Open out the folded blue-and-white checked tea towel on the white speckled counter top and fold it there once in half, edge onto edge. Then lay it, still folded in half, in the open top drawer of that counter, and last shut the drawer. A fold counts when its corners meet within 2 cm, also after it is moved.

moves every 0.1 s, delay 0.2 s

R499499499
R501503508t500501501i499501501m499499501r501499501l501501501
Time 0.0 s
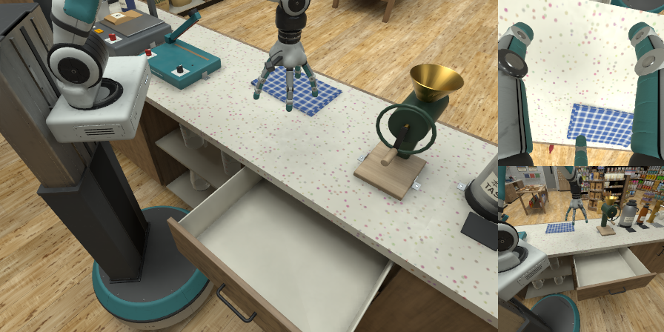C548 R521633444500600500494500600158t500410647i585472647m553573647r447573647l415472647e432520431

R504510521t500509503i487504504m492489504r508489504l513504504
R507514530t500502500i498501500m499499500r501499500l502501500
R508515533t500503499i498501499m499498499r501498499l502501499
R507515533i501500498m501501498r499501498l499500498
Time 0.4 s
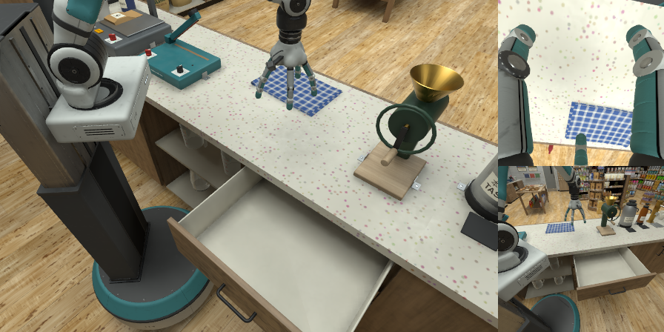C548 R523637454500600500493500600152t500415648i579474649m549568649r451568649l421474649e436523435

R506514532t500502499i499500499
R507514532t500503499i497501499m498498499r502498499l503501499
R507514532t500505499i497501499m498497499r502497499l503501499
R507514532t500504500i497501500l503501500
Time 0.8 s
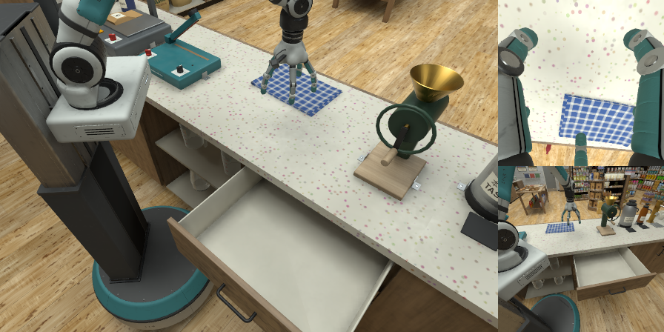C548 R527644469500600499493501600149t500417647i578475647m548567647r452567647l422475647e442529442

R507514532t500504500i496501500m497496500r503496500l504501500
R507515531i495501500m497496500r503496500l505501500
R507515531t500503500i496501500m497496500r503496500
R507514532t500503500i496501500m497496500r503496500l504501500
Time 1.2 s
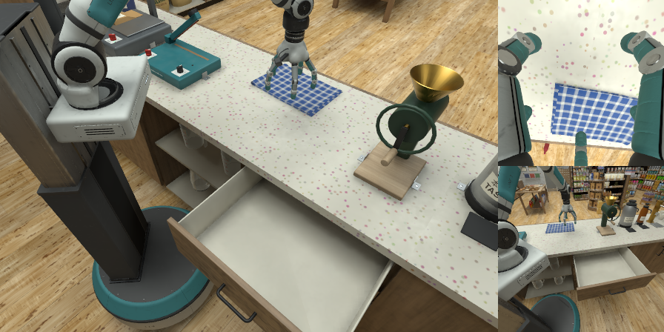C548 R530650482500600499494501600139t500422646i574476647m546563647r454563647l426476647e448536449

R507514532t500503500i496501500m497497500r503497500l504501500
R507516533501500499500t500503500i496502500m497496500r503496500l504502500
R507518534t500503500i496502500l504502500
R507521535t500503500i496502500m497496500r503496500l504502500
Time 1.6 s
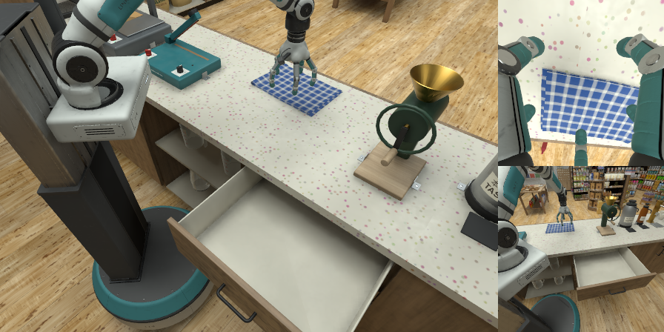C548 R534659499500600500494500600128t500426646i569478647m542558646r458558646l432478647e453545457

R508524536t500503500i496501500l504501500
R508526537t500504500i495501500m497496500r503496500l505501500
R508527538501500499500t500504500i496501500l504501500
R508527538t500504500i495501500m498496500r502496500l504501500
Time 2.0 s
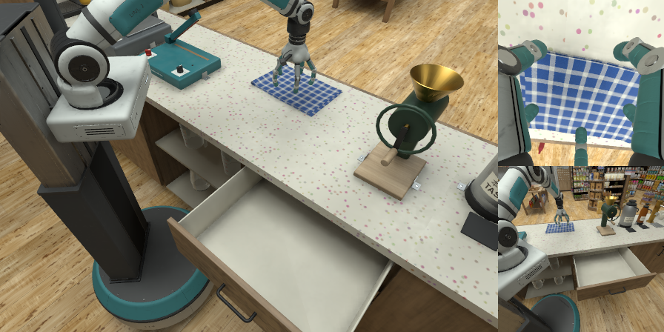C548 R537668513500600500494500600121t500430646i565479647m539555646r460555646l436479647e458560466

R508527537t500504500i497501500l503501500
R506520528t500504500m499498500r501498500
R502509512t500502500i498501500m499498500r501498500
Rt500508500i486505499m491488499r509488499l513504499
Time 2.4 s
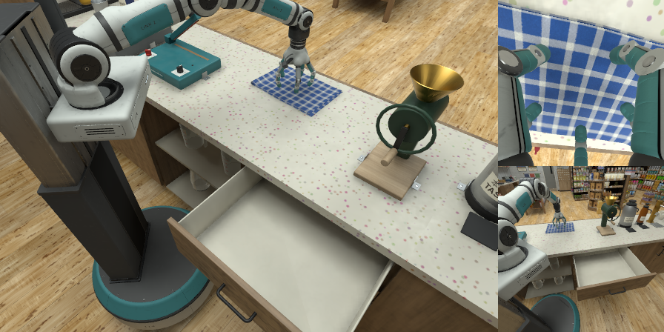C548 R541680529500600500494500600112t500435646i561480647m538551646r462551646l439480647e461581474

Rt500500501i499500500m499500500r501500500l501500500
Rt500501500i503499500m501502500r499502500
Rt500498500
Rl497499500
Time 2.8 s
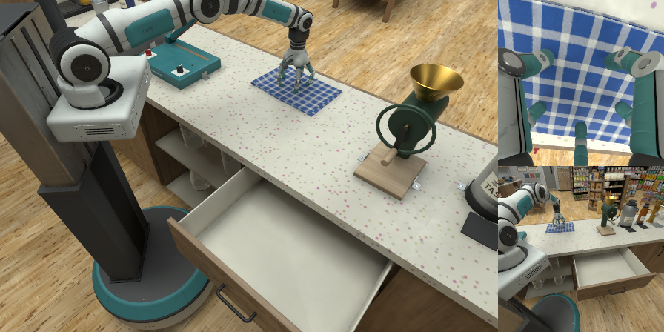C548 R541680530501600500494500600106t500437647i558481647m535549646r465549646l442481647e461582475

R498497498
hold
hold
hold
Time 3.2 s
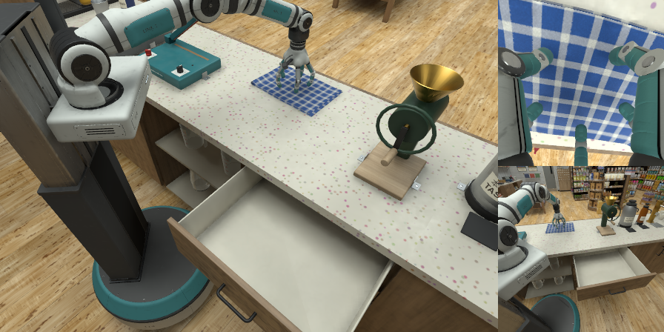C548 R541680529501600501494499600108t500437647i560480647m536550646r464550646l441481647e461581475

hold
R499509499
R500518500
R499514500
R499504499
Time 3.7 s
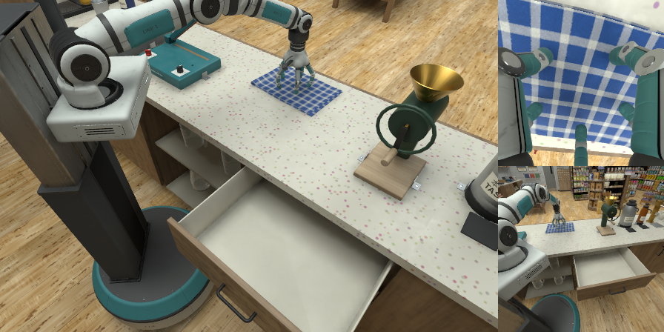C548 R541685530500600500494500600108t500437647i560480647m536550646r464550646l441481647e462585475

hold
hold
hold
hold
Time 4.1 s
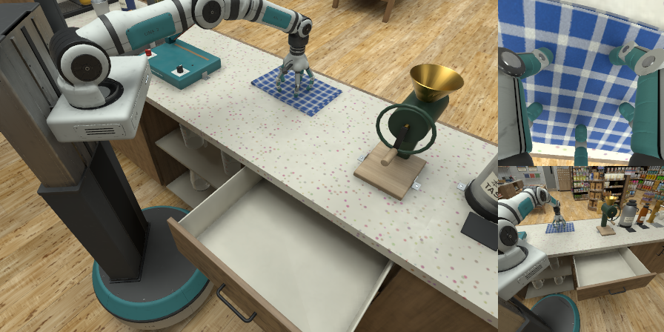C548 R541686530501600500494500600108t500437647i560480647m536550646r464550646l441481647e462586475

R498499499
R498501499
R499503499
R499504499
R498505498
R498504498
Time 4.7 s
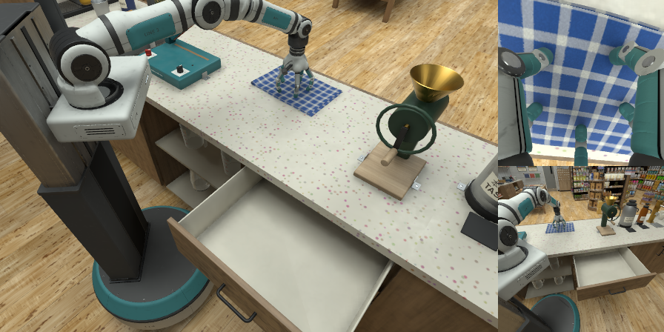C548 R541687530501600500494500600108t500437647i560480646m536550646r464550646l441481647e462587475

R499499499
Rm501501500
R499499499
hold
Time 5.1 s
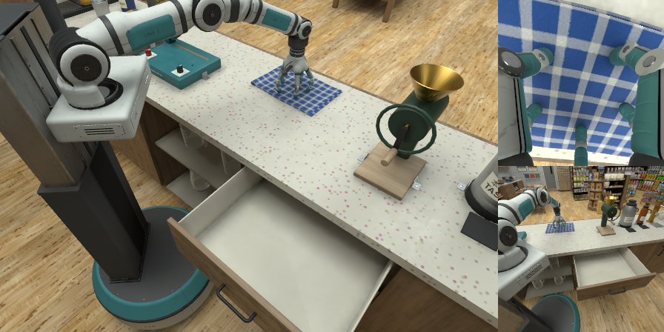C548 R541687530500600500494500600109t500437647i560481646m536550646r463550646l440481647e462588475

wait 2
Ri500500501
R499500498
hold
R498501499
R498501499500500499500
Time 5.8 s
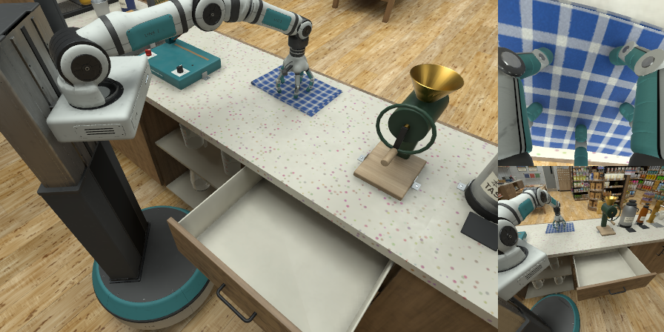C548 R541687530500600500494500600109t500437647i560481647m537551646r463550646l440481647e462588475

R496502487
R493502469
R491502456
R490502453500499499500i501497500
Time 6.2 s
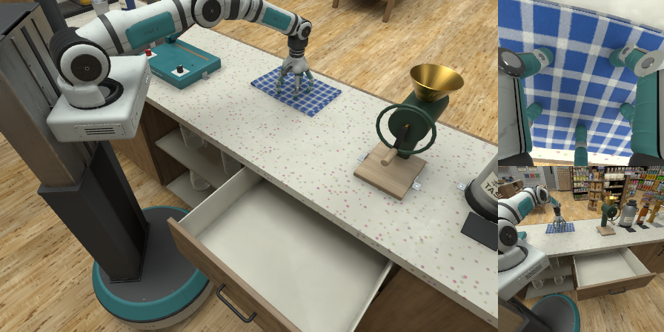C548 R539687522501600500494500600110t500437647i559483647m537552646r463550646l440481647e462580473

R490502453i501496500m500499501
R490502453500499500500i501495500
R489502454500499500500
R489502454m500498500
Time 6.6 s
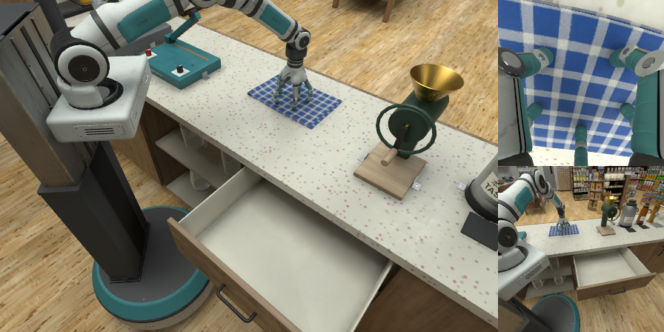C548 R536687503500600501493499600110t500437647i559482646m537552647r463550646l440481647e462566464

R490503453500499499500i502496500
R490503453t500499500
R489503453499499500500
R489503453i502496501
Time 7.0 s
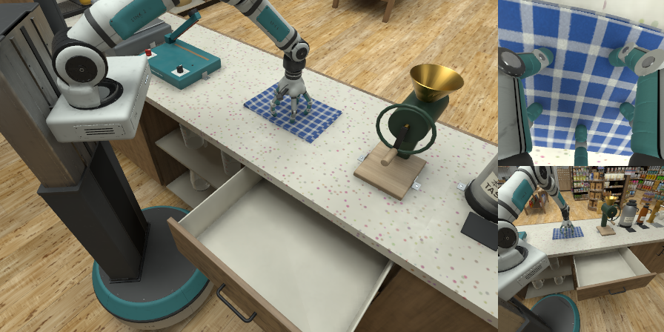C548 R532687486501600501492499600109t500437647i559481646m537551647r463550646l440481647e462557455

R489502453500499499500m499499500
R489502453500499499500i503496501l499499500
R489503453
R490503454499499500500
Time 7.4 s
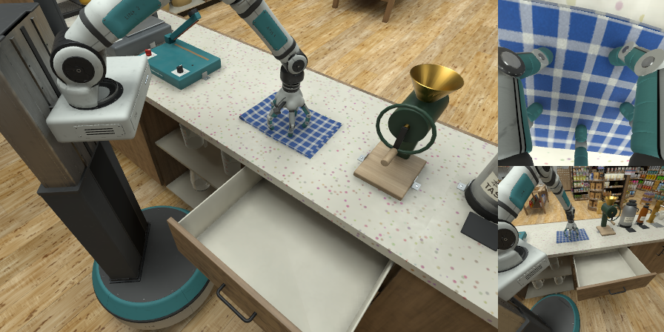C548 R529687466501600501491499600109t500437647i560481647m537550647r463550646l440481647e461550446

R490502454m499500500
R489502453500498499500
R489503453
R489503454
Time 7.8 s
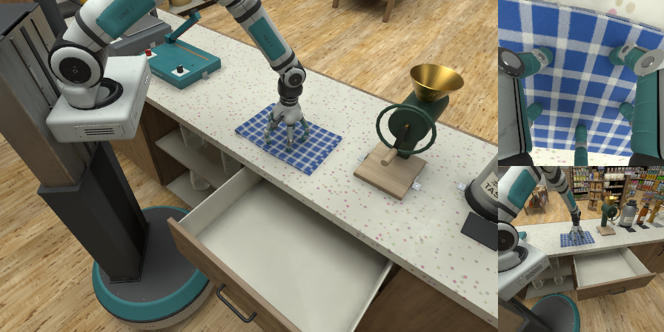C548 R525687447500600501489500599109t500437647i560481647m537550647r463550646l440481646e460546437

R492502465
R496502483i503496500
hold
Rm500501500
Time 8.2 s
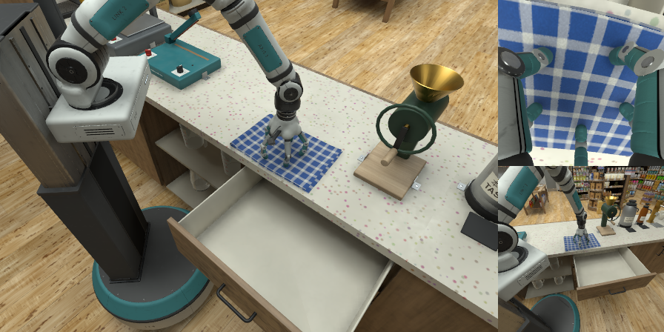C548 R522687434500600501489499599109t500437647i560481647m537551647r463550646l440481646e460544430

Ri502496500
R500493498m499500500l500500501
R502480498500499499500r500499501
R507475499500498499500t500503500i497502500m498498500r501498500l503501500
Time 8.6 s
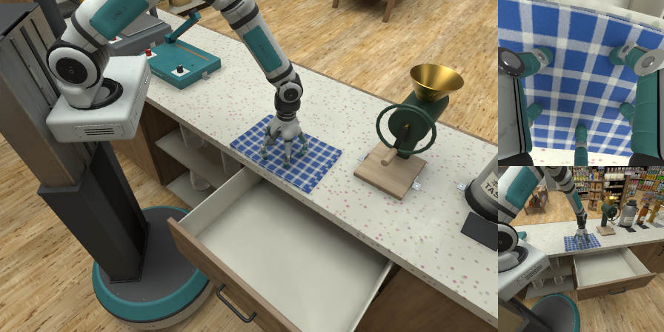C548 R522686434500600500489500599109t500437647i561478647m537551647r463550646l440480647e459543429

R511479499500497500500t500515499i480509498m488483498r513482498l520507498
R514487499500496500500t500501500i500503500m500499500r501499500l500500499
R517492499500496500500t500501500i502501500m500499500r501500500l499500500
R517494499500496500500t500499500i504499500m502503500r498504500l496499500
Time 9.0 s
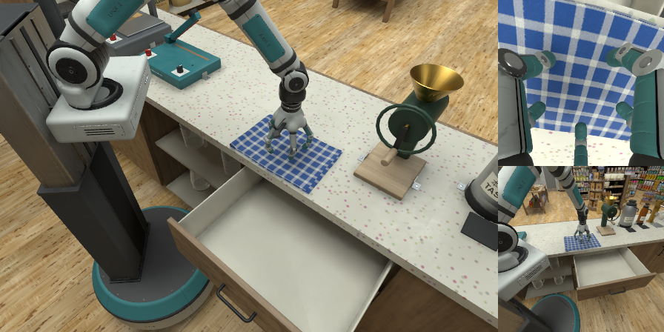C548 R528678434501600500484500599093t500443647i553482647m531544646r469543646l448483646e457541429

R517494499500496500500t500502500i496501500m498497500r502497500l504501500
R517494499500496500500t500511499i482506498m489485498r511485498l518506498
R517495499500496500500t500501500i499500500m499499500r500499500l501500500
R517497499500496500500t500503500i500501500m500499500r500499500l500500501
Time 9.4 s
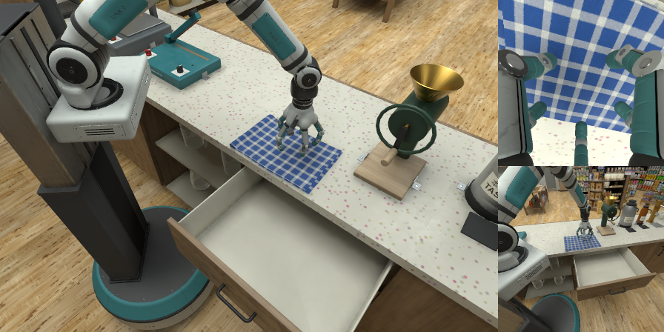C548 R535676434500600500478500598088t500446646i551483647m530541646r470541646l450484646e460544429

R517499498500496499500t500502501i501500501m502503501l498499501
R516501498500496499500t500505500i495502500m499498500r501499500l503501500
R516503499500496500500t500504500i495501500r502498500
R517505499500497500500t500505500i495501500m497496500r503496500l505502500
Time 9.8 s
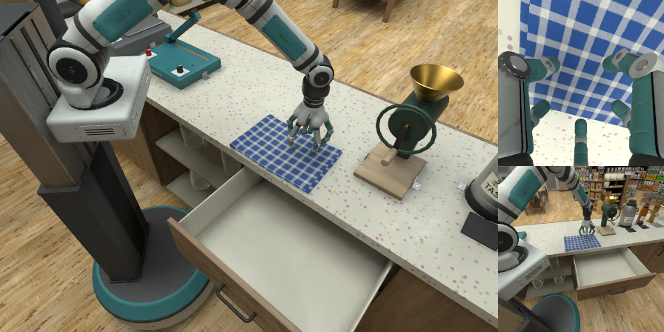C548 R543675433501600500472500596083t500450647i548485647m529540646r471540646l452484647e463549429

R517506499500497500500t500505499i493502499m496494499r504494499l507502499
R517505499500496499500t500515496i480506494m488484495r512484495l520506494
R517505499500496499500t500502500i498501500m499499500r501499500l502500500
R517505499500496500500t500502501i500500501m500500501r500500501l500500501
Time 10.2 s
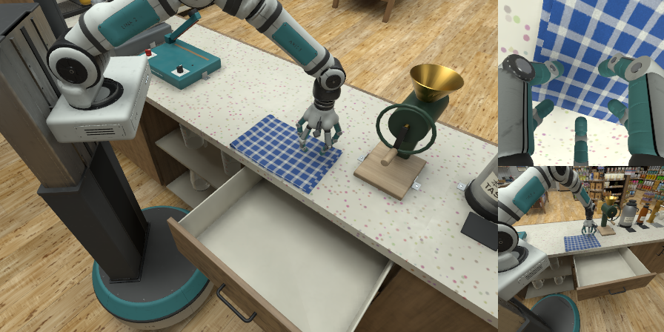C548 R551678433500600500467500594066t500458645i539487645m524533645r476533645l461487645e467556429

R516505499500496500500t500500501i499501501m499499501r501499501l501501501
R512504499t500510497i486505496m491488496r509488496l514505496
R504501499501499499500t500501500i498501500m499499500r501499500l502501500
Rt500497502i505498502m503504502r497504502l495498502
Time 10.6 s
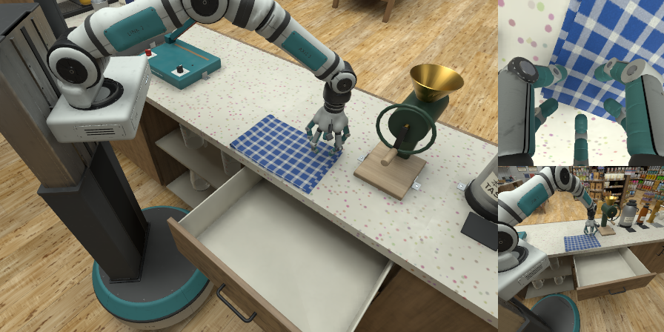C548 R558681433500600500462500593049t500465644i530490644m518526644r482526644l470490644e471564429

Rt500494502
R499499499
R500504499t500499500
R500511500499500501500
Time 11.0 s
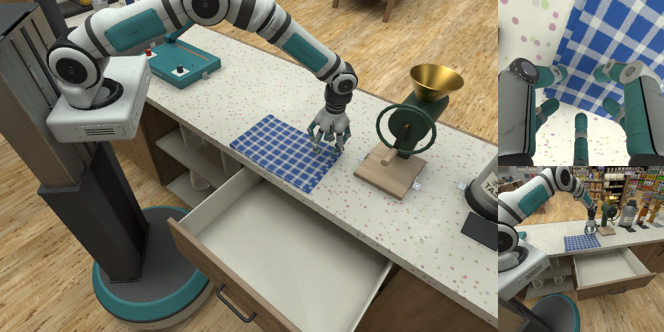C548 R558681433501600500462500592063t500460646i538488647m523532647r477532647l462488647e471564429

R500515500
R499514500
R499508500
R498503500
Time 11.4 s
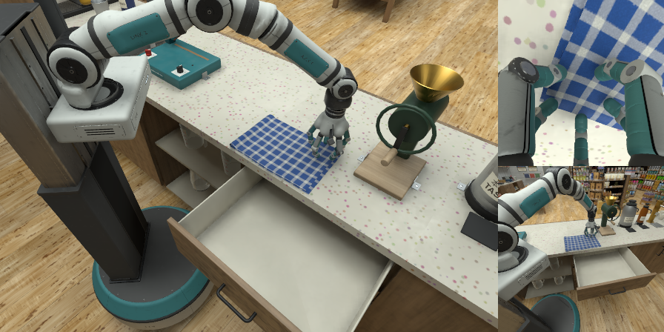C548 R559687433500600499462500592063t500460647i538488647m523532647r477532647l462487647e473568429

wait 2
Rl500501500
R499501499t500501500
hold
R498502499
hold
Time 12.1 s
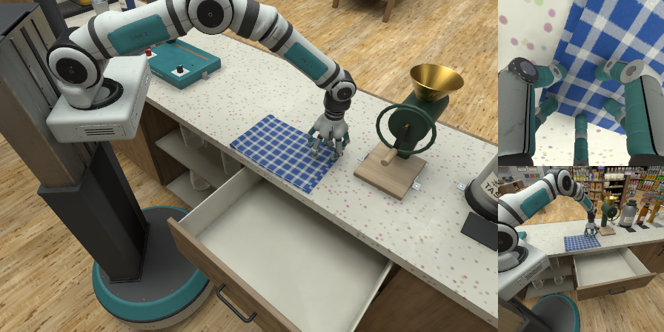C548 R559687433500600499462501592063t500460647i538488647m523532647r477532647l462488646e473569429

Rl499501500
Rt500502500i498501500m499498500r501498500l501501500
Rt500505500i495502500m497496500r503496500l504501500
hold
Rt500505500i495502500m497496500r503496500
Rt500505500i495502500m497495500r503496500l504501501
Rt500505500i495501500m497495500r503496500
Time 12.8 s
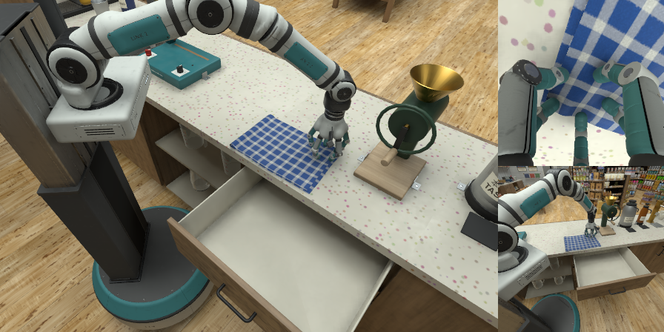C548 R559687433500600499462501592054t500465647i533490647m521528647r480528647l465488646e473569429

Rt500505500i494501500m497495500r503495500l504502500
Rt500505500i494501500m496495500r503495500l505502500
Rt500505500i494502500m496495500r503495500l505502500
Rt500506500i494502500m496495500r504495500l505502500
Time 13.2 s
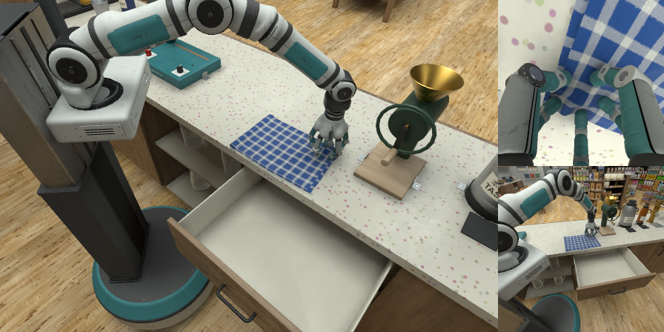C548 R559687433500600499462501592042t500470647i527491647m517523647r483524647l469490647e473569429

Rt500506500i494502500m496495500r504495500l505502500
Rt500506499i494502499m496495499r504495499l506502499
R498502500t500507499i494502499m496494499r504494499
Rt500506499i494502499m496494499r504495499l506501499
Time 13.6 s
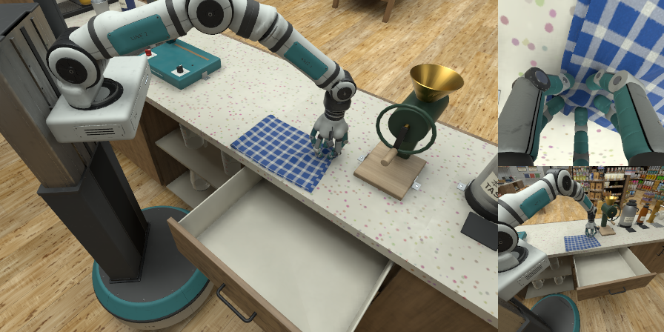C548 R559687433500600499462501592032t500475647i521493647m514519648r486519647l472491647e473569429

Rt500506500i495502500m496495499r503495500l505501500
Rt500501500i495502500m495495499r504495500l505501500
Rt500500499i495502500m495495499r504495499l505501500
R497502499i494502499m495495499r505494499l506501500
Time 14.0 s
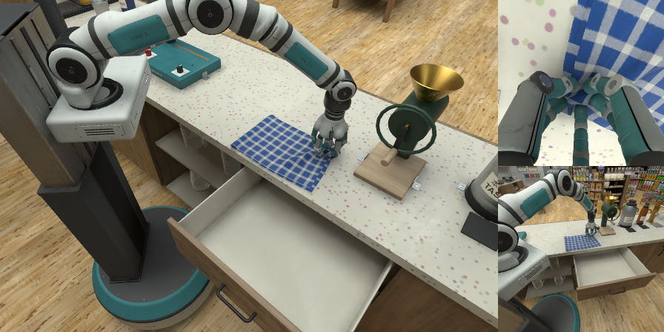C548 R559687434500600499462501592023t500478647i516495647m511514648r489515648l476493647e473569430

Ri493502499m495495499r505494498
R498502499i494502499m495494499r502498498l506502499
Ri493503499m495494499r502498498l506502499
Ri492504500m497498498l506503499
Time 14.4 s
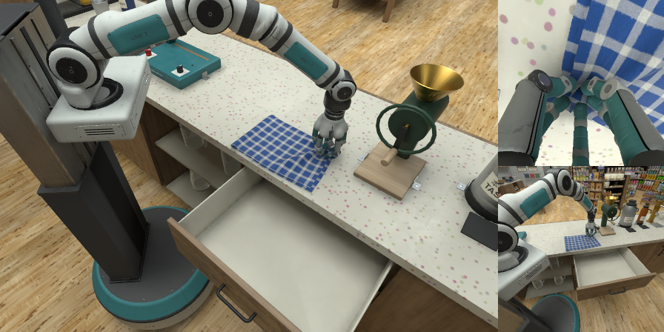C548 R559687434500600499462501592020t500478647i513495648m510511648r490513648l480493647e473569430

Ri492504501l506503499
Ri492503499l506503499
R498502499m497496498r502497498l503502499
Rt500504499i492503494m494492496r505492496l507503496
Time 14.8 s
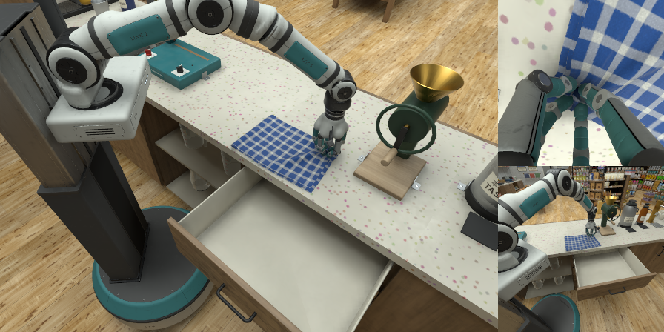C548 R559687434500600499462501592019t500478646i506498650m508511648r491514648l484494648e473569429

R498502499t500507497i489504492m491488493r507488493l511504493
Rt500507497i488505492m491488492r508488493l511505493
R498502499i488506494
hold
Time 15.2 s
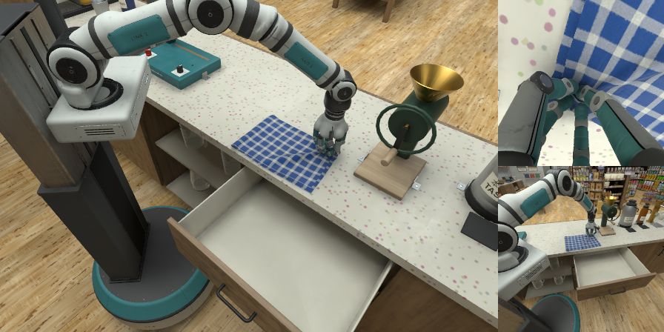C548 R559687434500600499462500592012t500482645i503497648m507508647r492512647l486493646e473569429

Rt500504498
hold
hold
R497490500l511505494
R495477502501501500500
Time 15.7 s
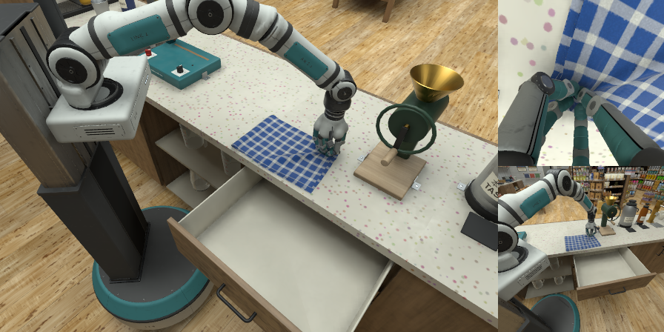C548 R559687434500600499462501592011t500483644i502497648m507508647r491512647l485493647e473569429

R493465504
R490463506i489507493l511506494
R493476504
R497492501
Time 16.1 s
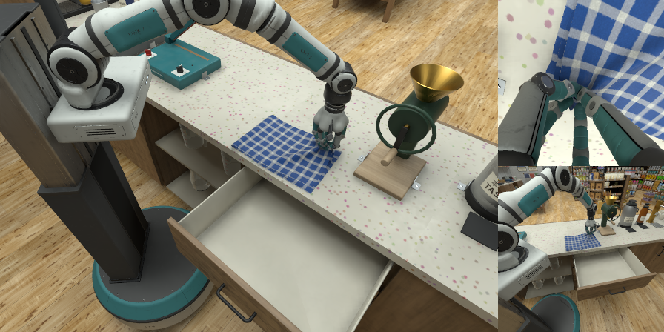C548 R557676435500600500463500593010t500484644i502496648m506507646r491511647l485493647e469559430

hold
hold
hold
R487483509
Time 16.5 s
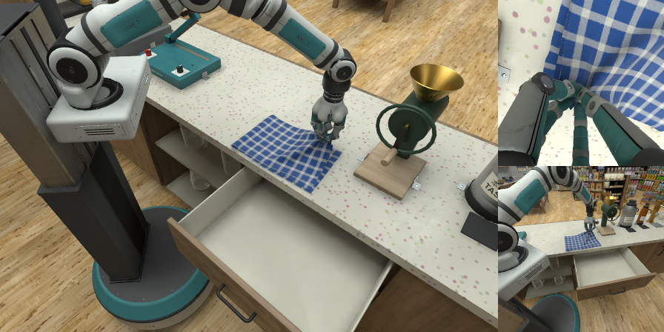C548 R556673436500600500463500593010t500484644i502496648m506507646r491511647l485493647e468557430

R476468520
R471462525
R470465524
R470467525
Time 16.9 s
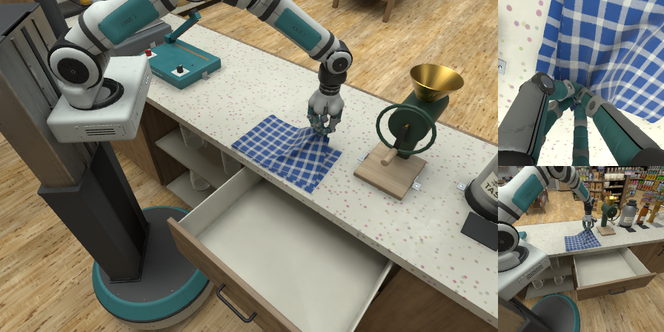C548 R549664442500600500463500593010t500484644i502496648m506507646r491511647l485493647e461546433

R469469526
R467471526
R466473527
R465476529
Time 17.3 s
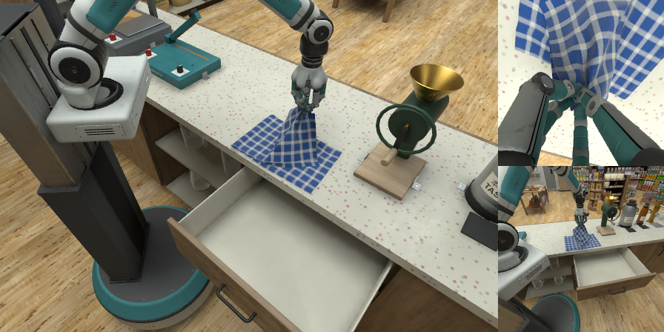C548 R536650453500600500463500593010t500484644i502496648m506507646r491511647l485493647e448532437

R465480529
R464485530
R462489531
R462494532
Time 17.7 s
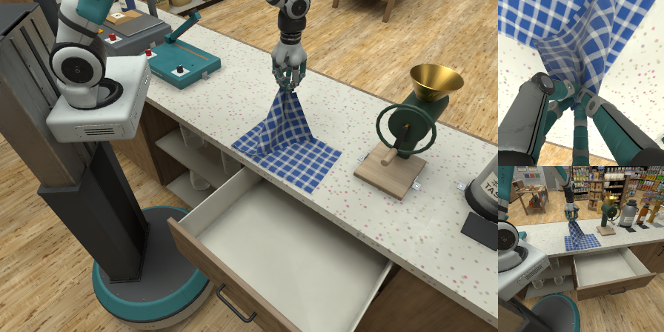C548 R520641466500600500463500593010t500484644i502496648m507507646r491511647l485493647e436524441

R462499531
R462506530
R463511530
R464515530
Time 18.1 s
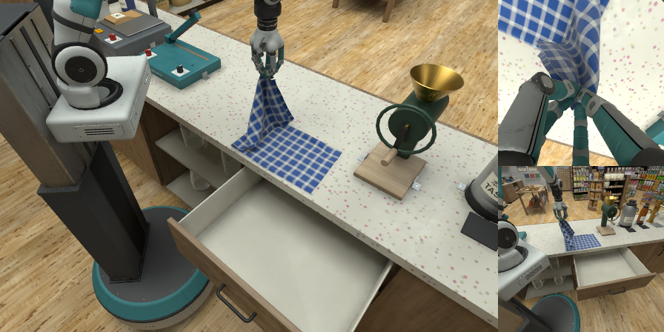C548 R502640482500600500463500593010t500484644i502496649m507507646r491511647l485493647e427520444

R465518530
R466522528
R467526526
R468529525
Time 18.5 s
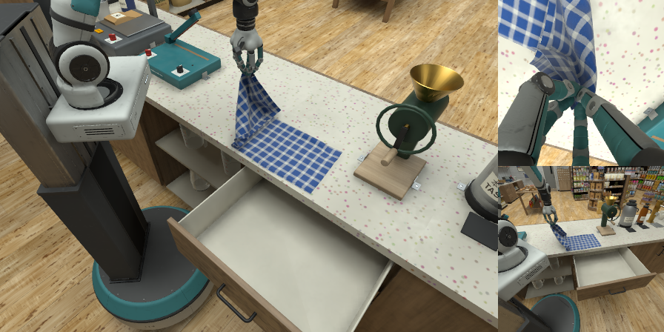C548 R488647494500600500463500593010t500484644i502496649m507507646r491511647l485493647e423520450

R469531525
R471531523
R473531521
R476530519
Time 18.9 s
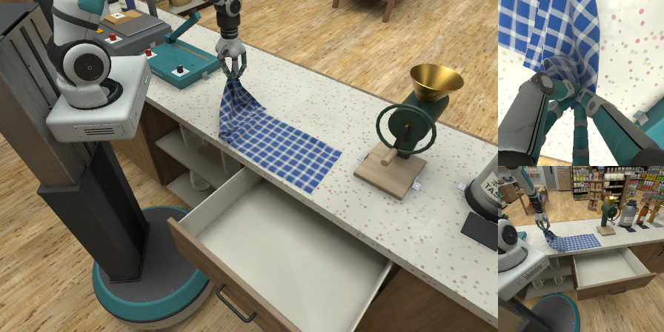C548 R475661506500600500462500593010t500484644i502496649m507507646r491511647l485493647e424524460

R479530517
R481529515
R482529514
R482529513
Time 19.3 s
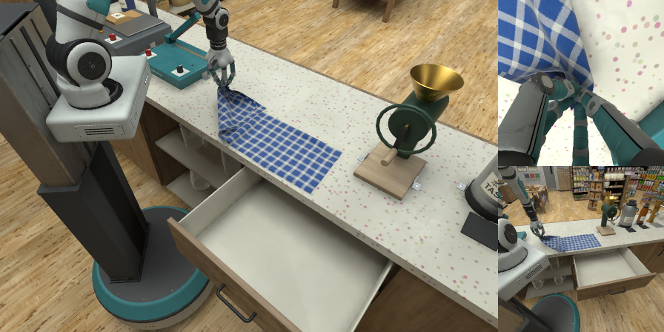C548 R465675514500600500463500593010t500484644i502496648m507507646r491511647l485493647e426530470

R483528512
R489517508
Ri490507494
Rt500500501i497504497m495496496r504494496l507504496
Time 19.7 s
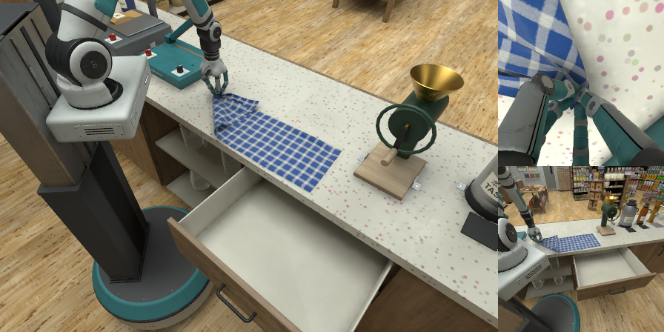C548 R458687521500600500462500593010t500485644i501496648m507507646r492512647l485493647e427537478

Rt500495502i510500499m502505499r499501498l499502498
Rt500493503i520497500m506511500r495506500l494500500
R499502498t500492503i521497498m507512500r494507500l493500500
Rt500494502i520496498m506511501r494506501l493500501
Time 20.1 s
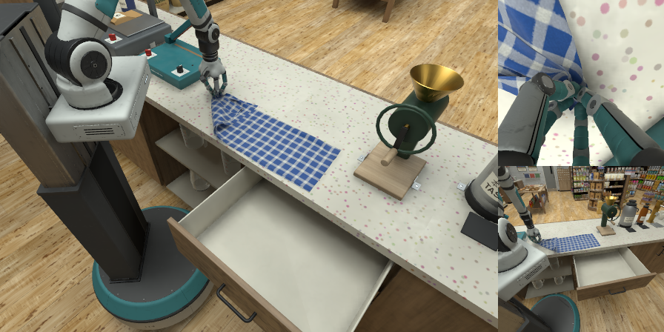C548 R457687521500600500463500593016t500481645i507496647m509510646r491513646l484493645e427537478

Rt500495502i511497499m503505501r497503501l493500502
Ri503499501l493500503
Rt500496501i499500501m500499500r501500500
Rt500497501r501500500l493500503
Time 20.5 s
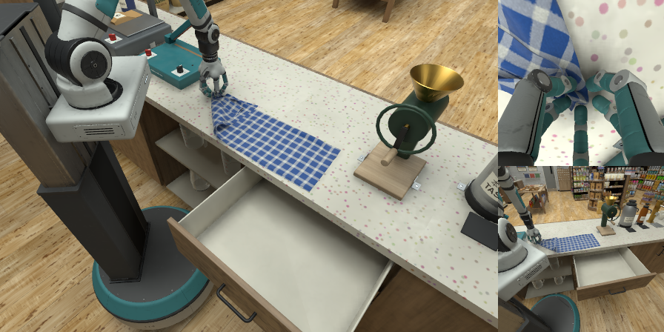C548 R457687521500600500463500593031t500477647i524492645m514520646r486519647l480493645e427537478

Ri498500500
Rl493500503
Rl493500503
R500499498i501500500m500501500r499501499l491500503
R500490498t500498500l490499503
R501480498t500497500i502500500m501502500r499502500l490499503
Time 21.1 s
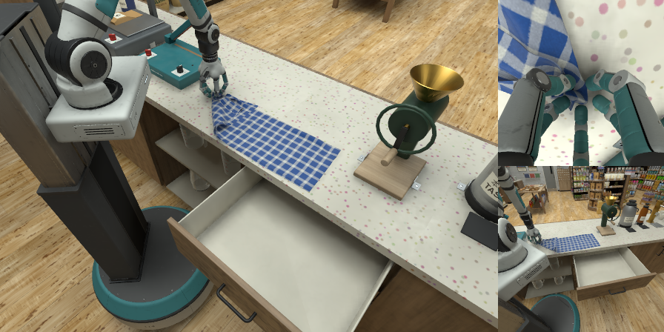C548 R457687521500600500463500593032t500475647i522493646m514519646r487519647l478493646e427537478

R501474498r499502500l495499501
R500475497t500500499l502500499
R499485498r499501500l505500498
R499495499499499501500
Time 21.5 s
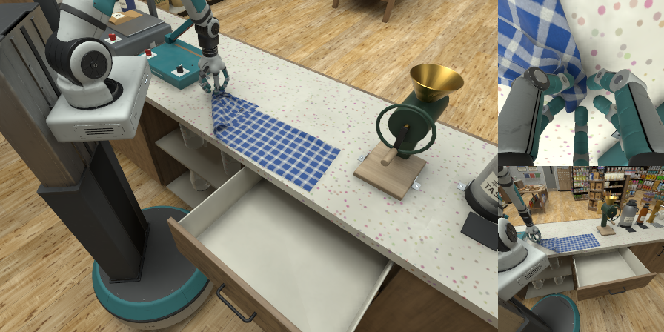C548 R458678520500600500463500593036t500473647i524492646m515520646r485521646l470492648e424531473

Rl503500499
R500499499500500500500
hold
R506497489t500498500i503499500m502502500r498502500l499499500
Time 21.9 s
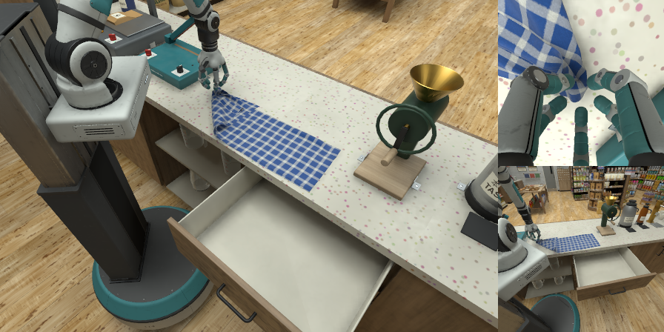C548 R458677520499600500462500592036t500474646i524492646m515521646r485521646l474492647e423531472

R517494472
R526493460500498500500t500496500i504498500m503504500r498503500l497499500
R529495457500496500500l497499500
R530500458500493499500t500497500i504499500m502503500r498503500l496499500
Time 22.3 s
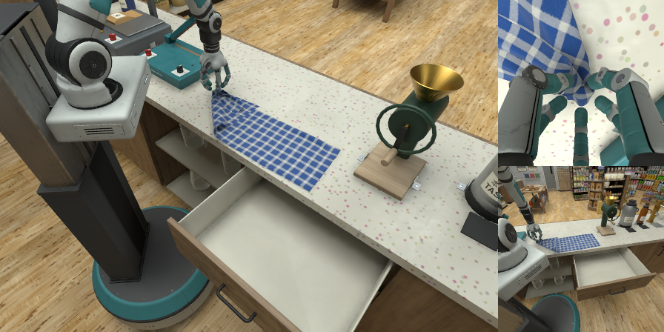C548 R463675513499600500462500592040t500472646i526492646m516522646r483523646l474491647e426528467

R530505459500489499500i503499500
R522506468500490499500
R510502484500495499500
hold
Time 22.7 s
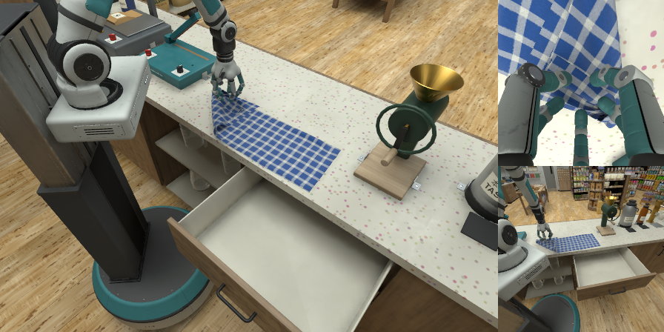C548 R477677494499600500449499586047t500468646i530490646m519525646r482526646l470490647e433528459

hold
hold
R499512504t500499500i501500500m501501500r499501500l499500500
R499523508
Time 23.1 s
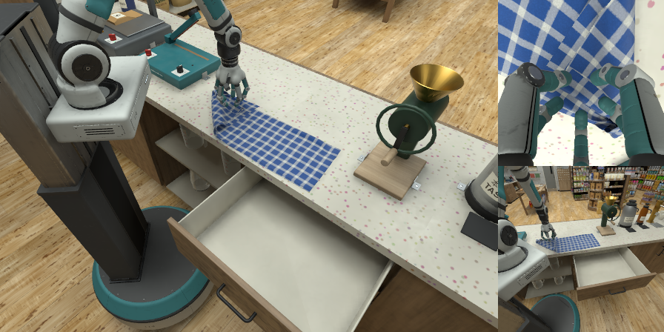C548 R477677493500600500448500585047t500468646i531490646m519526646r481526646l470490647e433528459

R499525507
R499519503
R498510499
hold
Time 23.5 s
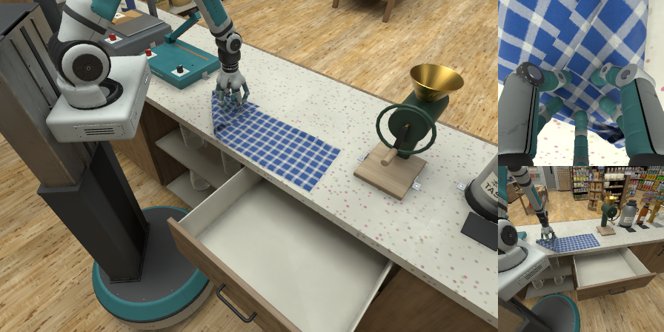C548 R477686496500600500448500585049t500468646i531490647m520526646r481527646l469490647e438535464

R499500498
Rt500499501l500499500
hold
hold
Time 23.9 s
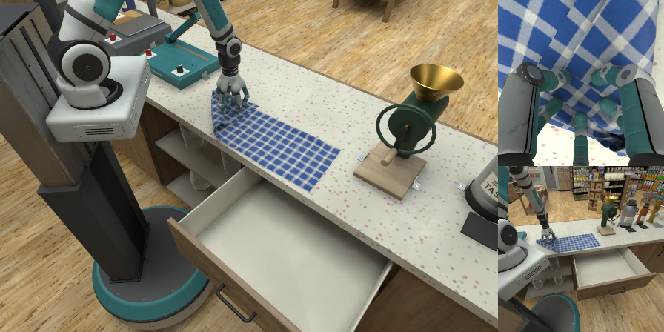C548 R477687496500600500448500586049t500468647i531490646m520526646r480527646l469490647e438535465

R499501499m500500501
hold
Rt500498501
hold
Rm499501500
Rt500503500i497501500m497498500r501498500l503501500
Rt500505500i495501500m496496500r503496500l505502500
Rt500505500m497496500
Rt500506500i495501500m497496500r503496500l505502500
Rt500506500i495502500m497495500r503496500l505502500
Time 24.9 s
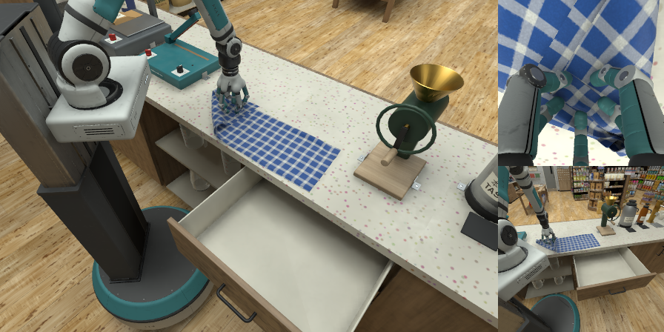C548 R478687496500600500448500586043t500471647i528491647m517524647r482524646l472491647e438535465

Rt500506500m497496500r503496500l505502500
Rt500506500i495502500m497495500r503496500l506501500
R498501498500500500500t500506500i495502500m496495500r503496500l506501500
Rt500502499i495502500m496495499r503496500l507502499
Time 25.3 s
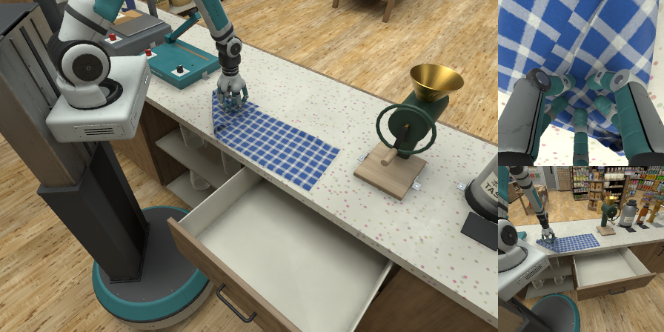C548 R478687496500600500448500586033t500477648i522493647m515520647r485520647l477493648e438535465

R498502499i495502500m496494499r504495500l507502499
Ri494501500m496494499l508502499
Ri494502499m496495499r505495499l507502499
Ri493502499m496495499r505495499l507503499
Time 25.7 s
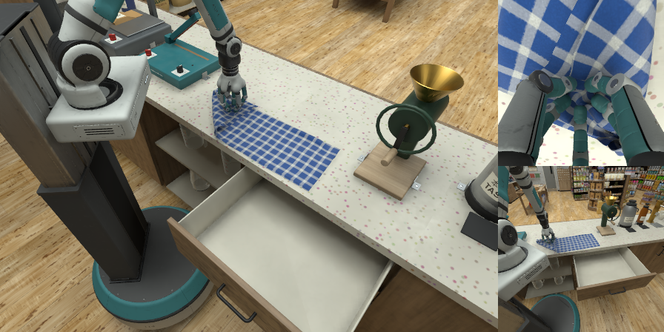C548 R478687496501600500448500586026t500478647i519494648m512516647r487517648l481494648e438535465

R498501498i493502499m496495500r505495499l503501499
Ri494502499r505495499
Ri494502499m496495499r505494499l500500499
Ri494503499m495494499r505495499
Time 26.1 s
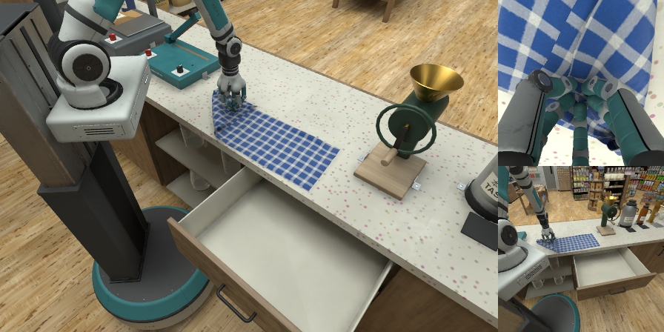C548 R478687496501600500448500586019t500478646i513495647m509512648r490513648l485495647e438535465

R499502497i494502500m495494499r503498499
Ri493503502m495493501
Ri493503501m496495501
R499503498i493503499m499498497
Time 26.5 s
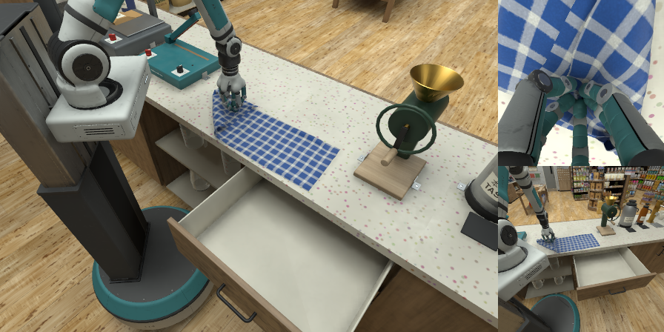C548 R477687496500600500448500586014t500478646i507497649m506508649r491510648l485495647e438535465

R499503499t500502499i496503497m496494496r503496498l502501499
Rt500505498i491505494m494490493r506493495l507502496
R500502499t500508497i487507492m491485492r509489493l511504494
Rt500507497i487507492
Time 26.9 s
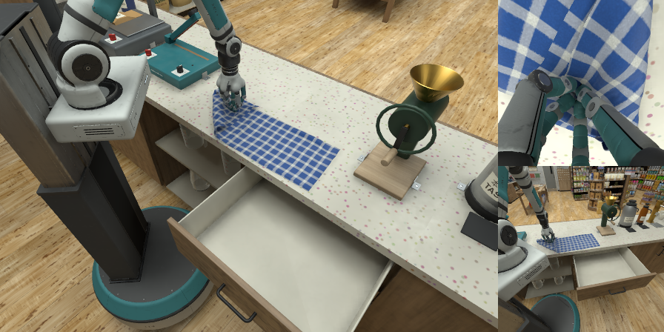C548 R477687496500600500448500586011t500480646i504496649m504507649r492509647l486495646e438535465

Ri487507492r508490493
Rm492486492
hold
Rr509490493l508502496
R499496498m492487492
R496485499
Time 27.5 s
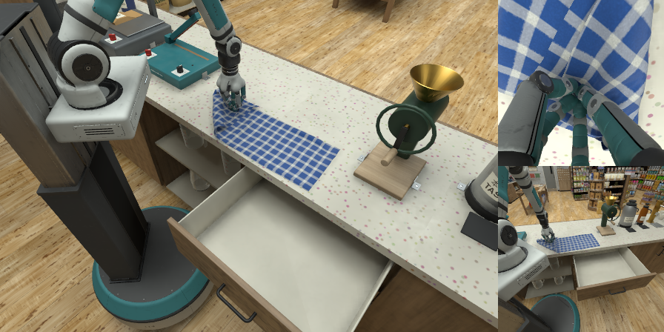C548 R477687496500600500448500586009t500480646i504495649m503506649r492508647l488496645e438535465

R492473499i486508492
R488463500
R488467500
R493483500m491487492
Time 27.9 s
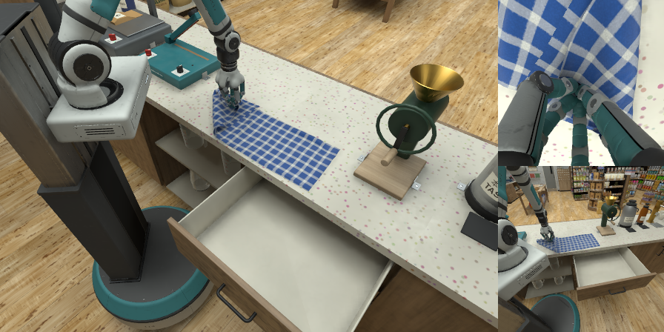C548 R475679496500600500448500586008t500480646i504495650m503505650r493507647l489496645e431528460

hold
hold
hold
hold
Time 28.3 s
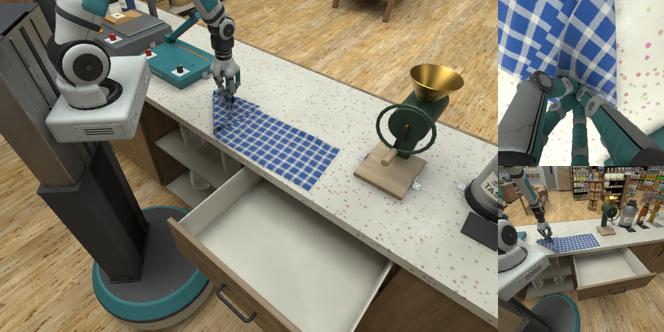C548 R473672496500600500448500586008t500480646i504494650m504505650r493507647l489496645e428526459

R491493500500507500500
R484488500500515500500
R481486500500517500500
R481487500500517500500
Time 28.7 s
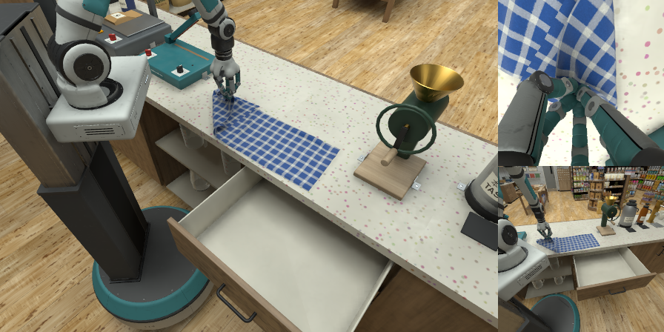C548 R470670497500600500458500591008t500480646i504494650m503505650r493507647l489496645e426524458

R482488501500517500500
R481489501501517501500
R480492500501518501500
R479495499500518500500
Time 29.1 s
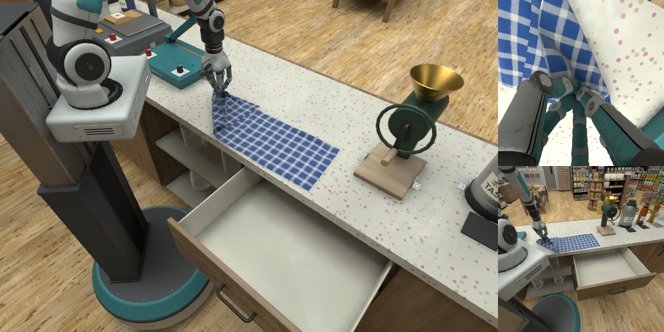C548 R463665497500600500480500598008t500480646i504494650m503505650r493507647l489496645e419520455

R479498499500517500500
R478500499500517500500
R478502499500517500500
R478503499500517501500
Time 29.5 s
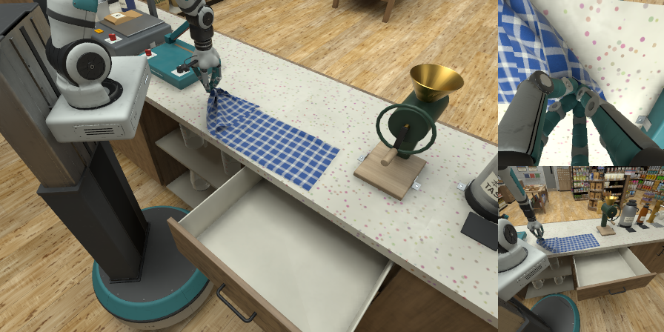C548 R453664497500600500510500600008t500480646i504494650m503505650r493507647l489496645e414517453

R479504499500517501500
R480506499500517500500
R481508499501517500500
R481510499501517500500
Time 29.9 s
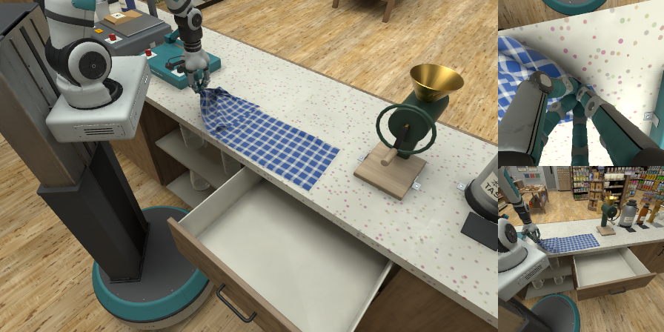C548 R443666497500600500535500594008t500480646i504494650m503505650r493507647l489496645e411517454

R481510500500517500500
R481511500500517500500
R481512500500517501500
R481514500500517501500
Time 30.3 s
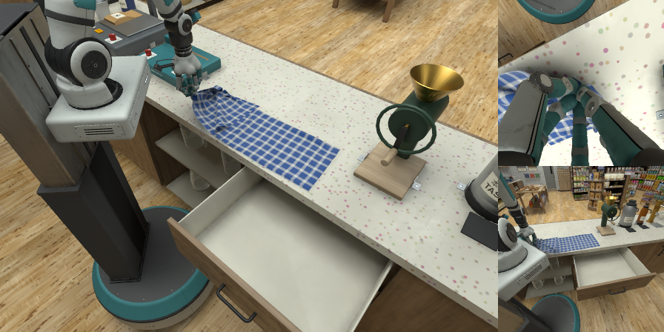C548 R435671498500600500558500581008t500480646i504494650m503505650r493507647l489496645e410518458

R481518501500516500500
R480522501500515500500
R480527502501514500500
R482528503501512500500
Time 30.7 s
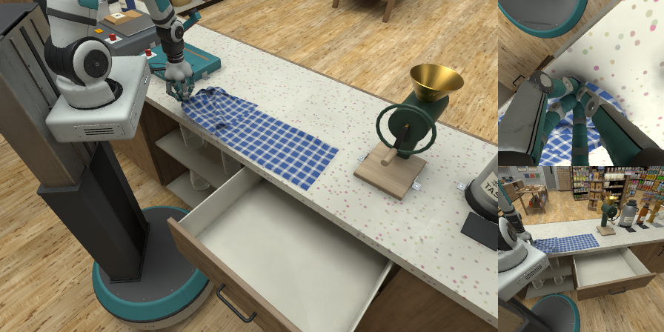C548 R427679498500600499577500564008t500480646i504494650m503505650r493507647l489496645e410521466

R489517502500508500500
R496505500i487508492
Rt500504498i494506495m495493494r505497495l503501497
Rt500500499i511500500m504504497r498505498l495499500
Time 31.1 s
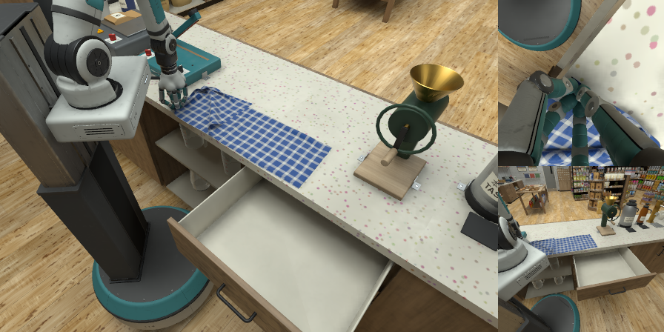C548 R422687499500600500584500554008t500480646i504495650m503505650r493507647l489496645e410526474

Rt500497501i519497499m511514499r494511500l490497502
Rt500497501i519498497m511513497r493512501l489496502
Ri515498497m507509498r493511502l490497502
Ri506499499r495508502l494498501
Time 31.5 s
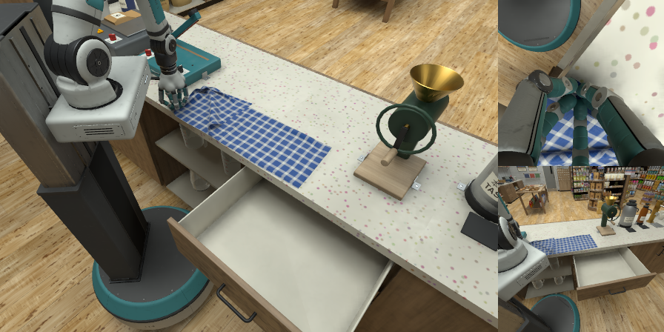C548 R422687499500600500584500554018t500479646i513494648m509512648r490512645l483495645e410526474

Rr497506501l496498501
Rr498504501l500499500
Ri499500500r500500501l502500500
Rr502497500
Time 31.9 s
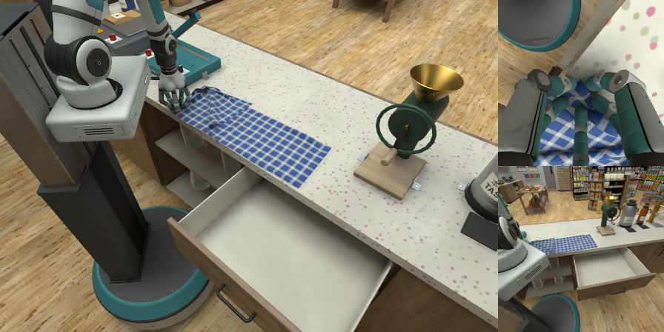C548 R422687499500600500584500555032t500477647i523493647m513518646r485522647l475492647e410526474

Rl502501500
hold
hold
Rl501500499
hold
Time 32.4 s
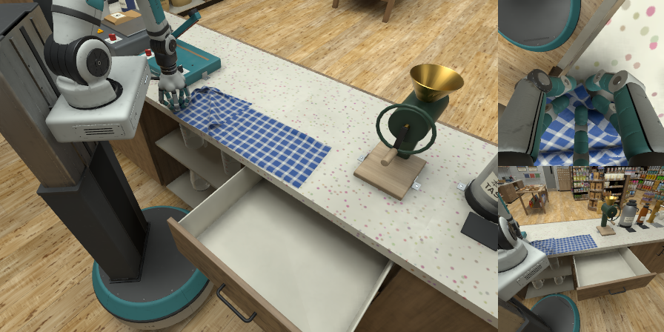C548 R422687499500600500584500555030t500477647i522493647m514518646r486519647l478493646e410526474

R500500499
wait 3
R500489500t500499500i501500500m501501501r499501500l499500501
R500478500501500500500t500498500i502500500m501502500l498499500
R500473499t500497500i503499500m502503500r498502500l497499500
R500475498500499500500t500498500m501502500r499501500
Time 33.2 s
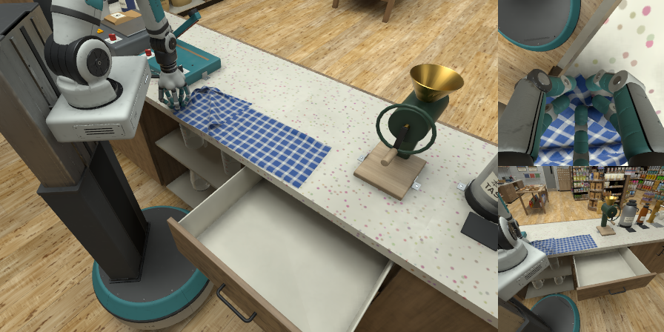C548 R422683500500600500584500555032t500476647i523493646m514519647r486520647l477493647e409523470

R500485499
hold
hold
hold
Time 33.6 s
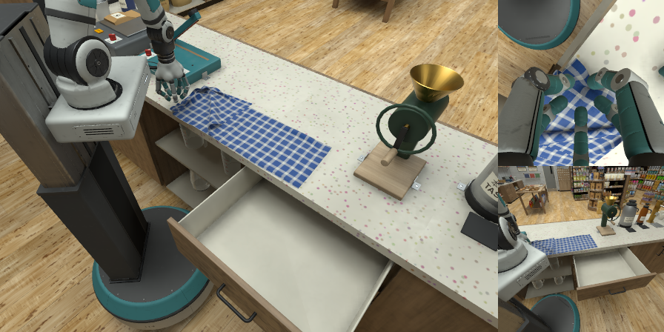C548 R422676499500600500583500555035t500474647i525492647m515521647r485521647l475492646e406519463

R520498499500498500500t500498500i501500500m501501500r499502500l499500500
R541496500500497500500
R549495500500496500500t500497500i502499500m502502500r498502500l497499500
R548496500500496500500t500499500r499501500l498499500
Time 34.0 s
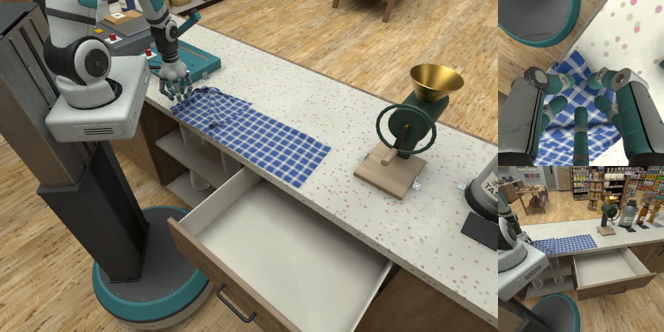C548 R431675500500600500582500557038t500473647i526492647m516521647r484522647l475492646e410520463

R547497500500496500500t500498500i503499500m502503500r498502500l497499500
R547498500500496499500m501502500
R547500500500496499500t500497500i503499500m502503500r498503500l497499500
R546503501500496499500t500499500i501500500m501501500r499501500l499500500
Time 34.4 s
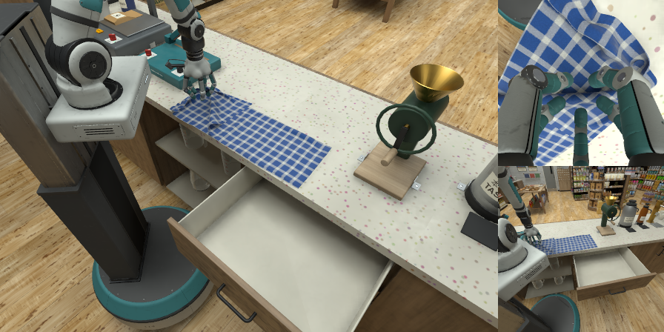C548 R452674500499600500578500562043t500470647i528491647m517524647r483524647l472491646e420523462

R546505501500495499500t500497500i503499500m502503500r498503500l497499500
R547506500500495499500t500499500i502500500m501501500r499501500l499500500
R546507500500496499500t500496500i504499500m502503500r498503500l496499500
R543506500500497499500
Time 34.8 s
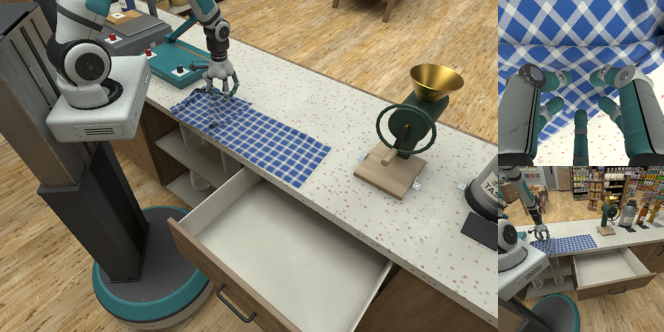C548 R473677501499600500573500568048t500468647i531490647m519526647r481526647l470490646e431529463

R526503500500498500500
R507500499
hold
hold
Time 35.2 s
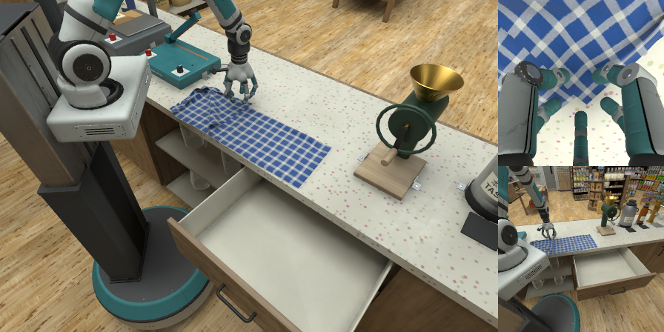C548 R485679501499600500571501570054t500465647i533489647m521528647r479528647l467489646e438534463

hold
hold
R500510502500500499500t500501500i499500500l501500500
R500519505
R499520504500499499500
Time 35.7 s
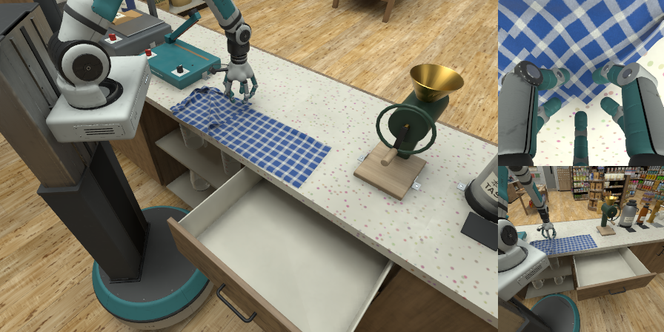C548 R485679502500600500571500570054t500465647i533489647m521528647r479528647l467489646e438535464

R499516501
R499509499
hold
hold
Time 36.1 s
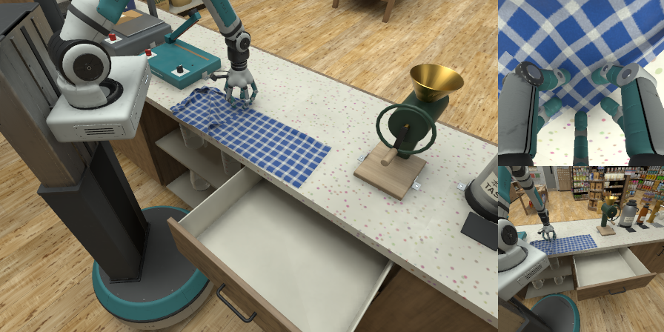C548 R485688503501600500571500571053t500466647i532489647m521528647r479528647l467489646e441540468

hold
R499500499t500499500
Ri501500500l500500501
hold
R499501499
Rl499500500
hold
Rt500503500i497501500m498497500r502497500l503501500
Rt500505500i496501500m497496500r503496500l504502500
Rm497496500r503496500
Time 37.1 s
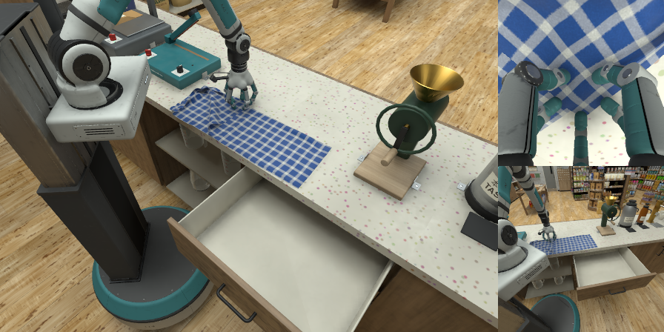C548 R485688503501600500571500571052t500466646i533490646m520528647r480528647l468489646e441540468

Rt500505500i496501500m497496500r503496500l505501500
Rt500505500i496501500m497496500r503496500l505501500
Rt500505500i496501500m497496500r503496500
Rt500505500i496501500m497496500r503495500l505501500
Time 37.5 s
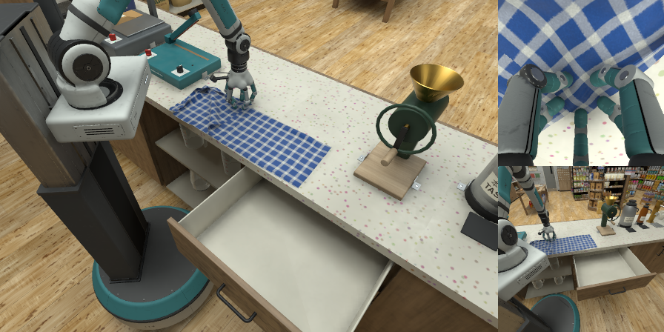C548 R485688503501600500571500571041t500472647i528491646m517523647r483523647l472491647e441540468

Rt500505500i496501500m497496500r503495500l505501500
Rt500505500i496501500m497495500r504495500l505501500
Rt500505500i496501500m497495500r504495500l505502500
Rt500506499i495501500m496495499r504495499l505502499
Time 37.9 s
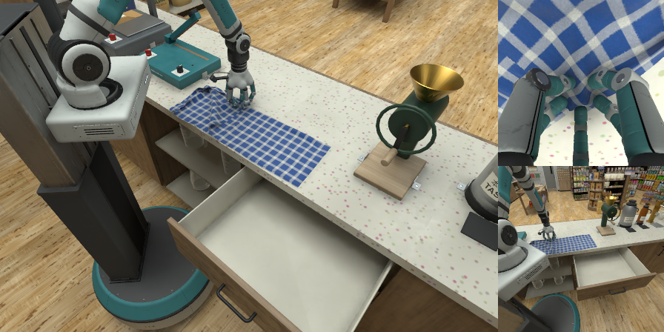C548 R485687503501600500571500571028t500477647i524492647m513518647r487518647l476492647e441540468

R499501499t500506499i495501500m496495499r504494499l506502499
Rt500506500i495502500m496495500r504494499l506502500
Rt500505500i495502500
Rt500506500i495502500m496495499r501498499l506503499
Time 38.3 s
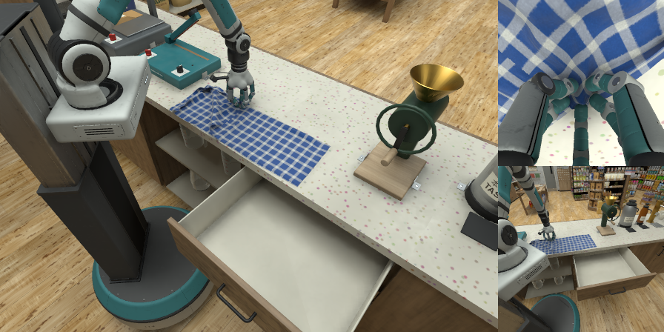C548 R485687503501600500571499571020t500482647i520493647m511514647r490515648l479492647e441540468

R498501499t500507499i494502499m495494498l502501498
Rt500507499i494502499m496496498
Rt500504499i494502499m498498498
Rt500502498i493502499
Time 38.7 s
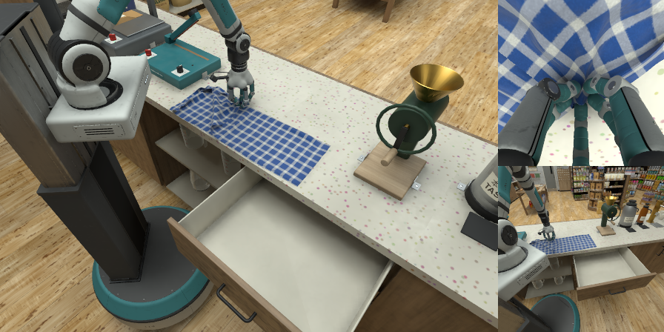C548 R485687503501600500571499571015t500486648i517495647m510513648r489514648l481494647e441539468

Rt500506497i494501497m495493496r505495497l504502499
Rt500510495i490502494m492489493r507491494l509503496
Rt500511495i489502493m491487492r508490493l510504495
R499501498m492489493
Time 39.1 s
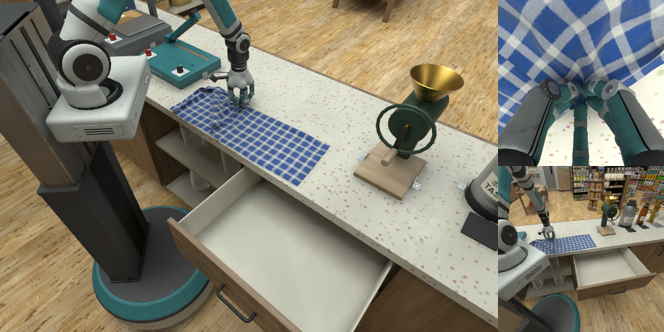C548 R485687503501600500571499571010t500488647i514498647m508511647r491511646l484494645e441539468

hold
hold
R500489500
R501476502
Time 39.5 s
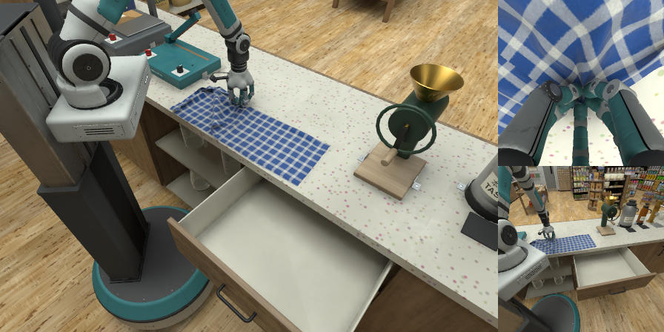C548 R485687503501600500571499571008t500489647i513499646m507510646r492511646l485495645e441540468

R501466505500501501500
R501463507
R502475505
hold
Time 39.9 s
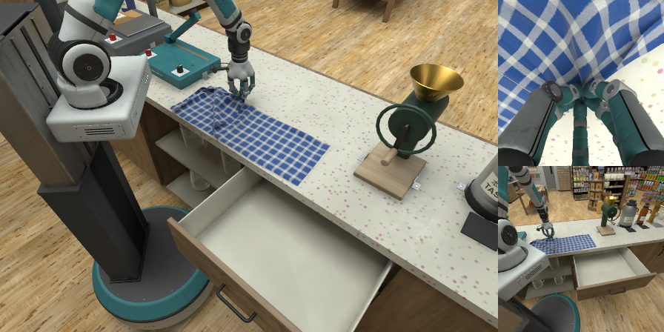C548 R486675505500600500571500570007t500490647i513499646m507509646r491510645l486495644e436533464

hold
hold
hold
R498499499
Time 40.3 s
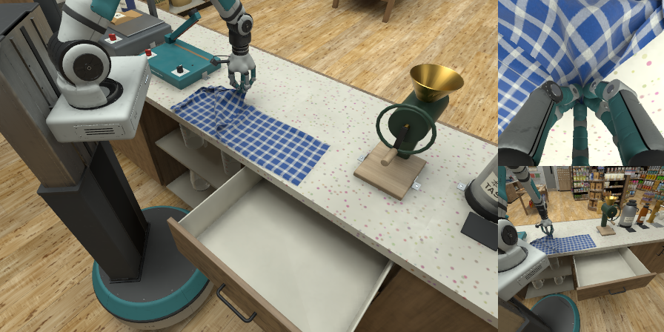C548 R487673506500600500571500570007t500490647i513499646m507509646r491510645l486495644e436532464

hold
hold
hold
R502484504500492500500
R504470510500485500500
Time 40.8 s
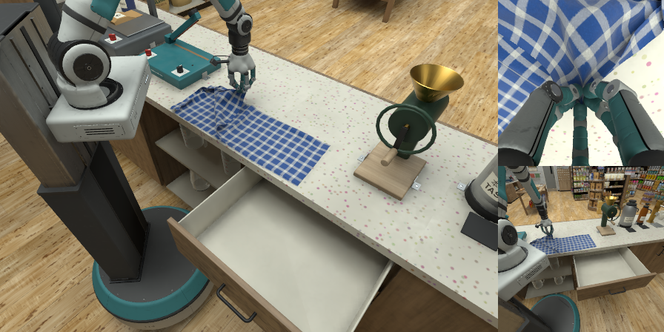C548 R486672506500600500570500571007t500490647i513499646m507509646r491510645l486495644e435532464

R504465512500483500500
R503466512500483500500
R504469516500482500500
R505472520500482500500
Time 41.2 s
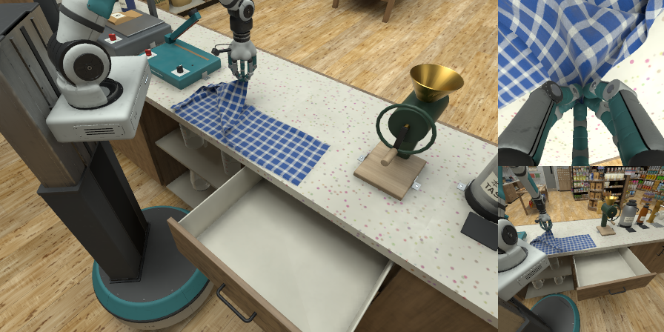C548 R488659511500600500552500585007t500490647i513499646m507509646r491510645l486494644e431528461

R504476525500483500500
R504479528500483500500
R503483529500482500500
R502487530500482500500
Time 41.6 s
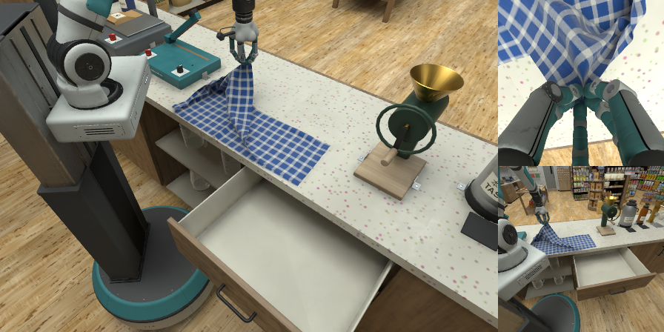C548 R491648524500600500524501597007t500490647i513499646m507509646r491510645l486494644e429529464

R501495530501483500500
R499503531501483500500
R498509532500483500500
R497513532500483500500
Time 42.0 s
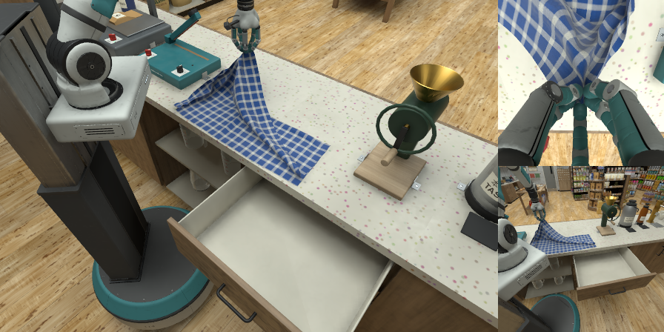C548 R491647538500600500497500600007t500490647i513499646m507509646r491510645l486494644e431534471

R496515531501482500500
R496516530501482499500
R496518528501483499500
R496522526501483500500
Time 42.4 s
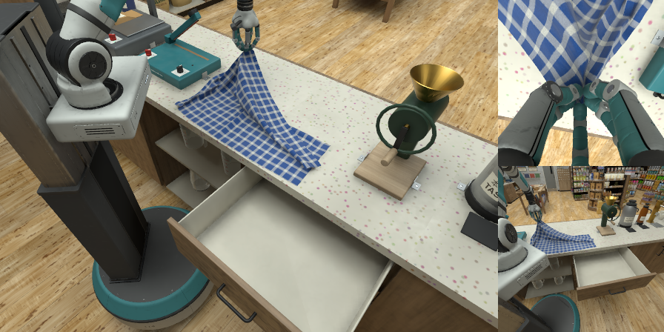C548 R490654552500600499470501596007t500490647i513499646m507509646r491510645l486494644e433543480

R495524524500483500500
R495526523500483500500
R495527522501482500500
R495528520501483500500
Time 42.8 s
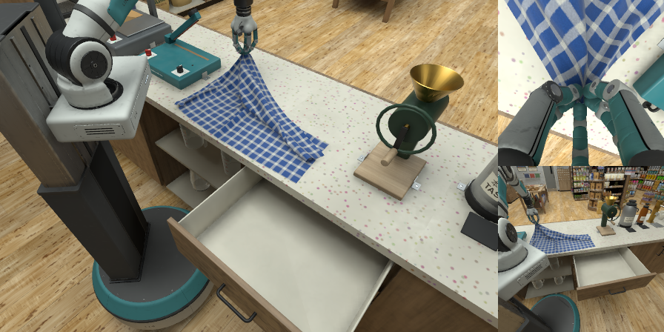C548 R489664562500600499449501586007t500490647i513499646m507509646r491510645l486494644e435556488

R496529518501488499500
R496532516501493499500
R496534514501496500500
R496532511501498500500
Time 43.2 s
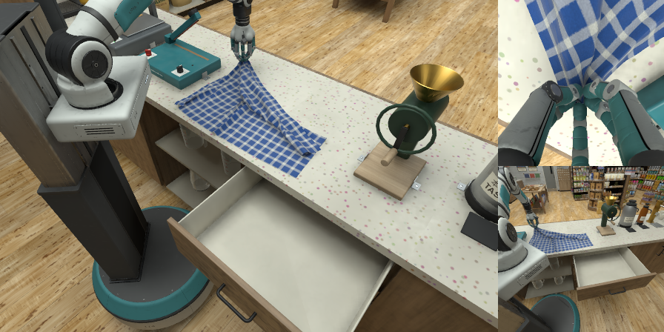C548 R487678571500600499434500575007t500490647i513499646m507509646r491510645l486494644e436569495

R497519506
R498505501
Rt500503497i495498496m497496496r504497497l502502498
R499500499500500500500t500494499i503496499m503504499r499504500l496500501
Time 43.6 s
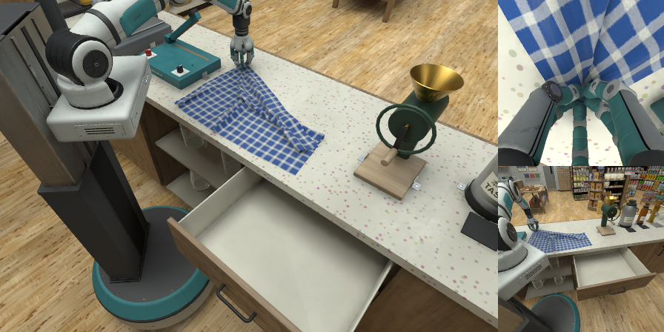C548 R486687574500600500432500574006t500490647i513499646m506509646r491509645l487494644e436578498

Rt500488500i508494501m506509501r496509501l492499502
Rt500488501i509495502m507510502r495509502l492499503
R499498498i507497502l494499502
Ri503499501r498503501
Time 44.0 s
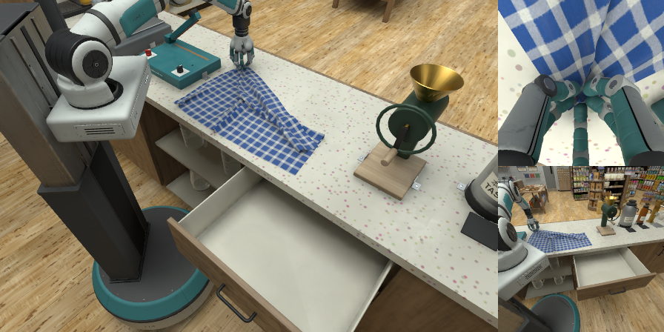C548 R486688575500600500432500574026t500478647i520494646m512516646r488517646l480493646e436578498

Rl499500500
hold
Rm501502500
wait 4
Rm501500501
R499498499
hold
hold
Rm499500500
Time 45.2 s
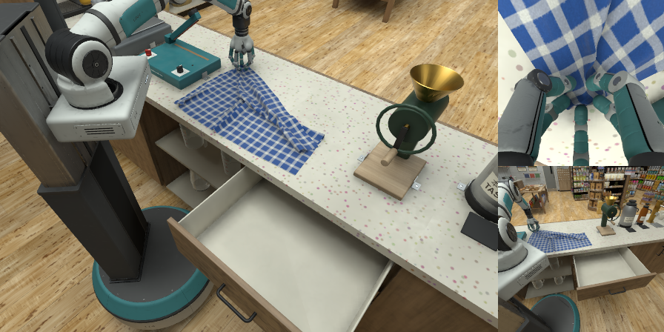C548 R486687574500600500432500574031t500477647i522493647m514519647r487519646l478493647e436578498

R499497498t500499500i501499500m500501500r499501500l498499500
R499488498
R499478498r499501500
R499472498t500498500i502499500m501501500r499502500l498500500
R499474499
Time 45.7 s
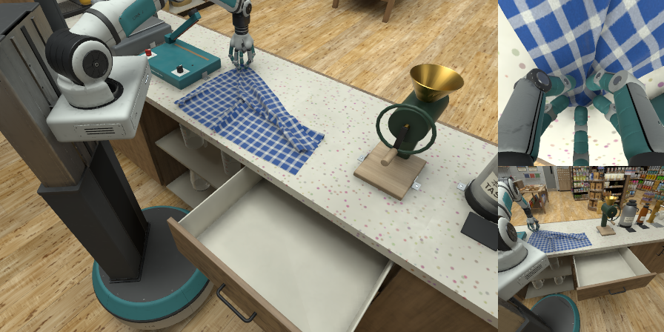C548 R486683574500600500432500574032t500476647i523492647m514520647r486519647l477492647e436574497

R499484499r499501500l499500500
Ri501500500
hold
hold
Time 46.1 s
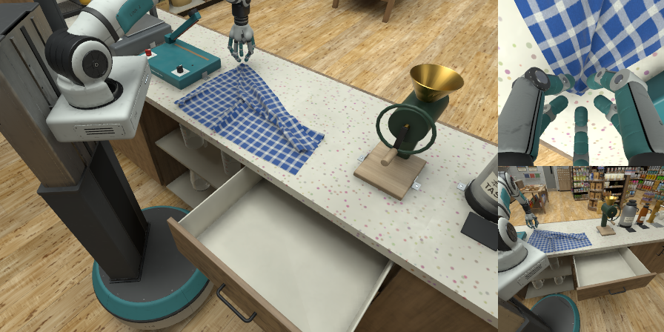C548 R486676574500600500432500574035t500474647i524492647m515521647r485521647l475492647e435570496

R508498478500503499500t500499500i501500500m501501500r499501500l499499500
R518497457500507499500
R522495448500509500500r499501500l499499500
R521496449500509500500t500499500i501500500m501501500l499500500
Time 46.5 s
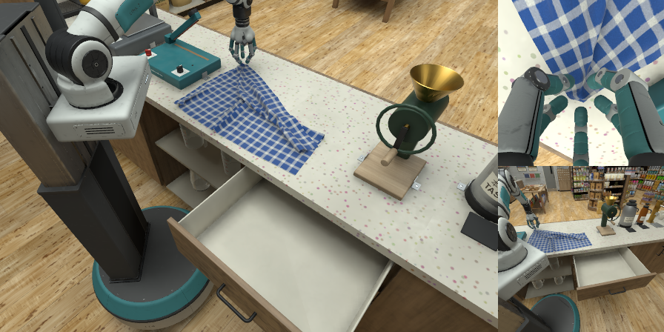C548 R490676565501600500436500577037t500473647i525492647m516521647r484521647l475492647e437564492

R520497451500509500500t500499500r499501500l499500500
R520497451500508500500i501500500l499500500
R520497450499508500500t500499500i502499500m501501500r499501500l498500500
R521496450499509500500
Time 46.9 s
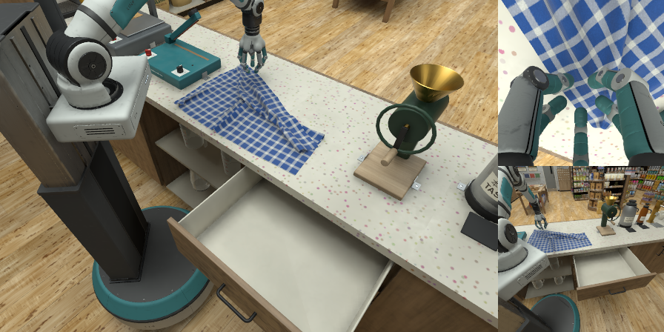C548 R501675541500600500448500586039t500472647i526492647m516522647r483522647l474491647e442554482

R521496450500509500500t500498500m501502500r499501500l498499500
R520497450500509500500t500499500
R520498450499509500500t500498500i501500500r499501500
R521498450499509500500
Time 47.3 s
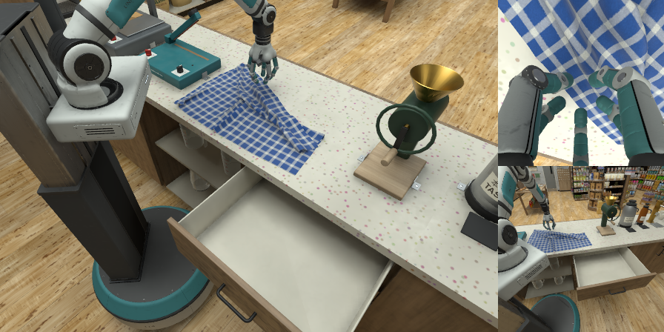C548 R509674522500600500459500591042t500471647i528491647m517524647r483523647l472491647e447548471

R521499450500508500500i502500500m501501500r499502500l499500500
R521500451500508499500t500499500
R520501451499509499500t500499500i502499500l498500500
R520501451499509500500
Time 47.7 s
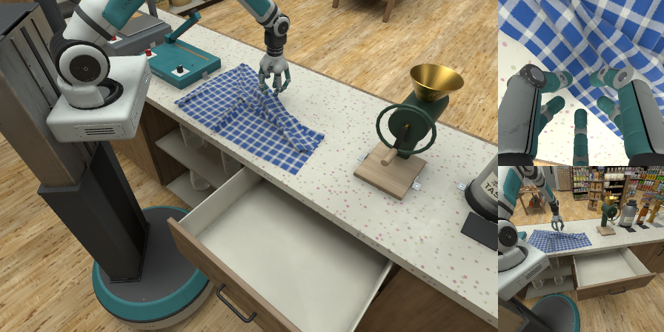C548 R520674498500600500473500596045t500469647i529491647m518525647r482525647l471491647e451545461

R520502450500509500500t500498500m501501500r499501500l498499500
R520502450500509500500t500499500
R520502450500509500500t500498500i501500500m501502500r499501500
R521502450500508499500t500499500
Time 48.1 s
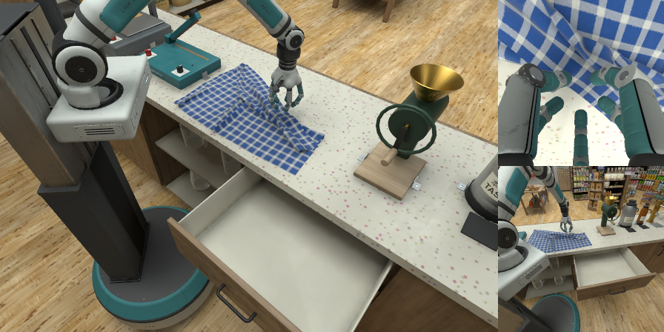C548 R530675476500600500487500599048t500468647i530490647m519526647r481526647l469490647e456546451

R521502450499508499500t500499500i502499500r499501500l499500500
R521501451499509500500
R520501451500509500500t500499500m501501500r499501500l498500500
R519501454500508500500
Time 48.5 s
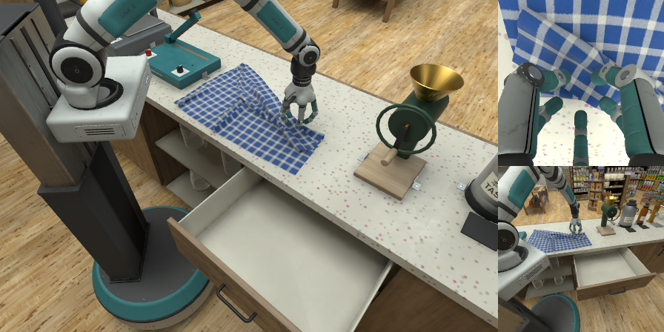C548 R540677454500600500500500600050t500467647i532489647m519527647r480527647l468490647e461549441

R511500471500505499500r500501500
R502500490
hold
R499499501499500500500
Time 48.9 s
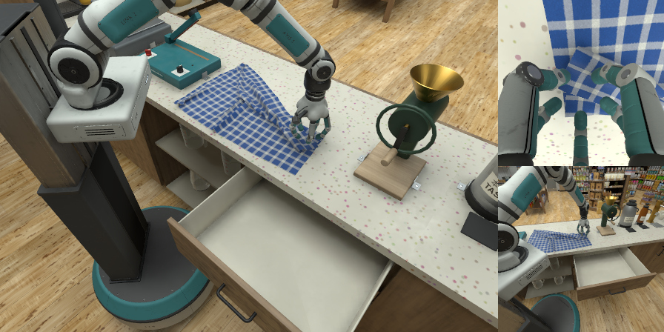C548 R544677444500600500506500600052t500466647i532489647m520528647r480528647l467490647e464551434

hold
hold
R499511500501500500500
R498522501
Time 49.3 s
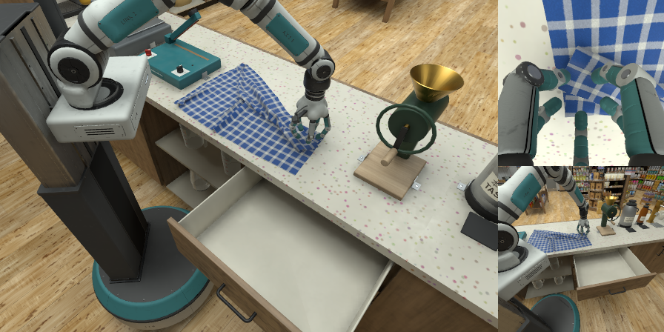C548 R544677445500600499506501600052t500466647i532489647m520528647r480528647l467490647e464551435

R498524500
R499518500
R499510499
hold
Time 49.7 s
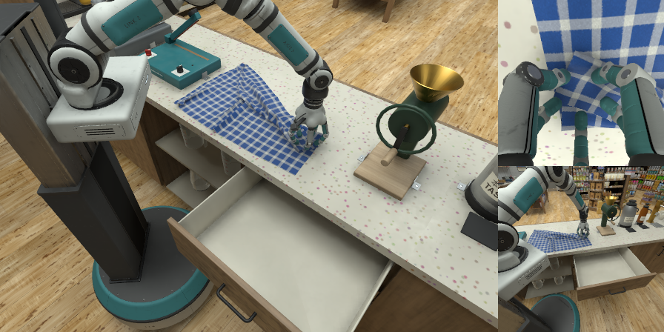C548 R544687445500600500506500600052t500466647i532489647m520528647r480528647l467490647e467557435

Ri501500500m500500499
Ri502500500r499500500l500499500
hold
R499501499
Ri502501500
R499501499
hold
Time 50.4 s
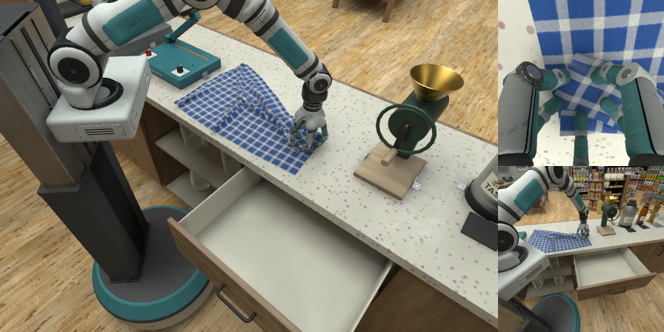C548 R544687445500600500506500600052t500466647i532490646m520527646r480528646l468489646e467557435

Rt500499500i502500501
Rt500502500i501500501r500499501l501500501
R498502499t500505500i497501501m497497501r502496501l504501501
Ri496501500r502496500l504501500
R498501499t500505500i495501500m497496500r503495500l505502500
Rt500505500i495502500m496495500r503495500l506502500
Rt500505500i495502500m496495500r503496500
Rt500505500i495502500m497495500r504495500l505502500
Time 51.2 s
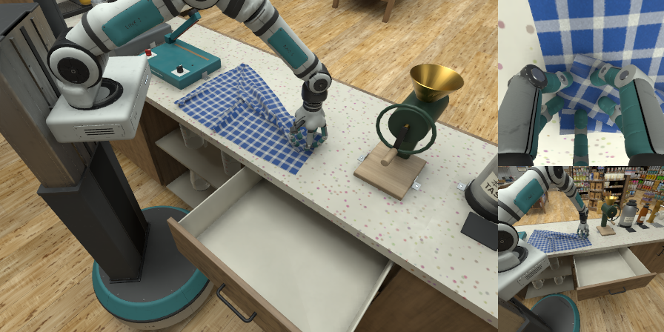C548 R544687445500600500506500600043t500472647i529490647m518525647r482524647l472491647e467557435

R498502499t500506500i495502500m496495500r504495500l506502500
Rt500506500i495502500m496494500r504495500
Rt500506499i495502499m496494499r504495499l507503499
Rt500506500i494501500m496494499r504494500l507503499
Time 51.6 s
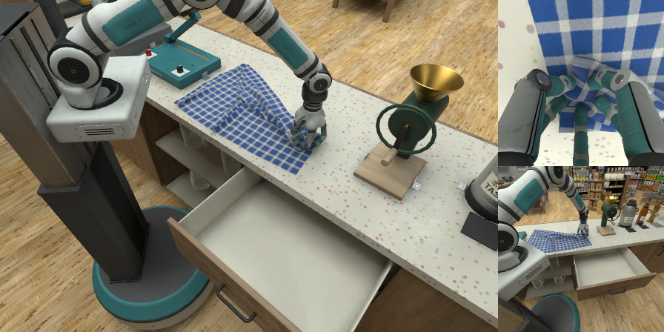C548 R544687445501600500506500600030t500479647i523493647m514519648r487519647l477492648e467557435

R498502499t500506500i494501500m496494499l507503499
Rt500506500i495501500r503495500l502501499
R498502499t500507499i494502499m496495499r504494499
Rt500501499i494502499m496495499r504493499
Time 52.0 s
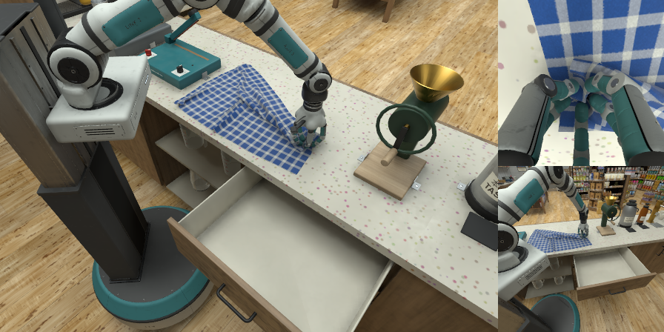C548 R544687445501600500506500600019t500483648i519494647m510515647r490515648l480493648e467557435

Ri493502499m496495499r503495499
R498502499i493502499m496495499r501498498
Ri493502499m496495499
Ri492503499m496495500
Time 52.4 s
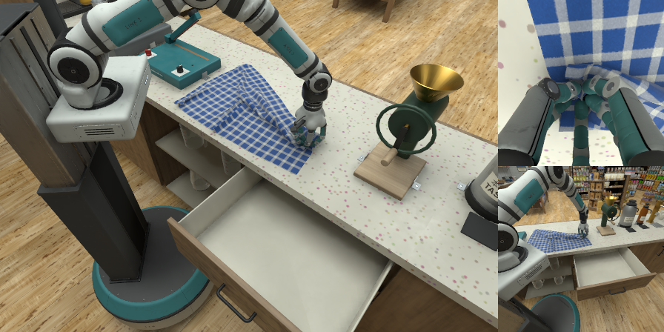C548 R544687445500600500506500600012t500485647i515495648m508510647r491512648l480493647e467557435

Ri497501499m495494502
R499501499i498501498m495494501
Rt500501500i497501498m496494499
Rt500504498i491504495m496494494r505495496l506502497
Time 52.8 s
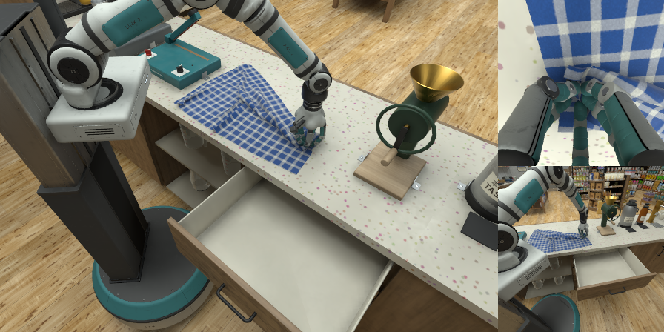C548 R544687445500600500506500600010t500485647i512495649m504506650r489513648l480494647e467557435

Rt500507496i486506493m493491491r509491494l510503495
Rt500508496i485507492m493490491r510491494l511504495
R499501498r509492494
Ri487506492m493491493l506501497
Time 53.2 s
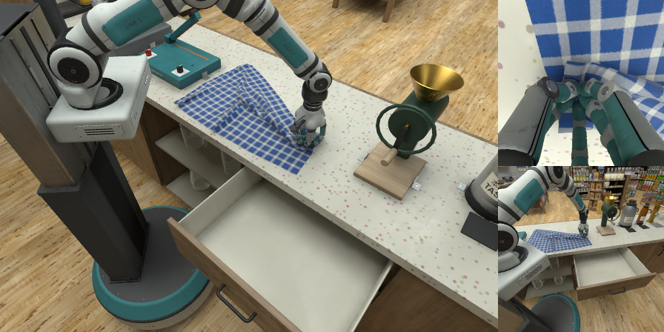C548 R544687445500600500506500600005t500488646i510495647m503503648r489510646l486496644e467557435

hold
hold
R500489500
R502476501i487506492
R506465503m493490494
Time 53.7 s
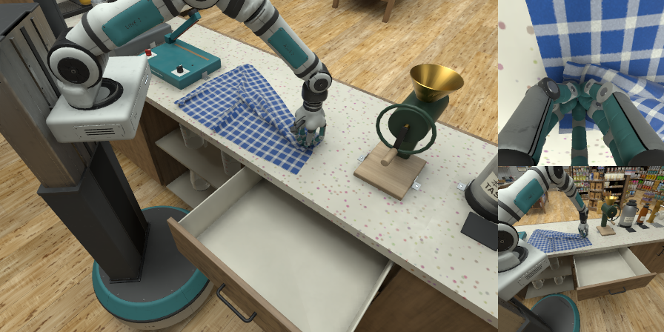C548 R544684445500600500506500600004t500488646i509495647m502503648r489510646l486497644e467556435

R506463503
R504475502
hold
hold
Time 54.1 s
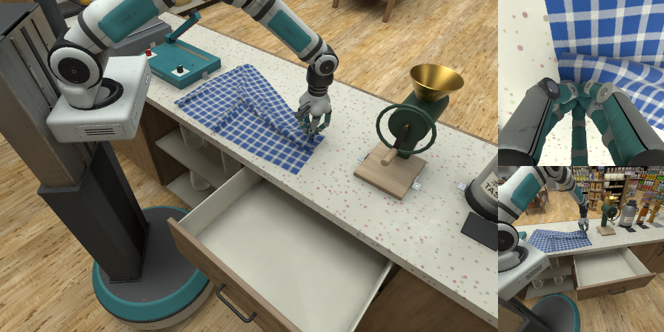C548 R546672447500600500506500600004t500488646i509495647m502503648r489510646l486497644e464551435

hold
Rr509492494
hold
R507492504500499500500
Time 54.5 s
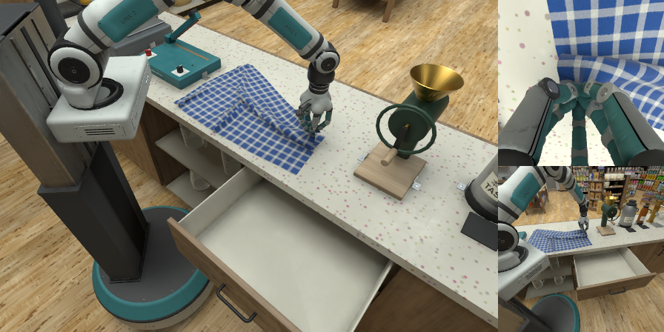C548 R546673447500600500506500600004t500488646i509495647m502503648r489510646l486497644e464551435

R520479513500495500500
R530472519500492499500
R533474521500491499500l506501497
R534480523501491497500
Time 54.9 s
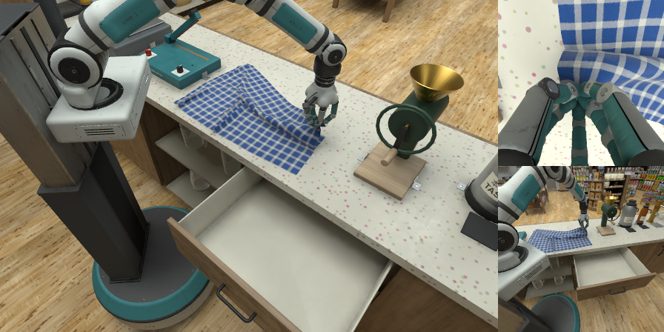C548 R554665452500600500500500600004t500488646i509495647m502503648r489510646l486497644e465554438

R537485523501492495500
R537490523501492493500
R535497522501491492500
R533503519502492489500
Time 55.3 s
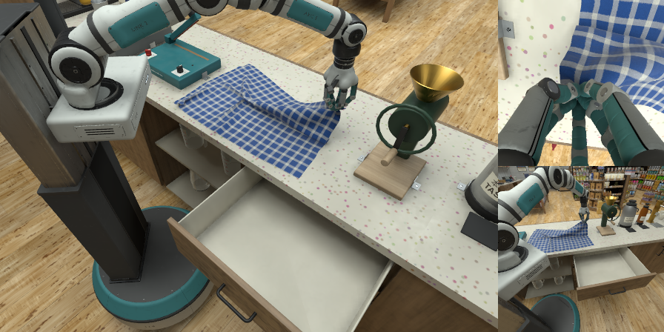C548 R571659463506600501486500599004t500488646i509495647m502503648r489510646l486497644e471567442

R531510517502493486500
R528514515502493485500
R526517514503493484500
R526519513503494483500
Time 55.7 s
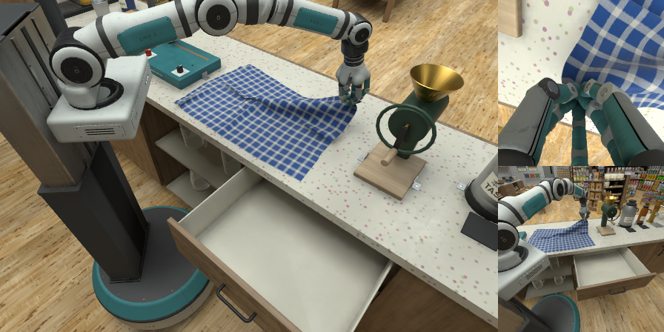C548 R585663471523597505475501597003t500488646i509495647m502503648r489510646l486497644e473579445

R525520512502495483500
R522523510502496483500
R521526509503497483500
R519528508504497483500
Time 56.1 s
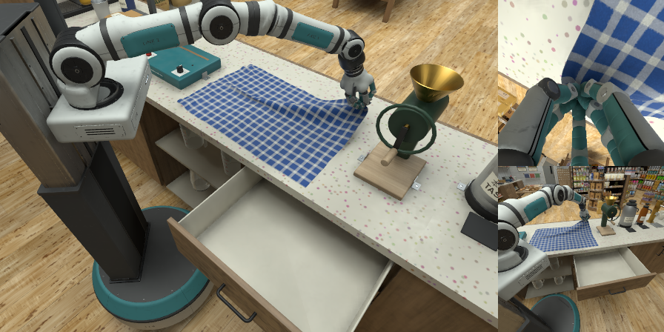C548 R597672477545589511468505594003t500488646i509495647m502503648r490509646l486497644e474585447

R518528507504498483500
R513522504502499486500
R506510502501499493500
Rt500504497i489505493m495492494r508494495l505500497
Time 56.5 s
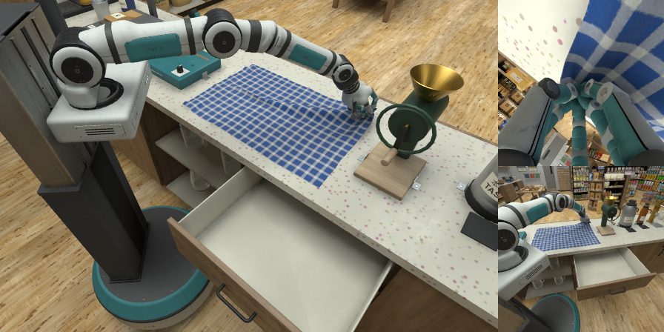C548 R606684481564575516466509594003t500488646i509495647m502503648r490509646l486497644e475595447

Rt500498499i498502496m502502497r503500498l500499499
R498499498t500491501i509499499m509512499r499507500l494497502
Rt500489502i512498500m511515499r497509501l492496503
Ri510498500m512515499r496509501
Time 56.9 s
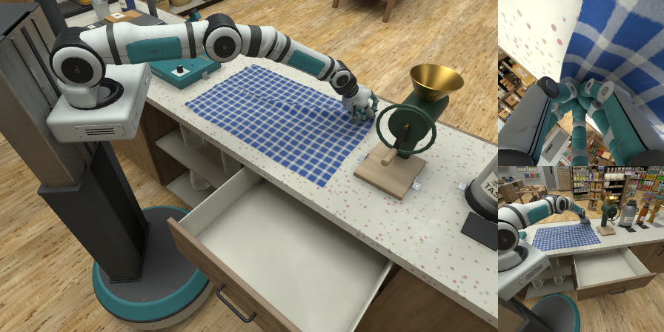C548 R606684481564575517466509593012t500483646i513495646m505508646r490513646l484495645e475596447

Rt500496500m507509500r497505501
Rm503504501r499502500
Rm500500501
hold
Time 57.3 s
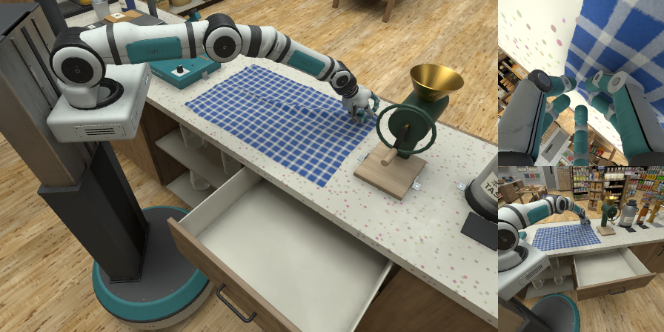C548 R606684481564575517466509593030t500477646i522493646m514519647r487519646l478493647e475596447

hold
R495488498500500499500t500499500i502499500m501501500r499501500l498500500
R491478497t500498500m501502500
R489473497t500497500i503499500m502503500r498502500l497499499
R489477497500500500500m501502500
R494485498l499499500
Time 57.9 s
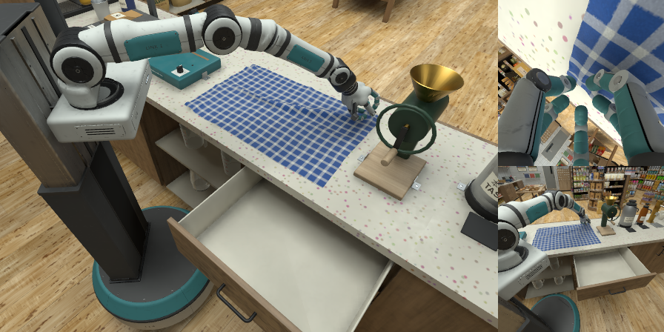C548 R603677480565574517466509593033t500475646i523492646m515520647r486520646l477493647e474584447

hold
hold
hold
R483496512500504506500t500499500i501500500m501501500r500501500l499500500
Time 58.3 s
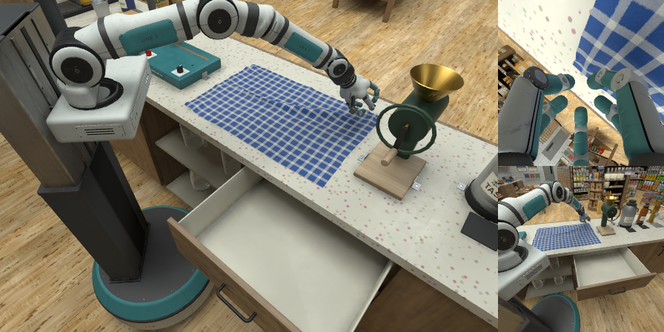C548 R602674480565574517466509593036t500474646i525492646m515521647r485521646l475492647e473580447

R467494525500508512500r499501500l498500500
R462492530500509514500i501500500
R463494529500509515500t500498500i502500500m501501500r499501500
R463495529500509515500r499501500
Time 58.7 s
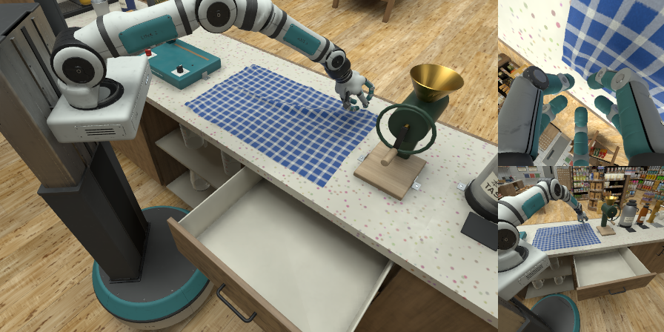C548 R593673487557581512472506596037t500473646i525492646m516522647r484522646l474492647e470574453

R463495529500509515500i502499500m501501500r499502500l499500500
R463494529499508515500m501501500r499501500
R463494529500508515500t500499500m501502500r499501500l498499500
R463494529500509515500m501501500
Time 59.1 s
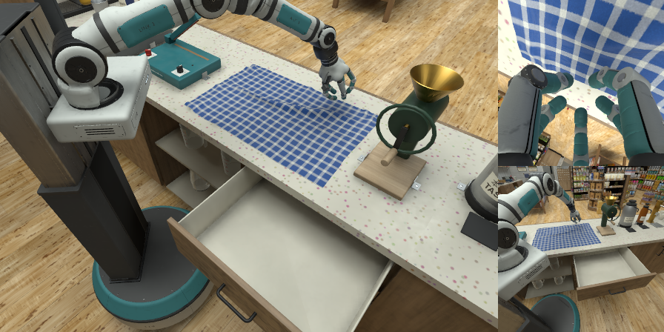C548 R575671502537593504486501599041t500471646i527491646m517523647r483523646l473491647e466571460

R463495529500509516500t500498500i501500500m501501500r499501500l498499500
R463495529500509516500
R463496529500509515500i502499500m501501500r499502500
R463497530500509513500l499500500
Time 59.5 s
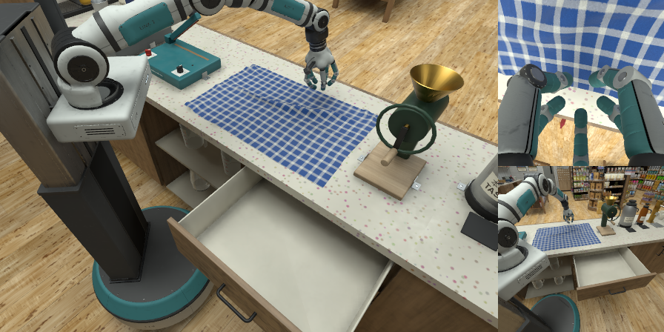C548 R558669515515599500500500600044t500470646i528491646m518524647r482524646l471491647e464575467

R463499531501509510500t500499500m501502500l499500500
R464502533501509506500i501500500
R464504534501509502500t500498500i501500500r499501500l499499500
R464505535501509500500
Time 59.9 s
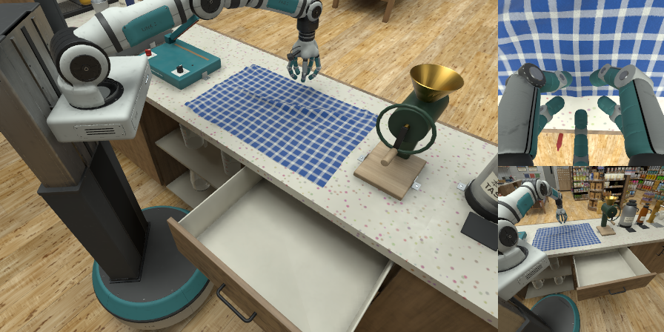C548 R544669527501600500512500599046t500469646i530490646m518525647r482525646l470490647e461577474

R464505535501509500500i501500500m501501500r499501500l498499500
R465506535501510500500
R465505535501510500500t500499500i502499500m501501500r499501500
R465505535500510500500
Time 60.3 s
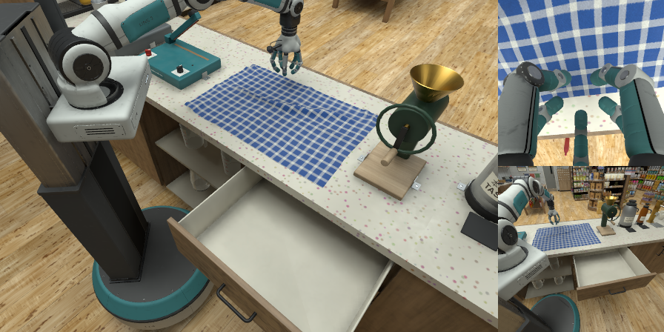C548 R529672543501600500526500597049t500467646i531490647m519526647r481526647l469490647e454574481

R465506535500509500500t500498500m501501500r499501500l499500500
R465506535501509500500
R465506535501510500500i501500500m501501500r499501500l498500500
R465505535501510500500l499500500
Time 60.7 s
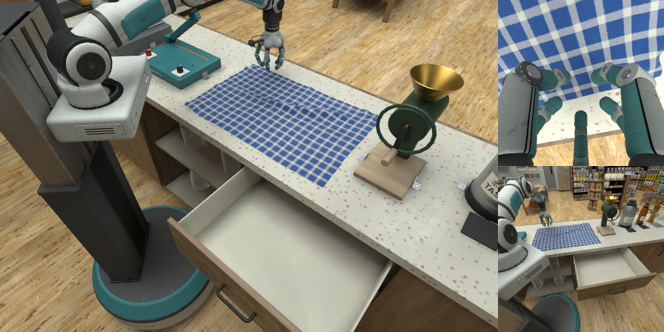C548 R513675559501600500540499592052t500466646i532489647m520527647r480527647l468489647e447577489

R467506533501509500500
R479503520
hold
hold
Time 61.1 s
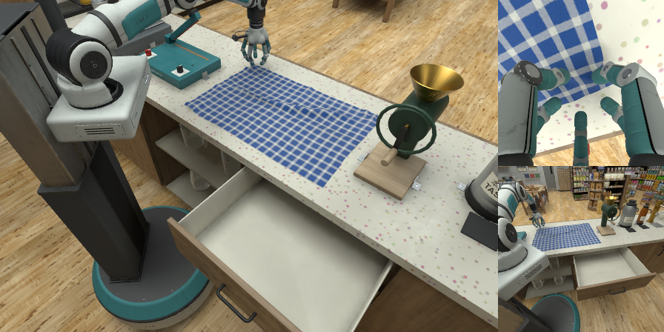C548 R499679575501600501553499585053t500465646i533489647m521528647r479528647l467489647e441582496

hold
R501509496m499499500r501500500l501500500
R502520494501500499500m499500500l500500499
R502522494l500500499
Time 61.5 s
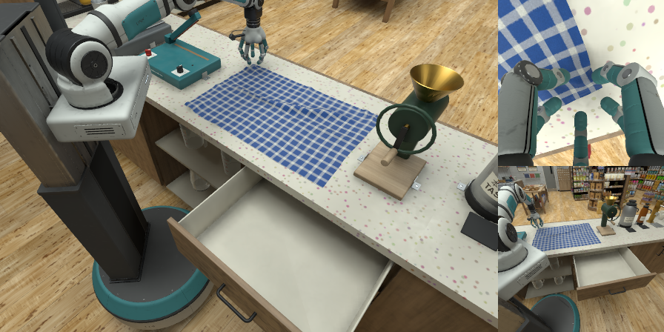C548 R499679574501600501552498585053t500465646i533489647m521528647r479528647l467489647e441583496

R500516496l499500500
R499509498l500500501
hold
hold
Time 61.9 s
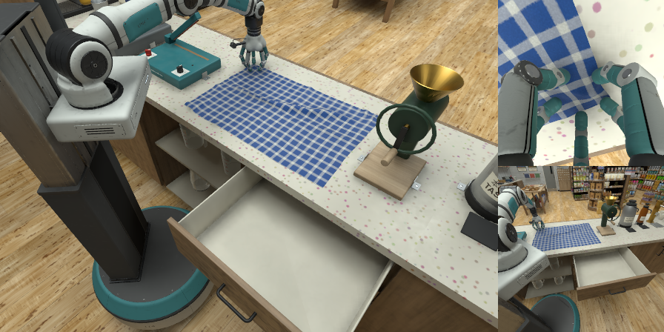C548 R500688573502600502553498585053t500465646i533489647m520528647r480528647l467489646e442586496

hold
R499500498l500500499
R499501498
hold
R499502499
Rt500500501m501500500
Ri499500501m499498500r501498500l501500501
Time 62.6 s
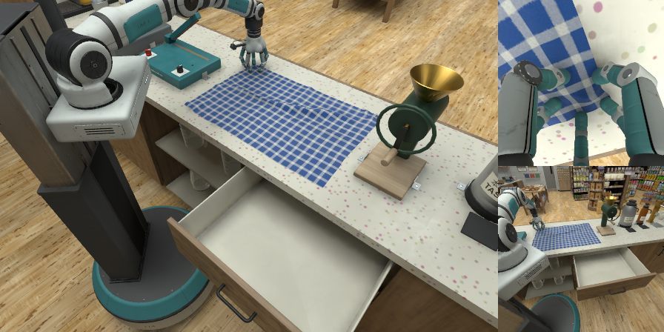C548 R500688573502600502553497585053t500465646i533489646m520528647r480528647l467489646e442587496

Rt500504501i496501501m497495500r503496500l504501501
Rt500505500i496501500
R499502498t500505500i495502500m497495500r503496500l505502500
Rt500505500i495502500m497495500r503496500l506502500
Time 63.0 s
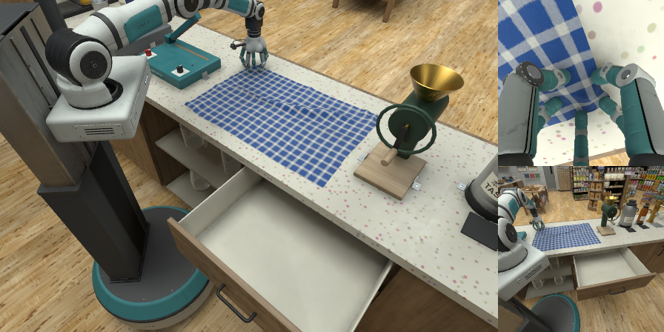C548 R500688573501600502553498585044t500469647i530490647m517524647r482525647l470490647e442587496

R499501499t500505500i495501500m497495500r503496500
R499501499t500505500i495501500m497495500r503496500l506502500
Rt500505500i495501500m496495500r503496500l506502500
Rt500505500i495502500m496495500r503496500l506502500
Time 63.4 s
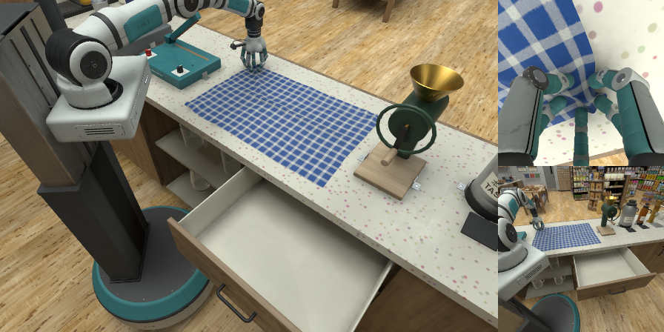C548 R500688573502600502553498585033t500475647i524492647m514519647r486520647l476492647e442587496

Rt500505500i495502500m496495500r503495500l506502500
Rt500505500i495502500m496495500r503495500l506502500
Rt500505500i495501500m496495500r503495500l506502500
Rt500505500i495501500m496495500r503495500l506502500
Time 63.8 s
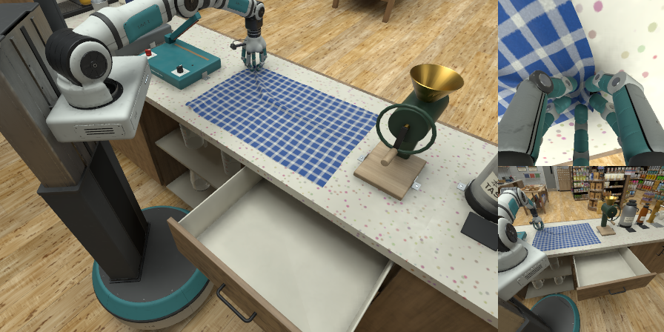C548 R500688573502600502553497585021t500480647i519494647m510514647r489516647l482494647e442587496

Rt500506499i495502499m496494499r503495499l506502499
Rt500506499i495502499m496494499r504495499l507502499
Rt500502499i495502500m497495499r504495499l507502499
Ri496502500m499499499r505495499l506502499
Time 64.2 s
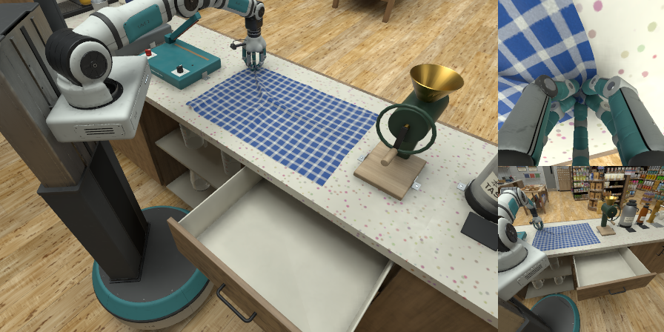C548 R500688573502600502553497585013t500484647i514495646m507510648r490512647l487496647e442587496

Ri494502500r503498499l508502501
Rt500502499i497502498m497496497r504497497l507502499
Rt500506498i492503495m493492495r507493495l509503494
Rt500510496i488505492m490488492r509489492l513504490
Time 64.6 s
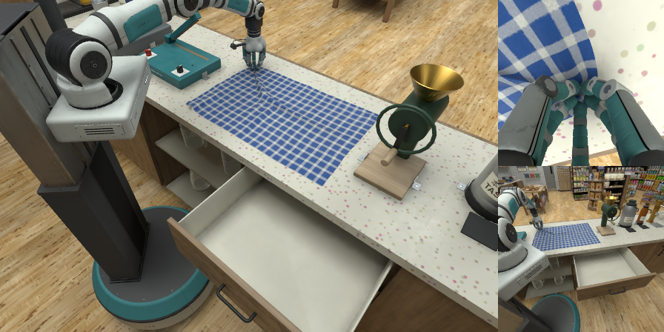C548 R500687573502600502553497585012t500484647i513495648m508509648r491511648l490497650e442586496

Rm490488492l513503490
Rt500508496
R498501498r510490493
hold
hold
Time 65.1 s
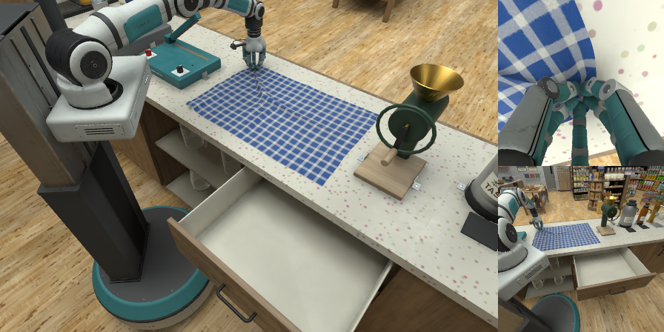C548 R500688573502600502553497585009t500486647i511494647m506508647r490509647l490498648e442587496

R500489497500500501500
R502476495499500501500
R505465493499501501500
R506463492498501502500
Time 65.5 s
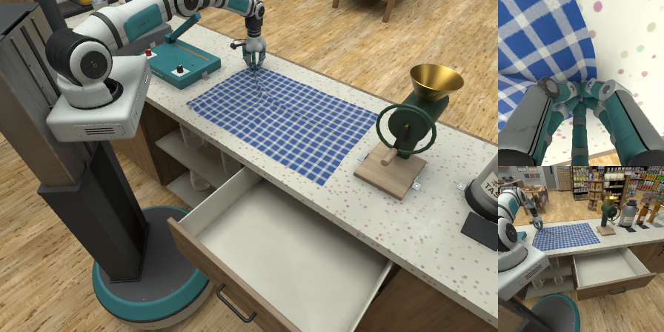C548 R501685573501600502553498585008t500486646i509496645m507507647r491509647l490498647e442584495

R504475494499500501500
hold
R499498499
hold
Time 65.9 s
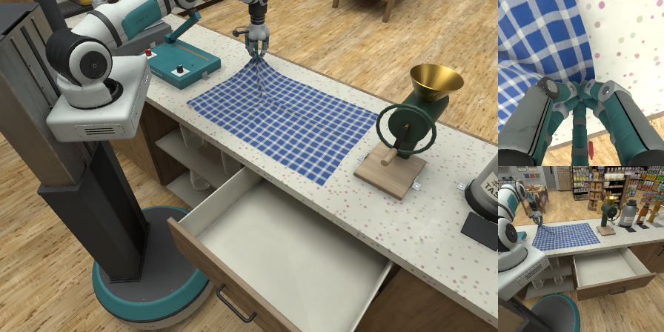C548 R503673570500600500553500585008t500486646i509496645m507507647r491509647l490498647e443579493

hold
R509481488500493500500
R520464478500485500500
R525458473500482500500
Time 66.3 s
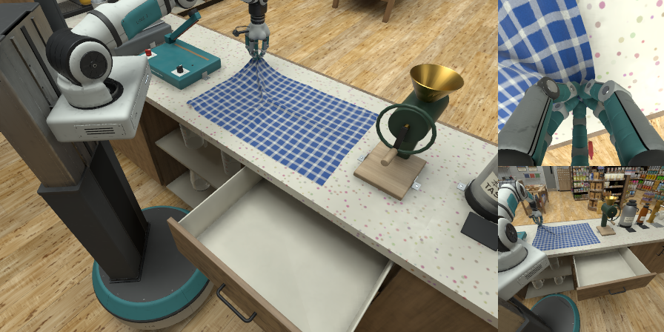C548 R503673570499600500552501586008t500486646i509496645m507507647r491509647l490498647e443577492

R524461472500482500500
R527464472500483500500
R529466471500483500500
R530470469500483500500
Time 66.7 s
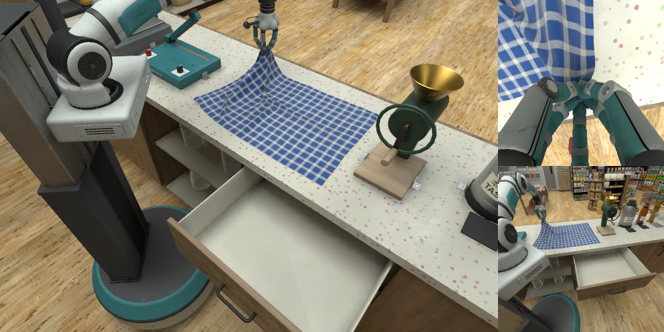C548 R515655559500600500527500596008t500486646i508496645m507507647r491509647l490498647e447568485

R531472468500483499500
R533476467500483498500
R534481466501483496500
R536486466502484495500
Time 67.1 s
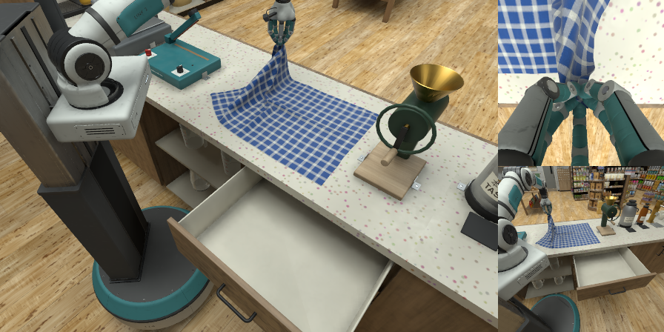C548 R531642544501600501498499600008t500486646i508495645m507507647r491509647l490498647e453566478

R536489465502484495500
R536495465501483494500
R536500466501483493500
R535506468501484493500
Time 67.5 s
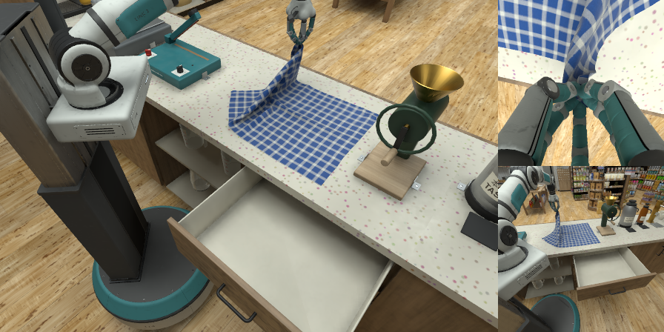C548 R546637531506600504476498597008t500486646i508495645m507507647r491509647l490498647e458565471

R535511469500484492500
R534515470500484491500
R532518470500485491500
R530522472499485491500
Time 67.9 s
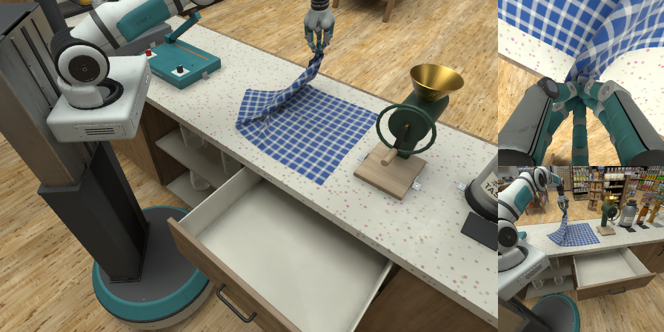C548 R564642516517598508450502587008t500486646i508495645m507507647r491509647l490498647e463569464

R529525474498485490500
R527529476498486489500
R526530477498486489500
R524530478498487490500
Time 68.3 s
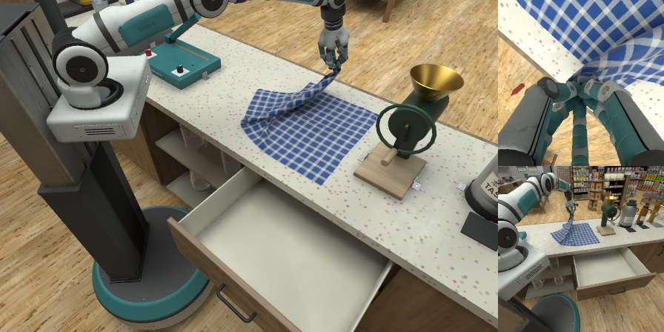C548 R578654505529595511433512573008t500486646i508495645m507507647r491509647l490498647e468574459

R523530479498490490500
R520531481500495490500
R518531483501499490500
R517531484502500491500
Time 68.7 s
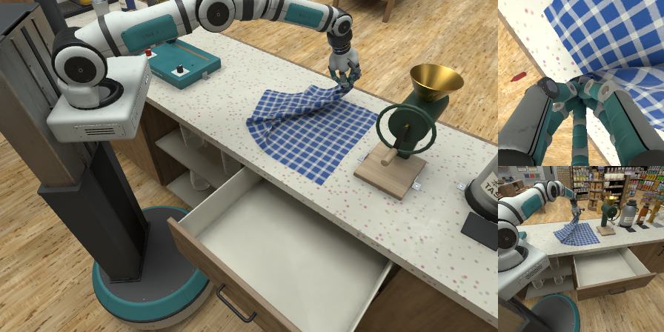C548 R588666498539591514425523562008t500486647i508495645m507507647r491509647l490498647e471582455

R515529485502500492500
R508517490501500494500
R501504497
hold
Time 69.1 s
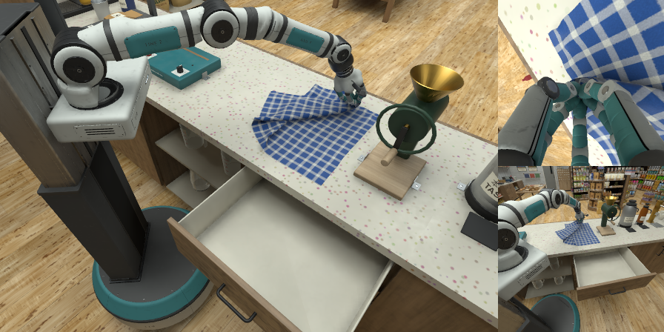C548 R596679491549586516428530562008t500486647i508495645m507507647r491509647l490498647e473590452

hold
R499499499
hold
R492490505500500503500
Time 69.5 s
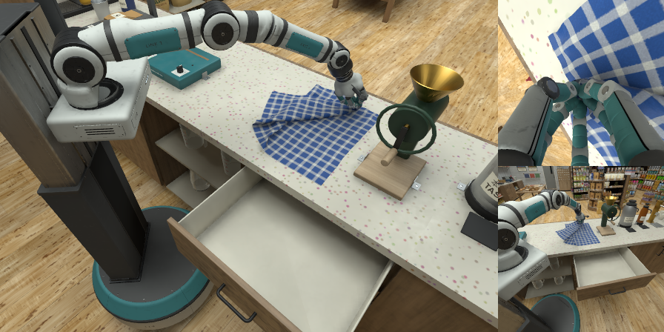C548 R596680491550585516428531562008t500486647i508495645m507507647r491509647l490498647e473590452

R480475515499500508500
R471464523498500512500
R468462524498500513500
R469462524498500512500
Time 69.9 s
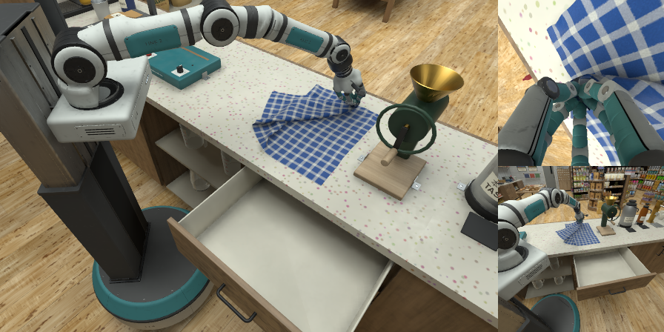C548 R591673496544589515426526562008t500486647i508495645m507507647r491509647l490498647e471583455

R470461523498500510500
R470460524498500509500
R471460524498500509500
R470462525498500508500
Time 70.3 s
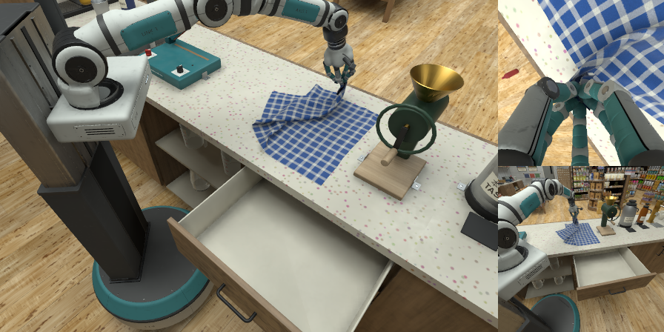C548 R578657507529595512423516561008t500486646i508495645m507507647r491509647l490498647e467574460

R469464525499499506500
R469472526499499506500
R468488526498500507500
R480505515
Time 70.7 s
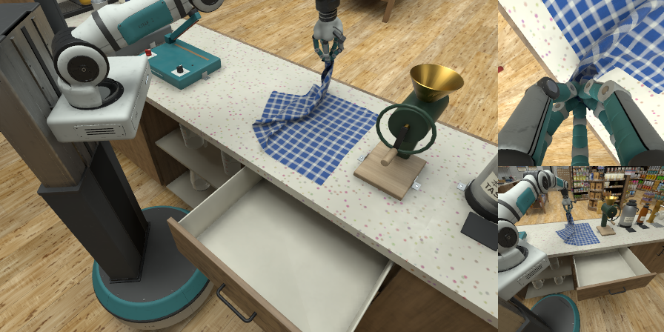C548 R565641518519598510421509560008t500486646i508495645m507507647r491509647l490498647e462567465

R500516496500500500500
R516524480501500498500
R524529472502500496500
R527532470502500494500
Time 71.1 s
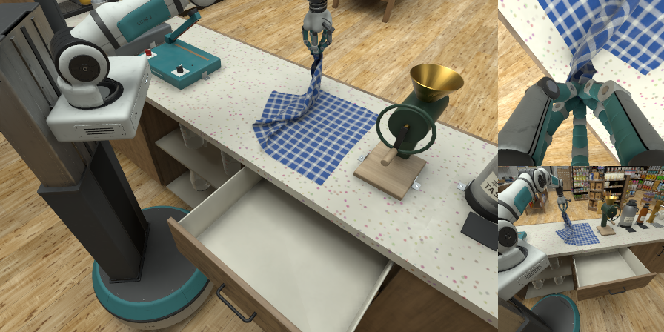C548 R561647520515598508421507560008t500486646i508495645m507507647r491509647l490498647e463570466

R527532469501500494500
R527533470501500493500
R527534471502500492500
R525534473502501491500
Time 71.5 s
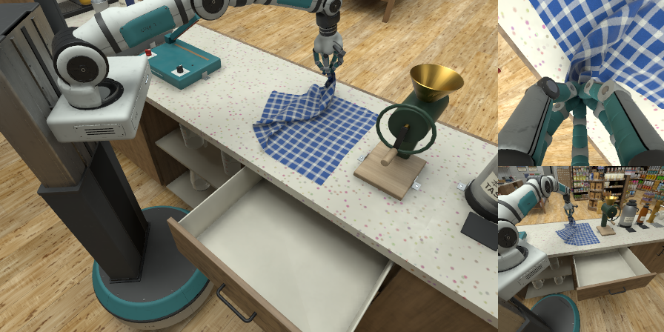C548 R573660509522597510421512561008t500486646i508495645m507507647r491509647l490498647e468578460

R523532475502501491500
R521530477502500491500
R520528479502500490500
R515520484502500492500
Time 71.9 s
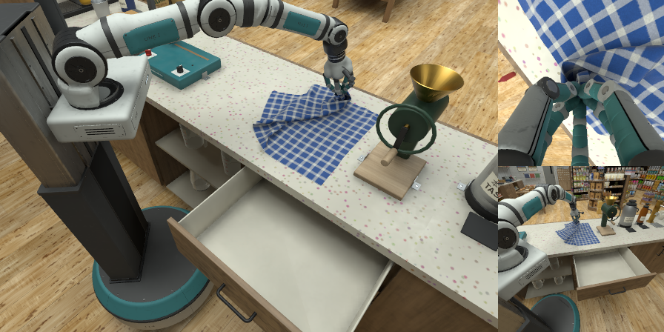C548 R586677497535593513424521561008t500486646i508495645m507507647r491509647l490498647e472587455

R506508492501500496500
R500500497
hold
hold
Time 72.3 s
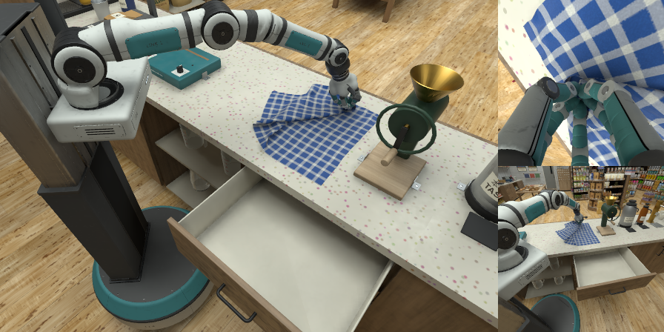C548 R590682493542590514426525562008t500486646i508495645m507507647r491509647l490498647e473590453

R503504495500500497500
R507508492501500495500
R505506493501500496500
R501501497
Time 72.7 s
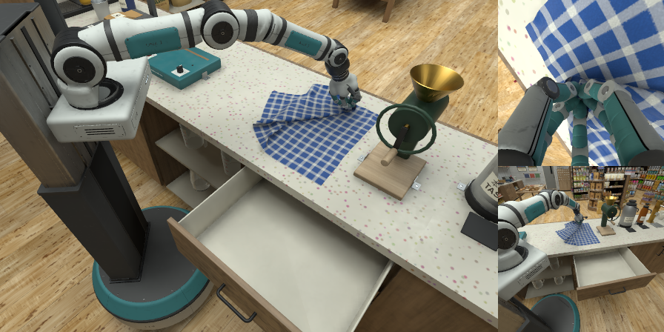C548 R592684492545588515426527562008t500486646i508496645m507507647r491509647l490498647e473591453

R499499499t500504497i498502498m494495495r506495495l507501495
Rt500496499i507499500m501505498r500503497l496497498
Rt500492500i514497502m506511499r496509499l489495499
Rt500492500i515497502m507512500r495509500l488495500
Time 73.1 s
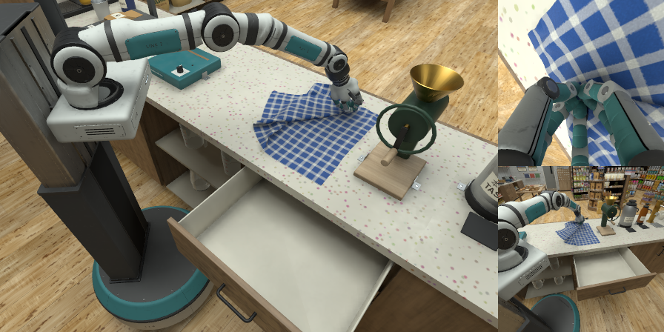C548 R593685491547587515427528562010t500485646i508496644m507507646r491510647l489497646e473591452

Rt500494501i511498502m507511501r495508501l489496501
Ri505499501m503505501r498503501l495498501
Ri501500500
hold
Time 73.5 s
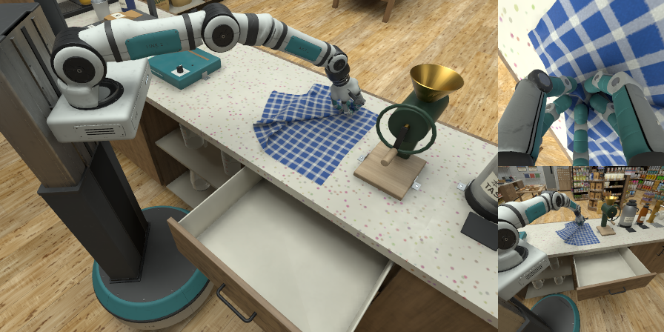C548 R593685491547587515427528562030t500477647i522493646m513518646r486519647l478493646e473591452

Rt500501500l501500500
hold
Rm501501501
hold
R498497499t500498500i501499500m502502501r499501500l499500500
R496488498m502503501
R494478497
R493473497t500498500i502499500m501502500r499502500l498499500
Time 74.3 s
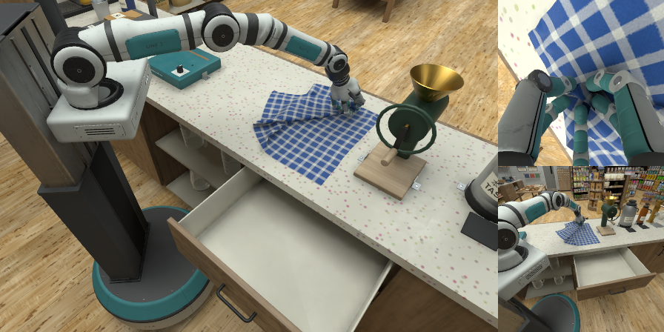C548 R592683491547587515427528562032t500476647i523493646m514520647r486519647l478493647e473589452

R492476497l498499500
R495485498
hold
hold
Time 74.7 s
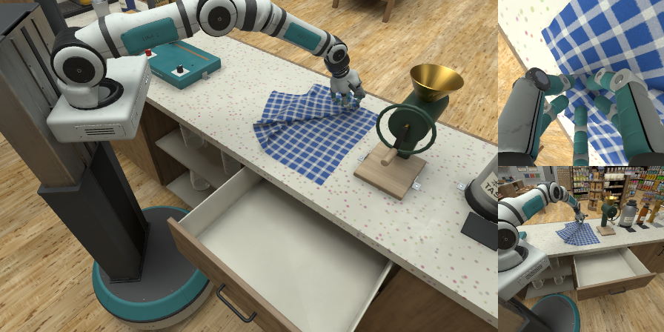C548 R590674490547587515427529562036t500474647i524492646m515521647r485521647l476492647e471578452

hold
hold
R487496503500506505500t500499500i501500501r499501500l499500500
R476495509500511510500m501501500
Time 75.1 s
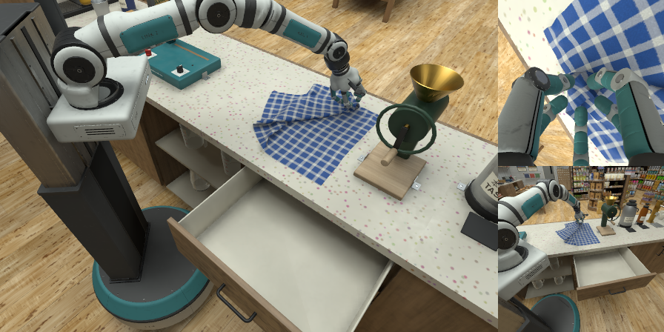C548 R590674490547587515427528562036t500474647i525492646m515521647r485521647l475492647e471578452

R471494512499512511500t500499500i502500500l498500500
R471495510499512512500t500499500
R472495510500512512500t500499500m501501500r499501500l498499500
R473494510500512512500
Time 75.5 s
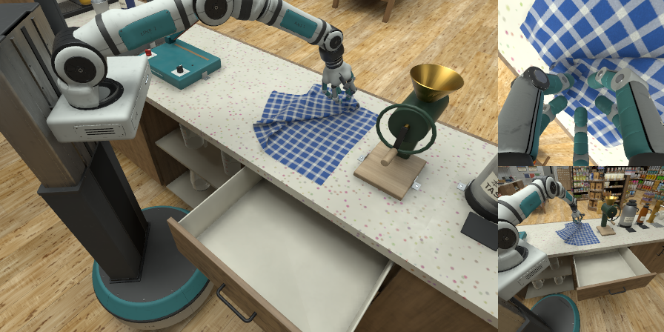C548 R578673495534594507435518574038t500473647i526492647m516522647r484522647l474492647e469574456

R472494510499512512500t500498500i501499500m501501500r499502500
R472495510499512512500
R472496510500511512500t500498500i502499500m501501500l499500500
R471496510500511512500
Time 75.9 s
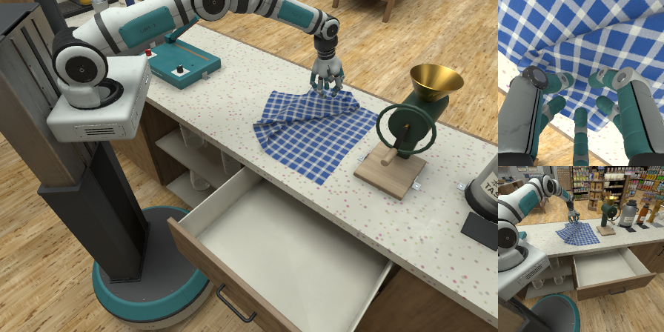C548 R566671500518598501448508585041t500471647i527491646m517523647r483523647l473491647e467574460

R471497510500512511500t500499500i502500500m501502500r499501500l498499500
R471499511500513509500i501500500m501501500
R470503512500515505500t500498500i502500500m501502500r499502500l498499500
R470505512500516502500t500499500i501500500m500501500r499501500l499500500
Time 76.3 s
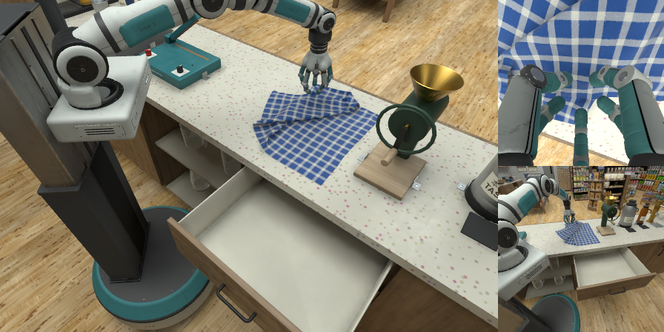C548 R552671505501600499466501594044t500470647i529491646m518525647r482524647l471490647e466573463

R469506513500516501500t500498500i502499500m501502500r499502500l498500500
R469508513500516500500m501501500r499501500l499500500
R469508513500517500500t500498500i502499500m501502500r499502500l498499500
R469508513501517500500i501500500m501501500r499501500
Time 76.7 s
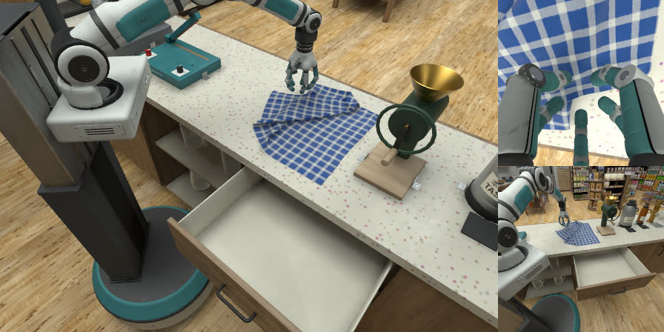C548 R539674511500600499491501600048t500468647i531490646m519526647r481526647l469490647e461565466

R469508513501516500500t500498500i502499500m501501500r499502500l498499500
R471507511500515500500m501501500
R482504507500510500500
hold
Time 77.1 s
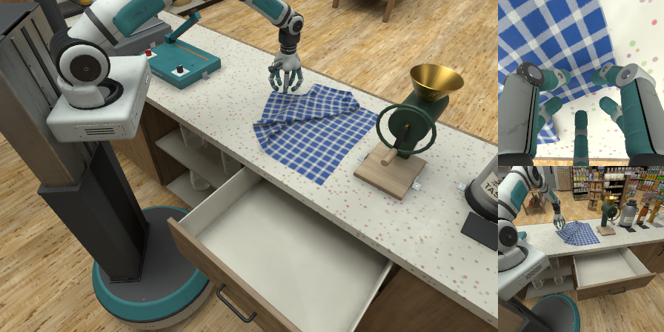C548 R527678517500600499513501599052t500466647i532489647m520527647r480528647l468489647e456559469

hold
hold
R496509498
R493519497501499500500
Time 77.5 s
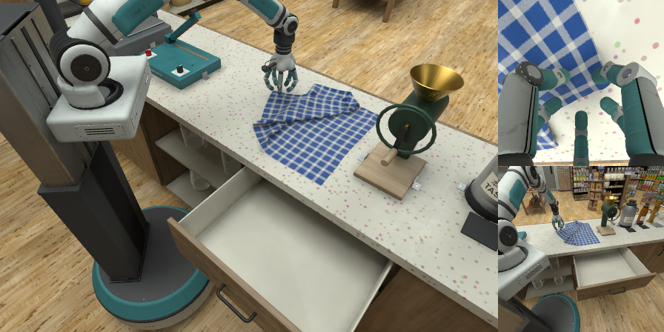C548 R526679517500600500516500599053t500466647i533489647m520528647r480528647l467489647e455559470

R494522497
R497517497
R498509498
hold
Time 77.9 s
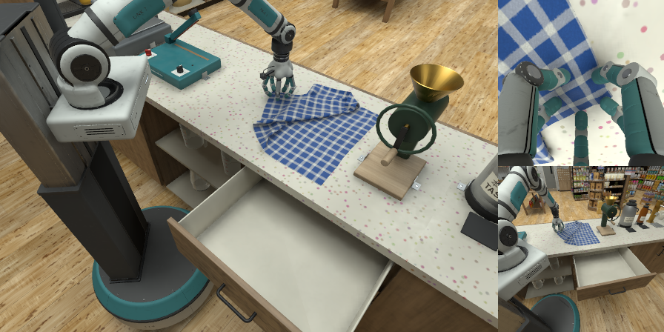C548 R524688516500600500515500599053t500466647i533489647m520528647r480528647l467489647e457562471

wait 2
Rr499500500
R499500499
R499501499
R499502499
Rm501501500r499500500
hold
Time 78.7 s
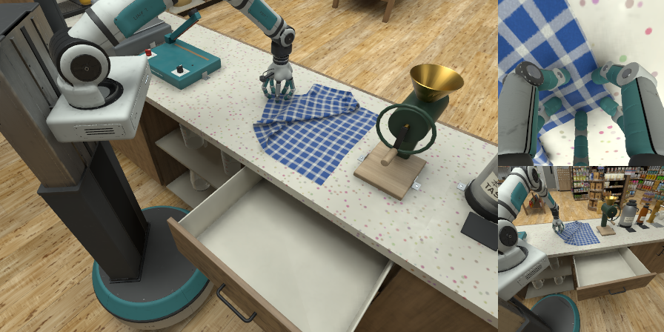C548 R524688516500600500515500599052t500466647i533489646m520528647r480528647l467489647e457563471

Rt500502500i499501500m499499500r501498500l502501500
Rt500506500i496502500m497496500r503496500l505502500
hold
Rt500506500i496502500m497496500r503496500l505502500
Rt500505500i496501500m497496500r503496500l505502500
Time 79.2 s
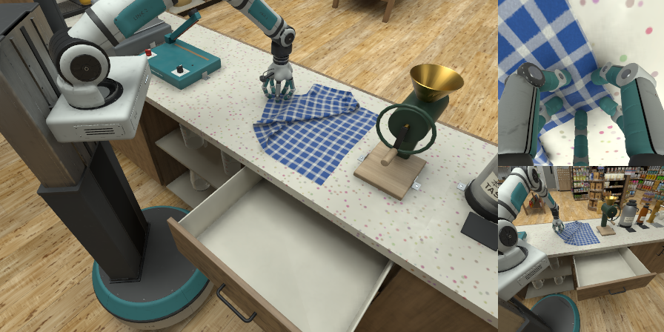C548 R524688516500600500515500599045t500470647i530490646m518525647r482525646l471490647e457563471

Rt500505500i496501500m497496500r503496500l505502500
Rt500505500i496501500m497496500r503496500l505502500
Rt500505500i496501500m497496500r503496500l505502500
Rt500505500i496501500m497496500r503496500l505502500
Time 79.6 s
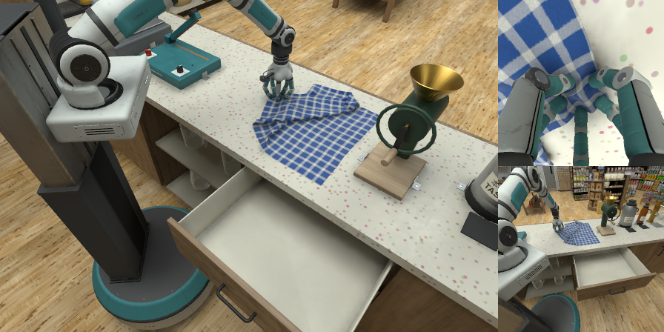C548 R524688516500600500515500599034t500476647i526492646m515521646r485521646l476492647e457563471

Rt500505500i496501500m497496500r503496500l505502500
Rt500505500i496501500m497496500r503496500l505501500
Rt500505500i496501500m497496500r503496500l505501500
Rt500505500i496502500m497496500r503496500l505501500
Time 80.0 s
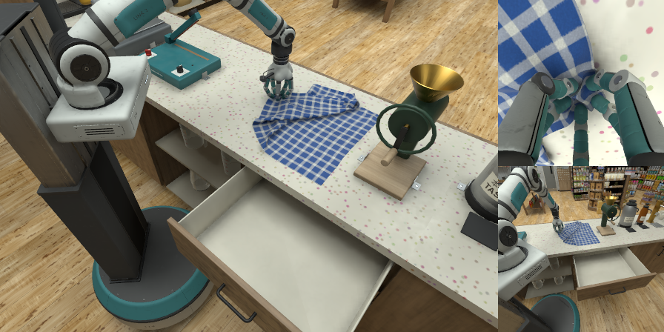C548 R524688516500600500515500599023t500482647i521493646m512516647r488516647l481494647e457563471

Rt500505500i496502501m497496500r503496500l505502500
Rt500506500i496501501m497496500r503496500l505502500
Rt500506500i495501500m497496500r503495500l506502500
Rt500507499i494502499m496495499r503495499l502501499
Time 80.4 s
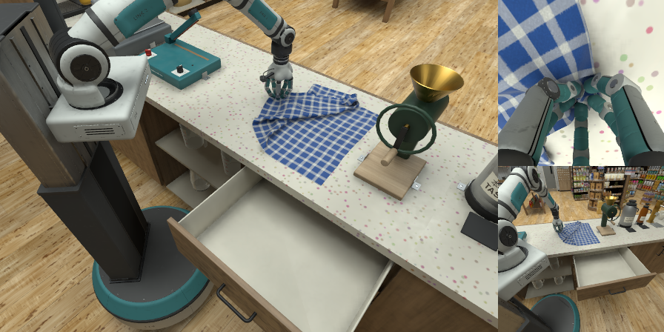C548 R524688516500600500515500599014t500487648i518495647m509513647r491513647l485495648e457563471

R498502499t500501499i494502500m496494499r504494499
Ri493502499m496496498r501497498
Ri495501498m498498498
Rt500508497i493502496m495494496r505493496l508503496
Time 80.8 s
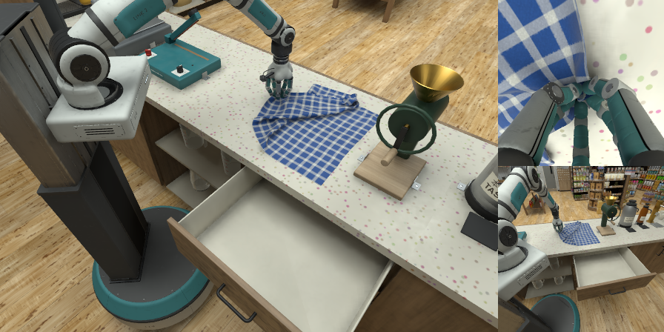C548 R524687517500600500515500599011t500488648i515495648m509511648r491511649l484495648e457563471

Rt500511495i489504493m493490493r509489493l513505493
Rt500512494i487504492m491488492r510488492l515505492
hold
hold
R499491495
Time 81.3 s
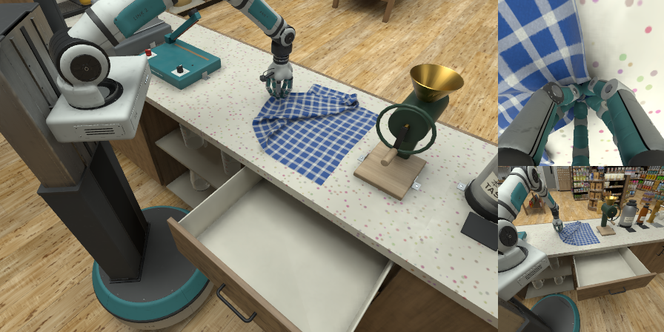C548 R524687517500600500515500599009t500490647i514496647m508511648r491511648l485496648e457563471

R500479492
R503468487t500510495
R504466484499500501500
R503477488
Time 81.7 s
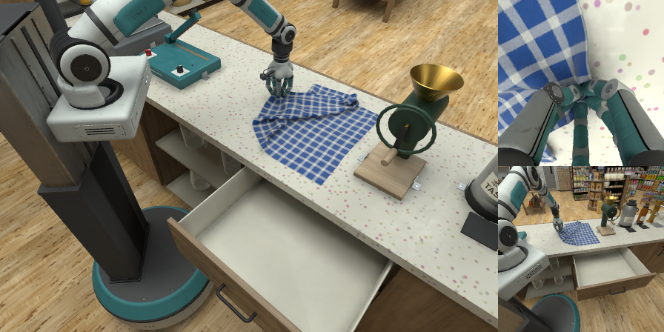C548 R525682515500600500515500599008t500491647i514496647m508511648r492510647l485496648e455557468

hold
R499499499
hold
hold
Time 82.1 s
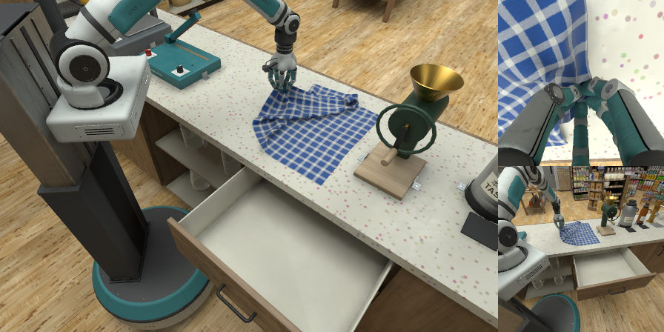C548 R526675511499600499515501599007t500491647i514496647m508511648r492510647l485496648e455554466

hold
hold
hold
R501483483505504498500
R504468466510509496500
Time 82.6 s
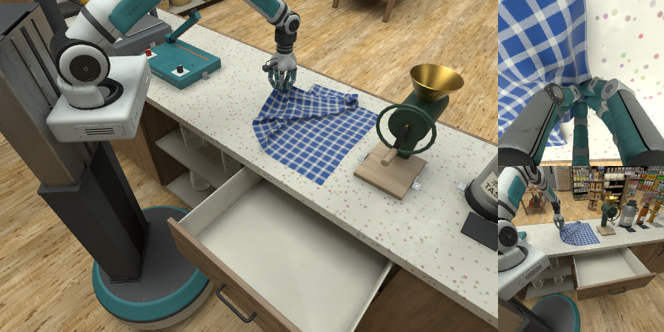C548 R526674511499600499515501599007t500491647i514496647m508511648r492510647l485496648e455554466

R505464457512511496500
R504471458512512497500
R505479460513512497500
R505485460513511498500
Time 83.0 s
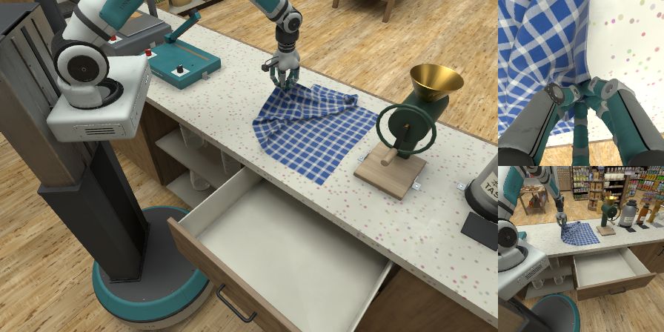C548 R528663497505599513528486595007t500491647i514496647m508511648r492510647l485496648e450539452

R504489459513511499500
R504491459514511499500
R504495460514511499500
R504499460515510499500
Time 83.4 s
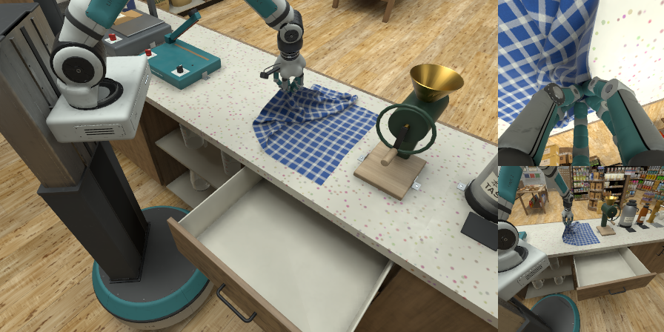C548 R530657481511594532543467584007t500491647i514496647m508511648r492510647l485496648e447532439

R504505460515510500500
R504508460516509500500
R504510462516509500500
R504511462516509500500
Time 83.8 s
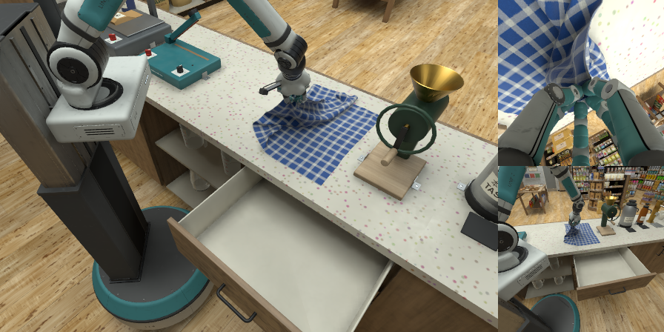C548 R533657464518585550555449567007t500491647i514496647m508511648r492510647l485496648e450533427

R504513462516508500500
R504514463517507500500
R504517465517506500500
R504519466517505500500
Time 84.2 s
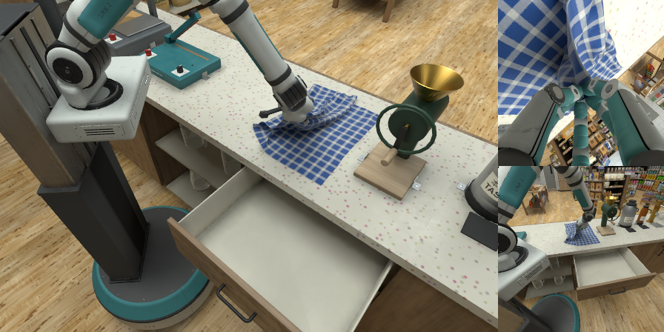C548 R536662448525570566562436545007t500491647i514496647m509511648r492510647l485496648e456541414

R505520467517505500500
R506521467517504500500
R507522468518503499500
R508521471517503499500
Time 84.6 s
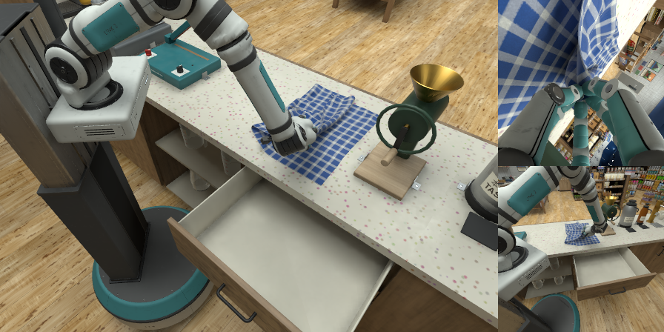C548 R538671433531551580565427522007t500491647i514496647m509511648r492510647l485496648e464558399

R504513483510502499500
R500504495
hold
hold
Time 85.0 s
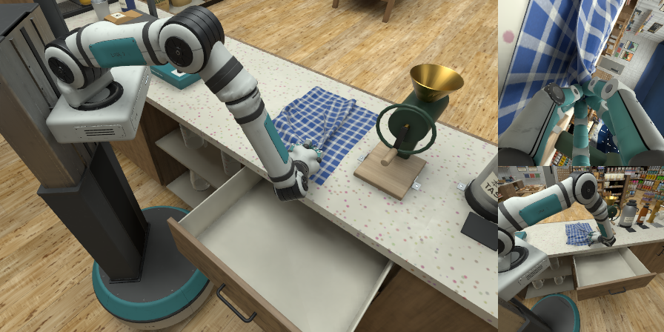C548 R541678423534535588565424505007t500491647i514496647m509511648r492510647l485496648e467572392

hold
hold
hold
R499499501
hold
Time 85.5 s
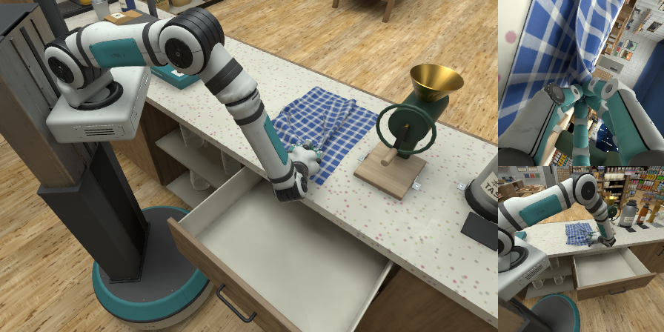C548 R541678424534535587565424505007t500491647i514496647m509511648r492510647l485496648e467571392

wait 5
R508500497502500499500
R516502493503500499500
R518504490503499499500
R516503491
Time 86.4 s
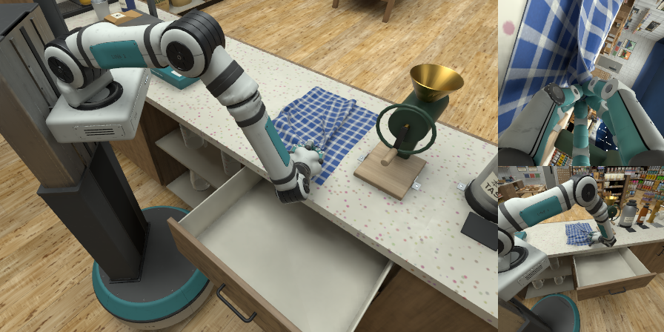C548 R545678423534533588564423504007t500491647i514496647m509511648r492510647l485496648e468576391

R510501495501500500500
Rt500509495
Rt500504497i492502495m494493495r505494495l509502495
Rt500494499i500499498m500501498r499502498l500500498
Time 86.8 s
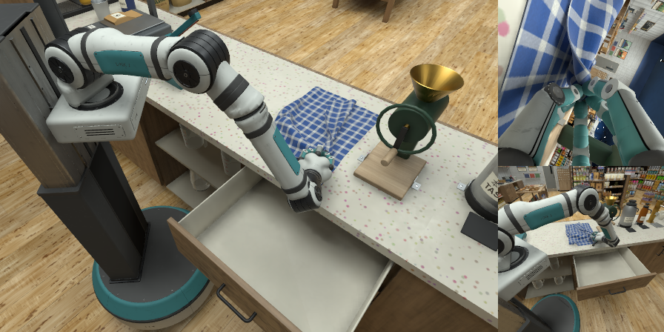C548 R550679420533531589564423503007t500491647i514496647m509511648r492510647l485496648e469581390

Rt500488499i506498499m504507499r495507499l494498499
Rt500487500i507498499m504508499r495509500l493498499
Ri507498500m505507500r495508501
Rt500497500i503499500m502503500r498503500
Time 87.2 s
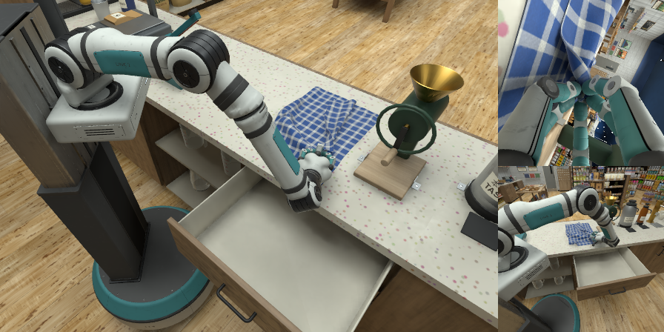C548 R550679420533531589564423503021t500481646i518494646m511515646r489515646l482494646e469581390

Rr499501500l499500500
hold
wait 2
R495490489t500498500i502499500m501501500r499501500l499499500
R491481478m501502500r499502500l498499500
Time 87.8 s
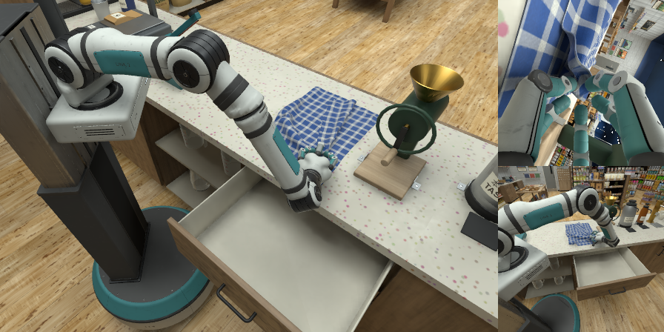C548 R550679420533531589564423503028t500478646i521493646m513518646r487518646l479493646e469581390

R489478473t500496500i503499500m502503500r498503500l497499500
R490481476
R494488486
R497495496
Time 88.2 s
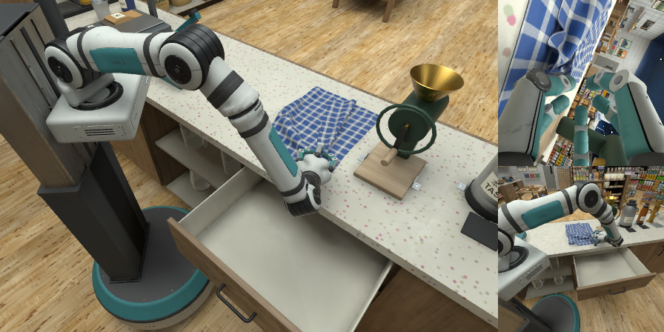C548 R546672411534531589564423503033t500475646i523492646m514520646r486520646l477492646e465575385

hold
R499499500500501499500
hold
R499499500500500500500
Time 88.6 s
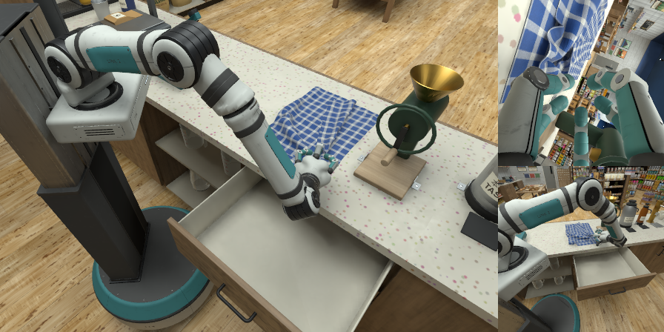C548 R545670409534531589564423502036t500474646i524492646m515521646r485521646l476492646e464574385

hold
hold
R494496508494499501500t500498500i503499500m502502500r498502500l497499500
R488493516487499503500
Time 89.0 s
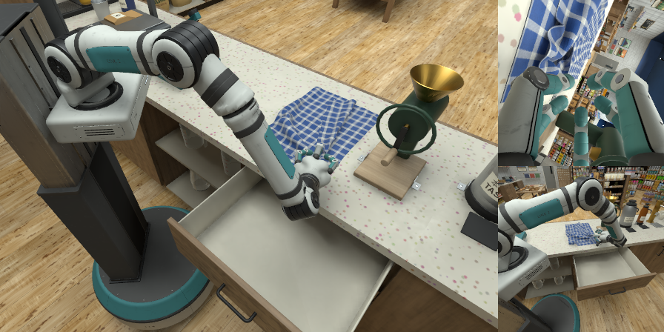C548 R545670408534531589564423502036t500474646i524492646m515521646r485521646l476492646e464575385

R485491519484499504500t500495500i505498500m503504500r497504500l495498500
R484491519485499504500t500498500i502499500m501502500r499502500l498499500
R485492518485498504500t500496500i505499500m503504500r497504500l496499500
R485492518485498504500t500498500i503499500m501502500r499502500
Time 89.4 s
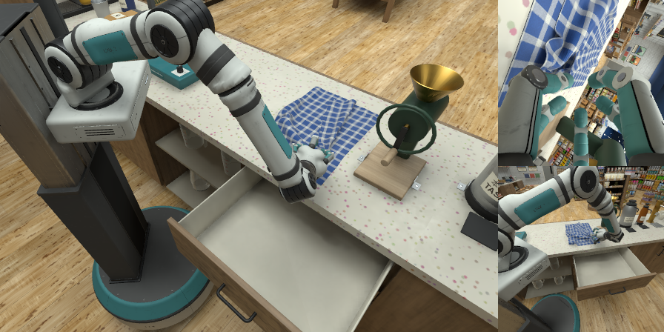C548 R540668415531550581567428519044t500470646i528491646m517524646r482524646l472491646e461558392

R485492518485498504500t500495500i505498500m503504500r497504500l495498500
R485493519484498504500t500498500i502499500m501502500r499502500l498499500
R486495522484498504500t500495500i504499500m503504500r497504500l495498500
R485497525484498505500t500498500i502500500m502502500r499502500l498499500
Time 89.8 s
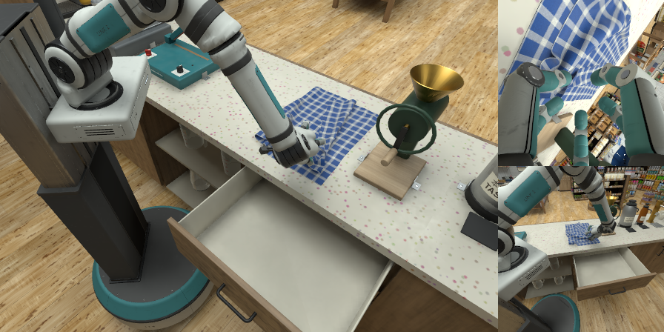C548 R534666422526567570570437534051t500466646i532489646m519527646r480527646l468490646e456544402

R485500529484498505500t500495500i505499500m503504500r497504500l495499500
R485502532484498505500t500498500i502499500m501502500r499502500l498500500
R484503533484498506500t500495500i505498500m503504500r497504500l495499500
R484503533484497506500t500498500i502499500m501502500r499502500l498499500
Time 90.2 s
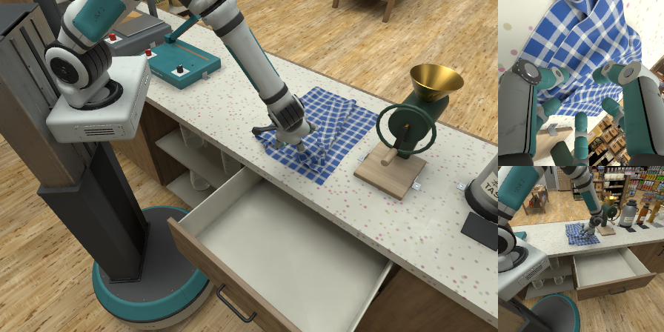C548 R528666433519583552573452550059t500462646i535489646m522530646r478530646l464488646e451535415

R485503533484497506500t500495500i505498500m503504500r497504500l495498500
R484504533484498506500t500498500i502499500m501502500r498502500l498499500
R484503533483498505500t500495500i505499500m503504500r497504500l495498500
R485504533483498505500t500498500i502500500m501502500r499502500l498499500
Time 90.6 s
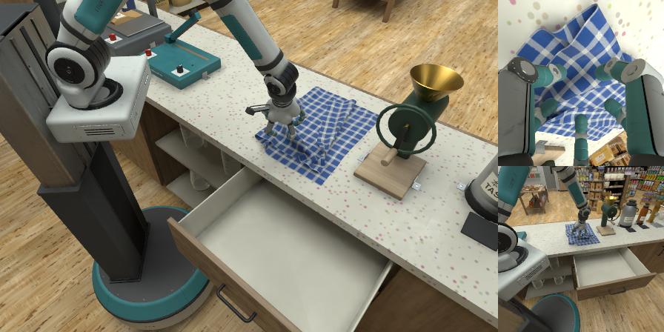C548 R521668447510595530574473562067t500458646i539487646m524534646r476534646l460487646e448531428

R485504533484498505500t500496500i505499500m503504500r497504500l495499500
R486504530485498505500t500494500i507498500m504506500r496506500l493498500
R490502517491499503500t500492500i508497500m505507500r495506500l492498500
R496500504497500501500m504505500r496505500
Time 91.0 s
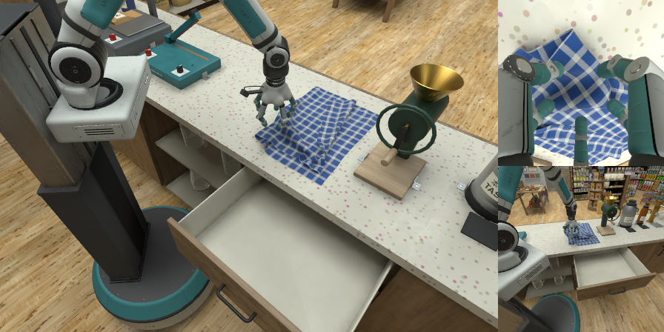C548 R514670462502600506573495569076t500454646i543486646m527537646r473537646l456486646e447532442

R499499498
hold
R499499499t500502500i498501500m499498500r501498500l502500500
R498501498i497501500m498497500r502497500l504501500
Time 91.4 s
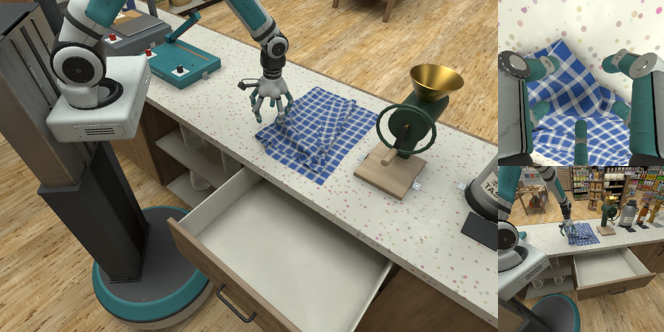C548 R513671465500600500572500569089t500447646i550484646m531543646r469543646l450484646e447533444

R497503496t500506499i492503499m495493499r505493499l509503499
R497504495t500502500i498501500m499498500r501499500l502501500
R498504495t500504500i497501500m498497500r502497500l503501500
R498503495t500501500i498500500r501498500l502500500
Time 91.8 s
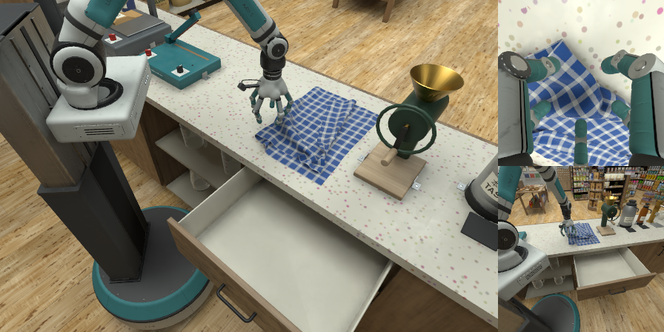C548 R512672464500600500572500569080t500451646i546485646m528539646r472539646l455486646e447533443

R497503495t500505499i493502499m495494499r505494499l507502499
R497503495t500502500i498500500m499499500r501499500l502500500
R498504495t500504501i497501501m498497501r502497501l503501501
R498504495t500503501i497501501m498497501r502497501l503501501
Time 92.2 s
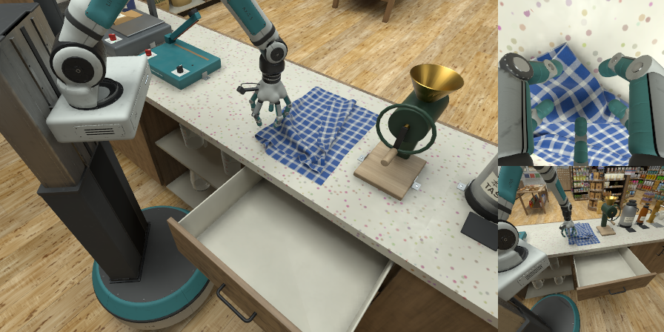C548 R511674462500600500572500569073t500454646i542486646m526535646r474535646l459487646e448534443

R498503495t500504500
R497503496t500505500i496502500m497496500r503496500l504502500
R497504496t500505500i495502500m497496500r503496500l505502500
R497504495t500505500m497496500r503496500l505502500
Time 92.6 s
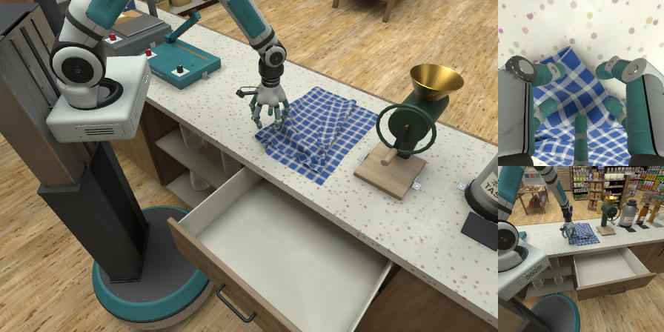C548 R511676460500600500572500569065t500458646i539487647m524533647r476533647l462487647e449534442

R498503495t500505500i495501500m497496500r503496500l505501500
R498503495t500505500i495501500m497496500r503496500l504501500
R497504495t500505500i495501500m497496500r503496500l504501500
R497504495t500505500i495502500l504501500
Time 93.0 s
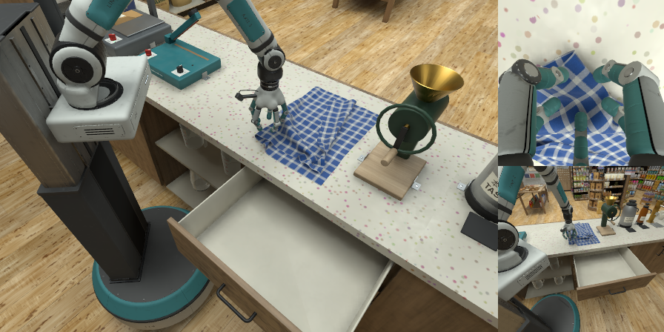C548 R510678459500600500572500569054t500465646i534489647m520528647r480528647l467489647e450535442

R498503496t500503499i496502498m497496498r503496498l505502498
R498503496t500501500i499501500m499499500r501499500l501501500
R498504495t500503500i497501500m498497500r502497500l503501500
R498504495t500503501m498497501r502497501l503501501
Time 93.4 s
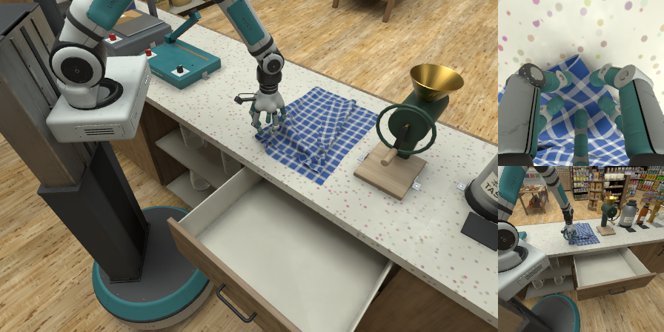C548 R509680457500600500572500569043t500470646i528491646m517524646r483524646l472491646e450536441

R497503495t500504500i496501500m497496500r503496500l504501500
R497504496t500505500i496501500m497496500r503496500l505501500
R497506496t500505500i496501500m497496500r503496500l505501500
R498511497i496501500
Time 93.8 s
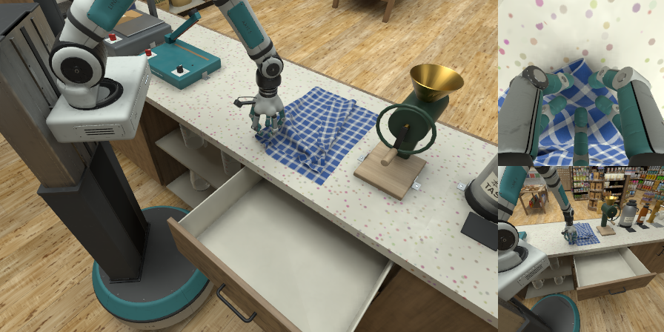C548 R509682455500600500572500569036t500473647i526492646m515521647r485521647l475492647e451536441

R499515498t500503499i496501499m497496498r503496498l504502498
R499510499t500501500i499500500m500499500r500499500l501501500
R499503499i500500501
Rm501501501r499501501l499500501
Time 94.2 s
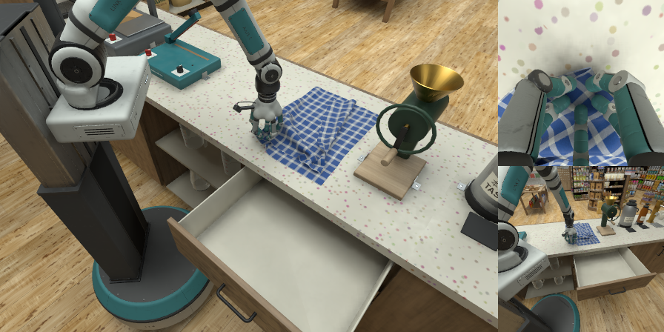C548 R509687455500600500572500569026t500478646i520493646m512517646r488517646l480493646e454539441

Ri500500501r499502501
hold
R499501499
hold
R499501499
R497501499m500501500r498502501
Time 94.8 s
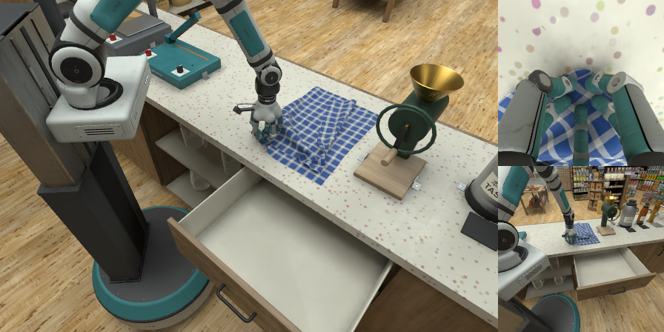C548 R509688455500600500572500569027t500478647i521493647m513517647r488517646l480493646e454539441

R482501497l498500501
R466501497
R459501501500502501500i501499500l499498501
R460502507500505501500m501500500l499498501
R463501515500508501500i502499500
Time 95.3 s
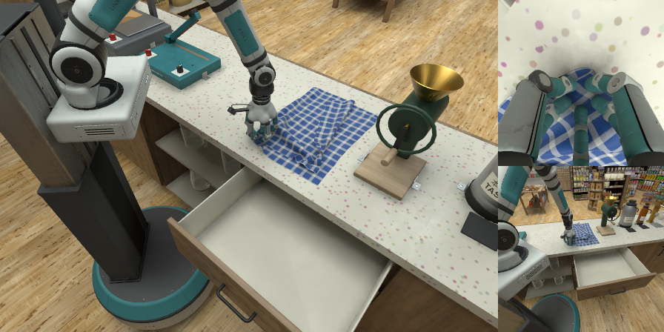C548 R500688454501600500573499569028t500478647i520494647m512518646r487518647l479495646e450535442

R465501521500510501500m502500500r500501501l499498501
R468501525500511501500
R470501528500511501500m501500501l500498501
R473501531501512500500
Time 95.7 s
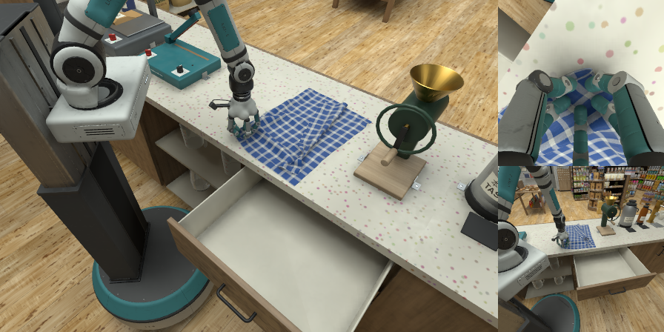C548 R485688462500600500581500559028t500478647i521493646m513518646r486518647l478494647e444532448

R475501533501513501500r501501500l500498500
R478501535501513501500l500498500
R480502537501513501500i501500501
R483501538500513500500m500501500
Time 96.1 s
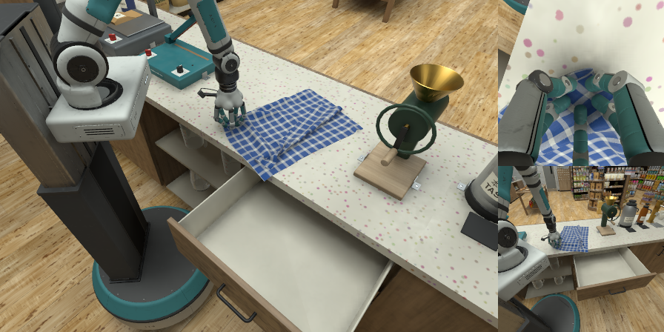C548 R474688476500600500590500543028t500478647i521493646m513518647r486518647l479493647e439531456

R485501538500512500500
R487501539501512501500
R489501540501512501500l500499500
R491501540501512500500
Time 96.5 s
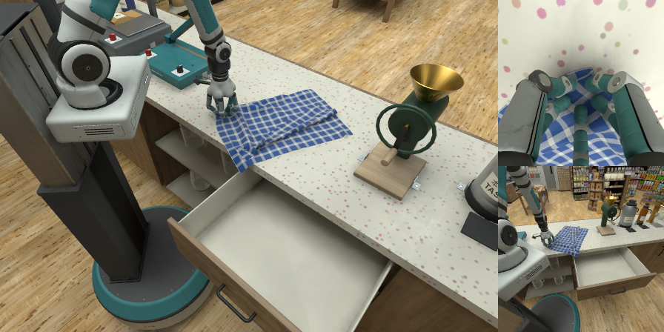C548 R468688492500600499597500526027t500478647i520493646m512518647r487518646l479493647e434533466

R493501541501512500500i502499502r501502501
R495501541501512500500
R497501541501512500500m501501500
R500501541501512500500i503499501
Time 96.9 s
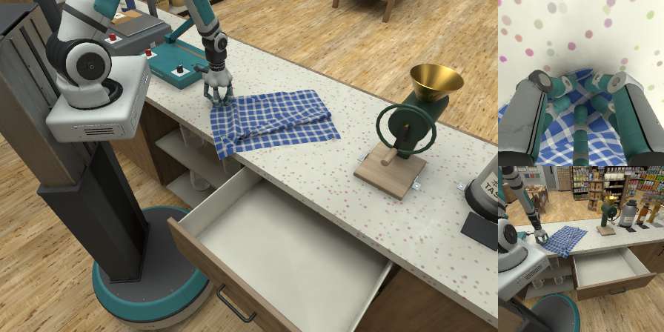C548 R465688510500600500600500508028t500478647i520493646m512518647r487518647l479493647e431536474

R502501541501512501500i504499501m501500500
R503501541501513501500
R505501540500513500500l500500501
R507501540500513500500
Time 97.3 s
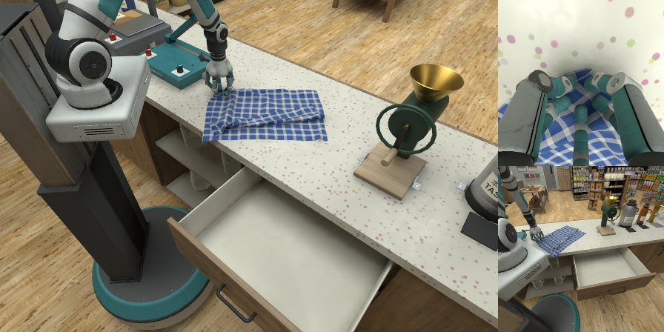C548 R465688530500600500599500487028t500478647i521493647m513518646r487518647l479492647e430542481

R509501539501513500500m499500500
R511501539501512500500
R514501538501512500500r501501500
R517502537501512500500l500500499
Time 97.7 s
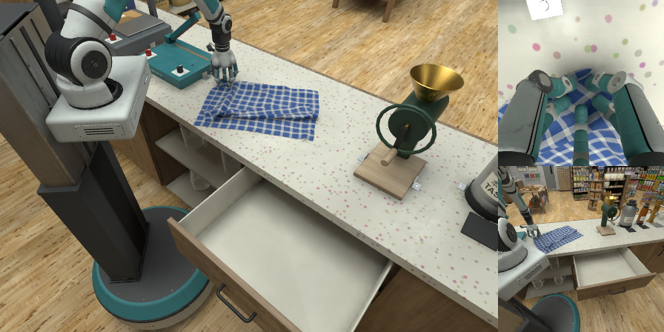C548 R469687547500600500595500469028t500478647i521493647m513518646r487518647l479493647e431551488

R519501535501512499500
R521501534501512499500
R522501533501513500500
R524501532500513500500r500501500
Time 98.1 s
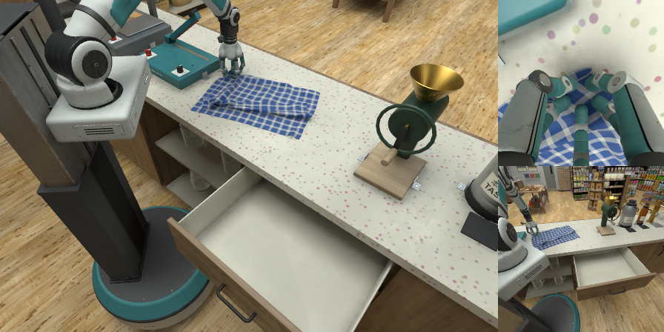C548 R478688563500600500588500452027t500478647i521493646m512518646r488518647l479493646e433564494

R524501529500512500500m501500500
R515501517501508500500l500500501
R505501505i504500502
Rm501500501r499501501
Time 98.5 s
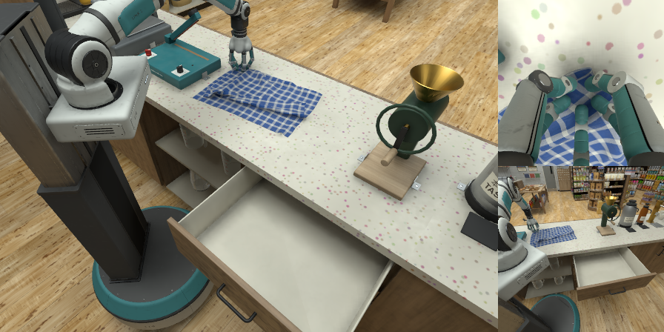C548 R487688575499600500579500438027t500478647i520493646m512518646r488518646l479493646e437580498

R499501499500500499500
Rr499500501
hold
hold
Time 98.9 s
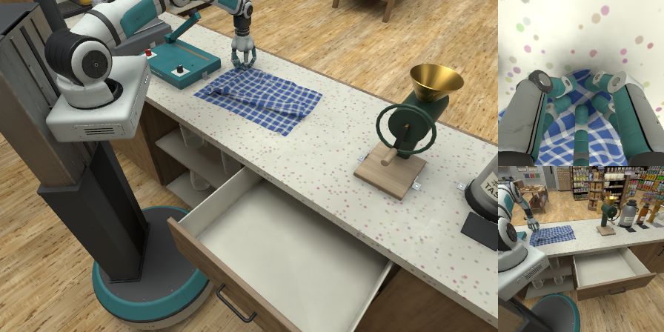C548 R487688575500600500579500438028t500478647i521493647m513518647r487518647l479494647e437580498

Rr499500500
R500494497t500499500m501501500r499501500l499499500
R502481495500498500500i504499501
R505474493500495500500t500497500i504499500m502503500r498503500l496499500
R506479489500492500500i501499499r499502500l497499500
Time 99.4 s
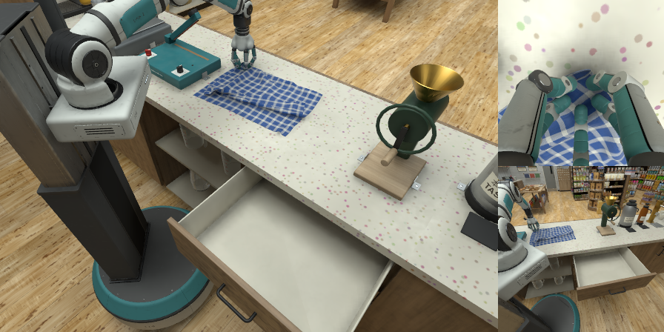C548 R488684575500600500579500439029t500477647i524493648m513518647r487519647l479493647e437577497

R508488486500489500500t500497500r499502500
R510494485500488500500t500497500i501499499m502503500r498502500l497499500
R511496485500488500500t500497500r498502500
R511496485500488500500t500496500i504499500m503504500r497504500l496499500
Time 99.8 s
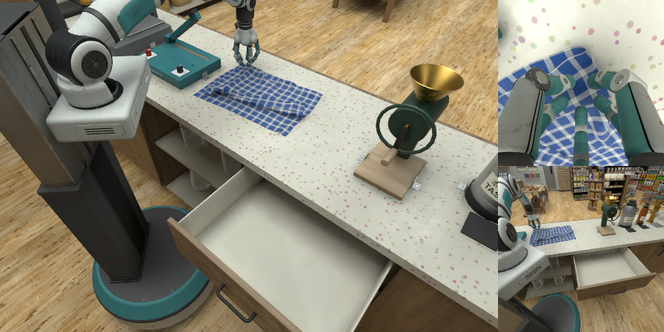C548 R492679569500600500589500454036t500474647i525492647m515521647r485521647l475492647e438571494

R510496484500488500500t500498500i502499500m501502500r498502500
R510497484500488500500t500495500i505498500m503504500r497504500l495498500
R511496485500488500500t500498500i502499500m501502500r499502500l497499500
R510497485500489500500t500495500i505498500m503504500r497504500l495498500
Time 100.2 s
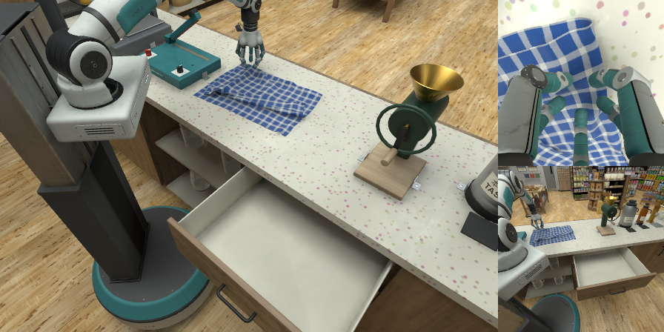C548 R497678563500600500595500469043t500470647i528491646m517524647r482524647l472491647e441568491

R511497484500489500500t500498500i502499500m501502500r499502500l498500500
R511498484500488500500t500495500i505499500m503504500r497504500l496499500
R511500484500488500500t500498500i502500500m501502500r499502500l498500500
R512501484500489500500t500495500i505499500m503504500r497504500l495498500
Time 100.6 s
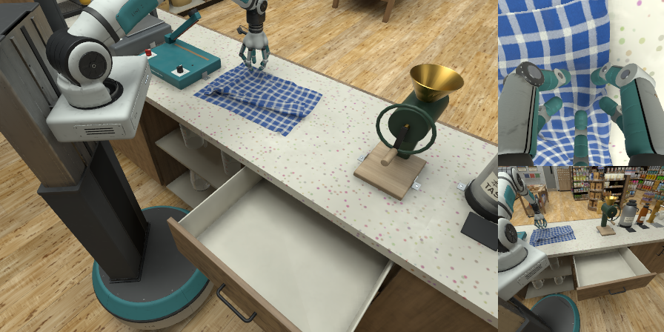C548 R502677557499600500599501486051t500466647i532489647m520527647r480527647l468490647e443566488

R512501484500489499500t500498500i502499500m501502500r499502500l498499500
R512502483500488499500t500495500i505498500m503504500r497504500l495498500
R512502483500488500500t500498500i502499500m502502500r499502500l498499500
R512502484500489500500t500496500i505498500m503504500r497504500l495498500
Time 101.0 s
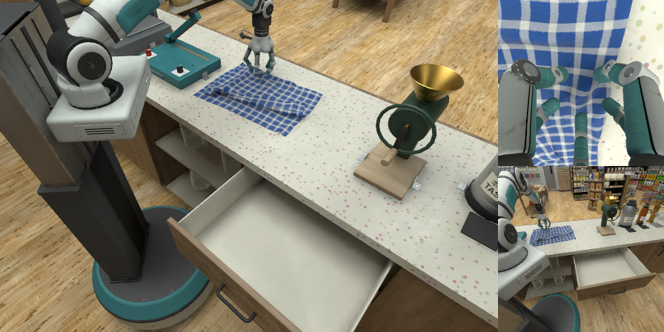C548 R508678550500600500600500504060t500462647i536488647m522531647r478531647l464488647e446565485

R512502484500489500500t500498500i502499500m501502500r498502500l498499500
R512501484500489500500t500495500i505498500m503504500r497504500l495499500
R512501484500489500500t500498500i502499500m501502500r499502500l498500500
R512502484500488500500t500496500i505499500m503504500r497504500l495499500
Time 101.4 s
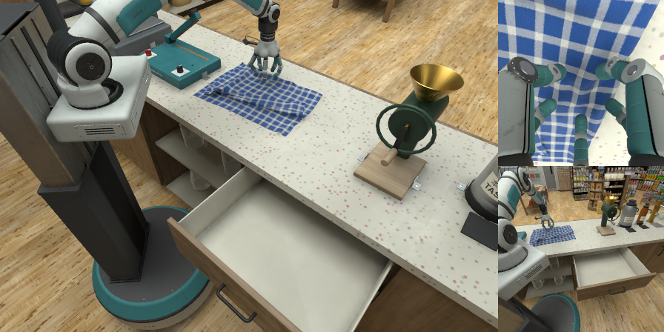C548 R514679544500600500598500521068t500458647i540487647m524534647r475534647l460487647e449566482

R509501487500491500500t500494500i507498500m504506500r496506500l493498500
Rt500494500
hold
hold
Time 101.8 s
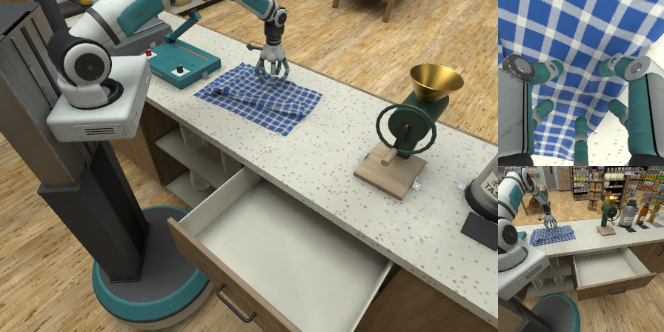C548 R518680539499600500594501533081t500451647i546485647m528539647r472539647l454485647e452566480

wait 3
R499499498
hold
R499498498
hold
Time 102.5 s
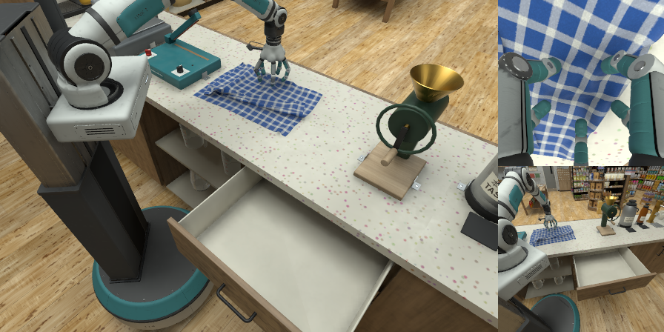C548 R518680539499600500594501533084t500450647i548484647m529541647r471541647l452485647e452566480

hold
R497507496500499499500
R495515493
R496517495
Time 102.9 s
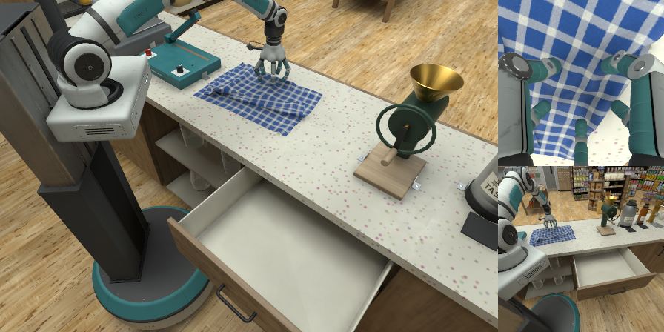C548 R518681538500600500594500534084t500450647i548484647m529541647r471541647l452485647e451566480

R499513498
R499507499
hold
hold
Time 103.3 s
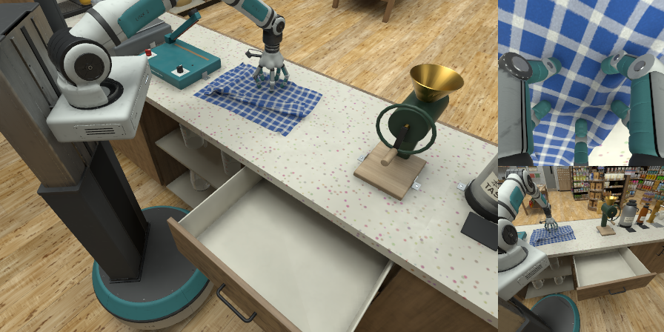C548 R517688537500600500594500534084t500450647i548484647m529541647r471541647l452485647e452569480

hold
R499500499
R499501499
Rm501500500
R499502498
R494502492500501500500
R485502482500503500500
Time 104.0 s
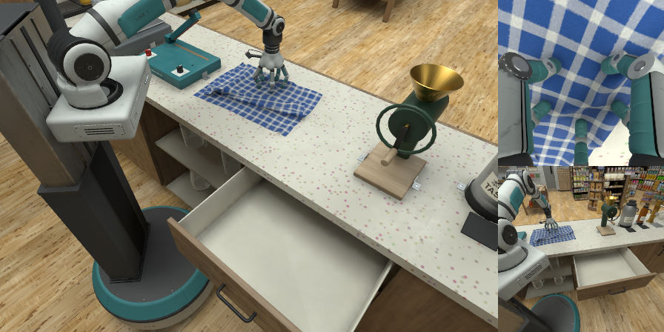C548 R517688537501600500594499534084t500450647i548485647m530541647r471541647l452485647e452569481

R477502473500505500500r499500500l500499500
R475502470500506501500t500499500r499500499l499498500
R475502470500506501500r498500499
R475502471500505500500
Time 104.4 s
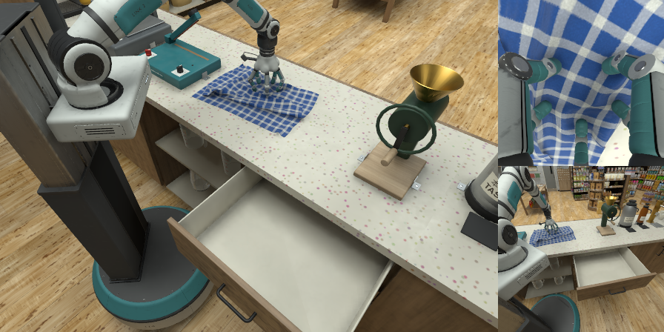C548 R510688528501600500596499528084t500450647i548485647m530541647r471541647l453486646e450559477

R474502471500505500500r499500500
R473502472500505501500i499498500l497497500
R473503473499505501500r501500501l497497501
R472503473499505500500t500498500m499500500
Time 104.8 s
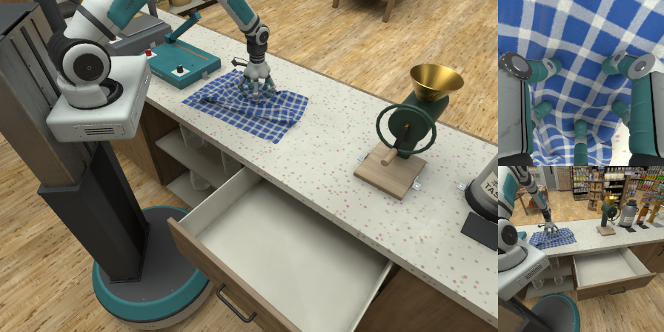C548 R499688517501600501598499520085t500450646i548485647m530541647r470541646l453485646e446549472

R470502474500504500500l497498501
R470503474500504501500
R470503475500504501500
R470502475500504501500r499499500
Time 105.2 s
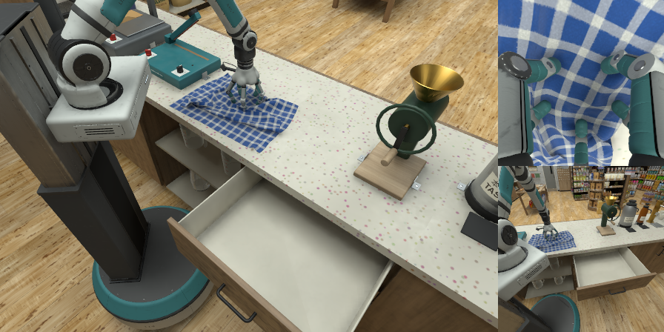C548 R487688505501600501599499513085t500449646i548484646m530541647r471541647l453485646e442541469

R469502476l497497501
R469502476m500499499
R469502476l497497501
R469502476500499500500i500500501m500499500r499499500
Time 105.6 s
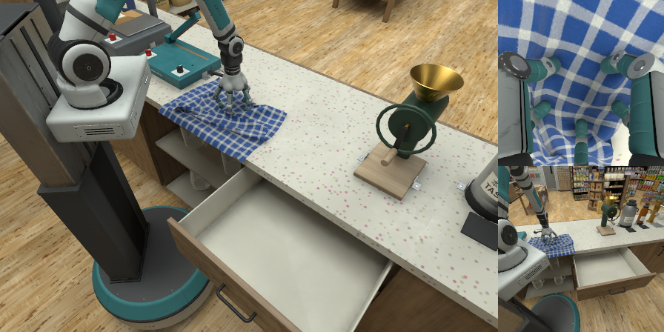C548 R475688496501600501599499511085t500449646i548484646m529541646r471541647l453484646e438535465

R470502476
R470502476500499501500t500500501i501500501l496498502
R469502476500499501500r499500500
R469502477i500499500
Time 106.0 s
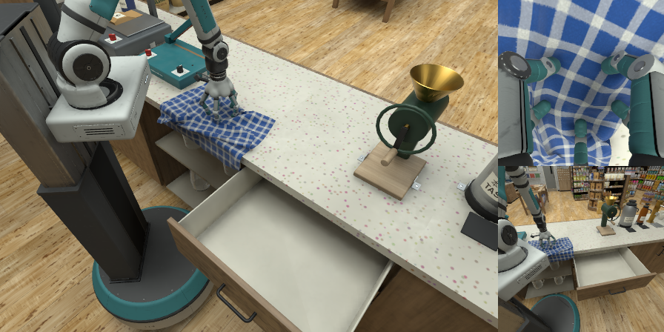C548 R463688486501600501599499512085t500449647i548485647m530540646r470540647l452484647e434531462

R476503482500499500500
R487503490r500501500l496497501
hold
Rr501500500
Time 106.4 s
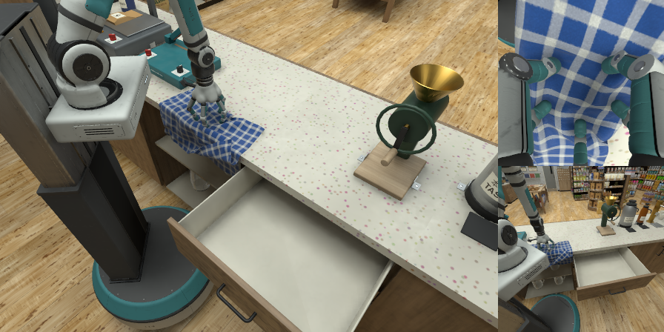C548 R455688481501600500599499513085t500450647i548485647m530540647r470541647l452485647e431528461

hold
Rt500500499
Rl496496500
hold
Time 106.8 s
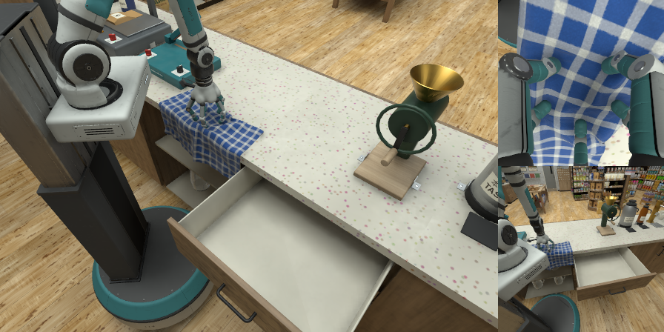C548 R455688481500600500599500513084t500450647i548485647m530540647r470541647l452485647e431528461

Ri500498500
hold
Rm500501500
hold
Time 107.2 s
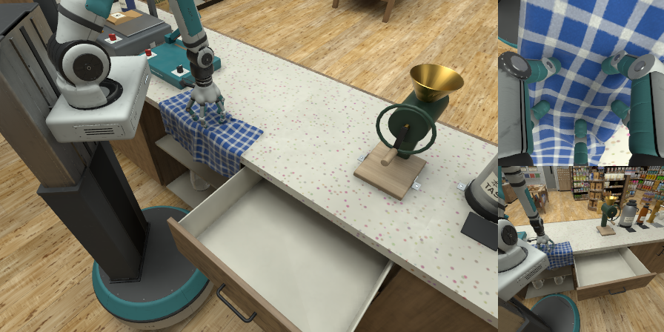C548 R455688481501600500599499513084t500450646i548485647m530540647r470541647l451484646e431528461

hold
Ri499498500l497498501
Rr500501500
hold
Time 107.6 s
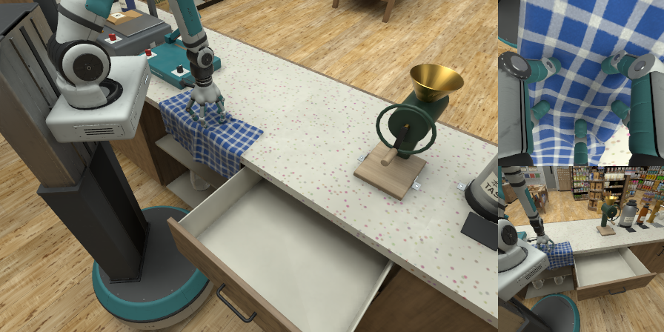C548 R455688481501600500599499513085t500450646i548484646m530541646r470541647l451484646e431528461

Ri500499500
R498502498r501500500l498498501
hold
Rl498499501
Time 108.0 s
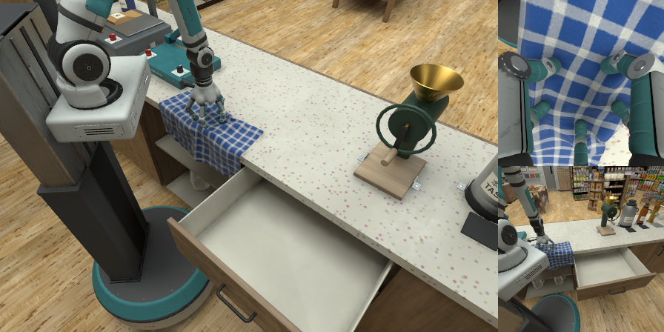C548 R455688481501600500599499513085t500450646i548484646m530541646r470541646l451484646e431528461

hold
hold
hold
hold
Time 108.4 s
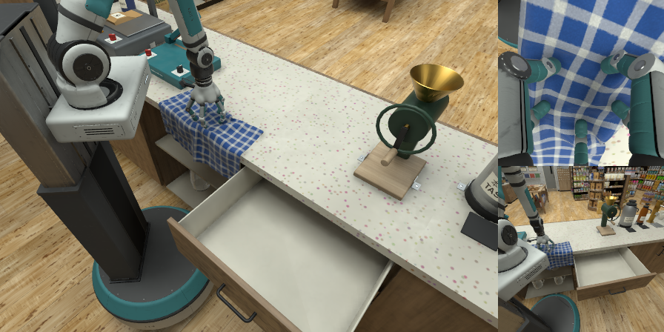C548 R455688481501600500599499513085t500450646i548484646m530541646r471541646l452484646e431528461

R504502505i500500501
R515502517500498501500
R525502526l500500501
R529502528501498500500i502501501m501500501l501501501
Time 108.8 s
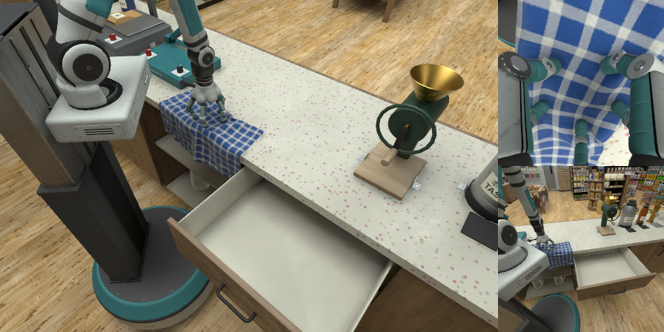C548 R458688484500600500599500514084t500450646i546483647m529541646r471541646l449482647e432529462

R530502527i504502501r500500501l502502501
R531502526
R532502525i504503500l504504500
R534502524501502500500m502502500r500501500
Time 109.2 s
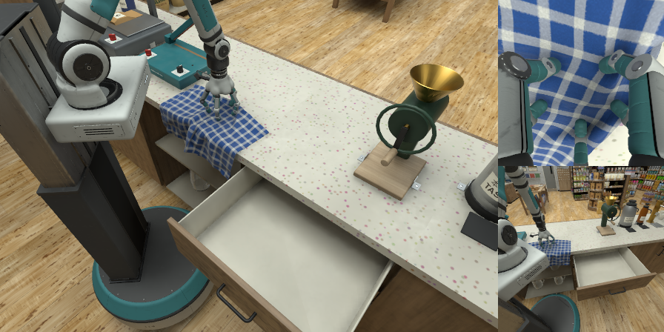C548 R470688496499600500599501516083t500450646i547483647m529539647r470540647l449481648e436534466

R535502521501503500500l504505499
R535502519501505499500m502503500r500502500
R536502516501506499500
R537502514500507500500
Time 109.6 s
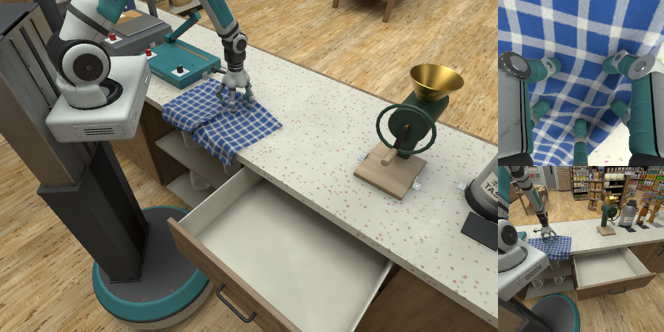C548 R485688506500600500599500511083t500450646i549485647m530539646r470539647l452485647e441541469

R538501511500508500500m501503501r500503501
R539502509501509500500i500500499
R539502507501510500500m500503501
R539502504500510500500i499499500m500503500r500503500
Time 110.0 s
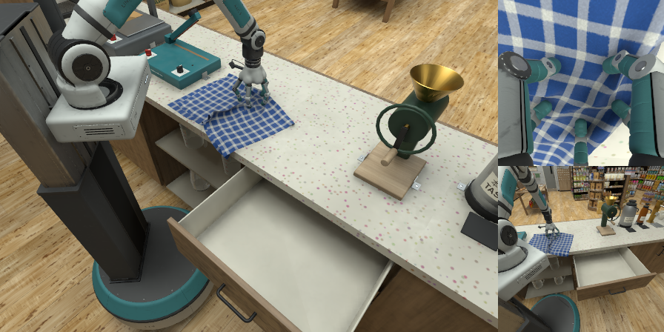C548 R504688512499600500600501498084t500450646i549485646m530540647r471540647l453486647e448549470

R540502502500509500500
R540502500500509500500r499504500l500500499
R540502498500510500500l500500499
R539502497501511500500l499499500
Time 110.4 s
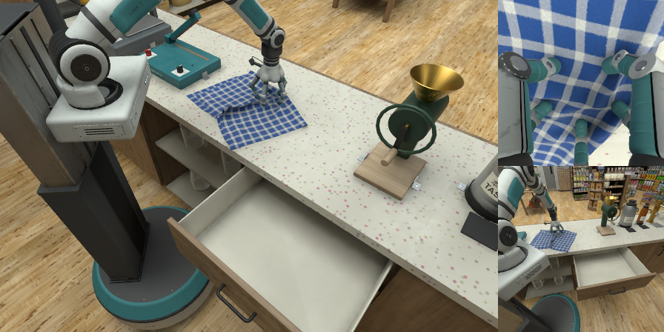C548 R519688514500600500599500485084t500450646i548484646m530541646r471541646l453486646e455559470

R530502496501508500500
R514502497500504500500r499502501
Rl499499501
hold
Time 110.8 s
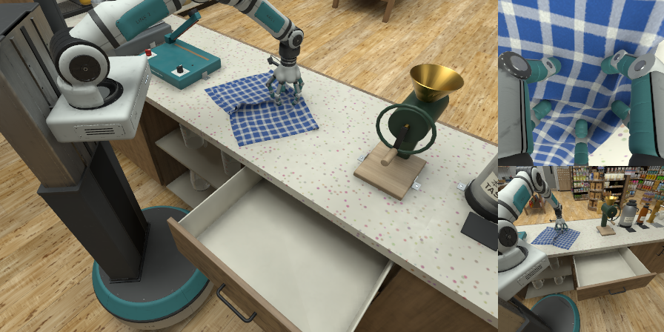C548 R532688513500600500597500474085t500450646i548484646m530541646r471541646l453485646e460567469

hold
R499502498r499502500
R498502497500499500500
R493502493500496500500m501502501r498502500
R488503489501493500500
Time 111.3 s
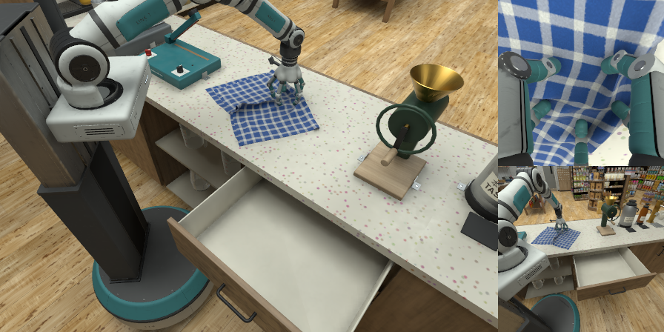C548 R531688513500600500597500475086t500450646i548485646m530542647r470542646l453484647e460567469

R485503487501491500500m500500501
R484503487500491501500m500499500r499500500l496499500
R484503487500491501500r499499501l495499501
R485503488500491501500m499497500
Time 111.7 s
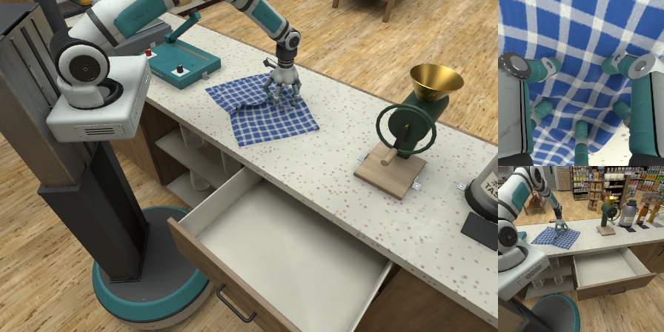C548 R527688509501600501599499486088t500450646i548485647m531544647r470543646l455485646e458561467

R489503491i499499501m499497500r500498501l495498501
R494503495500498501500m499497500l495498501
R497503497i499499500m499497499r500497500
Rl495498501
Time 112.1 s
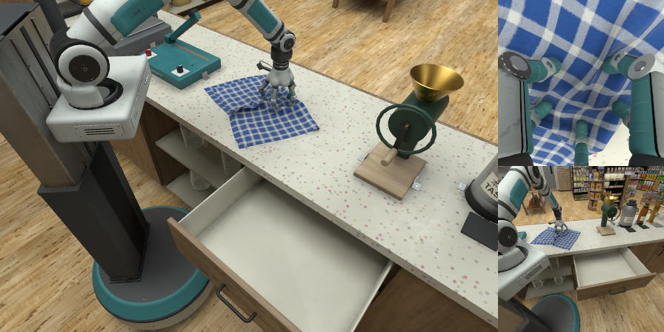C548 R523688507501600501600499495086t500450646i548485647m530542647r470543647l453485646e457558466

hold
Rm500501500
Rr500498500
R495495494m500501500r501498500l498499500
R492479487i499500500
R488469478t500502500i498501500m499498500r502498500l503501500
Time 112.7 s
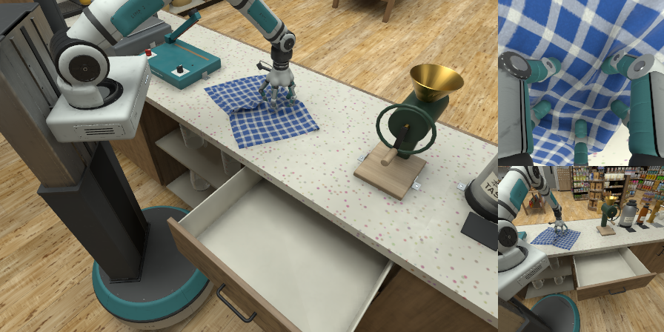C548 R523688506500600500600500495085t500450646i548484647m529541646r470541647l452484647e457557466

R483473467t500503500i495502499m497496499r503496499l505502499
R480485459t500500501i499501500m500499500r501499500l501500500
R480495454t500503500i498501500m499498500r501499500l502501500
R480502452t500501500m500500501
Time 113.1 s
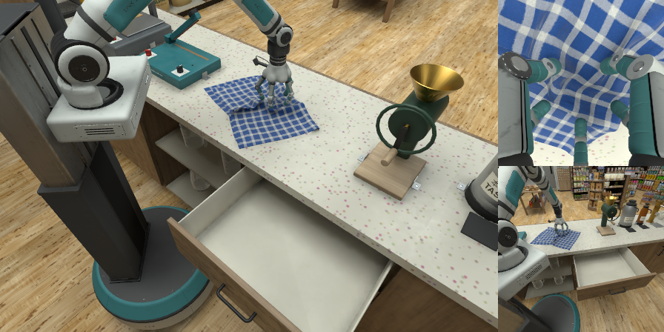C548 R518677495500600501600500495079t500452646i545485646m528538646r472538646l454485646e451543458

R480507451t500504499i494502499m497495499r504495499l506502499
R480509450t500501500i499500500m500500501r501499500l501500500
R481509450499500501500t500504500i497501500m498498500r502498500l503501500
R484507460t500501500m499498500r501498500l502501500
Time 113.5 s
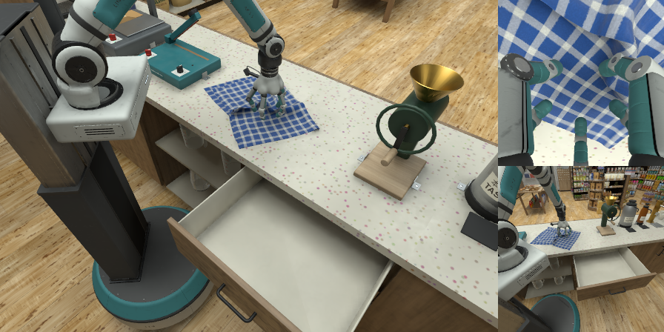C548 R509679474500600501600500495074t500454646i542486646m527536646r474536646l456486646e449537448

R492503480t500505499i493502498m495493498r505494498l508503498
Rt500501500i499500500m499499500r501500500l502500500
R499500500t500502500i498501500m498498500r502498500l502501500
Rt500499501i503499501m501502501r498503501l498499501
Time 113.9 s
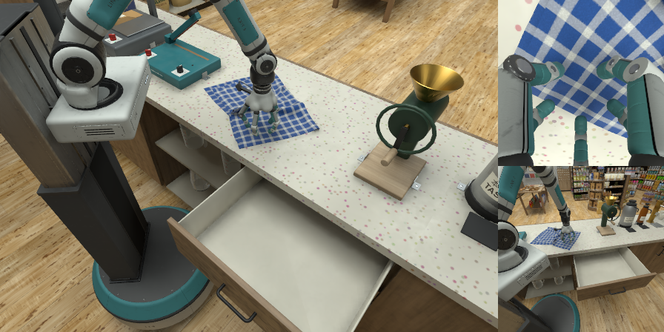C548 R504682461499600500600501495066t500457646i539487645m524533646r476532646l461487645e449535444

hold
hold
R501504499500500499500
R502510500
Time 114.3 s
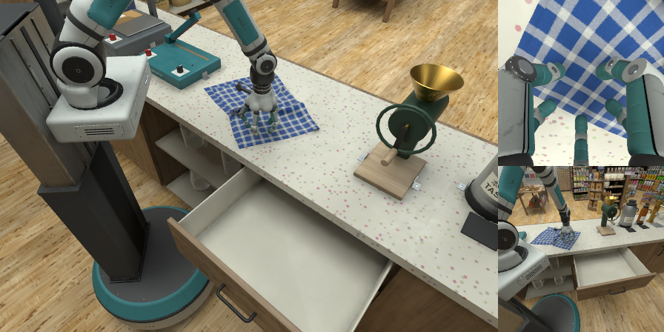C548 R504682461499600500600501495069t500457647i540487646m525534646r475534646l460487646e449535444

R501512500500500499500
R499511499
R499507499
hold
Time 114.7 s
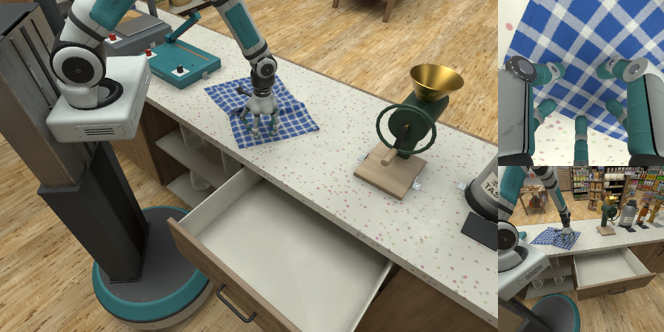C548 R505687461500600500600500495070t500457647i541487646m525534646r475535646l459487646e452538445

R499499499
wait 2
R499500499
R499501499l499500501
hold
R500501498
R508501493500495500500
R518501488500490500500
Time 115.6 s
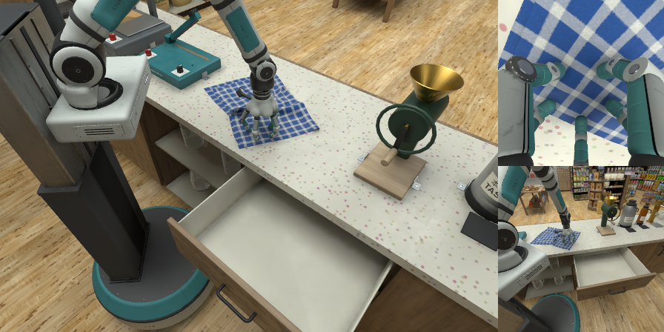C548 R505688461500600500600500495069t500457647i541487646m525534646r475535646l460486647e453539445

R524502484501488500500
R525501483501488500500t500501500r499500501l498501501
R524501483500490500500m501501501l497502501
R524501483500492500500r499501501
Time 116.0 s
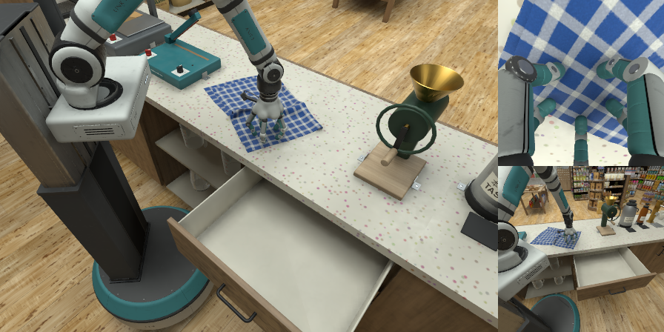C548 R513688456500600500600500509069t500457647i541486646m525534646r475534646l461486646e456542441

R523502482500493500500m501502500
R523502481500494500500r499502501
R523501481500494500500l497501500
R523501481501494500500r498503501
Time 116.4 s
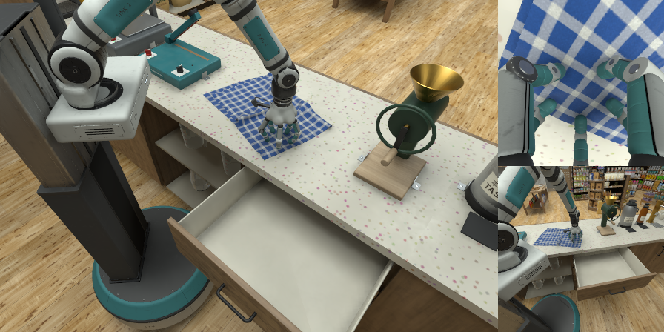C548 R523688449500600499598500521068t500457647i541486646m526534646r476533646l460487647e461547438

R523502481501495500500l497501500
R521501481500495500500m499501501
R513501487r497504501
Rr496504501
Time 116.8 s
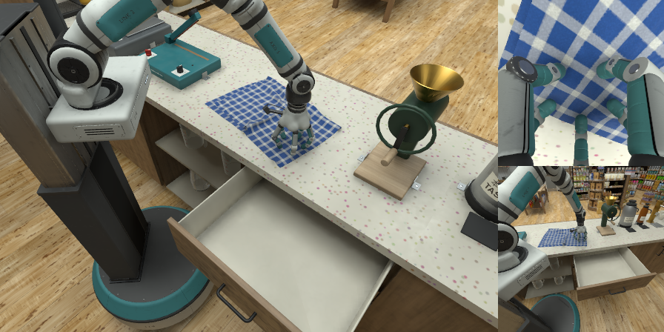C548 R534688442500600500596500529069t500457647i541486646m526535646r476533646l459487646e464552433

hold
Rl498500501
R499500499l498499501
R494489503m500501500l499499501
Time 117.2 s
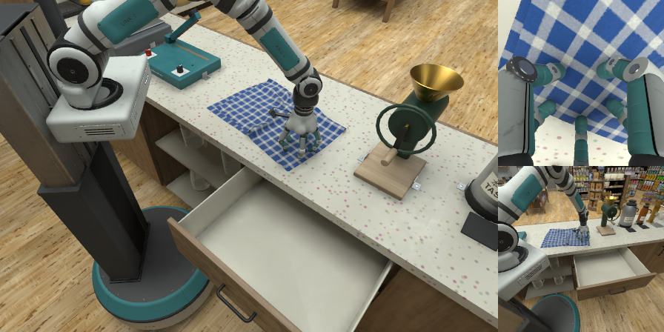C548 R536688440500600500595500531070t500457647i541486646m525535647r475535647l458488647e465552433

R488476509500501500500t500501500i499500500m499499500r499500500l501499500
R479473517500503500500t500502500i498501500m498496499r503497499l504500499
R471480523500505500500t500506499i493503499m495492498r506492498l509502498
R467488528500505500500t500501500i499501501m499498500r502498500l503501500
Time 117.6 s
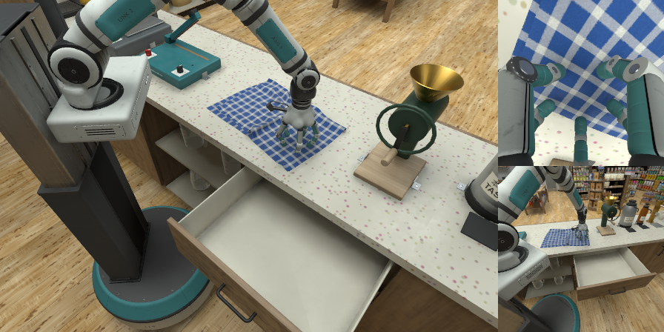C548 R530679445500600500596500528068t500459647i540487646m524534647r474535647l459487647e460545435

R465492530500505500500t500502500i499501500m499498500r501499500l502500500
R463494531501506500500t500500501i500500501m501501501r500500501
R463494531501506500500t500501500i499500500m500499500l501500500
R463494531500506501500t500502500i497500500m499498500r501498500l502501500
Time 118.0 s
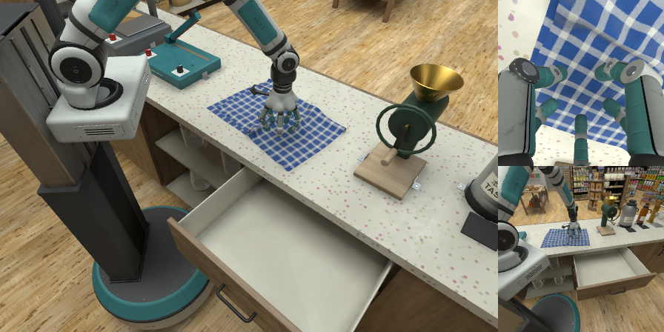C548 R516676457501600500598500520062t500461647i538488647m522531646r476533646l463488646e451536441

R463496531500506501500t500506498i492502498m495493498r505494498l508503498
R463499531501505500500t500501500i498501500m499499500r502498500l502501500
R463501531501505500500t500503499i497501499m498497499r503497499l503501499
R463503531500506500500t500499501i501500501m501502501r499501501l499499501
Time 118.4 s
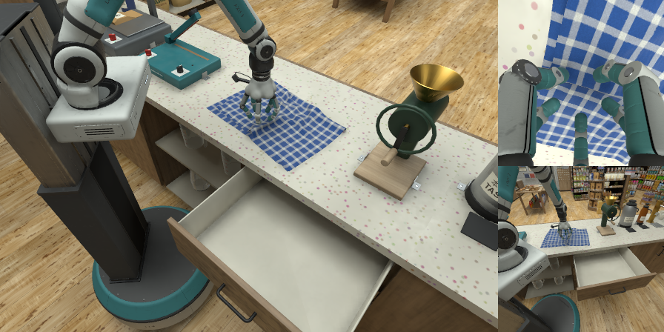C548 R500675472500600500599500512053t500465646i533489646m520527646r479529646l467489646e443531448

R463504531500506501500t500501500i498501500m499498500r501498500l502500500
R463505531501505501500t500504499i493502498m496494498r504494498l506502498
R463505531501505500500t500502500i498500500m499499500r501498500l501501500
R463504531501506500500t500501500i498500500m499499500r501499500l501501500
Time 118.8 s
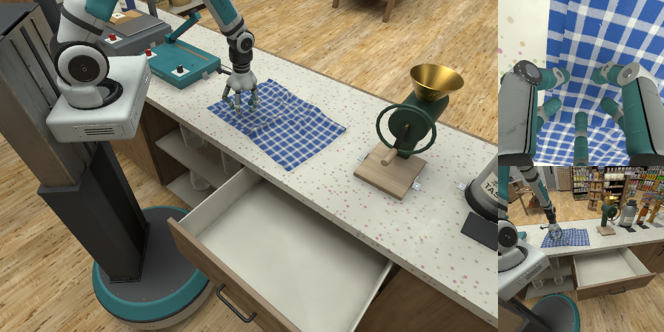C548 R484677486500600499600500503051t500466646i531490646m519526646r480527646l469489646e437529456

R465504530501506500500t500504499i495502499m497496499r503496499l504502499
R477503518t500499501i501500501m501501501r499501501l498499501
R491500505t500499501i503500501l498499501
R499499499i504499501
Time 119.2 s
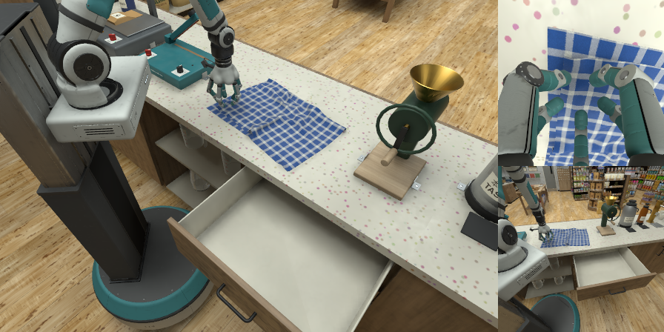C548 R470679498501600500600499495045t500468646i528491646m518524646r482525646l470491645e431529463

hold
hold
hold
R502509499500498500500m501501500
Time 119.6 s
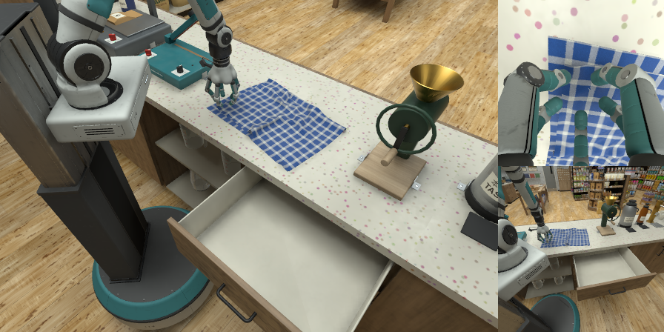C548 R470679498500600500600500496049t500467647i531490646m519526647r481527647l468490646e431529463

R504518499500495501500
R503520499
R501515499
R499508499
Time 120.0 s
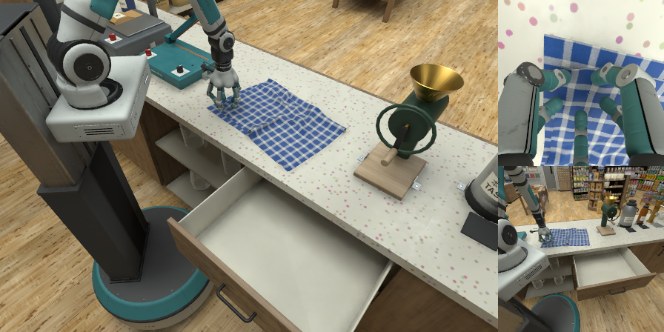C548 R471685498499600500600501500050t500467647i531490646m520527647r481527647l468490646e435533465

hold
hold
hold
hold
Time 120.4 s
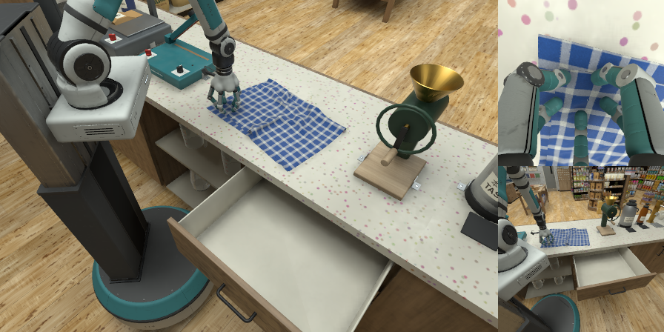C548 R471688498499600500600501500050t500467647i532490646m520527646r481527646l469490646e436535466

Ri501499500
hold
R499500498t500499500
R499501498r500501500
hold
Rr499501500
Ri500500501l499500501
Rt500503500i498501500m498498500r501497500l502501500
Rt500505500i496501500m497497500r502496500l504501500
Ri495501500
Rt500505500i496501500m497496500r503496500l504501500
Rt500505500i496501500m497496500l504501500
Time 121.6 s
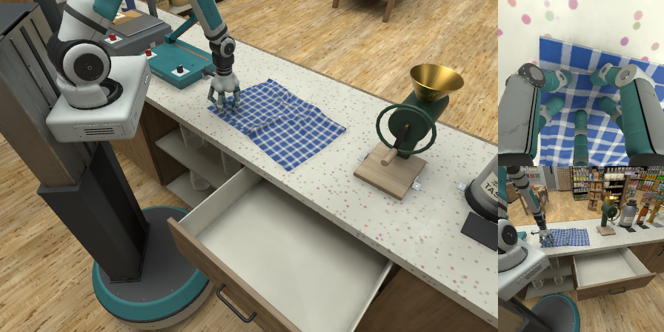C548 R471688498499600500600501500044t500471647i528491646m518525647r482524646l472491646e436535466

Rt500505500i496502500m497496500r503496500l504501500
Rt500505500i496502500m497496500r503496500l504501500
Rt500505500i495501500m497496500r503496500l504502500
Rt500505500i495501500m497496500r503496500l504502500
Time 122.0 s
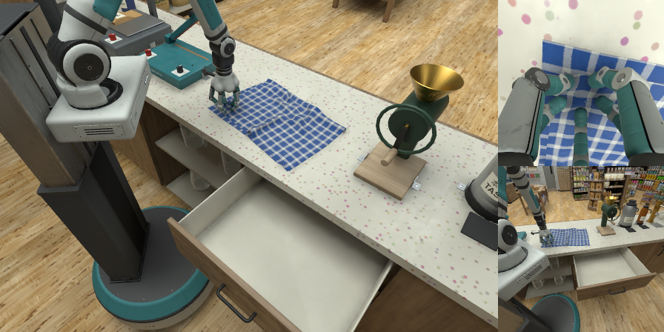C548 R471688498499600500600501500034t500476647i525492647m515521647r485520647l475492646e436535466

Rt500505500i495501500m497495500r503496500l504502500
Rt500506500i495501500m496495500r504496500l505501500
R499500499t500505500i495502500m496495500r504495500l505501500
Rt500506500i495502500m496495500r504495500l505501500
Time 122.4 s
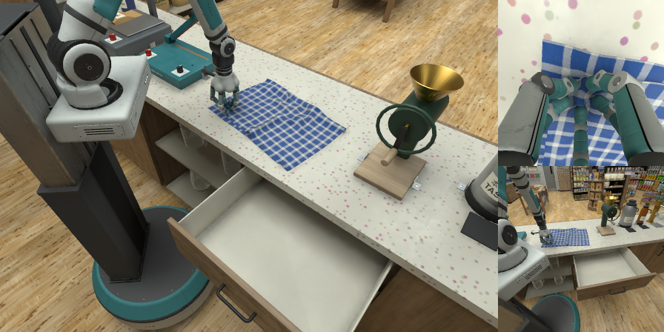C548 R472688498500600500600500500025t500482647i521493647m513518647r487517647l479493647e436535466

R498501499t500506499i494502499m496494499r504495499l505502500
Rt500506500i494502500m495494499r505494499l505502500
Rt500506500i495501500m495494499r505494499l505502500
Rt500506500i495501500m498498499r504496499l506502500
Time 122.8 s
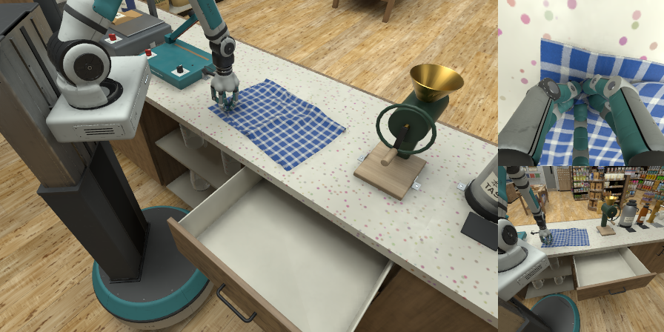C548 R472687498500600500600500500015t500487647i515496647m511514648r490513648l484495647e436534466

Rt500501498i494502499r502498498l508502499
R499502498i493502499l509502498
R499501499i492502500m498499498l504500498
R499501499t500502499m497497498r502496498l506501497
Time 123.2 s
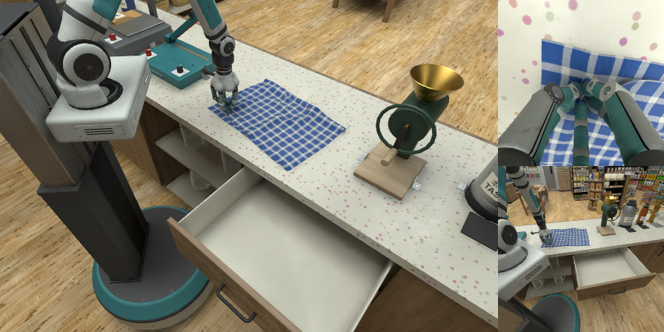C548 R471687498499600500600501500013t500488647i511497648m510513648r491513648l486496649e436534466

Rt500506498i493502495m495493496r505493496l510503495
Rt500509496i489503491m493489494r508489493l514504492
Rt500509495i488504490m493489493r508488492l515504491
Rr507488493l514504492
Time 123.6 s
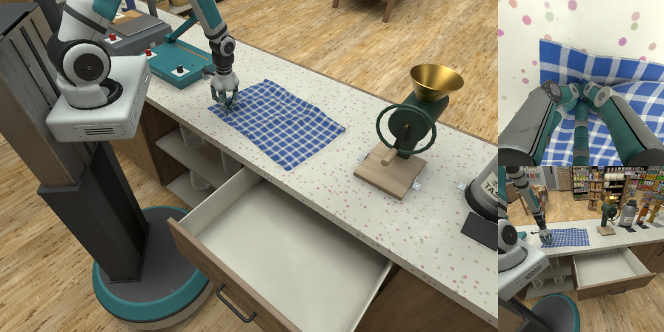C548 R471687498499600500600501500010t500490647i509497648m508512647r492513647l488497648e436534466

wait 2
R497495499
R494491499
R493488499i489502493m496493496
R493488499
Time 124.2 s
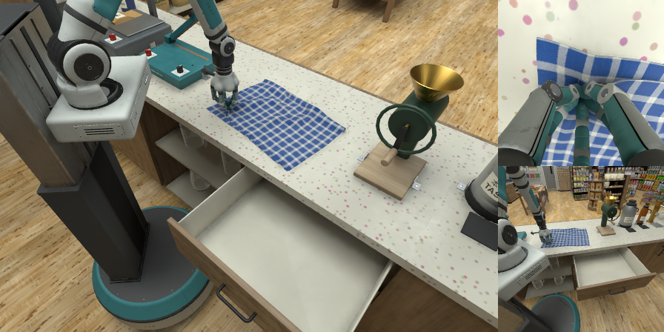C548 R470686498499600500600501500006t500490646i508498646m504509644r494513647l489497647e435533465

hold
hold
R500499499
hold
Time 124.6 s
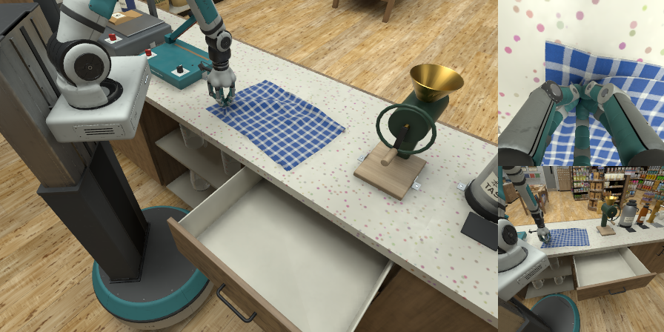C548 R469683498499600500600501500006t500490646i508498646m504508644r494513647l489497647e432531464

hold
hold
R495502500
R491504500
R489505499
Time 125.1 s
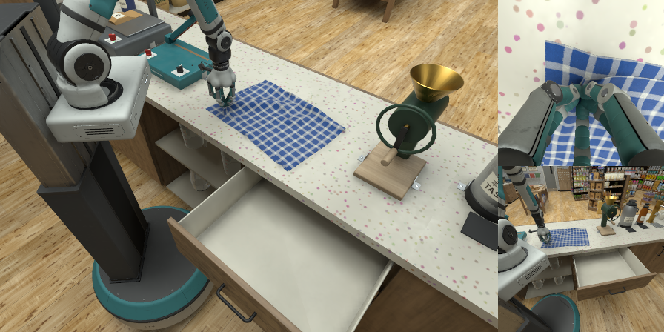C548 R469683498499600500600501500006t500490646i508498646m504508644r494513647l489497647e432531465

R489505499
R490505499
R491505499
R494503499
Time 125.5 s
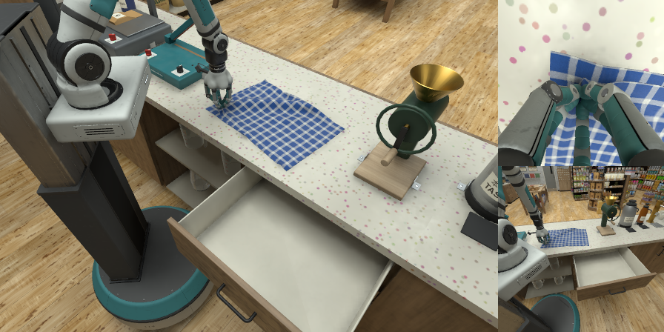C548 R464686498499600500600501500006t500490646i508498646m504508644r494513647l489497647e432532466

hold
Rt500501498i495501496m500498498r502493496l506502495
Rt500492500i506497499m505506501r496501498l495499498
Rt500486501i513495500m509511502r492506500l488496499
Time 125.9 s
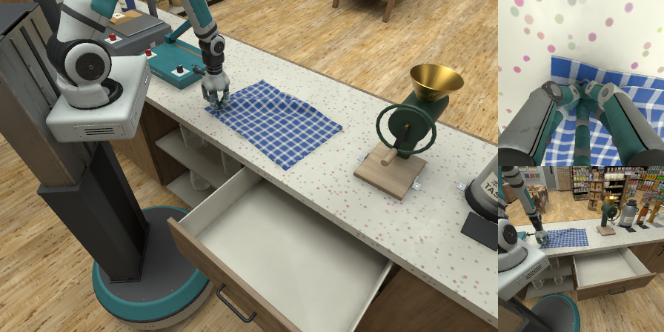C548 R463687498499600500600501500006t500490646i510497646m505508644r494512647l490496647e432532467

Ri512496501m509511503r492508500l487496500
Rt500492501i509497501
Rr497503501l495499501
Rr499501500
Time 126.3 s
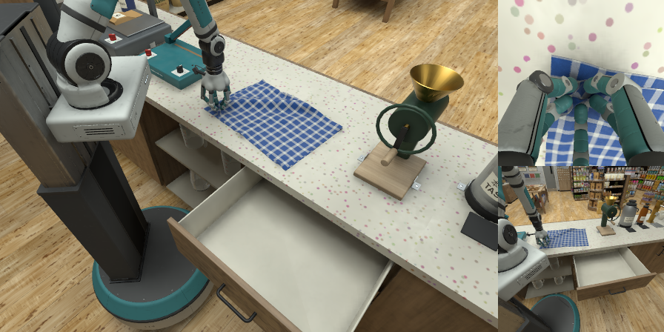C548 R463687498499600500600501500029t500477647i521493647m513518646r486519646l478493646e432532467

hold
hold
R500486499t500498500i503499500m501502500r499502500l498499500
R502473499i502499500r499501500l499499500
R508474499t500496500i504499500m502503500r498503500l497499500
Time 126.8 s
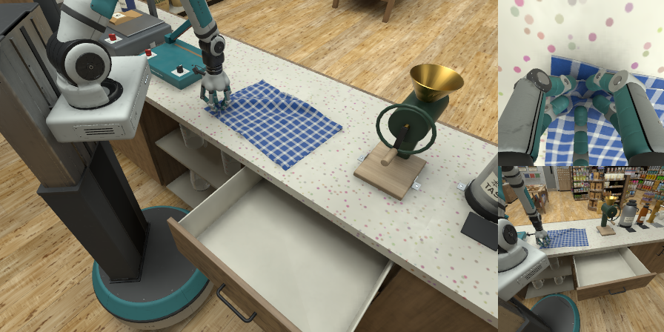C548 R463683498499600500600501500033t500475647i523492647m514520647r485520646l476492647e431530466

R513481499t500498500i501500500m501501500r499501500l499500500
R517485500t500496500i504499500m503503500r498504500l496499500
R517487500t500497500m502503500r498503500
R510492499m502503500l497499500
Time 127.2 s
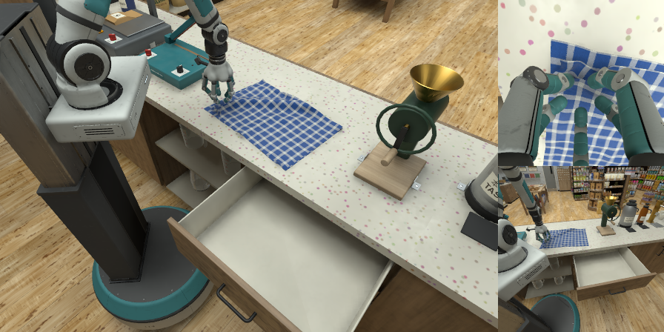C548 R468675498499600500600501500038t500472647i526492647m516522647r484522646l474492647e428526461

hold
hold
R499499500
R500500499500498499500t500498500i502499500m501501500r499501500l498499500
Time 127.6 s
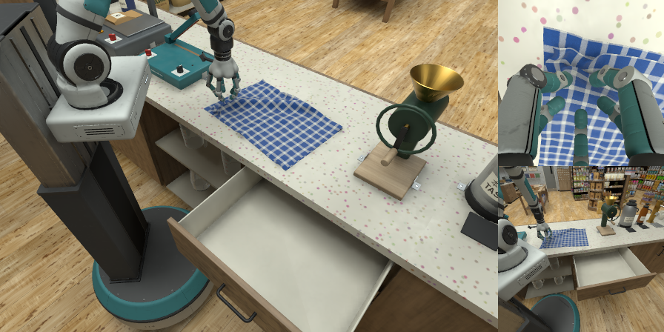C548 R471673498499600500600501500044t500470647i528491647m518525647r482524646l471491647e429526460

R502505493500492499500
R504509487500486500500
R506511485500484500500t500498500i503499500m502502500r498502500l498499500
R506512485500484499500i502500500m501501500r499502500
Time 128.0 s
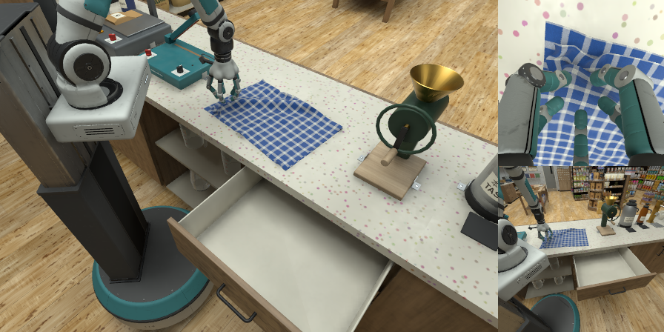C548 R472676496500600500599500512047t500468647i530490647m519525647r482525646l470490647e430527460

R504512487500485499500t500497500i503499500m502503500r498503500l497499500
R502511489500488500500m501502500
R498510494500493500500
R495510499
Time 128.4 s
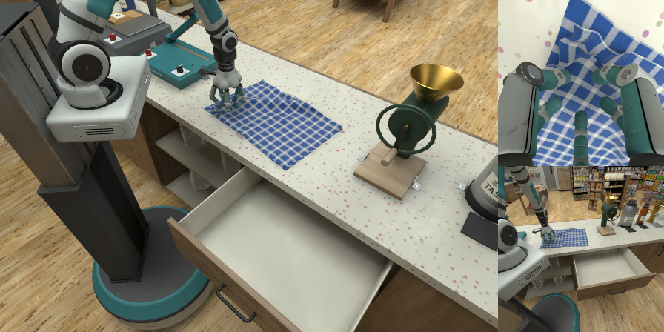C548 R475681490500600500594500533053t500465647i533489647m520528647r480528646l467489647e435530460

R492508501
R490506501
R490504502
R490503502
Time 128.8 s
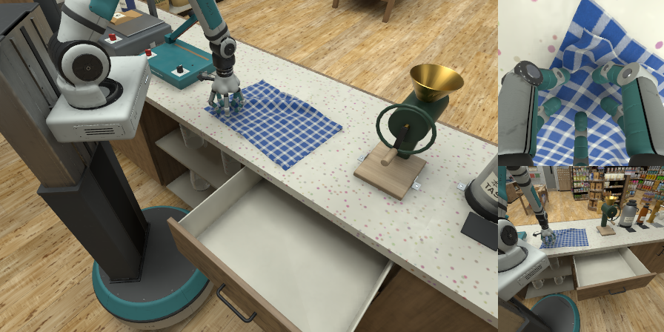C548 R472685491500600500594500535054t500465647i533489647m520528647r479528646l467489647e436532462

R490502502
R490501502
R489500502
R489500502
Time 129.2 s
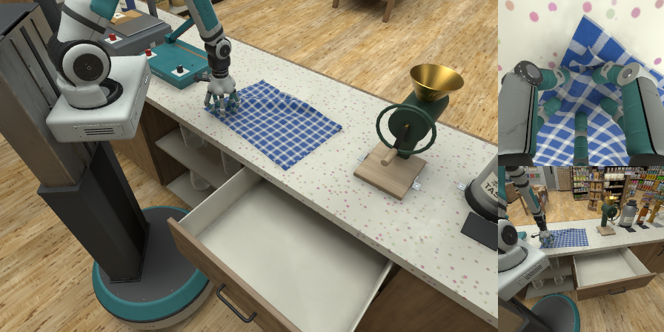C548 R468687492500600500594500535054t500465647i533489647m520528647r479528646l467489647e434532464

R489500502
R490500502
R493499501
hold
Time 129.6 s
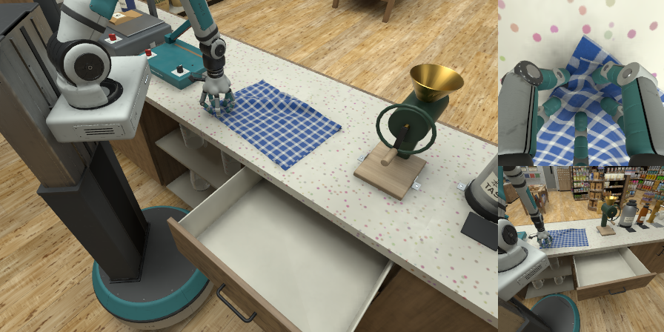C548 R463687493500600500594500535054t500465647i533489647m520528647r479528646l467489647e432531465

hold
hold
R504484499
R509469501
R519466503
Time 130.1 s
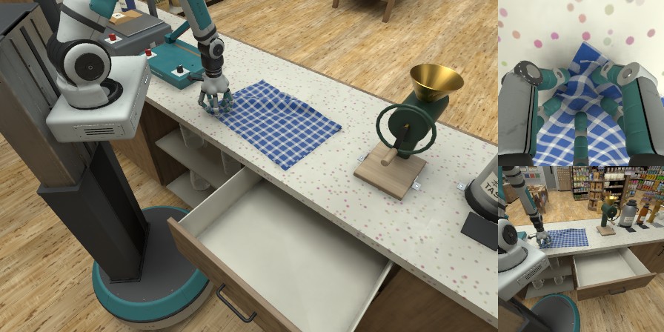C548 R463686493500600500594500535054t500465647i533489647m520528647r479528646l467489647e431530464

R525474505
R518486504
R506495501
hold
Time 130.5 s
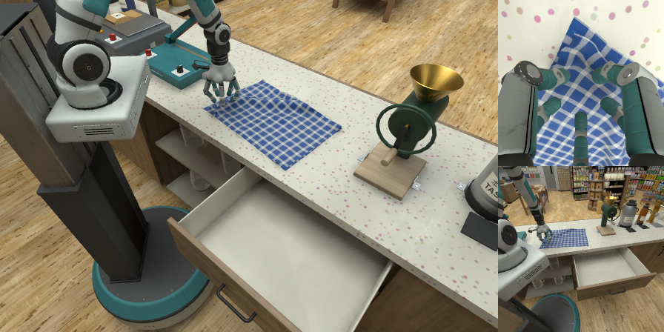C548 R472674496500600500594500535054t500465647i533489647m520528647r479528646l467489647e429526459

hold
R495504498500506500500
R491508498500513500500
R489510498500516499500
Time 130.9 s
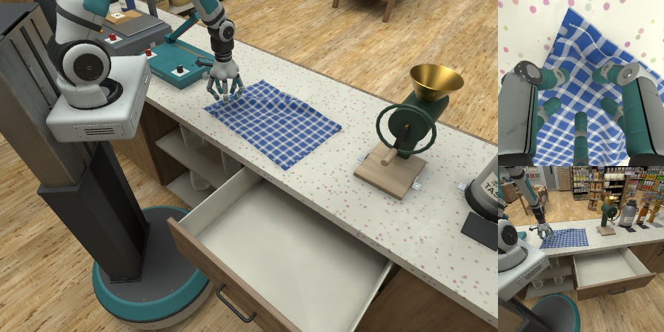C548 R472674495500600500595500531054t500465647i533489647m520528647r479528646l467489647e429526459

R489509498500516499500
R489509498500516500500
R489509497501516500500
R489509497501515500500
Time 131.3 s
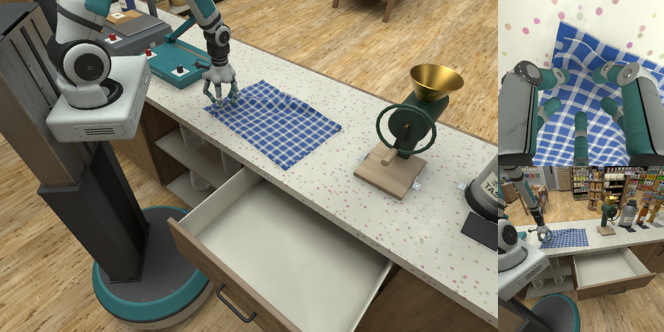C548 R467679495501600499600499507054t500465647i533489647m520528647r479528646l467489647e429527462

R489509498500514500500
R492510498500511500500
R495510498500507500500
R497510499500504500500
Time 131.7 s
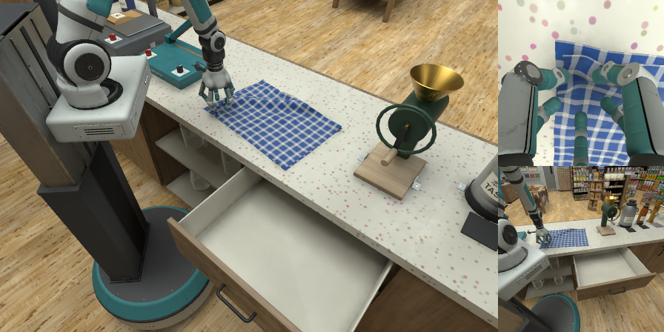C548 R463683495501600500599499488054t500465647i533489647m520528647r479528646l467489647e430529464

R498510499
R499506499
hold
hold
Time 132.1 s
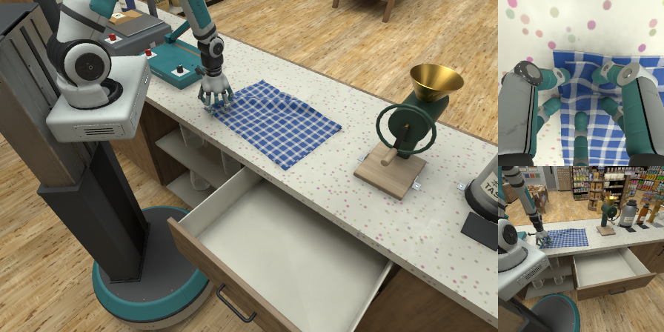C548 R463688494500600499599500483054t500465647i533489647m520528647r479528646l467489647e432532466

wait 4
R499500499
Rt500496500i504499500m502503500r498503500l497499500
Rt500493500i508498500m505506500r496506500l493498500
Rt500490500i513496500m508510500r494508500l491497500
Ri513496500m508510499
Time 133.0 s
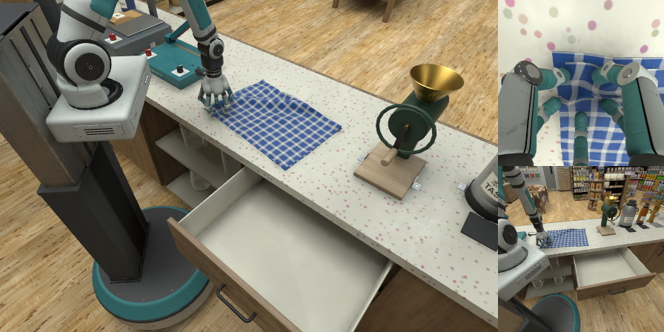C548 R463688494500600500599499483057t500463647i534489646m521529647r478530646l465488647e432532466

Ri511496501m506509500
Ri508497501m503505500
Rm499499500l499500500
Rm498497500
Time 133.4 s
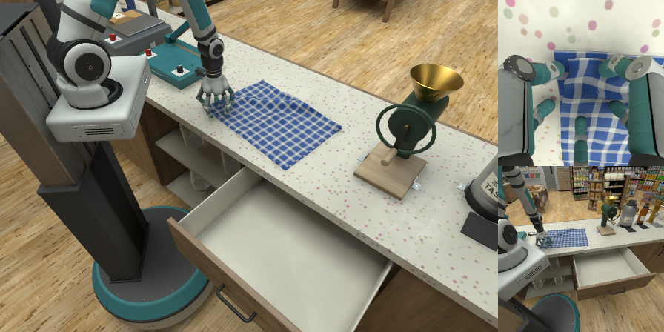C548 R463688494500600500599499483077t500455647i545486646m529540646r474536646l458486647e432532466

Ri503499501
Ri502499501
Ri501500501
R501492499i500500501
R503478500
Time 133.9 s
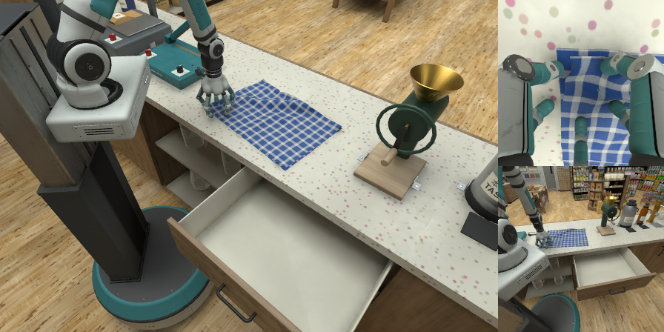C548 R463688494500600500599499483075t500454647i547485647m527537646r473537646l457486647e432532466

R508469501i497501500
R515467501
R515476501i497501499
R508489501
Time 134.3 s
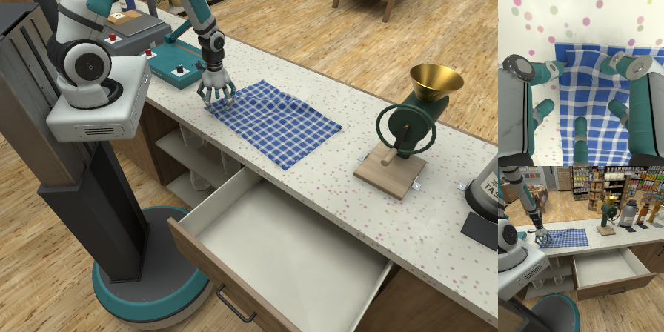C548 R465678495501600500599499483075t500454647i546485647m527537646r473537646l457486647e428526460

hold
hold
hold
hold
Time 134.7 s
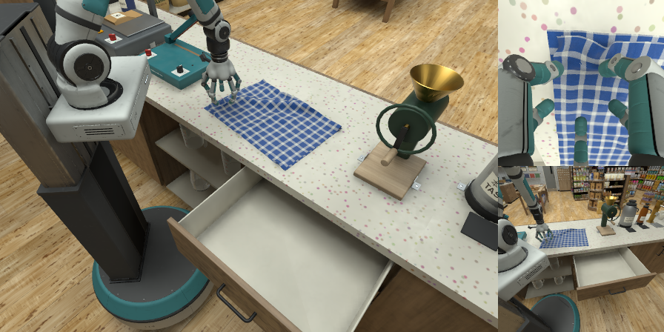C548 R469674496500600499599500483075t500454647i544486646m527537646r473537646l457486647e427525459

R505499497500499500500t500498500i502499500m501501500r499502500l498499500
R512499496500498500500
R515498496501498500500t500495500i504498500m503504500r497504500l495498500
R516498496501498500500t500499500i501499500m501501500r499501500l498500500
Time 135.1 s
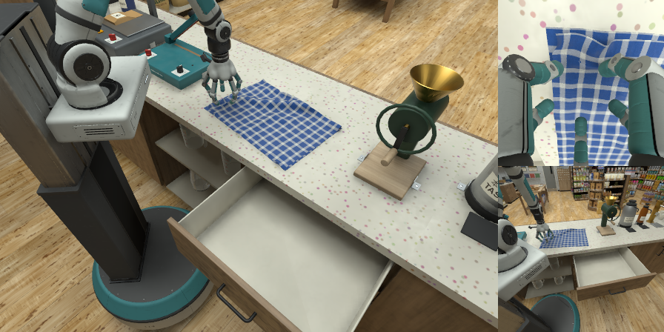C548 R471674495500600499599500485077t500453647i545486646m528538646r473538646l456485647e429526459

R515499496500498500500t500496500i504499500m502503500r497503500l496499500
R514499496500498500500t500499500i502500500m501501500r499502500l498500500
R514498496500497500500t500495500i505499500m503504500r497504500l495498500
R515498496t500499500i501500500m501502500r499501500l498499500
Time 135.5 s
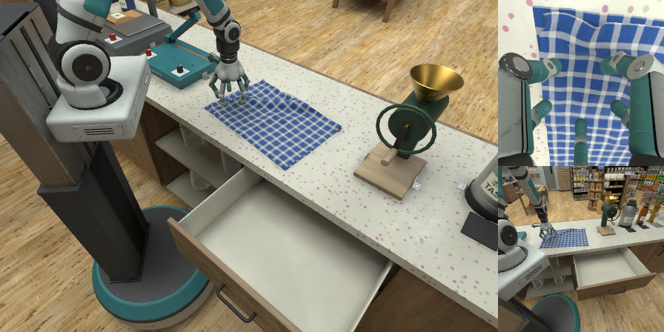C548 R478673494500600500599500488084t500450647i548484646m529540646r470541646l452485647e432527458

R515499495500498500500t500496500i504498500m503504500r498503500l496499500
R515499495500498500500t500499500i502499500m501501500r499501500l499500500
R514498496500498499500t500495500i505498500m503504500r497504500l496499500
R514498496500498499500t500499500i501500500m501501500r499502500l499499500
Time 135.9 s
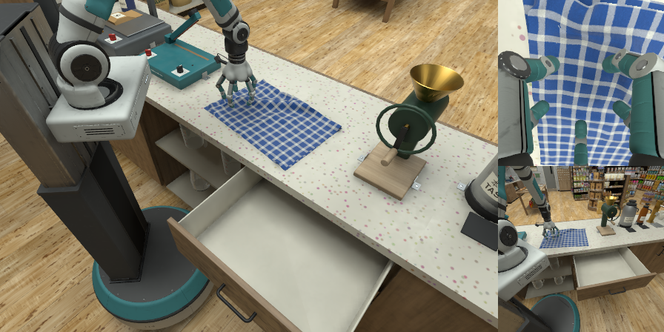C548 R485673492499600500600501491091t500446647i551483646m532544646r469543646l449484647e435529457

R514499496500498500500t500496500i504499500m503504500r497504500l496498500
R515499496500497500500t500499500i501500500m501501500r499501500l498499500
R515498495t500495500i505499500m503504500r497504500l495499500
R514498496501498500500t500499500i501499500m501501500r499501500l498500500
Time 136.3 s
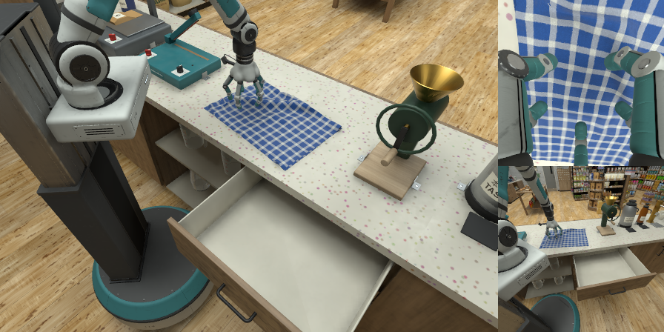C548 R492673491500600500600500495098t500443647i554482646m534546646r466546646l446482647e438531456

R514500496501498500500t500496500i504498500m502503500r498504500l496499500
R515501495500498500500t500499500i501499500m501501500r499501500l498499500
R515501496500498499500t500495500i505499500m503504500r497504500l495498500
R514502496500498499500t500499500i502500500m501501500r499501500l499500500
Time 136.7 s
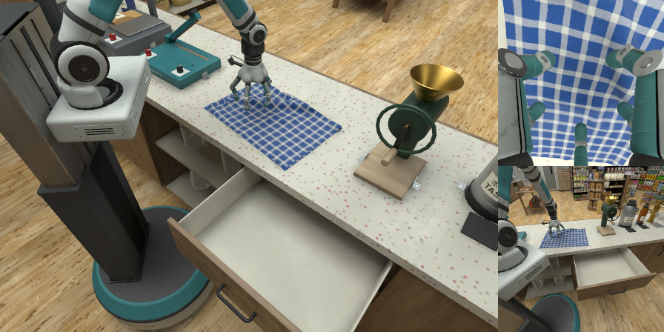C548 R499673489499600501600501498104t500440647i557481646m535548646r465549646l443481647e442533456

R514502496500498500500t500496500i504499500m502504500r498503500l496499500
R514502495500498500500t500499500i502499500m501501500r499501500l499500500
R515503495500498500500t500495500i505498500m503504500r497504500l496498500
R515503496500498500500t500499500i501500500m501501500r499501500l499499500
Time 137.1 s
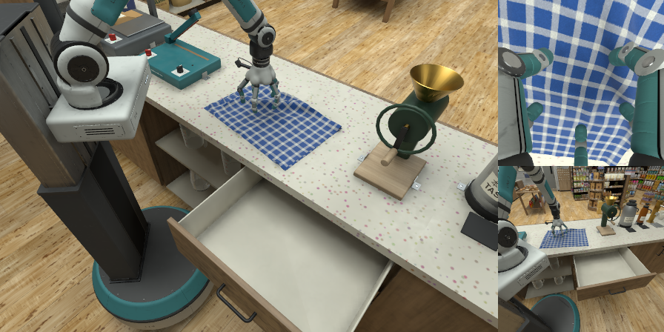C548 R506675488500600500600500501110t500437647i560480646m537551646r463551646l440481647e446536455

R514503496500498500500t500496500i504499500m502503500r498504500l496499500
R514502496500498499500t500499500i501500500m500501500r499501500l499500500
R515502496500498499500t500496500i504499500m502504500r497504500l496499500
R515503495500498500500t500499500i501500500m501501500r499500500l499500500
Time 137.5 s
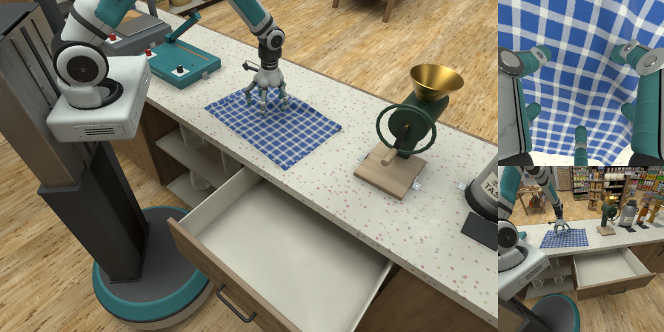C548 R513676487500600500600500504117t500433647i563479647m539554646r461554646l437480647e449540455

R515503495500498500500t500496500i503499500m503503500r498503500l496499500
R514503496500498500500t500499500i501500500m501500500r500501500l499500500
R514502496500498499500t500496500i504499500m502503500r498503500l496499500
R514503496500498499500t500500499i501499500m500501500r500501500l499500500
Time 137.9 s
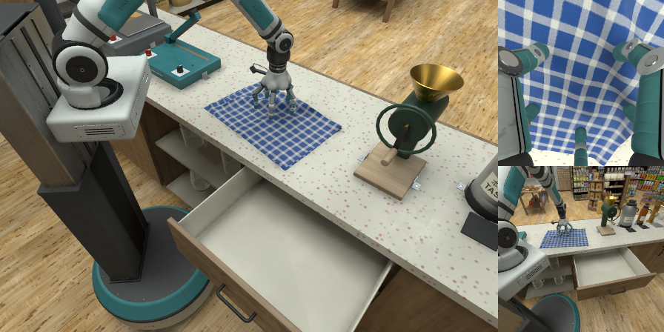C548 R521678485499600500600501508123t500430647i566479647m541556647r459556647l434479647e453544454

R515502496501498500500t500497500i504498500m502503500r498503500l496499500
R513502496501498500500t500494500i506498500m504505500r496505500l494498500
R508501497t500490500i509497500m506508500r494508500l491497500
Rt500489500i510497500m507509500r493509500l489496500
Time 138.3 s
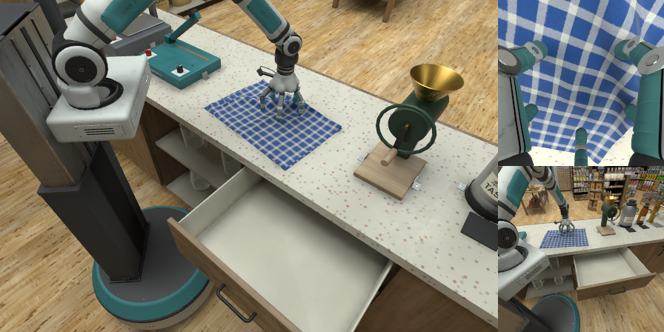C548 R526679484499600501599500510130t500427647i570477647m543559647r457559647l431478647e457548454

Rt500491500i511497500m507509500r493509500l489496499
Rt500493501i510497500m506508500r494508500l490497500
Rt500494500l494498500
hold
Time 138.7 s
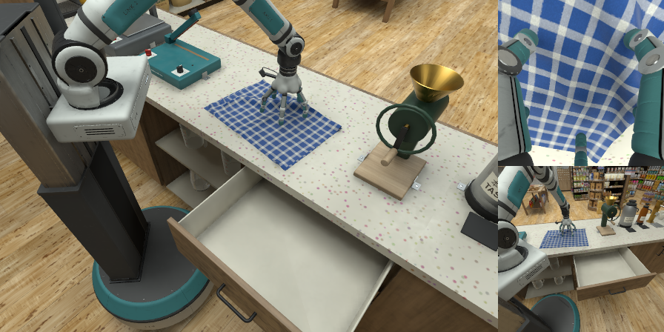C548 R527680484500600501599500511157t500414647i583473647m551570647r449571647l417473647e457548454

hold
R499506499t500499500
R499514499499499500500
R499517499
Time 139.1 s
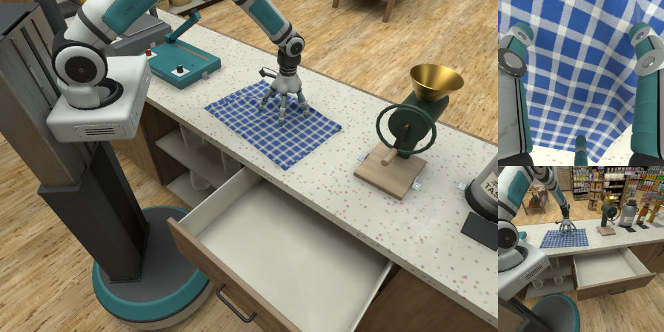C548 R527682483500600500599500511158t500410647i586472647m553573647r447573647l414472647e458549454

R499516499500500499500
R499509499
hold
hold
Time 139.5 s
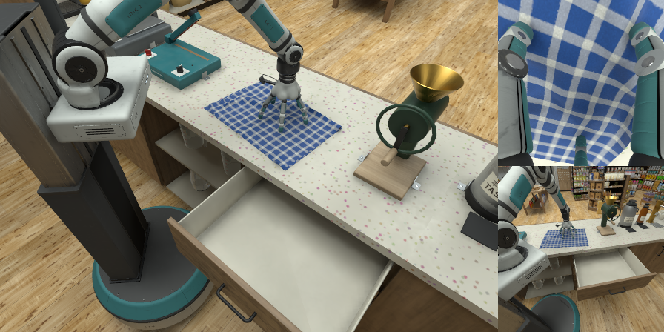C548 R527688483500600500599500511158t500410647i586472647m553573647r447573647l414472647e460553455

hold
R499500499
R499501499
hold
R499501499
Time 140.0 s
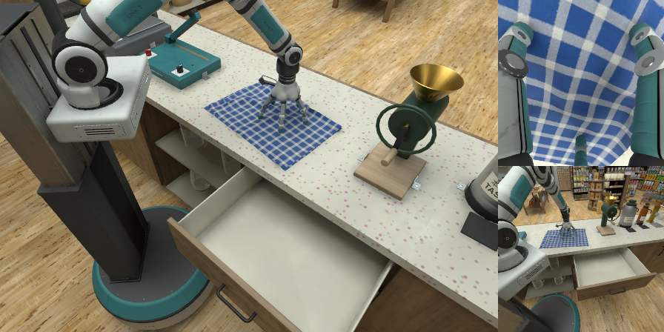C548 R527688484500600500599500511158t500410647i586472647m553573647r447573647l414472647e460553455

R498501491500501500500
R495501477500502500500
R493502466500503500500t500501500i499500500
R493502463500504500500
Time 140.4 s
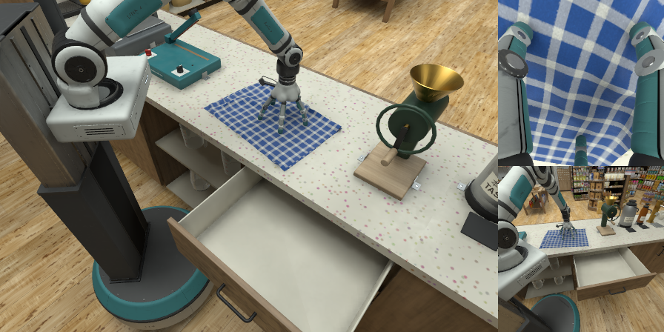C548 R527688480500600500600500510158t500410647i587472646m553573647r447573647l414472647e460552453

R493501462500504500500m499500500l501500499
R493502463500503500500
R493502463500503500500i498500500
R493502463500503500500
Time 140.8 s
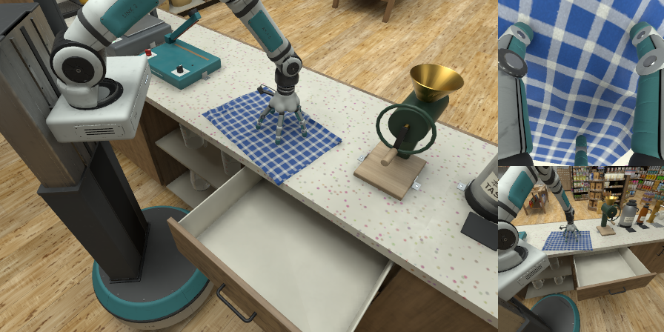C548 R524688464500600500600500505158t500410646i587472646m554573646r447573647l415472646e460548446

R493502462500504500500i498500501l499500500
R493502462500504500500r499499500
R496502463500503500500m498499501
R499502464500503501500
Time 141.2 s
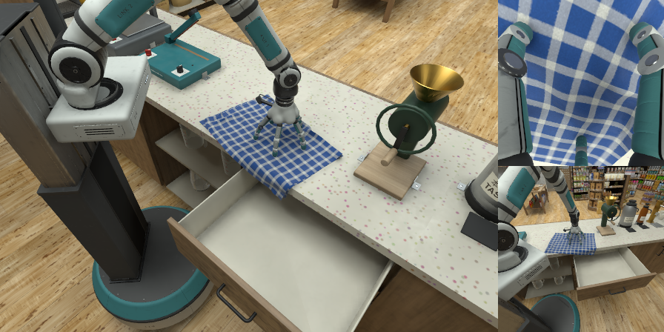C548 R522688447500600500600500499158t500410646i586472646m553574646r447573646l414472646e460545438

R503502465500503500500l500500501
R507502466m498498501
R511502467i497500501
R516502468r500499500
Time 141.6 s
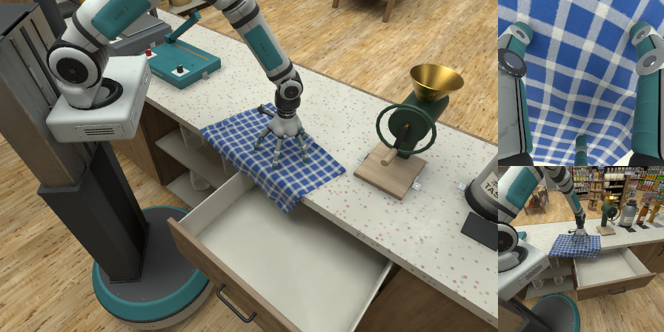C548 R524688434500600500600500496158t500409646i586472646m553573646r447573646l414471646e461545430

R519502469t500502501
R520502470
R520502470l501502501
R520502469i498501501
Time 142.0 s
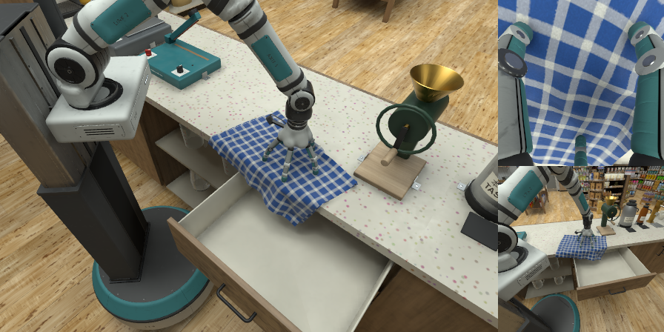C548 R533688420500600500600500496158t500410647i585471647m553572647r447572646l414471646e464550423

R519502469l502502501
R519502469i499502501
R520502468l501500500
R520502469m499500501
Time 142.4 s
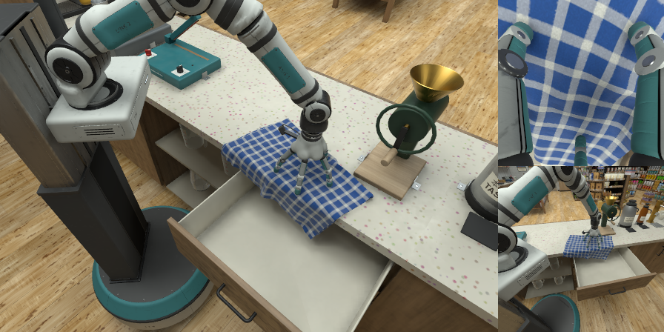C548 R542688408500600500600500496158t500410647i585472647m553572647r447572646l415473647e467556417

R519502469
R518502468r500501501
R518502469
R519502469l499500500
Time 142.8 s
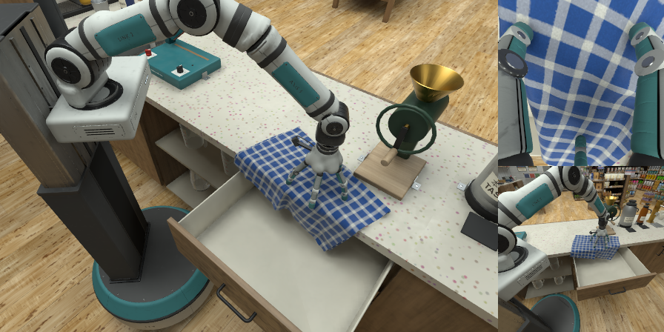C548 R550688396500600501600500496158t500410647i586472647m554573647r447573646l415473647e470564410

R514502476m498499500r501499500
R506502487
Rt500499500
hold
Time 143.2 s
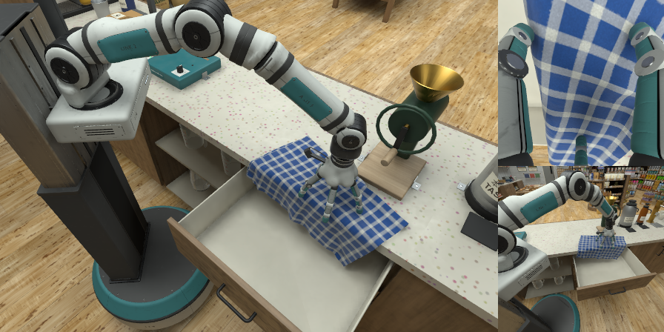C548 R556688387501600500600499496158t500411647i586472647m553572647r447573647l414472647e471571406

hold
hold
hold
hold
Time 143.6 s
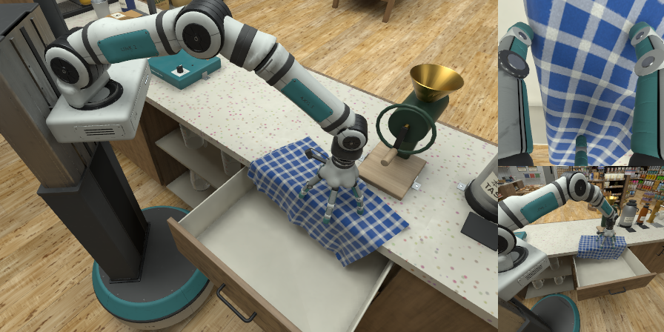C548 R556688387501600500600499496158t500410647i586472647m552572647r448573647l414472647e471571406

hold
Rm499500500
hold
hold
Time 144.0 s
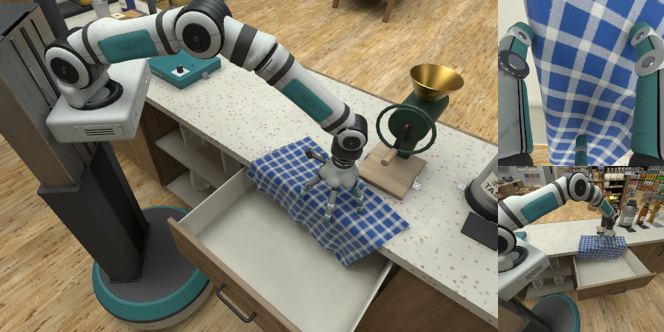C548 R556688387501600500600499496158t500410647i586472647m552572647r448573647l414472647e471571406

Ri497501500r499499500
Rm500500501
hold
Ri498501501
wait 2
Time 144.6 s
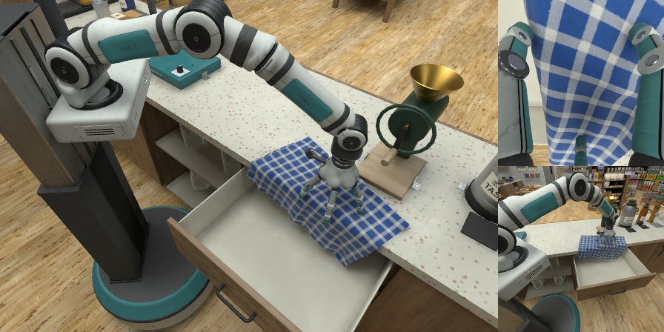C548 R556688387501600501600499496158t500410647i585472646m553573647r447573646l414472647e471571406

hold
R497502499499499501500m500500499
R493502497499495501500i499500501
R490502495499492502500
R488502494499491502500r501499501
R487502494499491501500m500498501r501499501
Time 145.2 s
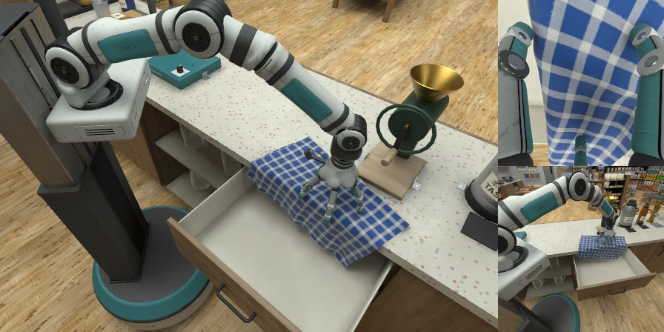C548 R555688386501600500600499501158t500410647i586473646m553574646r446573646l414472647e471570406

R486502494499491501500
R485502494499490501500r502498501
R484503494499490501500i496499502
R486503495499492501500m499497502r502497502
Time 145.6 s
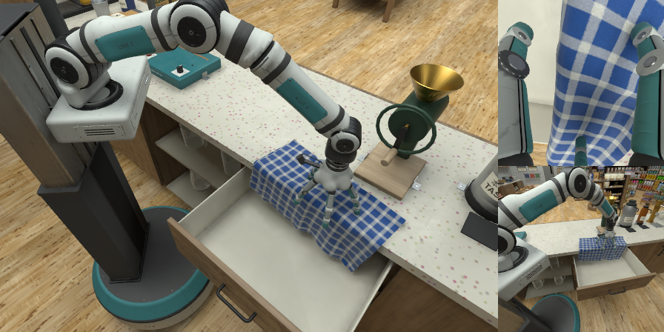C548 R550688383500600500599500514158t500410647i587473646m554574646r446574646l414472647e469566404

Rm499496502
R496503499i495499502r502497502
Ri495498501m498496501r503496501
Rm498496501
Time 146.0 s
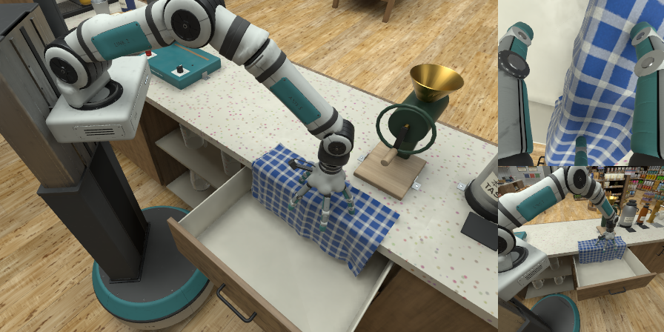C548 R547688382500600500597500523158t500410647i587473647m554574646r446574646l414472647e468564403

Ri495499501m498496501
hold
hold
Rr502497502
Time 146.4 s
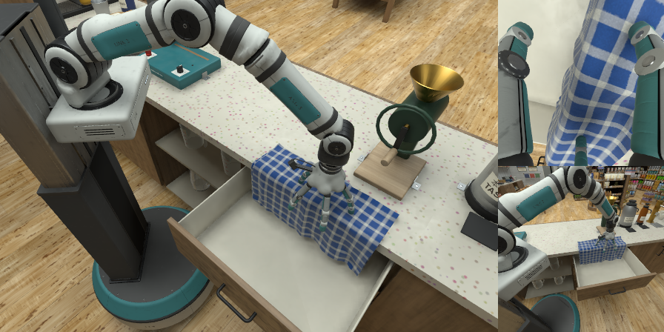C548 R547688382500600500597500523158t500410647i585471646m553573646r447573646l414472647e468564403

Ri496501502m498496502
hold
hold
hold
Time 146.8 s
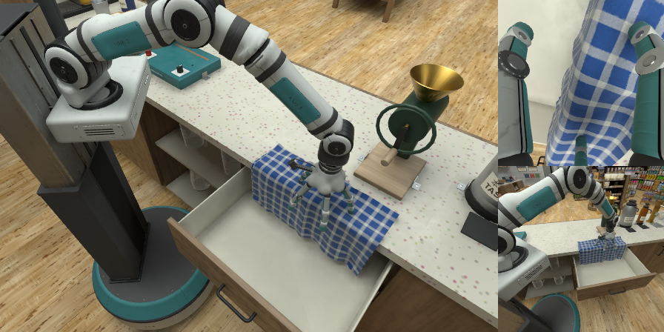C548 R546688382500600500597500523158t500410647i585471647m553573646r447573647l414472647e468564403

Ri496501501
hold
R495503496i496502501
R488503488m497497502
R479502478i497501502m497497502
R470501468r501497501
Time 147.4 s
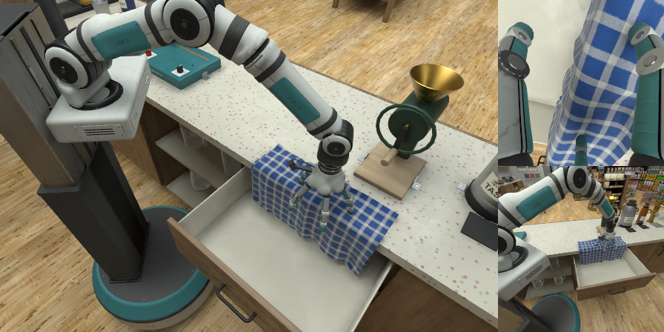C548 R545688380500600500597500523158t500410647i585473647m553572647r448573647l414472647e467563402

R464498462
R462491461i499500500r500499500
R463484463i502499499r499502499
R466483469i503499499m501501500r498502499
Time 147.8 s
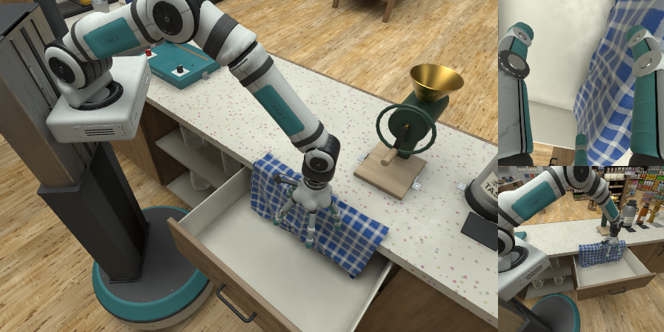C548 R529686363500600500597500523158t500410647i582473648m551570648r449570648l414472647e461556395

R473487477i503499499m502502499
R486494488m502502498
hold
R499499501500500500500
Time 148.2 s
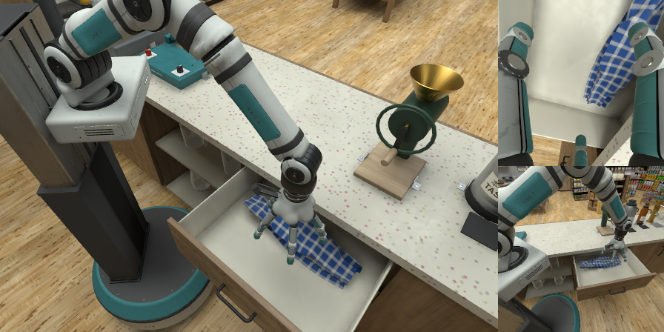C548 R520682354499600499597501523158t500410647i585472647m552572647r447572647l414472647e455549390

R499499501
Rm500501500
R499499500
hold
R499499501
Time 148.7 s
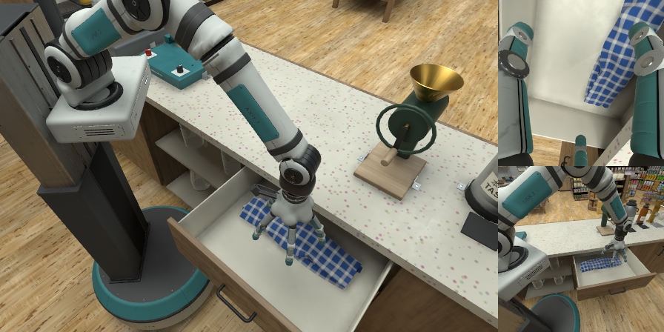C548 R520682355499600499597501523158t500410647i586472647m553573646r447572647l414472647e455549390

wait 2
R512513493506500495500
R524529486511500491500
R525542484511500491500
R521547486508500492500
R516550489507500493500
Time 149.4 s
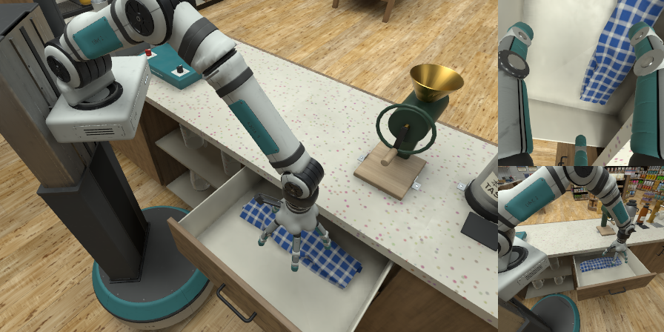C548 R527690351507599509597491523158t500410647i586472647m553573646r447572647l414472647e458562383

R515550492507500493500
R517547497508501491500
R520542504510501490500
R523534512510500490500
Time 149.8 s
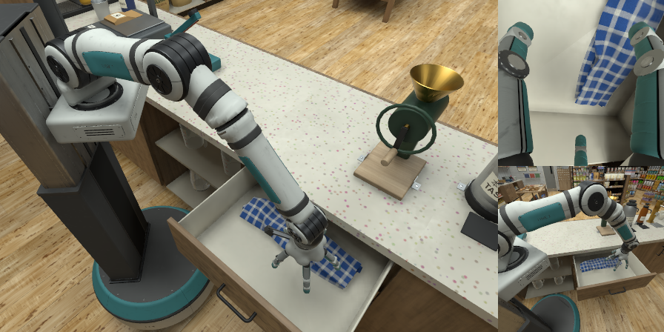C548 R537714347518596523595477520158t500410647i586472647m553573646r447572647l414472647e462586376

R524527519510500490500
R523518523508500491500
R522513525506500494500
R522510526505500495500
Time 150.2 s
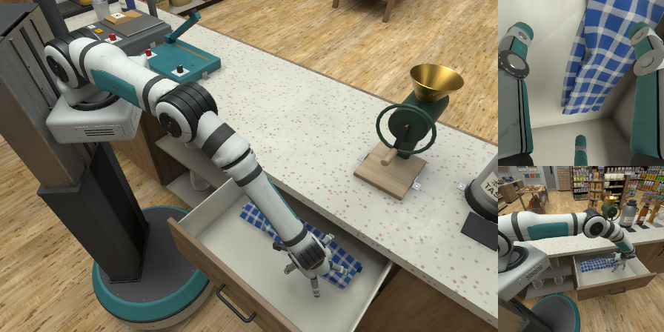C548 R546726353529589535592464516158t500410647i586472647m553573646r447572647l414472647e462606376

R519509524505501495500
R511504515
hold
R500498500
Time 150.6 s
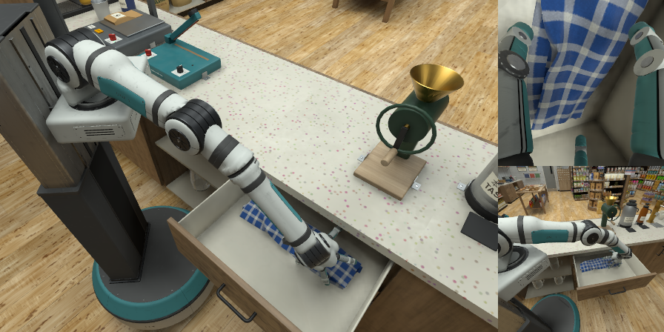C548 R555730364535584541589457513158t500410647i586472647m553573646r447572647l414472647e463616380

hold
hold
R502505501500498500500
R504510501500497500500
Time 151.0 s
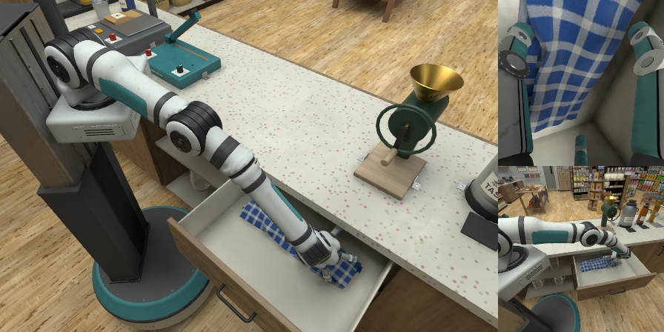C548 R556730364536584541589456513158t500410647i586472647m553573646r447572647l414472647e463616380

R502507502500498500500
R500500501
hold
Rl500499499
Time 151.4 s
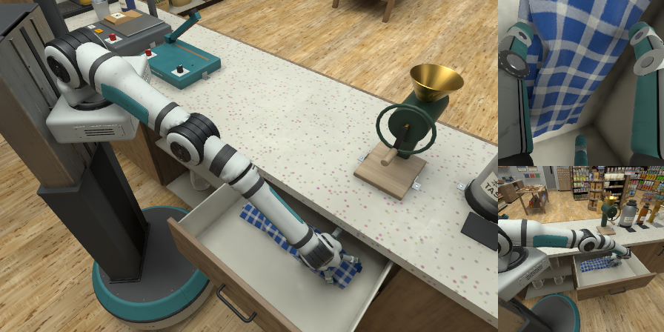C548 R557733364534584542589456515158t500410647i586472647m553573646r447572647l414473647e461626382

Rt500500499
R499500501
hold
hold
R497500500500499500500
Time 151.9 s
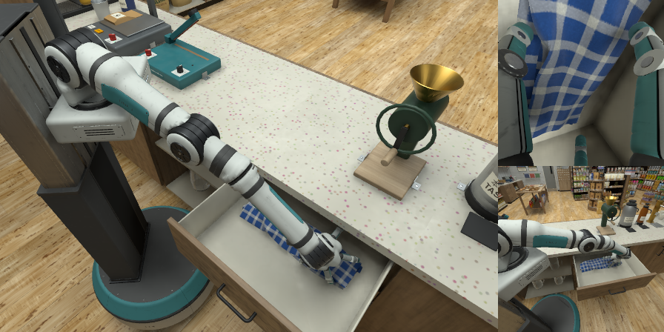C548 R557733364534584542589456515158t500410646i586472647m553573646r447572647l415472646e461627382

R490502492497499502500
R482503483495500504500
R478503478494500505500t500498500
R479502479494500505500
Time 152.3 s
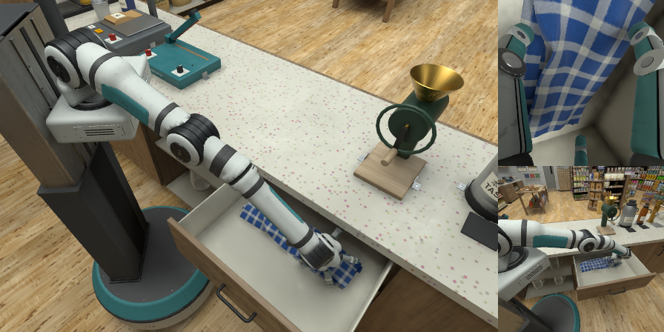C548 R555734361532586539590459517158t500412647i586472647m553573646r447572647l415473647e461623381

R487500488496500503500t500498500l499498500
R495499497l499500500
hold
Rt500501500l500501500
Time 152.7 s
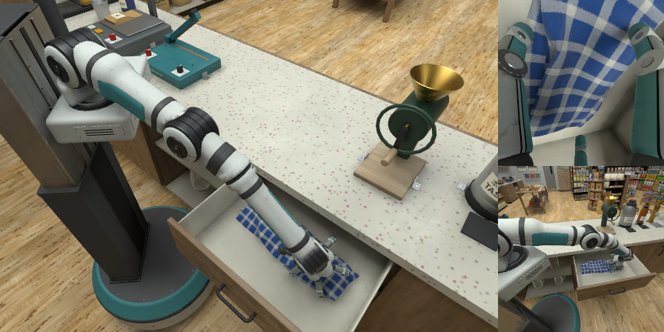C548 R548735354527590533592466520158t500409647i586472647m553573646r447572647l414471646e461619378

hold
R498493502500501499500
R494482504499503500500
R486479510499504500500
R478485518500503500500
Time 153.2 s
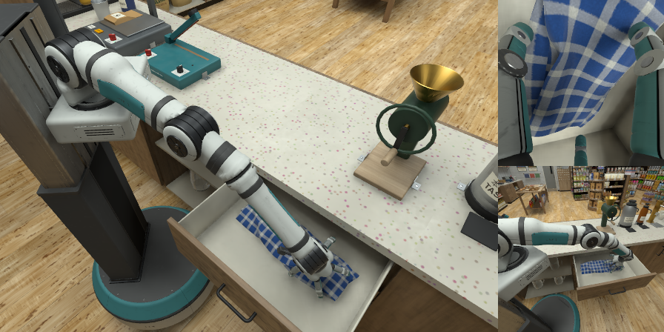C548 R547733354528590533592465519158t500410647i586472647m553573646r447572647l414472646e463611378

R473491524501502500500
R468493529500503500500
R463494534500503501500
R462495537500503501500
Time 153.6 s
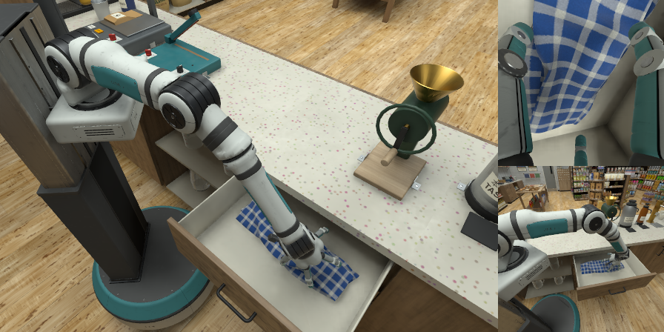C548 R536727364530590530593465514158t500410647i586472647m553573646r447572647l414472646e464590378

R463498538501503500500
R465501540502503499500
R467503541502504499500
R469503542501504499500
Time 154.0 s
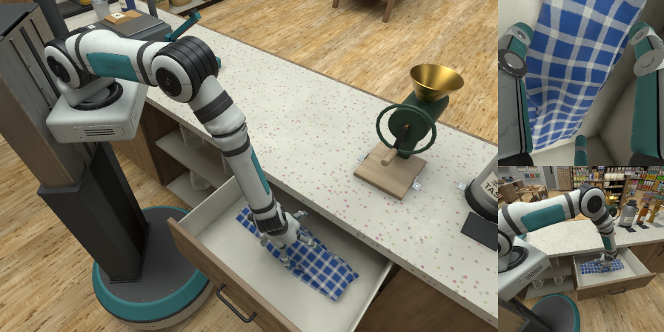C548 R522726378531590530593465509158t500410647i586472647m553573646r447572647l414472646e464577382

R471503540501503499500
R481502525
R492501509
hold
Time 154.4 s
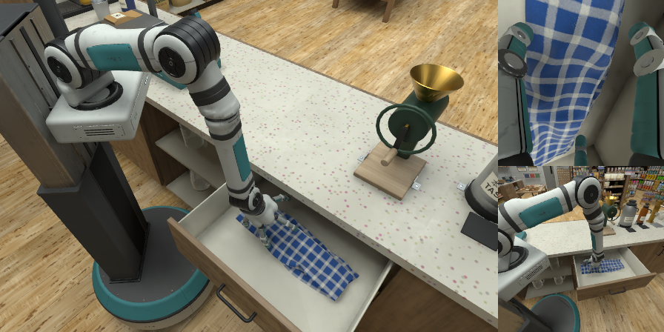C548 R509728395534589529593463504158t500410647i586472647m553573646r447572647l414472646e466573388

hold
R501506501501500500500
R501512502
R501514503
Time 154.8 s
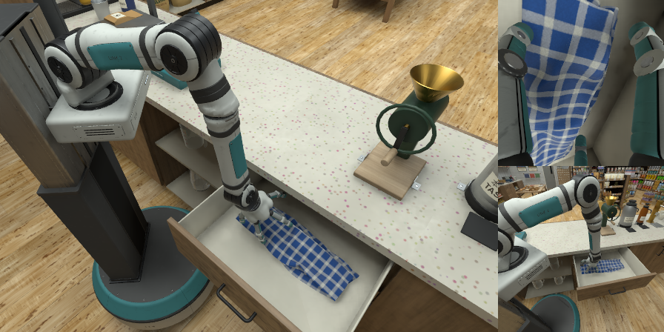C548 R509728396534589530593463504158t500410647i586472647m553573646r447572647l414472646e466574388

R501513503501500500500
R501507501
R500502500
hold
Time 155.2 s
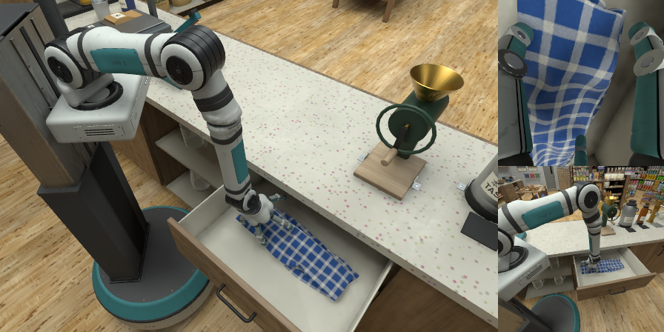C548 R509734397534589531593463504158t500410647i586472647m553573646r447572647l414473646e467579388

hold
hold
Rl501499500
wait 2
R499500500l501499501
R499501500
R494502495499500501500
R485503485498500502500
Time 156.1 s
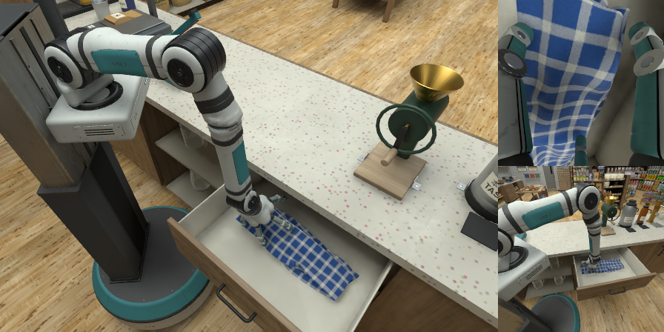C548 R510734397534589530593463504158t500410647i586472647m553573646r447572647l414472647e467579388

R479502477498500503500
R476502473497500504500l499498499
R482502479497500503500t500499500l498498499
R491501491l498498499
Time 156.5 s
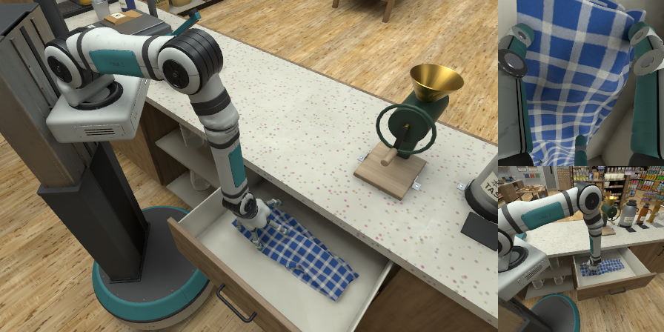C548 R502735388530592526595468505158t500411647i586472647m553573646r447572647l416473648e464578383

hold
hold
Rl499499499
hold
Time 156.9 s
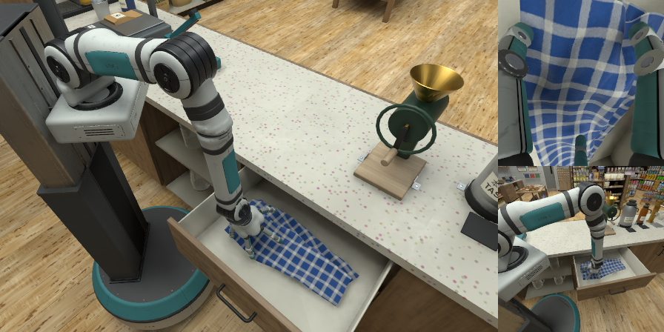C548 R500736386528593525595469506158t500410647i586472647m553573646r447572647l414472647e463578381

R498500499500501500500
R492501491499501501500l500501500
R484502482498500503500
R481502478497500503500t500499499
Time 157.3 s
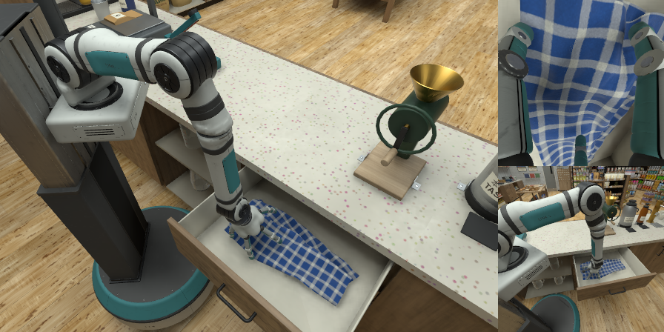C548 R499736384527593524595471505158t500410647i586472647m553573646r447572647l414471646e463578380

R483501479497501503500
R489500488
R496500496
hold
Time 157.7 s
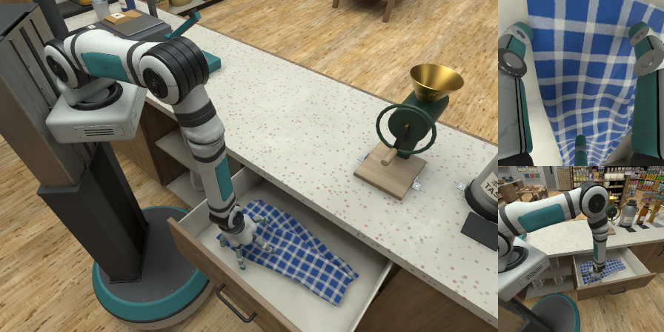C548 R492737376523595521597475505158t500410646i586472647m553573646r447572647l414472646e460578375

hold
R506487499t500501501
R513476498500499500500
R521478497501493499500
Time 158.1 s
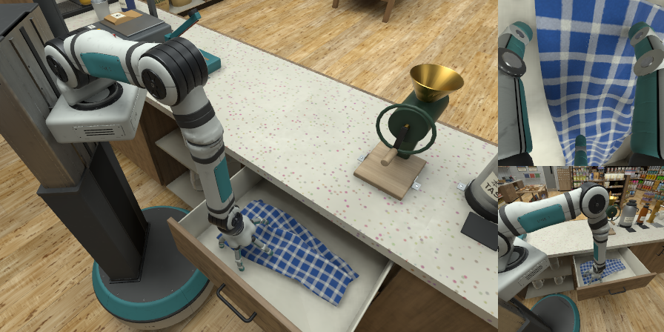C548 R494733376524595521597475506158t500410646i586472647m553573646r447572647l414472646e459576376

R526487496503487497500
R530493496503484497500
R531494495503483497500
R531494495503483497500
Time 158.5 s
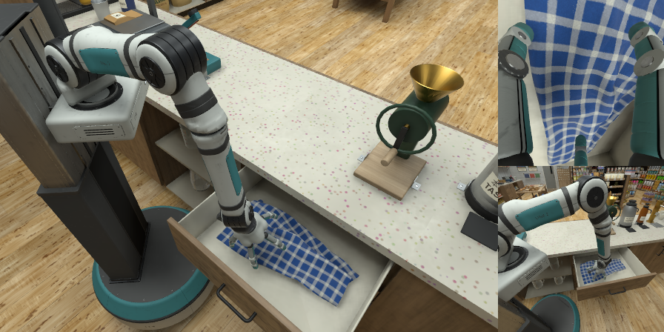C548 R504729374522594527594472520158t500410647i586472647m553573646r447572647l414472646e460575377

R528497496503485497500
R517507498502491498500
R505518499501497499500
R499519500
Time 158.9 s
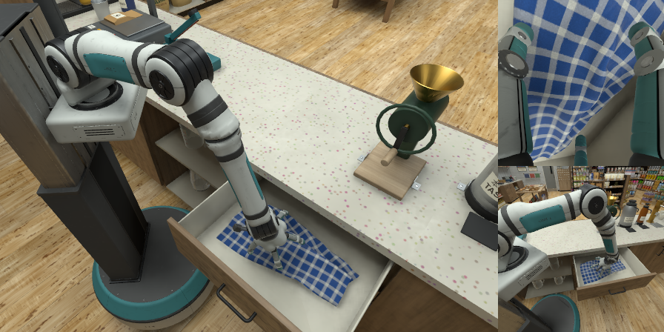C548 R515729373518592535587468538158t500410647i586472647m553573646r447572647l414472646e462582378

R499513500
R499506500
hold
hold
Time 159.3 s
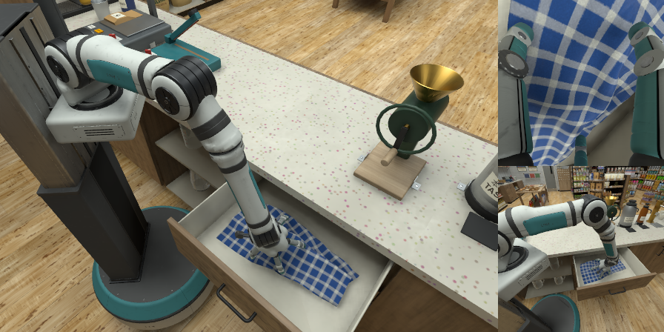C548 R515735373519591536586467538158t500411647i586472647m553573646r447572647l414472646e463588377

Rt500499499
R499500501
R499501501
hold
R499501501
R497502495500503500500l501500501
R493503485498508502500t500499500
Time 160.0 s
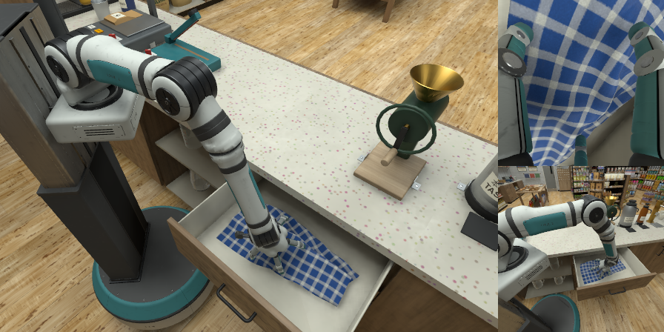C548 R515735373519592535586468539158t500410646i586472647m553573646r447572647l414472646e463588377

R489504477497511503500
R488504475497512503500
R488503475496513503500l499496499
R488503475496513503500t500499500
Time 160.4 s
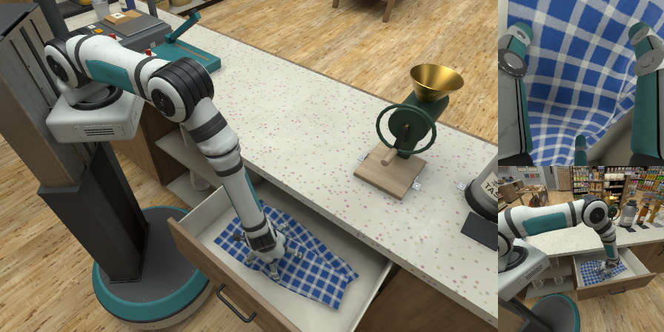C548 R512736364520594528592472527158t500410647i586472647m553573646r447572647l416475648e461587374

R490502481498510502500l498496498
hold
R498500498
Rl498498499
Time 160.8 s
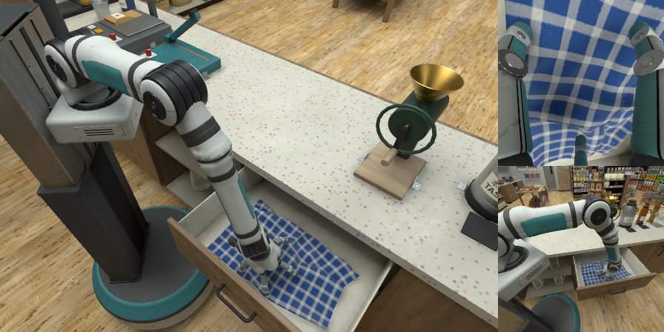C548 R509737356520596521596476516158t500409647i586472647m553573646r447572647l415472647e459587371

Rl498499499
R499500501
hold
R496502496498502501500
R489505485495504505500l499500500
R486505480493505507500t500501500
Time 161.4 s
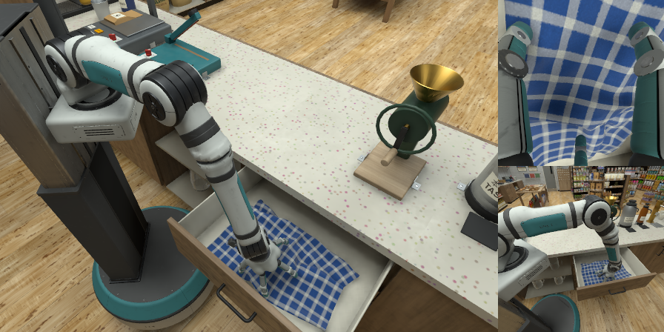C548 R509737356520596521596477515158t500409647i586472647m553573646r447572647l414471646e459587371

R492503488l500501501
hold
Rl501501501
Rt500499500
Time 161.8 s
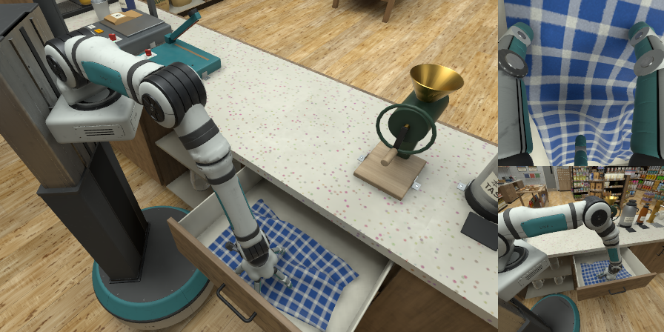C548 R504739350514598513598485511158t500410647i586472647m553573646r447572647l413471646e458588371

hold
R500498500
R506489498
R513478496
R523478493501495498500
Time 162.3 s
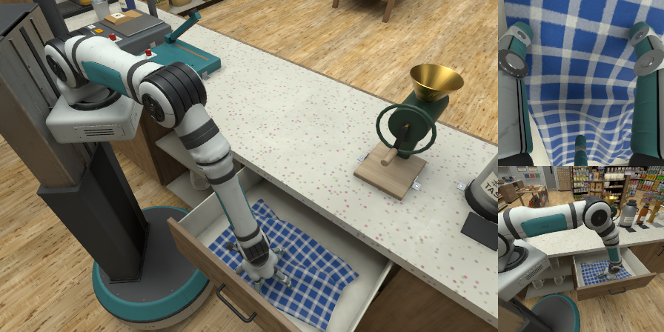C548 R506738349514598513598485511158t500410647i586472647m553573646r447572647l414472647e458587371

R531486492503488497500
R536492491505485497500
R538494489505485496500
R536494490505486496500
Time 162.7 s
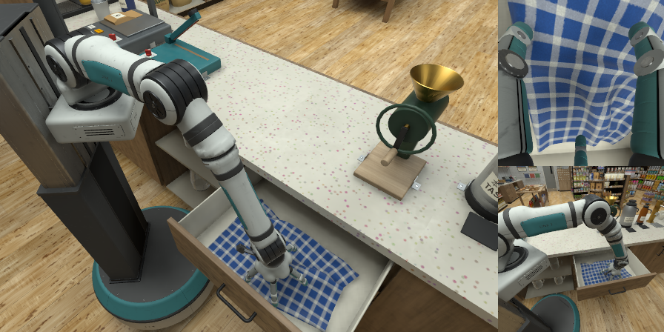C548 R519731346515597519595481525158t500410647i586472647m553573646r447572647l414472647e459590372

R533494491504487496500
R525500493503490496500
R511511497
R502518500500499499500
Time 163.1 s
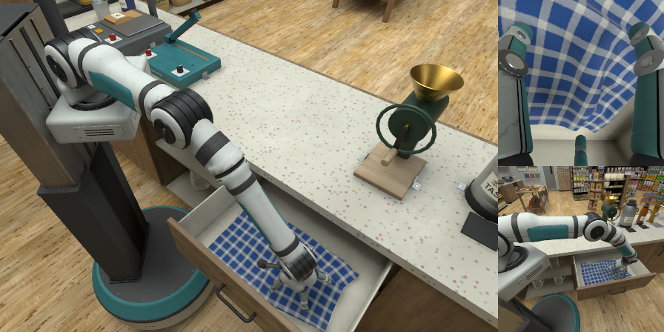C548 R533730342515595529587474541158t500410647i586472647m553573646r447572647l414472647e460607372

R499516501
R499510501
hold
hold
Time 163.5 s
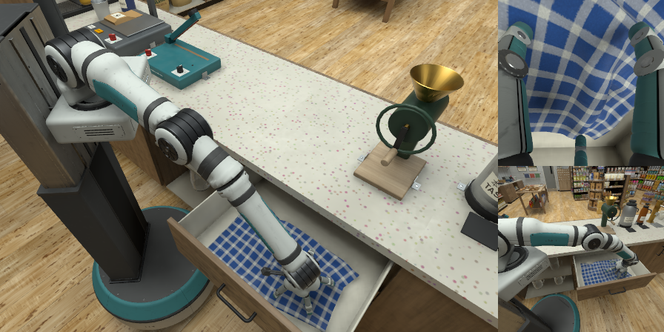C548 R534737342515595529587474542158t500409647i586472647m553573646r447572647l414472647e458617373

R499500501t500501500
hold
R499500501
R499501501
R499502501l501501499
hold
R498502497500503500500
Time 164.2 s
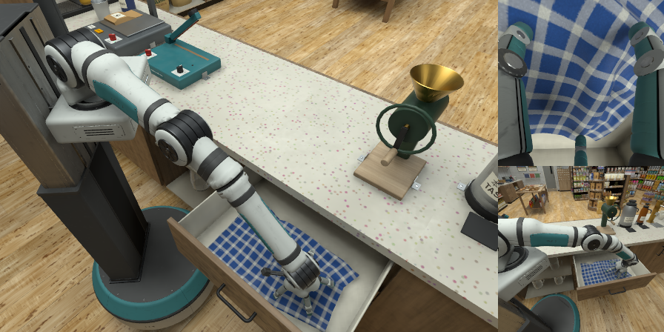C548 R534737342515595528587474542158t500410646i586472647m553573646r447572647l415472647e458617374

R496503488499509501500
R493504481497513502500
R492504478496515503500l499498500
R493503479497515503500t500499500
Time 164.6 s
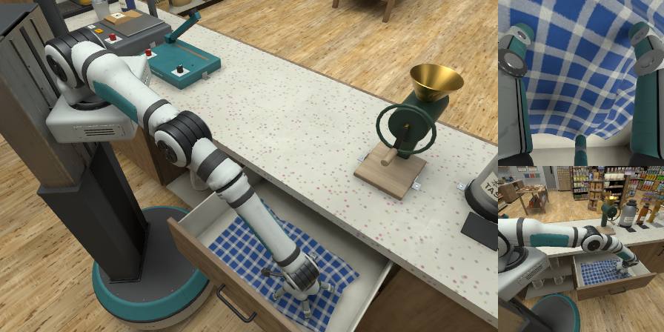C548 R532738336515596522593478530158t500411647i586472647m553573646r447572647l416474646e458617373

R493503479497515502500
R494503483497513502500l499498500
R496502491l499497500
hold
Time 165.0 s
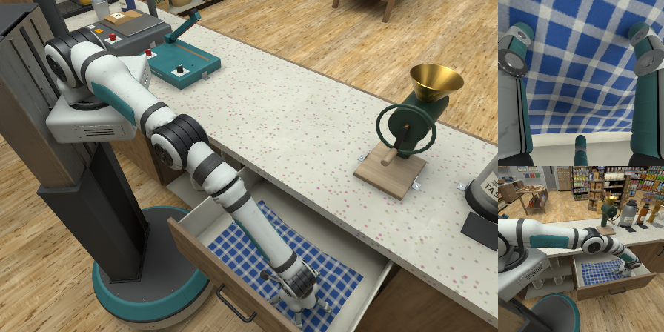C548 R530739328515598514598483512158t500410647i586472647m553573646r447572647l415473647e456619371

hold
Rl498497499
R498496503l497497499
R499486509
R497482518499500501500
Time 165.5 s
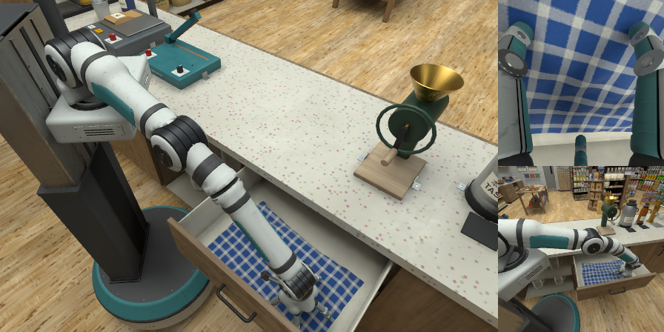C548 R530739328515598514598484512158t500410647i586472647m553573646r447572647l414472647e456617371

R490488529497499503500l501501500
R484497538495497505500l502502500
R482501541494497506500
R481504542493497507500l500501500
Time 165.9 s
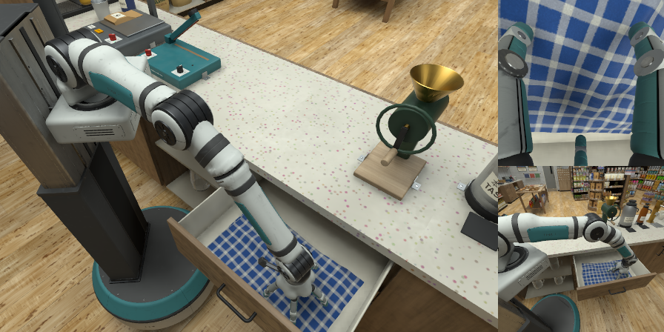C548 R526734339511599510598488514158t500410647i586472647m553573646r447572647l414471646e461599374

R480505541493497507500
R484503533495497505500
R492501517498499503500
hold
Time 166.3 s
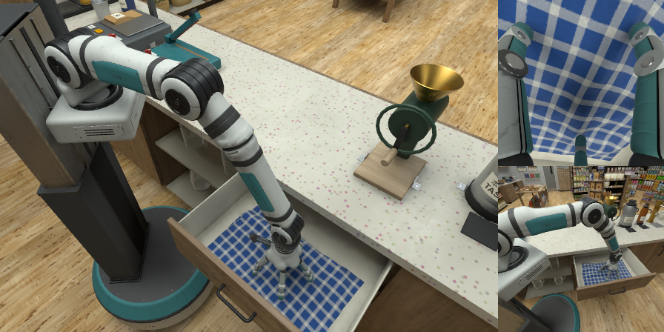C548 R518736356502600501598498519158t500410647i586472647m553573646r447572647l414472646e467590383

hold
hold
R499505501
R500511501499499500500
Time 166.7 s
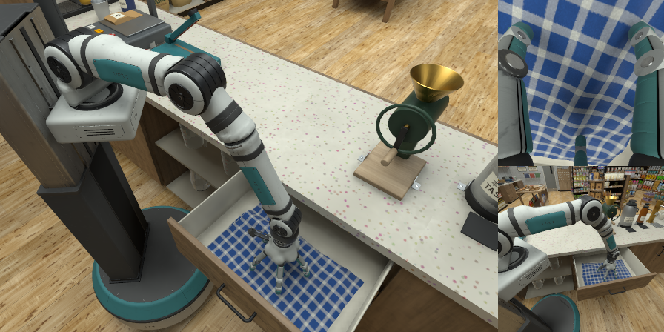C548 R518737357500600500598499519158t500410647i586472647m553573646r447572647l414472646e467590384

R500513501
R500511501
R499506501500500500500
hold
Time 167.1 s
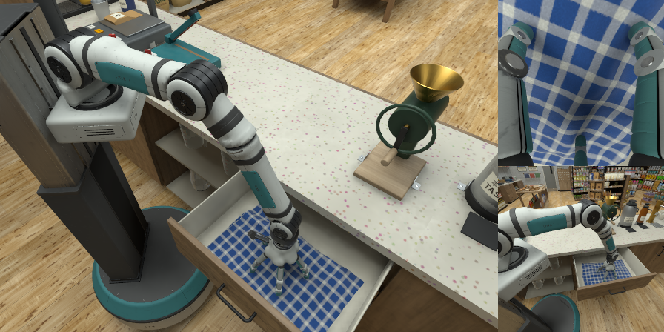C548 R518742357500600500598500520158t500410647i586472647m553573646r447572647l414472646e467595384

R499500500
hold
Ri499501500r500501500
hold
R499501501
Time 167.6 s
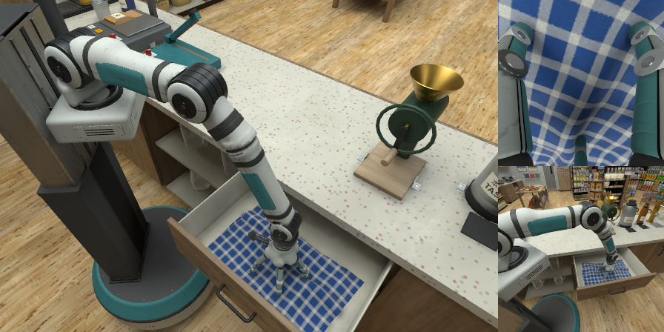C548 R518742357500600500598500520158t500410647i586472647m553573646r447573647l414472646e467595384

Rr501500500
R500501500
R496502496
R488502489500499500500
R483502483500498500500
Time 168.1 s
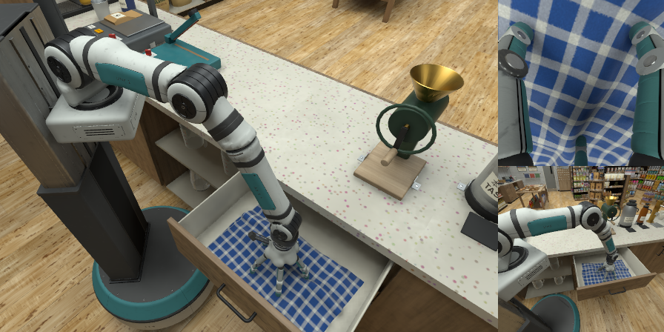C548 R518743357500600500598500520158t500410647i586472646m553573646r447573647l414472646e467596383

R481502481500498500500r500499500
R481502480500498500500i497500501m499499501
R481503481500498500500r500498500l501499500
R484503485500498500500m499498501r499498500
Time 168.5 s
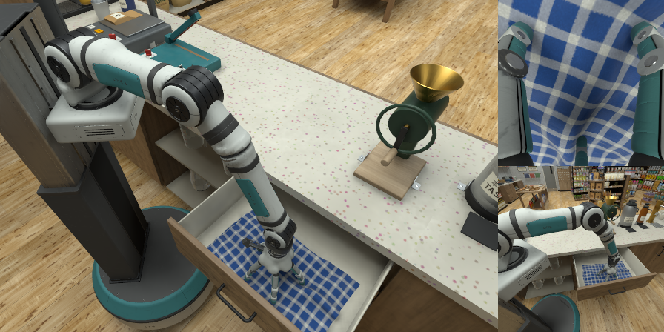C548 R511743349500600500597500523158t500410647i587473646m553574646r448574646l414473646e464595378

hold
Ri497499501m499497501l500499500
Rm499497501r500499501
hold
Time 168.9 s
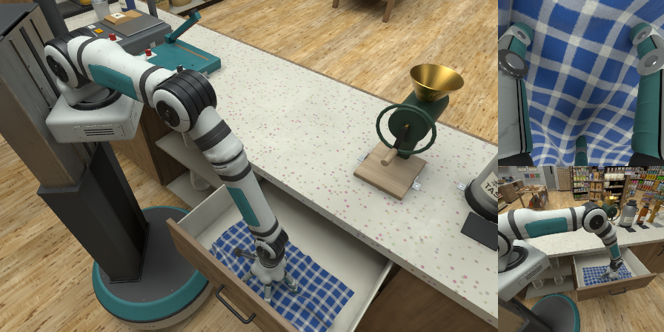C548 R508743345500600500597500524158t500410647i586473646m553574646r447573646l415473646e462594375

Rt500501500
R497501500i497499502l500499501
R499500501
R505501508m498497501l500498500
R510501516
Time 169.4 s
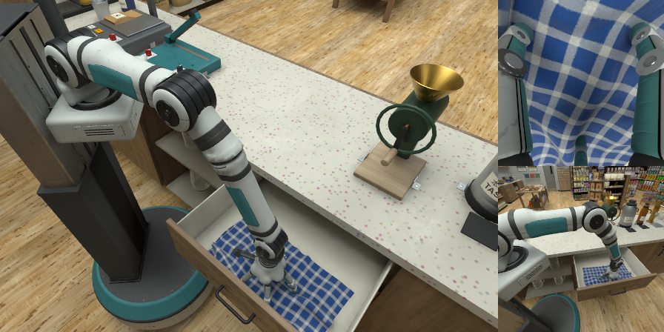C548 R508742345500600500597500524158t500411647i585472647m553572647r447573647l415473647e462594375

R513501520t500499500
R515501521i499502500m500501500
R515501521m501501500l501501500
R514500521i500503500m501502500
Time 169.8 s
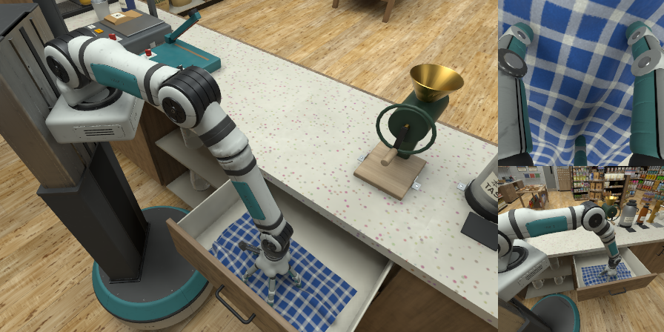C548 R513742352500600501597500525158t500410647i584470647m551570647r446572647l414471646e465594380

R514500521i501503500l501502501
R513501520m501501500r501501500
R508500512i501502500l500501500
hold
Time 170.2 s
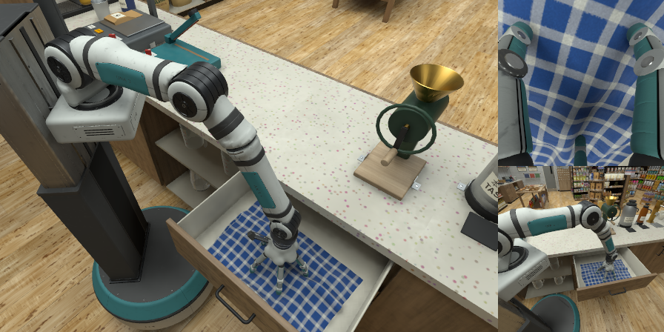C548 R520742361500600500597500525158t500410647i584472647m553573647r447572647l414472647e468595386

Ri501502499m500500499r501501500
hold
R500500502i501501499
R506500509i501500500r501500500
R510500515t500501500i501499500
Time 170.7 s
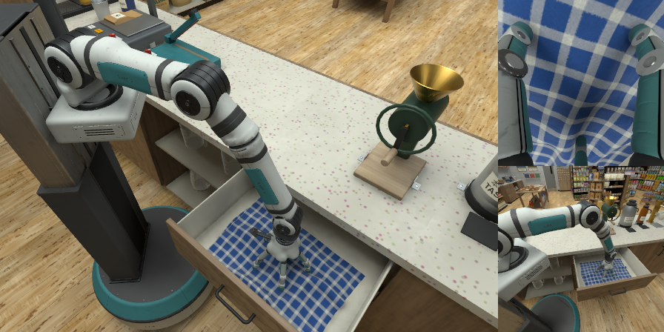C548 R520742361500600500597500524158t500409647i585474646m553573646r447573647l414472646e469595386

R504501518i500499500
R494500518i499499500
R486500517
R484500515i500499500
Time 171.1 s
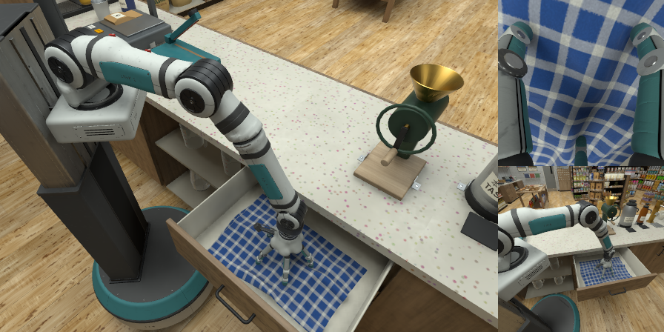C548 R523743367500600500597500524158t500410646i586473646m553573646r447573646l414472646e471594390

R488500510
Ri500499500
Rm501500501r501499501l501500501
Ri500499501
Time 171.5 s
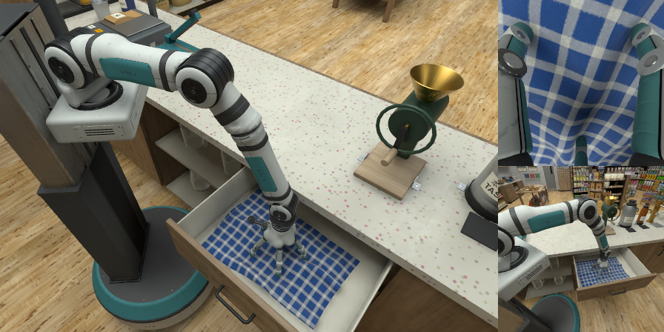C548 R518743373500600500597500525158t500410646i586473646m553573646r447574646l414472646e471591392

Rr501498501
hold
Rr501498500l502500500
hold
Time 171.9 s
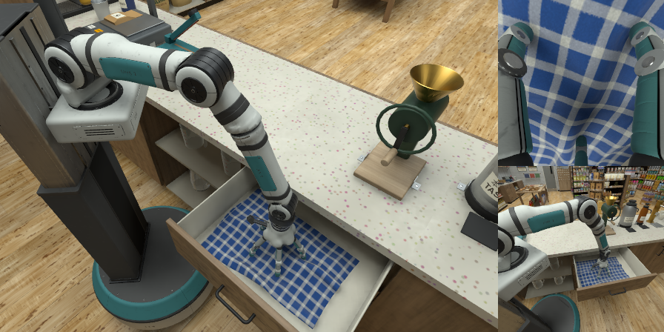C548 R518742373500600500597500525158t500410646i586472647m553573647r447573647l414472647e471591392

hold
Ri500499499m499500499
hold
R500493496r499500500
R502482491
R505478482502500498500i500501500l500499500
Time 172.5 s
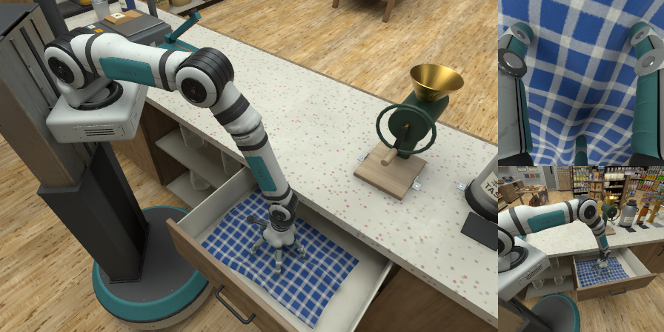C548 R518742372500600500597500525158t500410646i586471646m553573646r448572646l415472646e471590391

R507482474505499496500l499500500
R510487466507499494500
R512489462508498493500
R512490461509498492500
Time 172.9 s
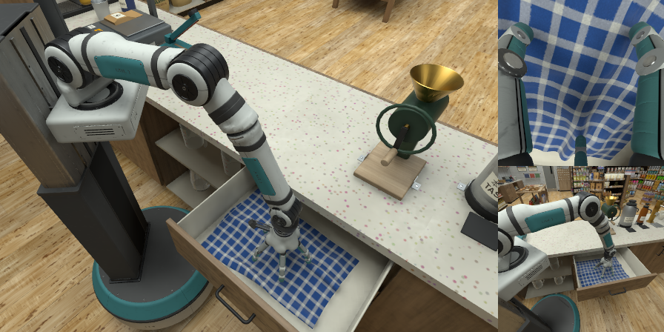C548 R522734359506599508596492525158t500410647i586472646m552573646r447572646l414472646e467587384

R512491461509498492500
R508501473506499495500
R503514489
R500518499
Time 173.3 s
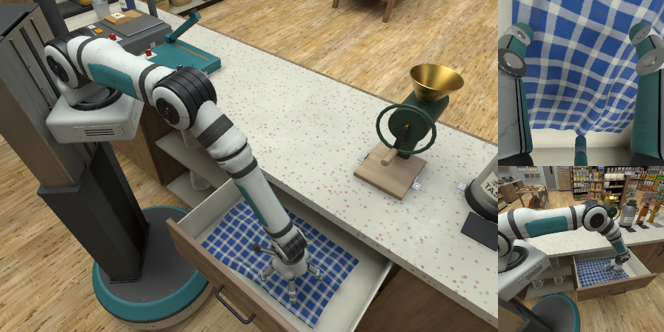C548 R527733346514597519595481526158t500410647i586472646m552573646r447572646l414472647e462595374

R499515501
R499508501
hold
hold
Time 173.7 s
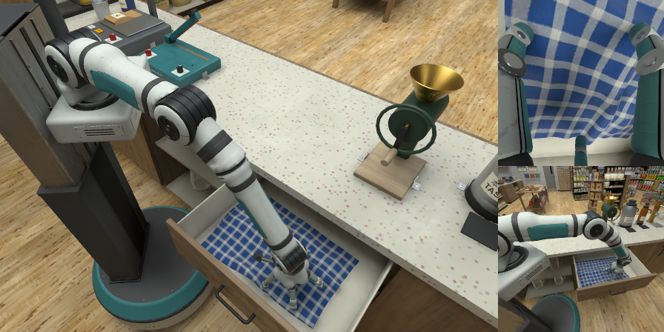C548 R527738346514597519595481526158t500410646i586472646m552573646r447572646l414472646e461602374

hold
R499500501
R499501501
Rt500499500l501499500
R499502501
R497502497
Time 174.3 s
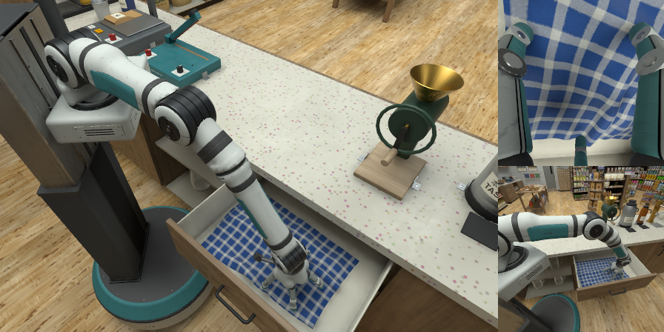C548 R527738346514597518595481526158t500410646i586472646m552573646r447572646l414473646e461602374

R490503487499501501500
R484504477497502502500
R482504474497502502500
R484503477497502502500
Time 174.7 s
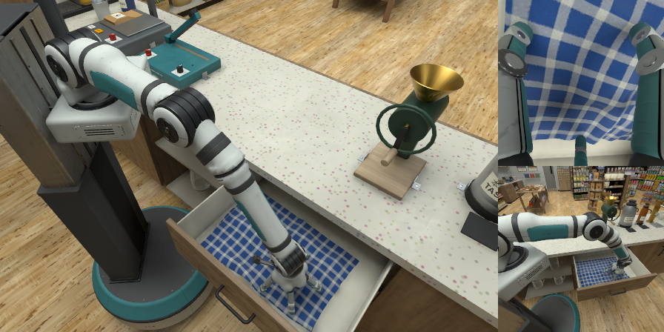C548 R524739340512598515595484525158t500410647i586472646m552573646r447572646l415473646e460603372

R490502486
hold
Rt500501500
Rl499499500
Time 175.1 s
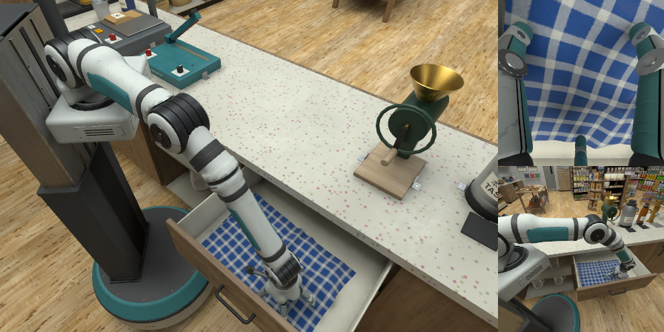C548 R520740334510599512596487524158t500410646i586472646m552573646r447572646l415472646e458604370

R500498502
R503490505
R509485509499499500500
R516490515496495503500
R522498521493491505500l501501500
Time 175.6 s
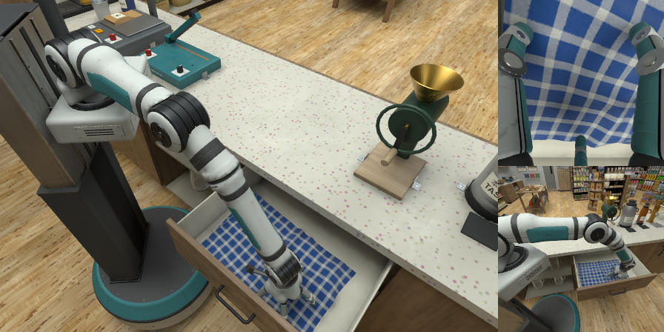C548 R522737336510599512596488525158t500410646i586472646m552573646r447572646l414471646e459601371

R524503523492490506500
R522502520493491505500
R511501511496495502500
R503499503
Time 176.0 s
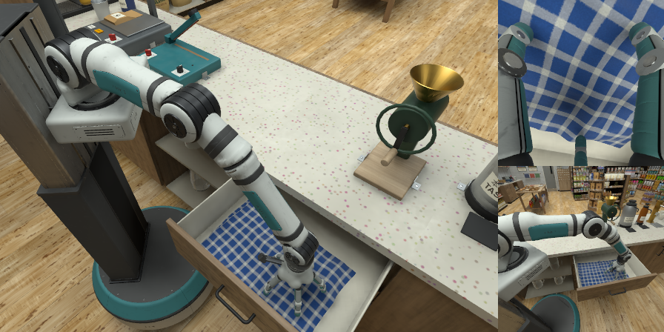C548 R530737343502600503593497537158t500410646i586472646m552573646r447572646l415472647e465606381

hold
R499499500500500500500
hold
R499499501
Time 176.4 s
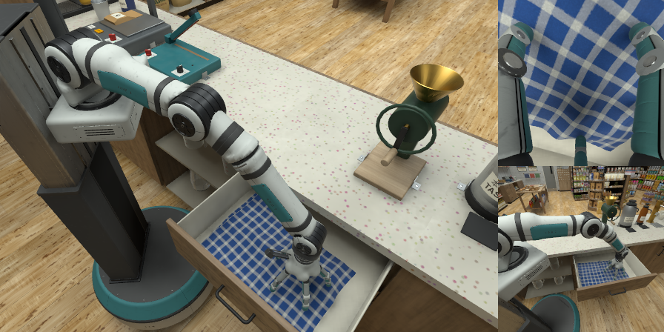C548 R532737345501600501592499539158t500410646i586472646m552573646r447572646l415472646e466606382

R499495501
R501485500500502497500
R504479499501504494500
R507481498503506489500
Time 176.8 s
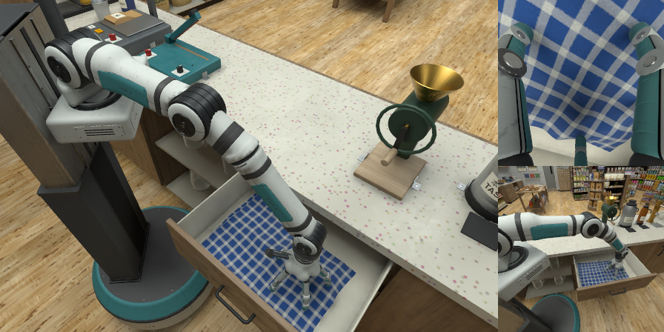C548 R532736345501600501592499539158t500410646i586472646m552573646r447572646l415472646e466603381

R508488498504508486500
R509490497504509485500
R510490498504509485500
R510490498504509485500
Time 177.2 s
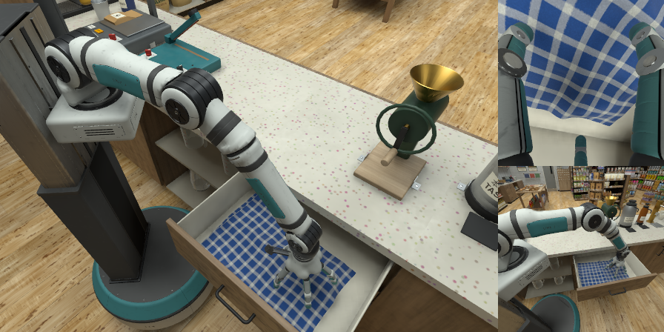C548 R536729344518598504594481529158t500410646i586472646m552573646r447572646l415472646e464593378

R510490498503509485500
R509491497503509486500
R508492498503508487500
R505494499502505491500
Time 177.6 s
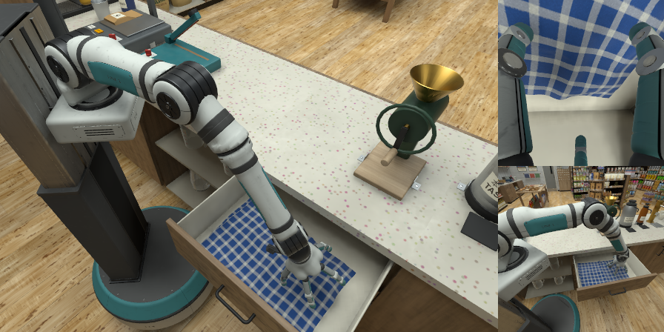C548 R542725343542590505590457513158t500410646i586472646m552573646r447572646l415472646e462589376

hold
hold
hold
hold
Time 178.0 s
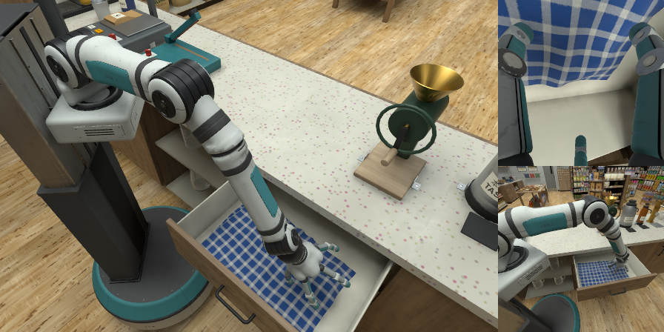C548 R544724342550587504586450508158t500410646i586472646m552573646r447572646l415472646e462588375

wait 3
Rt500502501i499500501m500499501r501499501l501500501
Rt500523508i493503504m495492505r504495503l505503503
Rt500556510i472511509m481474510r519477510l527512509
Rt500583499i452519510m468456509r532460510l547521509
Rt500589478i453519506m469459505r533460506l547521506
Rt500559477m480473501r522472501l533515501
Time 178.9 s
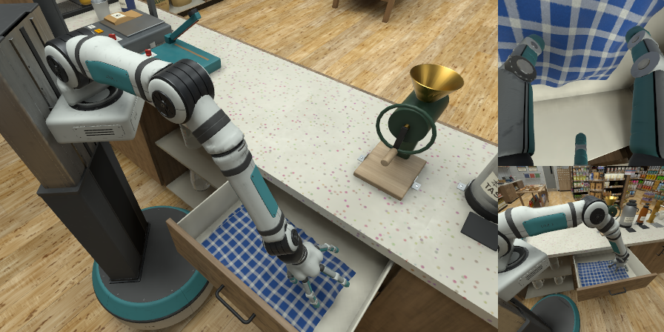C548 R544724342550587504586450508096t500462657i564481655m537552655r462555655l436482655e462588375

Rr511487499
Rt500509494i489504498m494492499r507491498l508503499
Rt500500499i490502494m494492495r506492495l510501495
Rt500491506i489501481m494492481r505491481l511499482
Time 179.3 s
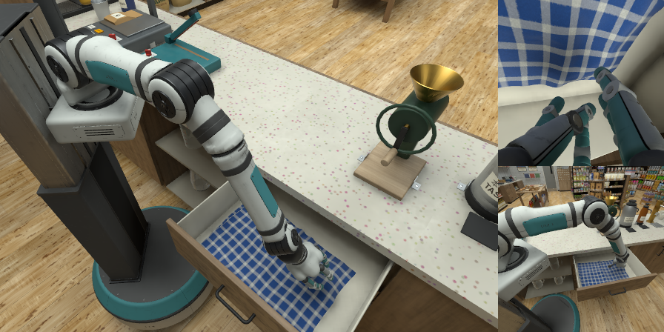C548 R544724342550587504586450508039t500521634i531494656m517525656r484527656l468497656e462588375

Rt500486509i496498463m499497463r500496463l506496463
Rt500484510i504496459m504504458r495502459l497494459
Ri508495472m503507470r496505469
Rm500503485r499503484
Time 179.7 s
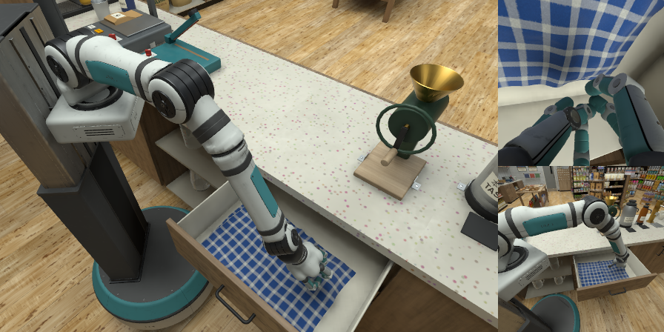C548 R544724342550587504586450508020t500512640i519495622m513515623r487516624l481495622e462588375

Rt500494503i504498496m502504497r498503495l496499496
Rm502502498r499502499
hold
R499498501m501501499
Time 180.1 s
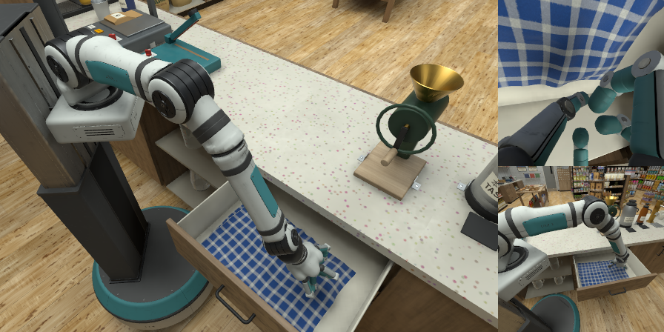C548 R544724342550587504586450508019t500502646i525492609m515520609r485520608l475492609e462588375

Re500500501
Re499501501
Re498501501
Re498501501
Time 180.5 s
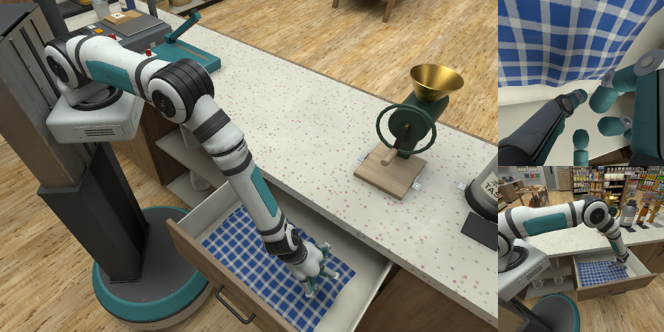C548 R544724343550587504586450508020t500500647i526491608m516522608r484522608l474492608e461588375

Re498501502
R499498501e498502502
Re497502502
Re497503502
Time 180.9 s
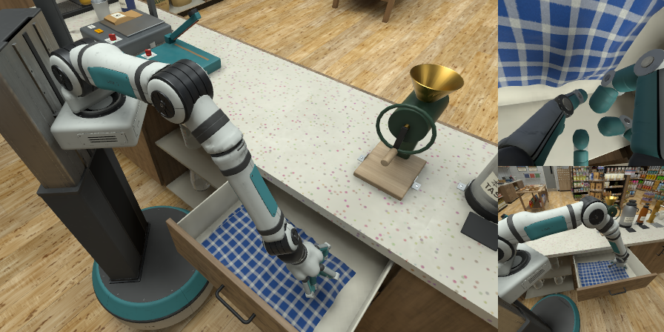C548 R544723343550587504586450508020t500500647i526491608m516522608r484522608l474492608e461589376

Re497504502
Re497504502
Re497505502
R499499500e496505503
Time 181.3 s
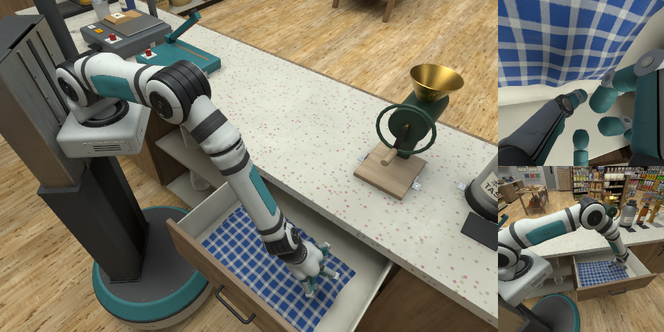C548 R544723343550587504586450508020t500500647i526491608m516522608r484522608l474492608e459590377

Re497505502
R499500501e498504502
hold
hold
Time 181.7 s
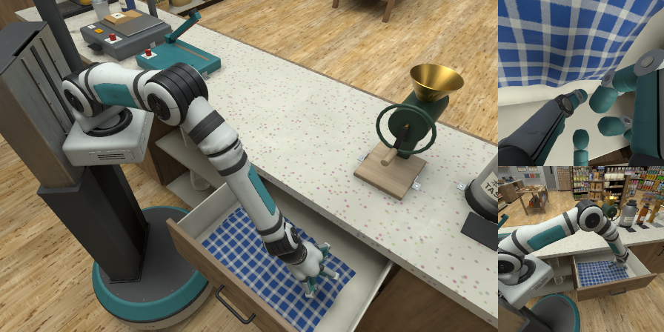C548 R544723343550587504586450508020t500500647i526491608m516522608r484522608l474492608e458592378

hold
hold
hold
R515508503500502498500
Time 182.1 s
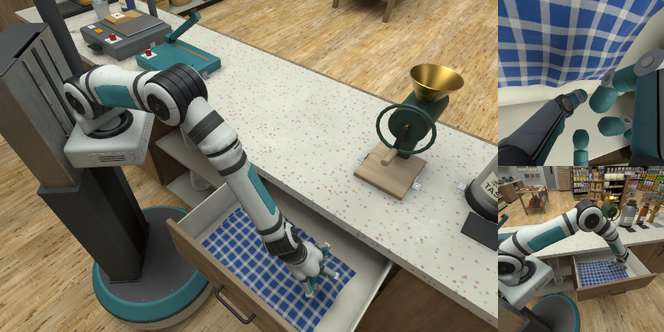C548 R544724343550587504586450508020t500500647i526491608m516522608r484522608l474492608e458592378

R531518507500504496500
R537523509500505496500
R536521507500505496500
R533518507500504496500
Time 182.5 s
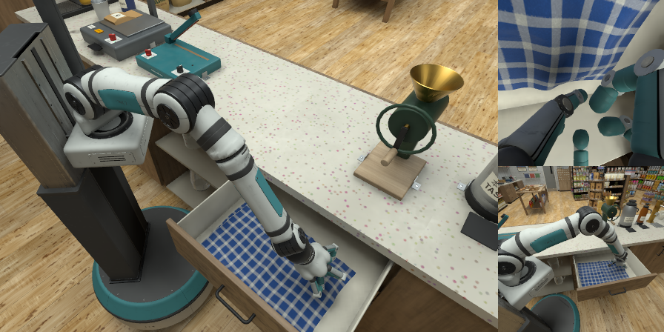C548 R555730345553585502585447504020t500500647i526491608m516522608r484522608l474492608e463602380

R531514508
R528510508500501499500
R526508508500501499500
R525507507
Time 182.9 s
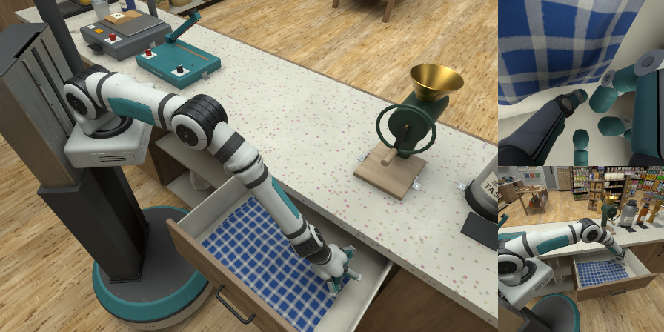C548 R569737348555583501583445501020t500500647i526491608m516522608r484522608l474492608e467617383

R523507507
R514504505
hold
hold
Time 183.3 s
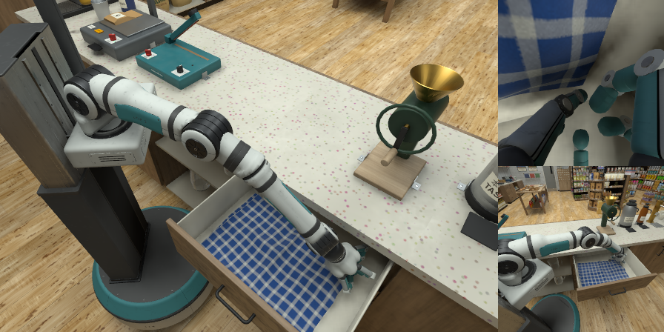C548 R578741351556583500583444500020t500500647i526491608m516522608r484522608l474492608e469629387

hold
hold
hold
R499504501
R498508501
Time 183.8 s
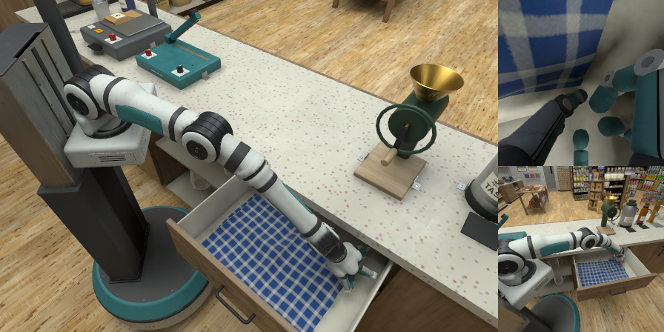C548 R578740351556583500583444500020t500500647i526491608m516522608r484522608l474492608e469629387

R498506501
hold
hold
hold
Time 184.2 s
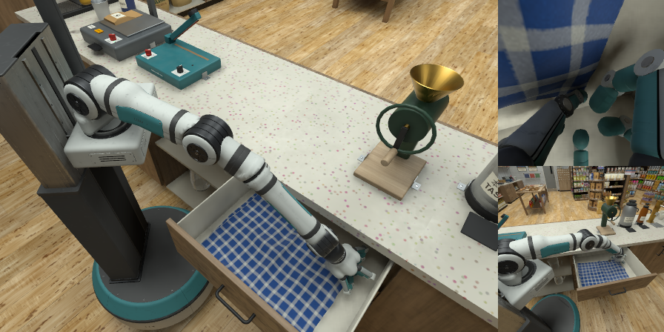C548 R578743351556583500583444500020t500500646i526491608m516522608r484522608l474492608e468631387

R499500500
hold
R499501501
R498500500
R494500496
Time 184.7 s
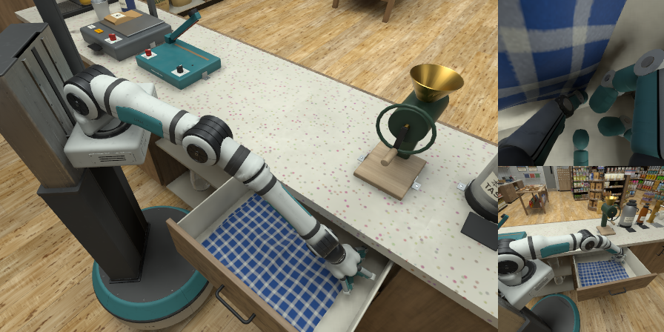C548 R578743351556583500583444500021t500501646i526491608m516522608r484522608l474492608e468632387

R490500492t500497502
R488500490t500496502
R488500490
R488500490t500495503
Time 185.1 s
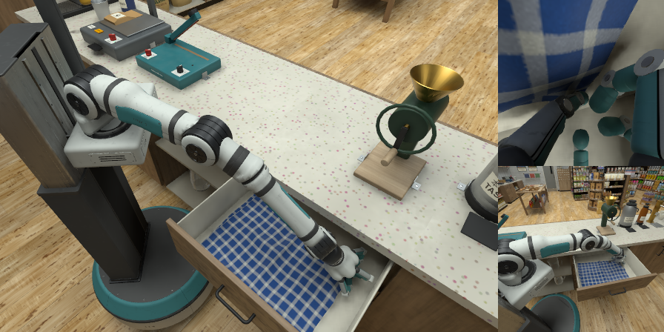C548 R576743348556583500583444500021t500502645i526491608m516522608r484522608l474492608e468630385

R488500491t500494503
R492500494t500494504
R496501499499499501500t500494503
Rt500493504
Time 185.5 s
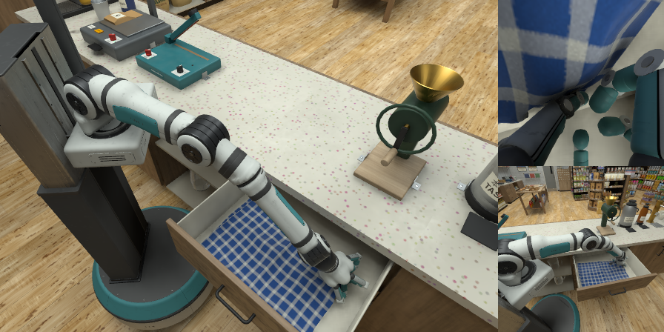C548 R571743344556583500583444500021t500502645i526491608m516522608r484522608l474492608e466627382

R499501501500500500500t500492504
hold
Rt500491504
R498499502
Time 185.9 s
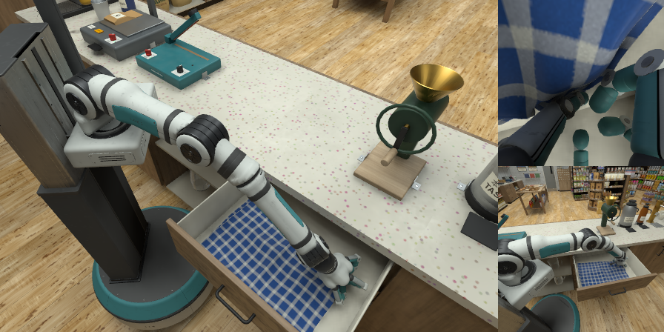C548 R571743344556583500583444501021t500502645i526491608m516522608r484522608l474492608e466627382

R496489502t500491505
R493478501501500501500t500491505
R488474501t500497501
R482476503t500505497
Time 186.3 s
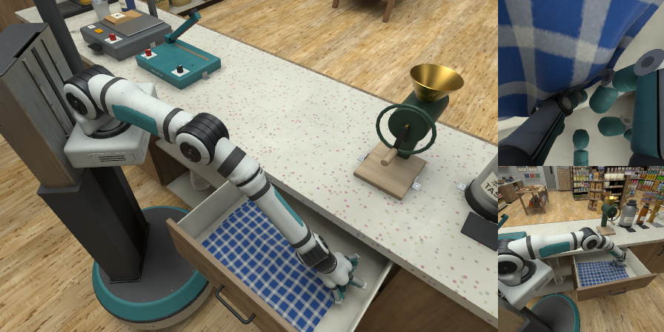C548 R570741344556583500583444501023t500495649i526491608m516522608r484522608l474492608e466621382

R477480504t500506497
R474483504t500505498
R472487506
R472489507
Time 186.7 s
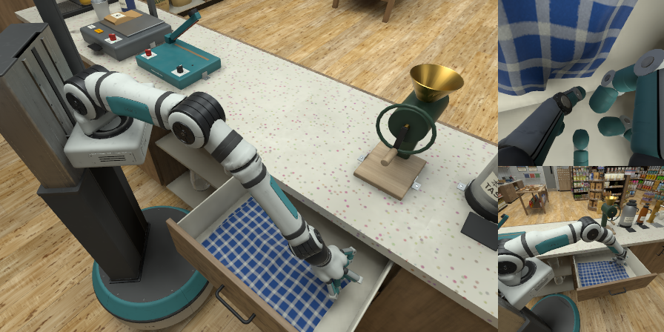C548 R562731345556583500583444500021t500498647i526491608m516522608r484522608l474492608e464605381

R471491508
R472493508
R482496505
hold
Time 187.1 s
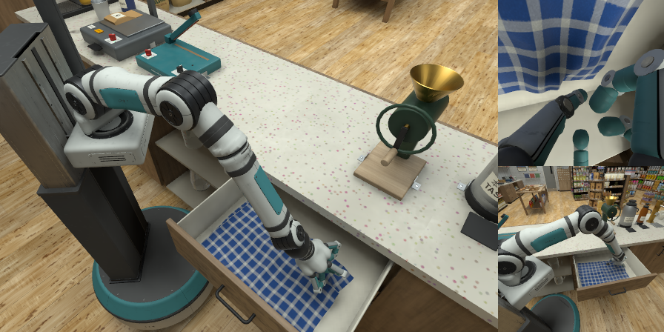C548 R548727348556583500583444500020t500500647i526491608m516522608r484522608l474492608e460594381

R499499501
hold
R502499500
R515502498500499499500
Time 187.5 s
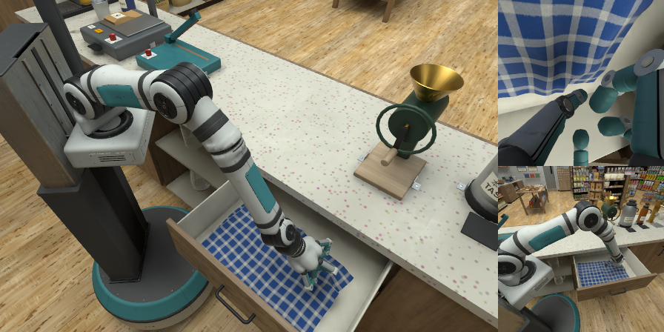C548 R547727348555583501583445500020t500500647i526491608m516522608r484522608l474492608e460593381

R529505496500498498500
R535508495500498498500
R535509495499498499500
R534511498
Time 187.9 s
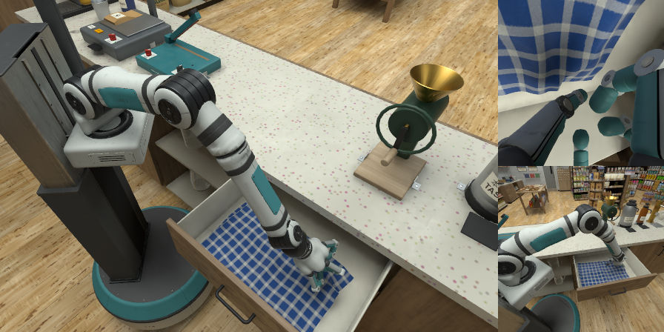C548 R556728347557582502582443502020t500500647i526491608m516522608r484522608l474492608e463602381

R533513501500500499500
R528515501500500499500
R523515502
R515515502
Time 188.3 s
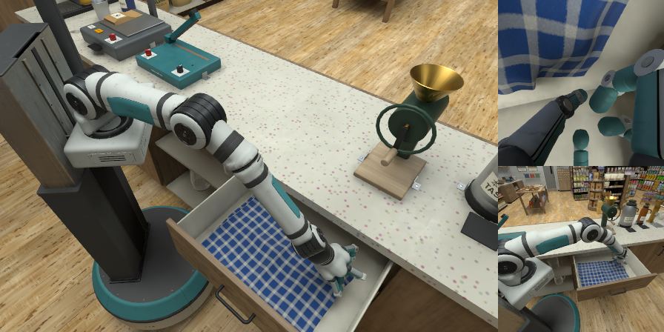C548 R572735346557582503582443503020t500500647i526491608m516522608r484522608l474492608e467619383

R508514501
R503507500
hold
hold
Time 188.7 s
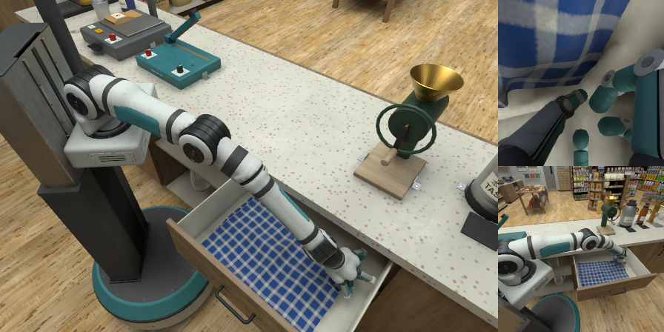C548 R577741347557582502582443504020t500500647i526491608m516522608r484522608l474492608e467631384

hold
R497503500
R496506500
R496505501
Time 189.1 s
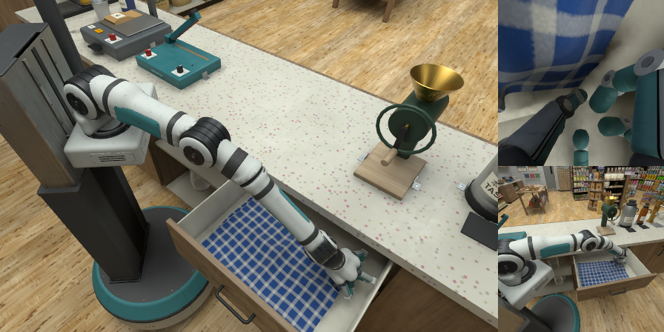C548 R576742347557582502582443504020t500500647i526491608m516522608r484522608l474492608e467631384

hold
R499499500
hold
Rt500498501
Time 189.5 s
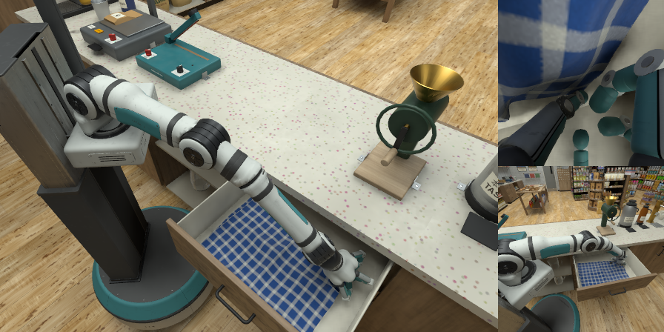C548 R576743347557582502582443504021t500501646i526491608m516522608r484522608l474492608e467632384

hold
R499499501t500497501
R499500501
hold
R500500501
R503500506500501500500t500496502
R507500511
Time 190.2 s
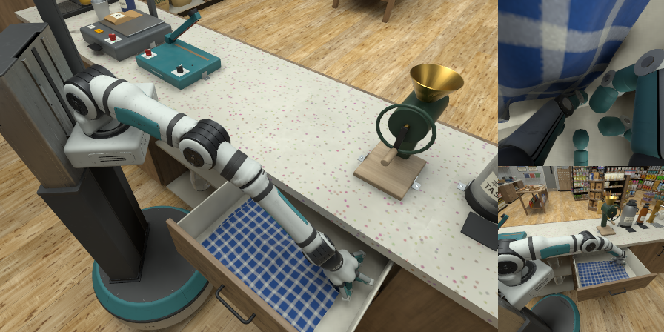C548 R576743347557582502582443503021t500501646i526491608m516522608r484522608l474492608e467632384

R506500515
R502500516t500496503
R496501516
R492501516t500495503
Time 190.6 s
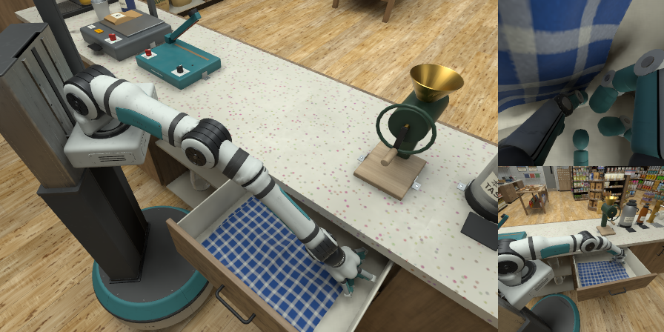C548 R578743352557582502582443503021t500501645i526491608m516522608r484522608l474492608e468632387

R489501516501500500500
R488501515t500493503
R487501514
R486501513t500493504
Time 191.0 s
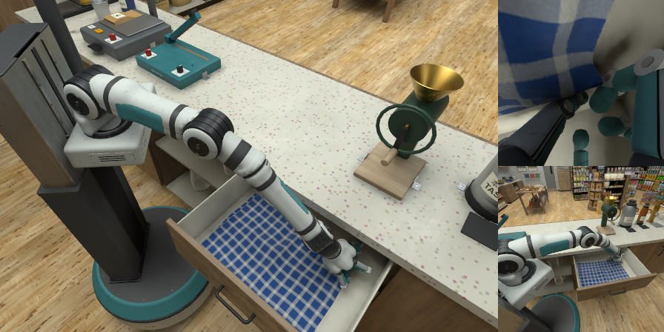C548 R575743357558582502582442502021t500502645i526491608m516522608r484522608l474492608e470624388

R486501513
R486501512t500493504
R490502508t500492504
hold
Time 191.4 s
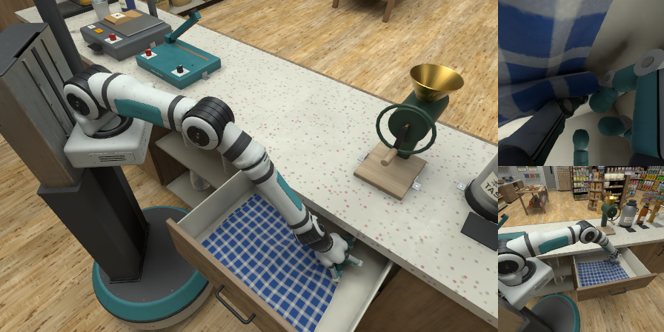C548 R570743362558582502582442502021t500502646i526491608m516522608r484522608l474492608e470617389

hold
R496496497500497500500t500491504
R495490491500496500500
R492484484500499501500
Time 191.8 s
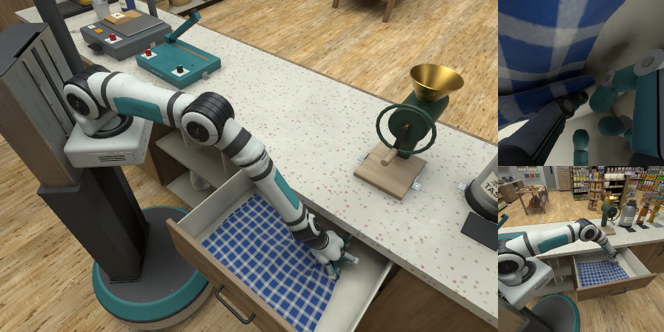C548 R569743363558582502582442503021t500501646i526491608m516522608r484522608l474492608e470616389

R490481478500503503500t500498501
R489482478500507505500t500505498
R488487481500510506500t500506497
R489493485501512507500t500506497
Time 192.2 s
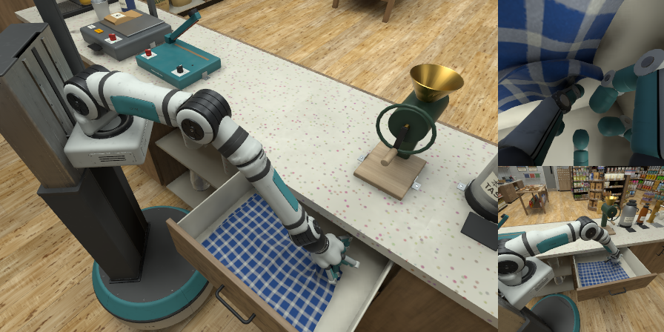C548 R566737355555583502583445502024t500493650i526491608m516522608r484522608l474492608e467610385

R489496487501513508500
R489498488502514509500
R489499489502514508500
R488500488501514508500
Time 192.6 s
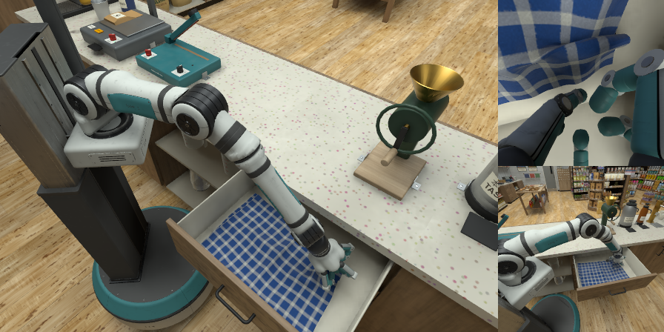C548 R560734347544590493588456483020t500500646i526491608m516522608r484522608l474492608e467608385

R488502488501514508500
R488511488501513507500
R489519489501511506500
R493514493501506503500
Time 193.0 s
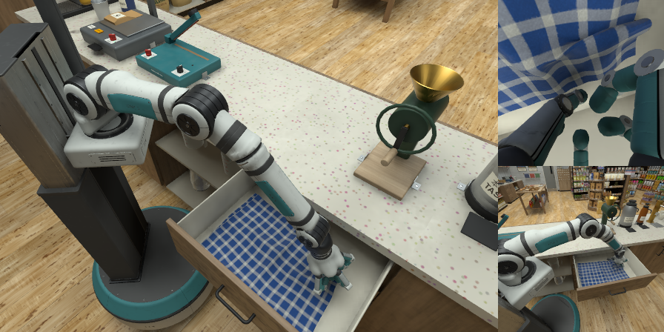C548 R556736342533594488588465466020t500500646i526491608m516522608r484522608l474492608e467611385

R497504498
hold
hold
hold
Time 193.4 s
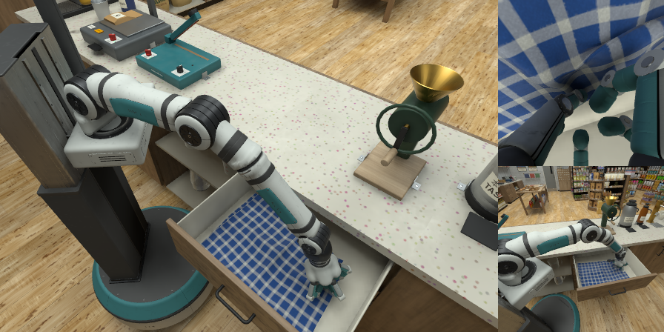C548 R553741340528595487586469459020t500500646i526491608m516522608r484522608l474492608e467615384

R500503500500501500500
R500505500
hold
Rt500499501
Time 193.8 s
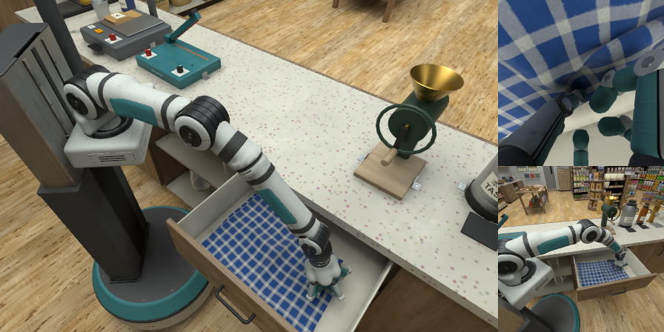C548 R554742340528595487586469459021t500501646i526491608m516522608r484522608l474492608e467616384

hold
R498501499t500498501
R492501493
R484501485t500497502
R480501481t500495503
R480500481
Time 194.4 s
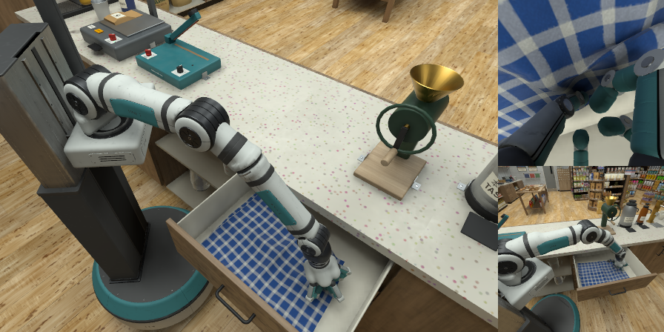C548 R552743338528595487586469459022t500503645i526491608m516522608r484522608l474492608e466615382

R480501481t500494503
R480502482t500493503
R480501482t500493504
R481501483t500492505
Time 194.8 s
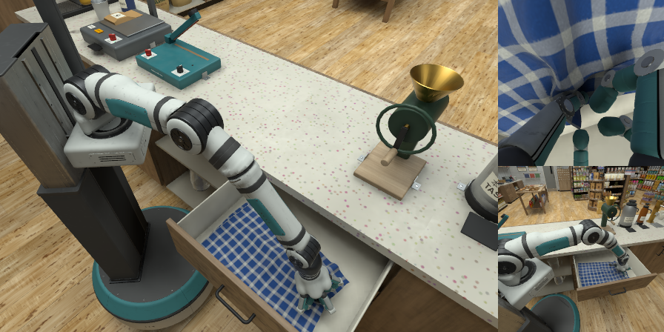C548 R544743329528595487586469459022t500503645i526491608m516522608r484522608l474492608e463613377

R487501489t500492505
hold
Rt500491504
Rt500490504
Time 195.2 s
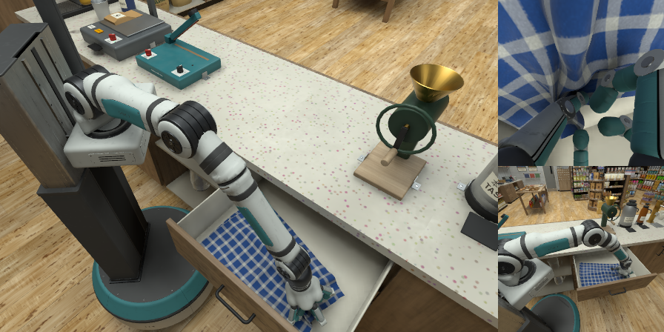C548 R538742324528595487586469459021t500502646i526491608m516522608r484522608l474492608e461612374

hold
Rt500490505
Rt500490505
R499497500
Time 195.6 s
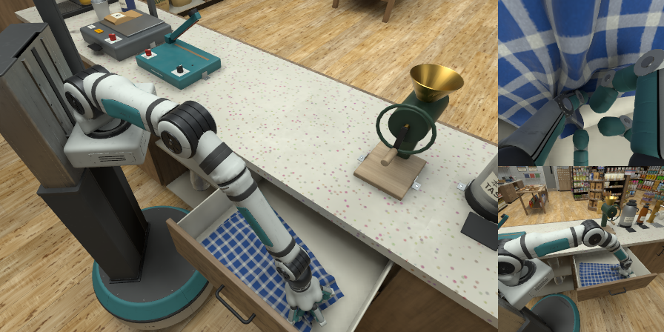C548 R538743324528595487586469459021t500501645i526491608m516522608r484522608l474492608e461612374

R501488500t500490505
R507482502499501499500
R516481505498502497500t500500501
R523484508498502496500t500507497
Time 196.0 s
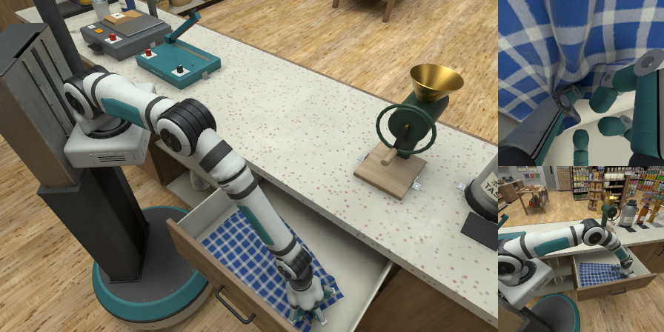C548 R540739324528595486585468458025t500492650i526491608m516522608r484522608l474492608e461609375

R529487511498502495500t500508496
R531493512497502494500
R531501512496502494500
R528507511497502494500
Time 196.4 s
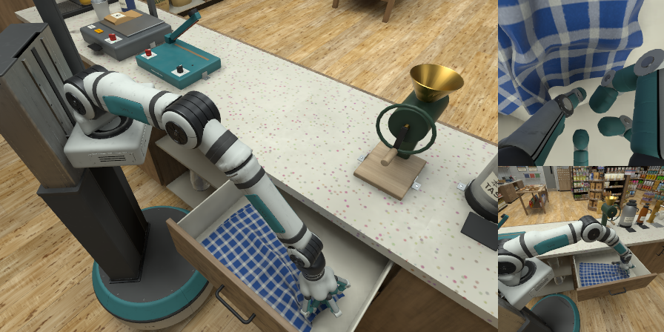C548 R552733328534592482581461457020t500499647i526491608m516522608r484522608l474492608e464609380

R525509510498501494500
R518511507498501496500
R511513505
R505510502
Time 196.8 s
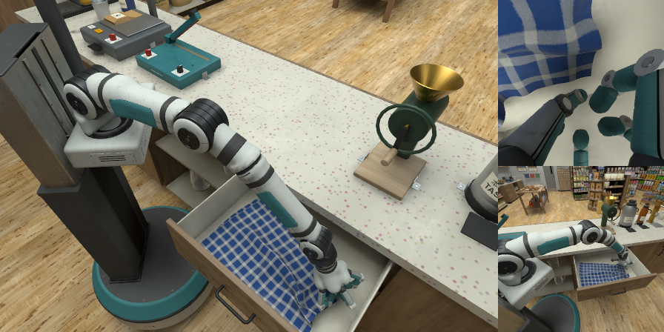C548 R564739332540589477577454457020t500500647i526491608m516522608r484522608l474492608e467619383

hold
hold
R499499501
hold
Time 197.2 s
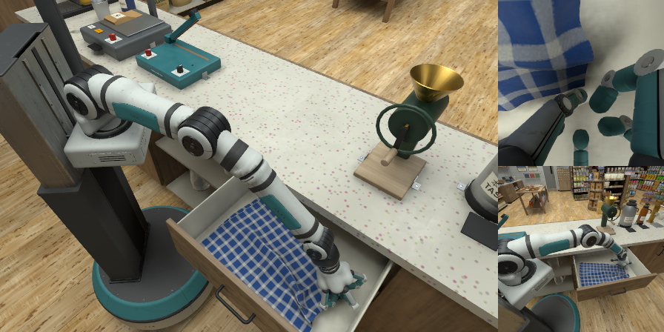C548 R565741332541588477577453457020t500500647i526491608m516522608r484522608l474492608e468623384

R499502501500499500500
R501505502
R501505502
R500500501499499499500
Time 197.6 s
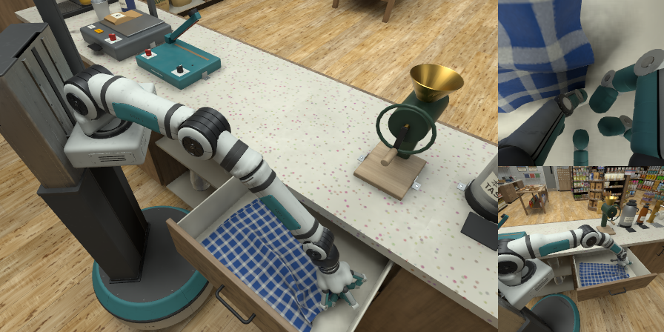C548 R565742332541589478577454457020t500500647i526491608m516522608r484522608l474492608e468624384

hold
R499499500500500500500
R502500504
R506500510
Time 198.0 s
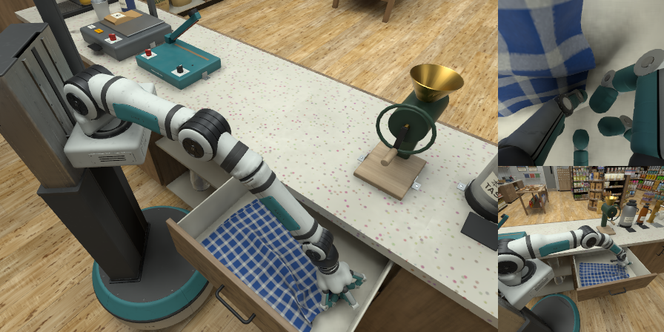C548 R565743333541588477578453458020t500500646i526491608m516522608r484522608l474492608e468625384

R505500515
R502500517500498500500
R498500517500497500500
R495500518500498500500
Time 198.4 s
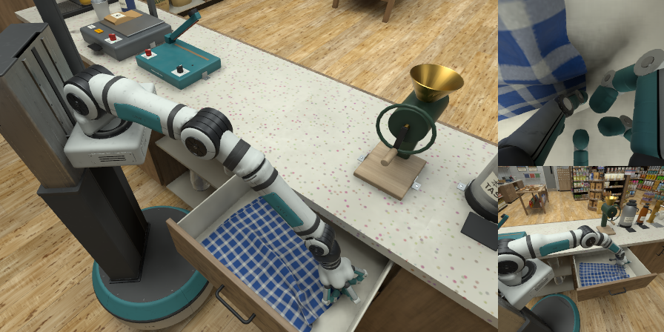C548 R567743339542588478578453459021t500501646i526491608m516522608r484522608l474492608e469624387

R494500518500498500500t500498502
R493500517500497500500t500497502
R491500516500497500500
R490501516500498500500t500496502
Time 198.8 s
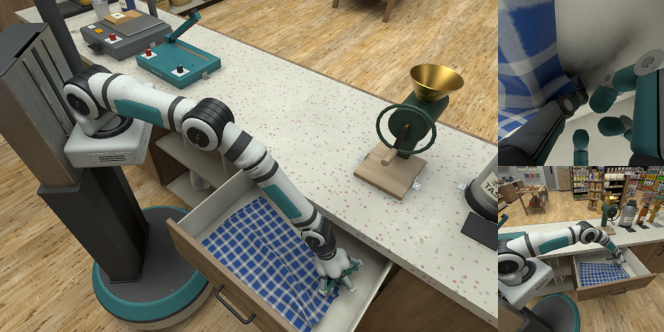C548 R565743346542588479580453462021t500502646i526491608m516522608r484522608l474492608e470619389

R490500516500498500500t500495503
R489501516501498500500t500494503
R491501512
Rt500493503
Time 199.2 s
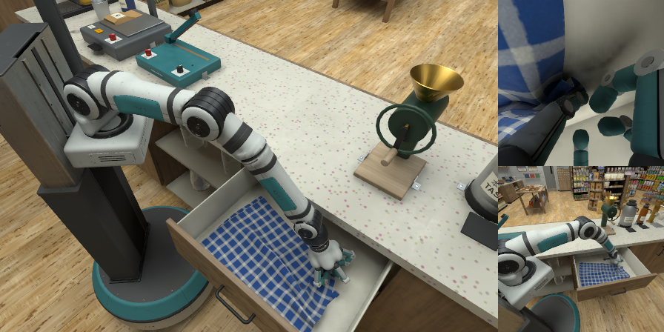C548 R561743352544588481580452464022t500503645i526491608m516522608r484522608l474492608e470613391

hold
Rt500492504
R498501500
R498497499
R499489497500500501500t500492505
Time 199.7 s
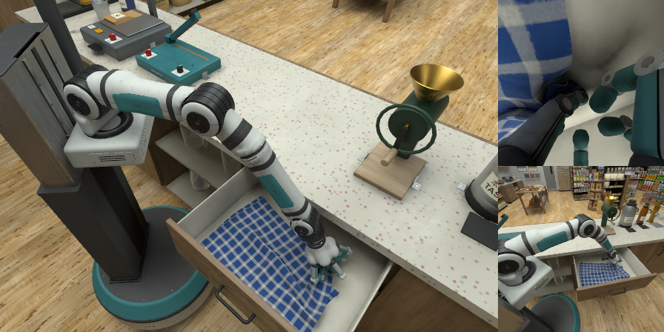C548 R560743354544588481581453465021t500502645i526491608m516522608r484522608l474492608e470612391

R500484490500500502500t500493504
R501483482501500503500t500499501
R501485477502500504500t500505497
R501489474502500505500t500506497
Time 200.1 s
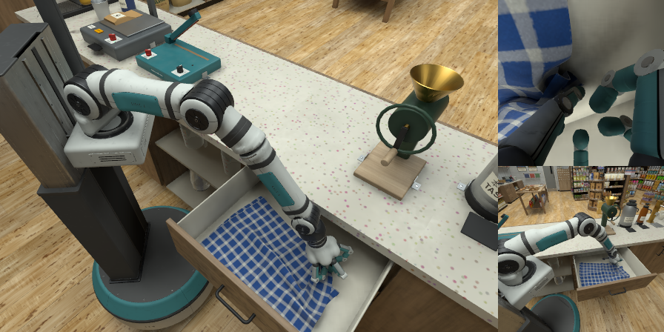C548 R560738350541589482582455464024t500494650i526491608m516522608r484522608l474492608e469609390

R501496472502500505500
R501503473502500505500
R499509478502500504500
R499511487
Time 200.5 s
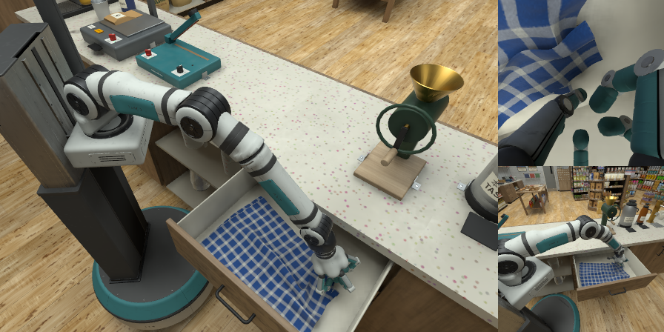C548 R561736339535592485585462463020t500500647i526491608m516522608r484522608l474492608e468616385

R499509494
R500504499
hold
hold
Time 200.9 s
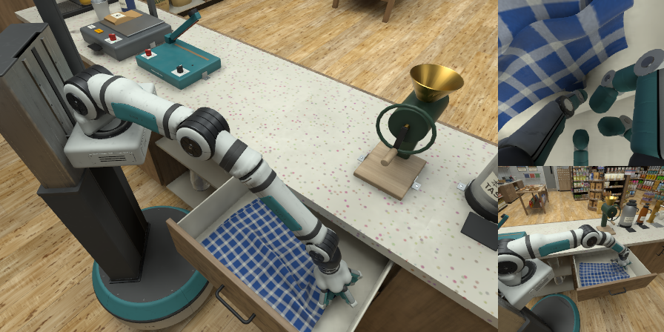C548 R561741334532594486586465463020t500500647i526491608m516522608r484522608l474492608e467624383

hold
R500500501
R501503501
R501504501499501499500
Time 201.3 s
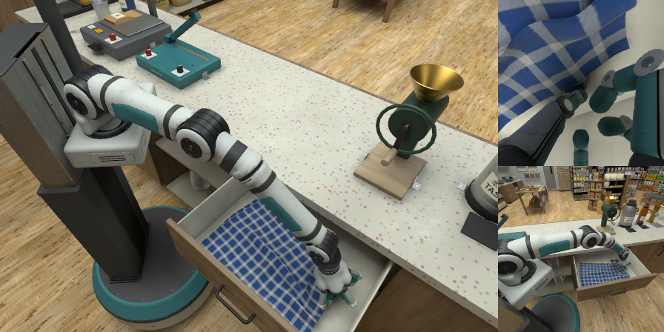C548 R561741334532594486586465463020t500500647i526491608m516522608r484522608l474492608e467624383

R500501501
R499498501500500500500
R499499501
R501501504500498499500
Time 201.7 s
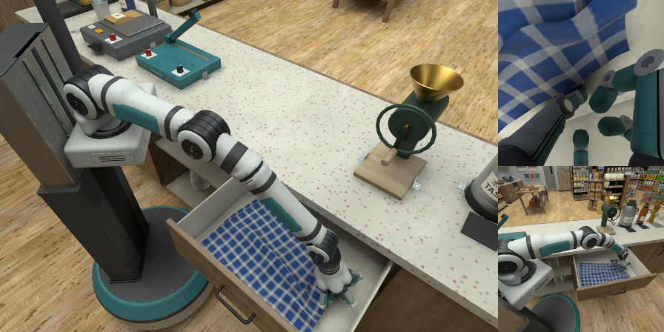C548 R562742334533593485585464462020t500500647i526491608m516522608r484522608l474492608e467625383

R505501510499496498500
R508500515499495497500
R509500517499495497500
R508500517499494497500
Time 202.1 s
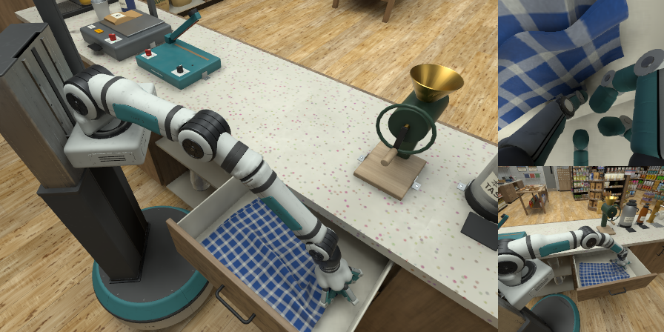C548 R564743338536592486586461467021t500501646i526491608m516522608r484522608l474492608e468625385

R507500518499494496500t500498501
R506500517499494495500t500497501
R506500517498493495500
R506501518498493496500
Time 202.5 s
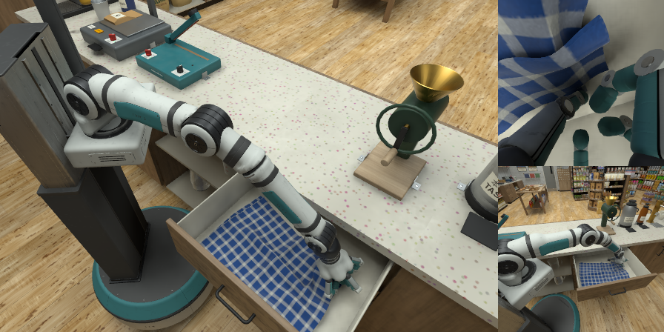C548 R568743346542590488586456475021t500502646i526491608m516522608r484522608l474492608e469622387

R505501519499494497500t500496502
R503500514500496498500
hold
Rt500495503
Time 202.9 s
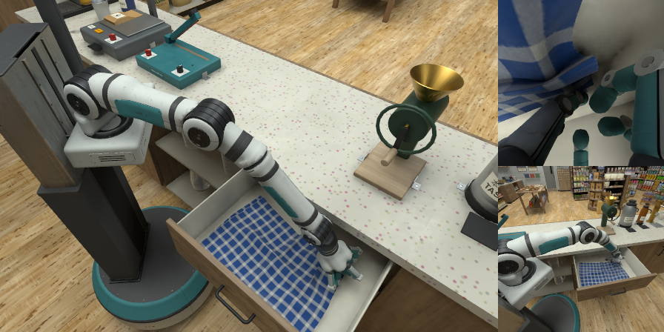C548 R570743353548587490586451483021t500502645i526491608m516522608r484522608l474492608e470621390

hold
Rt500495503
Rt500495503
R499500500500499500500
R502501498498495499500t500494503
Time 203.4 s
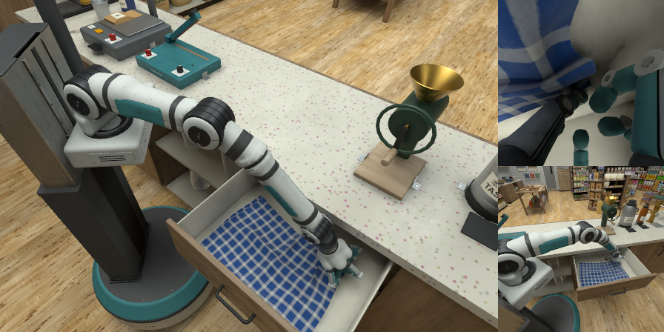C548 R570743353548587490586451484021t500501646i526491608m516522608r484522608l474492608e470621390

R504501496496490499500
R505501494496488499500t500494503
R506501493496487499500
R505501493495487498500
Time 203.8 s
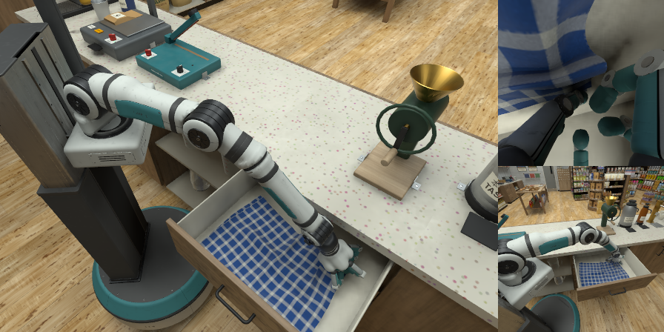C548 R573743352550586493586449499020t500501646i526491608m516522608r484522608l474492608e470623389

R505500493496488498500
R503500496498493499500
hold
Rt500494503
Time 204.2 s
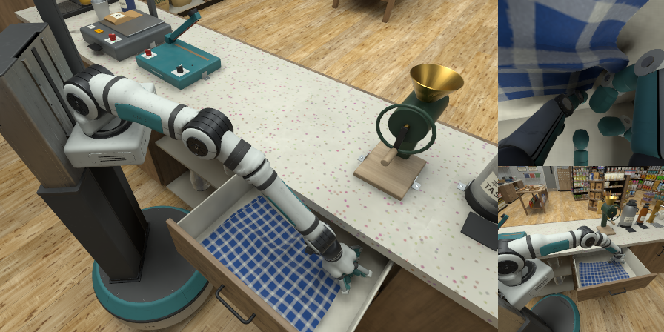C548 R575743349553585496584448513020t500500646i526491608m516522608r484522608l474492608e469627387

hold
R499500499
R500495499499498499500
R502490500499496498500t500495503
R506492503498491497500
R508497505497488496500t500503499
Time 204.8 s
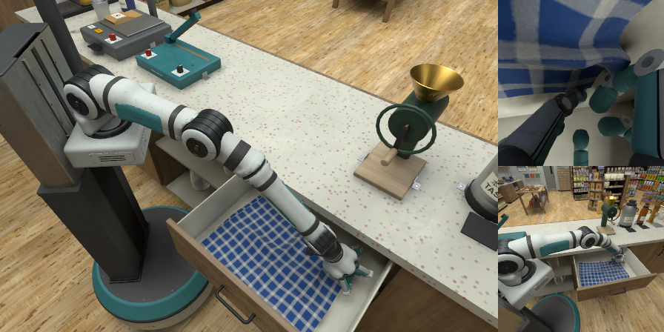C548 R575742349554584496583447516022t500496648i526491608m516522608r484522608l474492608e469626387

R505500504498492497500t500505497
R501498501499497499500
hold
Rt500501500
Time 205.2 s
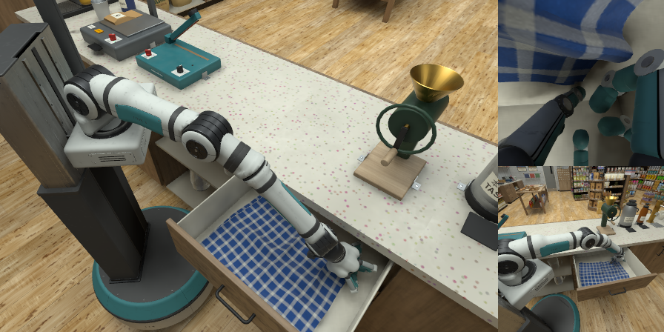C548 R578741351557582501579445528021t500498647i526491608m516522608r484522608l474492608e469628386

hold
hold
R496500503
R493501505
R492501505
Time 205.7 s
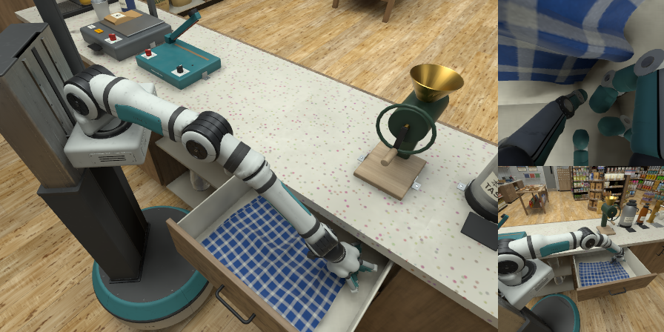C548 R578741351557582501579445528020t500500647i526491608m516522608r484522608l474492608e469627386

R493501504
R495503503
R497505502
R498503501
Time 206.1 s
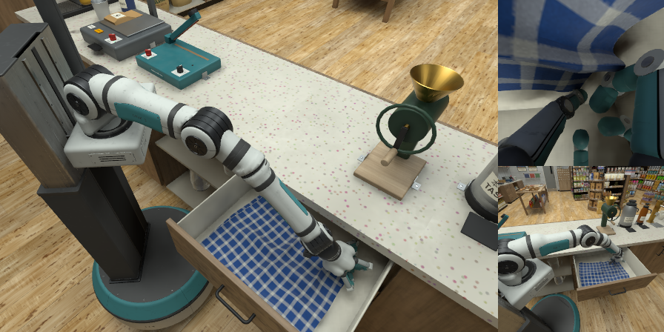C548 R575742353557582501579445528020t500500647i526491608m516522608r484522608l474492608e469625386

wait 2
R499500501
Rt500498500
R501500501501500500500
R506500501
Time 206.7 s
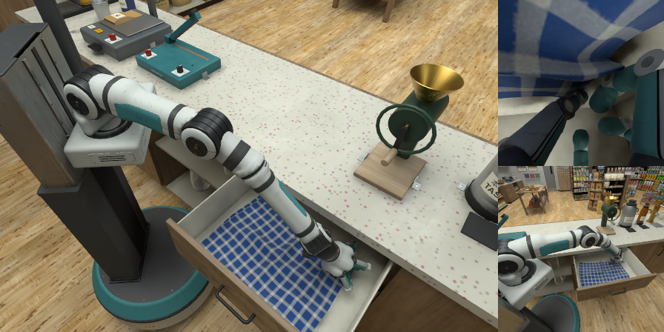C548 R575743353557582501579445528021t500502646i526491608m516522608r484522608l474492608e469626386

R508500499
R508500495t500497502
R505500492
R502500490t500496503
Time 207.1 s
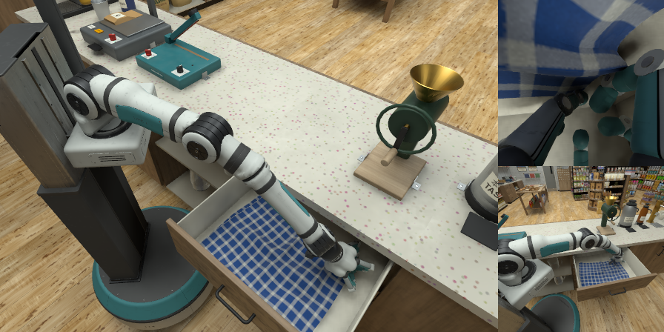C548 R578743352557582502579445527021t500501645i526491608m516522608r484522608l474492608e469631387

R500500491
hold
R499500499t500495503
Rt500494503
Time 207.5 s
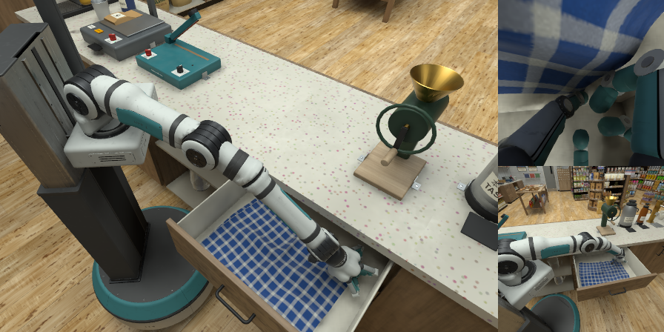C548 R579743349557582502579445527021t500502645i526491608m516522608r484522608l474492608e468635386

Rt500494503
R498500498
R497499493t500493503
R495499491499501500500
R493500491t500494503
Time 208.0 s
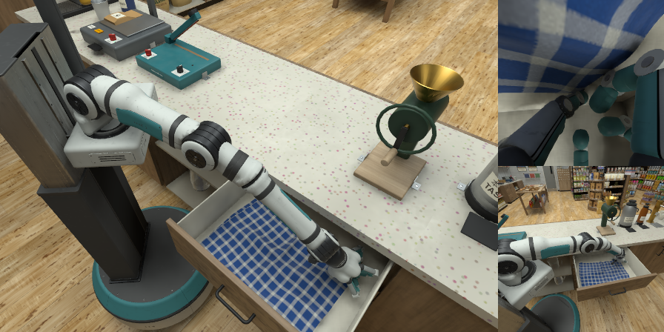C548 R579743347557582501579445527020t500500646i526491608m516522608r484522608l474492608e467635385

R491500493
R489501495
R490501497
hold
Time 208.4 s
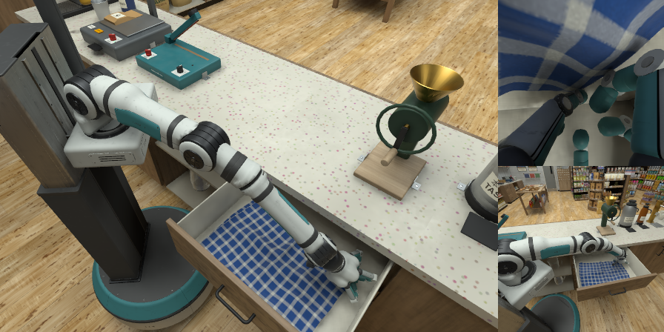C548 R576743344557582501579445527020t500501646i526491608m516522608r484522608l474492608e467633383

R497500500t500493504
hold
hold
hold
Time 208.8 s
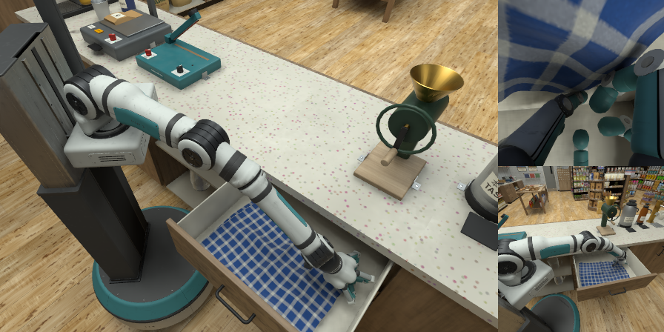C548 R575743344557582500579445527020t500500647i526491608m516522608r484522608l474492608e466631383

R497494500
R496487500501499500500
R494481500501501500500
R490479500501503500500t500503498
R482478501503508501500t500505497
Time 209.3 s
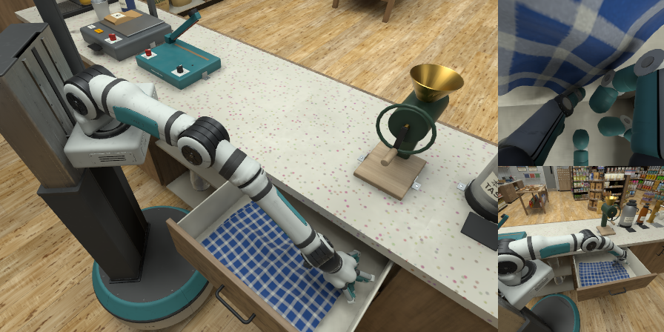C548 R574739344557582501579444526024t500494650i526491608m516522608r484522608l474492608e467625382

R473478502505514502500t500505497
R467480504505516503500
R463484505505516504500
R461488506505516504500
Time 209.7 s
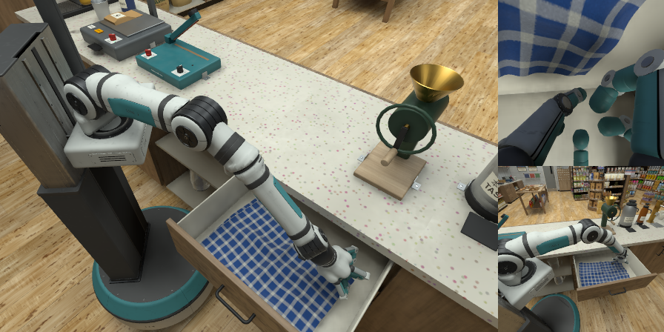C548 R565731344556583497583445511020t500499647i526491608m516522608r484522608l474492608e465606382

R459490507504516504500
R458492508504516504500
R460492508504514504500
R474495505503509503500
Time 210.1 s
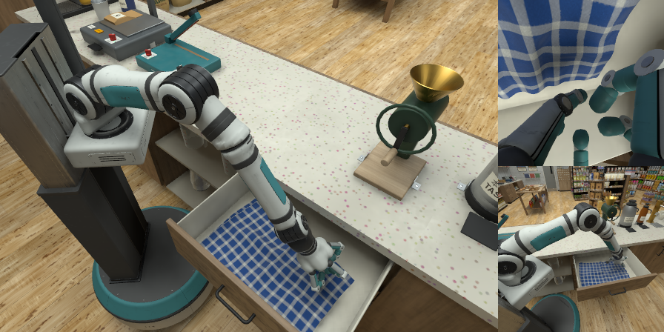C548 R546725347549587489585450484020t500500646i526491608m516522608r484522608l474492608e461590384

hold
hold
hold
Rm500500501
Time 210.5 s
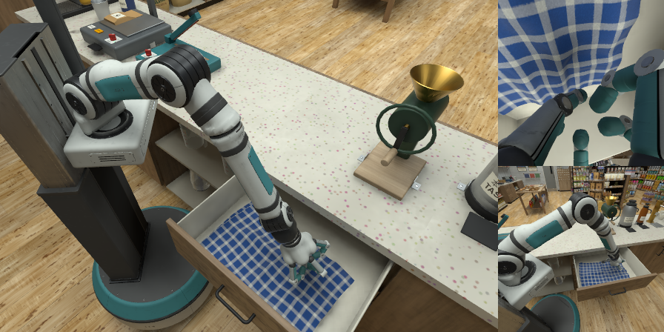C548 R540724348545588487585453476020t500500646i526491608m516522608r484522608l474492608e459586385

Rt500487505i503499511m502503511r498503511l497499511
Rt500458510i519494531m511516531r488516531l481493531
Rt500434507i544486538m527537538r473538538l456485538
Rt500427495i553483526m533545526r467545526l447482526
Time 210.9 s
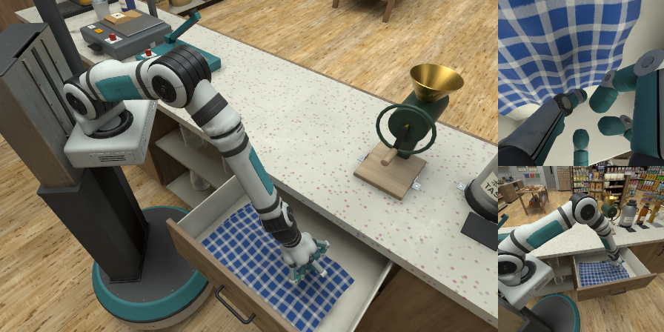C548 R540724348545588488585453476027t500493649i527491615m517523615r483523615l473492615e459586385

Ri538488509m524533509r476533509l462488509
Rt500473492i522493499m513519499r487519499l479493499
R499499501t500491496
hold
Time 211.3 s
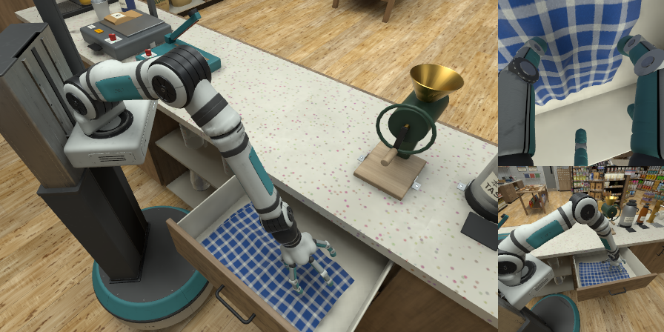C548 R540725348545588488585453476156t500413648i581474648m550569648r450569648l419474648e459586385

Rt500502499i499500499m499499499r501499499l501500499
R500499499502500499500i497501500m499497500r501498500l502501500
R502499498504500498500t500504500i499500500m500499500l501500500
R503498498505500499500t500503500i497501500m498498500r501497500l503501500
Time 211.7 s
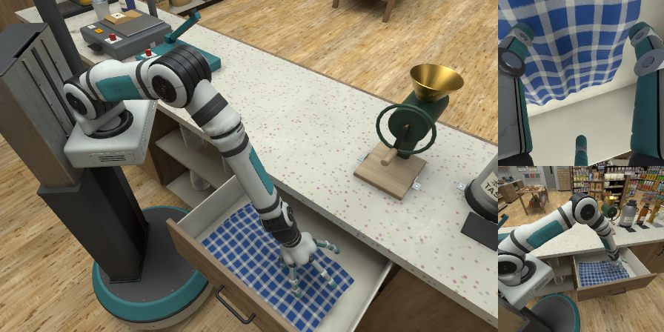C548 R540725348545588488585453476158t500412647i584473647m552572647r448572647l416473647e459587385

R503498498505499500500t500502501i496501501m497497501r502496501l504501501
R502498498505499500500t500505502i490503503m494492503r506492503l509503503
R502498498505500500500t500501500i499500500m500499500r501499500l501500500
R503498498504500500500t500502499i498501499m499498499r501498499l502501499
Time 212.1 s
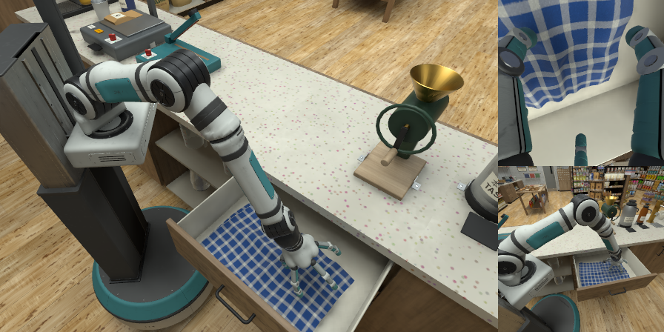C548 R541724347546589495585454473153t500415647i580474647m550569647r450568647l420474647e459588382

R503498498504500501500t500502499i499501498m499499498r500500498l501501498
R503498499504500501500m499499499r501499499l501501499
R503498498504499501500t500504499i497501499m498497499r502497499l503501499
R503498498503499502500t500504500i496501500m498497500r503497500l504501500
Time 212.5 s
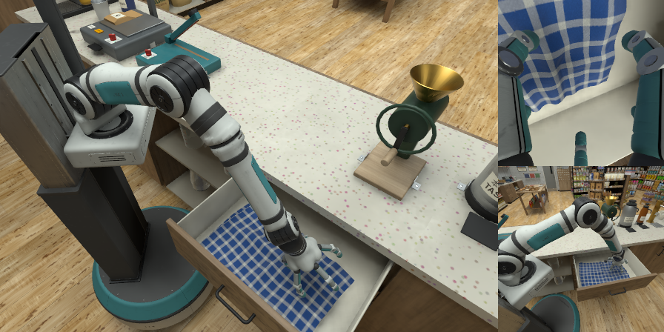C548 R543724346545589501585457470145t500419647i576475647m547565647r452565647l424475647e459590381

R503498498503500502500t500505500i495501500m498496500r503496500l504501500
R503498499503500502500t500503500i495501500m497496500r503496500l504501500
R502499499503499503500t500504500i495501500m497496500r503496500l504501500
R503498498502499503500t500506500i495502500m497496500r503496500l504501500
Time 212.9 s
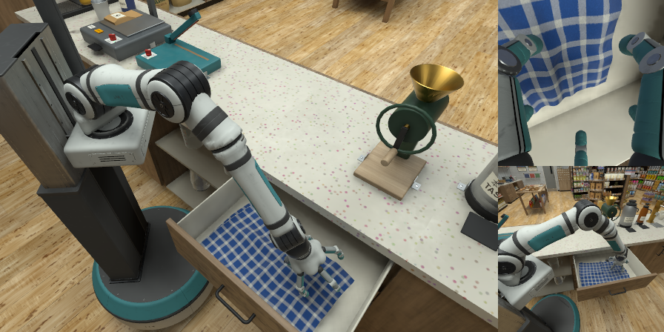C548 R544724345543590506587461468136t500424647i572477647m545562647r455561647l427476647e459593380

R503498498502500503500t500508500i495502500m497496500r503496500l504501500
R503498498502500503500t500508500i495502500m497496500r503496500l504502500
R503498499501500503500t500501500i495502500m497496500r503496500l504502500
R503497498501500504500t500502500i495502500m497496500r503496500l505502500
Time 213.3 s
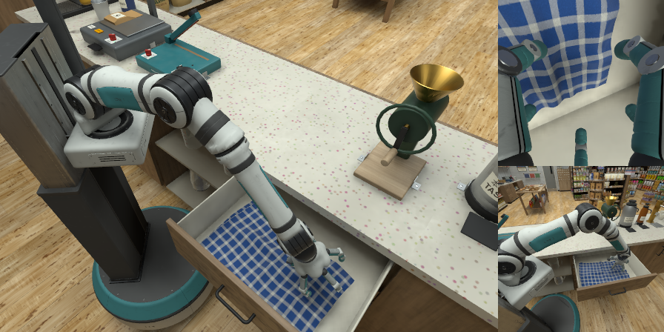C548 R546723344537592510589467468121t500433647i565479647m541556647r459556647l433478647e460596379

R503498498501499504500i495502500m497496500r503496500l506502500
R503499499500499504500t500505500i495502500m497496500r503496500
R503498499500500504500t500508500i495501500m497496500r503496500l505501500
R503497499500501505500t500508500i495501500m497496500r503496500l505501500
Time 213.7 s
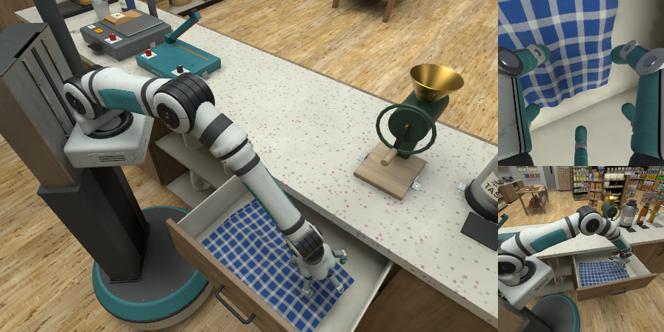C548 R547723343532594511591473468114t500434647i560481646m538552647r462552646l438480647e461599379

R503498499499501505500t500507500i495501500m497496500r503496500l505501500
R503498499498500505500t500505500i495502500m497496500r503496500l505502500
R503498499498500505500t500504500i495502500m497496500r503496500l505502500
R503498499498501505500t500505500i495502500m497496500r503496500l505502500
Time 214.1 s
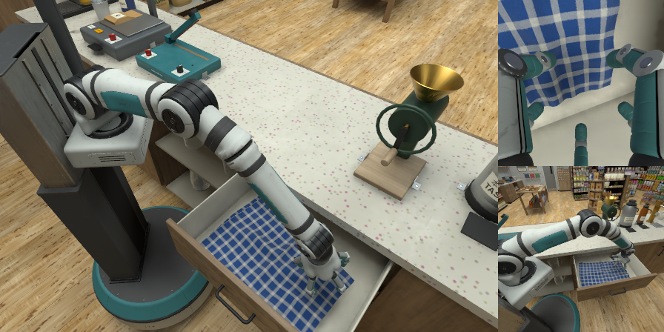C548 R549723343525596510592479467100t500443647i555482646m535548647r466548646l443481647e463603380

R503498499498501505500t500505500i495502500m497496500r503496500l505501500
R504498499497501505500t500505500i495501500m497496500r503496500l505501500
R503498499496502505500t500505500i495501500m497496500r503496500l505501500
R503497499496502505500t500504500i495501500m497496500r503496500l505502500
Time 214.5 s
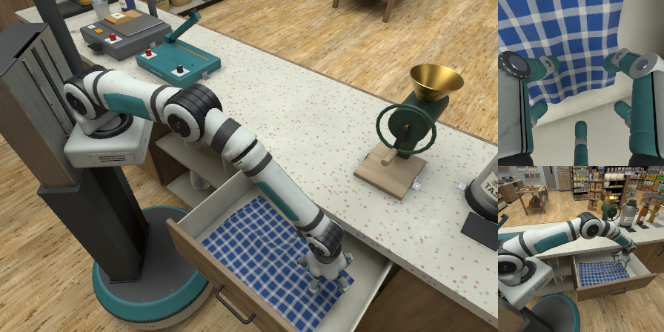C548 R550723342518598507593486467089t500449647i549484646m532543647r469543647l449483647e465607381

R503498499496502505500t500505500i495502500m497496500r503496500l505502500
R503499499496502505500t500504500i495502500m497496500r503496500l505502500
R503498500496502505500m497496500r503496500l505502500
R501498500497501503500t500502500m498498500r501498500l503501500
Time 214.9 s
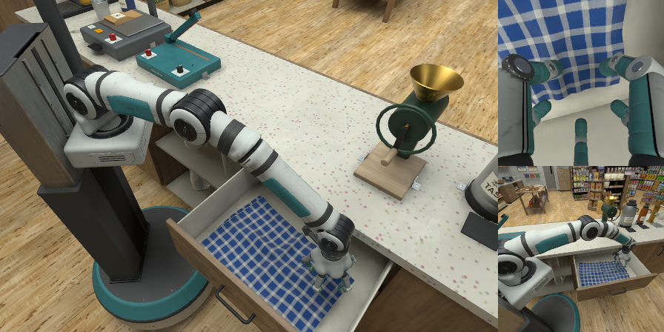C548 R552722341510600500593491465078t500455647i544486647m528539647r472539647l454485647e467612384

Rt500506498i493502498m495494498r504494498l507502498
Rt500501500i499500500m500499500r500499500l501500500
Rt500499500i501500500m500499500r500499500
R499500501m501501501r499501501
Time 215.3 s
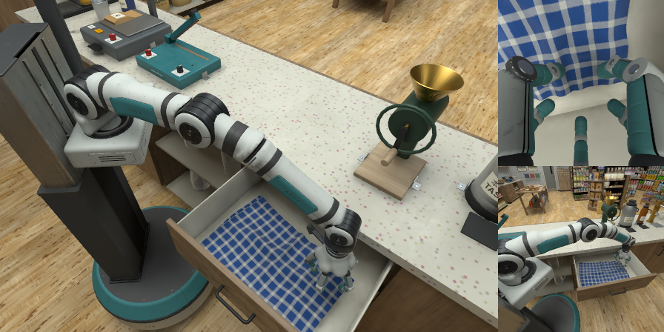C548 R553722340506600497593493464067t500459646i538487646m525534646r475534646l460487646e467614385

R499504501e500507500
R499512501e500515500
R499519501e500522500
R499523500e500525500
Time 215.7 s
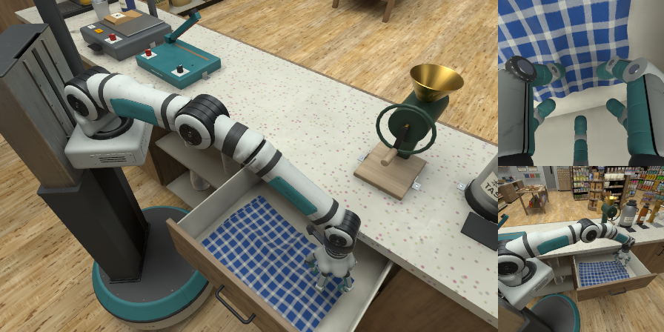C548 R553726341506600497593493464070t500457646i541487646m526535647r474535647l459486647e467617385

R499523500e500525500
R499519500e500522500
R499513501e500517501
R499505501
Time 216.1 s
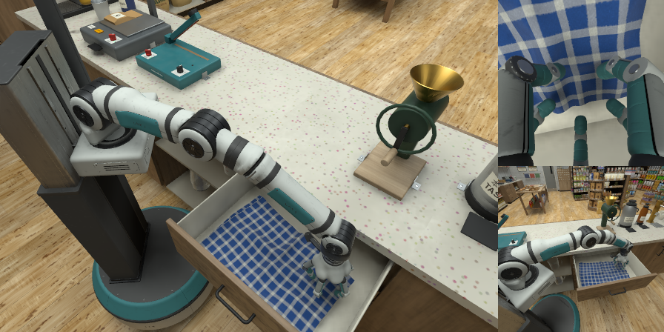C548 R553736340506600497593493464070t500457646i541487646m526535647r474535647l459486647e467627384

hold
R500498500
hold
hold
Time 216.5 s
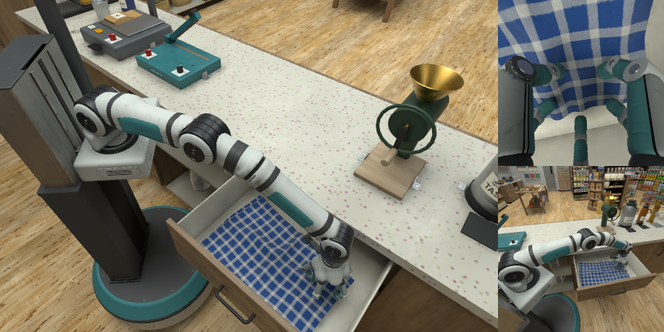C548 R553737341506600497593493464070t500457646i541487646m526535647r474535647l459486647e467629385

R498504501
R497509502
R497511502
R498509501
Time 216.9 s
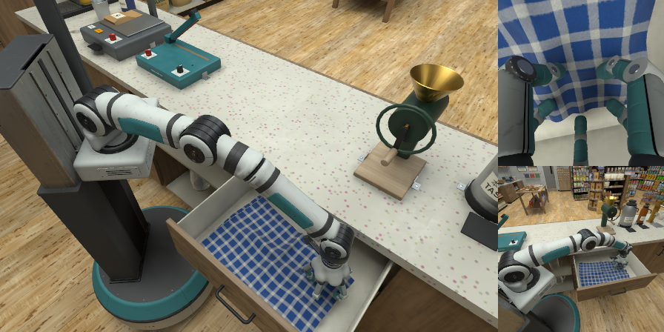C548 R552739341506600497593493464070t500457646i541487646m526535647r474535647l459486647e467630385

R499505501
hold
hold
hold
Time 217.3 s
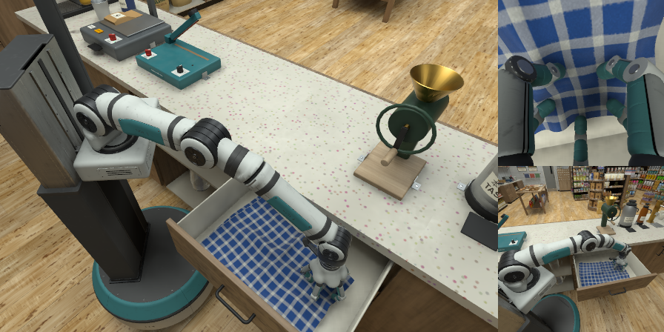C548 R552742341506600497593493464070t500458646i541487646m526535647r474535647l459486647e468632385

Rt500499501
R499502500l500501500
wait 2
R499503501
hold
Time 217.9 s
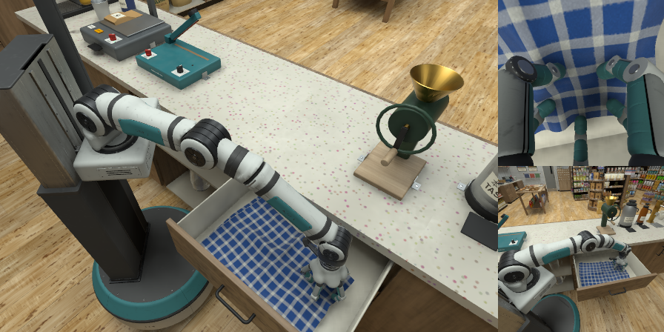C548 R552742341506600497593493464070t500458646i541487646m526535647r474535647l459487647e468633384

Rt500503500i498501500m498497500r502497500l504501500
Rt500505500i496501500m497496500r503496500l505501500
Rm497496500r503496500l505501500
R500502500499501499500t500504500i496501500m497496500r503496500l505501500
Rt500504500i496501500m497496500r503496500l505501500
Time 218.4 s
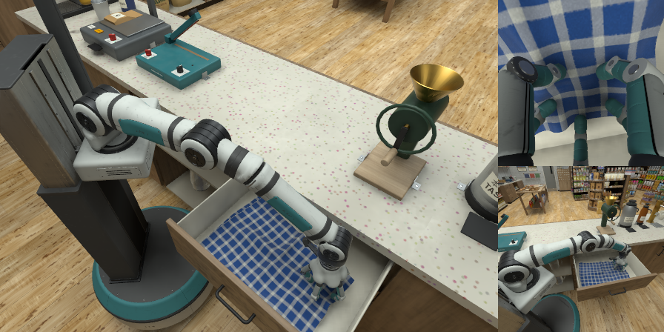C548 R552742341506600497593494464063t500460646i538488646m524532647r476532647l462488647e468633385

Rt500504500m497496500r503496500l505501500
Ri496501501m497496500r503496500l505502500
Rt500503501i496501501m497496500r503496500l505502500
R499502500t500503501i496502500m497496500r503496500l505502500
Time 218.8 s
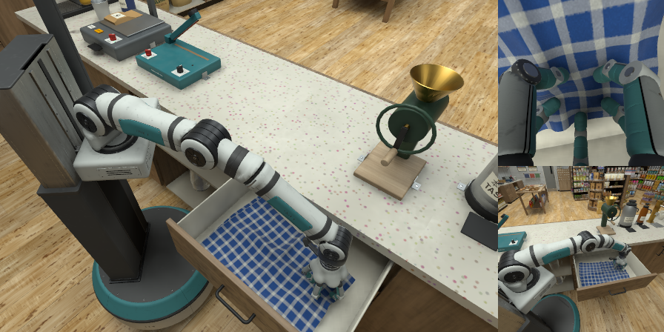C548 R552742341506600497593494463053t500465646i534489646m520528647r479528647l467489647e468633385

Rt500504501i494502500m497496500r503496500l505501500
Rt500505500i494502500m497496500r503496500l505501500
Rt500505500i495502500m497496500r503496500l506501500
Rt500505500i494502500m497496500r503496500l506502500
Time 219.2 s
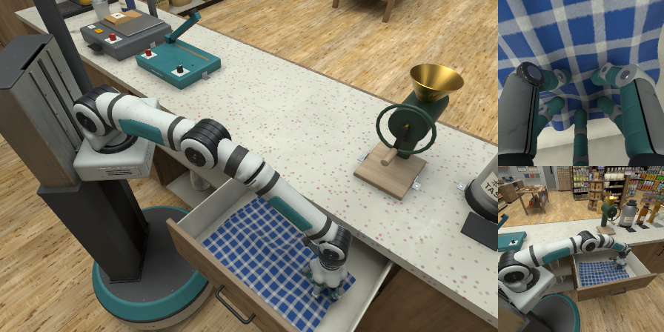C548 R552742341506600497593494463043t500468647i529491647m517523647r483523647l472491647e468633385

Rt500504501i494502500m497496500r503496500l506502500
Rt500504501i494502500m497496500r503496500l506502500
Rt500505500i494502499m496495499r504496499l506502499
R500503501t500506499i494502499m496495499r504496499l507502499
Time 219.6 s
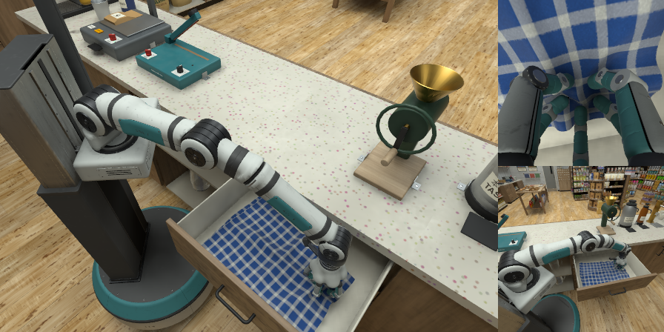C548 R552742341506600497593493463032t500474647i523493647m514519647r486519647l478493647e468632385

Rt500506500i494502500m496495500r503496500l506502500
Rt500499500i495501500m497496500r503496500l506501500
R499502500t500498500i494501499m497496500r503496500l506501499
R499502500i493501499m497495500r503495500l507501499
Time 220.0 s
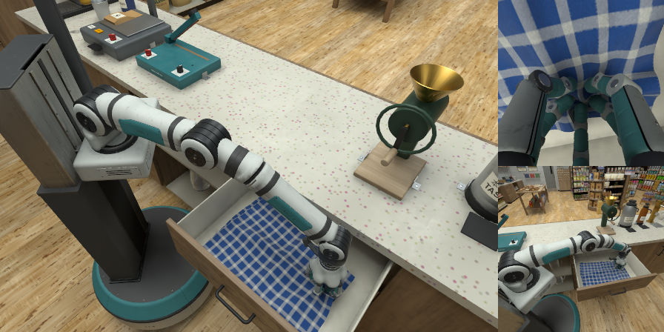C548 R552742341506600496593493463021t500480647i518495647m510514647r489515647l484496647e468633385

Rm497495499r503495499l506502499
Ri494502499m496495499r504495499l506502499
Ri493503499m496494499r505495499l507502500
Ri498501499m499498499r504495499l508503501
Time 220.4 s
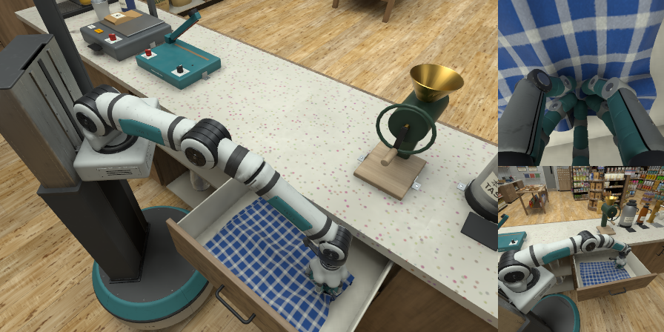C548 R552742341506600496593493463018t500477646i514495648m508511648r491511648l489496647e468632385

Rr506493500l505502500
Rr506492501l501501497
Rr506492499
Rr505493498
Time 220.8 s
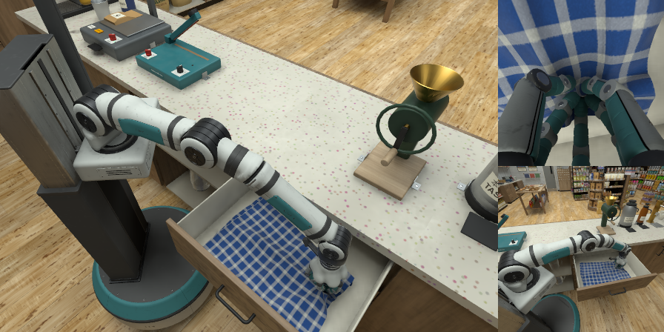C548 R552741341507600496593492463014t500477647i514495648m508511648r495507650l493496649e468632385

R498503502i496502498m498497498l504504498
Rt500505498i491504495m494492495r506491494l510507495
Rt500509496i485506491m491488491r509486490l516509491
R498503501t500511495i483507490m490485490r511484488l518510489
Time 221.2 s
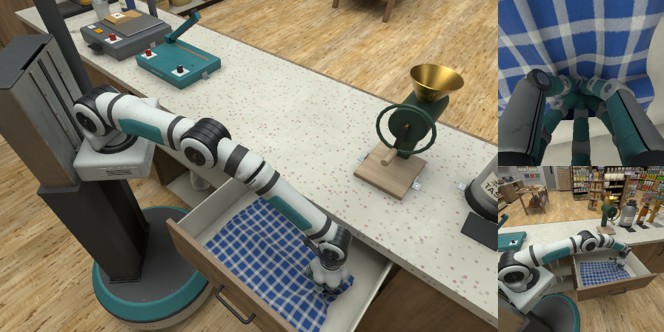C548 R552741341507600496593492463011t500477647i513495648m507510647r497505650l492494648e468632385

Rm490485490
hold
Rr512483488l515509491
Rt500509496
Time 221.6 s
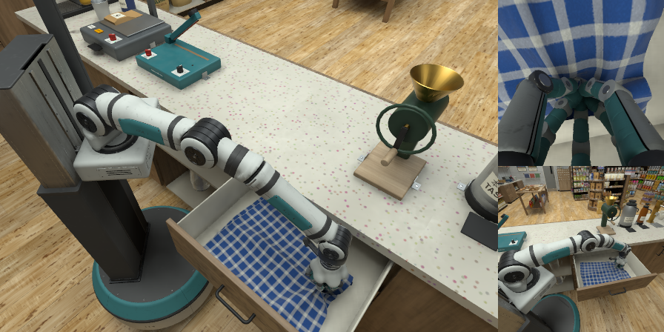C548 R552741341507600496593492463009t500480646i511495647m506509647r496505650l497495647e468632385

hold
Rr513482488l515509491
R498503501
R497496501i485507490m490485490l515509491
R497488501i485507490
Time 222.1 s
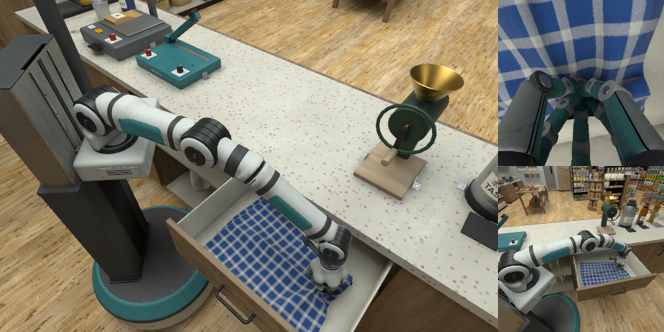C548 R552741341507600496593492463008t500480646i510495647m506509647r496505650l499495647e468632385

R494479499l514509491
R491474497501499500500
R490473497
R490476497
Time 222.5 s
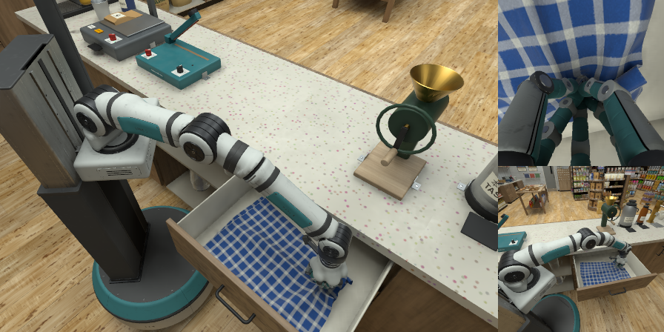C548 R551735341506600496593493464008t500481646i510494647m505509647r495505650l500496648e466623384

R493484498t500509496l514509491
hold
hold
Ri484508490m490485489r515482487l515509490
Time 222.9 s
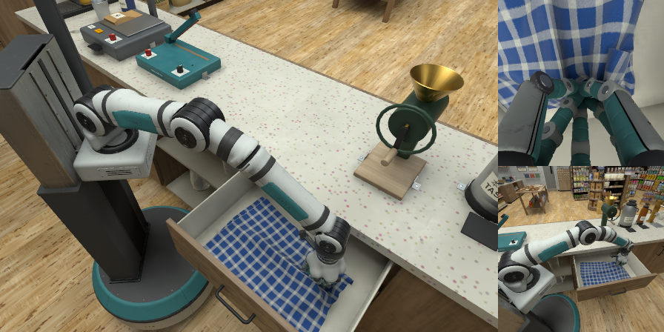C548 R547727339506600497593493464008t500481646i510494647m505509647r495505650l500496648e465616384

hold
hold
R502503500
R505511500
R505515500
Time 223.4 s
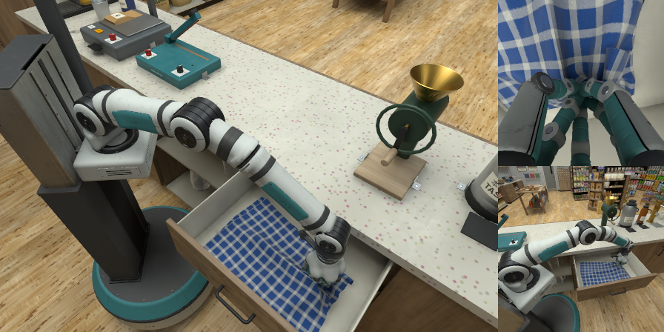C548 R548728339506600497593493464008t500481646i510494647m506509647r495505650l500496648e465617384

R503515500
R501513499
R499513499
R499512499
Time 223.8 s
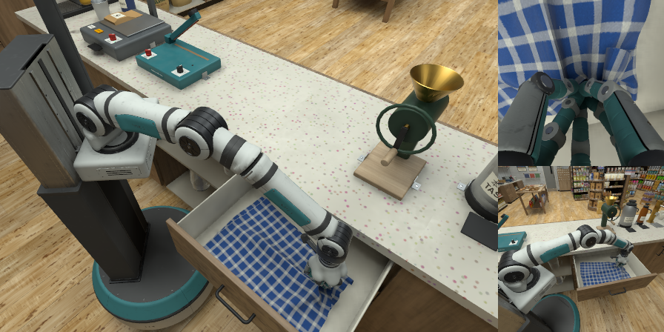C548 R550734339506600497593494464008t500481646i510494647m506509647r495505650l500496648e466625384

R499513500
R499509500
hold
hold
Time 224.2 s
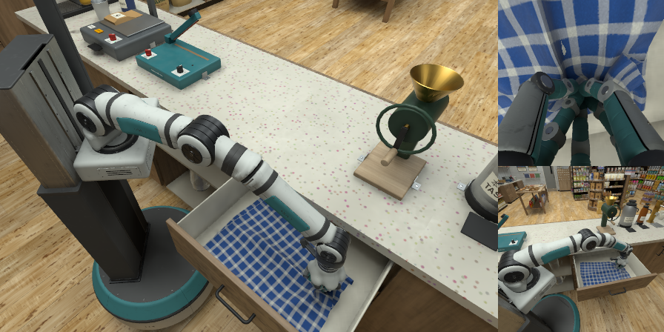C548 R550740338506600497593493464008t500481646i510494647m506509647r495505650l500496648e467629383

hold
hold
R499499501500502501500
R499497501500505500500
R499497501500510500500
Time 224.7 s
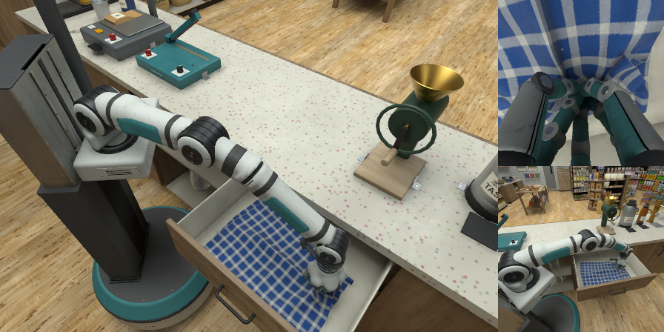C548 R550740338506600497593494463008t500482646i510494647m506509647r495505650l500496648e467630383

R499497500501514500500
R500499501501516499500
R500499500501516499500
R499498500501516499500
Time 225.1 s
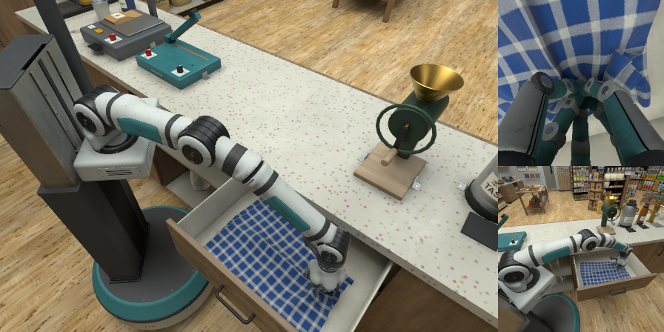C548 R550740339506600497584494446008t500482646i511494647m506509647r495505650l500496648e467629383

R499498500501516500500
R499498501501516500500
R499499501501515499500
R500498500500515499500
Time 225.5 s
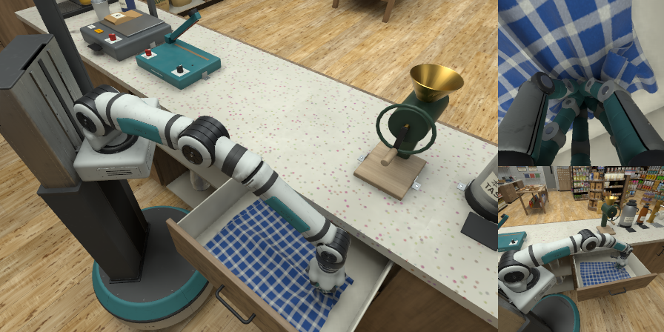C548 R550739338505600497570494429007t500482646i511494647m506509647r495505650l501496648e467630383

R500498500500515500500
R499499501501509500500
hold
hold
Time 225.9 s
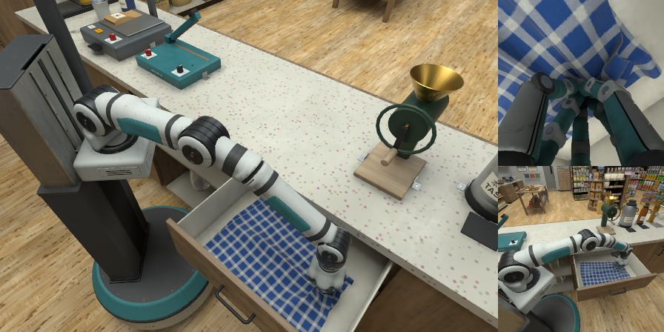C548 R550739338505600497553494415007t500482646i511494647m506509647r495505650l501496648e467630383

hold
hold
R499501500499500499500
R499503501
R499501501
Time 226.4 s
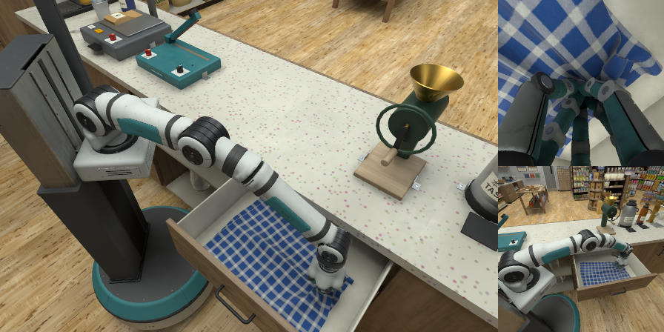C548 R550740338506600497552494415007t500482646i511494647m506509647r495505650l501496648e467629383

R498500500
R495500496
R492501492
R491501490
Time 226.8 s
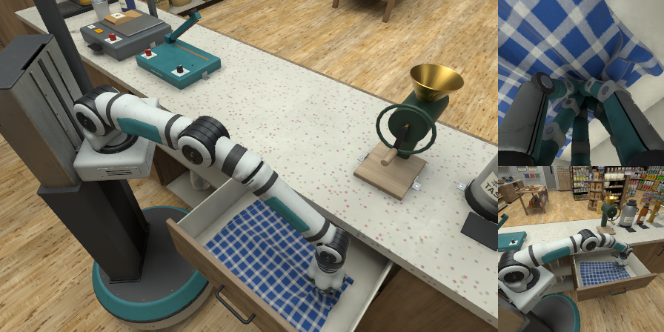C548 R549740337506600496552494415007t500482646i511494647m506509647r495505650l501496648e467629383

R491501490
R491500490
R492500491
hold
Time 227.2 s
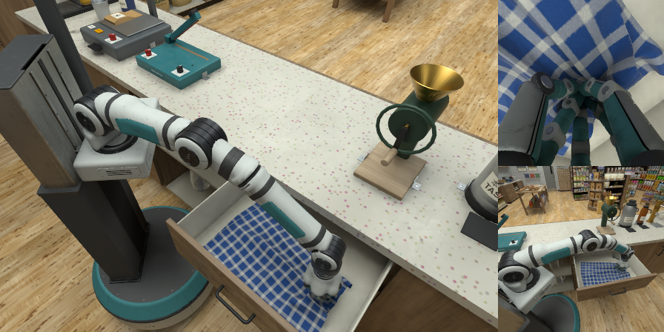C548 R546741333506600497552494415007t500482646i511494647m506509647r495505650l501496648e465628380

R498499499
hold
hold
hold
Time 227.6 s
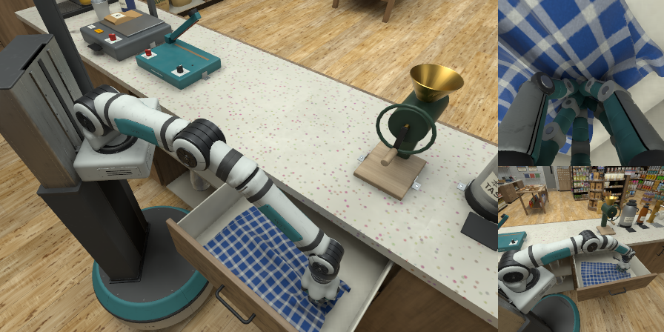C548 R545741332506600497552494415007t500482646i511494647m506509647r495505650l501496648e465628380

hold
Rr513484489
R499500501i485507490m491487490l511508492
R499500501500501499500t500507499i492504495m496493495r506493494l500504498
R499500501t500502500i502501498m503502498r497505496l487499499
R499500500t500501500i505500499m504504499r495508496l484498499
Rt500501500i505500500m505505500r495509495l482498499
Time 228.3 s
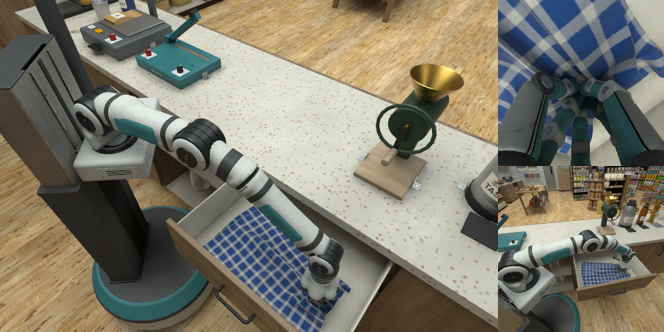C548 R545741332507600497552493415008t500482646i511494647m506509647r494506651l500496648e465628380

Ri505500501r497505498l482498501
Ri502500501m502502501r499502500l486498501
R499500501t500499501i501500500r499501501l490497501
Rt500497500i503499499m502502500r499502500l491497500
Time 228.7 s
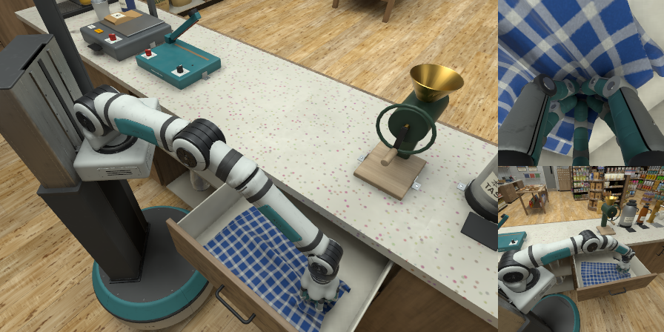C548 R545741332507600497552494415018t500483646i516495647m510514646r490514646l483496645e465628380

Rt500496500i502499500l494497501
Rm502503500l497497501
Rt500495501i502500501m502503501r499502501
R499500500t500493501i504499500m504505501r498503500l498498501
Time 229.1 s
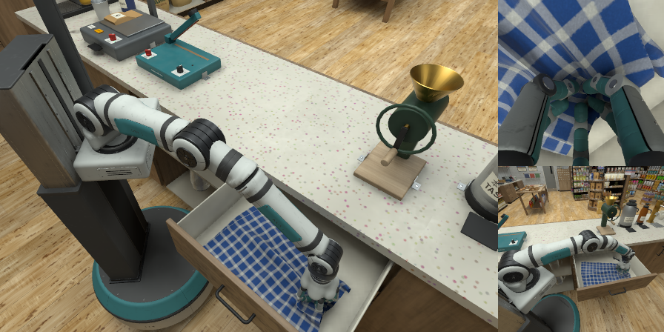C548 R545742332507600497552494415021t500481646i518494646m511515646r489515646l474493645e465628380

Rt500495501i502500500m503504501r499502501l500499502
Rt500493500i505499500m505507500r497504500l497498501
Rt500492500i506498500m505507500r497504500l497498501
Ri506498500m505507500
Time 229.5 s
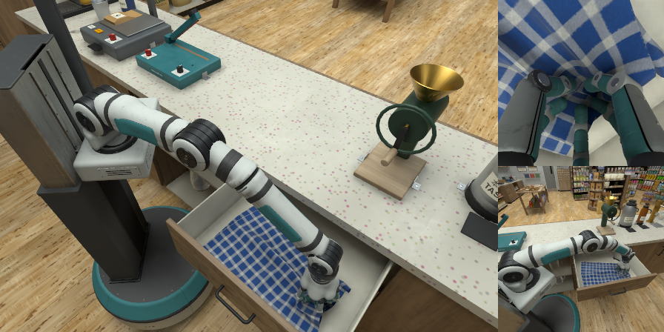C548 R545742332507600497552494415030t500476647i521493647m514519646r487518647l474492646e465628380

Rt500494501i506498500m502503501r498503500l497498501
R499500501t500494500r497504500l495497501
Rl494497501
Rt500493500i504499500m501502500r496505500l491496501
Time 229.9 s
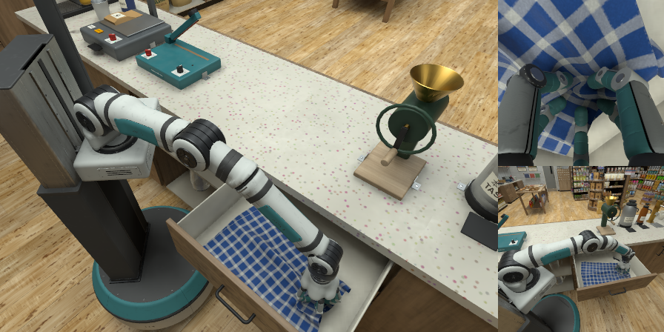C548 R545742332507600497552493415042t500469646i527491646m518525647r485521646l473491646e465628380

Rt500495501
Rt500493501i505499500m503504500r495507501l489496501
Rr496506501
Rt500492501i506498501m504505500r494509501l488496501
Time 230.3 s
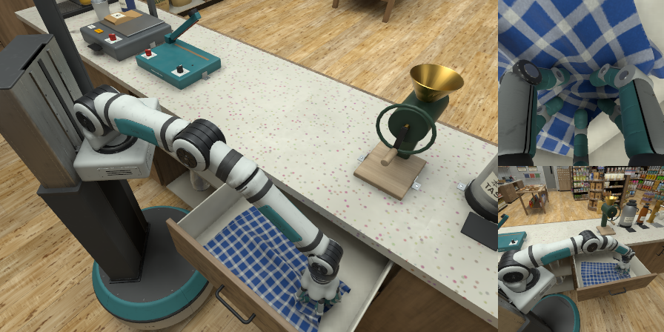C548 R545742332507600497552493415051t500463646i531490646m519526647r481526646l468489646e465628380

Rt500495501i503499500m502503500
Rt500493500i505498500m504504500r494509500l489497501
Rt500493500i505498500m503504500r495508500l489497501
Ri504499500r497504500
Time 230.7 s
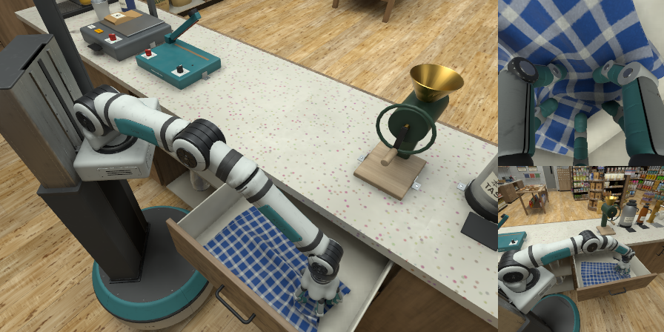C548 R545742332507600497552493415064t500458647i535488647m522530647r476533647l461487646e465628380

Rr501499500
Rt500503499i493502498m496494498r504494498l503502499
Rt500509498i487504496m492488496r508489497l512504497
Rt500513497i483506494m489485494r510487495l517506495
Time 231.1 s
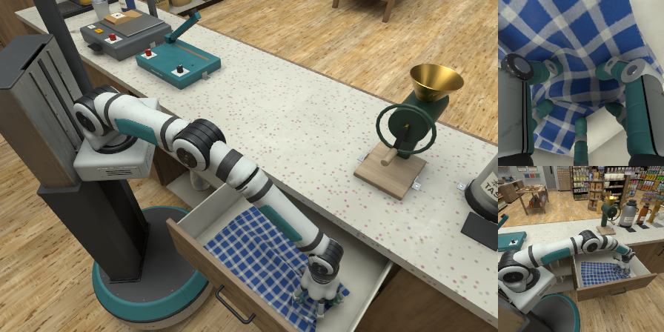C548 R545742332507600497552494415071t500453646i538488646m524533647r474536646l457485646e465628380

Ri488504496l514505497
Rt500506499i494502499m496495499r504495499l507502499
Rt500501501i500500502m500500502r500500502l500500502
Rt500499502i503499503m502503503r498503503l497499503
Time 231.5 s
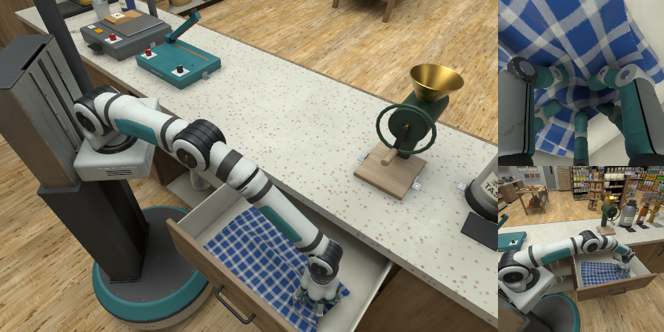C548 R545742332507600497552494415041t500466644i523492642m514519642r483524642l472491643e465629380

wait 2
Rt500500501i501500501m501501501
Rt500499501i501500501r499501501l499500501
R499493501i501500501m501501501
R499482501
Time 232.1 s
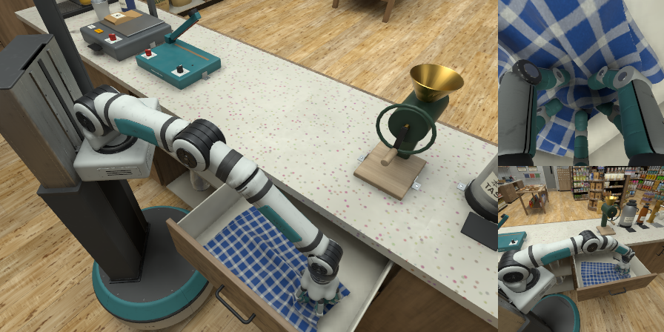C548 R545742332507600497552494415047t500466646i526492645m516522645r481527645l469490646e465628380

R498475502499497500500
R495476505499493500500t500497501i509497501m506508501r497504501l496498501
R492480508498489498500t500494501i513496501m508511501r495506501l492497501
R490484509496486497500t500494501i512496501r495506501
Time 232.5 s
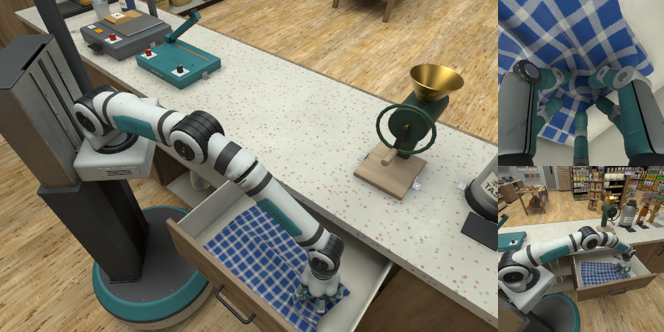C548 R544734333507600496556493417050t500464646i528491646m517524646r480528646l468490646e464620381

R488485510495484497500t500496500r497504500
R488486511496483497500
R488486511496483497500m501501500
R488487511496483497500
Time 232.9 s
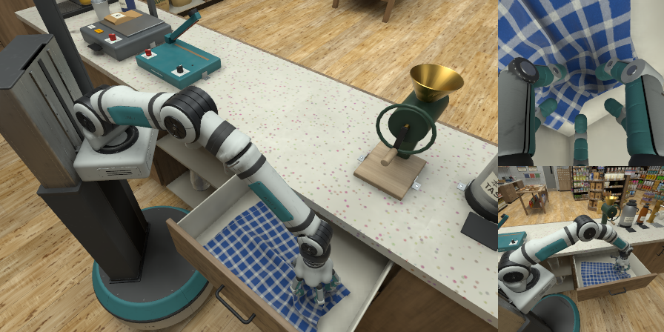C548 R539727337513599492573485434066t500458647i540487647m524533646r476533647l461487647e460605383

R491489509497487497500
R495494504498494499500
hold
hold
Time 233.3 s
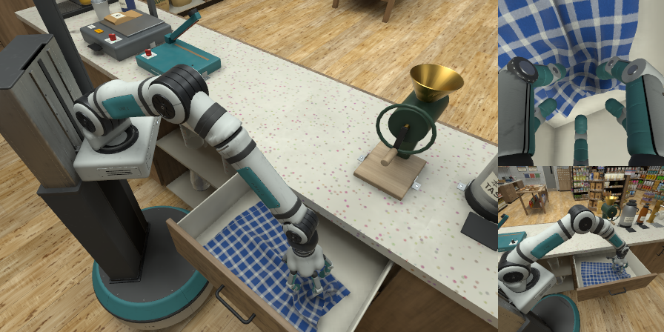C548 R536723340519598490584479449067t500458647i540487647m525534646r476534647l461487647e457596385

hold
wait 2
Rt500510502i498501502m498498502r502498502l502502502
Rt500528501i496503506m496495506r505496506l501503506
Rt500547495i490507507m492490508r509491508l511509507
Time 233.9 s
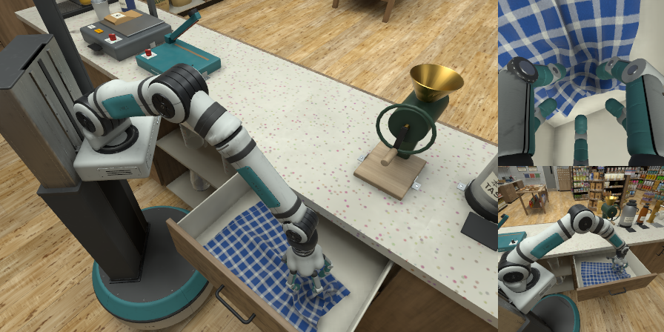C548 R536723340518598490583479449063t500463648i540487648m524533648r476533648l461488648e457597385

Rt500556482i485509505m491488506r511489506l509509506
Ri489506503r509491503l512508502
hold
Rt500505496i495502500m498497500r502497500l503502500
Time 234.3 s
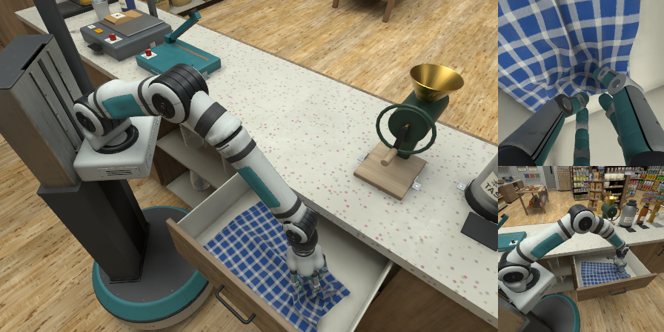C548 R536723340518598490583479449036t500521634i529495655m516523655r486525656l470497655e457597385

Rt500497503i495501497m498497497r502496496l503500497
Rt500491507i492501486m494492485r503493485l509499486
Rt500482512i494499467m497496467r501494467l507497467
Ri503495459m503504459r495503459l498494459
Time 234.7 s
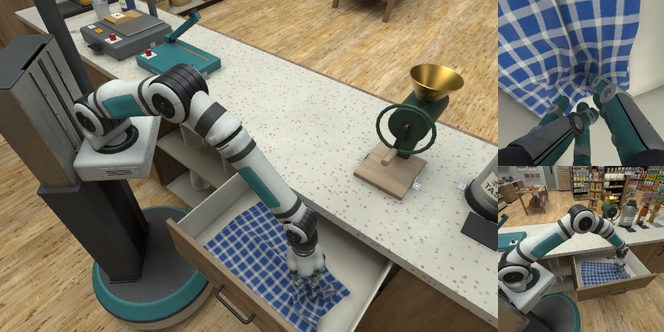C548 R536723340518598490583479449020t500519636i518497647m510514647r490516647l480498647e457597385

Ri510494468m504508467r496506469l492494468
Rt500490506m502508481
Rt500493504r498504494
Rt500494503i502499498r499503497
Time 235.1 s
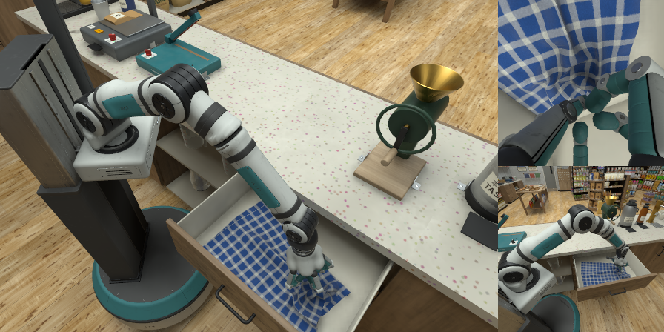C548 R536723340518598490583479449021t500506644i524492609m515520609r485520611l476492609e457597385

R500499500500499499500
R506501498498493498500
R511502496495487497500
R514503495494484497500
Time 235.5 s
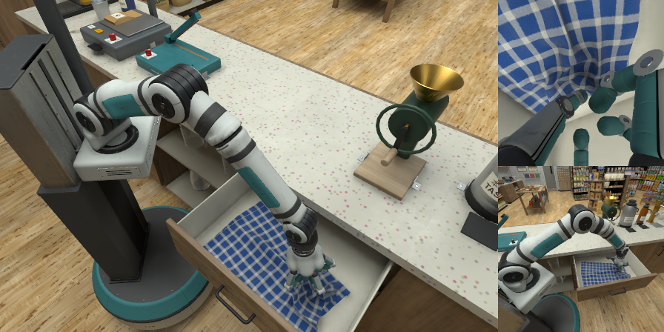C548 R537724339520597490585478453019t500500647i525491608m516521609r485522609l475492609e457597385

R514503495493483497500
R514503495493483497500
R514503495494484497500
R513503494494484496500
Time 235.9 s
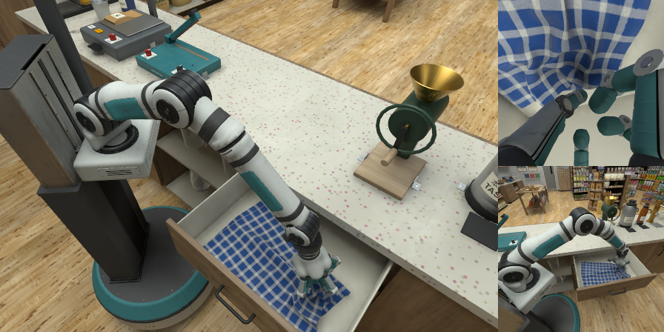C548 R544725337527595487593471478020t500500647i525491608m516521609r484522609l475492609e459601385

R513503494494484496500
R513504495493484497500
R513504495493484497500
R511507496493484497500
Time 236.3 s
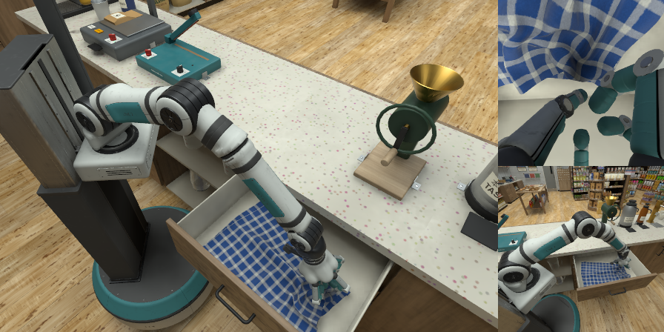C548 R551727334535593485594465505020t500500647i525491608m516521609r484522609l475492609e460605383

R510508495492484498500
R510509496492484498500
R510509496493485498500
R509511496494487498500
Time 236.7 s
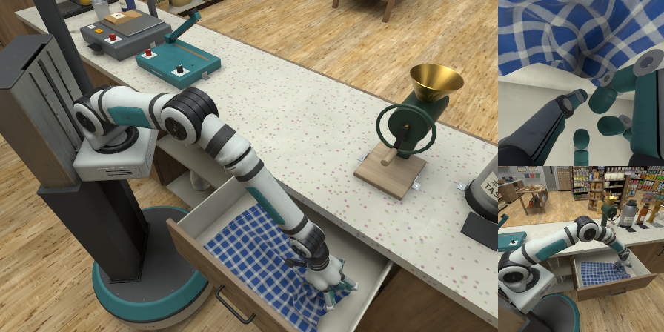C548 R556731332542590485588465531020t500500647i525491608m516521609r484522609l475492609e462611382

R508511497494489498500
R505514498
R503514499499498499500
R501508500
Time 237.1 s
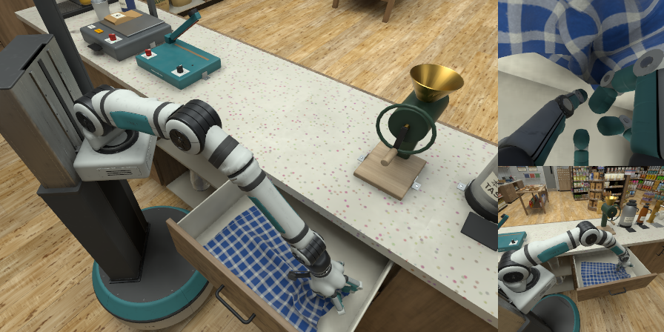C548 R560738330546588485581466547020t500500647i525491608m516521609r484522609l475492609e463618381

hold
R499498500
hold
hold
R499503501
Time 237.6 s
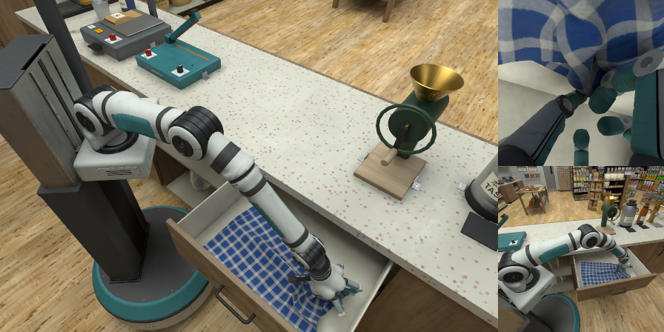C548 R560739330546587485581465547020t500500647i525491608m516521609r484522609l475492609e464620380

R499506500500501500500
R500507499
R502505498
R504502497
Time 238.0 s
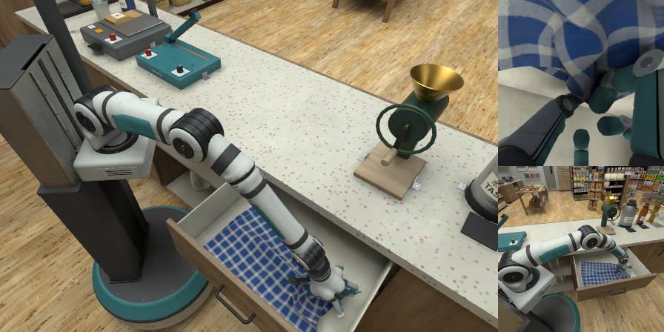C548 R560742330546587485581465547020t500500647i525491608m516521609r484522609l475492609e464622380

R505500496
hold
R501499499
hold
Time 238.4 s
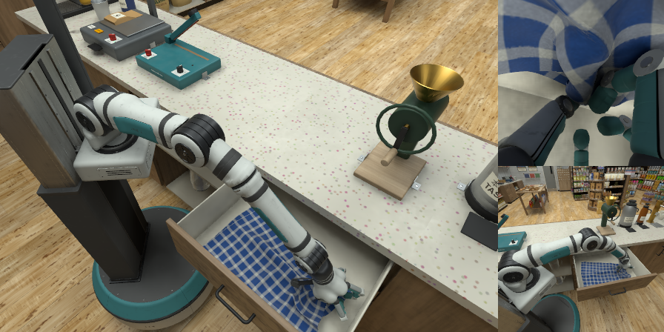C548 R562743329546587485581465547020t500501646i525491608m516521609r484522609l475492609e464625380

Rt500498501
hold
R496499503
R492499506t500498501
R489499509t500497501
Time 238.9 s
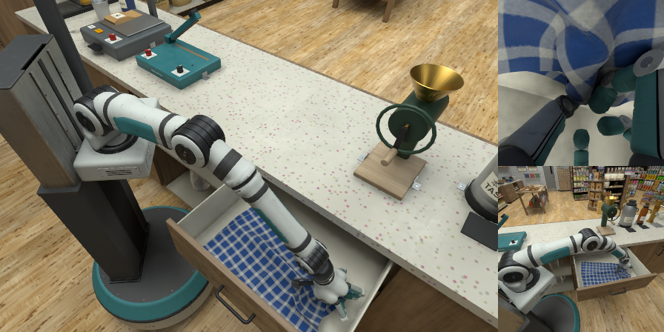C548 R562743328546587485581465547020t500501646i525491608m516521609r484522609l475492609e464625380

R488500509
R490500507
Rt500498502
hold
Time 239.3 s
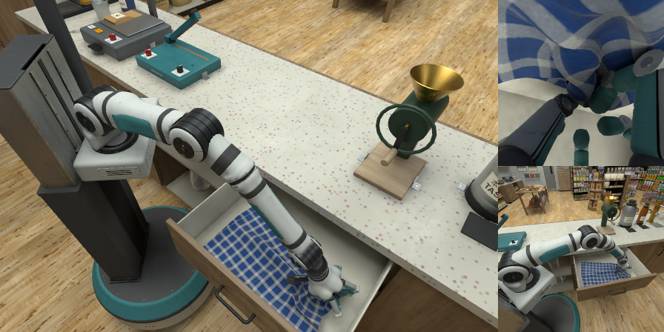C548 R558743332546587484581465547020t500500646i525491608m516521609r484522609l475492609e464620381

Rt500497502
hold
R499498501t500496502
R500489501
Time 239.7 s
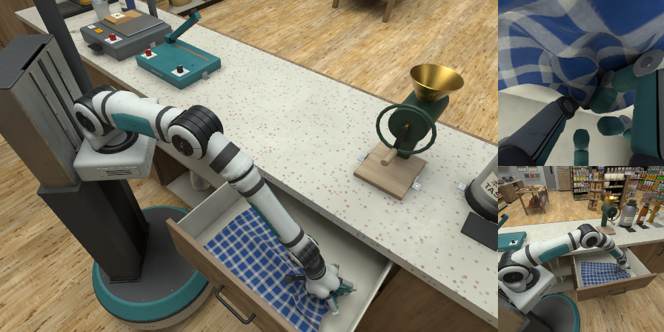C548 R557743332546587484581465547020t500501646i525491608m516521609r484522609l475492609e464619381

R500479500t500496502
R498476501501502501500t500500499
R495479502502506502500t500502499
R492483503504510502500
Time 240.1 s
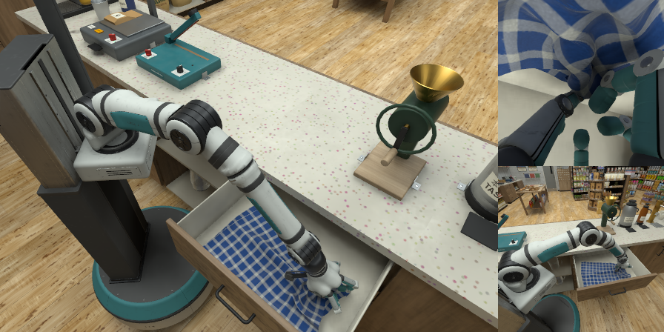C548 R557736332545588485582466546021t500497648i525491608m516521609r484522609l475492609e463614381

R489486504506513502500
R488487504507515502500
R488487504507515502500
R488488504507515502500
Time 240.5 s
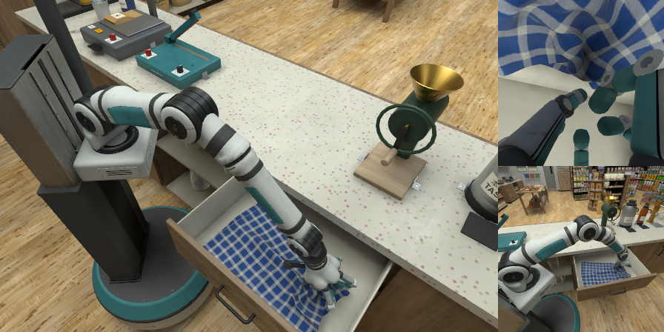C548 R553730334540590484590465527020t500499647i525491608m516521609r484522609l475492609e461607383

R488489505507515503500
R486492506507515504500
R485494506507515504500
R485496506507515504500
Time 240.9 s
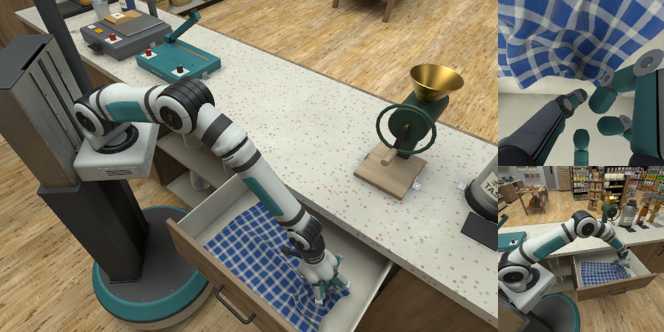C548 R547726336531594486595468498020t500500647i525491608m516521609r484522609l475492609e459602384

R484496507506514504500
R484496507506514505500
R486496506506514505500
R491497504504509503500
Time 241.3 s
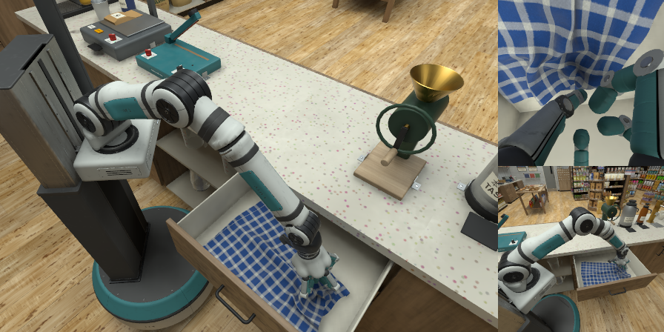C548 R540725339522597489594476475020t500500647i525491608m516521609r484522609l475492609e458599385

hold
R499499501500500500500
hold
R499499500i501500501l499500500
Rt500487505i504499512m502503511r498503511l496499511
Rt500458509i519494531m512517530r488516530l481494530
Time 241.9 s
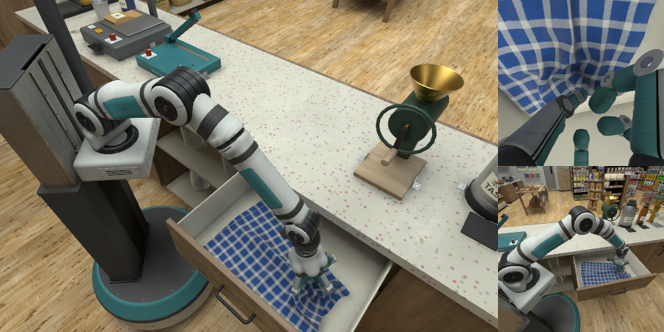C548 R538724340520598490593478469020t500500647i525491608m516521609r484522609l475492609e458598385

Rt500434506i544486537m527538537r472537537l456486537
Rt500427495i553483526m533545526r467545526l447483526
Ri538488509m524533509r476533509l461487509
Rm511515500r489515500l482494500
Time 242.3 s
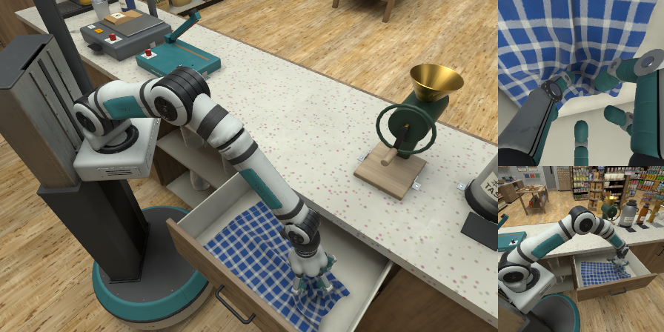C548 R538724339520598490593478469093t500449656i554482644m533546644r467546644l447483644e458598385

Rt500491496i508497498m505507498r495507498l491497498
Rt500496498l495498499
Rt500498499
Rt500502500i499501500m500499500r501499500l501500500
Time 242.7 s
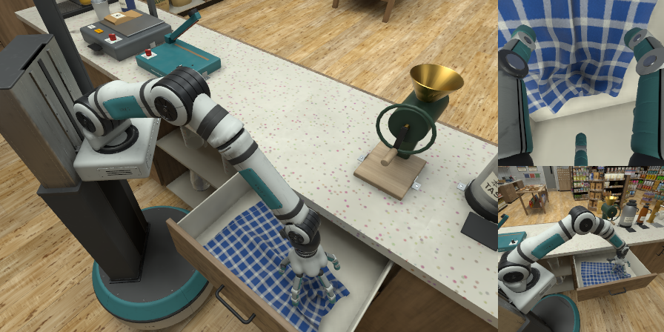C548 R538724339520598490593478469158t500411647i583473647m551570647r449571647l417473647e458598385

R501499500500500501500i498501500
R502499499501501501500t500505500i497501500m498497500r502497500l503501500
R503500499501501501500t500501500i499500500m499499500r501499500l501500500
R502500498501501502500t500504501i494502502m495494502r504494502l506502502
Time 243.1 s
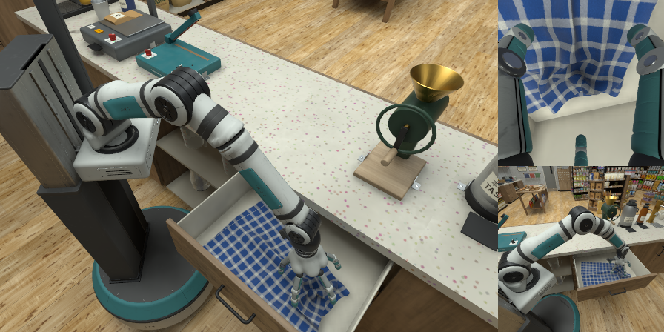C548 R539724339519598491593479469157t500413647i582473647m551570647r449570647l417473647e458599385

R502500499t500501500i498501500m499498500r501498500l502501500
R502499499501500501500t500504500i496501500m497497500r502497500l503501500
R502499499501500501500i498501499m499498499r501498499l502501499
R502500498501501502500t500503499i497501499m498497499r502498499l503501499
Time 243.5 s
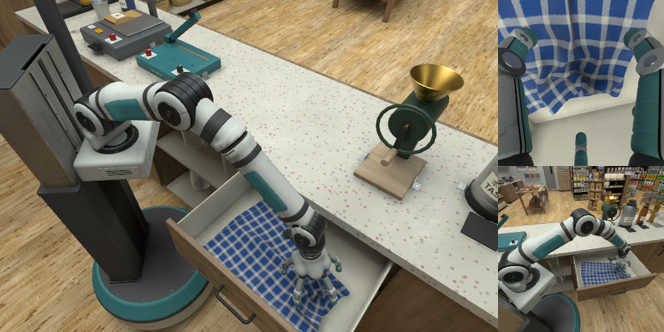C548 R540725339516598492593482468149t500416647i578475647m548566647r452566647l421474647e459602385

R502500499t500503499i497501499m498497499r502497499l503501499
R502499499501501501500t500503500i496501500m497497500r503497500l504501500
R502499499501501501500t500503500i495502500m497496500r503496500l504501500
R502500498t500506500i495502500m497495500r503496500l505502500
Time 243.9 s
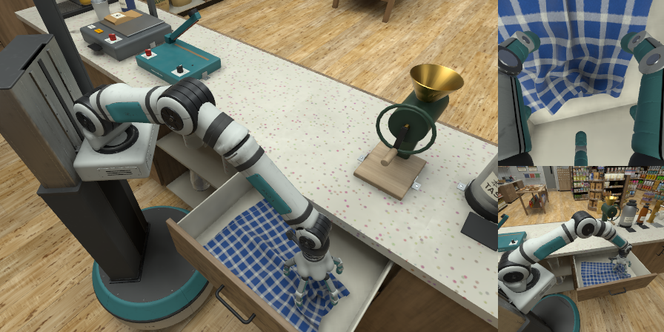C548 R541725338514599493593485466140t500421646i574476646m545562646r454563646l425476647e460604384

R502500499501500502500t500504500i495502500m497496500r503496500
R502499499t500505500i495501500m497496500r503496500l504502500
R502499499501501501500t500502500i495501500m497497500r503496500l505501500
R502500499501501501500t500505500i495501500m497496500r503496500l505501500
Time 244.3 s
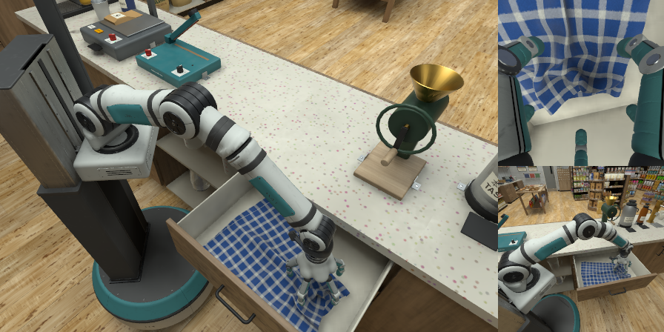C548 R542725337511599495593487466130t500426647i569478646m542558646r458559646l429477647e461607383

R502500498501501502500t500503500i495502500m497496500r503496500l505501500
R502500499t500505500i495502500m497495500r503495500l505502500
R502500499500500501500i495502500m497496500r503496500l505502500
R502500499500500501500t500505500i495502500m497495500r503496500l505502500
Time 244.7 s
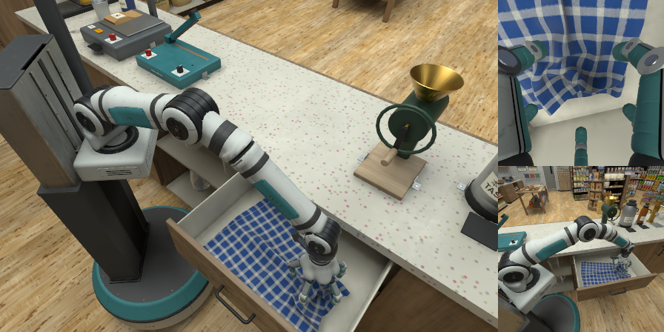C548 R544726336509600496593490464118t500431647i563480646m538553646r461553646l435479647e462611383

R502501499i496501500r503496500l505502500
R503501499t500505500i495502500m497496500r503496500l505502500
R502501499i496501500r503496500l505502500
R502501499t500506500i495502500m497496500r503496500l505501500
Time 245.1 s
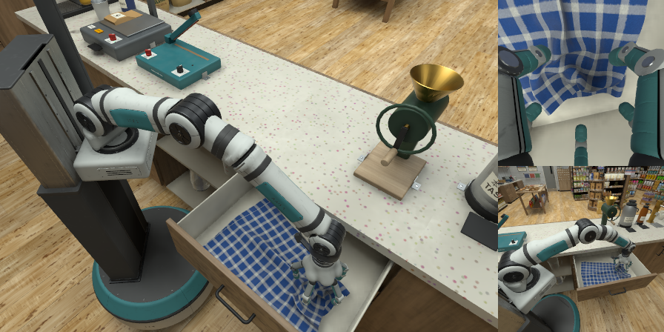C548 R545727336508600496593491464108t500435647i558481646m536549646r464549646l440481647e463614383

R501502499t500508500i495501500m497496500r503496500l505501500
R502502499t500510500i495502500m497496500r503496500l505501500
R502501499t500505500i495501500m497496500r503496500l505502500
R502501500t500505500i495502500m497496500r503496500l505502500
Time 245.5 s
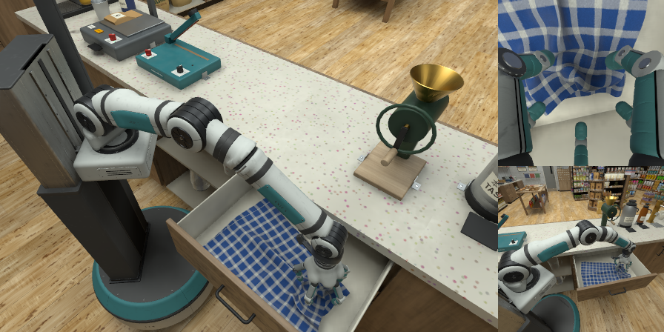C548 R546728335508600496593491464096t500443647i553483646m533545646r468545646l446482647e464616382

R502501499t500505500i496501500m497496500r503496500l505502500
R502501499i495502500m497496500r503496500l505502500
R502502499t500505500i496502500m497496500r503496500l505501500
R502501499t500505500i495502500m497496500r503496500l505501500
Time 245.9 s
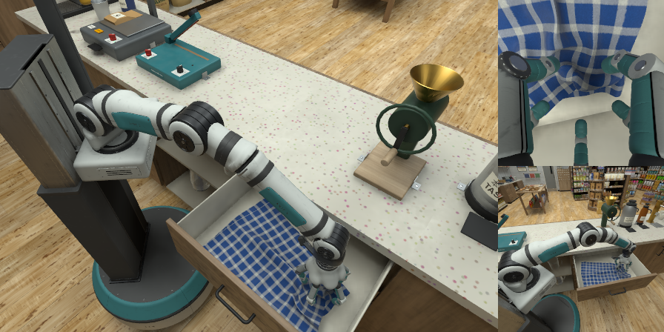C548 R547729335508600496593491464084t500450647i548484646m529540646r471540646l452484647e464619382

R502501499t500505500i495501500m497496500r503496500l505501500
R502501500t500505500i495501500m497496500r503496500l505502500
R502502500t500504500i495501500m497496500r503496500l505502500
R502502499t500505500i495502500m497496500r503496500l505502500
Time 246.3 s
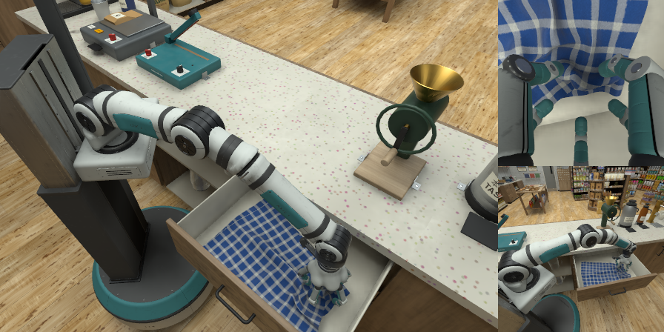C548 R549730334508600496593491464071t500457647i541486647m526535646r474535647l458486647e465622382

R502501499t500504500i496502500m497496500r503496500l505502500
R501501499t500505500i496502500m497496500r503496500l505502500
R501501499t500504500i496501500m497496500r503496500l505502500
R502501499t500503499i495501499m497496499r503496499l505502499
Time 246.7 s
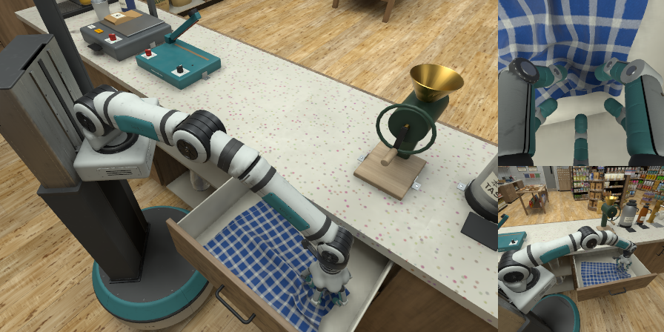C548 R550731333508600496593491464060t500462647i536488646m522531646r478531646l464488647e465624382

R502501499t500501500i499500500m499500500r500499500l501500500
R502501500t500503500i497501500m498498500r501498500l503501500
Rt500502499i497501499m498498499r502498499l503501499
Rt500506498i491503497m495492497r506492497l509503497
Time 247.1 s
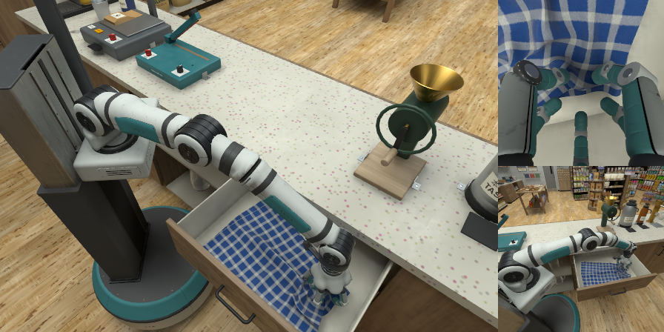C548 R551732333508600496593491464053t500465646i533489646m520528646r480528646l467489646e466628381

R499498500t500501500i499500500m500499500r501499500l501500500
Rt500501500i499501500m499499500r501499500l502500500
Rt500497502i503499502m502503502r498503502l497499502
R499500501t500500501i500500501m500500501r500500501l501500500
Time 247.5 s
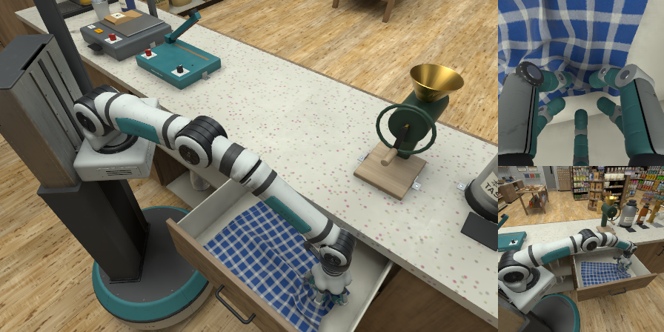C548 R551732333508600496593491464044t500469645i528491645m518524645r483524645l472491645e466628381

R499506501t500499501i501499501m501501501r499501501l498500501
R499513500t500501500
R499517500i501500500
R499517501500501500500
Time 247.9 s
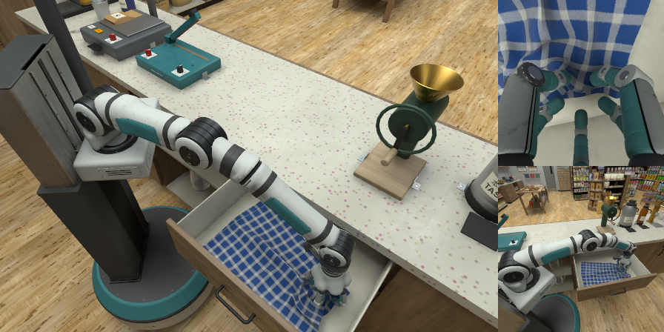C548 R551735333508600496593491464047t500468647i530490646m518525646r482525646l470491646e466630381

R499511501
hold
hold
hold
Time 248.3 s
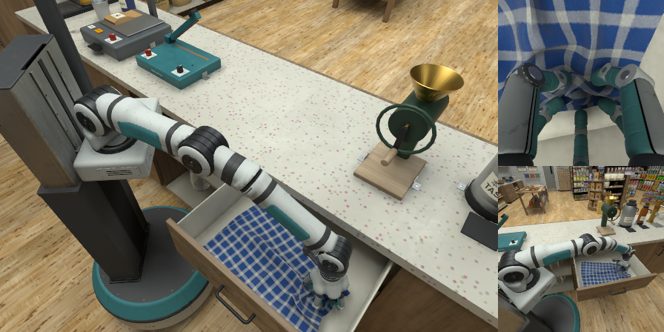C548 R551741333508600496593491463047t500468646i531490646m519526646r482525646l470491647e466635381

Rt500503500i497501500m498498500r502498500l503501500
Rt500505500i496501500m497496500r503496500l505501500
Ri496501500
Rt500505500i496501500m497496500r503496500l505501500
Rt500505500i496501500m497496500r503496500l505502500
Rt500505500i496501500m497496500r503496500l505502500
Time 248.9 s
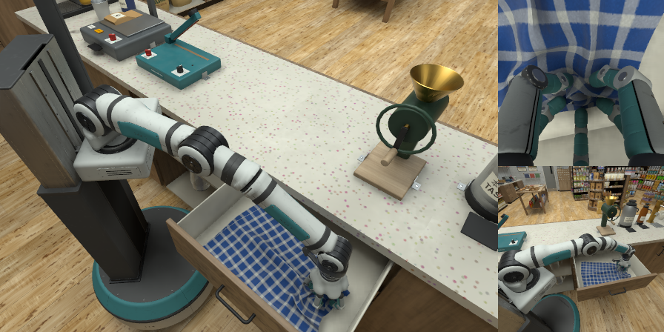C548 R551741333508600496593491463038t500473646i527491646m516522646r484522646l474491647e466635381

Rt500505500i495502500m497496500r503496500l505502500
Rt500505500i495502500m497496500r503496500l505502500
Rt500505500i495502500m497496500r503496500l505502500
Rt500505500i495502500m497496500r503496500l505502500
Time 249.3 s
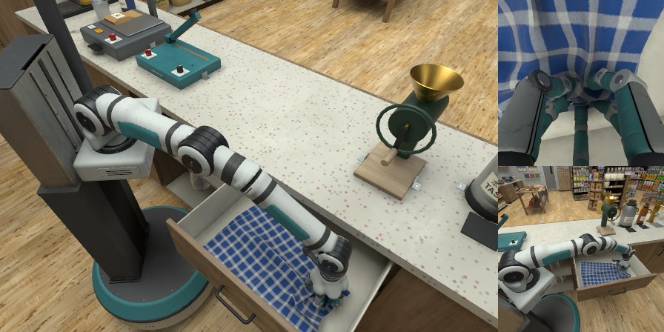C548 R551741333508600496593491463026t500480647i522493647m512517647r488517647l480494647e466635381

Rt500505500i495502500m497496500r503495500l506501500
Rt500505500i494502500m497495500r503495500l506501500
Rt500505500i494502499m497495500r503495500l507502499
Rt500506500i493502499m496495500r504495500l508502499
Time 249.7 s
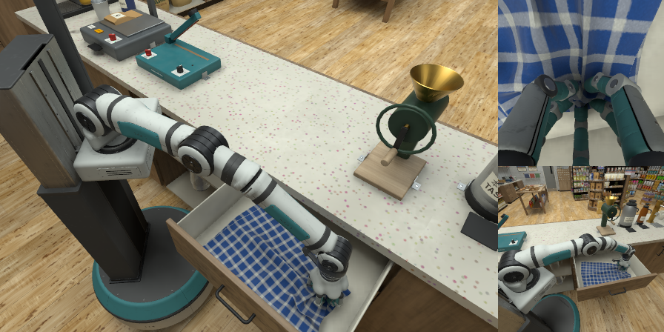C548 R551741333508600496593491463015t500485647i518495648m510514647r491513647l484495648e466635381

Rt500507499i492502498m496494499r504494499l509502498
Rt500503498i491502498m496493498r505493499l510502499
Ri495501497m496493499r506492500l505501497
Rm499496498r506491500
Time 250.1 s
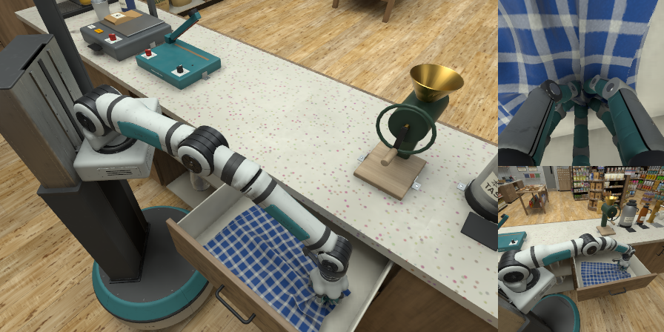C548 R551740333508600496593491463011t500486649i517496649m507512649r493511649l486496650e466635381

Ri496501497r506490497
Ri495501498m496494497l507502497
Rt500507496i490503495m493490494r507491493l511503495
Rt500511494i485505492m490486491r508488491l515504492
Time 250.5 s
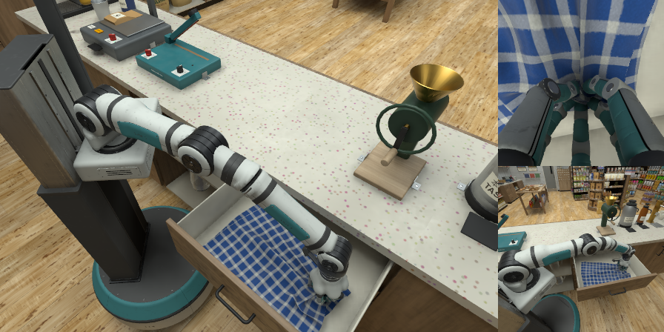C548 R551741333508600496593491463007t500485648i517495648m508511649r495506651l488497648e466635381

Ri484505491m490486490r509488490l516505491
Rm490486491
Ri485505492
hold
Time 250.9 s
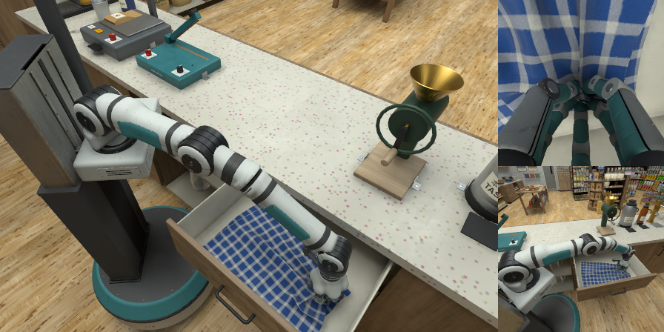C548 R551741333508600496593491463005t500486648i515495648m506509648r496506650l489497648e466635381

Rm491487491
R500496500
R501491500
R504488500500500499500r509488492
R508490501499500498500
R511494502498499496500
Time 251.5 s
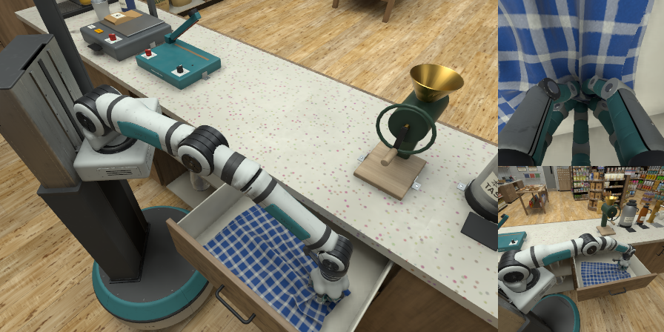C548 R552738333508600496593491463005t500486647i515495648m506509648r496506649l489497648e466634381

R513497502498499495500
R513499502498500496500
R511502502498500497500
R508504501498500497500
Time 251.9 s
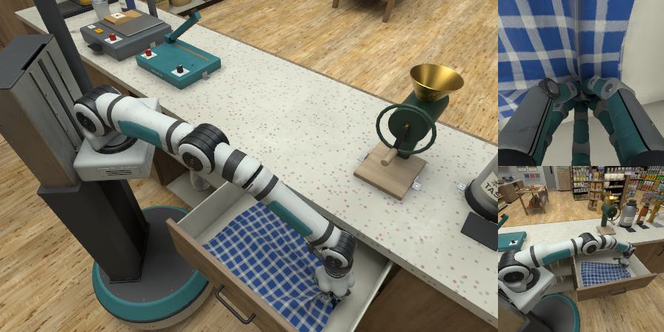C548 R557737333513599494592485464005t500486647i515495648m506509648r496506650l489497648e467635383

R505506500
R502507501500500500500t500509495i487505492m492489492r507489492l513503492
R501504501t500501497i495502496m498497496r501499496l503500496
Rt500492499i505499498m506508498r490513500l491496498
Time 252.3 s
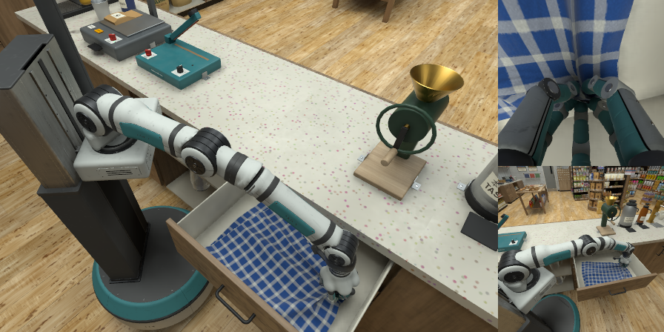C548 R561739333516598492592482464005t500486647i515495648m506509648r496506650l489497648e467641383

Rt500488500i510497499m509512499r487518500l486495499
Rt500488500i511497499m509512499r490514498l486495499
Rt500493500i508498500m506508500r495507498l491497500
Rt500498500i503499500m503503500
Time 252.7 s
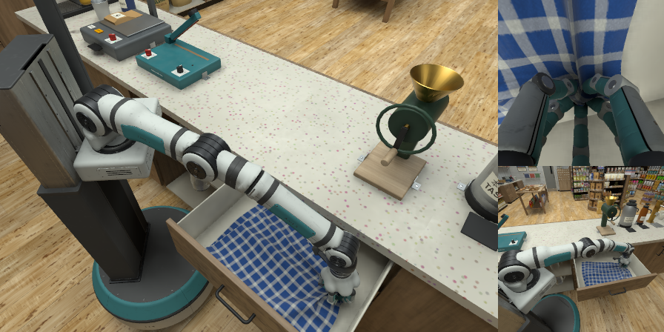C548 R561740333516598492592483464026t500477647i520493646m512516646r488517649l481494646e467643383

Rl499500501
Rt500502499i498501499m498498499r502497499l502500500
Rt500505498i493502497m495494497r505493497l507502497
Rt500507497i490503496m493491496r507491495l510503496
hold
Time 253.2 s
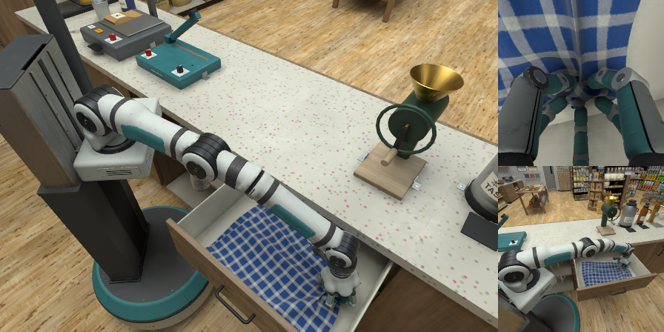C548 R561740333516598492592483464034t500474646i525492646m515520646r486519646l475492646e467643383

Rm497496498r503496498
Rt500500501i500500501m500500501r500500501l500500501
R498495501t500499501i502500501m502502501r498502502l498499501
R497486502t500497501i504499502m503504502r497504502l495499502
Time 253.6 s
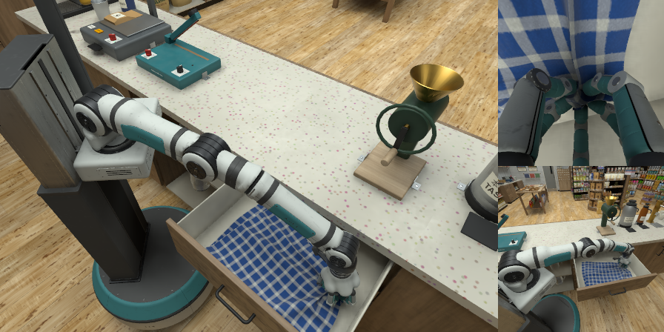C548 R561740333516598492592483464017t500480644i517494643m509513642r492512642l484495643e467643383

R494478503t500495502i506498503m505506503r495507503l493498503
R490475504t500493502i508497503m506508503r494509503l492497503
R485477506500500499500r495507502
R478481509
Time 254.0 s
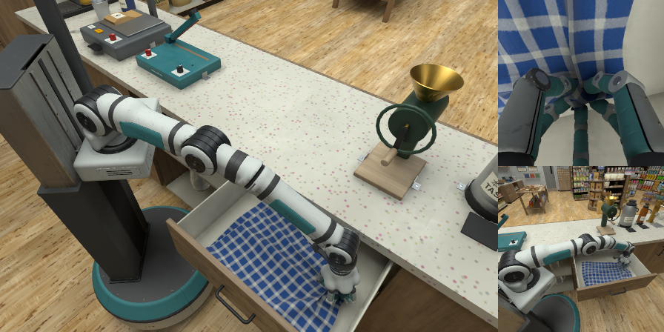C548 R559733334516598492592482464031t500475646i523493646m514519646r487518645l477493646e467629383

R472485512499500499500
R468485514499500499500i501500500l499500500
R466485515499500499500
R475490511500500499500
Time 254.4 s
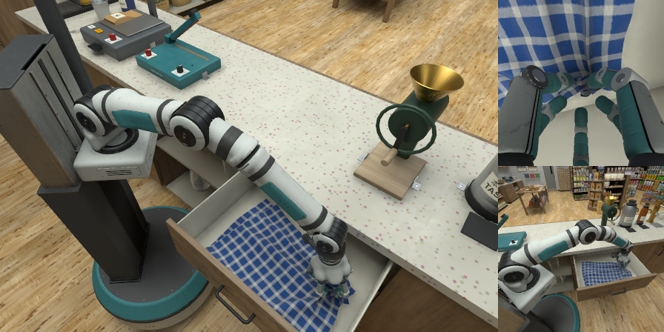C548 R548726339518598491591480465039t500472647i526491647m517523647r484522646l474491647e462607385

R490496505
hold
hold
hold
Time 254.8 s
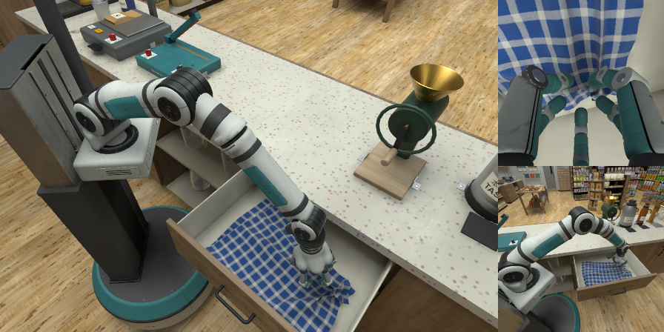C548 R542723341519598491591479465040t500472647i526491647m517523647r484522646l474491647e459600386

hold
R486500516500499502500
R472502533501498504500
R467501540502498504500
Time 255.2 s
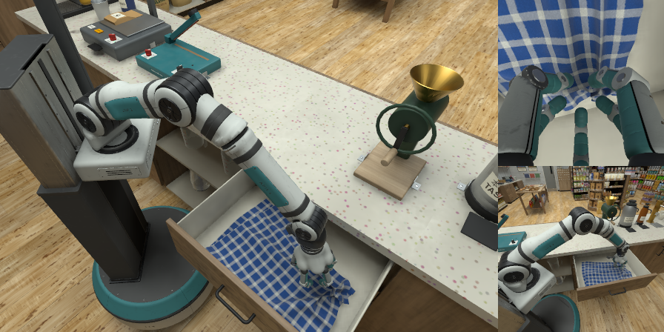C548 R538724346517598491592481466040t500472647i527491647m517523647r484522646l474491647e459598387

R468502539502498504500
R469502538502497505500
R468503538502497505500
R468505537502497505500
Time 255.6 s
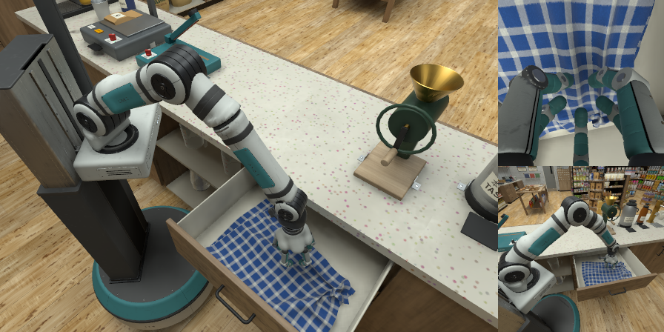C548 R526725361512599494594487468040t500472647i527491647m517523647r484522646l474491647e456588394

R468507537502498505500
R468510536502498504500
R468512535502497504500
R470513533502497504500
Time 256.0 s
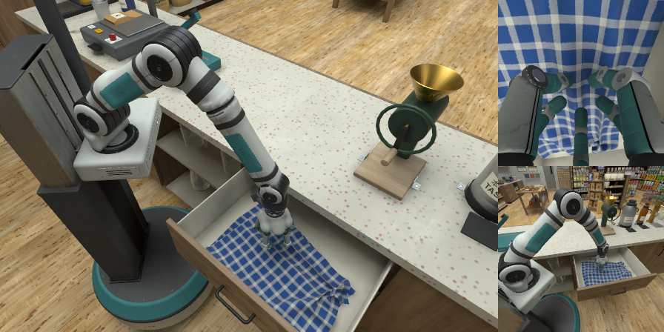C548 R511728377505600497596494472040t500472647i527491647m517523647r484522646l474491647e454582400

R474513529502498504500
R481516521502499503500
R488518512
R494519506
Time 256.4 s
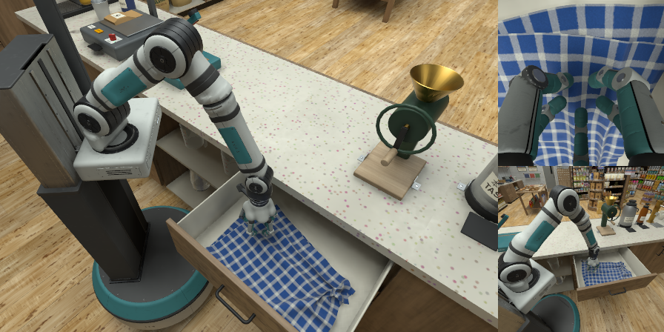C548 R500735390500600499597500475040t500472647i527491647m517523647r484522646l474491647e455582404

R496517505
R498510503
hold
hold
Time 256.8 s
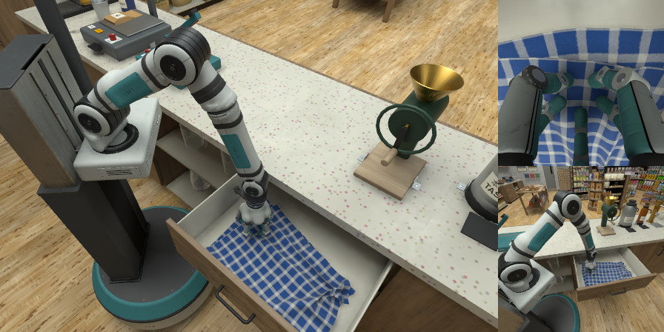C548 R498742392500600500597500475040t500472647i526491647m516523647r484522646l474491647e459586404

R499500499
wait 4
R499501500
hold
R498501500
R491501500
R483501501500499500500
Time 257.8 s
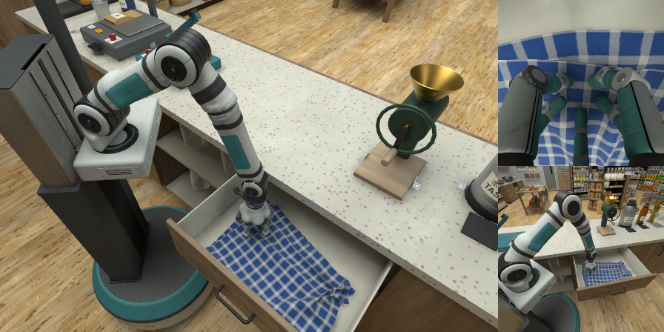C548 R498742392500600500597500475039t500472646i526492646m517523647r484522646l474492647e459586404

R479501502
R478501502l499499500
R478502502i501499501r499500501
R479502502
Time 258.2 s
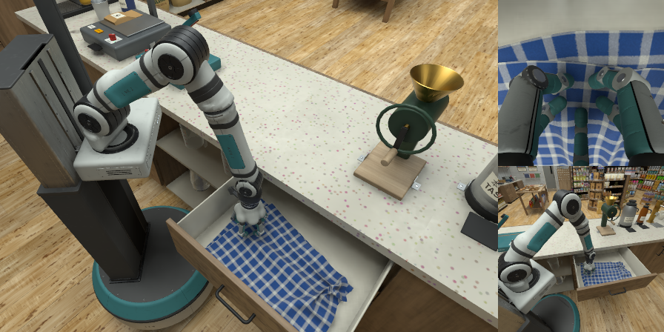C548 R492742393500600500597500476039t500473646i526492646m517523647r484522646l474492647e457584404

R480501504i501498501
hold
Rt500498501
Ri502498500
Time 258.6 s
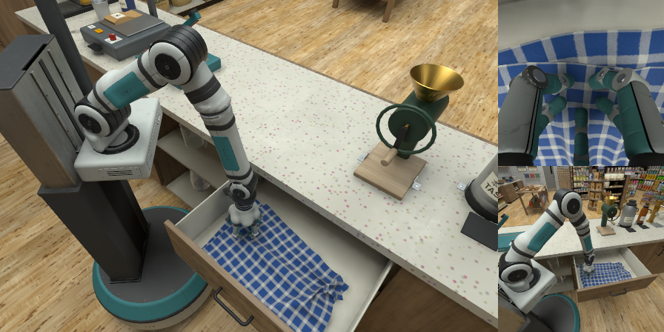C548 R489742391499600501597502474039t500473646i526492647m516523646r484523646l473492646e456584402

Rl500499501
R490500504r498500501
R496498499i501499501
R502493494498498497500
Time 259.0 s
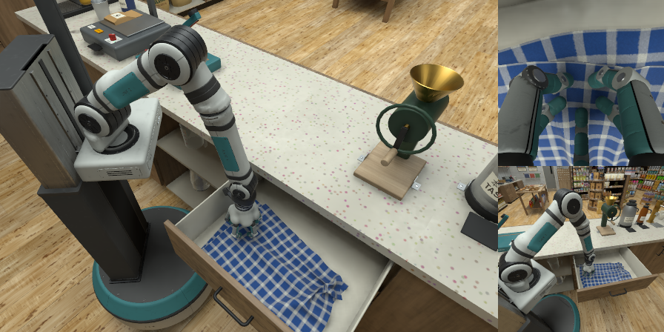C548 R489742391498600502597503474040t500472647i527490646m516523646r485523646l473492647e456584402

R507485492t500501500i499501500r498500501
R512476489
R516471485r501500500
R514477487
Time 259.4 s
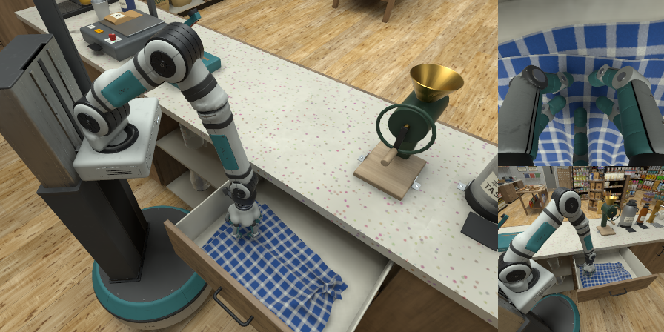C548 R490738389499600500597501475041t500471647i528490647m517523647r482523647l473491647e453580402

R506490494r501500499l500501499
hold
R499499501
hold
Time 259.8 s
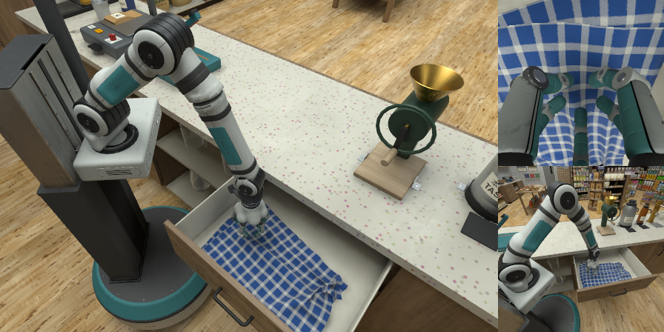C548 R495730385500600500597500476040t500472647i527491647m517523647r483522647l473492646e450578402

Rt500504500i499501501m500500501r500500501l500500501
Rt500517500i498502503m498497502r503498502l503503502
Rt500536494i499504507m498498506r503499507l501504507
Rt500544486i498504507m499500508r503501508l499505508
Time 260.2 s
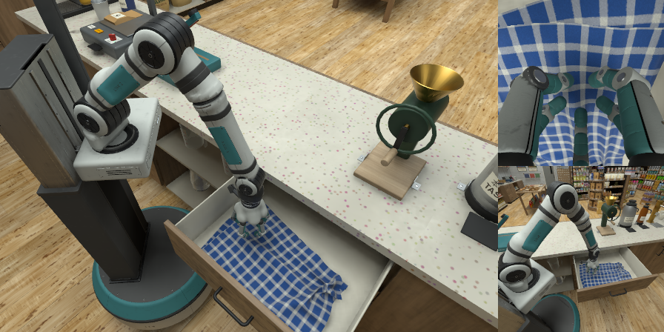C548 R495730385500600500597500476036t500477647i527492648m517523648r484523648l473492647e450578402

Rt500536484i499504504m498499506r503499505l500505506
Ri496503501l502504502
Rt500505496i497502500m497496500r503497500
Rt500498501i498501499m498496498r502497499l504501498
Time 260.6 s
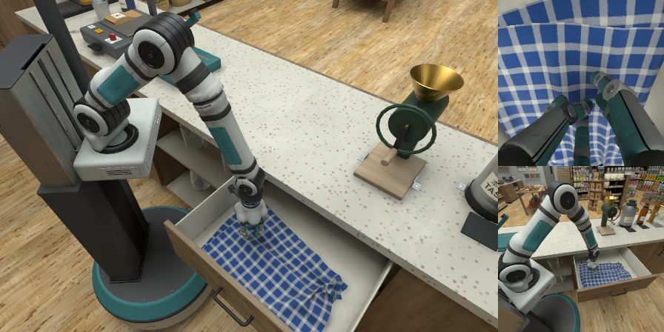C548 R495730385500600500597500476034t500520635i527495655m516523656r486523655l471497656e450578402

Rt500496503i492501491m497495491r504493491l506499491
Rt500487509i496498475m497495475r500496474l507497475
Rt500484511i500496460m502502460r497500459l499494460
Rt500485510i509494464m505506465r494508463l493494465
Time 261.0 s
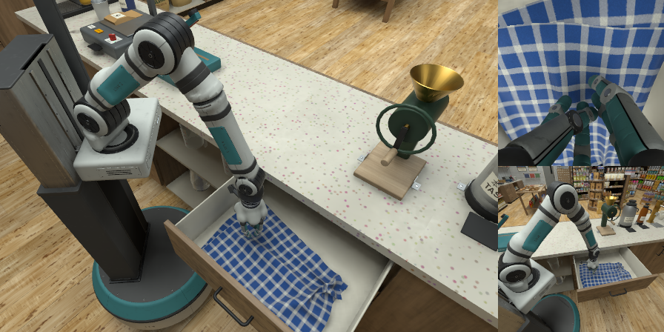C548 R495730385500600500597500476022t500520634i518498650m511516650r491516650l480499650e450578402

Rt500487509m503508477l490495478
Rt500494503m502505492
Rt500495502i504499497m502504497r498503497
Rt500495502m501502497r499501499l498499498
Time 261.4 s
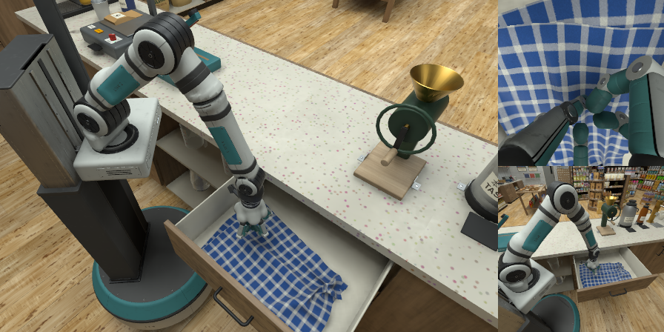C548 R495730385500600500597500476020t500506644i523493610m514519612r485520610l477493610e450578402

R508497490499498498500
R522493476497495495500t500498501
R531490467497494493500
R533490464497493492500
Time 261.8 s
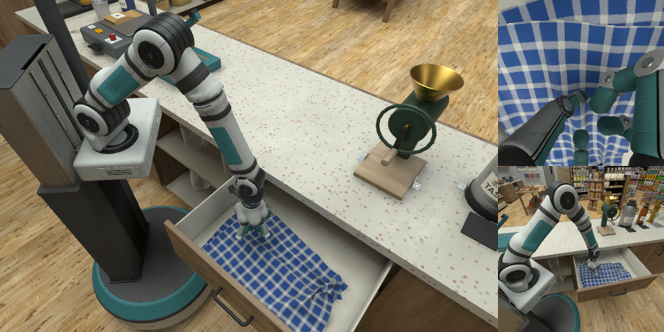C548 R500729380504600498598496479020t500500646i526492608m516522608r484522608l474492608e450578400

R533491465496492492500
R534492466495492492500
R535495468495491493500
R537499470494489494500
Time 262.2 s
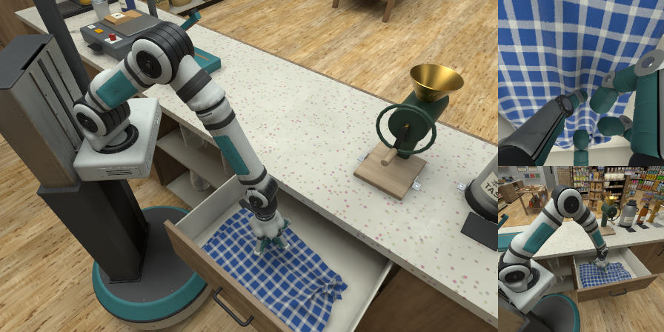C548 R516725365516599494598484491020t500500646i526492608m516522608r484522608l474492608e451582395

R538500470493488493500
R539500471493487493500
R539500471493487494500
R539501471493488494500
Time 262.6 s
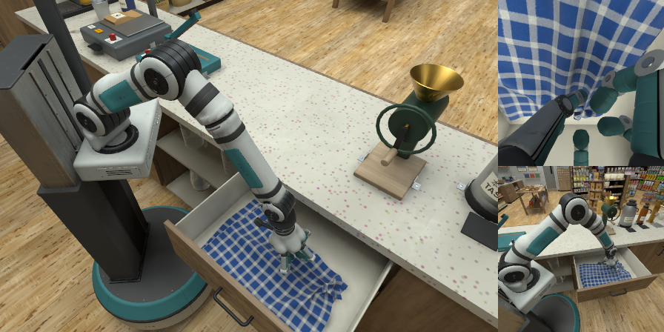C548 R533725351526596489596475511020t500500646i526492608m516522608r484522608l474492608e455590390

R538503471493488493500
R537505472493488493500
R535510475493487493500
R532517478492487493500
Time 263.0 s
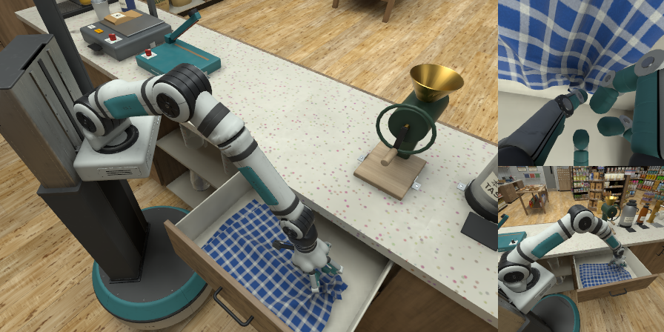C548 R549727340536592486591469529020t500500646i526492608m516522608r484522608l474492608e460603385

R524520483493490495500
R514518490496495497500
R507516496
R503516499
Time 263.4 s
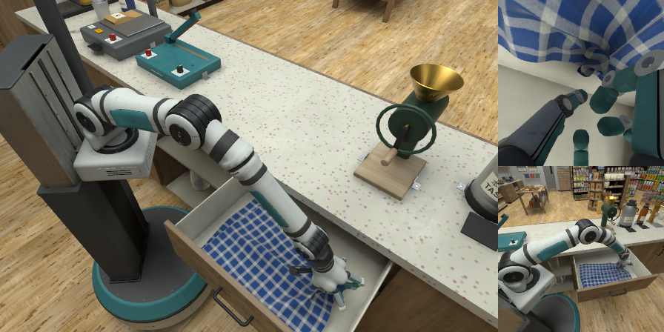C548 R562735331545588484582467547020t500500646i526492608m516522608r484522608l474492608e464618382

R501511500
R500504501
hold
hold
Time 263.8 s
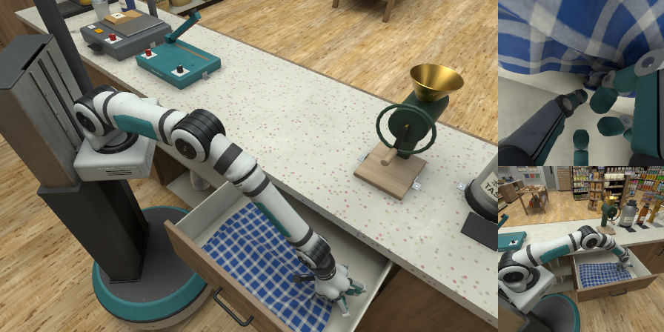C548 R563740330546587483582466547020t500500646i526492608m516522608r484522608l474492608e465623381

hold
R499502501
R498507502500499500500
R498506502
R499500501
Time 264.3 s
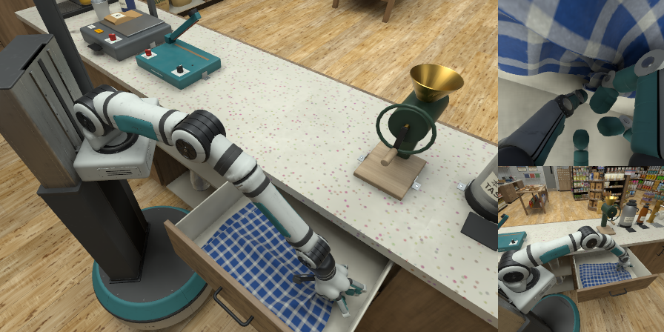C548 R563741330546587484582466547020t500500646i526492608m516522608r484522608l474492608e465624381

hold
hold
R502500501
R507501503
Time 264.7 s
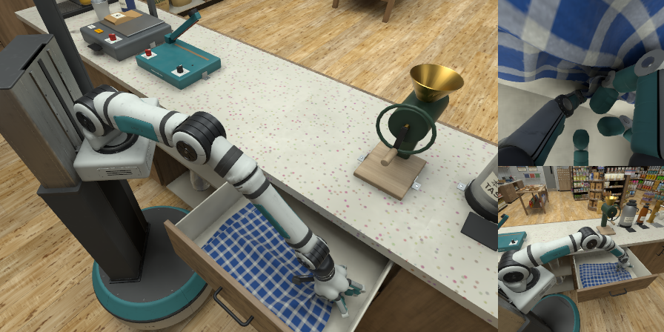C548 R563742331546587484581466548020t500500646i526492608m516522608r484522608l474492608e465624381

R509500505
R509499506
R509500507
R509500507
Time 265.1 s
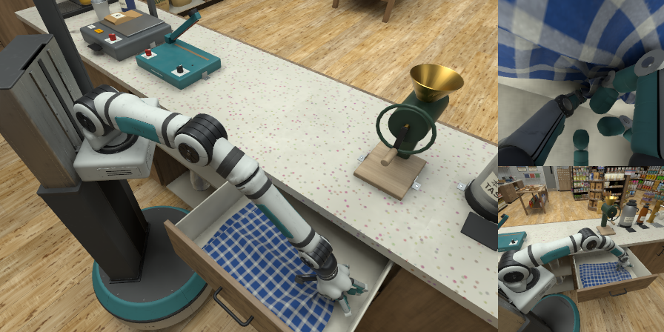C548 R566742332546588484581466548020t500500646i526492608m516522608r484522608l474492608e466627382

R508500508i500499501
R508501509
R505500507t500499501
R502500503t500498501
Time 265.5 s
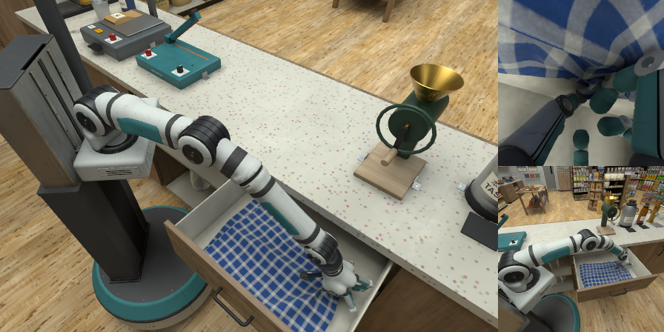C548 R571743335546587484581466548021t500501646i526491608m516522608r484522608l474492608e467630384

Ri500501500
Rt500497501
Rt500497502
Rt500497502
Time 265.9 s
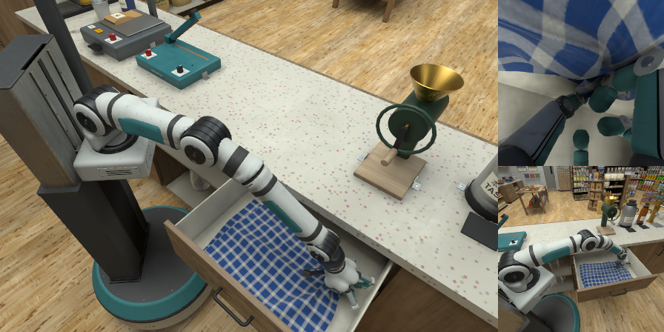C548 R572743336546587484581466548021t500501646i526492609m516522608r484522608l474492608e468631385

Rt500496502
Rt500496502
R499495501
R498486501
R495478501500501500500
R489473501501503501500t500501499
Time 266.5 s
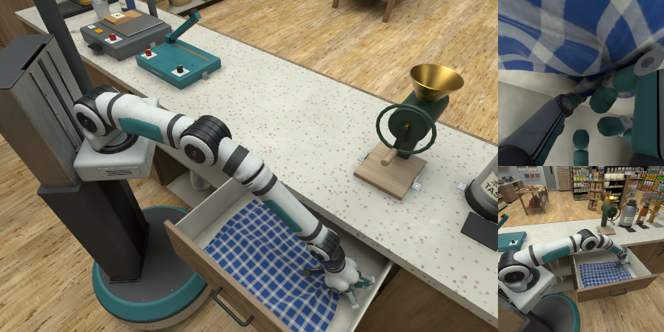C548 R571739336546587484581466547021t500498648i526492609m516522608r484522608l474492608e468628385

R480472503502504502500t500502499
R470472506503504502500
R462477510504503503500
R458485513503500504500
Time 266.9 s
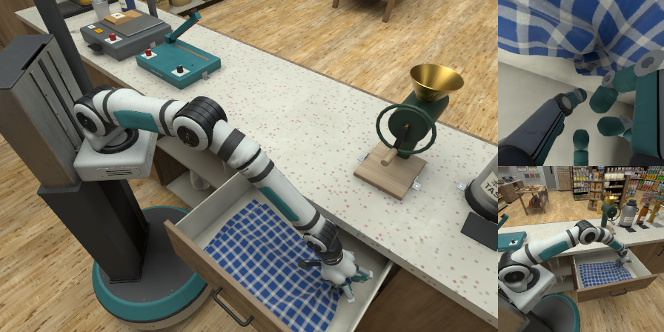C548 R563729338543589484584467542020t500499647i526492609m516522608r484522608l474492608e464612386

R456491516502497505500
R456494517502496506500
R466496514
R483498507501499502500
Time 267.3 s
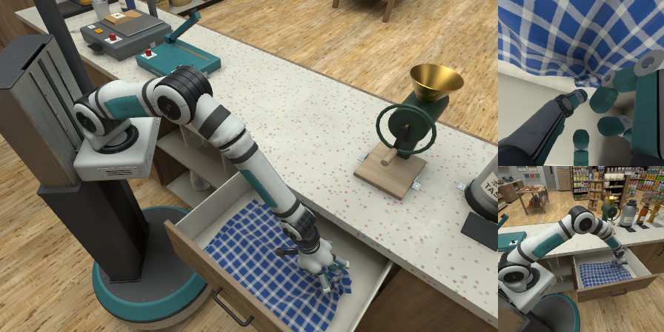C548 R542724345537592488585471544020t500500647i526492609m516522608r484522608l474492608e457595387

hold
hold
hold
hold
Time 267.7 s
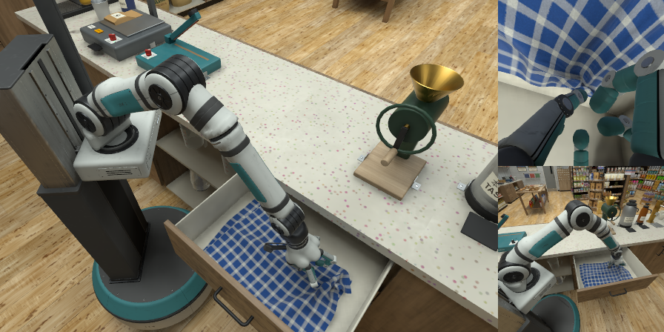C548 R540724346536593489585472544020t500500647i526492609m516522608r484522608l474492608e456593388

R517501493500500497500
R535504487500500494500
R542507485499500492500
R541507485499501491500
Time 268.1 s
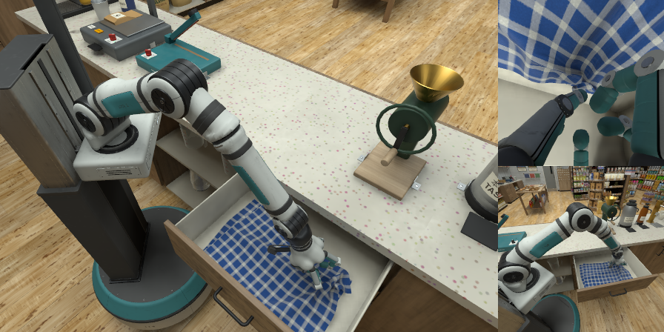C548 R548725343540591489584468544020t500500647i526492609m516522608r484522608l474492608e458598386

R539511487500500492500
R536517489501499492500
R528520491501500494500
R518519494500500496500
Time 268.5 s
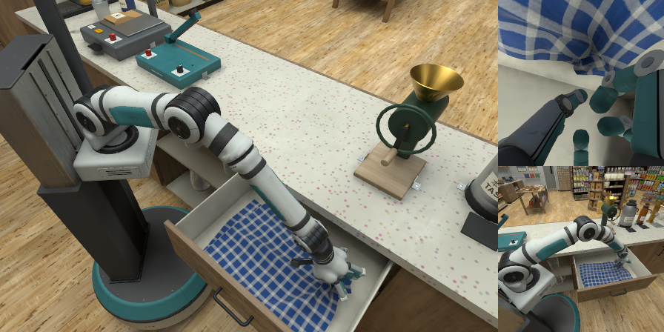C548 R566731337550586490580459543020t500500647i526492609m516522608r484522608l474492608e464615383

R510517497
R504516499
R501509500
R500502500
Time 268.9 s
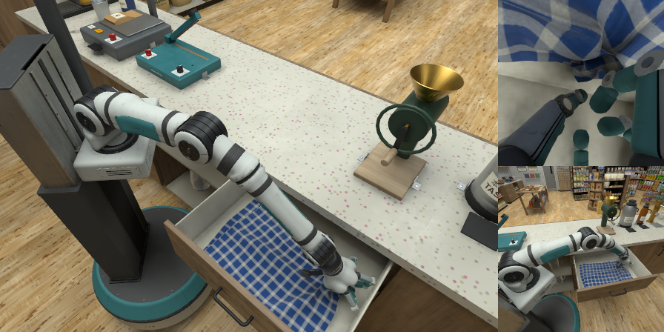C548 R571739335552585490579456543020t500500647i526492609m516522608r484522608l474492608e466627382

hold
hold
R499500501500500499500
R499504501
R498508501500500499500
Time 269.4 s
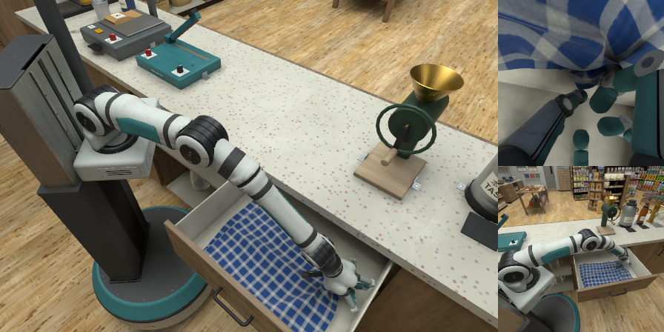C548 R572740335553584490579456543020t500500647i526492609m516522608r484522608l474492608e466628382

R499504501
R499499500
hold
R499500501
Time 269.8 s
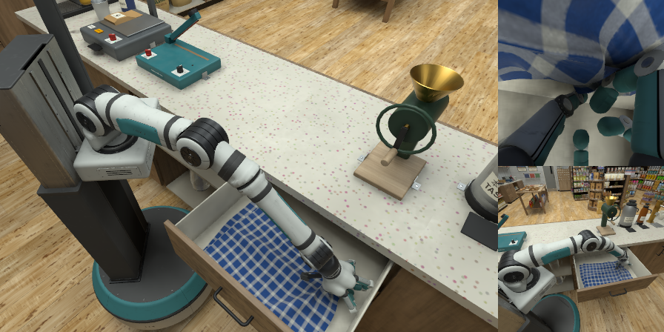C548 R572742335554584490578455543020t500500646i526492609m516522608r484522608l474492608e466629382

R503500505
R506500509
R508501510
R508501510
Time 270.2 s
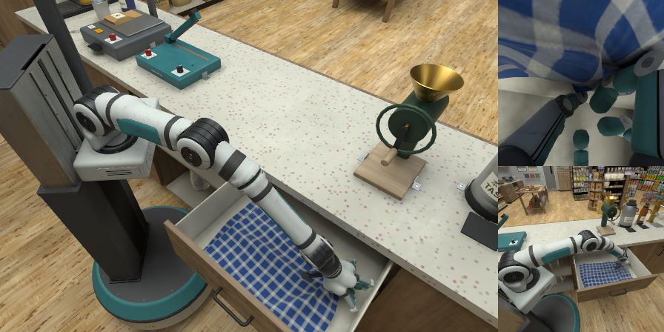C548 R573743337554584490578455543020t500501646i526492609m516522608r484522608l474492608e467630383

R507500510
R507501511t500498501
R508501511
R507500510t500497502
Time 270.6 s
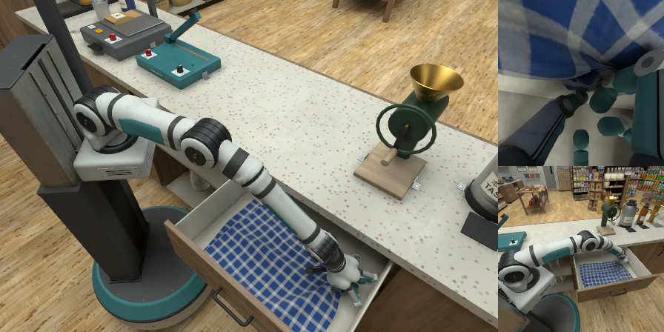C548 R577743342554584490578455543021t500502645i526492608m516522608r484522608l474492608e468632385

R504500506t500496502i500499499
hold
Rt500495502
Rt500495503
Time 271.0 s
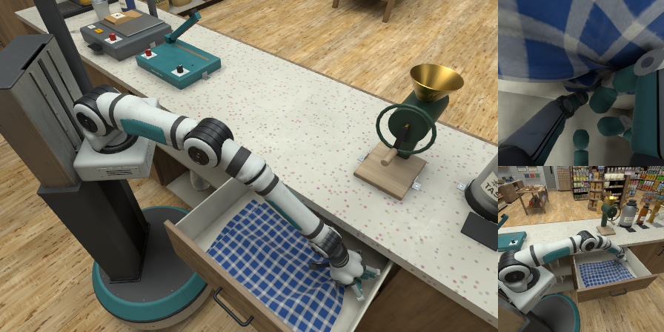C548 R579743344554584490578455543021t500502645i526491608m516522608r484522608l474492608e469634387

hold
R498495500t500495503i500501501
R497486499
R489477497499499501500t500496502
R477471496499499502500t500501500
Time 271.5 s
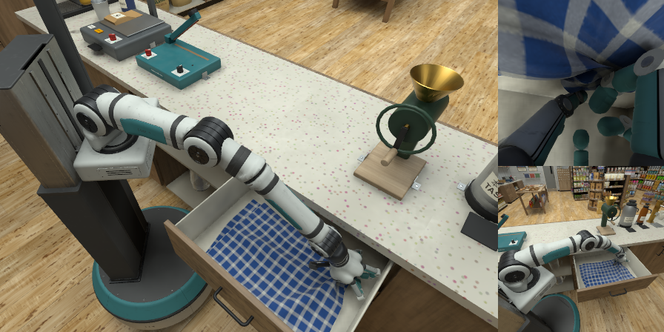C548 R579741344554584490578455543021t500497648i526492608m516522608r484522608l474492608e469631387

R466471496499498503500t500503499
R460474498499496504500t500503498
R456480502499494506500
R453487506499493507500
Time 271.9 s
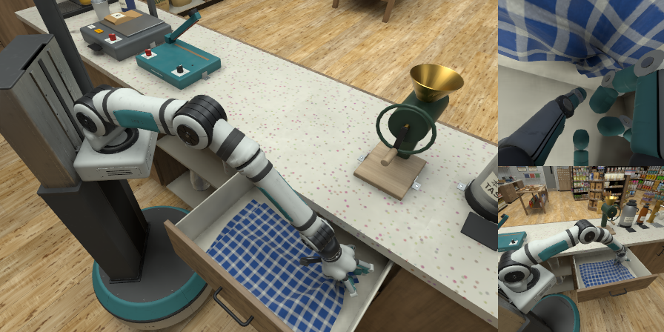C548 R563728342550586491578460548020t500500647i526492608m516522608r484522608l474492608e464611385

R452491508499492507500
R452492508500492507500
R462494506500494506500
R481497504
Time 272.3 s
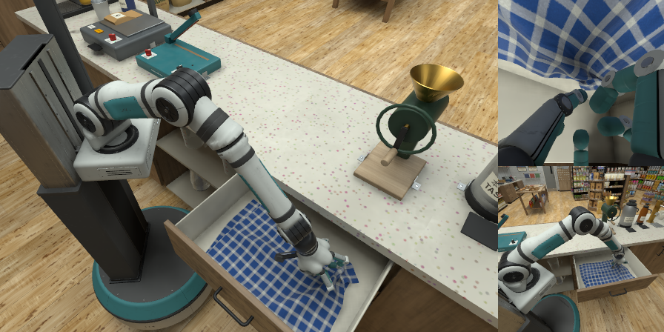C548 R543724345542590495576468557020t500500646i526492608m516522608r484522608l474492608e456596385

hold
R499500500500499501500
hold
hold
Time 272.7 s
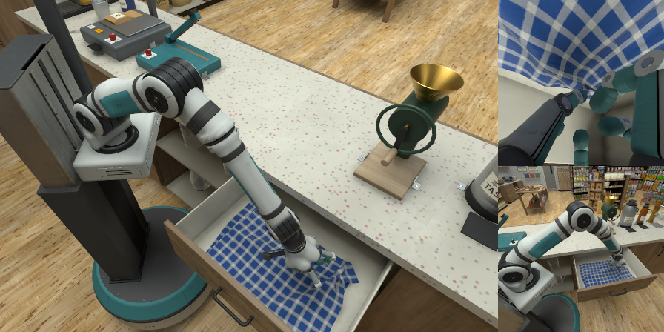C548 R540725346540591495575470559020t500500646i526492608m516522608r484522608l474492608e455593385

R491500515504495501500
R482502530508489502500
R478503535510487502500
R478504535510487503500
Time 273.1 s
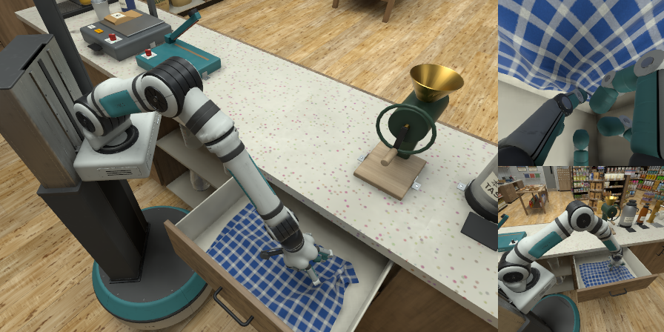C548 R535725354538592506569467564020t500500646i526492608m516522608r484522608l474492608e454591386

R479504534510487503500
R479504534510487503500
R481505534510487503500
R484505534510487503500
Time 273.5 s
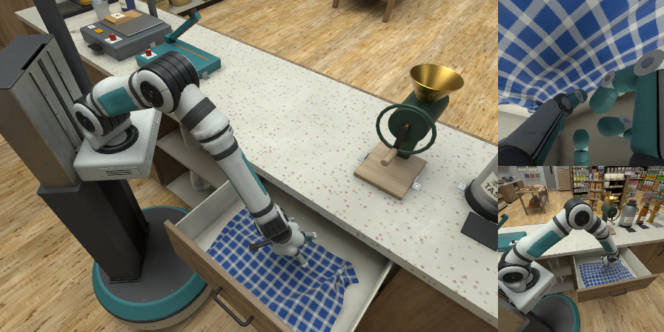C548 R527727368532592524559461570020t500500646i526492608m516522608r484522608l474492608e453590386

R485506533510486503500
R486506533509486503500
R486506533509487502500
R485507533510487503500
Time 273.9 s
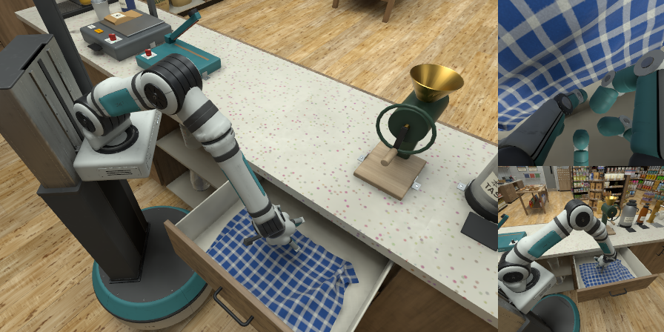C548 R519730385520587544545452575020t500500646i526492608m516522608r484522608l474492608e455592387

R485508534509487503500
R486510536508488503500
R485512538507489504500
R486512536506490504500
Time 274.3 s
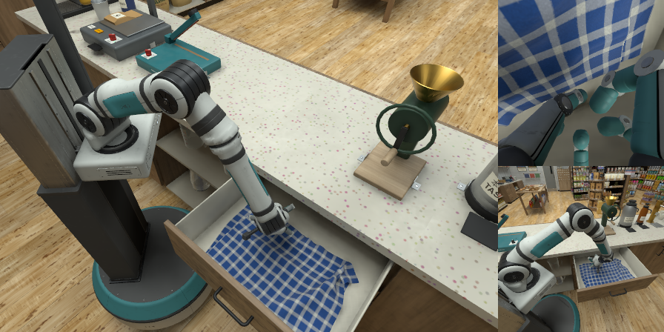C548 R513734399508582557534444576020t500500646i526492608m516522608r484522608l474492608e459597389

R491508523504494503500
hold
hold
hold
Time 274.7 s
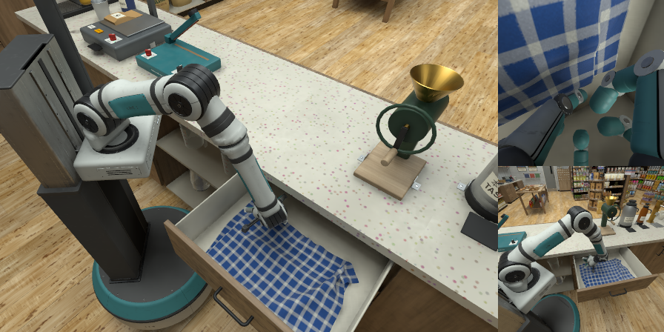C548 R509738409498579562529441576020t500500646i526492608m516522608r484522608l474492608e463601392

hold
hold
hold
R500499499
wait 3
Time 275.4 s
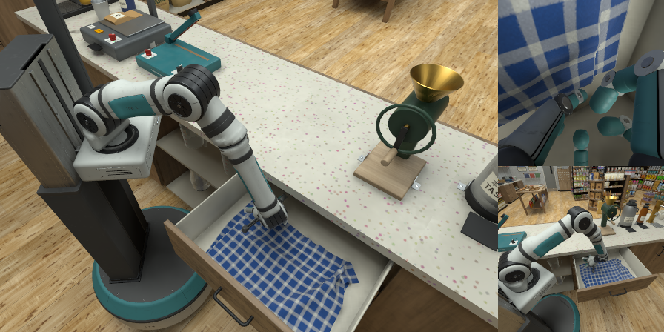C548 R510737409499579562530441575020t500500646i526492608m516522608r484522608l474492608e463601392

R502502507
R504505512
R504507512
R503507509
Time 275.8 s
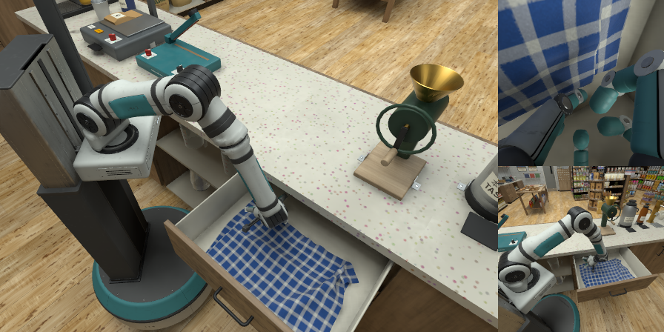C548 R511739411498579562530441575020t500500646i526492608m516522608r484522608l474492608e464602393

R502508506
R501508504
hold
hold
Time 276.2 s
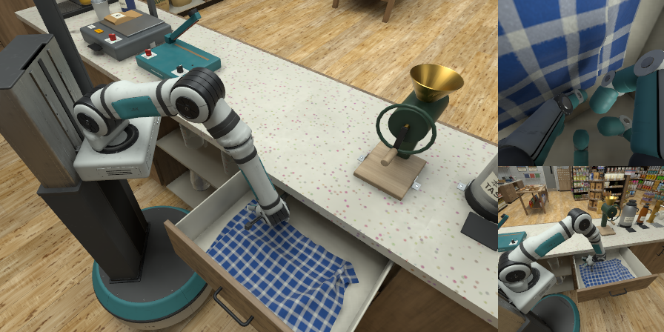C548 R512742414499579562530441575020t500500646i526492608m516522608r484522608l474492608e466605394

hold
R500500500
hold
R499501500
hold
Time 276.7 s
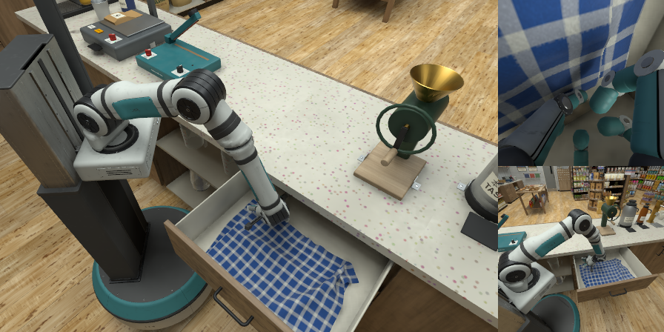C548 R512743414499579562530441575020t500500646i526492608m516522608r484522608l474492608e466605394

R499500501t500499501
R496499505t500498502
R492499508
R490500510
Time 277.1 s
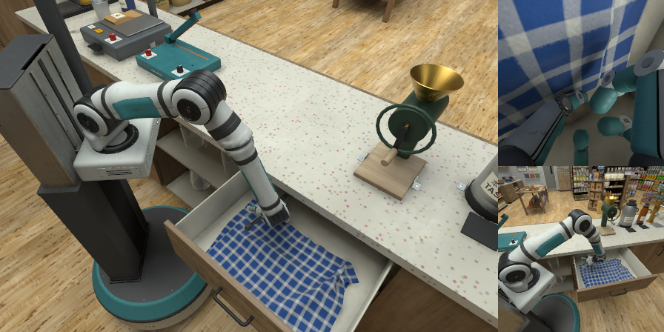C548 R512743415499579562529441575021t500501646i526492608m516522608r484522608l474492608e466605395

R490500510t500497501
R490500510
R491500509t500496502
R494500505
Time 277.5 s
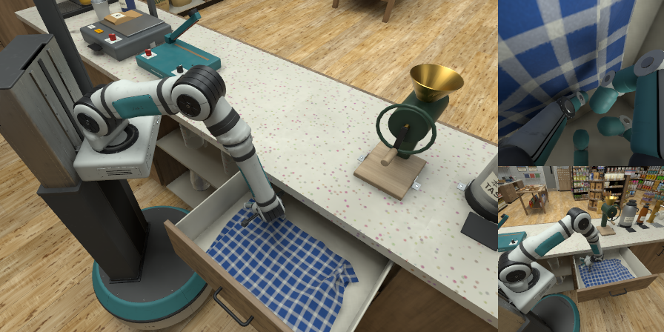C548 R507743419499579562529441575021t500501646i526492608m516522608r484522608l474492608e465603397

R497500502
Rt500496502
hold
R499500500
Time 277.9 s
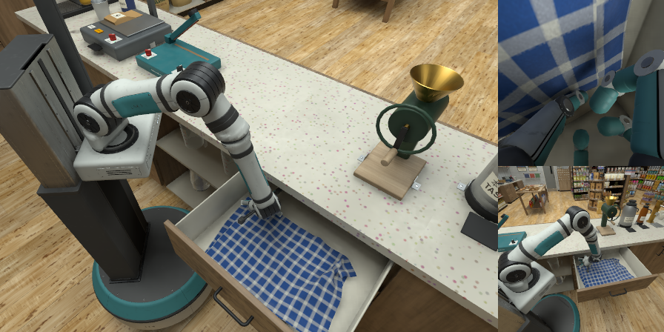C548 R506743421499579562529441575020t500501646i526492608m516522608r484522608l474492608e465602397

R498495498t500495503
R498490495
R496487486
R494487476499500499500t500502499
R492488470498500500500t500503498
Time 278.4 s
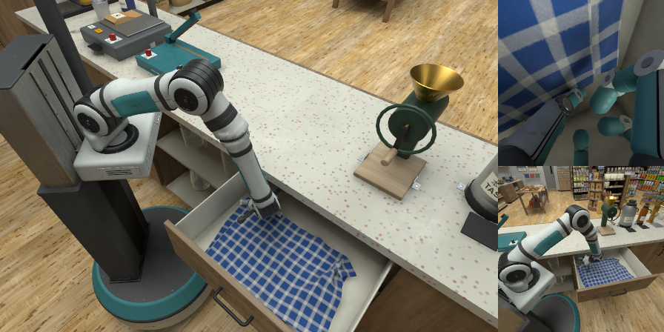C548 R505739416499579561529442576022t500496649i526492608m516522608r484522608l474492608e463599396

R491488468496501501500t500503498
R490487466491504502500
R488485463486506503500
R486484462484507503500
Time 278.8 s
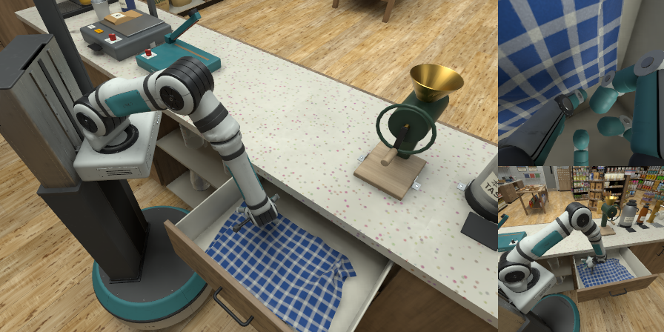C548 R502735403500583556532447579020t500500647i526492608m516522608r484522608l474492608e458593391

R486485463484507503500
R486483465483506503500
R485481468483506502500
R483479470483506501500
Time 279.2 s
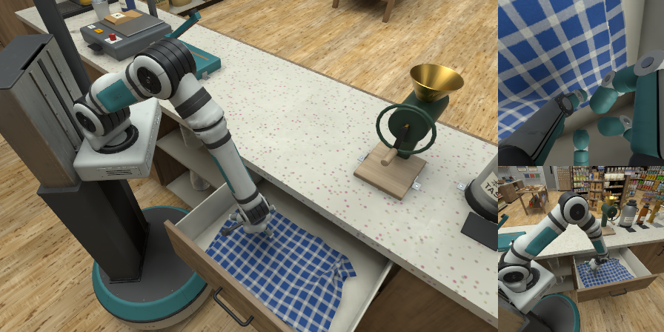C548 R496728386501594534542469585020t500500647i526492608m516522608r484522608l474492608e449582391

R482478472482505502500
R482478473482505502500
R484480475484504501500
R490487484490502501500
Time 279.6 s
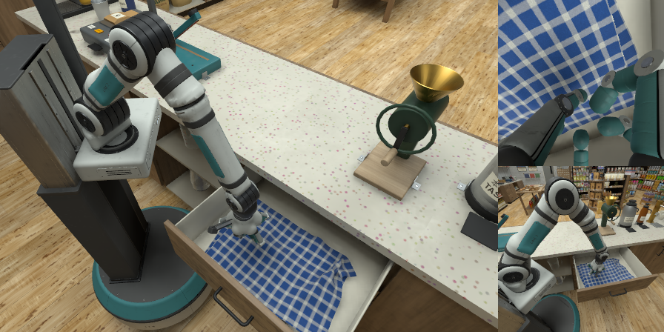C548 R488719373501600509550492586020t500500647i526492608m516522608r484522608l474492608e440571395

R497495495496501501500
hold
hold
R499499500
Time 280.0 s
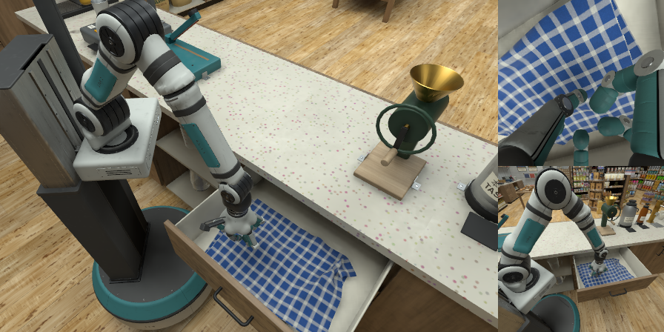C548 R486716368500600500552500585020t500500647i526492608m516522608r484522608l474492608e437569397

hold
R498499500
hold
R498499500
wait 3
Rt500496502i501499504m501501504r499501504l499500504
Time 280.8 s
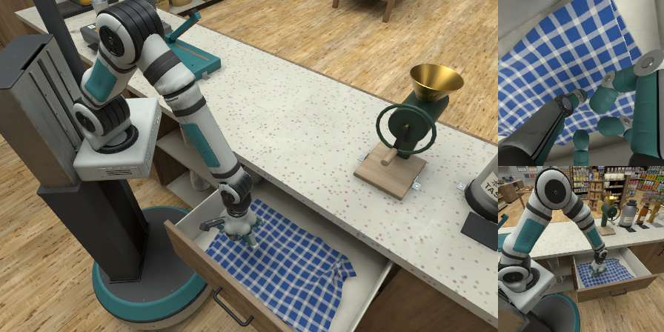C548 R486716368500600500552500585020t500500647i526492608m516522608r484522608l474492608e437569397

Rt500474508i509497521m506508521r494508521l491497521
Rt500442509i532489537m520527537r480527537l469490537
Rt500429501i547485533m529540533r471540533l453484533
Rt500441494i550484517m531542517r469542517l450484518
Rt500462490l468489503
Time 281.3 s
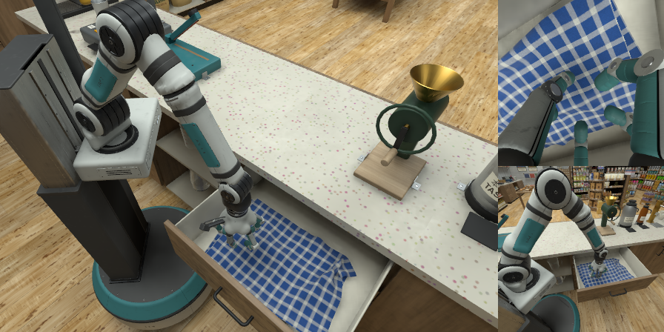C548 R486716368500600500552500585113t500437655i562480647m538552647r462553647l438480647e437569397

Ri516495498m510514498r490513498l484495498
Rr497504499
Rt500498499
Rl499500500
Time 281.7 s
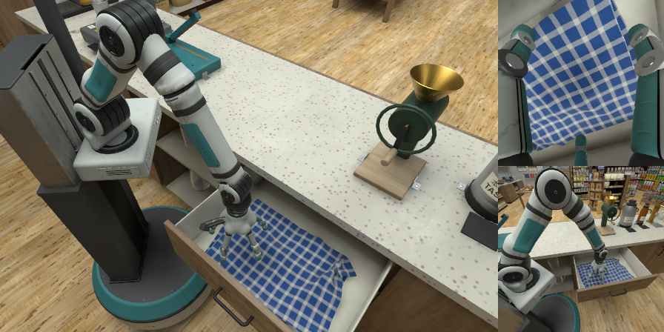C548 R486716368500600500552500585158t500410647i585473647m553572647r447572647l415472646e437569397

hold
R497499498
R496499497
R496499497
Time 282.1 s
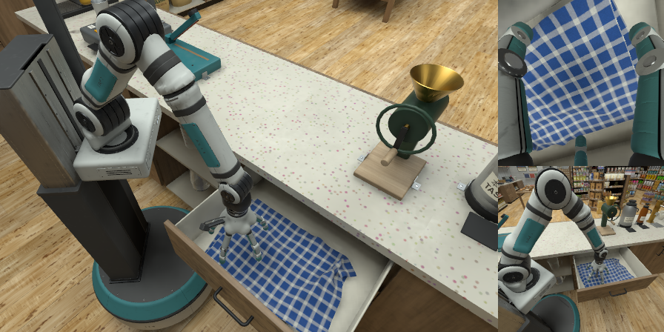C548 R485716368500600500552500585158t500410647i586472646m553573646r447573647l414472646e437569397

R496500496
R496500496
R496499496
R496499496
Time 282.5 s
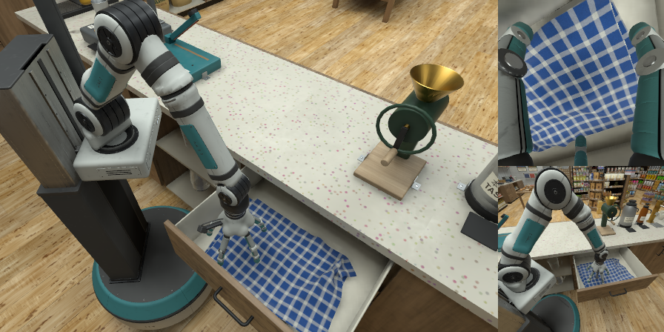C548 R484716366500600500552500585158t500410647i586472646m553573646r447573647l414472646e437569396

R496499497
R496499497
R496499496
R496499496
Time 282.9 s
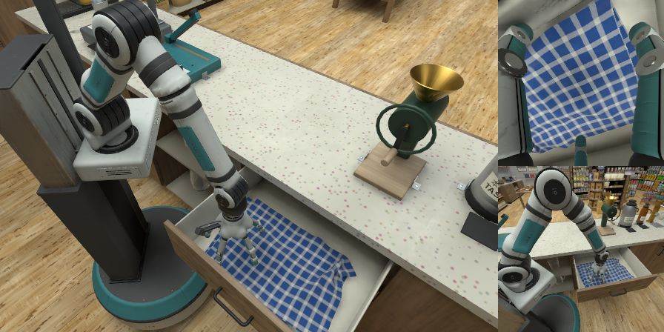C548 R483716365500600500552500585158t500411647i586472646m553573646r447573647l414472646e436568395

R495499496t500497499
R495500496t500495498
R495500496t500494498
R495500496t500493497
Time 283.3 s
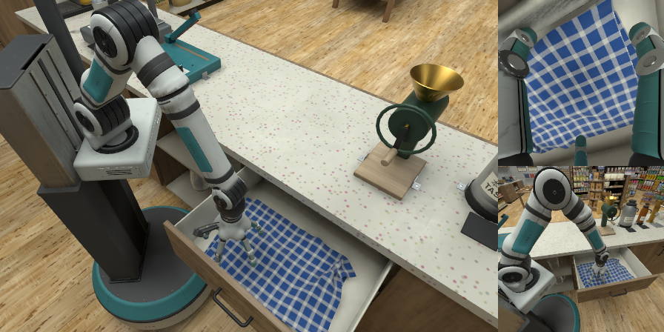C548 R481716363500600500552500585158t500414648i586472646m553573646r447573647l414472646e435568394

R495499495
R495499495t500493497
R496499496t500492497
R496499496
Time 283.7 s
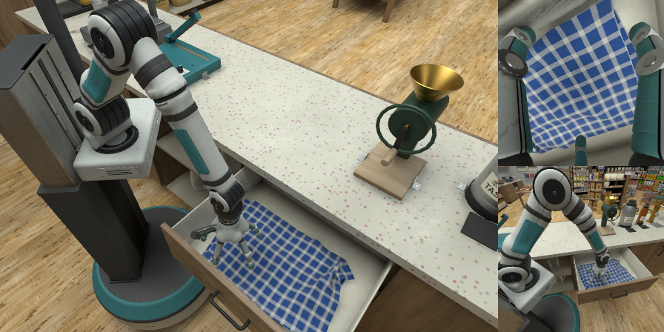C548 R480716361500600500552500585158t500412647i586472646m553573646r447573647l414472646e434568393

R495499495
R495499495t500491497
R495500495t500489496
R494500494t500487495
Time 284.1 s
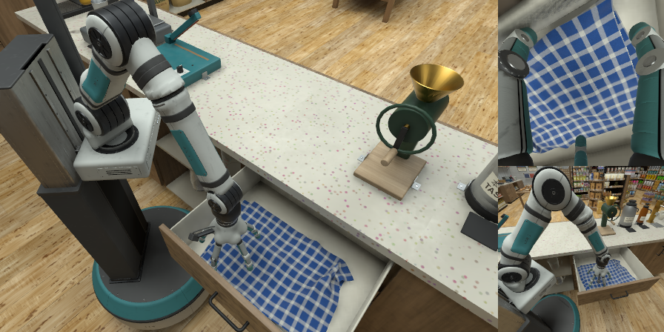C548 R479716360500600500552500585158t500416649i586472646m553573646r447573647l414472646e434568393

R499500500t500484493
R500501502t500481492
Rt500481492
Rt500482492
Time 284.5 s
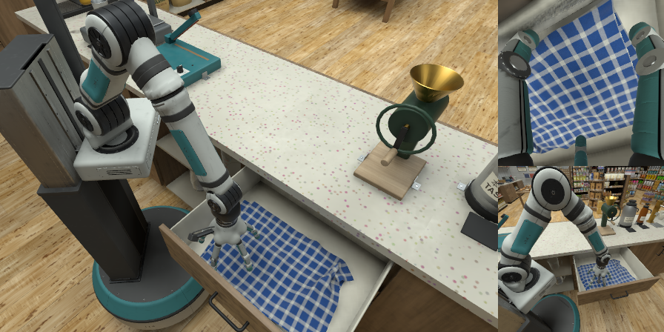C548 R479716361500600500552500586158t500415648i586472646m553573646r447573647l414472646e434568393

Rt500482492
Rt500482491
R500500500t500481491
R509500508
R515500514499498500500t500482492
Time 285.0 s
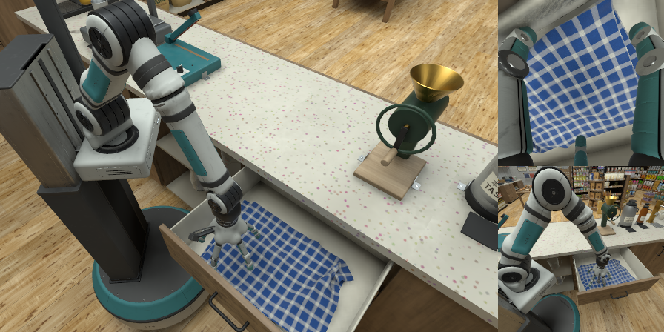C548 R479716361500600500552500585158t500413647i586472646m553573646r447573647l414472646e434568393

R514501512499492500500t500490495
R510502509500486500500t500506503
R506503507500483500500t500514507
R505503505500482500500t500514506
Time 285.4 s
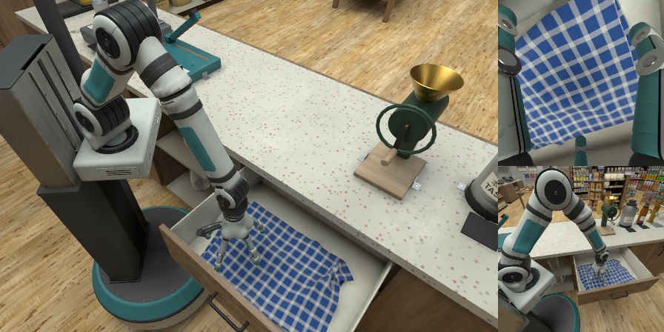C548 R485717365500600500545500589158t500394639i586472646m553573646r447573647l414472646e437569395

R505503504500482500500t500508504
R505503505500482500500
R505504505500482500500
R504504505500483500500t500501500
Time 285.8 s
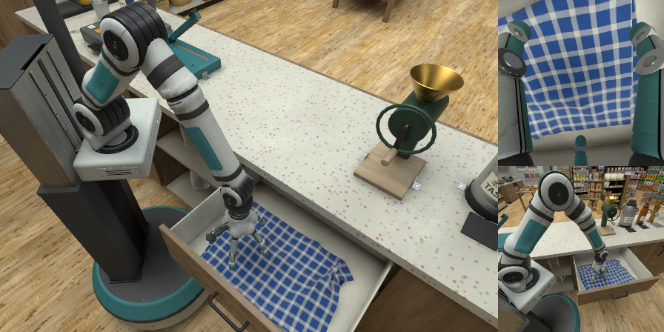C548 R488719368500600500515500599158t500409646i586472646m553573646r447573647l414472646e440571396

R504503505500483500500
R505503505500482499500
R505503504500482499500
R505503504500482500500
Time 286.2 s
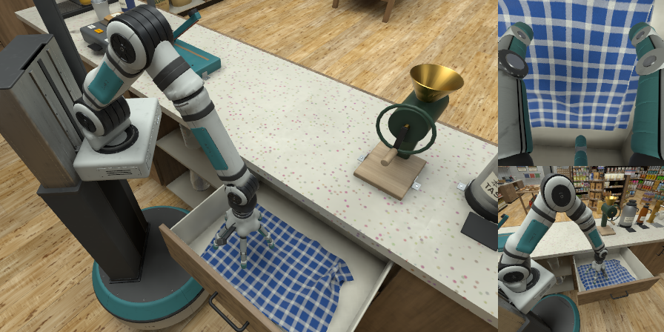C548 R490721370500600499488501599158t500410647i586472646m553573646r447573647l414472646e442572397

R505503505500482500500
R504504505500483500500
R504504505500483500500
R504503504500484500500
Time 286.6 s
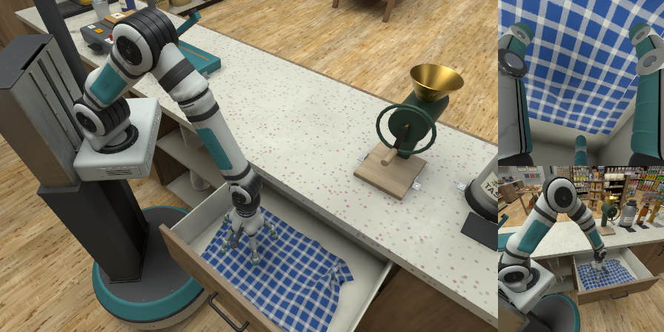C548 R493723372500600499462501592158t500410647i586472646m553573646r447573647l414472646e444574397

R502501502500491500500
hold
hold
Rt500499500r500501500
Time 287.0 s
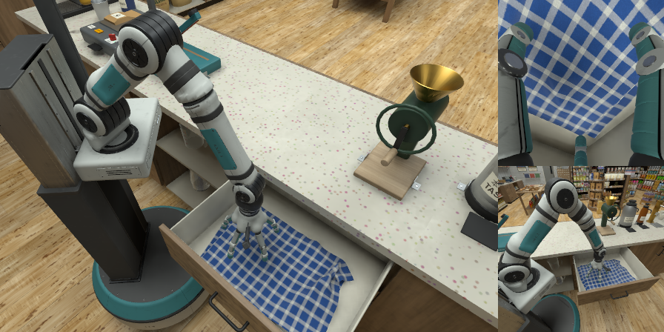C548 R494724373500600499448500586158t500410647i586472646m553573646r447573647l414472646e445575398

Rt500494497i506498497m504505497r497505497l494498497
Rt500484490i515495491m509513491r491513491l485495491
Rt500478484i523492485m514519485r486519485l478493485
Rt500479484i522493485m513518485r487518485l479493485
Rr491512489
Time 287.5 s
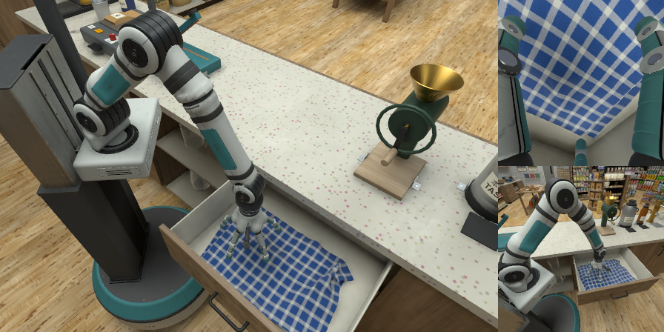C548 R494724373500600499448500586158t500392635i602467637m563587637r437587637l398467637e445575398

hold
hold
hold
R505507507499500501500
R510516513497500503500
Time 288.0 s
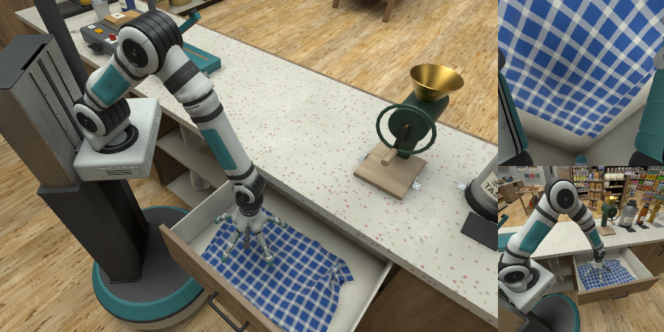C548 R494724373500600499448500586158t500383627i612464629m569594630r431595629l388464629e445575398

R512520515496500504500
R511519515496500504500
R509517514496500503500
R508515512497500502500
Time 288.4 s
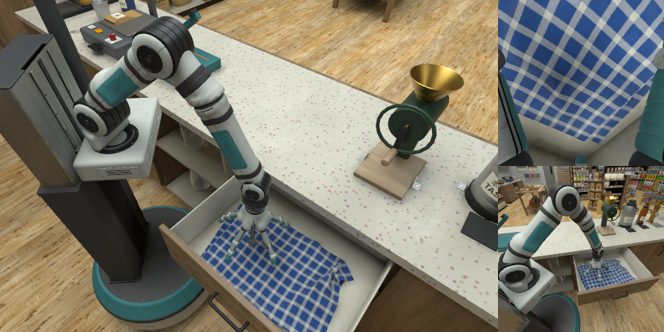C548 R498731378495600495449502586158t500383627i613464629m569594630r431595629l388464629e454581401

R507514511497499502500
R506512510
R504507506499500500500
hold
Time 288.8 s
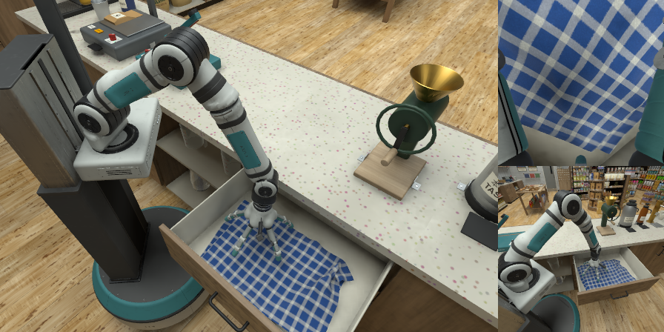C548 R502738384491599490448504585158t500383627i613464629m569594630r431595629l388464629e459587405

R499499500
hold
hold
R500502500498500499500
R500506501497500497500
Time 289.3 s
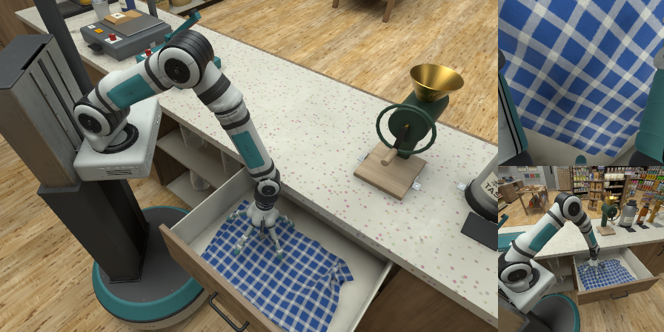C548 R503739385491599490448504585158t500383627i613464629m569594630r431595629l388464629e460588405

R500507502496500496500
R501506502496500496500
hold
R499501500
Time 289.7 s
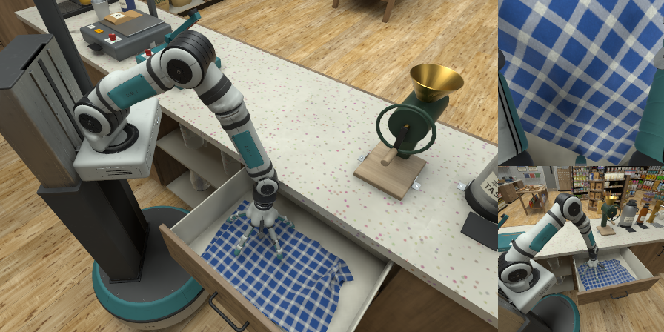C548 R503741385495599485448511585158t500383627i613464629m569594630r431595629l388464629e461589407

hold
hold
hold
hold
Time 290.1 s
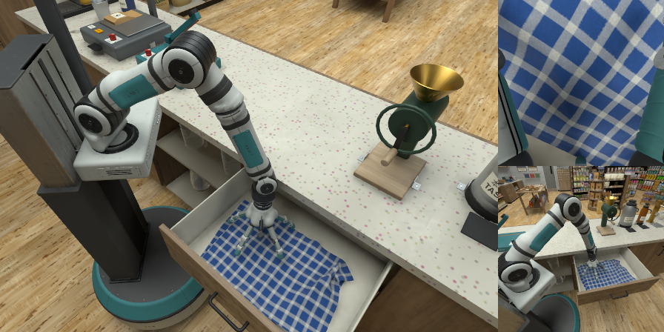C548 R503742385497599484448512585158t500383627i613464629m569594630r430596628l388464629e461589407

R500499500
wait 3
R500500500
R500500500500499499500
R499500500
R499500500
R499500500499500500500r501500500
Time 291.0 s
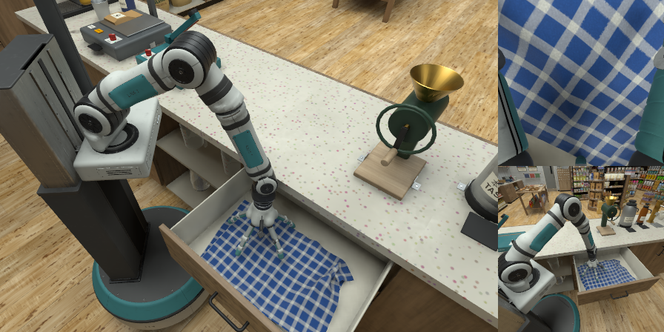C548 R503742385498599484448512584158t500383627i613464629m569594630r430596628l388464629e461589407

hold
hold
hold
hold
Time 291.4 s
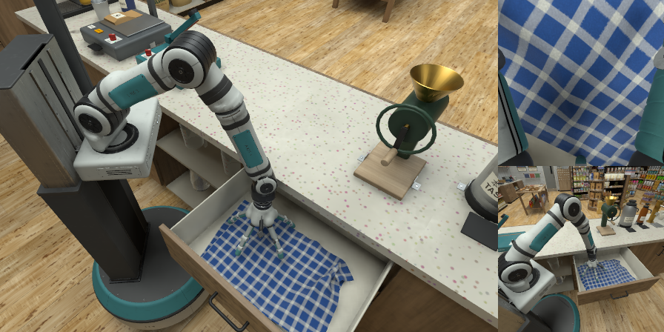C548 R504742385498599484448512584158t500383627i613464629m569594630r431595629l388464629e461589407

R485501510r500501499
R473501518
R479500514r500502499
hold
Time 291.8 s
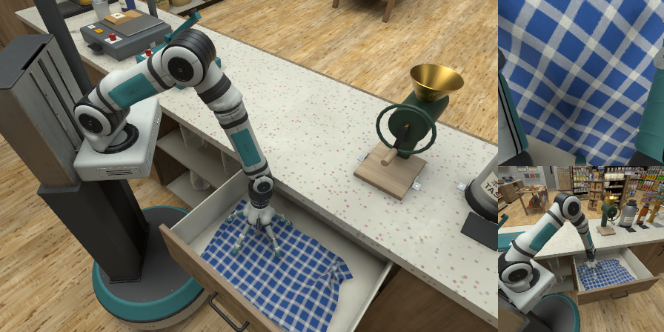C548 R498742389498599484448512585158t500383627i613464629m569594630r431594629l388464629e460587408

Rr500502499
R499500500
hold
hold
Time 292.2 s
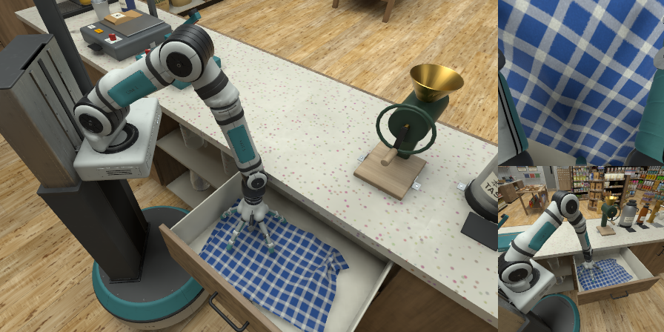C548 R496743391497599484448512584158t500383627i613464629m569594630r430597627l388464629e460586409

hold
Rr501499501
R500499498
R503493494501500500500
R507488488503500500500r501499501
R515488475505500499500
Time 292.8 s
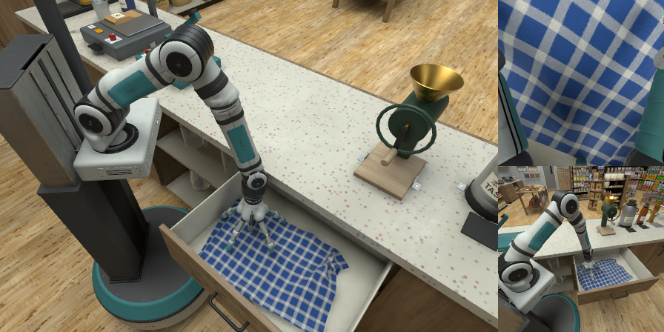C548 R496742390497599485448512585158t500383627i613464629m569594630r431596628l388464629e459586408

R521492464508500499500
R527497459508500499500r499500500
R532500459505500499500
R534501460503500499500
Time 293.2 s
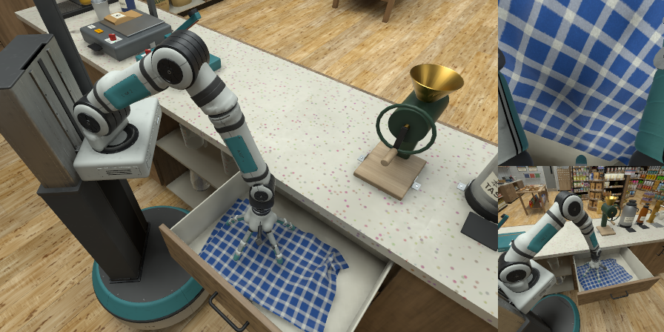C548 R506738376498600495448504585158t500383627i613464629m569594630r431596629l388464629e458588398

R534502461502500499500
R529507468501500499500
R522512477501500499500
R513515488
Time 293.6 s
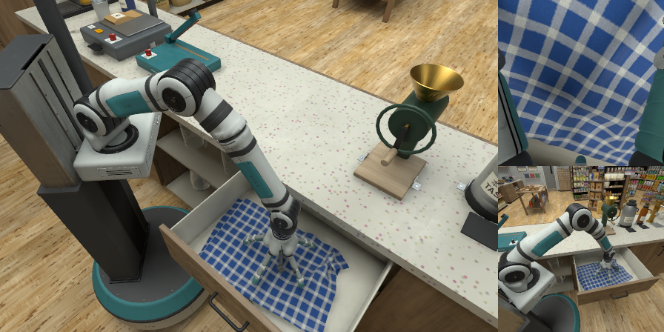C548 R520740360499600499448500585158t500383627i613464629m569594630r430596629l388464629e461600390

R504516496
R500511500
hold
Rt500501500
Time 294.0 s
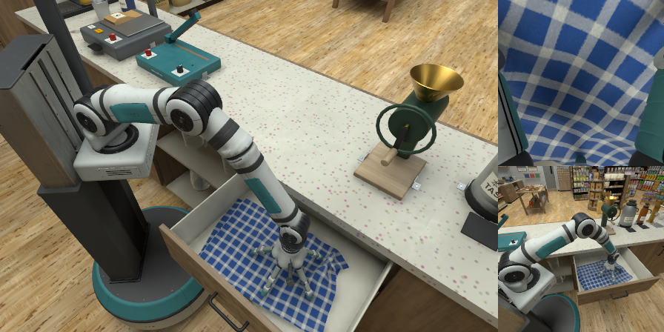C548 R524747357499600500448500585158t500382627i613464629m569594630r430596629l388464629e464608387

Rm501501499
hold
R499500501
R499501501
hold
R499501500r501500500
R499502497500501500500t500499500l499500500
R498502491500504500500
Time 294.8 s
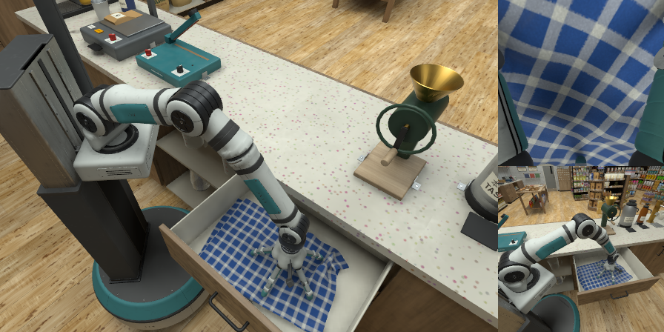C548 R524747357500600500448500585158t500383627i613464629m570595629r430596628l388463629e464608387

R497501485500506500500r501499501
R497501481500506500500i499500500l502500501
R497502481499507499500t500501500r500498501
R497502482499507499500l502500501
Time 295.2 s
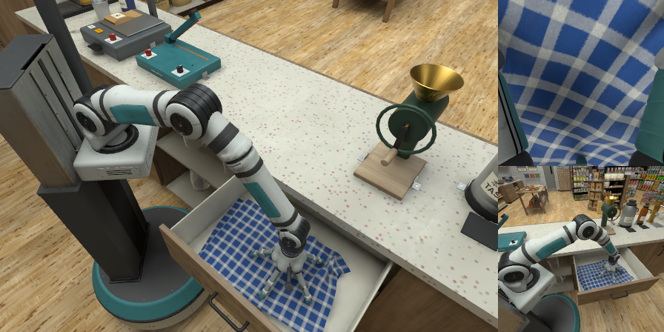C548 R524747352500600500453500588158t500382627i613464628m570596628r431596628l386463628e463610385

R496502481500507500500l502500501
R495502481500507500500
R495502484499505500500
R496502491499503500500i500499499l501499500
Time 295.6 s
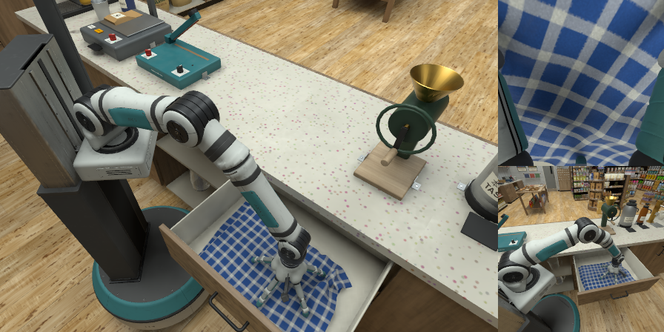C548 R523747343500600500464500593158t500383627i612464629m570596628r431595629l388464629e461612381

hold
hold
Ri502498498l499499499
R498499501
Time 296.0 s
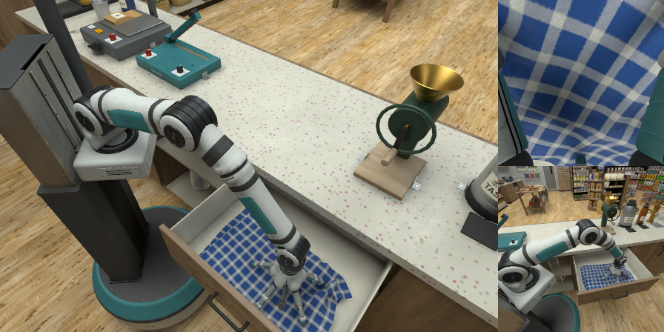C548 R522747341500600500466500594158t500383627i611464630m570596628r431595629l389464630e461612380

R496488503i503498497l499498498
R491477509500498500500i502500498r500501499
R482471520500495500500i501500499l498500499
R474472530500493500500l497500498
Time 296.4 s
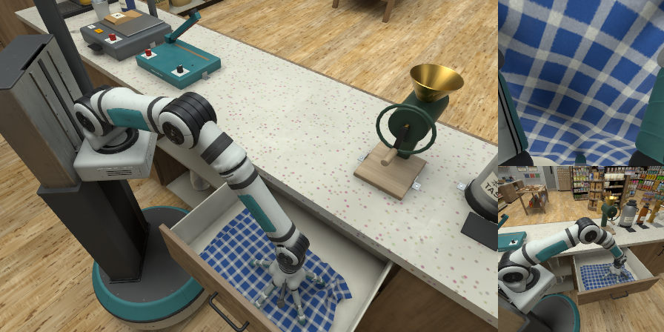C548 R520742343500600500465500594158t500384627i612463629m570596628r431594630l391463630e459607381

R470477535500492500500i501500499
R468483537501492500500
R467488538501491500500
R471492532500493501500
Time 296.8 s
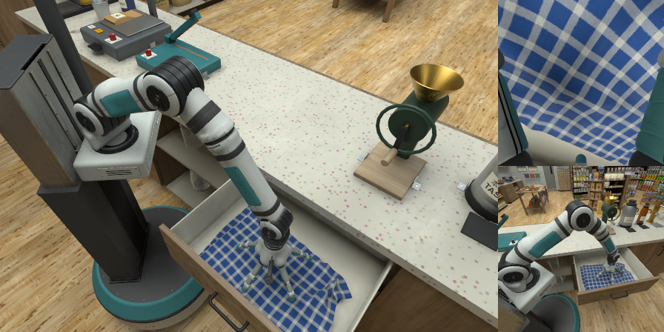C548 R508733357501600500454501589158t500384627i611464630m570596629r431594630l388463629e453589388

R484496517500496501500
hold
R499500500
hold
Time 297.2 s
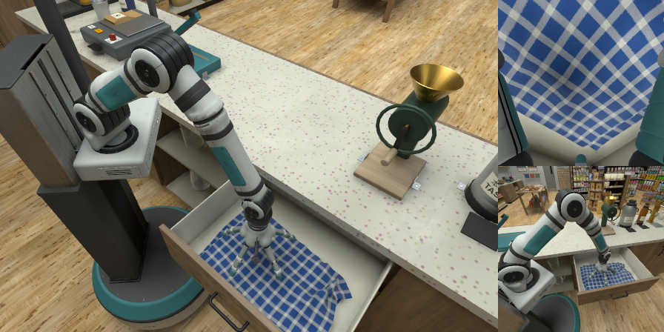C548 R500731366500600500448500585158t500384627i611464630m570596628r431594630l388463629e451583392

Rt500500501i501500500r499501500l500501501
Rt500505505i496502504m496495505r503497504l506502505
Rt500515512i486505511m491487512r509488511l515505512
Rt500522516i478507515m486481515r514481515l523507515
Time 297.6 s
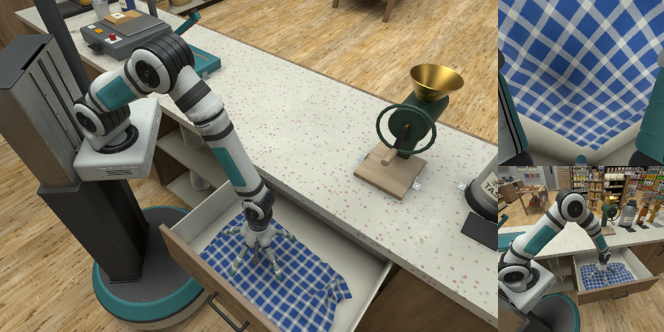C548 R500731366500600500448500585158t500386630i610464631m568593631r432594631l390464631e451583392

Rt500521514i478507513m487482513r513481513l521507513
Rm491488508
hold
Rl503501502
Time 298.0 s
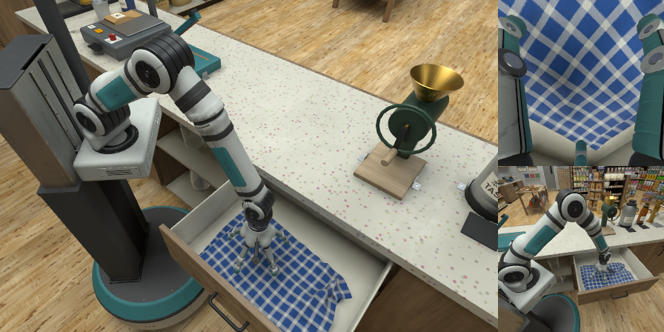C548 R500731366500600500448500585158t500409646i587472646m554575645r446574646l412471645e451583392

Rm499499501
R500499501t500503500i497501500m498497500r502498500l504501500
R499500504t500503501i494502502m496495502r504495502l506502502
R499500506500499499500t500499500i499500500m499499500r501499500l501500500
R499500506t500502500i497501500m499498500r502498500l501500500
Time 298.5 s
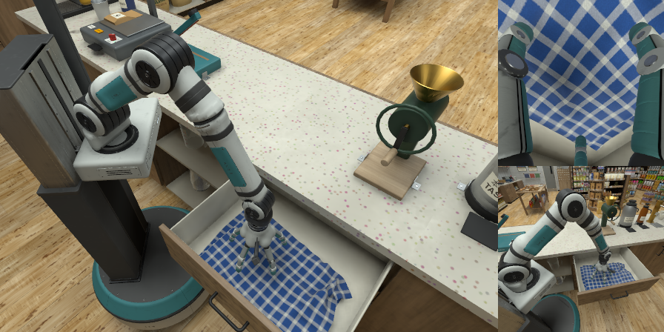C548 R500731366500600500448500585158t500412647i584473646m552572647r448571647l416473647e451583393

R499500506501499500500t500504499i496501499m498497499r502497499l503501499
R498500507501499500500t500504500
R498501507t500504500i496501500m497497500r502497500l503501500
R499501507500499499500t500504500i497501500m498497500r502497500l504501500
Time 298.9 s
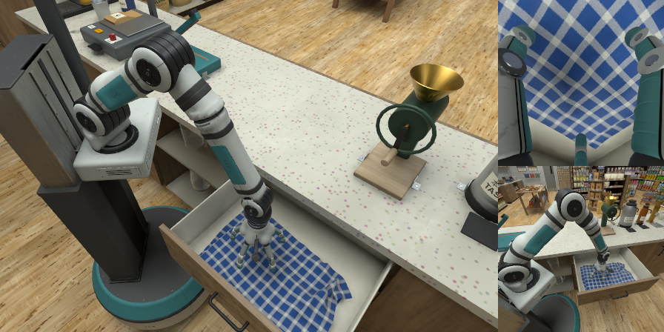C548 R500731369500600501447500585152t500415647i579474647m549568647r451568647l420474647e451582394

R499500507500498499500i495502500m497496500r503496500l504501500
R499500506t500503500m497496500r503496500l504501500
R499500506501499500500t500503500i495502500m497496500r503496500l503501500
R498500506501499500500t500503500m498497500r502497500l503501500
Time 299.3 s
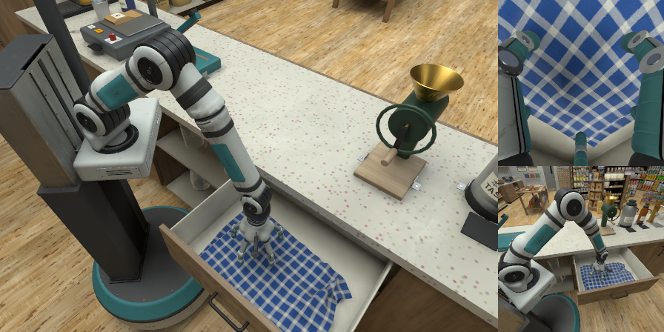C548 R500732372501600501445500584142t500419647i574476647m546564647r454563647l424475647e451582395

R498501506t500505500i495501500m497496500r503496500l503501500
R499501507500499499500t500503500i496501500m497496500r503496500l503501500
R499500507t500505500i495502500m497496500r503496500l504501500
R499500506500498500500t500503500m497496500r503496500l504501500
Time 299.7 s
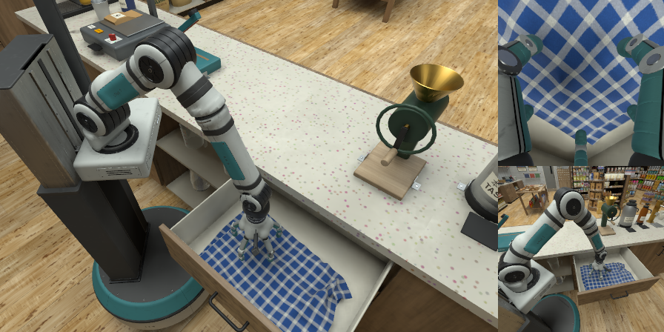C548 R499732374501600502444500583132t500424647i569477646m543559647r457559647l428476647e452582396

R499500506t500505500i495502500m497496500r503496500l505502500
R498501507501499499500t500503500m497496500
R498500506501499499500t500505500i495501500m497496500r503496500l505502500
R499500506t500503500i496501500
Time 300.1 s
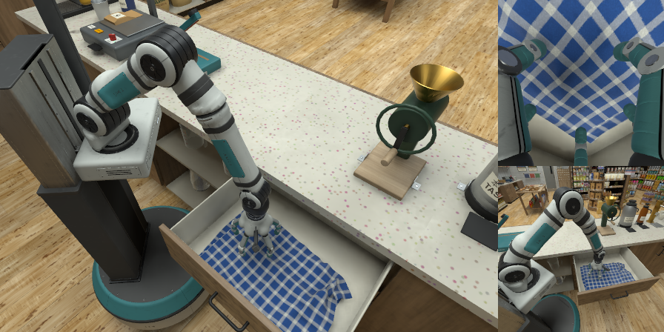C548 R499733377502600502442500582121t500429647i564479646m540555647r460555647l433478647e452582397

R499501507500499500500t500505500i495502500m497496500r503496500l506502500
R498501507i496501500r503496500l504501500
R498500506501499499500t500505500i495502500m497496500r503496500l504501500
R499500506501498499500i496501500m497496500r503496500l504501500
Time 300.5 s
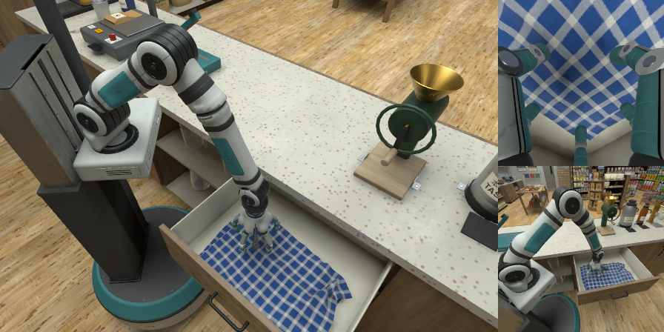C548 R499734380502600502441499581111t500434647i559481646m537551647r463551646l438480647e452581398

R499501506t500505500i495502500m497496500r503496500l504502500
R499501506500499500500t500507500i496501500m497496500r503496500l504502500
R498500506t500510500i495501500m497496500r503496500l506502500
R498500507500499499500t500504500i496501500m497496500r503496500
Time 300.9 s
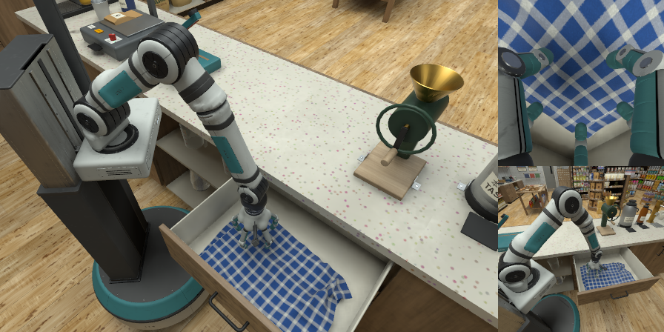C548 R499734383503600503440499580100t500439647i554483646m534546646r466546646l442481647e453581399

R499501507t500505500i495502500m497496500r503496500l505501500
R499501506501499500500t500505500i495502500m497496500r503496500l505501500
R499500506501498500500i495502500m497496500r503496500l505502500
R499500506t500505500i495501500m497496500r503496500l505502500
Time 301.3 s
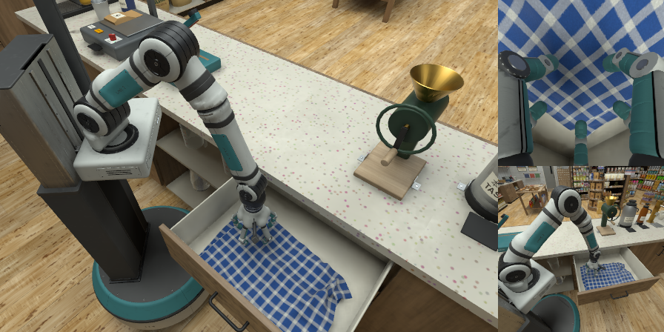C548 R498735386503600503438500579088t500447647i549484646m530542647r470542647l448483647e453581401

R498501506500499499500t500505500i495501500m497496500r503496500l505502500
R498501506t500505500i496501500m497496500r503496500l505502500
R499500507501499500500t500506500i496502500m497496500r503496500l505502500
R499500508t500505500i496502500m497496500r503496500l505502500
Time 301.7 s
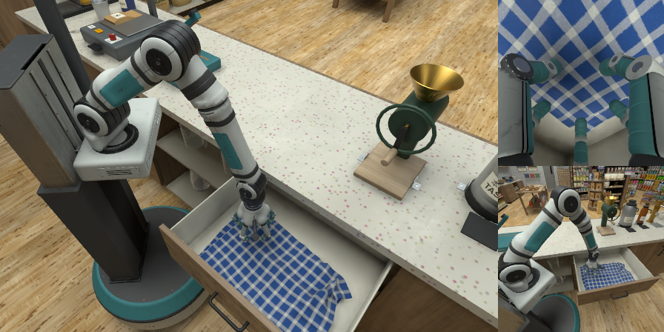C548 R498735389504600504437499577075t500454647i543486646m527537647r473537647l454485647e453581402

R499502509500499500500t500506500i496502500m497496500r503496500l505502500
R501503512i496501500m497496500r503496500l506502500
R502504514t500505500i496501500m497496500r503496500l506502500
R503504515i496501500m497496500r503496500l506502500
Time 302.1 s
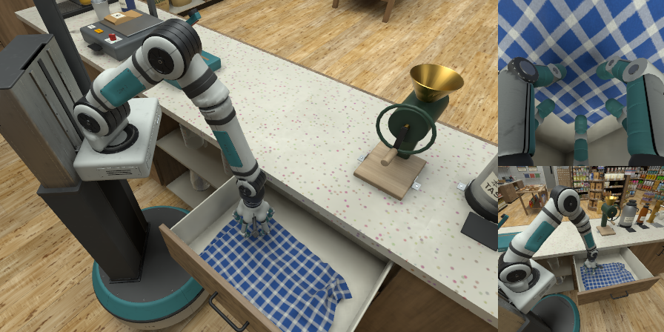C548 R498736392504600505436499577064t500460647i539487646m524533647r476533647l459487647e455582404

R503505515t500504500i496501500m498496500l506502500
R503506514t500501500i499500500m500499500r501499500l502500500
R503507512t500505498i495502498m497495498r503495498l506502497
R503508510t500501500i498501500m499499500r501499500l501500500
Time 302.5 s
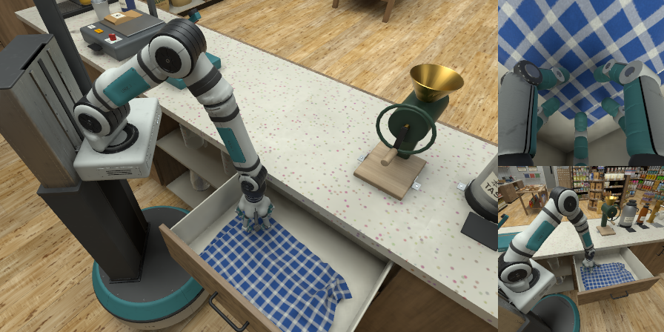C548 R500739400504600504436499577054t500465647i535489646m521528647r479528647l466489647e457583407

R503507507
Ri500500501
hold
hold
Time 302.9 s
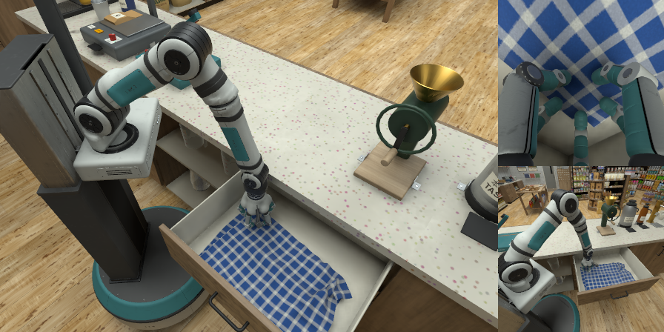C548 R501742403504600504436499577051t500467647i533490646m520527646r480527646l467489647e459586409

hold
R499500500
R499501500
hold
Rm500501500
R500501500i500500501
Rt500501500m499500500r500499500l502501500
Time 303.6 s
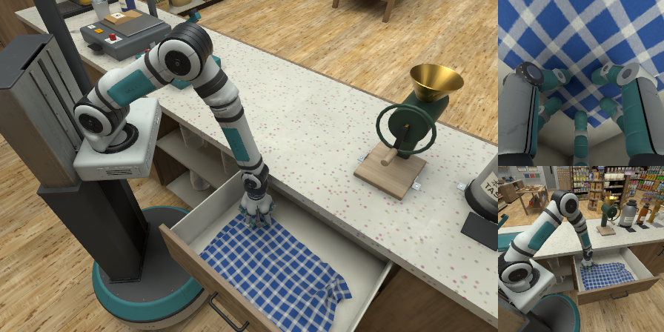C548 R501742403504600504436499577051t500466647i532490646m520527646r480527646l467489647e459586409

R499502500t500505500i497501501m498497500r502497500l505502500
Ri496501500r503496500l506502500
R499501501t500505499i496501500m498496500l506502499
Rt500506499i496501500m498496500r503496500l506502499
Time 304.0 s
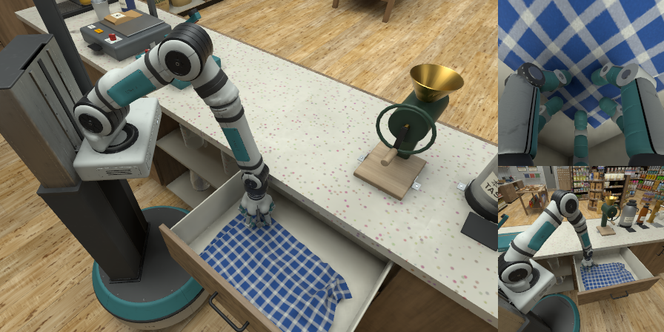C548 R501742403503600504436499577046t500470647i530491646m518525646r482525647l471491647e459586409

Rt500505500m498497500r503496500l505502500
R500501500i497501500m497497500r503496500l505501500
Rt500504500i497501501m497497500r503496500l505501500
Rt500505500i497501501m497497500r503496500l505501500
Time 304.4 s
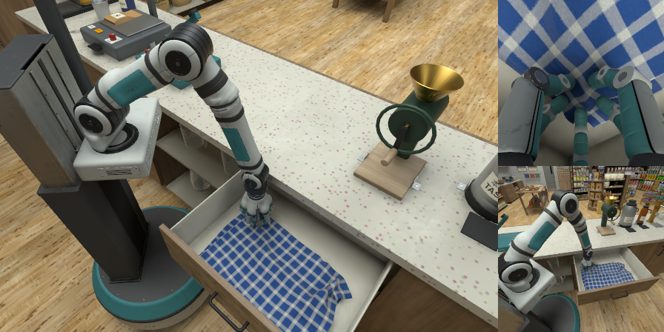C548 R501742403503600504436499577036t500475647i527491646m516522646r485521647l476493647e459586409

R499502500t500505500i497501501m498496500r503496500l505502500
R499502500t500505500i496501500m498496500r503496500l505502500
Rt500505500i496501500m498496500r503495500l506502499
R499501500t500505500i496501500m497496500r503495500l506502499
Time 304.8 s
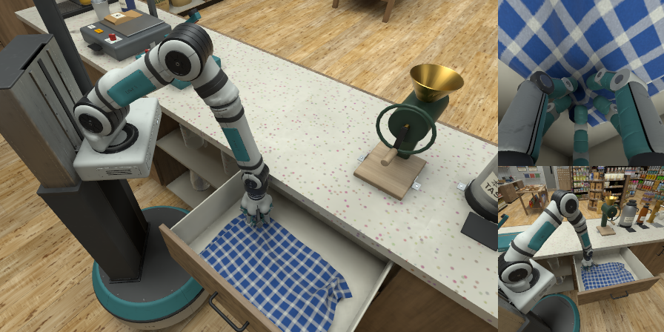C548 R501742403504600504436499577025t500481647i522493646m513519647r488517647l482494647e460586409

Rt500505500i496502500m497496500r504495499l506502499
Rt500505499i496502500m497496499r504495499l506502499
R499502500t500506499i496502500m496495499r505495499l506502499
Ri495502500r505495499l506502499
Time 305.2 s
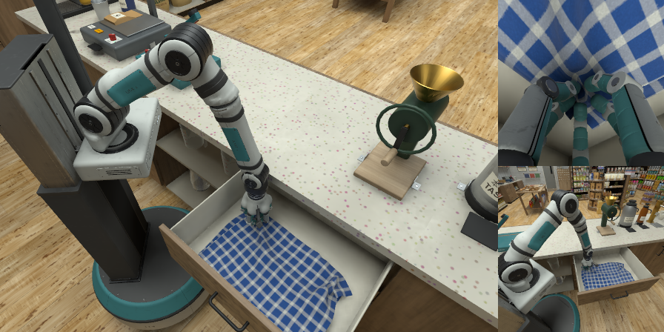C548 R501742403504600504436499577017t500486647i519494647m512516647r490513647l486496647e459586409

Rt500505500i495502500m496496500r502499499l506502499
R499501500t500504500i494502499m496495499l507502498
Rt500505500i498501499m495495499l502501498
R499502500t500506500m495495499
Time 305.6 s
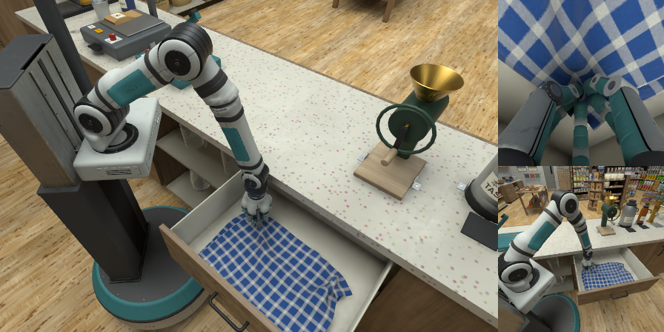C548 R501742403504600504436499577011t500491647i516494648m510513647r491513648l489496648e459586409

Rt500506499m497497499l501500499
Ri497501499r503496498l504500499
Rt500507496i491503496m494493495r507491495l510501496
Rt500510493i486504493m491489492r509487492l514503492
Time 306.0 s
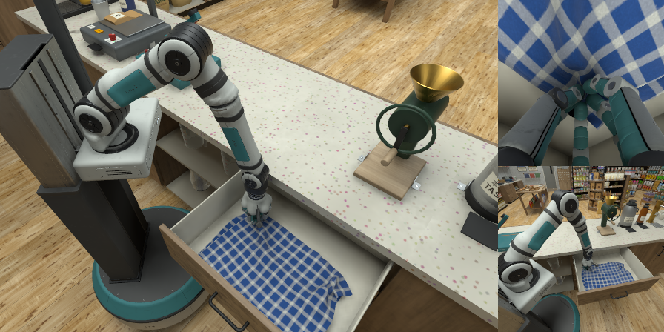C548 R501742403504600504436499577009t500493649i517495647m509511648r490513648l487498648e459586409

Rt500511493i486504493m491488492r510487492l514503492
hold
hold
hold
hold
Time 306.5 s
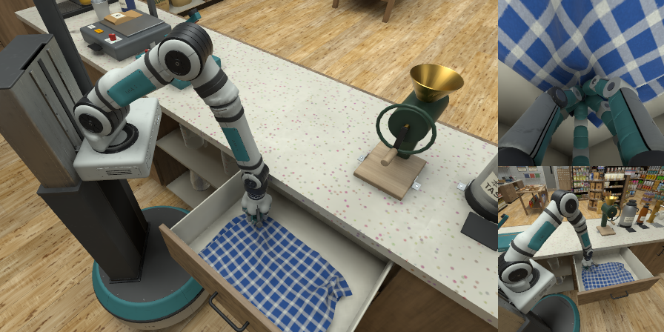C548 R501742403504600505436499577007t500493648i516496647m508510647r491512648l490499647e459586409

hold
R498494496501500498500
R496487491503499497500
R494483487504499498500
R494481485504500498500r505491494
R495479484504500498500
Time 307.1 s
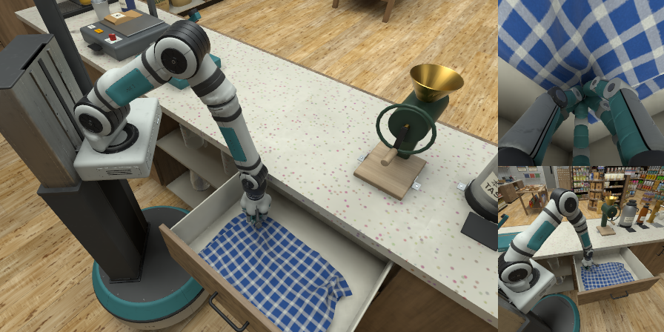C548 R500737400506599508435498576002t500494647i515498646m507509647r496510646l490499647e456582406

R495480485503500500500
R497488491
R499496497
hold
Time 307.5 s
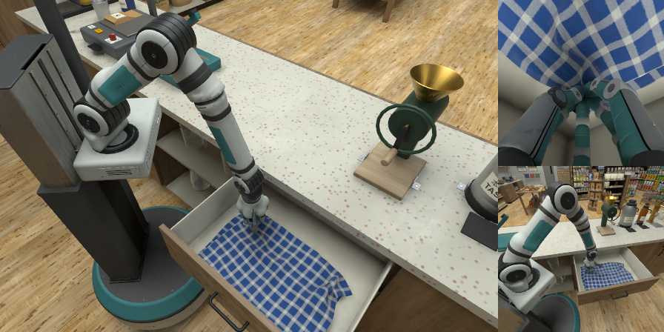C548 R498730394508599512435496576002t500494647i515498646m507508647r496509646l490499647e450577403

R499499500
hold
hold
R498489491500503500500
R497478482499506501500
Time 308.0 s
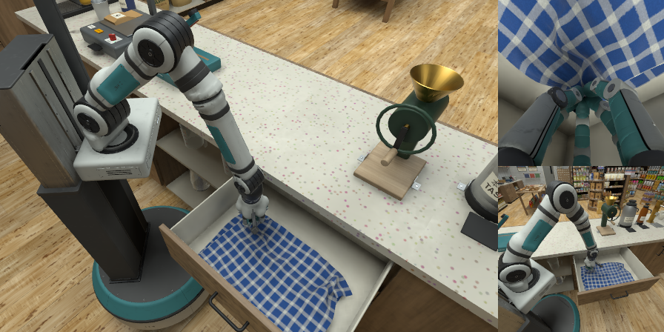C548 R498730394507599512435495576002t500494647i515498646m507508647r496509646l490499647e450577403

R497473479498507502500
R497474480497507502500
R498474480496505503500
R497474480495504503500
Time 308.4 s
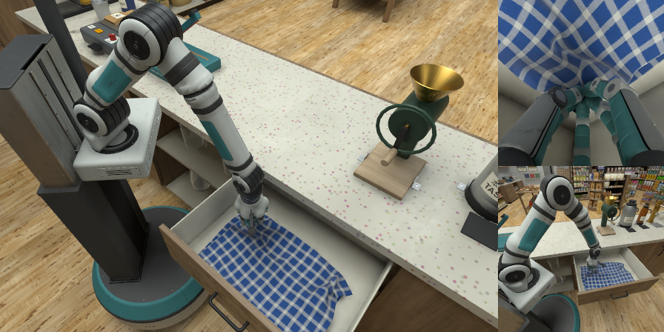C548 R497718385506599508444497583002t500494647i515498646m507508647r496509646l490499647e443571402

R497475481495504503500
R495478484496503503500
R493485492
R491493501499500501500
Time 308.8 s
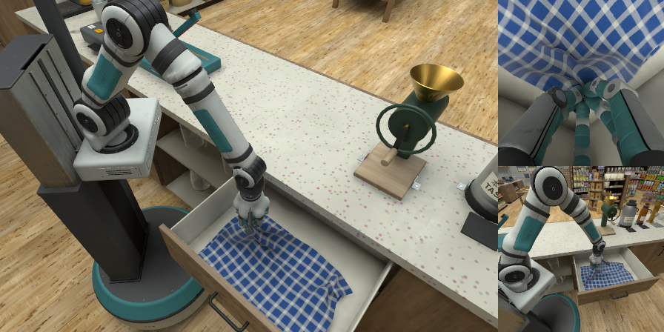C548 R496708377502600502448500585002t500494647i515498646m507508647r496509645l490499647e437566403

R493498504
hold
hold
hold
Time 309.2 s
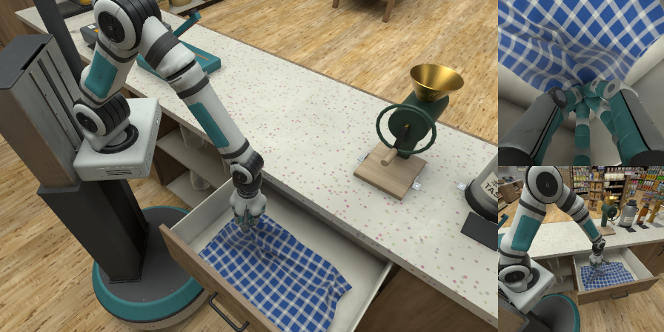C548 R493707378501600501448500585002t500494647i515498646m507508647r496509645l490499647e435565404

hold
hold
hold
hold
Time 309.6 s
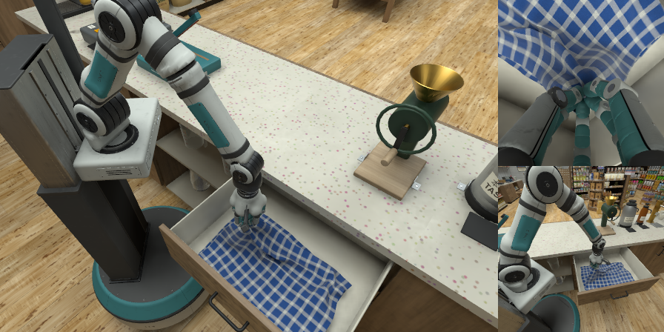C548 R494708378501600501448500585002t500494647i515498646m507508647r496509645l490499647e435565404

hold
R500508506501498501500
R501518513502496502500
R502523517503495503500
R502522517503495503500
R501521516503496502500
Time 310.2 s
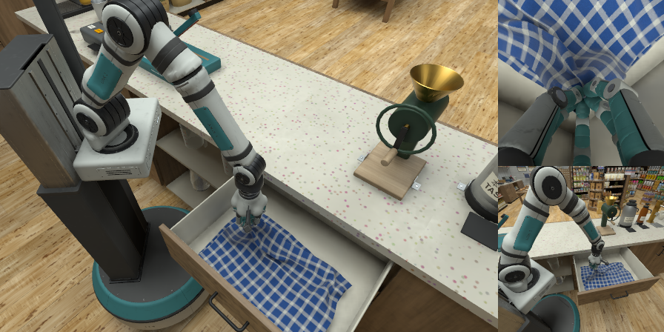C548 R494714383498600504444496583002t500494647i515498646m507508647r496509645l490499647e441569403

R501520514504496502500
R501519513504495502500
R501518513503495501500
R501517512503496501500
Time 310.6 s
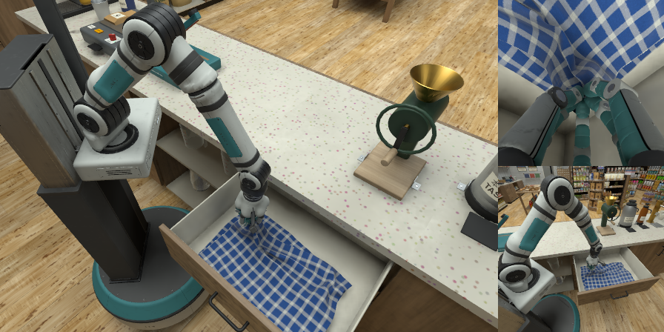C548 R495723389494599509439489578002t500494647i515498646m507508647r496509645l490499647e448575403

R500517512503496501500
R500517512503496501500
R501516511503497501500
R500509507502498501500
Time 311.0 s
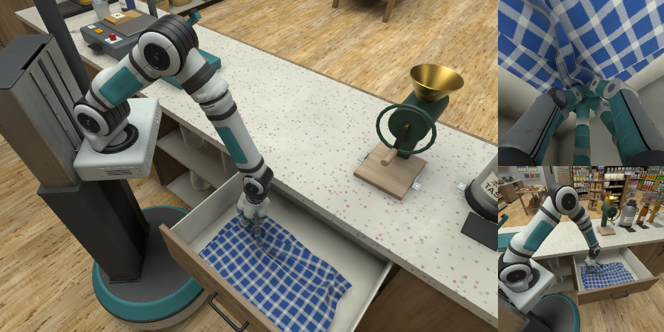C548 R495731395491599513434485573002t500494647i515498646m507508647r496509645l490499647e454581403

R499502502501499500500
R499499500
hold
R500501501499500499500
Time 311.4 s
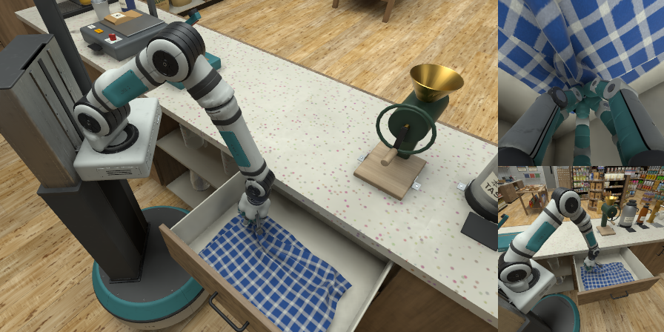C548 R496734397490598514433483572002t500494647i515498646m507508647r496509645l490499647e455583403

R501506504496500496500
R500511508492500492500
R500512510492500492500
R501511509495500494500
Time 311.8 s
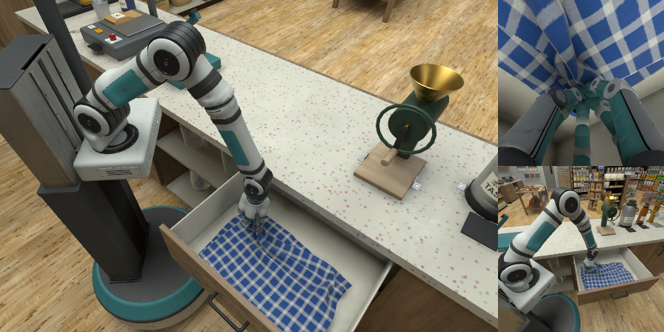C548 R496737398496600508432491573002t500494647i515498646m507508647r496509645l490499647e456583406

R500511506497500497500
R500510504
R500505502
R499504501
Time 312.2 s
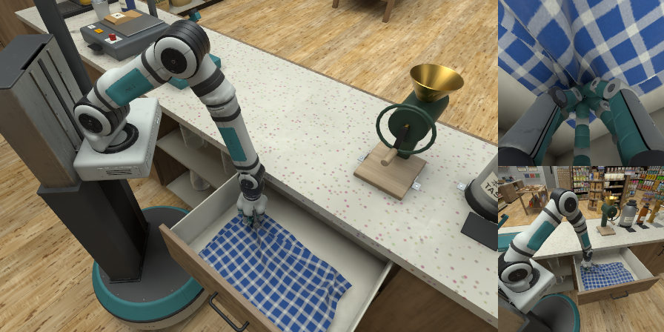C548 R497741401502600503431499573002t500494647i515498646m508508646r496509645l490499647e458584409

Rm492492494
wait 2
R499502501
R499501501
R499501500
R499501500t500510495
R498503501t500506496i489501496m494494495r502494497l509500495
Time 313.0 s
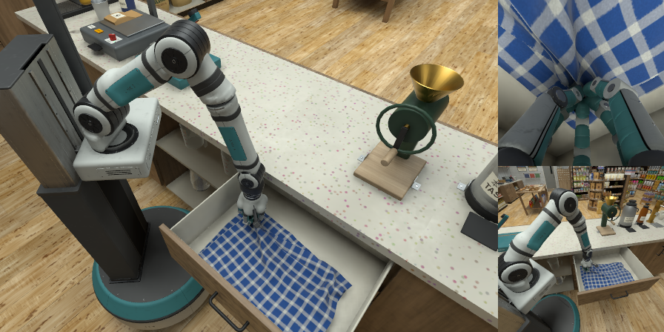C548 R497741402502600503431499573002t500494647i515498646m508508646r496509645l490499647e458584409

R498504501t500500498i492500498m496497498r500497500l504499498
R498504501t500494499i497498500m500502500r496501502l498497500
R498503502t500497499i494500499m498501500r497500502l501499500
R498502503t500494499i497499498m500504500r495504502l498498499
R498502502t500495500i495501498m499501500
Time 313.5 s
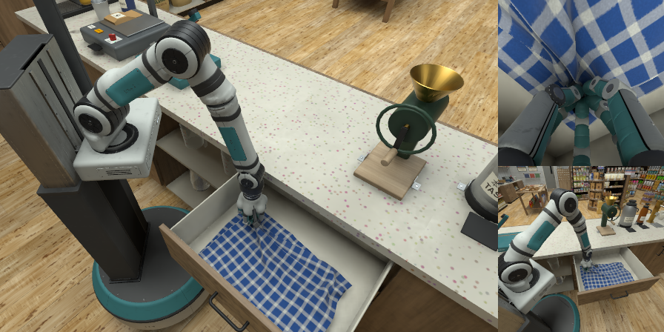C548 R497742402502600503431499573004t500491646i515496648m508509647r495508645l488497647e458585409

R497502502501500500500t500492500i499500498m502504500r495506501l495498499
R497501503i498501498m501502500l497499500
R497501503t500491501i502500498m503504500r495506500l493498500
Rt500492502l494499501
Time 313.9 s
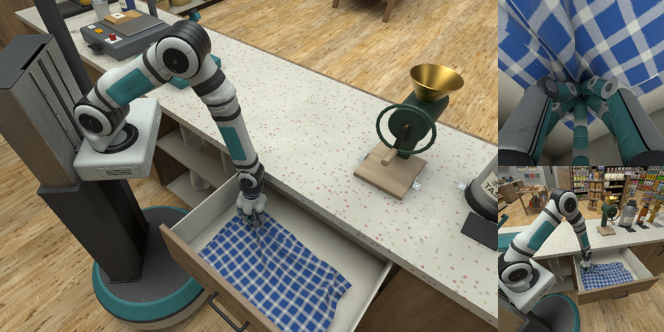C548 R496742403502600503431499573015t500485645i514494647m509512647r490513647l486494646e459585409

R497500502t500489502i507498499m504506500r495507500l490499501
R497500503t500490502i506499500m504506500r497505500l491500501
Rt500488501i508498501m505507500r498505500l489499500
R498500502t500490502m505507501r499502501l493499501
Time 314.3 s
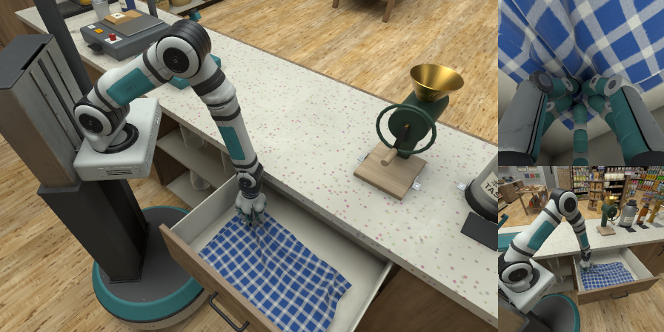C548 R495742404502600503431499573026t500478645i517494645m511515646r486518646l480492646e458584410

R498500502t500488501i507498501m505507500r498503500
R498500502t500490501i508498501m505506500r498503500
Rt500490501i509497501m505507501r497504500l498499500
R498500501t500491501i510497501m505508501r497505500l497499500
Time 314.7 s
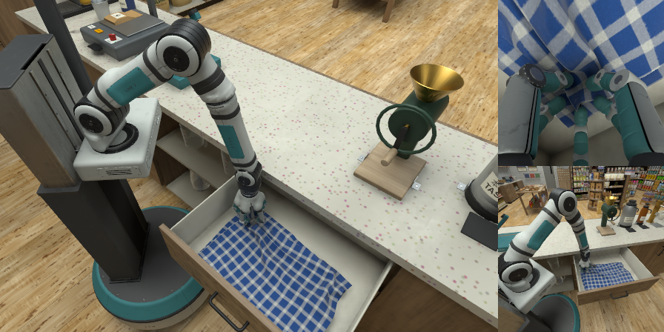C548 R494742405502600503431499573043t500467646i525492646m517523646r484522646l471491647e458584411

R498500502t500492501i511497501m503504500r497504500l496498499
R498500502m501501500r498503500l497499500
Rt500499500i498501500m497496499r503496499l505501499
Rt500506499i491504498m494492497r506491497l511503497
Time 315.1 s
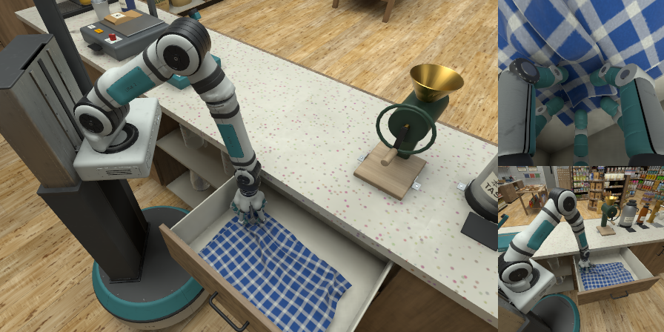C548 R494742406502600503432499573056t500460646i533488646m521529646r481527646l468490646e458584411

Rt500509498i487505496m493490496r508489495l513504495
Ri490504497r505492497
Rt500505499i494502498r503496498l505502498
Rt500503500m498498500r501498500l502501500
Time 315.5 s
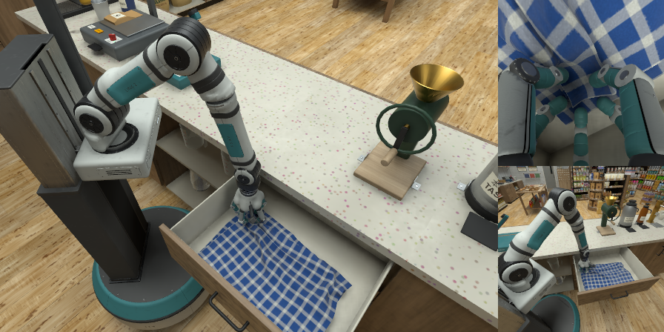C548 R494742406502600503431499573036t500467644i522493643m514519643r488517643l480493642e458584411

Rt500500501i501500501m500501501r500501501l499500502
Ri502499502m501502502r499502502l498499502
Ri503499502m502503502r498503502l497499502
Rt500499501
Ri502500501r499502501l498499501
Rt500498501i502500501m501502501r499501501l498499501
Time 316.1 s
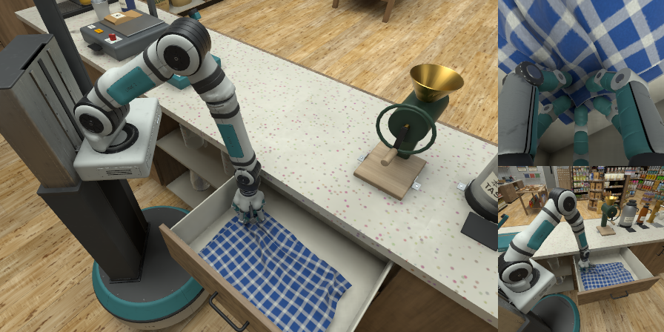C548 R494742406502600503431499573036t500469645i523492644m515520645r487518644l479493644e458584411

R499499498t500501500i498501500m499498500r502498500l503501500
R500499495t500504498i493502497m496494497r504494497l507502497
R500499495t500505499i492502497m495493497r505493497l508503497
R500499497t500504499
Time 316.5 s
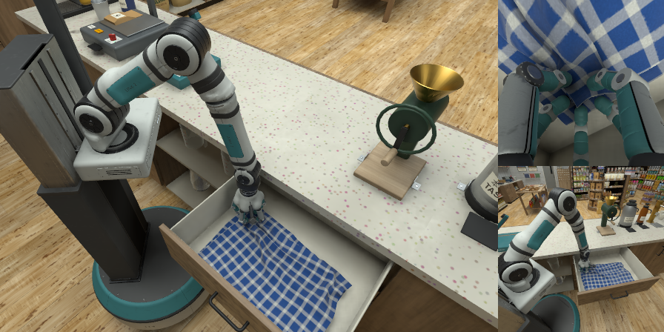C548 R494742405502600503431499573031t500471644i520494644m513518644r489516644l482494644e458584411

Rt500503500m498497499l503501499
Rt500503500i497501500m498498500r502498500l503501500
Rr501498500
Rt500502500i497501500m498498500r502498500l503501500
Rt500503499i497501499m498497499r502497499l503501499
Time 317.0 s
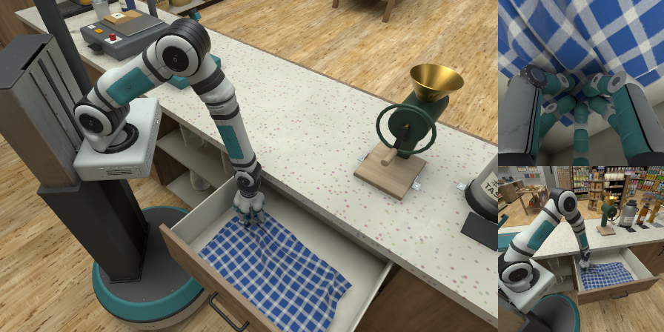C548 R494742405502600503431499573020t500476644i515495643m510514643r492511643l487496643e458584410

Ri497501499l503501499
Ri497501499r502497499l503501499
Rt500502500i497501499
Ri497501499m499499500
Rt500502500i497501499l503501499
Ri496501499m499498500r502497499
Rt500502500l504501499
Rt500503499i495501498m498497499r503495498l505501498
Rt500505498i493502497m497496498r504494496l507502497
Rt500505498m496495498r504493496l507502496
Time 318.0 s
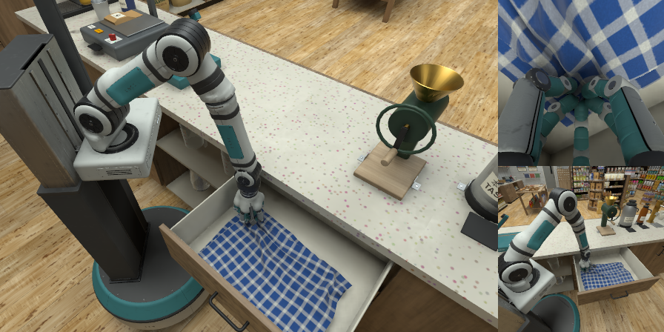C548 R494742405502600503431499573014t500479644i513496643m508510642r494510644l489497643e458584410

Rt500505498i493502497l507503496
Rr504493496
Rt500505498m497496497l507503496
hold
Ri493502497
Ri493502496m496496497
Rr505493495
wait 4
R499497499
R498495499
R498492499501502499500
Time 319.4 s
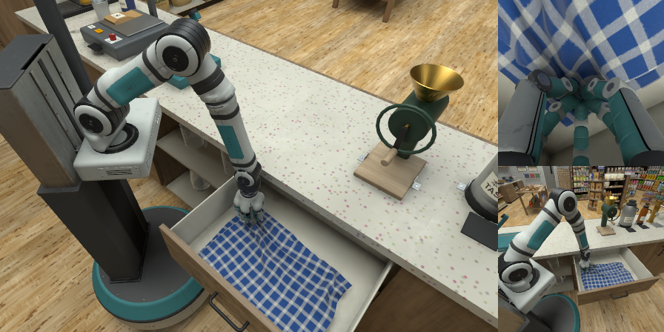C548 R494742405502600503431499573011t500480644i511497643m506509642r494509644l490496643e458584410

R499490499502503499500
R499488499504504499500
R499488499505505499500
R499492499
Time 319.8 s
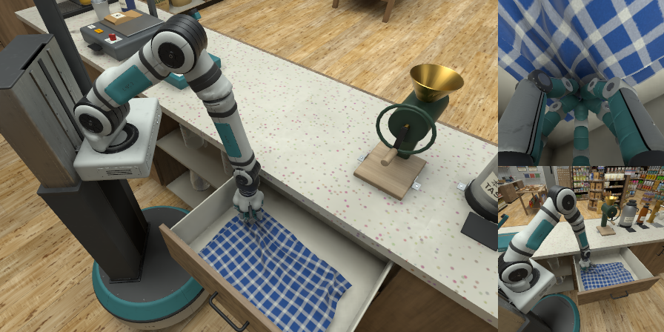C548 R494738404503600505434498575011t500481644i511497643m506509642r494509644l491496643e455580409

R500497499501501499500
hold
R499500500
hold
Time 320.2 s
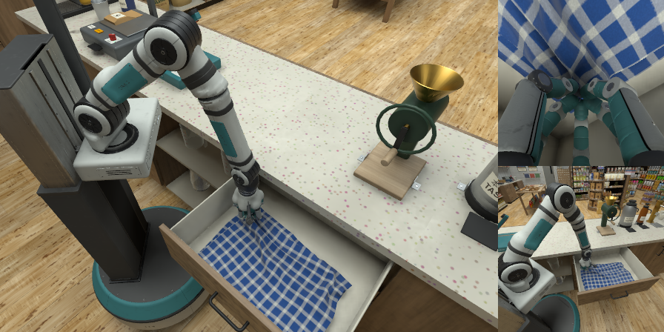C548 R494736404504599509437496577011t500481644i511497643m506509642r494509644l491496643e454579408

hold
R500500502505506501500
R501500504510511502500
R501500504511512503500
R501500505511513503500t500505498l508503496
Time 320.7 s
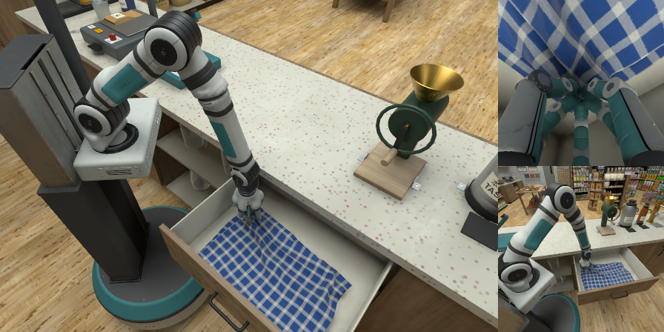C548 R494736405504599514442491581011t500481644i511497643m506509642r494509644l491497643e454580406

R502501506511513502500
R503502507511513502500
R503503510512512504500i493502496r505492495
R504505513511511505500m496495497
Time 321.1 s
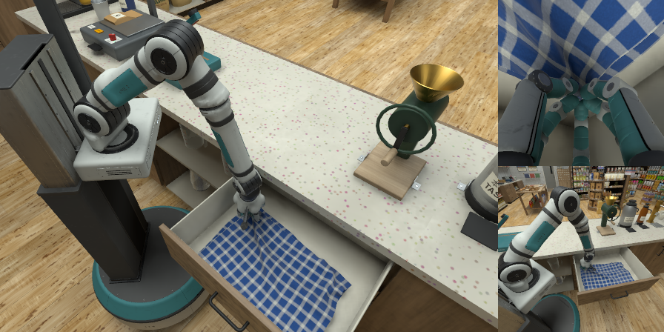C548 R495737409504595531461473588011t500481644i511497643m506509642r494509644l491497644e455583402

R505505512509509503500t500505497i492502496
R504505511506506502500l508503495
R503505510503503501500
R503505509t500506498
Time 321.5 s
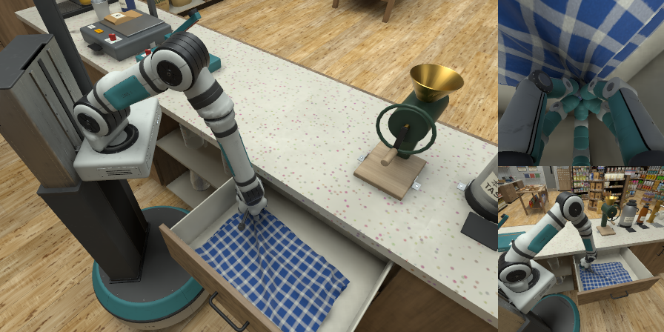C548 R497739414504590542474460588011t500481644i511497643m506509643r494509644l491497644e458588400

hold
R500500501
hold
Rr506492495l509503495
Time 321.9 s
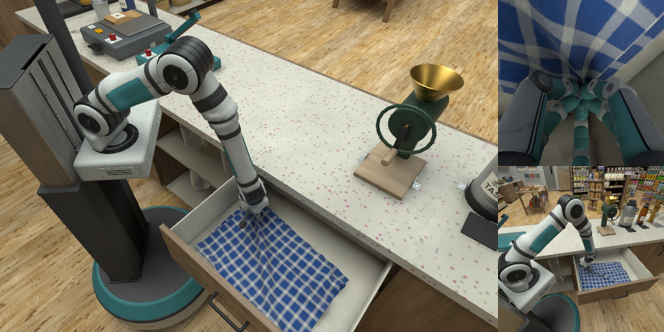C548 R498740417504590544476459588010t500481645i511497644m506509643r494509644l491498644e460590401

Rt500506497m496494497
hold
Rm496494496
R499499500t500504498i494501497m498497497r503495496l505501496
R499498500t500502500i501499500m501502500r499501499l498499499
R499496500t500496502i510496503m506509503r493509502l488496502
R498496499t500499502i508497503m505507504r494508503l490496503
Rt500495502i511496503m506508503r493508503l488496503
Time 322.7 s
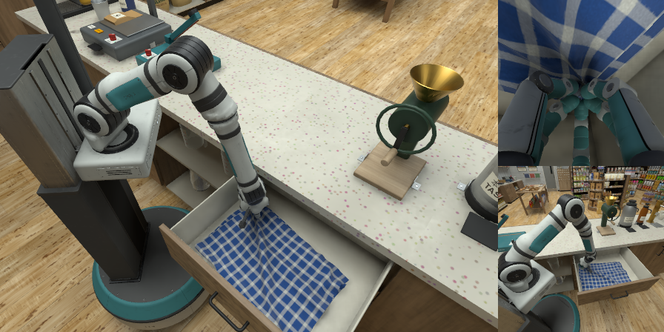C548 R498740417504590544476459588019t500480646i516495645m509513645r491513645l485496645e459589401

R499498499t500493500i509497501m506508501r494508501l491497501
Rt500490500i510496500m506509500r494508500l490497500
Rt500491500i509497500m506508500r494508500l491497500
Rt500494500m504506500r496506500
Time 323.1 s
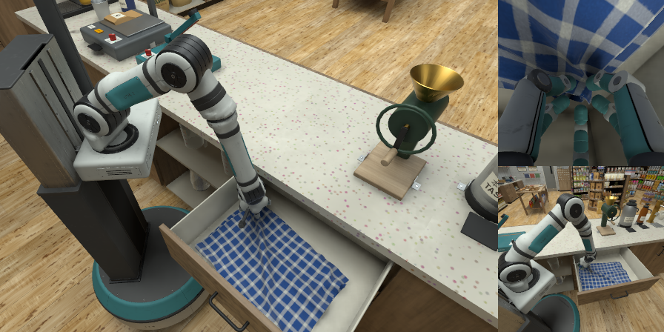C548 R498739416504590544476459588036t500473647i525492647m515521646r485521647l475492646e459588401

hold
Rt500497500
hold
hold
Rt500497501
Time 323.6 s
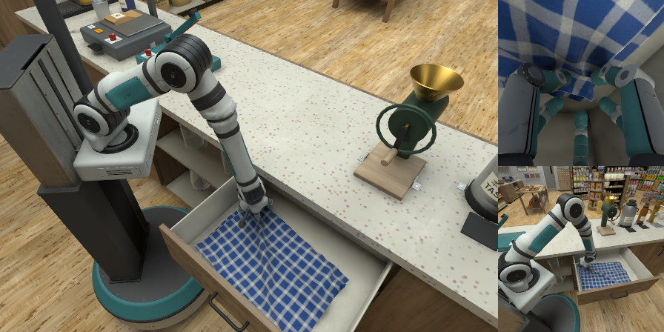C548 R498739416504590544476459588049t500468646i531490647m519527647r481527647l469490647e459588401

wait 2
R498496497
R497491493
R496488488t500499500
R496488486t500501500
R497488484500501500500
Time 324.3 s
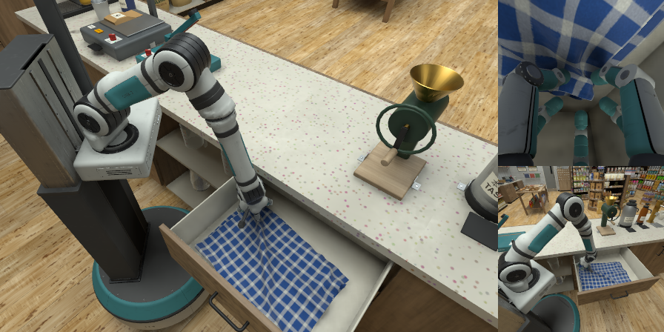C548 R497737414504590544476459588051t500465647i531490647m519527647r481527647l469490647e457586400

R496488485
R497492491t500501500
R499497497
hold
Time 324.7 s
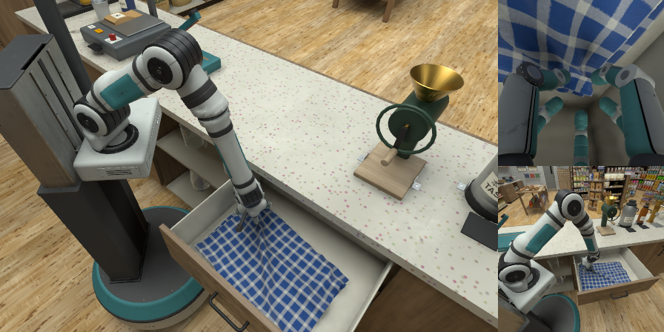C548 R496732408505590544477458588050t500466647i531490647m519527647r481527647l469490647e453583397

hold
R502496486496506502500
R505493471493512503500
R507491466491514503500
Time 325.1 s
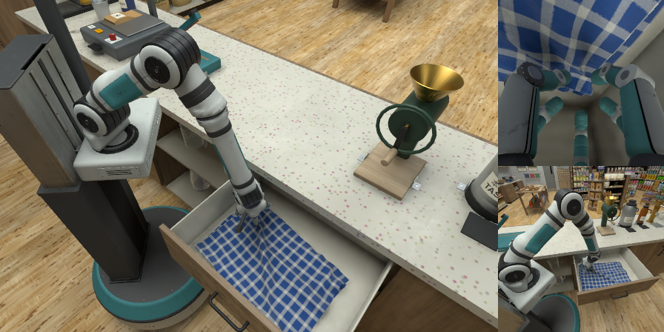C548 R496732407505590543478459588050t500467647i531490647m519527647r481527647l469490647e453583397

R507492466491514503500
R508493467491515503500
R512494467491515503500t500499500i501500500m501501500r499501500l499500500
R519496468493515502500
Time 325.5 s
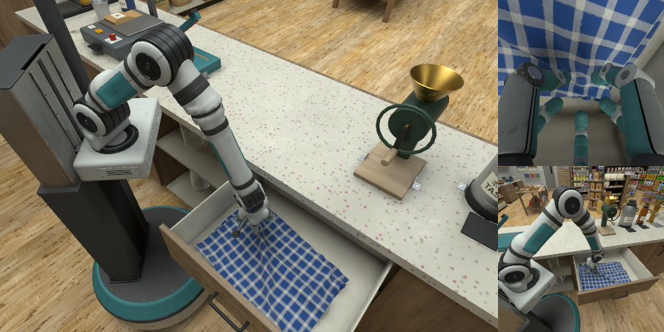C548 R500729392508595530499470595050t500467647i531490647m519527647r481527647l469490647e449580395

R524499470495516501500l499499500
R527501470495517501500t500499500i501499500l499499500
R530501470495517501500t500499500i501499500m501501500l499499500
R530501470495517500500t500498500i502499500r499501500l498500500
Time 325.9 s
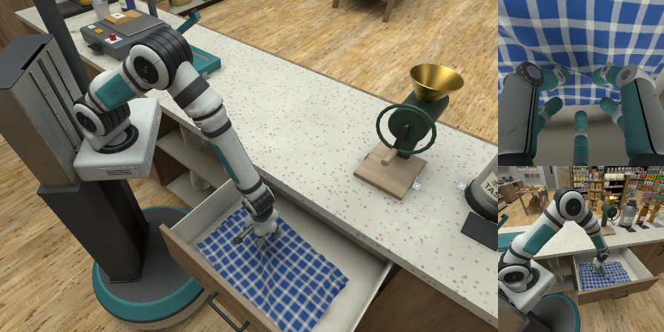C548 R509728377511598518523480595052t500466647i532490647m520528647r480528647l468490647e451583393

R530501470495516500500t500499500
R530501470495516500500t500498500m501501500r499502500l498500500
R530501471495517500500t500499500
R530501471495517500500t500498500i502500500m501501500l498499500
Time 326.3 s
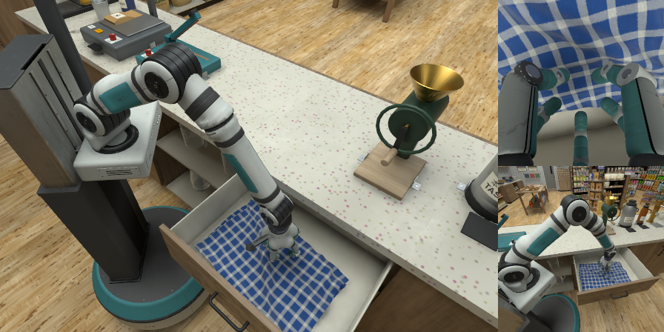C548 R523729364513599508547487587054t500465647i534489647m521529647r479528647l466489647e456591390

R530500471495517500500t500499500m501501500r499501500
R530501470496517500500t500499500m501502500r499501500
R528501472496516500500m501501500
R517500483497510500500
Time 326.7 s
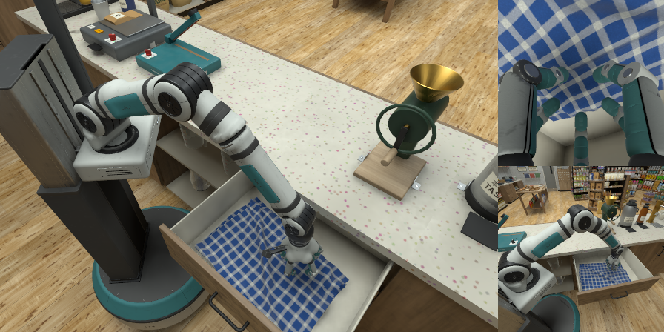C548 R538730348513599497570493571058t500463647i535489647m522530647r478530647l464489647e461602387

hold
hold
hold
hold
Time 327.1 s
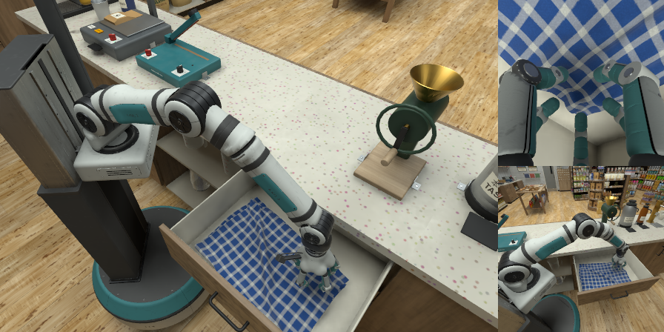C548 R543730344512599493576495565059t500463647i536489647m522530647r478530647l464488647e463607386

hold
Rt500495501i505498501m503504501r497504501l496499501
Rt500475503i524492503m514520503r485520503l476492503
Rt500447497i551483497m532544497r468544497l448483497
Rt500433483i562480486m540555485r462553486l435479485
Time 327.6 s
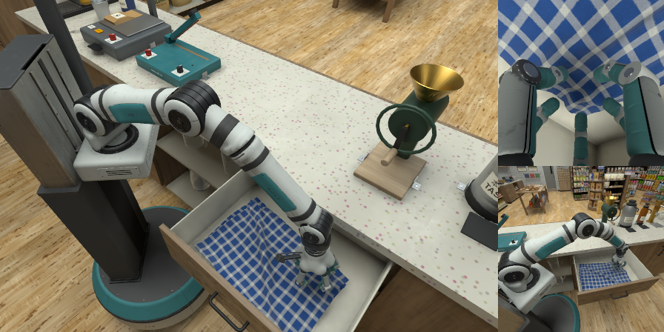C548 R543730344512599493576495565064t500460648i538488648m524532647r476532647l462488647e463607386

Rt500447478i555482478m534547478r466547478l445482478
Rt500471482
Rt500488492
Rt500490492r497504496
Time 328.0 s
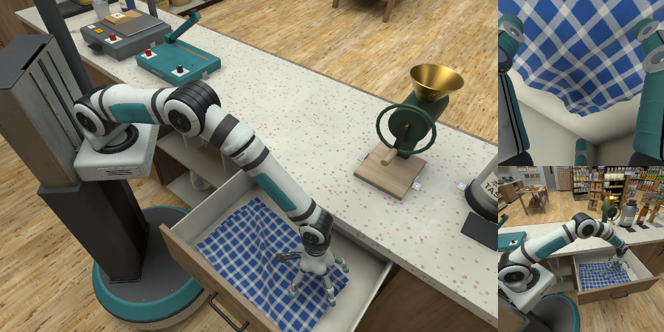C548 R543730344512599493576495565158t500393635i608465633m567592632r433592633l392465632e463607386

hold
hold
R500501498501499501500t500503502i496501502m498497502r502497502l503501502
R500503496502498503500t500502501i498500501m499498501r501498501l502501501
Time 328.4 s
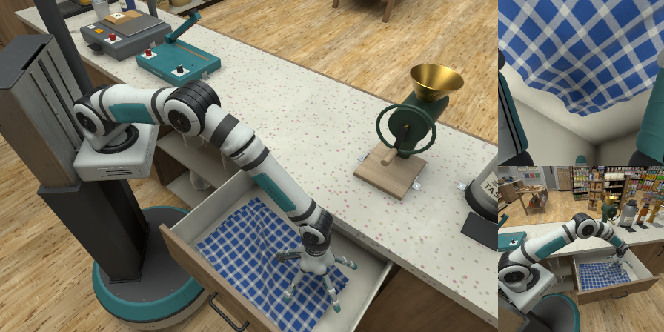C548 R543730344512599493576495565158t500383627i612464629m569595629r431596629l388464629e463607386

R501504495502498503500t500505503i495502503m497496503r503496503l505502503
R501503495502499503500t500505504i495502503m497495503r503496503l506502503
R500504495503499503500t500505505i495502503m496495503r503495503l506502503
R501504495503498502500t500505505i495502503m497496503r503496503l505501503
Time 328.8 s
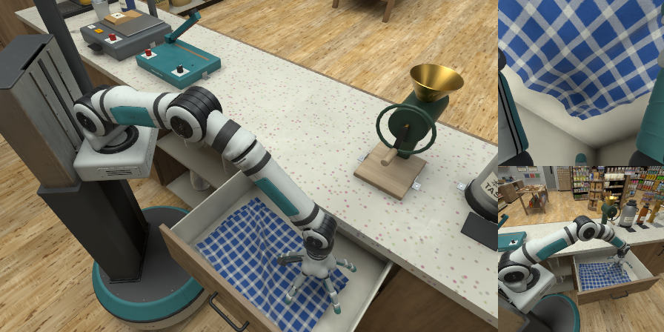C548 R543732342508600497575496567158t500388630i606466633m566590633r433592632l394466633e464612385

R501504495502498502500t500504504i495502504m497496504r503496503l505501504
R501503495502498503500t500506504i495501504m497496504r503496504
R501503495502498503500t500506504i495501504m497496504l504501503
R501504495502499503500t500505504i494502504m497496504r503496504l505502504
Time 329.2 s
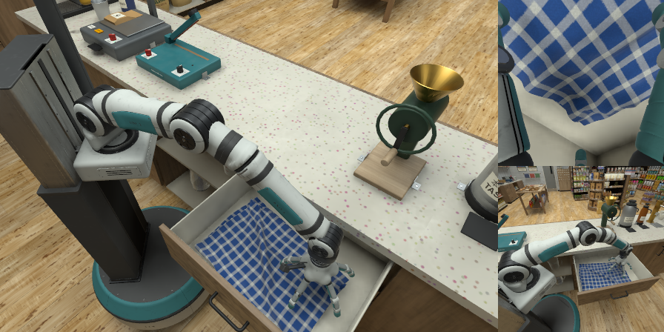C548 R544734340504600500573497568158t500393635i601467636m562586636r436587635l400467636e465620383

R500504495503499503500t500504503i494502504m497496504r504495505
R500504496503498502500t500504503i495502503m496495503r504494504l504502503
R501505496t500505503i496501503m496494504r504494504l505502503
R501506497501499501500t500505503i496501503m496495503r504494504l505502503
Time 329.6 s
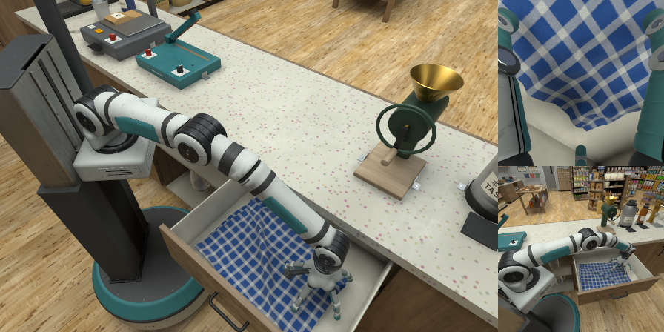C548 R544736338499600505571497570158t500399640i595469641m559581641r440582640l404469640e465629381

R501506498t500505503i496501503m498497502l505501503
R501506499i495502503m498497502r503497502
R500503500i495502503r503497502l504501502
Rt500503501m498498502r502497502l504501502
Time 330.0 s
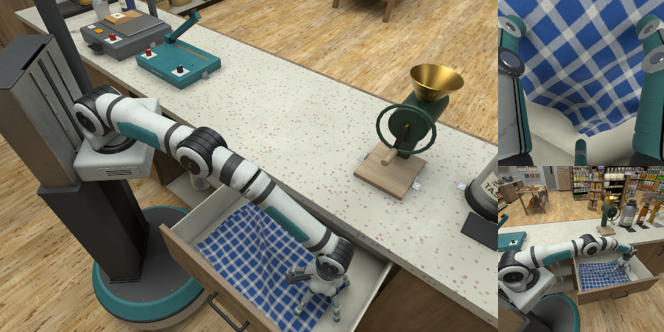C548 R545739336498600506571497571158t500405644i590471644m555575644r445576644l410471644e465637380

Rt500503502
R499499501t500501501m500501500r499501500l499500500
Rt500508502i486504504m492489504r508490504l511504504
Rt500501500i499500500m500499500r501499500l501501501
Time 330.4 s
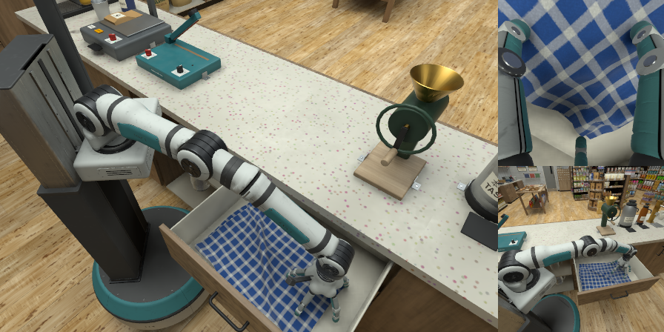C548 R545740336498600506571497571158t500408645i587472646m553574646r446573646l414472646e465637380

Rt500505502i494502502m496494503r505494503l506502503
Rt500497500i506498498m503504499r497504499l496499499
Rm502503499
R499498501
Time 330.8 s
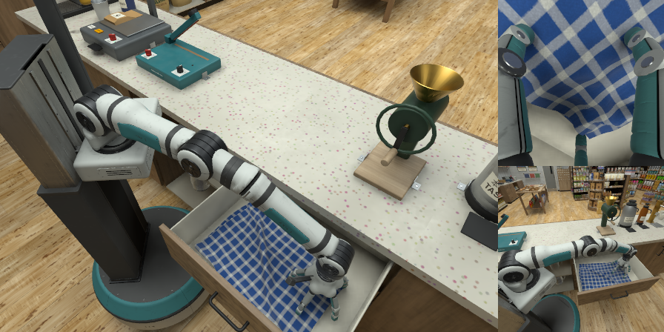C548 R545740336498600506571497571157t500412647i581474648m551569648r450570648l417473648e465637380

hold
hold
R499501501
R499504502
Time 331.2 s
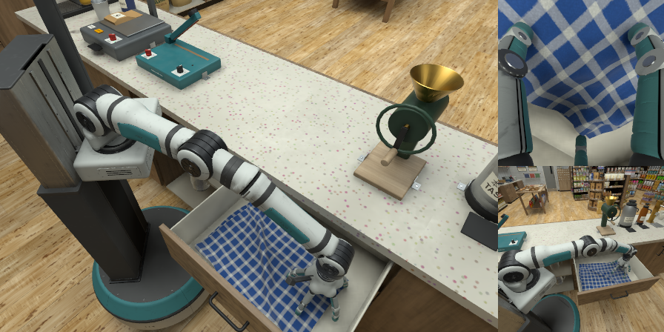C548 R545740336498600506571497571158t500410647i585472647m553573647r447573647l415472647e465637380

R499504502
R499502501
hold
R499499501
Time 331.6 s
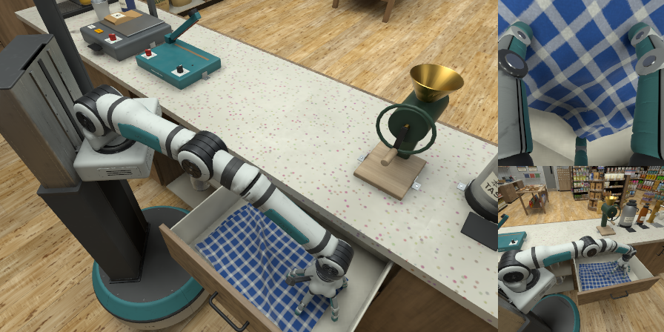C548 R545742337498600506571497571158t500409647i585472647m553573647r447573647l414472647e466639380

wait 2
Rl500499500
hold
R499500500
R499501500
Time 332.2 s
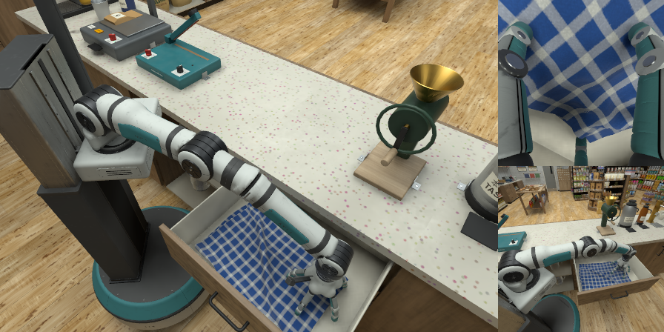C548 R545742337498600506571497571158t500409647i585472647m553573647r447573647l414472647e466638380

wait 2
R499501501
hold
R498501501r499500499l499501499
Rt500501500
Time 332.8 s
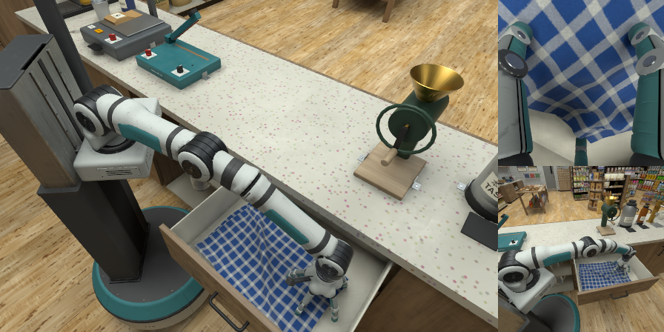C548 R545742337498600505571497571158t500409647i585472647m553573647r447573647l414472647e466639381

hold
Rr500501500
hold
Rl500500501
R499501501t500500499i502500499m501501499r499501499l499500500
R499502502t500499499i503499499m501502499l498500500
R499503503i502500499m501501499l499500499
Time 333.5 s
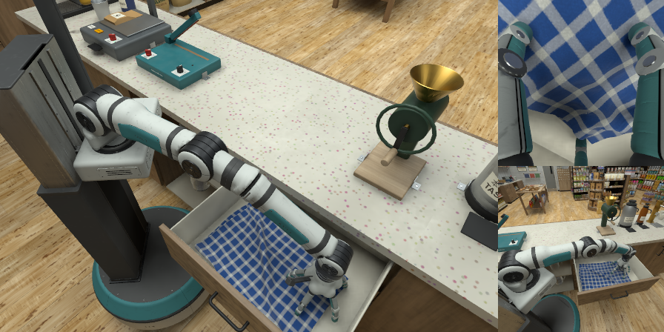C548 R545742337498600505570498571158t500409646i586472646m553573646r447574646l414472646e466639381

R500503503t500496498i503499498m502503498r498503498l496499498
R500503503501499501500t500499500i500500499m500501500r499501499l499501499
R499503504t500497498i503499498m502503498r497503497l496500497
R499502504501499500500t500499499i502499499m501501499r499502498l498501498
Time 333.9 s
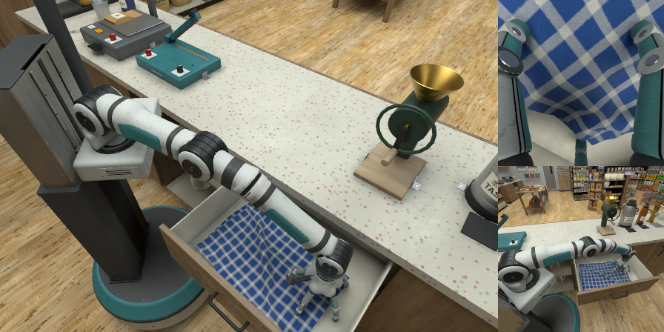C548 R546743337498600505570498571158t500406644i588472645m555575645r445576644l411470644e466640381

R499503504t500495497i505498498m503503497r497505497l495500497
R499503504500499500500t500498499i502499499m501501499r498503499l497501499
R499503504t500495497i504499497m503504497r496505496l494500497
R499502504501499500500t500498498i502500498m502503498r498502498l497501499
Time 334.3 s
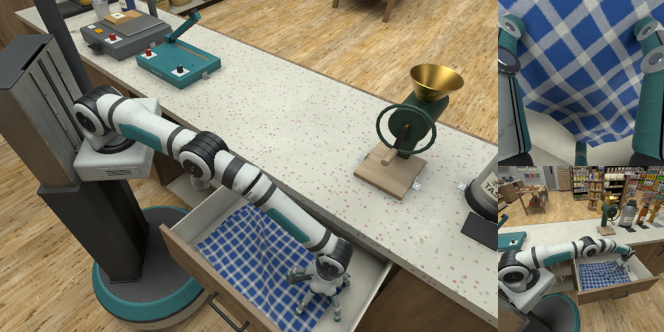C548 R546743338498600504569498572158t500402642i592470643m556577643r443580642l406469641e466639382

R500503503t500496496i505499497m504506496r496504496l495499497
R500503503501499501500t500498498i503499499m503504497r498503498l498500499
R499502504t500495497i505498497m504505496r496505496l495499497
R499502504500499500500t500497498m502503497r497504496l496499497
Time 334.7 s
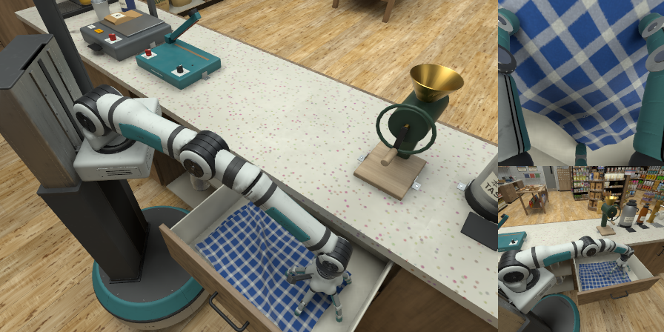C548 R547744339498600504568498573158t500397638i596469640m560582640r439584638l401468638e466640382

R500503504t500497498i504498496m502503497r497505495l495499496
R500502504501499500500i503499497r499502498
Rr500499500l499500498
Rt500501501i498501501m499498501r501498501l499500498
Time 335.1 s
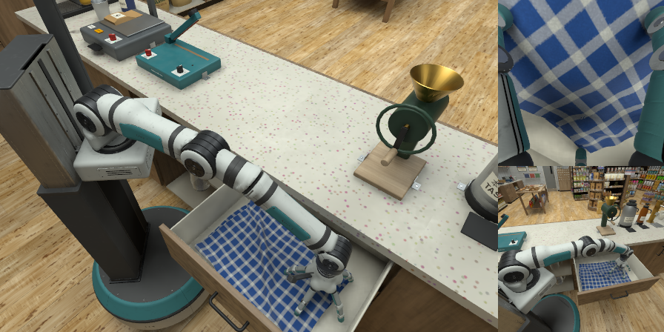C548 R547745340498600504568498573158t500393635i599468637m562585637r436588634l396467634e467640383

Rt500507504i489504506m494491506r506492506l508502505
Rt500513507i481506509m489484509r511485509l515505509
Rt500515507i477507509m486481509r513482510l520506510
Rt500512506
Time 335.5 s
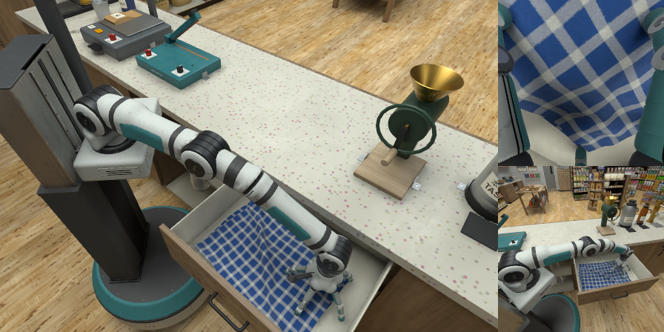C548 R547745340498600504568498574158t500396637i592470641m558579641r440583638l400468637e467640383

Rt500512506i485505506m491488506r509487507l515505507
Rt500510506i490503505r507491506l512504506
Rt500510506i493502505m496495504r505493505l510503506
Rt500507504i496501502m499498502r503496503l506502504
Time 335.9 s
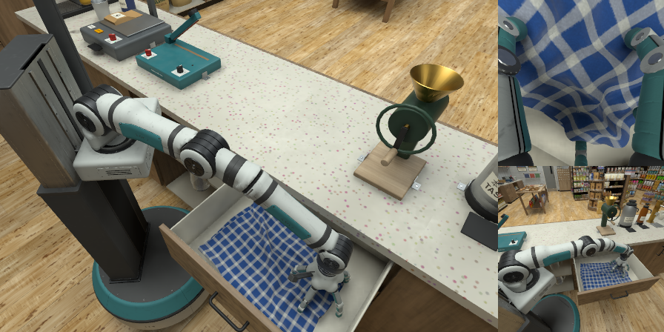C548 R548743340499600504568498574158t500407643i579474647m548567647r449571645l413472643e467639383

Rt500506504i497501501m500499501r502497503l504501503
Rt500507503i496501500m499498500r502496502l505502503
Ri497501500m499499500r502497502
Rl503501502
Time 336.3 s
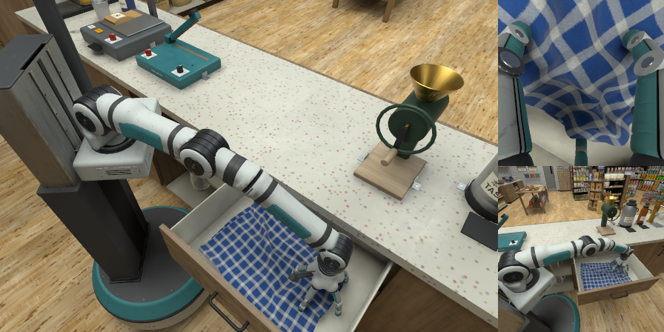C548 R548743340499600503568499574157t500409646i577475648m548566648r449570647l415472646e467639383

Rt500505502i500500499m500500499r501498501l502501501
Rt500505501m500501499r500499500
Rt500504501i501500499l501500500
Rm500501500
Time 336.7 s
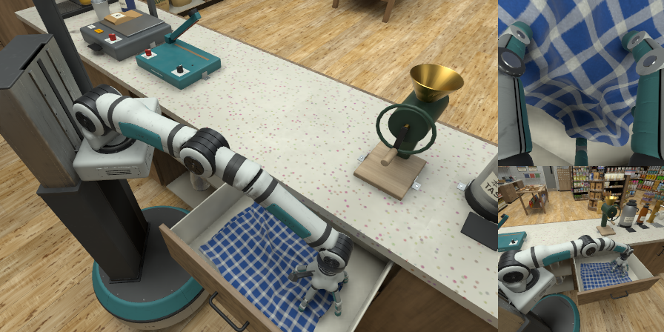C548 R548743340499600503568499574157t500409646i578475647m548567647r449571647l415473647e467638383

Rt500505502l502500501
hold
Rl501500501
Rt500505501
Rt500499499i507497498m504506497r496504498l496499498
Rt500489494i517494492m511514492r491512492l488496492
Rt500484491i522492489m514518489r488515489l484495489
Rt500485490i519494489m512516489r490513489l485495489
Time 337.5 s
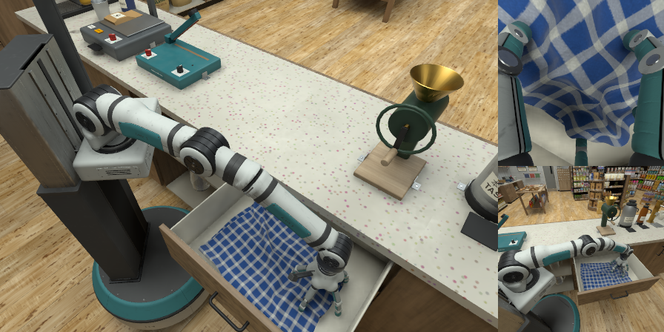C548 R548743340499600503568498574158t500406643i585472645m552573645r446575644l411471645e467638383

Rt500490492i511497494r493509492l489496491
Rt500495495i504499497m502504497r495506494l493498494
Rm500501499r497504496l496499496
Rt500501502r499501499
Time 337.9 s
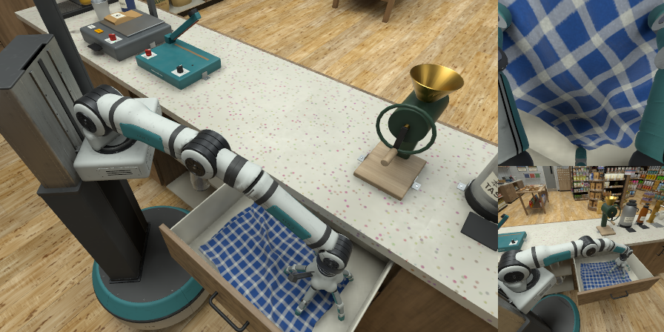C548 R547745341498600504568498574158t500391633i602467635m564587635r436587634l397467634e467640383

Rt500503503r500501500
Rr500500501
hold
hold
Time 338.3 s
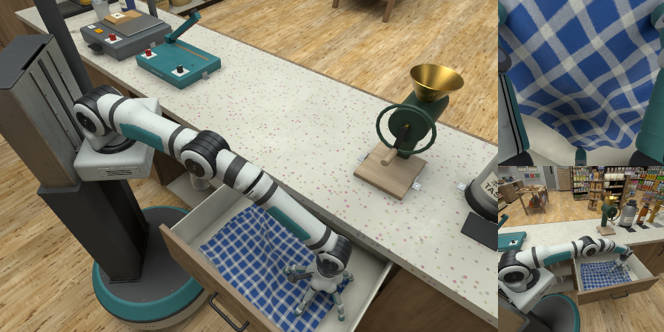C548 R547745340499600504567498574158t500391634i602467635m563587635r436588634l398467635e467640383

Rt500502501r501499500l495497496
R498501501
R499502502
Rl496498497
Rt500502502
R499502502
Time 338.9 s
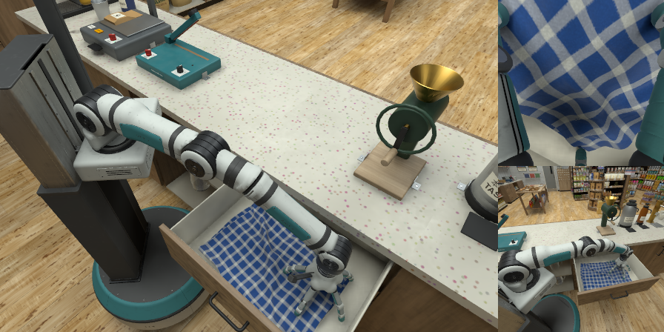C548 R547745341498600504568498574158t500391634i602467635m563587635r437587635l397466634e467640383

R499502502501499500500t500503502l498499498
Rt500501501i502499499m501501499r499502499l496499497
R498502502
R499503503t500501500i502499499m502502499r498503499l495499497
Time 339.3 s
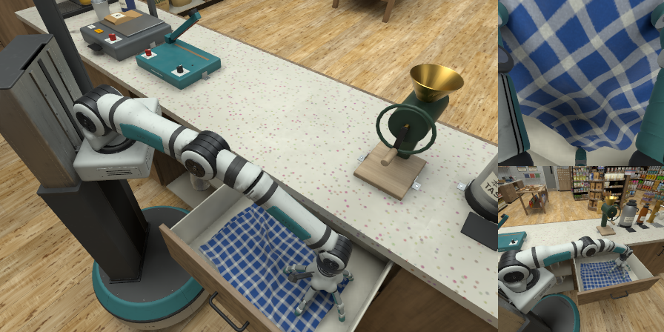C548 R548745341498600503567499574158t500391634i603467635m563588635r436587634l396465634e467640383

R499503503t500500499i503499499m502503498r498503498l494499496
R499503503501499500500t500501500i501500499m501501499r499501499l496500497
R499503503t500499498i503499498m502502498r498502498l495500496
R500503504t500499498i503499498m502503498r498503498
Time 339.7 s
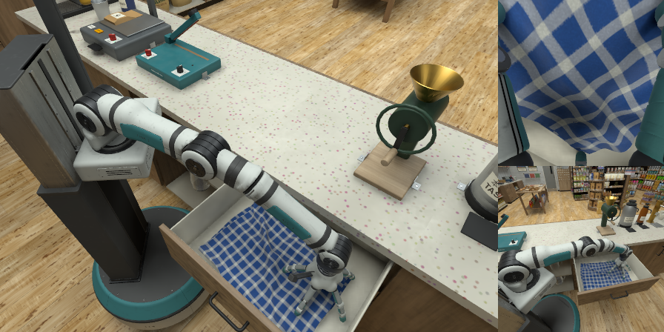C548 R548746342498600503567499575158t500388632i606466633m565589633r434591632l392464632e467641383

Rt500498497i504499497m503504497r497504497l493499495
R499503504501499501500t500498498i503499498r498503498
R499503504t500496497i505499497m503504497r498504497l492499494
R499502503t500496497r498503497
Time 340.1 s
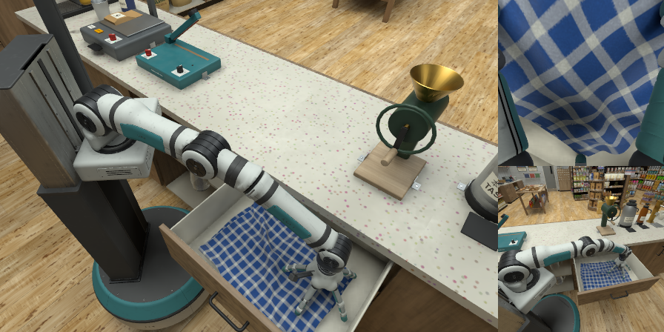C548 R548747342499600503566499575158t500385628i608465632m567593631r430595629l387463628e467641384

hold
Rt500497498r501500500l503501503
R498501501l505501504
Rr501499501
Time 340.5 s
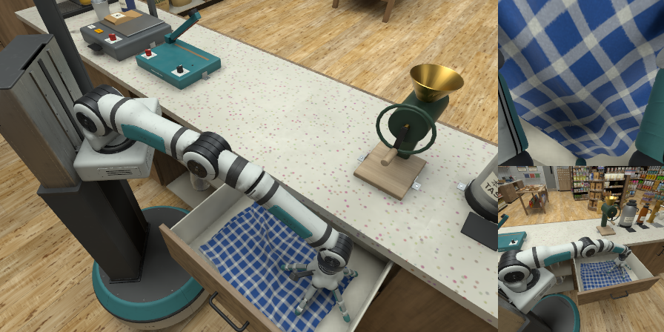C548 R549747343498600503566499575158t500384627i613464629m570596628r429598626l383463625e468642384

R498498501l504500503
R497494501
R497486502r500499501l503500502
R495479503t500499499
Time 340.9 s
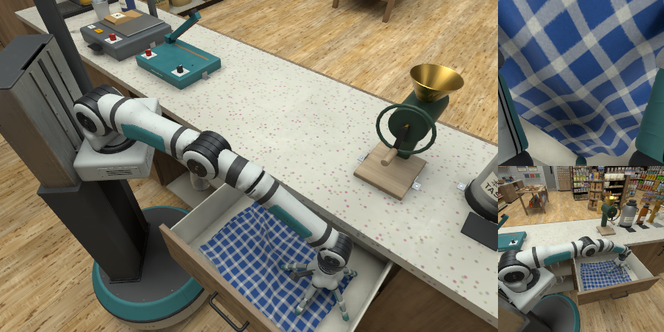C548 R548746343498600504566499575158t500383627i613464629m570596629r430596628l387463628e468640384

R488476507t500500499l500501500
R479477512l499500499
R471480517
R466486519t500499500
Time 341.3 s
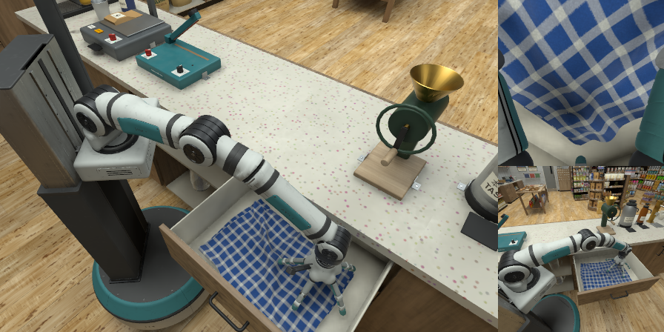C548 R543737346498600504566498575158t500384627i613464629m570596629r430596628l389464630e466623385

R468492517
R474496514
R485498508
hold
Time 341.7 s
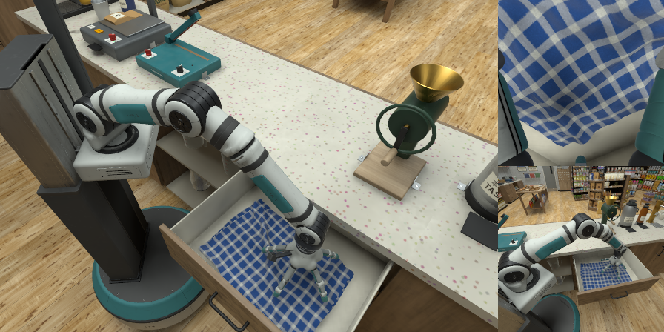C548 R530734353498600504566498575158t500383627i613464629m570596629r430596629l389464630e462605387

R499499500
hold
R499499500
Rt500501500i499500500r501500500l501500500
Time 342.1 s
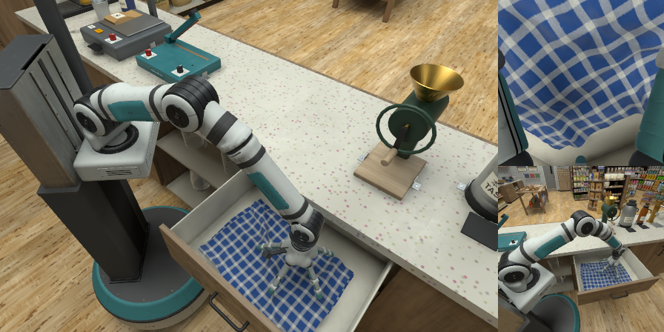C548 R529733354498600504566498575158t500383627i613464629m570596629r430596629l389464630e462604387

R503500495t500504503i496501503m497497503r503497503l502501502
R510502486499499500500t500507505i490503508m494491508r506492508l510503508
R514504479t500501501i499500501m499499501r500499501l502501501
R516503478t500502502i497501501m499498501r501498501l503501501
R516503478499500499500t500504504m499499500r501499499l501500499
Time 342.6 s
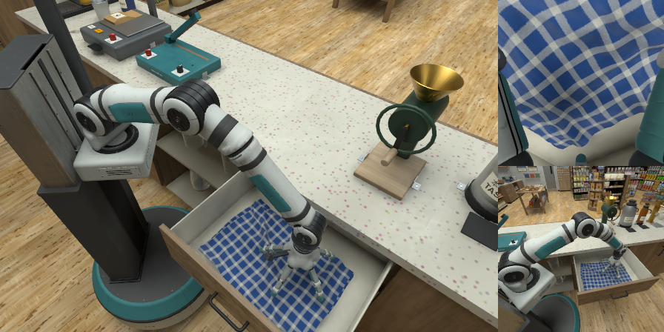C548 R533735348497600503565499576158t500388631i607466634m566591633r434591633l395466635e463610385

R516503479t500506505i497501501m498497501r504495502l504501502
R514504481t500506505i495501503m498497502r502497502l505502504
R511506484t500505503i495501503m497496502r503496503
R508508489t500503502i495501503m497496503r502497503
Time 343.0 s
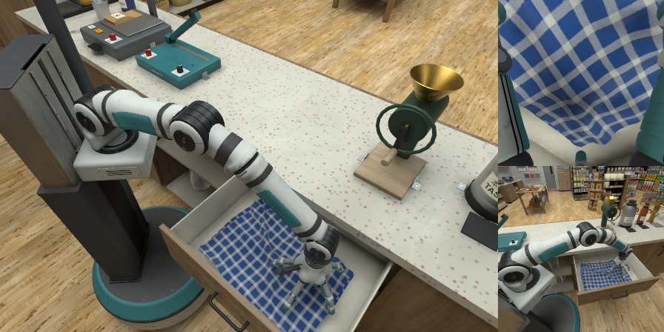C548 R540736339498600503565499576158t500392635i605466634m565589634r436588634l398467635e465623381

R505509494t500501501i499500501m499499501r501499501l502501502
R504510497t500506504i492503505m495493505r505493505l511503506
R503510497t500500501i499501501m500499501r501499501l500500499
R502507498499500500500m500499500l498499498
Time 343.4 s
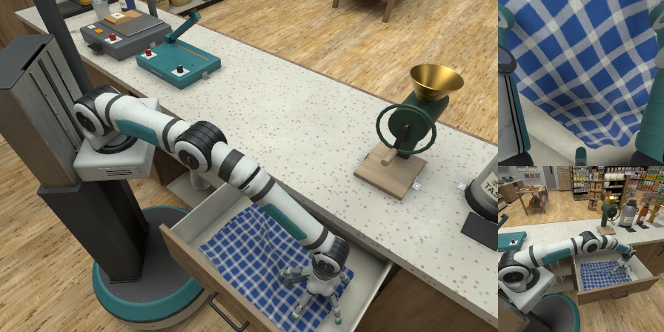C548 R543741335498600503565499576158t500396638i600467637m562585636r438585637l402468639e465634380

R500502500t500497498m501502499
Rt500499499
R499499501
hold
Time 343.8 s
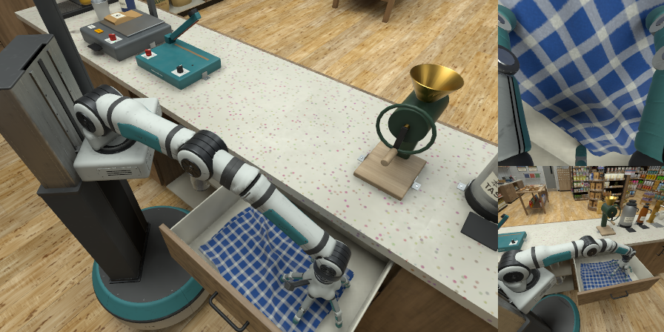C548 R544743335498600502565500576158t500395637i599468637m562585637r439585638l401468637e466637380

hold
R499500501
R499502501
R499503501
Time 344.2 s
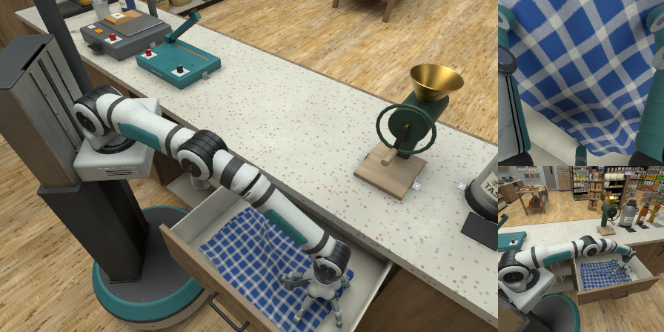C548 R544743335498600502565500576158t500395637i599468637m562585637r439585637l401468637e466637380

R499503500
R500502500
R499501501
R499502502t500498498i502499498m501501498r498501498l497499498
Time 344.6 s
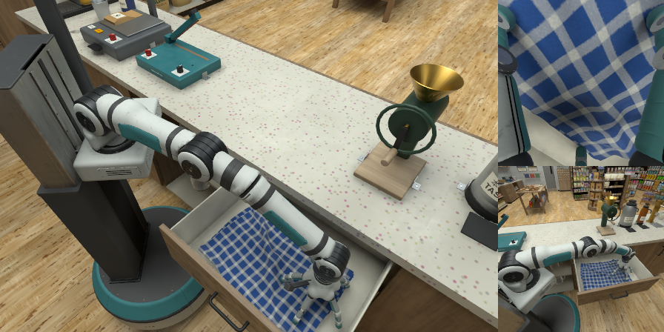C548 R544745334498600502565500576158t500395637i599468637m562585637r439585637l401468637e465639380

R499502502t500500499i500499500m500500501r499500500l499500500
R499502503500499500500t500497497i503499498m502502498r498502497l496499497
R499502504t500498498i501500499m501501499r499501499l498500498
R500502504500499501500t500495496i504499497m503504497r497504497l495499496
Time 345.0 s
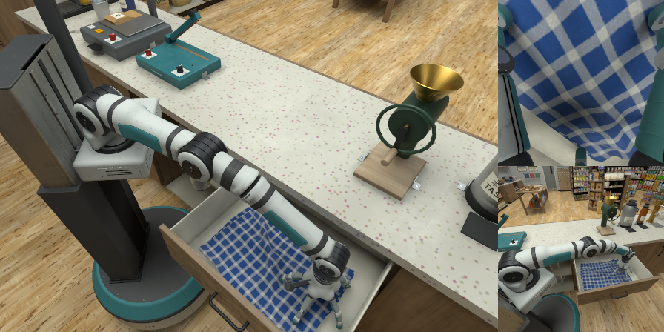C548 R545745335499600502565499576158t500392635i601467636m563586636r436587635l398467635e466639380

R500502503t500498498i502499499m502502498r499502498l497499498
R499502503500499501500t500496496i505498497m504505495r497505496l494498496
R499502504500498501500t500499500i502499499m503503497r498503498
R498503504t500497498i505499497m503505496r495508494l493498495
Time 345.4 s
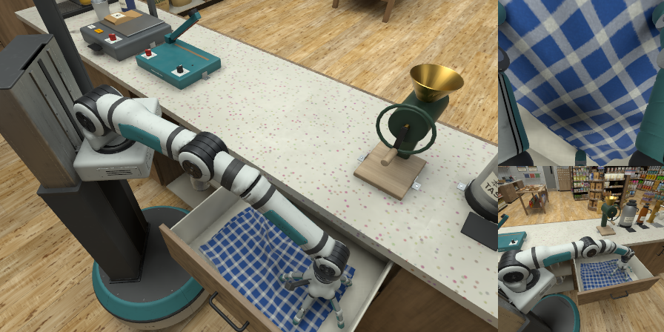C548 R545746336499600502564499577158t500389632i604466634m565589634r435588634l395466633e466639381

R498502504500499501500t500499500i502500499m501502499r497505496l496499498
R499502504500499501500t500496497i506498496m503505496r496507494l493498495
R499502503t500495496i505498496m504506495r496506494l494498495
R499501503500499500500t500496496m504506495r496506494l497499498
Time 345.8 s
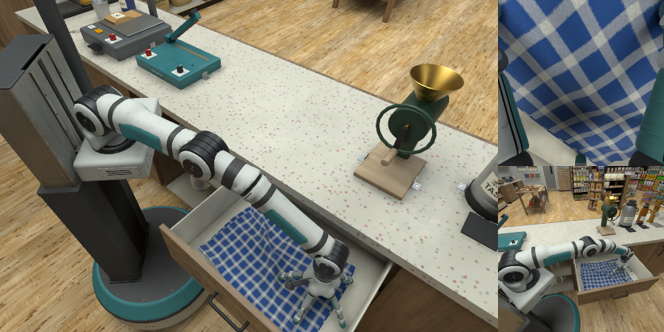C548 R545747337499600502563500578158t500386630i609465632m567592632r431594629l388464629e466639381

R499500502500499500500t500497497m503504496r499501499l501500501
Rm501501499r502498502
Rt500499498m499499501r503496504
R499497501
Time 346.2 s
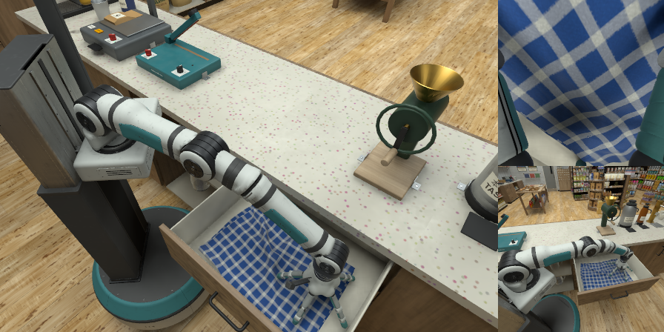C548 R545747338498600502562500578158t500383627i611464629m570597627r429597627l386463627e466640382

R498495501t500499498m499498501l502501501
R498489501t500498499
R498481501t500498499
R493477506l499500499
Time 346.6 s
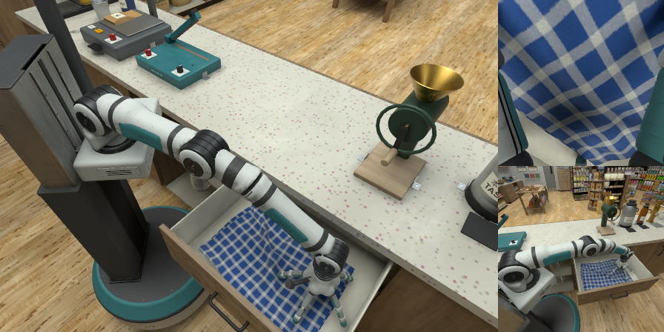C548 R545745338498600502562500578158t500384627i611464629m568594630r431595629l389464630e466637382

R485476513
R478478519
R473483524
R472489524
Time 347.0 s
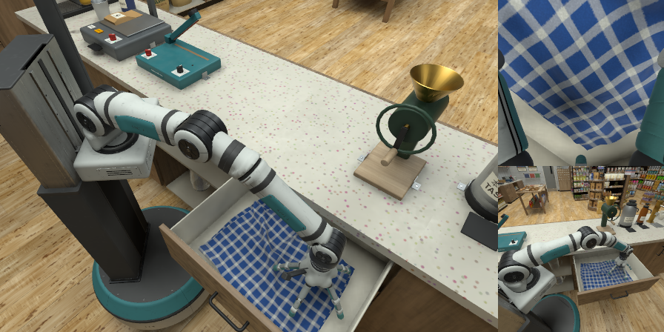C548 R538735344499600501562500578158t500383627i611464629m568593631r431595629l390464630e465618383

R475494522
R483497515
R492499506
hold
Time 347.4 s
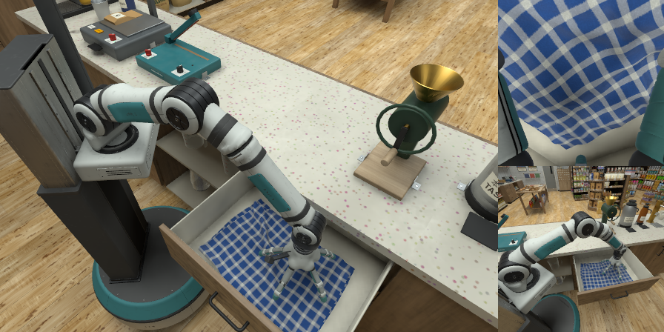C548 R529733352499600501562500578158t500383627i611464629m568593631r431595629l390464630e462604387

hold
hold
hold
R491498509500493500500t500502502i499501501m500501499r501499501l501500500
R483497518500485500500t500504502i495502504m497495504r503496504l505502504
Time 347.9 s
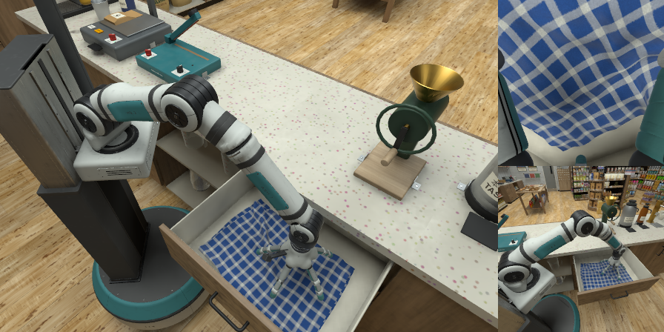C548 R529733352498600502562500578158t500383627i611464629m568593631r431595629l390464630e462604387

R481496522500482499500t500501501i499501501m499499501r501499501l501500501
R481496522500482499500t500503502i496501502m499498501r503496502l502501501
R481497522499483499500t500504504i495501504m497495504r503496504l506502504
R481497521499483500500t500512507i484505510m489485510r509487510l517505510
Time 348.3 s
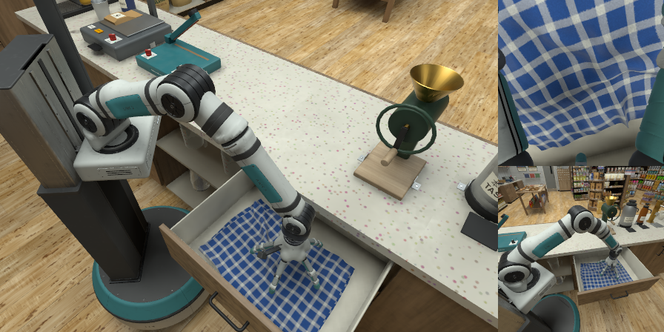C548 R522732359499600501544499590158t500385629i609465631m566591633r433593631l392465632e459595391

R480497521500483500500t500502502i498500501m499499501r501498501l501500501
R481497521500483500500t500502502i499501500m500501499r501499500l500500499
R484498520500482500500t500500501r498502497
R487500519500482500500t500499500i499501500m500500499r501499500l501500500
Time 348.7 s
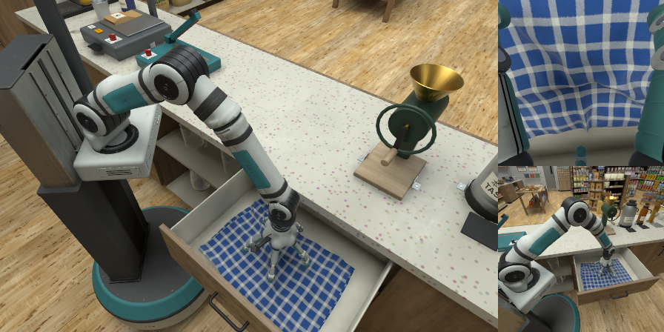C548 R513731369499600500516500599158t500391633i602467636m562585637r437586636l399467637e456588395

R488502519499483500500t500502502i498500501m500499501r501499501l501500501
R489502518499483500500t500504502i491502505m495493505r505494505l507502504
R489502518499483501500t500502501i499500501m500500501r500500501l500500501
R490502518499483501500t500503503i498501502m498498502r501498502l502501502
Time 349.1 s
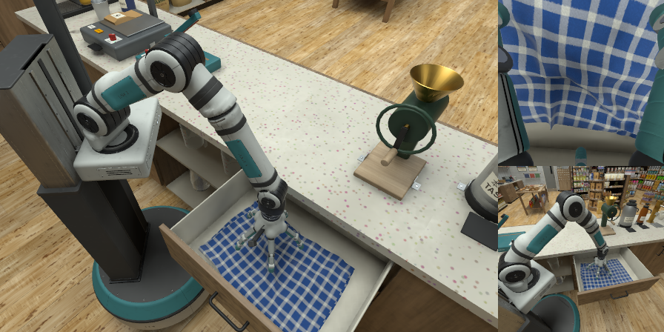C548 R509732376500600499492501600158t500392635i601467636m562586636r438586636l399467636e455585399

R490501518500483500500
R489502518500483500500t500504503i498501502m498498502r502497502l503501502
R490502518499483500500t500505502i492502504m495493504r505493504l509503504
R491502518499484501500t500512506i481506509m488483509r512483509l520506509
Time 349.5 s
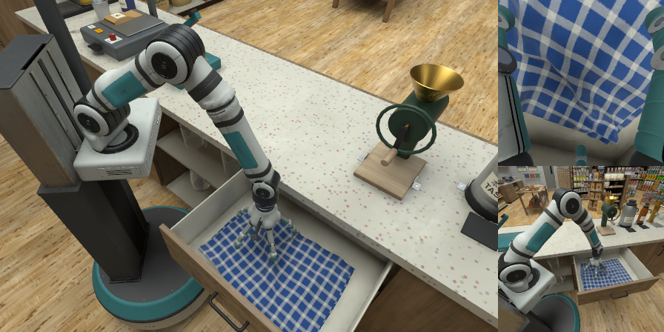C548 R504733385500600497463502593158t500397638i598468639m560583639r440583639l402468639e455582403

R492503517500489500500t500502502i499500501m500499501r500499501l501500501
R493503515500496500500t500507503i489504504m494491504r506492504l509503504
R496501509t500498500i506498498m504506498r496506498l493498498
Rt500497499i507498497m504506497r496506497l493498497
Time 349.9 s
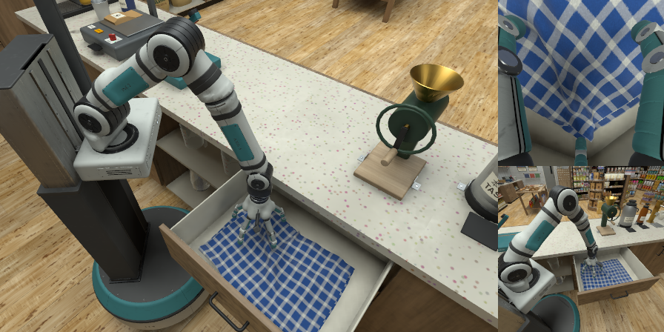C548 R500735393500600496448503585158t500404642i588471644m555575644r445575644l412471644e455581407

Rt500495498
Rt500497498m503504497
hold
hold
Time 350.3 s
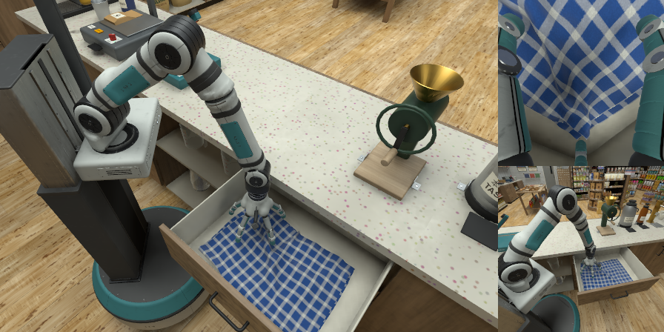C548 R500735394499600496448503585158t500401641i594469641m558580641r442580641l406469641e455581408

R500500499
hold
hold
hold
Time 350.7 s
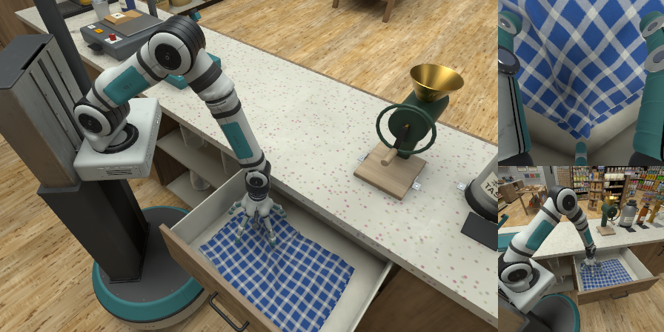C548 R500735393499600496448503585158t500400641i595469641m559581641r441581641l405469641e456582408

R499504503502500500500
R498508507504500499500
R499508507
R500506505
R500506503
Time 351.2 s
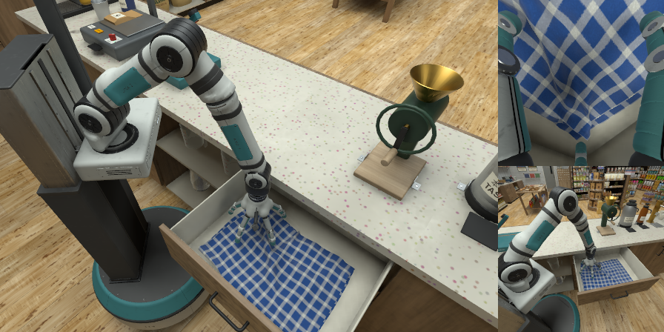C548 R500737395500600500448500585158t500400641i595469641m559581641r441581641l405469641e457583407

R499505500
R496501495
R494496492
R493495491
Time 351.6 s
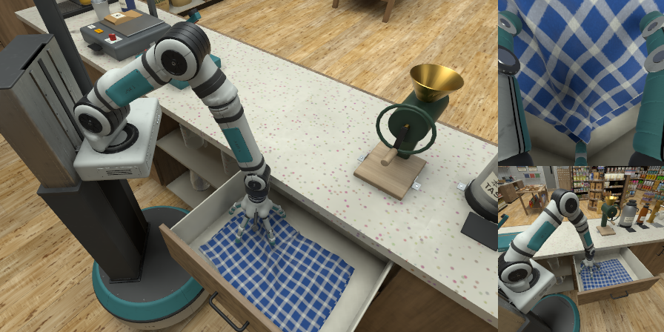C548 R500740396500600500448500585158t500400641i595469641m559581641r441581641l405469641e458585407

R494495490
R495496491
R495497492
hold
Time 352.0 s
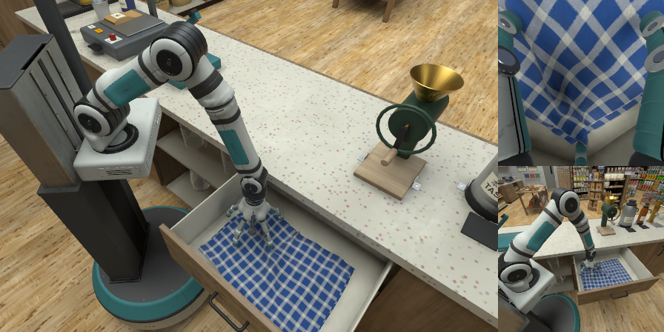C548 R497738392500600500448500585158t500400641i595469641m559581641r441581641l405469641e456583404

R499499498
hold
hold
R498498498501500500500
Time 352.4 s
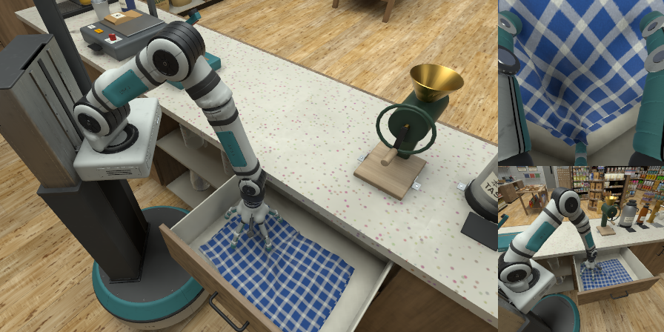C548 R497738390500600500448500585158t500400641i595469641m559581641r441581641l405469641e455583404

R497496496
R496495495
R496494495
R496492495
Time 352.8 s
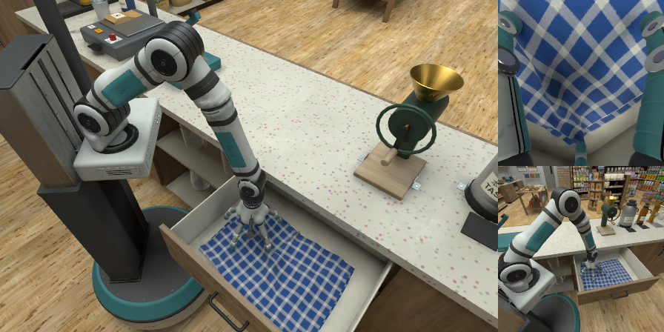C548 R496737389500600501448500585158t500400641i595469641m559581641r441581641l405469641e454582403

R497490495
R497488496
R498487496
R499491498
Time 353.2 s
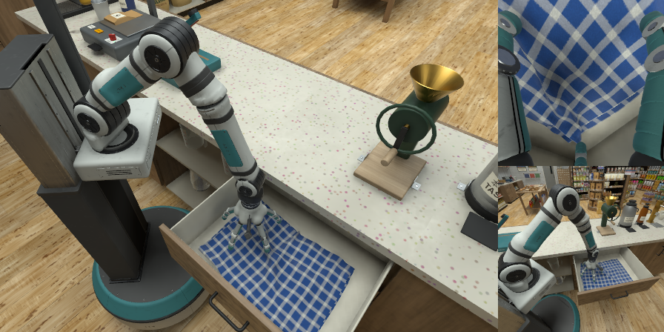C548 R495732387500600501448500585158t500400641i595469641m559581641r441581641l405469641e452579402

hold
hold
hold
R506502497498500500500
R513505494497500500500
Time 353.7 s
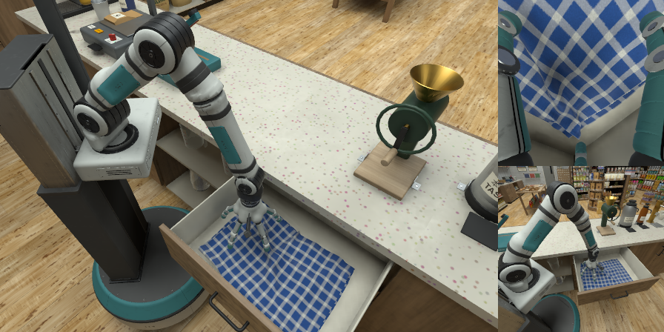C548 R495731386500600501448500585158t500400641i595469641m559581641r441581641l405469641e450578402

R517506493496500501500
R516506493496500501500
R514507495496500500500
R512508497496500499500
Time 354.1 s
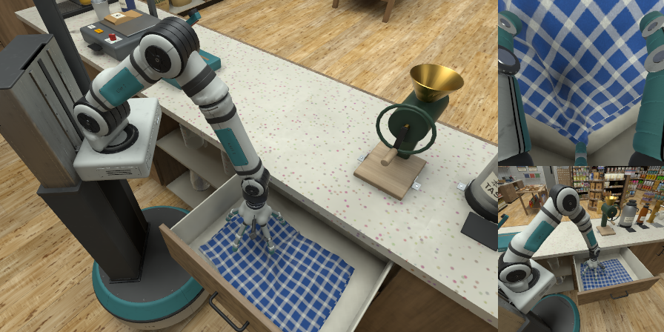C548 R501733383499600495448503585158t500400641i595469641m559581641r441581641l405469641e455582403

R508508499
R505507501499500500500
R502507502
R501506502
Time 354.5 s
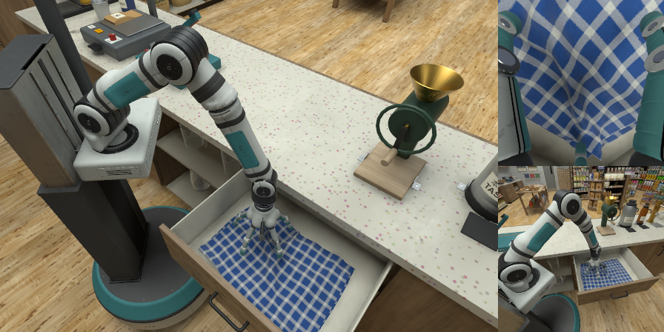C548 R505737383499600492448507585158t500400641i595469641m559581641r441581641l405469641e458586403

R500505502
R500505502
R500505502
R500504502
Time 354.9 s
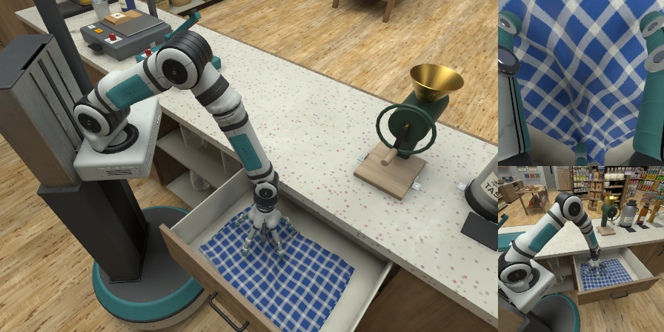C548 R506740384499600492448507585158t500400641i595469641m559581641r440582640l405469641e460588403

R500501502
R499500501
hold
hold
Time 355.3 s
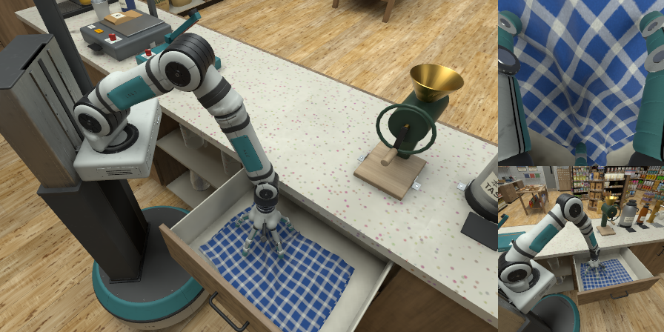C548 R506741384499600491448507585158t500400641i595469641m559581641r441581641l405469641e460589404

hold
R500491500
R501484498
R507483492503500500500
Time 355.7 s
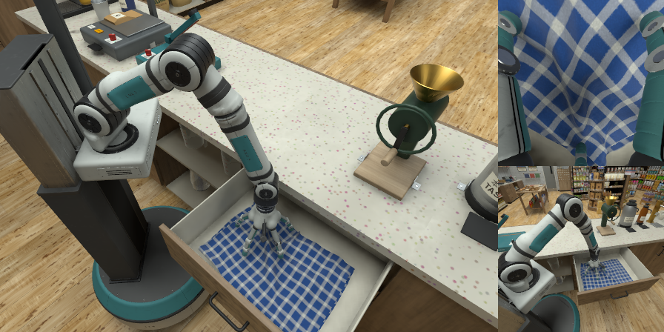C548 R506740384499600491448507585158t500400641i595469641m559581641r441581641l405469641e460588404

R514486484507500499500
R523488477509500499500
R528491473509500499500
R530494471
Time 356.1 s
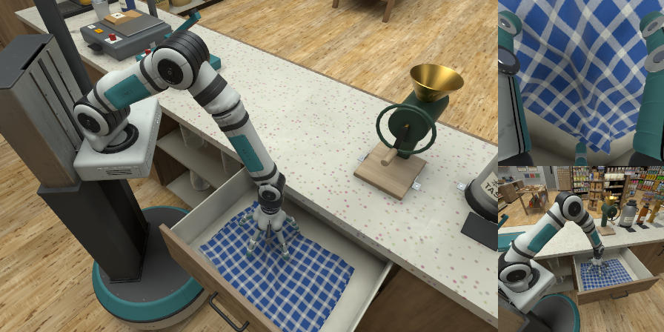C548 R513734378500600500448500586158t500400641i595469641m559581641r441581641l405469641e458588399

R529496473502500500500
R518498484
hold
hold
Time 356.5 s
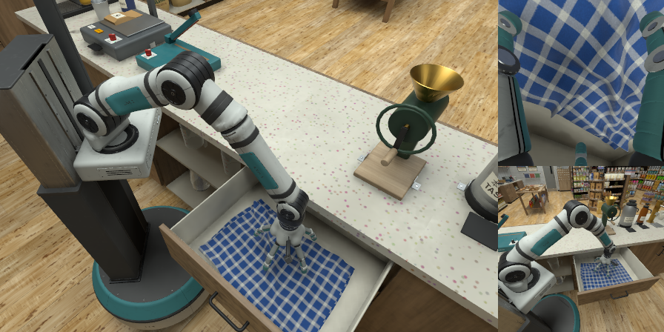C548 R524732368500600505448495585158t500400641i595469641m559581641r441581641l405469641e460595393

hold
R487500515499498499500t500501501i499500501m499499501r501499501l501500501
R476502530499496498500t500502501r501498501l502501501
R471502536499496498500r501498501
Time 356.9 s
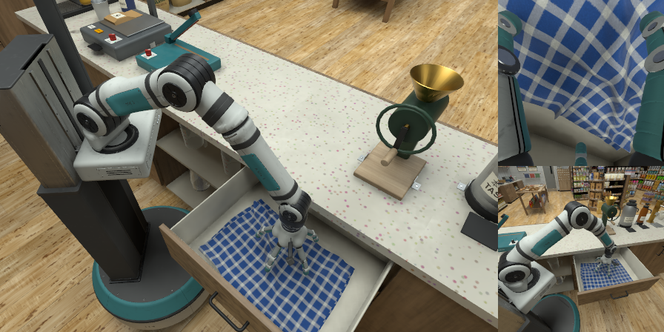C548 R522733370500600505447496585158t500400641i595469641m559581641r441581641l405469641e460593395

R471502535499496499500t500501501i498501501m499499501r501498501l502501501
R473502533499495500500t500502501i494502502m498496502r503496502l505501502
R475503531499496500500t500507503i486505505m493490505r508489505l513504505
R480505525t500500499i498501501m499499501r501500501l501500501
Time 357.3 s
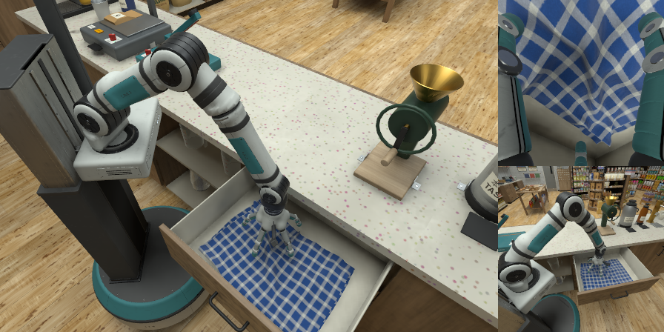C548 R510734386502600503441499581158t500402642i592470643m557579642r443579642l408470642e457585402

R486506519500499500500t500505502i494502503m495493503r505494503l507502503
R489506515t500497499i507498497m503505498r496505498l493498497
R490506513m503504498
R493504508
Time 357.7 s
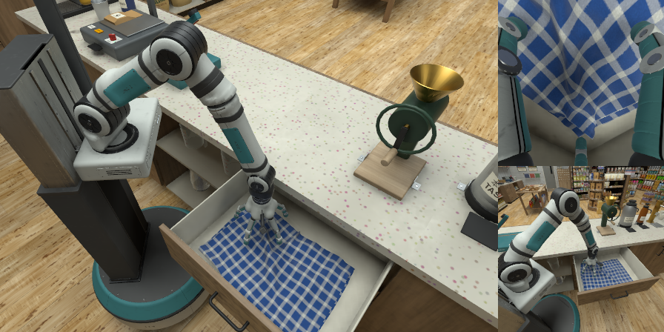C548 R503736395502600502440500580158t500406644i586472645m553573645r447574645l414472645e457583406

R498501502
hold
Ri501499500
R499499499
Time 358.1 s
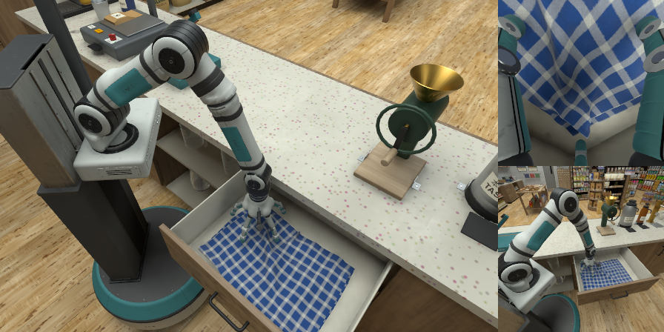C548 R502738397502600502440499580158t500403642i592470643m557578643r443578643l408470642e457584407

R498501497
R497503495501500500500
R496504493
R495504493499500500500
R495505494
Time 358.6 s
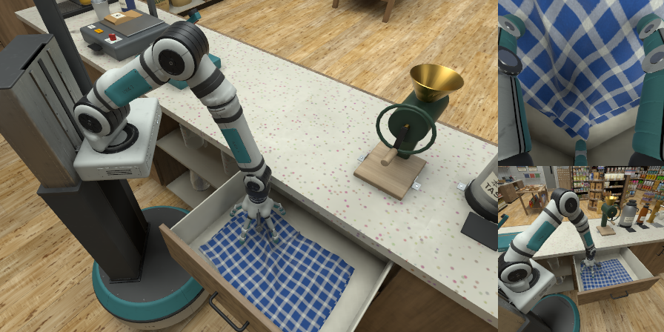C548 R501739396502600503440499580158t500403642i593470643m557578643r443578643l408470642e457584405

R496505496499501500500
R498503497499501500500
hold
R499499500
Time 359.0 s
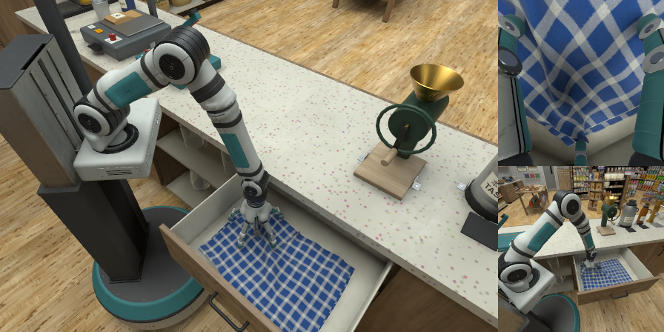C548 R500741393502600501440500580158t500403642i593470643m557578643r443578643l408470642e458586404

hold
hold
R499502500
R499504500
R500504500
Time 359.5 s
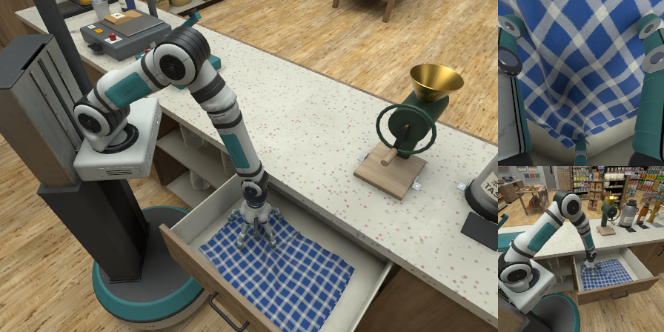C548 R499741393502600501440500580158t500403642i593470643m557578643r443578643l408470642e458586404

R500503500
R500502500
R500501500499500500500t500499499i501500499m501501499r499501499l499499499
R500502501t500497498i502499498m502502498r498503497l497499498
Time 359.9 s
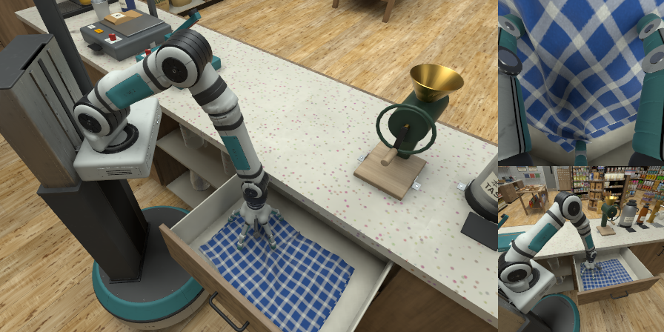C548 R500743393502600501440500580158t500403642i593470642m557578643r443578643l408470642e459587404

R501502502t500499499m501501499r499502498l499500499
R501502502500501500500t500496498i504499497m502504497r497504496l496499498
R501502502t500498499i502499498m501502498r499503498l498500499
R501502502t500495497i504498496m503505496r497505496l495498497
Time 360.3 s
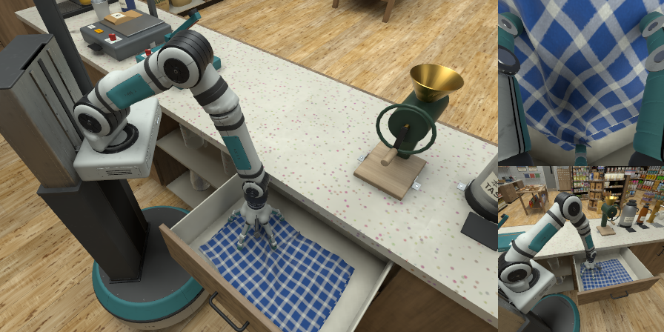C548 R500744394501600500440500580158t500401641i596469640m559580641r441581641l406470641e460588405

R501502502t500499499i502499498m501503498r498502498l497499498
R501502502500501500500t500495496i505498496m503505495r496504495l494498495
R501502502t500498498i502499498m501503497r498502497l496499497
R501502502t500494495i505499496m503506495r497504496l494498494
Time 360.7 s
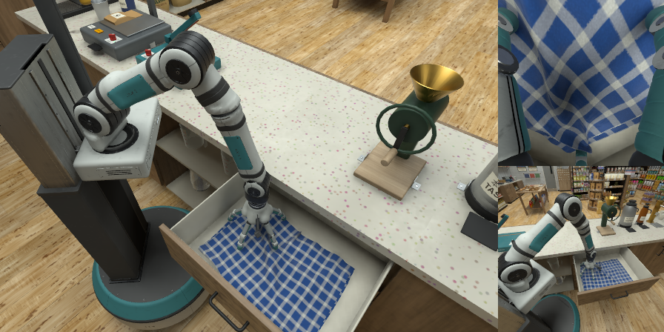C548 R501745394501600500441500581158t500397639i599468637m562584638r439585637l402468639e461589405

R501501501i502500498r499501499
R501502501t500492494i506498496m504507494r497505497l494498495
R501502502500501500500t500497498i505498497m502502498l496499498
R501502502t500496497i509497494m504504497r495507495l492498496
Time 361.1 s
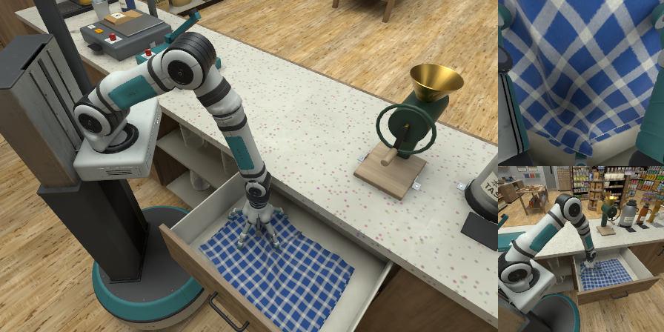C548 R502746395501600500442500581158t500390633i603467634m564588634r437587635l399467635e461590406

R501502501i508497494r495506495
R500501501i507498495l497499498
Rr497503497
R499497500
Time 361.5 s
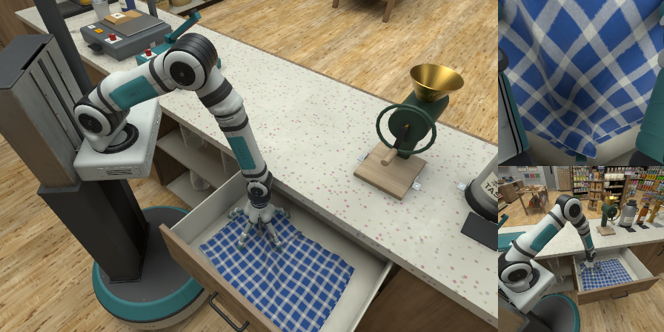C548 R502746396500600500442500582158t500387630i608465631m567592632r433593631l391465631e462590406

R499494499i500500499r499500500
R499490499i498500501r501498501
R498486497r502498502
R498484492
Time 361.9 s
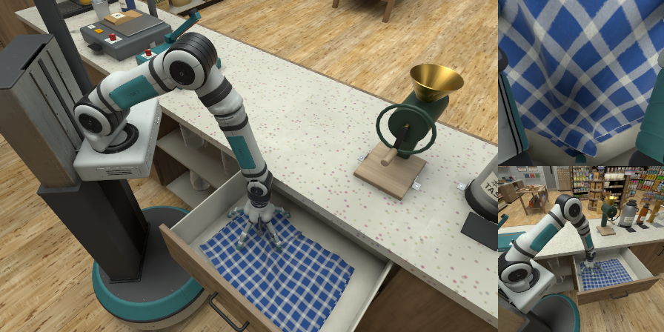C548 R502745396501600500442500582158t500386630i609465631m567592631r431594630l392465632e461589406

R499485489
R499490492
hold
hold
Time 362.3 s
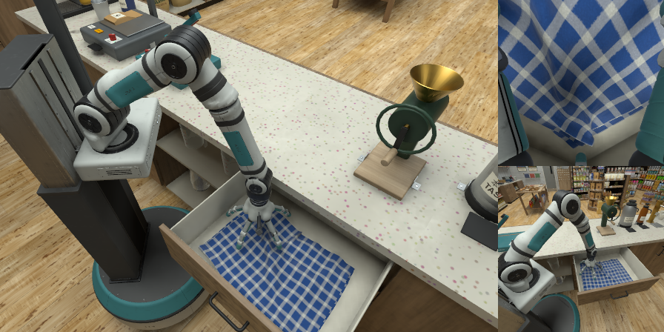C548 R502739392501600500442501582158t500386630i608465632m567592631r433593631l392465632e457585405

hold
R500500501t500503503i497501502m498497502r502497502l503501502
R499501503t500506504i493503505m495494505r504494505l507502505
R499502503500499499500t500502502i499501501m499499501r500499501l501500501
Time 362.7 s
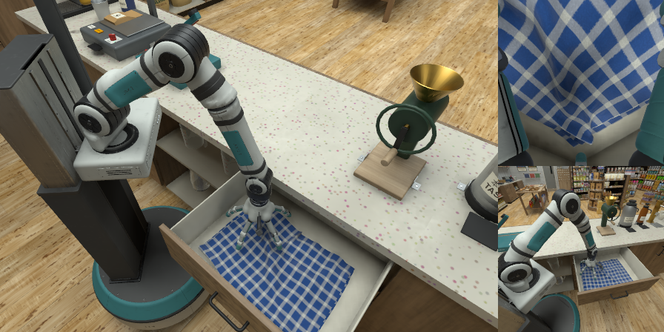C548 R502739392501600500442500582158t500387630i608465632m567592632r433592632l393465632e458585405

R499503503t500504503i497501502m498498502r501498501l503501502
R498503503t500504503i497501502m498497502r502498501l503501501
R498504502t500504503i497501502m498497502r502498501l503501501
R498506501500499500500i497501502m498497502r502497502l502501501
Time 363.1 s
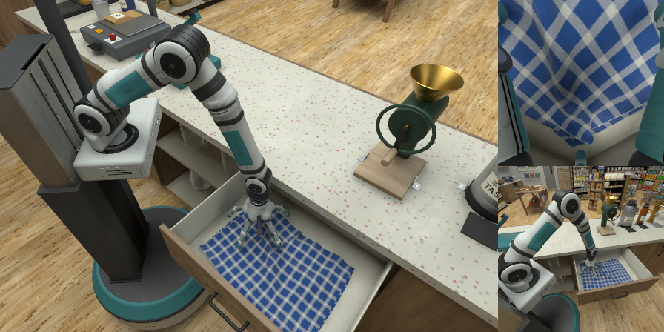C548 R502740394502600500442501581158t500392635i603467635m564588635r436588634l397467635e458585406

R499508500t500507504i491503505m494492505r506492505l509503505
R499507499t500500501i499500500m499499500r501498501l500500501
R499506499t500499500m501501499l499500500
R499505500
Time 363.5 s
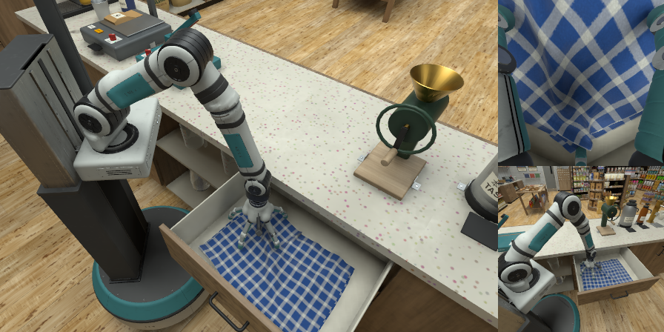C548 R501744394501600500441501581158t500396638i598468638m560583638r439583637l402468638e460588405

R500503500t500498498i503499498m502503498r498503498l498499498
R501501500r499502499
R501502501500501500500r499502499
R501502502t500498498i503499498m501502498r498503498l497499498
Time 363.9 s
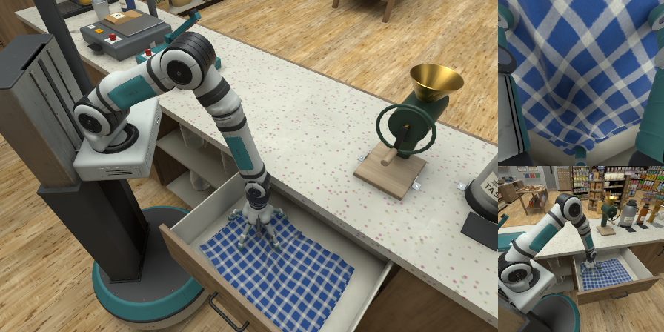C548 R502745394501600500441501581158t500394636i601467636m563586636r437586636l399467636e461589405

R501502502
R501502501500501500500t500496497i504499497m502503497r497504497l496499497
R501502501t500498498i503499498m502502498r498502498l498499498
R501502501500501499500t500496497i506498497m504505497r497504497l496499498
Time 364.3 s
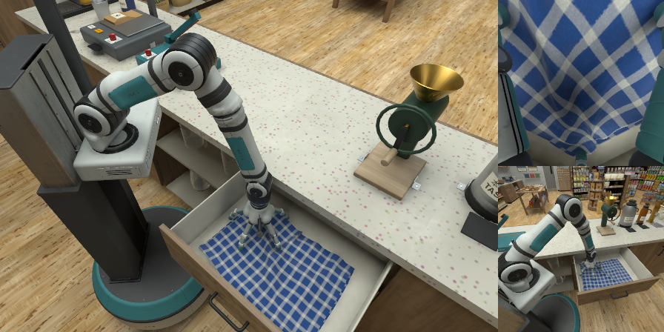C548 R502746395501600500442500582158t500391634i604466634m563587635r435590633l396466634e461590406

R501502502t500498499i504499498m503504498r498502499l497499499
R501503502t500496497i506498496m504506496r496505496l494498497
R501502501500501500500t500498498i502499498m501503498r498502498l498499498
R501502501t500495495i505498495m503505495r496504495l495498496
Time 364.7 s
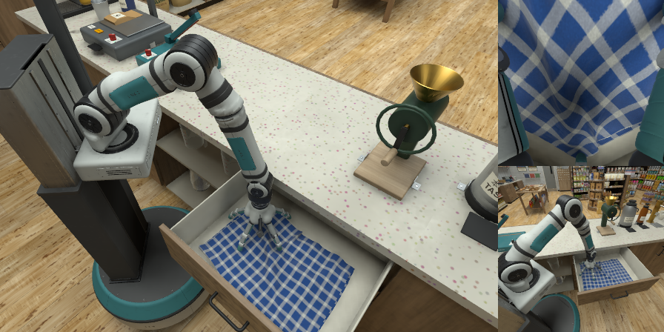C548 R503746395501600500443500582158t500388631i611464630m567592632r432594630l392465632e462591406

R501502501t500495495m502504496
Rt500495496m502503498l497499498
Rt500498499i504499497m502503497
R500501501
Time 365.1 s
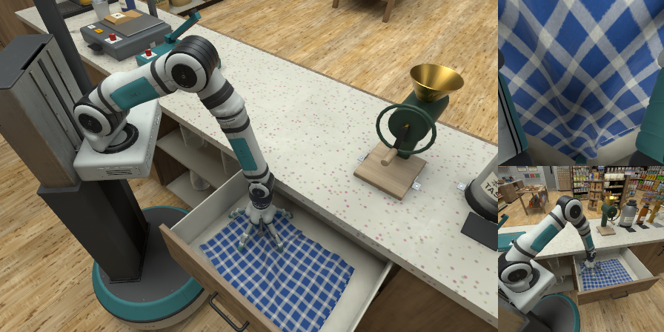C548 R504747396501600500443500582158t500384628i613463628m569595629r430596628l388463629e463592406

Rt500499499m500499500
R499500500499501499500i497501502
Ri496501503
Rm501501499
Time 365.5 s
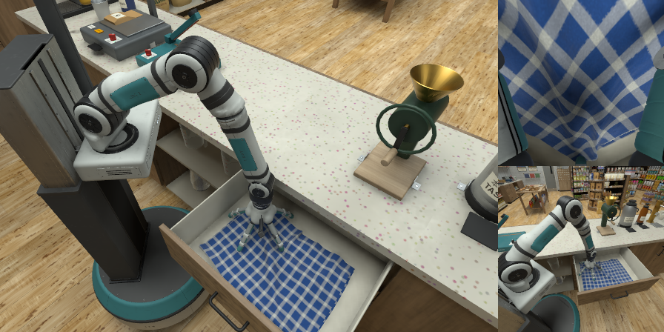C548 R504747396501600501444500583158t500383627i615463627m569595629r430596628l388463629e463592406

Ri498501502
Ri498501502r499502498
hold
R500499500
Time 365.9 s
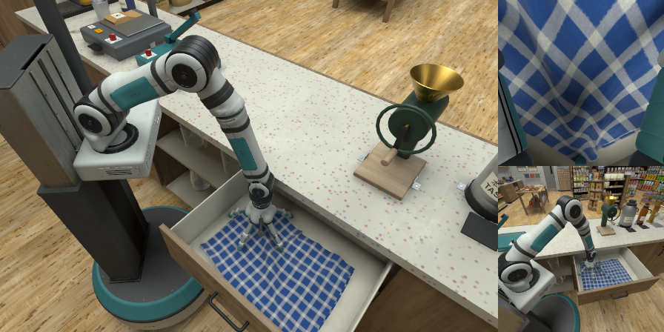C548 R504747396501600500444501583158t500383627i614463627m570596628r430597628l388463629e463592406

R499495500i497501502r499501499
R498489499r499500499
R497484497i499500500r501499501
R498482492t500501501i499500501m499499501r502498503
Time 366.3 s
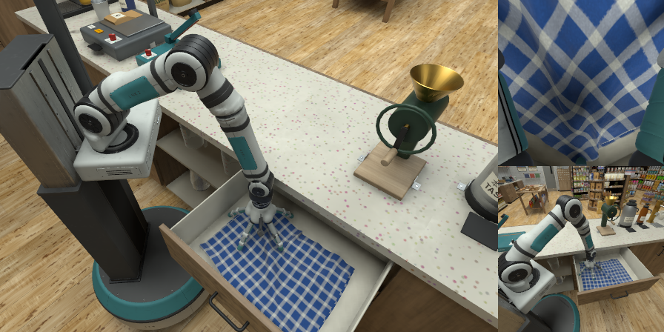C548 R504745396501600500444501583158t500383627i611464630m570596628r429598627l388463629e461590406

R503483486t500504503i494502504m496495505r504494505l506502505
R509485480t500501501i499500501m499499501r501498501l501501501
R513486476t500503502i498501501m498497502r503496502l504502502
R515487474t500505504i496501502m497496502r503497502l503501502
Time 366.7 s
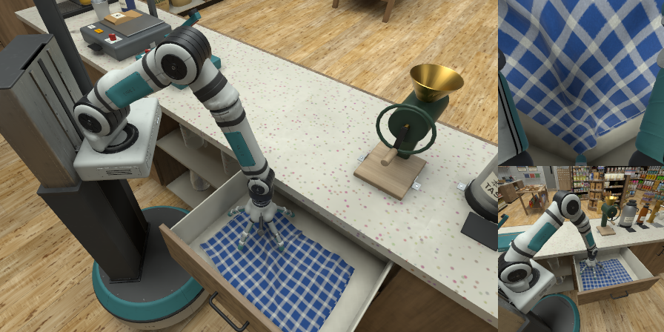C548 R505738390502600500444501583158t500385629i607465633m568593631r433592631l390464631e458586404

R515487474r503496503l504501502
R517489474t500505504i495501503m497495503r503496503l505501503
R521492474502502500500t500504504i496501503m497496504r503496504
R524495473503503501500t500504503i496502503m497496504r503496503l504501502
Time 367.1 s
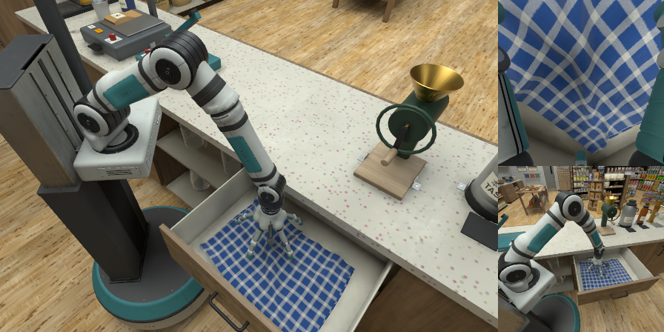C548 R514732377501600500444500583158t500391633i603466635m564588634r436588635l395466634e457587399

R525497473503503501500t500504504i495502504m497496504r502497503l504502503
R520497479502502500500t500505504r502496503l504502503
R509498490t500502501i498500501r501498501
Rt500509504i486504507m491488507r509488507l514504507
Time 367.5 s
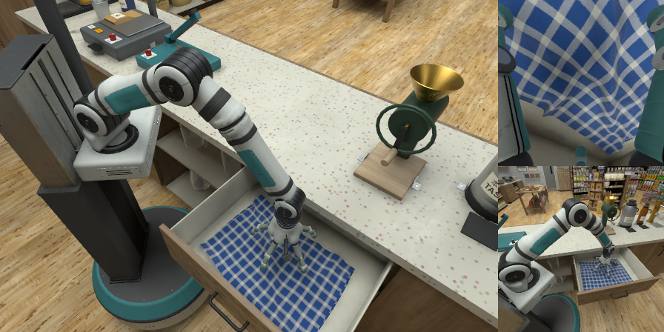C548 R524731367500600505447496585158t500396638i598468639m561583639r439584638l400468637e460594394

Rt500501501i499500501m499499501r501499501l501500501
Ri499501501m499499501r500500501l501500501
R495493498501504499500t500496499i503499499l496499499
R485481493502511499500t500502501r500500501l502501501
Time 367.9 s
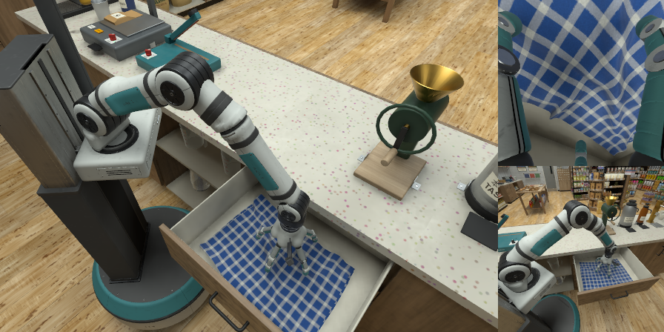C548 R523731367501600505448496585158t500398639i594469641m558580641r441581641l404469639e460594393

R477471489503516498500t500506504i497501502m498497502r503496503l504501503
R474468489503517498500t500507504l505501503
R474469489503517498500t500505503i495502503m498497503r504494504
R474469489504517498500t500504502i496501503m498497502r503496503l504501503
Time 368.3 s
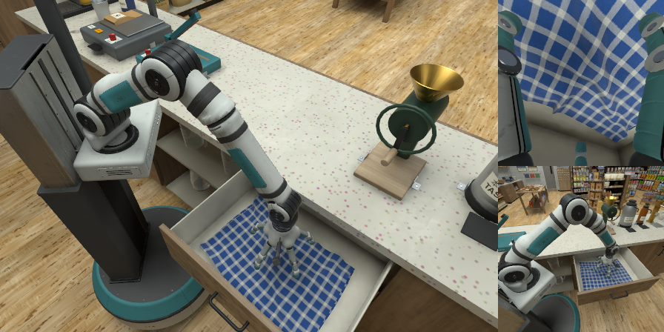C548 R514719363505600508469494595158t500404643i592470643m557578643r443578643l407470642e451584392

R474470489504517498500i496501503m498497503r503496503l504502503
R473471490504517499500t500502502i496501503m497496503r503496502l504502503
R473473491505517500500t500505502i494502502m497496502r504495501l506502503
R472474491506516500500t500508502i493502501m496494502l506502502
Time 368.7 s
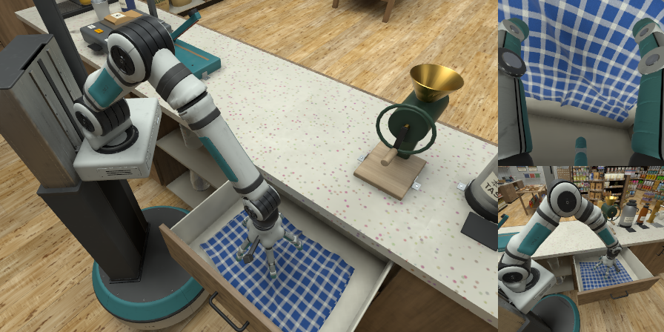C548 R503706358511599512495489599158t500407645i588471646m554575646r447573646l411471645e439573391

R472475491506516500500t500510501i494502500r503496500l506502501
R472475491506516500500t500507500i496501500m497496500r503496500
R472475492506516500500t500505500i496502500m497497500r503496500l505501500
R471476491506517500500t500501500i496502500m498497500r503496500l505501500
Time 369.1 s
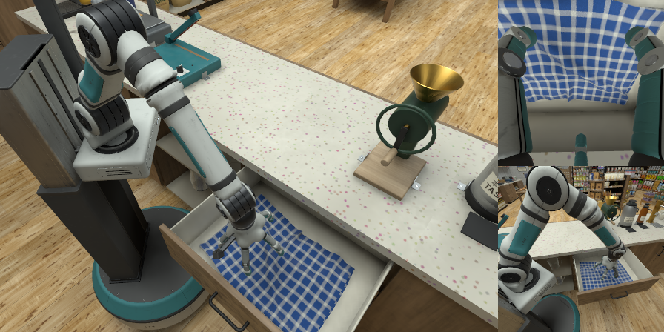C548 R492697355514597517517481597152t500417647i580474647m551569647r451568647l418473647e428565392

R469480490507517500500t500504500i496501500m497496500r503496500l507502500
R468485488507516500500t500502500i496501500r503496500
R468488486508515501500t500505500i496501500m497495500r503496500l506502500
R467490486508515501500t500506500i496501500m496494500r503496500
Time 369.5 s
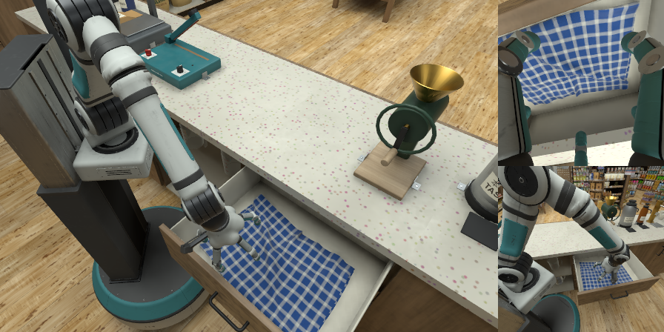C548 R478687349521595523543470585140t500421647i575476647m547564647r455562647l426476647e417560393

R467492486508515501500t500509500i494502500r503496500l506502500
R467493486508515501500t500508500i496501500m496495500r503496500
R468497485508515501500t500507500i494502500r503496500l506502500
R470502485508513501500t500506500m496495500r503496500
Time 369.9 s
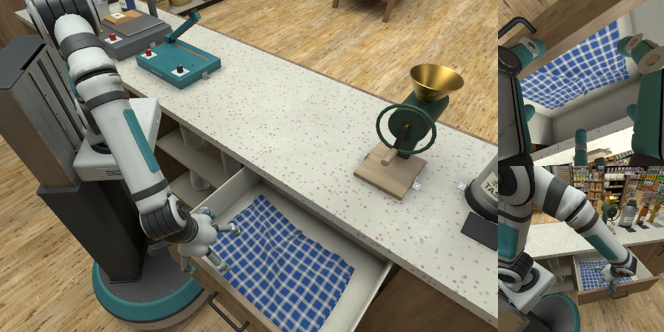C548 R465684344525592529559462571127t500430647i570477647m543559647r458558647l431477647e410559391

R471506485509512501500t500506500i494502500r503496500l506502500
R471508485509512501500t500506500i492503500m495494500r503496500
R472511486509512501500t500505500i490503500m495493500r504494500l507502500
R475512487509512501500t500505500i491503500m495492500r503496500l505502500
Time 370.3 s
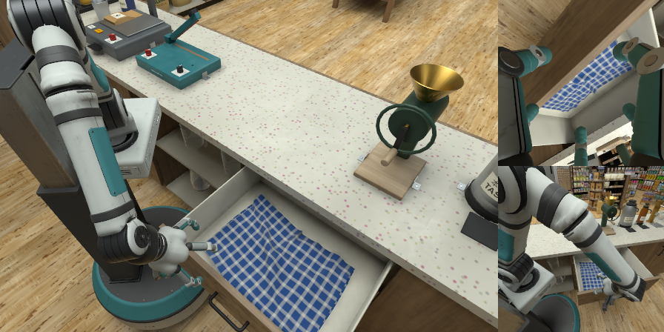C548 R452687337530588536572454552114t500437647i563479647m539554647r461553647l437479647e406561383

R480515490509510500500t500505500i496501500m494492500r504495500l506502500
R487520493507507499500t500505500i496502500m497496500r503496500l505502500
R493524495506505499500t500505500i495502500m497496500r504494500l507502500
R496526496506504499500t500504500m497496500r503496500l508503500
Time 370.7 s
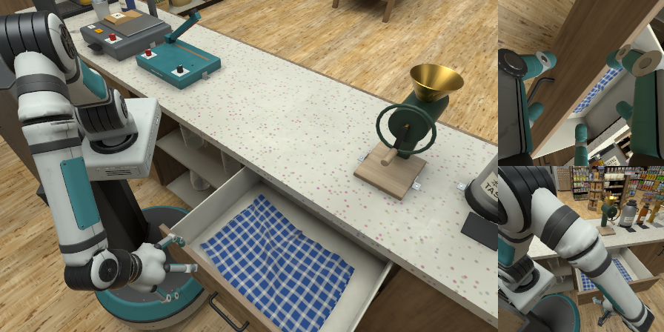C548 R444693332537583542579448534098t500443647i556482647m533545647r465548647l443481647e403567373

R497526497507505499500t500505500i494502500r504495500l510503500
R497526497507505499500t500505500i495501500m497496500r503496500l505502500
R497526498506504499500t500507500i493502500m497496500r504494500l505502500
R498526499505504499500m497496500r505493500l505502500
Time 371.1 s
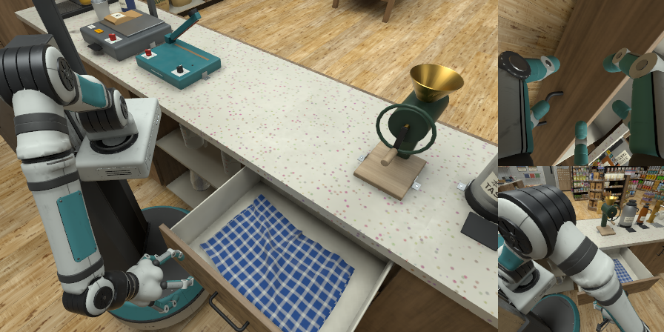C548 R442705331541578548580444522087t500449647i549484647m530541647r469543647l452484647e403577362

R500526502505503498500t500505500i493502500m496494500l507502500
R503525505504501497500t500505500r503496500
R504525505503501497500t500508500i493502500m496494500r503495500l506502500
R505525506503500497500t500505500m496495500r503496500l505502500
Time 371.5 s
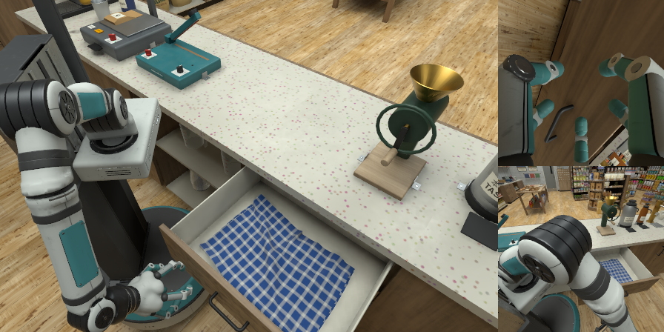C548 R442717331545572552579440515073t500456647i542486647m526536647r474536647l458486647e403587354

R505523507503500497500t500505500i493502500m496495500r504494500l507502500
R505519508503500498500t500505500i495502500m496495500r503496500
R506514507t500508500i493502500m496495500r504495500l506502500
R506508508t500505500i495502500m496495500r503496500l505502500
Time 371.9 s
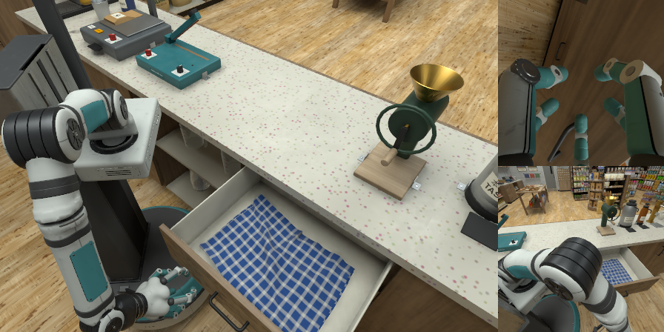C548 R445727334548567556576436511058t500463647i535488647m522530647r478531647l465488647e405596348

R505504507t500505500i495502500m496495500r503496500l505502500
Rt500504500i495502500m497496500r503496500l505502500
Rr503496500l504501500
R500499501t500505498i493502497m495493497r504494498l507502498
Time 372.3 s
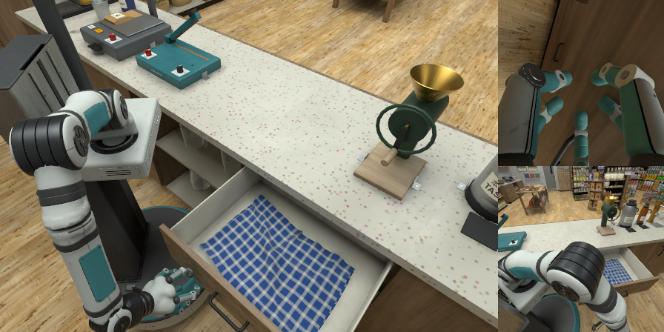C548 R447730336548567556576436511044t500471647i529491647m517524647r481526647l471491647e406598348

R500499501500500499500t500501500i499500500m500499500r502498500l502500500
hold
Rm502502501
Rl499500500
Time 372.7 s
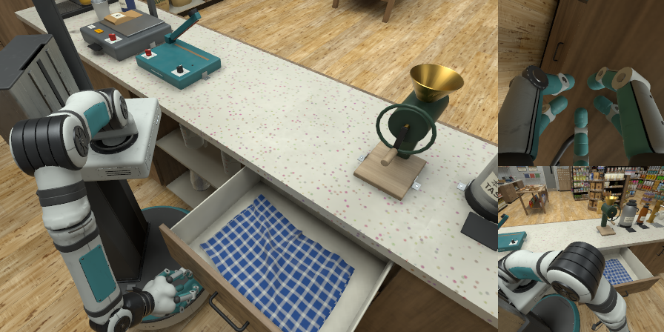C548 R447729336549567556576436511040t500472647i527491647m517522647r484523647l474491646e406598348

hold
R500499501
hold
R501499501
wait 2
R505500508
R512500516
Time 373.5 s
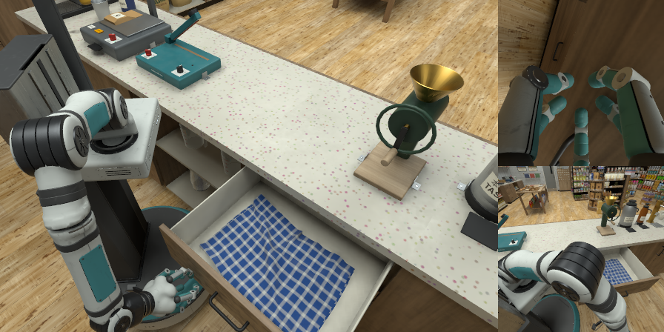C548 R447729336549567556576436511040t500472647i527491647m517522647r484523647l474491646e406598348

R518500522
R521500526
R526500531m502505501
R529500534
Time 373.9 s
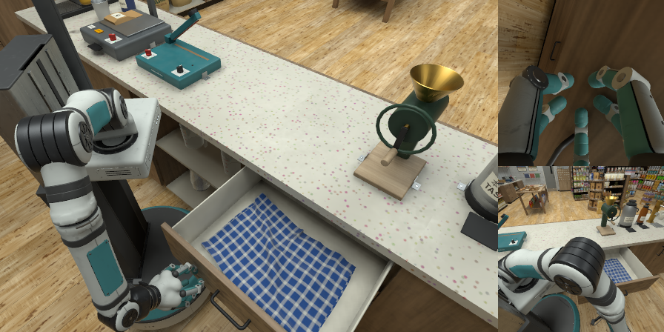C548 R454729344549567556576435511037t500472647i527491647m515519646r484523647l474491646e411595350

R529500536m503506502
R529500536m503507502
R530500535m504506503
R530500535m505507503
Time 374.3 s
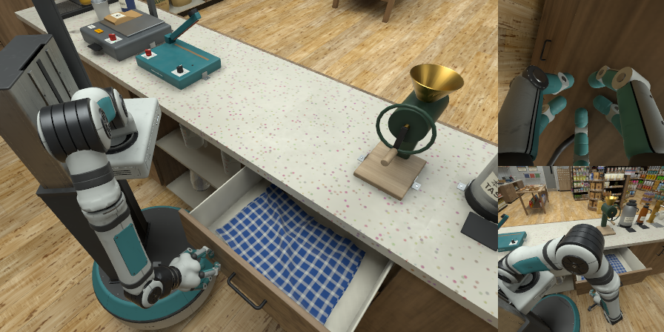C548 R466730358549567556576436511038t500472647i527491647m514520645r484523647l474491646e421592356

R529499535
R529499536
R529499536m505506502
R529499535m505506502
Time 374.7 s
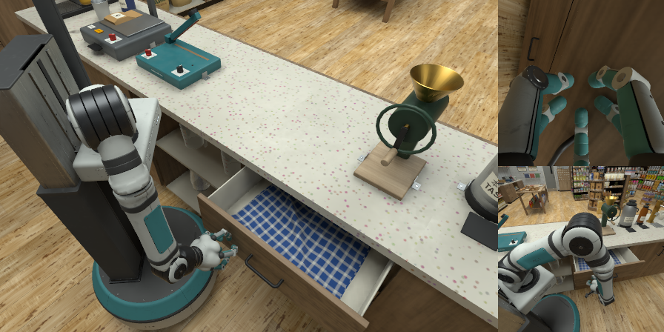C548 R477730371549567556576436511039t500472647i527491647m515521646r484523647l474491646e431591363

R529499535m506506502
R529499535500500500500
R527499534m506506502
R525499531m506506502
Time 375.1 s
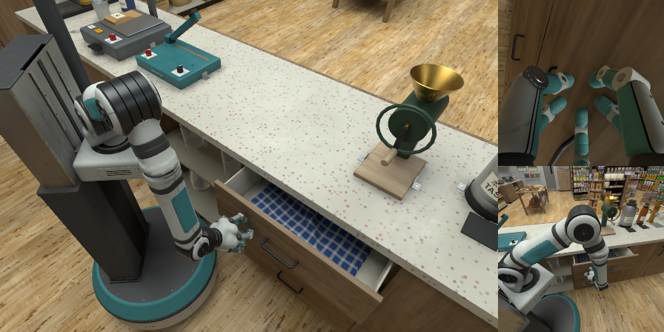C548 R490730386548567556576436511039t500472647i527491647m515522646r484523647l474491646e441590372

R521499527
R518499523
R516499520
R514499518
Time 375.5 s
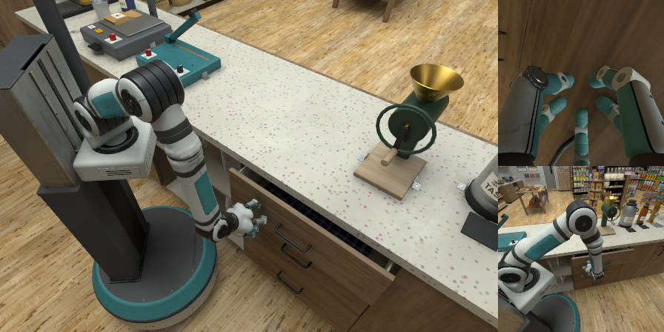C548 R500730398548567556576436511041t500472647i527491647m517524647r484523647l474491646e449590380

R508499511
Rm504503501
R500499501m500499500
Rm497496499
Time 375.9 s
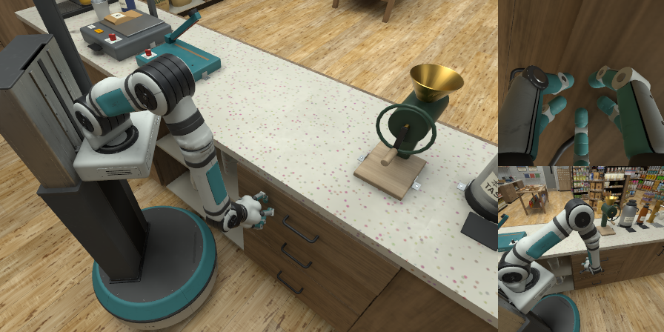C548 R505730404548567556576436511043t500472647i527491647m520527648r484523647l474491646e451590384

Rm496496499
R500499500m497497499
R501499502
R502499504
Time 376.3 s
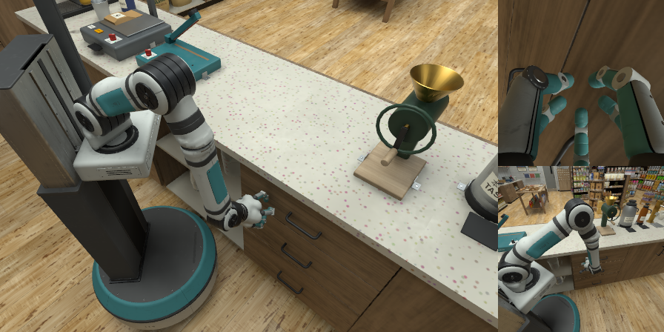C548 R505730404548567556576436511041t500472647i527491647m518524647r484523647l474491646e451590384

R503499504
R503499504
R503499504
R503499504
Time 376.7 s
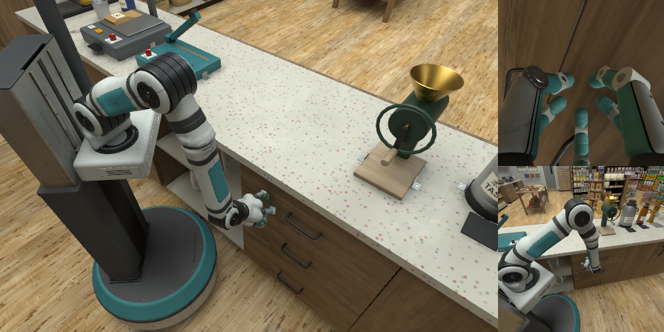C548 R506730405548567556576436511040t500472647i527491647m517523647r484523647l474491646e452590385

R503499504
R502499504
R502499504
R503500505
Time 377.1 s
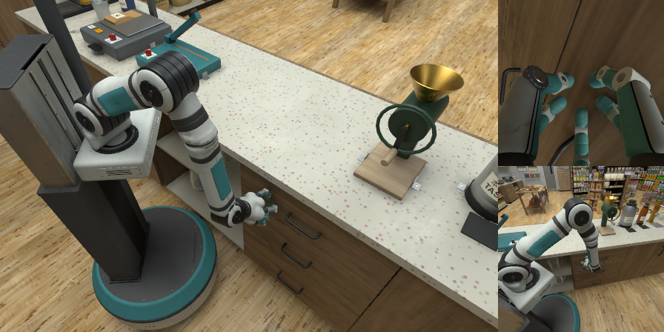C548 R508730407548567556576436511039t500472647i527491647m516522646r484523647l474491646e453590386

R499500500m502503501
Rm503505502
Rm503505502
hold
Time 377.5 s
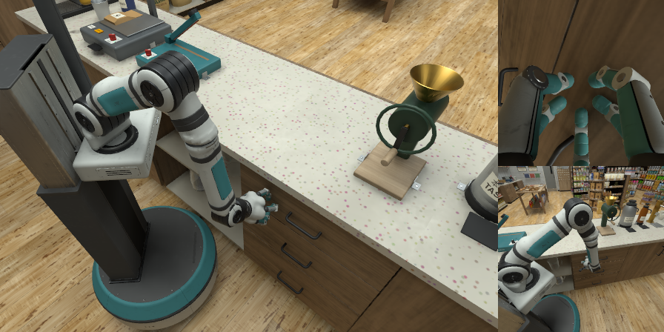C548 R508730407549567557576436511038t500472647i527491647m515521646r484523647l474491646e453590386

R500499501m503505501
hold
R498498499m504505501
R487492486m504506502
R476484473t500498500i501500500m504506502r499501500l498500500
R473480470t500496500i503499500m502502500r498503500l496499500
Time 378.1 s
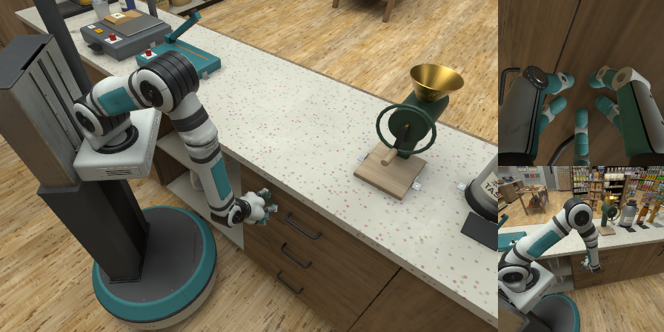C548 R506728404548567556576436511041t500472647i527491647m518525647r484523647l474491646e451589385

R475480473t500498500i501500500m499498499r499501500l498499500
R478480476t500496500i504499500m500500499r497503500l496499500
R479479477t500499500i502500500m500499500r499501500l499499500
R480478478t500496500i505498500m502503500r497504500l496499500
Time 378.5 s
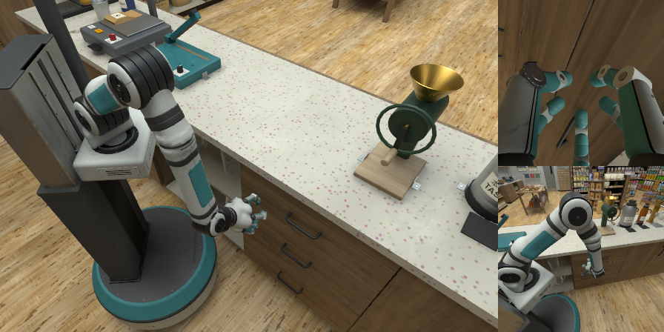C548 R494719391549567556576436511047t500468647i530490647m519526647r482525647l470490646e440582379

R481480480t500494500i507498500m504505500r496506500l493498500
R488488488l494498500
R496496496
R500499500m501502500
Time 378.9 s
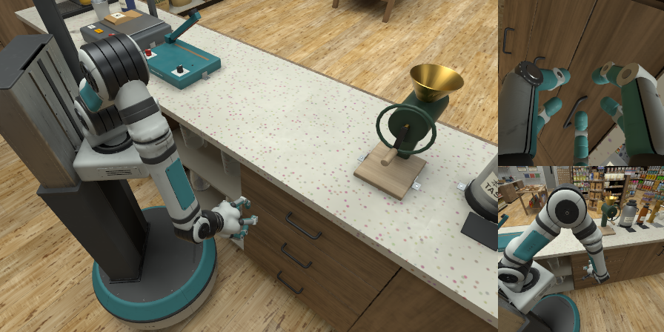C548 R488712384549567556576436511058t500463647i535489647m522530647r478530647l465489646e432576377

hold
hold
hold
hold
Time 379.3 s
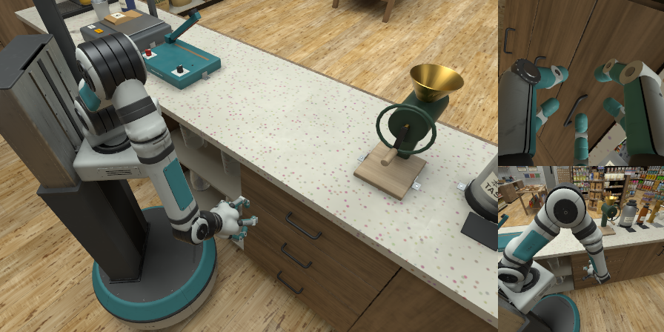C548 R488712384548567556576436511061t500462647i537488647m523531647r477531647l463488646e432576377

hold
hold
hold
hold
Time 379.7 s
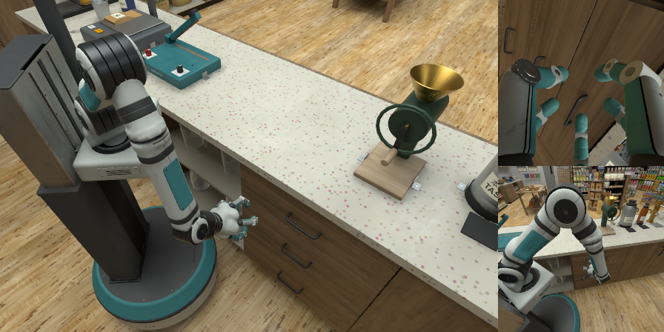C548 R488712384548567556576436511061t500462647i537488647m523531647r477531647l463488646e432576377

hold
hold
hold
hold
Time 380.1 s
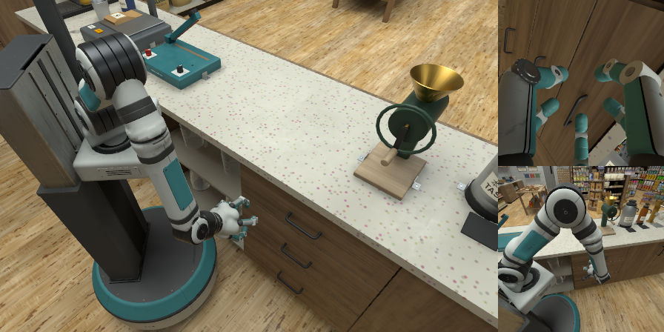C548 R488712384548567556576436511061t500462647i537488647m523531647r477531647l463488646e432576377

done
